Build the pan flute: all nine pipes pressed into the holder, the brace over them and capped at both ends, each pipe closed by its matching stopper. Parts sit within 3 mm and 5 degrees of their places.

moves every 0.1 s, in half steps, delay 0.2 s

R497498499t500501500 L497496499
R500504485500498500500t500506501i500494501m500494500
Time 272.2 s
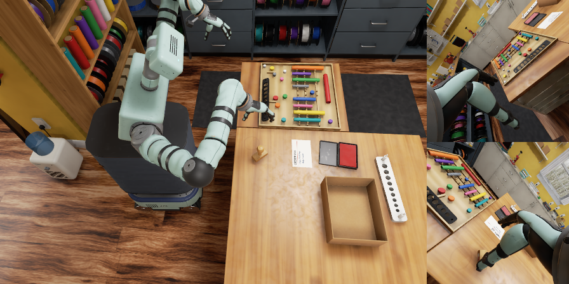C559 R522724407501600501600499499081t513490603i518589604m503589605e472687337 L485708503500600501400500503081t513510603i518411604m503410605e433692567

R504516463500496500500t500511501i500489501m500488500
R506528443500492500500t500508501i500488501m500488500
R507536431500488500500t500505500i500496500m500495500
R508538438502488499500t500504500i500496500m500496500
R505536452500490500500t500504500m500497500
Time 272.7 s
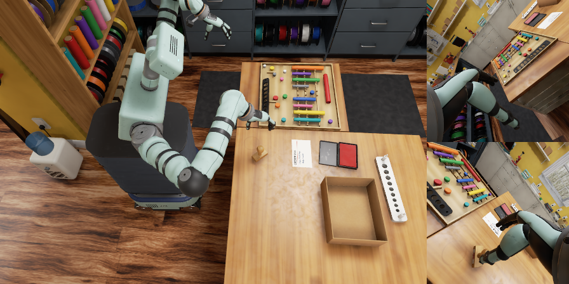C559 R524729398501600501600499504065t513499605i518577606m503578605e468690331 L485708503500600501400500503081t513510603i518411604m503410605e433692567

R502544469500492500500t500508501i500496500m500497500
R499554487500492500500t500502500i500499500m500499500
R498554496t500508500i500496500m500497500
R499546498t500498500i500501500m500499500
R498536501t500497500m500501500
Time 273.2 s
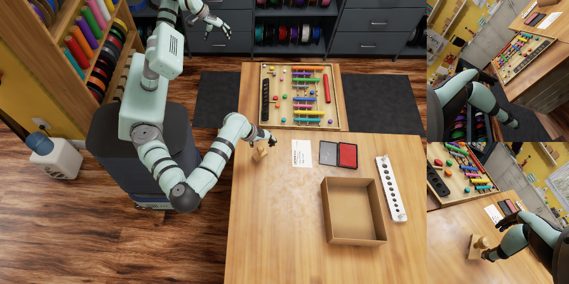C559 R525742389500600501599499513056t513506605i518574606m503575605e461698322 L485708503500600501400500503081t513510603i518411604m503410605e433692567

R498528501m500501500
R497516499m500501500
hold
hold
R498496501
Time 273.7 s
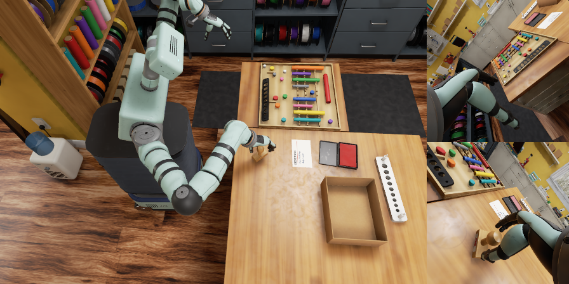C559 R525751389501600501599499513058t513504605i518574606m503574605e462701321 L485708503500600501400500503081t513510603i518411604m503410605e433692567

hold
hold
R498494501
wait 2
Rt500498500i500501500m500499500
Rt500503500i500496500m500495500
Rt500503500i500496500
Rm500495500
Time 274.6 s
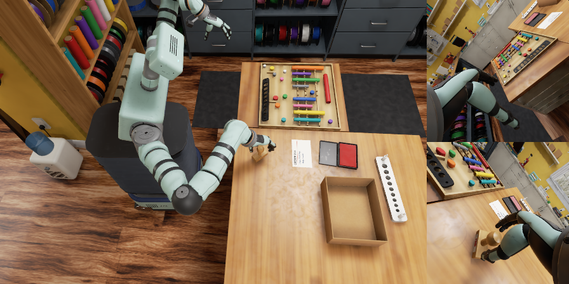C559 R525750389501600501599499512058t513504605i518574606m503575605e462701321 L485708503500600501400500503081t513510603i518411604m503410605e433692567

R497496499t500503500i500496500m500495500
Ri500496500m500495500
Rt500503500i500496500m500495500
Rt500503500i500495500m500495500
Ri500495500m500495500
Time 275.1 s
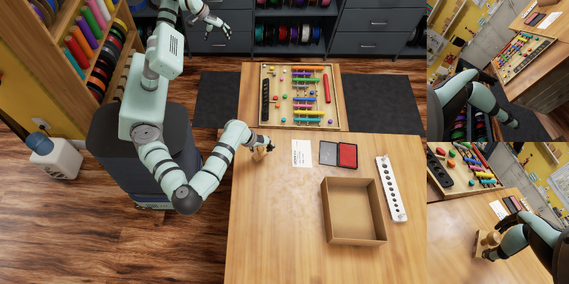C559 R525750389501600501599499512047t513508605i518568606m504566605e462701321 L485708503500600501400500503081t513510603i518411604m503410605e433692567

Rt500504500i500494500m500495500
Ri500494500m500495500
Rt500504500i500494500m500495500
Rt500505500i500494500m500495500
Rt500506500i500493500m500495500
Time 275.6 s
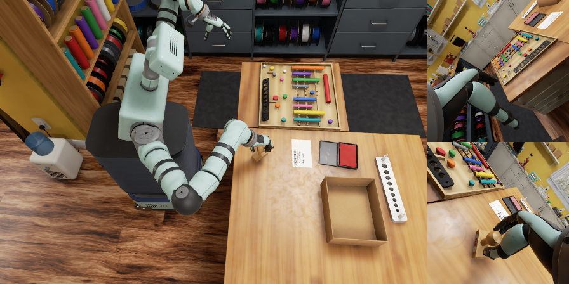C559 R525750389501600501599499512036t513512605i518561606m504559605e462701321 L485708503500600501400500503081t513510603i518411604m503410605e433692567

Rt500506500i500493500m500495500
Rt500502500i500498500m500495500
Rt500504499i500496499m500499499
Rt500511498i500492498m500498499
Rt501517496i499489496m500496498
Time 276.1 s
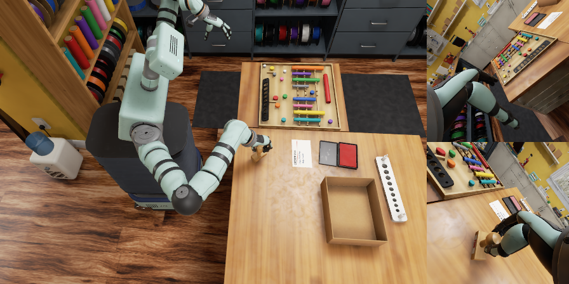C559 R525750389501600501599499512024t513516605i518554606m504552606e462701321 L485708503500600501400500503081t513510603i518411604m503410605e433692567

Rt502520495i499487496m500495498
hold
Rm500495498
Ri499487495
R497490499
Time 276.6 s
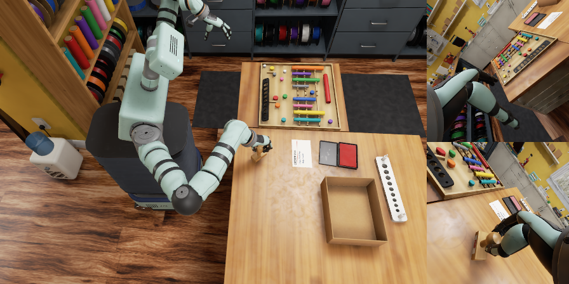C559 R525750389501600501599499512022t512518605i518553606m503552605e462701321 L485708503500600501400500503081t513510603i518411604m503410605e433692567

R497478499
R497466499
R497454499499504498500
R495452489500508500500
R495458474500510500500
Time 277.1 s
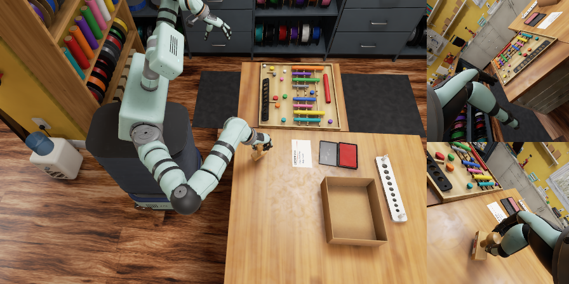C559 R525745388501600501599499512022t512518605i518553606m503552605e462700321 L485708503500600501400500503081t513510603i518411604m503410605e433692567

R492464451500512500500
R489470430500516500500
R487474416500522500500
R486478408500526500500
R486480403500528500500
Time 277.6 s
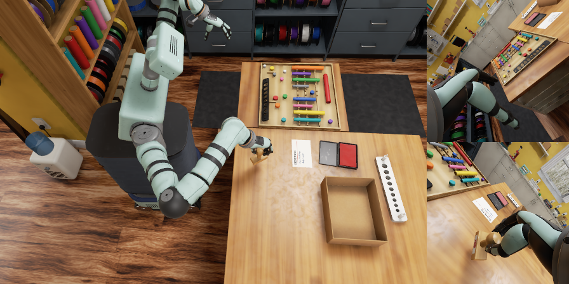C559 R523736376501600501600499499022t512518605i518553606m503552605e454697318 L485708503500600501400500503081t513510603i518411604m503410605e433692567

R486484402498530501500
R485488404498532501500
R485492404498532501500
R486496403497532499500
R486500402497532499500
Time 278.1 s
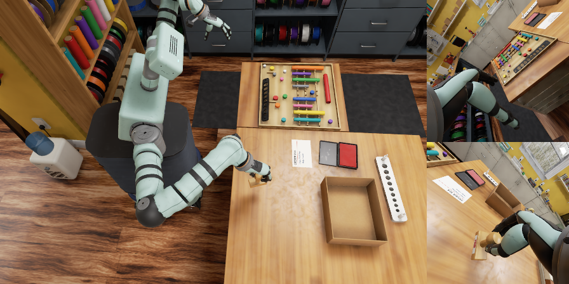C559 R520732349501600501596499471022t512518605i518553606m503552605e438697312 L485708503500600501400500503081t513510603i518411604m503410605e433692567

R486504403500532500500
R487506405500532500500
R487508405498532501500
R485510406498530501500
R485514406497526499500
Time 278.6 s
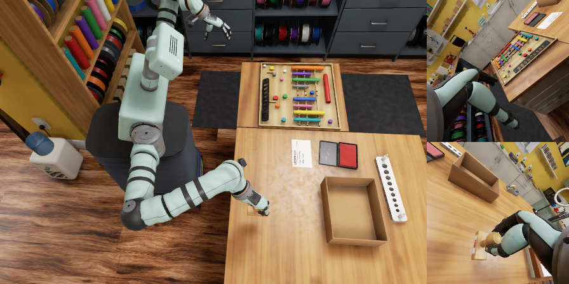C559 R517733322501600501583499444022t512518605i518553606m503552605e427698310 L485708503500600501400500503081t513510603i518411604m503410605e433692567

R487518405497524499500
R490524417498522501500
R494530435500516500500
R496536460499510498500
R495540485497508499500
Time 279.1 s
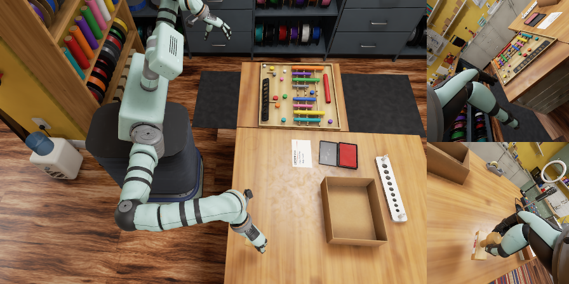C559 R514739297501600501568500426022t512518605i518553606m503552605e423698310 L485708502500600501400500503081t513510603i518411604m503410605e433692567

R497534497498506501500
R499524503
R499516503
R499512503
R499506503
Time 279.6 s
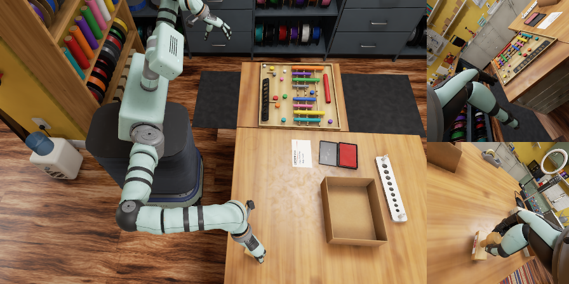C559 R514748293501600500563499423022t512518605i518553606m503552605e423698310 L485708502500600501400500503081t513510603i518411604m503410605e433692567

R498500501
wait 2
Rt501513497i500491497m501496498
Rt500504499i500497499m500499499
Rt500499500i500501500m500501500
Rt500499500i499501500m500502500
Rt500499500i500502500m500502500
Rt500498500i500502500m500503500
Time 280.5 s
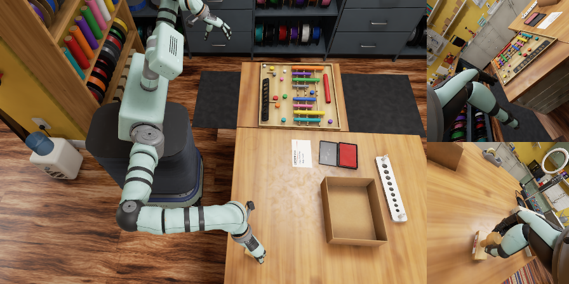C559 R514751293501600500563499423024t512516605i518554606m503552605e424699310 L485708503500600501400500503081t513510603i518411604m503410605e433692567

Rt500495500i500508500m500508501
Rt500490500i500513500m500514501
Rt500487499i500517499m500515500
Rt500489500i500513500m500514500
Rt500495500i500508500
Rt501500500i500503500
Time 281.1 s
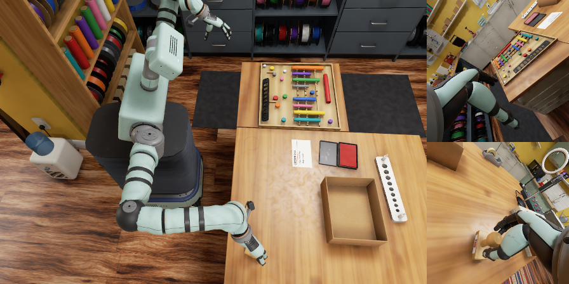C559 R514751293501600500563499423048t512507605i518568606m503567606e424699310 L485708502500600501400500503081t513510603i518411604m503410605e433692567

hold
Rt500501500
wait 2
R498494501
R498484501
R498470501
R498458501
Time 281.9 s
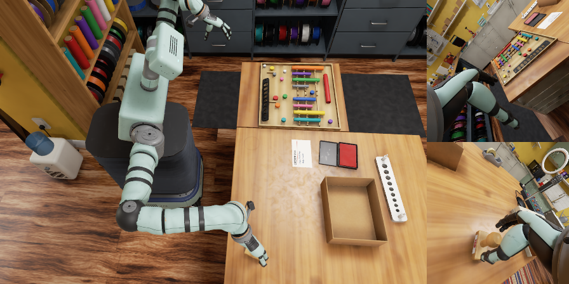C559 R514750293501600500564499423060t513503605i518576606m503575606e424699310 L485708502500600501400500503081t513510603i518411604m503410605e433692567

R499448503
R498446505500498500500
R496450511500494500500
R493462525501492502500
R491474545503490501500
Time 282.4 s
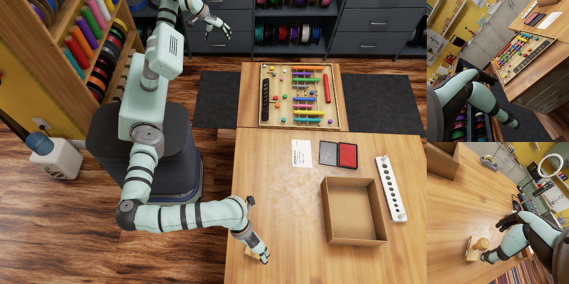C559 R514738294501600500564499424060t513503605i518576606m503575606e423698310 L485708502500600501400500503081t513510603i518411604m503410605e433692567

R487484571503486501500
R485488591503482503500
R483492601504480505500
R481496606504476505500
R483498606504474505500
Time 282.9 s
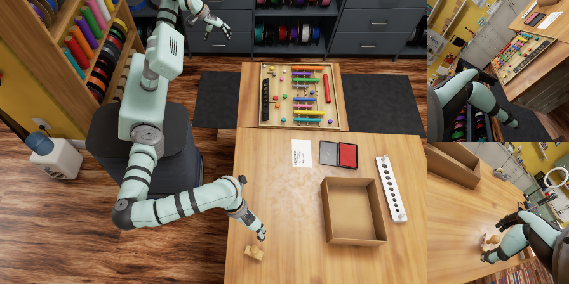C559 R511733312499600502574502433060t513503605i518576606m503575606e421697310 L485708503500600501400500503081t513510603i518411604m503410605e433692567

R485498605505472507500
R484500609505472507500
R484500609505472507500
R484498609505470507500
R482496608505470507500
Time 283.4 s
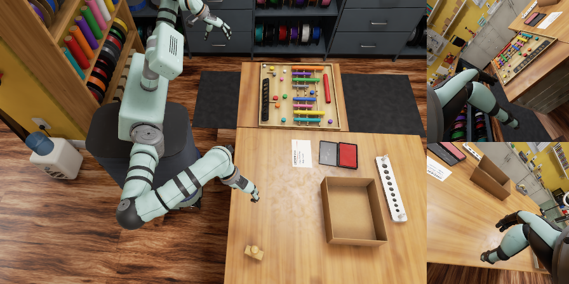C559 R506734341494600503588507454060t513503605i518576606m503575606e424696310 L485708503500600501400500503081t513510603i518411604m503410605e433692567

R482494608505472507500e563500510
R482496608503472507500
R480496609503474507500
R480498609503476507500
R483498607502476506500
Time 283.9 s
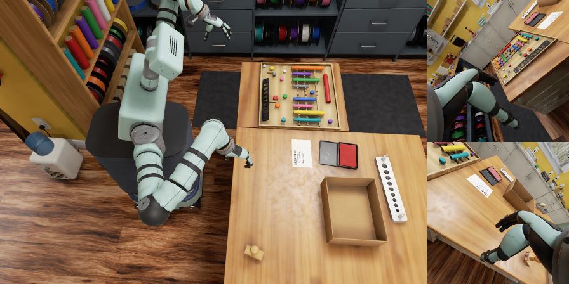C559 R501733371487599503597514479060t513503605i518576606m503575606e440697313 L485708503500600501400500503081t513510603i518411604m503410605e433692567

R485498605502480506500
R485498596502484504500
R488498577503488501500
R492498543503494501500
hold
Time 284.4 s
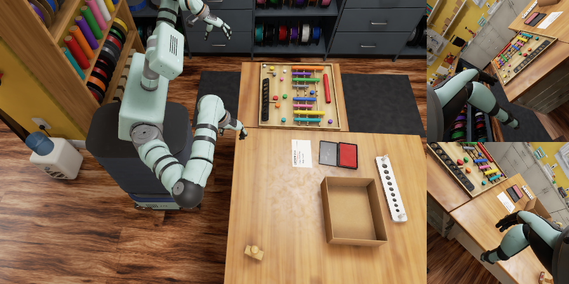C559 R497733398482598500598518497060t513503605i518576606m503575606e464695325 L485708503500600501400500503081t513510603i518411604m503410605e433692567

hold
hold
hold
hold
R497492499e496492500 L496492500
R497482499e492478501 L494482501e493482499
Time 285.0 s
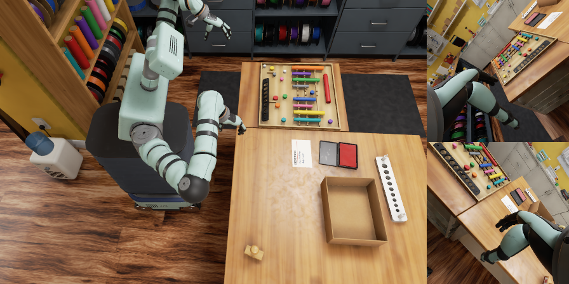C559 R496733402482598501598518499060t513503605i518576606m503575606e468695328 L485708503500600501400500503081t513510603i518411604m503410605e433692567

R496468500e487466501 L493468499501500497500e482462499
R494456501501500497500e484454503 L491458500e475444498
R493450499e482448504 L491450500e472436497
R497444499e483446505 L496444500e473430492
R499452498e485452505 L499450498499500498500e473434492
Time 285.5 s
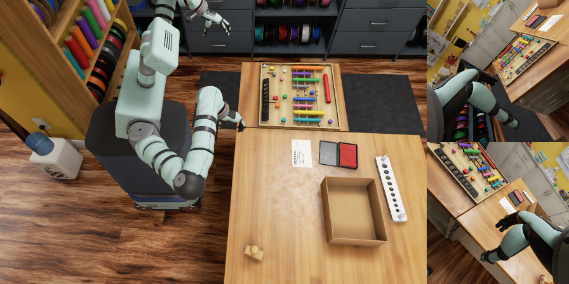C559 R496727402482598501598518499060t513503605i518576606m503575606e465687328 L484701503501600501400501503081t513510603i518411604m503410605e430685566

R500460500e486456504 L500458500e475440493
R500462500e489458505 L498462501e478442494
R497460499e486456504 L497460499e477436493
R497458499499500498500e486454504 L497458499e474432491
R497458499e487452506 L497456499e474430490
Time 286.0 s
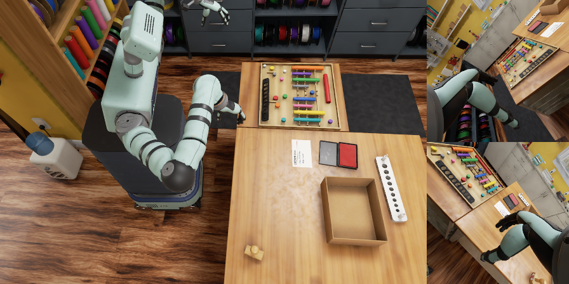C559 R496714402482598501598518499060t513503605i518576606m503575606e460673329 L484689503502600501400502503081t513510603i518411604m503410605e422667565

R499458498e487452506 L497456499500500500500e475430487
R499458498e489456505 L498458501e475432487
R500460500e489458505 L500460500e477432486
R500458500e489456505 L499458498e476430484
R499460498500500500500e489456505 L498460501e478432484
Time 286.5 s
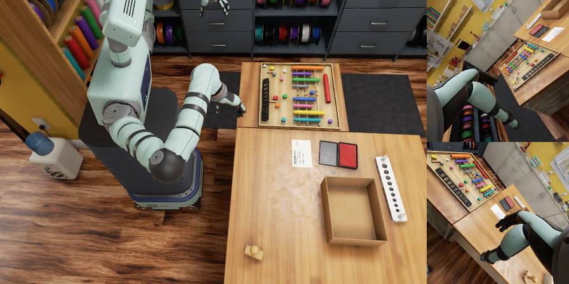C559 R496703402483598501598517499060t513503605i518576606m503575606e456660330 L484677503501600501400501503081t513510603i518411604m503410605e415648562

R497462499e489456505 L498460501500500500500e479432481
R497462499e491458504 L500460500e480432478
R500464500501500502500e492460506 L499462498e481432478
R502470499e493462505 L499468498500500500500e482434479
R501478497e494470502 L500478500e487442480
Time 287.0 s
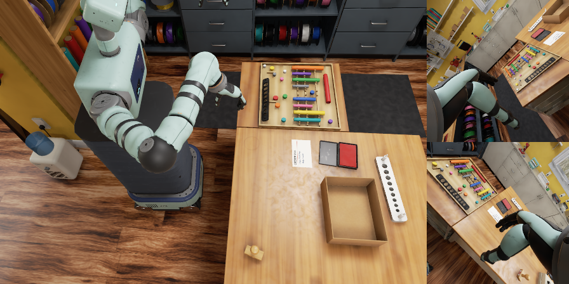C559 R496692402482598501598518499060t513503605i518576606m503575606e453647332 L484667503501600501400501503081t513510603i518411604m503410605e408629557

Re498486501 L500490500e491464484
R498498501 L500498500e496488491
L500498500
R500494500
hold
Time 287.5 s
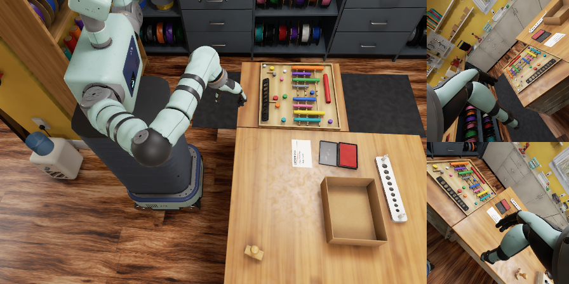C559 R496689401481598501598519499060t513503605i518576606m503575606e452641332 L485663503501600501400501503081t513510603i518411604m503410605e405617552

hold
B501500497
B502499490
B504498481
B505497473
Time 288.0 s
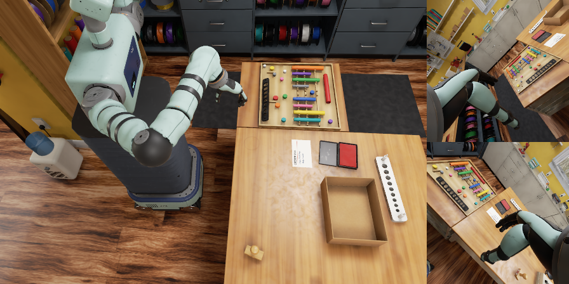C559 R496688401482598501598518498060t513503605i518576606m503575606e452641332 L485663502501600501400501503081t513510603i518411604m503410605e405617552

B507495465
B509494457
B510494450
B511493444
B513492438
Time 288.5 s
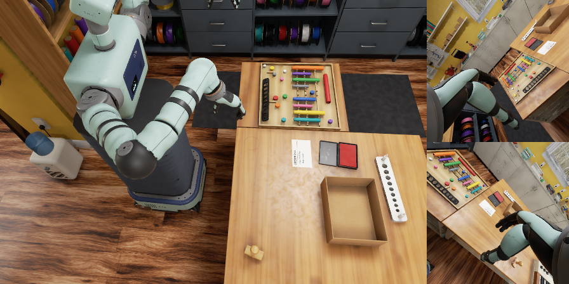C559 R495688387482598503597519487060t513503605i518576606m503575606e442641323 L495663489501600501401501515081t513510603i518411604m503410605e421617547

B514492433
B514491429
B515490425
L495494498500500500500 B516490422
B516490420
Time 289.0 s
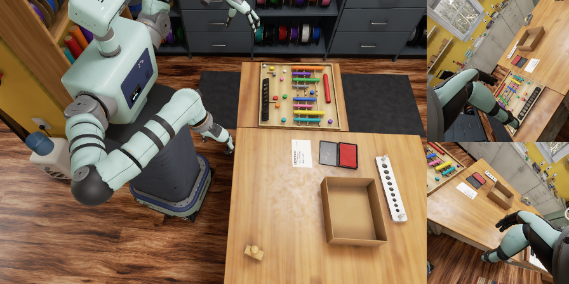C559 R485688357483598508591519464060t513503605i518576606m503575606e418641308 L510663456501600501408501539081t513510603i518411604m503410605e453617531

B516490419
B516490419
B516490421
B515490423
B515490426
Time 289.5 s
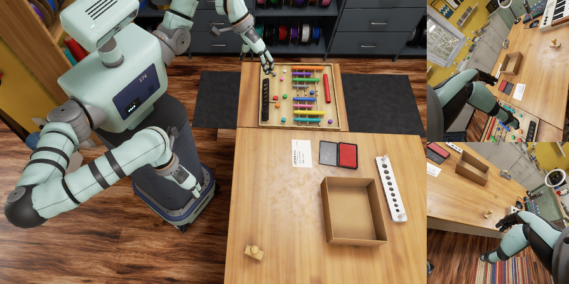C559 R463688324486598513576519438060t513503605i518576606m503575606e384641298 L517663411501600500424500565081t513510603i518411604m503410605e485617500

B514491429
B513492433
B512492439
B512493445
B510494451
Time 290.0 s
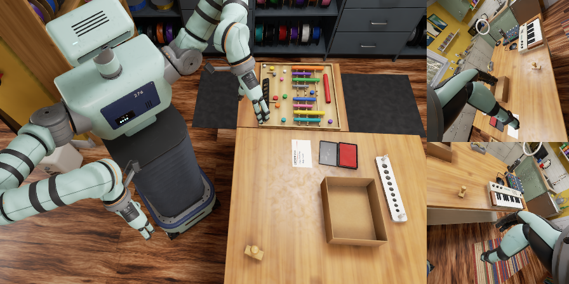C559 R437689303490598516558519420060t513503605i518576606m503575606e352641299 L512663373501600500443500582081t513510603i518411604m503410605e505617464

B508495458
B507496466
B506497474
L500498504 B504498482
B502499490
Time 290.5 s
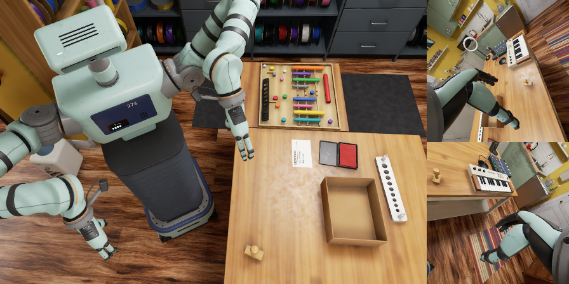C559 R414688292493598517540519410060t513503605i518576606m503575606e332641303 L501662345501600500461501592081t513510603i518411604m503410605e512617439

B501501494
B503505486
B507509472
B512514458
B515518446
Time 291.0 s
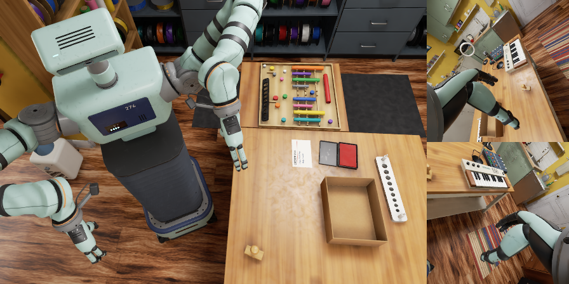C559 R408688290494598518535518408060t513503605i518576606m503575606e328641306 L498662339501600500466501594081t513510603i518411604m503410605e515617431

B517520437
B519522432
B520523430
B519522431
B517520436
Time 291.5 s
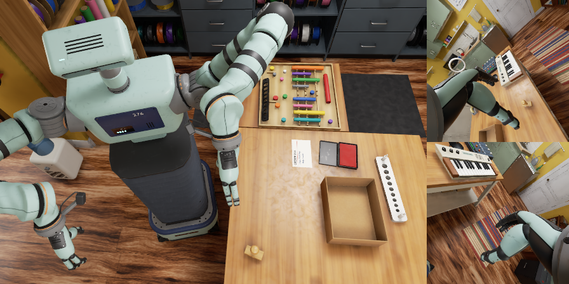C559 R396689286498598519515519403060t513503605i518576606m503575606e320641319 L494663315501600500486500599081t513510603i518411604m503410605e529617402

B515517445
B512514457
B508510471
B504505485
hold
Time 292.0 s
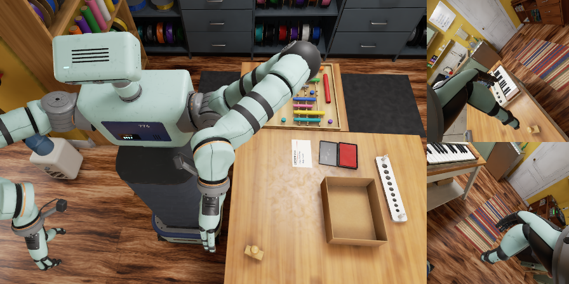C559 R382688286502598519493519402060t513503605i518576606m503575606e315641335 L484663291501600500509500600081t513510603i518411604m503410605e538617369

hold
hold
hold
hold
hold
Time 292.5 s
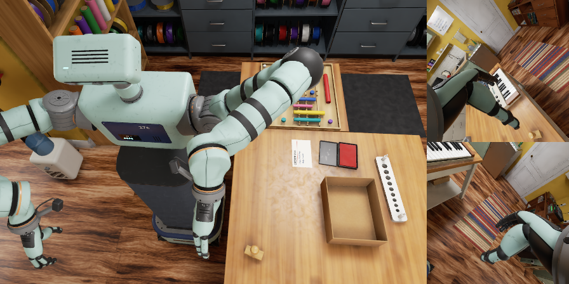C559 R380688287503598518490518402060t513503605i518576606m503575606e315641337 L482662290501600499512501599081t513510603i518411604m503410605e538617365

hold
Li501500500m501500500
Li502500500
Lm502500500
hold
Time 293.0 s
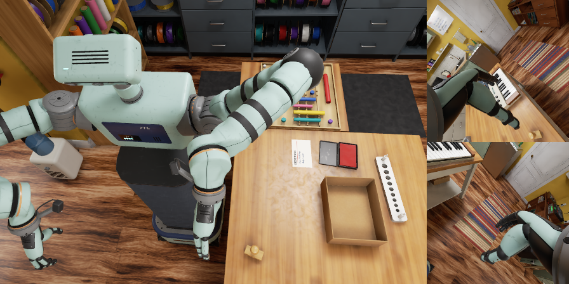C559 R380688286503598518490519402060t513503605i518576606m503575606e315641337 L482663289501600499512501599081t513510603i518411604m504410605e538617365

hold
hold
hold
L528508514500496500500t500497501i500507501m500504500
L553520523500492500500t500491501i500508501m500510500
L561524526500490500500t500490501i500507500m500505500
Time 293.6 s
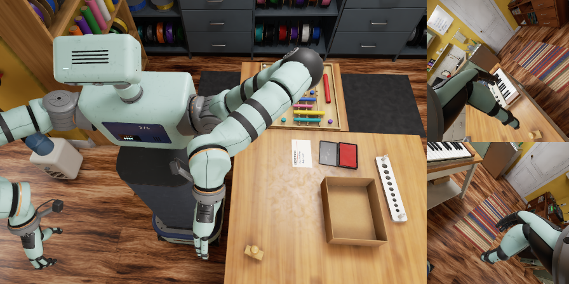C559 R380688286503598518490519402060t513503605i518576606m503575606e315641337 L483663290501600499511501599081t513510603i520411604m506411605e538617365

L554526524502490499500t500495500i500504500m500505500e575628457
L553526523501490497500t500498500e572676425
L567532523501484497500m500501500e546674445
L582538532501478497500t500497500i500502500m500501500e527642497
L589540540501476497500t500489501i500506501m500505500
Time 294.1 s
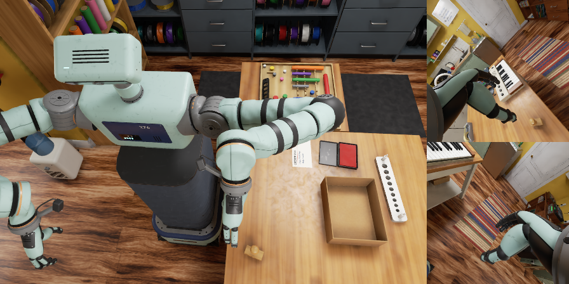C559 R380688286503598518490518402060t513503605i518576606m503575606e315641337 L498670295500600499502501600068t513501605i520421605m506419605e557649357

L593540544501474497500t500500499i500499500m500502500
L593540543500472496500t500503500i500498500
L592540536503470497500
L591540533503470497500
L593542534503470497500e490550576
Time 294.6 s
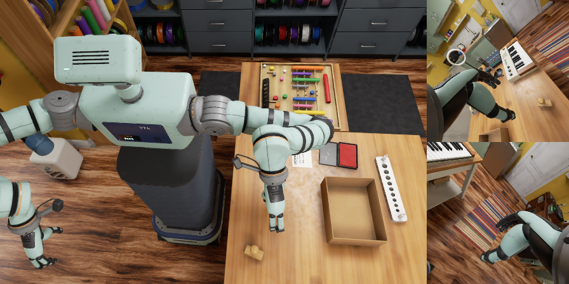C559 R380688287503598518490518402060t513503605i518576606m503575606e315641337 L523682305499600498478501598065t513499605i520422606m506422605e561683366

L595542537501468497500e484546574
L595540544501466497500e481544572
L593542544501466497500e475546559
L592542541501466497500e469552540
L593544538501466497500e468554527
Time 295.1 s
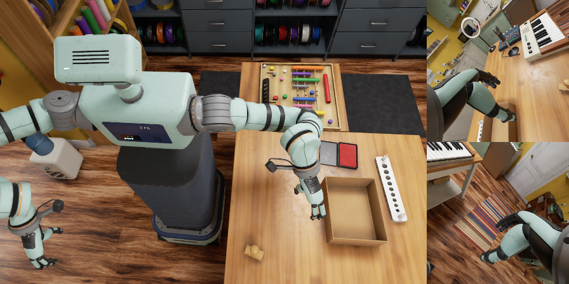C559 R380688286503598518490519402060t513503605i518576606m503575606e315641337 L549694315500600499451500587066t513500605i520422606m506422605e557699386

L594544535501466497500e472544525
L597544537501464497500e471542513
L597542538501466497500e469548494
L596544539501466497500e469548483
L592546541501466497500e472542480
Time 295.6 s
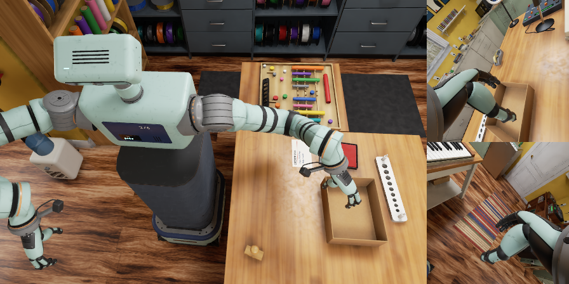C559 R380688286503598518490518402060t513503605i518576606m503575606e315641337 L575707324500600500426500567066t513500605i520422606m506422605e549712393

L590546542501468497500
L590546542501468497500
L592544541501468497500
L596542539500470496500
L596540539500472496500
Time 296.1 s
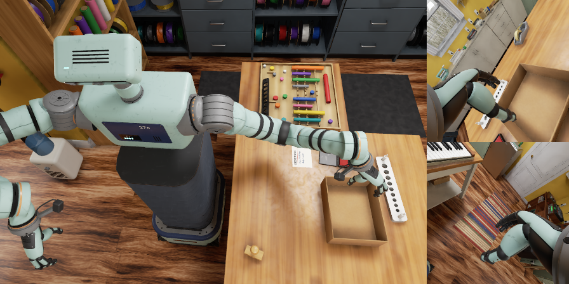C559 R380688286503598518490519402060t513503605i518576606m503575606e315641337 L601720334499600500409499542066t513500605i520421606m506422605e543721389

L594540540501474497500
L591540539501474497500
L590540537500476496500
L584542533500480496500
L572544530500482496500
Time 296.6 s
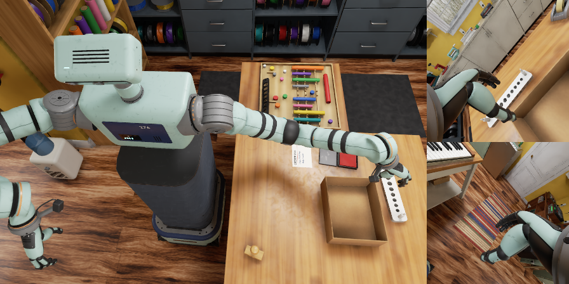C559 R380688286503598518490518402060t513503605i518576606m503575606e315641337 L627733344499600500402499518066t513500605i520421606m506422605e547717387

L550542524500486496500
L528540514501490497500
L512548508501494497500
L504554505
L501538502
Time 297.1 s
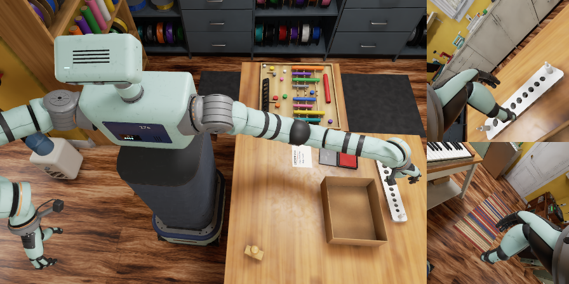C559 R380688286503598518490518402060t513503605i518576606m503575606e315641337 L642746349499600500400499505066t513500605i520421606m506422605e552710382

L499514503
hold
hold
hold
hold
hold
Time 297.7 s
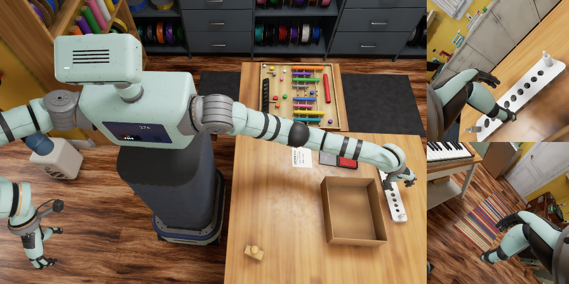C559 R380688286503598518490519402060t513503605i518576606m503575606e315641337 L642753350500600501400500504066t513500605i520421606m506422605e551712381

L496492502500498500500
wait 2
L498498501
L500506500
L500516500
L497524499500502500500
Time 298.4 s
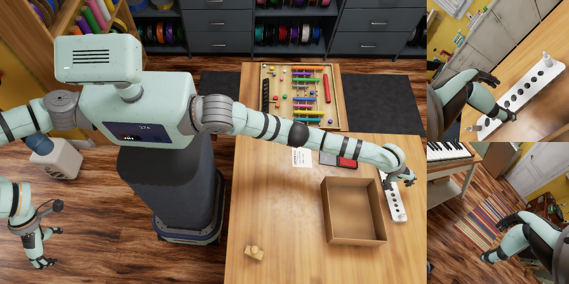C559 R380688286503598518490519402060t513503605i518576606m503575606e315641337 L642753350500600501400500503066t513500605i520421606m506422605e551712381

L497526499
L498524501499500498500
L496522502
L496510502
L498500501
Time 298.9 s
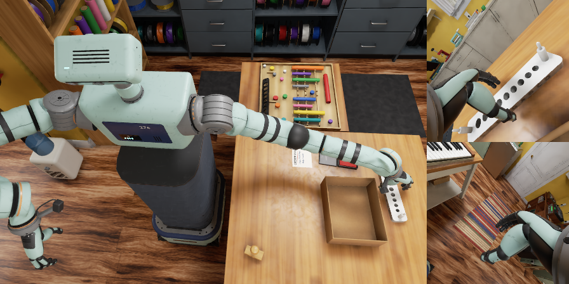C559 R380688286503598518490519402060t513503605i518576606m503575606e315641337 L642759349500600501400500504066t513500605i520421606m506422605e551713380

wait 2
Lt500499500i500502500m500503500
Lt500497500i500504500m500505500
Li500504500m500505500
Lt500497500i500504500m500505500
Lt500497500i500504500m500505500
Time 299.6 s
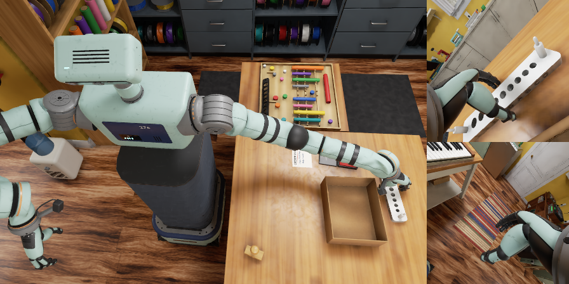C559 R380688286503598518490519402060t513503605i518576606m503575606e315641337 L642762349501600501400501504063t513499605i520423606m506424605e551713379

Li500504500m500505500
Lt500497500i500504500m500505500
Lt500497500i500504500m500505500
Li500505500m500505500
Lt500497500i500505500m500499500
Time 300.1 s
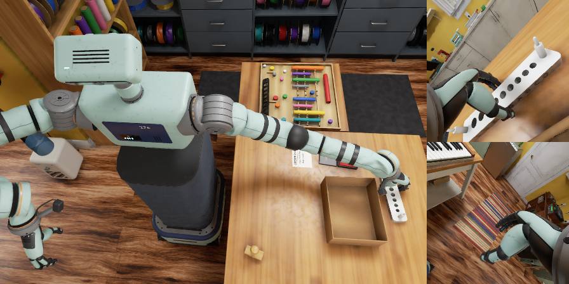C559 R380688286503598518490519402060t513503605i518576606m503575606e315641337 L642762349501600501400501504052t513495605i520430606m506432605e551713379

Lt500497500i500505500m500498500
Lt500502500i500505500
Lt500495499i500503499m500504499
Lt501482498i499508499m500510498
Lt502469494i499512497m499515496
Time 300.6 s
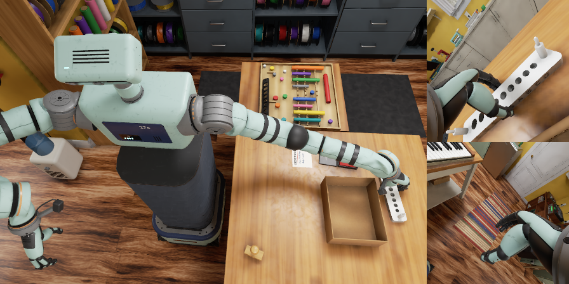C559 R380688286503598518490519402060t513503605i518576606m503575606e315641337 L642762349501600501400501504047t513493605i520435606m506433605e551713379

Lt502469493i499515497m499514496
Lt502468492i499518496m499516495
hold
L499494503
L499484503t502468492
L499472503
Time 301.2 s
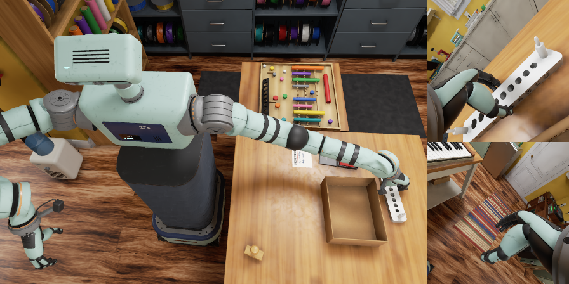C559 R380688286503598518490519402060t513503605i518576606m503575606e315641337 L642762349501600501400501504042t513491605i520437605m505436605e551713379

L498462501500502500500
L496450502500506500500
L492432497500514500500
L488416492500522500500
L483412486500528500500
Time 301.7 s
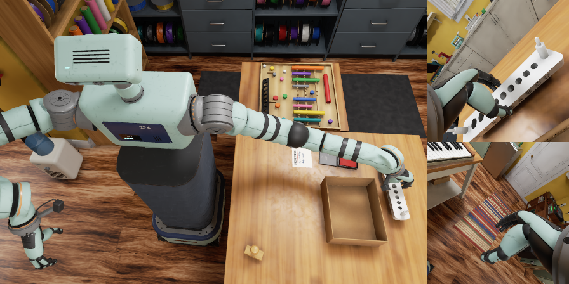C559 R380688286503598518490519402060t513503605i518576606m503575606e315641337 L642753349501600501400501507042t513491605i520437605m505436605e551712381

L479412483500532500500
L479416481500536500500
L479418476499538503500
L480424478499538503500
L477430482500538500500
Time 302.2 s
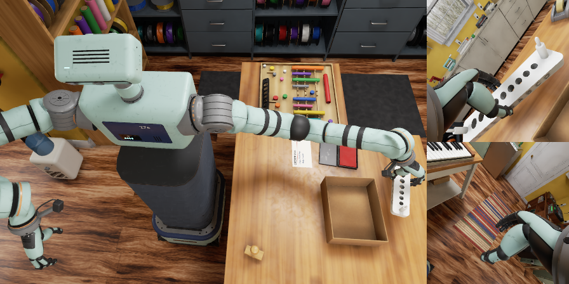C559 R380688286503598518490519402060t513503605i518576606m503575606e315641337 L637730344502600501407501536042t513491605i520437605m505436605e553708386

L472436486500538500500t504467492i498517496
L467440488500538500500
L461450491500538500500
L455458491499538503500
L451468497499538503500
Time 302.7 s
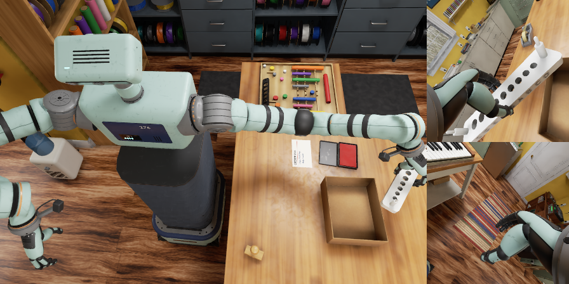C559 R380688286503598518490519402060t513503605i518576606m503575606e315641337 L630713339502600501426501567042t514491605i520437605m505437605e556702387

L449480503500538500500
L449490507498538501500
L448498510499538503500
L446504511501538502500
L448508510501538502500
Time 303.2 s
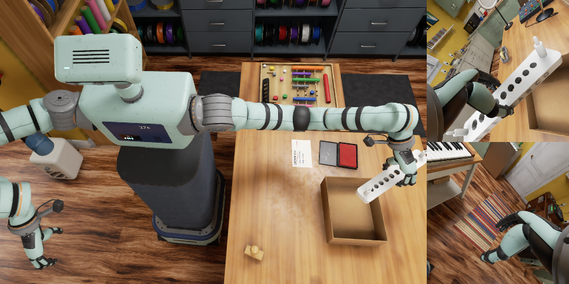C559 R380688286503598518490519402060t513503605i518576606m503575606e315641337 L616708339502600500454501589042t514491605i520437605m505437605e555703391

L450512511499538503500
L449512509499538503500t501467492e489514514
L452514510501536502500
L455516511501536502500
L455516513499538503500
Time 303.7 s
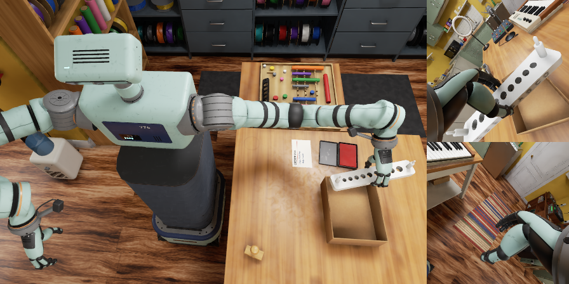C559 R380688286503598518490519402060t513503605i518576606m503575606e315641337 L604712341502600500485501599042t514491605i520437605m505437605e551707397

L458516514499538503500
L460516513501538502500
L459516511501538502500e493506509
L459518511499538503500
L458518509499538503500
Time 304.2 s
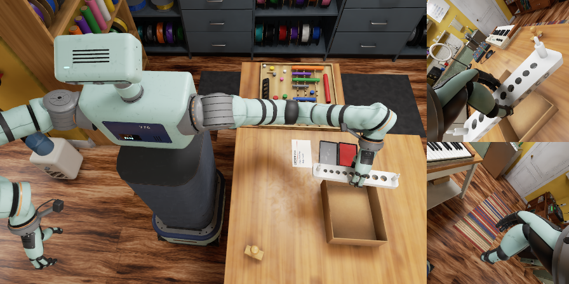C559 R380688286503598518490519402060t513503605i518576606m503575606e315641337 L591717344502600500524500597042t513491605i520437605m505437605e549708402

L459518511501538502500
L458520514501538502500
L458518514501538502500
L459516511500538500500e495492519
L460518509500536500500e499484522
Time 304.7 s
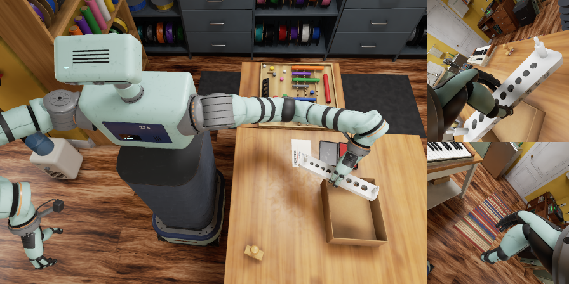C559 R380688286503598518490519402060t513503605i518576606m503575606e315641337 L580723347501600499557500582042t513491605i520437605m505437605e546709406

L458518509499538503500e500480524
L456518510499538503500e499486518
L458516509501538502500e500486515
L458516509501536502500e502482514
L458516509500536500500e503478516
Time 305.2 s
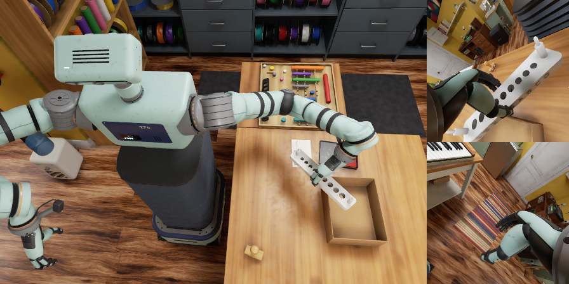C559 R380688286503598518490519402060t513503605i518576606m503575606e315641337 L569730349500600499582500557042t513491605i520437605m505437605e545706412

L456516510500538500500e503482512
L454516509501538502500e501492506
L453516507500536500500e502494504
L450518506498536501500e504486505
L449516503499538503500e506492498
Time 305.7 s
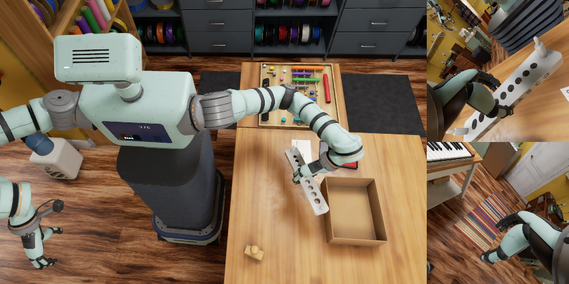C559 R380688286503598518490518402060t513503605i518576606m503575606e315641337 L558735351500600500597500524042t513491605i520437605m505437605e546702415

L450510500500538500500
L446510495500536500500
L443510490500536500500e515490480
L442514488500536500500
L446520486501534502500
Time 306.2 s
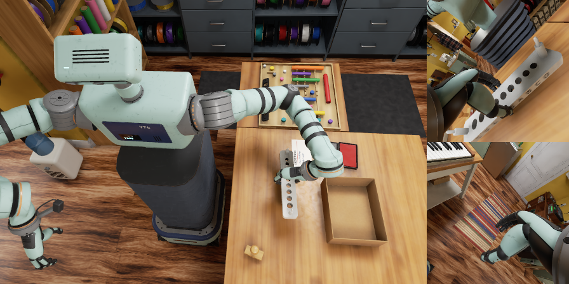C559 R380688286503598518490519402060t513503605i518576606m503575606e315641337 L544740350500600499599500489042t513491605i520437605m505437605e547701414

L464530492499528503500
L481540497498524501500
L492548501500516500500
L495546504500508500500
L497526503
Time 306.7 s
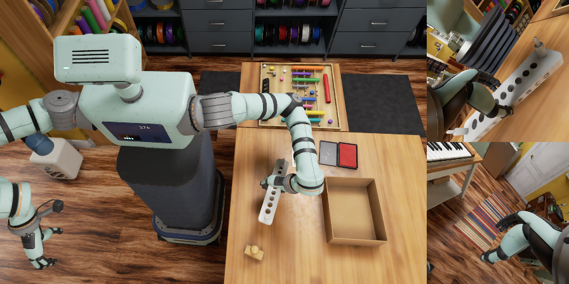C559 R380688286503598518490519402060t513503605i518576606m503575606e315641337 L534750347499600500592501461042t513491605i520437605m505437605e549705407

L499506503
hold
hold
L498508505497500499500
L495520509e479526507
L496520506
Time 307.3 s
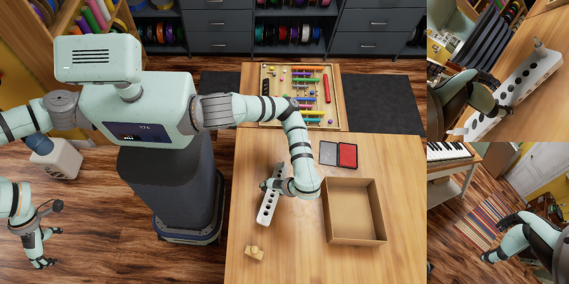C559 R380688286503598518490519402060t513503605i518576606m503575606e315641337 L534756347499600500591501459042t513491605i520437605m505437605e547709406

L499514503
L499512503
L498510501
L498504501
L499500503
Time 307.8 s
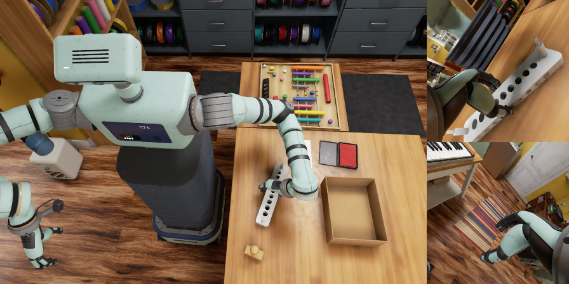C559 R380688286503598518490519402060t513503605i518576606m503575606e315641337 L533761348499600499591500459042t513491605i520437605m505437605e543714407

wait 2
Lt500483498i499509499m501508499
Lt500501500i500501500m500501500
Li500499500m500499500
Lt500501500i500498500m499498500
Lt500501500i500498500m500498500
Lt500502500i500497500m500497500
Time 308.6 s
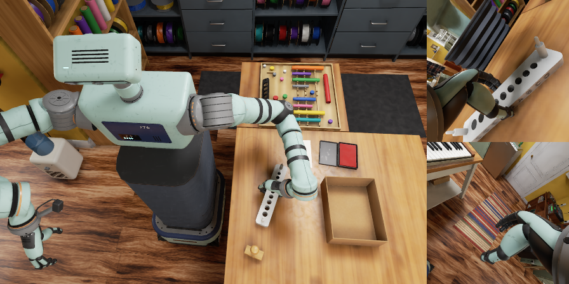C559 R380688286503598518490519402060t513503605i518576606m503575606e315641337 L533762348499600499591500459046t513494605i520435606m505435605e542715407

Lt500505500i500491500m500492500
Li500491500m500491500
Lt500502500
hold
L499490503t500499500
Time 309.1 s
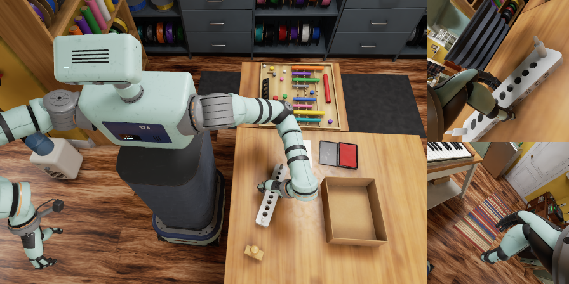C559 R380688286503598518490519402060t513503605i518576606m503575606e315641337 L533762348499600499591500459059t513498605i520426606m505427605e542715407

L499474503
L499458503498498501500
L499448503498492501500
L503448497500484500500
L513456484500480500500e515482494
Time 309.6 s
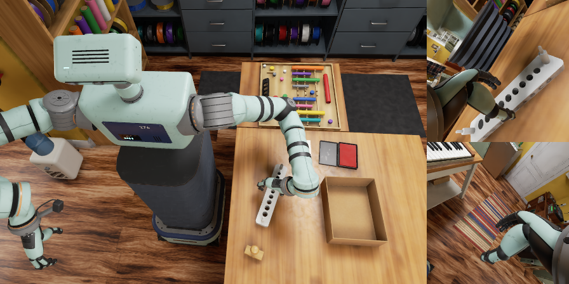C559 R380688286503598518490519402060t513503605i518576606m503575606e315641337 L533756348499600498592500461060t513497605i520425606m505425605e544711408

L523464473500476500500
L532472464501470502500
L535476461500466500500
L536478458500464500500
L534480459498462501500
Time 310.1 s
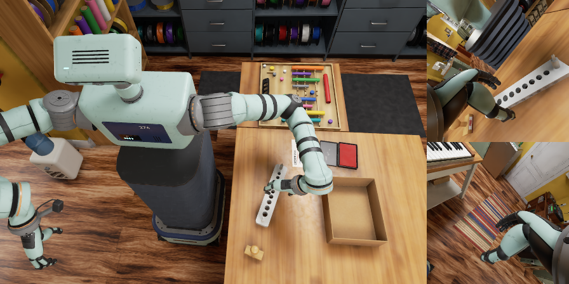C559 R380688286503598518490519402060t513503605i518576606m503575606e315641337 L538747343500600499598500480060t513497605i520425606m505425605e549705406

L533482461497462499500e500512480
L532484464499464498500
L531484467499464498500
L530486468499462498500
L528486468499462498500
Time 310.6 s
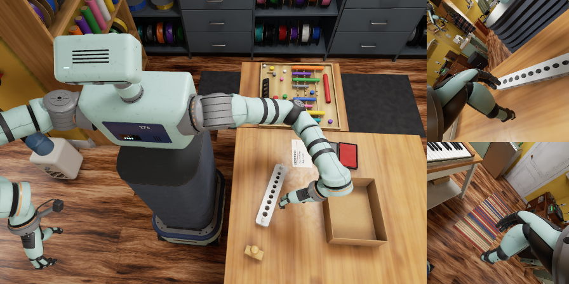C559 R380688286503598518490518402060t513503605i518576606m503575606e315641337 L549742330500600499598500519060t513497605i520425606m505425605e551706400

L528488468498464501500
L528488468498464501500
L528486468499462498500e497512484
L527486467499462498500
L528488468499464498500
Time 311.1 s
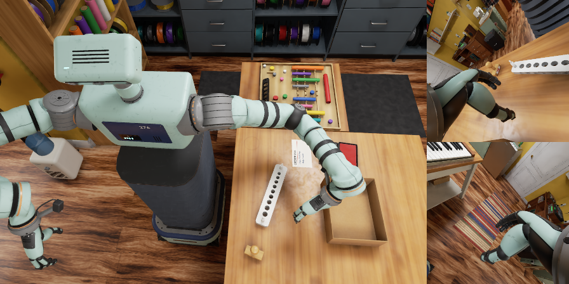C559 R380688286503598518490519402060t513503605i518576606m503575606e315641337 L557739321500600499585501552060t513497605i520425606m505425605e551707396

L528488470499464498500
L528488470497462499500
L528488470497462499500
L528488470499464498500
L528488468500464500500e500506480
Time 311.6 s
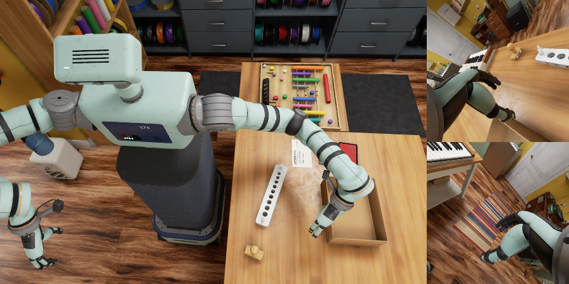C559 R380688286503598518490519402060t513503605i518576606m503575606e315641337 L566736311501600499561501579060t513497605i520425606m505425605e552709392

L528488468500462500500
L527488467499462498500
L526488469499464498500
L526486469499464498500
L528484468499462498500
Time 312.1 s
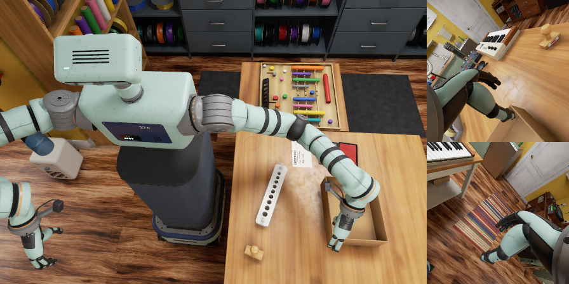C559 R380688286503598518490519402060t513503605i518576606m503575606e315641337 L574734302501600500530500595060t513497605i520425606m505425605e552709386

L527486467497462499500
L530486463499464498500e503498466
L533484460499464498500
L534484457499462498500
L536482458499462498500
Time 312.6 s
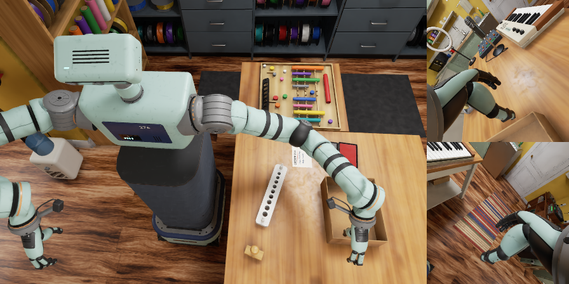C559 R380688286503598518490518402060t513503605i518576606m503575606e315641337 L582731291501600500495500600060t513497605i520425606m505425605e554707379

L541480458499462498500
L544480455499464498500
L541480454499468498500
L537482455499472498500
L526486469499480498500
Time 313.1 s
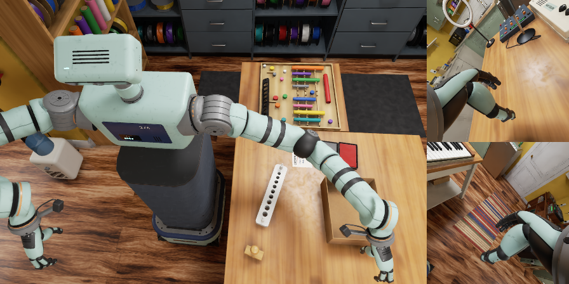C559 R380688286503598518490518402060t513503605i518576606m503575606e315641337 L594727278501600500460500592060t513497605i520425606m505425605e556702366

L510490489
L500494500499498498500
hold
hold
B499499504
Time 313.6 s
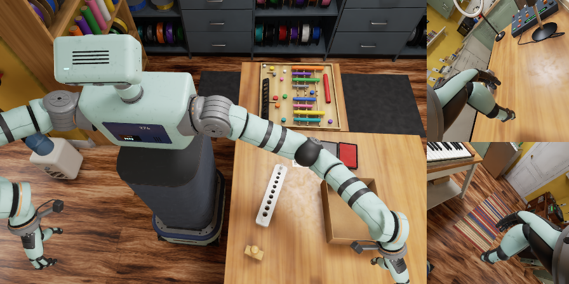C559 R380688286503598518490518402060t513503605i518576606m503575606e315641337 L599725273501600500450501586060t513497605i520425606m505425605e556698357

B497494516
B495488533
B493482547
B492478557
B491476563
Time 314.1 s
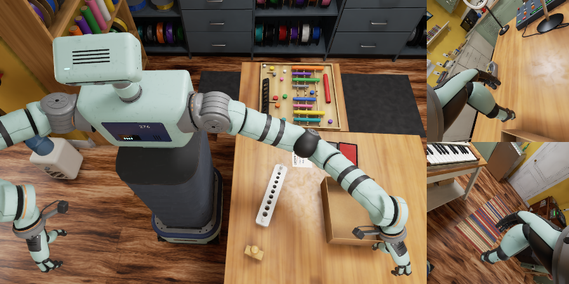C559 R385688285501598519497519402060t513503605i518576606m503575606e315641333 L604726287501600500444500583060t513497605i520425606m505425605e555698365

B491476564
B492478558
L502500499 B493482547
B495488532
B498494516
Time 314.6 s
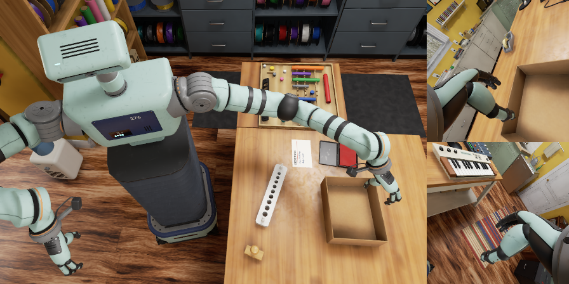C559 R397688283497598518520518404060t513503605i518576606m503575606e320641314 L610725335501600500426501568060t513497605i520425606m505425605e546698400

B499499509
B499501516
B498501529
B497501542
B496502553
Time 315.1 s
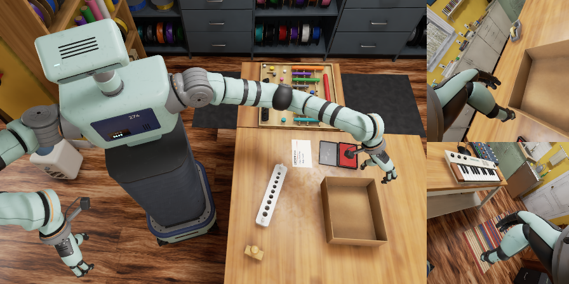C559 R405689283496598518527519406060t513503605i518576606m503575606e324641307 L613726351501600501421501562060t513497605i520425606m505425605e542698411

B495502562
B495501568
B495501572
B495502573
B495502571
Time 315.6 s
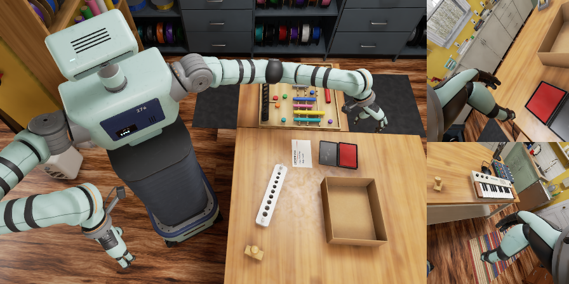C559 R431688288492598517548518414060t513503605i518576606m503575606e345641293 L619726401501600501409501542060t513497605i520425606m505425605e536698442

B495502566
B495501558
B496501548
B498501537
B499501524
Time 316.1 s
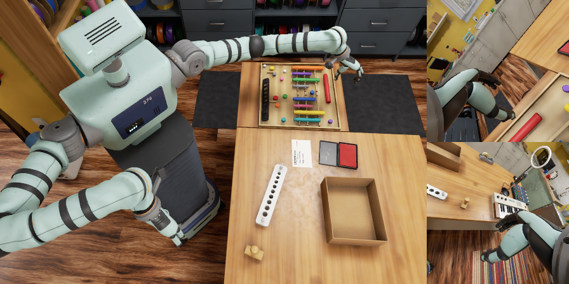C559 R458688299488598514568519429060t513503605i518576606m503575606e375641283 L612726456501600501402501519060t513497605i520425606m505425605e521698476

B499500511
hold
hold
R494518520 L493514503499500498500t500499500i500501500m500502500 B500500500
R492540543 L489538509500500496500t500493500i500507500m500508500
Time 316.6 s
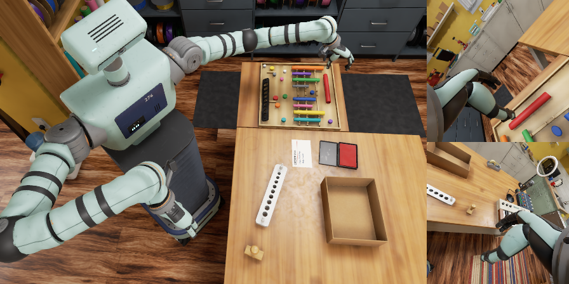C559 R464688303487598513572519433060t513503605i518576606m503575606e384641282 L608726468501600501401501513060t513497605i520425606m505425605e515698485

R493556560 L486556513499498494500t500489500i500511500m500512500
R494566570 L486568513498498490500t500489500i500511500m500512500
R491572574 L487574510499500487500t500490500i500505500m500505500
R487572571 L488574507500500489500t500497500i500505500m500503500
R488564562 L494564502499498492500t500497500
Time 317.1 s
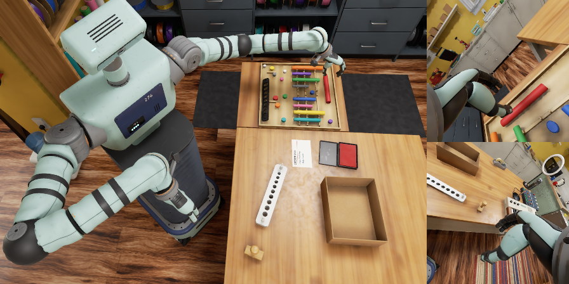C559 R463703317487598513572518433060t513503605i518576606m503575606e391645281 L606740471507600500401507512038t513487605i520436606m505437605e509705487

R491550550 L498550501499498494500t500497499i500503499m500502499
R493528529 L500526500t500490498i499506499m500506499
Lt500499500i500499500m500501500
Li500498501m500499501
hold
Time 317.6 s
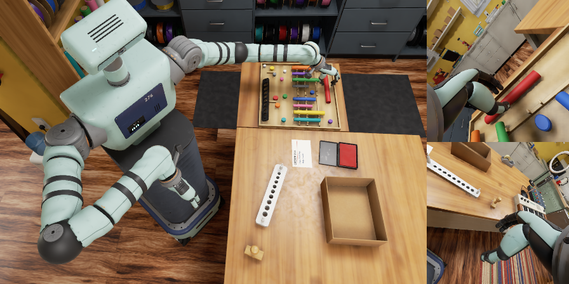C559 R461716330487598513572518433060t513503605i518576606m503575606e404652282 L606754472512599500401512511024t513478604i520442605m505442604e505713485

Li500499500
hold
hold
R497498499
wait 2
L498504496
L500514496
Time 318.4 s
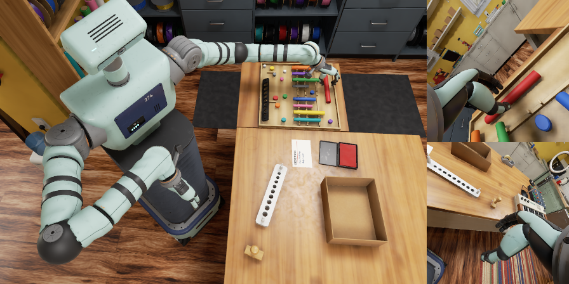C559 R461716330487598513572519433060t513503605i518576606m503575606e404653282 L606754472512599500401512511029t513481605i520439605m505440605e505713485

L501522497
L501524497
L499518498
L497510499
hold
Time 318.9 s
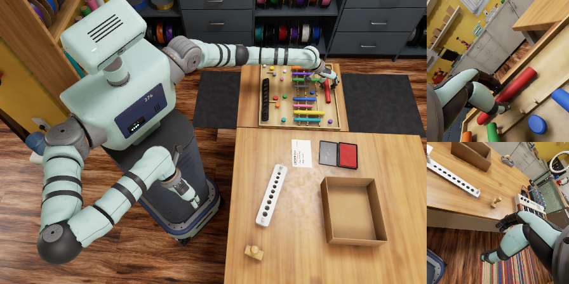C559 R461716330487598513572519433060t513503605i518576606m503575606e404653282 L607760471512599500401512511030t513481605i520439605m505440605e506715482

L498496501
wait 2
Lt500497500i500503500m500503500
Lt500495500i500505500m500505500
Lt500495500i500505500m500505500
Lt500495500i500505500m500505500
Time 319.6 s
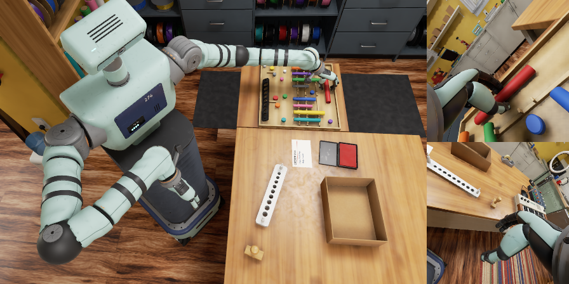C559 R461716330487598513572519433060t513503605i518576606m503575606e404653282 L607761471512599500401512511029t513481605i520440605m505440605e506715482

Lt500496500i500505500m500505500
Lt500501500i500506500m500501500
Lt500496499i500502499m500502499
L497486499t501488496i499504498m500505497
L497472499499500498500t502480494i499506498m500508497
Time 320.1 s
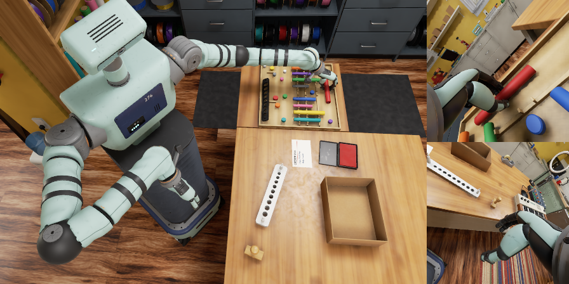C559 R461716330487598513572519433060t513503605i518576606m503575606e404653282 L607761471512599500401512511018t513477605i520447606m505446606e506715482

L498456501497500499500t502480493i498508497m500508496
L497446499496502500500i499509497m500509497
L490454487494502501500t501482494m499509496
L482464473492504501500i499509497
L470468456488506503500
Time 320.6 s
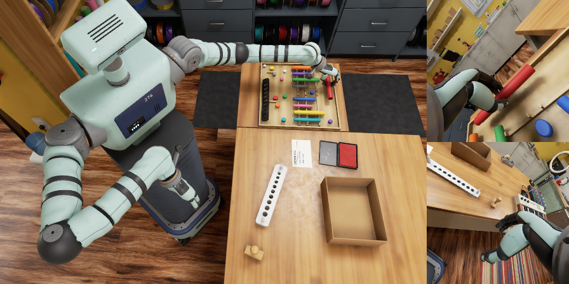C559 R461716330487598513572519433060t513503605i518576606m503575606e404653282 L607753470513599498401513511015t513475604i520447605m506447605e506713484

L461472441486506504500
L457474431484506503500
L454478429480508504500
L454482424478508505500e486520493
L455484426478508505500e489522490
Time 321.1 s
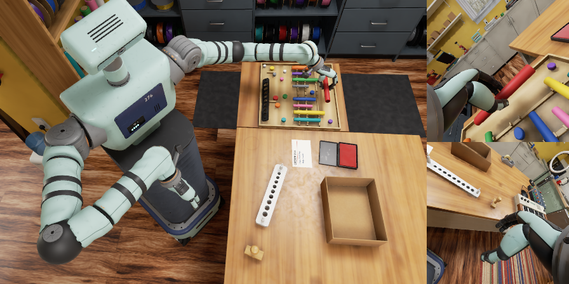C559 R461716330487598513572519433060t513503605i518576606m503575606e404653282 L599745457511599487402513514015t513475604i520447605m505447605e502714487

L455482426476510506500e490518491
L456482428475510509500e490516491
L454480429475510509500
L454482429475512507500
L456480428473512507500
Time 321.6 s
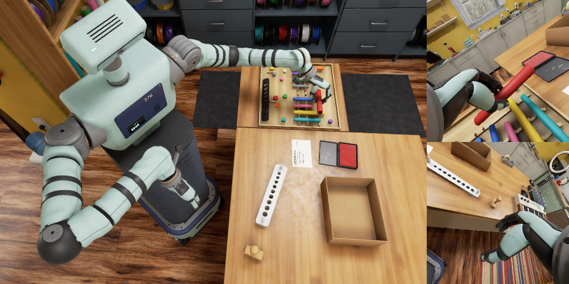C559 R461716330487598513572519433060t513503605i518576606m503575606e404652282 L587741436504594466403511519015t513475604i520447605m505447605e498719486

L457476427472512510500
L458476429472512510500
L458478429474512509500e499522477
L456478428472512512500e499524472
L456476430472512512500e499520472
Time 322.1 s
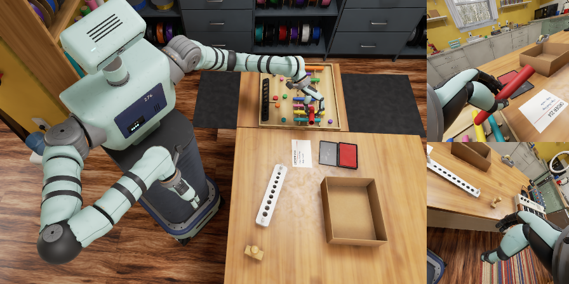C559 R461716330487598513572519433060t513503605i518576606m503575606e404652282 L575735416492583445404509527015t513475604i520447605m505447605e496723483

L456478430472512512500
L456482428474512511500
L455484426474510511500
L454484424475510513500e493528455
L455488426475512513500
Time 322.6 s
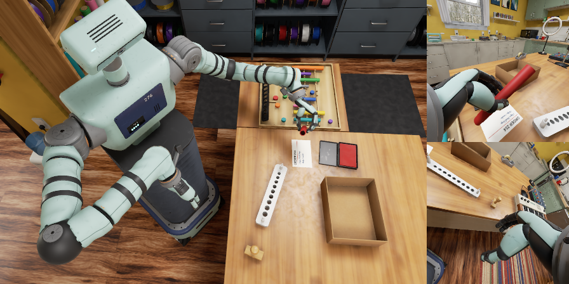C559 R461716330487598513572519433060t513503605i518576606m503575606e404653282 L563730395477565428407507536015t513475604i520447605m505447605e495729476

L457490427475512513500
L457492425475510513500
L456494423477510512500
L455498426480510513500e483524442
L455500426480510513500
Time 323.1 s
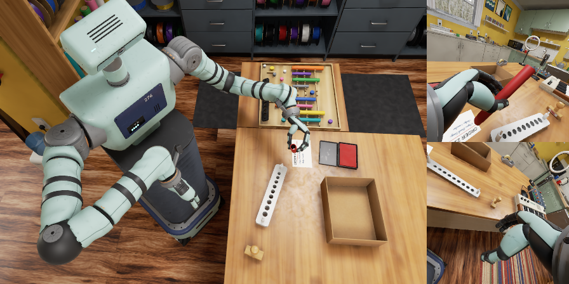C559 R461716330487598513572519433060t513503605i518576606m503575606e404652282 L551727374463543418410505543015t513475604i520447605m505447605e493736463

L457502425481508512500
L456504423481508512500
L456506423483508512500
L457510427485508511500e474514435
L458512429484506509500e483508446
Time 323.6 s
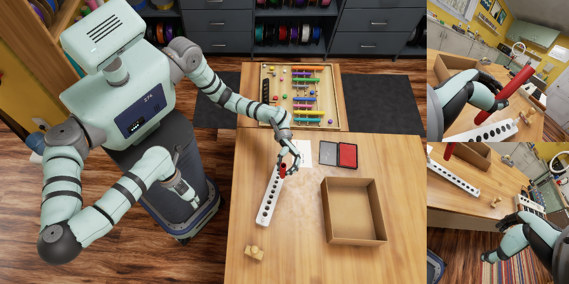C559 R461716330487598513572519433060t513503605i518576606m503575606e404652282 L539727352451521416414503551015t513475604i520447605m505447605e488741448

L460514432486506508500e502498471
L468520446491504508500e510494483
L477528462494504507500e505496487
L486530478495502504500e504498489
L493530488496500502500e500500489
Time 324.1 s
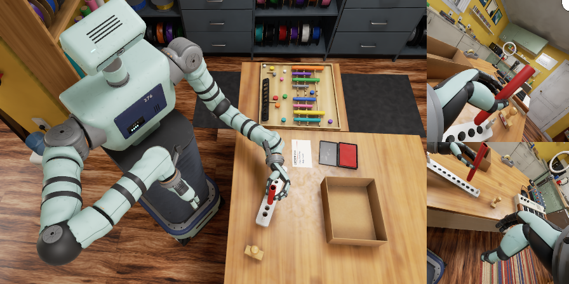C559 R461716329487598513572518433060t513503605i518576606m503575606e404652282 L529731333444505417417502556015t513475604i520447605m505447605e486742436

L495524493e499500492
L497514497500500500500e503498497
Le506498498
hold
L498498501
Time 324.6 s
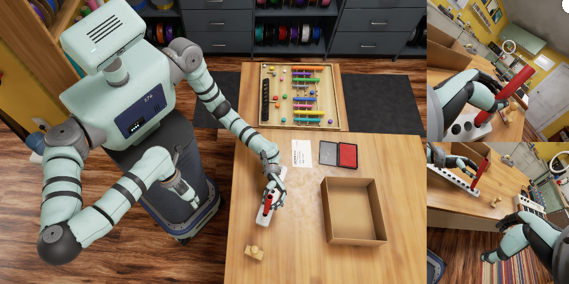C559 R461716330487598513572519433060t513503605i518576606m503575606e404652282 L527739329443502418418502557015t513475604i520447605m505447605e486742434

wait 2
L495496498
L494496496498500501500e506498499
L495496498e506498499
Le504498498
hold
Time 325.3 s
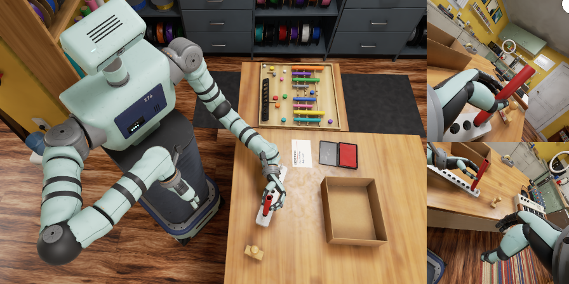C559 R461716330487598513572519433060t513503605i518576606m503575606e404653282 L526739328443501418418502557015t513475604i520447605m505447605e486742435

L498498501
hold
L497500499
L495502498
L496504500
L498504501
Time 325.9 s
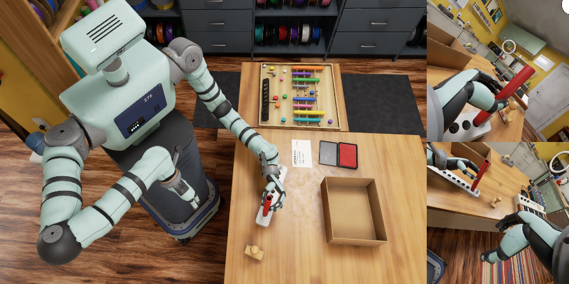C559 R461716330487598513572519433060t513503605i518576606m503575606e404652282 L526739328443501418418502557015t513475604i520447605m505447605e486742434

L498504501
L498504501e506498499
Le509498500
hold
hold
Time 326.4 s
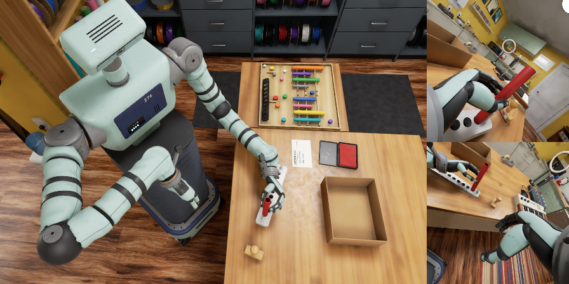C559 R461716330487598513572519433060t513503605i518576606m503575606e404652282 L525741328443501418418502557015t513475604i520447605m505447605e486742434

hold
Li498510497m500508497
L499498503
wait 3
L497500503t502481493m500509497
L497504503
L496506502499500498500
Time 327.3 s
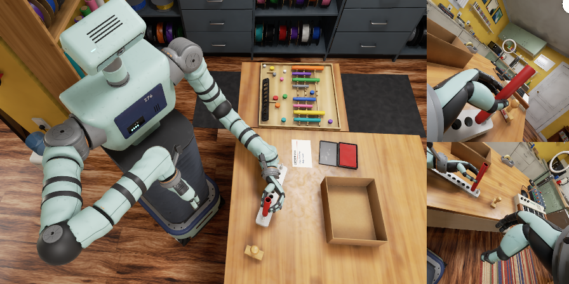C559 R461716330487598513572519433060t513503605i518576606m503575606e404652282 L525742328443501418418502557015t513475604i520447605m505447605e486742434

L498506501
L498506501
L498506501e507498501
L498506501
L499508503
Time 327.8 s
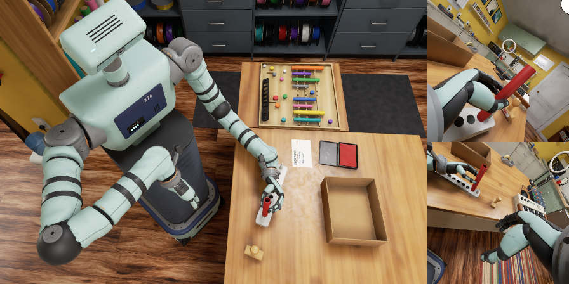C559 R461716330487598513572518433060t513503605i518576606m503575606e404652282 L525744328443501418418503557015t514474604i520447605m506447605e485743434

hold
hold
L500500500
L500494500
hold
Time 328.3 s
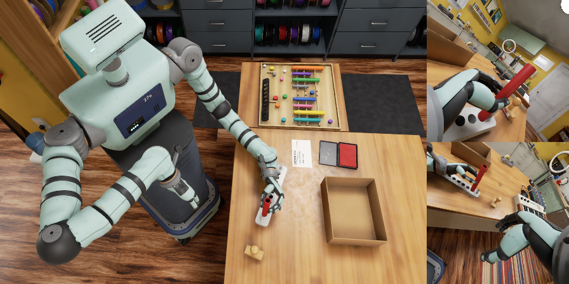C559 R461716330487598513572518433060t513503605i518576606m503575606e404653282 L525744328443501418418503557015t515474604i520446606m506447606e486742434

L498496501
hold
Lt499482494i498511496m499510496
Lt499486496i499509497m500507497
Lt500495499i500503499m500503499
Lt501500500i500499500m500499500
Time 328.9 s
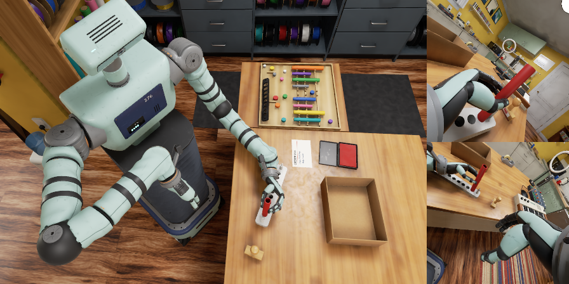C559 R461716330487598513572519433060t513503605i518576606m503575606e404653282 L525744328443501418418503557015t514474604i520447605m505447606e486742435

Lt501501500i500498500m500498500
Lt500501500i500498500m500498500
Lt500502500i500498500m500498500
Lt500505500i500495500m500494500
Lt499505500m500495500
Lt499503500
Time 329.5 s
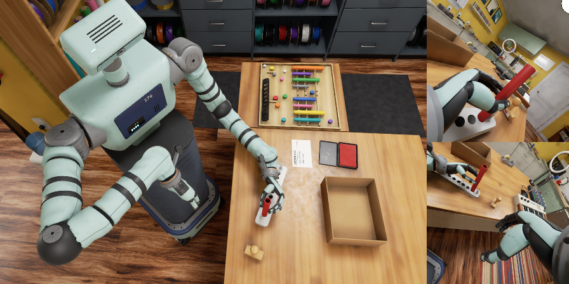C559 R461716330487598513572519433060t513503605i518576606m503575606e404653282 L525744328443501418418503557020t514477605i520444605m506444606e486742435

Lt499501500
L499494503
L505484511m500501500
L512472519
L516462528502496499500
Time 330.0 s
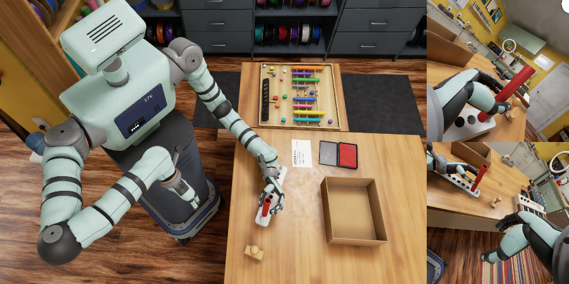C559 R461716330487598513572519433060t513503605i518576606m503575606e404653282 L525743328443501418418503557030t513482605i520440605m506439606e486742435

L519460538505492496500
L520466552507488495500
L522474565508486494500
L524480579512482493500
L526482591515476494500
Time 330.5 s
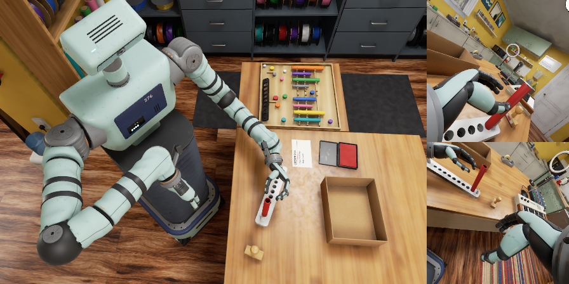C559 R461716330487598513572519433060t513503605i518576606m503575606e404653282 L531735339450507414414503551029t513482605i520440605m506440606e491740446

L527484597517474493500e476490576
L529488596518472492500e456500559
L527490593521472493500e451504543
L528490588519472494500
L527494582520470496500
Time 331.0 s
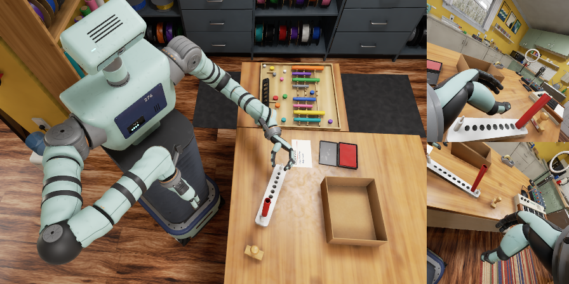C559 R461716330487598513572519433060t513503605i518576606m503575606e404653282 L540732364472525407404502529029t513482605i520440605m506440606e487737468

L525494578523470497500
L524492575523470499500
L523492573522470499500
L523496573522470501500
L524498570522472501500
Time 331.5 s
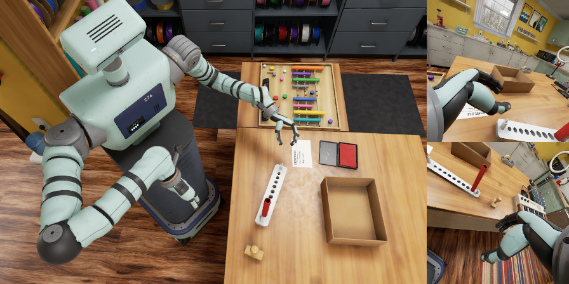C559 R461716330487598513572519433060t513503605i518576606m503575606e404653282 L547731384497542409400502505029t513482605i520440605m506440606e476738475

L522498571521472504500
L520500572522470506500
L521502569522470506500
L522500567522470506500
L522500567521470508500
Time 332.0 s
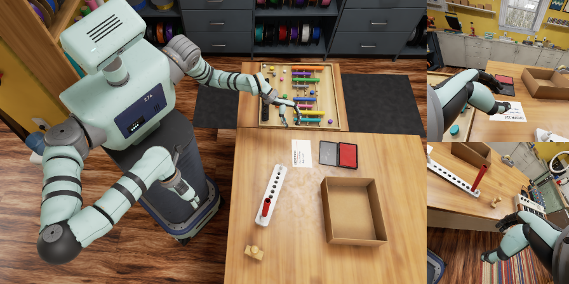C559 R461716330487598513572519433060t513503605i518576606m503575606e404653282 L555731405519560422403502478029t513482605i520440605m506440606e471738477

L522500565522470510500
L522500565522470510500
L521500567520470511500
L522502567519470514500
L527504567520470515500
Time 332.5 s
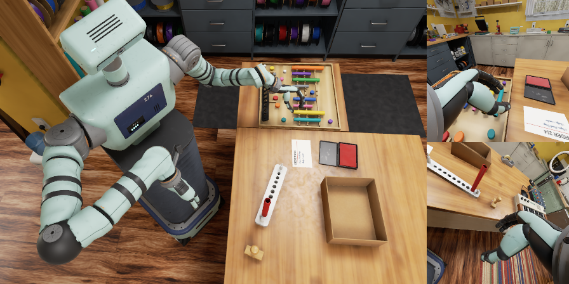C559 R461716330487598513572519433060t513503605i518576606m503575606e404653282 L562732426534576445414502449029t513482605i520440605m506440606e474737477

L527504567518470516500
L525502568516472517500e536494487
L527504571517472519500e538492488
L528504575517470519500e541490484
L528506575514470518500e541490484
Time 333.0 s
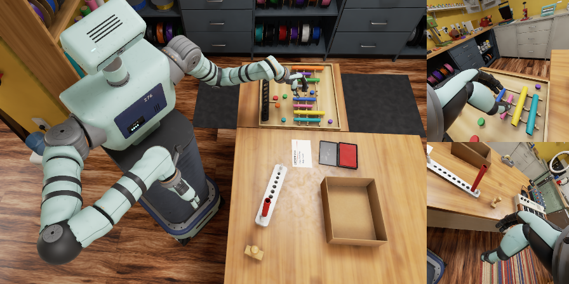C559 R461716330487598513572519433060t513503605i518576606m503575606e404653282 L570733445535588468431501428029t513482605i520440605m506440606e482736474

L528506575512472519500e542486486
L527506578513472520500e545482489
L531506580511470521500e547474493
L532510584510470522500e549468498
L532510589510472522500e549462507
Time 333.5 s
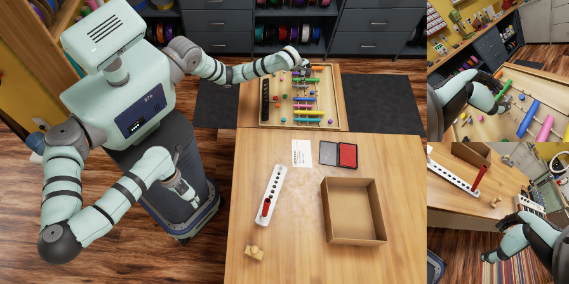C559 R461716330487598513572518433060t513503605i518576606m503575606e404653282 L579735468525596488454501411029t513482605i520440605m506440606e493733471

L534514592509474520500e548456514
L535516590506474519500e549446518
L531518582504478518500
L524522570502484514500
L514528546502488510500
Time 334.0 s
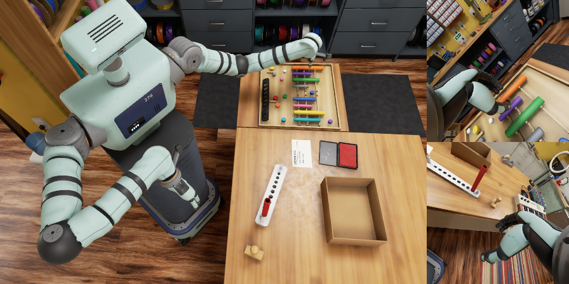C559 R461716330487598513572518433060t513503605i518576606m503575606e404653282 L588739493508600499479500402029t513481605i520440605m506440606e507721474

L503536523502492506500
L499544507502494504500
L496546502
L496528500
L497508499498500501500
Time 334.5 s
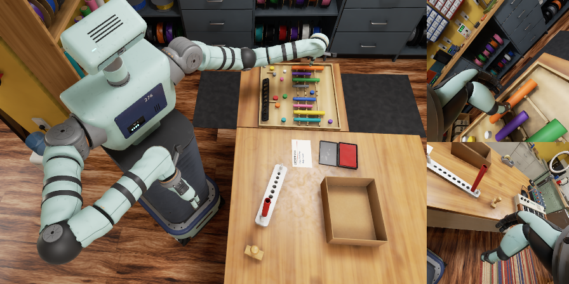C559 R461716330487598513572518433060t513503605i518576606m503575606e404653282 L592750503500600501489501401029t513482605i520440605m506440606e513713475

hold
L497496499500500500500
L495498498
L493506499
L491514500
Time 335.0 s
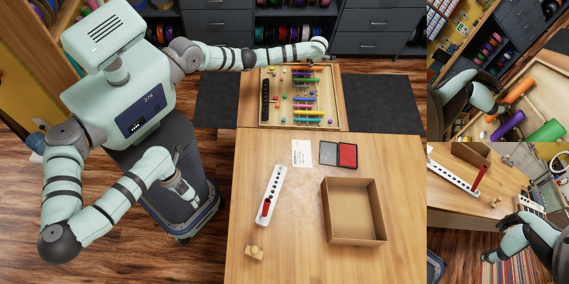C559 R461716330487598513572519433060t513503605i518576606m503575606e404653282 L591752502500600500489500401029t513482605i520440605m506440606e513713474

L491518500
L494520501
L496516502
L497508499
L497502499
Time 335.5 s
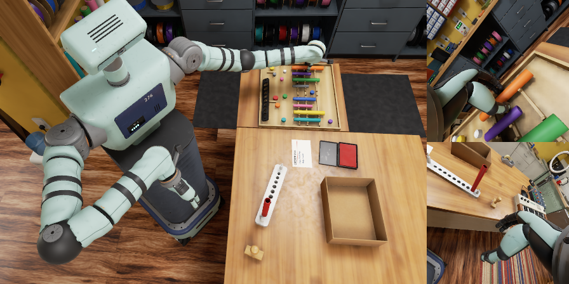C559 R461716330487598513572519433060t513503605i518576606m503575606e404653282 L590758503500600500489500401029t513482605i520440605m506440606e512715474

hold
hold
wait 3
L497496497
hold
hold
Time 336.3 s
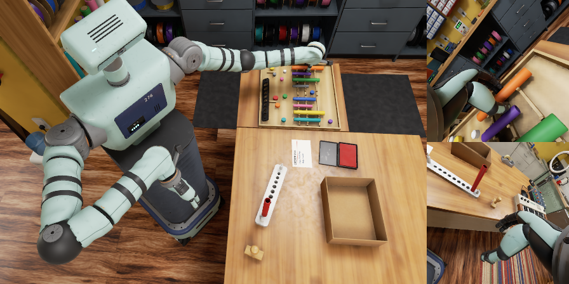C559 R461716330487598513572519433060t513503605i518576606m503575606e404653282 L590759502500600500489500401029t513482605i520440605m506440606e512715474

hold
hold
Lt500495500i500506500m500506500
hold
Lt499495500i500506500m500506499
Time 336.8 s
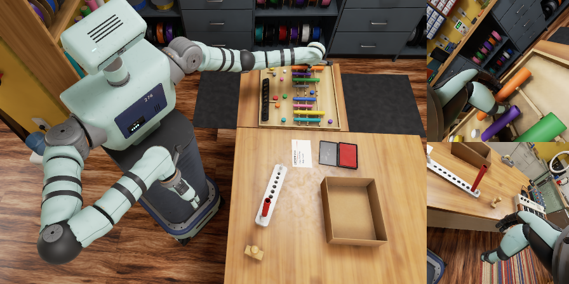C559 R461716330487598513572519433060t513503605i518576606m503575606e404653282 L590759502500600500489500401029t513481605i520440605m506441606e512715474

Lt499496500i500504500m500505499
Lt500496500i500501500m500502499
Lt500495500
Lt500497499i500504499m499503499
Lt501491497i499509498m499508498
Lt502485494i498512496m499511495
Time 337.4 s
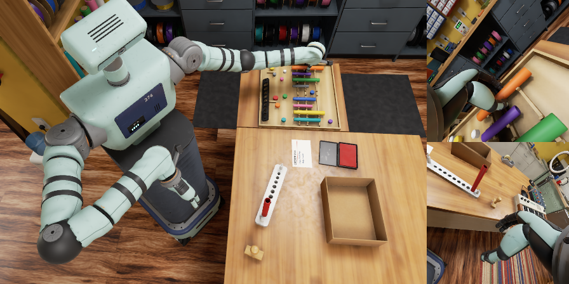C559 R461716330487598513572519433060t513503605i518576606m503575606e404653282 L590759502500600500489500401017t513474605i520445606m506445606e512715474

L496494500t502483493i498512496m499511495
L496488500t502483494
L496478500
L496464500502502499500t501486495i499509497m500508497
L496450500500504496500t501488496i499507498m500506498e497496512
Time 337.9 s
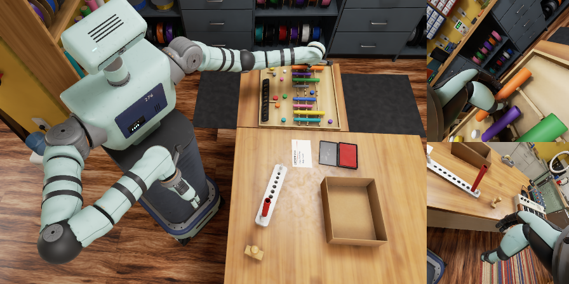C559 R461716330487598513572519433060t513503605i518576606m503575606e404653282 L590759502500600500489500401014t513473604i520447605m505447605e511715474

L493450494499506494500
L488460483500506496500t501487496
L485468465499510494500t501485495i498508497m499508497
L479470446498514490500t502483494i498509497m499509496
L470472432496516486500t502482494i499510497
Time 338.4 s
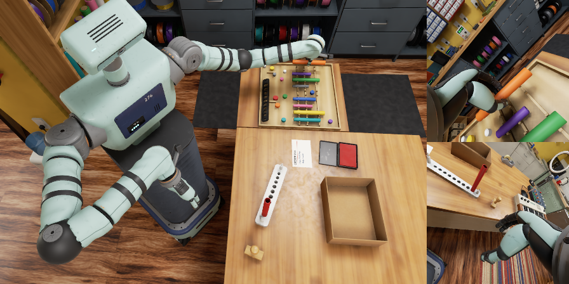C559 R461716330487598513572518433060t513503605i518576606m503575606e404653282 L589748500503600500485501401015t512474604i520447605m506447605e509717476

L467474425496518486500e463540485
L467476423494520485500e464536487
L467480423493522483500e462534488
L467482423493524483500e461532491
L468482422491526484500e463526494
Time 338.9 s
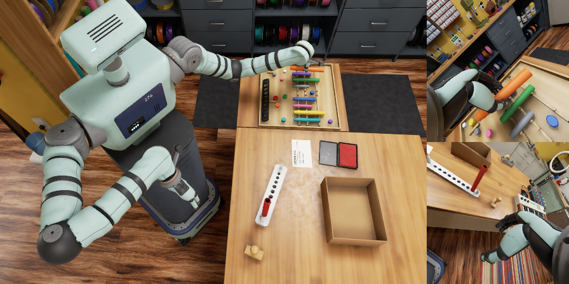C559 R461716330487598513572519433060t513503605i518576606m503575606e404653282 L583741482516599496469501405014t512474604i521448605m505447605e499727473

L467484423490526482500e462522499
L467488423488528481500e460518504
L467490425486530482500e461514510
L469488428486530482500e464510513
L470486430484528483500e466508513
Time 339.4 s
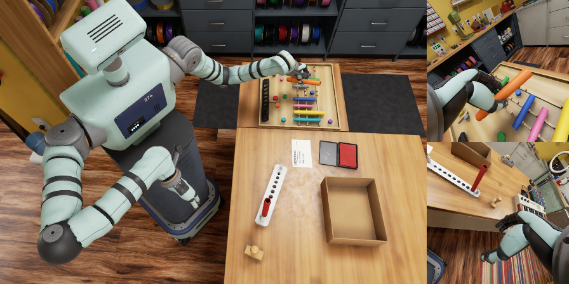C559 R461716330487598513572519433060t513503605i518576606m503575606e404653282 L574737460530594483447502415014t512474604i521448605m505447605e488735472

L470484430484528483500e469504514
L470484430483530486500
L470484432481530486500
L471484434481530486500
L472484431481530486500
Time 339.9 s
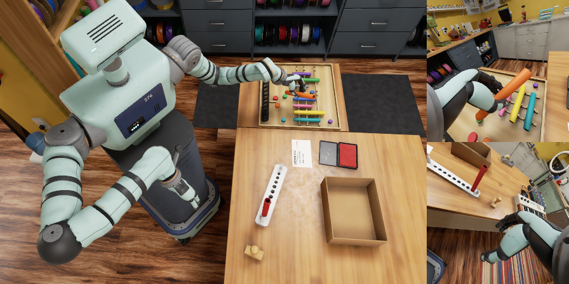C559 R461716330487598513572519433060t513503605i518576606m503575606e404653282 L567733440537584461426502432014t512474604i521448605m505447605e479737476

L472488431479530487500e478500510
L470490432477528488500e478500510
L469492435478528490500
L473490433479530492500
L474490431477530493500
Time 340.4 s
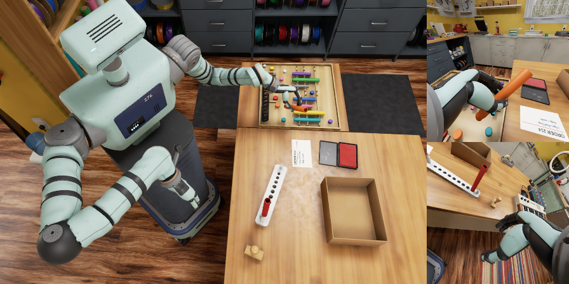C559 R461716330487598513572519433060t513503605i518576606m503575606e404653282 L559730420533571438411502454014t512474604i521448605m505447605e472737478

L475492428477530493500
L475494428476530495500
L473494429476530495500
L473496427477530497500
L473498422475528498500
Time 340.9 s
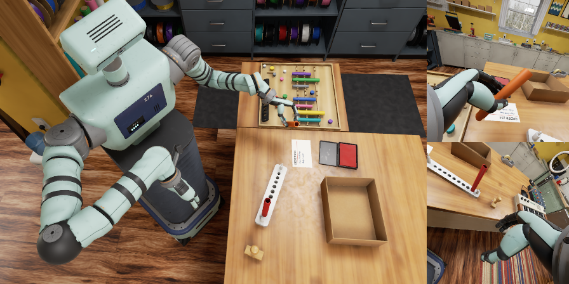C559 R461716330487598513572519433060t513503605i518576606m503575606e404653282 L552728400517554418402501480014t512474604i521448605m505447605e471738476

L473500422476528500500
L472502421477530501500
L472506421477528501500
L472510421477526503500
L472510421480526504500
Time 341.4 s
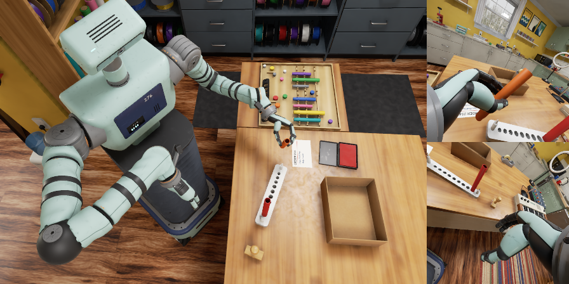C559 R461716330487598513572518433060t513503605i518576606m503575606e404653282 L544727379494535406400501507014t512474604i521448605m505447605e476739472

L474510420482526504500
L474512420483524505500
L474512420483522505500
L474512420485522505500
L475516423487520506500i497510497m500508497e565476459
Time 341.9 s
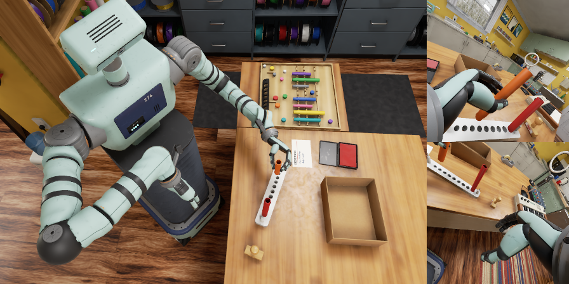C559 R461716330487598513572518433060t513503605i518576606m503575606e404653282 L536730356470516406405501531014t512474604i521448605m505447605e487738465

L481526436490514507500
L486532452493510505500
L486532469494508502500
L489530485496506502500
L494524492498504501500
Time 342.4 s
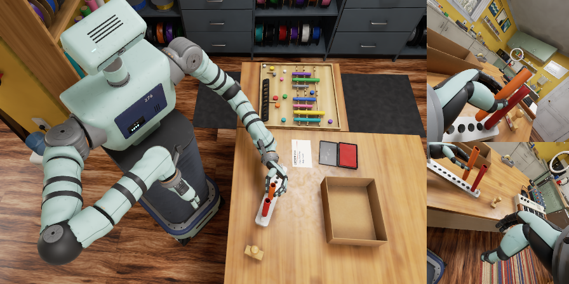C559 R461716330487598513572519433060t513503605i518576606m503575606e404652282 L530735338454503411411501546014t512474604i519447606m505447605e496737452

L498518494t502485495i499509497m500506498
L497512497t501488496i500508497m500505498
R498498501
hold
Li499507498
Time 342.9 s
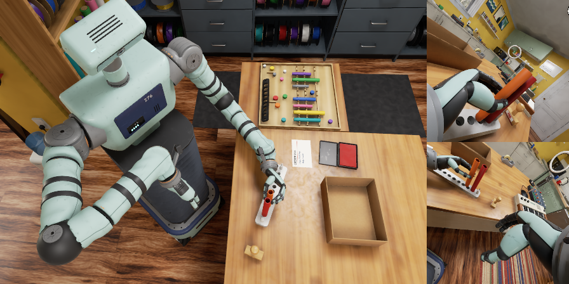C559 R461716330487598513572519433060t513503605i518576606m503575606e404653282 L528742335451500413413502549014t512474604i519448605m506447605e489741445

hold
hold
hold
L501498502
hold
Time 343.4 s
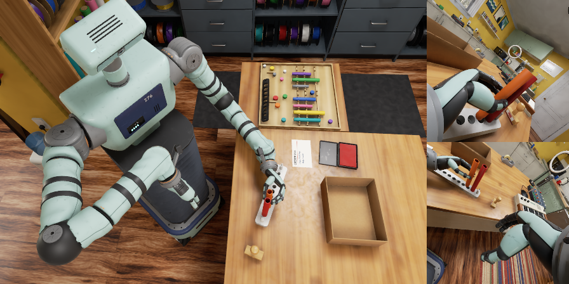C559 R461716330487598513572519433060t513503605i518576606m503575606e404653282 L528742335451501413413501549014t512474604i520448605m506447605e488741445

hold
hold
L497496499501500502500
L495494498501500506500
L494492496501500506500
L494492496502500506500
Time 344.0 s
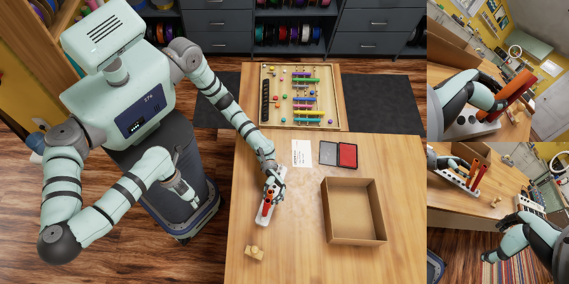C559 R461716330487598513572519433060t513503605i518576606m503575606e404653282 L528742335451500413413501549014t512474604i520448605m506447605e489741445

hold
L497496499t503487496
hold
L498496501
hold
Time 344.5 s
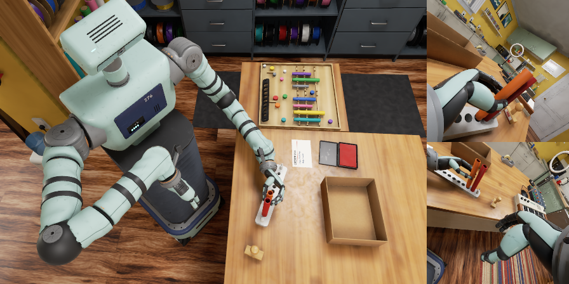C559 R461716330487598513572519433060t513503605i518576606m503575606e404653282 L527742334452499413413497548014t512474604i520448605m506447605e491740446

L497498499
L497500497
L497502499
L498504501
L498506501
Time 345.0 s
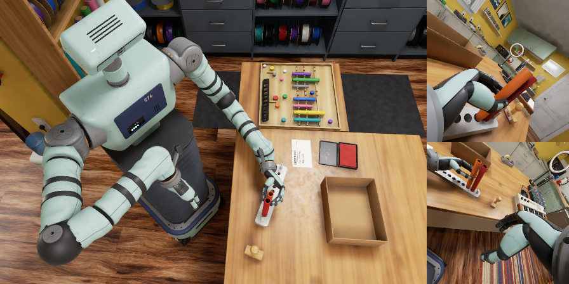C559 R461716330487598513572519433060t513503605i518576606m503575606e404653282 L527742333451499413413497549014t513474604i520448605m506447605e491741445

L498506501
hold
Lt501485496i498509497m500506498
Lt501484495i498510497m499507498
Lt501482494i498511496m499508497
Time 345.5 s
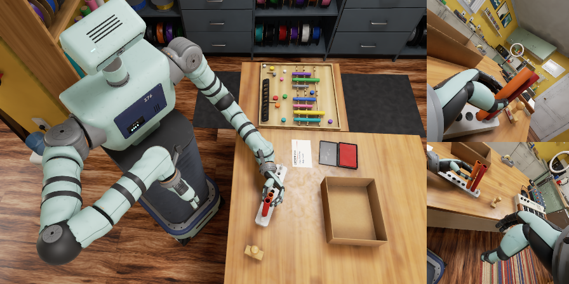C559 R461716330487598513572518433060t513503605i518576606m503575606e404653282 L527743333451499413413497549014t514474604i520447605m506447605e489741444

hold
L499498503t500483494
L499494503
L498492501
L498492501
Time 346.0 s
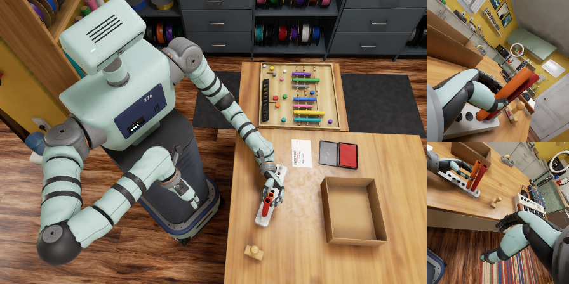C559 R461717330487598513572519433060t513503605i518576606m503575606e404653282 L527743333451499413413497549014t513473604i520447605m506447605e489741444

L500494500t501488497i499508498m500506498
L500496500497500499500
L498500501t502488496
L498502501t502487496m499505498
L497504499
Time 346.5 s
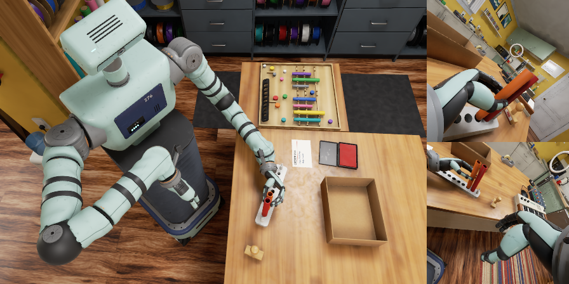C559 R461716330487598513572519433060t513503605i518576606m503575606e404653282 L528743333451499413413497549014t512474604i520448606m506447606e489741444

L497506499
Lt501485495i498508497m500506497
Lt501483494i498509496m500507497
Lt500482493i498510496m499508496
Lm499508497
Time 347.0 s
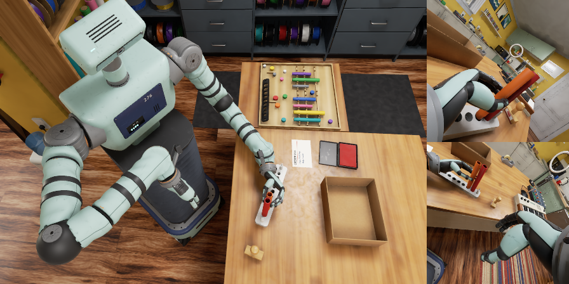C559 R461716330487598513572518433060t513503605i518576606m503575606e404653282 L527744333452498413413498549014t513474604i520448605m506447605e488742443

hold
L499496503t500483494
L499492503
L500488500
L500486500t500488496i499507498m500506498
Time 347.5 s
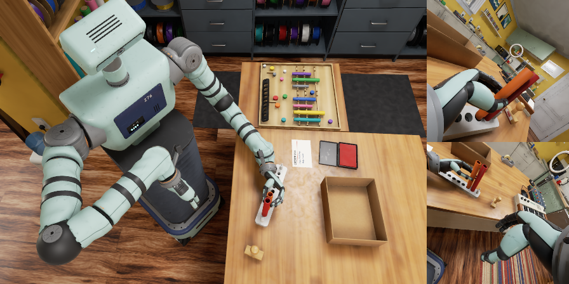C559 R461717330487598513572519433060t513503605i518576606m503575606e404653282 L527743333452499413413498548014t513473604i519448605m506447605e488742443

L499488503
hold
Lm499506498
L498498501
hold
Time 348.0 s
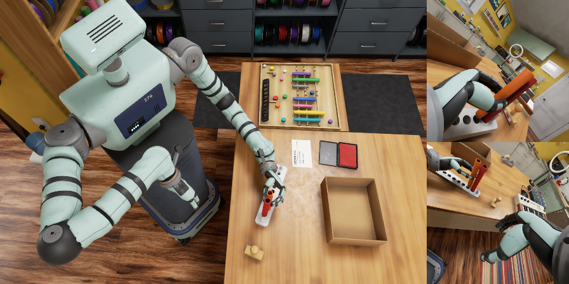C559 R461716330487598513572518433060t513503605i518576606m503575606e404653282 L528741333451499413413497549014t512474604i519448605m506447606e490741444

L496500502
L495502504
L493502505503500501500
L493502505
hold
L498500501
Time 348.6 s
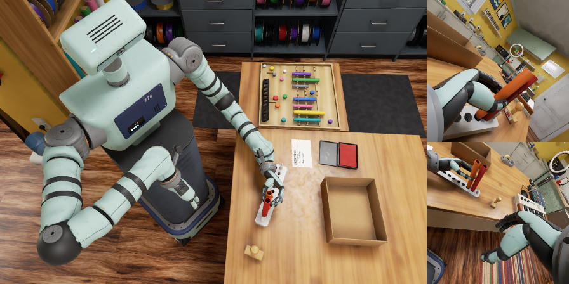C559 R461716330487598513572519433060t513503605i518576606m503575606e404653282 L527743333452499413413497548014t512473604i519448605m506446606e490741445

L497502499
L498502501
L499504503
L499504503
L498502501
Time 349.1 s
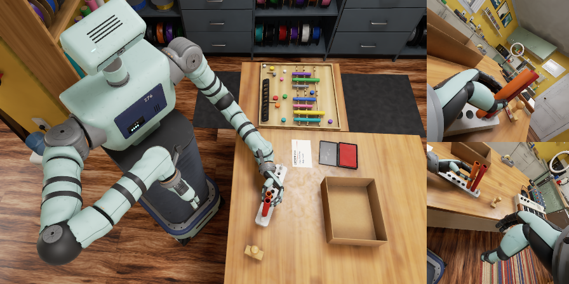C559 R461716330487598513572519433060t513503605i518576606m503575606e404653282 L527744333451499413413496549014t512473604i519448605m506446606e489741445

hold
hold
L498500501501500502500t502488497m500507497
L500502500503500503500
L500504500503500503500
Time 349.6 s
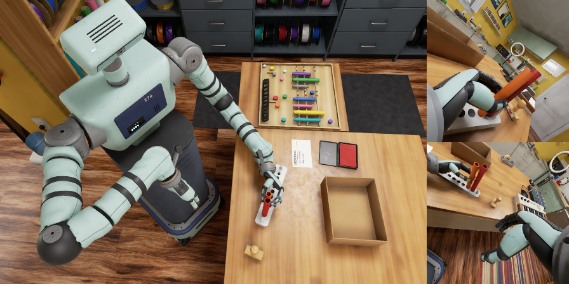C559 R461716330487598513572519433060t513503605i518576606m503575606e404653282 L527745333451499413413496548014t512473604i519448605m506446606e488742444

L500506500
L500506500501500502500
L498508501t501486495m499507497
L496508502t501484494i499508497m499508496
L497508503t500482493i499509497m498509496
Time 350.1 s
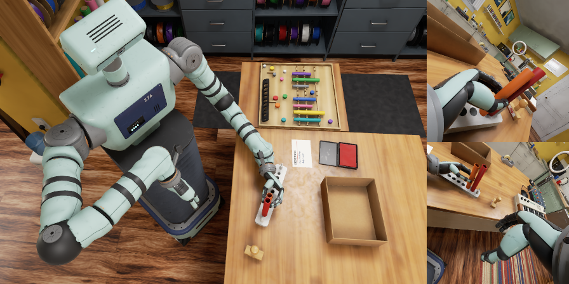C559 R461716330487598513572518433060t513503605i518576606m503575606e404653282 L527747333452500413413493548014t513474604i519448605m506447605e489741444

L499508503i499511497m498510496
L499506503
L499500503m499511496
L501494502
hold
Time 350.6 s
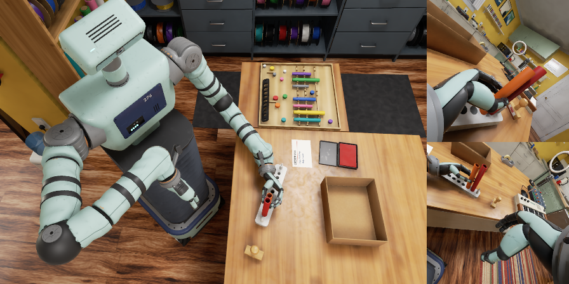C559 R461716330487598513572518433060t513503605i518576606m503575606e404653282 L527747333451499413413493548013t515473604i520447606m505446605e488742443

L499496503
hold
Lt498485495i499508497m500508496
Lt498488496i499507497m500507497
Lt499491497i499505498m500505498
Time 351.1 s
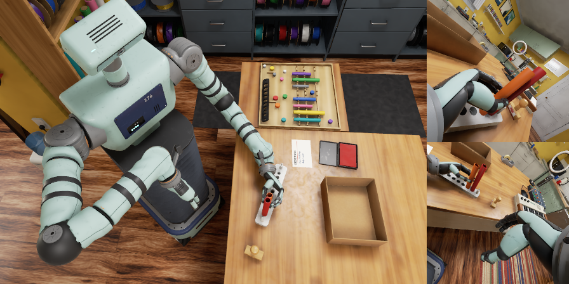C559 R461716330487598513572518433060t513503605i518576606m503575606e404653282 L527747333452500413413493548014t513474604i520448605m506447605e489741444

Lt500497499i500502499m500502499
Lt501500500i500500501m499500500
Lt500501500i500499500m500499500
Lt500501500i500498500m500498500
Lt500502500i500498500m500498500
Lt500505500i500494500m500495500
Lt499505500m500496500
Lt499503500
Li500499500
L499494503
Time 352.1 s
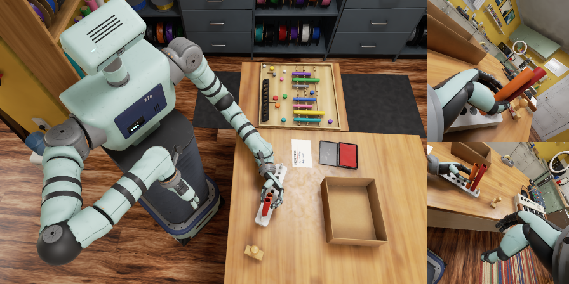C559 R461716330487598513572519433060t513503605i518576606m503575606e404653282 L527747333452500413413493548026t513479604i520442606m505441606e489741444

L503486507m500501500
L507476517502498499500
L514464527506494498500
L515456530507490495500e585442565
L512460532506488493500e639382568
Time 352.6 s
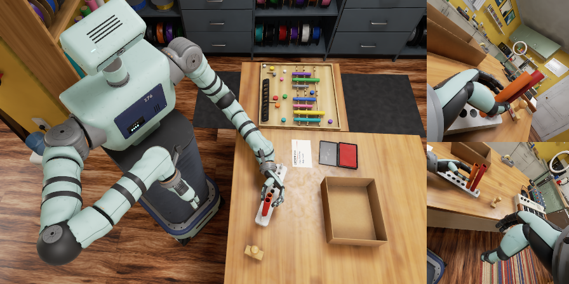C559 R461717329487598513572519433060t513503605i518576606m503575606e404653282 L528744335452501412412493548027t513481604i520441606m505441606e491740447

L515472539508488494500
L522478545511486495500
L524482551515480495500
L526482559519474494500
L526484561523472492500
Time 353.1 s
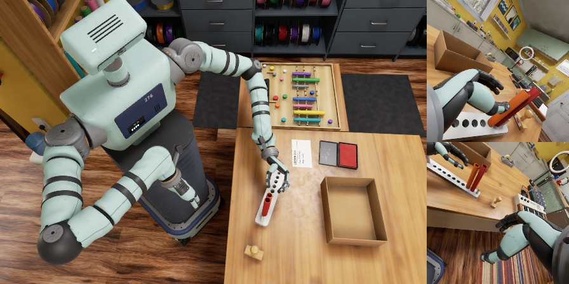C559 R461717330487598513572519433060t513503605i518576606m503575606e404653282 L534737345463510408407494536027t513481604i520441606m505441606e519712463

L525486557523472492500
L523488553524472494500
L520488550523472497500
L519490548523474499500
L520492546523474499500
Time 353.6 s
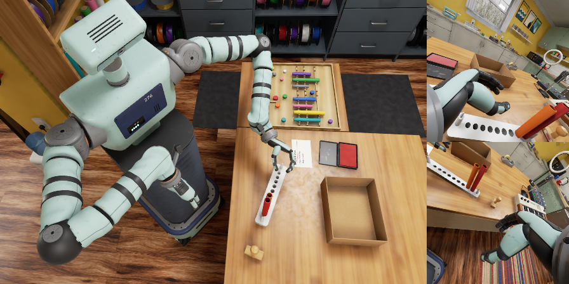C559 R461716330487598513572519433060t513503605i518576606m503575606e404653282 L542734361490531405401495509027t513481604i520441606m505441606e526691471

L519492544523472499500
L518492542522472501500
L519492540523472503500
L521492539523472503500
L519492540522472506500
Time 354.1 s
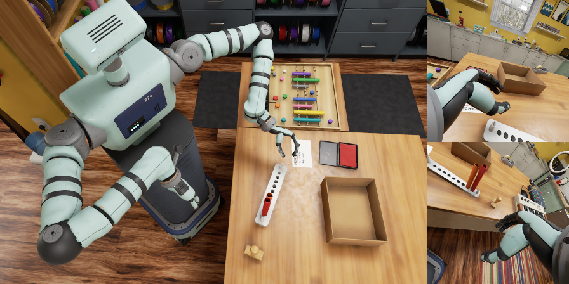C559 R461716330487598513572519433060t513503605i518576606m503575606e404653282 L549734375514551415402496481027t513481604i520441606m505441606e527681474

L518494536522474506500e503494497
L515494529520476506500e488548512
L515496529517478508500e471592524
L518496536517476508500e473580518
L520496541517472508500e486552502
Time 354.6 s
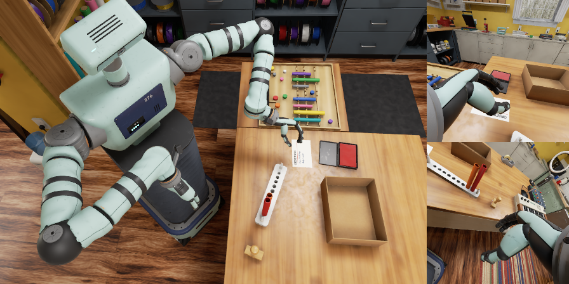C559 R461716330487598513572519433060t513503605i518576606m503575606e404653282 L555733386530568433410497456027t513481604i520441606m505441606e526680475

L522496541517472510500e494532492
L523496538518472512500e501522487
L526496539519470514500e504514483
L526498539517470514500e505512482
L525500542517472514500e505510482
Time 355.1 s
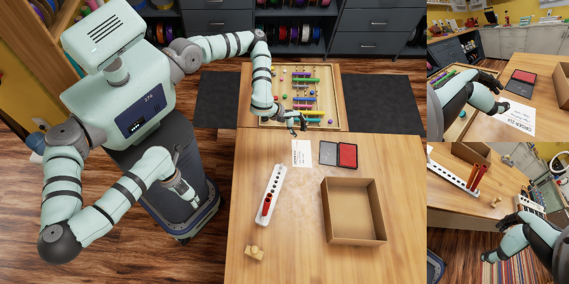C559 R461716330487598513572518433060t513503605i518576606m503575606e404653282 L562734398536581454424497435027t513481604i520441606m505441606e523693477

L525500542515472515500e505510482
L525500543513470516500e505508482
L526502545514470518500e506508484
L529504546514472518500e506506484
L531504552512472519500e505504487
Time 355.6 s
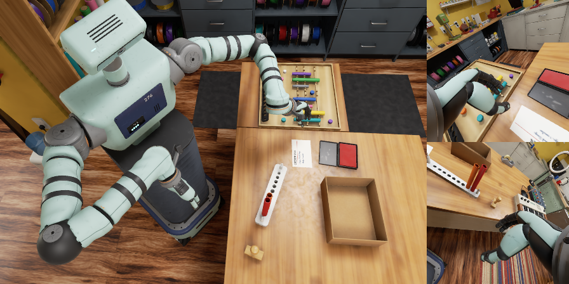C559 R461716330487598513572518433060t513503605i518576606m503575606e404652282 L568735409533591475442498418027t513481604i520441606m505441606e524695473

L531502556511472519500e502504490
L530506559509472520500e504502489
L530510559509474520500e506498489
L531518556508476518500
L527524547505480515500
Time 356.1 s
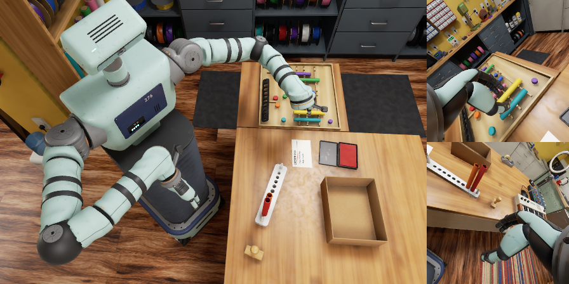C559 R461716330487598513572518433060t513503605i518576606m503575606e404652282 L578738426517598494470499405027t513481604i520441606m505441606e525696471

L515532530503484512500e499524478
L506538515503488507500
L502546506503492503500
L498538501503496501500
L497518499
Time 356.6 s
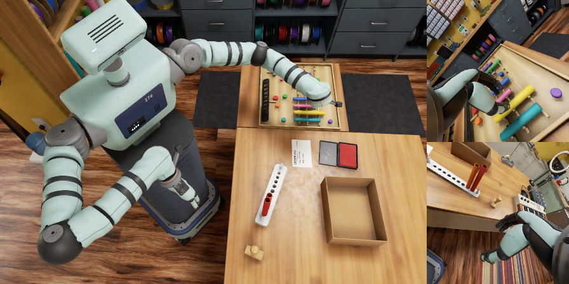C559 R461716330487598513572518433060t513503605i518576606m503575606e404653282 L584747437502600500487500401027t513481604i520441606m505441606e525700466

hold
hold
hold
hold
hold
L497494499
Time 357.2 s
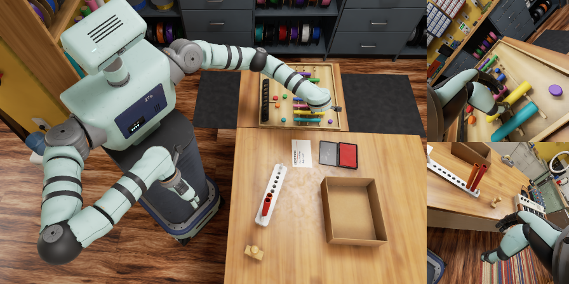C559 R461716330487598513572519433060t513503605i518576606m503575606e404653282 L584752437502600501489501401027t513481604i520441606m505441606e524704463

hold
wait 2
L504478500500504500500
L513458501500508500500
L522442499498514501500
L528428499498522501500e512474497
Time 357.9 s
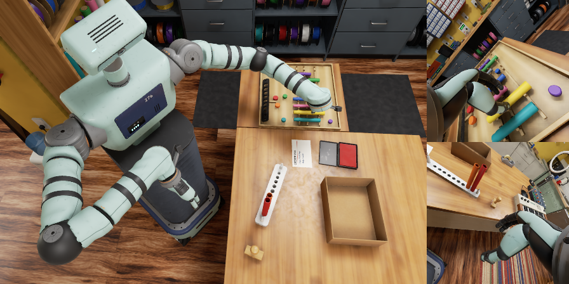C559 R461716330487598513572519433060t513503605i518576606m503575606e404653282 L584750437502600501488501401027t513481604i520441606m505441606e525702464

L530418500500528500500e510474498
L531414502500530500500e511470500
L532414499501532502500e511472495
L531414497501532502500e513472490
L533414496502530499500
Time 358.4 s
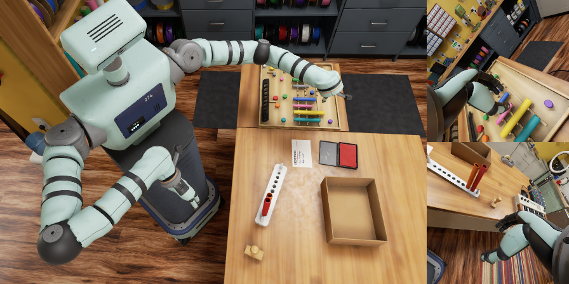C559 R461716330487598513572519433060t513503605i518576606m503575606e404652282 L593731437501600500467500406027t513481604i520441606m505441606e528694465

L534416498502526499500
L528428499500520500500
L520442500499514498500
L509468500
L500488500500502500500
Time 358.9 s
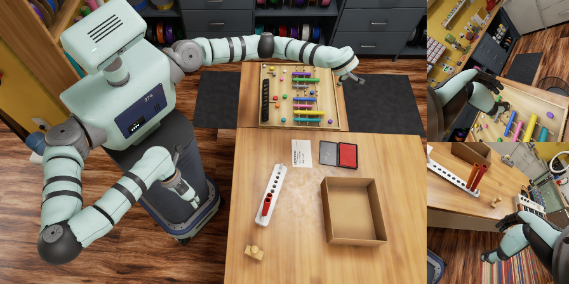C559 R461716330487598513572519433060t513503605i518576606m503575606e404652282 L602710436499600501443500418027t513481604i520441606m505441606e531685462

hold
hold
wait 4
L496498500
hold
hold
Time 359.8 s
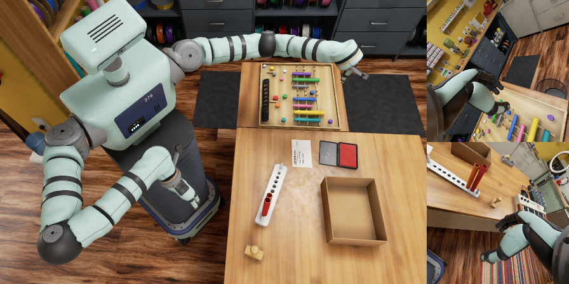C559 R461716330487598513572519433060t513503605i518576606m503575606e404652282 L604706436499600500441500419027t513481604i520441606m505441606e532683461

hold
L496496502
L497496503501498497500
L498498505499494494500
L500500509500490491500
L502500514502486488500e498502505
L504502518502482484500e497502508
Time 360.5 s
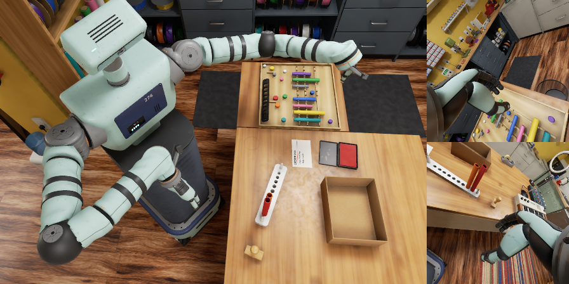C559 R461716330487598513572519433060t513503605i518576606m503575606e404652282 L604706437501600500443501418027t513481604i520441606m505441606e531684462

L505502522499480478500e497508508
L507502525500476474500e495510509
L506504528501474471500e494512511
L506504530499472468500e491512515
L506502534498470461500e492512517
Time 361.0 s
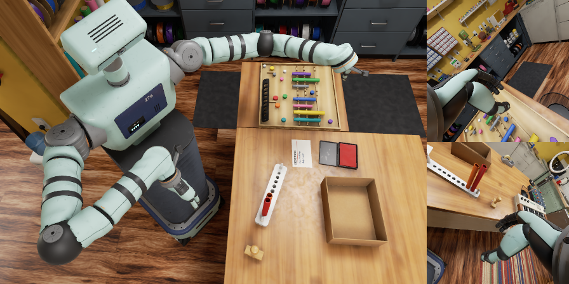C559 R461716330487598513572519433060t513503605i518576606m503575606e404652282 L607708442518598503459510409027t513481604i520441606m505441606e530685465

L505500537499470457500e489510520
L505500537497470453500e488514518
L503496538493472449500e487514521
L502494539491472445500e487514521
L499492538492474440500e484512524
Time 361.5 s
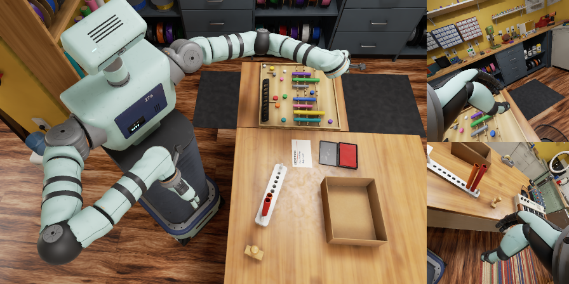C559 R461716330487598513572519433060t513503605i518576606m503575606e404652282 L610709452552585511492518402027t513481604i520441606m505441606e527688471

L495490535487478436500e483510527
L493488534484482433500e481508528
L494478527486490428500e483508525
L512444497499514418500e486504519
L529400442523546407500e498498505
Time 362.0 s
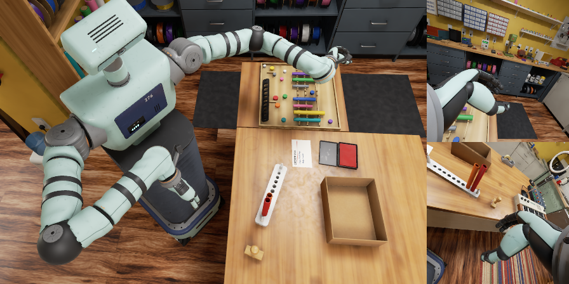C559 R461716330487598513572519433060t513503605i518576606m503575606e404653282 L611706463587545519520502402027t513481604i520441606m505441606e522690479

L526384380541574413500e504494498
L515402339553588436500e507488495
L508430328562586462500e514476487
L502458333568578481500e519468483
L492490346574570494500e516464487
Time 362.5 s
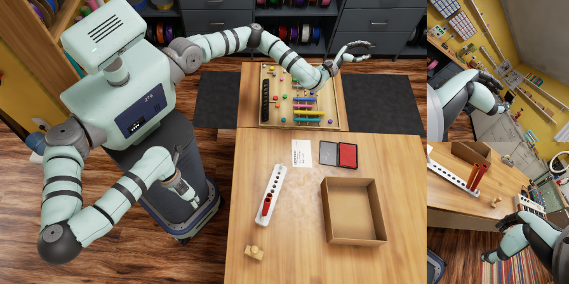C559 R461717330487598513572519433060t513503605i518576606m503575606e404653282 L617681439592475471476522405027t512480604i520441606m505441606e521689481

L485522365580564502500e516462487
L483550392583558510500e514460487
L483574427586548517500e509460492
L487590466589534524500e509460492
L494594502588522532500e505458491
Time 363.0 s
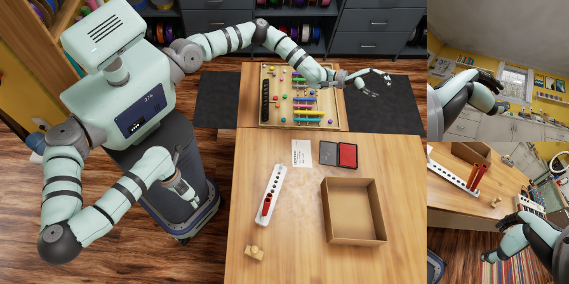C559 R461716330487598513572518433060t513503605i518576606m503575606e404653282 L615684398552515416433568471027t512480604i520441606m505441606e525680477

L495576518568510547500e509460485
L489544509538496567500e513464475
L477518497518488577500e516464467
L465500495515484579500e513462466
L455492502516480576500e515464465
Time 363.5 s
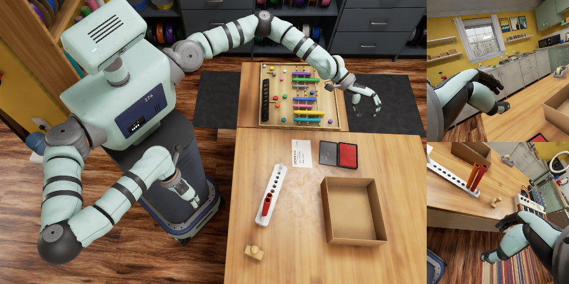C559 R461716330487598513572518433060t513503605i518576606m503575606e404653282 L612709396515577438409536522027t512480604i520441606m505441606e528670473

L452502514520470572500e512472468
L456520528524458566500e511480471
L464526537529450557500
L471522543533446545500
L476514545537446534500
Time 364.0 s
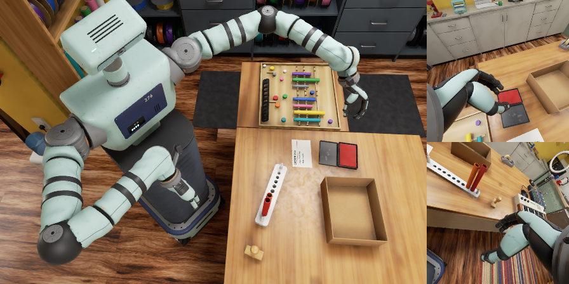C559 R461717330487598513572519433060t513503605i518576606m503575606e404653282 L601712399473581447406466496027t512480604i520441606m505441606e531661466

L480504550537446525500
L484498553538448516500
L487492551539450509500
L491486550538452503500
L495480548536456497500
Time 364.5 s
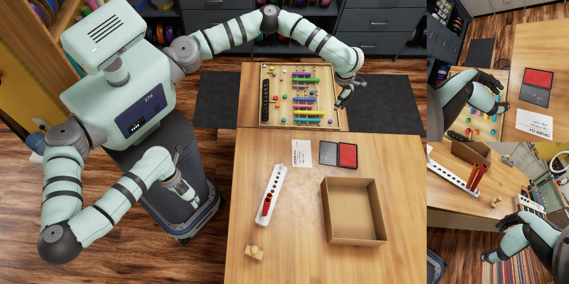C559 R461716330487598513572519433060t513503605i518576606m503575606e404652282 L595717413473587459437451439027t512480604i520441606m505441606e532657462

L497476547533462495500
L499474542532466493500
L499474538528470490500
L500474530526474489500
L500476526521478489500
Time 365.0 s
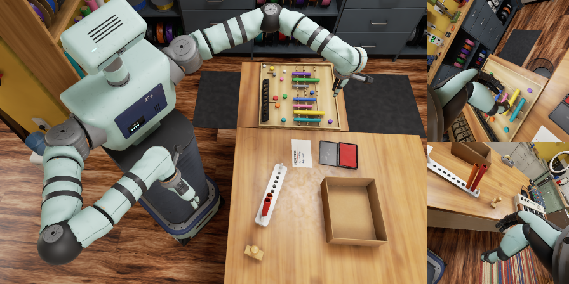C559 R461716330487598513572519433060t513503605i518576606m503575606e404652282 L595712427487597480469477408027t512480604i520441606m505441606e532653458

L499478522518484490500
L499480518516488491500
L499484513512490493500
L499488507507494495500e502506495
L496492502
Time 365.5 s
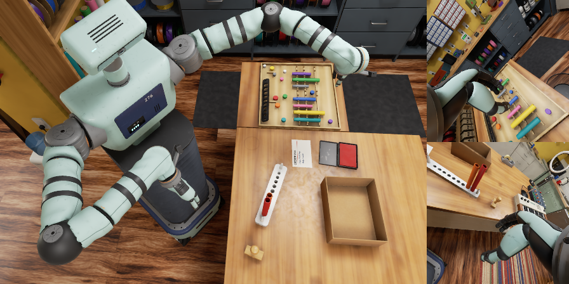C559 R461716330487598513572519433060t513503605i518576606m503575606e404652282 L596707435499600497486497401027t512480604i520441606m505441606e532651456

hold
hold
L489514500t500499501i500501500
L483534501e500500500
L477552503t500499500e501498497
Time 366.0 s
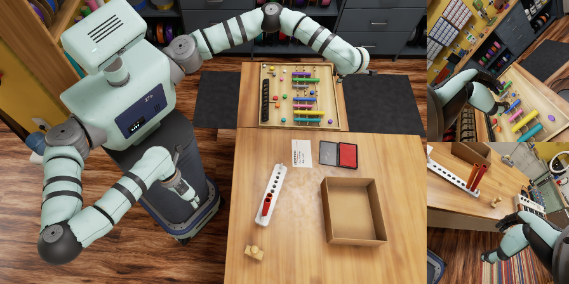C559 R461716330487598513572519433060t513503605i518576606m503575606e404653282 L597705436501600500489500401027t512480604i520441606m505441606e532651456

L471566504e501500497
L468576507e503506497
L467580510e506506489
L467582505e507506477
L470580500e512512467
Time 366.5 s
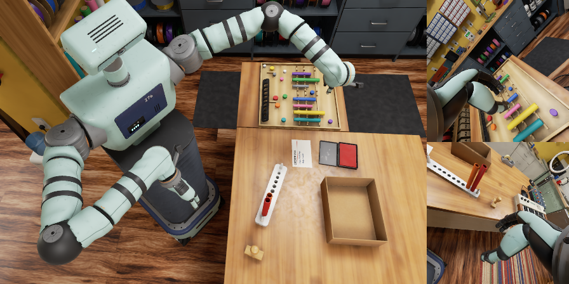C559 R461716330487598513572518433060t513503605i518576606m503575606e404652282 L591722437502600501489501401026t513479604i520442606m505441606e532652457

L475580498e512520462
L481576495e512528462
L489562496500500500500
L496544500
L496522502
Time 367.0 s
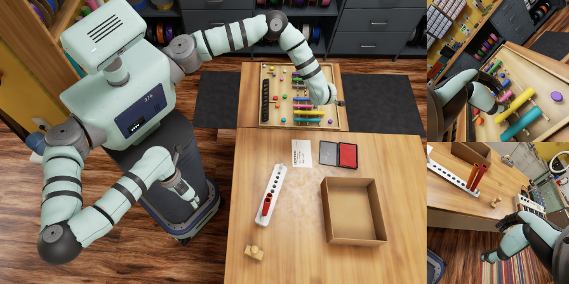C559 R461716330487598513572519433060t513503605i518576606m503575606e404652282 L584746437501600500489501401026t513479604i520442606m505441606e534655450

L496504500
L497496499
hold
hold
L497504499
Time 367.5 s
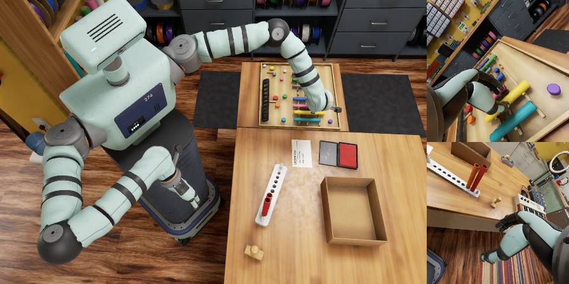C559 R461716330487598513572518433060t513503605i518576606m503575606e404652282 L584753437501600501489501401026t513479604i520442606m505441606e535660447

L499512498
L499516498
L497516499
L498512501
L496508502
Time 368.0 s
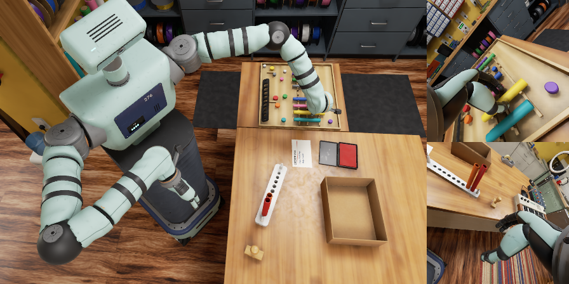C559 R461716330487598513572519433060t513503605i518576606m503575606e404652282 L584756436501600501489501401026t513479604i520442606m505441606e536662446

hold
hold
Lm500501499
hold
hold
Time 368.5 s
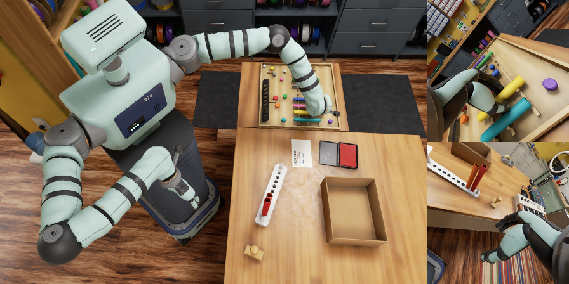C559 R461716330487598513572519433060t513503605i518576606m503575606e404652282 L584758436501600501489501401026t513479604i520442606m505441606e536664445

L498498501
L498500501499498498500
L498498501
L498496501500500500500m500499501
hold
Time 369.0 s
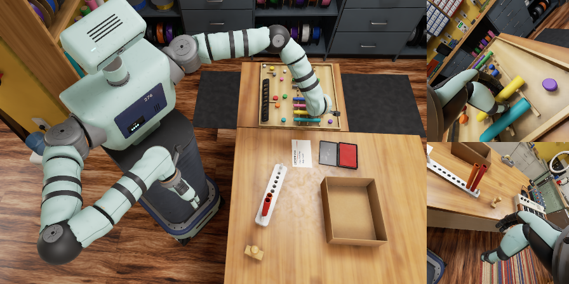C559 R461716330487598513572519433060t513503605i518576606m503575606e404652282 L584759436502600500489500401025t513479604i520442606m505443605e536664445

hold
hold
Lt500499500i500503500m500502500
Lt500496500i500506500m500506500
Li500506500
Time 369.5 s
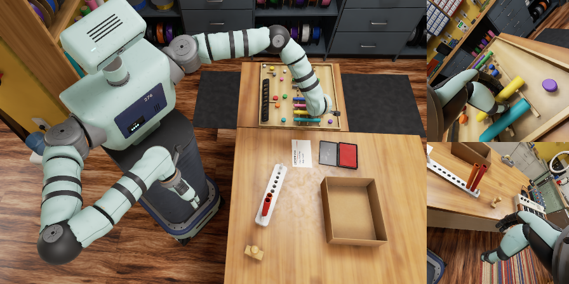C559 R461716330487598513572519433060t513503605i518576606m503575606e404652282 L584759437502600500489500401025t513479604i520442606m505442606e536664445

Lt500496500i500507499m500506499
Lt500501500i500507499m500506499
Lt500496499i499503499m500503499
Lt501488497i498505498m499505498
Lt502480494i498508497m499507496
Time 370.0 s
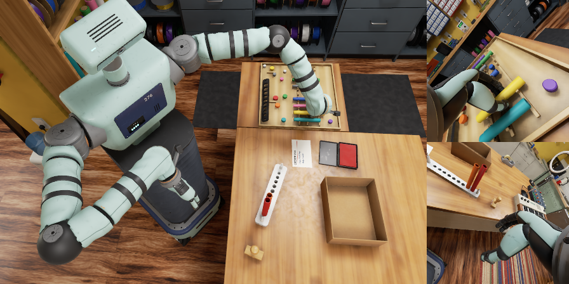C559 R461716330487598513572519433060t513503605i518576606m503575606e404652282 L584759437502600500490500401016t513477605i521448606m506448606e536664445

Lm499508496
L496488500t502481494i499510497m500509496
L496478500
L496470502500502500500
L496462502500506500500
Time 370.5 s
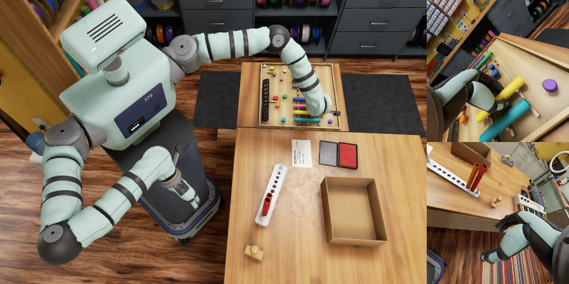C559 R461717330487598513572519433060t513503605i518576606m503575606e404652282 L584758437502600500489500401014t513475604i520449605m505449605e536663445

L496452495499514498500
L495446489498522496500
L495448478500528496500
L494452466500532496500
L492456457498534496500
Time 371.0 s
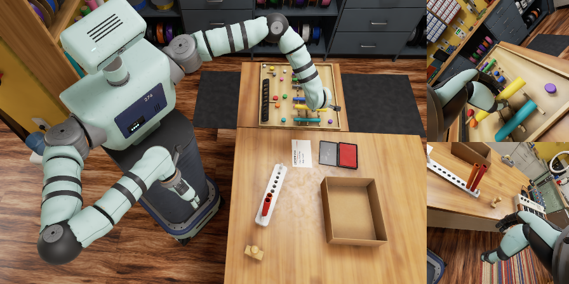C559 R461716330487598513572519433060t513503605i518576606m503575606e404652282 L584748435503600499479500402014t512475604i521449605m506449605e534655451

L492460456498534496500e494488516
L492462457498534494500e495494518
L491466458497534493500
L488468457494534492500
L486470458492534492500
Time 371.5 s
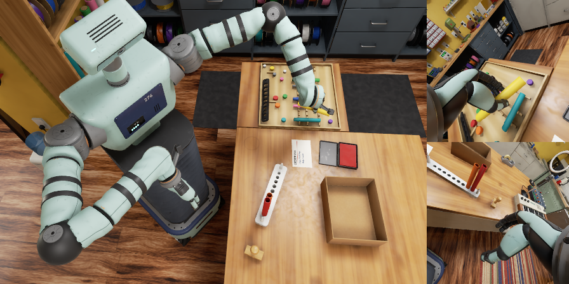C559 R461717330487598513572519433060t513503605i518576606m503575606e404652282 L583737424507600497449501414014t512475604i521449605m506449605e532650456

L484472459493534494500
L482476460492534492500
L482478460491534493500
L480480459489534494500
L476482460488532492500
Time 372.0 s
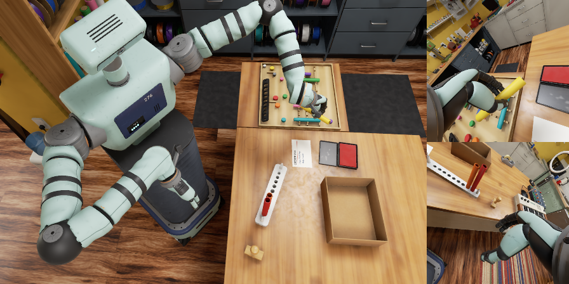C559 R461716330487598513572519433060t513503605i518576606m503575606e404652282 L580729412512599488424501435014t512475604i521449605m506449605e530648461

L474482461486532493500
L473486464486532493500t503481493
L471488464484532494500
L471490464482532495500
L469490463481530495500
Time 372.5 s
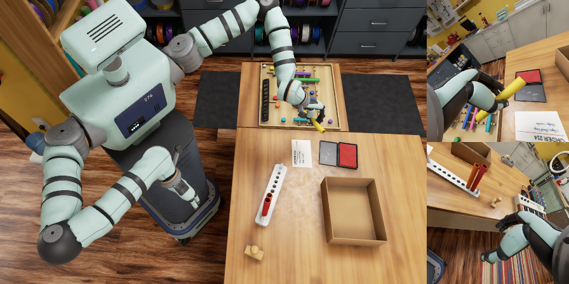C559 R461716330487598513572519433060t513503605i518576606m503575606e404652282 L574725400512595473407501462014t512475604i521449605m506449605e528647466

L469492463479530496500
L467496464478530499500
L467498464478528499500
L467500464476526500500
L467500464474526500500
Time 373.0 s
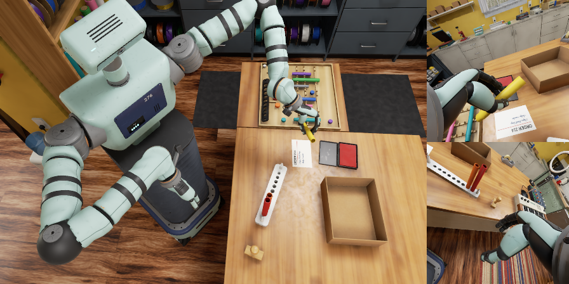C559 R461716330487598513572519433060t513503605i518576606m503575606e404652282 L566724389505588453400501491013t513475604i521449606m506449605e526649471

L464498463473526503500
L464498461471524504500
L465500461472522506500
L465504459471522508500
L466506456471520508500
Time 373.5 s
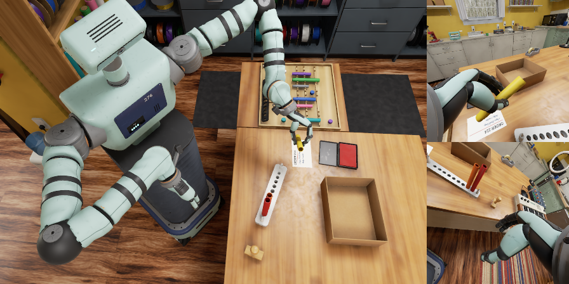C559 R461716330487598513572519433060t513503605i518576606m503575606e404652282 L556723378491575434401502515013t513475604i521449606m506449605e526653473

L466508456469518509500
L466508458467518510500
L469508454468516512500
L467510449469512514500
L466514447467510514500e476638489
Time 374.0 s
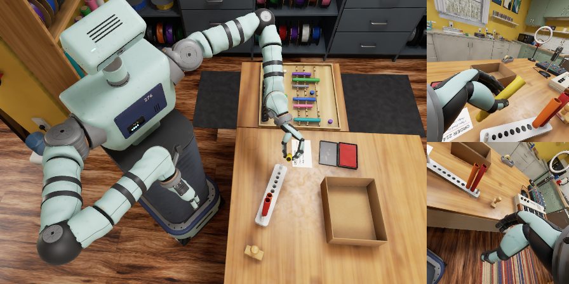C559 R461716330487598513572519433060t513503605i518576606m503575606e404652282 L546725365471553420406501534013t513475604i521449606m506449605e527672474

L465516445467510514500e463646479
L465522445467510514500
L466526447470508515500
L469532454473506514500
L473536464477504512500
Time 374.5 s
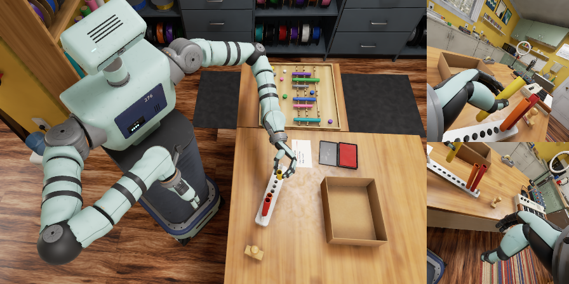C559 R461716330487598513572518433060t513503605i518576606m503575606e404652282 L537729350456523413411501545013t513475604i521449606m506449605e520706469

L481536476484502509500
L489534485490500507500
L492526491494500502500e480526478
L493518494e492510486
L497508497
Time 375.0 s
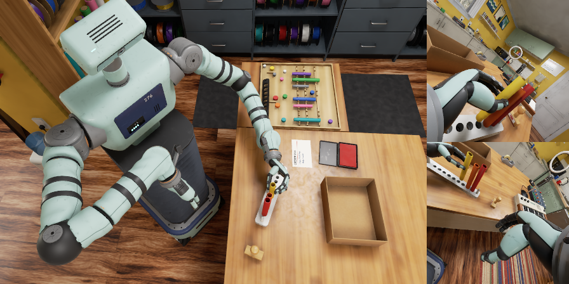C559 R461716330487598513572518433060t513503605i518576606m503575606e404652282 L531738342451502413413501549013t513475604i521449606m506449605e506728458

hold
hold
hold
hold
Lt503481493i497510496m499508497
L500496500
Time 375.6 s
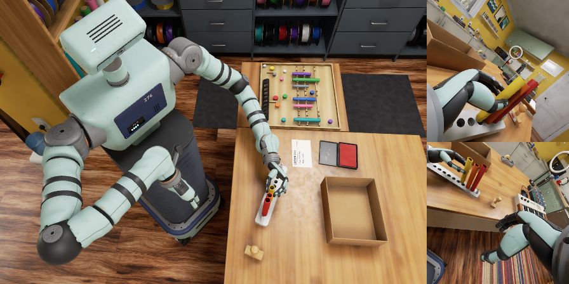C559 R461716330487598513572519433060t513503605i518576606m503575606e404652282 L531741341451501413413501549013t513475604i521449606m506449605e505730457

hold
hold
L496498500496500500500
L493498499491500500500
L493498499
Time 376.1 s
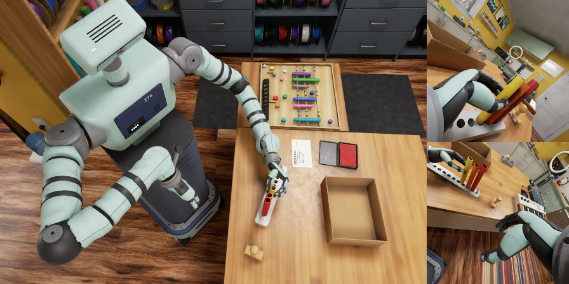C559 R461716330487598513572519433060t513503605i518576606m503575606e404652282 L531741340451501413413501549013t513474604i519448605m505449605e505730456

hold
hold
hold
L499498498
L499500494
L498500496
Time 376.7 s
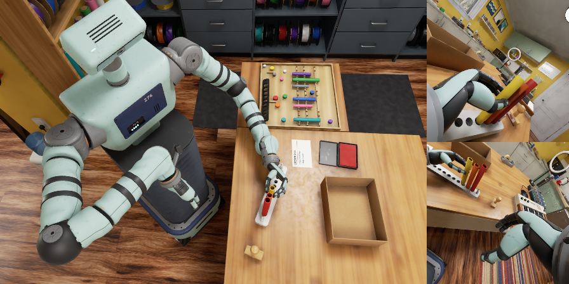C559 R461716330487598513572519433060t513503605i518576606m503575606e404652282 L530741340451498413413503549013t514474604i519448605m505449605e503732455

L497500499t501482493
L498502501
L498502501
L498504501
L498504501
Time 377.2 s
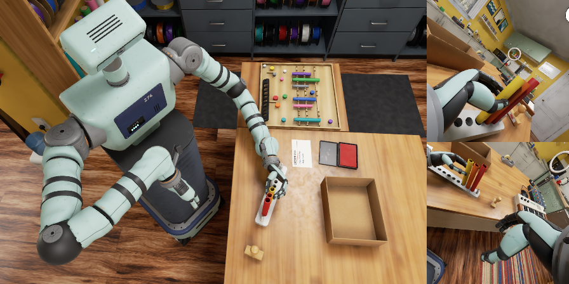C559 R461716330487598513572519433060t513503605i518576606m503575606e404652282 L531742339451498413413503549014t513475604i519449605m505449605e503732454

hold
hold
hold
L498500501
L498496501
L498492501
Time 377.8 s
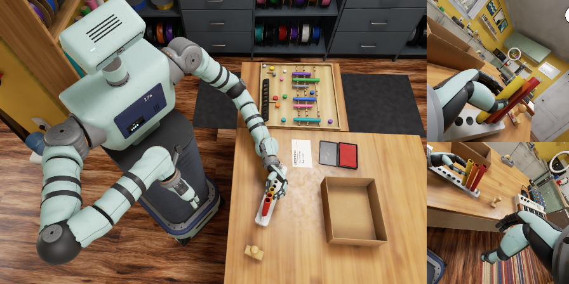C559 R461716330487598513572519433060t513503605i518576606m503575606e404653282 L530743339451498413413503549014t514474604i520449605m505449605e502733454

L498490501
L496492502
L494496501
L494500501
L496502500
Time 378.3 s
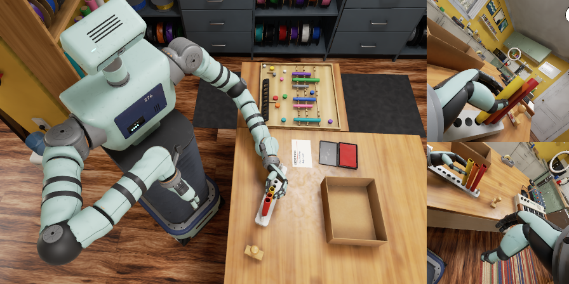C559 R461717330487598513572519433060t513503605i518576606m503575606e404652282 L530742339451498413413503548014t513474604i519449605m505449605e503732454

L498504501t501482494i499510497
L501506502
hold
L498504501
hold
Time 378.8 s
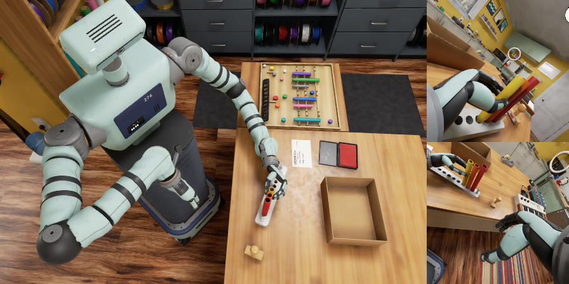C559 R461716330487598513572518433060t513503605i518576606m503575606e404652282 L530743339451498413413503549014t514474604i520448606m505448605e502733454

hold
L498498501t498482494i498511496
L498494501
L496490502
L496486502
hold
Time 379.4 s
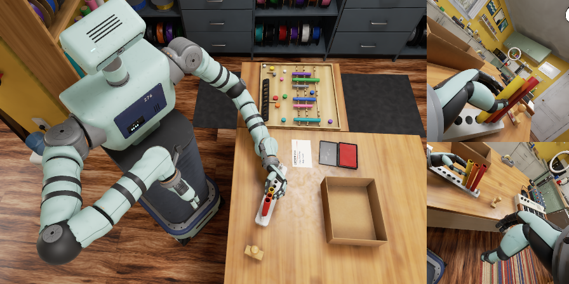C559 R461717330487598513572519433060t513503605i518576606m503575606e404653282 L530742339451498413413503548014t512475604i520449605m505449605e502733454

hold
hold
L498496501t503481493i499508497
L498496501501500502500
L501494502509500511500
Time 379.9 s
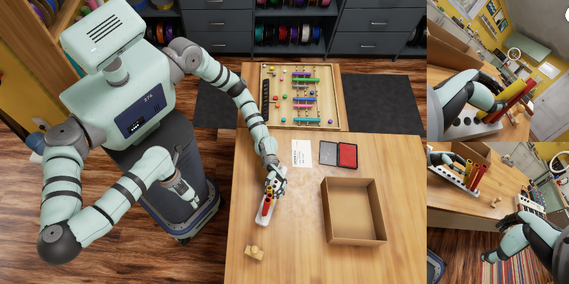C559 R461716330487598513572518433060t513503605i518576606m503575606e404652282 L530741339451498413413503548013t510475604i520450605m505448606e503732455

L503492503517500519500
L502492504513500514500t504482494m499510496
hold
hold
hold
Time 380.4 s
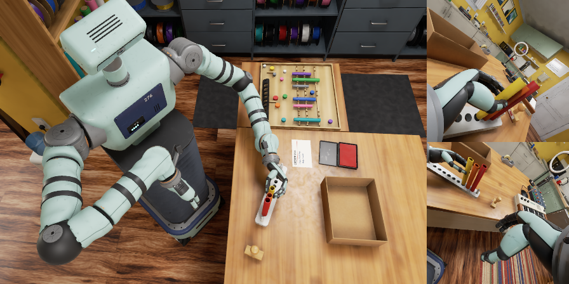C559 R461716330487598513572519433060t513503605i518576606m503575606e404652282 L530740340452500412413490548013t511475604i521449605m505448606e509726457

L500500500
L502504499
L502506499
L498504501
L498504501
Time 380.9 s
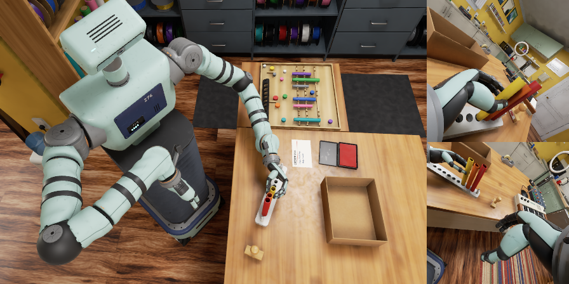C559 R461716330487598513572519433060t513503605i518576606m503575606e404652282 L531741339452501413413490548014t512475604i521449605m505448606e509726457

L498504501
L497502499t504481493i498509497m500509496
hold
hold
hold
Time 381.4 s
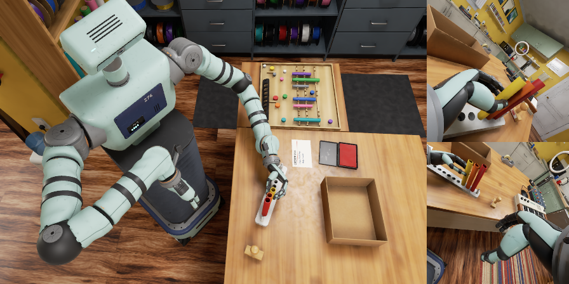C559 R461716330487598513572519433060t513503605i518576606m503575606e404652282 L531743339452501413413490548014t512475604i521449605m505448606e508727456

L496500502499500498500
L496504502t504480493i497510496m499510496
L496506502499500498500
L496506502500500496500
L496506502
L496506502
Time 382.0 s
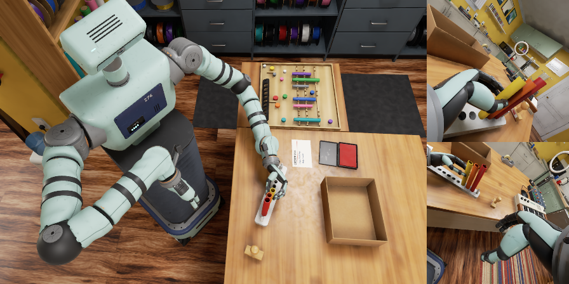C559 R461716330487598513572519433060t513503605i518576606m503575606e404652282 L531744339451501413413491548013t512475604i520449605m505448606e507728456

L499506503
L499506503
hold
hold
L501498502
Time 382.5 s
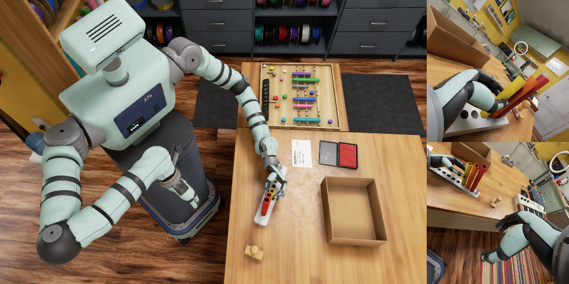C559 R461716330487598513572518433060t513503605i518576606m503575606e404652282 L530746340451501413413493548014t513475604i520449605m505448606e506729455

L500494500
L500494500
hold
hold
Lt502485495i499508498m499507497
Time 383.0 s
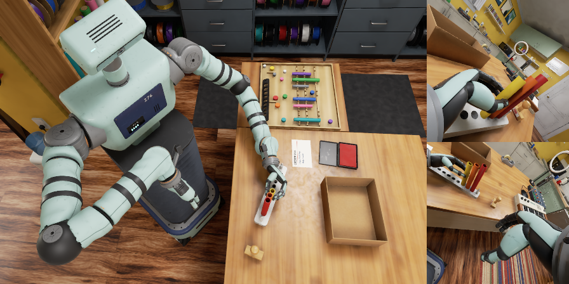C559 R461717330487598513572519433060t513503605i518576606m503575606e404653282 L531745339452502413413492548014t513475604i519449605m505448606e506729455

Lt501495499i500503499m500503499
Lt500501500i500499500m500499500
Lt500501500m500499500
Lt500501500i500498500m500498500
L498496501t501502500i500497500m500498500
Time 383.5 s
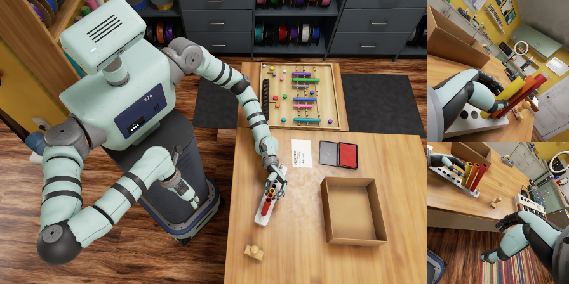C559 R461716330487598513572518433060t513503605i518576606m503575606e404652282 L531745340452502413413492548016t513476604i520448605m505448606e506729456

Lt501504500i500495500m500494500
Li500495500
Lt500501500
Lm500499499
L499496503
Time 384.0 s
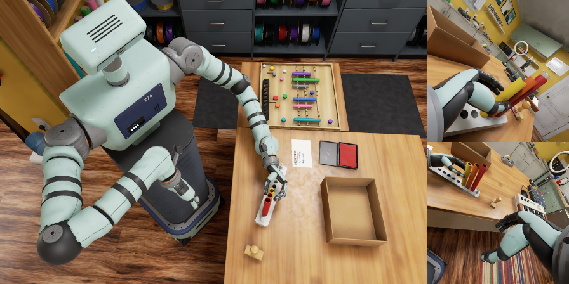C559 R461716330487598513572519433060t513503605i518576606m503575606e404652282 L531745340452502413413492548025t513480604i520443605m505442606e506729456

L503486507
L507474517
L511464526502496499500
L513458536505492496500
L519464548508488494500
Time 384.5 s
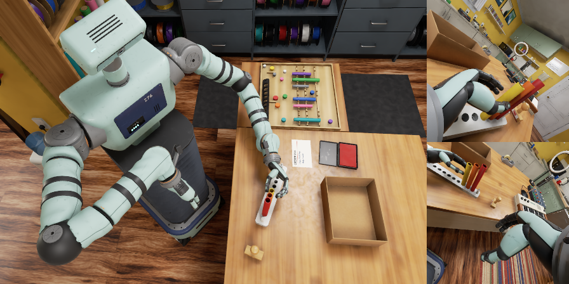C559 R461717330487598513572519433060t513503605i518576606m503575606e404652282 L532742342452502412412492548026t513480604i520442605m505441605e508727458

L523472562510484493500
L526476576515478494500
L530482585518474492500
L531486587520472491500e484464568
L530486583521472493500e478470560
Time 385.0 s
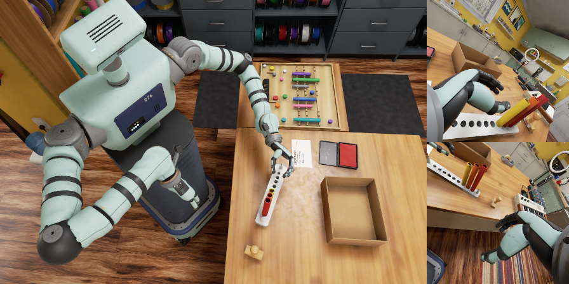C559 R461716330487598513572519433060t513503605i518576606m503575606e404652282 L539735359467515407405492532026t513480604i520442605m505441605e509718474

L525488578522472495500e477470553
L524490575522470495500e476474545
L523490573523470497500e476480539
L521490569523470499500e479480533
L522492567523470499500e479486527
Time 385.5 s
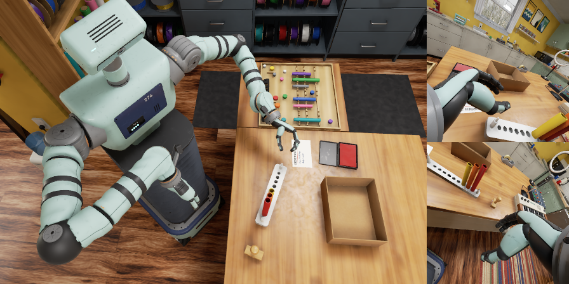C559 R461716330487598513572519433060t513503605i518576606m503575606e404653282 L548733381495536407400494503026t513480604i520442605m505441605e504708490

L522492565524470500500e483488521
L522492565523470503500e486490517
L523492564523470503500e485500511
L522494560524470505500e491498510
L520496561523470507500e498494505
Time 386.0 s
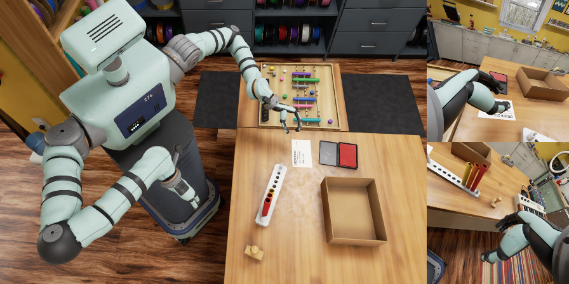C559 R461717330487598513572519433060t513503605i518576606m503575606e404653282 L555732400518556419403495475026t513480604i520442605m505441605e498703498

L522498560523470507500e495510498
L523500562523470507500e496514495
L523502562522470510500
L523500562520470511500e503510492
L523500562521470513500e503522486
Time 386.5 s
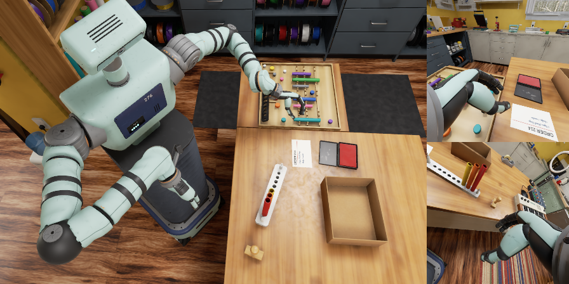C559 R461717330487598513572519433060t513503605i518576606m503575606e404653282 L562732418533573440414497449026t513480604i520442605m505441605e496703500

L523502562520468515500
L524500561520468515500
L525498563520470515500e514508483
L528500564516470517500e510522478
L530502568514470518500
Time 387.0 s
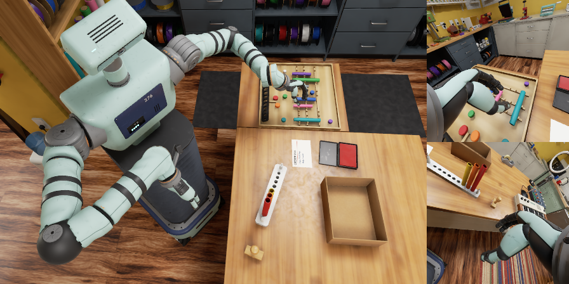C559 R461716330487598513572518433060t513503605i518576606m503575606e404653282 L569734436535587465432498427026t513480604i520442605m505441605e498704498

L530504570514470518500
L533504571515470520500
L535506574513468520500
L534510579511470521500
L535514581511470521500
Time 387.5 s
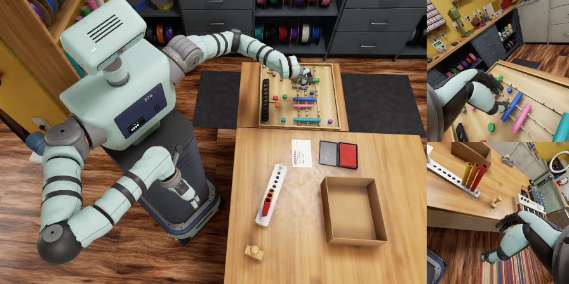C559 R461716330487598513572518433060t513503605i518576606m503575606e404653282 L578735455526596486455499411026t513480604i520442605m505441605e502705494

L536516583509470520500
L533520582506474519500
L527524573505478515500
L517530549505484511500
L509536526503488507500
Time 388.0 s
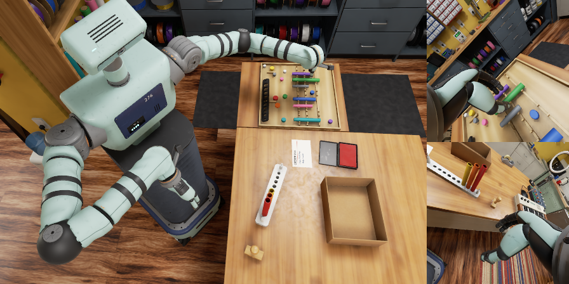C559 R461716330487598513572518433060t513503605i518576606m503575606e404653282 L588741478508600498480499402026t513480604i520442605m505441605e510701489

L502544510502492504500
L498544501501496502500
L497526497
L497506499
hold
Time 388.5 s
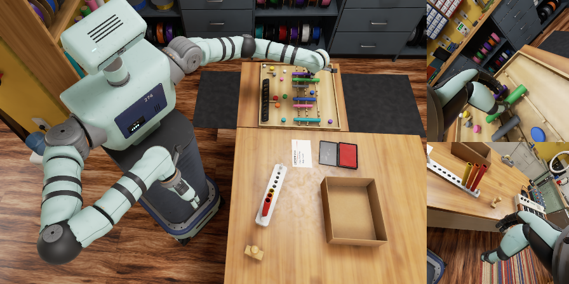C559 R461717330487598513572519433060t513503605i518576606m503575606e404653282 L590752484502600500488500401026t513480604i520442605m505441605e513704483

hold
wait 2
L494504501502498499500
L490514502
L492518501
L496518500
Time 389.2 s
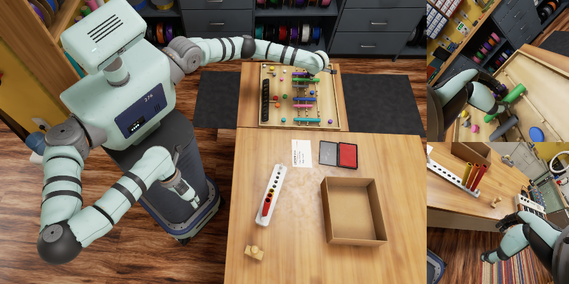C559 R461716330487598513572519433060t513503605i518576606m503575606e404653282 L590753483502600500489500401026t513480604i520442605m505441605e513704483

L497514499
L497508499
hold
L496498500
Lm500500501
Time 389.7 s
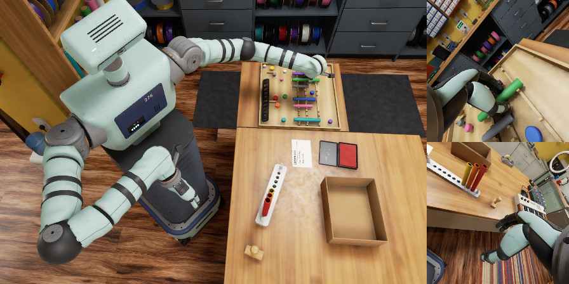C559 R461716330487598513572519433060t513503605i518576606m503575606e404653282 L589758484502600501489501401026t513480604i520442605m505441605e513706482

hold
hold
hold
hold
hold
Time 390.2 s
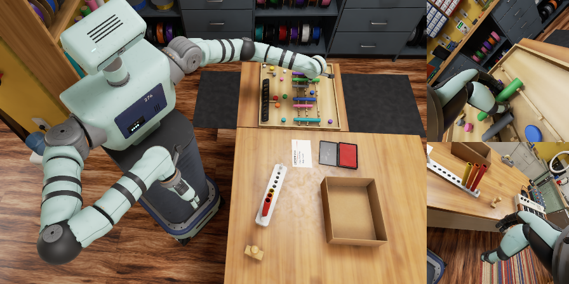C559 R461716330487598513572519433060t513503605i518576606m503575606e404653282 L589759484502600501489501401026t513480604i520442605m505442605e513706482

Lt500495500i500505500m500505500
hold
Lt499495500i500505500m500506500
Lt499496500i500505500m500506500
Lt500496500i500505500m500501500
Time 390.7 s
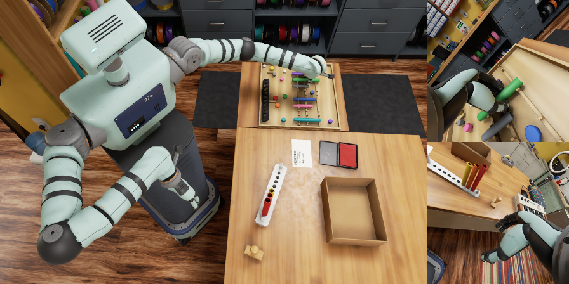C559 R461716330487598513572519433060t513503605i518576606m503575606e404653282 L589759484502600501489501401019t513477605i520445605m505445606e513706482

L497496499t500497499i500502499m500503498
Lt501489497i499505498m499506497
Lt502483494i499508497m499510496
L497490499t502482493i499509497m499510496
L498482501t502482494i498510497m500511496
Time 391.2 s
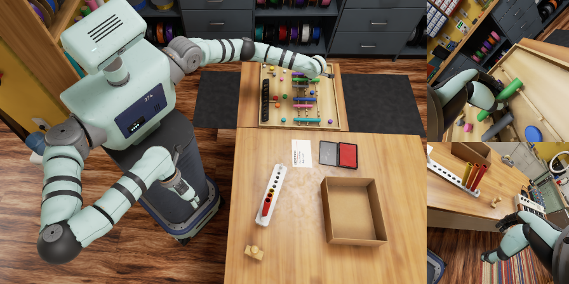C559 R461716330487598513572519433060t513503605i518576606m503575606e404653282 L589759484502600501489501401014t513474605i520448605m506448606e513706482

L498470501t502482494
L496458500501502497500t501488496i499507498m500508497
L493454494500506496500t501487496m499507497
L493454488499508494500
L488456472498512490500t501484495m499508497
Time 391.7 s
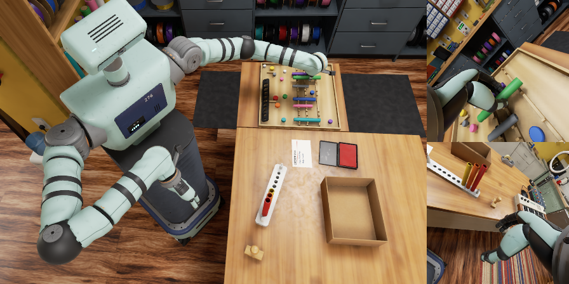C559 R461716330487598513572519433060t513503605i518576606m503575606e404653282 L589753484503600501489501401013t513474604i520448605m506449606e512705484

L477460451497516488500t501483494i499508497m499509496
L470464437495520485500t502481493i498509497e481498521
L471466428495524483500
L470468426492526482500
L468472427492528482500
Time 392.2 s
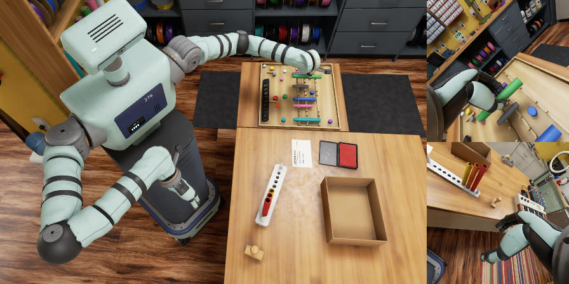C559 R461716330487598513572519433060t513503605i518576606m503575606e404653282 L585743473514599498475501403013t513474604i520449605m505449606e508703490

L468476427491530480500
L469478428489530479500
L470478432488530481500
L473478433486530482500
L473478433484530483500
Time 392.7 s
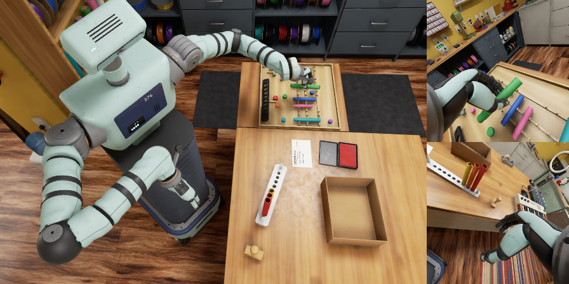C559 R461717330487598513572519433060t513503605i518576606m503575606e404652282 L578735452531594485451502413013t513474604i519448605m505449606e502705494

L474478435484530483500
L473480438484530483500e485502511
L472482440482530484500e483502512
L472484440480530485500e482506510
L473486442481532486500
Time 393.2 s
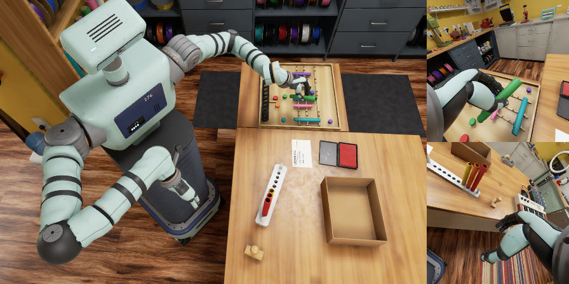C559 R461716330487598513572519433060t513503605i518576606m503575606e404652282 L571730434538585463429502430013t513474604i519448605m505449606e498707496

L474488441479532487500
L475490443477530488500t501482494
L475490443478530490500
L474492441478530490500e493510499
L474492441476530491500
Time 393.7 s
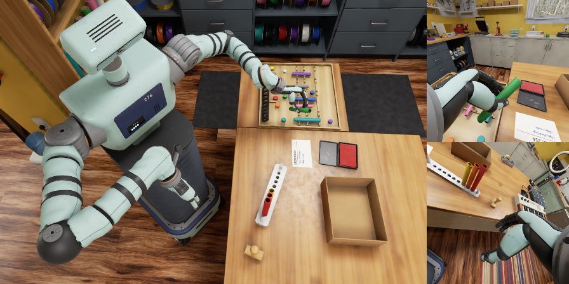C559 R461716330487598513572519433060t513503605i518576606m503575606e404653282 L564726417534571438412501453013t513474604i519448605m505449606e493709498

L476492439477530493500
L476492439478530494500
L474496439476532495500
L471500438475532498500
L470504437475530498500
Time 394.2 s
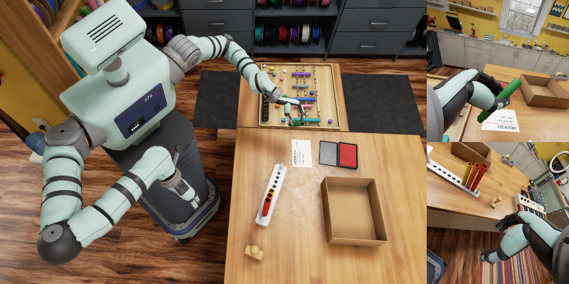C559 R461716330487598513572518433060t513503605i518576606m503575606e404653282 L557724399518554418402501479013t513474604i519448605m505449606e492713496

L471506434476530500500
L470508432477530501500
L470510430477530501500
L470512430477530503500
L469514428478530505500
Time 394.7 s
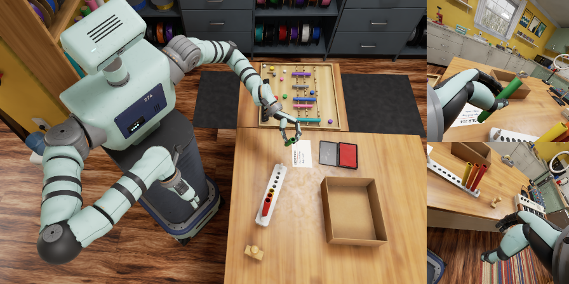C559 R461716330487598513572518433060t513503605i518576606m503575606e404653282 L549725381494534406400501507013t513474604i519448605m505449606e496717490

L467518425478530505500t500482494
L467522423479528507500
L469524424482526508500
L473528433485522506500
L477532447489518505500
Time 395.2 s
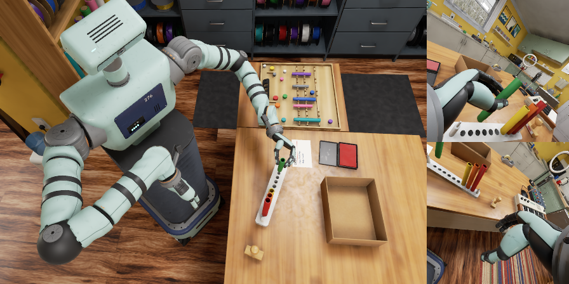C559 R461716330487598513572518433060t513503605i518576606m503575606e404653282 L539730360466512407406501534013t512474604i519449605m505449606e506719477

L481532462493512503500
L489532479496508502500e505510465
L493528488498506501500
L493518494
L496508495t501484494i500507497m500508496
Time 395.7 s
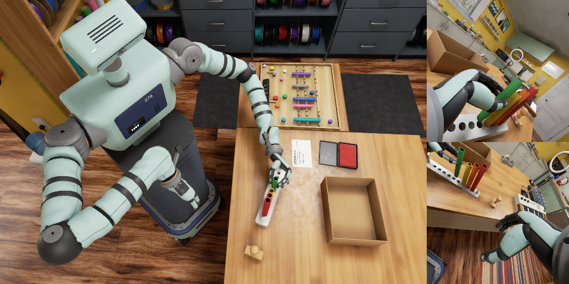C559 R461716330487598513572518433060t513503605i518576606m503575606e404652282 L534739348452501412412502548013t512474604i519449605m505449606e512721463

L497502497t501487496i500506498m500507497
hold
hold
hold
L496496495502500504500
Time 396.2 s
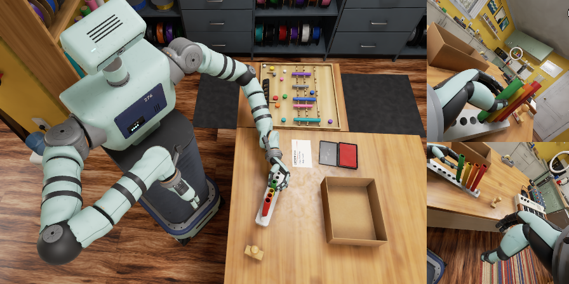C559 R461717330487598513572519433060t513503605i518576606m503575606e404652282 L533742346451501413413501549013t512474604i520449605m505449606e512722461

L494494492503500507500
L495494493
hold
hold
hold
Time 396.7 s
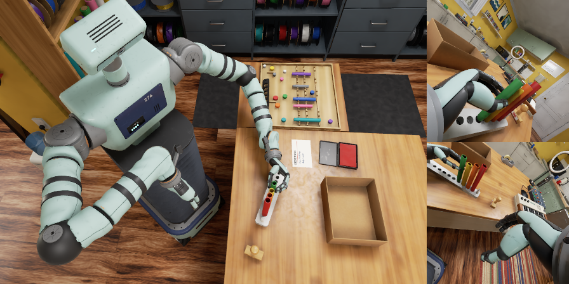C559 R461716330487598513572519433060t513503605i518576606m503575606e404652282 L533741345451500413413498549013t512474604i520449605m505449606e512722461

L498500501
L498502501
L497502499
L496502500
L496504502t502486496
L498504501
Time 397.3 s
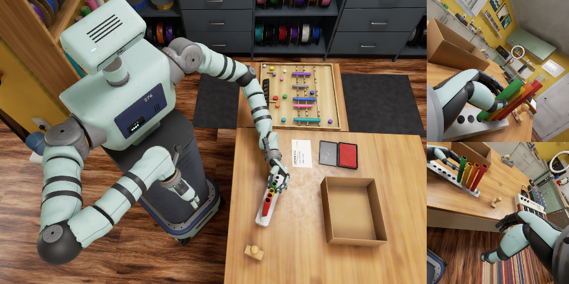C559 R461716330487598513572519433060t513503605i518576606m503575606e404652282 L533742345451500413413498549013t512474604i520449605m505449606e512722460

hold
L498498501
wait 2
L498500501
L498504501t503485495i499507498
L497506499
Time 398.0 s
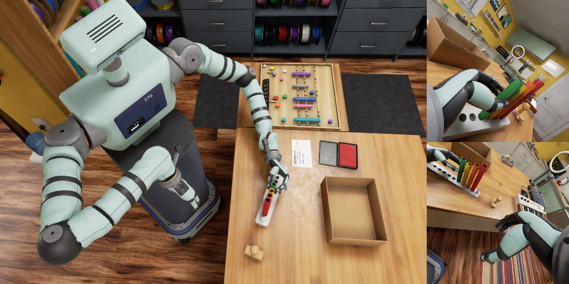C559 R461716330487598513572519433060t513503605i518576606m503575606e404652282 L533744345451500413413498549013t512474604i520449605m505449606e512722460

L496508500
L496506500
L498504501
L498506501t502484494i498508497m499509496
L498508501t502482494i498509497
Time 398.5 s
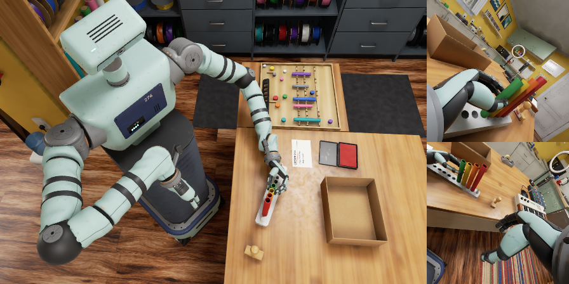C559 R461716330487598513572519433060t513503605i518576606m503575606e404652282 L533746345451500413413498549013t513474604i520449605m505448606e512723459

Lt502480492i498510496m499511495
hold
L498498501t500480492
L496492502t500480493
L498492501
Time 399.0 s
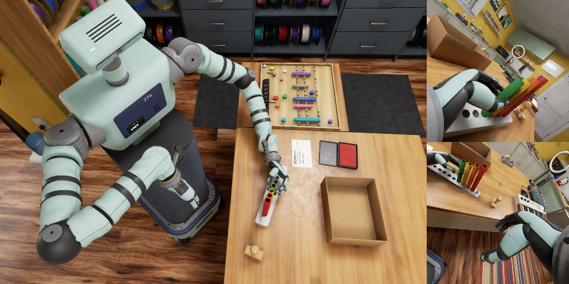C559 R461716330487598513572518433060t513503605i518576606m503575606e404653282 L533747345451500413413498549013t515474604i520449605m505448606e511723458

L498494501t501483494i498508497m500509496
Lt501486496i498507498m500507497
hold
hold
hold
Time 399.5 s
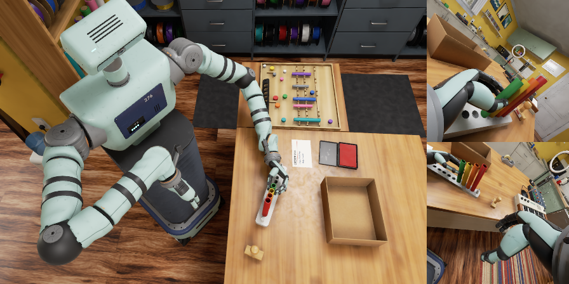C559 R461717330487598513572519433060t513503605i518576606m503575606e404652282 L533746345451500413413498549013t513474604i519449605m505449606e512723459

Lt501492498i500504499m500504499
Lt500499500i500501500m500501500
Lt500501500i500499500m500499500
Lt500501500i500498500m500498500
Lt500502500i500498500
Lt500502500i500497500m500497500
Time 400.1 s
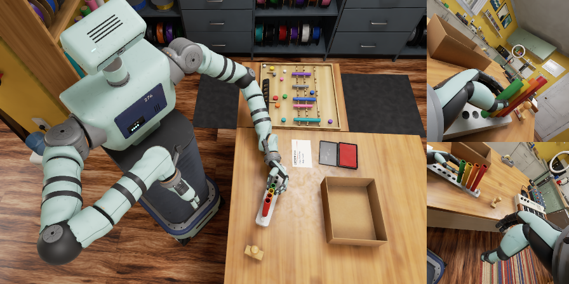C559 R461716330487598513572519433060t513503605i518576606m503575606e404652282 L533746345451500413413498549016t512476605i519448605m505448606e512723459

Lt500505500i500495500m500494500
Lt501503500
Lm500497499
hold
hold
hold
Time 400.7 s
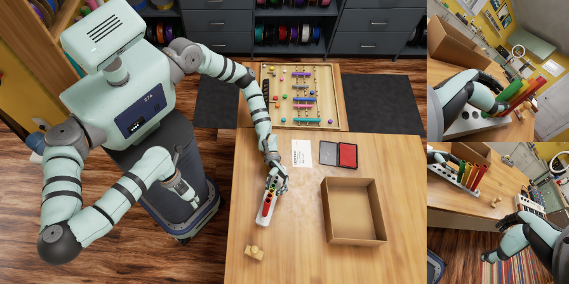C559 R461716330487598513572519433060t513503605i518576606m503575606e404652282 L532746345451500413413498549026t513480605i519442605m506441606e512723459

L500492504
L505480511
L509468520502496499500
L514458531507488497500
L518456540512482493500
L523462549516478491500
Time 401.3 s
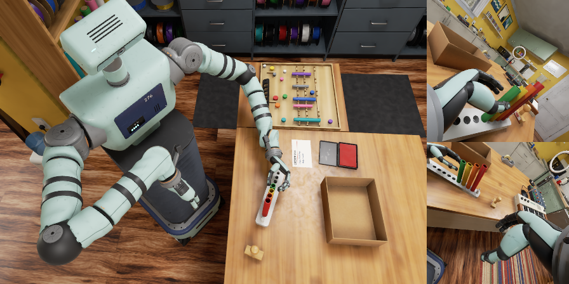C559 R461717330487598513572519433060t513503605i518576606m503575606e404652282 L534741348454502411411498546026t513480605i519442605m505441605e512721462

L528470553518474492500
L525478552521472493500
L523484549521470493500
L524488546521470493500e456526515
L523490542522470495500e466520508
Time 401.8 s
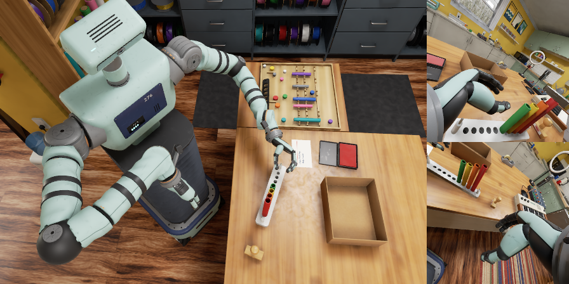C559 R461716330487598513572519433060t513503605i518576606m503575606e404652282 L542734362476521405403498524026t513480605i519442605m505441605e503723475

L519490540523470497500
L519490538522470499500
L519490538522470499500
L519490538522470501500
L520492535523470503500
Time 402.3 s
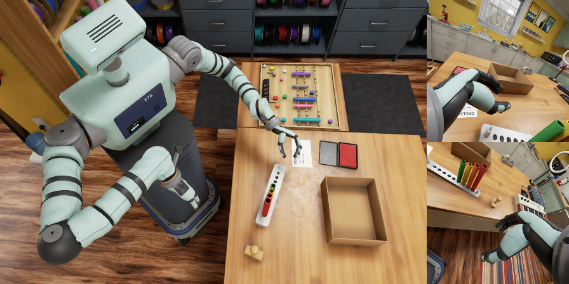C559 R461716330487598513572519433060t513503605i518576606m503575606e404653282 L550733374503542409400498496027t513480605i519442605m505441605e493728478

L519494533523470503500
L518494531523470503500
L516496532522470506500
L516494532521470508500e509514461
L518496531522470510500e511514456
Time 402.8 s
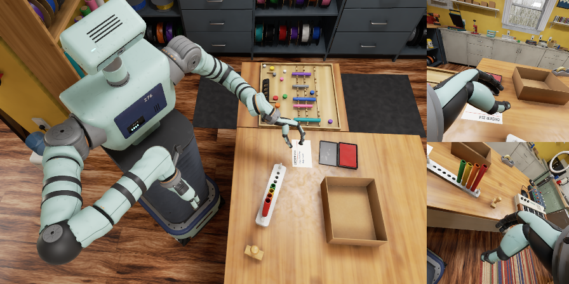C559 R461716330487598513572519433060t513503605i518576606m503575606e404653282 L556732384525561425405499468027t513480605i519442605m505441605e491732473

L520498531522470510500e510514448
L520498531522470510500e510514443
L520498531521470513500e509514440
L520498531519470514500e509512435
L519500529519470514500
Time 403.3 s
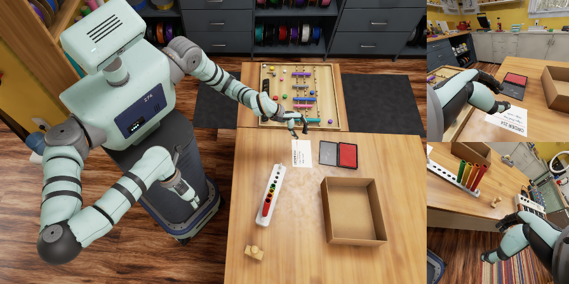C559 R461717330487598513572519433060t513503605i518576606m503575606e404653282 L562733395537577447418500442027t513480605i519442605m505441605e493736462

L520502531518470516500
L522502532516470517500
L522502532516470517500
L524504531516470517500
L525504533514470518500
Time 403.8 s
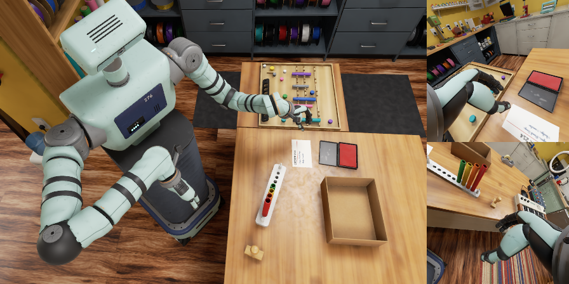C559 R461716330487598513572518433060t513503605i518576606m503575606e404653282 L569734405536589471438499422027t513480605i519442605m506441605e495739445

L527504536512470519500e518484436
L530506539511470521500e520480435
L532510538510470522500e526472441
L531512541509472520500e531468456
L530516544508472518500e535468474
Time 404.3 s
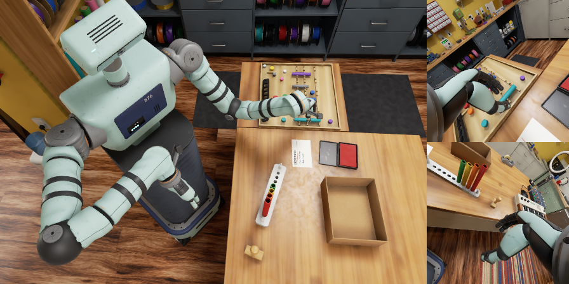C559 R461717330487598513572518433060t513503605i518576606m503575606e404653282 L575737416525596489460500408027t513480605i519442605m505441605e499735429

L528524538507474517500e533470481
L519532524505480515500e525476483
L511540510503486512500
L504548500502490506500
L499540498502494504500
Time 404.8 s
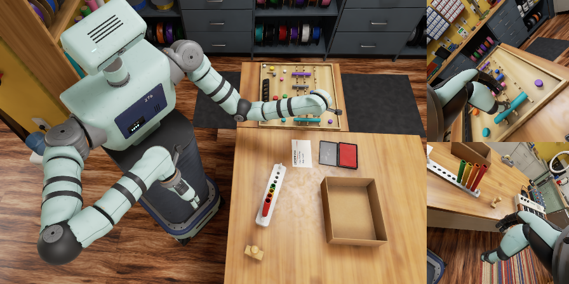C559 R461717330487598513572518433060t513503605i518576606m503575606e404653282 L583745427506600499485500401027t513480605i519442605m505441605e507728421

L497518499
hold
hold
L498504501499500498500
L500514500
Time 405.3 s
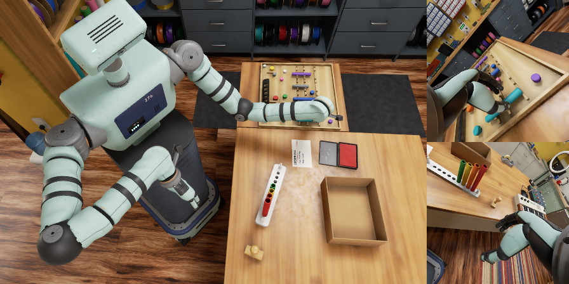C559 R461716330487598513572518433060t513503605i518576606m503575606e404652282 L583752427503600501489501401027t513480605i519442605m505441605e508727421

L500522500
L500524500
L500518500
L500510500
hold
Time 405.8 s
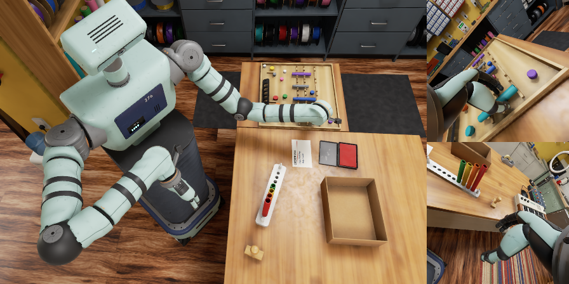C559 R461716330487598513572519433060t513503605i518576606m503575606e404653282 L584758427504600501489501401027t513480605i519442605m505441605e507728423

L498498501
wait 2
Lt500495500i501503500m500502500
Lt500493500i501505500m500505500
Li500505500
Lt500494500i500506500m500505500
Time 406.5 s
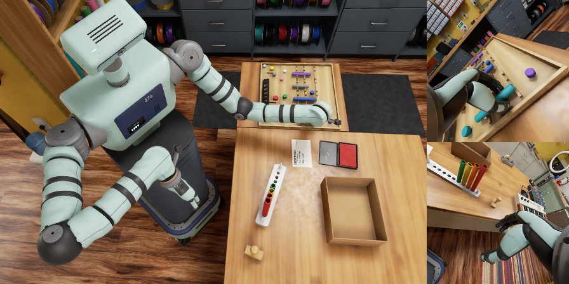C559 R461716330487598513572519433060t513503605i518576606m503575606e404653282 L584759427504600500489501401023t513478605i520443605m505442605e507728423

Lt499494500i500506500m500505500
Lt500499499i500501499m500505500
L498494501t500494498i499504499m500501499
L498486501t501486495i499506498m500503498
L496476502499500498500t502479493i498510497m499506497
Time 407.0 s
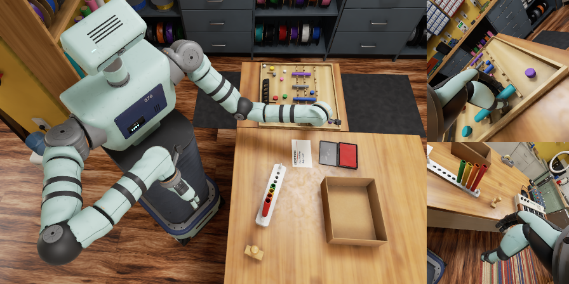C559 R461716330487598513572519433060t513503605i518576606m503575606e404653282 L584759427504600500489501401014t513475605i520448606m506448606e507728423

L496462502498502496500t502479492i498511496m499508496
L496452500499506494500m499509496e499500503
L490450491500512489500
L484452483498516486500
L474456470496520482500
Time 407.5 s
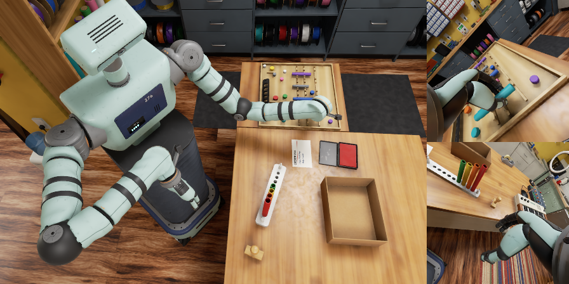C559 R461716330487598513572519433060t513503605i518576606m503575606e404652282 L584751427508600499486501401011t512472604i520448606m505448605e507728423

L466460458496522480500
L463466455493526479500
L466470456492528477500
L467472460490526478500e469524529
L469476463489526479500
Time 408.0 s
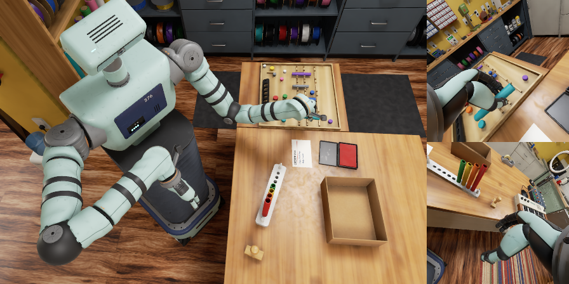C559 R461717330487598513572519433060t513503605i518576606m503575606e404652282 L577740417526596491465501406011t512472604i520448606m505448605e498735424

L471478464487528480500
L471480463487528480500
L471480463487528480500
L471482464483528481500e484512548
L472482466481528482500e486508554
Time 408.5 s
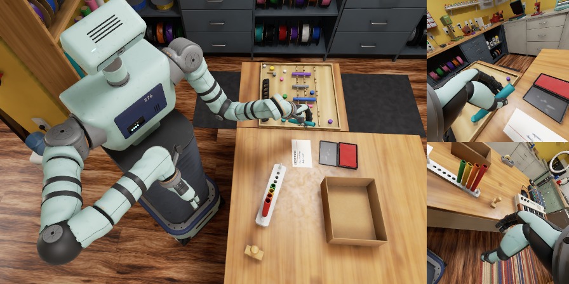C559 R461716330487598513572519433060t513503605i518576606m503575606e404652282 L569734405541587472442501419011t512472604i520448606m505448605e489741433

L474482465481528482500e488504553
L474484465481528482500e490502552
L472486466480528485500e490500552
L474484465478528485500e492496552
L476482465478528485500e496492552
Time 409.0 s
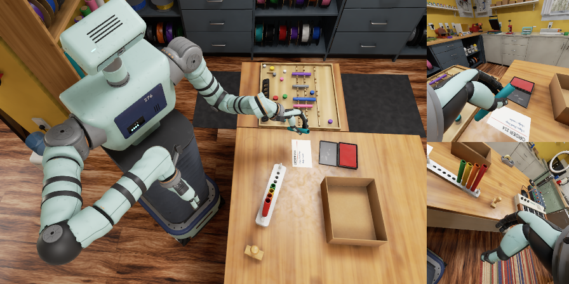C559 R461717330487598513572519433060t513503605i518576606m503575606e404653282 L562729394544573448423501436011t512471604i520448606m505448605e485743446

L476488465478528485500e497492549
L476490465477528488500e497492547
L474492465476528489500e495490544
L473494464474528491500e496490541
L475498463474528491500e497490534
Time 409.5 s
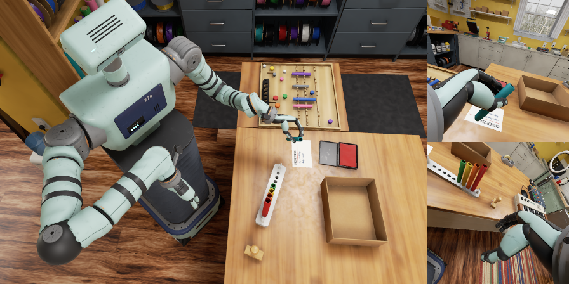C559 R461716330487598513572519433060t513503605i518576606m503575606e404653282 L555725383536555424409502458011t513471604i520448606m505448605e483741459

L474500461475528493500e499490529
L474502459475528493500e501492522
L474506459474528496500e503494516
L472508456474528496500e504494509
L470512452475528498500e507496501
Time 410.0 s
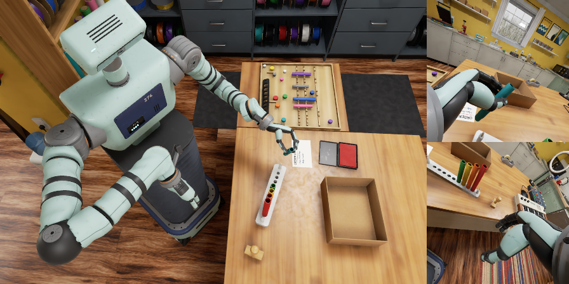C559 R461717330487598513572519433060t513503605i518576606m503575606e404653282 L547725371517533407401502483011t513471604i520449606m505448605e482739467

L468518451474528500500t503482493i498512496e510498493
L469524448474526500500e514500487
L474530455478524501500e517500484
L482536464483520501500
L490538476487514501500
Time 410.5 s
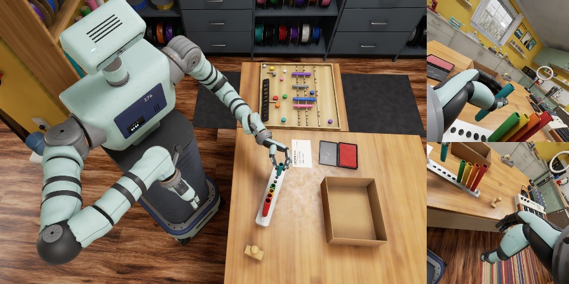C559 R461716330487598513572518433060t513503605i518576606m503575606e404653282 L537729357492510401400502508011t513472604i520449606m505448605e483739467

L494534487490510502500
L498526494496506502500
L498518496
hold
L497500499500500500500
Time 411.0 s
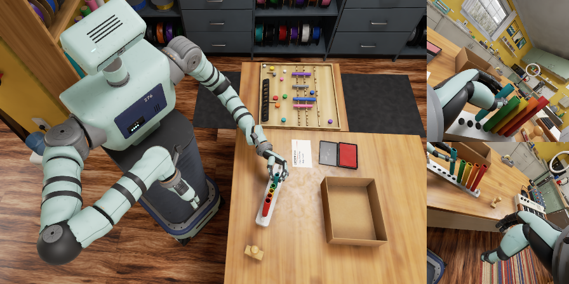C559 R461716330487598513572518433060t513503605i518576606m503575606e404653282 L535738352482501402402502518011t513472604i520449606m505448605e486739464

hold
L498496501
hold
L497496497501500502500
L492496492
L491496489501500502500
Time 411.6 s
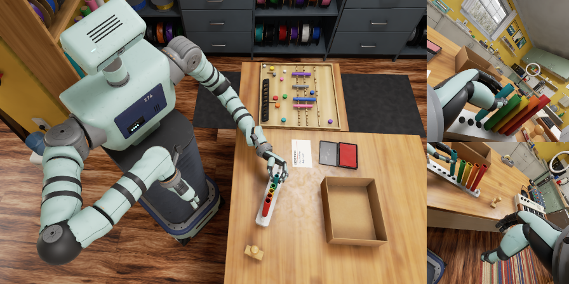C559 R461716330487598513572519433060t513503605i518576606m503575606e404653282 L535739352482501402402502518011t513472604i520449606m505448605e486739463

L491498489503500503500
L493502494
L496504500
hold
hold
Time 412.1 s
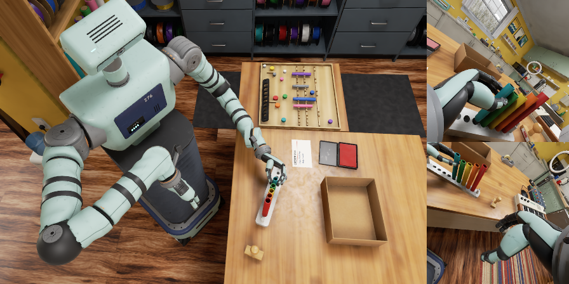C559 R461716330487598513572519433060t513503605i518576606m503575606e404653282 L534739349482502402402499518011t513472604i520449606m505448605e485740461

hold
L498500501
L500502500
L498504501
L498504501
L498504501
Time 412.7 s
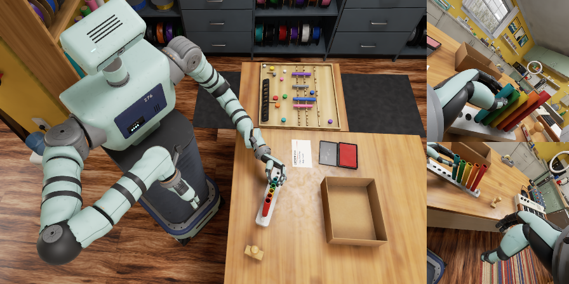C559 R461716330487598513572519433060t513503605i518576606m503575606e404653282 L534741349482502402402499518011t513472604i520449606m505448605e485740461

L498504501
L498502501
hold
hold
L498502501
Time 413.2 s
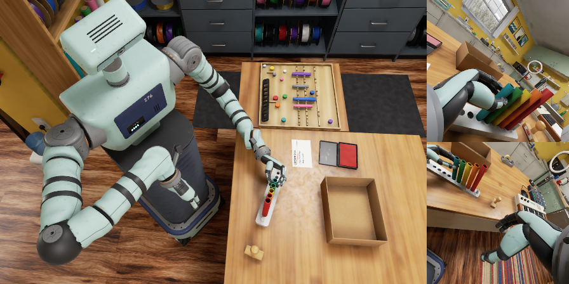C559 R461716330487598513572519433060t513503605i518576606m503575606e404653282 L534743349482502402402499518011t513472604i520449606m505448605e485740461

L498506501t503480493i498512495
L498506501498500501500
L498506501
L498506501
L498506501
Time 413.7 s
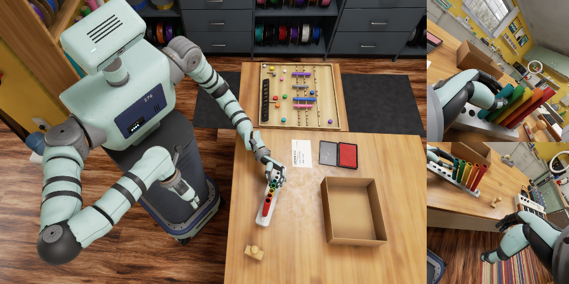C559 R461716330487598513572519433060t513503605i518576606m503575606e404653282 L534744349482501402402499518011t513472605i521450605m505448604e484741460

L498508501
L499508503
L499506503502500499500
hold
L499500503
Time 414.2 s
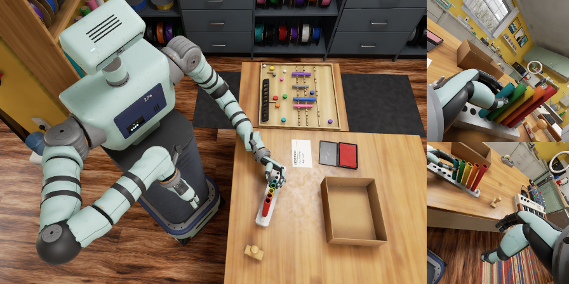C559 R461716330487598513572518433060t513503605i518576606m503575606e404653282 L533745349481501402402499519011t515472605i521449605m505448605e484741460

L499494503t500480492i497513495
hold
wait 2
Lt500490497i498506498m500504498
Lt501500500i500501500m500501500
Lt500501500i500499500m500499500
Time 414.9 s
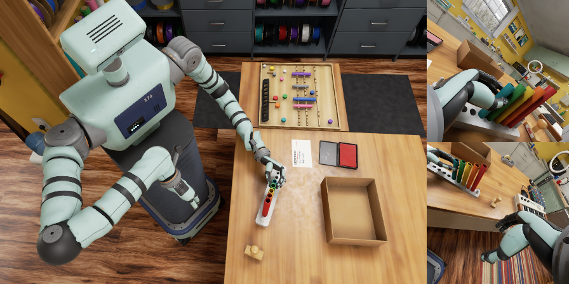C559 R461716330487598513572518433060t513503605i518576606m503575606e404653282 L533745349481501402402499519012t514472605i521449605m505448605e484741460

Lt500501500i500498500m500498500
L498496501t500501500i500498500m500498500
Lt500502500i500497500m500497500
Lt500507500i500495500m500495500
Lt499505500i499496500m500497500
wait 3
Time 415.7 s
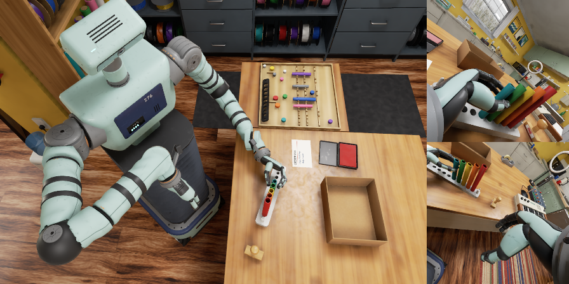C559 R461716330487598513572519433060t513503605i518576606m503575606e404653282 L534745349481502402402499519024t513479605i521442606m505442605e484741460

hold
L499490507
L500480515
L502468525502498499500
L503458536506492499500
L508458544510488498500
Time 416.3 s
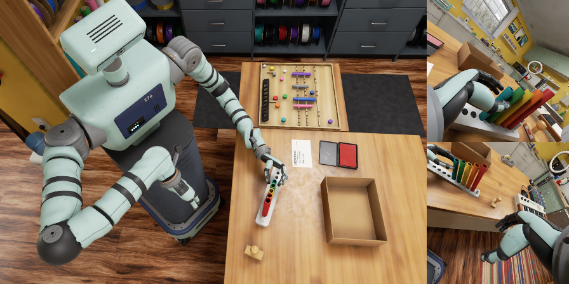C559 R461717330487598513572519433060t513503605i518576606m503575606e404653282 L534742352482502402402499518025t513480605i520442606m505442605e484740462

L516466552514484496500
L524476561517480499500e484492533
L530482568522476499500e484490533
L532484569523474499500
L531488565524472500500
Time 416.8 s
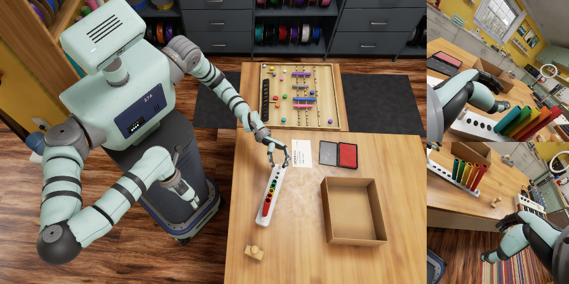C559 R461716330487598513572519433060t513503605i518576606m503575606e404653282 L539734366496516401400499503025t513480605i520442606m505442605e480738472

L529490562525472502500
L527488558525472502500
L527488556526472504500e497502499
L526488554524472505500e504504494
L524490551525472507500e505506487
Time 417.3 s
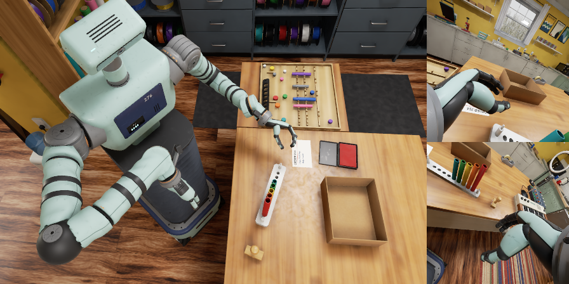C559 R461716330487598513572519433060t513503605i518576606m503575606e404653282 L548732384521538410403499477025t513480605i520442606m505442605e476737477

L523494549524470509500e508508479
L525496548524470509500
L525498548524472511500
L524498546523472512500
L522498545521472513500
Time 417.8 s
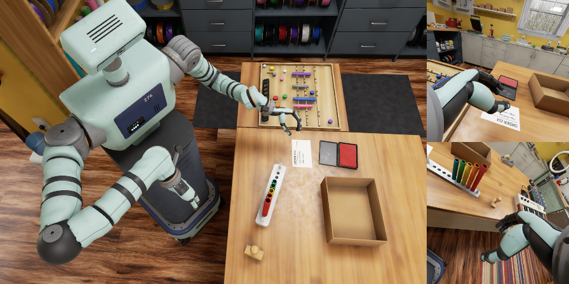C559 R461717330487598513572519433060t513503605i518576606m503575606e404653282 L556732399538559429412500452025t513480605i520442606m505442605e477738474

L523496547522472515500
L523496549521472517500e525508452
L523498549519472518500e527504451
L525502548519472518500e527504447
L526504550520472520500e529502446
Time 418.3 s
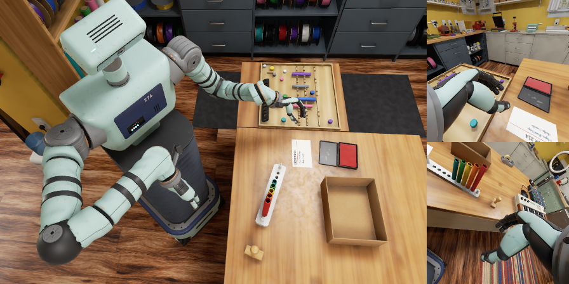C559 R461716330487598513572518433060t513503605i518576606m503575606e404653282 L563732413544577453427500431025t513480605i520442606m505442605e482741463

L526504550518472521500e532498447
L528504549515470520500e532492449
L530506548516472521500e536488452
L531506552514472522500e539484459
L531508556512472523500e542482466
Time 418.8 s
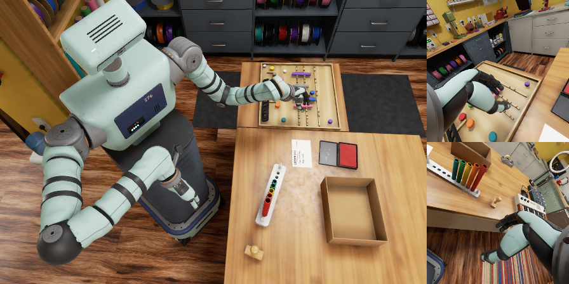C559 R461716330487598513572518433060t513503605i518576606m503575606e404653282 L571735428537590477448500414025t513480605i520442606m505442605e489741450

L533510560510472524500e545478474
L536512563510472522500e549472483
L538516562510474522500e550466494
L538520562507476521500e547464503
L529526553505480517500e539468509
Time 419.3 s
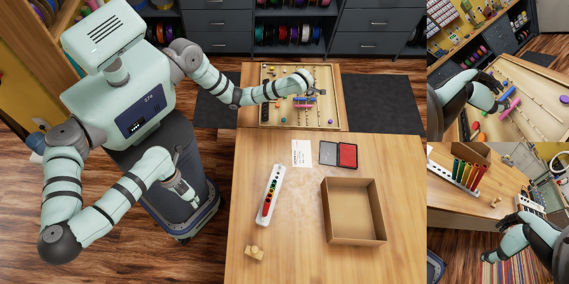C559 R461716330487598513572518433060t513503605i518576606m503575606e404653282 L580739445519598494472500404025t513480605i520442606m505442605e501735443

L519532533503484512500e526480509
L510540513501488508500e514490507
L503546503501494506500e505496507
L501536497501498502500
L499514498500498500500
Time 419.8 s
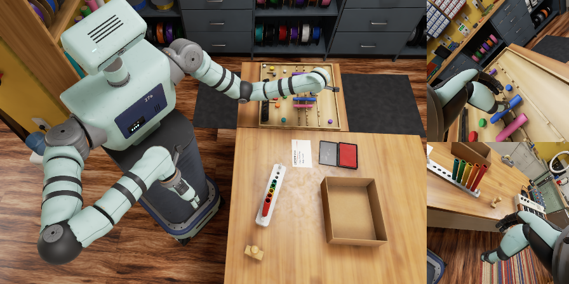C559 R461717330487598513572518433060t513503605i518576606m503575606e404653282 L586749456506600499488500401025t513480605i520442606m505442605e510728444

hold
hold
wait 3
L496496500
hold
L497496499
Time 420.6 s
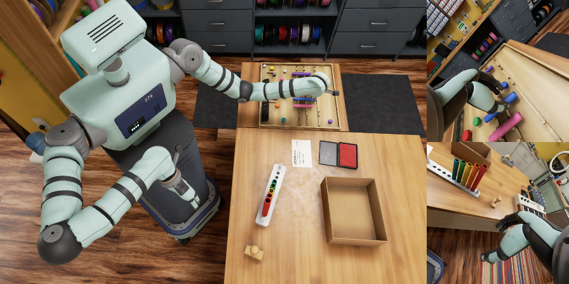C559 R461716330487598513572519433060t513503605i518576606m503575606e404653282 L587753455505600499489500401025t513480605i520442606m505442605e510728445

hold
hold
L497506499
L498514501502500499500
L498520501
L498522501
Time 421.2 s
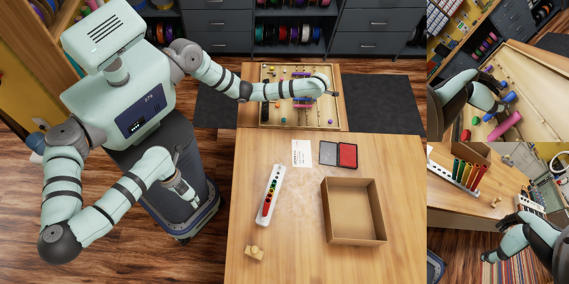C559 R461716330487598513572519433060t513503605i518576606m503575606e404653282 L587754455505600500489500401025t513480605i520442606m505442605e509729445

L498516501
L498508501
L498502501
hold
hold
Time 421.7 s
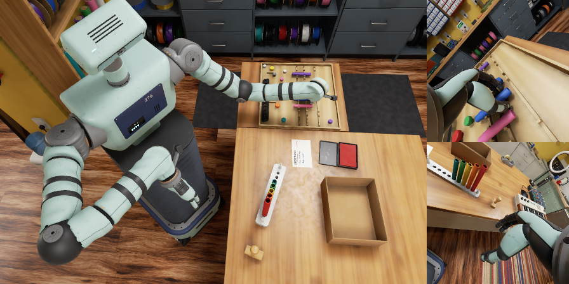C559 R461716330487598513572519433060t513503605i518576606m503575606e404653282 L587759455505600500489501401025t513480605i520442606m505442605e509729446

Lt500494499i500504499m500502500
Lt500492499i500506499m500504500
Li500505500m500504500
Lt500496500i500504500m500504500
Lt500502500i500500501m500504500
Li500499500m500505500
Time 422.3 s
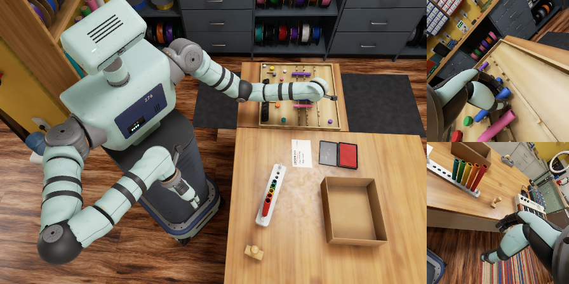C559 R461716330487598513572519433060t513503605i518576606m503575606e404653282 L587760455505600500489501401015t513473604i520446605m505446605e508729446

L497494499t500498500i500501500m501500500
L497486499t501490498i499505499m500501499
L497476499500502500500t501483494i499508497m500505497
L497464499499504498500t502481493i498509497m499508496
L495456498500506496500m499509496
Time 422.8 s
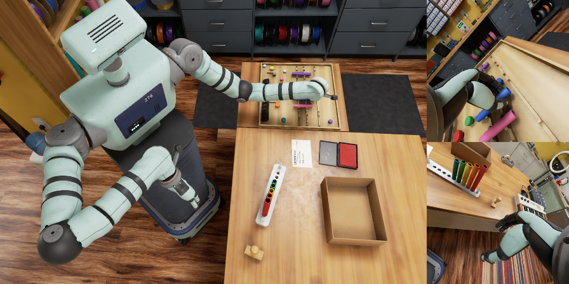C559 R461716330487598513572519433060t513503605i518576606m503575606e404653282 L587758455505600500489501401012t513472604i520448606m505447605e509729446

L491454493499510492500i498510497e494504507
L487456486498514490500i499510497
L481460471497520488500
L475466457496524486500
L471470447495526483500
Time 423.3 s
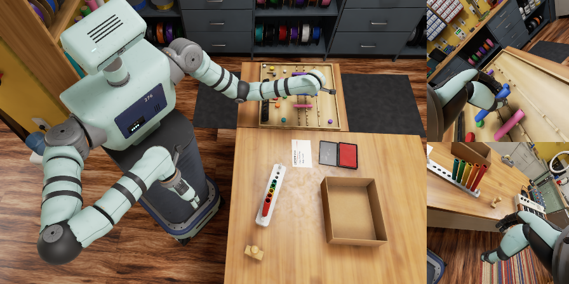C559 R461716330487598513572519433060t513503605i518576606m503575606e404652282 L585747453512599498479501402011t513471604i520448605m505448605e507730447

L468474446494528481500
L467478449492530482500e465520524
L470482450490530482500e470514531
L471484454491530484500e470510532
L472484456489530485500e474508535
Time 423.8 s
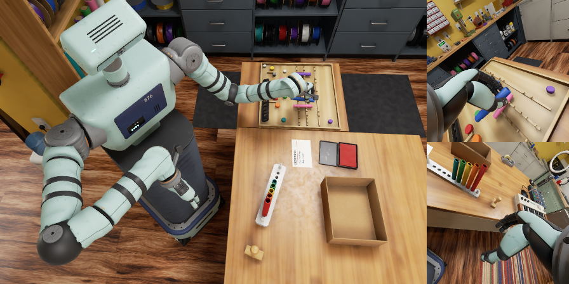C559 R461717330487598513572519433060t513503605i518576606m503575606e404653282 L578740438527595487454501411011t513471604i520449605m505448605e497737449

L475482457487530484500
L475482458485532485500
L476480460485532485500
L477482462485530487500
L478482464484530487500
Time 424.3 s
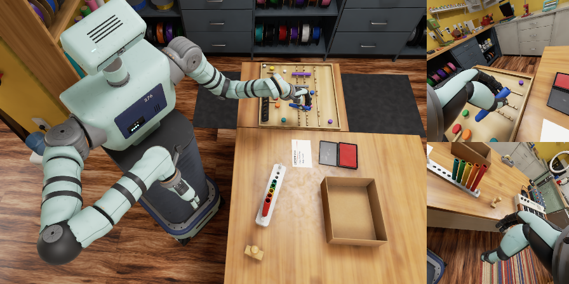C559 R461716330487598513572519433060t513503605i518576606m503575606e404653282 L571736425535588468430501428010t513471604i520449605m505448605e490739459

L479482468482532488500e485488546
L481482467482532488500e489486544
L481480467483530490500e490488537
L481480467481530491500
L481480467479532492500
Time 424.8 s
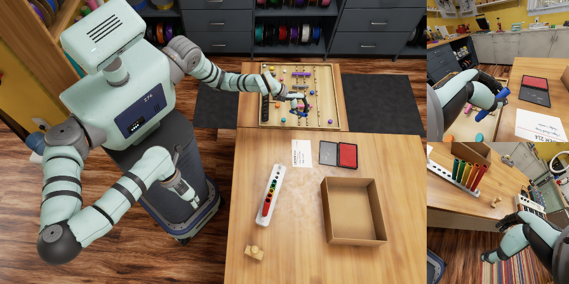C559 R461716330487598513572519433060t513503605i518576606m503575606e404653282 L565731414532578446413502451010t513471604i520449605m505448605e485737470

L481482467480532494500
L481482467480530494500
L483484466478530494500
L483484466479530496500
L480486465480530498500
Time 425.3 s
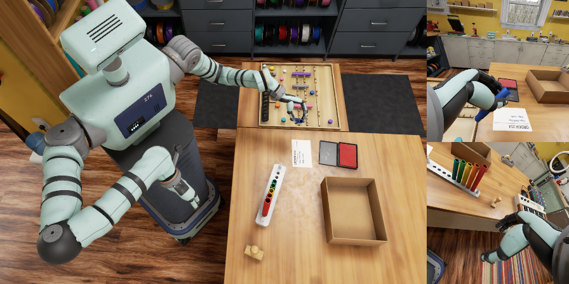C559 R461716330487598513572519433060t513503605i518576606m503575606e404653282 L560726404518564426403502478010t513471604i520449605m505448605e482734477

L479488461478532499500
L481490460478532501500
L482494460479530502500t501483494
L482496458479530502500
L483496455479530502500
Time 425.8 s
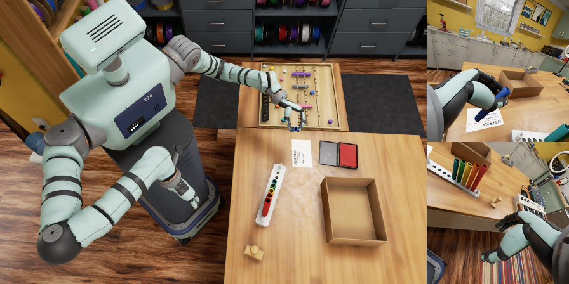C559 R461716330487598513572519433060t513503605i518576606m503575606e404653282 L554723392495548413400501507010t513471604i520449605m505449605e484731481

L481498456480530504500e525496487
L480502454479530507500
L479506452479530507500
L479510452482530508500
L478514450482530510500
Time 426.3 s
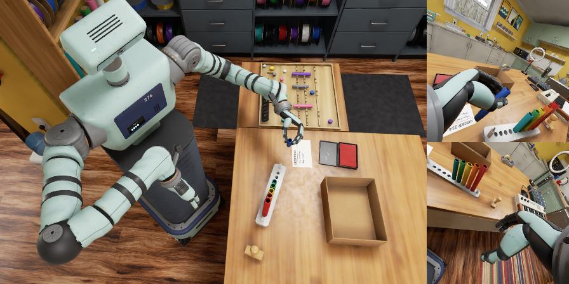C559 R461716330487598513572518433060t513503605i518576606m503575606e404653282 L548723380467530410406501535010t512471604i520449605m505449605e490730479

L477518447482530510500
L475522443484530509500
L473526442485528511500
L473530448487526510500
L478534459491522508500
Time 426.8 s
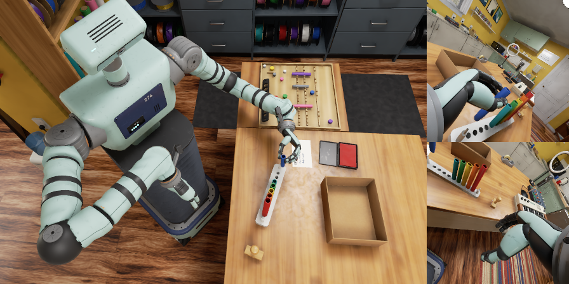C559 R461716330487598513572518433060t513503605i518576606m503575606e404653282 L541728365440511421420501560010t512471604i520449605m505449605e495734464

L486536473494514507500
L492534486495508504500
L495524493499504503500
L497514497
L497508499
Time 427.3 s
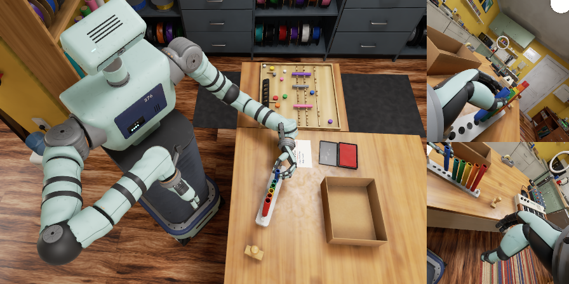C559 R461717330487598513572519433060t513503605i518576606m503575606e404652282 L537738357428500430430501572010t512471604i520449605m505449605e495737451

L497500499
hold
hold
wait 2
L499498503
hold
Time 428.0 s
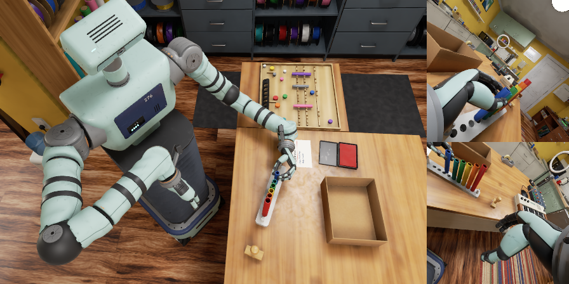C559 R461716330487598513572519433060t513503605i518576606m503575606e404652282 L537740356428501430430501572010t512471604i520449605m505449605e495738450

hold
L498496501
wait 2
L496496495498500501500
L494496492497500503500
L493496490498500505500
L492498491500500504500
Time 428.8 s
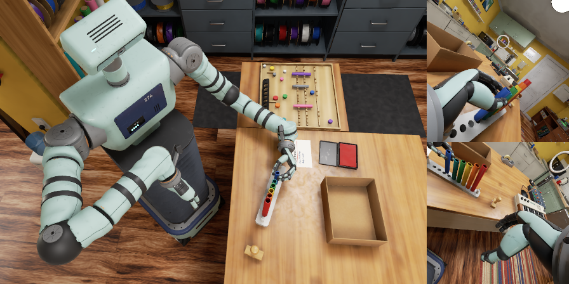C559 R461716330487598513572519433060t513503605i518576606m503575606e404652282 L537740356428500430430501572010t512471604i520449605m505449605e495738449

L494500496
L497504499
hold
hold
hold
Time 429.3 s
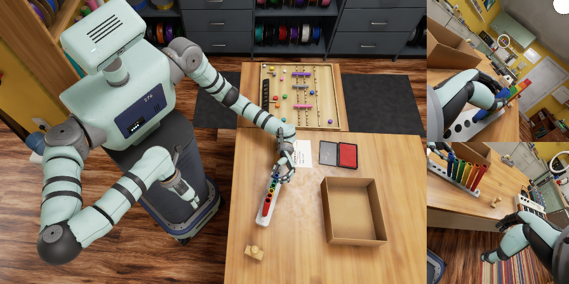C559 R461716330487598513572519433060t513503605i518576606m503575606e404652282 L536740354428497430430499572010t512471604i520449605m505449605e495738448

L496498502
L496500502
L498502501
L498502501
L498504501
L498504501
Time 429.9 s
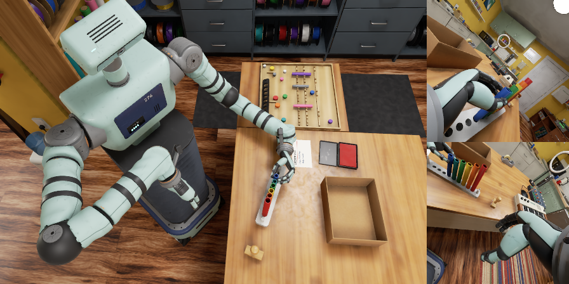C559 R461716330487598513572519433060t513503605i518576606m503575606e404652282 L536741354428498430430499572010t512471604i520449605m505449605e494738447

hold
L498498501
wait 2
L498500501
L498504501t503482493
L498506501
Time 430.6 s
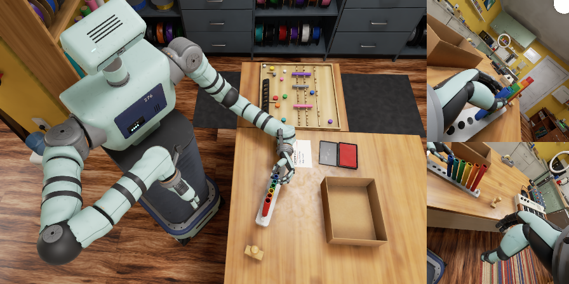C559 R461716330487598513572519433060t513503605i518576606m503575606e404652282 L536743354428498430430499572010t512471604i520449605m505449605e494739447

L498506501
L497506499
L497506499
L498506501
L498506501
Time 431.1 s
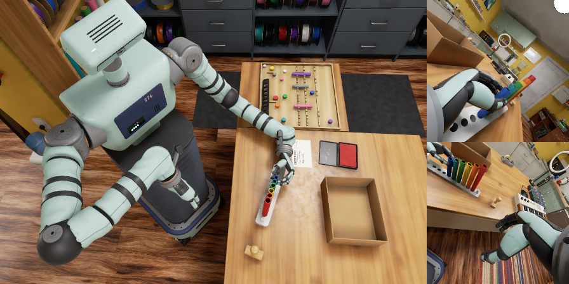C559 R461716330487598513572519433060t513503605i518576606m503575606e404652282 L536745354428497430430499572010t513471604i520449605m505449605e494739446

L498504501503500501500
hold
L498498501
L498492501t500482493i498510496
L498492501
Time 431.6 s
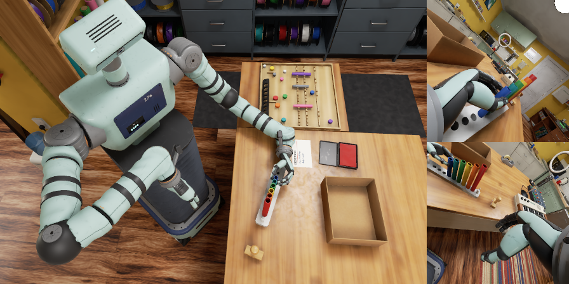C559 R461716330487598513572518433060t513503605i518576606m503575606e404653282 L536745354428497430430499572010t514471604i520449605m505449605e494739446

hold
hold
hold
hold
Lt501491497i499505498m500504498
Lt500499500i500501500m500501500
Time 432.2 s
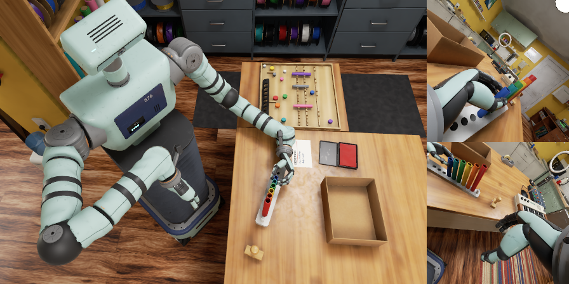C559 R461716330487598513572518433060t513503605i518576606m503575606e404652282 L536745354428498430430498572010t513471604i520449605m505449605e494739446

Lt500501500i500499500m500499500
Lt500501500i500498500m500498500
Lt500501500i500498500m500498500
Lt500502500i500497500m500497500
Lt500505500i500496500m500496500
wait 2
Li500499500m501499500
L502490504
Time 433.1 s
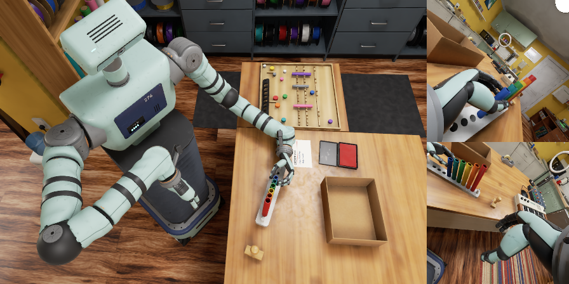C559 R461716330487598513572519433060t513503605i518576606m503575606e404652282 L536745354428498430430498572022t512477604i520444605m505443605e494739446

L508480509
L516468517501498497500
L520458526503494497500
L523460538506488493500
L523468553508482492500
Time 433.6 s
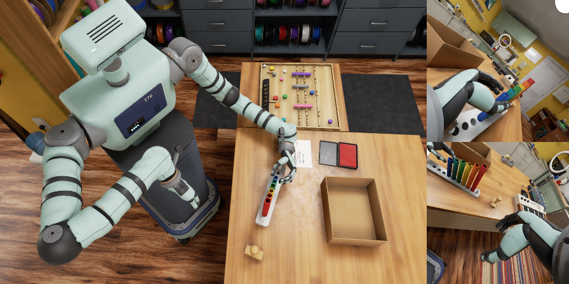C559 R461716330487598513572519433060t513503605i518576606m503575606e404652282 L537742355429498430430498571024t512478604i520443605m506442605e496738448

L522476567511478491500
L521480578514474487500e476492569
L520484581516472487500e469490570
L516488578517470488500
L515488574518470490500
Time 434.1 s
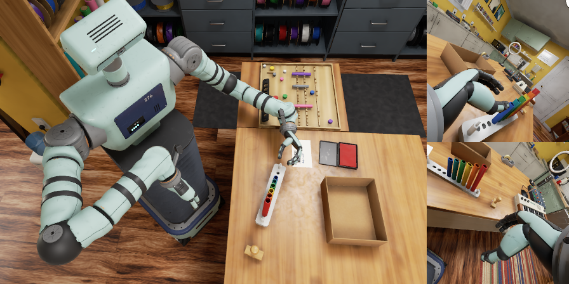C559 R461716330487598513572519433060t513503605i518576606m503575606e404652282 L545734371443512418418499557024t512478604i520443605m506442605e493735465

L517488569518472492500
L515492565520472491500
L512492562520470491500e475476552
L511492561519470494500e472482541
L511492556520470496500e473486529
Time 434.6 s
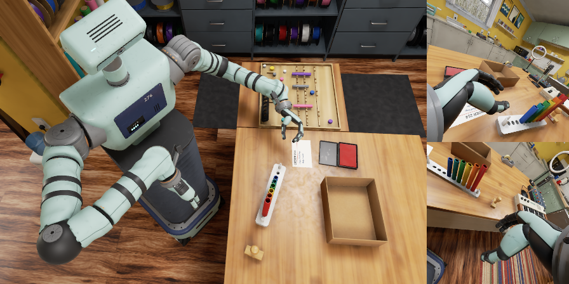C559 R461716330487598513572519433060t513503605i518576606m503575606e404653282 L551733391470532410405499531024t512479604i520443605m506442605e485728484

L511494554523470497500e473494518
L511496554523470497500e473504507
L512496554522470499500
L512494552522470501500
L510494552522470501500
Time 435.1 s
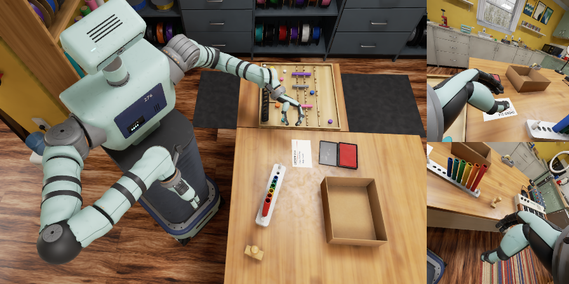C559 R461717330487598513572519433060t513503605i518576606m503575606e404653282 L556732408498551414400500502024t512479604i520443605m506442605e477726492

L511498554520470502500
L512498554521470504500
L513498551522470506500
L513498549523470507500
L513500551522470510500
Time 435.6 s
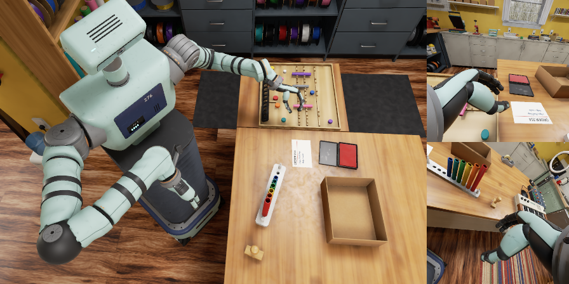C559 R461716330487598513572519433060t513503605i518576606m503575606e404653282 L560732423520567428404500474024t512479604i520443605m506442605e473727493

L514500553522468510500
L513500551520470511500
L515502550521470513500
L516502552519470514500
L519502553517470514500
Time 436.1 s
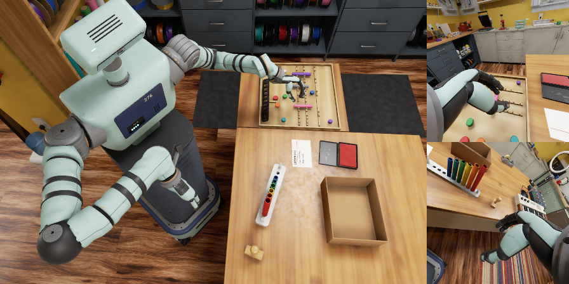C559 R461716330487598513572519433060t513503605i518576606m503575606e404653282 L565733438531581450415500447024t512479604i520443605m506442605e477726492

L519502553518470516500
L517502554519470518500
L516502556517470519500
L517504558514470518500
L517506560512470519500
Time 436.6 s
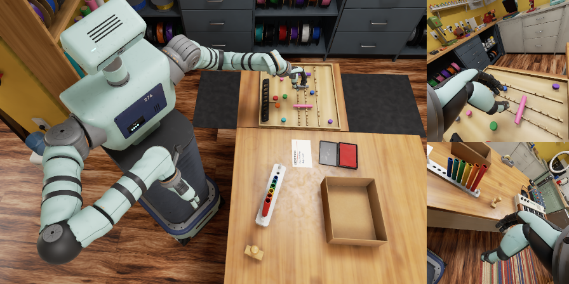C559 R461716330487598513572518433060t513503605i518576606m503575606e404653282 L571734454530592474434500425024t512479604i520443605m506442605e485726488

L516508563513470520500
L519508564511470521500e540488481
L521510567510472522500
L520512572510472522500
L523516573507472521500
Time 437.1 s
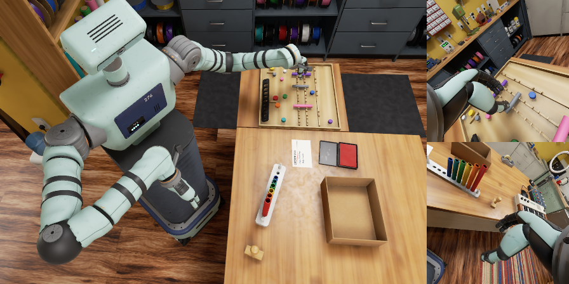C559 R461716330487598513572518433060t513503605i518576606m503575606e404653282 L576737473519598491459500409024t512479604i520443605m506442605e495724483

L523522568506474519500
L517526554505480515500
L508530534503486512500
L502538514501490508500e513488499
L496548502501494506500
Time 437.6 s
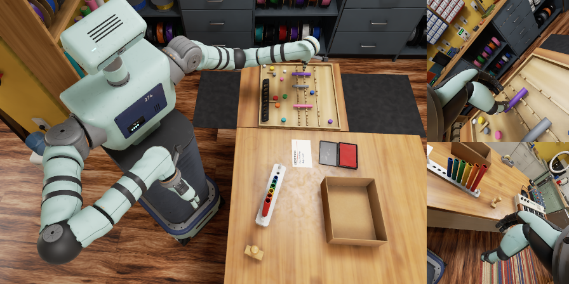C559 R461716330487598513572518433060t513503605i518576606m503575606e404653282 L582743492501600500483500401024t512479604i520443605m506442605e505718480

L495540498
hold
L497500499500500500500
hold
hold
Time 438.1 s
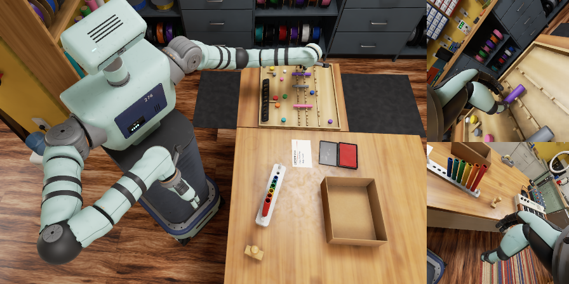C559 R461716330487598513572519433060t513503605i518576606m503575606e404653282 L582753494496600501489500401024t512479604i520443605m506442605e506717480

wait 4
L493504499
L491514500
L494518501
L494518502
L496514502
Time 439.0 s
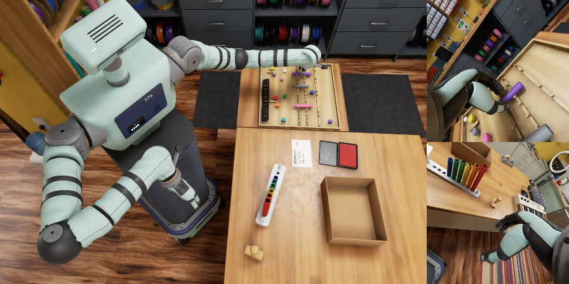C559 R461716330487598513572519433060t513503605i518576606m503575606e404653282 L582756494496600501489500401024t512479604i520443605m506442605e505718480

L496508500
L497502499
hold
hold
hold
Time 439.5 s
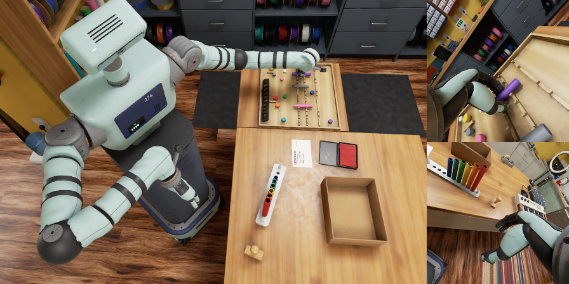C559 R461716330487598513572519433060t513503605i518576606m503575606e404653282 L581759494496600500489500401024t512479604i520443605m506442605e505718480

Lt500495500i500504500m500504500
hold
Li500504500m500504500
Lt500496500i500504500m500504500
Lt500496500i500504500m500504500
Lt501500500i500505500m500504500
L496492500t501496499i500501500m500501500
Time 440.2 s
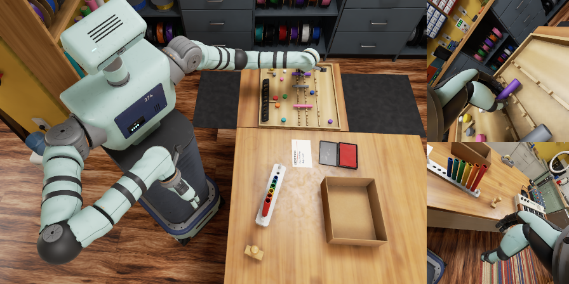C559 R461716330487598513572519433060t513503605i518576606m503575606e404653282 L581759494496600501489500401014t512473605i520448605m506447605e505718480

L496482502t501489496i499504498m499504498
L498470501t502482493i498507496m499507496
L498460501501504497500t502482493i498509497
L496456495501508497500m500508497
L495454489499510498500i499510497e495496509
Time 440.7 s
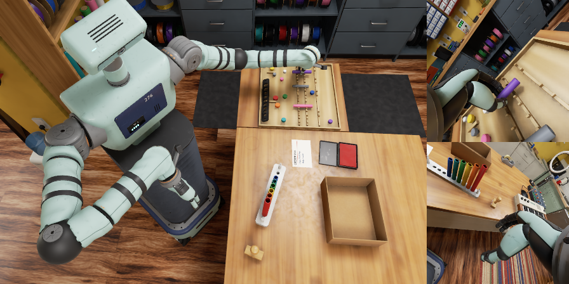C559 R461716330487598513572519433060t513503605i518576606m503575606e404653282 L581755494497600501488500401010t513471604i520448605m505449605e505718480

L493454473498514494500t501484494
L487454451499520492500m499508496
L485458435499524492500
L485460426496528491500
L484462424495530489500e489514494
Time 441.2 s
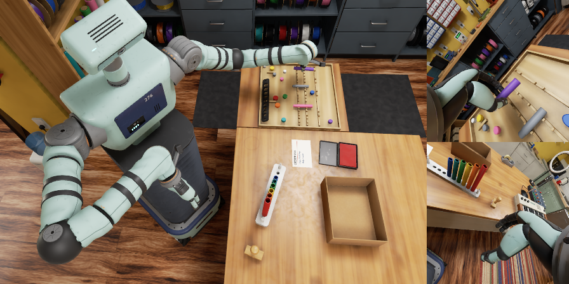C559 R461716330487598513572519433060t513503605i518576606m503575606e404653282 L580743486502600500474501403010t513471604i520449605m505449605e502719481

L483464425494532487500e487510501
L483466425492532486500e487508501
L482468427490532487500e488506503
L480472428488532488500
L480474428487532486500
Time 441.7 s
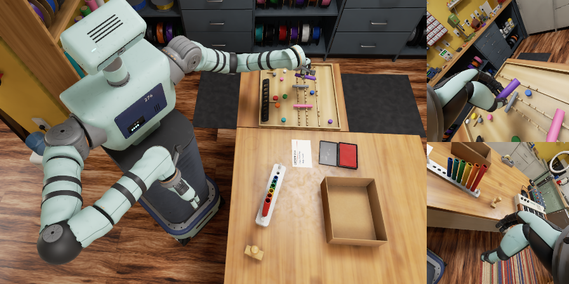C559 R461716330487598513572519433060t513503605i518576606m503575606e404653282 L576734465514599493447501415010t513471604i520449605m505449605e498723480

L480476430485532487500
L478478433485532487500
L476480434483532486500
L476480434481530486500
L474480435479530487500e485506506
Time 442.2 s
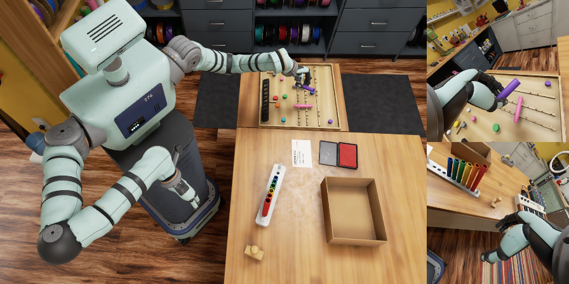C559 R461717330487598513572519433060t513503605i518576606m503575606e404653282 L571728445522595476424501435010t513471604i520449605m505449605e495725482

L474482435479530487500e483508505
L472484436477528488500
L470486437476528489500
L472488436474528490500
L472488436474526490500
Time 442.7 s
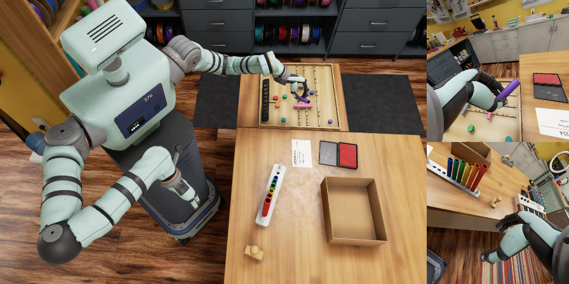C559 R461716330487598513572519433060t513503605i518576606m503575606e404653282 L565723427524585453410501457010t513471604i520449605m505449605e490728483

L471492434473524492500
L471498434471524493500
L473500433471524493500
L473504433469524494500
L472508431468522496500
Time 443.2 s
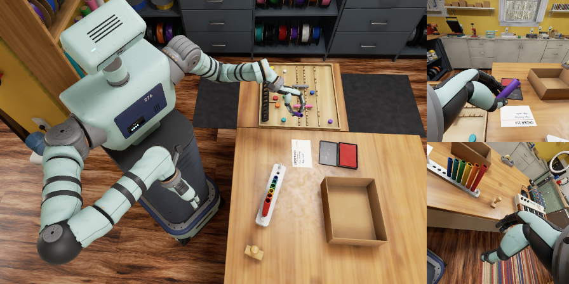C559 R461716330487598513572519433060t513503605i518576606m503575606e404653282 L557721408516568429402501479010t513471604i520449605m505449605e483733478

L472514430468520496500
L471522428468520496500
L469530428467518499500
L467538429468518501500
L469544428469516503500t500484494
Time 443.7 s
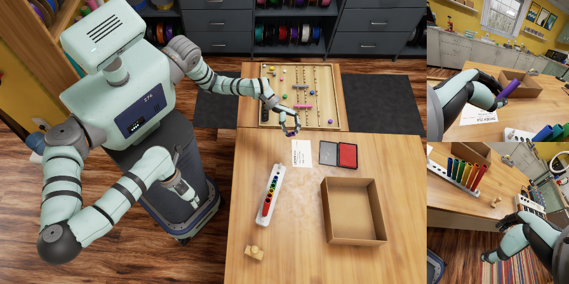C559 R461716330487598513572519433060t513503605i518576606m503575606e404653282 L549725388502544410400502499010t513471604i520449605m505449605e475740470

L470548432470514502500
L470548432470514502500
L474550439473512503500e514500492
L478552450477510503500e533492505
L483548466484506503500e547484517
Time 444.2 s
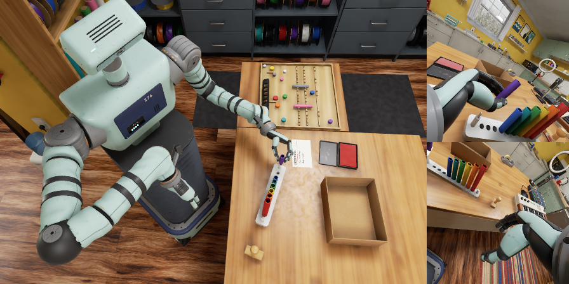C559 R461716330487598513572518433060t513503605i518576606m503575606e404653282 L541737368487517402401502513010t511471604i520449605m505448605e470743464

L490542482493502503500e525492502
L495530493496502502500e492508482
L494518496e481512476
L495510498e487508484
L497504499e497502493
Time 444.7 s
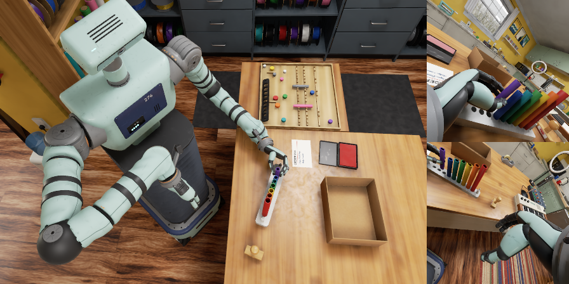C559 R461716330487598513572519433060t513503605i518576606m503575606e404653282 L538747362483506402401501517010t511471604i520449605m505448605e475743464

Lt503484494m500509496e502500499
hold
hold
hold
hold
L499496503
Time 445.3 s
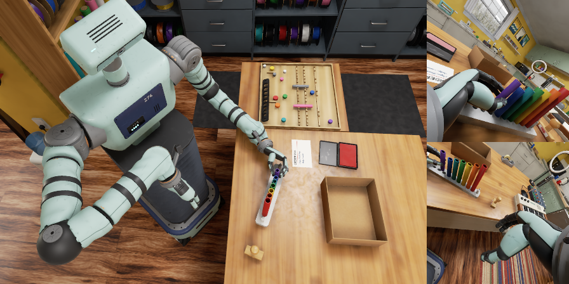C559 R461716330487598513572519433060t513503605i518576606m503575606e404653282 L538749361483506402401502517010t512471604i520449605m506448605e473743462

hold
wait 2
L498498494496500506500
L496498491494500511500
L497502493497500508500
L497504499
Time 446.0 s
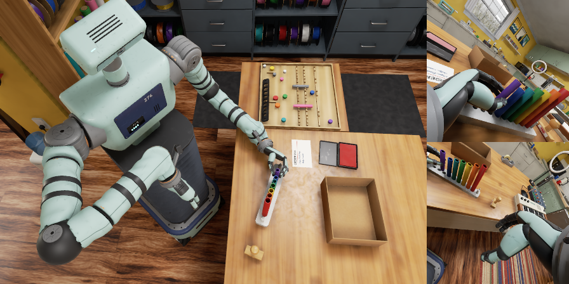C559 R461716330487598513572519433060t513503605i518576606m503575606e404653282 L538749361483504402401500517010t512471604i520449605m506448605e473744461

hold
L498498501
hold
hold
hold
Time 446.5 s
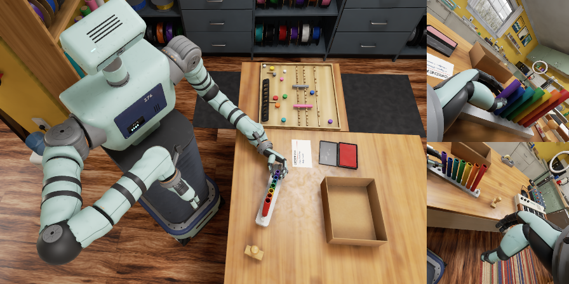C559 R461716330487598513572519433060t513503605i518576606m503575606e404653282 L538750360483503402402497517010t512471604i520449605m506448605e473744460

hold
L499500498
L499502498t503484495i498510496
L498504501
L499506503
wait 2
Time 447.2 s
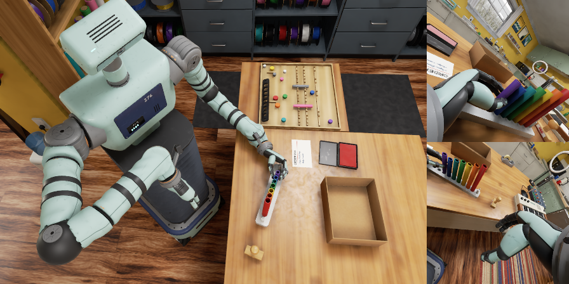C559 R461716330487598513572519433060t513503605i518576606m503575606e404653282 L538751360483502402402497517010t512472604i520450605m506449604e472744459

hold
L497500499t503482493
L497504499503500501500
L497506499504500500500
L500506500504500500500
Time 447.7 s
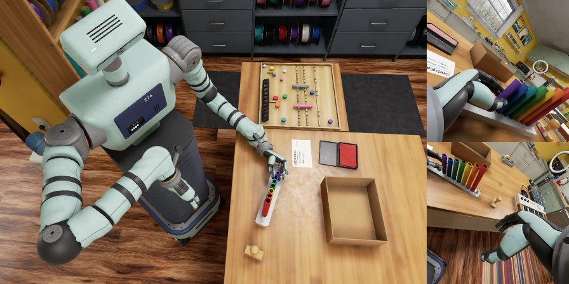C559 R461716330487598513572519433060t513503605i518576606m503575606e404653282 L538752360483503402402496517010t512472604i519450605m506449604e471745458

L500504500504500500500
L498504501504500498500
L498504501504500498500
L500506500
hold
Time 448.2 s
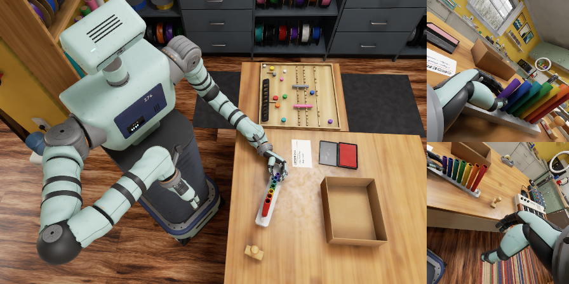C559 R461716330487598513572518433060t513503605i518576606m503575606e404653282 L538754359483507402402496517010t513472604i520450605m506449604e473744460

hold
L498496501498500501500
L499492503496500502500
L501492502
L498492501
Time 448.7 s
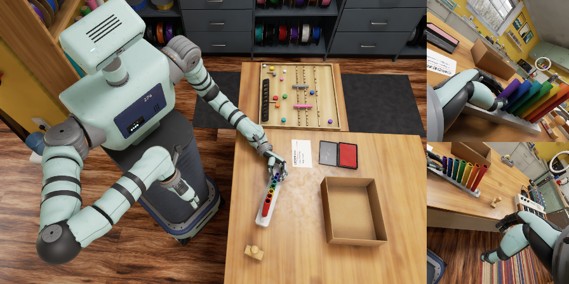C559 R461717330487598513572519433060t513503605i518576606m503575606e404653282 L538754359483507402402496517010t513472604i519450605m506449604e473744460

hold
hold
L498496501
hold
Lt501490497i499505498m499505498
Lt500499500i500501500m500501500
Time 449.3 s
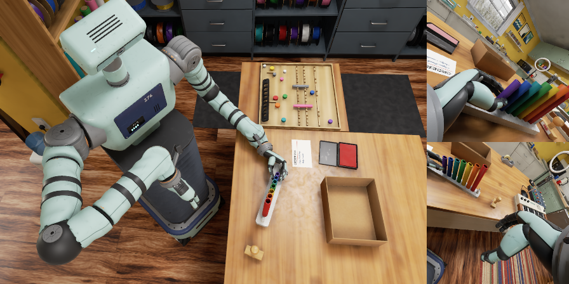C559 R461716330487598513572518433060t513503605i518576606m503575606e404653282 L538754360483506402402496517010t512472604i519450605m506449604e473744460

Lt500501500i500499500m500499500
Lt500501500i500498500m500498500
Lt501501500i500498500m500498500
Lt501502500i500497500m500497500
Lt501504500i500497500m500497500
hold
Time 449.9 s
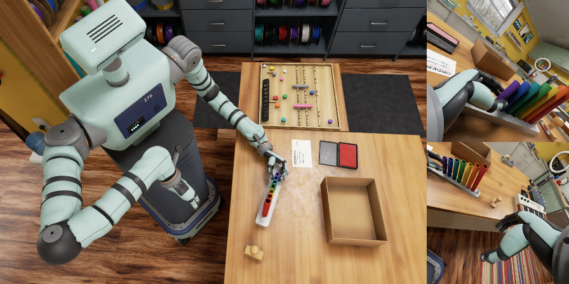C559 R461716330487598513572519433060t513503605i518576606m503575606e404653282 L538754360483506402402496517015t511475605i519448605m506447605e473744460

Li500498500m500498500
hold
L498492505i501498500
L499482513
L502474521502498499500e528482540
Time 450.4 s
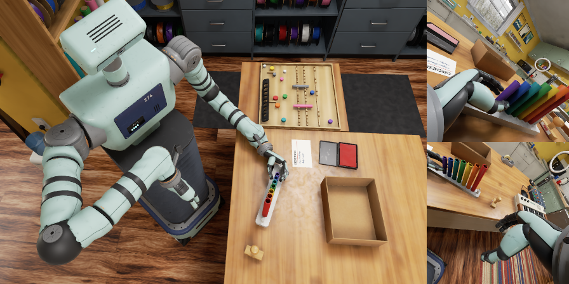C559 R461716330487598513572519433060t513503605i518576606m503575606e404653282 L538754360483506402402496517022t512478605i519444605m506443605e473744460

L502466525504494500500e524480544
L501458528506492499500e481498517
L506454534512488497500e432522475
L514456548520480496500e420526461
L518460556523474499500e439516470
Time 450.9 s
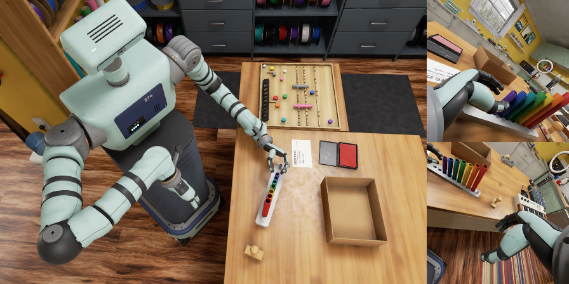C559 R461716330487598513572519433060t513503605i518576606m503575606e404653282 L539748364485508401401496514023t512478605i520443605m506443605e474741467

L518464556524472500500e463508481
L519468553524474500500e483504490
L520470550524474500500e498502494
L519472544525474502500e507500495
L518474540526474504500e517500493
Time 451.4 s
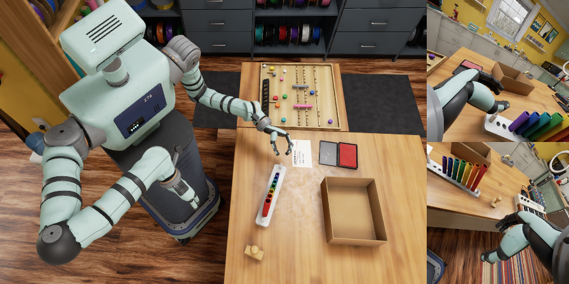C559 R461717330487598513572519433060t513503605i518576606m503575606e404653282 L544737379508530405401496490023t512478605i520443605m506443605e460745461

L517476539524474505500e524500494
L518480540525474507500e531500495
L518484540526474509500e536498493
L518486540524476509500e533498486
L518488540524476509500e528502470
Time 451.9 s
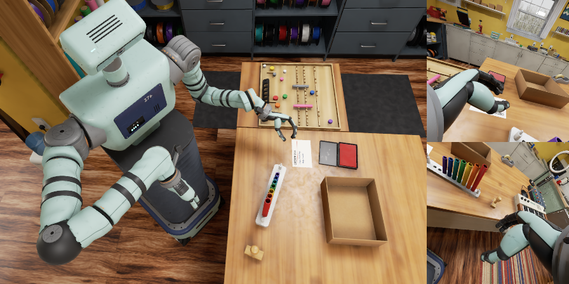C559 R461717330487598513572519433060t513503605i518576606m503575606e404653282 L551732392529552420407497464023t512478605i520443605m506443605e465745461

L517492539524476511500
L519494538523474514500
L518496536522474515500e521504434
L516498537522476515500e521502434
L516498537521476517500e526496441
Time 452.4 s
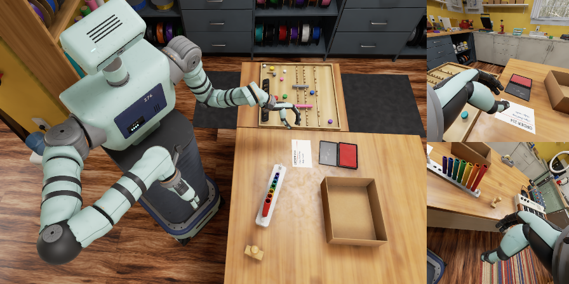C559 R461716330487598513572518433060t513503605i518576606m503575606e404653282 L557731405540571442419498442023t512478605i520443605m506443605e472746452

L518498536521476517500e533492446
L519500538521476517500e536490452
L520504537517474519500e537488454
L522502536516474521500
L523502538516476521500
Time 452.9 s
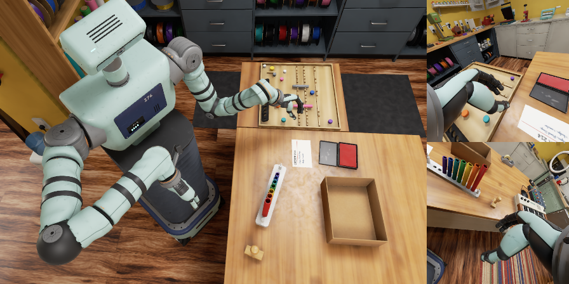C559 R461717330487598513572519433060t513503605i518576606m503575606e404653282 L562732417539586466436499423023t512478605i520443605m506443605e479745437

L524506540516476521500
L525508542514476522500
L526508545512476523500
L529512546511476521500
L531514547510476522500e550474500
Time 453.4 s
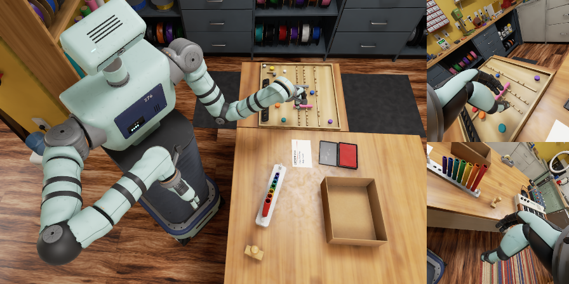C559 R461717330487598513572518433060t513503605i518576606m503575606e404653282 L568734429526596486457499410023t512478605i520443605m506443605e489740427

L530518550508478523500
L528524549507478521500
L522532536505482517500
L514538522505486515500
L505544511502490510500
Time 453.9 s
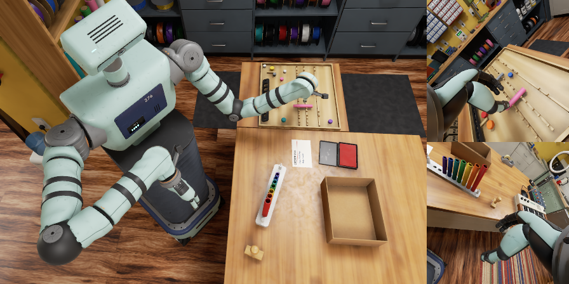C559 R461716330487598513572518433060t513503605i518576606m503575606e404653282 L576741443506600499480500402023t512478605i520443605m506443605e502733426

L496546502501494506500
L495534498499496503500
L496514500500498500500
L498500501
hold
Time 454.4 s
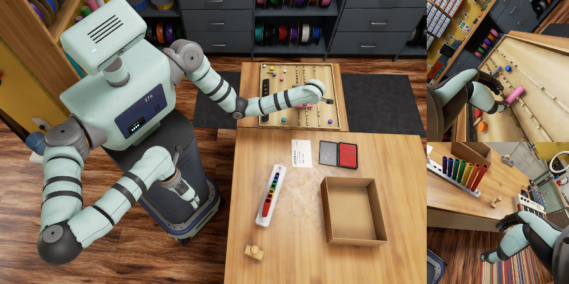C559 R461716330487598513572519433060t513503605i518576606m503575606e404653282 L577753447497600501489500401023t512478605i520443605m506443605e504732427

hold
hold
L498506501
L498514501
L498518501
L500518500e496504515
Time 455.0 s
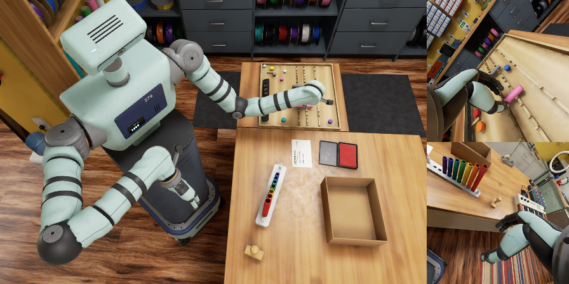C559 R461716330487598513572519433060t513503605i518576606m503575606e404653282 L577754447497600501490500401023t512478605i520443605m506443605e504732428

L500514500
L498510501
hold
L497498499
hold
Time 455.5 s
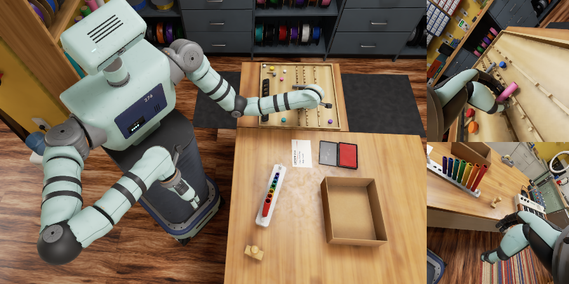C559 R461716330487598513572519433060t513503605i518576606m503575606e404653282 L577759447497600501490501401023t512478605i520443605m506443605e503733430

hold
Lt500497500i500501500m500502500
Lt500494500i500504500m500504500
hold
Lt500495500i500504500m500504500
Lt500495500i500504500m500504500
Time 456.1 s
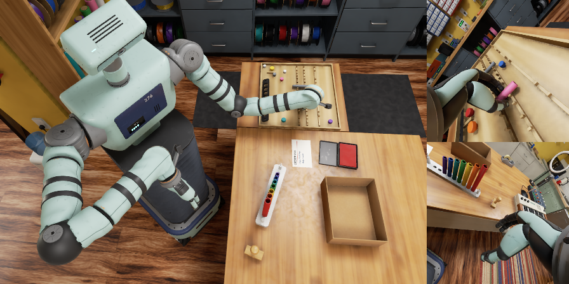C559 R461716330487598513572519433060t513503605i518576606m503575606e404653282 L577759447497600501490500401017t513475605i520445605m506446605e503733430

Lt500497500i500499500m500505500
Lt500495498i499501499m499501499
Lt501488496i499504499m499504498
L498494501t501486495i499506499m499505497
L498484501t502488496
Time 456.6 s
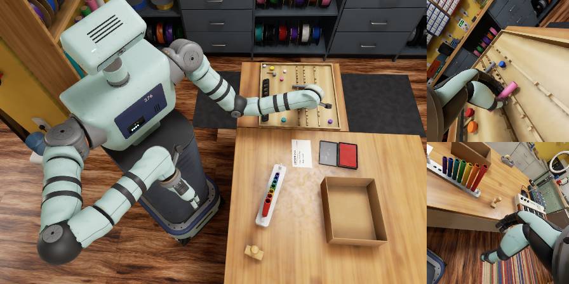C559 R461716330487598513572519433060t513503605i518576606m503575606e404653282 L577759447497600501490500401012t513471605i520447605m506448605e503733430

L499472503499502498500t502488496i499506498m500507497
L496454502499500494500
L493438499499500487500t501488496
L484430489498500479500t501487495
L476426480498500475500t501485494i499506498m499508497
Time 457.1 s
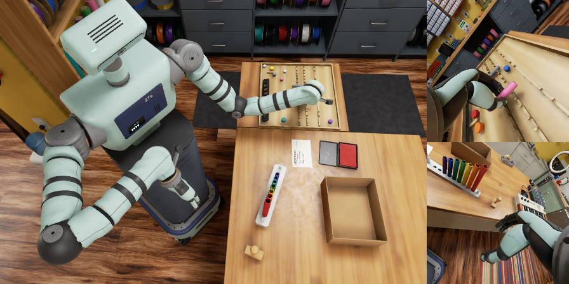C559 R461716330487598513572519433060t513503605i518576606m503575606e404653282 L577752447500600500489500401010t513470604i520448605m506448605e503732429

L471424469498502470500t502483494i499507498e476510480
L472424460497504469500t502483493i499508497m499509496e477508482
L479428452496504467500e482506479
L488434446496504465500e487502480
L494442441496506465500e487502486
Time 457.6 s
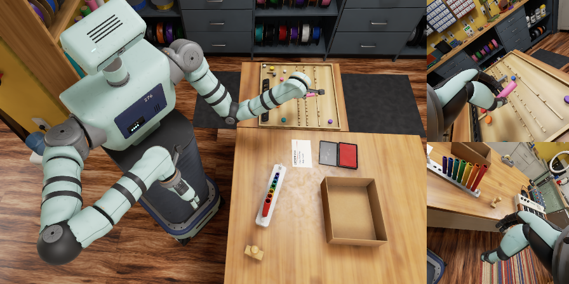C559 R461716330487598513572519433060t513503605i518576606m503575606e404652282 L572732439527596497487501401009t513470604i520448605m505448605e498735423

L498446440494506466500e490502491
L502454440494508466500
L509458440494510466500
L512460438493514468500
L515460439490516467500
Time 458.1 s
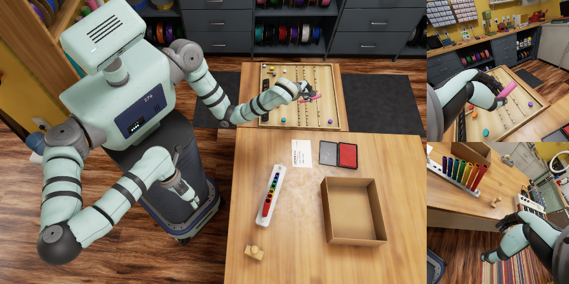C559 R461717330487598513572519433060t513503605i518576606m503575606e404652282 L573717422557581490481502402009t513470604i520448605m505449605e494736420

L515460439490516467500e512500519
L518462440491518469500e517498523
L518466442490520472500t501483494i499508498e517496523
L519468439488522472500e517494525
L519470437488524472500e519494524
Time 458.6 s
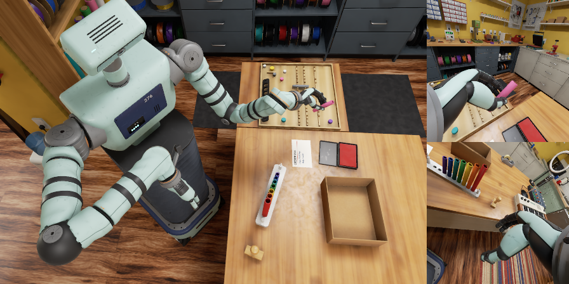C559 R461716330487598513572519433060t513503605i518576606m503575606e404653282 L578706404576560475467502406009t513470604i520448605m505449605e496736423

L516472436487526475500e521492524
L511474434486526478500e521492524
L504480433487528480500
L489494435488530481500
L476508441487532484500
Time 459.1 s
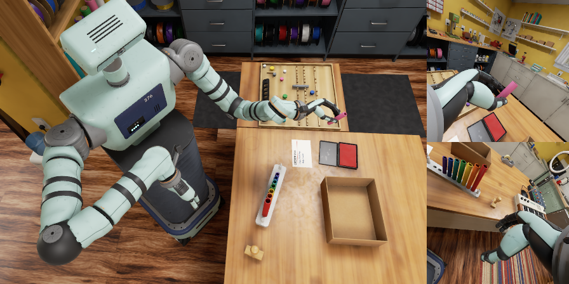C559 R461716330487598513572519433060t513503605i518576606m503575606e404652282 L583698385579537451447501415009t512470604i520448605m505449605e501734429

L464524452487534486500e488514553
L455538467488534488500
L450548480489534490500e461524565
L448552490490536491500e455522567
L446554495491536493500e458514575
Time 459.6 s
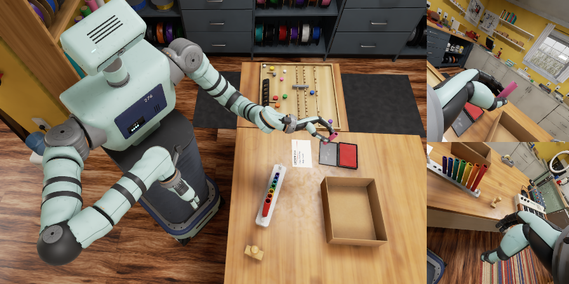C559 R461717330487598513572519433060t513503605i518576606m503575606e404653282 L575702371566522428426502432009t512470604i520448605m505449605e499736440

L446556502491536495500e455510572
L448556505492536497500e459502572
L446556506492536497500
L448560505495538498500
L451562502496538500500
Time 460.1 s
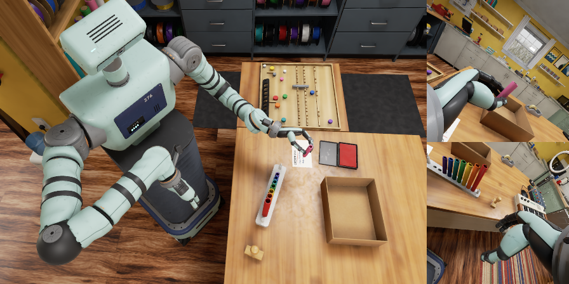C559 R461716330487598513572519433060t513503605i518576606m503575606e404653282 L559719368537510408407502463009t512470604i520448605m505449605e487740458

L451564502497536499500
L450566500497532499500
L455564498498530501500
L463558494500526500500
L478546494502518499500
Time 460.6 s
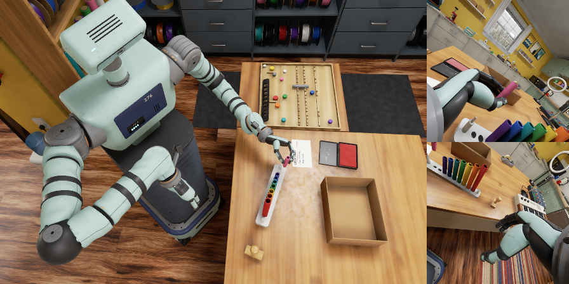C559 R461716330487598513572519433060t513503605i518576606m503575606e404653282 L544737368506506400400502495009t512470604i520448605m505449605e479738471

L491534493500510500500
L497524493
L498514496t500486495i499507498m500508497
Lt500488496i499506498m500507497
L498498501t500489496
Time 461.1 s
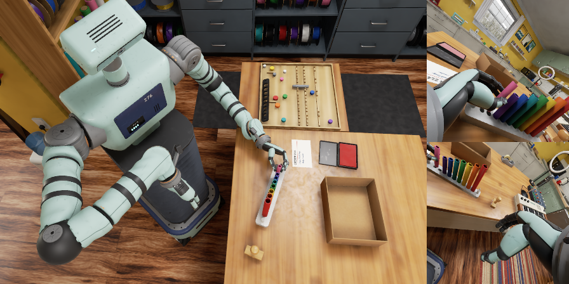C559 R461717330487598513572519433060t513503605i518576606m503575606e404653282 L539748366494506400400502506009t512470604i520448605m505449605e477740470

Li499505498m500506497
hold
hold
L498496496494502502500
L499496492486502504500
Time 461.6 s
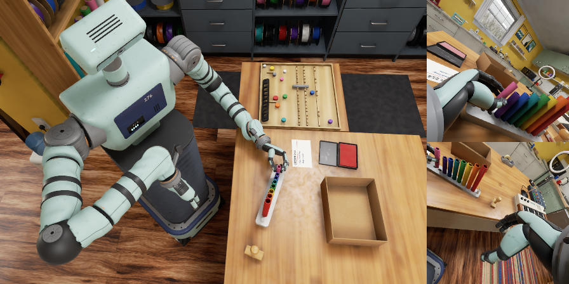C559 R461716330487598513572519433060t513503605i518576606m503575606e404653282 L539748366494506400400502506010t511471604i520449605m506448605e477740469

L499500494490500502500
L497504497
hold
hold
hold
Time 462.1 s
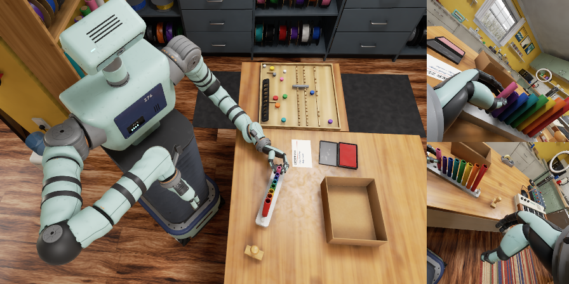C559 R461717330487598513572519433060t513503605i518576606m503575606e404653282 L539749364493500400400500507010t511471604i520449605m506448605e474742466

L498500501
L498502501
L498502501
L498504501
L498504501503500501500
L497506499504500500500t502488496
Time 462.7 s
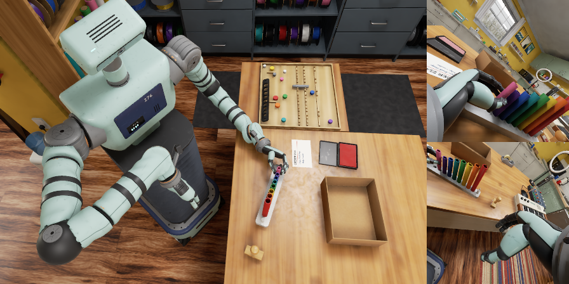C559 R461716330487598513572519433060t513503605i518576606m503575606e404653282 L539750364493500400400500507010t511471604i520449605m506448605e474742466

hold
hold
hold
L500504500503500501500
L500508500505500502500
L500510500505500502500
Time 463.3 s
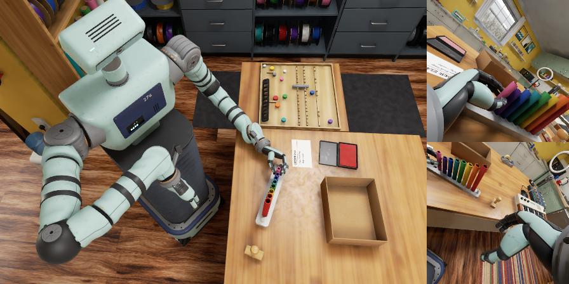C559 R461716330487598513572518433060t513503605i518576606m503575606e404653282 L539751364493502400400500507010t512471604i520449605m506448605e474742465

L501510502505500502500
L500510504505500502500
L500510504505500502500
L501510506
L501508506504498500500t502486495i499506498m499508497
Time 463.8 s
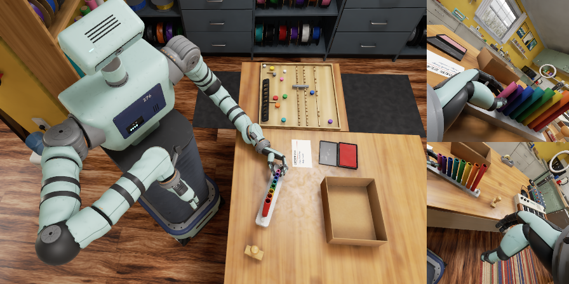C559 R461717329487598513572519433060t513503605i518576606m503575606e404653282 L539753363493506400400499507010t512471604i520449605m506448605e476741466

Lt502484495i499507498m499509497
L500504504501500502500t501483493i499508497m499510496
L499500503498500501500t500482493
L501494502496500500500
Lt501485494i499507498m499509496
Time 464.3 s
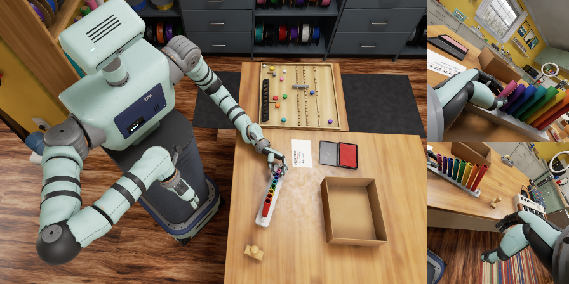C559 R461716330487598513572518433060t513503605i518576606m503575606e404653282 L539754364493508401400499507009t513470604i520448605m506448605e476741467

Lt501488496i499505499m499507497
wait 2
Lt500494498i500503499m500504498
Lt500499500i501500500m501500500
Lt500501500i500499500m500499500
Lt500501500i500498500m500498500
Lt500502500i500498500m500498500
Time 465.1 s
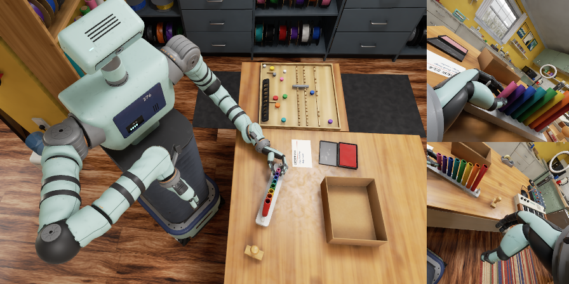C559 R461716330487598513572518433060t513503605i518576606m503575606e404653282 L539753364493506400400499507011t512471604i520448605m505448605e476741466

Lt500502500i500497500m500497500
Lt501503500i500497500
Lt501504500i500498500
Lm500499500
hold
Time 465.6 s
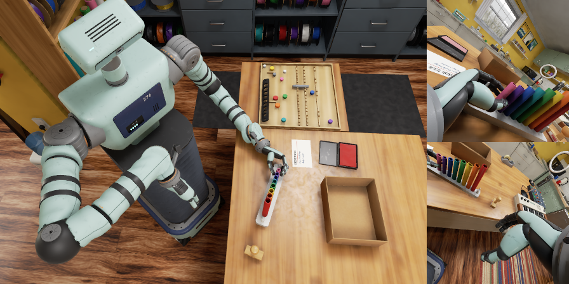C559 R461716330487598513572518433060t513503605i518576606m503575606e404653282 L539753364493506400400499507017t512474605i520445605m505445605e476741466

L500496504
L501486513t500501500
L503468523503498501500
L500454535504496500500
L506440543510492498500e533460560
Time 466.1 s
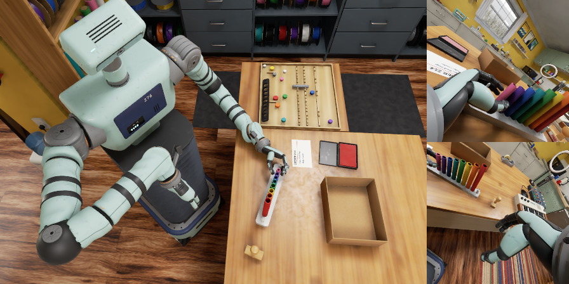C559 R461717329487598513572519433060t513503605i518576606m503575606e404653282 L540752365493506400400499507022t513478605i520444605m505443605e476741468

L518428547517486499500e551444563
L527422547522482499500e558436558
L530420544526480500500e560430548
L531420541527478501500e554438533
L531424541528478503500e544446522
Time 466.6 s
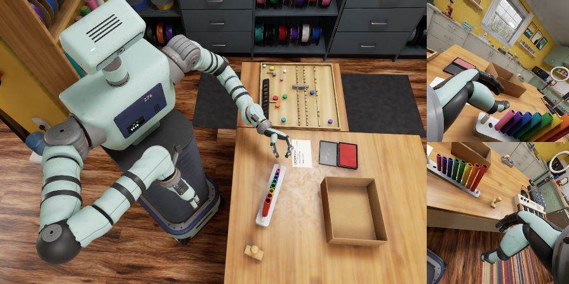C559 R461716330487598513572518433060t513503605i518576606m503575606e404652282 L544736377504519402400498496022t512478605i520444605m505443605e487728485

L528432544528478503500e544446516
L529438546526478504500
L529448551527476506500
L528454553527476508500e526464504
L526464559526476509500e514478503
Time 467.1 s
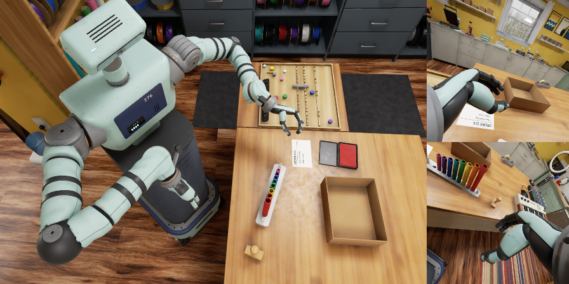C559 R461716330487598513572519433060t513503605i518576606m503575606e404653282 L553718389522544413403499475022t512478605i520444605m505443605e500711492

L524474561526476509500
L525484563524474511500
L523490564523474512500
L522496565523474512500
L521502563523474514500e513460505
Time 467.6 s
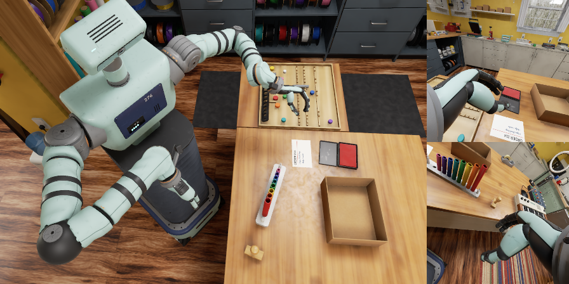C559 R461716330487598513572519433060t513503605i518576606m503575606e404653282 L561711406534565433411499454022t512478605i520444605m505443605e504701495

L518506562522474515500
L516510561520474515500
L516514561521472517500
L517516560519472518500
L516516563517472519500
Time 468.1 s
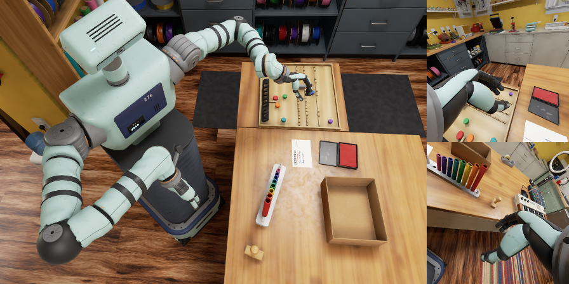C559 R461716330487598513572519433060t513503605i518576606m503575606e404652282 L566713424537582456425499434022t512478605i520444605m505443605e506691497

L515518565517472519500
L515520565517474519500
L513522566515474520500
L514524568512472519500
L514526568511472519500e509472496
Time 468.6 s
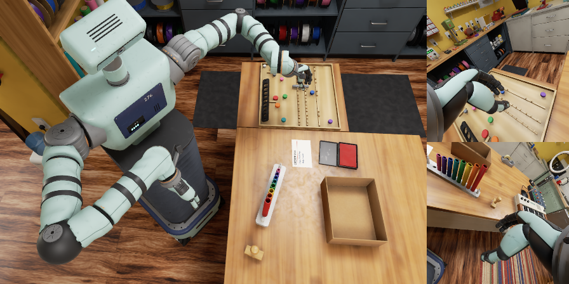C559 R461716330487598513572519433060t513503605i518576606m503575606e404652282 L571719442530593479444500417022t512478605i520444605m505443605e508683498

L518530571511472521500
L518536573510472522500
L520544572509472520500
L521560569506474519500e512536482
L517568554505478517500e515554474
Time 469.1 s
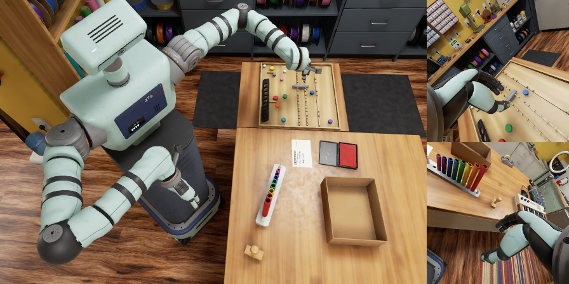C559 R461716330487598513572518433060t513503605i518576606m503575606e404653282 L576729462513599495467500405022t512478605i520444605m505443605e510678496

L508568534504482514500e512554473
L503564516503486507500e511554471
L500558504502492504500e504556474
L497542497501496502500e500544480
L497518497
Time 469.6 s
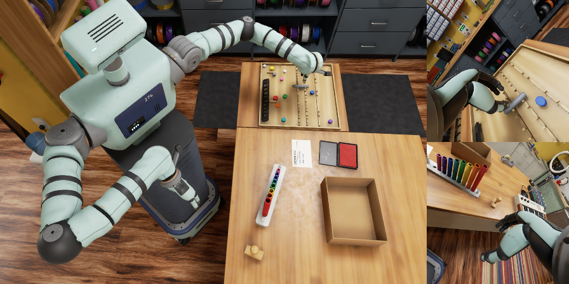C559 R461716330487598513572518433060t513503605i518576606m503575606e404653282 L580747476498600500488500401022t512478605i520444605m505443605e514690490

hold
hold
hold
hold
hold
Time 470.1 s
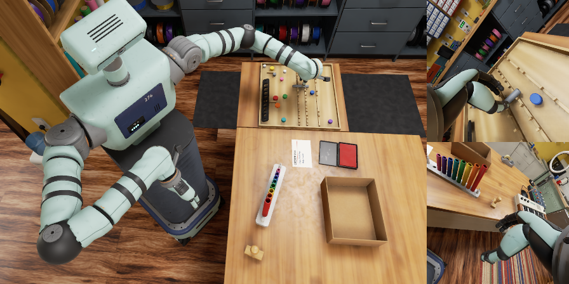C559 R461716330487598513572518433060t513503605i518576606m503575606e404653282 L580753475497600501489500401022t512478605i520444605m505443605e513695488

L497496497
hold
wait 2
L496504502
L497514503
L496520502
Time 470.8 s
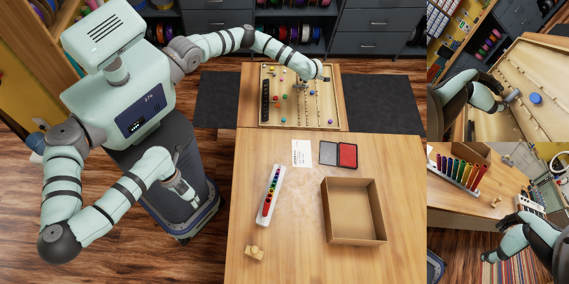C559 R461716330487598513572519433060t513503605i518576606m503575606e404653282 L580753475497600501489500401022t512478605i520444605m505443605e513696488

L496520502
L496516502
L496510502
hold
hold
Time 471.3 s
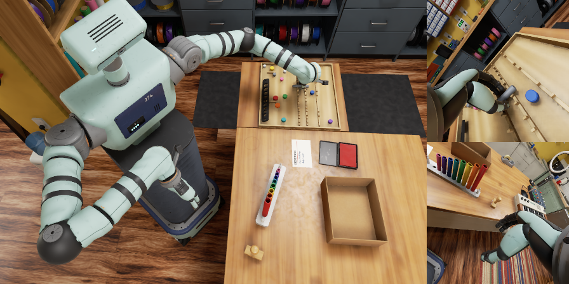C559 R461716330487598513572519433060t513503605i518576606m503575606e404653282 L580759476497600501489500401022t512478605i520444605m505443605e513699487

hold
Lt500494500i500504500m500505500
hold
Lt500494500i500505500m500505500
Li500505500m500505500
Lt500500499i500505500m500505500
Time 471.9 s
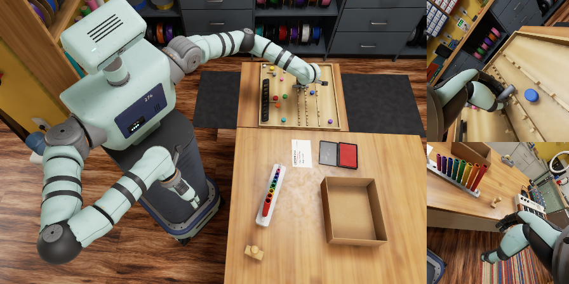C559 R461716330487598513572519433060t513503605i518576606m503575606e404653282 L580760476497600501489500401014t513474605i520447605m505447605e513699487

Li500505500m500503500
L498490501t501493498i499501499
L498478501t502485496i499503498m500504497
L497464499501504497500t502478493i498506497m499507496
L495452498500508496500i498509497m499509495
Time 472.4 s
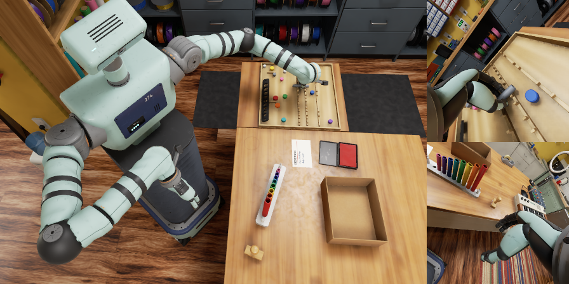C559 R461716330487598513572519433060t513503605i518576606m503575606e404653282 L580759476497600501489500401010t513473604i520451605m506451606e513699487

L492450492498512496500
L491456480498516496500
L486462463499520494500
L479466446498524490500
L475468437495528489500e490492513
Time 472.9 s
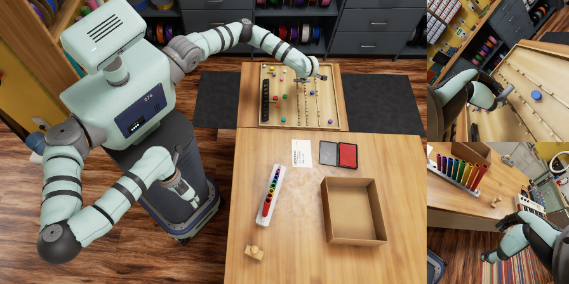C559 R461716330487598513572519433060t513503605i518576606m503575606e404653282 L579747472502600500478501402008t513471604i519450605m505450605e512692492

L470470437495532489500e487498515
L469476439494534487500
L472480440492532486500
L474482441489532485500
L477482442487532486500
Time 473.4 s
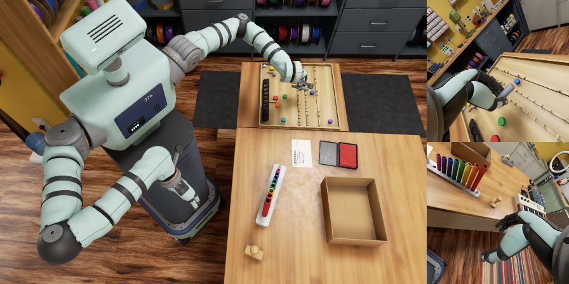C559 R461716330487598513572519433060t513503605i518576606m503575606e404653282 L572740455513599495451502413008t513471604i519450605m505450605e509689496

L477482442487530486500
L475482443487530486500
L473484444485530485500
L474486446483530486500
L476486449481530486500
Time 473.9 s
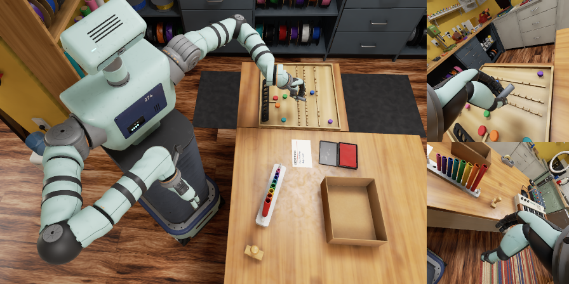C559 R461716330487598513572519433060t513503605i518576606m503575606e404653282 L566736438523595478428501431008t513471604i519450605m505450605e505691498

L476488449481528486500
L478490449479526487500t501482493i499510496
L480490448477526486500
L480490448475526487500
L478490449474524490500
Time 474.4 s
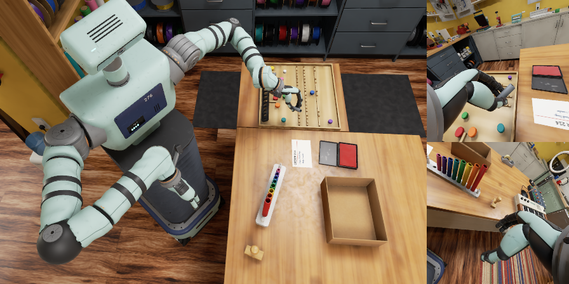C559 R461716330487598513572519433060t513503605i518576606m503575606e404653282 L560733423526586455412502452008t512471604i520450605m505450605e500697500

L476492449472524490500e481522502
L477494447472524490500e482524499
L479496446470522491500e483532492
L479496446469520494500e484538487
L479498446469520494500
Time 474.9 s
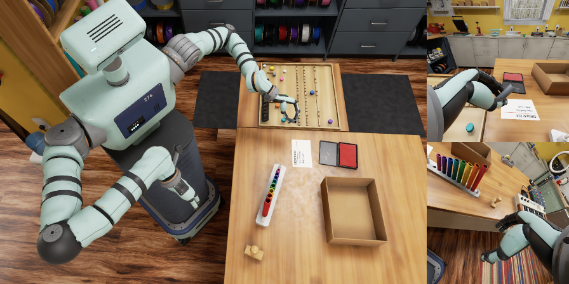C559 R461716330487598513572518433060t513503605i518576606m503575606e404653282 L555731407521569430404502473008t512471604i520451605m505450605e494703501

L478498444469520494500
L477498442468518496500
L477500438466518497500
L478502435467518499500
L477502432465516500500
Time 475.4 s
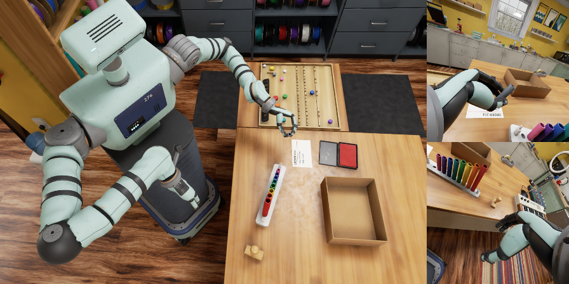C559 R461716330487598513572518433060t513503605i518576606m503575606e404653282 L549730391509545411400502491008t512471604i520451605m505450605e490715495

L478506429468514501500
L479514433472512501500
L483522446477508501500
L486528467481506502500
L491540484486504502500
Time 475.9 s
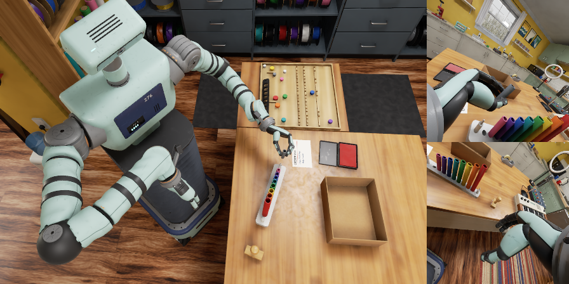C559 R461716330487598513572519433060t513503605i518576606m503575606e404652282 L543732372496517401400502504008t512471604i520451605m505450605e486730481

L496554495491504500500
L496556500496502500500
L498544501
L498530501
L498520501
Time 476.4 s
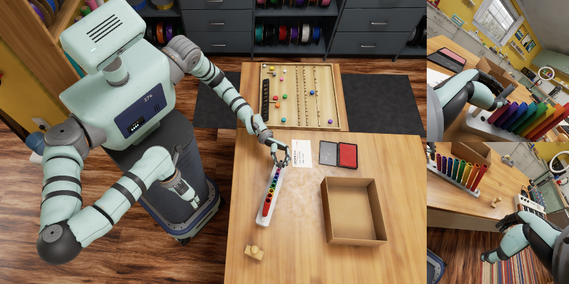C559 R461716330487598513572518433060t513503605i518576606m503575606e404652282 L541745369493507400400502507008t512471604i520451605m505450605e480737474

L499510503
L498502501
L498498501
hold
hold
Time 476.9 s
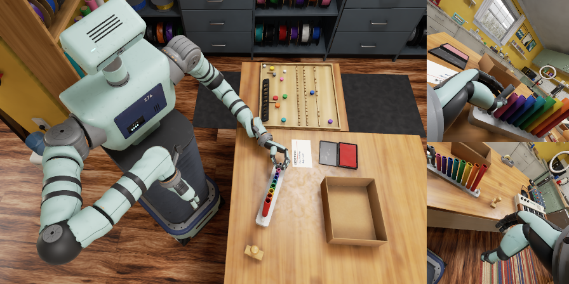C559 R461716330487598513572519433060t513503605i518576606m503575606e404653282 L542749369493507400400502507008t512471604i520451605m505450605e479738472

hold
L497496499495500504500
L494496496492500506500
L495500498493500505500
L498504501
L498502501
hold
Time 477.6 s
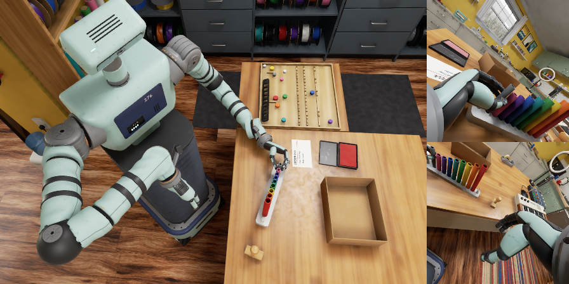C559 R461716330487598513572519433060t513503605i518576606m503575606e404653282 L541749368493503400400498507008t512471604i520451605m505450605e478739471

hold
Lt503482494m499510495
hold
hold
hold
L498498501
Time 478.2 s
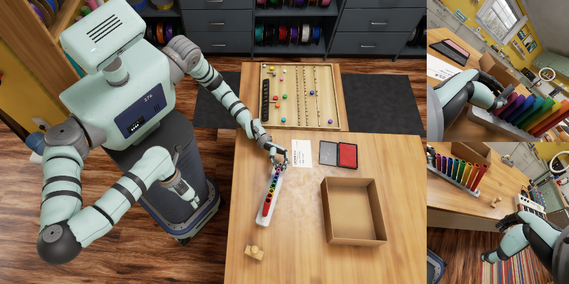C559 R461716330487598513572519433060t513503605i518576606m503575606e404653282 L541750368493503400400498507008t512471605i520451605m505451605e478739471

L498500501
L498502501
L498504501
L498504501
L498504501
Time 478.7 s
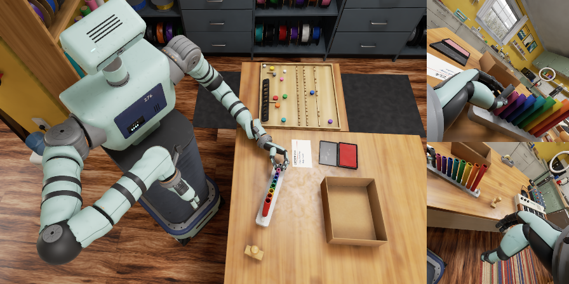C559 R461716330487598513572519433060t513503605i518576606m503575606e404653282 L541750368493503400400498507008t512472605i520451605m505451605e478739471

L498504501
hold
hold
L499500503t500482493m500509496
L499496503
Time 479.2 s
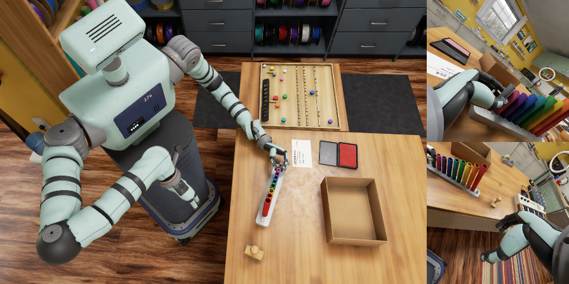C559 R461716330487598513572518433060t513503605i518576606m503575606e404653282 L541751368493502400400499507008t514471605i520451605m505451605e478739470

L499492503
L498490501
hold
L498496501499500498500
L498500501
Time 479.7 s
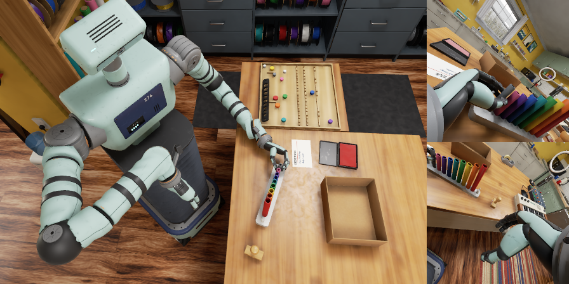C559 R461717330487598513572519433060t513503605i518576606m503575606e404653282 L541750368493503400400498507008t512471605i520451605m505451605e478739471

L497504499
L497506499
L498504501
L498502501
hold
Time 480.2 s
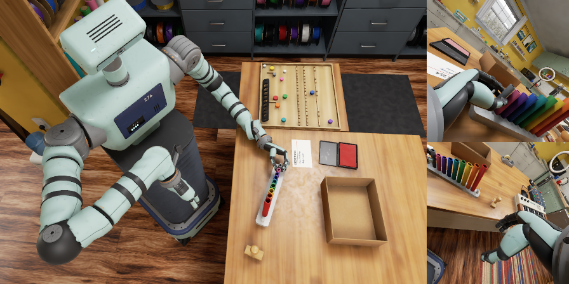C559 R461716330487598513572519433060t513503605i518576606m503575606e404653282 L541752368493502400400499507008t512471605i520451605m505451605e477739470

hold
hold
L498502501504500498500
L498506501507500497500t502481492
L498508501507500497500
L499508503507500497500
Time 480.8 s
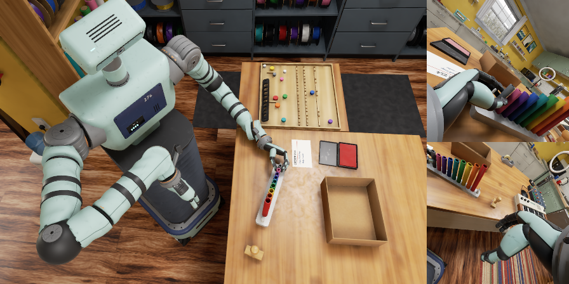C559 R461716330487598513572519433060t513503605i518576606m503575606e404653282 L541752368493503400400500507008t512471605i520451605m505451605e477739470

L497508503506500498500
L498508505504500500500
L498508505504500500500
L500508504504500500500
L499508503
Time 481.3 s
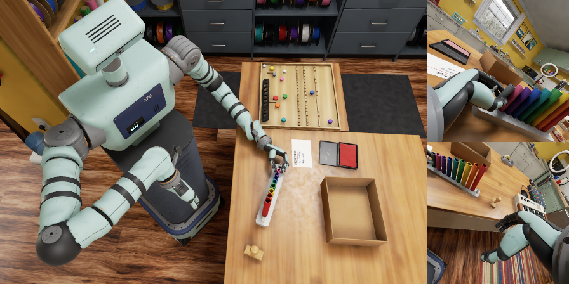C559 R461717329487598513572519433060t513503605i518576606m503575606e404653282 L541754368493509401400502507008t513471604i520451605m505451605e478739470

L499506503
L499500503500500500500t499482493i497510496m499510495
L499494503498500501500
L499494503496500502500
L499496503498500501500
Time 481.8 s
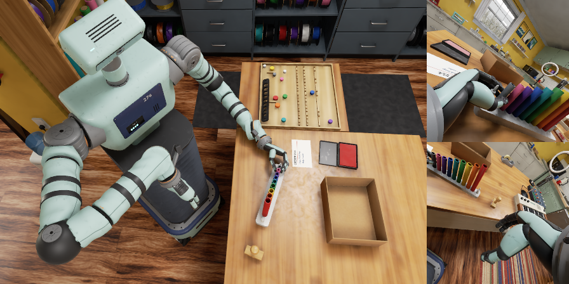C559 R461717330487598513572518433060t513503605i518576606m503575606e404653282 L541755368493510401400502507008t514471604i520450605m505450605e478739470

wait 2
Lt500486495i500508497m500508496
Lt500495499i500503499m500503499
Lt500501500i500499500m500499500
Lt500501500i499498500m500498500
Lt500501500i499498500m500498500
Lt500502500i499498500m500498500
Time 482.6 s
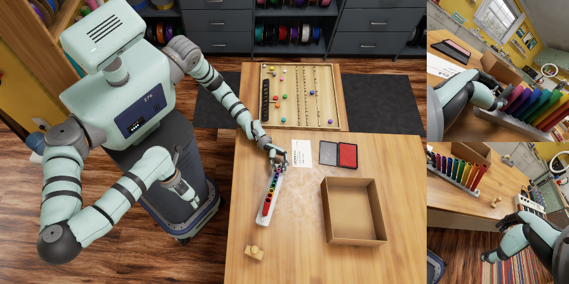C559 R461716330487598513572519433060t513503605i518576606m503575606e404652282 L541754368493508401400501507011t512473605i519449605m505449605e478739471

Lt500506500i500494500m500494500
Lt500508500i501492500m500492500
hold
hold
hold
hold
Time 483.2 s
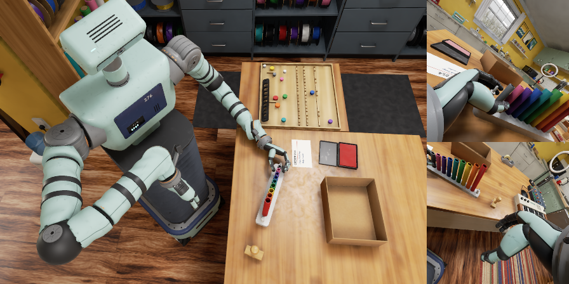C559 R461716330487598513572519433060t513503605i518576606m503575606e404653282 L541754368493509401400501507027t512481605i519441605m505441605e478739471

L498496501
L499486507
L498472516
L501452523506506499500
L505440531513512499500
L503432538518518496500
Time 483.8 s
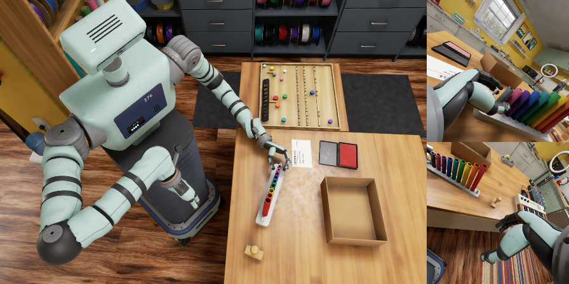C559 R461716330487598513572519433060t513503605i518576606m503575606e404653282 L541751370493509401400501507029t512482605i520440605m505440605e478738473

L505426541524524494500
L505428541527526493500
L506434539527526493500
L502444540526524491500
L498454545526524491500
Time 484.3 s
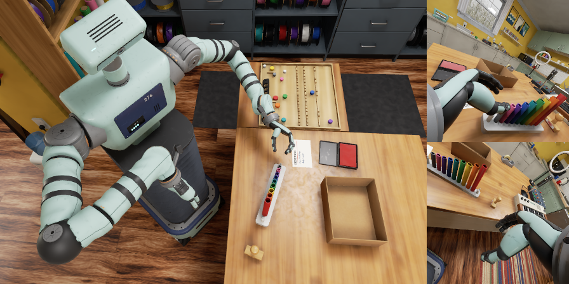C559 R461716330487598513572519433060t513503605i518576606m503575606e404653282 L542734380477528407403502525029t512482605i520440605m505440605e499711492

L495462548526526489500
L494468551525526487500
L491474550524524485500e501388493
L488480549524524485500e496408486
L487486545522524486500e492430491
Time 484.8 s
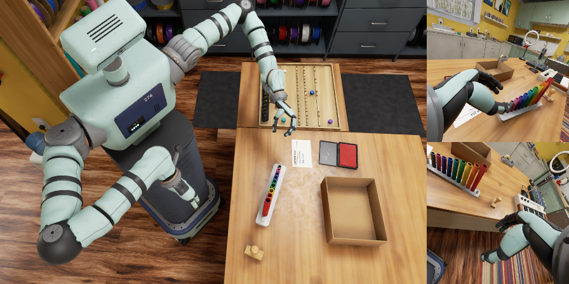C559 R461716330487598513572519433060t513503605i518576606m503575606e404653282 L542724394461553425412502547029t512482605i520440605m505440605e510669496

L485488541520524485500e487458499
L486490543520524485500e480478513
L489492546521524482500e475492522
L489492550522524480500e471502528
L487492551521524478500e468508531
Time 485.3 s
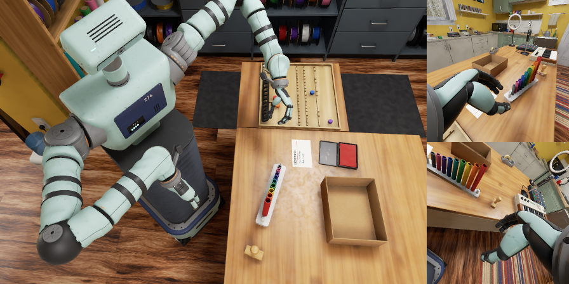C559 R461717330487598513572519433060t513503605i518576606m503575606e404653282 L538722406455572447424502566029t512482605i520440605m505440605e507653497

L487492549518522477500e466512532
L484494548518522477500e467514530
L484496548518524477500e468520527
L483498547517524475500e464524529
L485498546515522474500e462528528
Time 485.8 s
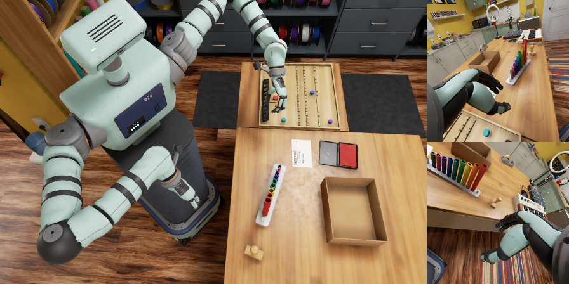C559 R461716330487598513572519433060t513503605i518576606m503575606e404653282 L535722420463588471441502581030t512482605i520440605m505440605e498655505

L483498547515524474500e461532526
L481500547515524474500e458536525
L482502549513522475500e452540525
L484506548510522474500e450542522
L484510548510524472500e447544519
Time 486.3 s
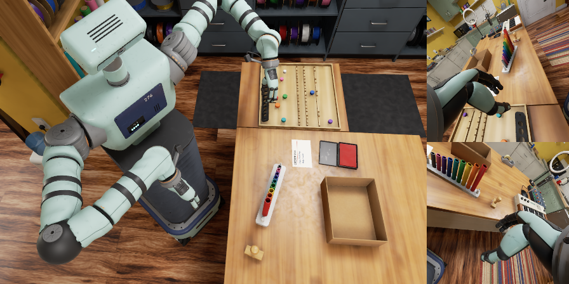C559 R461716330487598513572519433060t513503605i518576606m503575606e404653282 L531723433482598491461501592029t512482605i520440605m505440605e486664513

L482512549508524473500e440546517
L482516549508522473500e434554513
L484526548507522471500e430558509
L486536548505522472500e431560502
L490548542503522472500e434564494
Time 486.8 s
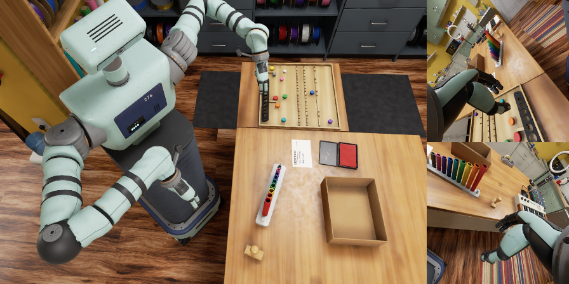C559 R461716330487598513572519433060t513503605i518576606m503575606e404653282 L528727448508600501482501598029t512482605i520440605m505440605e469677518

L496558532502522471500e449558487
L506566524501522471500e465542489
L513572516500520474500
L518564507500514480500
L522552501501508487500
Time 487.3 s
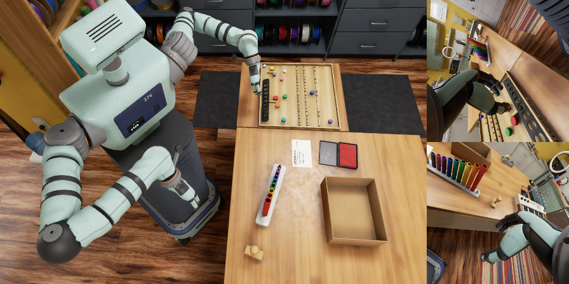C559 R461717330487598513572519433060t513503605i518576606m503575606e404653282 L528742458536593498504501600029t512482605i520440605m505440605e453693516

L514532498
L504510498
hold
hold
hold
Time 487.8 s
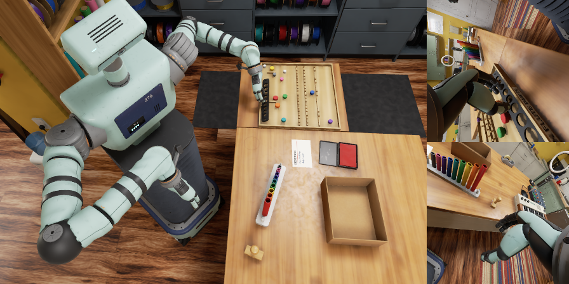C559 R461717330487598513572519433060t513503605i518576606m503575606e404653282 L533755458545589495511500599029t512482605i520440605m505440605e454701514

L504478500
L513456499
L522438499
L526424500
L530414498
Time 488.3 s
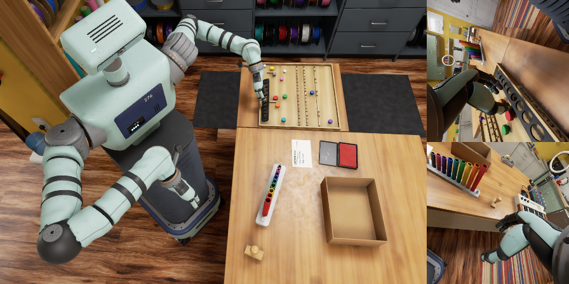C559 R461717330487598513572519433060t513503605i518576606m503575606e404653282 L534750458545589495511500599029t512482605i520440605m505440605e456699514

L533410496499502498500
L534408498
L533408501
L530410500
L530412498
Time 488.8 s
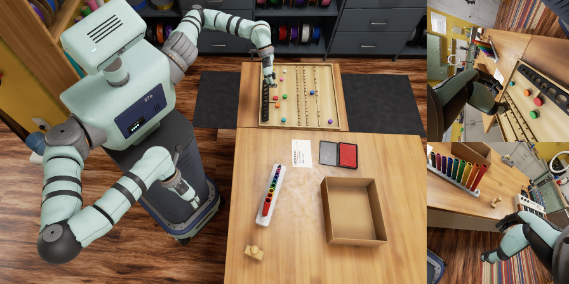C559 R461717330487598513572519433060t513503605i518576606m503575606e404653282 L543728458545589495512500599029t512482605i520440605m505440605e466689517

L528424499
L523442497
L512466497
hold
hold
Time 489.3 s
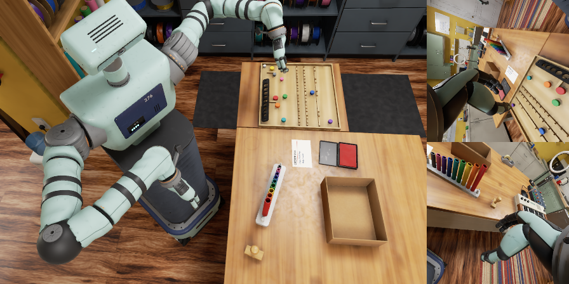C559 R461716330487598513572519433060t513503605i518576606m503575606e404653282 L552707458545589495512500599029t512482605i520440605m505440605e475680516

hold
hold
hold
L498494496497500499500
L499488487491500495500e500502500
L502478475482500493500e498504501
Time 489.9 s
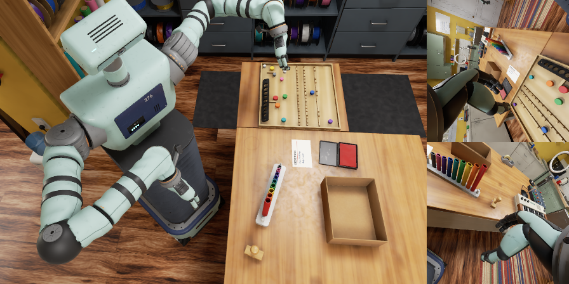C559 R461716330487598513572519433060t513503605i518576606m503575606e404653282 L552706458545589495512500599029t512482605i520440605m505440605e476680516

L503466462471502489500e500506500
L505454452463500485500e499512498
L510440448453496483500e497512499
L513426449443492483500e494512501
L516412456434486483500e493520499
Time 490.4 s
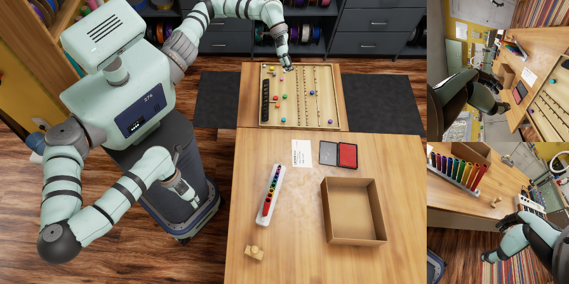C559 R461717330487598513572519433060t513503605i518576606m503575606e404653282 L554699449552582477513519597030t512482605i520440605m505440605e476681516

L520400470428478485500e494524496
L526398489425470493500e496526495
L534406513424462500500e494528496
L542422536423454509500e492526497
L545446559426446521500
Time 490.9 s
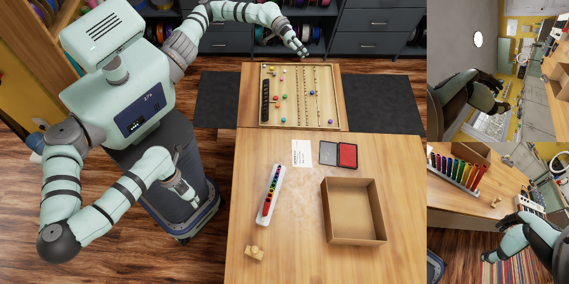C559 R461716330487598513572519433060t513503605i518576606m503575606e404652282 L561674438568550446503571570030t512482605i520440605m505440605e474685516

L545480579432442534500
L539512590439442544500e489532494
L528544595445444554500e485528496
L510570589455448561500e483522496
L491588580461452567500e481520497
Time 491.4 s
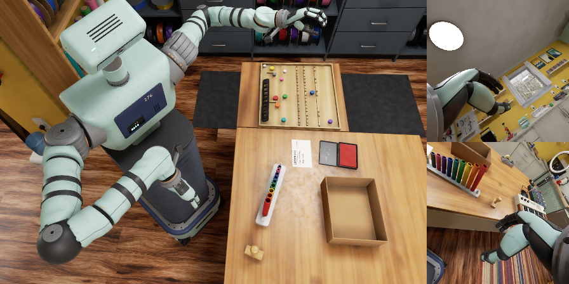C559 R461717330487598513572519433060t513503605i518576606m503575606e404653282 L574664455583536458461592504030t512482605i520440605m505440605e471691515

L469596570469458568500e479520496
L454592564475464568500e476514500
L440582559478468564500e473504503
L432568554481472556500e469502503
L432552549484478548500e469500503
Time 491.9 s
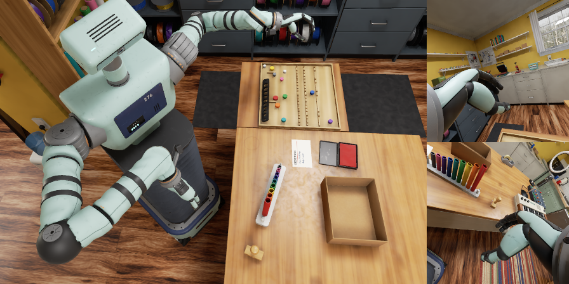C559 R461716330487598513572519433060t513503605i518576606m503575606e404653282 L570689477564571472426548452030t512482605i520440605m505440605e465697514

L436538543487482541500e472500501
L444526533492486532500e477498501
L458516523495490524500e484494503
L471508515496494517500e491492504
L484502509
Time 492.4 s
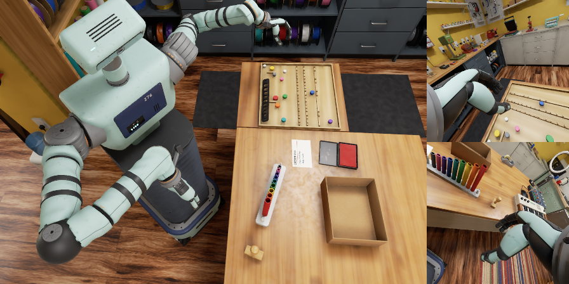C559 R461716330487598513572519433060t513503605i518576606m503575606e404652282 L553704489537588470426508433030t512482605i520440605m505440605e456698514

hold
hold
hold
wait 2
L495494498
hold
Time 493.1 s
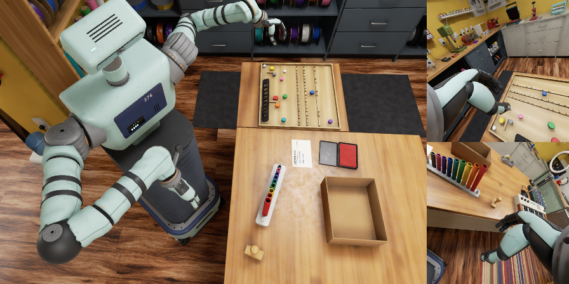C559 R461717330487598513572519433060t513503605i518576606m503575606e404653282 L549705491531590469427501431030t512482605i520440605m505440605e455698515

hold
hold
L489516494500494500500
L482540484500488500500
L482558473500482500500
L485574465500476500500e500550476
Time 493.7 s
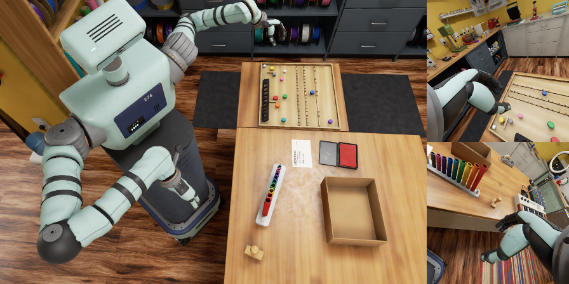C559 R461717330487598513572519433060t513503605i518576606m503575606e404653282 L548707490531590470429501430030t512482605i520440605m505440605e454698515

L498584455498470501500e521560469
L513586449498466501500e544564461
L521582447500466500500
L521578447500466500500
L508566448500470500500
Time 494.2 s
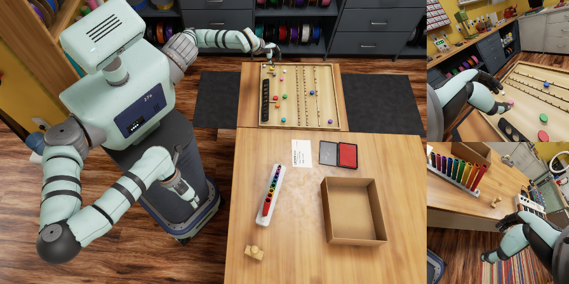C559 R461716330487598513572518433060t513503605i518576606m503575606e404653282 L548729480538590478448501414030t512482605i520440605m505440605e457712507

L489550450500476500500e511580415
L467530453500480500500e483586396
L449512457500482500500e464576391
L431496467500482500500e446562391
L419490474501482502500e438542407
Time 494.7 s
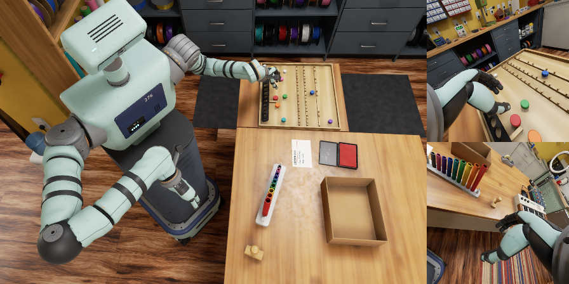C559 R461717330487598513572519433060t513503605i518576606m503575606e404653282 L548746467543590489473501404030t512482605i520440605m505440605e463734486

L428492479501486502500e453514457
L449502483501490502500e494478551
L474514491501492502500e512472567
L497526499e506490524
L511536500498498501500e501500502
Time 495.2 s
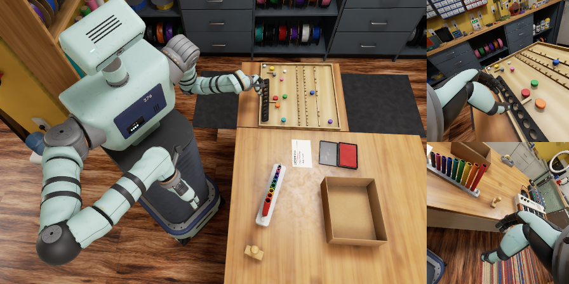C559 R461717329487598513572519433060t513503605i518576606m503575606e404653282 L530745458544590495487501401030t512482605i520440605m505440605e452741474

L516538497500498500500e502500499
L510522498e504500500
Le503498501
hold
hold
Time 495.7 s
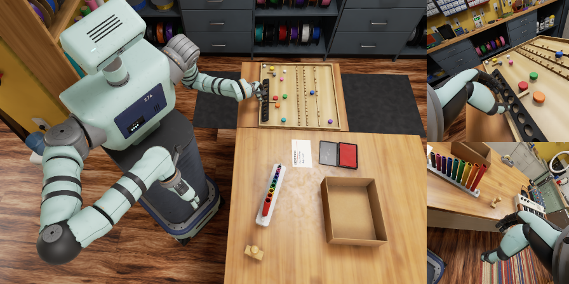C559 R461716329487598513572519433060t513503605i518576606m503575606e404653282 L533754458544590497490501401030t512482605i520440605m505440605e453739477

hold
hold
L500498500
hold
hold
hold
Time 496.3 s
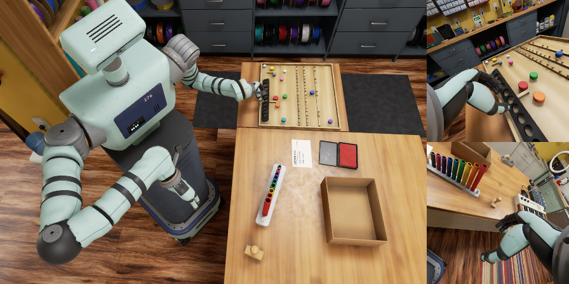C559 R461716330487598513572519433060t513503605i518576606m503575606e404653282 L533754458544590496489501401030t512482605i520440605m505440605e453739477

Li500498501
Lt500506501i499491502m500508495
Lt500517501i496481501m499517482
Lt501524499i496477499m500522467
Lt501522498i495481497m501514465
Li496490497
Lm500501492
Lm500500497
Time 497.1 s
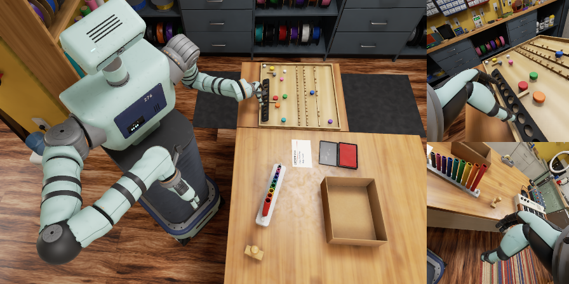C559 R461716330487598513572519433060t513503605i518576606m503575606e404653282 L533754458544590496489501401053t513504605i515415605m505463573e453739477

hold
hold
L503502501t500493501i500508501
L504506500t500489498i500514494e501504493
L504506500t500486492i500516488e499506487
L504506500t499487487i500511487e500504489
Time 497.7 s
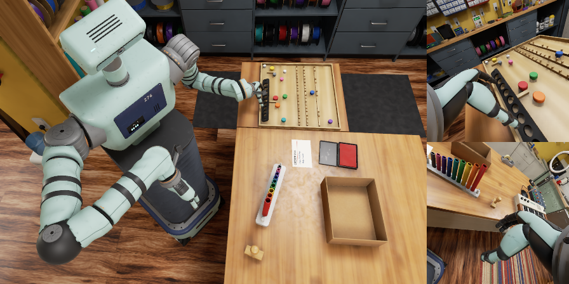C559 R461716330487598513572519433060t513503605i518576606m503575606e404653282 L533754458544590496489501401058t513509604i513414604m505463563e453739477

L504508500498500501500t500490489i501509493e501504493
L503508501t500490494i501510498e499504494
L503508501t501490498i501505500e499502492
L505508502t500494499i500504500e499502494
L505510502i500502500e500502496
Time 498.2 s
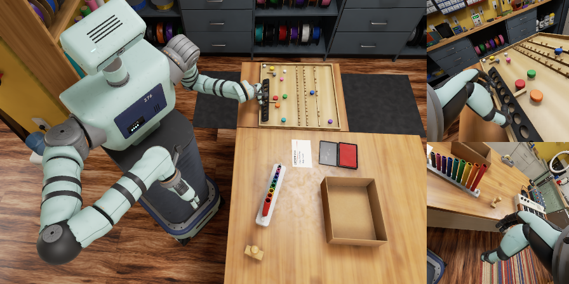C559 R461717330487598513572519433060t513503605i518576606m503575606e404653282 L535757458543590496489500401027t513489591i513436592m505463563e453740475

L506514499e501502493
L506514499e501502493
L504512500501500502500i500502499e501502493
L504508500t501498499i501505498m500500498e503502497
L503506501t500501500i500501500m500500499e503500501
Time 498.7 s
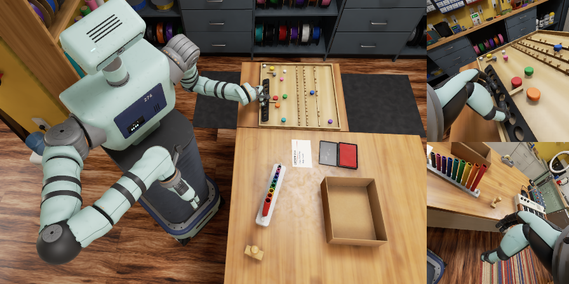C559 R461716330487598513572518433060t513503605i518576606m503575606e404653282 L537761458543590496489500401018t513482590i514440592m505463563e453741473

L500502500t501500500i500498501m500500501e501500502
Lt500500501m500500501
hold
Li499498501
Lt500498500i500502500
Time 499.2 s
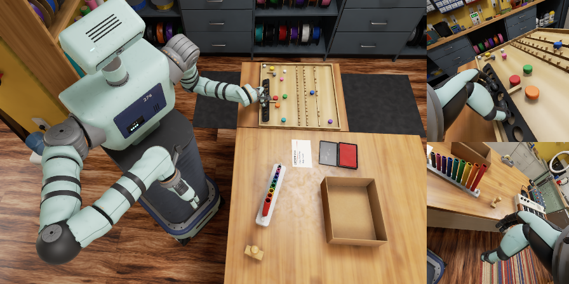C559 R461717330487598513572519433060t513503605i518576606m503575606e404652282 L537763458542591496489501401016t514481590i514441591m505463562e453741473

Lt500495500i500505500
hold
Lt500501500i501505500
Lt500501500i500501500
L499498503t500498499i501502499m500500499
Lt500496499i500502499m500500497
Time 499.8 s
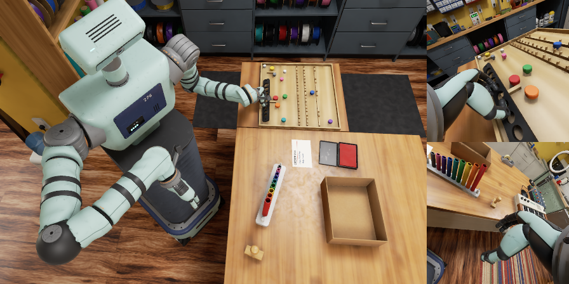C559 R461717330487598513572519433060t513503605i518576606m503575606e404653282 L538763458542591496489501401013t514480591i515445592m505463562e453741473

hold
L498496501t500496499i500504499m500500497
L498492501i501505498m500500497
L501488502t500496498
L498484501m500500497
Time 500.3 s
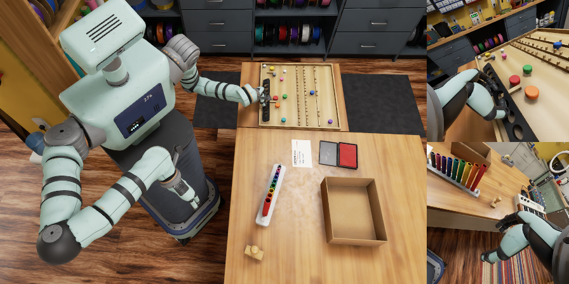C559 R461717330487598513572519433060t513503605i518576606m503575606e404652282 L537762458542591496489501401012t514478591i514445592m505463559e453741473

L498482501
L498480501
L498478501m500500498
L498478501
L500480500
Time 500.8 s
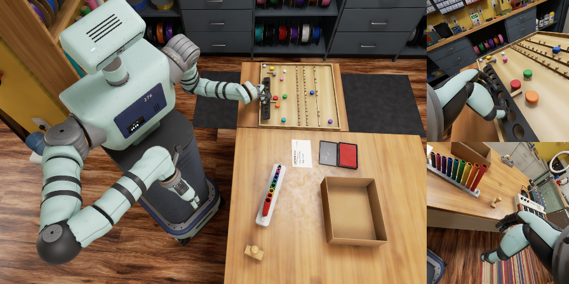C559 R461716330487598513572519433060t513503605i518576606m503575606e404652282 L538758458542591496489500401011t515478591i515445592m505463555e453742471

L500480500m500499499
L497480499
L497484499
L500486500
hold
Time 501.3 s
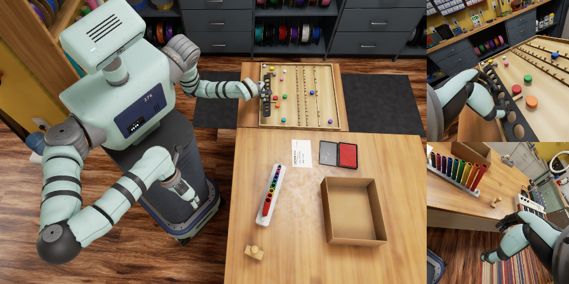C559 R461716330487598513572519433060t513503605i518576606m503575606e404652282 L538754458542591496489500401012t515478591i515445592m505462553e454743467

L498496501
hold
hold
L498486501501506502500
L497474499501512508500e513502501
L498472496503520512500e519502498
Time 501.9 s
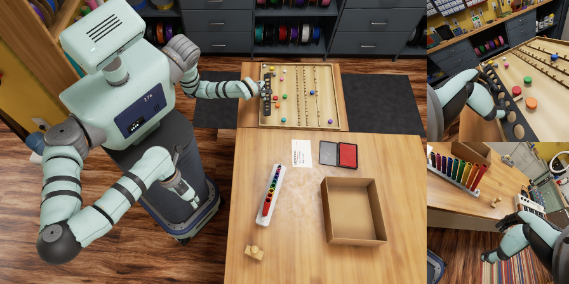C559 R461716330487598513572519433060t513503605i518576606m503575606e404652282 L538752458542591496489501401012t515478591i515445592m505462553e455743466

L501476493504526514500e520502500
L503488488504528514500e517496510
L504500483504532514500e515490524
L503504486506534513500e511484536
L501504487505534511500e512482543
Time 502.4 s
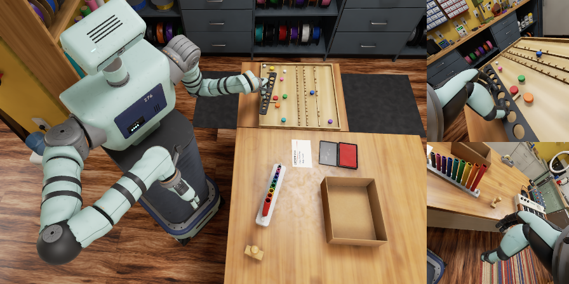C559 R461716330487598513572518433060t513503605i518576606m503575606e404653282 L538748455529595491467501406012t515478591i515445592m505462553e459743467

L501504487504534509500
L502502488503534507500
L502500488503536507500
L502498488505536507500
L502496488504536505500e515464550
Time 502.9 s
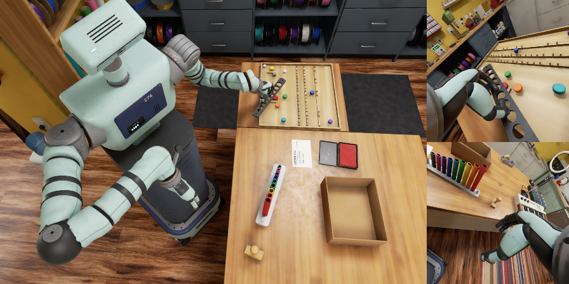C559 R461716330487598513572519433060t513503605i518576606m503575606e404653282 L539750451516598488438501422012t515478591i515445592m505462553e462738479

L500496489504536505500e515460550
L500498489504536505500e513462545
L500498489503536503500e513462540
L500496491505536502500e510464539
L500496491505536502500e510464537
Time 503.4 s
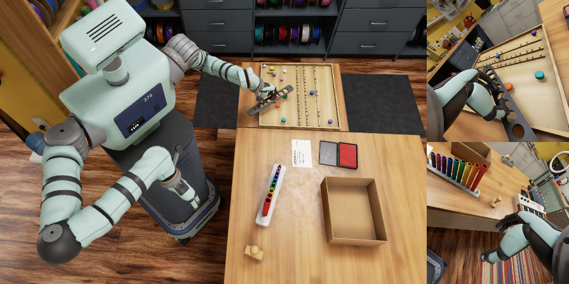C559 R461716330487598513572519433060t513503605i518576606m503575606e404652282 L539751447507599489415501448012t515478590i515445592m505462553e465729492

L499496492503536501500t500498499e508462534
L499496492503536501500e506464530
L499496492503536501500e507466525
L498496490503534501500t500497499e508466523
L498496490502534499500
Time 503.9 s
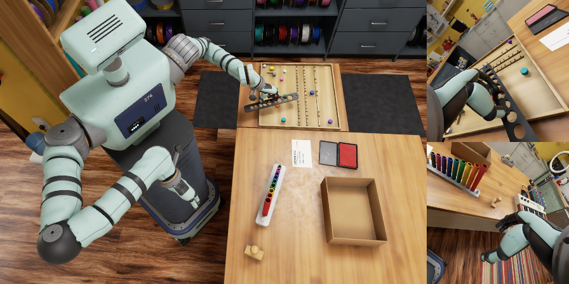C559 R461716330487598513572519433060t513503605i518576606m503575606e404653282 L539750445502600492402501480011t515478591i515445592m505462553e468718502

L499496492504536498500
L499496492504536498500
L497496493502536499500
L496496491502536499500
L494496492502536499500t500495498i500506498m500500499
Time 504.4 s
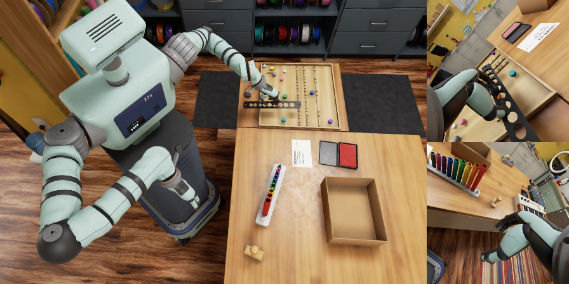C559 R461717330487598513572519433060t513503605i518576606m503575606e404653282 L539750442500600496401501514011t515478591i515445591m505462553e470709507

L494498492502536499500
L494498492502536499500
L495500493502536499500t500496498i501505498
L495502493502536499500t500497498i501504498m500500501
L496504495502536499500m500500502
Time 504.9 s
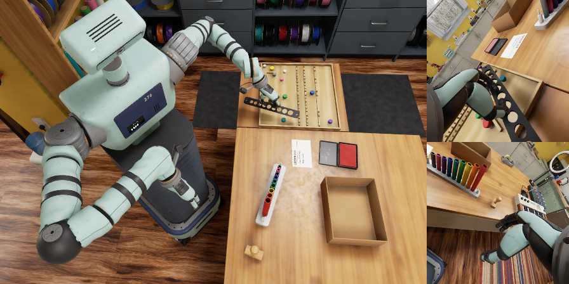C559 R461716330487598513572519433060t513503605i518576606m503575606e404653282 L538751440500600498412501548011t515478591i515446592m505462552e473700511

L495506498502536499500t500497499
L497506497501536497500t500498499m500501502
L497508499499536498500i500503499m500501502e522470501
L496508500500534500500e523474499
L497508499502532499500m500500502
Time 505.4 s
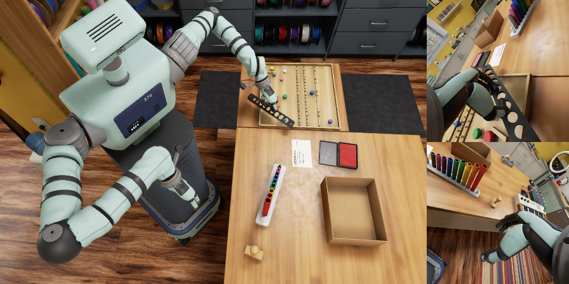C559 R461716330487598513572519433060t513503605i518576606m503575606e404653282 L537753439501600500434501575011t515477591i515446592m505463555e479691513

L498512501502528499500
L498514501500520500500
L497512499500510500500
L497512499
L496512502
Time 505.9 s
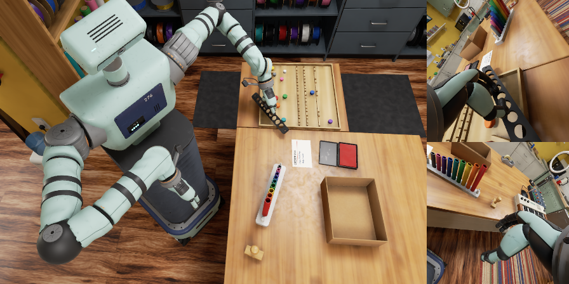C559 R461716330487598513572519433060t513503605i518576606m503575606e404653282 L537758440501600500454500589011t515477591i514446592m505463557e484686512

L498508501
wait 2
Lt500499499
Lt500499500i500501500
Lt500501500i500499500
hold
Lt500502500i500498500
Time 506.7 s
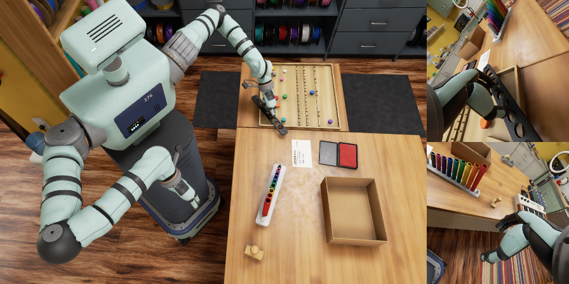C559 R461716330487598513572519433060t513503605i518576606m503575606e404653282 L537760440501600500455500589012t515478591i514445592m505463557e485688512

L498498501t500503500i500497500
Lt499504500i499495500
Lt499502500m500500503
Lm500500504
Lm500500504
hold
L496490500
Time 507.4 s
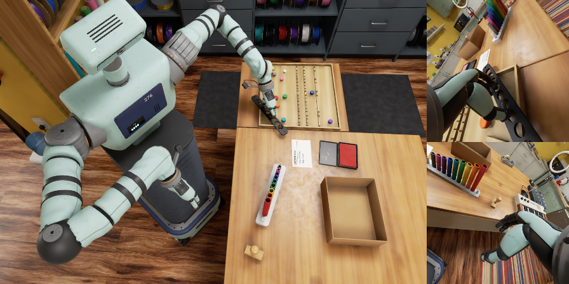C559 R461716330487598513572519433060t513503605i518576606m503575606e404653282 L537761440501600500455500589018t514482591i514439592m505463560e485688512

L496482500m500500501
L498480501499496498500
L498482501499492498500
L496486502500484500500
L498488501500474500500
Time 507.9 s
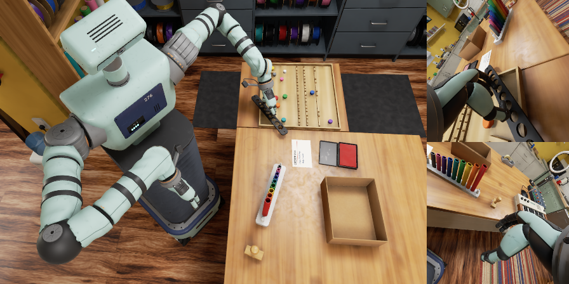C559 R461716330487598513572519433060t513503605i518576606m503575606e404653282 L537758440501600500454501589018t514482591i514439592m505463562e484686512

L497490499500468500500
L497492499500466500500
L497492499500464500500
L497492499500464500500
L497492499499464498500
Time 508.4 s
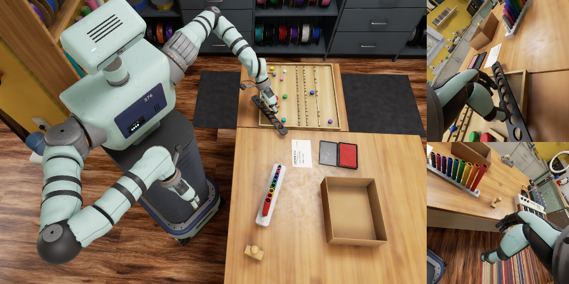C559 R461716330487598513572519433060t513503605i518576606m503575606e404653282 L537756440501600500436500577018t514482591i514439592m505463562e479692513

L496492502501464497500
L498492501502464499500
L498492501500464500500
L497492499500464500500
L497494499500464500500
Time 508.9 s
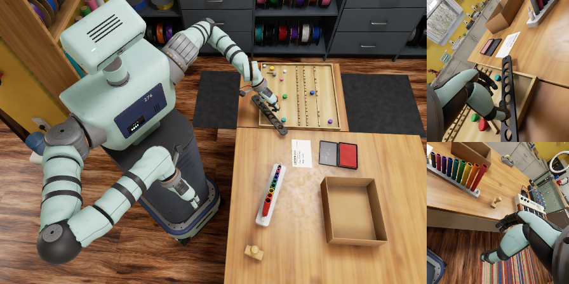C559 R461716330487598513572519433060t513503605i518576606m503575606e404653282 L537754440501600501412501547018t514482591i514439592m505463562e473703510

L497494499500464500500
L496492500500464500500
L496492502502464499500
L496492502502464499500
L496494500500464500500
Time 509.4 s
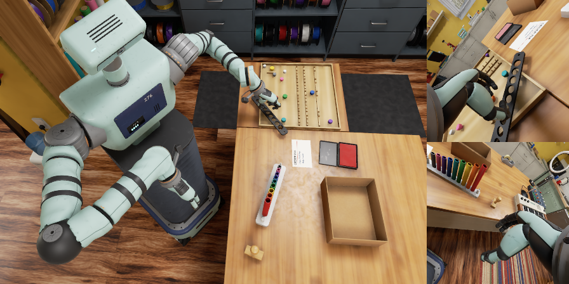C559 R461716330487598513572519433060t513503605i518576606m503575606e404653282 L537753439501600500401501514018t514482591i514439592m505463562e471713505

L496494500500464500500
L496494500500466500500
L497494499502466499500
L498492501502466499500
L498492501500470500500
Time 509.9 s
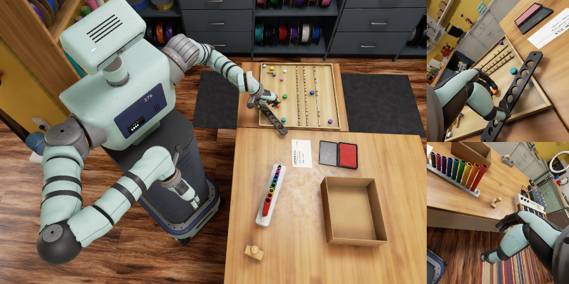C559 R461716330487598513572519433060t513503605i518576606m503575606e404653282 L537752440500600500402501479018t514482591i514439592m505463562e471725495

L496492502501476502500
L496494502503482501500
L498496501502490499500
hold
hold
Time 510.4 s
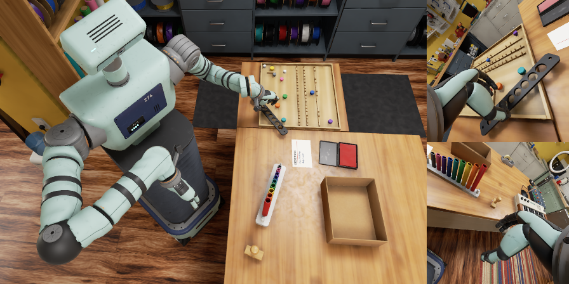C559 R461716330487598513572519433060t513503605i518576606m503575606e404653282 L537751440500600501411500455018t514482591i514439592m505463562e470735482

Li500499501
Lt500504506i500494508m499499510
Lt500515513i502483513m499488529
Lt499524512i503476510m499463540
Lt500523505i504482503m501452530
Lt499514500i504493500m501461513
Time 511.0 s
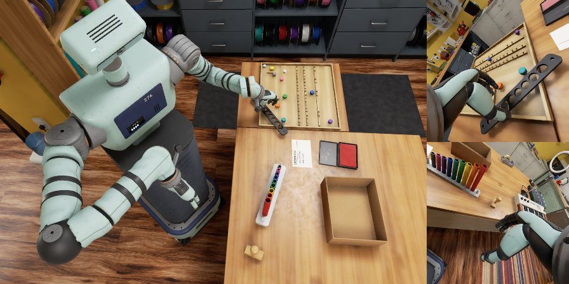C559 R461716330487598513572519433060t513503605i518576606m503575606e404653282 L537751440500600501411501454023t514484595i513434598m505464569e470736481

Lt499506498i504497499m501478501
hold
Lt500501500
Lm500499500
Lt500491501i500503500m500504500
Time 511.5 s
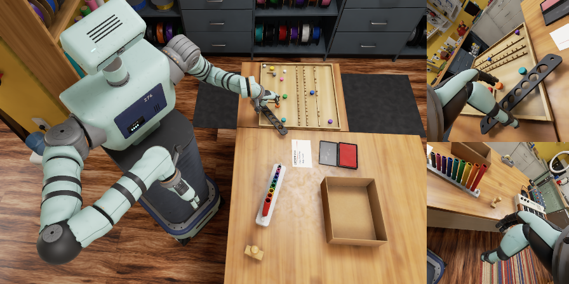C559 R461716330487598513572519433060t513503605i518576606m503575606e404653282 L537751440500600501411501454081t513509603i519413605m505412606e470736481

L498500501t500485501i500509500m500510500
L498502501500498500500t500485501i500510500m500512500
L497504499t500488500i500507499m500512500
L497504499t500494500i500508499m500512500e503496507
L498504501499498498500t500494500i500510500m500511500
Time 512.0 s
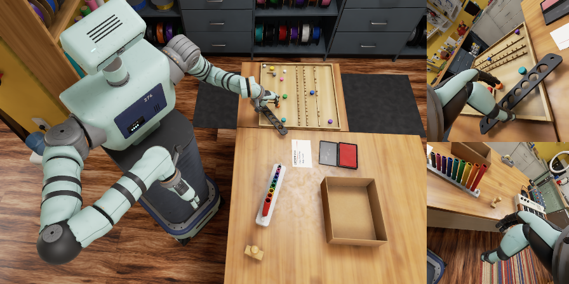C559 R461716330487598513572519433060t513503605i518576606m503575606e404653282 L537752440500600501412501453064t513497605i520423606m505419605e470736481

L498504501t500496500i500501500m500501500
L498504501500498500500t499500500i500501500m500501500
L498504501t500501500i500501500m500501500
L496510500t500496500i500504500m500504500
L496514500t501500500i501500500m500501500
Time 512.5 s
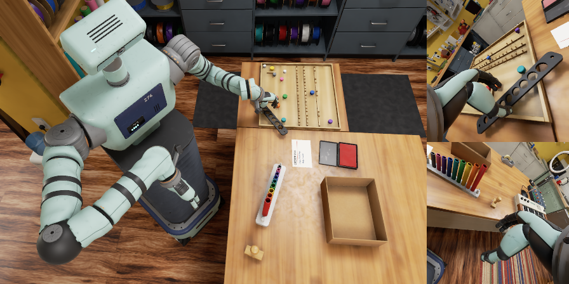C559 R461716330487598513572519433060t513503605i518576606m503575606e404653282 L537754440501600501412501452047t513489605i520430606m505430605e470735482

L498514501t500499500i500501500m500501500
L500512500t500495499i500503499m500503499
L500510500t499500500i499500500m500501500
L500506500t499500500i500501500
Lt500502500
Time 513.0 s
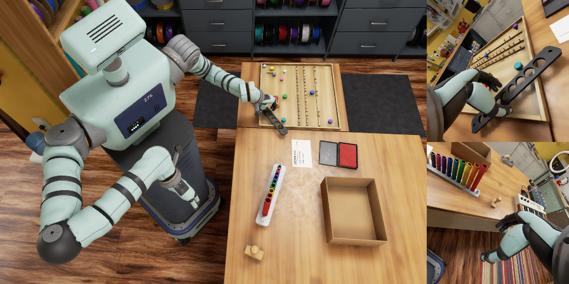C559 R461716330487598513572519433060t513503605i518576606m503575606e404653282 L537758440500600501412501452042t513487604i520433605m505433605e470734484

hold
hold
Lt500496500i500504500m500504500
Lt500495500i500505500m500505500
Lt500495500i500505500m500505500
Lt500496500i500505500m500505500
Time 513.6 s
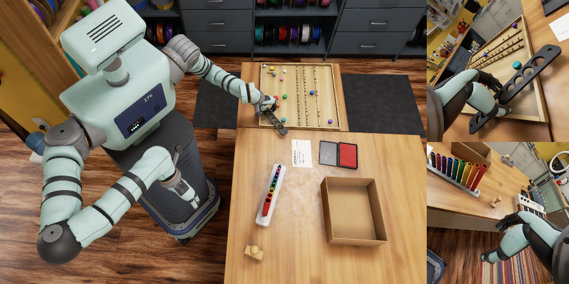C559 R461716330487598513572519433060t513503605i518576606m503575606e404653282 L537759440500600501412501452038t513486604i520436605m505436605e470734484

Lt500496500i500505500m500505500
Lt500501500i500505500m500505500
Lt500496499i500502499m500502499
L498492501t501487498i499504499m500504498
L498488501t502479495i499506498m500506497
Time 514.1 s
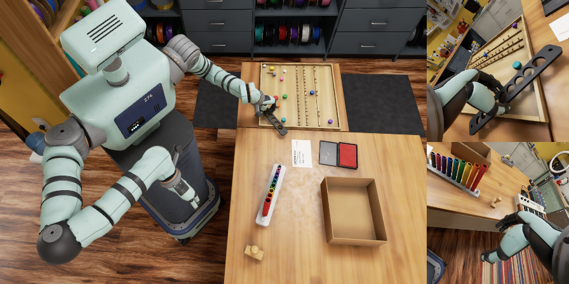C559 R461716330487598513572519433060t513503605i518576606m503575606e404653282 L537759440500600501412501452030t513484605i520442606m505442606e470734484

L498482501i499508498m500508497
L497478499t501481495i499510498m500510497
L497476499e506502493
L498476501
L496478502
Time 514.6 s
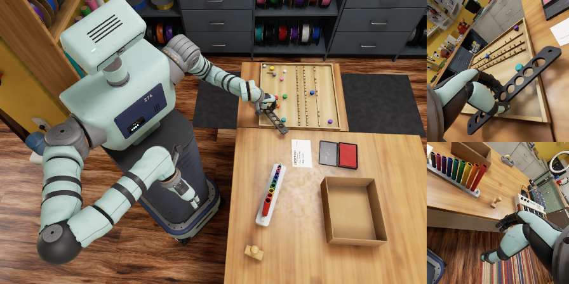C559 R461716330487598513572519433060t513503605i518576606m503575606e404653282 L537755440500600501412501452027t513481604i520441605m505441605e470735483

L496480500
L498482501
L498488501
L498492501
hold
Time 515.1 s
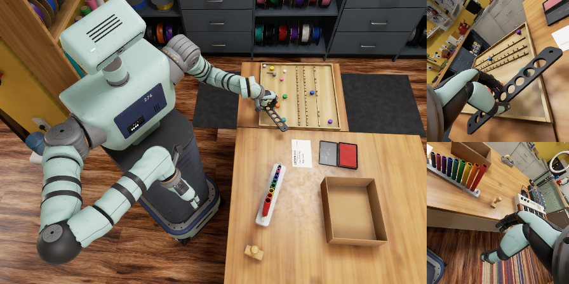C559 R461717330487598513572519433060t513503605i518576606m503575606e404653282 L537751440500600501412501452027t513481604i520442605m506442605e470736480

hold
L498476501500502500500
L499456498500504500500
L500454485500506500500
L498458470500508500500e520524437
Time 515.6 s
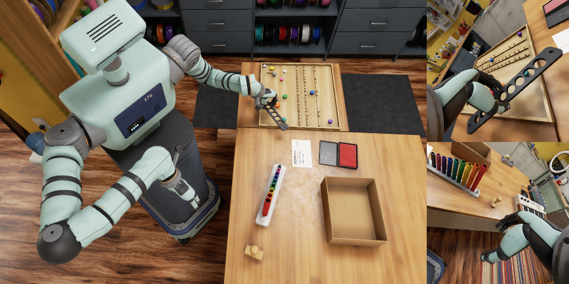C559 R461716330487598513572519433060t513503605i518576606m503575606e404653282 L537747440500600501412501453027t513481604i520442605m506442605e471737478

L502462449499510498500e523528412
L506466434499512498500e520528385
L505468426500516500500e515520378
L502470420500518500500e513508390
L500470419499520498500e511500399
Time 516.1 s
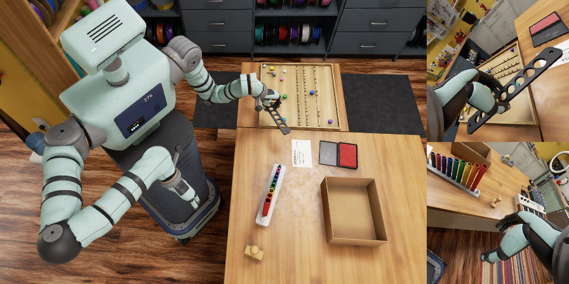C559 R461716330487598513572518433060t513503605i518576606m503575606e404653282 L538737427501600500408501461027t513481604i520442605m506442605e475744457

L499468422499522498500e508494409
L497468423499522498500e508490418
L493468424497522499500
L488466427497524499500
L487462429497524499500
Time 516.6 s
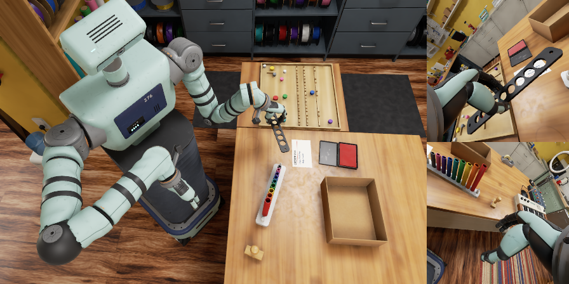C559 R461717330487598513572519433060t513503605i518576606m503575606e404652282 L539729405501600499402501481027t513481604i520442605m506442605e478744429

L486462428498524501500t503481495
L487464425498526501500
L491466423497526499500
L493468423497524499500
L493470424497524499500
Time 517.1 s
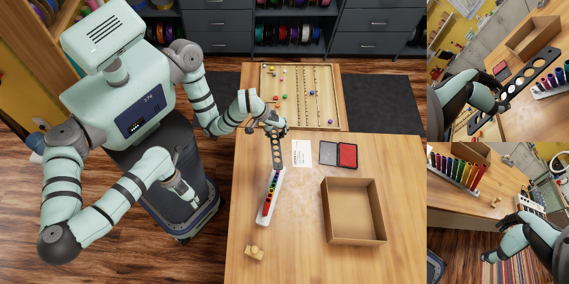C559 R461717329487598513572518433060t513503605i518576606m503575606e404652282 L536720384501600498400501505027t514481604i520442605m506442605e479738409

L495472424497522499500
L496476421497522499500e534476483
L495480419498520501500e545478493
L495488428498516501500e548478499
L494494437497514499500
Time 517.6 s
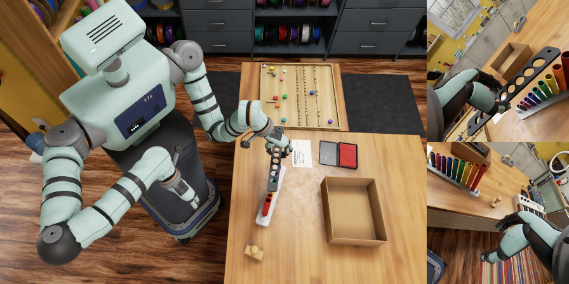C559 R461716329487598513572518433060t513503605i518576606m503575606e404652282 L534713361501600497403502526027t514481604i520442605m506442605e483731400

L495506459497512499500t500481495m499509497
L496518480498508501500e533502531
L498524496498504501500
L499526503498504501500
L500522504
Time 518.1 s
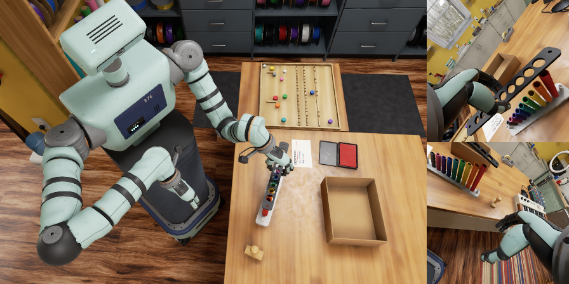C559 R461716329487598513572518433060t513503605i518576606m503575606e404652282 L533715348501600497407502536027t513481604i520442605m505442605e493728402

L500514504
L499506503498500501500
hold
hold
hold
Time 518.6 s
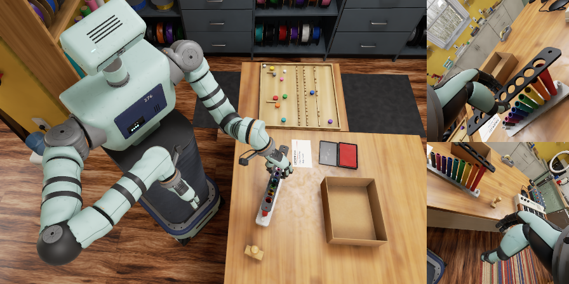C559 R461717329487598513572519433060t513503605i518576606m503575606e404652282 L534720349500600496407502537027t513481604i520442605m505442605e496730408

hold
hold
L497496503
hold
L499496503
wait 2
L499500503
L500502504500502500500
L500504504498504501500e517500519
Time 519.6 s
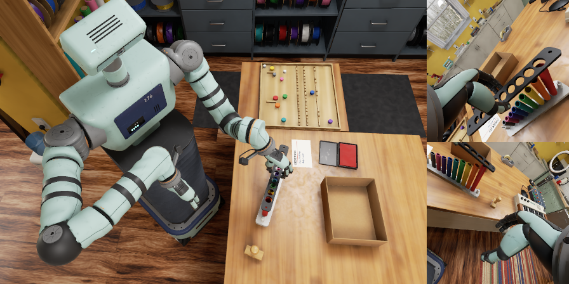C559 R461716329487598513572519433060t513503605i518576606m503575606e404652282 L534720349500600496407502537027t513481604i520442605m505442605e496730408

L500504504e522498521
L502506504
L499508503
L499510503
L499514503
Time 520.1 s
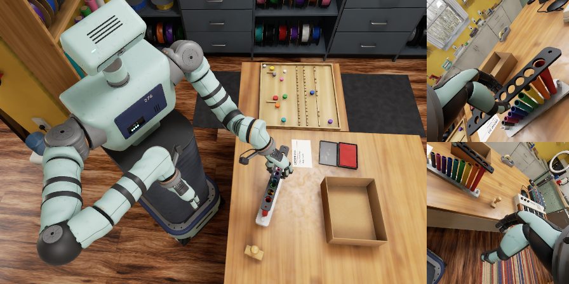C559 R461717330487598513572519433060t513503605i518576606m503575606e404653282 L534722349500600495408502539027t513481604i520442605m505442605e499730412

L499516503
L499514503
L499514503
L498512501
L498506501
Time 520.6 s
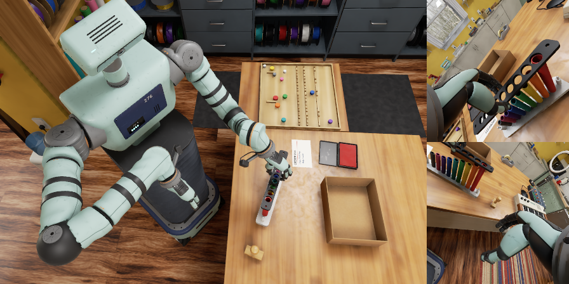C559 R461716329487598513572519433060t513503605i518576606m503575606e404652282 L534726349500600495408502539027t513481604i520442605m505442605e500731416

hold
hold
hold
L499496503502500499500
L499498503504500498500
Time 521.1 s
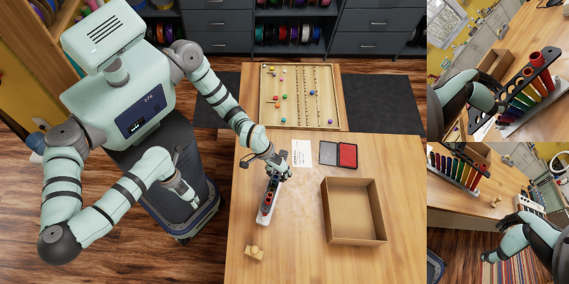C559 R461716330487598513572519433060t513503605i518576606m503575606e404653282 L534729349500600495408502539027t513481604i520442606m505442605e500732418

L499508503503500497500
L498516501
L498520501500500500500
L499520503
L498520501
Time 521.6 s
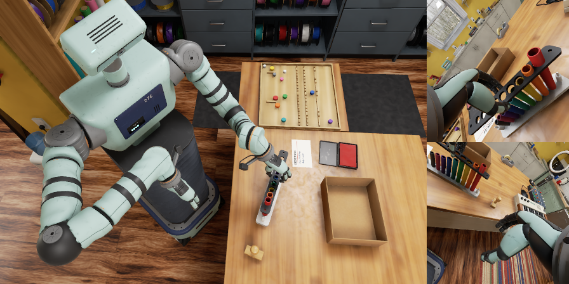C559 R461717329487598513572519433060t513503605i518576606m503575606e404653282 L534731350501600497408502539027t513481604i520442606m505442605e500732419

L498520501e510498518
L498522501
L498522501
L500522500
L500522500
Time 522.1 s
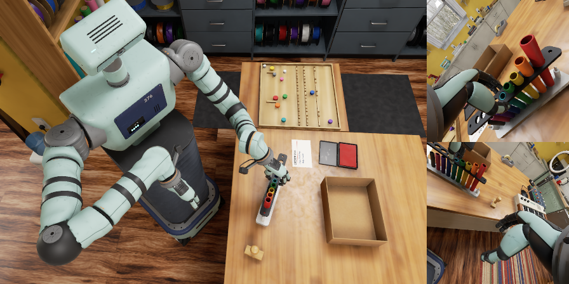C559 R461716330487598513572519433060t513503605i518576606m503575606e404652282 L534738349501600497408502539027t513481604i520442606m505442605e501732423

L499522503
L499524503
L497522503
L497520503
L499510503
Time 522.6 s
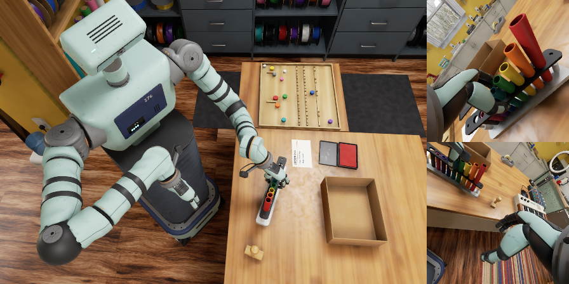C559 R461716330487598513572519433060t513503605i518576606m503575606e404652282 L534745349501600497408502539027t513481604i520442606m505442605e501733427

hold
hold
L498498501
L497500499499500498500
L497502499
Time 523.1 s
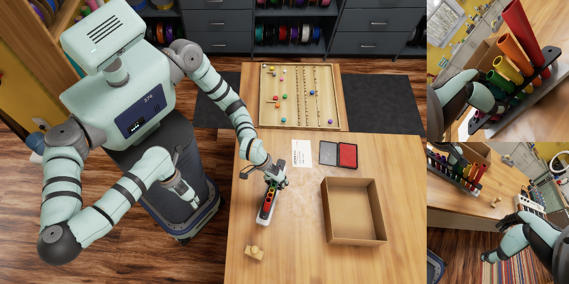C559 R461716330487598513572519433060t513503605i518576606m503575606e404652282 L534748350501600497408502539027t513481604i520442606m505442605e501734429

L498506501
L498506501
L499506503
L499506503
L498506501
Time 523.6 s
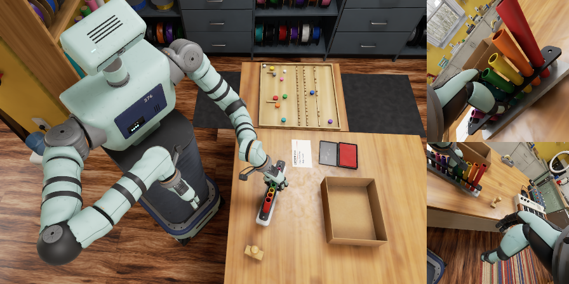C559 R461716330487598513572519433060t513503605i518576606m503575606e404652282 L534750349502600497408503539027t513481604i520442606m505442605e501734429

L498506501
L498506501
hold
hold
Lt500486496i499508498m500506498
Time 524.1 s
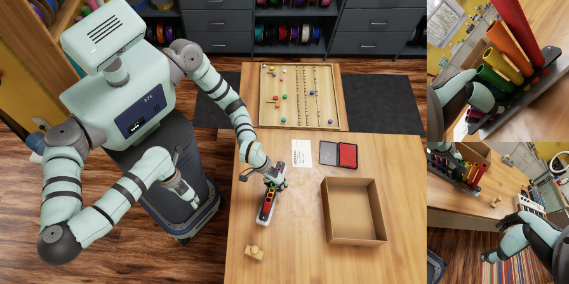C559 R461716330487598513572519433060t513503605i518576606m503575606e404652282 L534753349502600497408503539027t513481604i520442606m505442605e501734430

Lt500495499i500503499m500502499
Lt500501500i500499500m500499500
Lt500501500i500499500m500499500
Lt500501500i500498500m500498500
Lt500502500i500498500m500498500
Lt500505500i500494500m500494500
hold
Lt500503500
hold
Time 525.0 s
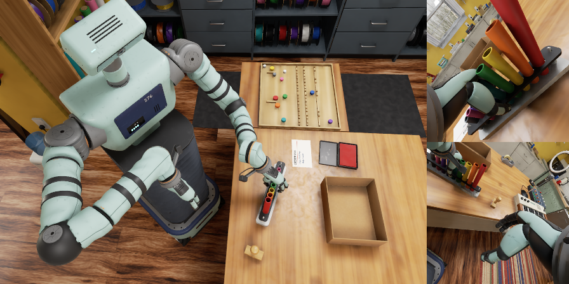C559 R461717330487598513572519433060t513503605i518576606m503575606e404652282 L534753349502600497408503539035t512485604i520438606m505437606e501734430

L498496501
L498482501e507494495
L496464502e506494489
L496448502e503494481
L499440503500502500500
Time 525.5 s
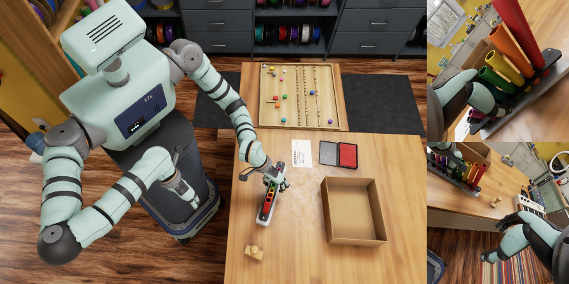C559 R461716330487598513572519433060t513503605i518576606m503575606e404652282 L534750349502600497408503539042t512488604i520434606m505434606e501734430

L504448514
L509462526502504499500
L518474547502506499500
L524482566500506500500
L530488583500508500500
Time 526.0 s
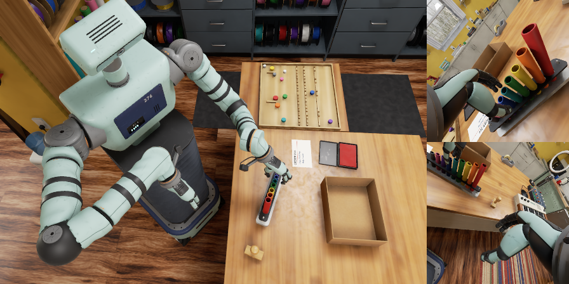C559 R461717329487598513572519433060t513503605i518576606m503575606e404652282 L535738353502600497409503541042t512488604i520434606m505434606e502733427

L533488595502510499500e517492589
L532488599503512501500
L532490599501512502500
L530490600500514500500
L528492604502516499500
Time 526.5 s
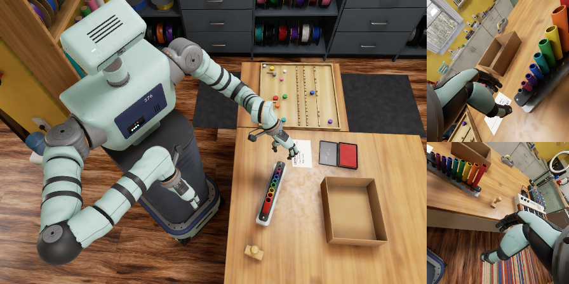C559 R461716330487598513572519433060t513503605i518576606m503575606e404653282 L544735378501600497413502550042t512488604i520434606m505434606e505732448

L522494606503516501500
L515494605503516501500e467482584
L509492605502518499500e457484577
L502490606502520499500e453482573
L497490608502520499500e450482565
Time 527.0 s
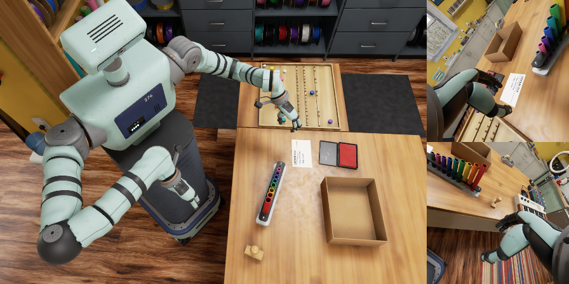C559 R461716330487598513572519433060t513503605i518576606m503575606e404653282 L550734407501600498422502563042t512488604i520434606m505434606e499726475

L492492608502520499500e448482560
L487494606503520501500e448482551
L484496603503520501500e448484542
L484498603503522501500e451484537
L483500606503522501500e455482533
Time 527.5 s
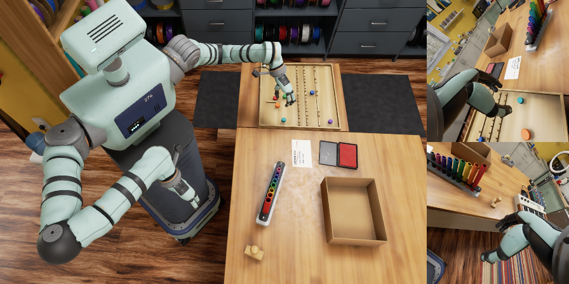C559 R461716330487598513572519433060t513503605i518576606m503575606e404653282 L549732437501600498436502577042t512488604i520434606m505434606e484721493

L483502607503522501500e461482530
L483508607503522501500e467482525
L483512607503522501500e472482521
L485514607503520501500e480480520
L485516605503520501500e486480517
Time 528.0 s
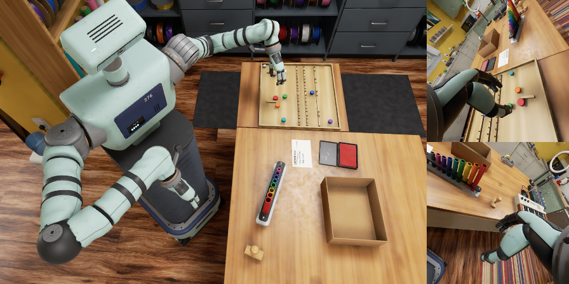C559 R461716330487598513572519433060t513503605i518576606m503575606e404653282 L544733467502600499454502589042t512488604i520434606m505434606e471717502

L481518602503520501500e491480515
L480520600503518501500e497480514
L481522598503518501500e503480512
L484524590503516501500e510482509
L487526575503512501500e515488504
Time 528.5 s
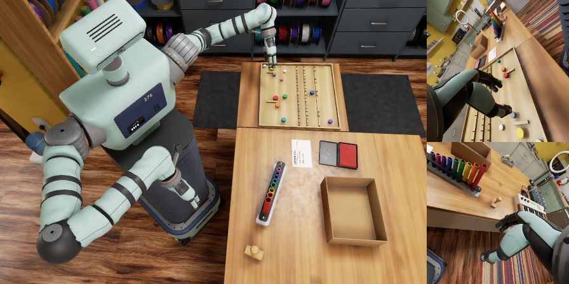C559 R461717330487598513572519433060t513503605i518576606m503575606e404653282 L540738495502600499472502596042t512488604i520434606m505434606e467711507

L492534552503508503500e516500497
L496540526503506503500e518512490
L497546508e513524484
L496546500501502502500
L497530497
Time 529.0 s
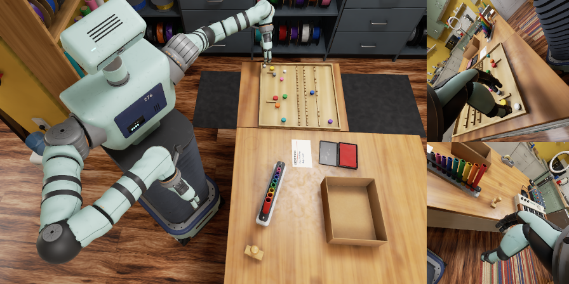C559 R461716330487598513572518433060t513503605i518576606m503575606e404653282 L539747510501600499481501598042t512488604i520434606m505434606e471710507

L497508499
L497498499502500499500
hold
hold
hold
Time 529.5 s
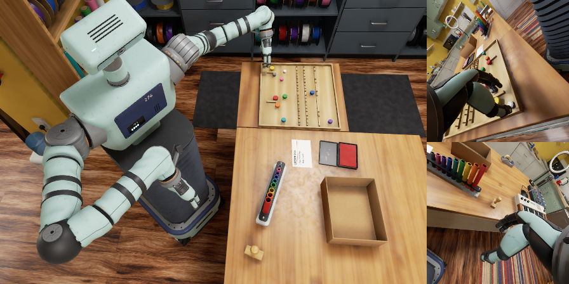C559 R461716330487598513572518433060t513503605i518576606m503575606e404653282 L538753510501600500482501598042t512488604i520434606m505434606e472713505

hold
L497502503t500494500i500505500m500505500
L496506506
L495508504t500494500i500506500m500505500
L495508504t500495500i500505500m500505500
L496508502t500498500i500502500m500502500
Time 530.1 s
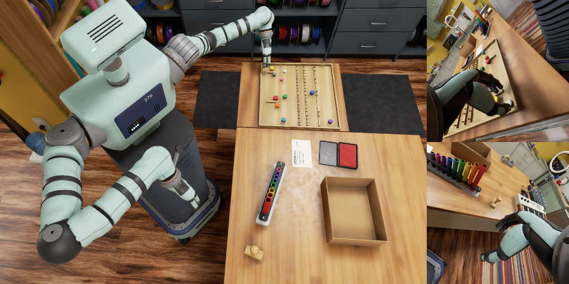C559 R461716330487598513572519433060t513503605i518576606m503575606e404653282 L538754511501600500482500598033t512483604i520438606m505438606e472714505

L498508501t501492499i499505499m500505499
L498506501t500499500i500502500m500501500
L496502500t501494499i500504499m500504499
L496500500t500502500i500499500m500499500
Li500498500
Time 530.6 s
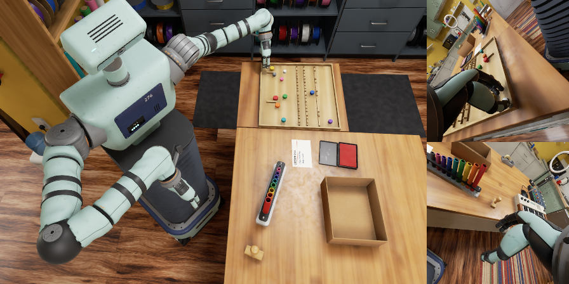C559 R461716330487598513572519433060t513503605i518576606m503575606e404653282 L538757511501600500482500598021t513477604i520444605m505443605e472715504

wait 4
L497496499
hold
L497496499
hold
hold
L497500499
L497504497
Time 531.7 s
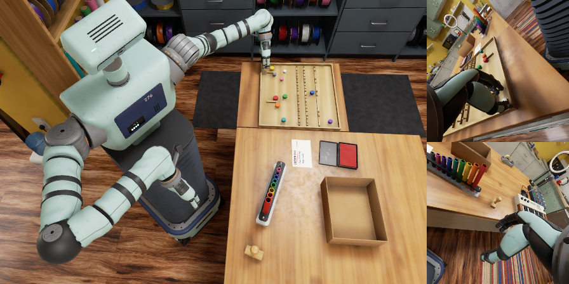C559 R461716330487598513572519433060t513503605i518576606m503575606e404653282 L538757511501600500482500598024t513479604i520442605m505442605e472715503

L498504496
L500502496
L500504496
L500506496
L500506496t499497500
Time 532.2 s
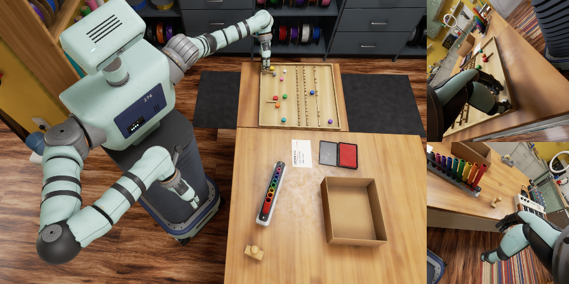C559 R461716330487598513572518433060t513503605i518576606m503575606e404653282 L538758510501600500482500598026t513481604i520442605m505442605e472716503

L502506495t499496500
L505508496t499495500
L507508497497500499500t499493500
L507508495t498492499
L508508492t496490499
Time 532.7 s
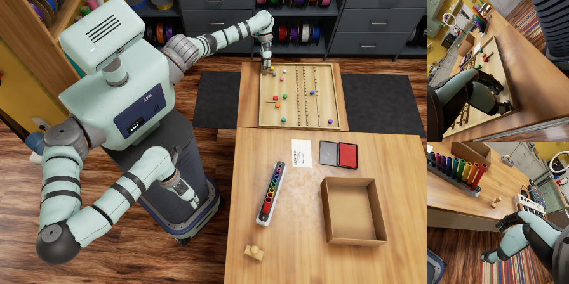C559 R461716330487598513572518433060t513503605i518576606m503575606e404653282 L539758509501600501481499598029t515484605i520442605m505442605e473716503

L509508490t495489499
L506508489t496491499
Lt500500499
Lt501504500
Lm501498501
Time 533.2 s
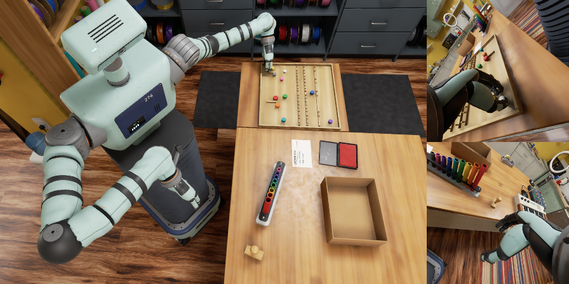C559 R462717330487598513572519433060t513503605i518576606m503575606e404653282 L541760507501600500482500598019t511475604i520442605m505444604e474717502

Lm501498501
Lt501499500i500502500m500501501
L501498502500512500500t501496500i500501500m500501500
L504498505500524500500t501491498i500503499m500503499
L505496507500528500500t501487497i499505499m500505498
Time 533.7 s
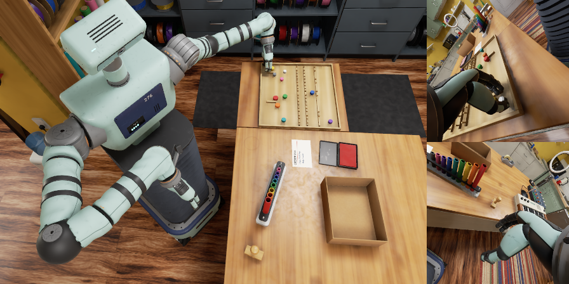C559 R461716330487598513572519433060t513503605i518576606m503575606e404653282 L541759507501600499483501599022t512478604i520443605m505444605e474717502

L502496506500528500500t500503501i500500501m500500501
L502498504502518499500m500498501
L498500501m500497501
L497500499
L497500499t500501500
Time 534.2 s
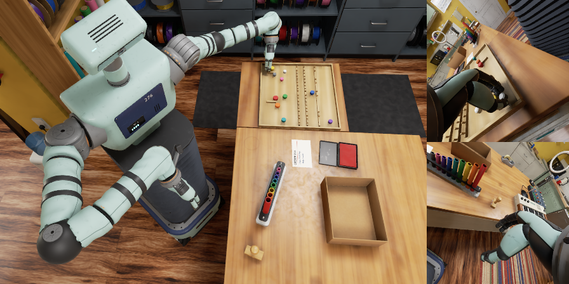C559 R461716330487598513572519433060t513503605i518576606m503575606e404653282 L542760509501600499504501600018t513475605i520444606m505445605e481713502

hold
hold
L498502501
hold
hold
Lt500496500i500504500m500500502
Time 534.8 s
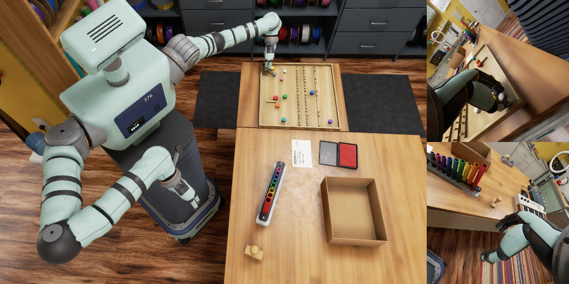C559 R461716330487598513572519433060t513503605i518576606m503575606e404653282 L542760509501600500504500600019t513477605i520444606m505446604e481713502

Lt500494500i500507500m500503501
Li500507500m500504501
L497500499t500495500i500507499m500505500
Lt500499499i500503499m500501500
Lt500493498i499503499m500501499
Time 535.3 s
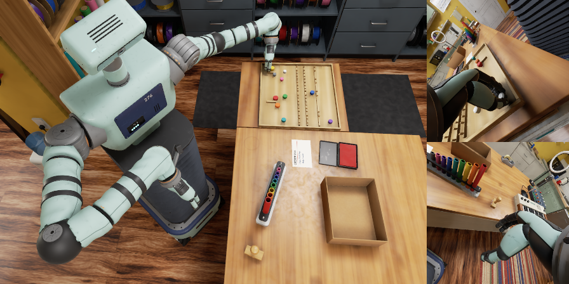C559 R461716330487598513572519433060t513503605i518576606m503575606e404653282 L542761509501600500504500600010t513473605i520450606m505449605e481713502

Lt501488496i499505498m500503498
hold
Lt501490497
L497488499
L497478499e501496502
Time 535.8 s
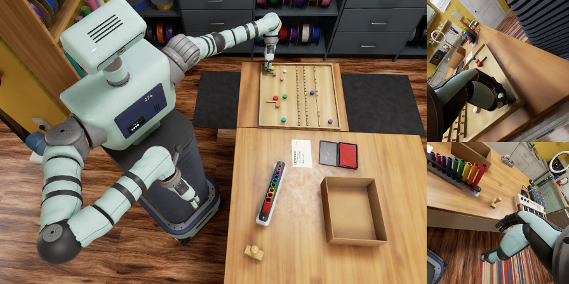C559 R461716330487598513572519433060t513503605i518576606m503575606e404653282 L542761509501600500504500600008t513471604i520452605m505450605e481713502

L498466501
L497460499500498500500
L497458493498494501500
L497456484498492501500
L498462466500492500500t501489496m500505498
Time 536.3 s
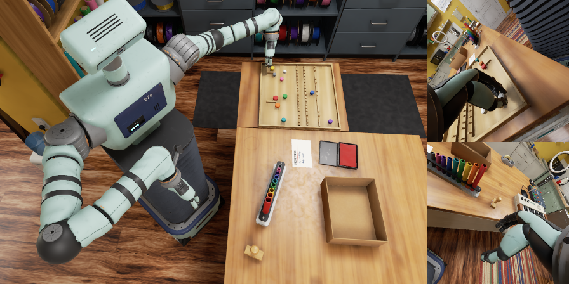C559 R461716330487598513572519433060t513503605i518576606m503575606e404653282 L542755509501600500503500600008t513471604i520452605m505450605e480711503

L498468444500490500500t501488496i499506498
L498470425498484501500t501487496m499506498
L500470409497480499500i498506498m499506497e478528490
L500474400497478499500m499507497e481534482
L498476396498476501500t501489496e488530481
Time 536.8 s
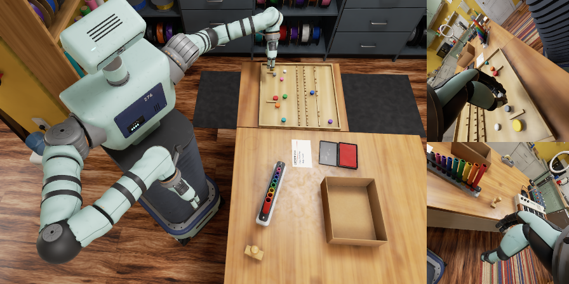C559 R461716330487598513572519433060t513503605i518576606m503575606e404653282 L542745494500600500491500600006t513469604i520454605m505449605e474711506

L498478396498474501500e494528481
L500478395497472499500e499528478
L501480393497472499500e507526475
L499480392497470499500e513524475
L498482394497470499500e519524474
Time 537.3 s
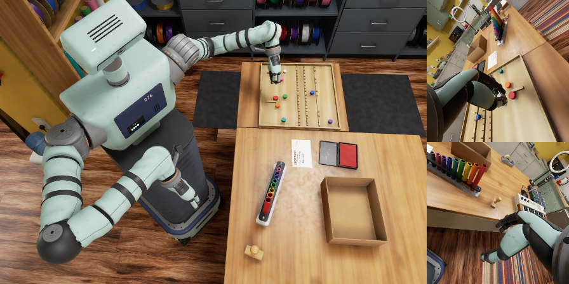C559 R461716330487598513572518433060t513503605i518576606m503575606e404653282 L543739465501600501467499594006t513469604i520453605m504449605e471718501

L498484394497470499500e527522471
L498486394499468498500e533520466
L498488394499468498500e542518462
L498488394497470499500e552516458
L496488395497470499500e557514451
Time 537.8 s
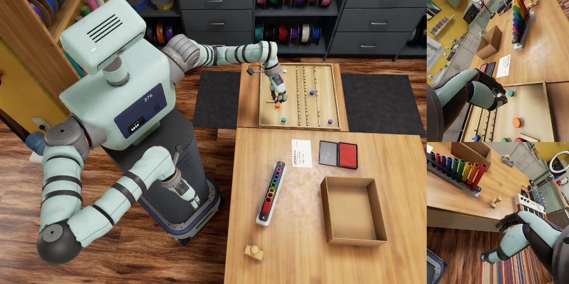C559 R461716330487598513572518433060t513503605i518576606m503575606e404652282 L543736436501600501441499581005t513469604i520453605m504449605e478724494

L496490395499470498500e561512441
L496492395499472498500e565512428
L498494394497474499500t499490496m501508496e562514416
L498496394498474501500e557514405
L497496397500476500500e547512397
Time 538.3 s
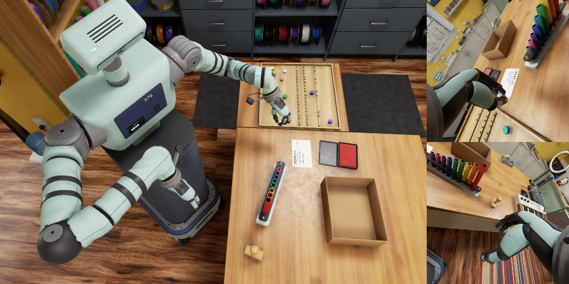C559 R461717330487598513572518433060t513503605i518576606m503575606e404652282 L543734406501600501421500561005t514469604i520453605m504449605e494727479

L497498399499478498500e533512394
L497504408499482498500t500488496i500503499
L495510419499486498500
L496518445499490498500
L498526470497492499500
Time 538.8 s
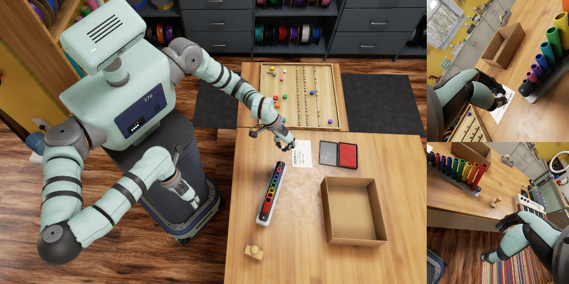C559 R461717330487598513572519433060t513503605i518576606m503575606e404652282 L543736379500600501410500543006t513470604i520454605m506449605e505731452

L500532489498494501500
L497532499t500493498i499500500m499507497
L497524503
L499514503
L498506501
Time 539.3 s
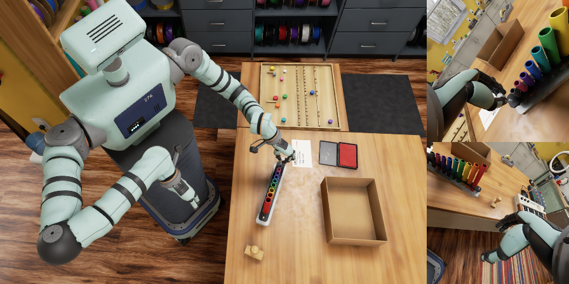C559 R461716330487598513572518433060t513503605i518576606m503575606e404652282 L543743373500600501408500538006t513470604i520454605m506449605e504732446

hold
hold
hold
L498500501
L497502499
L497502499499500498500
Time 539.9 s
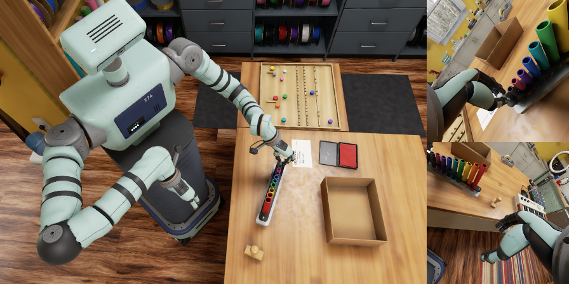C559 R461716330487598513572519433060t513503605i518576606m503575606e404652282 L543746373500600501408500538006t513470604i519454605m505449605e504733447

L498504501
L496504502
L498504501
L498506501
L498506501
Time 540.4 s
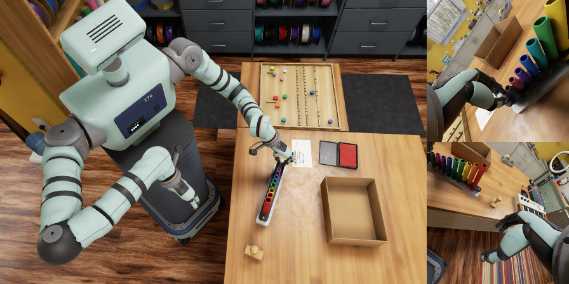C559 R461716330487598513572519433060t513503605i518576606m503575606e404652282 L543748372501600501408501538006t513470604i519454605m505449605e503733448

L498504501
hold
hold
hold
Lt500496499m500503499
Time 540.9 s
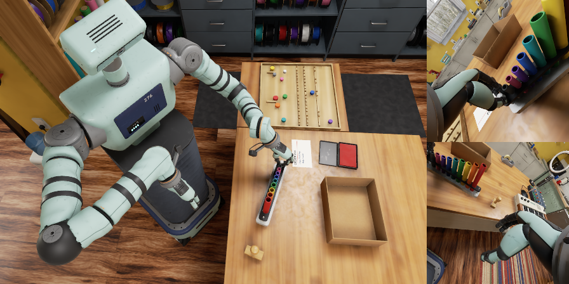C559 R461717330487598513572519433060t513503605i518576606m503575606e404652282 L543749372501600501408501538006t513470604i519454605m505449605e503733449

Lt500499500i500501500m500501500
Lt500501500i500499500m500499500
Lt500502500i500498500m500498500
Lt500502500i500497500m500498500
Lt500503500i500496500m500497500
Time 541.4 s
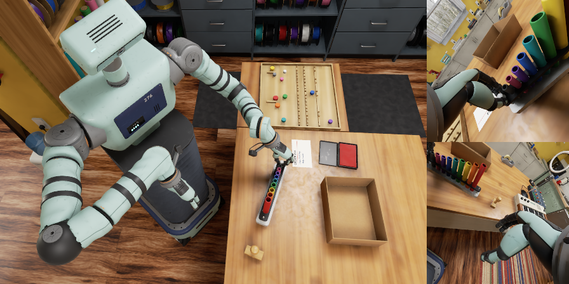C559 R461716330487598513572519433060t513503605i518576606m503575606e404652282 L543749372501600501408501538009t513472604i520453605m505448605e503733449

Lt500505500i500492500m500495500
Lm500497500
hold
hold
L498494501
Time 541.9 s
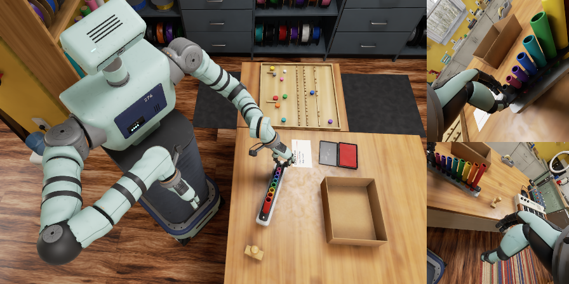C559 R461716330487598513572519433060t513503605i518576606m503575606e404652282 L543749372501600501408501538021t513477604i520445605m505443605e503733449

L499488503
L499484503
L500484500
L500484500
L498484501
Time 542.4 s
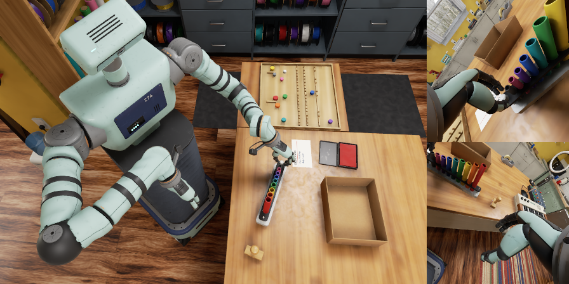C559 R461716330487598513572519433060t513503605i518576606m503575606e404652282 L543747373501600500408501538022t513477604i520444605m505443605e503733448

L496486502
hold
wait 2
Lt500495500i500504500m500505500
hold
Lt500495500i500505500m500505500
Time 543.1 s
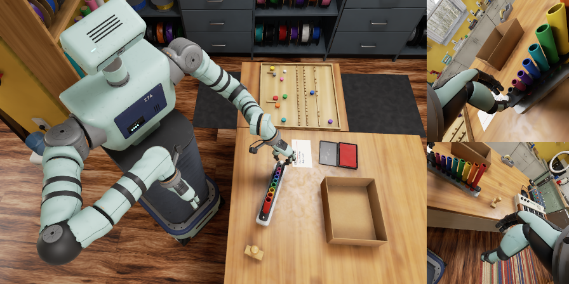C559 R461716330487598513572519433060t513503605i518576606m503575606e404652282 L543745373501600500408501538022t513477604i520444605m505443605e503733447

Lt500496500i500505500m500505500
Lt500496500i500505500m500505500
Lt500499500i500501500m500501500
Lt500494498i500503499m500503498
Lt500499500i500501500m500501500
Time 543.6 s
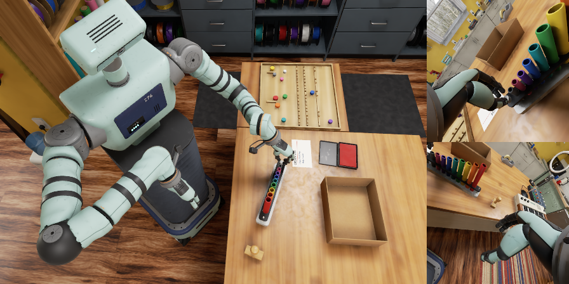C559 R461716330487598513572519433060t513503605i518576606m503575606e404652282 L543745373501600500408501538007t513471604i520451605m505451606e503733447

L498500501t500496499i500502499m500503499
L499504503t501494498i499503499m500504499
L499506503t500501501i500500501m500500501
L496506502t500501500i500499500m500499500
L496506500t500497499i500502499m500501499
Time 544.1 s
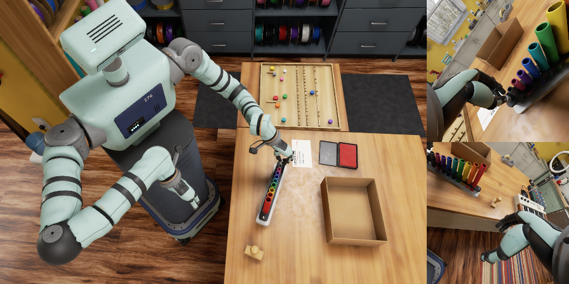C559 R461716330487598513572519433060t513503605i518576606m503575606e404652282 L543746373501600501408501538000t513466603i519454604m505455604e503733447

L497508499t500502501i501500500m500498501
L497510499t500503501i501498501
L498512501t500499500i500499500m500499501
Lt500496498i499502499m500501500
Lt500497499m500500501
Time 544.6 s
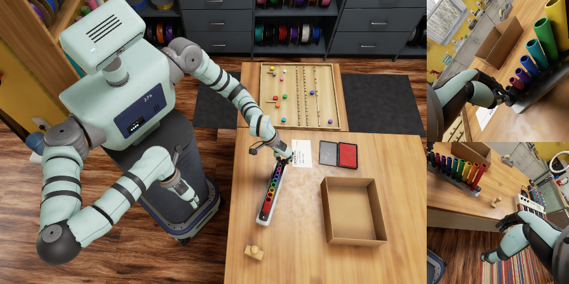C559 R461716330487598513572518433060t513503605i518576606m503575606e404652282 L543747373502600500408501538000t513465603i520453605m505456603e503733448

L498506501
L498498501
L499494503
Lt501497499
hold
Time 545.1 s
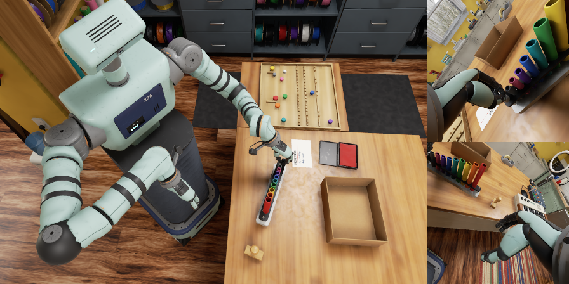C559 R461717329487598513572519433060t513503605i518576606m503575606e404653282 L543747373501600501408501538000t513464603i519455604m505456603e503733448

Lt500498499
Lt500505501i501498501m500497501
Lt500511502i501492501m500491501
Lt500514502i501488501m500486501
Lm500487501
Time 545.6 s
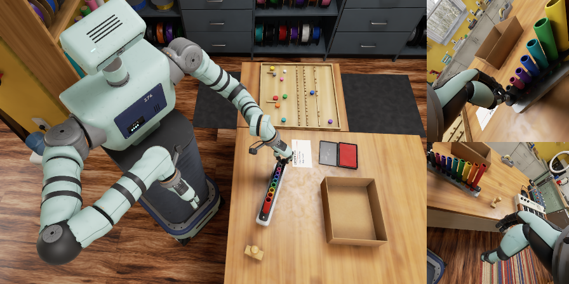C559 R461716330487598513572518433060t513503605i518576606m503575606e404652282 L543747373501600501408501538000t513466603i520454605m505455604e503733448

Lm500494500
Lm500499500
hold
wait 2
L498488501
L498474501e510494489
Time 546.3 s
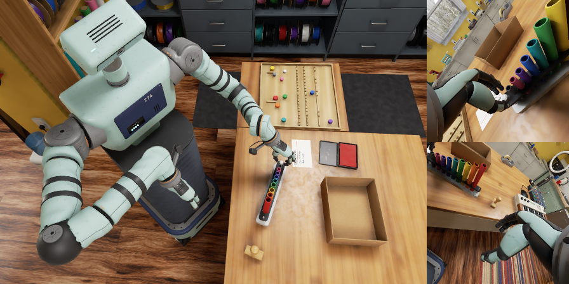C559 R461716330487598513572519433060t513503605i518576606m503575606e404652282 L543747373501600501408501538024t513478605i520442605m505442605e503733448

L499464503e511494486
L501462506502500499500e509494485
L500464520e506494498
L503470542504500498500
L506478565506500498500
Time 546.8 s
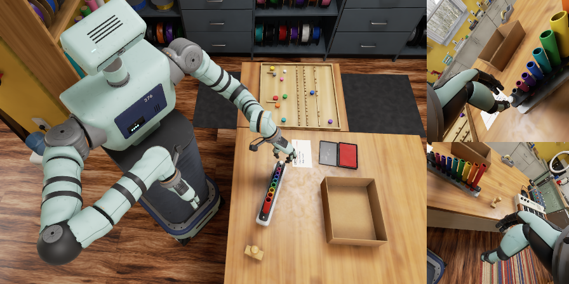C559 R461716330487598513572519433060t513503605i518576606m503575606e404652282 L543741373501600501408501538024t513478605i520442605m505442605e504732446

L510482583506500498500
L511486596507500497500
L511490600510500498500
L512494602510502498500
L515498605509502496500
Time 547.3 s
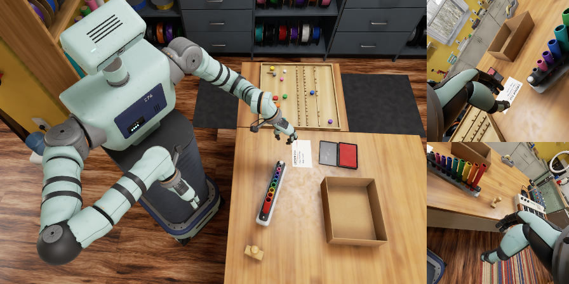C559 R461716330487598513572519433060t513503605i518576606m503575606e404652282 L546735392504600505408501539024t513478605i520442605m505442605e503731459

L516498602511500495500
L513496599511500495500
L511498600511500495500
L511502600511502495500e449484559
L512504602511502495500e445488550
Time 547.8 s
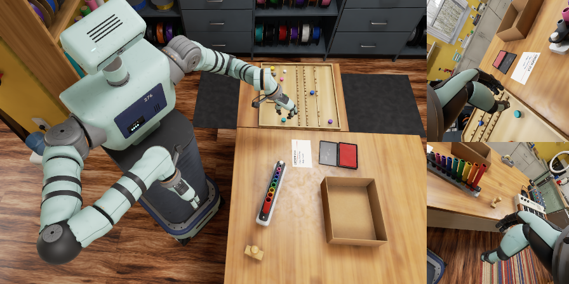C559 R461716330487598513572519433060t513503605i518576606m503575606e404652282 L550735421507599514408501540024t513478605i520442605m505442605e494725482

L512504604511500495500e446486545
L514506603511500495500e447484538
L513510601511502495500e448488531
L512514602511502495500
L509514601511500495500
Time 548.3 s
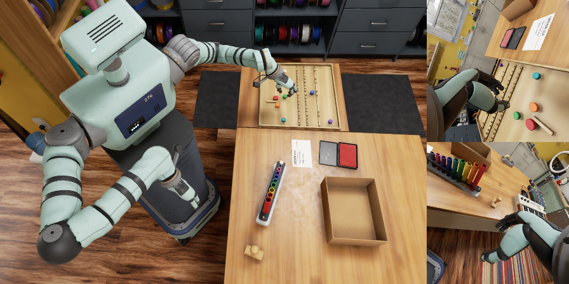C559 R461716330487598513572519433060t513503605i518576606m503575606e404653282 L554736450511597523409501542024t513478605i520442605m505442605e479720497

L509514601511500495500
L509514601509500496500
L509516596507500495500
L510520587507500495500e475500502
L510526572507500497500e486506497
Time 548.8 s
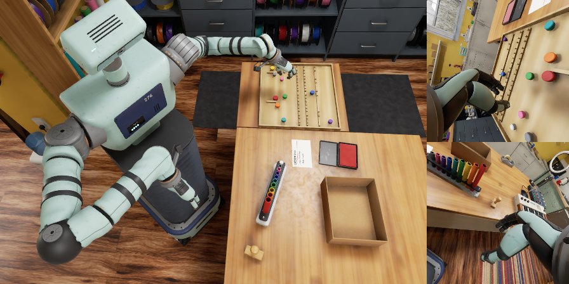C559 R461716330487598513572519433060t513503605i518576606m503575606e404653282 L557741478515594531410500543024t513478605i520442605m505442605e466717503

L509532551506500498500
L510538533
L509542520
L503534512502500499500
hold
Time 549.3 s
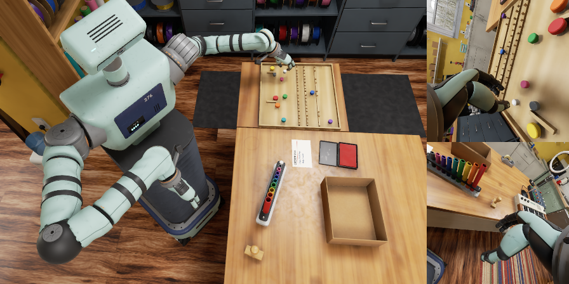C559 R461717330487598513572519433060t513503605i518576606m503575606e404653282 L561750496517592535410500543024t513478605i520442605m505442605e462718503

hold
L497496499
hold
L499502503
L501508508500502500500
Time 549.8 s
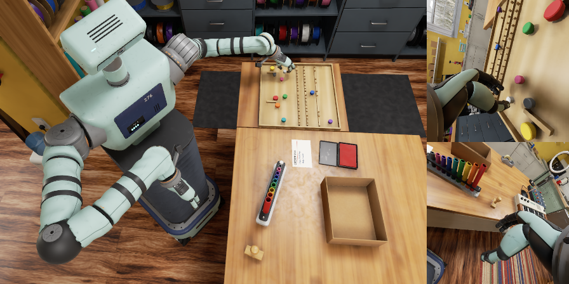C559 R461716330487598513572518433060t513503605i518576606m503575606e404653282 L561755498517592536410500543024t513478605i520442605m505442605e462719502

L503514512
L503520512
L500520511
L499514507
L499506503
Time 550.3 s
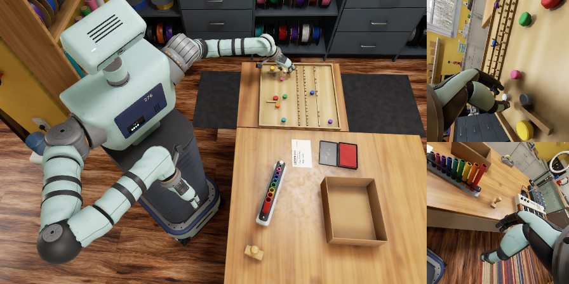C559 R461716330487598513572519433060t513503605i518576606m503575606e404653282 L562760500517592536410500544024t513478605i520442605m505442605e463720501

hold
Li500499500
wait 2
Lt500494499i500504500m500505500
hold
Lt500494500i500504500m500505500
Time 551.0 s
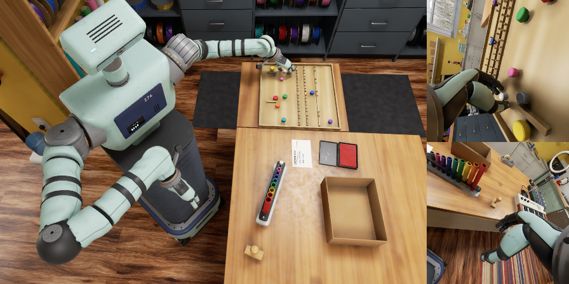C559 R461717330487598513572519433060t513503605i518576606m503575606e404653282 L563761501518592535410500544024t513479605i520443605m505442605e463721501

Li500505500m500505500
Lt500497500i500505500m500505500
Lt500495500i500505500m500505500
L496494502t499500500i500506500m500499500
L496484502i500506500
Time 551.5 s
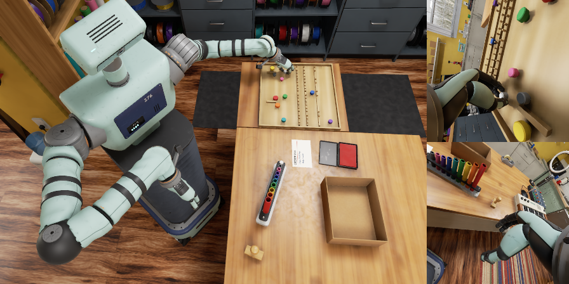C559 R461717330487598513572519433060t513503605i518576606m503575606e404653282 L563761501518592535410500544012t513472605i520447606m505449605e463721501

L498466501t500494498i499502499m500504498
L497450499t502487496i499503498m500507498e502486510
L493448490t502491498i499500499m500505499
L492454477t501491498i499503499
L491460460t501491497i499505498m500505498
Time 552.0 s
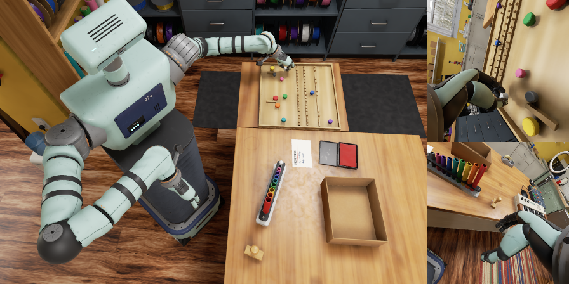C559 R461716330487598513572519433060t513503605i518576606m503575606e404653282 L563755501517592536410500544008t513471604i520450606m505451605e463718503

L490462441
L488462422498498501500t500490496m500506497
L484462409t500489496i499506498
L483462401t501487496m499507497e529512485
L482464399498500501500i499507498
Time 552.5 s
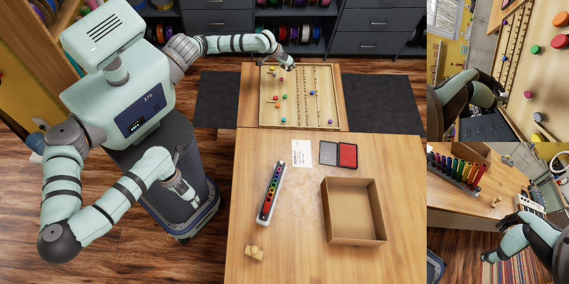C559 R461717330487598513572519433060t513503605i518576606m503575606e404653282 L561744487517592536410500543007t514470604i520450605m506451606e465717503

L481464397496500502500
L482462399
L483462401498500501500
L483464401498500501500
L483464401496498502500e578504458
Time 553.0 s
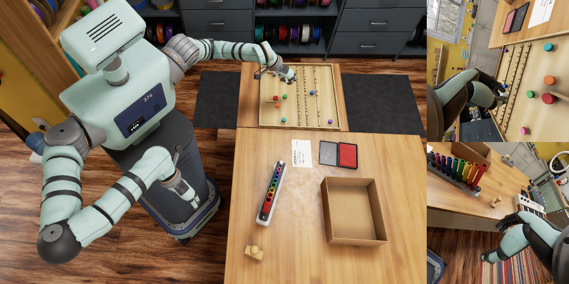C559 R461716330487598513572519433060t513503605i518576606m503575606e404652282 L556735459517592535410500543006t513469604i521450605m505451605e476719499

L486464402e582500447
L488464403496500502500e586492441
L489464400e587486434
L490464397496500502500e588476427
L488462398e594442440
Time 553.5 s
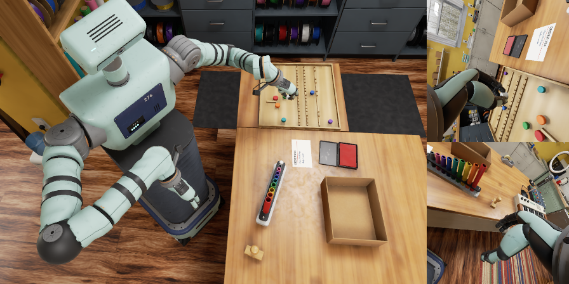C559 R461716330487598513572518433060t513503605i518576606m503575606e404652282 L553726432516593533409500542006t514469604i521450605m505452605e498718487

L487464399496500502500e596406450
L487464399e588394442
L487462399494498502500e575400426
L486460397e561416415
L486462397494500502500e546426406
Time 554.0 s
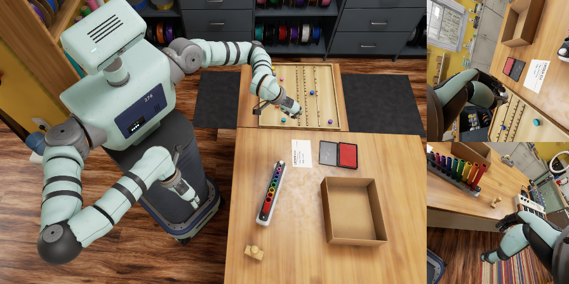C559 R461716330487598513572518433060t513503605i518576606m503575606e404652282 L551717403515593532409501541005t514469604i521450605m505452605e524699470

L486466397494500502500e533440405
L481472397494500502500e522452399
L476478395494500502500e511464395
L472484396494500502500e501474397
L467492399494500502500e493480403
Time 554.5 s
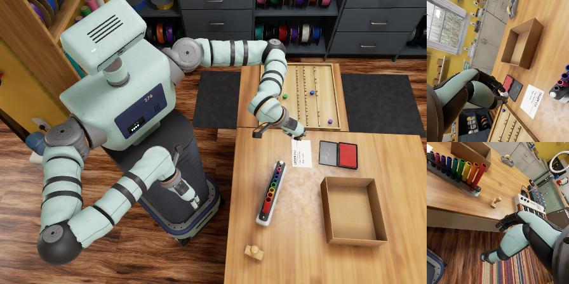C559 R461717330487598513572519433060t513503605i518576606m503575606e404652282 L548708375514594530408501540005t514469604i521450605m505452605e536679444

L461500401e485496404
L457506401494500502500
L451514403
L446524406
L442532412496502502500e455532413
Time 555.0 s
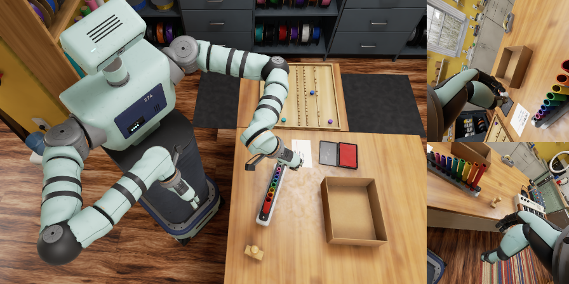C559 R461717330487598513572519433060t513503605i518576606m503575606e404652282 L540707347512595528408501538005t514468604i521450605m505452605e533674416

L440540417494502502500e450540419
L440546422e444538426
L442546427496500502500
L450546439
L462546458496502502500
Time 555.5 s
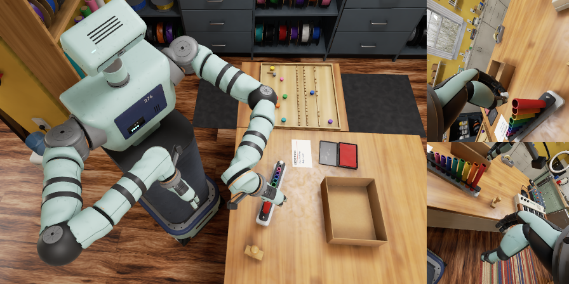C559 R461716329487598513572518433060t513503605i518576606m503575606e404652282 L526717323511596527408500538005t514468604i521450605m505452605e521680393

L479544481
L495542504
L506546524496500502500t500491497
L513558534t500493498i498506498m500504498e513548529
L513560534
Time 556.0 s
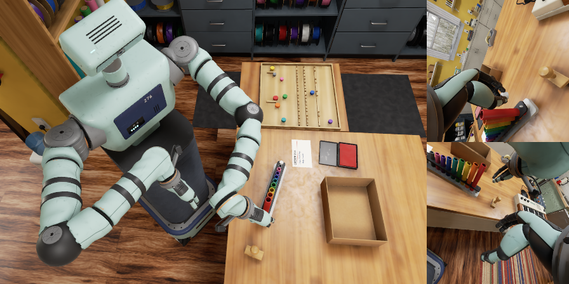C559 R461717329487598513572519433060t513503605i518576606m503575606e404652282 L519729313511596526408500538005t514468604i521450605m505452605e512686385

L508554529t500493497
L502540521
L500526511
L501512506
hold
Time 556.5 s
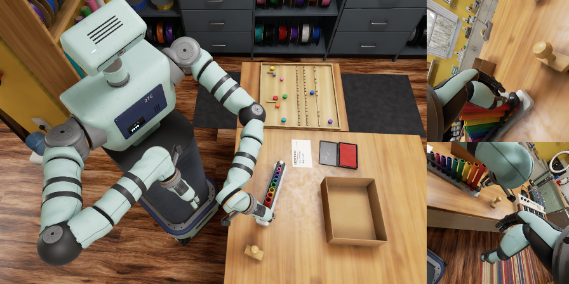C559 R461716329487598513572519433060t513503605i518576606m503575606e404652282 L522744320510596525408500538006t513469604i520450605m505452605e515696392

L499498503
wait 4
L500496504
hold
hold
hold
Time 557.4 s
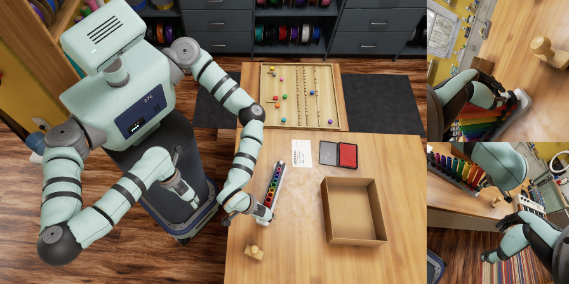C559 R461717329487598513572519433060t513503605i518576606m503575606e404652282 L522746321510596525408500538006t513469604i520450605m505452605e515697393

L500496500511500495500
L499496498522500490500
L498494496528500488500
L499494498526500489500
L498500501515500494500
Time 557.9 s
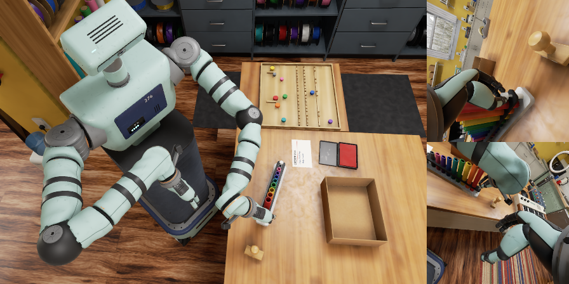C559 R461716330487598513572519433060t513503605i518576606m503575606e404652282 L522746321515592535408500538006t513469604i520450605m505452605e512696389

L498504501
Lt501493498m500505497
hold
hold
hold
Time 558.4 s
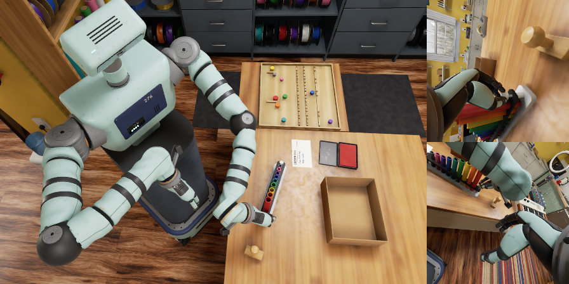C559 R461716329487598513572519433060t513503605i518576606m503575606e404652282 L522747321518588544408500538006t513469604i520450605m505452605e507695384

L499498503501500497500
L499498503503500497500
L499500503504500498500
L499502503
L499506503
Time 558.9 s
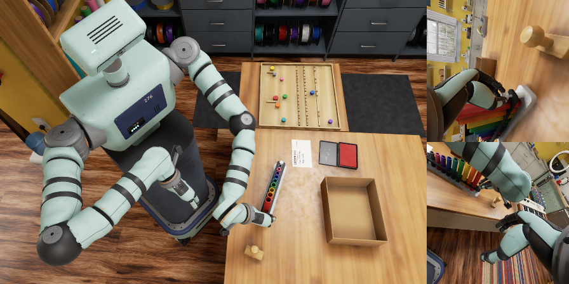C559 R461717329487598513572519433060t513503605i518576606m503575606e404652282 L522747321519587545408501538006t513469604i520450605m505452605e506696383

L499508503
L499504503
hold
Lt500491497
Lt500489496i498507497
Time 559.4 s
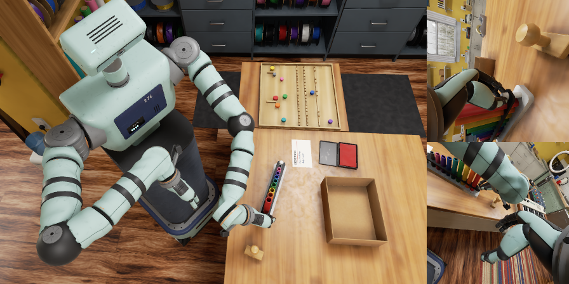C559 R461716329487598513572518433060t513503605i518576606m503575606e404652282 L523749320520587546408501538006t513470604i520450605m505453605e505696383

Lt500491497i499506498m500504498
Lt500497499i500502499m500501499
Lt500501500i500499500m500499500
Lt500501500i500498500m500498500
Lt500502500i500498500m500498500
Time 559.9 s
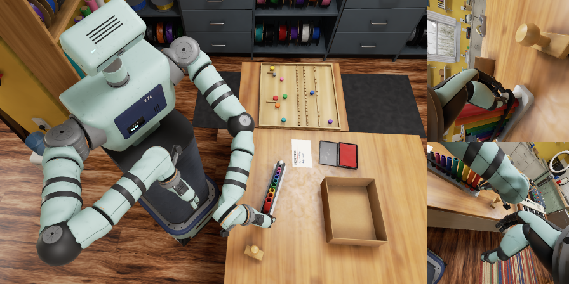C559 R461717329487598513572519433060t513503605i518576606m503575606e404653282 L522749320520587546408501538007t513470604i520450605m504452605e505696383

Lt500502500i500497500m500497500
Lt500506500i500494500m500493500
Li500496500
Lm501495501
hold
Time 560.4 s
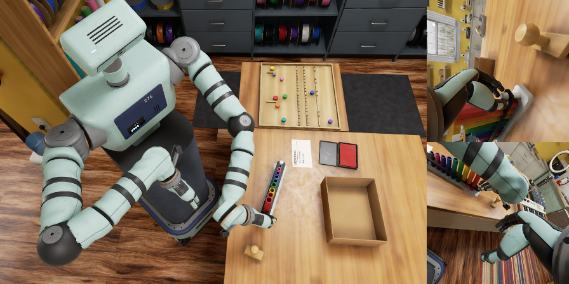C559 R461717329487598513572519433060t513503605i518576606m503575606e404652282 L523749320519587546408501538017t513475604i520444605m504447604e505696383

hold
L499490503
L499484503
L500482504
L500482504
L499486503
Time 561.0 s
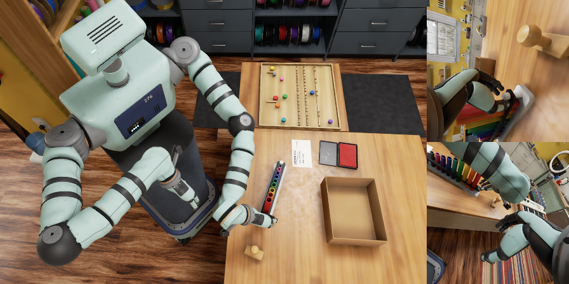C559 R461717329487598513572519433060t513503605i518576606m503575606e404652282 L523748320519587546408501538022t513478604i520444605m505444605e505696383

hold
hold
hold
Lt500495500i500504500m500505500
hold
Lt500495500i500504500m500506500
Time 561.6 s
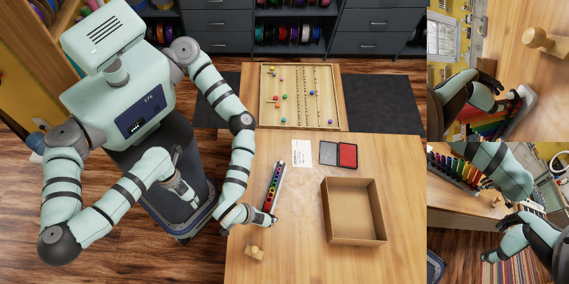C559 R461717329487598513572519433060t513503605i518576606m503575606e404652282 L523745320519587546408501538022t513478604i520444605m505444605e506695383

Lt500496500i500504500m500506500
Lt500496500i500504500
Lt500496500i500505500
Lt500497499i499501500m500502499
Lt500499500i500502500m500501500
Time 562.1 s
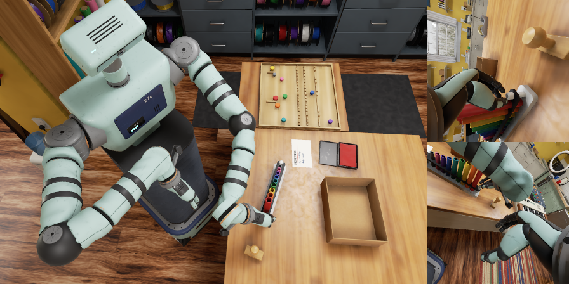C559 R461717329487598513572519433060t513503605i518576606m503575606e404652282 L523745320519587546408501538007t513470604i520450605m505452606e506695383

L500498504494502502500t500498499i499501499m500501499
L499498507483504507500t500494499i499503499m500503499
L499498507476504510500t499500500i499500500m500500499
L500498509474504511500t500498499i500501500m500501499
L499502507481502511500t500503501i501499501m500498501
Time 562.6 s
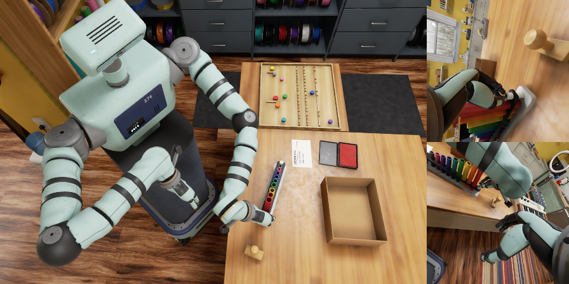C559 R461717329487598513572519433060t513503605i518576606m503575606e404652282 L522746320517591538408501540000t513465603i519454604m505455604e509696386

L499506503
L499508503498500501500
L499506503
L497508503
L497510503
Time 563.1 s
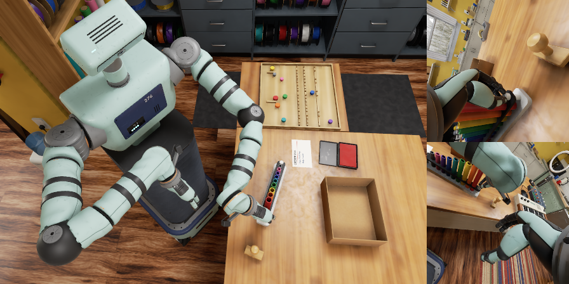C559 R461716329487598513572518433060t513503605i518576606m503575606e404652282 L522747321513595527409501541002t513468604i520453605m505454605e514697392

L497510503
Lm500499501
L497504503
L497494503
L497492503m501499501
hold
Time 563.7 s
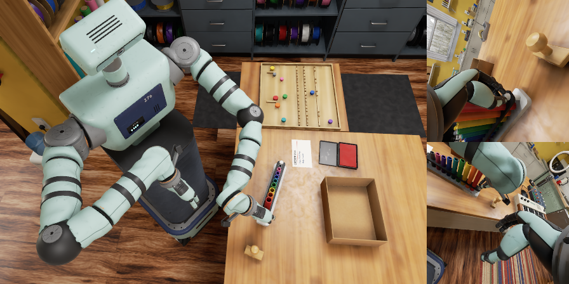C559 R461717330487598513572518433060t513503605i518576606m503575606e404653282 L522748321513595527409501541003t513468604i520453605m505454605e513698392

L498494505i500501500
hold
Lm499500500
Lt500505500i500495499m499495499
Lt500511500i500488499m500489499
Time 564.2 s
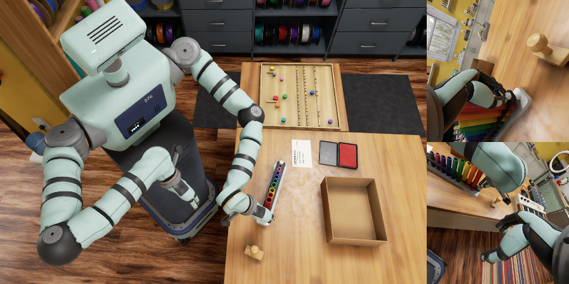C559 R461716329487598513572518433060t513503605i518576606m503575606e404652282 L522747321513595527409501541003t513468604i520453606m506453606e514698392

Li499488499m500490500
Li500493500
Li500499500
Li500501501
hold
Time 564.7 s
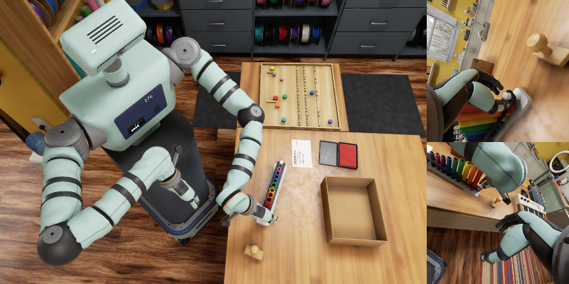C559 R461716329487598513572519433060t513503605i518576606m503575606e404652282 L522747321513595527409501541025t513479604i520441605m505442605e514698392

Le487522501
Le478542505
L499496503e474546505
L497488499e480528498
L496476495
L493458488e496478482
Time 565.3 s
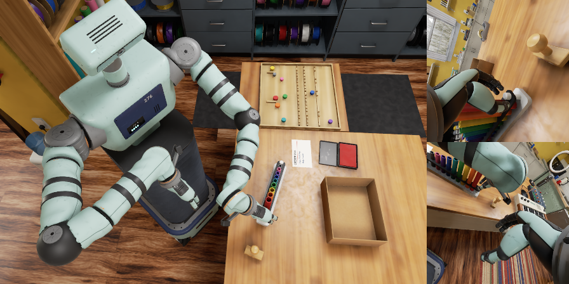C559 R461717329487598513572519433060t513503605i518576606m503575606e404652282 L522747321512595527409500541025t513479604i520442606m505442605e510705393

L489442479e496464471
L485434471
L485434470
L489442481498500501500e494462476
L497454499e512464493
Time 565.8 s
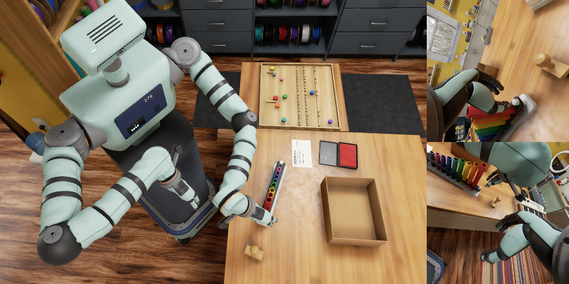C559 R461717329487598513572519433060t513503605i518576606m503575606e404652282 L520735316513595527409500541025t513479604i520442606m505442605e508700387

L506460524e525480513
L515464544498500501500e534498529
L525460563496500502500e554486549
L531456580496500502500e573456568
L533454590497498503500e576436580
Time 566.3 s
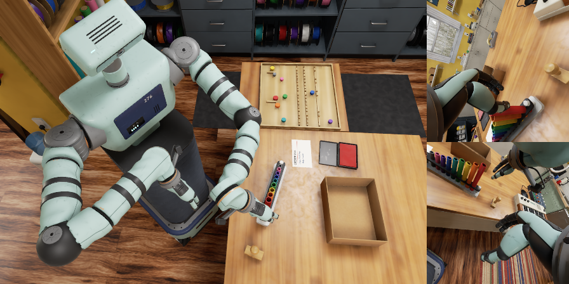C559 R461717329487598513572519433060t513503605i518576606m503575606e404652282 L520723317513596526409501541025t513479604i520442606m505442605e512694388

L534456594497498503500e565446585
L536458598497498503500e552464591
L537460600495498504500e541476595
L535468600495498504500e533484601
L536474602497498503500e524490605
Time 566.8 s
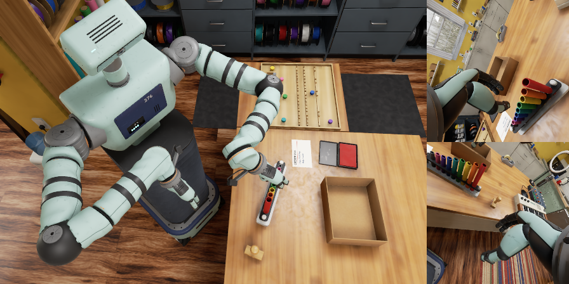C559 R461717330487598513572519433060t513503605i518576606m503575606e404652282 L529712341511597521409502541025t513479604i520442606m505442605e530681411

L535480607497496503500e515498609
L532488608497496503500
L527498608497498503500
L522506606497498503500e483510621
L519516605496498502500e469514620
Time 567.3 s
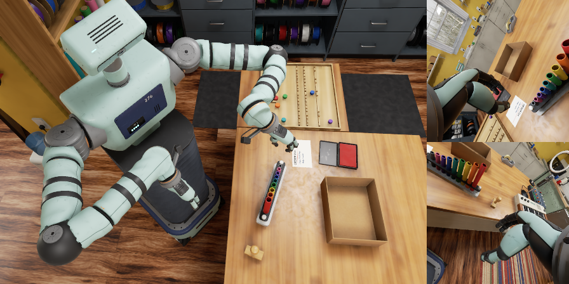C559 R461717330487598513572519433060t513503605i518576606m503575606e404653282 L539706369508598516408501539025t513479604i520442606m505442605e536679441

L519526603494498502500e458508623
L514532603495496504500e448498621
L509536601497496503500e439488616
L505538598496498502500e429494603
L504540599e420524596
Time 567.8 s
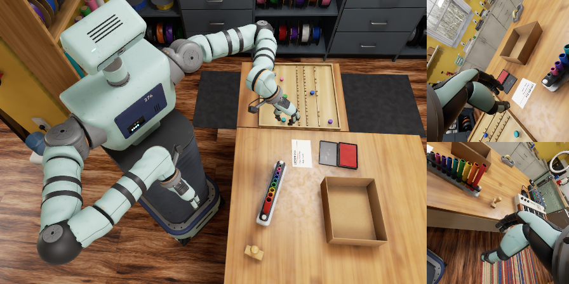C559 R461717330487598513572519433060t513503605i518576606m503575606e404653282 L544712397505599510407500538025t513479604i520442606m505442605e526681476

L504540601498498501500e410556583
L507540602496496502500e400572570
L510536603498496501500e396570556
L509536605498496501500
L506534604498496501500
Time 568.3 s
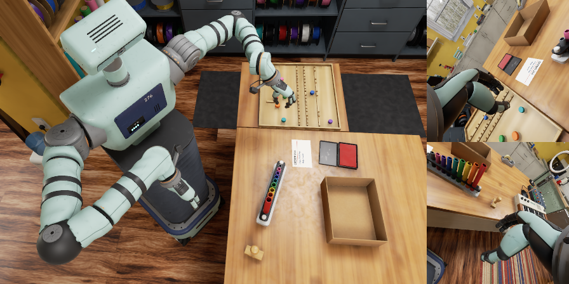C559 R461716330487598513572519433060t513503605i518576606m503575606e404653282 L546723424503600505407501537025t513479604i520442606m505442605e501690502

L503530601500496500500
L504526599500496500500
L504524601498496501500
L503524603498496501500e435516506
L502524604e443514503
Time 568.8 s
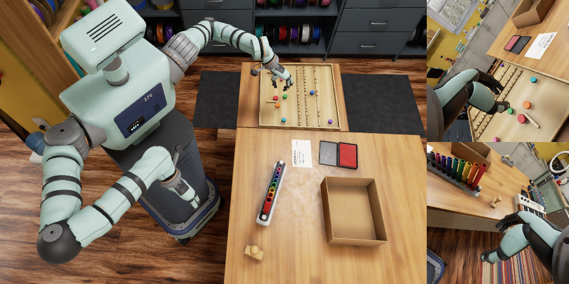C559 R461716330487598513572519433060t513503605i518576606m503575606e404653282 L549732453502600503406501534025t513479604i520442606m505442605e474701511

L502526604498498501500e452510501
L503526603e465506500
L503528597500498500500e475508498
L503528586500496500500e485510496
L500528561
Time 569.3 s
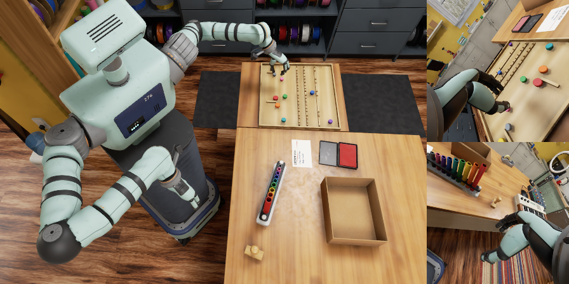C559 R461716330487598513572519433060t513503605i518576606m503575606e404653282 L550739479501600500405501532025t513479604i520442606m505442605e459704512

L496532532
L497540512
L497546503
L496534500
L497512499
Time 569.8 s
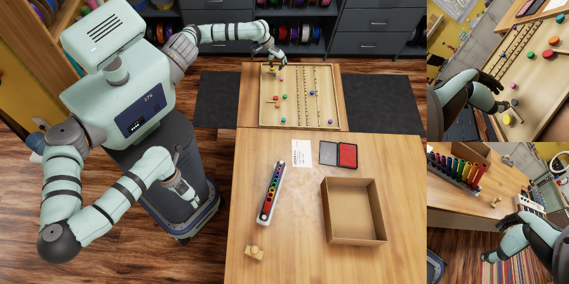C559 R461716330487598513572519433060t513503605i518576606m503575606e404653282 L551750496501600500405501531025t513479604i520442606m505442605e456708510

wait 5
L497496499
hold
hold
L494504501
L492514501
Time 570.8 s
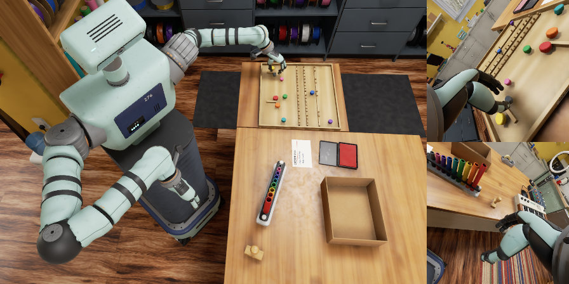C559 R461717330487598513572519433060t513503605i518576606m503575606e404653282 L550754496501600500405501531025t513479604i520442606m505442605e456711508

L494518501
L497516499
L497510499
L497506499
L497502499
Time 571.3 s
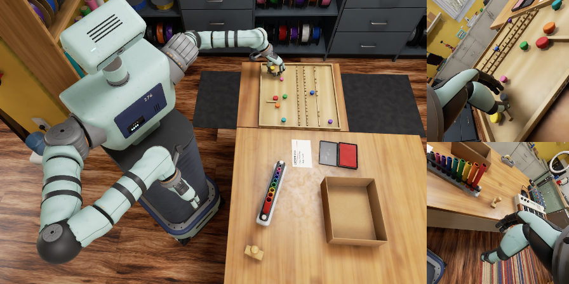C559 R461717330487598513572519433060t513503605i518576606m503575606e404653282 L550759496501600500405501531025t513479604i520442606m505442605e456713507

hold
hold
Lt500497500i500504500m500503500
Lt500495500i500506500m500505500
Lt500495500i500506500m500505500
Lt500496500i500507500m500505500
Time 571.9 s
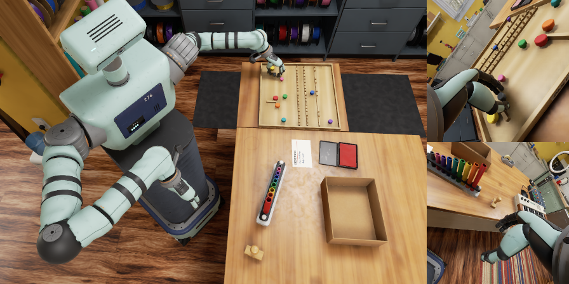C559 R461717330487598513572519433060t513503605i518576606m503575606e404653282 L550760496501600500405501531024t513479604i520443606m505442605e456714506

Lt500496500i500506500m500505500
Lt500496500i500507500m500505500
L498494501t500499500m500501500
L498486501t500494498i499504498m500502498
L497478499t501488496i499505497m500504497e499496503
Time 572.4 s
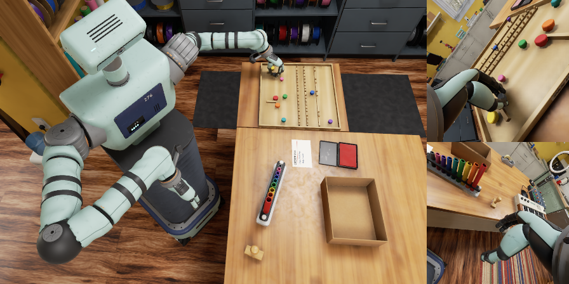C559 R461717330487598513572519433060t513503605i518576606m503575606e404653282 L550760496501600500405501531011t513474605i520452606m505449606e456714506

L496466500t501487495m500505497e501490506
L497454499t501488496i499505498
L497452493i498506498m499506498
L498456479m499507498
L495460459t502488497i498507498
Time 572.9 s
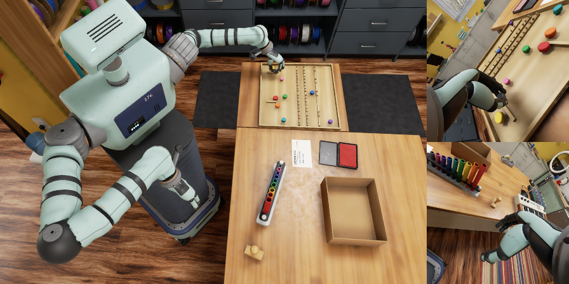C559 R461716330487598513572519433060t513503605i518576606m503575606e404653282 L550753496501600500405501531008t513472604i521453605m506449605e456711508

L492462436t502487496i498507497m500507497
L490466417500502500500
L491470404e525502498
L490472397498502501500e535504496
L490472397498502501500e543502494
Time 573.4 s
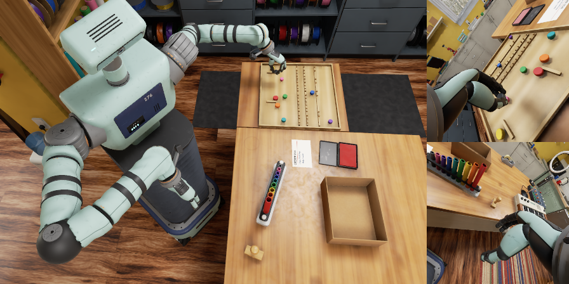C559 R461716330487598513572519433060t513503605i518576606m503575606e404653282 L549744484501600501405501531008t513472604i520454605m505450605e457706511

L490472397
L489474396498504501500
L491478393
L492482390
L491482388500502500500e590504465
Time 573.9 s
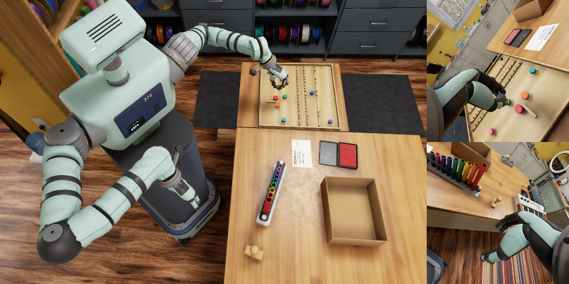C559 R461716330487598513572519433060t513503605i518576606m503575606e404652282 L547737453501600501406500533008t513472604i520454605m505450605e471706509

L490480391500504500500
L488480392
L483482392498502501500
L484484393e585504426
L488488396497504499500
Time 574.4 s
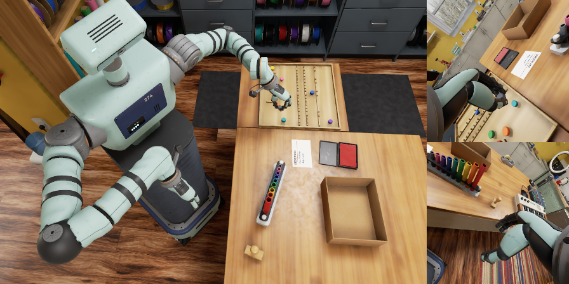C559 R461716330487598513572518433060t513503605i518576606m503575606e404653282 L545733423501600502406500535008t513472604i520454605m505450605e497705498

L489490396
L489490394
L491492393
L491494395498504501500e530528389
L488500403
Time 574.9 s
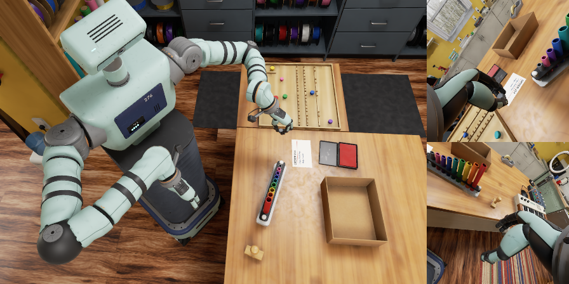C559 R461716330487598513572518433060t513503605i518576606m503575606e404652282 L543730393501600501407501536008t513472604i520454605m505450605e518707474

L488508418
L493518444
L495526467
L496532486
L497532499498502501500
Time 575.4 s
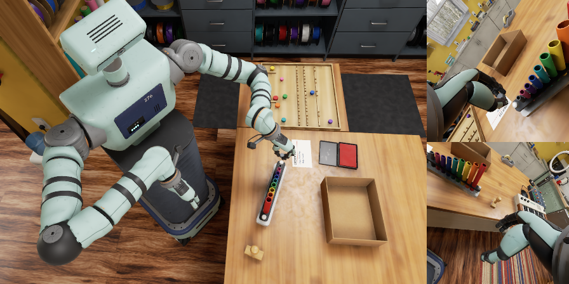C559 R461717329487598513572519433060t513503605i518576606m503575606e404652282 L541732370501600501407501537008t513472604i520454605m505450605e522713449

L496524502
L497514499
L497506499
hold
hold
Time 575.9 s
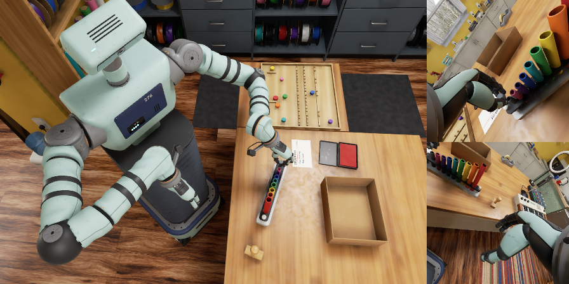C559 R461716330487598513572518433060t513503605i518576606m503575606e404652282 L541740368501600501408501538008t513472604i520454605m505450605e520716449

hold
L500500500
L500504500
L497506499
L497504499
L498504501
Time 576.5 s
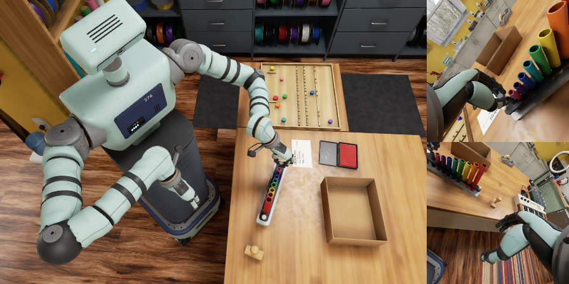C559 R461716330487598513572519433060t513503605i518576606m503575606e404652282 L541741367501600500408501538008t513472604i520454605m505450605e520716449

L498504501
hold
Li499506499m500507497
hold
hold
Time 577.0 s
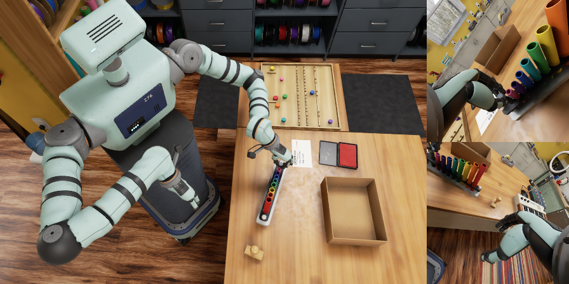C559 R461716330487598513572518433060t513503605i518576606m503575606e404652282 L541743367501600500408501538008t513472604i520454605m505450605e519717449

Lt501489496i499505497m500506497
Lt501491497i499504498m500505498
L499498503
hold
hold
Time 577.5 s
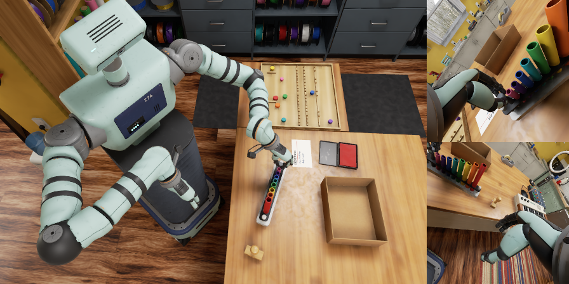C559 R461717330487598513572519433060t513503605i518576606m503575606e404652282 L541743367501600500408501538008t513472604i521454605m505450605e519717449

L500502500t501489496i498505498m500506497
L501506502t501486496i498506498m500507497
L499506503
L498504501m499507497
L498506501t501484494i498507497m499508496
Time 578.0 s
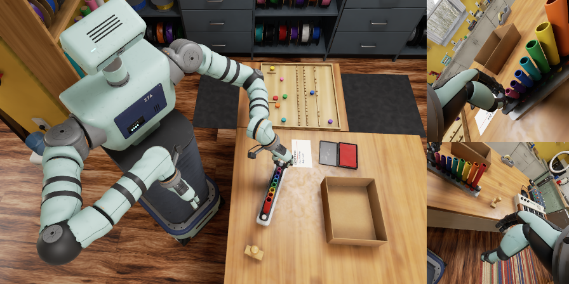C559 R461716330487598513572519433060t513503605i518576606m503575606e404652282 L542744367501600500408500538008t513472604i520454605m506450605e519717450

L499506503t501482493i498508497m499509496
Lt502480492i498509497m500510496
Li498509496
L501500502
L501494502
hold
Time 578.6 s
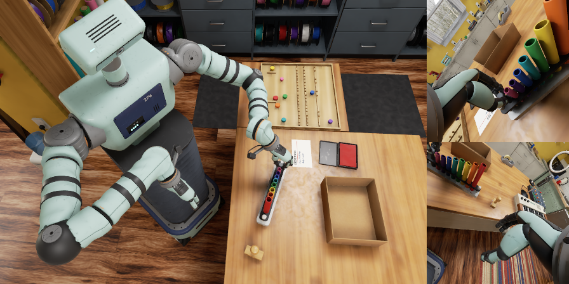C559 R461716330487598513572518433060t513503605i518576606m503575606e404652282 L541745367501600500408501538007t514471604i520454606m506450605e519717450

Lt500484494i498508497m499508496
Lt500487495i498506498m499507497
hold
Lt500490497i499505499m500505498
Lt500496499i500502499m500502499
Lt500501500i500500499m500499500
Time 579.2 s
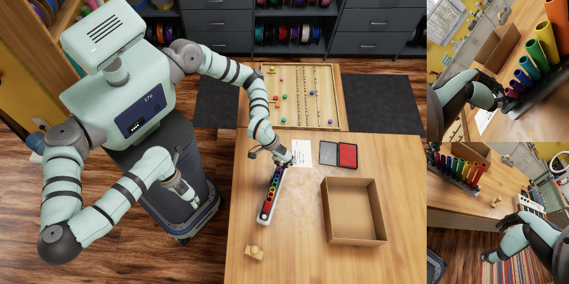C559 R461716330487598513572518433060t513503605i518576606m503575606e404652282 L542744367501600500408501538008t513472604i521453606m505450605e519717450

Li500499500m500499500
Lt500501500i500498500m500498500
Lt500502500i500497500m500498500
Lt500505500i500492500m500494500
Lt500507500i499490500m500493500
Lt499504500m500495500
Lm500498500
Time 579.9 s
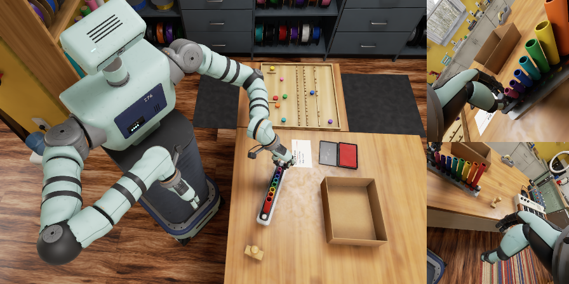C559 R461716330487598513572519433060t513503605i518576606m503575606e404652282 L542744367501600500408501538016t513476604i521449605m505446605e519717450

L497494499i500499500
L497482499
L496466502
L497456503
L498452510
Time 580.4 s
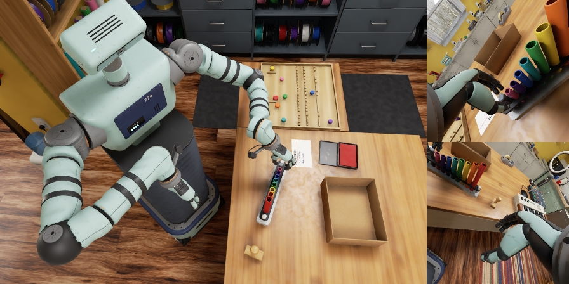C559 R461716330487598513572519433060t513503605i518576606m503575606e404652282 L542743367501600500408501538026t513480604i520441605m505441605e519717450

L500460524
L503470542
L509478566
L511482587
L513488599
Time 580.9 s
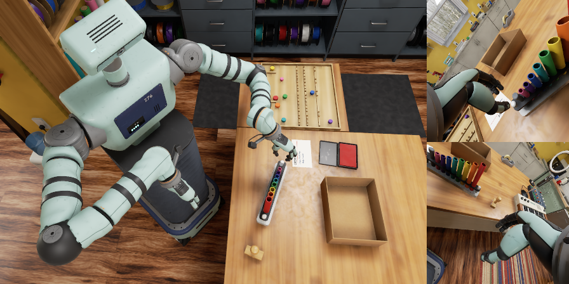C559 R461717330487598513572519433060t513503605i518576606m503575606e404652282 L542733373501600500408501538026t513480604i520441605m505441605e522713453

L515494605
L513496606e457472602
L511496604502498499500e447476595
L511498604e438478588
L511500604e428486579
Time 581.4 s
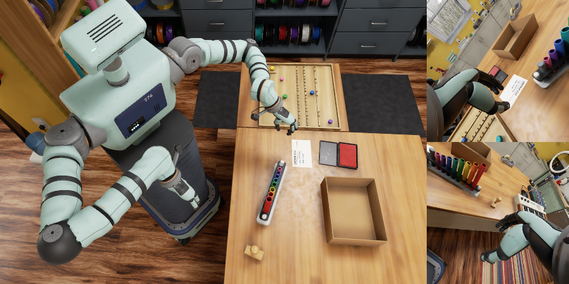C559 R461716330487598513572519433060t513503605i518576606m503575606e404652282 L546730399501600500408501539026t513480604i520441605m505441605e514705481

L511504606e420496567
L514506607e418504557
L516508607e420508546
L515510605e424510535
L516512607e429508527
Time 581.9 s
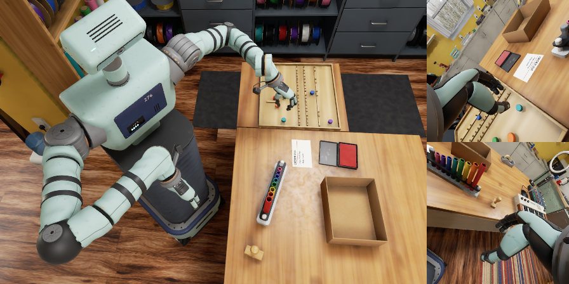C559 R461716330487598513572519433060t513503605i518576606m503575606e404653282 L550731429501600500408501538026t513480604i520441605m505441605e493702502

L515514609e433506522
L513516610e441508515
L512520608e449510509
L511522604e461506506
L510524598502498499500e471504504
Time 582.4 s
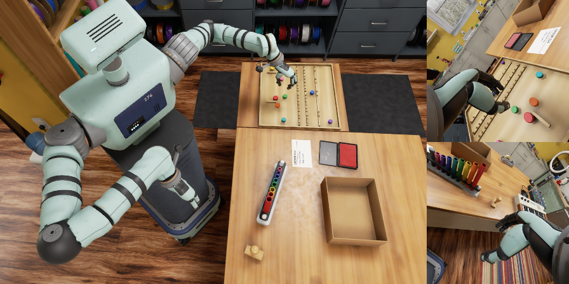C559 R461717330487598513572519433060t513503605i518576606m503575606e404653282 L554735458501600500408501538026t513480604i520441605m505441605e473704510

L509526590e480508500
L507526577e488510497
L503530553e494516492
L501534528
L500542509
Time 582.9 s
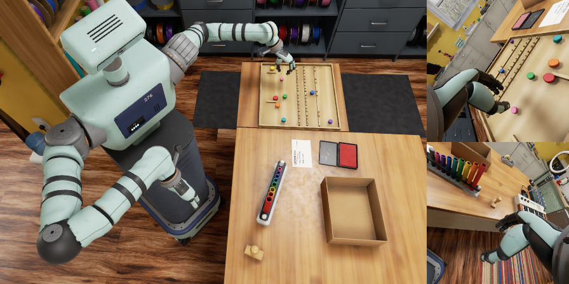C559 R461716330487598513572519433060t513503605i518576606m503575606e404653282 L557743485501600500407501537026t513480604i520441605m505441605e465706510

L498544501
L497528499
hold
hold
hold
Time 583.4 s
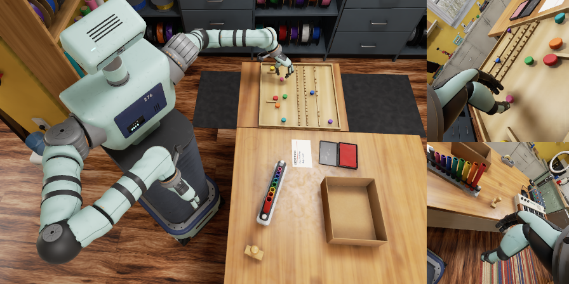C559 R461717330487598513572519433060t513503605i518576606m503575606e404653282 L558754488501600501407501537026t513480604i520441605m505441605e465712507

hold
L497504499
L497514497
L497518499
L498520501
L498516501
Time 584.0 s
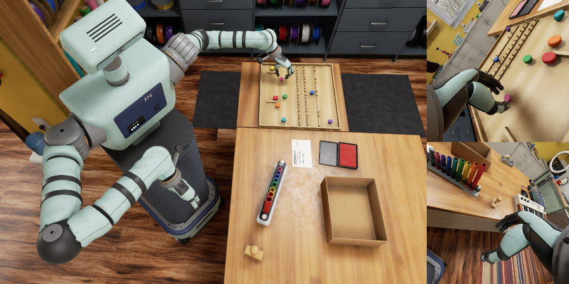C559 R461716330487598513572519433060t513503605i518576606m503575606e404653282 L558756488501600501407501537026t513480604i520441605m505441605e464713506

L498508501
L498502501
hold
L497496499
L497496499
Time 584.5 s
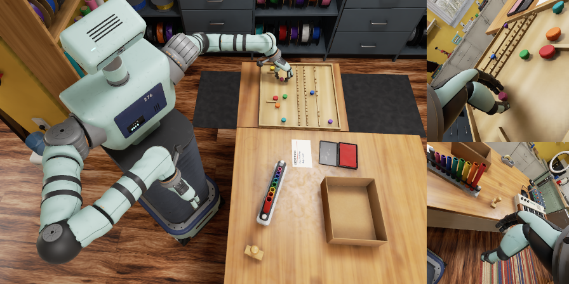C559 R461716330487598513572519433060t513503605i518576606m503575606e404653282 L558760488501600501407501537026t513480604i520441605m505441605e464715505

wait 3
L497496499
hold
hold
Lt500497500i500503500m500503500
Lt500495500i500505500m500505500
Lt500495500i500505500m500505500
Lt500496500i500506500m500505500
Lt500496500i500506500m500505500
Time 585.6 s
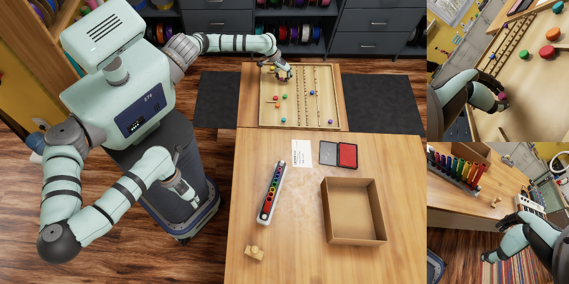C559 R461716330487598513572519433060t513503605i518576606m503575606e404653282 L558760488501600501407501537019t513477604i520445605m505445605e464715505

Lt500496500i500506500m500505500
L497494499t500501500i500501500m500506500
L497486499t500496499i499503499m500502499
L498476501t501490497i499504498m500503498
L498466501t501486496i499506498m500503497
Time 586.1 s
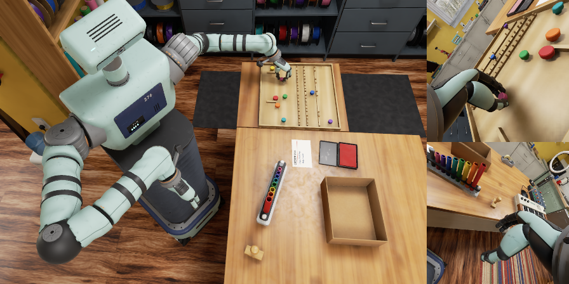C559 R461716330487598513572519433060t513503605i518576606m503575606e404653282 L558760488501600501407501537012t513475605i520450606m505451606e464715505

L497458497m500504497e504486509
L495456489498500501500t501487496i499507498m499506497
L496456480
L493458459t502487496
L488460438
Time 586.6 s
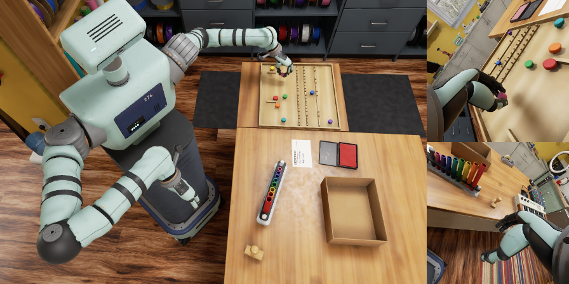C559 R461716330487598513572519433060t513503605i518576606m503575606e404653282 L557750486501600500407501537010t512473604i521451606m505450605e465711508

L486464419t502486496
L485466404e527496497
L483466401e534498494
L480468400e541496493
L480470400e552494488
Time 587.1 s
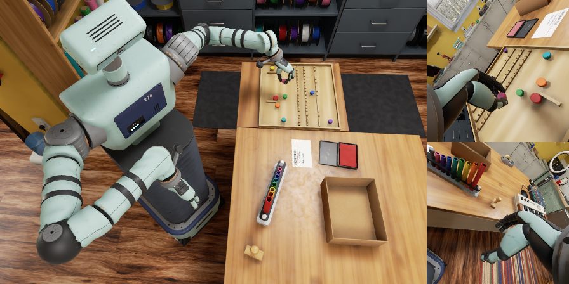C559 R461717330487598513572519433060t513503605i518576606m503575606e404653282 L555741465501600501407501537009t513472604i521451606m505450605e469707509

L484470398i498508497e562494482
L484472398e572490475
L482474399e577488471
L483478396e584488461
L482478394e588486451
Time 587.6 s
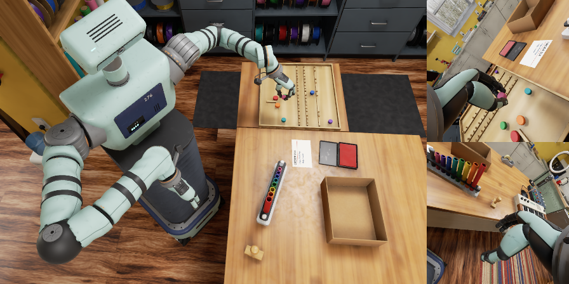C559 R461717330487598513572519433060t513503605i518576606m503575606e404652282 L551734437501600501407501537009t513472604i521451605m505450605e484705505

L481480397e587486440
L481484397e583492431
L481486395e578500418
L481486395e569510407
L481486395e559520396
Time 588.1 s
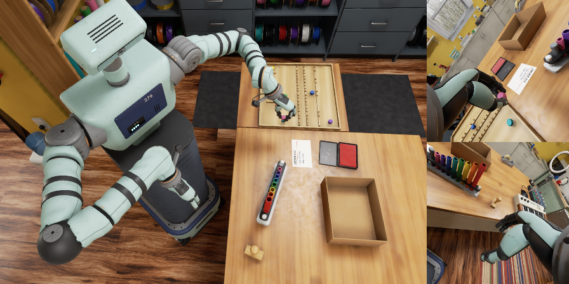C559 R461716330487598513572518433060t513503605i518576606m503575606e404653282 L547729408501600501407501537009t513472604i521451605m504450605e508702491

L480488393e550524389
L480490393498502501500e536524386
L480494398
L480500408
L484506422
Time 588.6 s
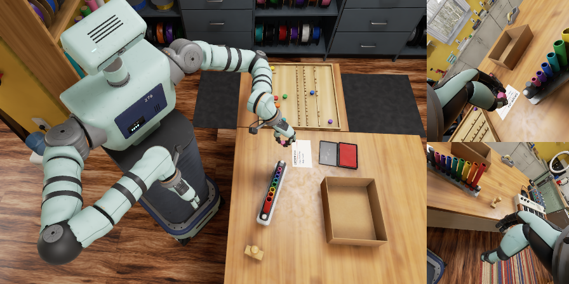C559 R461716330487598513572518433060t513503605i518576606m503575606e404652282 L542727379501600501407500537009t513472604i521452605m504450605e523706462

L488516446
L491524469
L496530486
L498530496
L498524501
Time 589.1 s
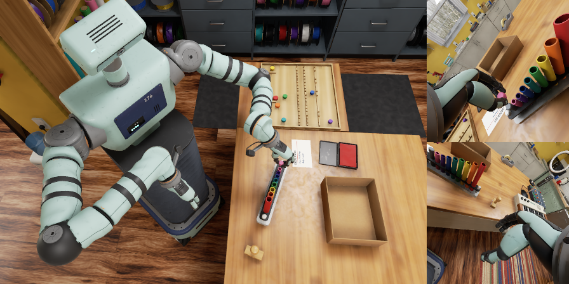C559 R461717329487598513572519433060t513503605i518576606m503575606e404652282 L540732363501600501407500537008t513472604i521452605m504450605e525710443

L499516503
hold
L496500502
hold
L498496501
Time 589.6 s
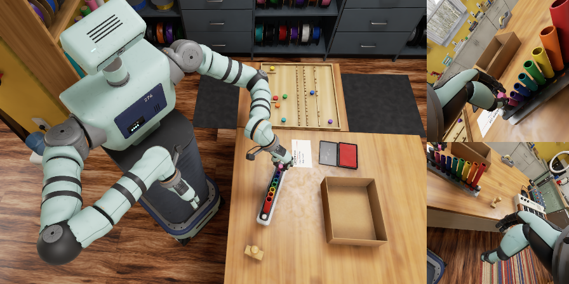C559 R461716330487598513572519433060t513503605i518576606m503575606e404652282 L540737363501600500407501538008t513472604i521452605m504450605e523713444

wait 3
L499498503
hold
L498496501
hold
hold
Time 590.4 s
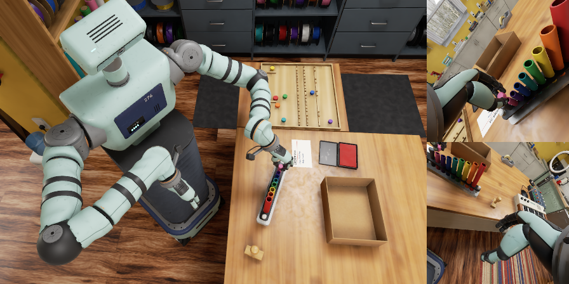C559 R461716330487598513572519433060t513503605i518576606m503575606e404652282 L540738363501600500407501538008t513472604i521452605m504450605e523713445

L498500501
L499504503
L497506503
L497506503
L499504503
L498504501
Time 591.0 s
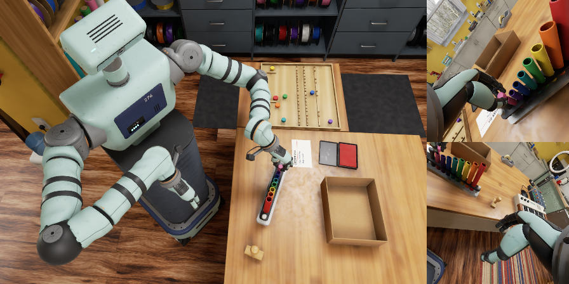C559 R461716330487598513572519433060t513503605i518576606m503575606e404652282 L540739363501600500407500538008t513472604i521452605m504450605e522714445

L498504501i497508497m501506498
L498504501
hold
L498498501t501491497i498506498m500504499
hold
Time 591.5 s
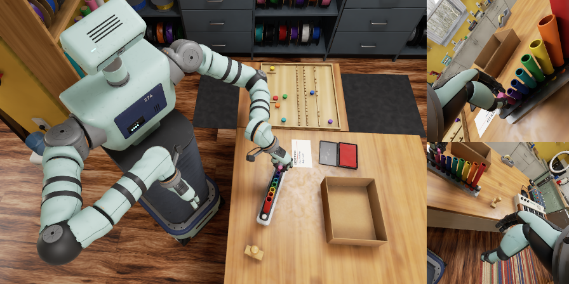C559 R461716330487598513572519433060t513503605i518576606m503575606e404652282 L540741363501600500407500538009t513472604i520451605m505450605e522714446

Li499506498
Lt501489496i499507497m500505497
L498500501t502486495i498508497m500506497
L498504501i498508497m500507497
L498504501
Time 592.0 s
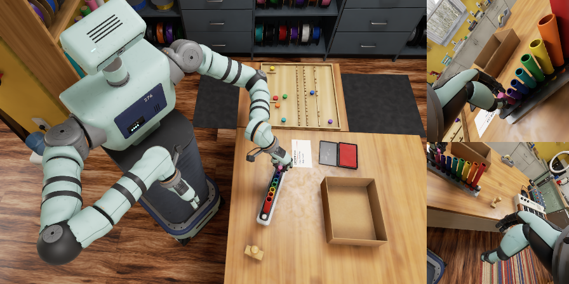C559 R461716330487598513572519433060t513503605i518576606m503575606e404652282 L540741363501600500407501538009t513472604i520452605m505450605e522714446

L499504503
L498504501t502485495
L498506501t502483494i498509497m500507497
Lt502481492i498510496m499508496
Lt502480492i498510496
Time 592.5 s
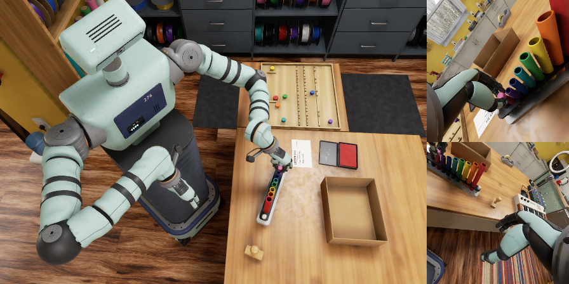C559 R461716330487598513572518433060t513503605i518576606m503575606e404652282 L540742363501600500407501538009t513472604i520452605m505450605e521715446

L498500501
L498494501m500509497
hold
Lt502483494i498509497m500507497
Lt501486495i498507497m500506497
hold
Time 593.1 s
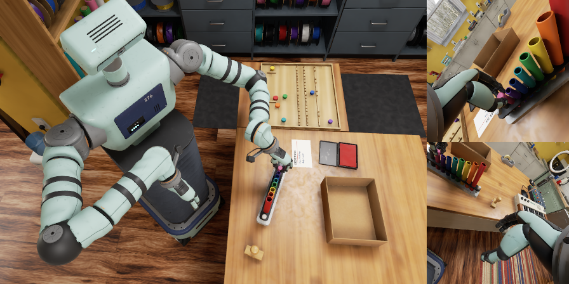C559 R461717330487598513572519433060t513503605i518576606m503575606e404652282 L540742363501600500407501538008t513472604i521452605m505451605e521715446

Lt501489497i498506498m500505498
Lt500496499i500502499m500502499
Lt500501500i501500500m500499500
Li500499500
Lt500501500i500498500m500498500
Lt500502500i500497500m500498500
Lt500505500i500493500m500494500
Lt500507500i499491500m500492500
Lt500504500i499494500m500494500
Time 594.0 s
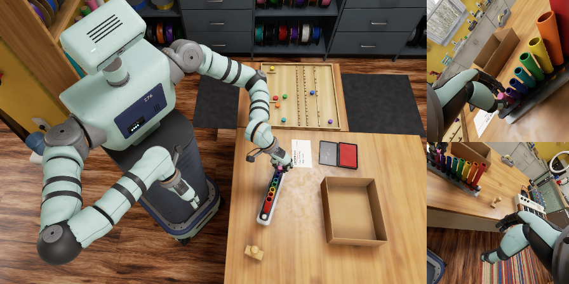C559 R461716330487598513572519433060t513503605i518576606m503575606e404652282 L540742363501600500407501538015t513475604i521449605m505447605e521715446

Lt500502500m501498500
L498494501
L500482500
L500466500
L501454502
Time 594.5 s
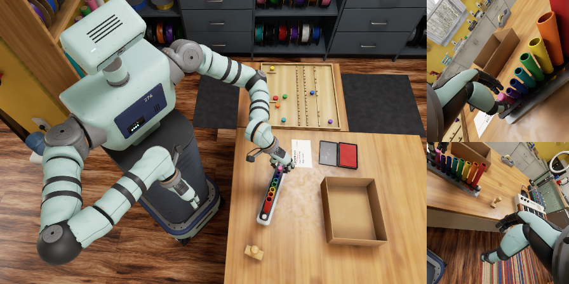C559 R461716330487598513572519433060t513503605i518576606m503575606e404652282 L540741363501600500407500538027t512480604i520441605m505441605e521715446

L502450506
L514460518
L530470533
L548480551
L563486564
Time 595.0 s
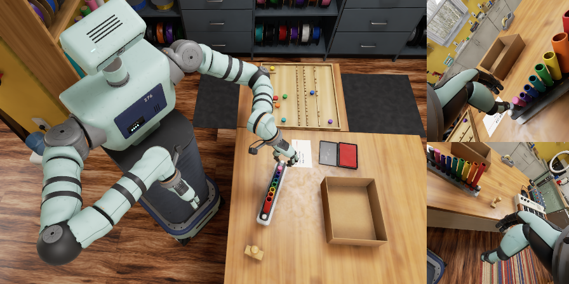C559 R461717329487598513572519433060t513503605i518576606m503575606e404652282 L543731366501600500407501538027t512480604i520441605m506441605e524711446

L572490571
L574496575
L576500578
L576504578e486486552
L573508577e484492544
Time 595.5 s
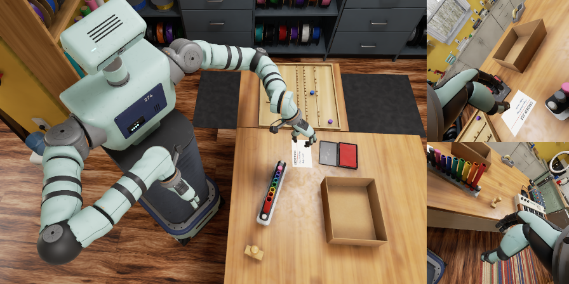C559 R461716330487598513572519433060t513503605i518576606m503575606e404652282 L562729385500600500407500538027t512480604i520441605m506441605e524704463

L570512576e485492537
L569516574e489494529
L569520573e491498519
L570526570
L571530567
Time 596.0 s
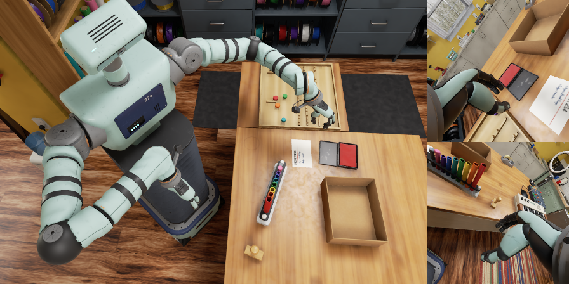C559 R461717330487598513572519433060t513503605i518576606m503575606e404652282 L582733406500600500407500538027t512480604i520441605m506441605e520700476

L565534563
L555536557
L534538538
L514542518
L503546503
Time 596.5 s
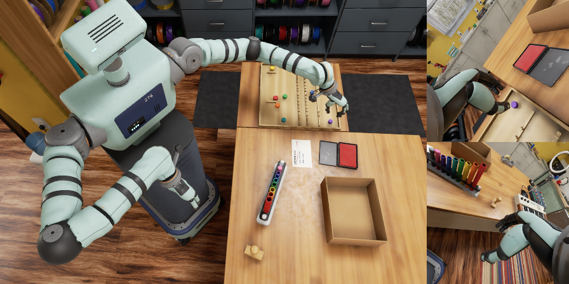C559 R461716330487598513572518433060t513503605i518576606m503575606e404652282 L600743423500600500407500538027t512480604i520441605m506441605e519701476

L499544498
L497526497
hold
L496496500502500499500
hold
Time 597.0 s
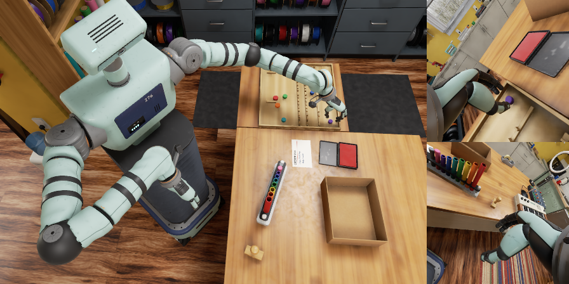C559 R461716330487598513572519433060t513503605i518576606m503575606e404652282 L602754424500600500407500538027t512480604i520441605m506441605e518706473

L496498500
L496506502
L497514503
L496518502
L496520502
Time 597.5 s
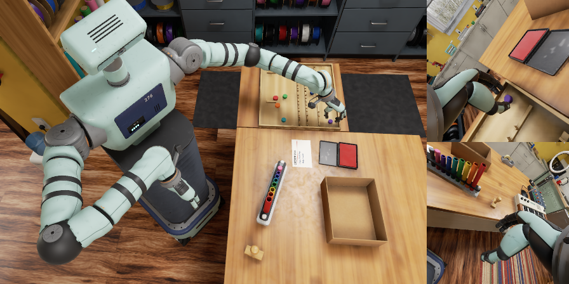C559 R461716330487598513572519433060t513503605i518576606m503575606e404652282 L602755425501600501407500538027t512480604i520441605m506441605e518706473

L496516502
L497508499
hold
hold
L498496501500498500500
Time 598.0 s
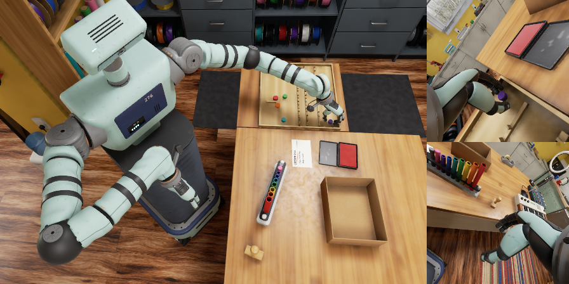C559 R461716330487598513572519433060t513503605i518576606m503575606e404652282 L602760425501600501407500538027t512480604i520441605m506441605e517709472

hold
hold
Lt500497500i500502500m500503500
Lt500494500i500505500m500505500
Lm500505500
Lt500495500i500505500m500505500
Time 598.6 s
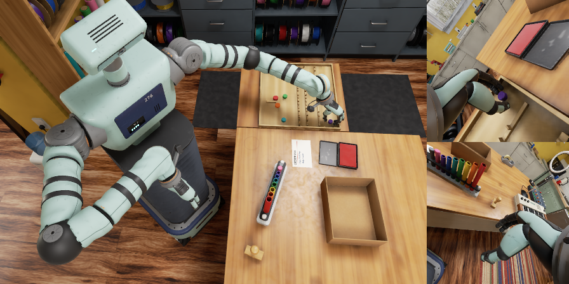C559 R461716330487598513572519433060t513503605i518576606m503575606e404652282 L602760425500600501407500537024t513479604i520442605m506443605e517709472

Lt500496500i500505500m500505500
Lt500496500i500505500m500505500
L496494500t500501500i499500500m500503500
L496486500t501494498i499502499m500502499
L496476500t501488496i499504498m499503497
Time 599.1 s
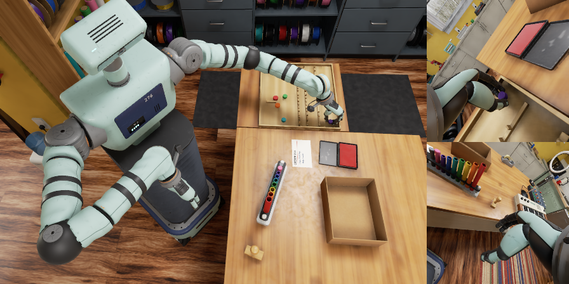C559 R461716330487598513572519433060t513503605i518576606m503575606e404652282 L602760425500600501407500537013t512474605i520448606m506450606e517709472

L496464500m499503498
L496454502t501490497i499505498
L491452495i499506499
L483454486m500504499
L467454469i499507498
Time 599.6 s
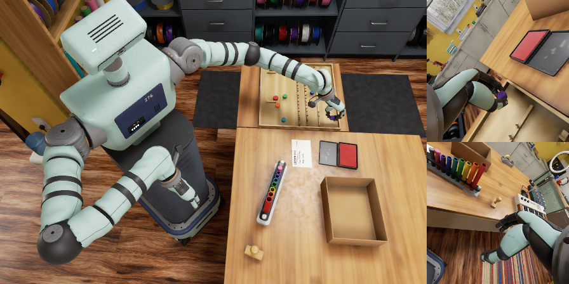C559 R461716330487598513572519433060t513503605i518576606m503575606e404652282 L601752425501600501407500537011t512472604i520448605m505450605e518706474

L451456452t501490497m500504498
L440456441500502500500m500504498
L434456433t501488497i499508498m500505498
L429460426t501488496
L427464423i499508497
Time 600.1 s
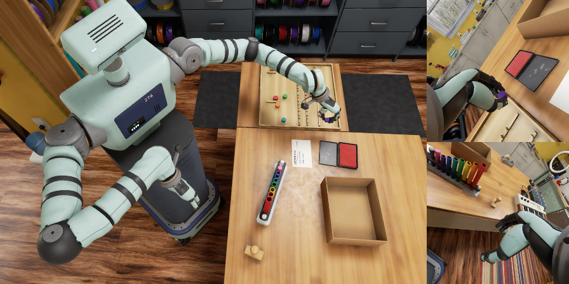C559 R461716330487598513572519433060t513503605i518576606m503575606e404652282 L590741413501600501407501537011t512472604i520448605m505451605e518703477

L427466423e513512464
L425470423
L425472423
L426472425500502500500
L425476428
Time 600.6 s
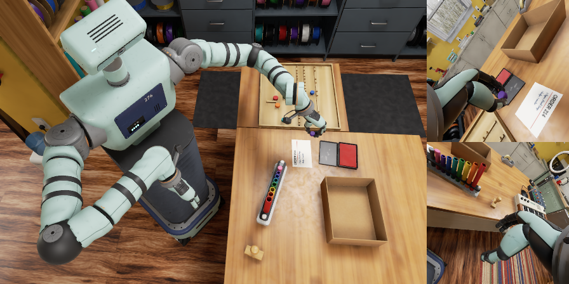C559 R461716330487598513572519433060t513503605i518576606m503575606e404652282 L570732392501600501407501537010t512472604i520449605m505451605e521704470

L423480429
L422484427
L424488426
L429496433499502503500
L436502443
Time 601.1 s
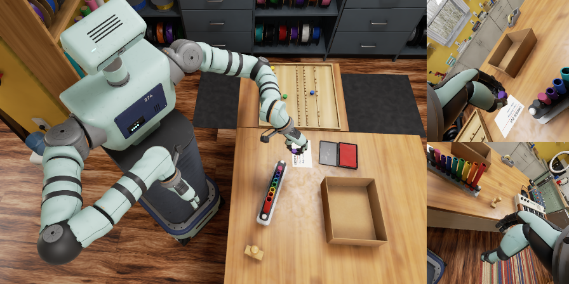C559 R461716330487598513572519433060t513503605i518576606m503575606e404652282 L550728371502600501407501538010t511472604i520449605m505451605e525707454

L454514459t503488496m500504498
L474524476
L489530490
L497532497
L498524501
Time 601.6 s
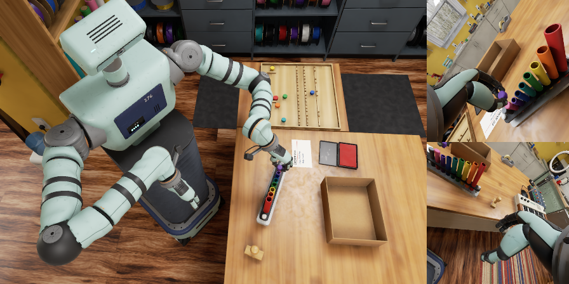C559 R461716330487598513572519433060t513503605i518576606m503575606e404652282 L538732359501600501408500539010t512472604i521448605m505451605e524711439

L498514501
L498506501
hold
hold
hold
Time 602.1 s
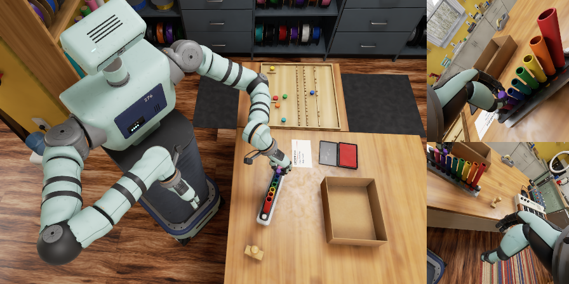C559 R461716330487598513572519433060t513503605i518576606m503575606e404652282 L538737359500600501408500539010t512472604i521448605m505451605e523714440

L502494504
L504494505
L502500506
L498504505
L496502502
hold
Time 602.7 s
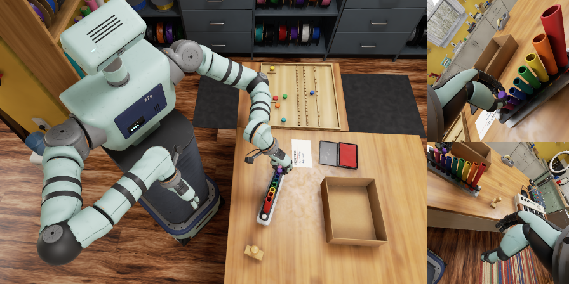C559 R461716330487598513572519433060t513503605i518576606m503575606e404652282 L539738360500600501408500539010t512472604i521448605m505451605e523713441

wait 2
L498498501
L498500501501500502500
L498502501
L500502500
L498504501
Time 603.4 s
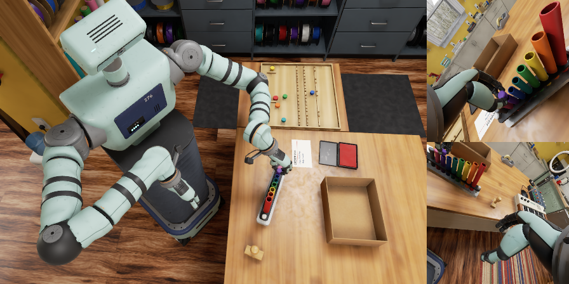C559 R461716330487598513572519433060t513503605i518576606m503575606e404652282 L539738360500600501408499539010t512472604i521448605m505451605e523714441

L498504501t503488496i498509497m500503499
L498502501
hold
hold
hold
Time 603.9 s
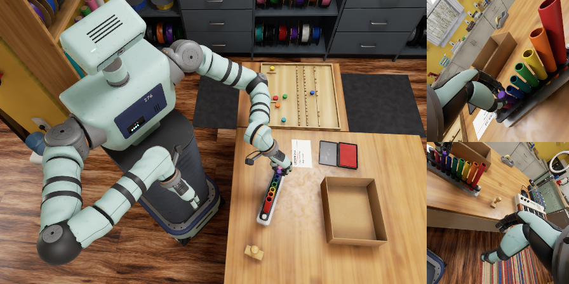C559 R461716330487598513572519433060t513503605i518576606m503575606e404652282 L539740360499600501408499539010t512472604i520448605m505451605e522714441

L498500501t503483494i498511496m500505498
L498502501t503482493i498512495m500506497
L497504499t503481493
L497504499
L498504501
L498506501
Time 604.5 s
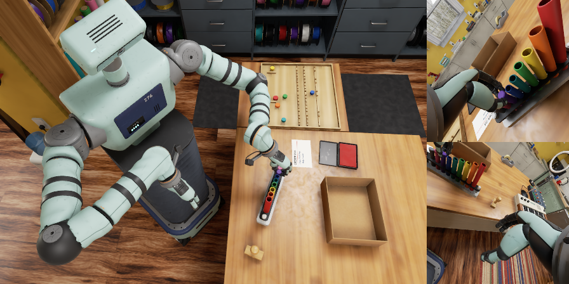C559 R461716330487598513572518433060t513503605i518576606m503575606e404652282 L539741359500600501408499539009t512472604i521449605m506452604e522715441

hold
hold
L498500501
L498496501
L498496501
L498496501
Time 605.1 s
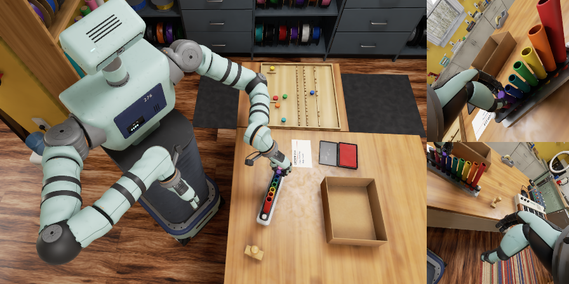C559 R461717330487598513572518433060t513503605i518576606m503575606e404652282 L539741360500600501408499539009t512472604i521449604m506452604e522715442

Lt505480492m499505498
hold
Lt504485495i498509498m500504499
Lt501495499i499503499m500502499
Lt500501500i500500499m501500500
Lt500501500i500499500m500499500
Lt500502500i500498500m500498500
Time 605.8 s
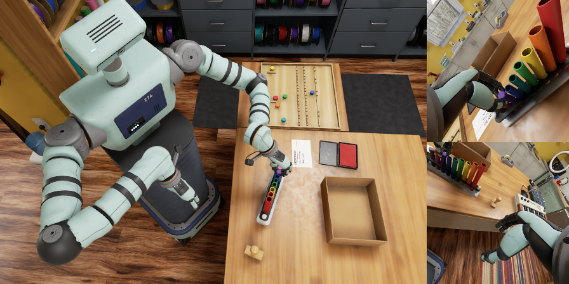C559 R461716330487598513572518433060t513503605i518576606m503575606e404652282 L539741360500600501408499539010t512472604i521449605m505451605e522715442

Lt500502500i500498500m500497500
Lt500506500i500495500m500492500
Lt501506500i500494500m500492500
Li499496500
hold
L498494501
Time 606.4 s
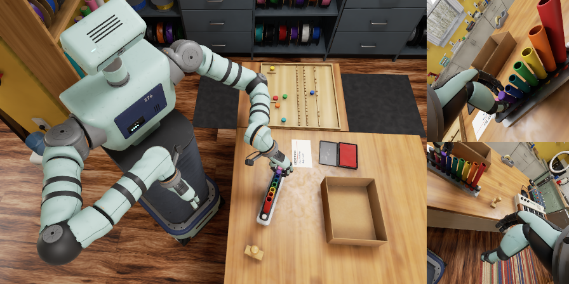C559 R461716330487598513572519433060t513503605i518576606m503575606e404652282 L539741359500600501408499539023t512479604i521443605m506444605e522715442

L498482501m500499500
L498468501
L499456503500496500500
L501452506502490499500
L509460520502488499500
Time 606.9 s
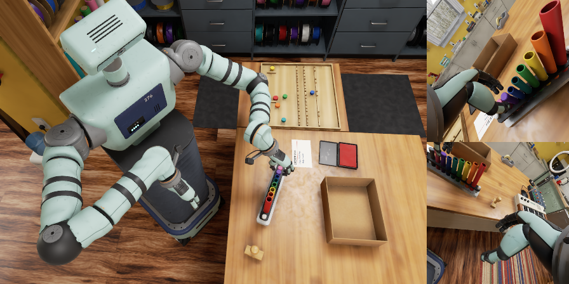C559 R461716330487598513572519433060t513503605i518576606m503575606e404652282 L539738359499600501408499539028t513481604i520441605m506441605e523714441

L519470538500486500500
L528480560500480500500
L535486576500472500500
L539488584500468500500
L539490584502464499500e500484555
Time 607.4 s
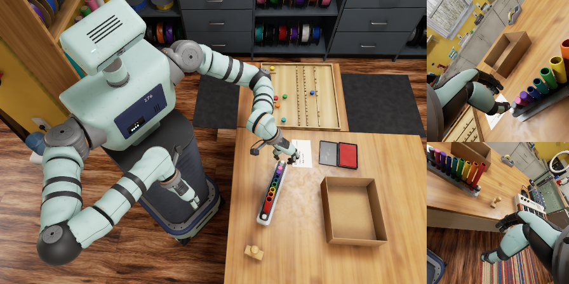C559 R461717329487598513572519433060t513503605i518576606m503575606e404652282 L543729368499600501404499526028t513481604i520441605m506441605e525709445

L537496580502464499500
L535500576502464499500
L535502574501462497500
L534504573501462497500
L531504572502464499500e494484535
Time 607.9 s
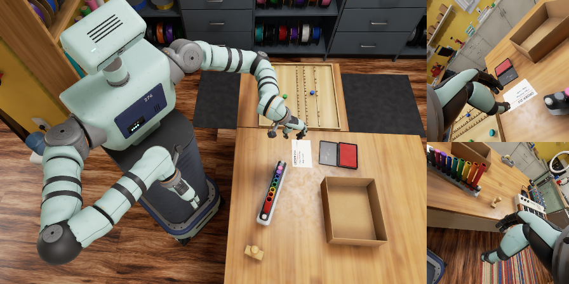C559 R461716330487598513572519433060t513503605i518576606m503575606e404652282 L554728390499600501400499494028t513481604i520441605m506441605e525704461

L530502570500464500500
L532500569500464500500
L532500569502464499500
L530504568502464499500e495482524
L529506566502464499500e494488520
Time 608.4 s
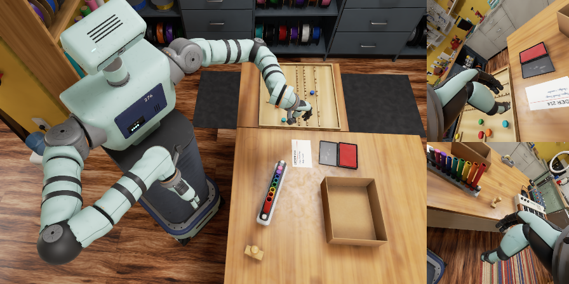C559 R461716330487598513572519433060t513503605i518576606m503575606e404652282 L563729410499600500408499460028t513481604i520441605m506441605e523698472

L529506566502464499500e495486518
L528506569502464499500e495486518
L528508570501464497500e494490516
L531510572501464497500e493494514
L535514574502464499500e495498509
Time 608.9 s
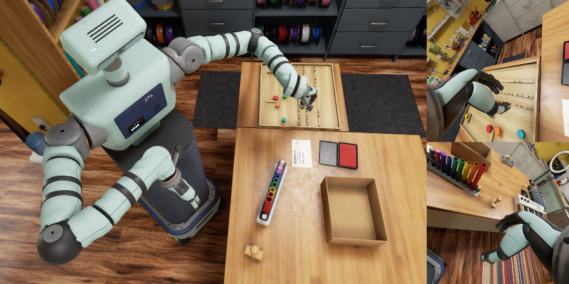C559 R461716330487598513572519433060t513503605i518576606m503575606e404652282 L572732429499600501428500431028t513481604i520441605m506441605e521693479

L537518575502464499500e497504503
L539520579502464499500e497508499
L540520583502466499500e498510496
L533524577501470497500e499512494
L527528567501474497500e500516491
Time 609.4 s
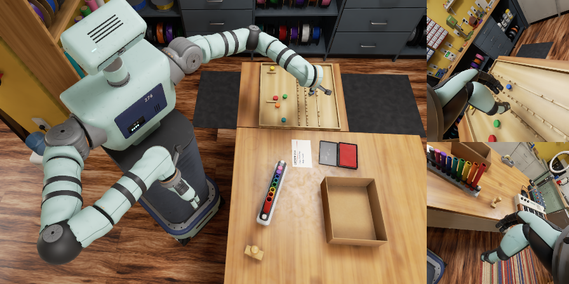C559 R461716330487598513572519433060t513503605i518576606m503575606e404652282 L583737450499600501456500410028t513481604i520441605m506441605e519693482

L517532545501482497500
L510538522501488497500
L504544509502492499500
L498546501502496499500
L497526499
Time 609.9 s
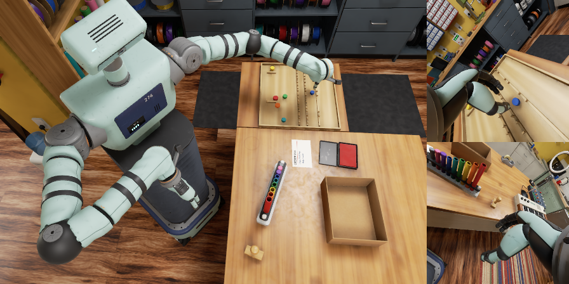C559 R461716330487598513572518433060t513503605i518576606m503575606e404653282 L590746466499600501477500403028t513481604i520441605m506441605e519697480

hold
hold
hold
L497496499
hold
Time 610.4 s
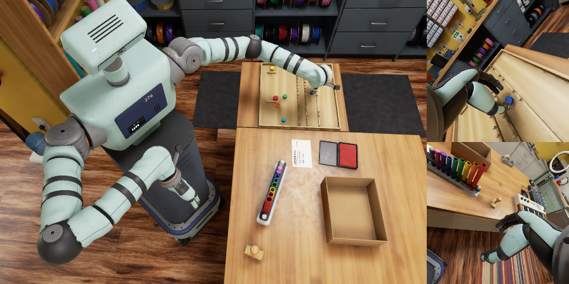C559 R461716330487598513572518433060t513503605i518576606m503575606e404652282 L591753466499600501479501402028t513481604i520441605m506441605e519700478

L497496497
hold
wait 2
L496504500498498501500
L494514501
L494520502
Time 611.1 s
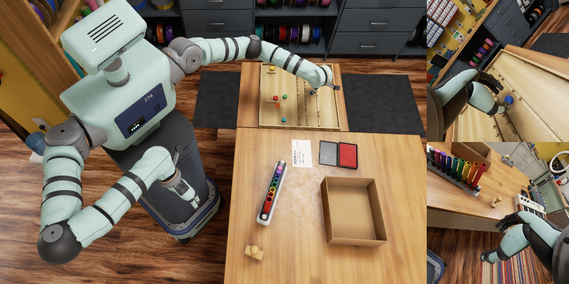C559 R461716330487598513572519433060t513503605i518576606m503575606e404652282 L591753465500600501479501402028t513481604i520441605m506441605e519700477

L496522502
L497516499
L497508499
L496502500
hold
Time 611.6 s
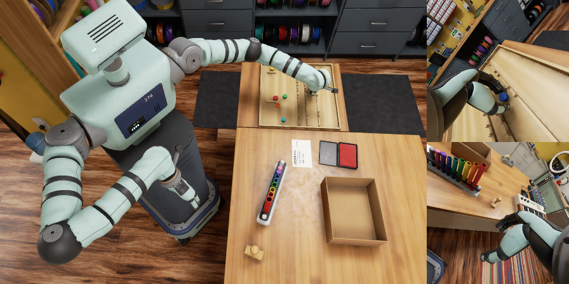C559 R461716330487598513572519433060t513503605i518576606m503575606e404652282 L590759466499600501480500402028t513481604i520441605m506441605e519702476

hold
hold
Lt500495500i500503500m500504500
hold
Lt500495500i500503500m500504500
Lt500496500i500503500m500504500
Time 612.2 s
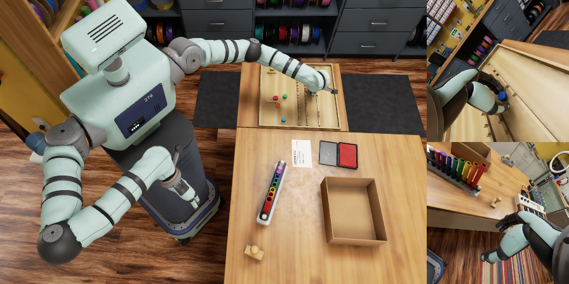C559 R461716330487598513572519433060t513503605i518576606m503575606e404652282 L590760466499600501480500402024t513479604i520443605m506443605e519703476

Lt500496500i500503500m500504500
Lt500496500i500503500m500504500
Lt500501500i500504500m500504500
Lt500499499i500499500m499500500
Lt500493498i500501500m500501499
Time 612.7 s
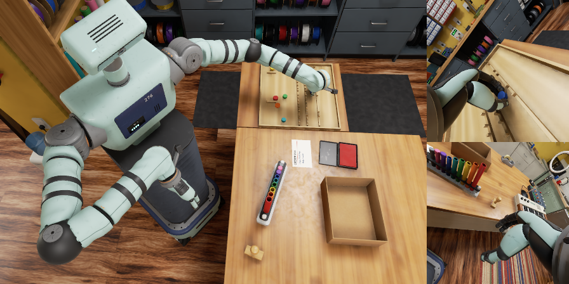C559 R461716330487598513572519433060t513503605i518576606m503575606e404652282 L590760466499600501480500402015t513474605i520447605m506448605e519703476

Lt501487496i499502499m500503498
Lt501486496i499506498m500506497
Lt501489497
L497490499
L497482499
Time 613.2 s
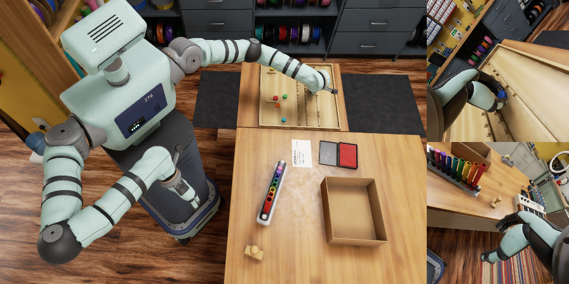C559 R461716330487598513572519433060t513503605i518576606m503575606e404652282 L590760466499600501480500402012t513472604i520447605m505448605e519703476

L497470499
L497460499500502500500
L495454498500506500500
L492454491500510500500
L485454476500512500500
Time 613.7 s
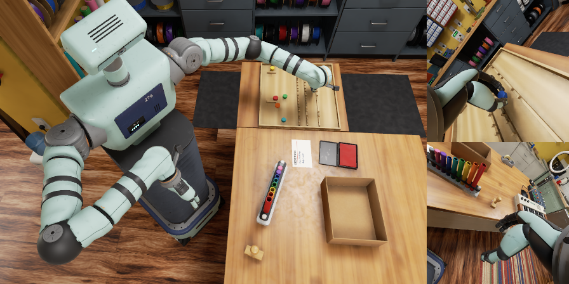C559 R461716330487598513572519433060t513503605i518576606m503575606e404652282 L590753465499600501479500402012t513472604i520447605m505448604e519701477

L479458457500516500500
L469462439500522500500
L459464426498528501500
L457464421498532501500
L459466420500534500500
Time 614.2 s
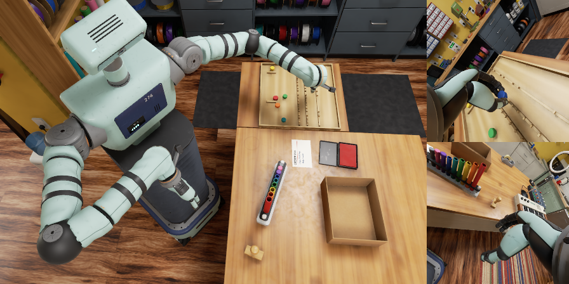C559 R461717330487598513572519433060t513503605i518576606m503575606e404653282 L585743454500600501462501407012t513472604i520447605m505448604e518696481

L459470420501536502500
L459474422499536503500
L461476425498536501500e509508481
L462476427498536501500e512498482
L463480429498536501500e515490480
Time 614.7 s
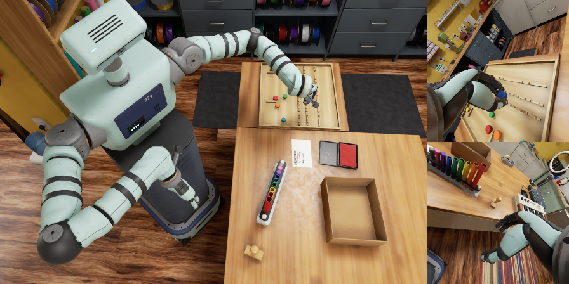C559 R461716330487598513572519433060t513503605i518576606m503575606e404652282 L574735432500600501434501425012t513472604i520447605m505448604e520694480

L465480430498536501500e515500474
L466480432499534503500e511512471
L464480433498534501500
L463482431500536500500
L463482429500536500500
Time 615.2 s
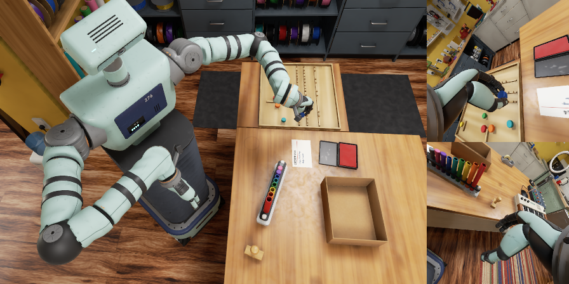C559 R461716330487598513572518433060t513503605i518576606m503575606e404652282 L565730412500600501413500451012t513472604i520447605m505449604e524694474

L464482428498536501500e509524457
L463484429498536501500e506530454
L462486427498536501500e504526450
L461488425500534500500e505524446
L460488424500534500500
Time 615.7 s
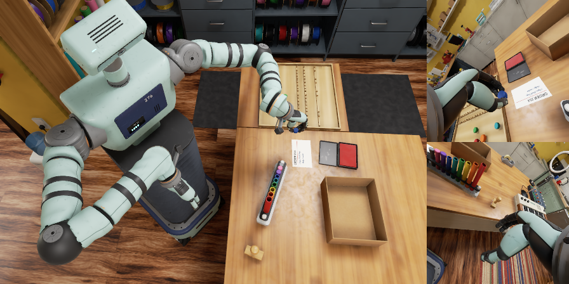C559 R461716330487598513572519433060t513503605i518576606m503575606e404653282 L555727393500600501401500484012t513472604i520447605m505449604e526699463

L460488419498536501500
L459486415498536501500
L454488413498534501500
L455492417497530499500e493522429
L461498425497526499500e488522433
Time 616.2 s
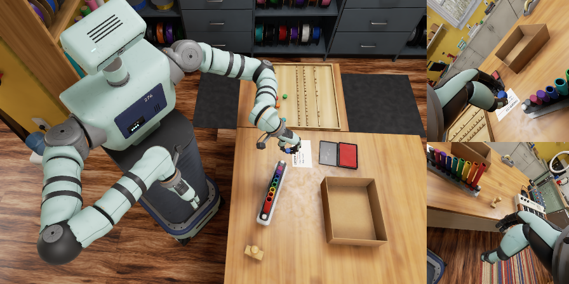C559 R461716330487598513572519433060t513503605i518576606m503575606e404652282 L544724370500600501402500518012t513472604i520447605m505449604e528704447

L471510443500520500500
L481520467500512500500
L489528485498508501500t500489497i499506498m500504499
L495530498498508501500
L497528503
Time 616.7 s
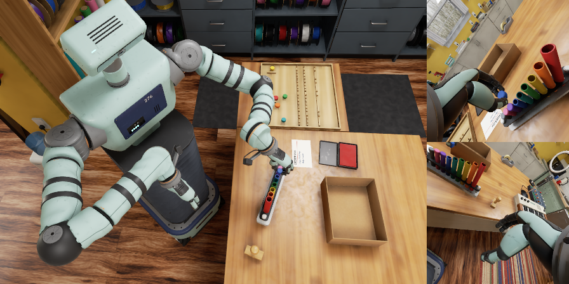C559 R461716329487598513572519433060t513503605i518576606m503575606e404652282 L537728354501600501407500536012t513472604i520447605m505449604e526709432

L499520503
L498510501
hold
hold
hold
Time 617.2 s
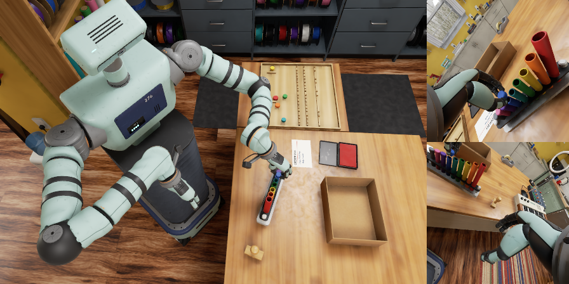C559 R461716330487598513572519433060t513503605i518576606m503575606e404652282 L536734354500600501408500539012t512472604i520447605m505448605e524712434

hold
hold
L499496503
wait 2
L497500503
L498502505
L497504503502500499500
L497504503
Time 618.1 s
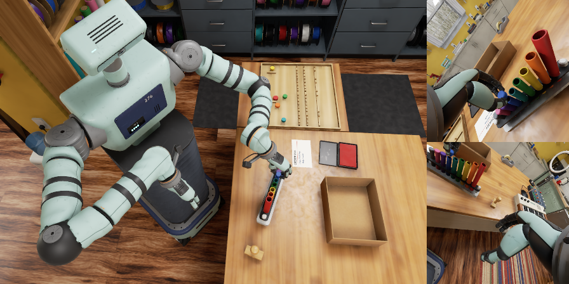C559 R461716330487598513572519433060t513503605i518576606m503575606e404652282 L537734354500600501408500539012t512472604i520447605m505448605e524712435

L496504502
L498502501
L498504501
L496504502
L496502502
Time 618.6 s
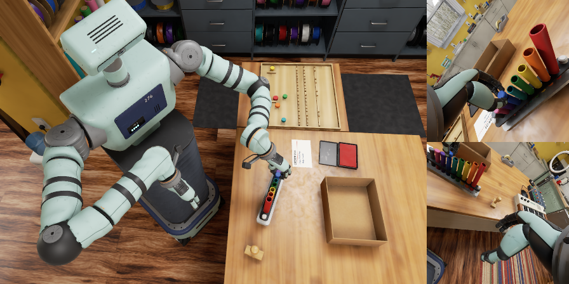C559 R461716330487598513572519433060t513503605i518576606m503575606e404652282 L536736355501600502408500539012t512472604i520447605m505448605e523713435

hold
hold
hold
L499500503t502484494i498509497m500508497
L499504503t503483494
L499504503i498510497
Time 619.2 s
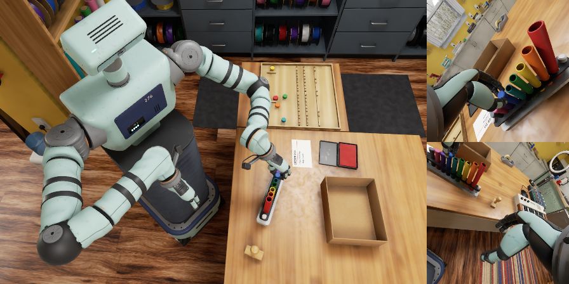C559 R461716330487598513572519433060t513503605i518576606m503575606e404652282 L536737355501600502408500539012t512472604i520447605m505448605e523713435

L498504501
L498504501
L498504501
hold
hold
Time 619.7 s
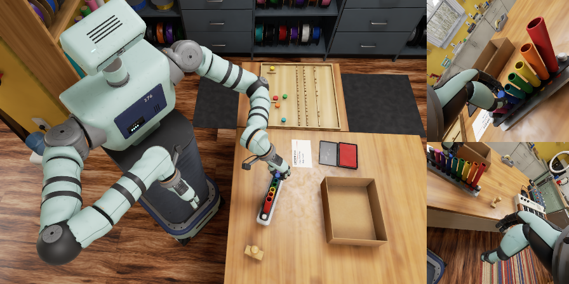C559 R461716330487598513572518433060t513503605i518576606m503575606e404652282 L536738355501600501408500539011t513471604i520447605m506449605e523714436

L499498503
L499494503
hold
hold
hold
Lt501491497i499505498m499504498
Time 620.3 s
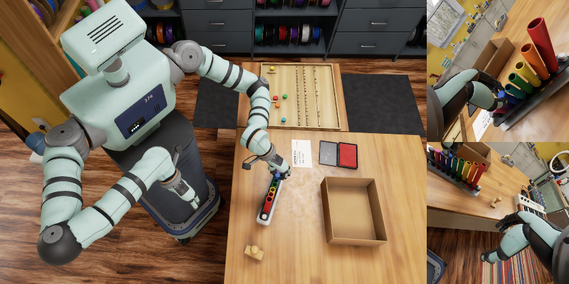C559 R461717329487598513572519433060t513503605i518576606m503575606e404653282 L536738355501600502408500539011t513472604i520447605m506449605e523713436

Lt500501500i500501500m500501500
Li500499500m500499500
Lt500501500i500498500m501498500
L496496502t500501500i500498500m500497500
Lt500502500i500497500m500497500
Lt500507500i500493500m500493500
Li499494500
Li499498500
hold
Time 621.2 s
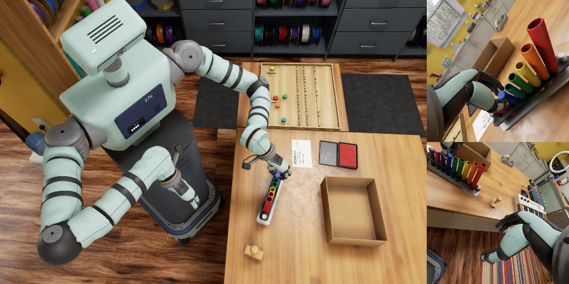C559 R461716330487598513572519433060t513503605i518576606m503575606e404652282 L536738355501600502408500538018t513475605i521443605m506445605e523713436

L498488501
L498472501
L499458503m499500500
L500450504
L503454516
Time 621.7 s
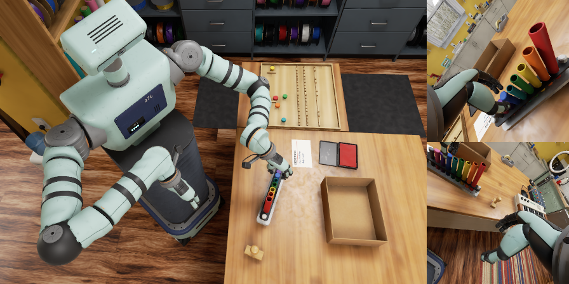C559 R461716330487598513572519433060t513503605i518576606m503575606e404652282 L536736355501600502408500539028t513481604i520440605m506440605e523713435

L507468536
L513480560
L517490584
L520500600
L522508606
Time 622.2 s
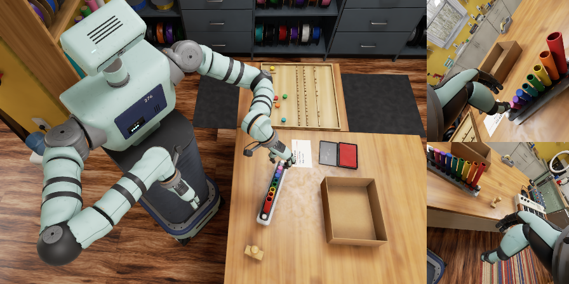C559 R461717329487598513572519433060t513503605i518576606m503575606e404653282 L538726363501600501408500539029t513481604i520440605m505440605e526708442

L522512606500498500500e469490614
L523514603e460490609
L522518602e451486604
L520522600e445486598
L522526600e436490589
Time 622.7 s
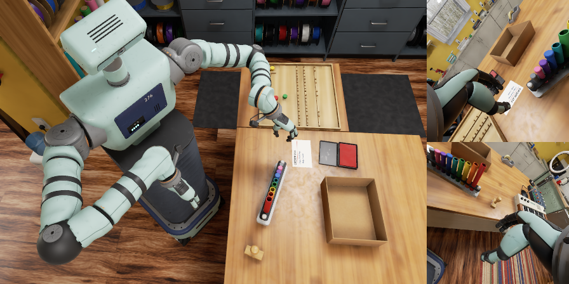C559 R461716330487598513572519433060t513503605i518576606m503575606e404652282 L545729391501600500408501538029t513481604i520440605m505440605e519705473

L522532602e430496579
L523534597500498500500
L520540592
L516544572
L508548543
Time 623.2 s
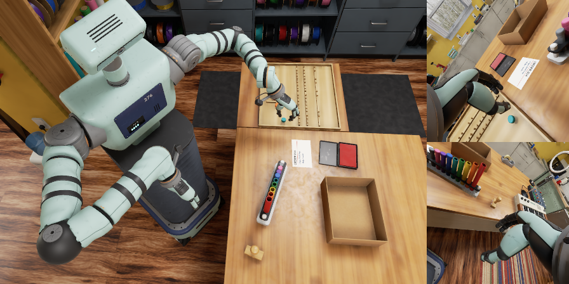C559 R461716330487598513572519433060t513503605i518576606m503575606e404653282 L551737419500600500407500538029t513481604i520440605m505440605e501702497

L502552519501500497500
L498554505
L497540499
L497516499
hold
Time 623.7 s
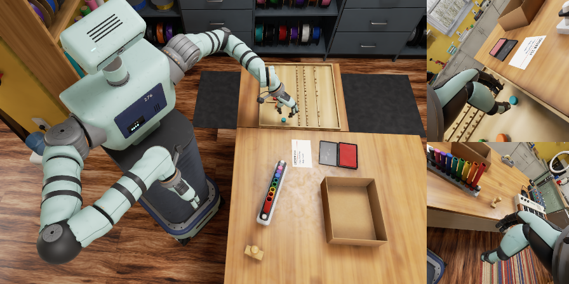C559 R461717330487598513572519433060t513503605i518576606m503575606e404653282 L554752430501600500407501538029t513481604i520440605m505440605e490708501

hold
hold
L497496499
hold
L497496497
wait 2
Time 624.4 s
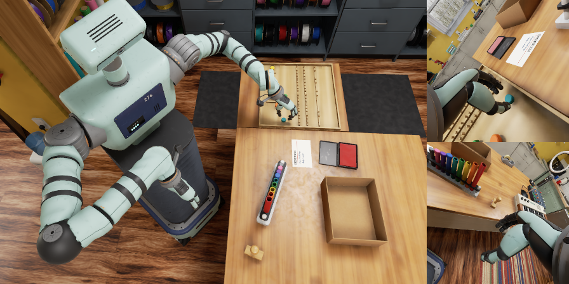C559 R461716330487598513572519433060t513503605i518576606m503575606e404652282 L554754430501600500407501538029t513481604i520440605m505440605e489710500

hold
L496506500
L495514498500498500500
L495516498
L496516500
L498514501
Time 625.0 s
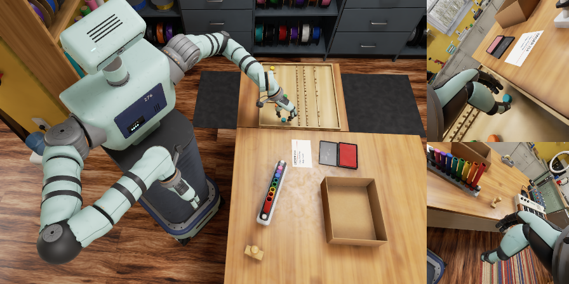C559 R461716330487598513572519433060t513503605i518576606m503575606e404652282 L553756429501600500407501537029t513481604i520440605m505440605e489711499

L498508501
L497502499
hold
hold
L498496501t500497500i500502500m500502500
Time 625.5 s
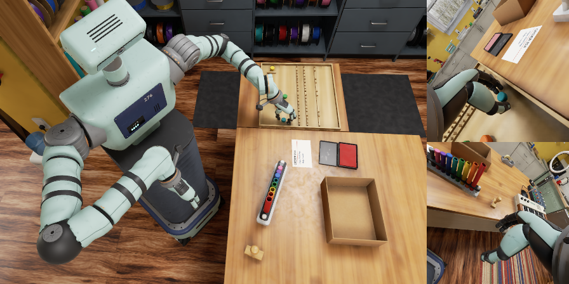C559 R461716330487598513572519433060t513503605i518576606m503575606e404652282 L553760429501600500407501537029t513481604i520440605m505440605e488713498

Lt500495500i500504500m500504500
Lt500495500i500504500m500504500
Lt500495500i500504500m500504500
Lt500496500i500504500m500504500
Lt500496500i500504500m500504500
Lt500496500i500504500m500504500
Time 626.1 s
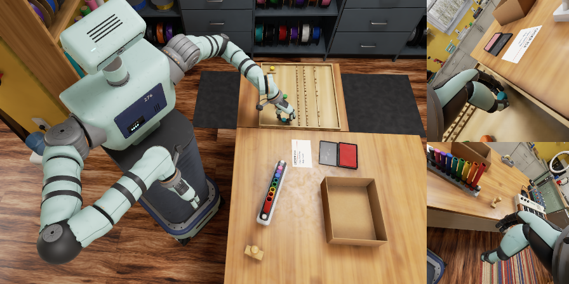C559 R461716330487598513572519433060t513503605i518576606m503575606e404652282 L553760429501600500407501537018t513475605i520445605m505445605e488713498

Lt500499500i500501500m501500500
Lt500494498i500501499m500502499
Lt501489496i499504498m500504498
Lt501486495i499506498m500506497
L496488502m500507497
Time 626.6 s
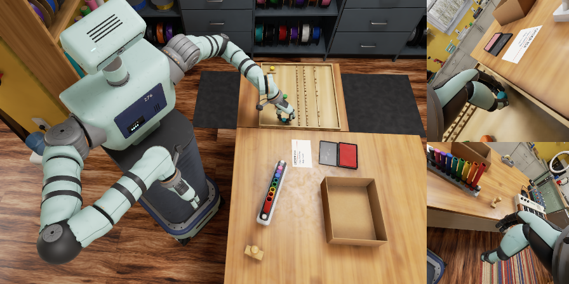C559 R461716330487598513572519433060t513503605i518576606m503575606e404652282 L553760429501600500407501537014t513473605i520447605m505446605e488713498

L496476502
L497462499
L499450498
L495446489
L491446475
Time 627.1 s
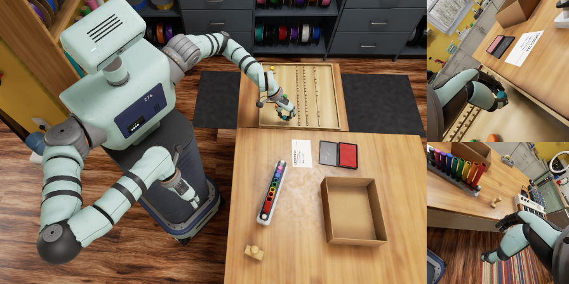C559 R461716330487598513572519433060t513503605i518576606m503575606e404652282 L553754429501600500407501537013t514472604i520447605m506447605e489711499

L487446451
L482446429501502502500
L477448416
L475452408
L474456405e568508420
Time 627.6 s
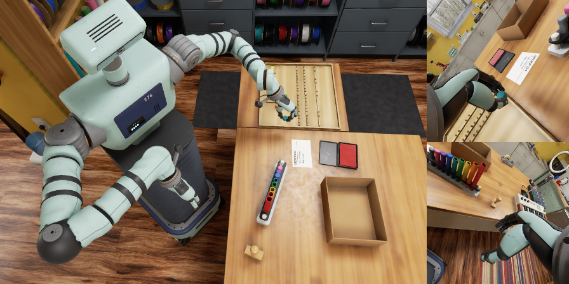C559 R461716330487598513572518433060t513503605i518576606m503575606e404652282 L550740417500600501407500537012t514472604i520447605m506447605e499706496

L473458403
L472458401
L474458400498502501500
L476462399
L474470400500502500500
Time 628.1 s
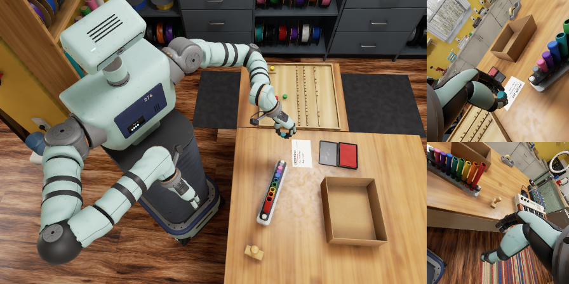C559 R461716330487598513572518433060t513503605i518576606m503575606e404652282 L544729390500600501407500537012t514472604i520447605m506447605e518707473

L472476401e520508386
L472478401497502499500
L473484407
L473492418
L481504441
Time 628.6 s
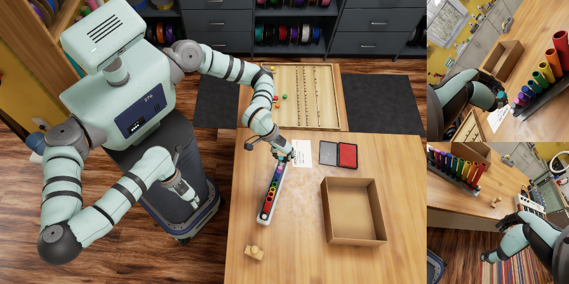C559 R461717330487598513572519433060t513503605i518576606m503575606e404652282 L538723362501600501408500539012t514472604i520447605m506447605e527707442

L487518464
L492528486
L497532497
L500524500
L500516500
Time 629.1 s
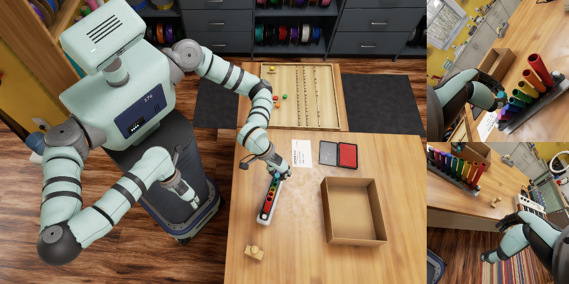C559 R461716330487598513572519433060t513503605i518576606m503575606e404652282 L534728349501600501408500539012t514472604i520447605m506447605e525709428

hold
Lt500489496i499507498
hold
hold
hold
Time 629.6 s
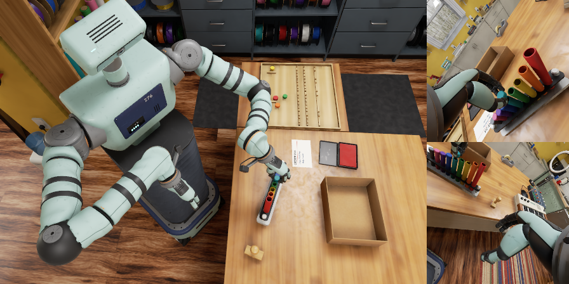C559 R461716330487598513572519433060t513503605i518576606m503575606e404652282 L534731349501600500408501539012t513472604i520447605m506447605e524711429

hold
L497498503
L498498505
hold
hold
hold
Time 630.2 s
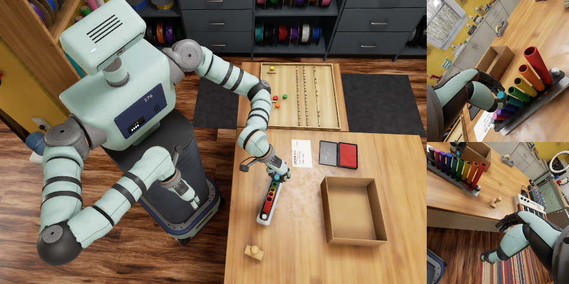C559 R461716330487598513572519433060t513503605i518576606m503575606e404652282 L534731350501600500408501539012t513472604i520448605m506447605e524711430

L497500499503502501500
L499504498504502500500
L500506500
L498504501
L498502501t502489497
L499502503
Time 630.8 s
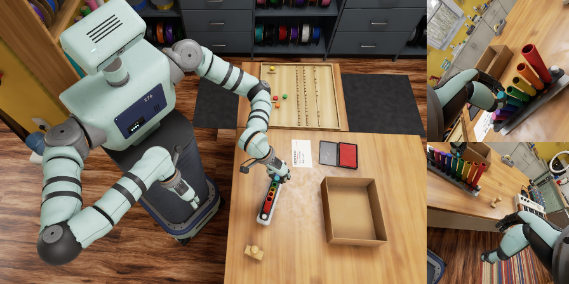C559 R461717330487598513572519433060t513503605i518576606m503575606e404652282 L534733349500600502408499540012t513472604i520448605m506447605e523711429

hold
hold
L498498501
hold
Lt501485495m499507497
L498500501t501482493i498508497m499508496
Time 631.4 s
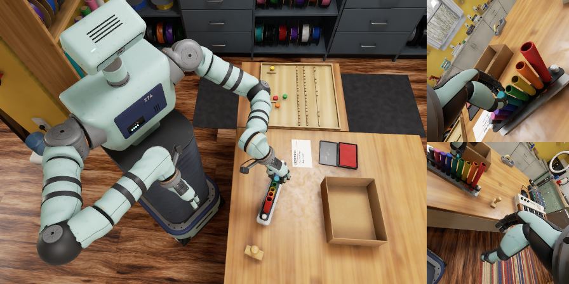C559 R461716330487598513572519433060t513503605i518576606m503575606e404652282 L534734349501600502408500540012t514473604i520448605m506448605e523712429

L498504501i498509497
L496504502t501482493
L496504502m500508497
hold
L498504501
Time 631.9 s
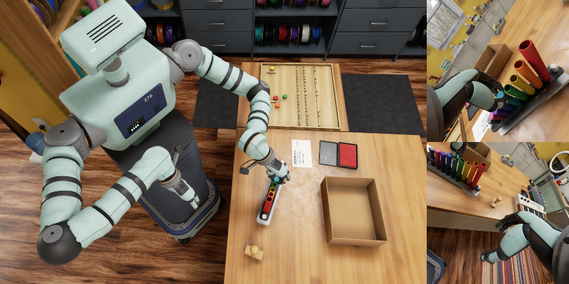C559 R461716330487598513572519433060t513503605i518576606m503575606e404652282 L534735349500600502408500540012t514472604i520448605m505448604e523712430

hold
L498502501
L500498500
L500492500
hold
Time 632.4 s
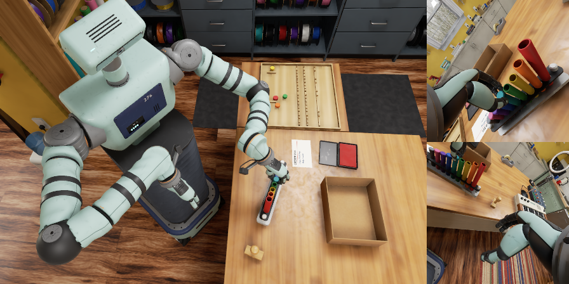C559 R461716330487598513572518433060t513503605i518576606m503575606e404652282 L534735349501600502408500540011t514472604i520448605m505448604e523712430

hold
hold
hold
Lt500482494
Lt500491497i499505498m500504498
Lt500500499i500501500m500501500
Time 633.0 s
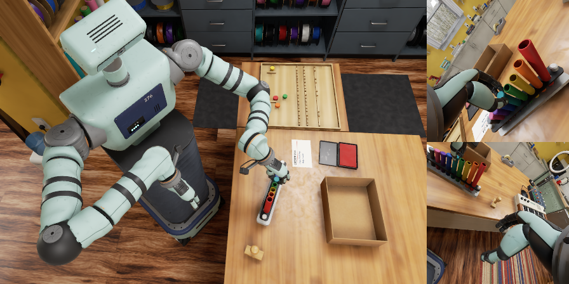C559 R461716330487598513572519433060t513503605i518576606m503575606e404652282 L534735349501600502408500540012t514472604i520448605m505448605e523712429

Lt500501500i500499500m500499500
Lt500501500i500498500m500498500
Lt500501500i500497500m500497500
Lt500502500i500497500m500497500
Lt500506500i500495500m500494500
Lt499506500m500496500
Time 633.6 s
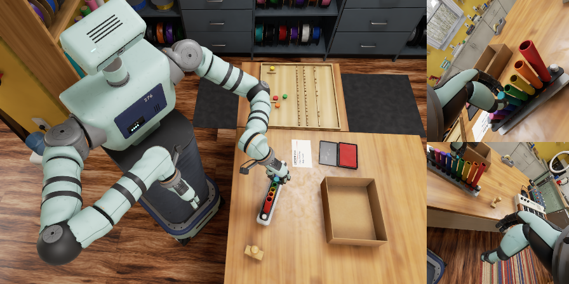C559 R461716330487598513572518433060t513503605i518576606m503575606e404652282 L534735349501600502408500540018t514475604i520445605m505445605e523712429

Lm501497500
hold
L498490501i500499500
L498476501
L497462503
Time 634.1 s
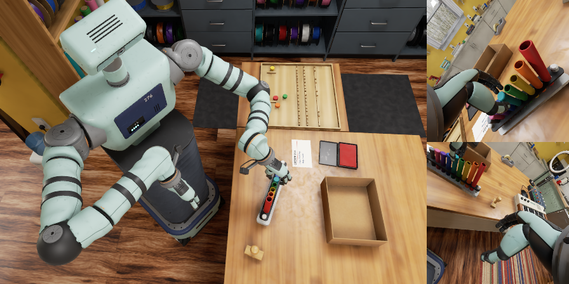C559 R461717330487598513572519433060t513503605i518576606m503575606e404652282 L534734349500600502408500540028t513481604i520440605m505440605e523712429

L497454503t500501500
L499456513
L504466529
L510478548
L515488570500498500500
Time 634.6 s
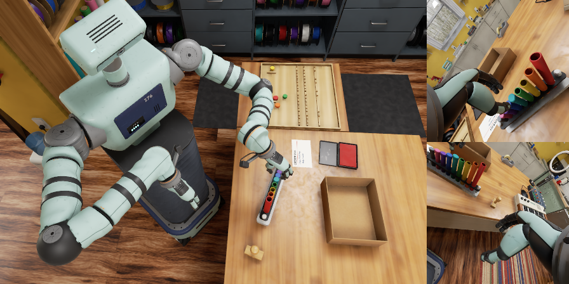C559 R461717329487598513572519433060t513503605i518576606m503575606e404652282 L535725351501600502408500540029t513482604i520440605m506440605e525708429

L519494588e503500582
L521498598e496502596
L522502600e487496601
L522502600e479492603
L522504600e471492604
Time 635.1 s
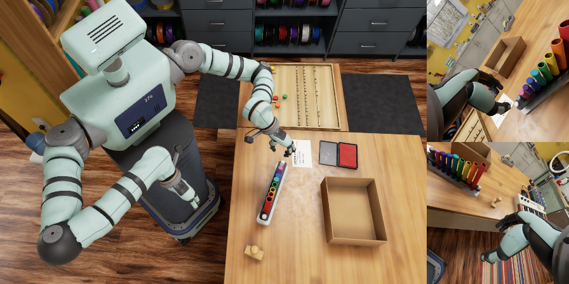C559 R461716330487598513572519433060t513503605i518576606m503575606e404653282 L539723373501600501408500539030t513482604i520440605m506440605e526707448

L522510600e461494602
L522512600500498500500e451494598
L519512599e442496593
L517512599e436500583
L517514599e429508572
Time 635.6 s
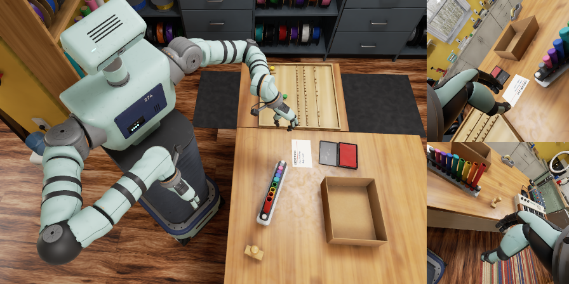C559 R461716330487598513572519433060t513503605i518576606m503575606e404652282 L546726401500600501408500539030t513482604i520440605m506440605e516705478

L519516599e426514561
L521518598e426516550
L521520598e426518541
L522522600
L522526600502498499500
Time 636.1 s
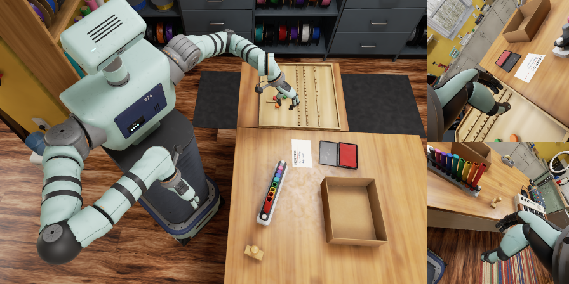C559 R461716330487598513572519433060t513503605i518576606m503575606e404653282 L551731428500600501408500539030t513482604i520440605m506440605e495708497

L519528599
L518532591
L516536578
L512538558e471524493
L505540533499498498500e479528487
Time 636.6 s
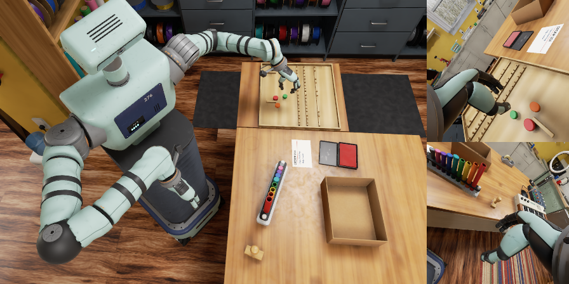C559 R461716330487598513572519433060t513503605i518576606m503575606e404653282 L557739455500600501408500538030t513482604i520440605m506440605e478711504

L502544514e485526487
L500548504e488526483
L497536499e494520485
Le499510492
L497500499
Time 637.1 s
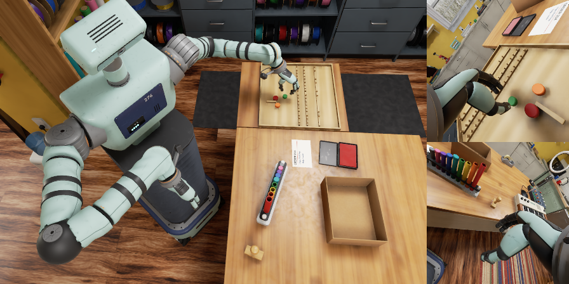C559 R461716330487598513572518433060t513503605i518576606m503575606e404653282 L559752462501600500407500537030t513482604i520440605m506440605e472717502

hold
hold
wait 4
L494504501
L491512500
L494520501
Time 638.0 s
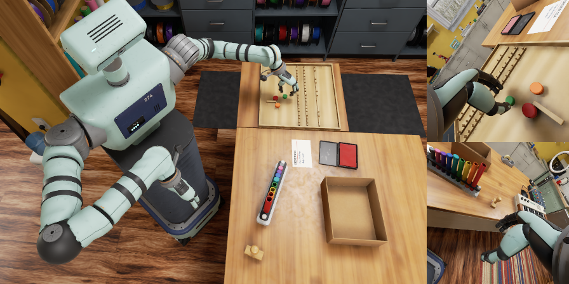C559 R461716330487598513572519433060t513503605i518576606m503575606e404653282 L559754461501600501407501537030t513482604i520440605m506440605e472719501

L497524503
L496518502
L496508500
L496502502
hold
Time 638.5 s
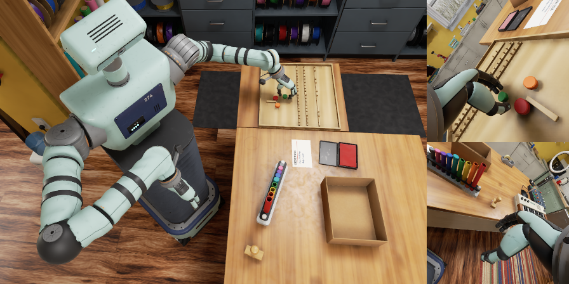C559 R461716330487598513572519433060t513503605i518576606m503575606e404653282 L558760462501600500407501537030t513482604i520440605m506440605e470721499

hold
L497496499
Lt500498500i500502500m500502500
Lt500496500i500504500m500504500
Lt500496500m500504500
Lt500496500i500504500m500504500
Lt500497500i500504500m500504500
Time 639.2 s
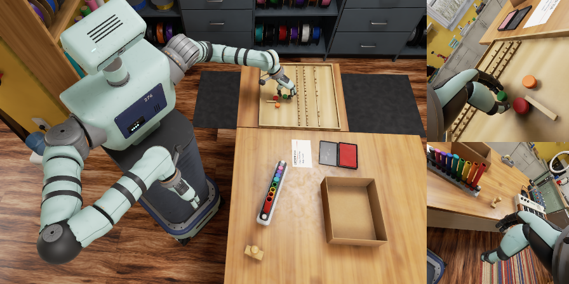C559 R461716330487598513572519433060t513503605i518576606m503575606e404653282 L558760462501600501407501537024t513479604i520442605m506443605e469721499

Lt500497500i500504500m500504500
Lt500497500i500504500m500505500
Lt499501500i500504500m500505500
Lt499500500i500501500m500501500
L498488501t500494499i500501500m500501499
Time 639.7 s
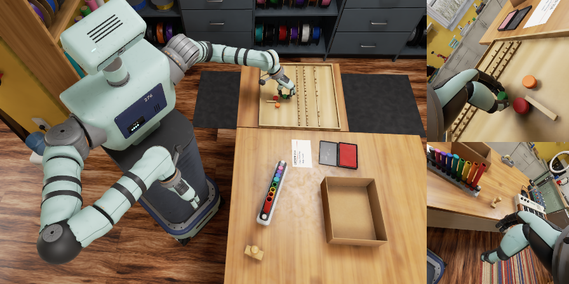C559 R461716330487598513572519433060t513503605i518576606m503575606e404653282 L558760462501600501407501537016t513476605i520448605m506448605e469721499

L496476502t501487497i499502499m499503498
L496464502t502485496i499505498m499505498
L497458497i499506497m500506497
L496454491t501488496i499508497m500508497
L494452481i499508498e516486506
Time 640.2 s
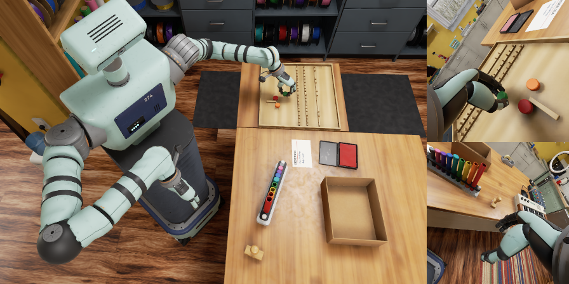C559 R461716330487598513572519433060t513503605i518576606m503575606e404653282 L558755462501600501407501537014t513474604i520448605m505448605e470719501

L490454461t500492498i499505499m500505498e522490499
L485458441t500491498e529492496
L479458422t500490497e540492491
L476456410t501488496i499505498m499505498e549492487
L477458407t501487496i499506498m499506498e559492481
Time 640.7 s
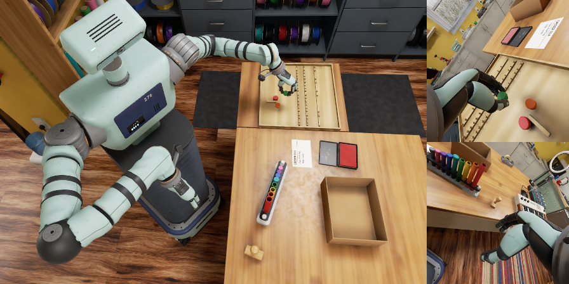C559 R461717330487598513572519433060t513503605i518576606m503575606e404652282 L556743451501600501407501537014t513475604i520449605m506449605e475716502

L477462407t501487496e566490476
L477462407499502503500i499507498e572488469
L476462406
L475466402
L471466399
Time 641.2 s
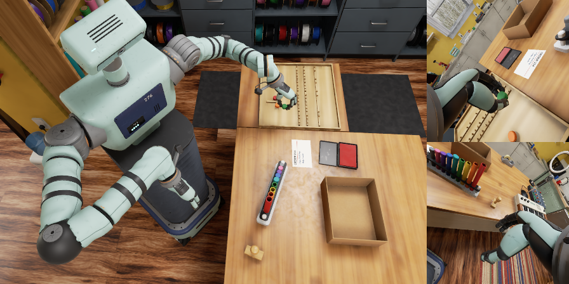C559 R461716330487598513572518433060t513503605i518576606m503575606e404652282 L550733425500600501407500538013t513474604i520449605m505449605e491713496

L474468400e580486428
L477470401498502501500e573492416
L477472401e565494409
L476474399e556494399
L476474399e547496392
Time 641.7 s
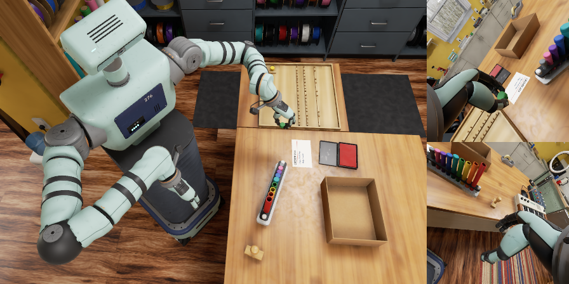C559 R461717330487598513572518433060t513503605i518576606m503575606e404653282 L545726400500600501407500538013t513474604i520449605m505449605e514708479

L476474399e537496390
L474478400e528496390
L475480402497502499500e517496394
L475482402e508494394
L473486403e498494396
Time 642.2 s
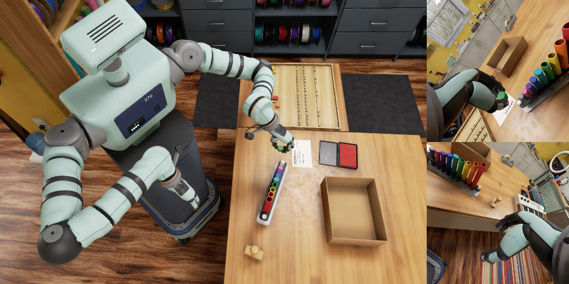C559 R461717330487598513572519433060t513503605i518576606m503575606e404652282 L538720370500600501408500538013t513474604i520449605m505449605e527706449

L475494413e489500409
L480502428
L486514454
L492524477
L495530493t500489497i498506498
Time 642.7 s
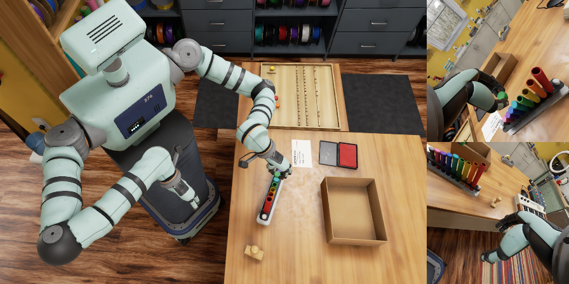C559 R461717329487598513572519433060t513503605i518576606m503575606e404652282 L533719346501600501408500539013t513474604i520449605m505449605e526704424

L496532502t500491498i498505499m500505498
L496526502
L496516502
hold
hold
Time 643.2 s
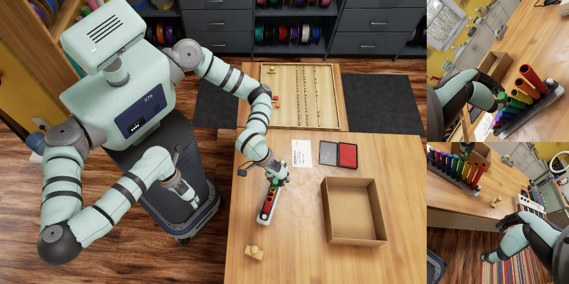C559 R461716330487598513572518433060t513503605i518576606m503575606e404652282 L532727344501600501408500539014t513475604i519449606m505449605e524709422

hold
L499502503502500499500
L501504502503500501500
L501504502
L499504503
L497504503
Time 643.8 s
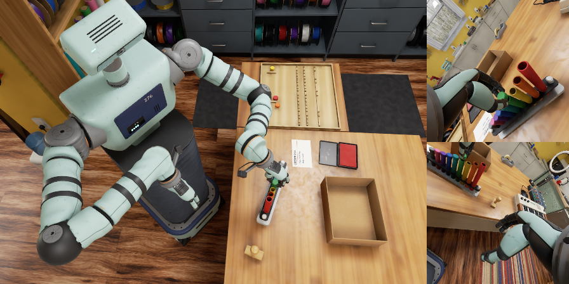C559 R461716330487598513572519433060t513503605i518576606m503575606e404652282 L533729344500600502408500539014t513475604i519449606m505449605e523709423

L496504502
hold
hold
hold
hold
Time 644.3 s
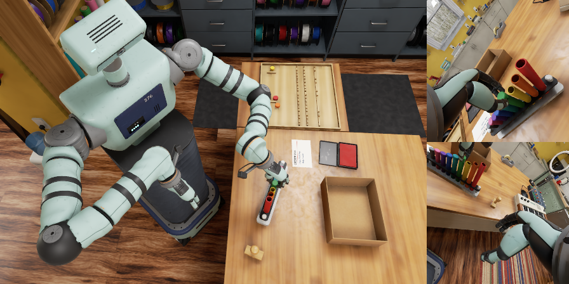C559 R461716330487598513572519433060t513503605i518576606m503575606e404652282 L533730344500600502408499539014t513475604i519449606m505449605e523710423

hold
L499498503
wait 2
L499500503t500489497i499506498
L499504503t501487496i499507497m500506497
L499506503t501486496
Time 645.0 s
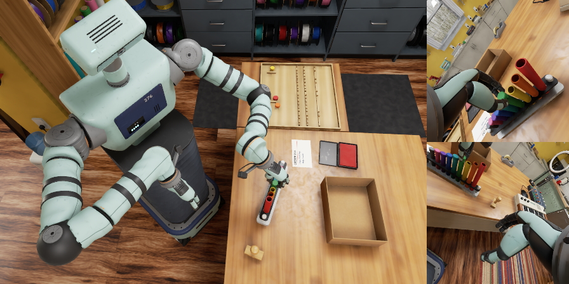C559 R461716330487598513572519433060t513503605i518576606m503575606e404652282 L533731344500600502408499539014t513475604i519449606m505449605e523710423

L498506501
L498506501t501485495m500506497
L499506503t501483494i499508497m500507497
Lt501481493i499509497m500508497
L499504503t501481493m500509497
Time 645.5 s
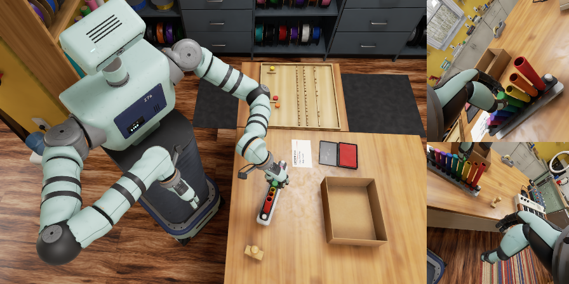C559 R461716330487598513572518433060t513503605i518576606m503575606e404652282 L533732344500600501408500539013t513474604i520449605m505449604e523711424

L499500503i498510497
L499494503
hold
hold
L499496503t501484495i499508497m500507497
Lt500487496i499507498m500506498
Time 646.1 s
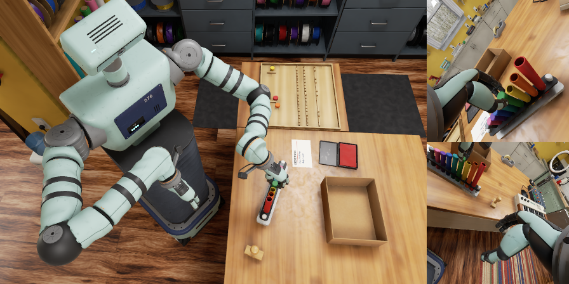C559 R461717329487598513572519433060t513503605i518576606m503575606e404652282 L533732344500600502408500539013t513474604i520449605m505449605e523711424

Lt500490497i499505498m500505498
Lt500496499i499502499m500502499
Lt500500499i500499500m500499500
Lt500501500i500499500
Lt500501500i500498500m500498500
Lt500502500i500497500m500497500
Lt500505500i500494500m500493500
Lt500506500i500493500m500492500
Lt500503500
hold
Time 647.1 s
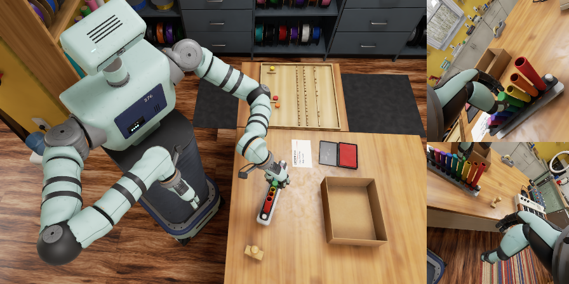C559 R461716330487598513572519433060t513503605i518576606m503575606e404652282 L533732344500600502408499539022t513479604i520445605m505445605e523710424

L498494501
L498484501
L497470503
L497458503
L500454504
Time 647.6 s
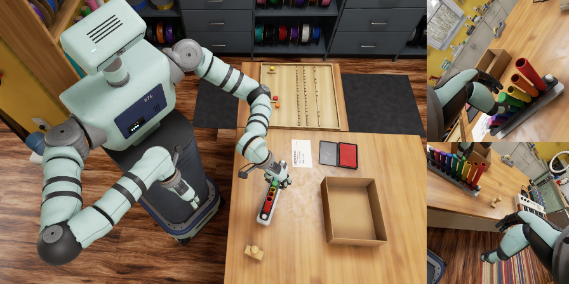C559 R461716330487598513572519433060t513503605i518576606m503575606e404652282 L533730344500600502408499539030t513482604i520440605m505439605e523710424

L502462519500498500500
L503474538
L505482561500498500500
L506488580500496500500
L507494595500494500500
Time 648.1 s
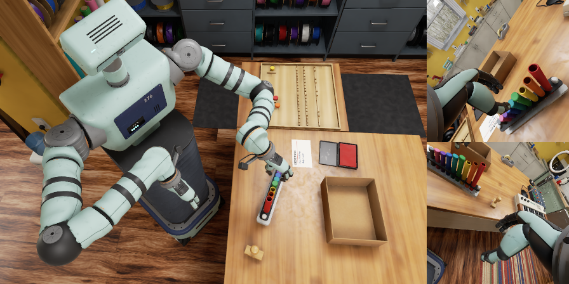C559 R461717329487598513572519433060t513503605i518576606m503575606e404652282 L533721349500600501408500538030t513482604i520440605m505439605e526706425

L507498606502494499500e501498598
L510500609503494501500e493498604
L511502606503494501500e485494607
L511504604502492499500e476494606
L509504605502492499500e466494607
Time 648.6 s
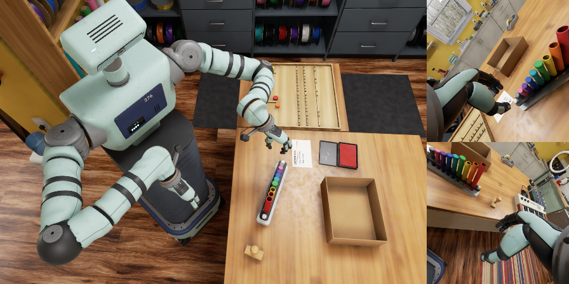C559 R461716330487598513572519433060t513503605i518576606m503575606e404652282 L536720375500600501406500534030t513482604i520440605m505439605e527705451

L509506605501492502500e452496606
L509508605501492502500e440500602
L509510605502492499500e430508594
L509510605502492499500e420516581
L506510604502492499500e409524572
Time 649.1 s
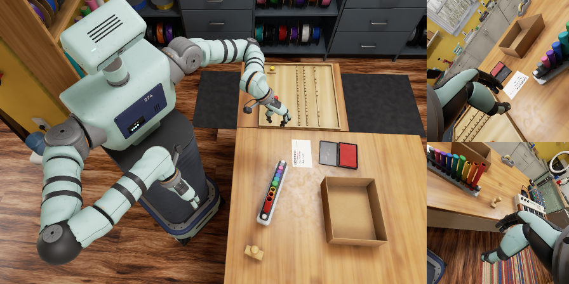C559 R461716330487598513572519433060t513503605i518576606m503575606e404652282 L539722403500600500404500528030t513482604i520440605m505439605e515704481

L506512604502492499500e404528559
L507514606502490499500e401530548
L507514606504490498500e402528536
L511514606504490498500e408524525
L514516607502490499500e415522515
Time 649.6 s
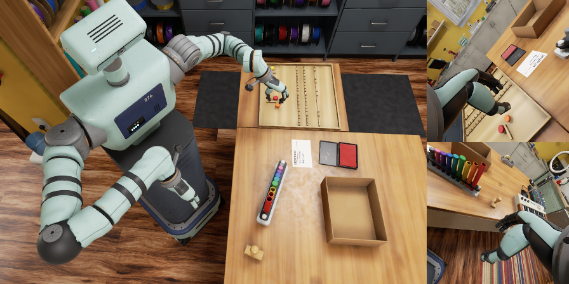C559 R461716330487598513572519433060t513503605i518576606m503575606e404653282 L541726432500600500402500521030t513482604i520440605m505439605e489711499

L512516608502492499500e423518509
L509516607502492499500
L511516604502492499500
L511518604502492499500
L508520603502492499500e461510495
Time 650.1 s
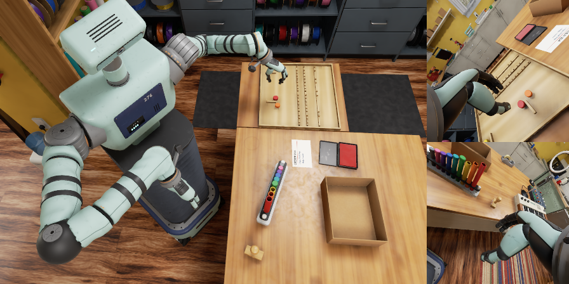C559 R461716330487598513572519433060t513503605i518576606m503575606e404653282 L544730461500600500401500514030t513482604i520440605m505439605e466716504

L508522603501492497500e469510494
L505524602501494497500e476508495
L504528601502494499500e484508494
L505530592502494499500e493506494
L505530576e499508494
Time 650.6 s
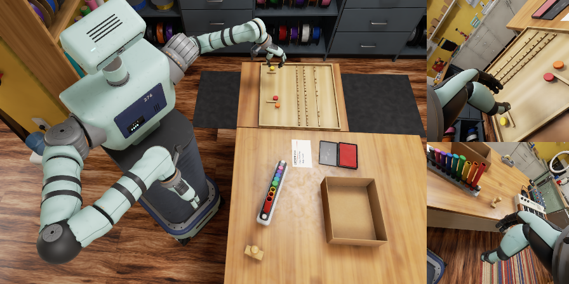C559 R461717330487598513572519433060t513503605i518576606m503575606e404653282 L547737489500600500400500507030t513482604i520440605m505439605e456718503

L503532551502496499500
L500538524
L499544507
L498544501
L497526499
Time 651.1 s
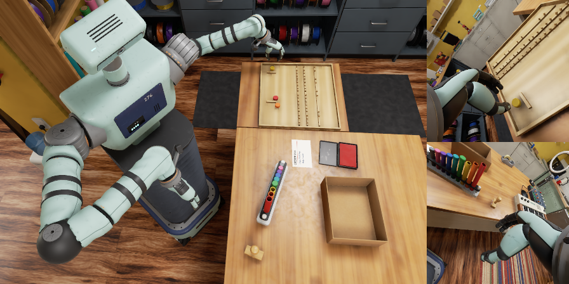C559 R461716330487598513572519433060t513503605i518576606m503575606e404653282 L549746506500600500400500504030t513482604i520440605m505439605e456721501

hold
hold
L497496499
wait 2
L497494499
hold
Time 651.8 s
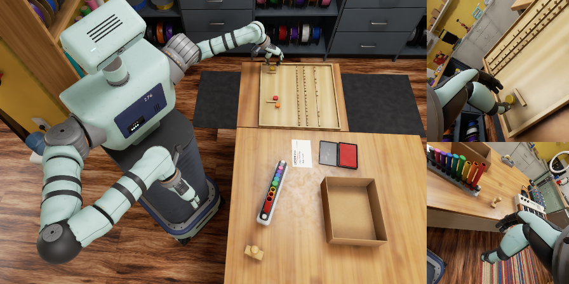C559 R461717330487598513572519433060t513503605i518576606m503575606e404653282 L549753506500600501400500504030t513482604i520440605m505439605e455724498

hold
hold
L496506500
L496516500500498500500
L496522502
L496526502
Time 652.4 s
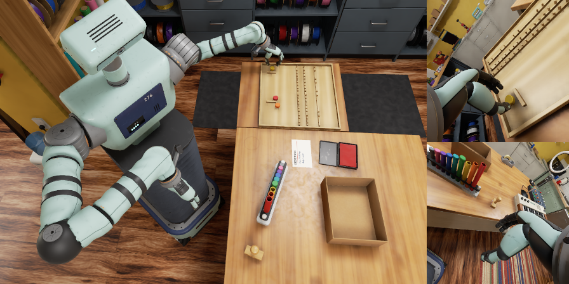C559 R461717330487598513572519433060t513503605i518576606m503575606e404653282 L549754506500600501400500504030t513482604i520440605m505439605e455724498

L496520500e498514486
L497508499e500510489
L498502501
hold
L496496500
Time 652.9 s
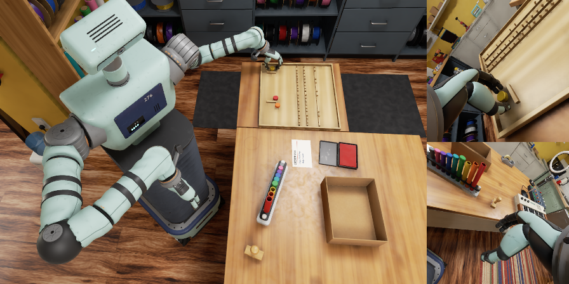C559 R461717330487598513572519433060t513503605i518576606m503575606e404653282 L548760506500600501400500503030t513482604i520440605m505439605e455727495

hold
Lt500497500i500502500m500503500
Lt500495500i500504500m500505500
Lt500495500i500504500m500505500
Lt500496500i500504500m500505500
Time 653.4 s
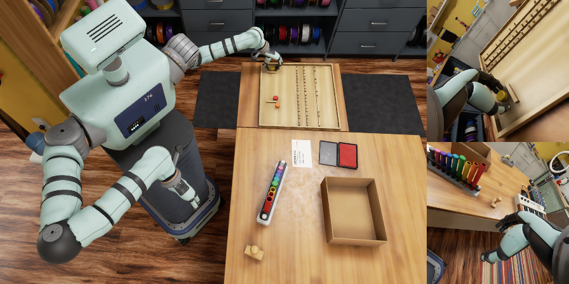C559 R461717330487598513572519433060t513503605i518576606m503575606e404653282 L548760506500600501400500503029t513481604i520440605m505439605e455727495

Lt500496500i500504500m500505500
Lt500496500i500504500m500505500
Lt500501500i500504500m500501500
Lt500499500i500501500m500501499
Lt500494498i499501499m500503498
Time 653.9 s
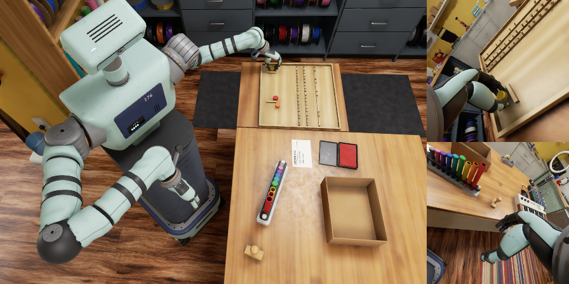C559 R461717330487598513572519433060t513503605i518576606m503575606e404653282 L548760506500600501400500503017t513476605i520446605m505447606e455727495

Lt501488497i499503499m500505498
L498494501
L498484501
L498472501i499505498m500506498
L497458499
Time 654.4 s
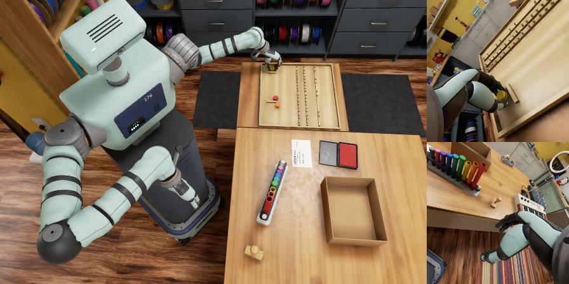C559 R461717330487598513572519433060t513503605i518576606m503575606e404653282 L548760506500600501400500503015t513474604i520446605m505447605e455727495

L496448495499502498500
L493454483
L495462467500502500500
L496464445500504500500t500490497e503498501
L495464424500504500500t500488497i499505499e507504497
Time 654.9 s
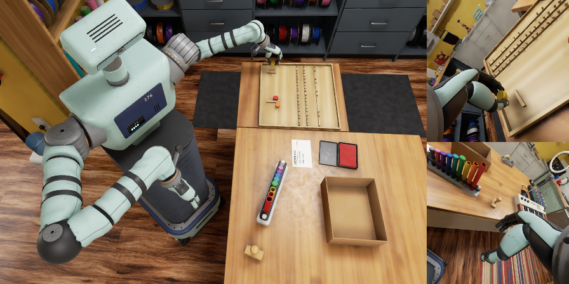C559 R461717330487598513572519433060t513503605i518576606m503575606e404653282 L548750505501600501400501503015t513474604i520447605m505447605e454723499

L495466408500504500500t500487496i499506499m500507498e514504496
L497468397498506501500e523502497
L495470393498506501500e529502496
L493472394498508501500e537504495
L493474394498508501500
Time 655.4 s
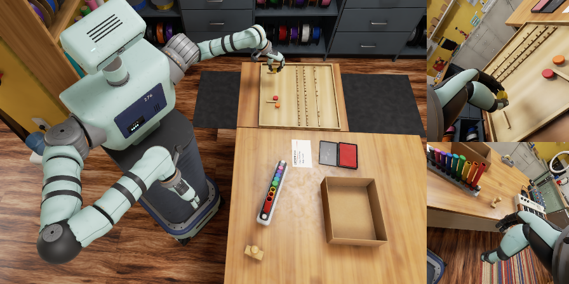C559 R461716330487598513572519433060t513503605i518576606m503575606e404653282 L548742483501600501400501507014t513474604i520447605m506447606e457723499

L495474393498508501500
L493472394498508501500
L489470396500508500500e568498481
L491468395499508498500e578498473
L493468394497508499500e587490469
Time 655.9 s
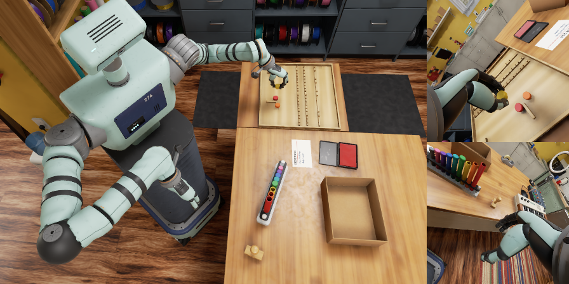C559 R461716330487598513572518433060t513503605i518576606m503575606e404653282 L547735453500600501401500514014t513474604i520447605m506447606e470723497

L492472392498508501500e593486462
L492474392498510501500e593484453
L488476392498510501500e591482443
L486476393498508501500e587482434
L484476393498508501500e580482424
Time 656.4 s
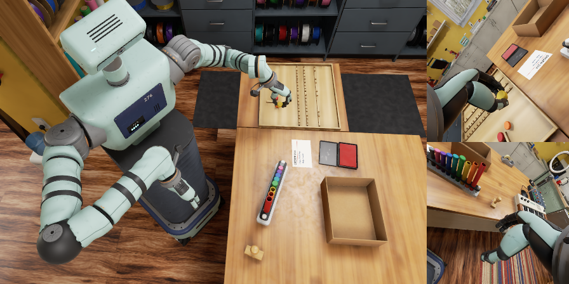C559 R461717330487598513572518433060t513503605i518576606m503575606e404653282 L545728424501600501402501521014t513474604i520447605m506447606e494720487

L484478393498510501500e570484415
L482480394498510501500e562484407
L480480393498508501500
L479480391498508501500e553466407
L479480391498508501500e544464405
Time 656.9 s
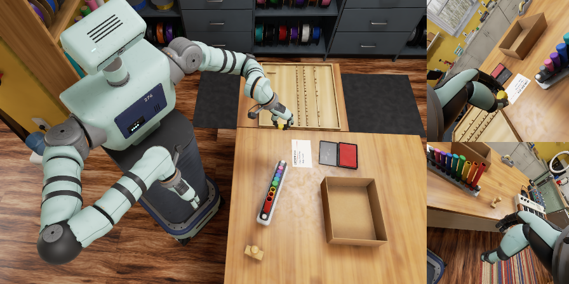C559 R461716330487598513572518433060t513503605i518576606m503575606e404652282 L542723394501600501404501529014t513474604i520447605m506447606e516715466

L473480394498508501500e537462403
L468480392496508502500e525470397
L470484391496508502500e506486393
L472488395498506501500e491498393
L472490405498506501500
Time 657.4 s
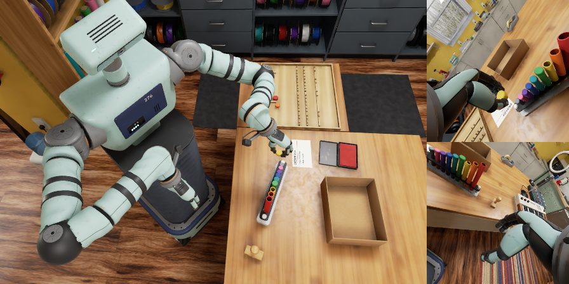C559 R461717330487598513572518433060t513503605i518576606m503575606e404652282 L536719364502600501406501535014t513474604i520447605m506447606e528705440

L476496419
L481508441498504501500
L487520466
L492530486
L495532498498502501500
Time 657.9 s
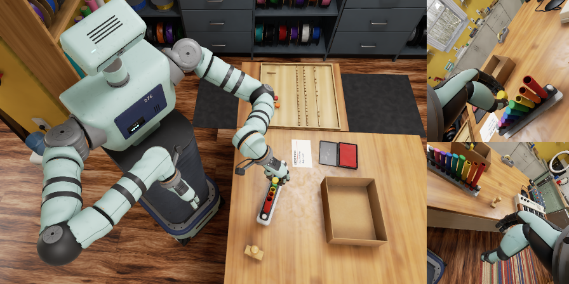C559 R461717329487598513572519433060t513503605i518576606m503575606e404652282 L531718340502600502408501539014t513474604i520447605m506447606e525704417

L496524502
L496514502
L498506501
hold
hold
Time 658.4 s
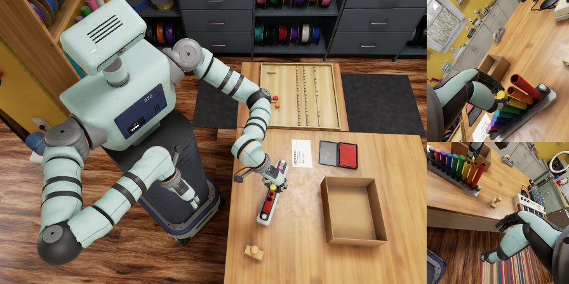C559 R461716330487598513572519433060t513503605i518576606m503575606e404652282 L530726338501600501408501540014t513474604i520447605m506447606e523708417

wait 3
L497496503
hold
L499498503
hold
Lt502488496i500506498m499508496
hold
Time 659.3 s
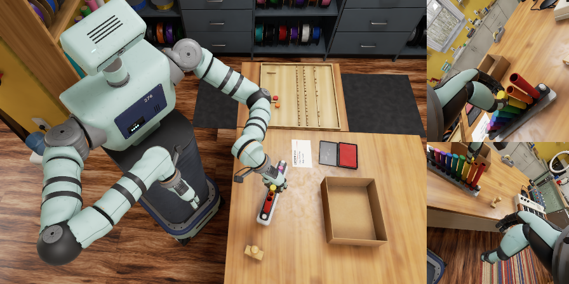C559 R461716330487598513572519433060t513503605i518576606m503575606e404652282 L530726339501600501408501540014t513474604i520447605m506447606e522708417

L500496504
L502496506501500502500t501488496m500506497
L502500504
L499502503
L497502503
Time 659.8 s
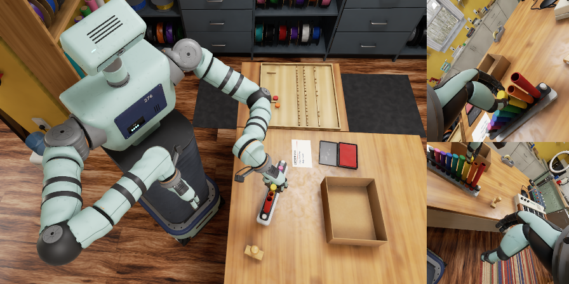C559 R461716330487598513572519433060t513503605i518576606m503575606e404652282 L530726339500600501408500540014t514474604i521447605m505448605e523708418

hold
hold
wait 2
L499496503499500503500
L499500503
L498504501
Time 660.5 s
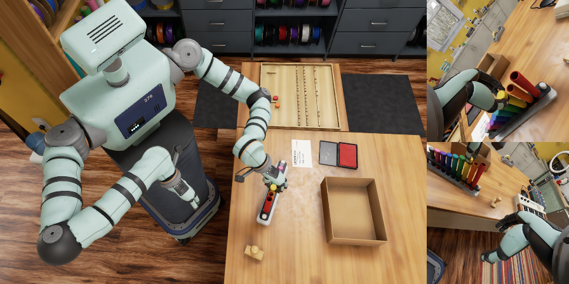C559 R461716330487598513572519433060t513503605i518576606m503575606e404652282 L530727339500600501408499540014t514474604i521447605m505448605e523708418

L498504501
L498502501
hold
hold
hold
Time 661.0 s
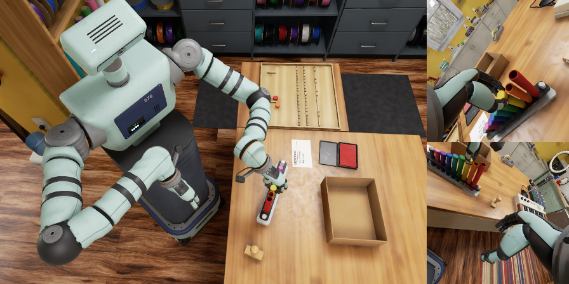C559 R461716330487598513572519433060t513503605i518576606m503575606e404652282 L530729339499600501408499540014t514474604i521447605m505448605e522709419

L497502503t500483494i498508497m499508497
L497504503t500482494
L499504503t501481493i498509497m500509496
L498504501t501488496i499506498m500507498
L498504501
L499504503t501486496i499507498
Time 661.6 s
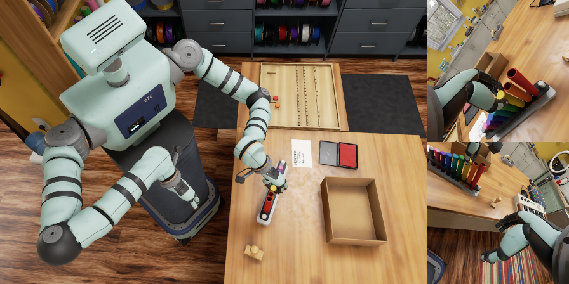C559 R461716330487598513572519433060t513503605i518576606m503575606e404652282 L530730339499600501408499540013t513473604i520447605m505448605e522710419

L499504503t501484495i498508498m500508497
Lt501482494
L498498501t501481493i498509497m500509496
L498494501
L499494503
hold
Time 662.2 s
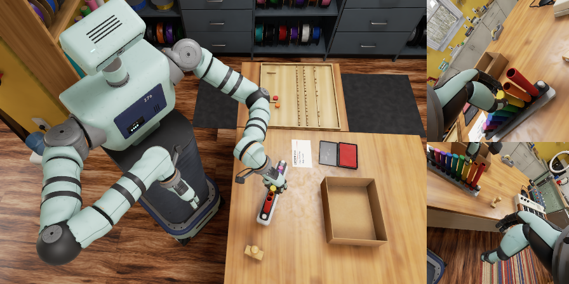C559 R461717330487598513572519433060t513503605i518576606m503575606e404652282 L530730339499600501408499540013t513474604i520447605m504448605e522710419

hold
Lt501487496i499506498m500506498
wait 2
Lt500493498i499503499m500503499
Lt500499500i500501500m500501500
Lt500501500i500499500m500499500
Lt500501500i500498500m500498500
Lt500502500i500498500m500498500
L498496501t500502500i500497500m500497500
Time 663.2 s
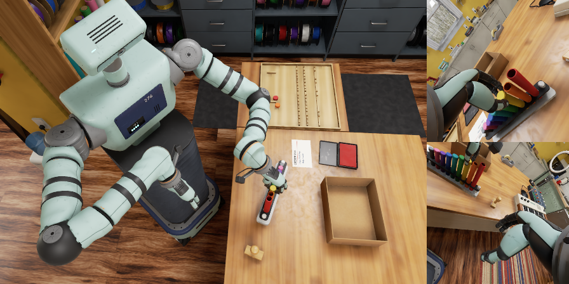C559 R461716330487598513572519433060t513503605i518576606m503575606e404652282 L530730339499600501408499540017t513476605i521446605m504447606e522710419

Lt500506500i500494500m500493500
hold
Lm501496499
hold
hold
Lm500499500
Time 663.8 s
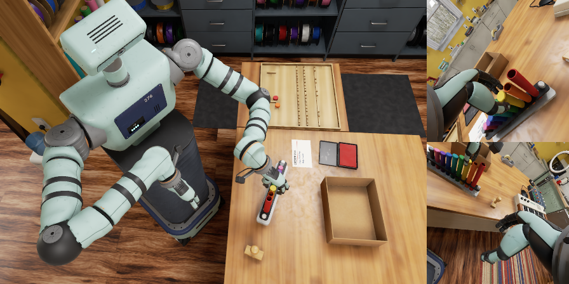C559 R461717330487598513572519433060t513503605i518576606m503575606e404652282 L530730339499600501408499540030t513482605i520439605m505440605e522710419

L499490503
L499478503
L499464503
L500454504
L501456513
L503468527
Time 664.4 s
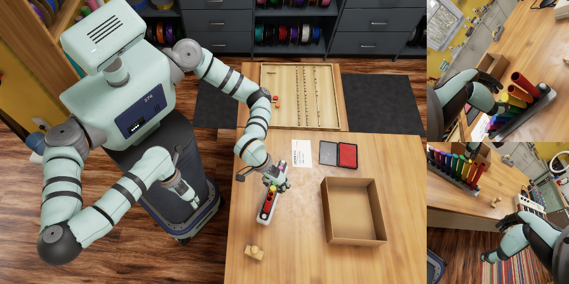C559 R461716330487598513572519433060t513503605i518576606m503575606e404652282 L531726339499600501408499540031t513483605i520439605m505439605e523708418

L507482547
L512490567
L513496584e510506574
L515500596502498499500e506510589
L516504602e501506598
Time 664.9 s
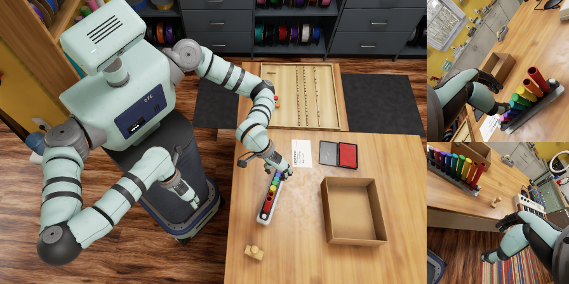C559 R461717329487598513572519433060t513503605i518576606m503575606e404652282 L532719349499600500408499540031t513483605i520439605m505439605e527705426

L516506602e493506604
L516510602
L515512600
L515514600500498500500e463508606
L514516598e451510602
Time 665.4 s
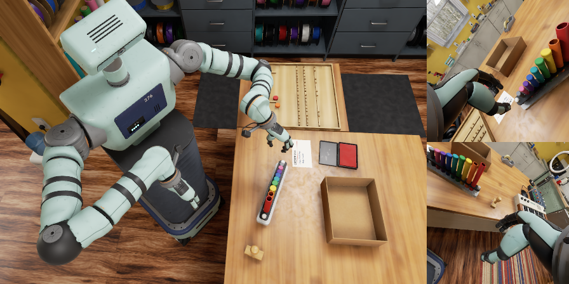C559 R461716330487598513572519433060t513503605i518576606m503575606e404652282 L537721377500600500408499539031t513483605i520439605m505439605e525707454

L514518598e442510597
L516520598e434510590
L515524596501498497500e426514580
L515526596e417518571
L514528597e413520560
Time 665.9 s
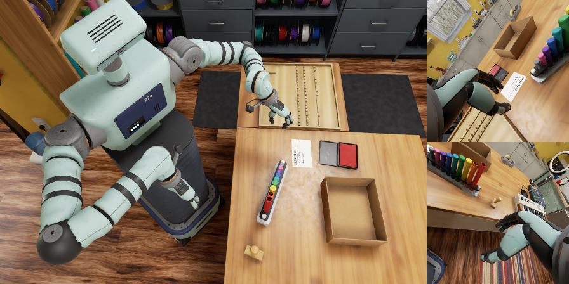C559 R461717330487598513572519433060t513503605i518576606m503575606e404653282 L541726404499600500408499539031t513483605i520439605m505439605e510709482

L514530597e413518551
L515532596502498499500e415516541
L515532596e420514531
L515534589
L511538576
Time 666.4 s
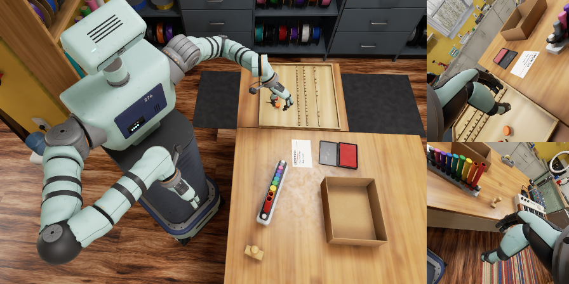C559 R461716330487598513572519433060t513503605i518576606m503575606e404653282 L546735430500600500408500538031t513483605i520439605m505439605e486714499

L507540556
L503542536
L499544518
L496546506
L496536500
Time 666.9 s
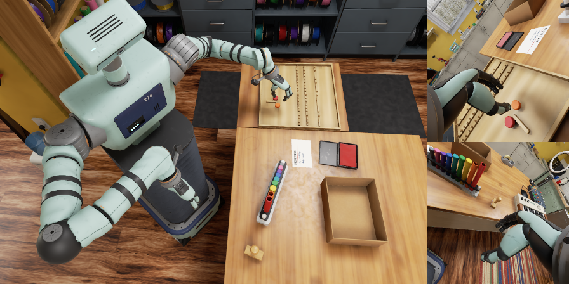C559 R461716330487598513572519433060t513503605i518576606m503575606e404653282 L549745448500600500407500538031t513483605i520439605m505439605e471718502

L497516499
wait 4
L497496499
hold
L497496499
hold
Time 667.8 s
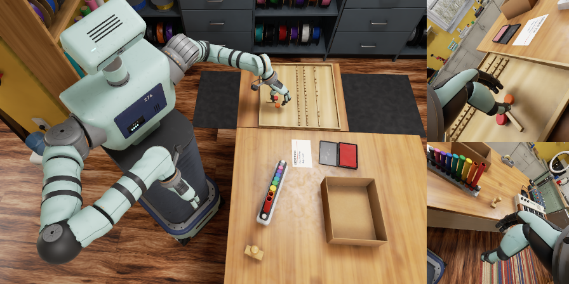C559 R461716330487598513572519433060t513503605i518576606m503575606e404653282 L549754449500600500407500538031t513483605i520439605m505439605e468721499

hold
L496504500499498498500
L495514498
L496520500
L496522500502500499500
L496516502
L498508501
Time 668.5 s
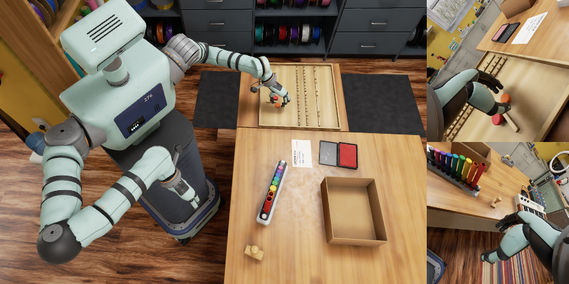C559 R461716330487598513572519433060t513503605i518576606m503575606e404653282 L549757449501600500407501537031t513483605i520439605m505439605e466723498

L498502501
hold
hold
Lt500497500i500502500m500502500
Lt500494500i500505500m500504500
Lm500504500
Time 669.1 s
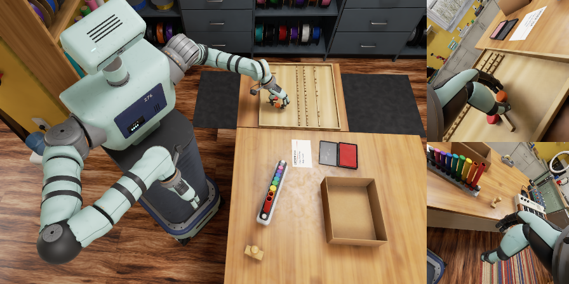C559 R461716330487598513572519433060t513503605i518576606m503575606e404653282 L549760449501600501407501537031t513483605i520439605m505439605e465724497

Lt500495500i499505500m500504500
Lt500496500i499505500m500504500
Lt500496500i500505500m500504500
Lt500501500i500499500m500505500
L498488501t500496499i500501500m500501500e501502497
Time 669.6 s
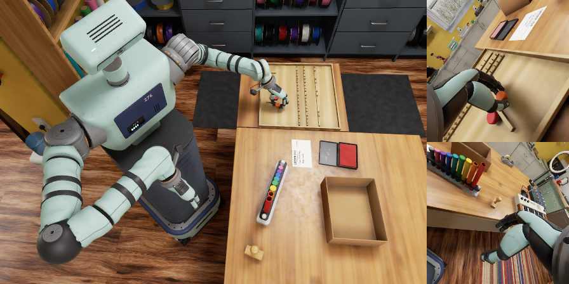C559 R461716330487598513572519433060t513503605i518576606m503575606e404653282 L549760449501600501407501537019t513476605i520446605m505445605e465724497

L498476501t501490497i499504499m500502499
L496466500t501488496m500502498
L495458498t501492498m500503498
L494452492t500492498i499505498m500505498
L493450483
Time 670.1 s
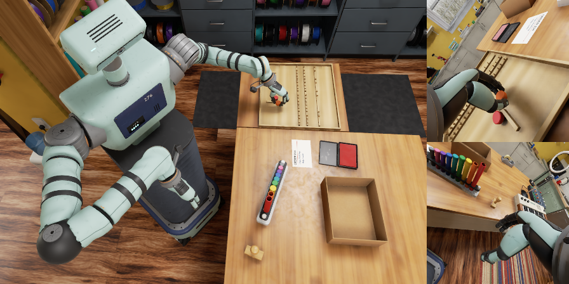C559 R461716330487598513572519433060t513503605i518576606m503575606e404653282 L548755449501600501407501537016t513474604i520446606m505445605e466723498

L491452465t500491498
L491452443
L486452423t501489497
L482456409t501488496i499505499m500505498e572502471
L481458406498502501500t502487496m500506498e579502461
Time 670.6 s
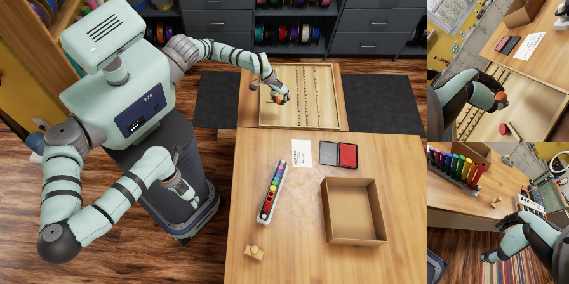C559 R461716330487598513572518433060t513503605i518576606m503575606e404653282 L547742439501600501407501537016t512475604i520447605m505445605e474719500

L479458407e583494455
L477458407i499506498e588488446
L480458408t501488496e588486438
L481460406500502500500e588482427
L480460404e586480417
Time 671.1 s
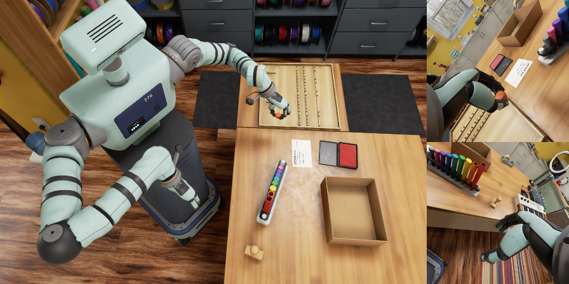C559 R461717330487598513572518433060t513503605i518576606m503575606e404652282 L542732413501600501407501537015t513474604i520447605m506445605e496718489

L480462404e576480408
L480466404e566480401
L477468403498502501500e555480400
L477468403e544480396
L477468401e543464398
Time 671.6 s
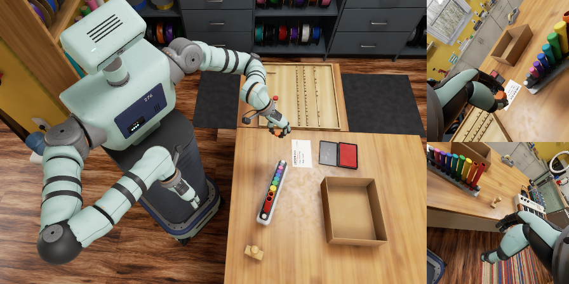C559 R461717330487598513572519433060t513503605i518576606m503575606e404652282 L537723387502600501407501538015t513474604i520447605m506445605e518712465

L476470399e540450402
L477470401498502501500e531444406
L477472401e515458404
L477476401e496480399
L477482401e483494401
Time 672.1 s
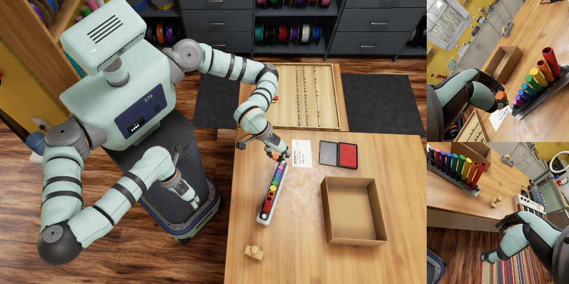C559 R461716330487598513572518433060t513503605i518576606m503575606e404652282 L532715359502600502408501539015t513474604i520447605m506445605e530700437

L481490412
L487502429
L492514456496502502500
L492524477
L496530491t500489496m499507497
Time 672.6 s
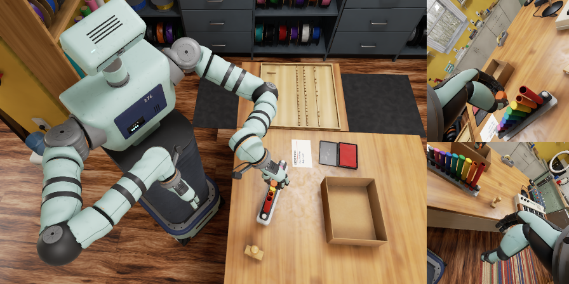C559 R461717329487598513572519433060t513503605i518576606m503575606e404652282 L528714335501600502408501539015t513474604i520447605m506445605e527696413

L497528499
L499522503
L498514501
L498506501
hold
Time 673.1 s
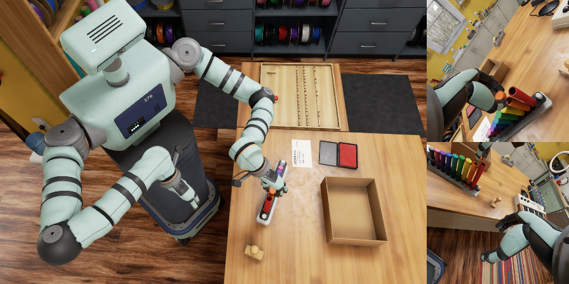C559 R461716330487598513572519433060t513503605i518576606m503575606e404652282 L528721333501600501408501540015t513474604i520447605m505445605e524701412

hold
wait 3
L498498505
hold
hold
hold
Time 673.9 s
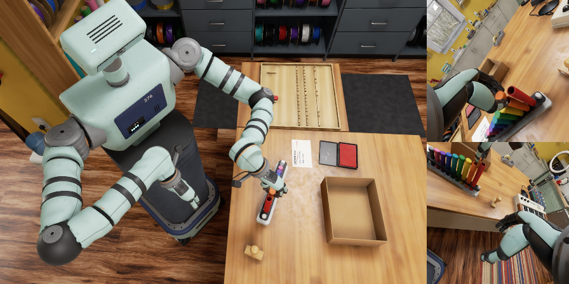C559 R461717329487598513572519433060t513503605i518576606m503575606e404652282 L528722333501600500408501540015t513474604i520447605m504445605e524701412

L498498501
L498502501
L498504501
L499504503
L499504503
L499504503
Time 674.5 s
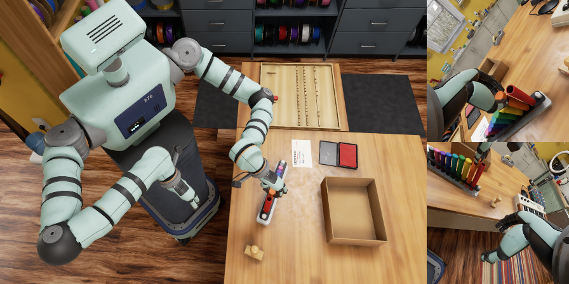C559 R461717329487598513572519433060t513503605i518576606m503575606e404652282 L528723333501600500408501540015t513474604i520447605m504445605e524702412

L497504503
L497504503
Lt499489497i500505499
hold
hold
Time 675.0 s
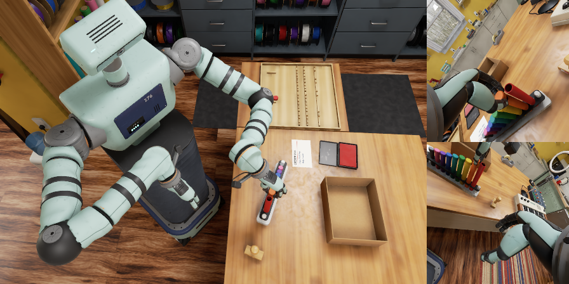C559 R461716330487598513572518433060t513503605i518576606m503575606e404652282 L528725334501600500408501540015t513474604i520448605m504446604e524703413

L499498503
L499494503
L499492503
L499490503
L496492502
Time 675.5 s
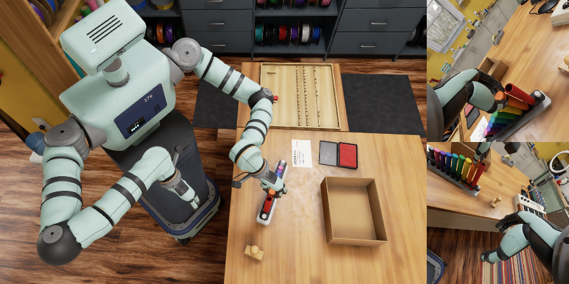C559 R461717329487598513572519433060t513503605i518576606m503575606e404652282 L528724334501600500408501540015t512474604i520449605m504446604e524703413

L496496500501500502500
L496500502
L498502501t502488497
L498504501
L498504501
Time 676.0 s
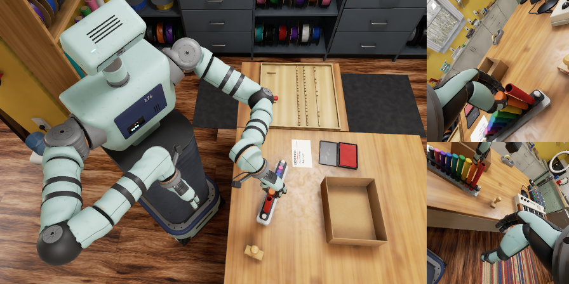C559 R461716330487598513572518433060t513503605i518576606m503575606e404652282 L528724334500600501408500540015t511474604i520449605m504446604e524702413

hold
hold
hold
L499502503t501483495i498506498m500509497
L499506503t501482493i498507497m500509496
L499504503t501481493i498508497m500510496
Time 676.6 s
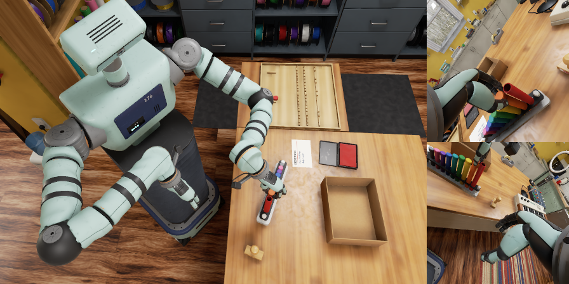C559 R461716330487598513572519433060t513503605i518576606m503575606e404652282 L528725333500600501408500540015t512474604i520448605m504446604e524703413

L498504501m500511496
L498506501
L499506503
hold
L499504503
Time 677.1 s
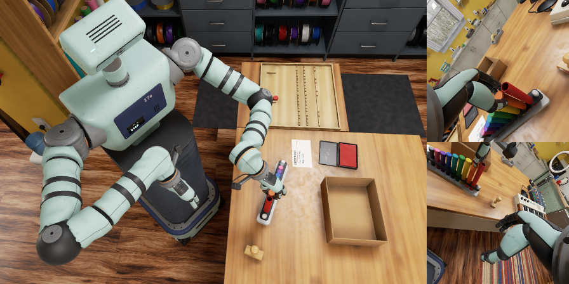C559 R461716330487598513572518433060t513503605i518576606m503575606e404652282 L528727333500600501408500540014t512473604i520449605m504446604e523704413

L499500503
L497496503
L497496503
hold
hold
Lt501486495i499506498m500508497
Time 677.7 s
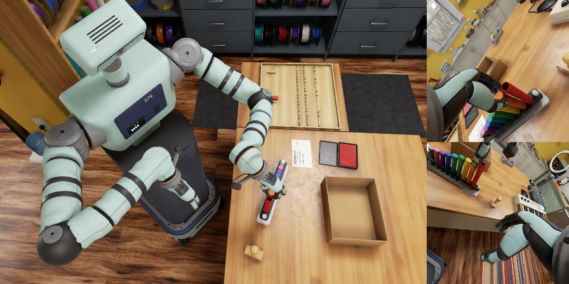C559 R461717329487598513572519433060t513503605i518576606m503575606e404652282 L528726333500600501408500540014t512473604i520448605m504446605e523704413

Lt500495499i500502500m500503499
Lt500501500i500499500m500499500
Lt500501500i500499500m500499500
Lt500502500i500498500m500498500
Lt500502500i500498500m500498500
Lt500506500i500494500m500494500
Lt500507500i500493500
Lm501497500
hold
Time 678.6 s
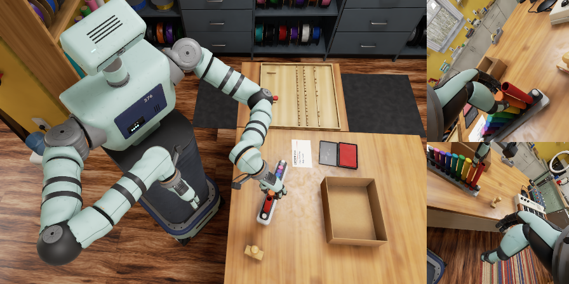C559 R461716330487598513572519433060t513503605i518576606m503575606e404652282 L528726333500600501408500540025t512479604i520443605m504440605e523704413

L498494501
L498482501
L499466503
L500456504
L501452508
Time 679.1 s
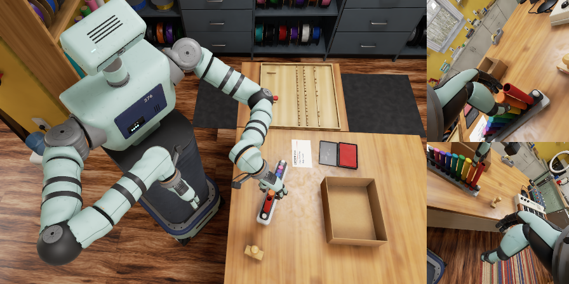C559 R461716330487598513572519433060t513503605i518576606m503575606e404652282 L528724333500600501408500540032t512483604i520439605m505438605e524703413

L501462523
L504476540
L509488561e516502547
L515496581e517506569
L519502594502498499500e516506587
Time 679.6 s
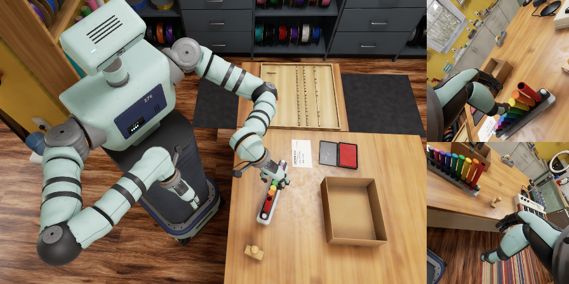C559 R461717329487598513572519433060t513503605i518576606m503575606e404652282 L529715340500600500408500540032t512483604i520439605m505438605e527698415

L518504601e512504597
L515508605e503508603
L512512604
L512516604
L513518606e473508614
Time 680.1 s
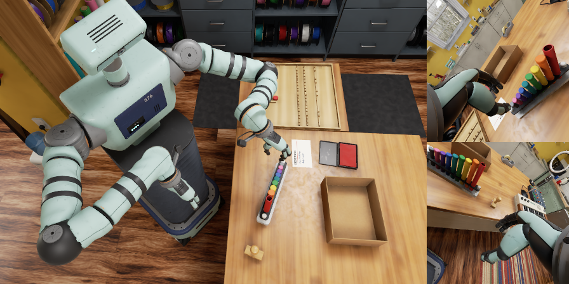C559 R461716330487598513572519433060t513503605i518576606m503575606e404652282 L533717366501600500408501539032t512483604i520439605m505438605e530700440

L516518607e461510615
L518520606502498499500e450506616
L515522605e439502611
L512522604e428504605
L513522601500498500500e417512595
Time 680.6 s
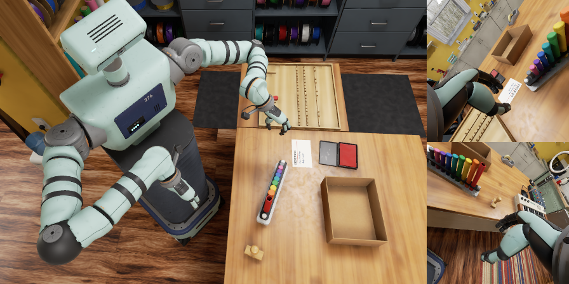C559 R461716330487598513572519433060t513503605i518576606m503575606e404652282 L538723395501600500408501539032t512483604i520439605m505438605e521702473

L513522601e410518583
L514524603e403524568
L517524604e398526557
L517528604e401522543
L514532603e405520533
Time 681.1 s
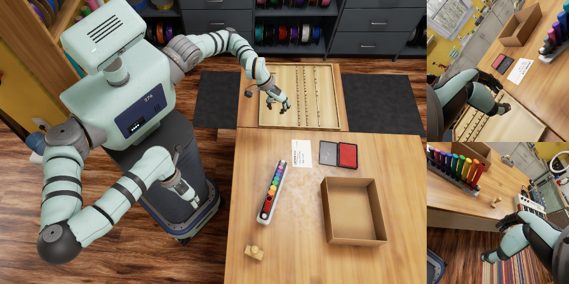C559 R461716330487598513572519433060t513503605i518576606m503575606e404653282 L542729423500600499408500538032t512483604i520439605m505438605e497706498

L513534601e414518522
L514534597502498499500
L511536587
L509538575
L506540550501498497500
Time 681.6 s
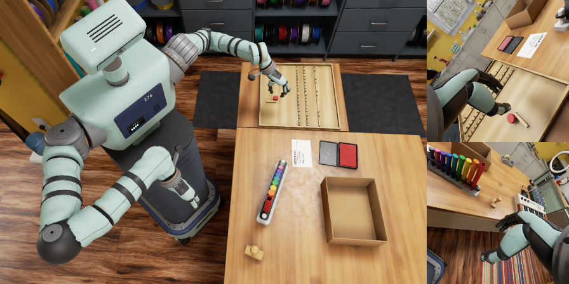C559 R461716330487598513572519433060t513503605i518576606m503575606e404653282 L546739450500600500407500538032t512483604i520439605m505438605e472711506

L502540525
L500544509
L498544501
L497526497
L497504499
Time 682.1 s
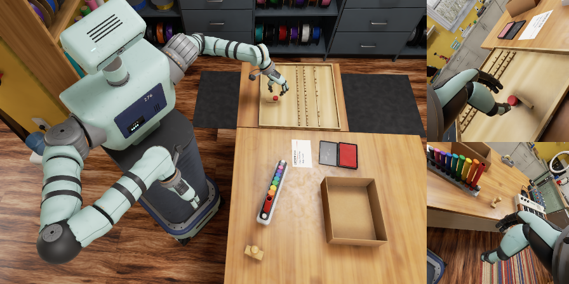C559 R461716330487598513572519433060t513503605i518576606m503575606e404653282 L548752460501600500407501537032t512483604i520439605m505438605e463715505

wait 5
L497496499
hold
hold
L498506501
L499514503501500502500
L498518501
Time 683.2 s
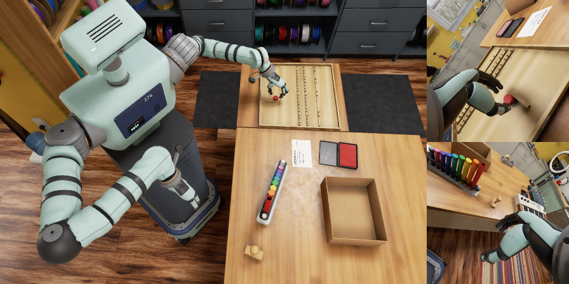C559 R461716330487598513572519433060t513503605i518576606m503575606e404653282 L547754460501600500407501537032t512483604i520439605m505438605e462717504

L498520501e494518487
L498516501
L498510501
hold
hold
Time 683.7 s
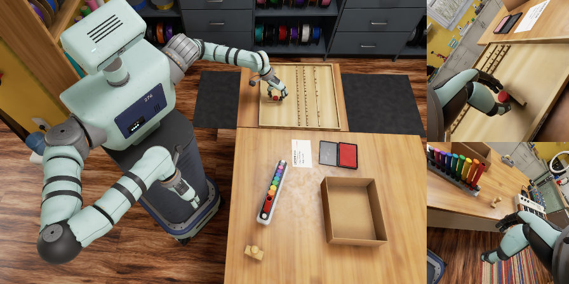C559 R461717330487598513572519433060t513503605i518576606m503575606e404653282 L548759460500600501407500537032t512483604i520439605m505438605e461720501

hold
Lt500495500i500504500m500504500
hold
Lt500495500i500504500m500504500
Lt500496500i500504500m500504500
Lt500496500i500504500m500504500
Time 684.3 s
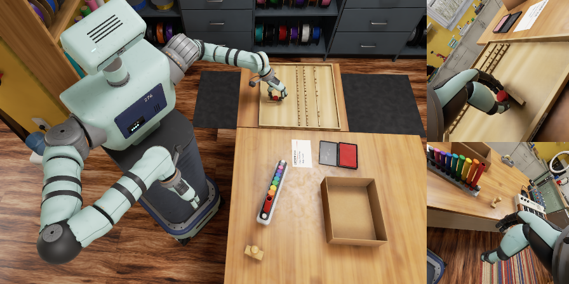C559 R461716330487598513572519433060t513503605i518576606m503575606e404653282 L548760460500600501407500537025t512479604i520442605m505442605e461720501

Lt500496500i500504500m500504500
Lt500501500i499500500m500504500
Lt501498500i500501500m500501500
Lt501492498i499503499m500502499
Lt501487496i499506498m500504498
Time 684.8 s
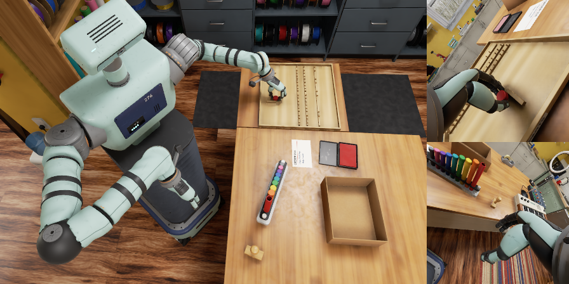C559 R461716330487598513572519433060t513503605i518576606m503575606e404653282 L548760460500600501407500537019t512477605i520445605m505446605e461720501

L497492499t501490497i499504498m500503498
L498482501i500506499m500505499
L496470502t501491498
L496460500i499506499
L496454495t501490497m499505497
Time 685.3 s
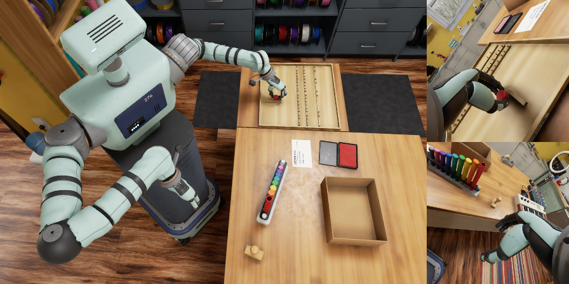C559 R461716330487598513572519433060t513503605i518576606m503575606e404653282 L548758460500600501407500537017t513475604i520446605m506446605e461720502

L497454488t501489497
L494454472m500504498
L488452448i499506498
L485452430t501488497m500505499e543496494
L484452418t501487496i499507498m500506498e556498489
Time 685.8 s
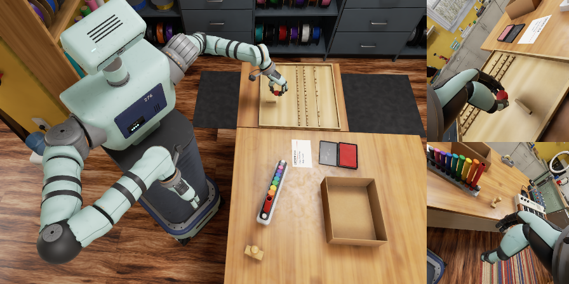C559 R461716330487598513572518433060t513503605i518576606m503575606e404653282 L547746455500600501407500537017t513475604i520446605m505446605e465714505

L482454409500502500500e571492482
L482456403e584488477
L481458401e593486468
L479462402e597482458
L478462400e600478450
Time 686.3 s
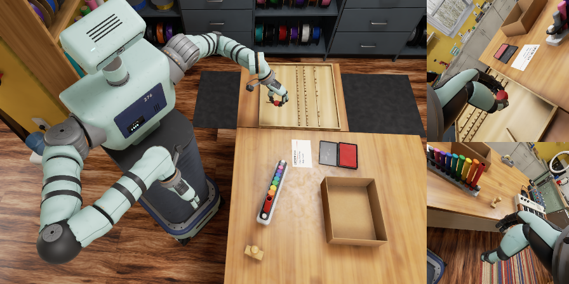C559 R461717330487598513572519433060t513503605i518576606m503575606e404652282 L543735431501600501407500538016t512475604i520446605m506446605e482712502

L478462400498502501500e601472436
L478462400e597472423
L478462400e592474410
L480464400e582480399
L482468399498502501500e568486390
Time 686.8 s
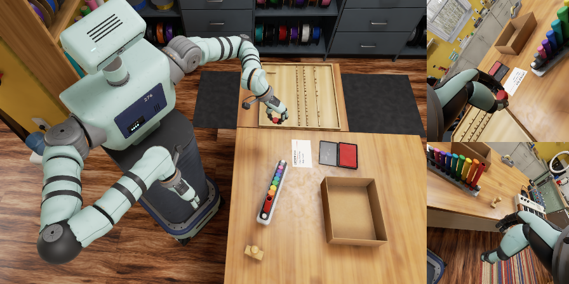C559 R461716330487598513572518433060t513503605i518576606m503575606e404652282 L538725403501600502408500538016t512475604i520446605m506446605e510705486

L480468398e555488387
L477466397e545484382
L476466399e532482383
L478468398498502501500e522482386
L477472397e515472389
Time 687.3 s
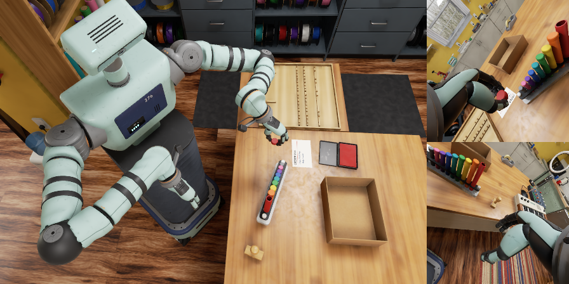C559 R461716330487598513572518433060t513503605i518576606m503575606e404652282 L534717376501600502408501538016t512475604i520446605m506446605e528700456

L474474396e508464394
L474474396
L477476397
L477484403
L480494413496504502500e468512416
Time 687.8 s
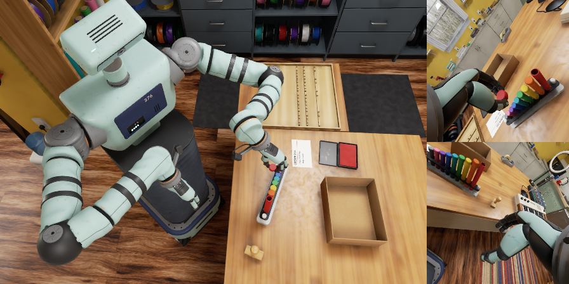C559 R461717330487598513572519433060t513503605i518576606m503575606e404652282 L529710347501600502408500539016t512475604i520446605m506446605e532690425

L484506433e469522439
L489520459e475524463
L492528482e483526486
L496532495e488526498
L496526502e492522501
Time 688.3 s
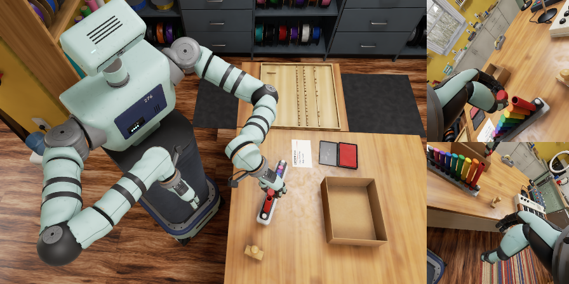C559 R461716329487598513572518433060t513503605i518576606m503575606e404652282 L526712329501600501408500540016t512475604i520446605m506446605e526691406

L496520502500500500500
L498512501
hold
hold
hold
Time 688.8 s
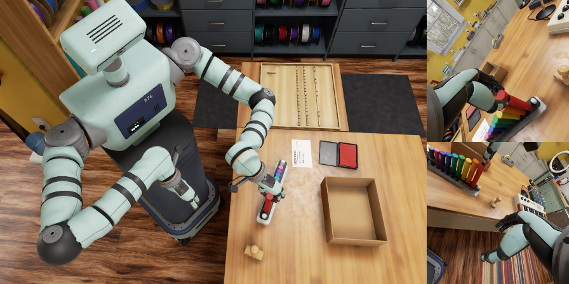C559 R461717329487598513572519433060t513503605i518576606m503575606e404652282 L525718328501600501408500540016t512475604i520446605m506446605e524696406

hold
hold
L497498503
L498498505
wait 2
L498496501
hold
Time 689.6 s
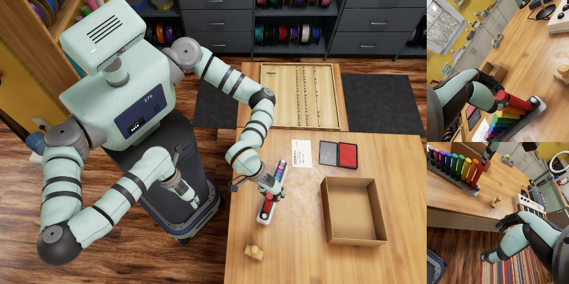C559 R461716330487598513572519433060t513503605i518576606m503575606e404652282 L525718329501600501408500540016t512475604i520446605m506446605e524696407

L500498500
L500500500
L498502501
L499502503
L499504503
L499504503
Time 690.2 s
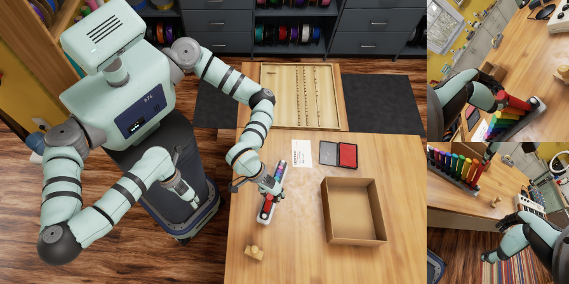C559 R461717329487598513572519433060t513503605i518576606m503575606e404652282 L526719328501600501408500540016t512475604i520446605m506446605e524697407

hold
hold
hold
L498500501t503483494i498510496m499509496
L500504500t503482494i498511497
L498504501t503481494
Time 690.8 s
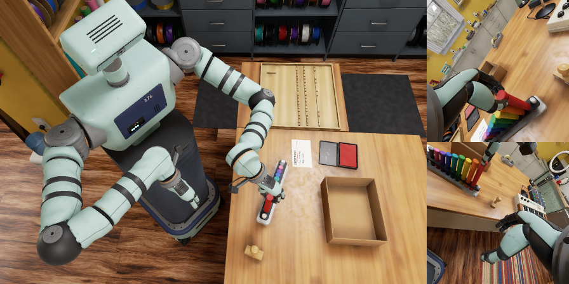C559 R461716330487598513572519433060t513503605i518576606m503575606e404652282 L526720328501600501408500540016t512475604i520446605m506446605e524697407

L498504501
L498504501
L498504501
hold
L498502501503500501500
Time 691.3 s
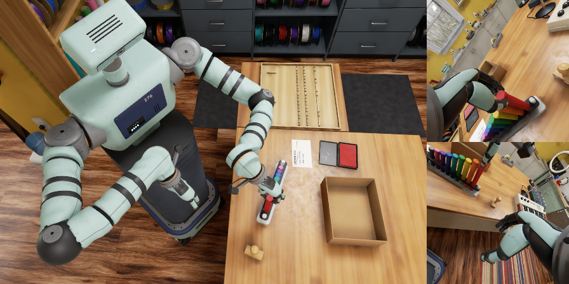C559 R461716330487598513572518433060t513503605i518576606m503575606e404652282 L526722328501600501408500540015t513475604i520447606m505447604e524698407

L498498501
L498492501
hold
hold
hold
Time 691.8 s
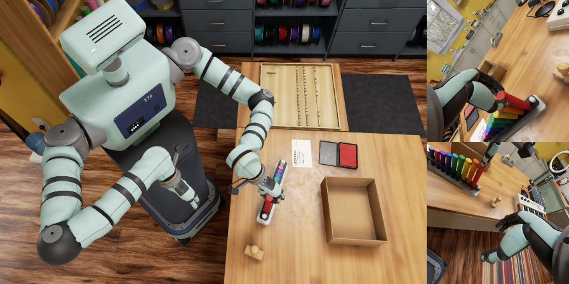C559 R461717329487598513572519433060t513503605i518576606m503575606e404652282 L526722328500600502408499540016t513475604i520447606m505447604e524698407

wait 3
Lt501490497i499505498m500504498
Lt499500500i500501500m500501500
Lt500501500i500499500m500499500
Lt500501500i500498500m500498500
Lt500501500i500498500m500498500
Lt500502500i500497500m500497500
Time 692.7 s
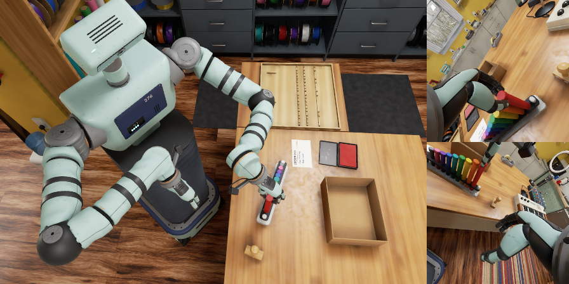C559 R461716329487598513572519433060t513503605i518576606m503575606e404652282 L526721328500600502408500540019t513477605i520445606m505446605e524698407

Lt500508500i500492500m500492500
Lt500513499i500488499m500487500
Lt500513499i500487499m501487500
Lt500509500
Li500496500
Lm500498500
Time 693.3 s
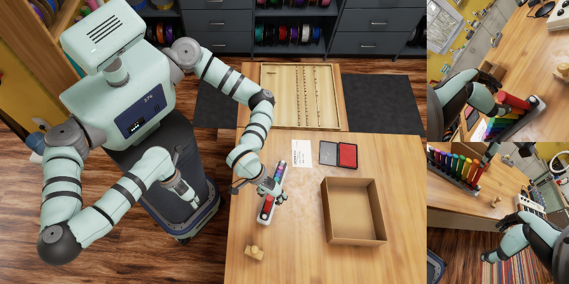C559 R461717329487598513572519433060t513503605i518576606m503575606e404652282 L526721328500600502408499540044t512489604i520432605m505433605e524697407

hold
hold
L499488503
L499474503
L498460501498504501500
L498450501500510500500
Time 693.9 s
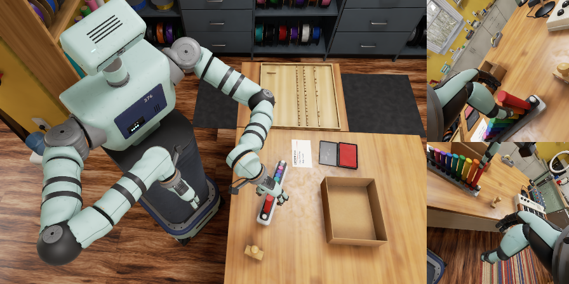C559 R461717329487598513572519433060t513503605i518576606m503575606e404652282 L526721328500600502408500540053t512493605i520428605m505428605e524697407

L495456493500512500500
L489472481500512500500
L483492466500516500500
L480508454499522498500
L477522447497528499500
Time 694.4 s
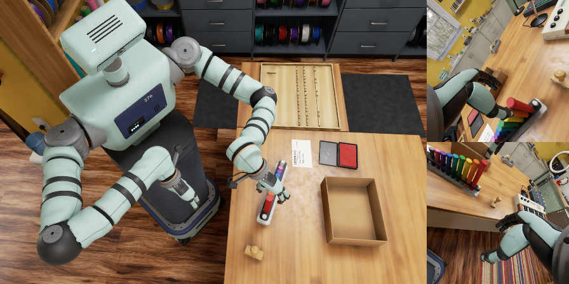C559 R461716330487598513572518433060t513503605i518576606m503575606e404652282 L525711326500600502412499548053t512493605i520428605m505428605e525692404

L473530444498532501500
L473534444497534499500
L476536445497536499500
L478540444497536499500
L478544444497536499500
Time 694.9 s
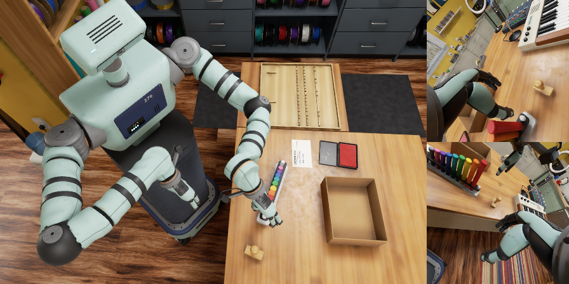C559 R461717329487598513572519433060t513503605i518576606m503575606e404652282 L519717311501600501428500569053t512493605i520428605m505428605e519695397

L477550447498536501500
L477556453498534501500
L484562468496526500500
L494564487496520500500
L500558500498512501500
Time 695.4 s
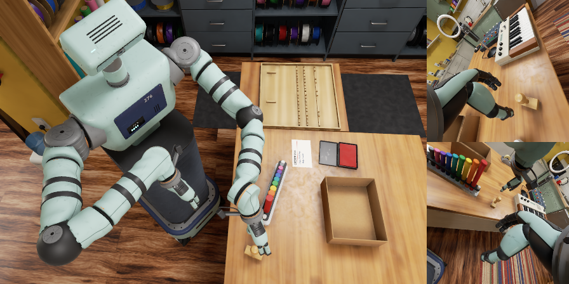C559 R461717329487598513572518433060t513503605i518576606m503575606e404652282 L513731295501600501455499589053t512493605i520428605m505428605e512697389

L500552504498506501500
L499540503
L498528501
L498516501
hold
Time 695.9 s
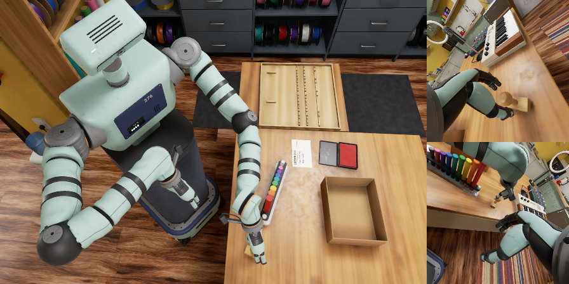C559 R461716329487598513572519433060t513503605i518576606m503575606e404652282 L512747293501600500464501593053t512493605i520428605m505428605e508703390

hold
hold
Lt500495500i500505500m500505500
hold
Li500505500m500505500
Lt500496500i500505500m500505500
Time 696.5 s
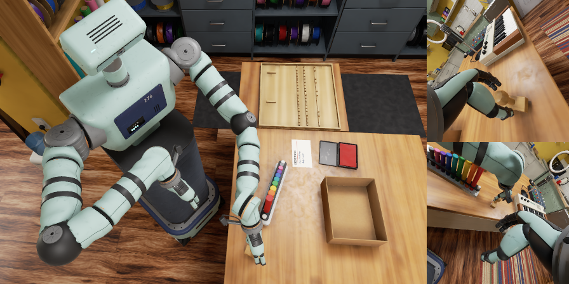C559 R461716329487598513572519433060t513503605i518576606m503575606e404652282 L512749293501600499464501593051t512492605i520430605m505429605e507704389

Lt500496500i500505500m500505500
Lt500496500i500505500m500505500
Lt500496500i500505500m500505500
Lt500496500i500504500m500505500
Lt500495500i500504500m500505500
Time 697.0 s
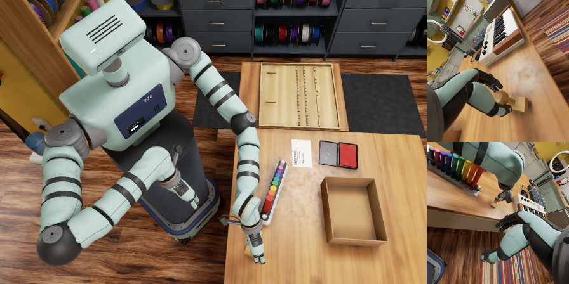C559 R461717329487598513572519433060t513503605i518576606m503575606e404652282 L512749293501600499464501593036t513486605i520438605m505438605e508704390

Lt500495500i500504500m500505500
Lt500495500i500504500m500505500
Lt500500499i500504500m500499500
hold
Lt500490498m500504498
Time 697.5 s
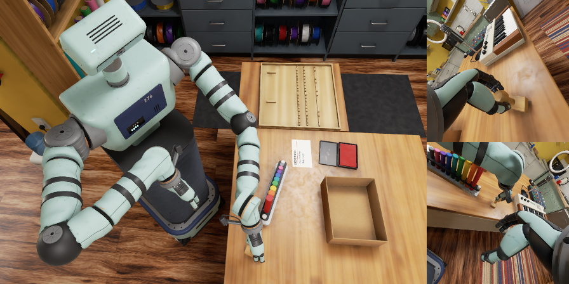C559 R461717329487598513572519433060t513503605i518576606m503575606e404652282 L512749293501600499464501593025t513481605i520444605m505444606e508704390

L499492503t501483496i499505498m500508497
L499480503m500508498
L500464504500498500500t501486497
L500450504500496500500i499506498
L502440510500496500500
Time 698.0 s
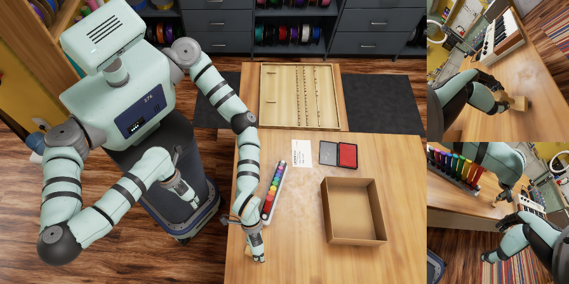C559 R461717329487598513572519433060t513503605i518576606m503575606e404652282 L512748293501600499464501593022t513479604i520445605m505443605e508703390

L505432522500494500500
L505422531500490500500t501485497m500509497e528474514
L503416538502488499500t502483495i499507498
L506416543502486499500t502481495m499510496
L507418545500486500500t502481494i499508498m499511496
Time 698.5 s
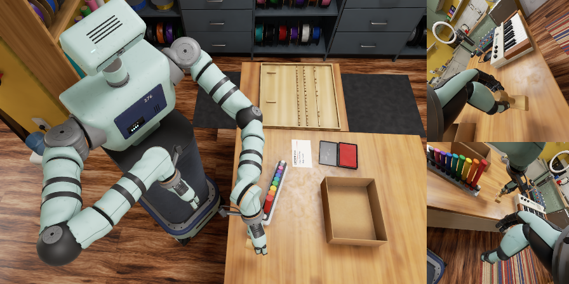C559 R461717329487598513572519433060t513503605i518576606m503575606e404652282 L513731297501600499459501591022t513479604i520445605m506444606e513698392

L509418546500484500500
L507418547503482501500
L505424552503482501500
L506430559502482499500
L507442567502480499500
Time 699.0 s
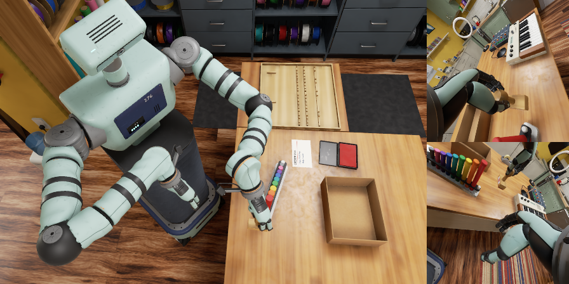C559 R461717329487598513572519433060t513503605i518576606m503575606e404652282 L515709309501600499446501584021t514478604i520445605m505444606e521690397

L507454577501480502500
L509474586501480502500
L511496587503478501500
L511514587503476501500
L508530584503476501500t500482494m500511495
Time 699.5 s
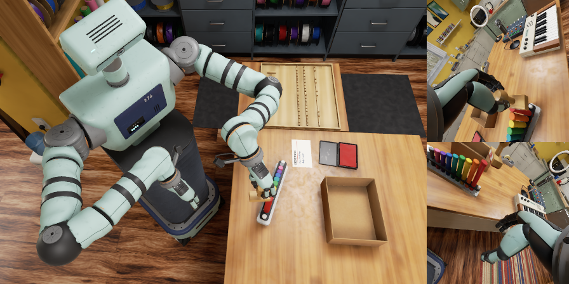C559 R461717329487598513572519433060t513503605i518576606m503575606e404652282 L517696328501600499432502573021t514478604i520445605m505444606e529682408

L506544578503478501500
L505552572503478501500
L507554571503476501500
L507552571503476501500
L507550571503478501500
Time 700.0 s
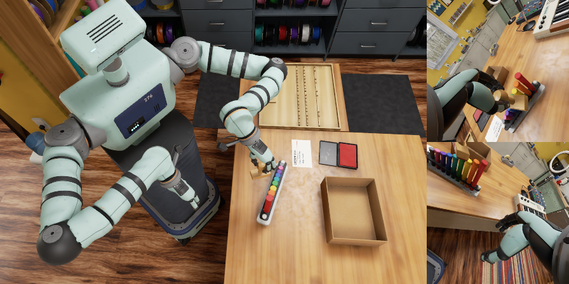C559 R461716330487598513572519433060t513503605i518576606m503575606e404652282 L520706350501600499418502557021t513479604i520446605m505444605e535682427

L507552571500480500500e496522561
L507552571500480500500e492528562
L507552571503480501500
L506552569503480501500
L506554569502482499500
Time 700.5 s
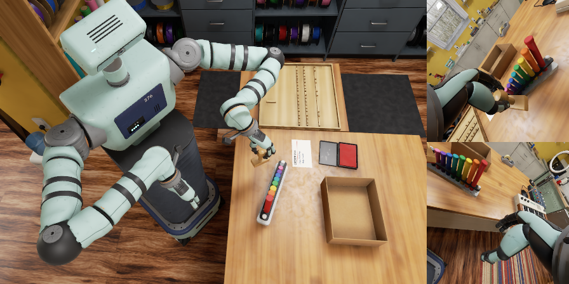C559 R461717330487598513572519433060t513503605i518576606m503575606e404652282 L522721369501600500408501538021t513479604i520446605m505444605e534686445

L506556563502484499500
L504560550500486500500
L503558531500490500500
L502550514502492499500
L501538502
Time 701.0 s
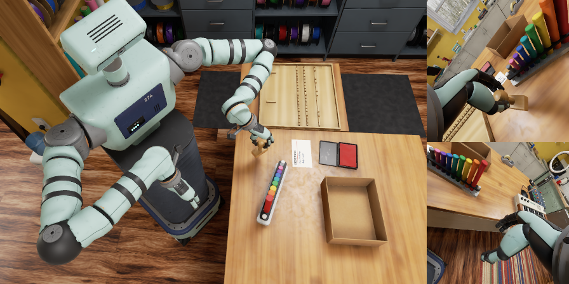C559 R461716330487598513572518433060t513503605i518576606m503575606e404652282 L524737386501600500403501523021t513479604i520446605m505444605e530691461

L499524498
L498514501
L499510503
L498506501
Lt500482495
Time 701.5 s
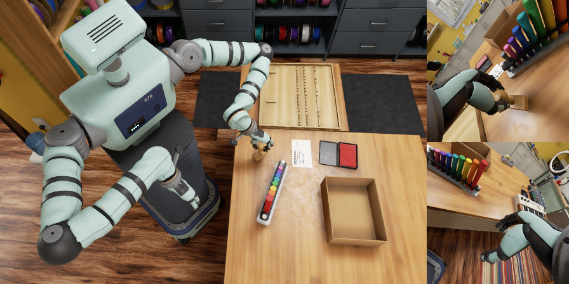C559 R461717330487598513572519433060t513503605i518576606m503575606e404652282 L525748388501600501402501520021t513479604i520446605m505444605e527697463

hold
hold
hold
hold
L497496499
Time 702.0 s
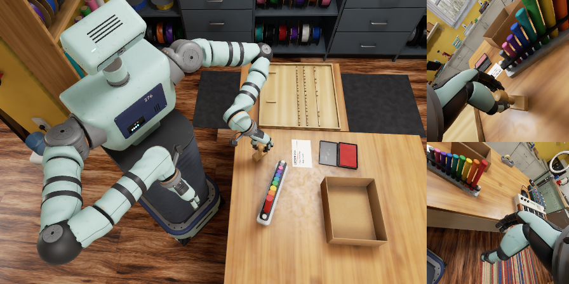C559 R461716330487598513572519433060t513503605i518576606m503575606e404652282 L525749388501600501402501519021t513479604i520446605m505444605e527697463

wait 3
L496500500
L496504500
L498504501
L498502501
hold
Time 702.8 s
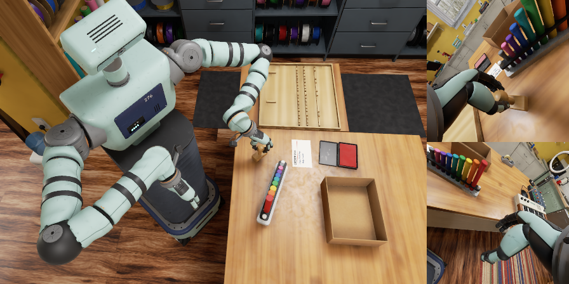C559 R461716330487598513572519433060t513503605i518576606m503575606e404652282 L525750388501600501402501520021t513479604i520446605m505444605e527698463

hold
Lt500486496i499506498m500508497
Lt500495499i500502499m500503499
Lt500501500i500499500m500499500
Lt500501500i500498500m500499500
Lt500501500i500498500m500498500
Lt500502500i500497500m500498500
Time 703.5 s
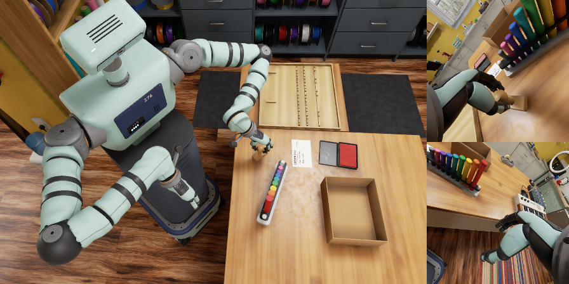C559 R461717330487598513572519433060t513503605i518576606m503575606e404652282 L525750388501600501402501520024t512481604i520445605m505443605e527698463

Lt500505500i500493500m500494500
Lt500510500i500488500m500489500
Lt500512500i500486500m500487500
hold
hold
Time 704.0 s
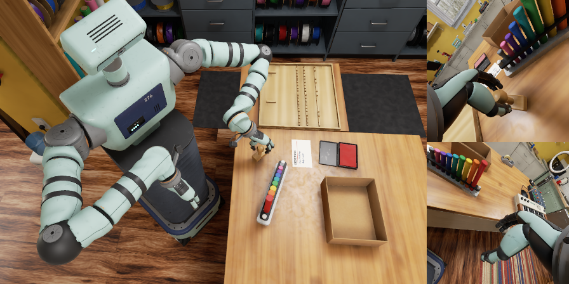C559 R461716330487598513572519433060t513503605i518576606m503575606e404652282 L525750388501600501402501520041t512488605i521435605m505434605e527698463

hold
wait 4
L498496501
L498486501
L498474501
L497460499
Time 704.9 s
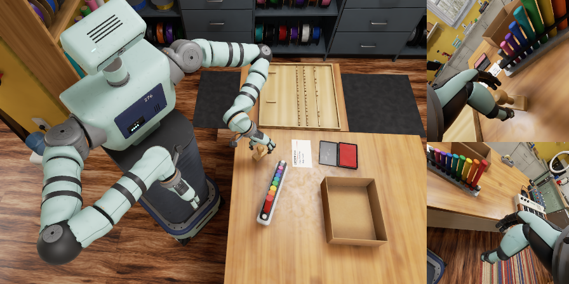C559 R461716330487598513572519433060t513503605i518576606m503575606e404652282 L525750388501600501402501520055t512495604i521428605m505427605e527698463

L498448496
L498434496500508500500
L501424493500516500500
L507430482500520500500
L514440468500524500500
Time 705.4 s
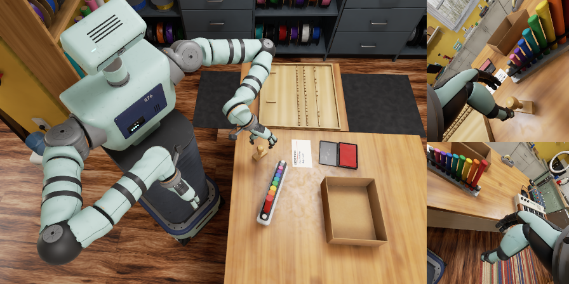C559 R461717330487598513572519433060t513503605i518576606m503575606e404652282 L525736387501600501403501524055t512495604i521428605m505427605e529692462

L521442454500528500500
L527438447500530500500
L523442453500524500500
L516454462498516501500
L507474477497508499500
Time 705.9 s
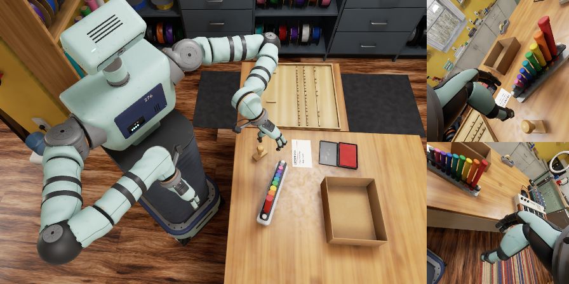C559 R461717330487598513572519433060t513503605i518576606m503575606e404652282 L531720376501600501412500547055t512495604i520428605m505427605e532683459

L501490493
hold
L496496502500500500500
hold
L498498501
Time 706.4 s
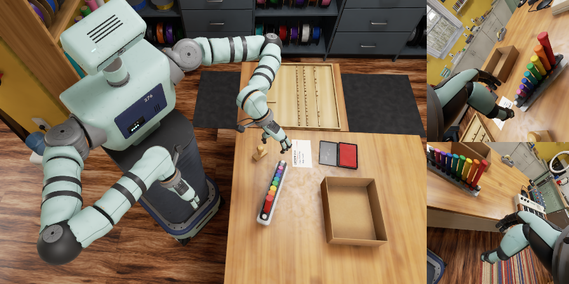C559 R461716330487598513572518433060t513503605i518576606m503575606e404652282 L533715372501600500414501551055t512495604i520428605m505427605e533681456

hold
hold
hold
hold
hold
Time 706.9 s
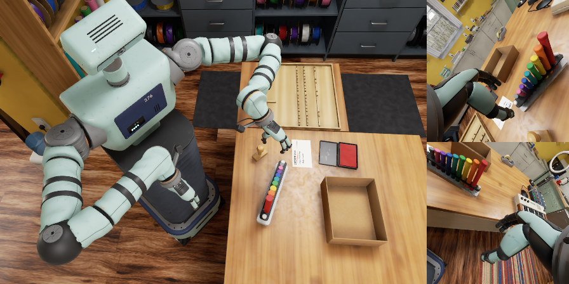C559 R461716330487598513572519433060t513503605i518576606m503575606e404652282 L533716372501600500414501551055t512495604i520428605m505427605e533681456

done
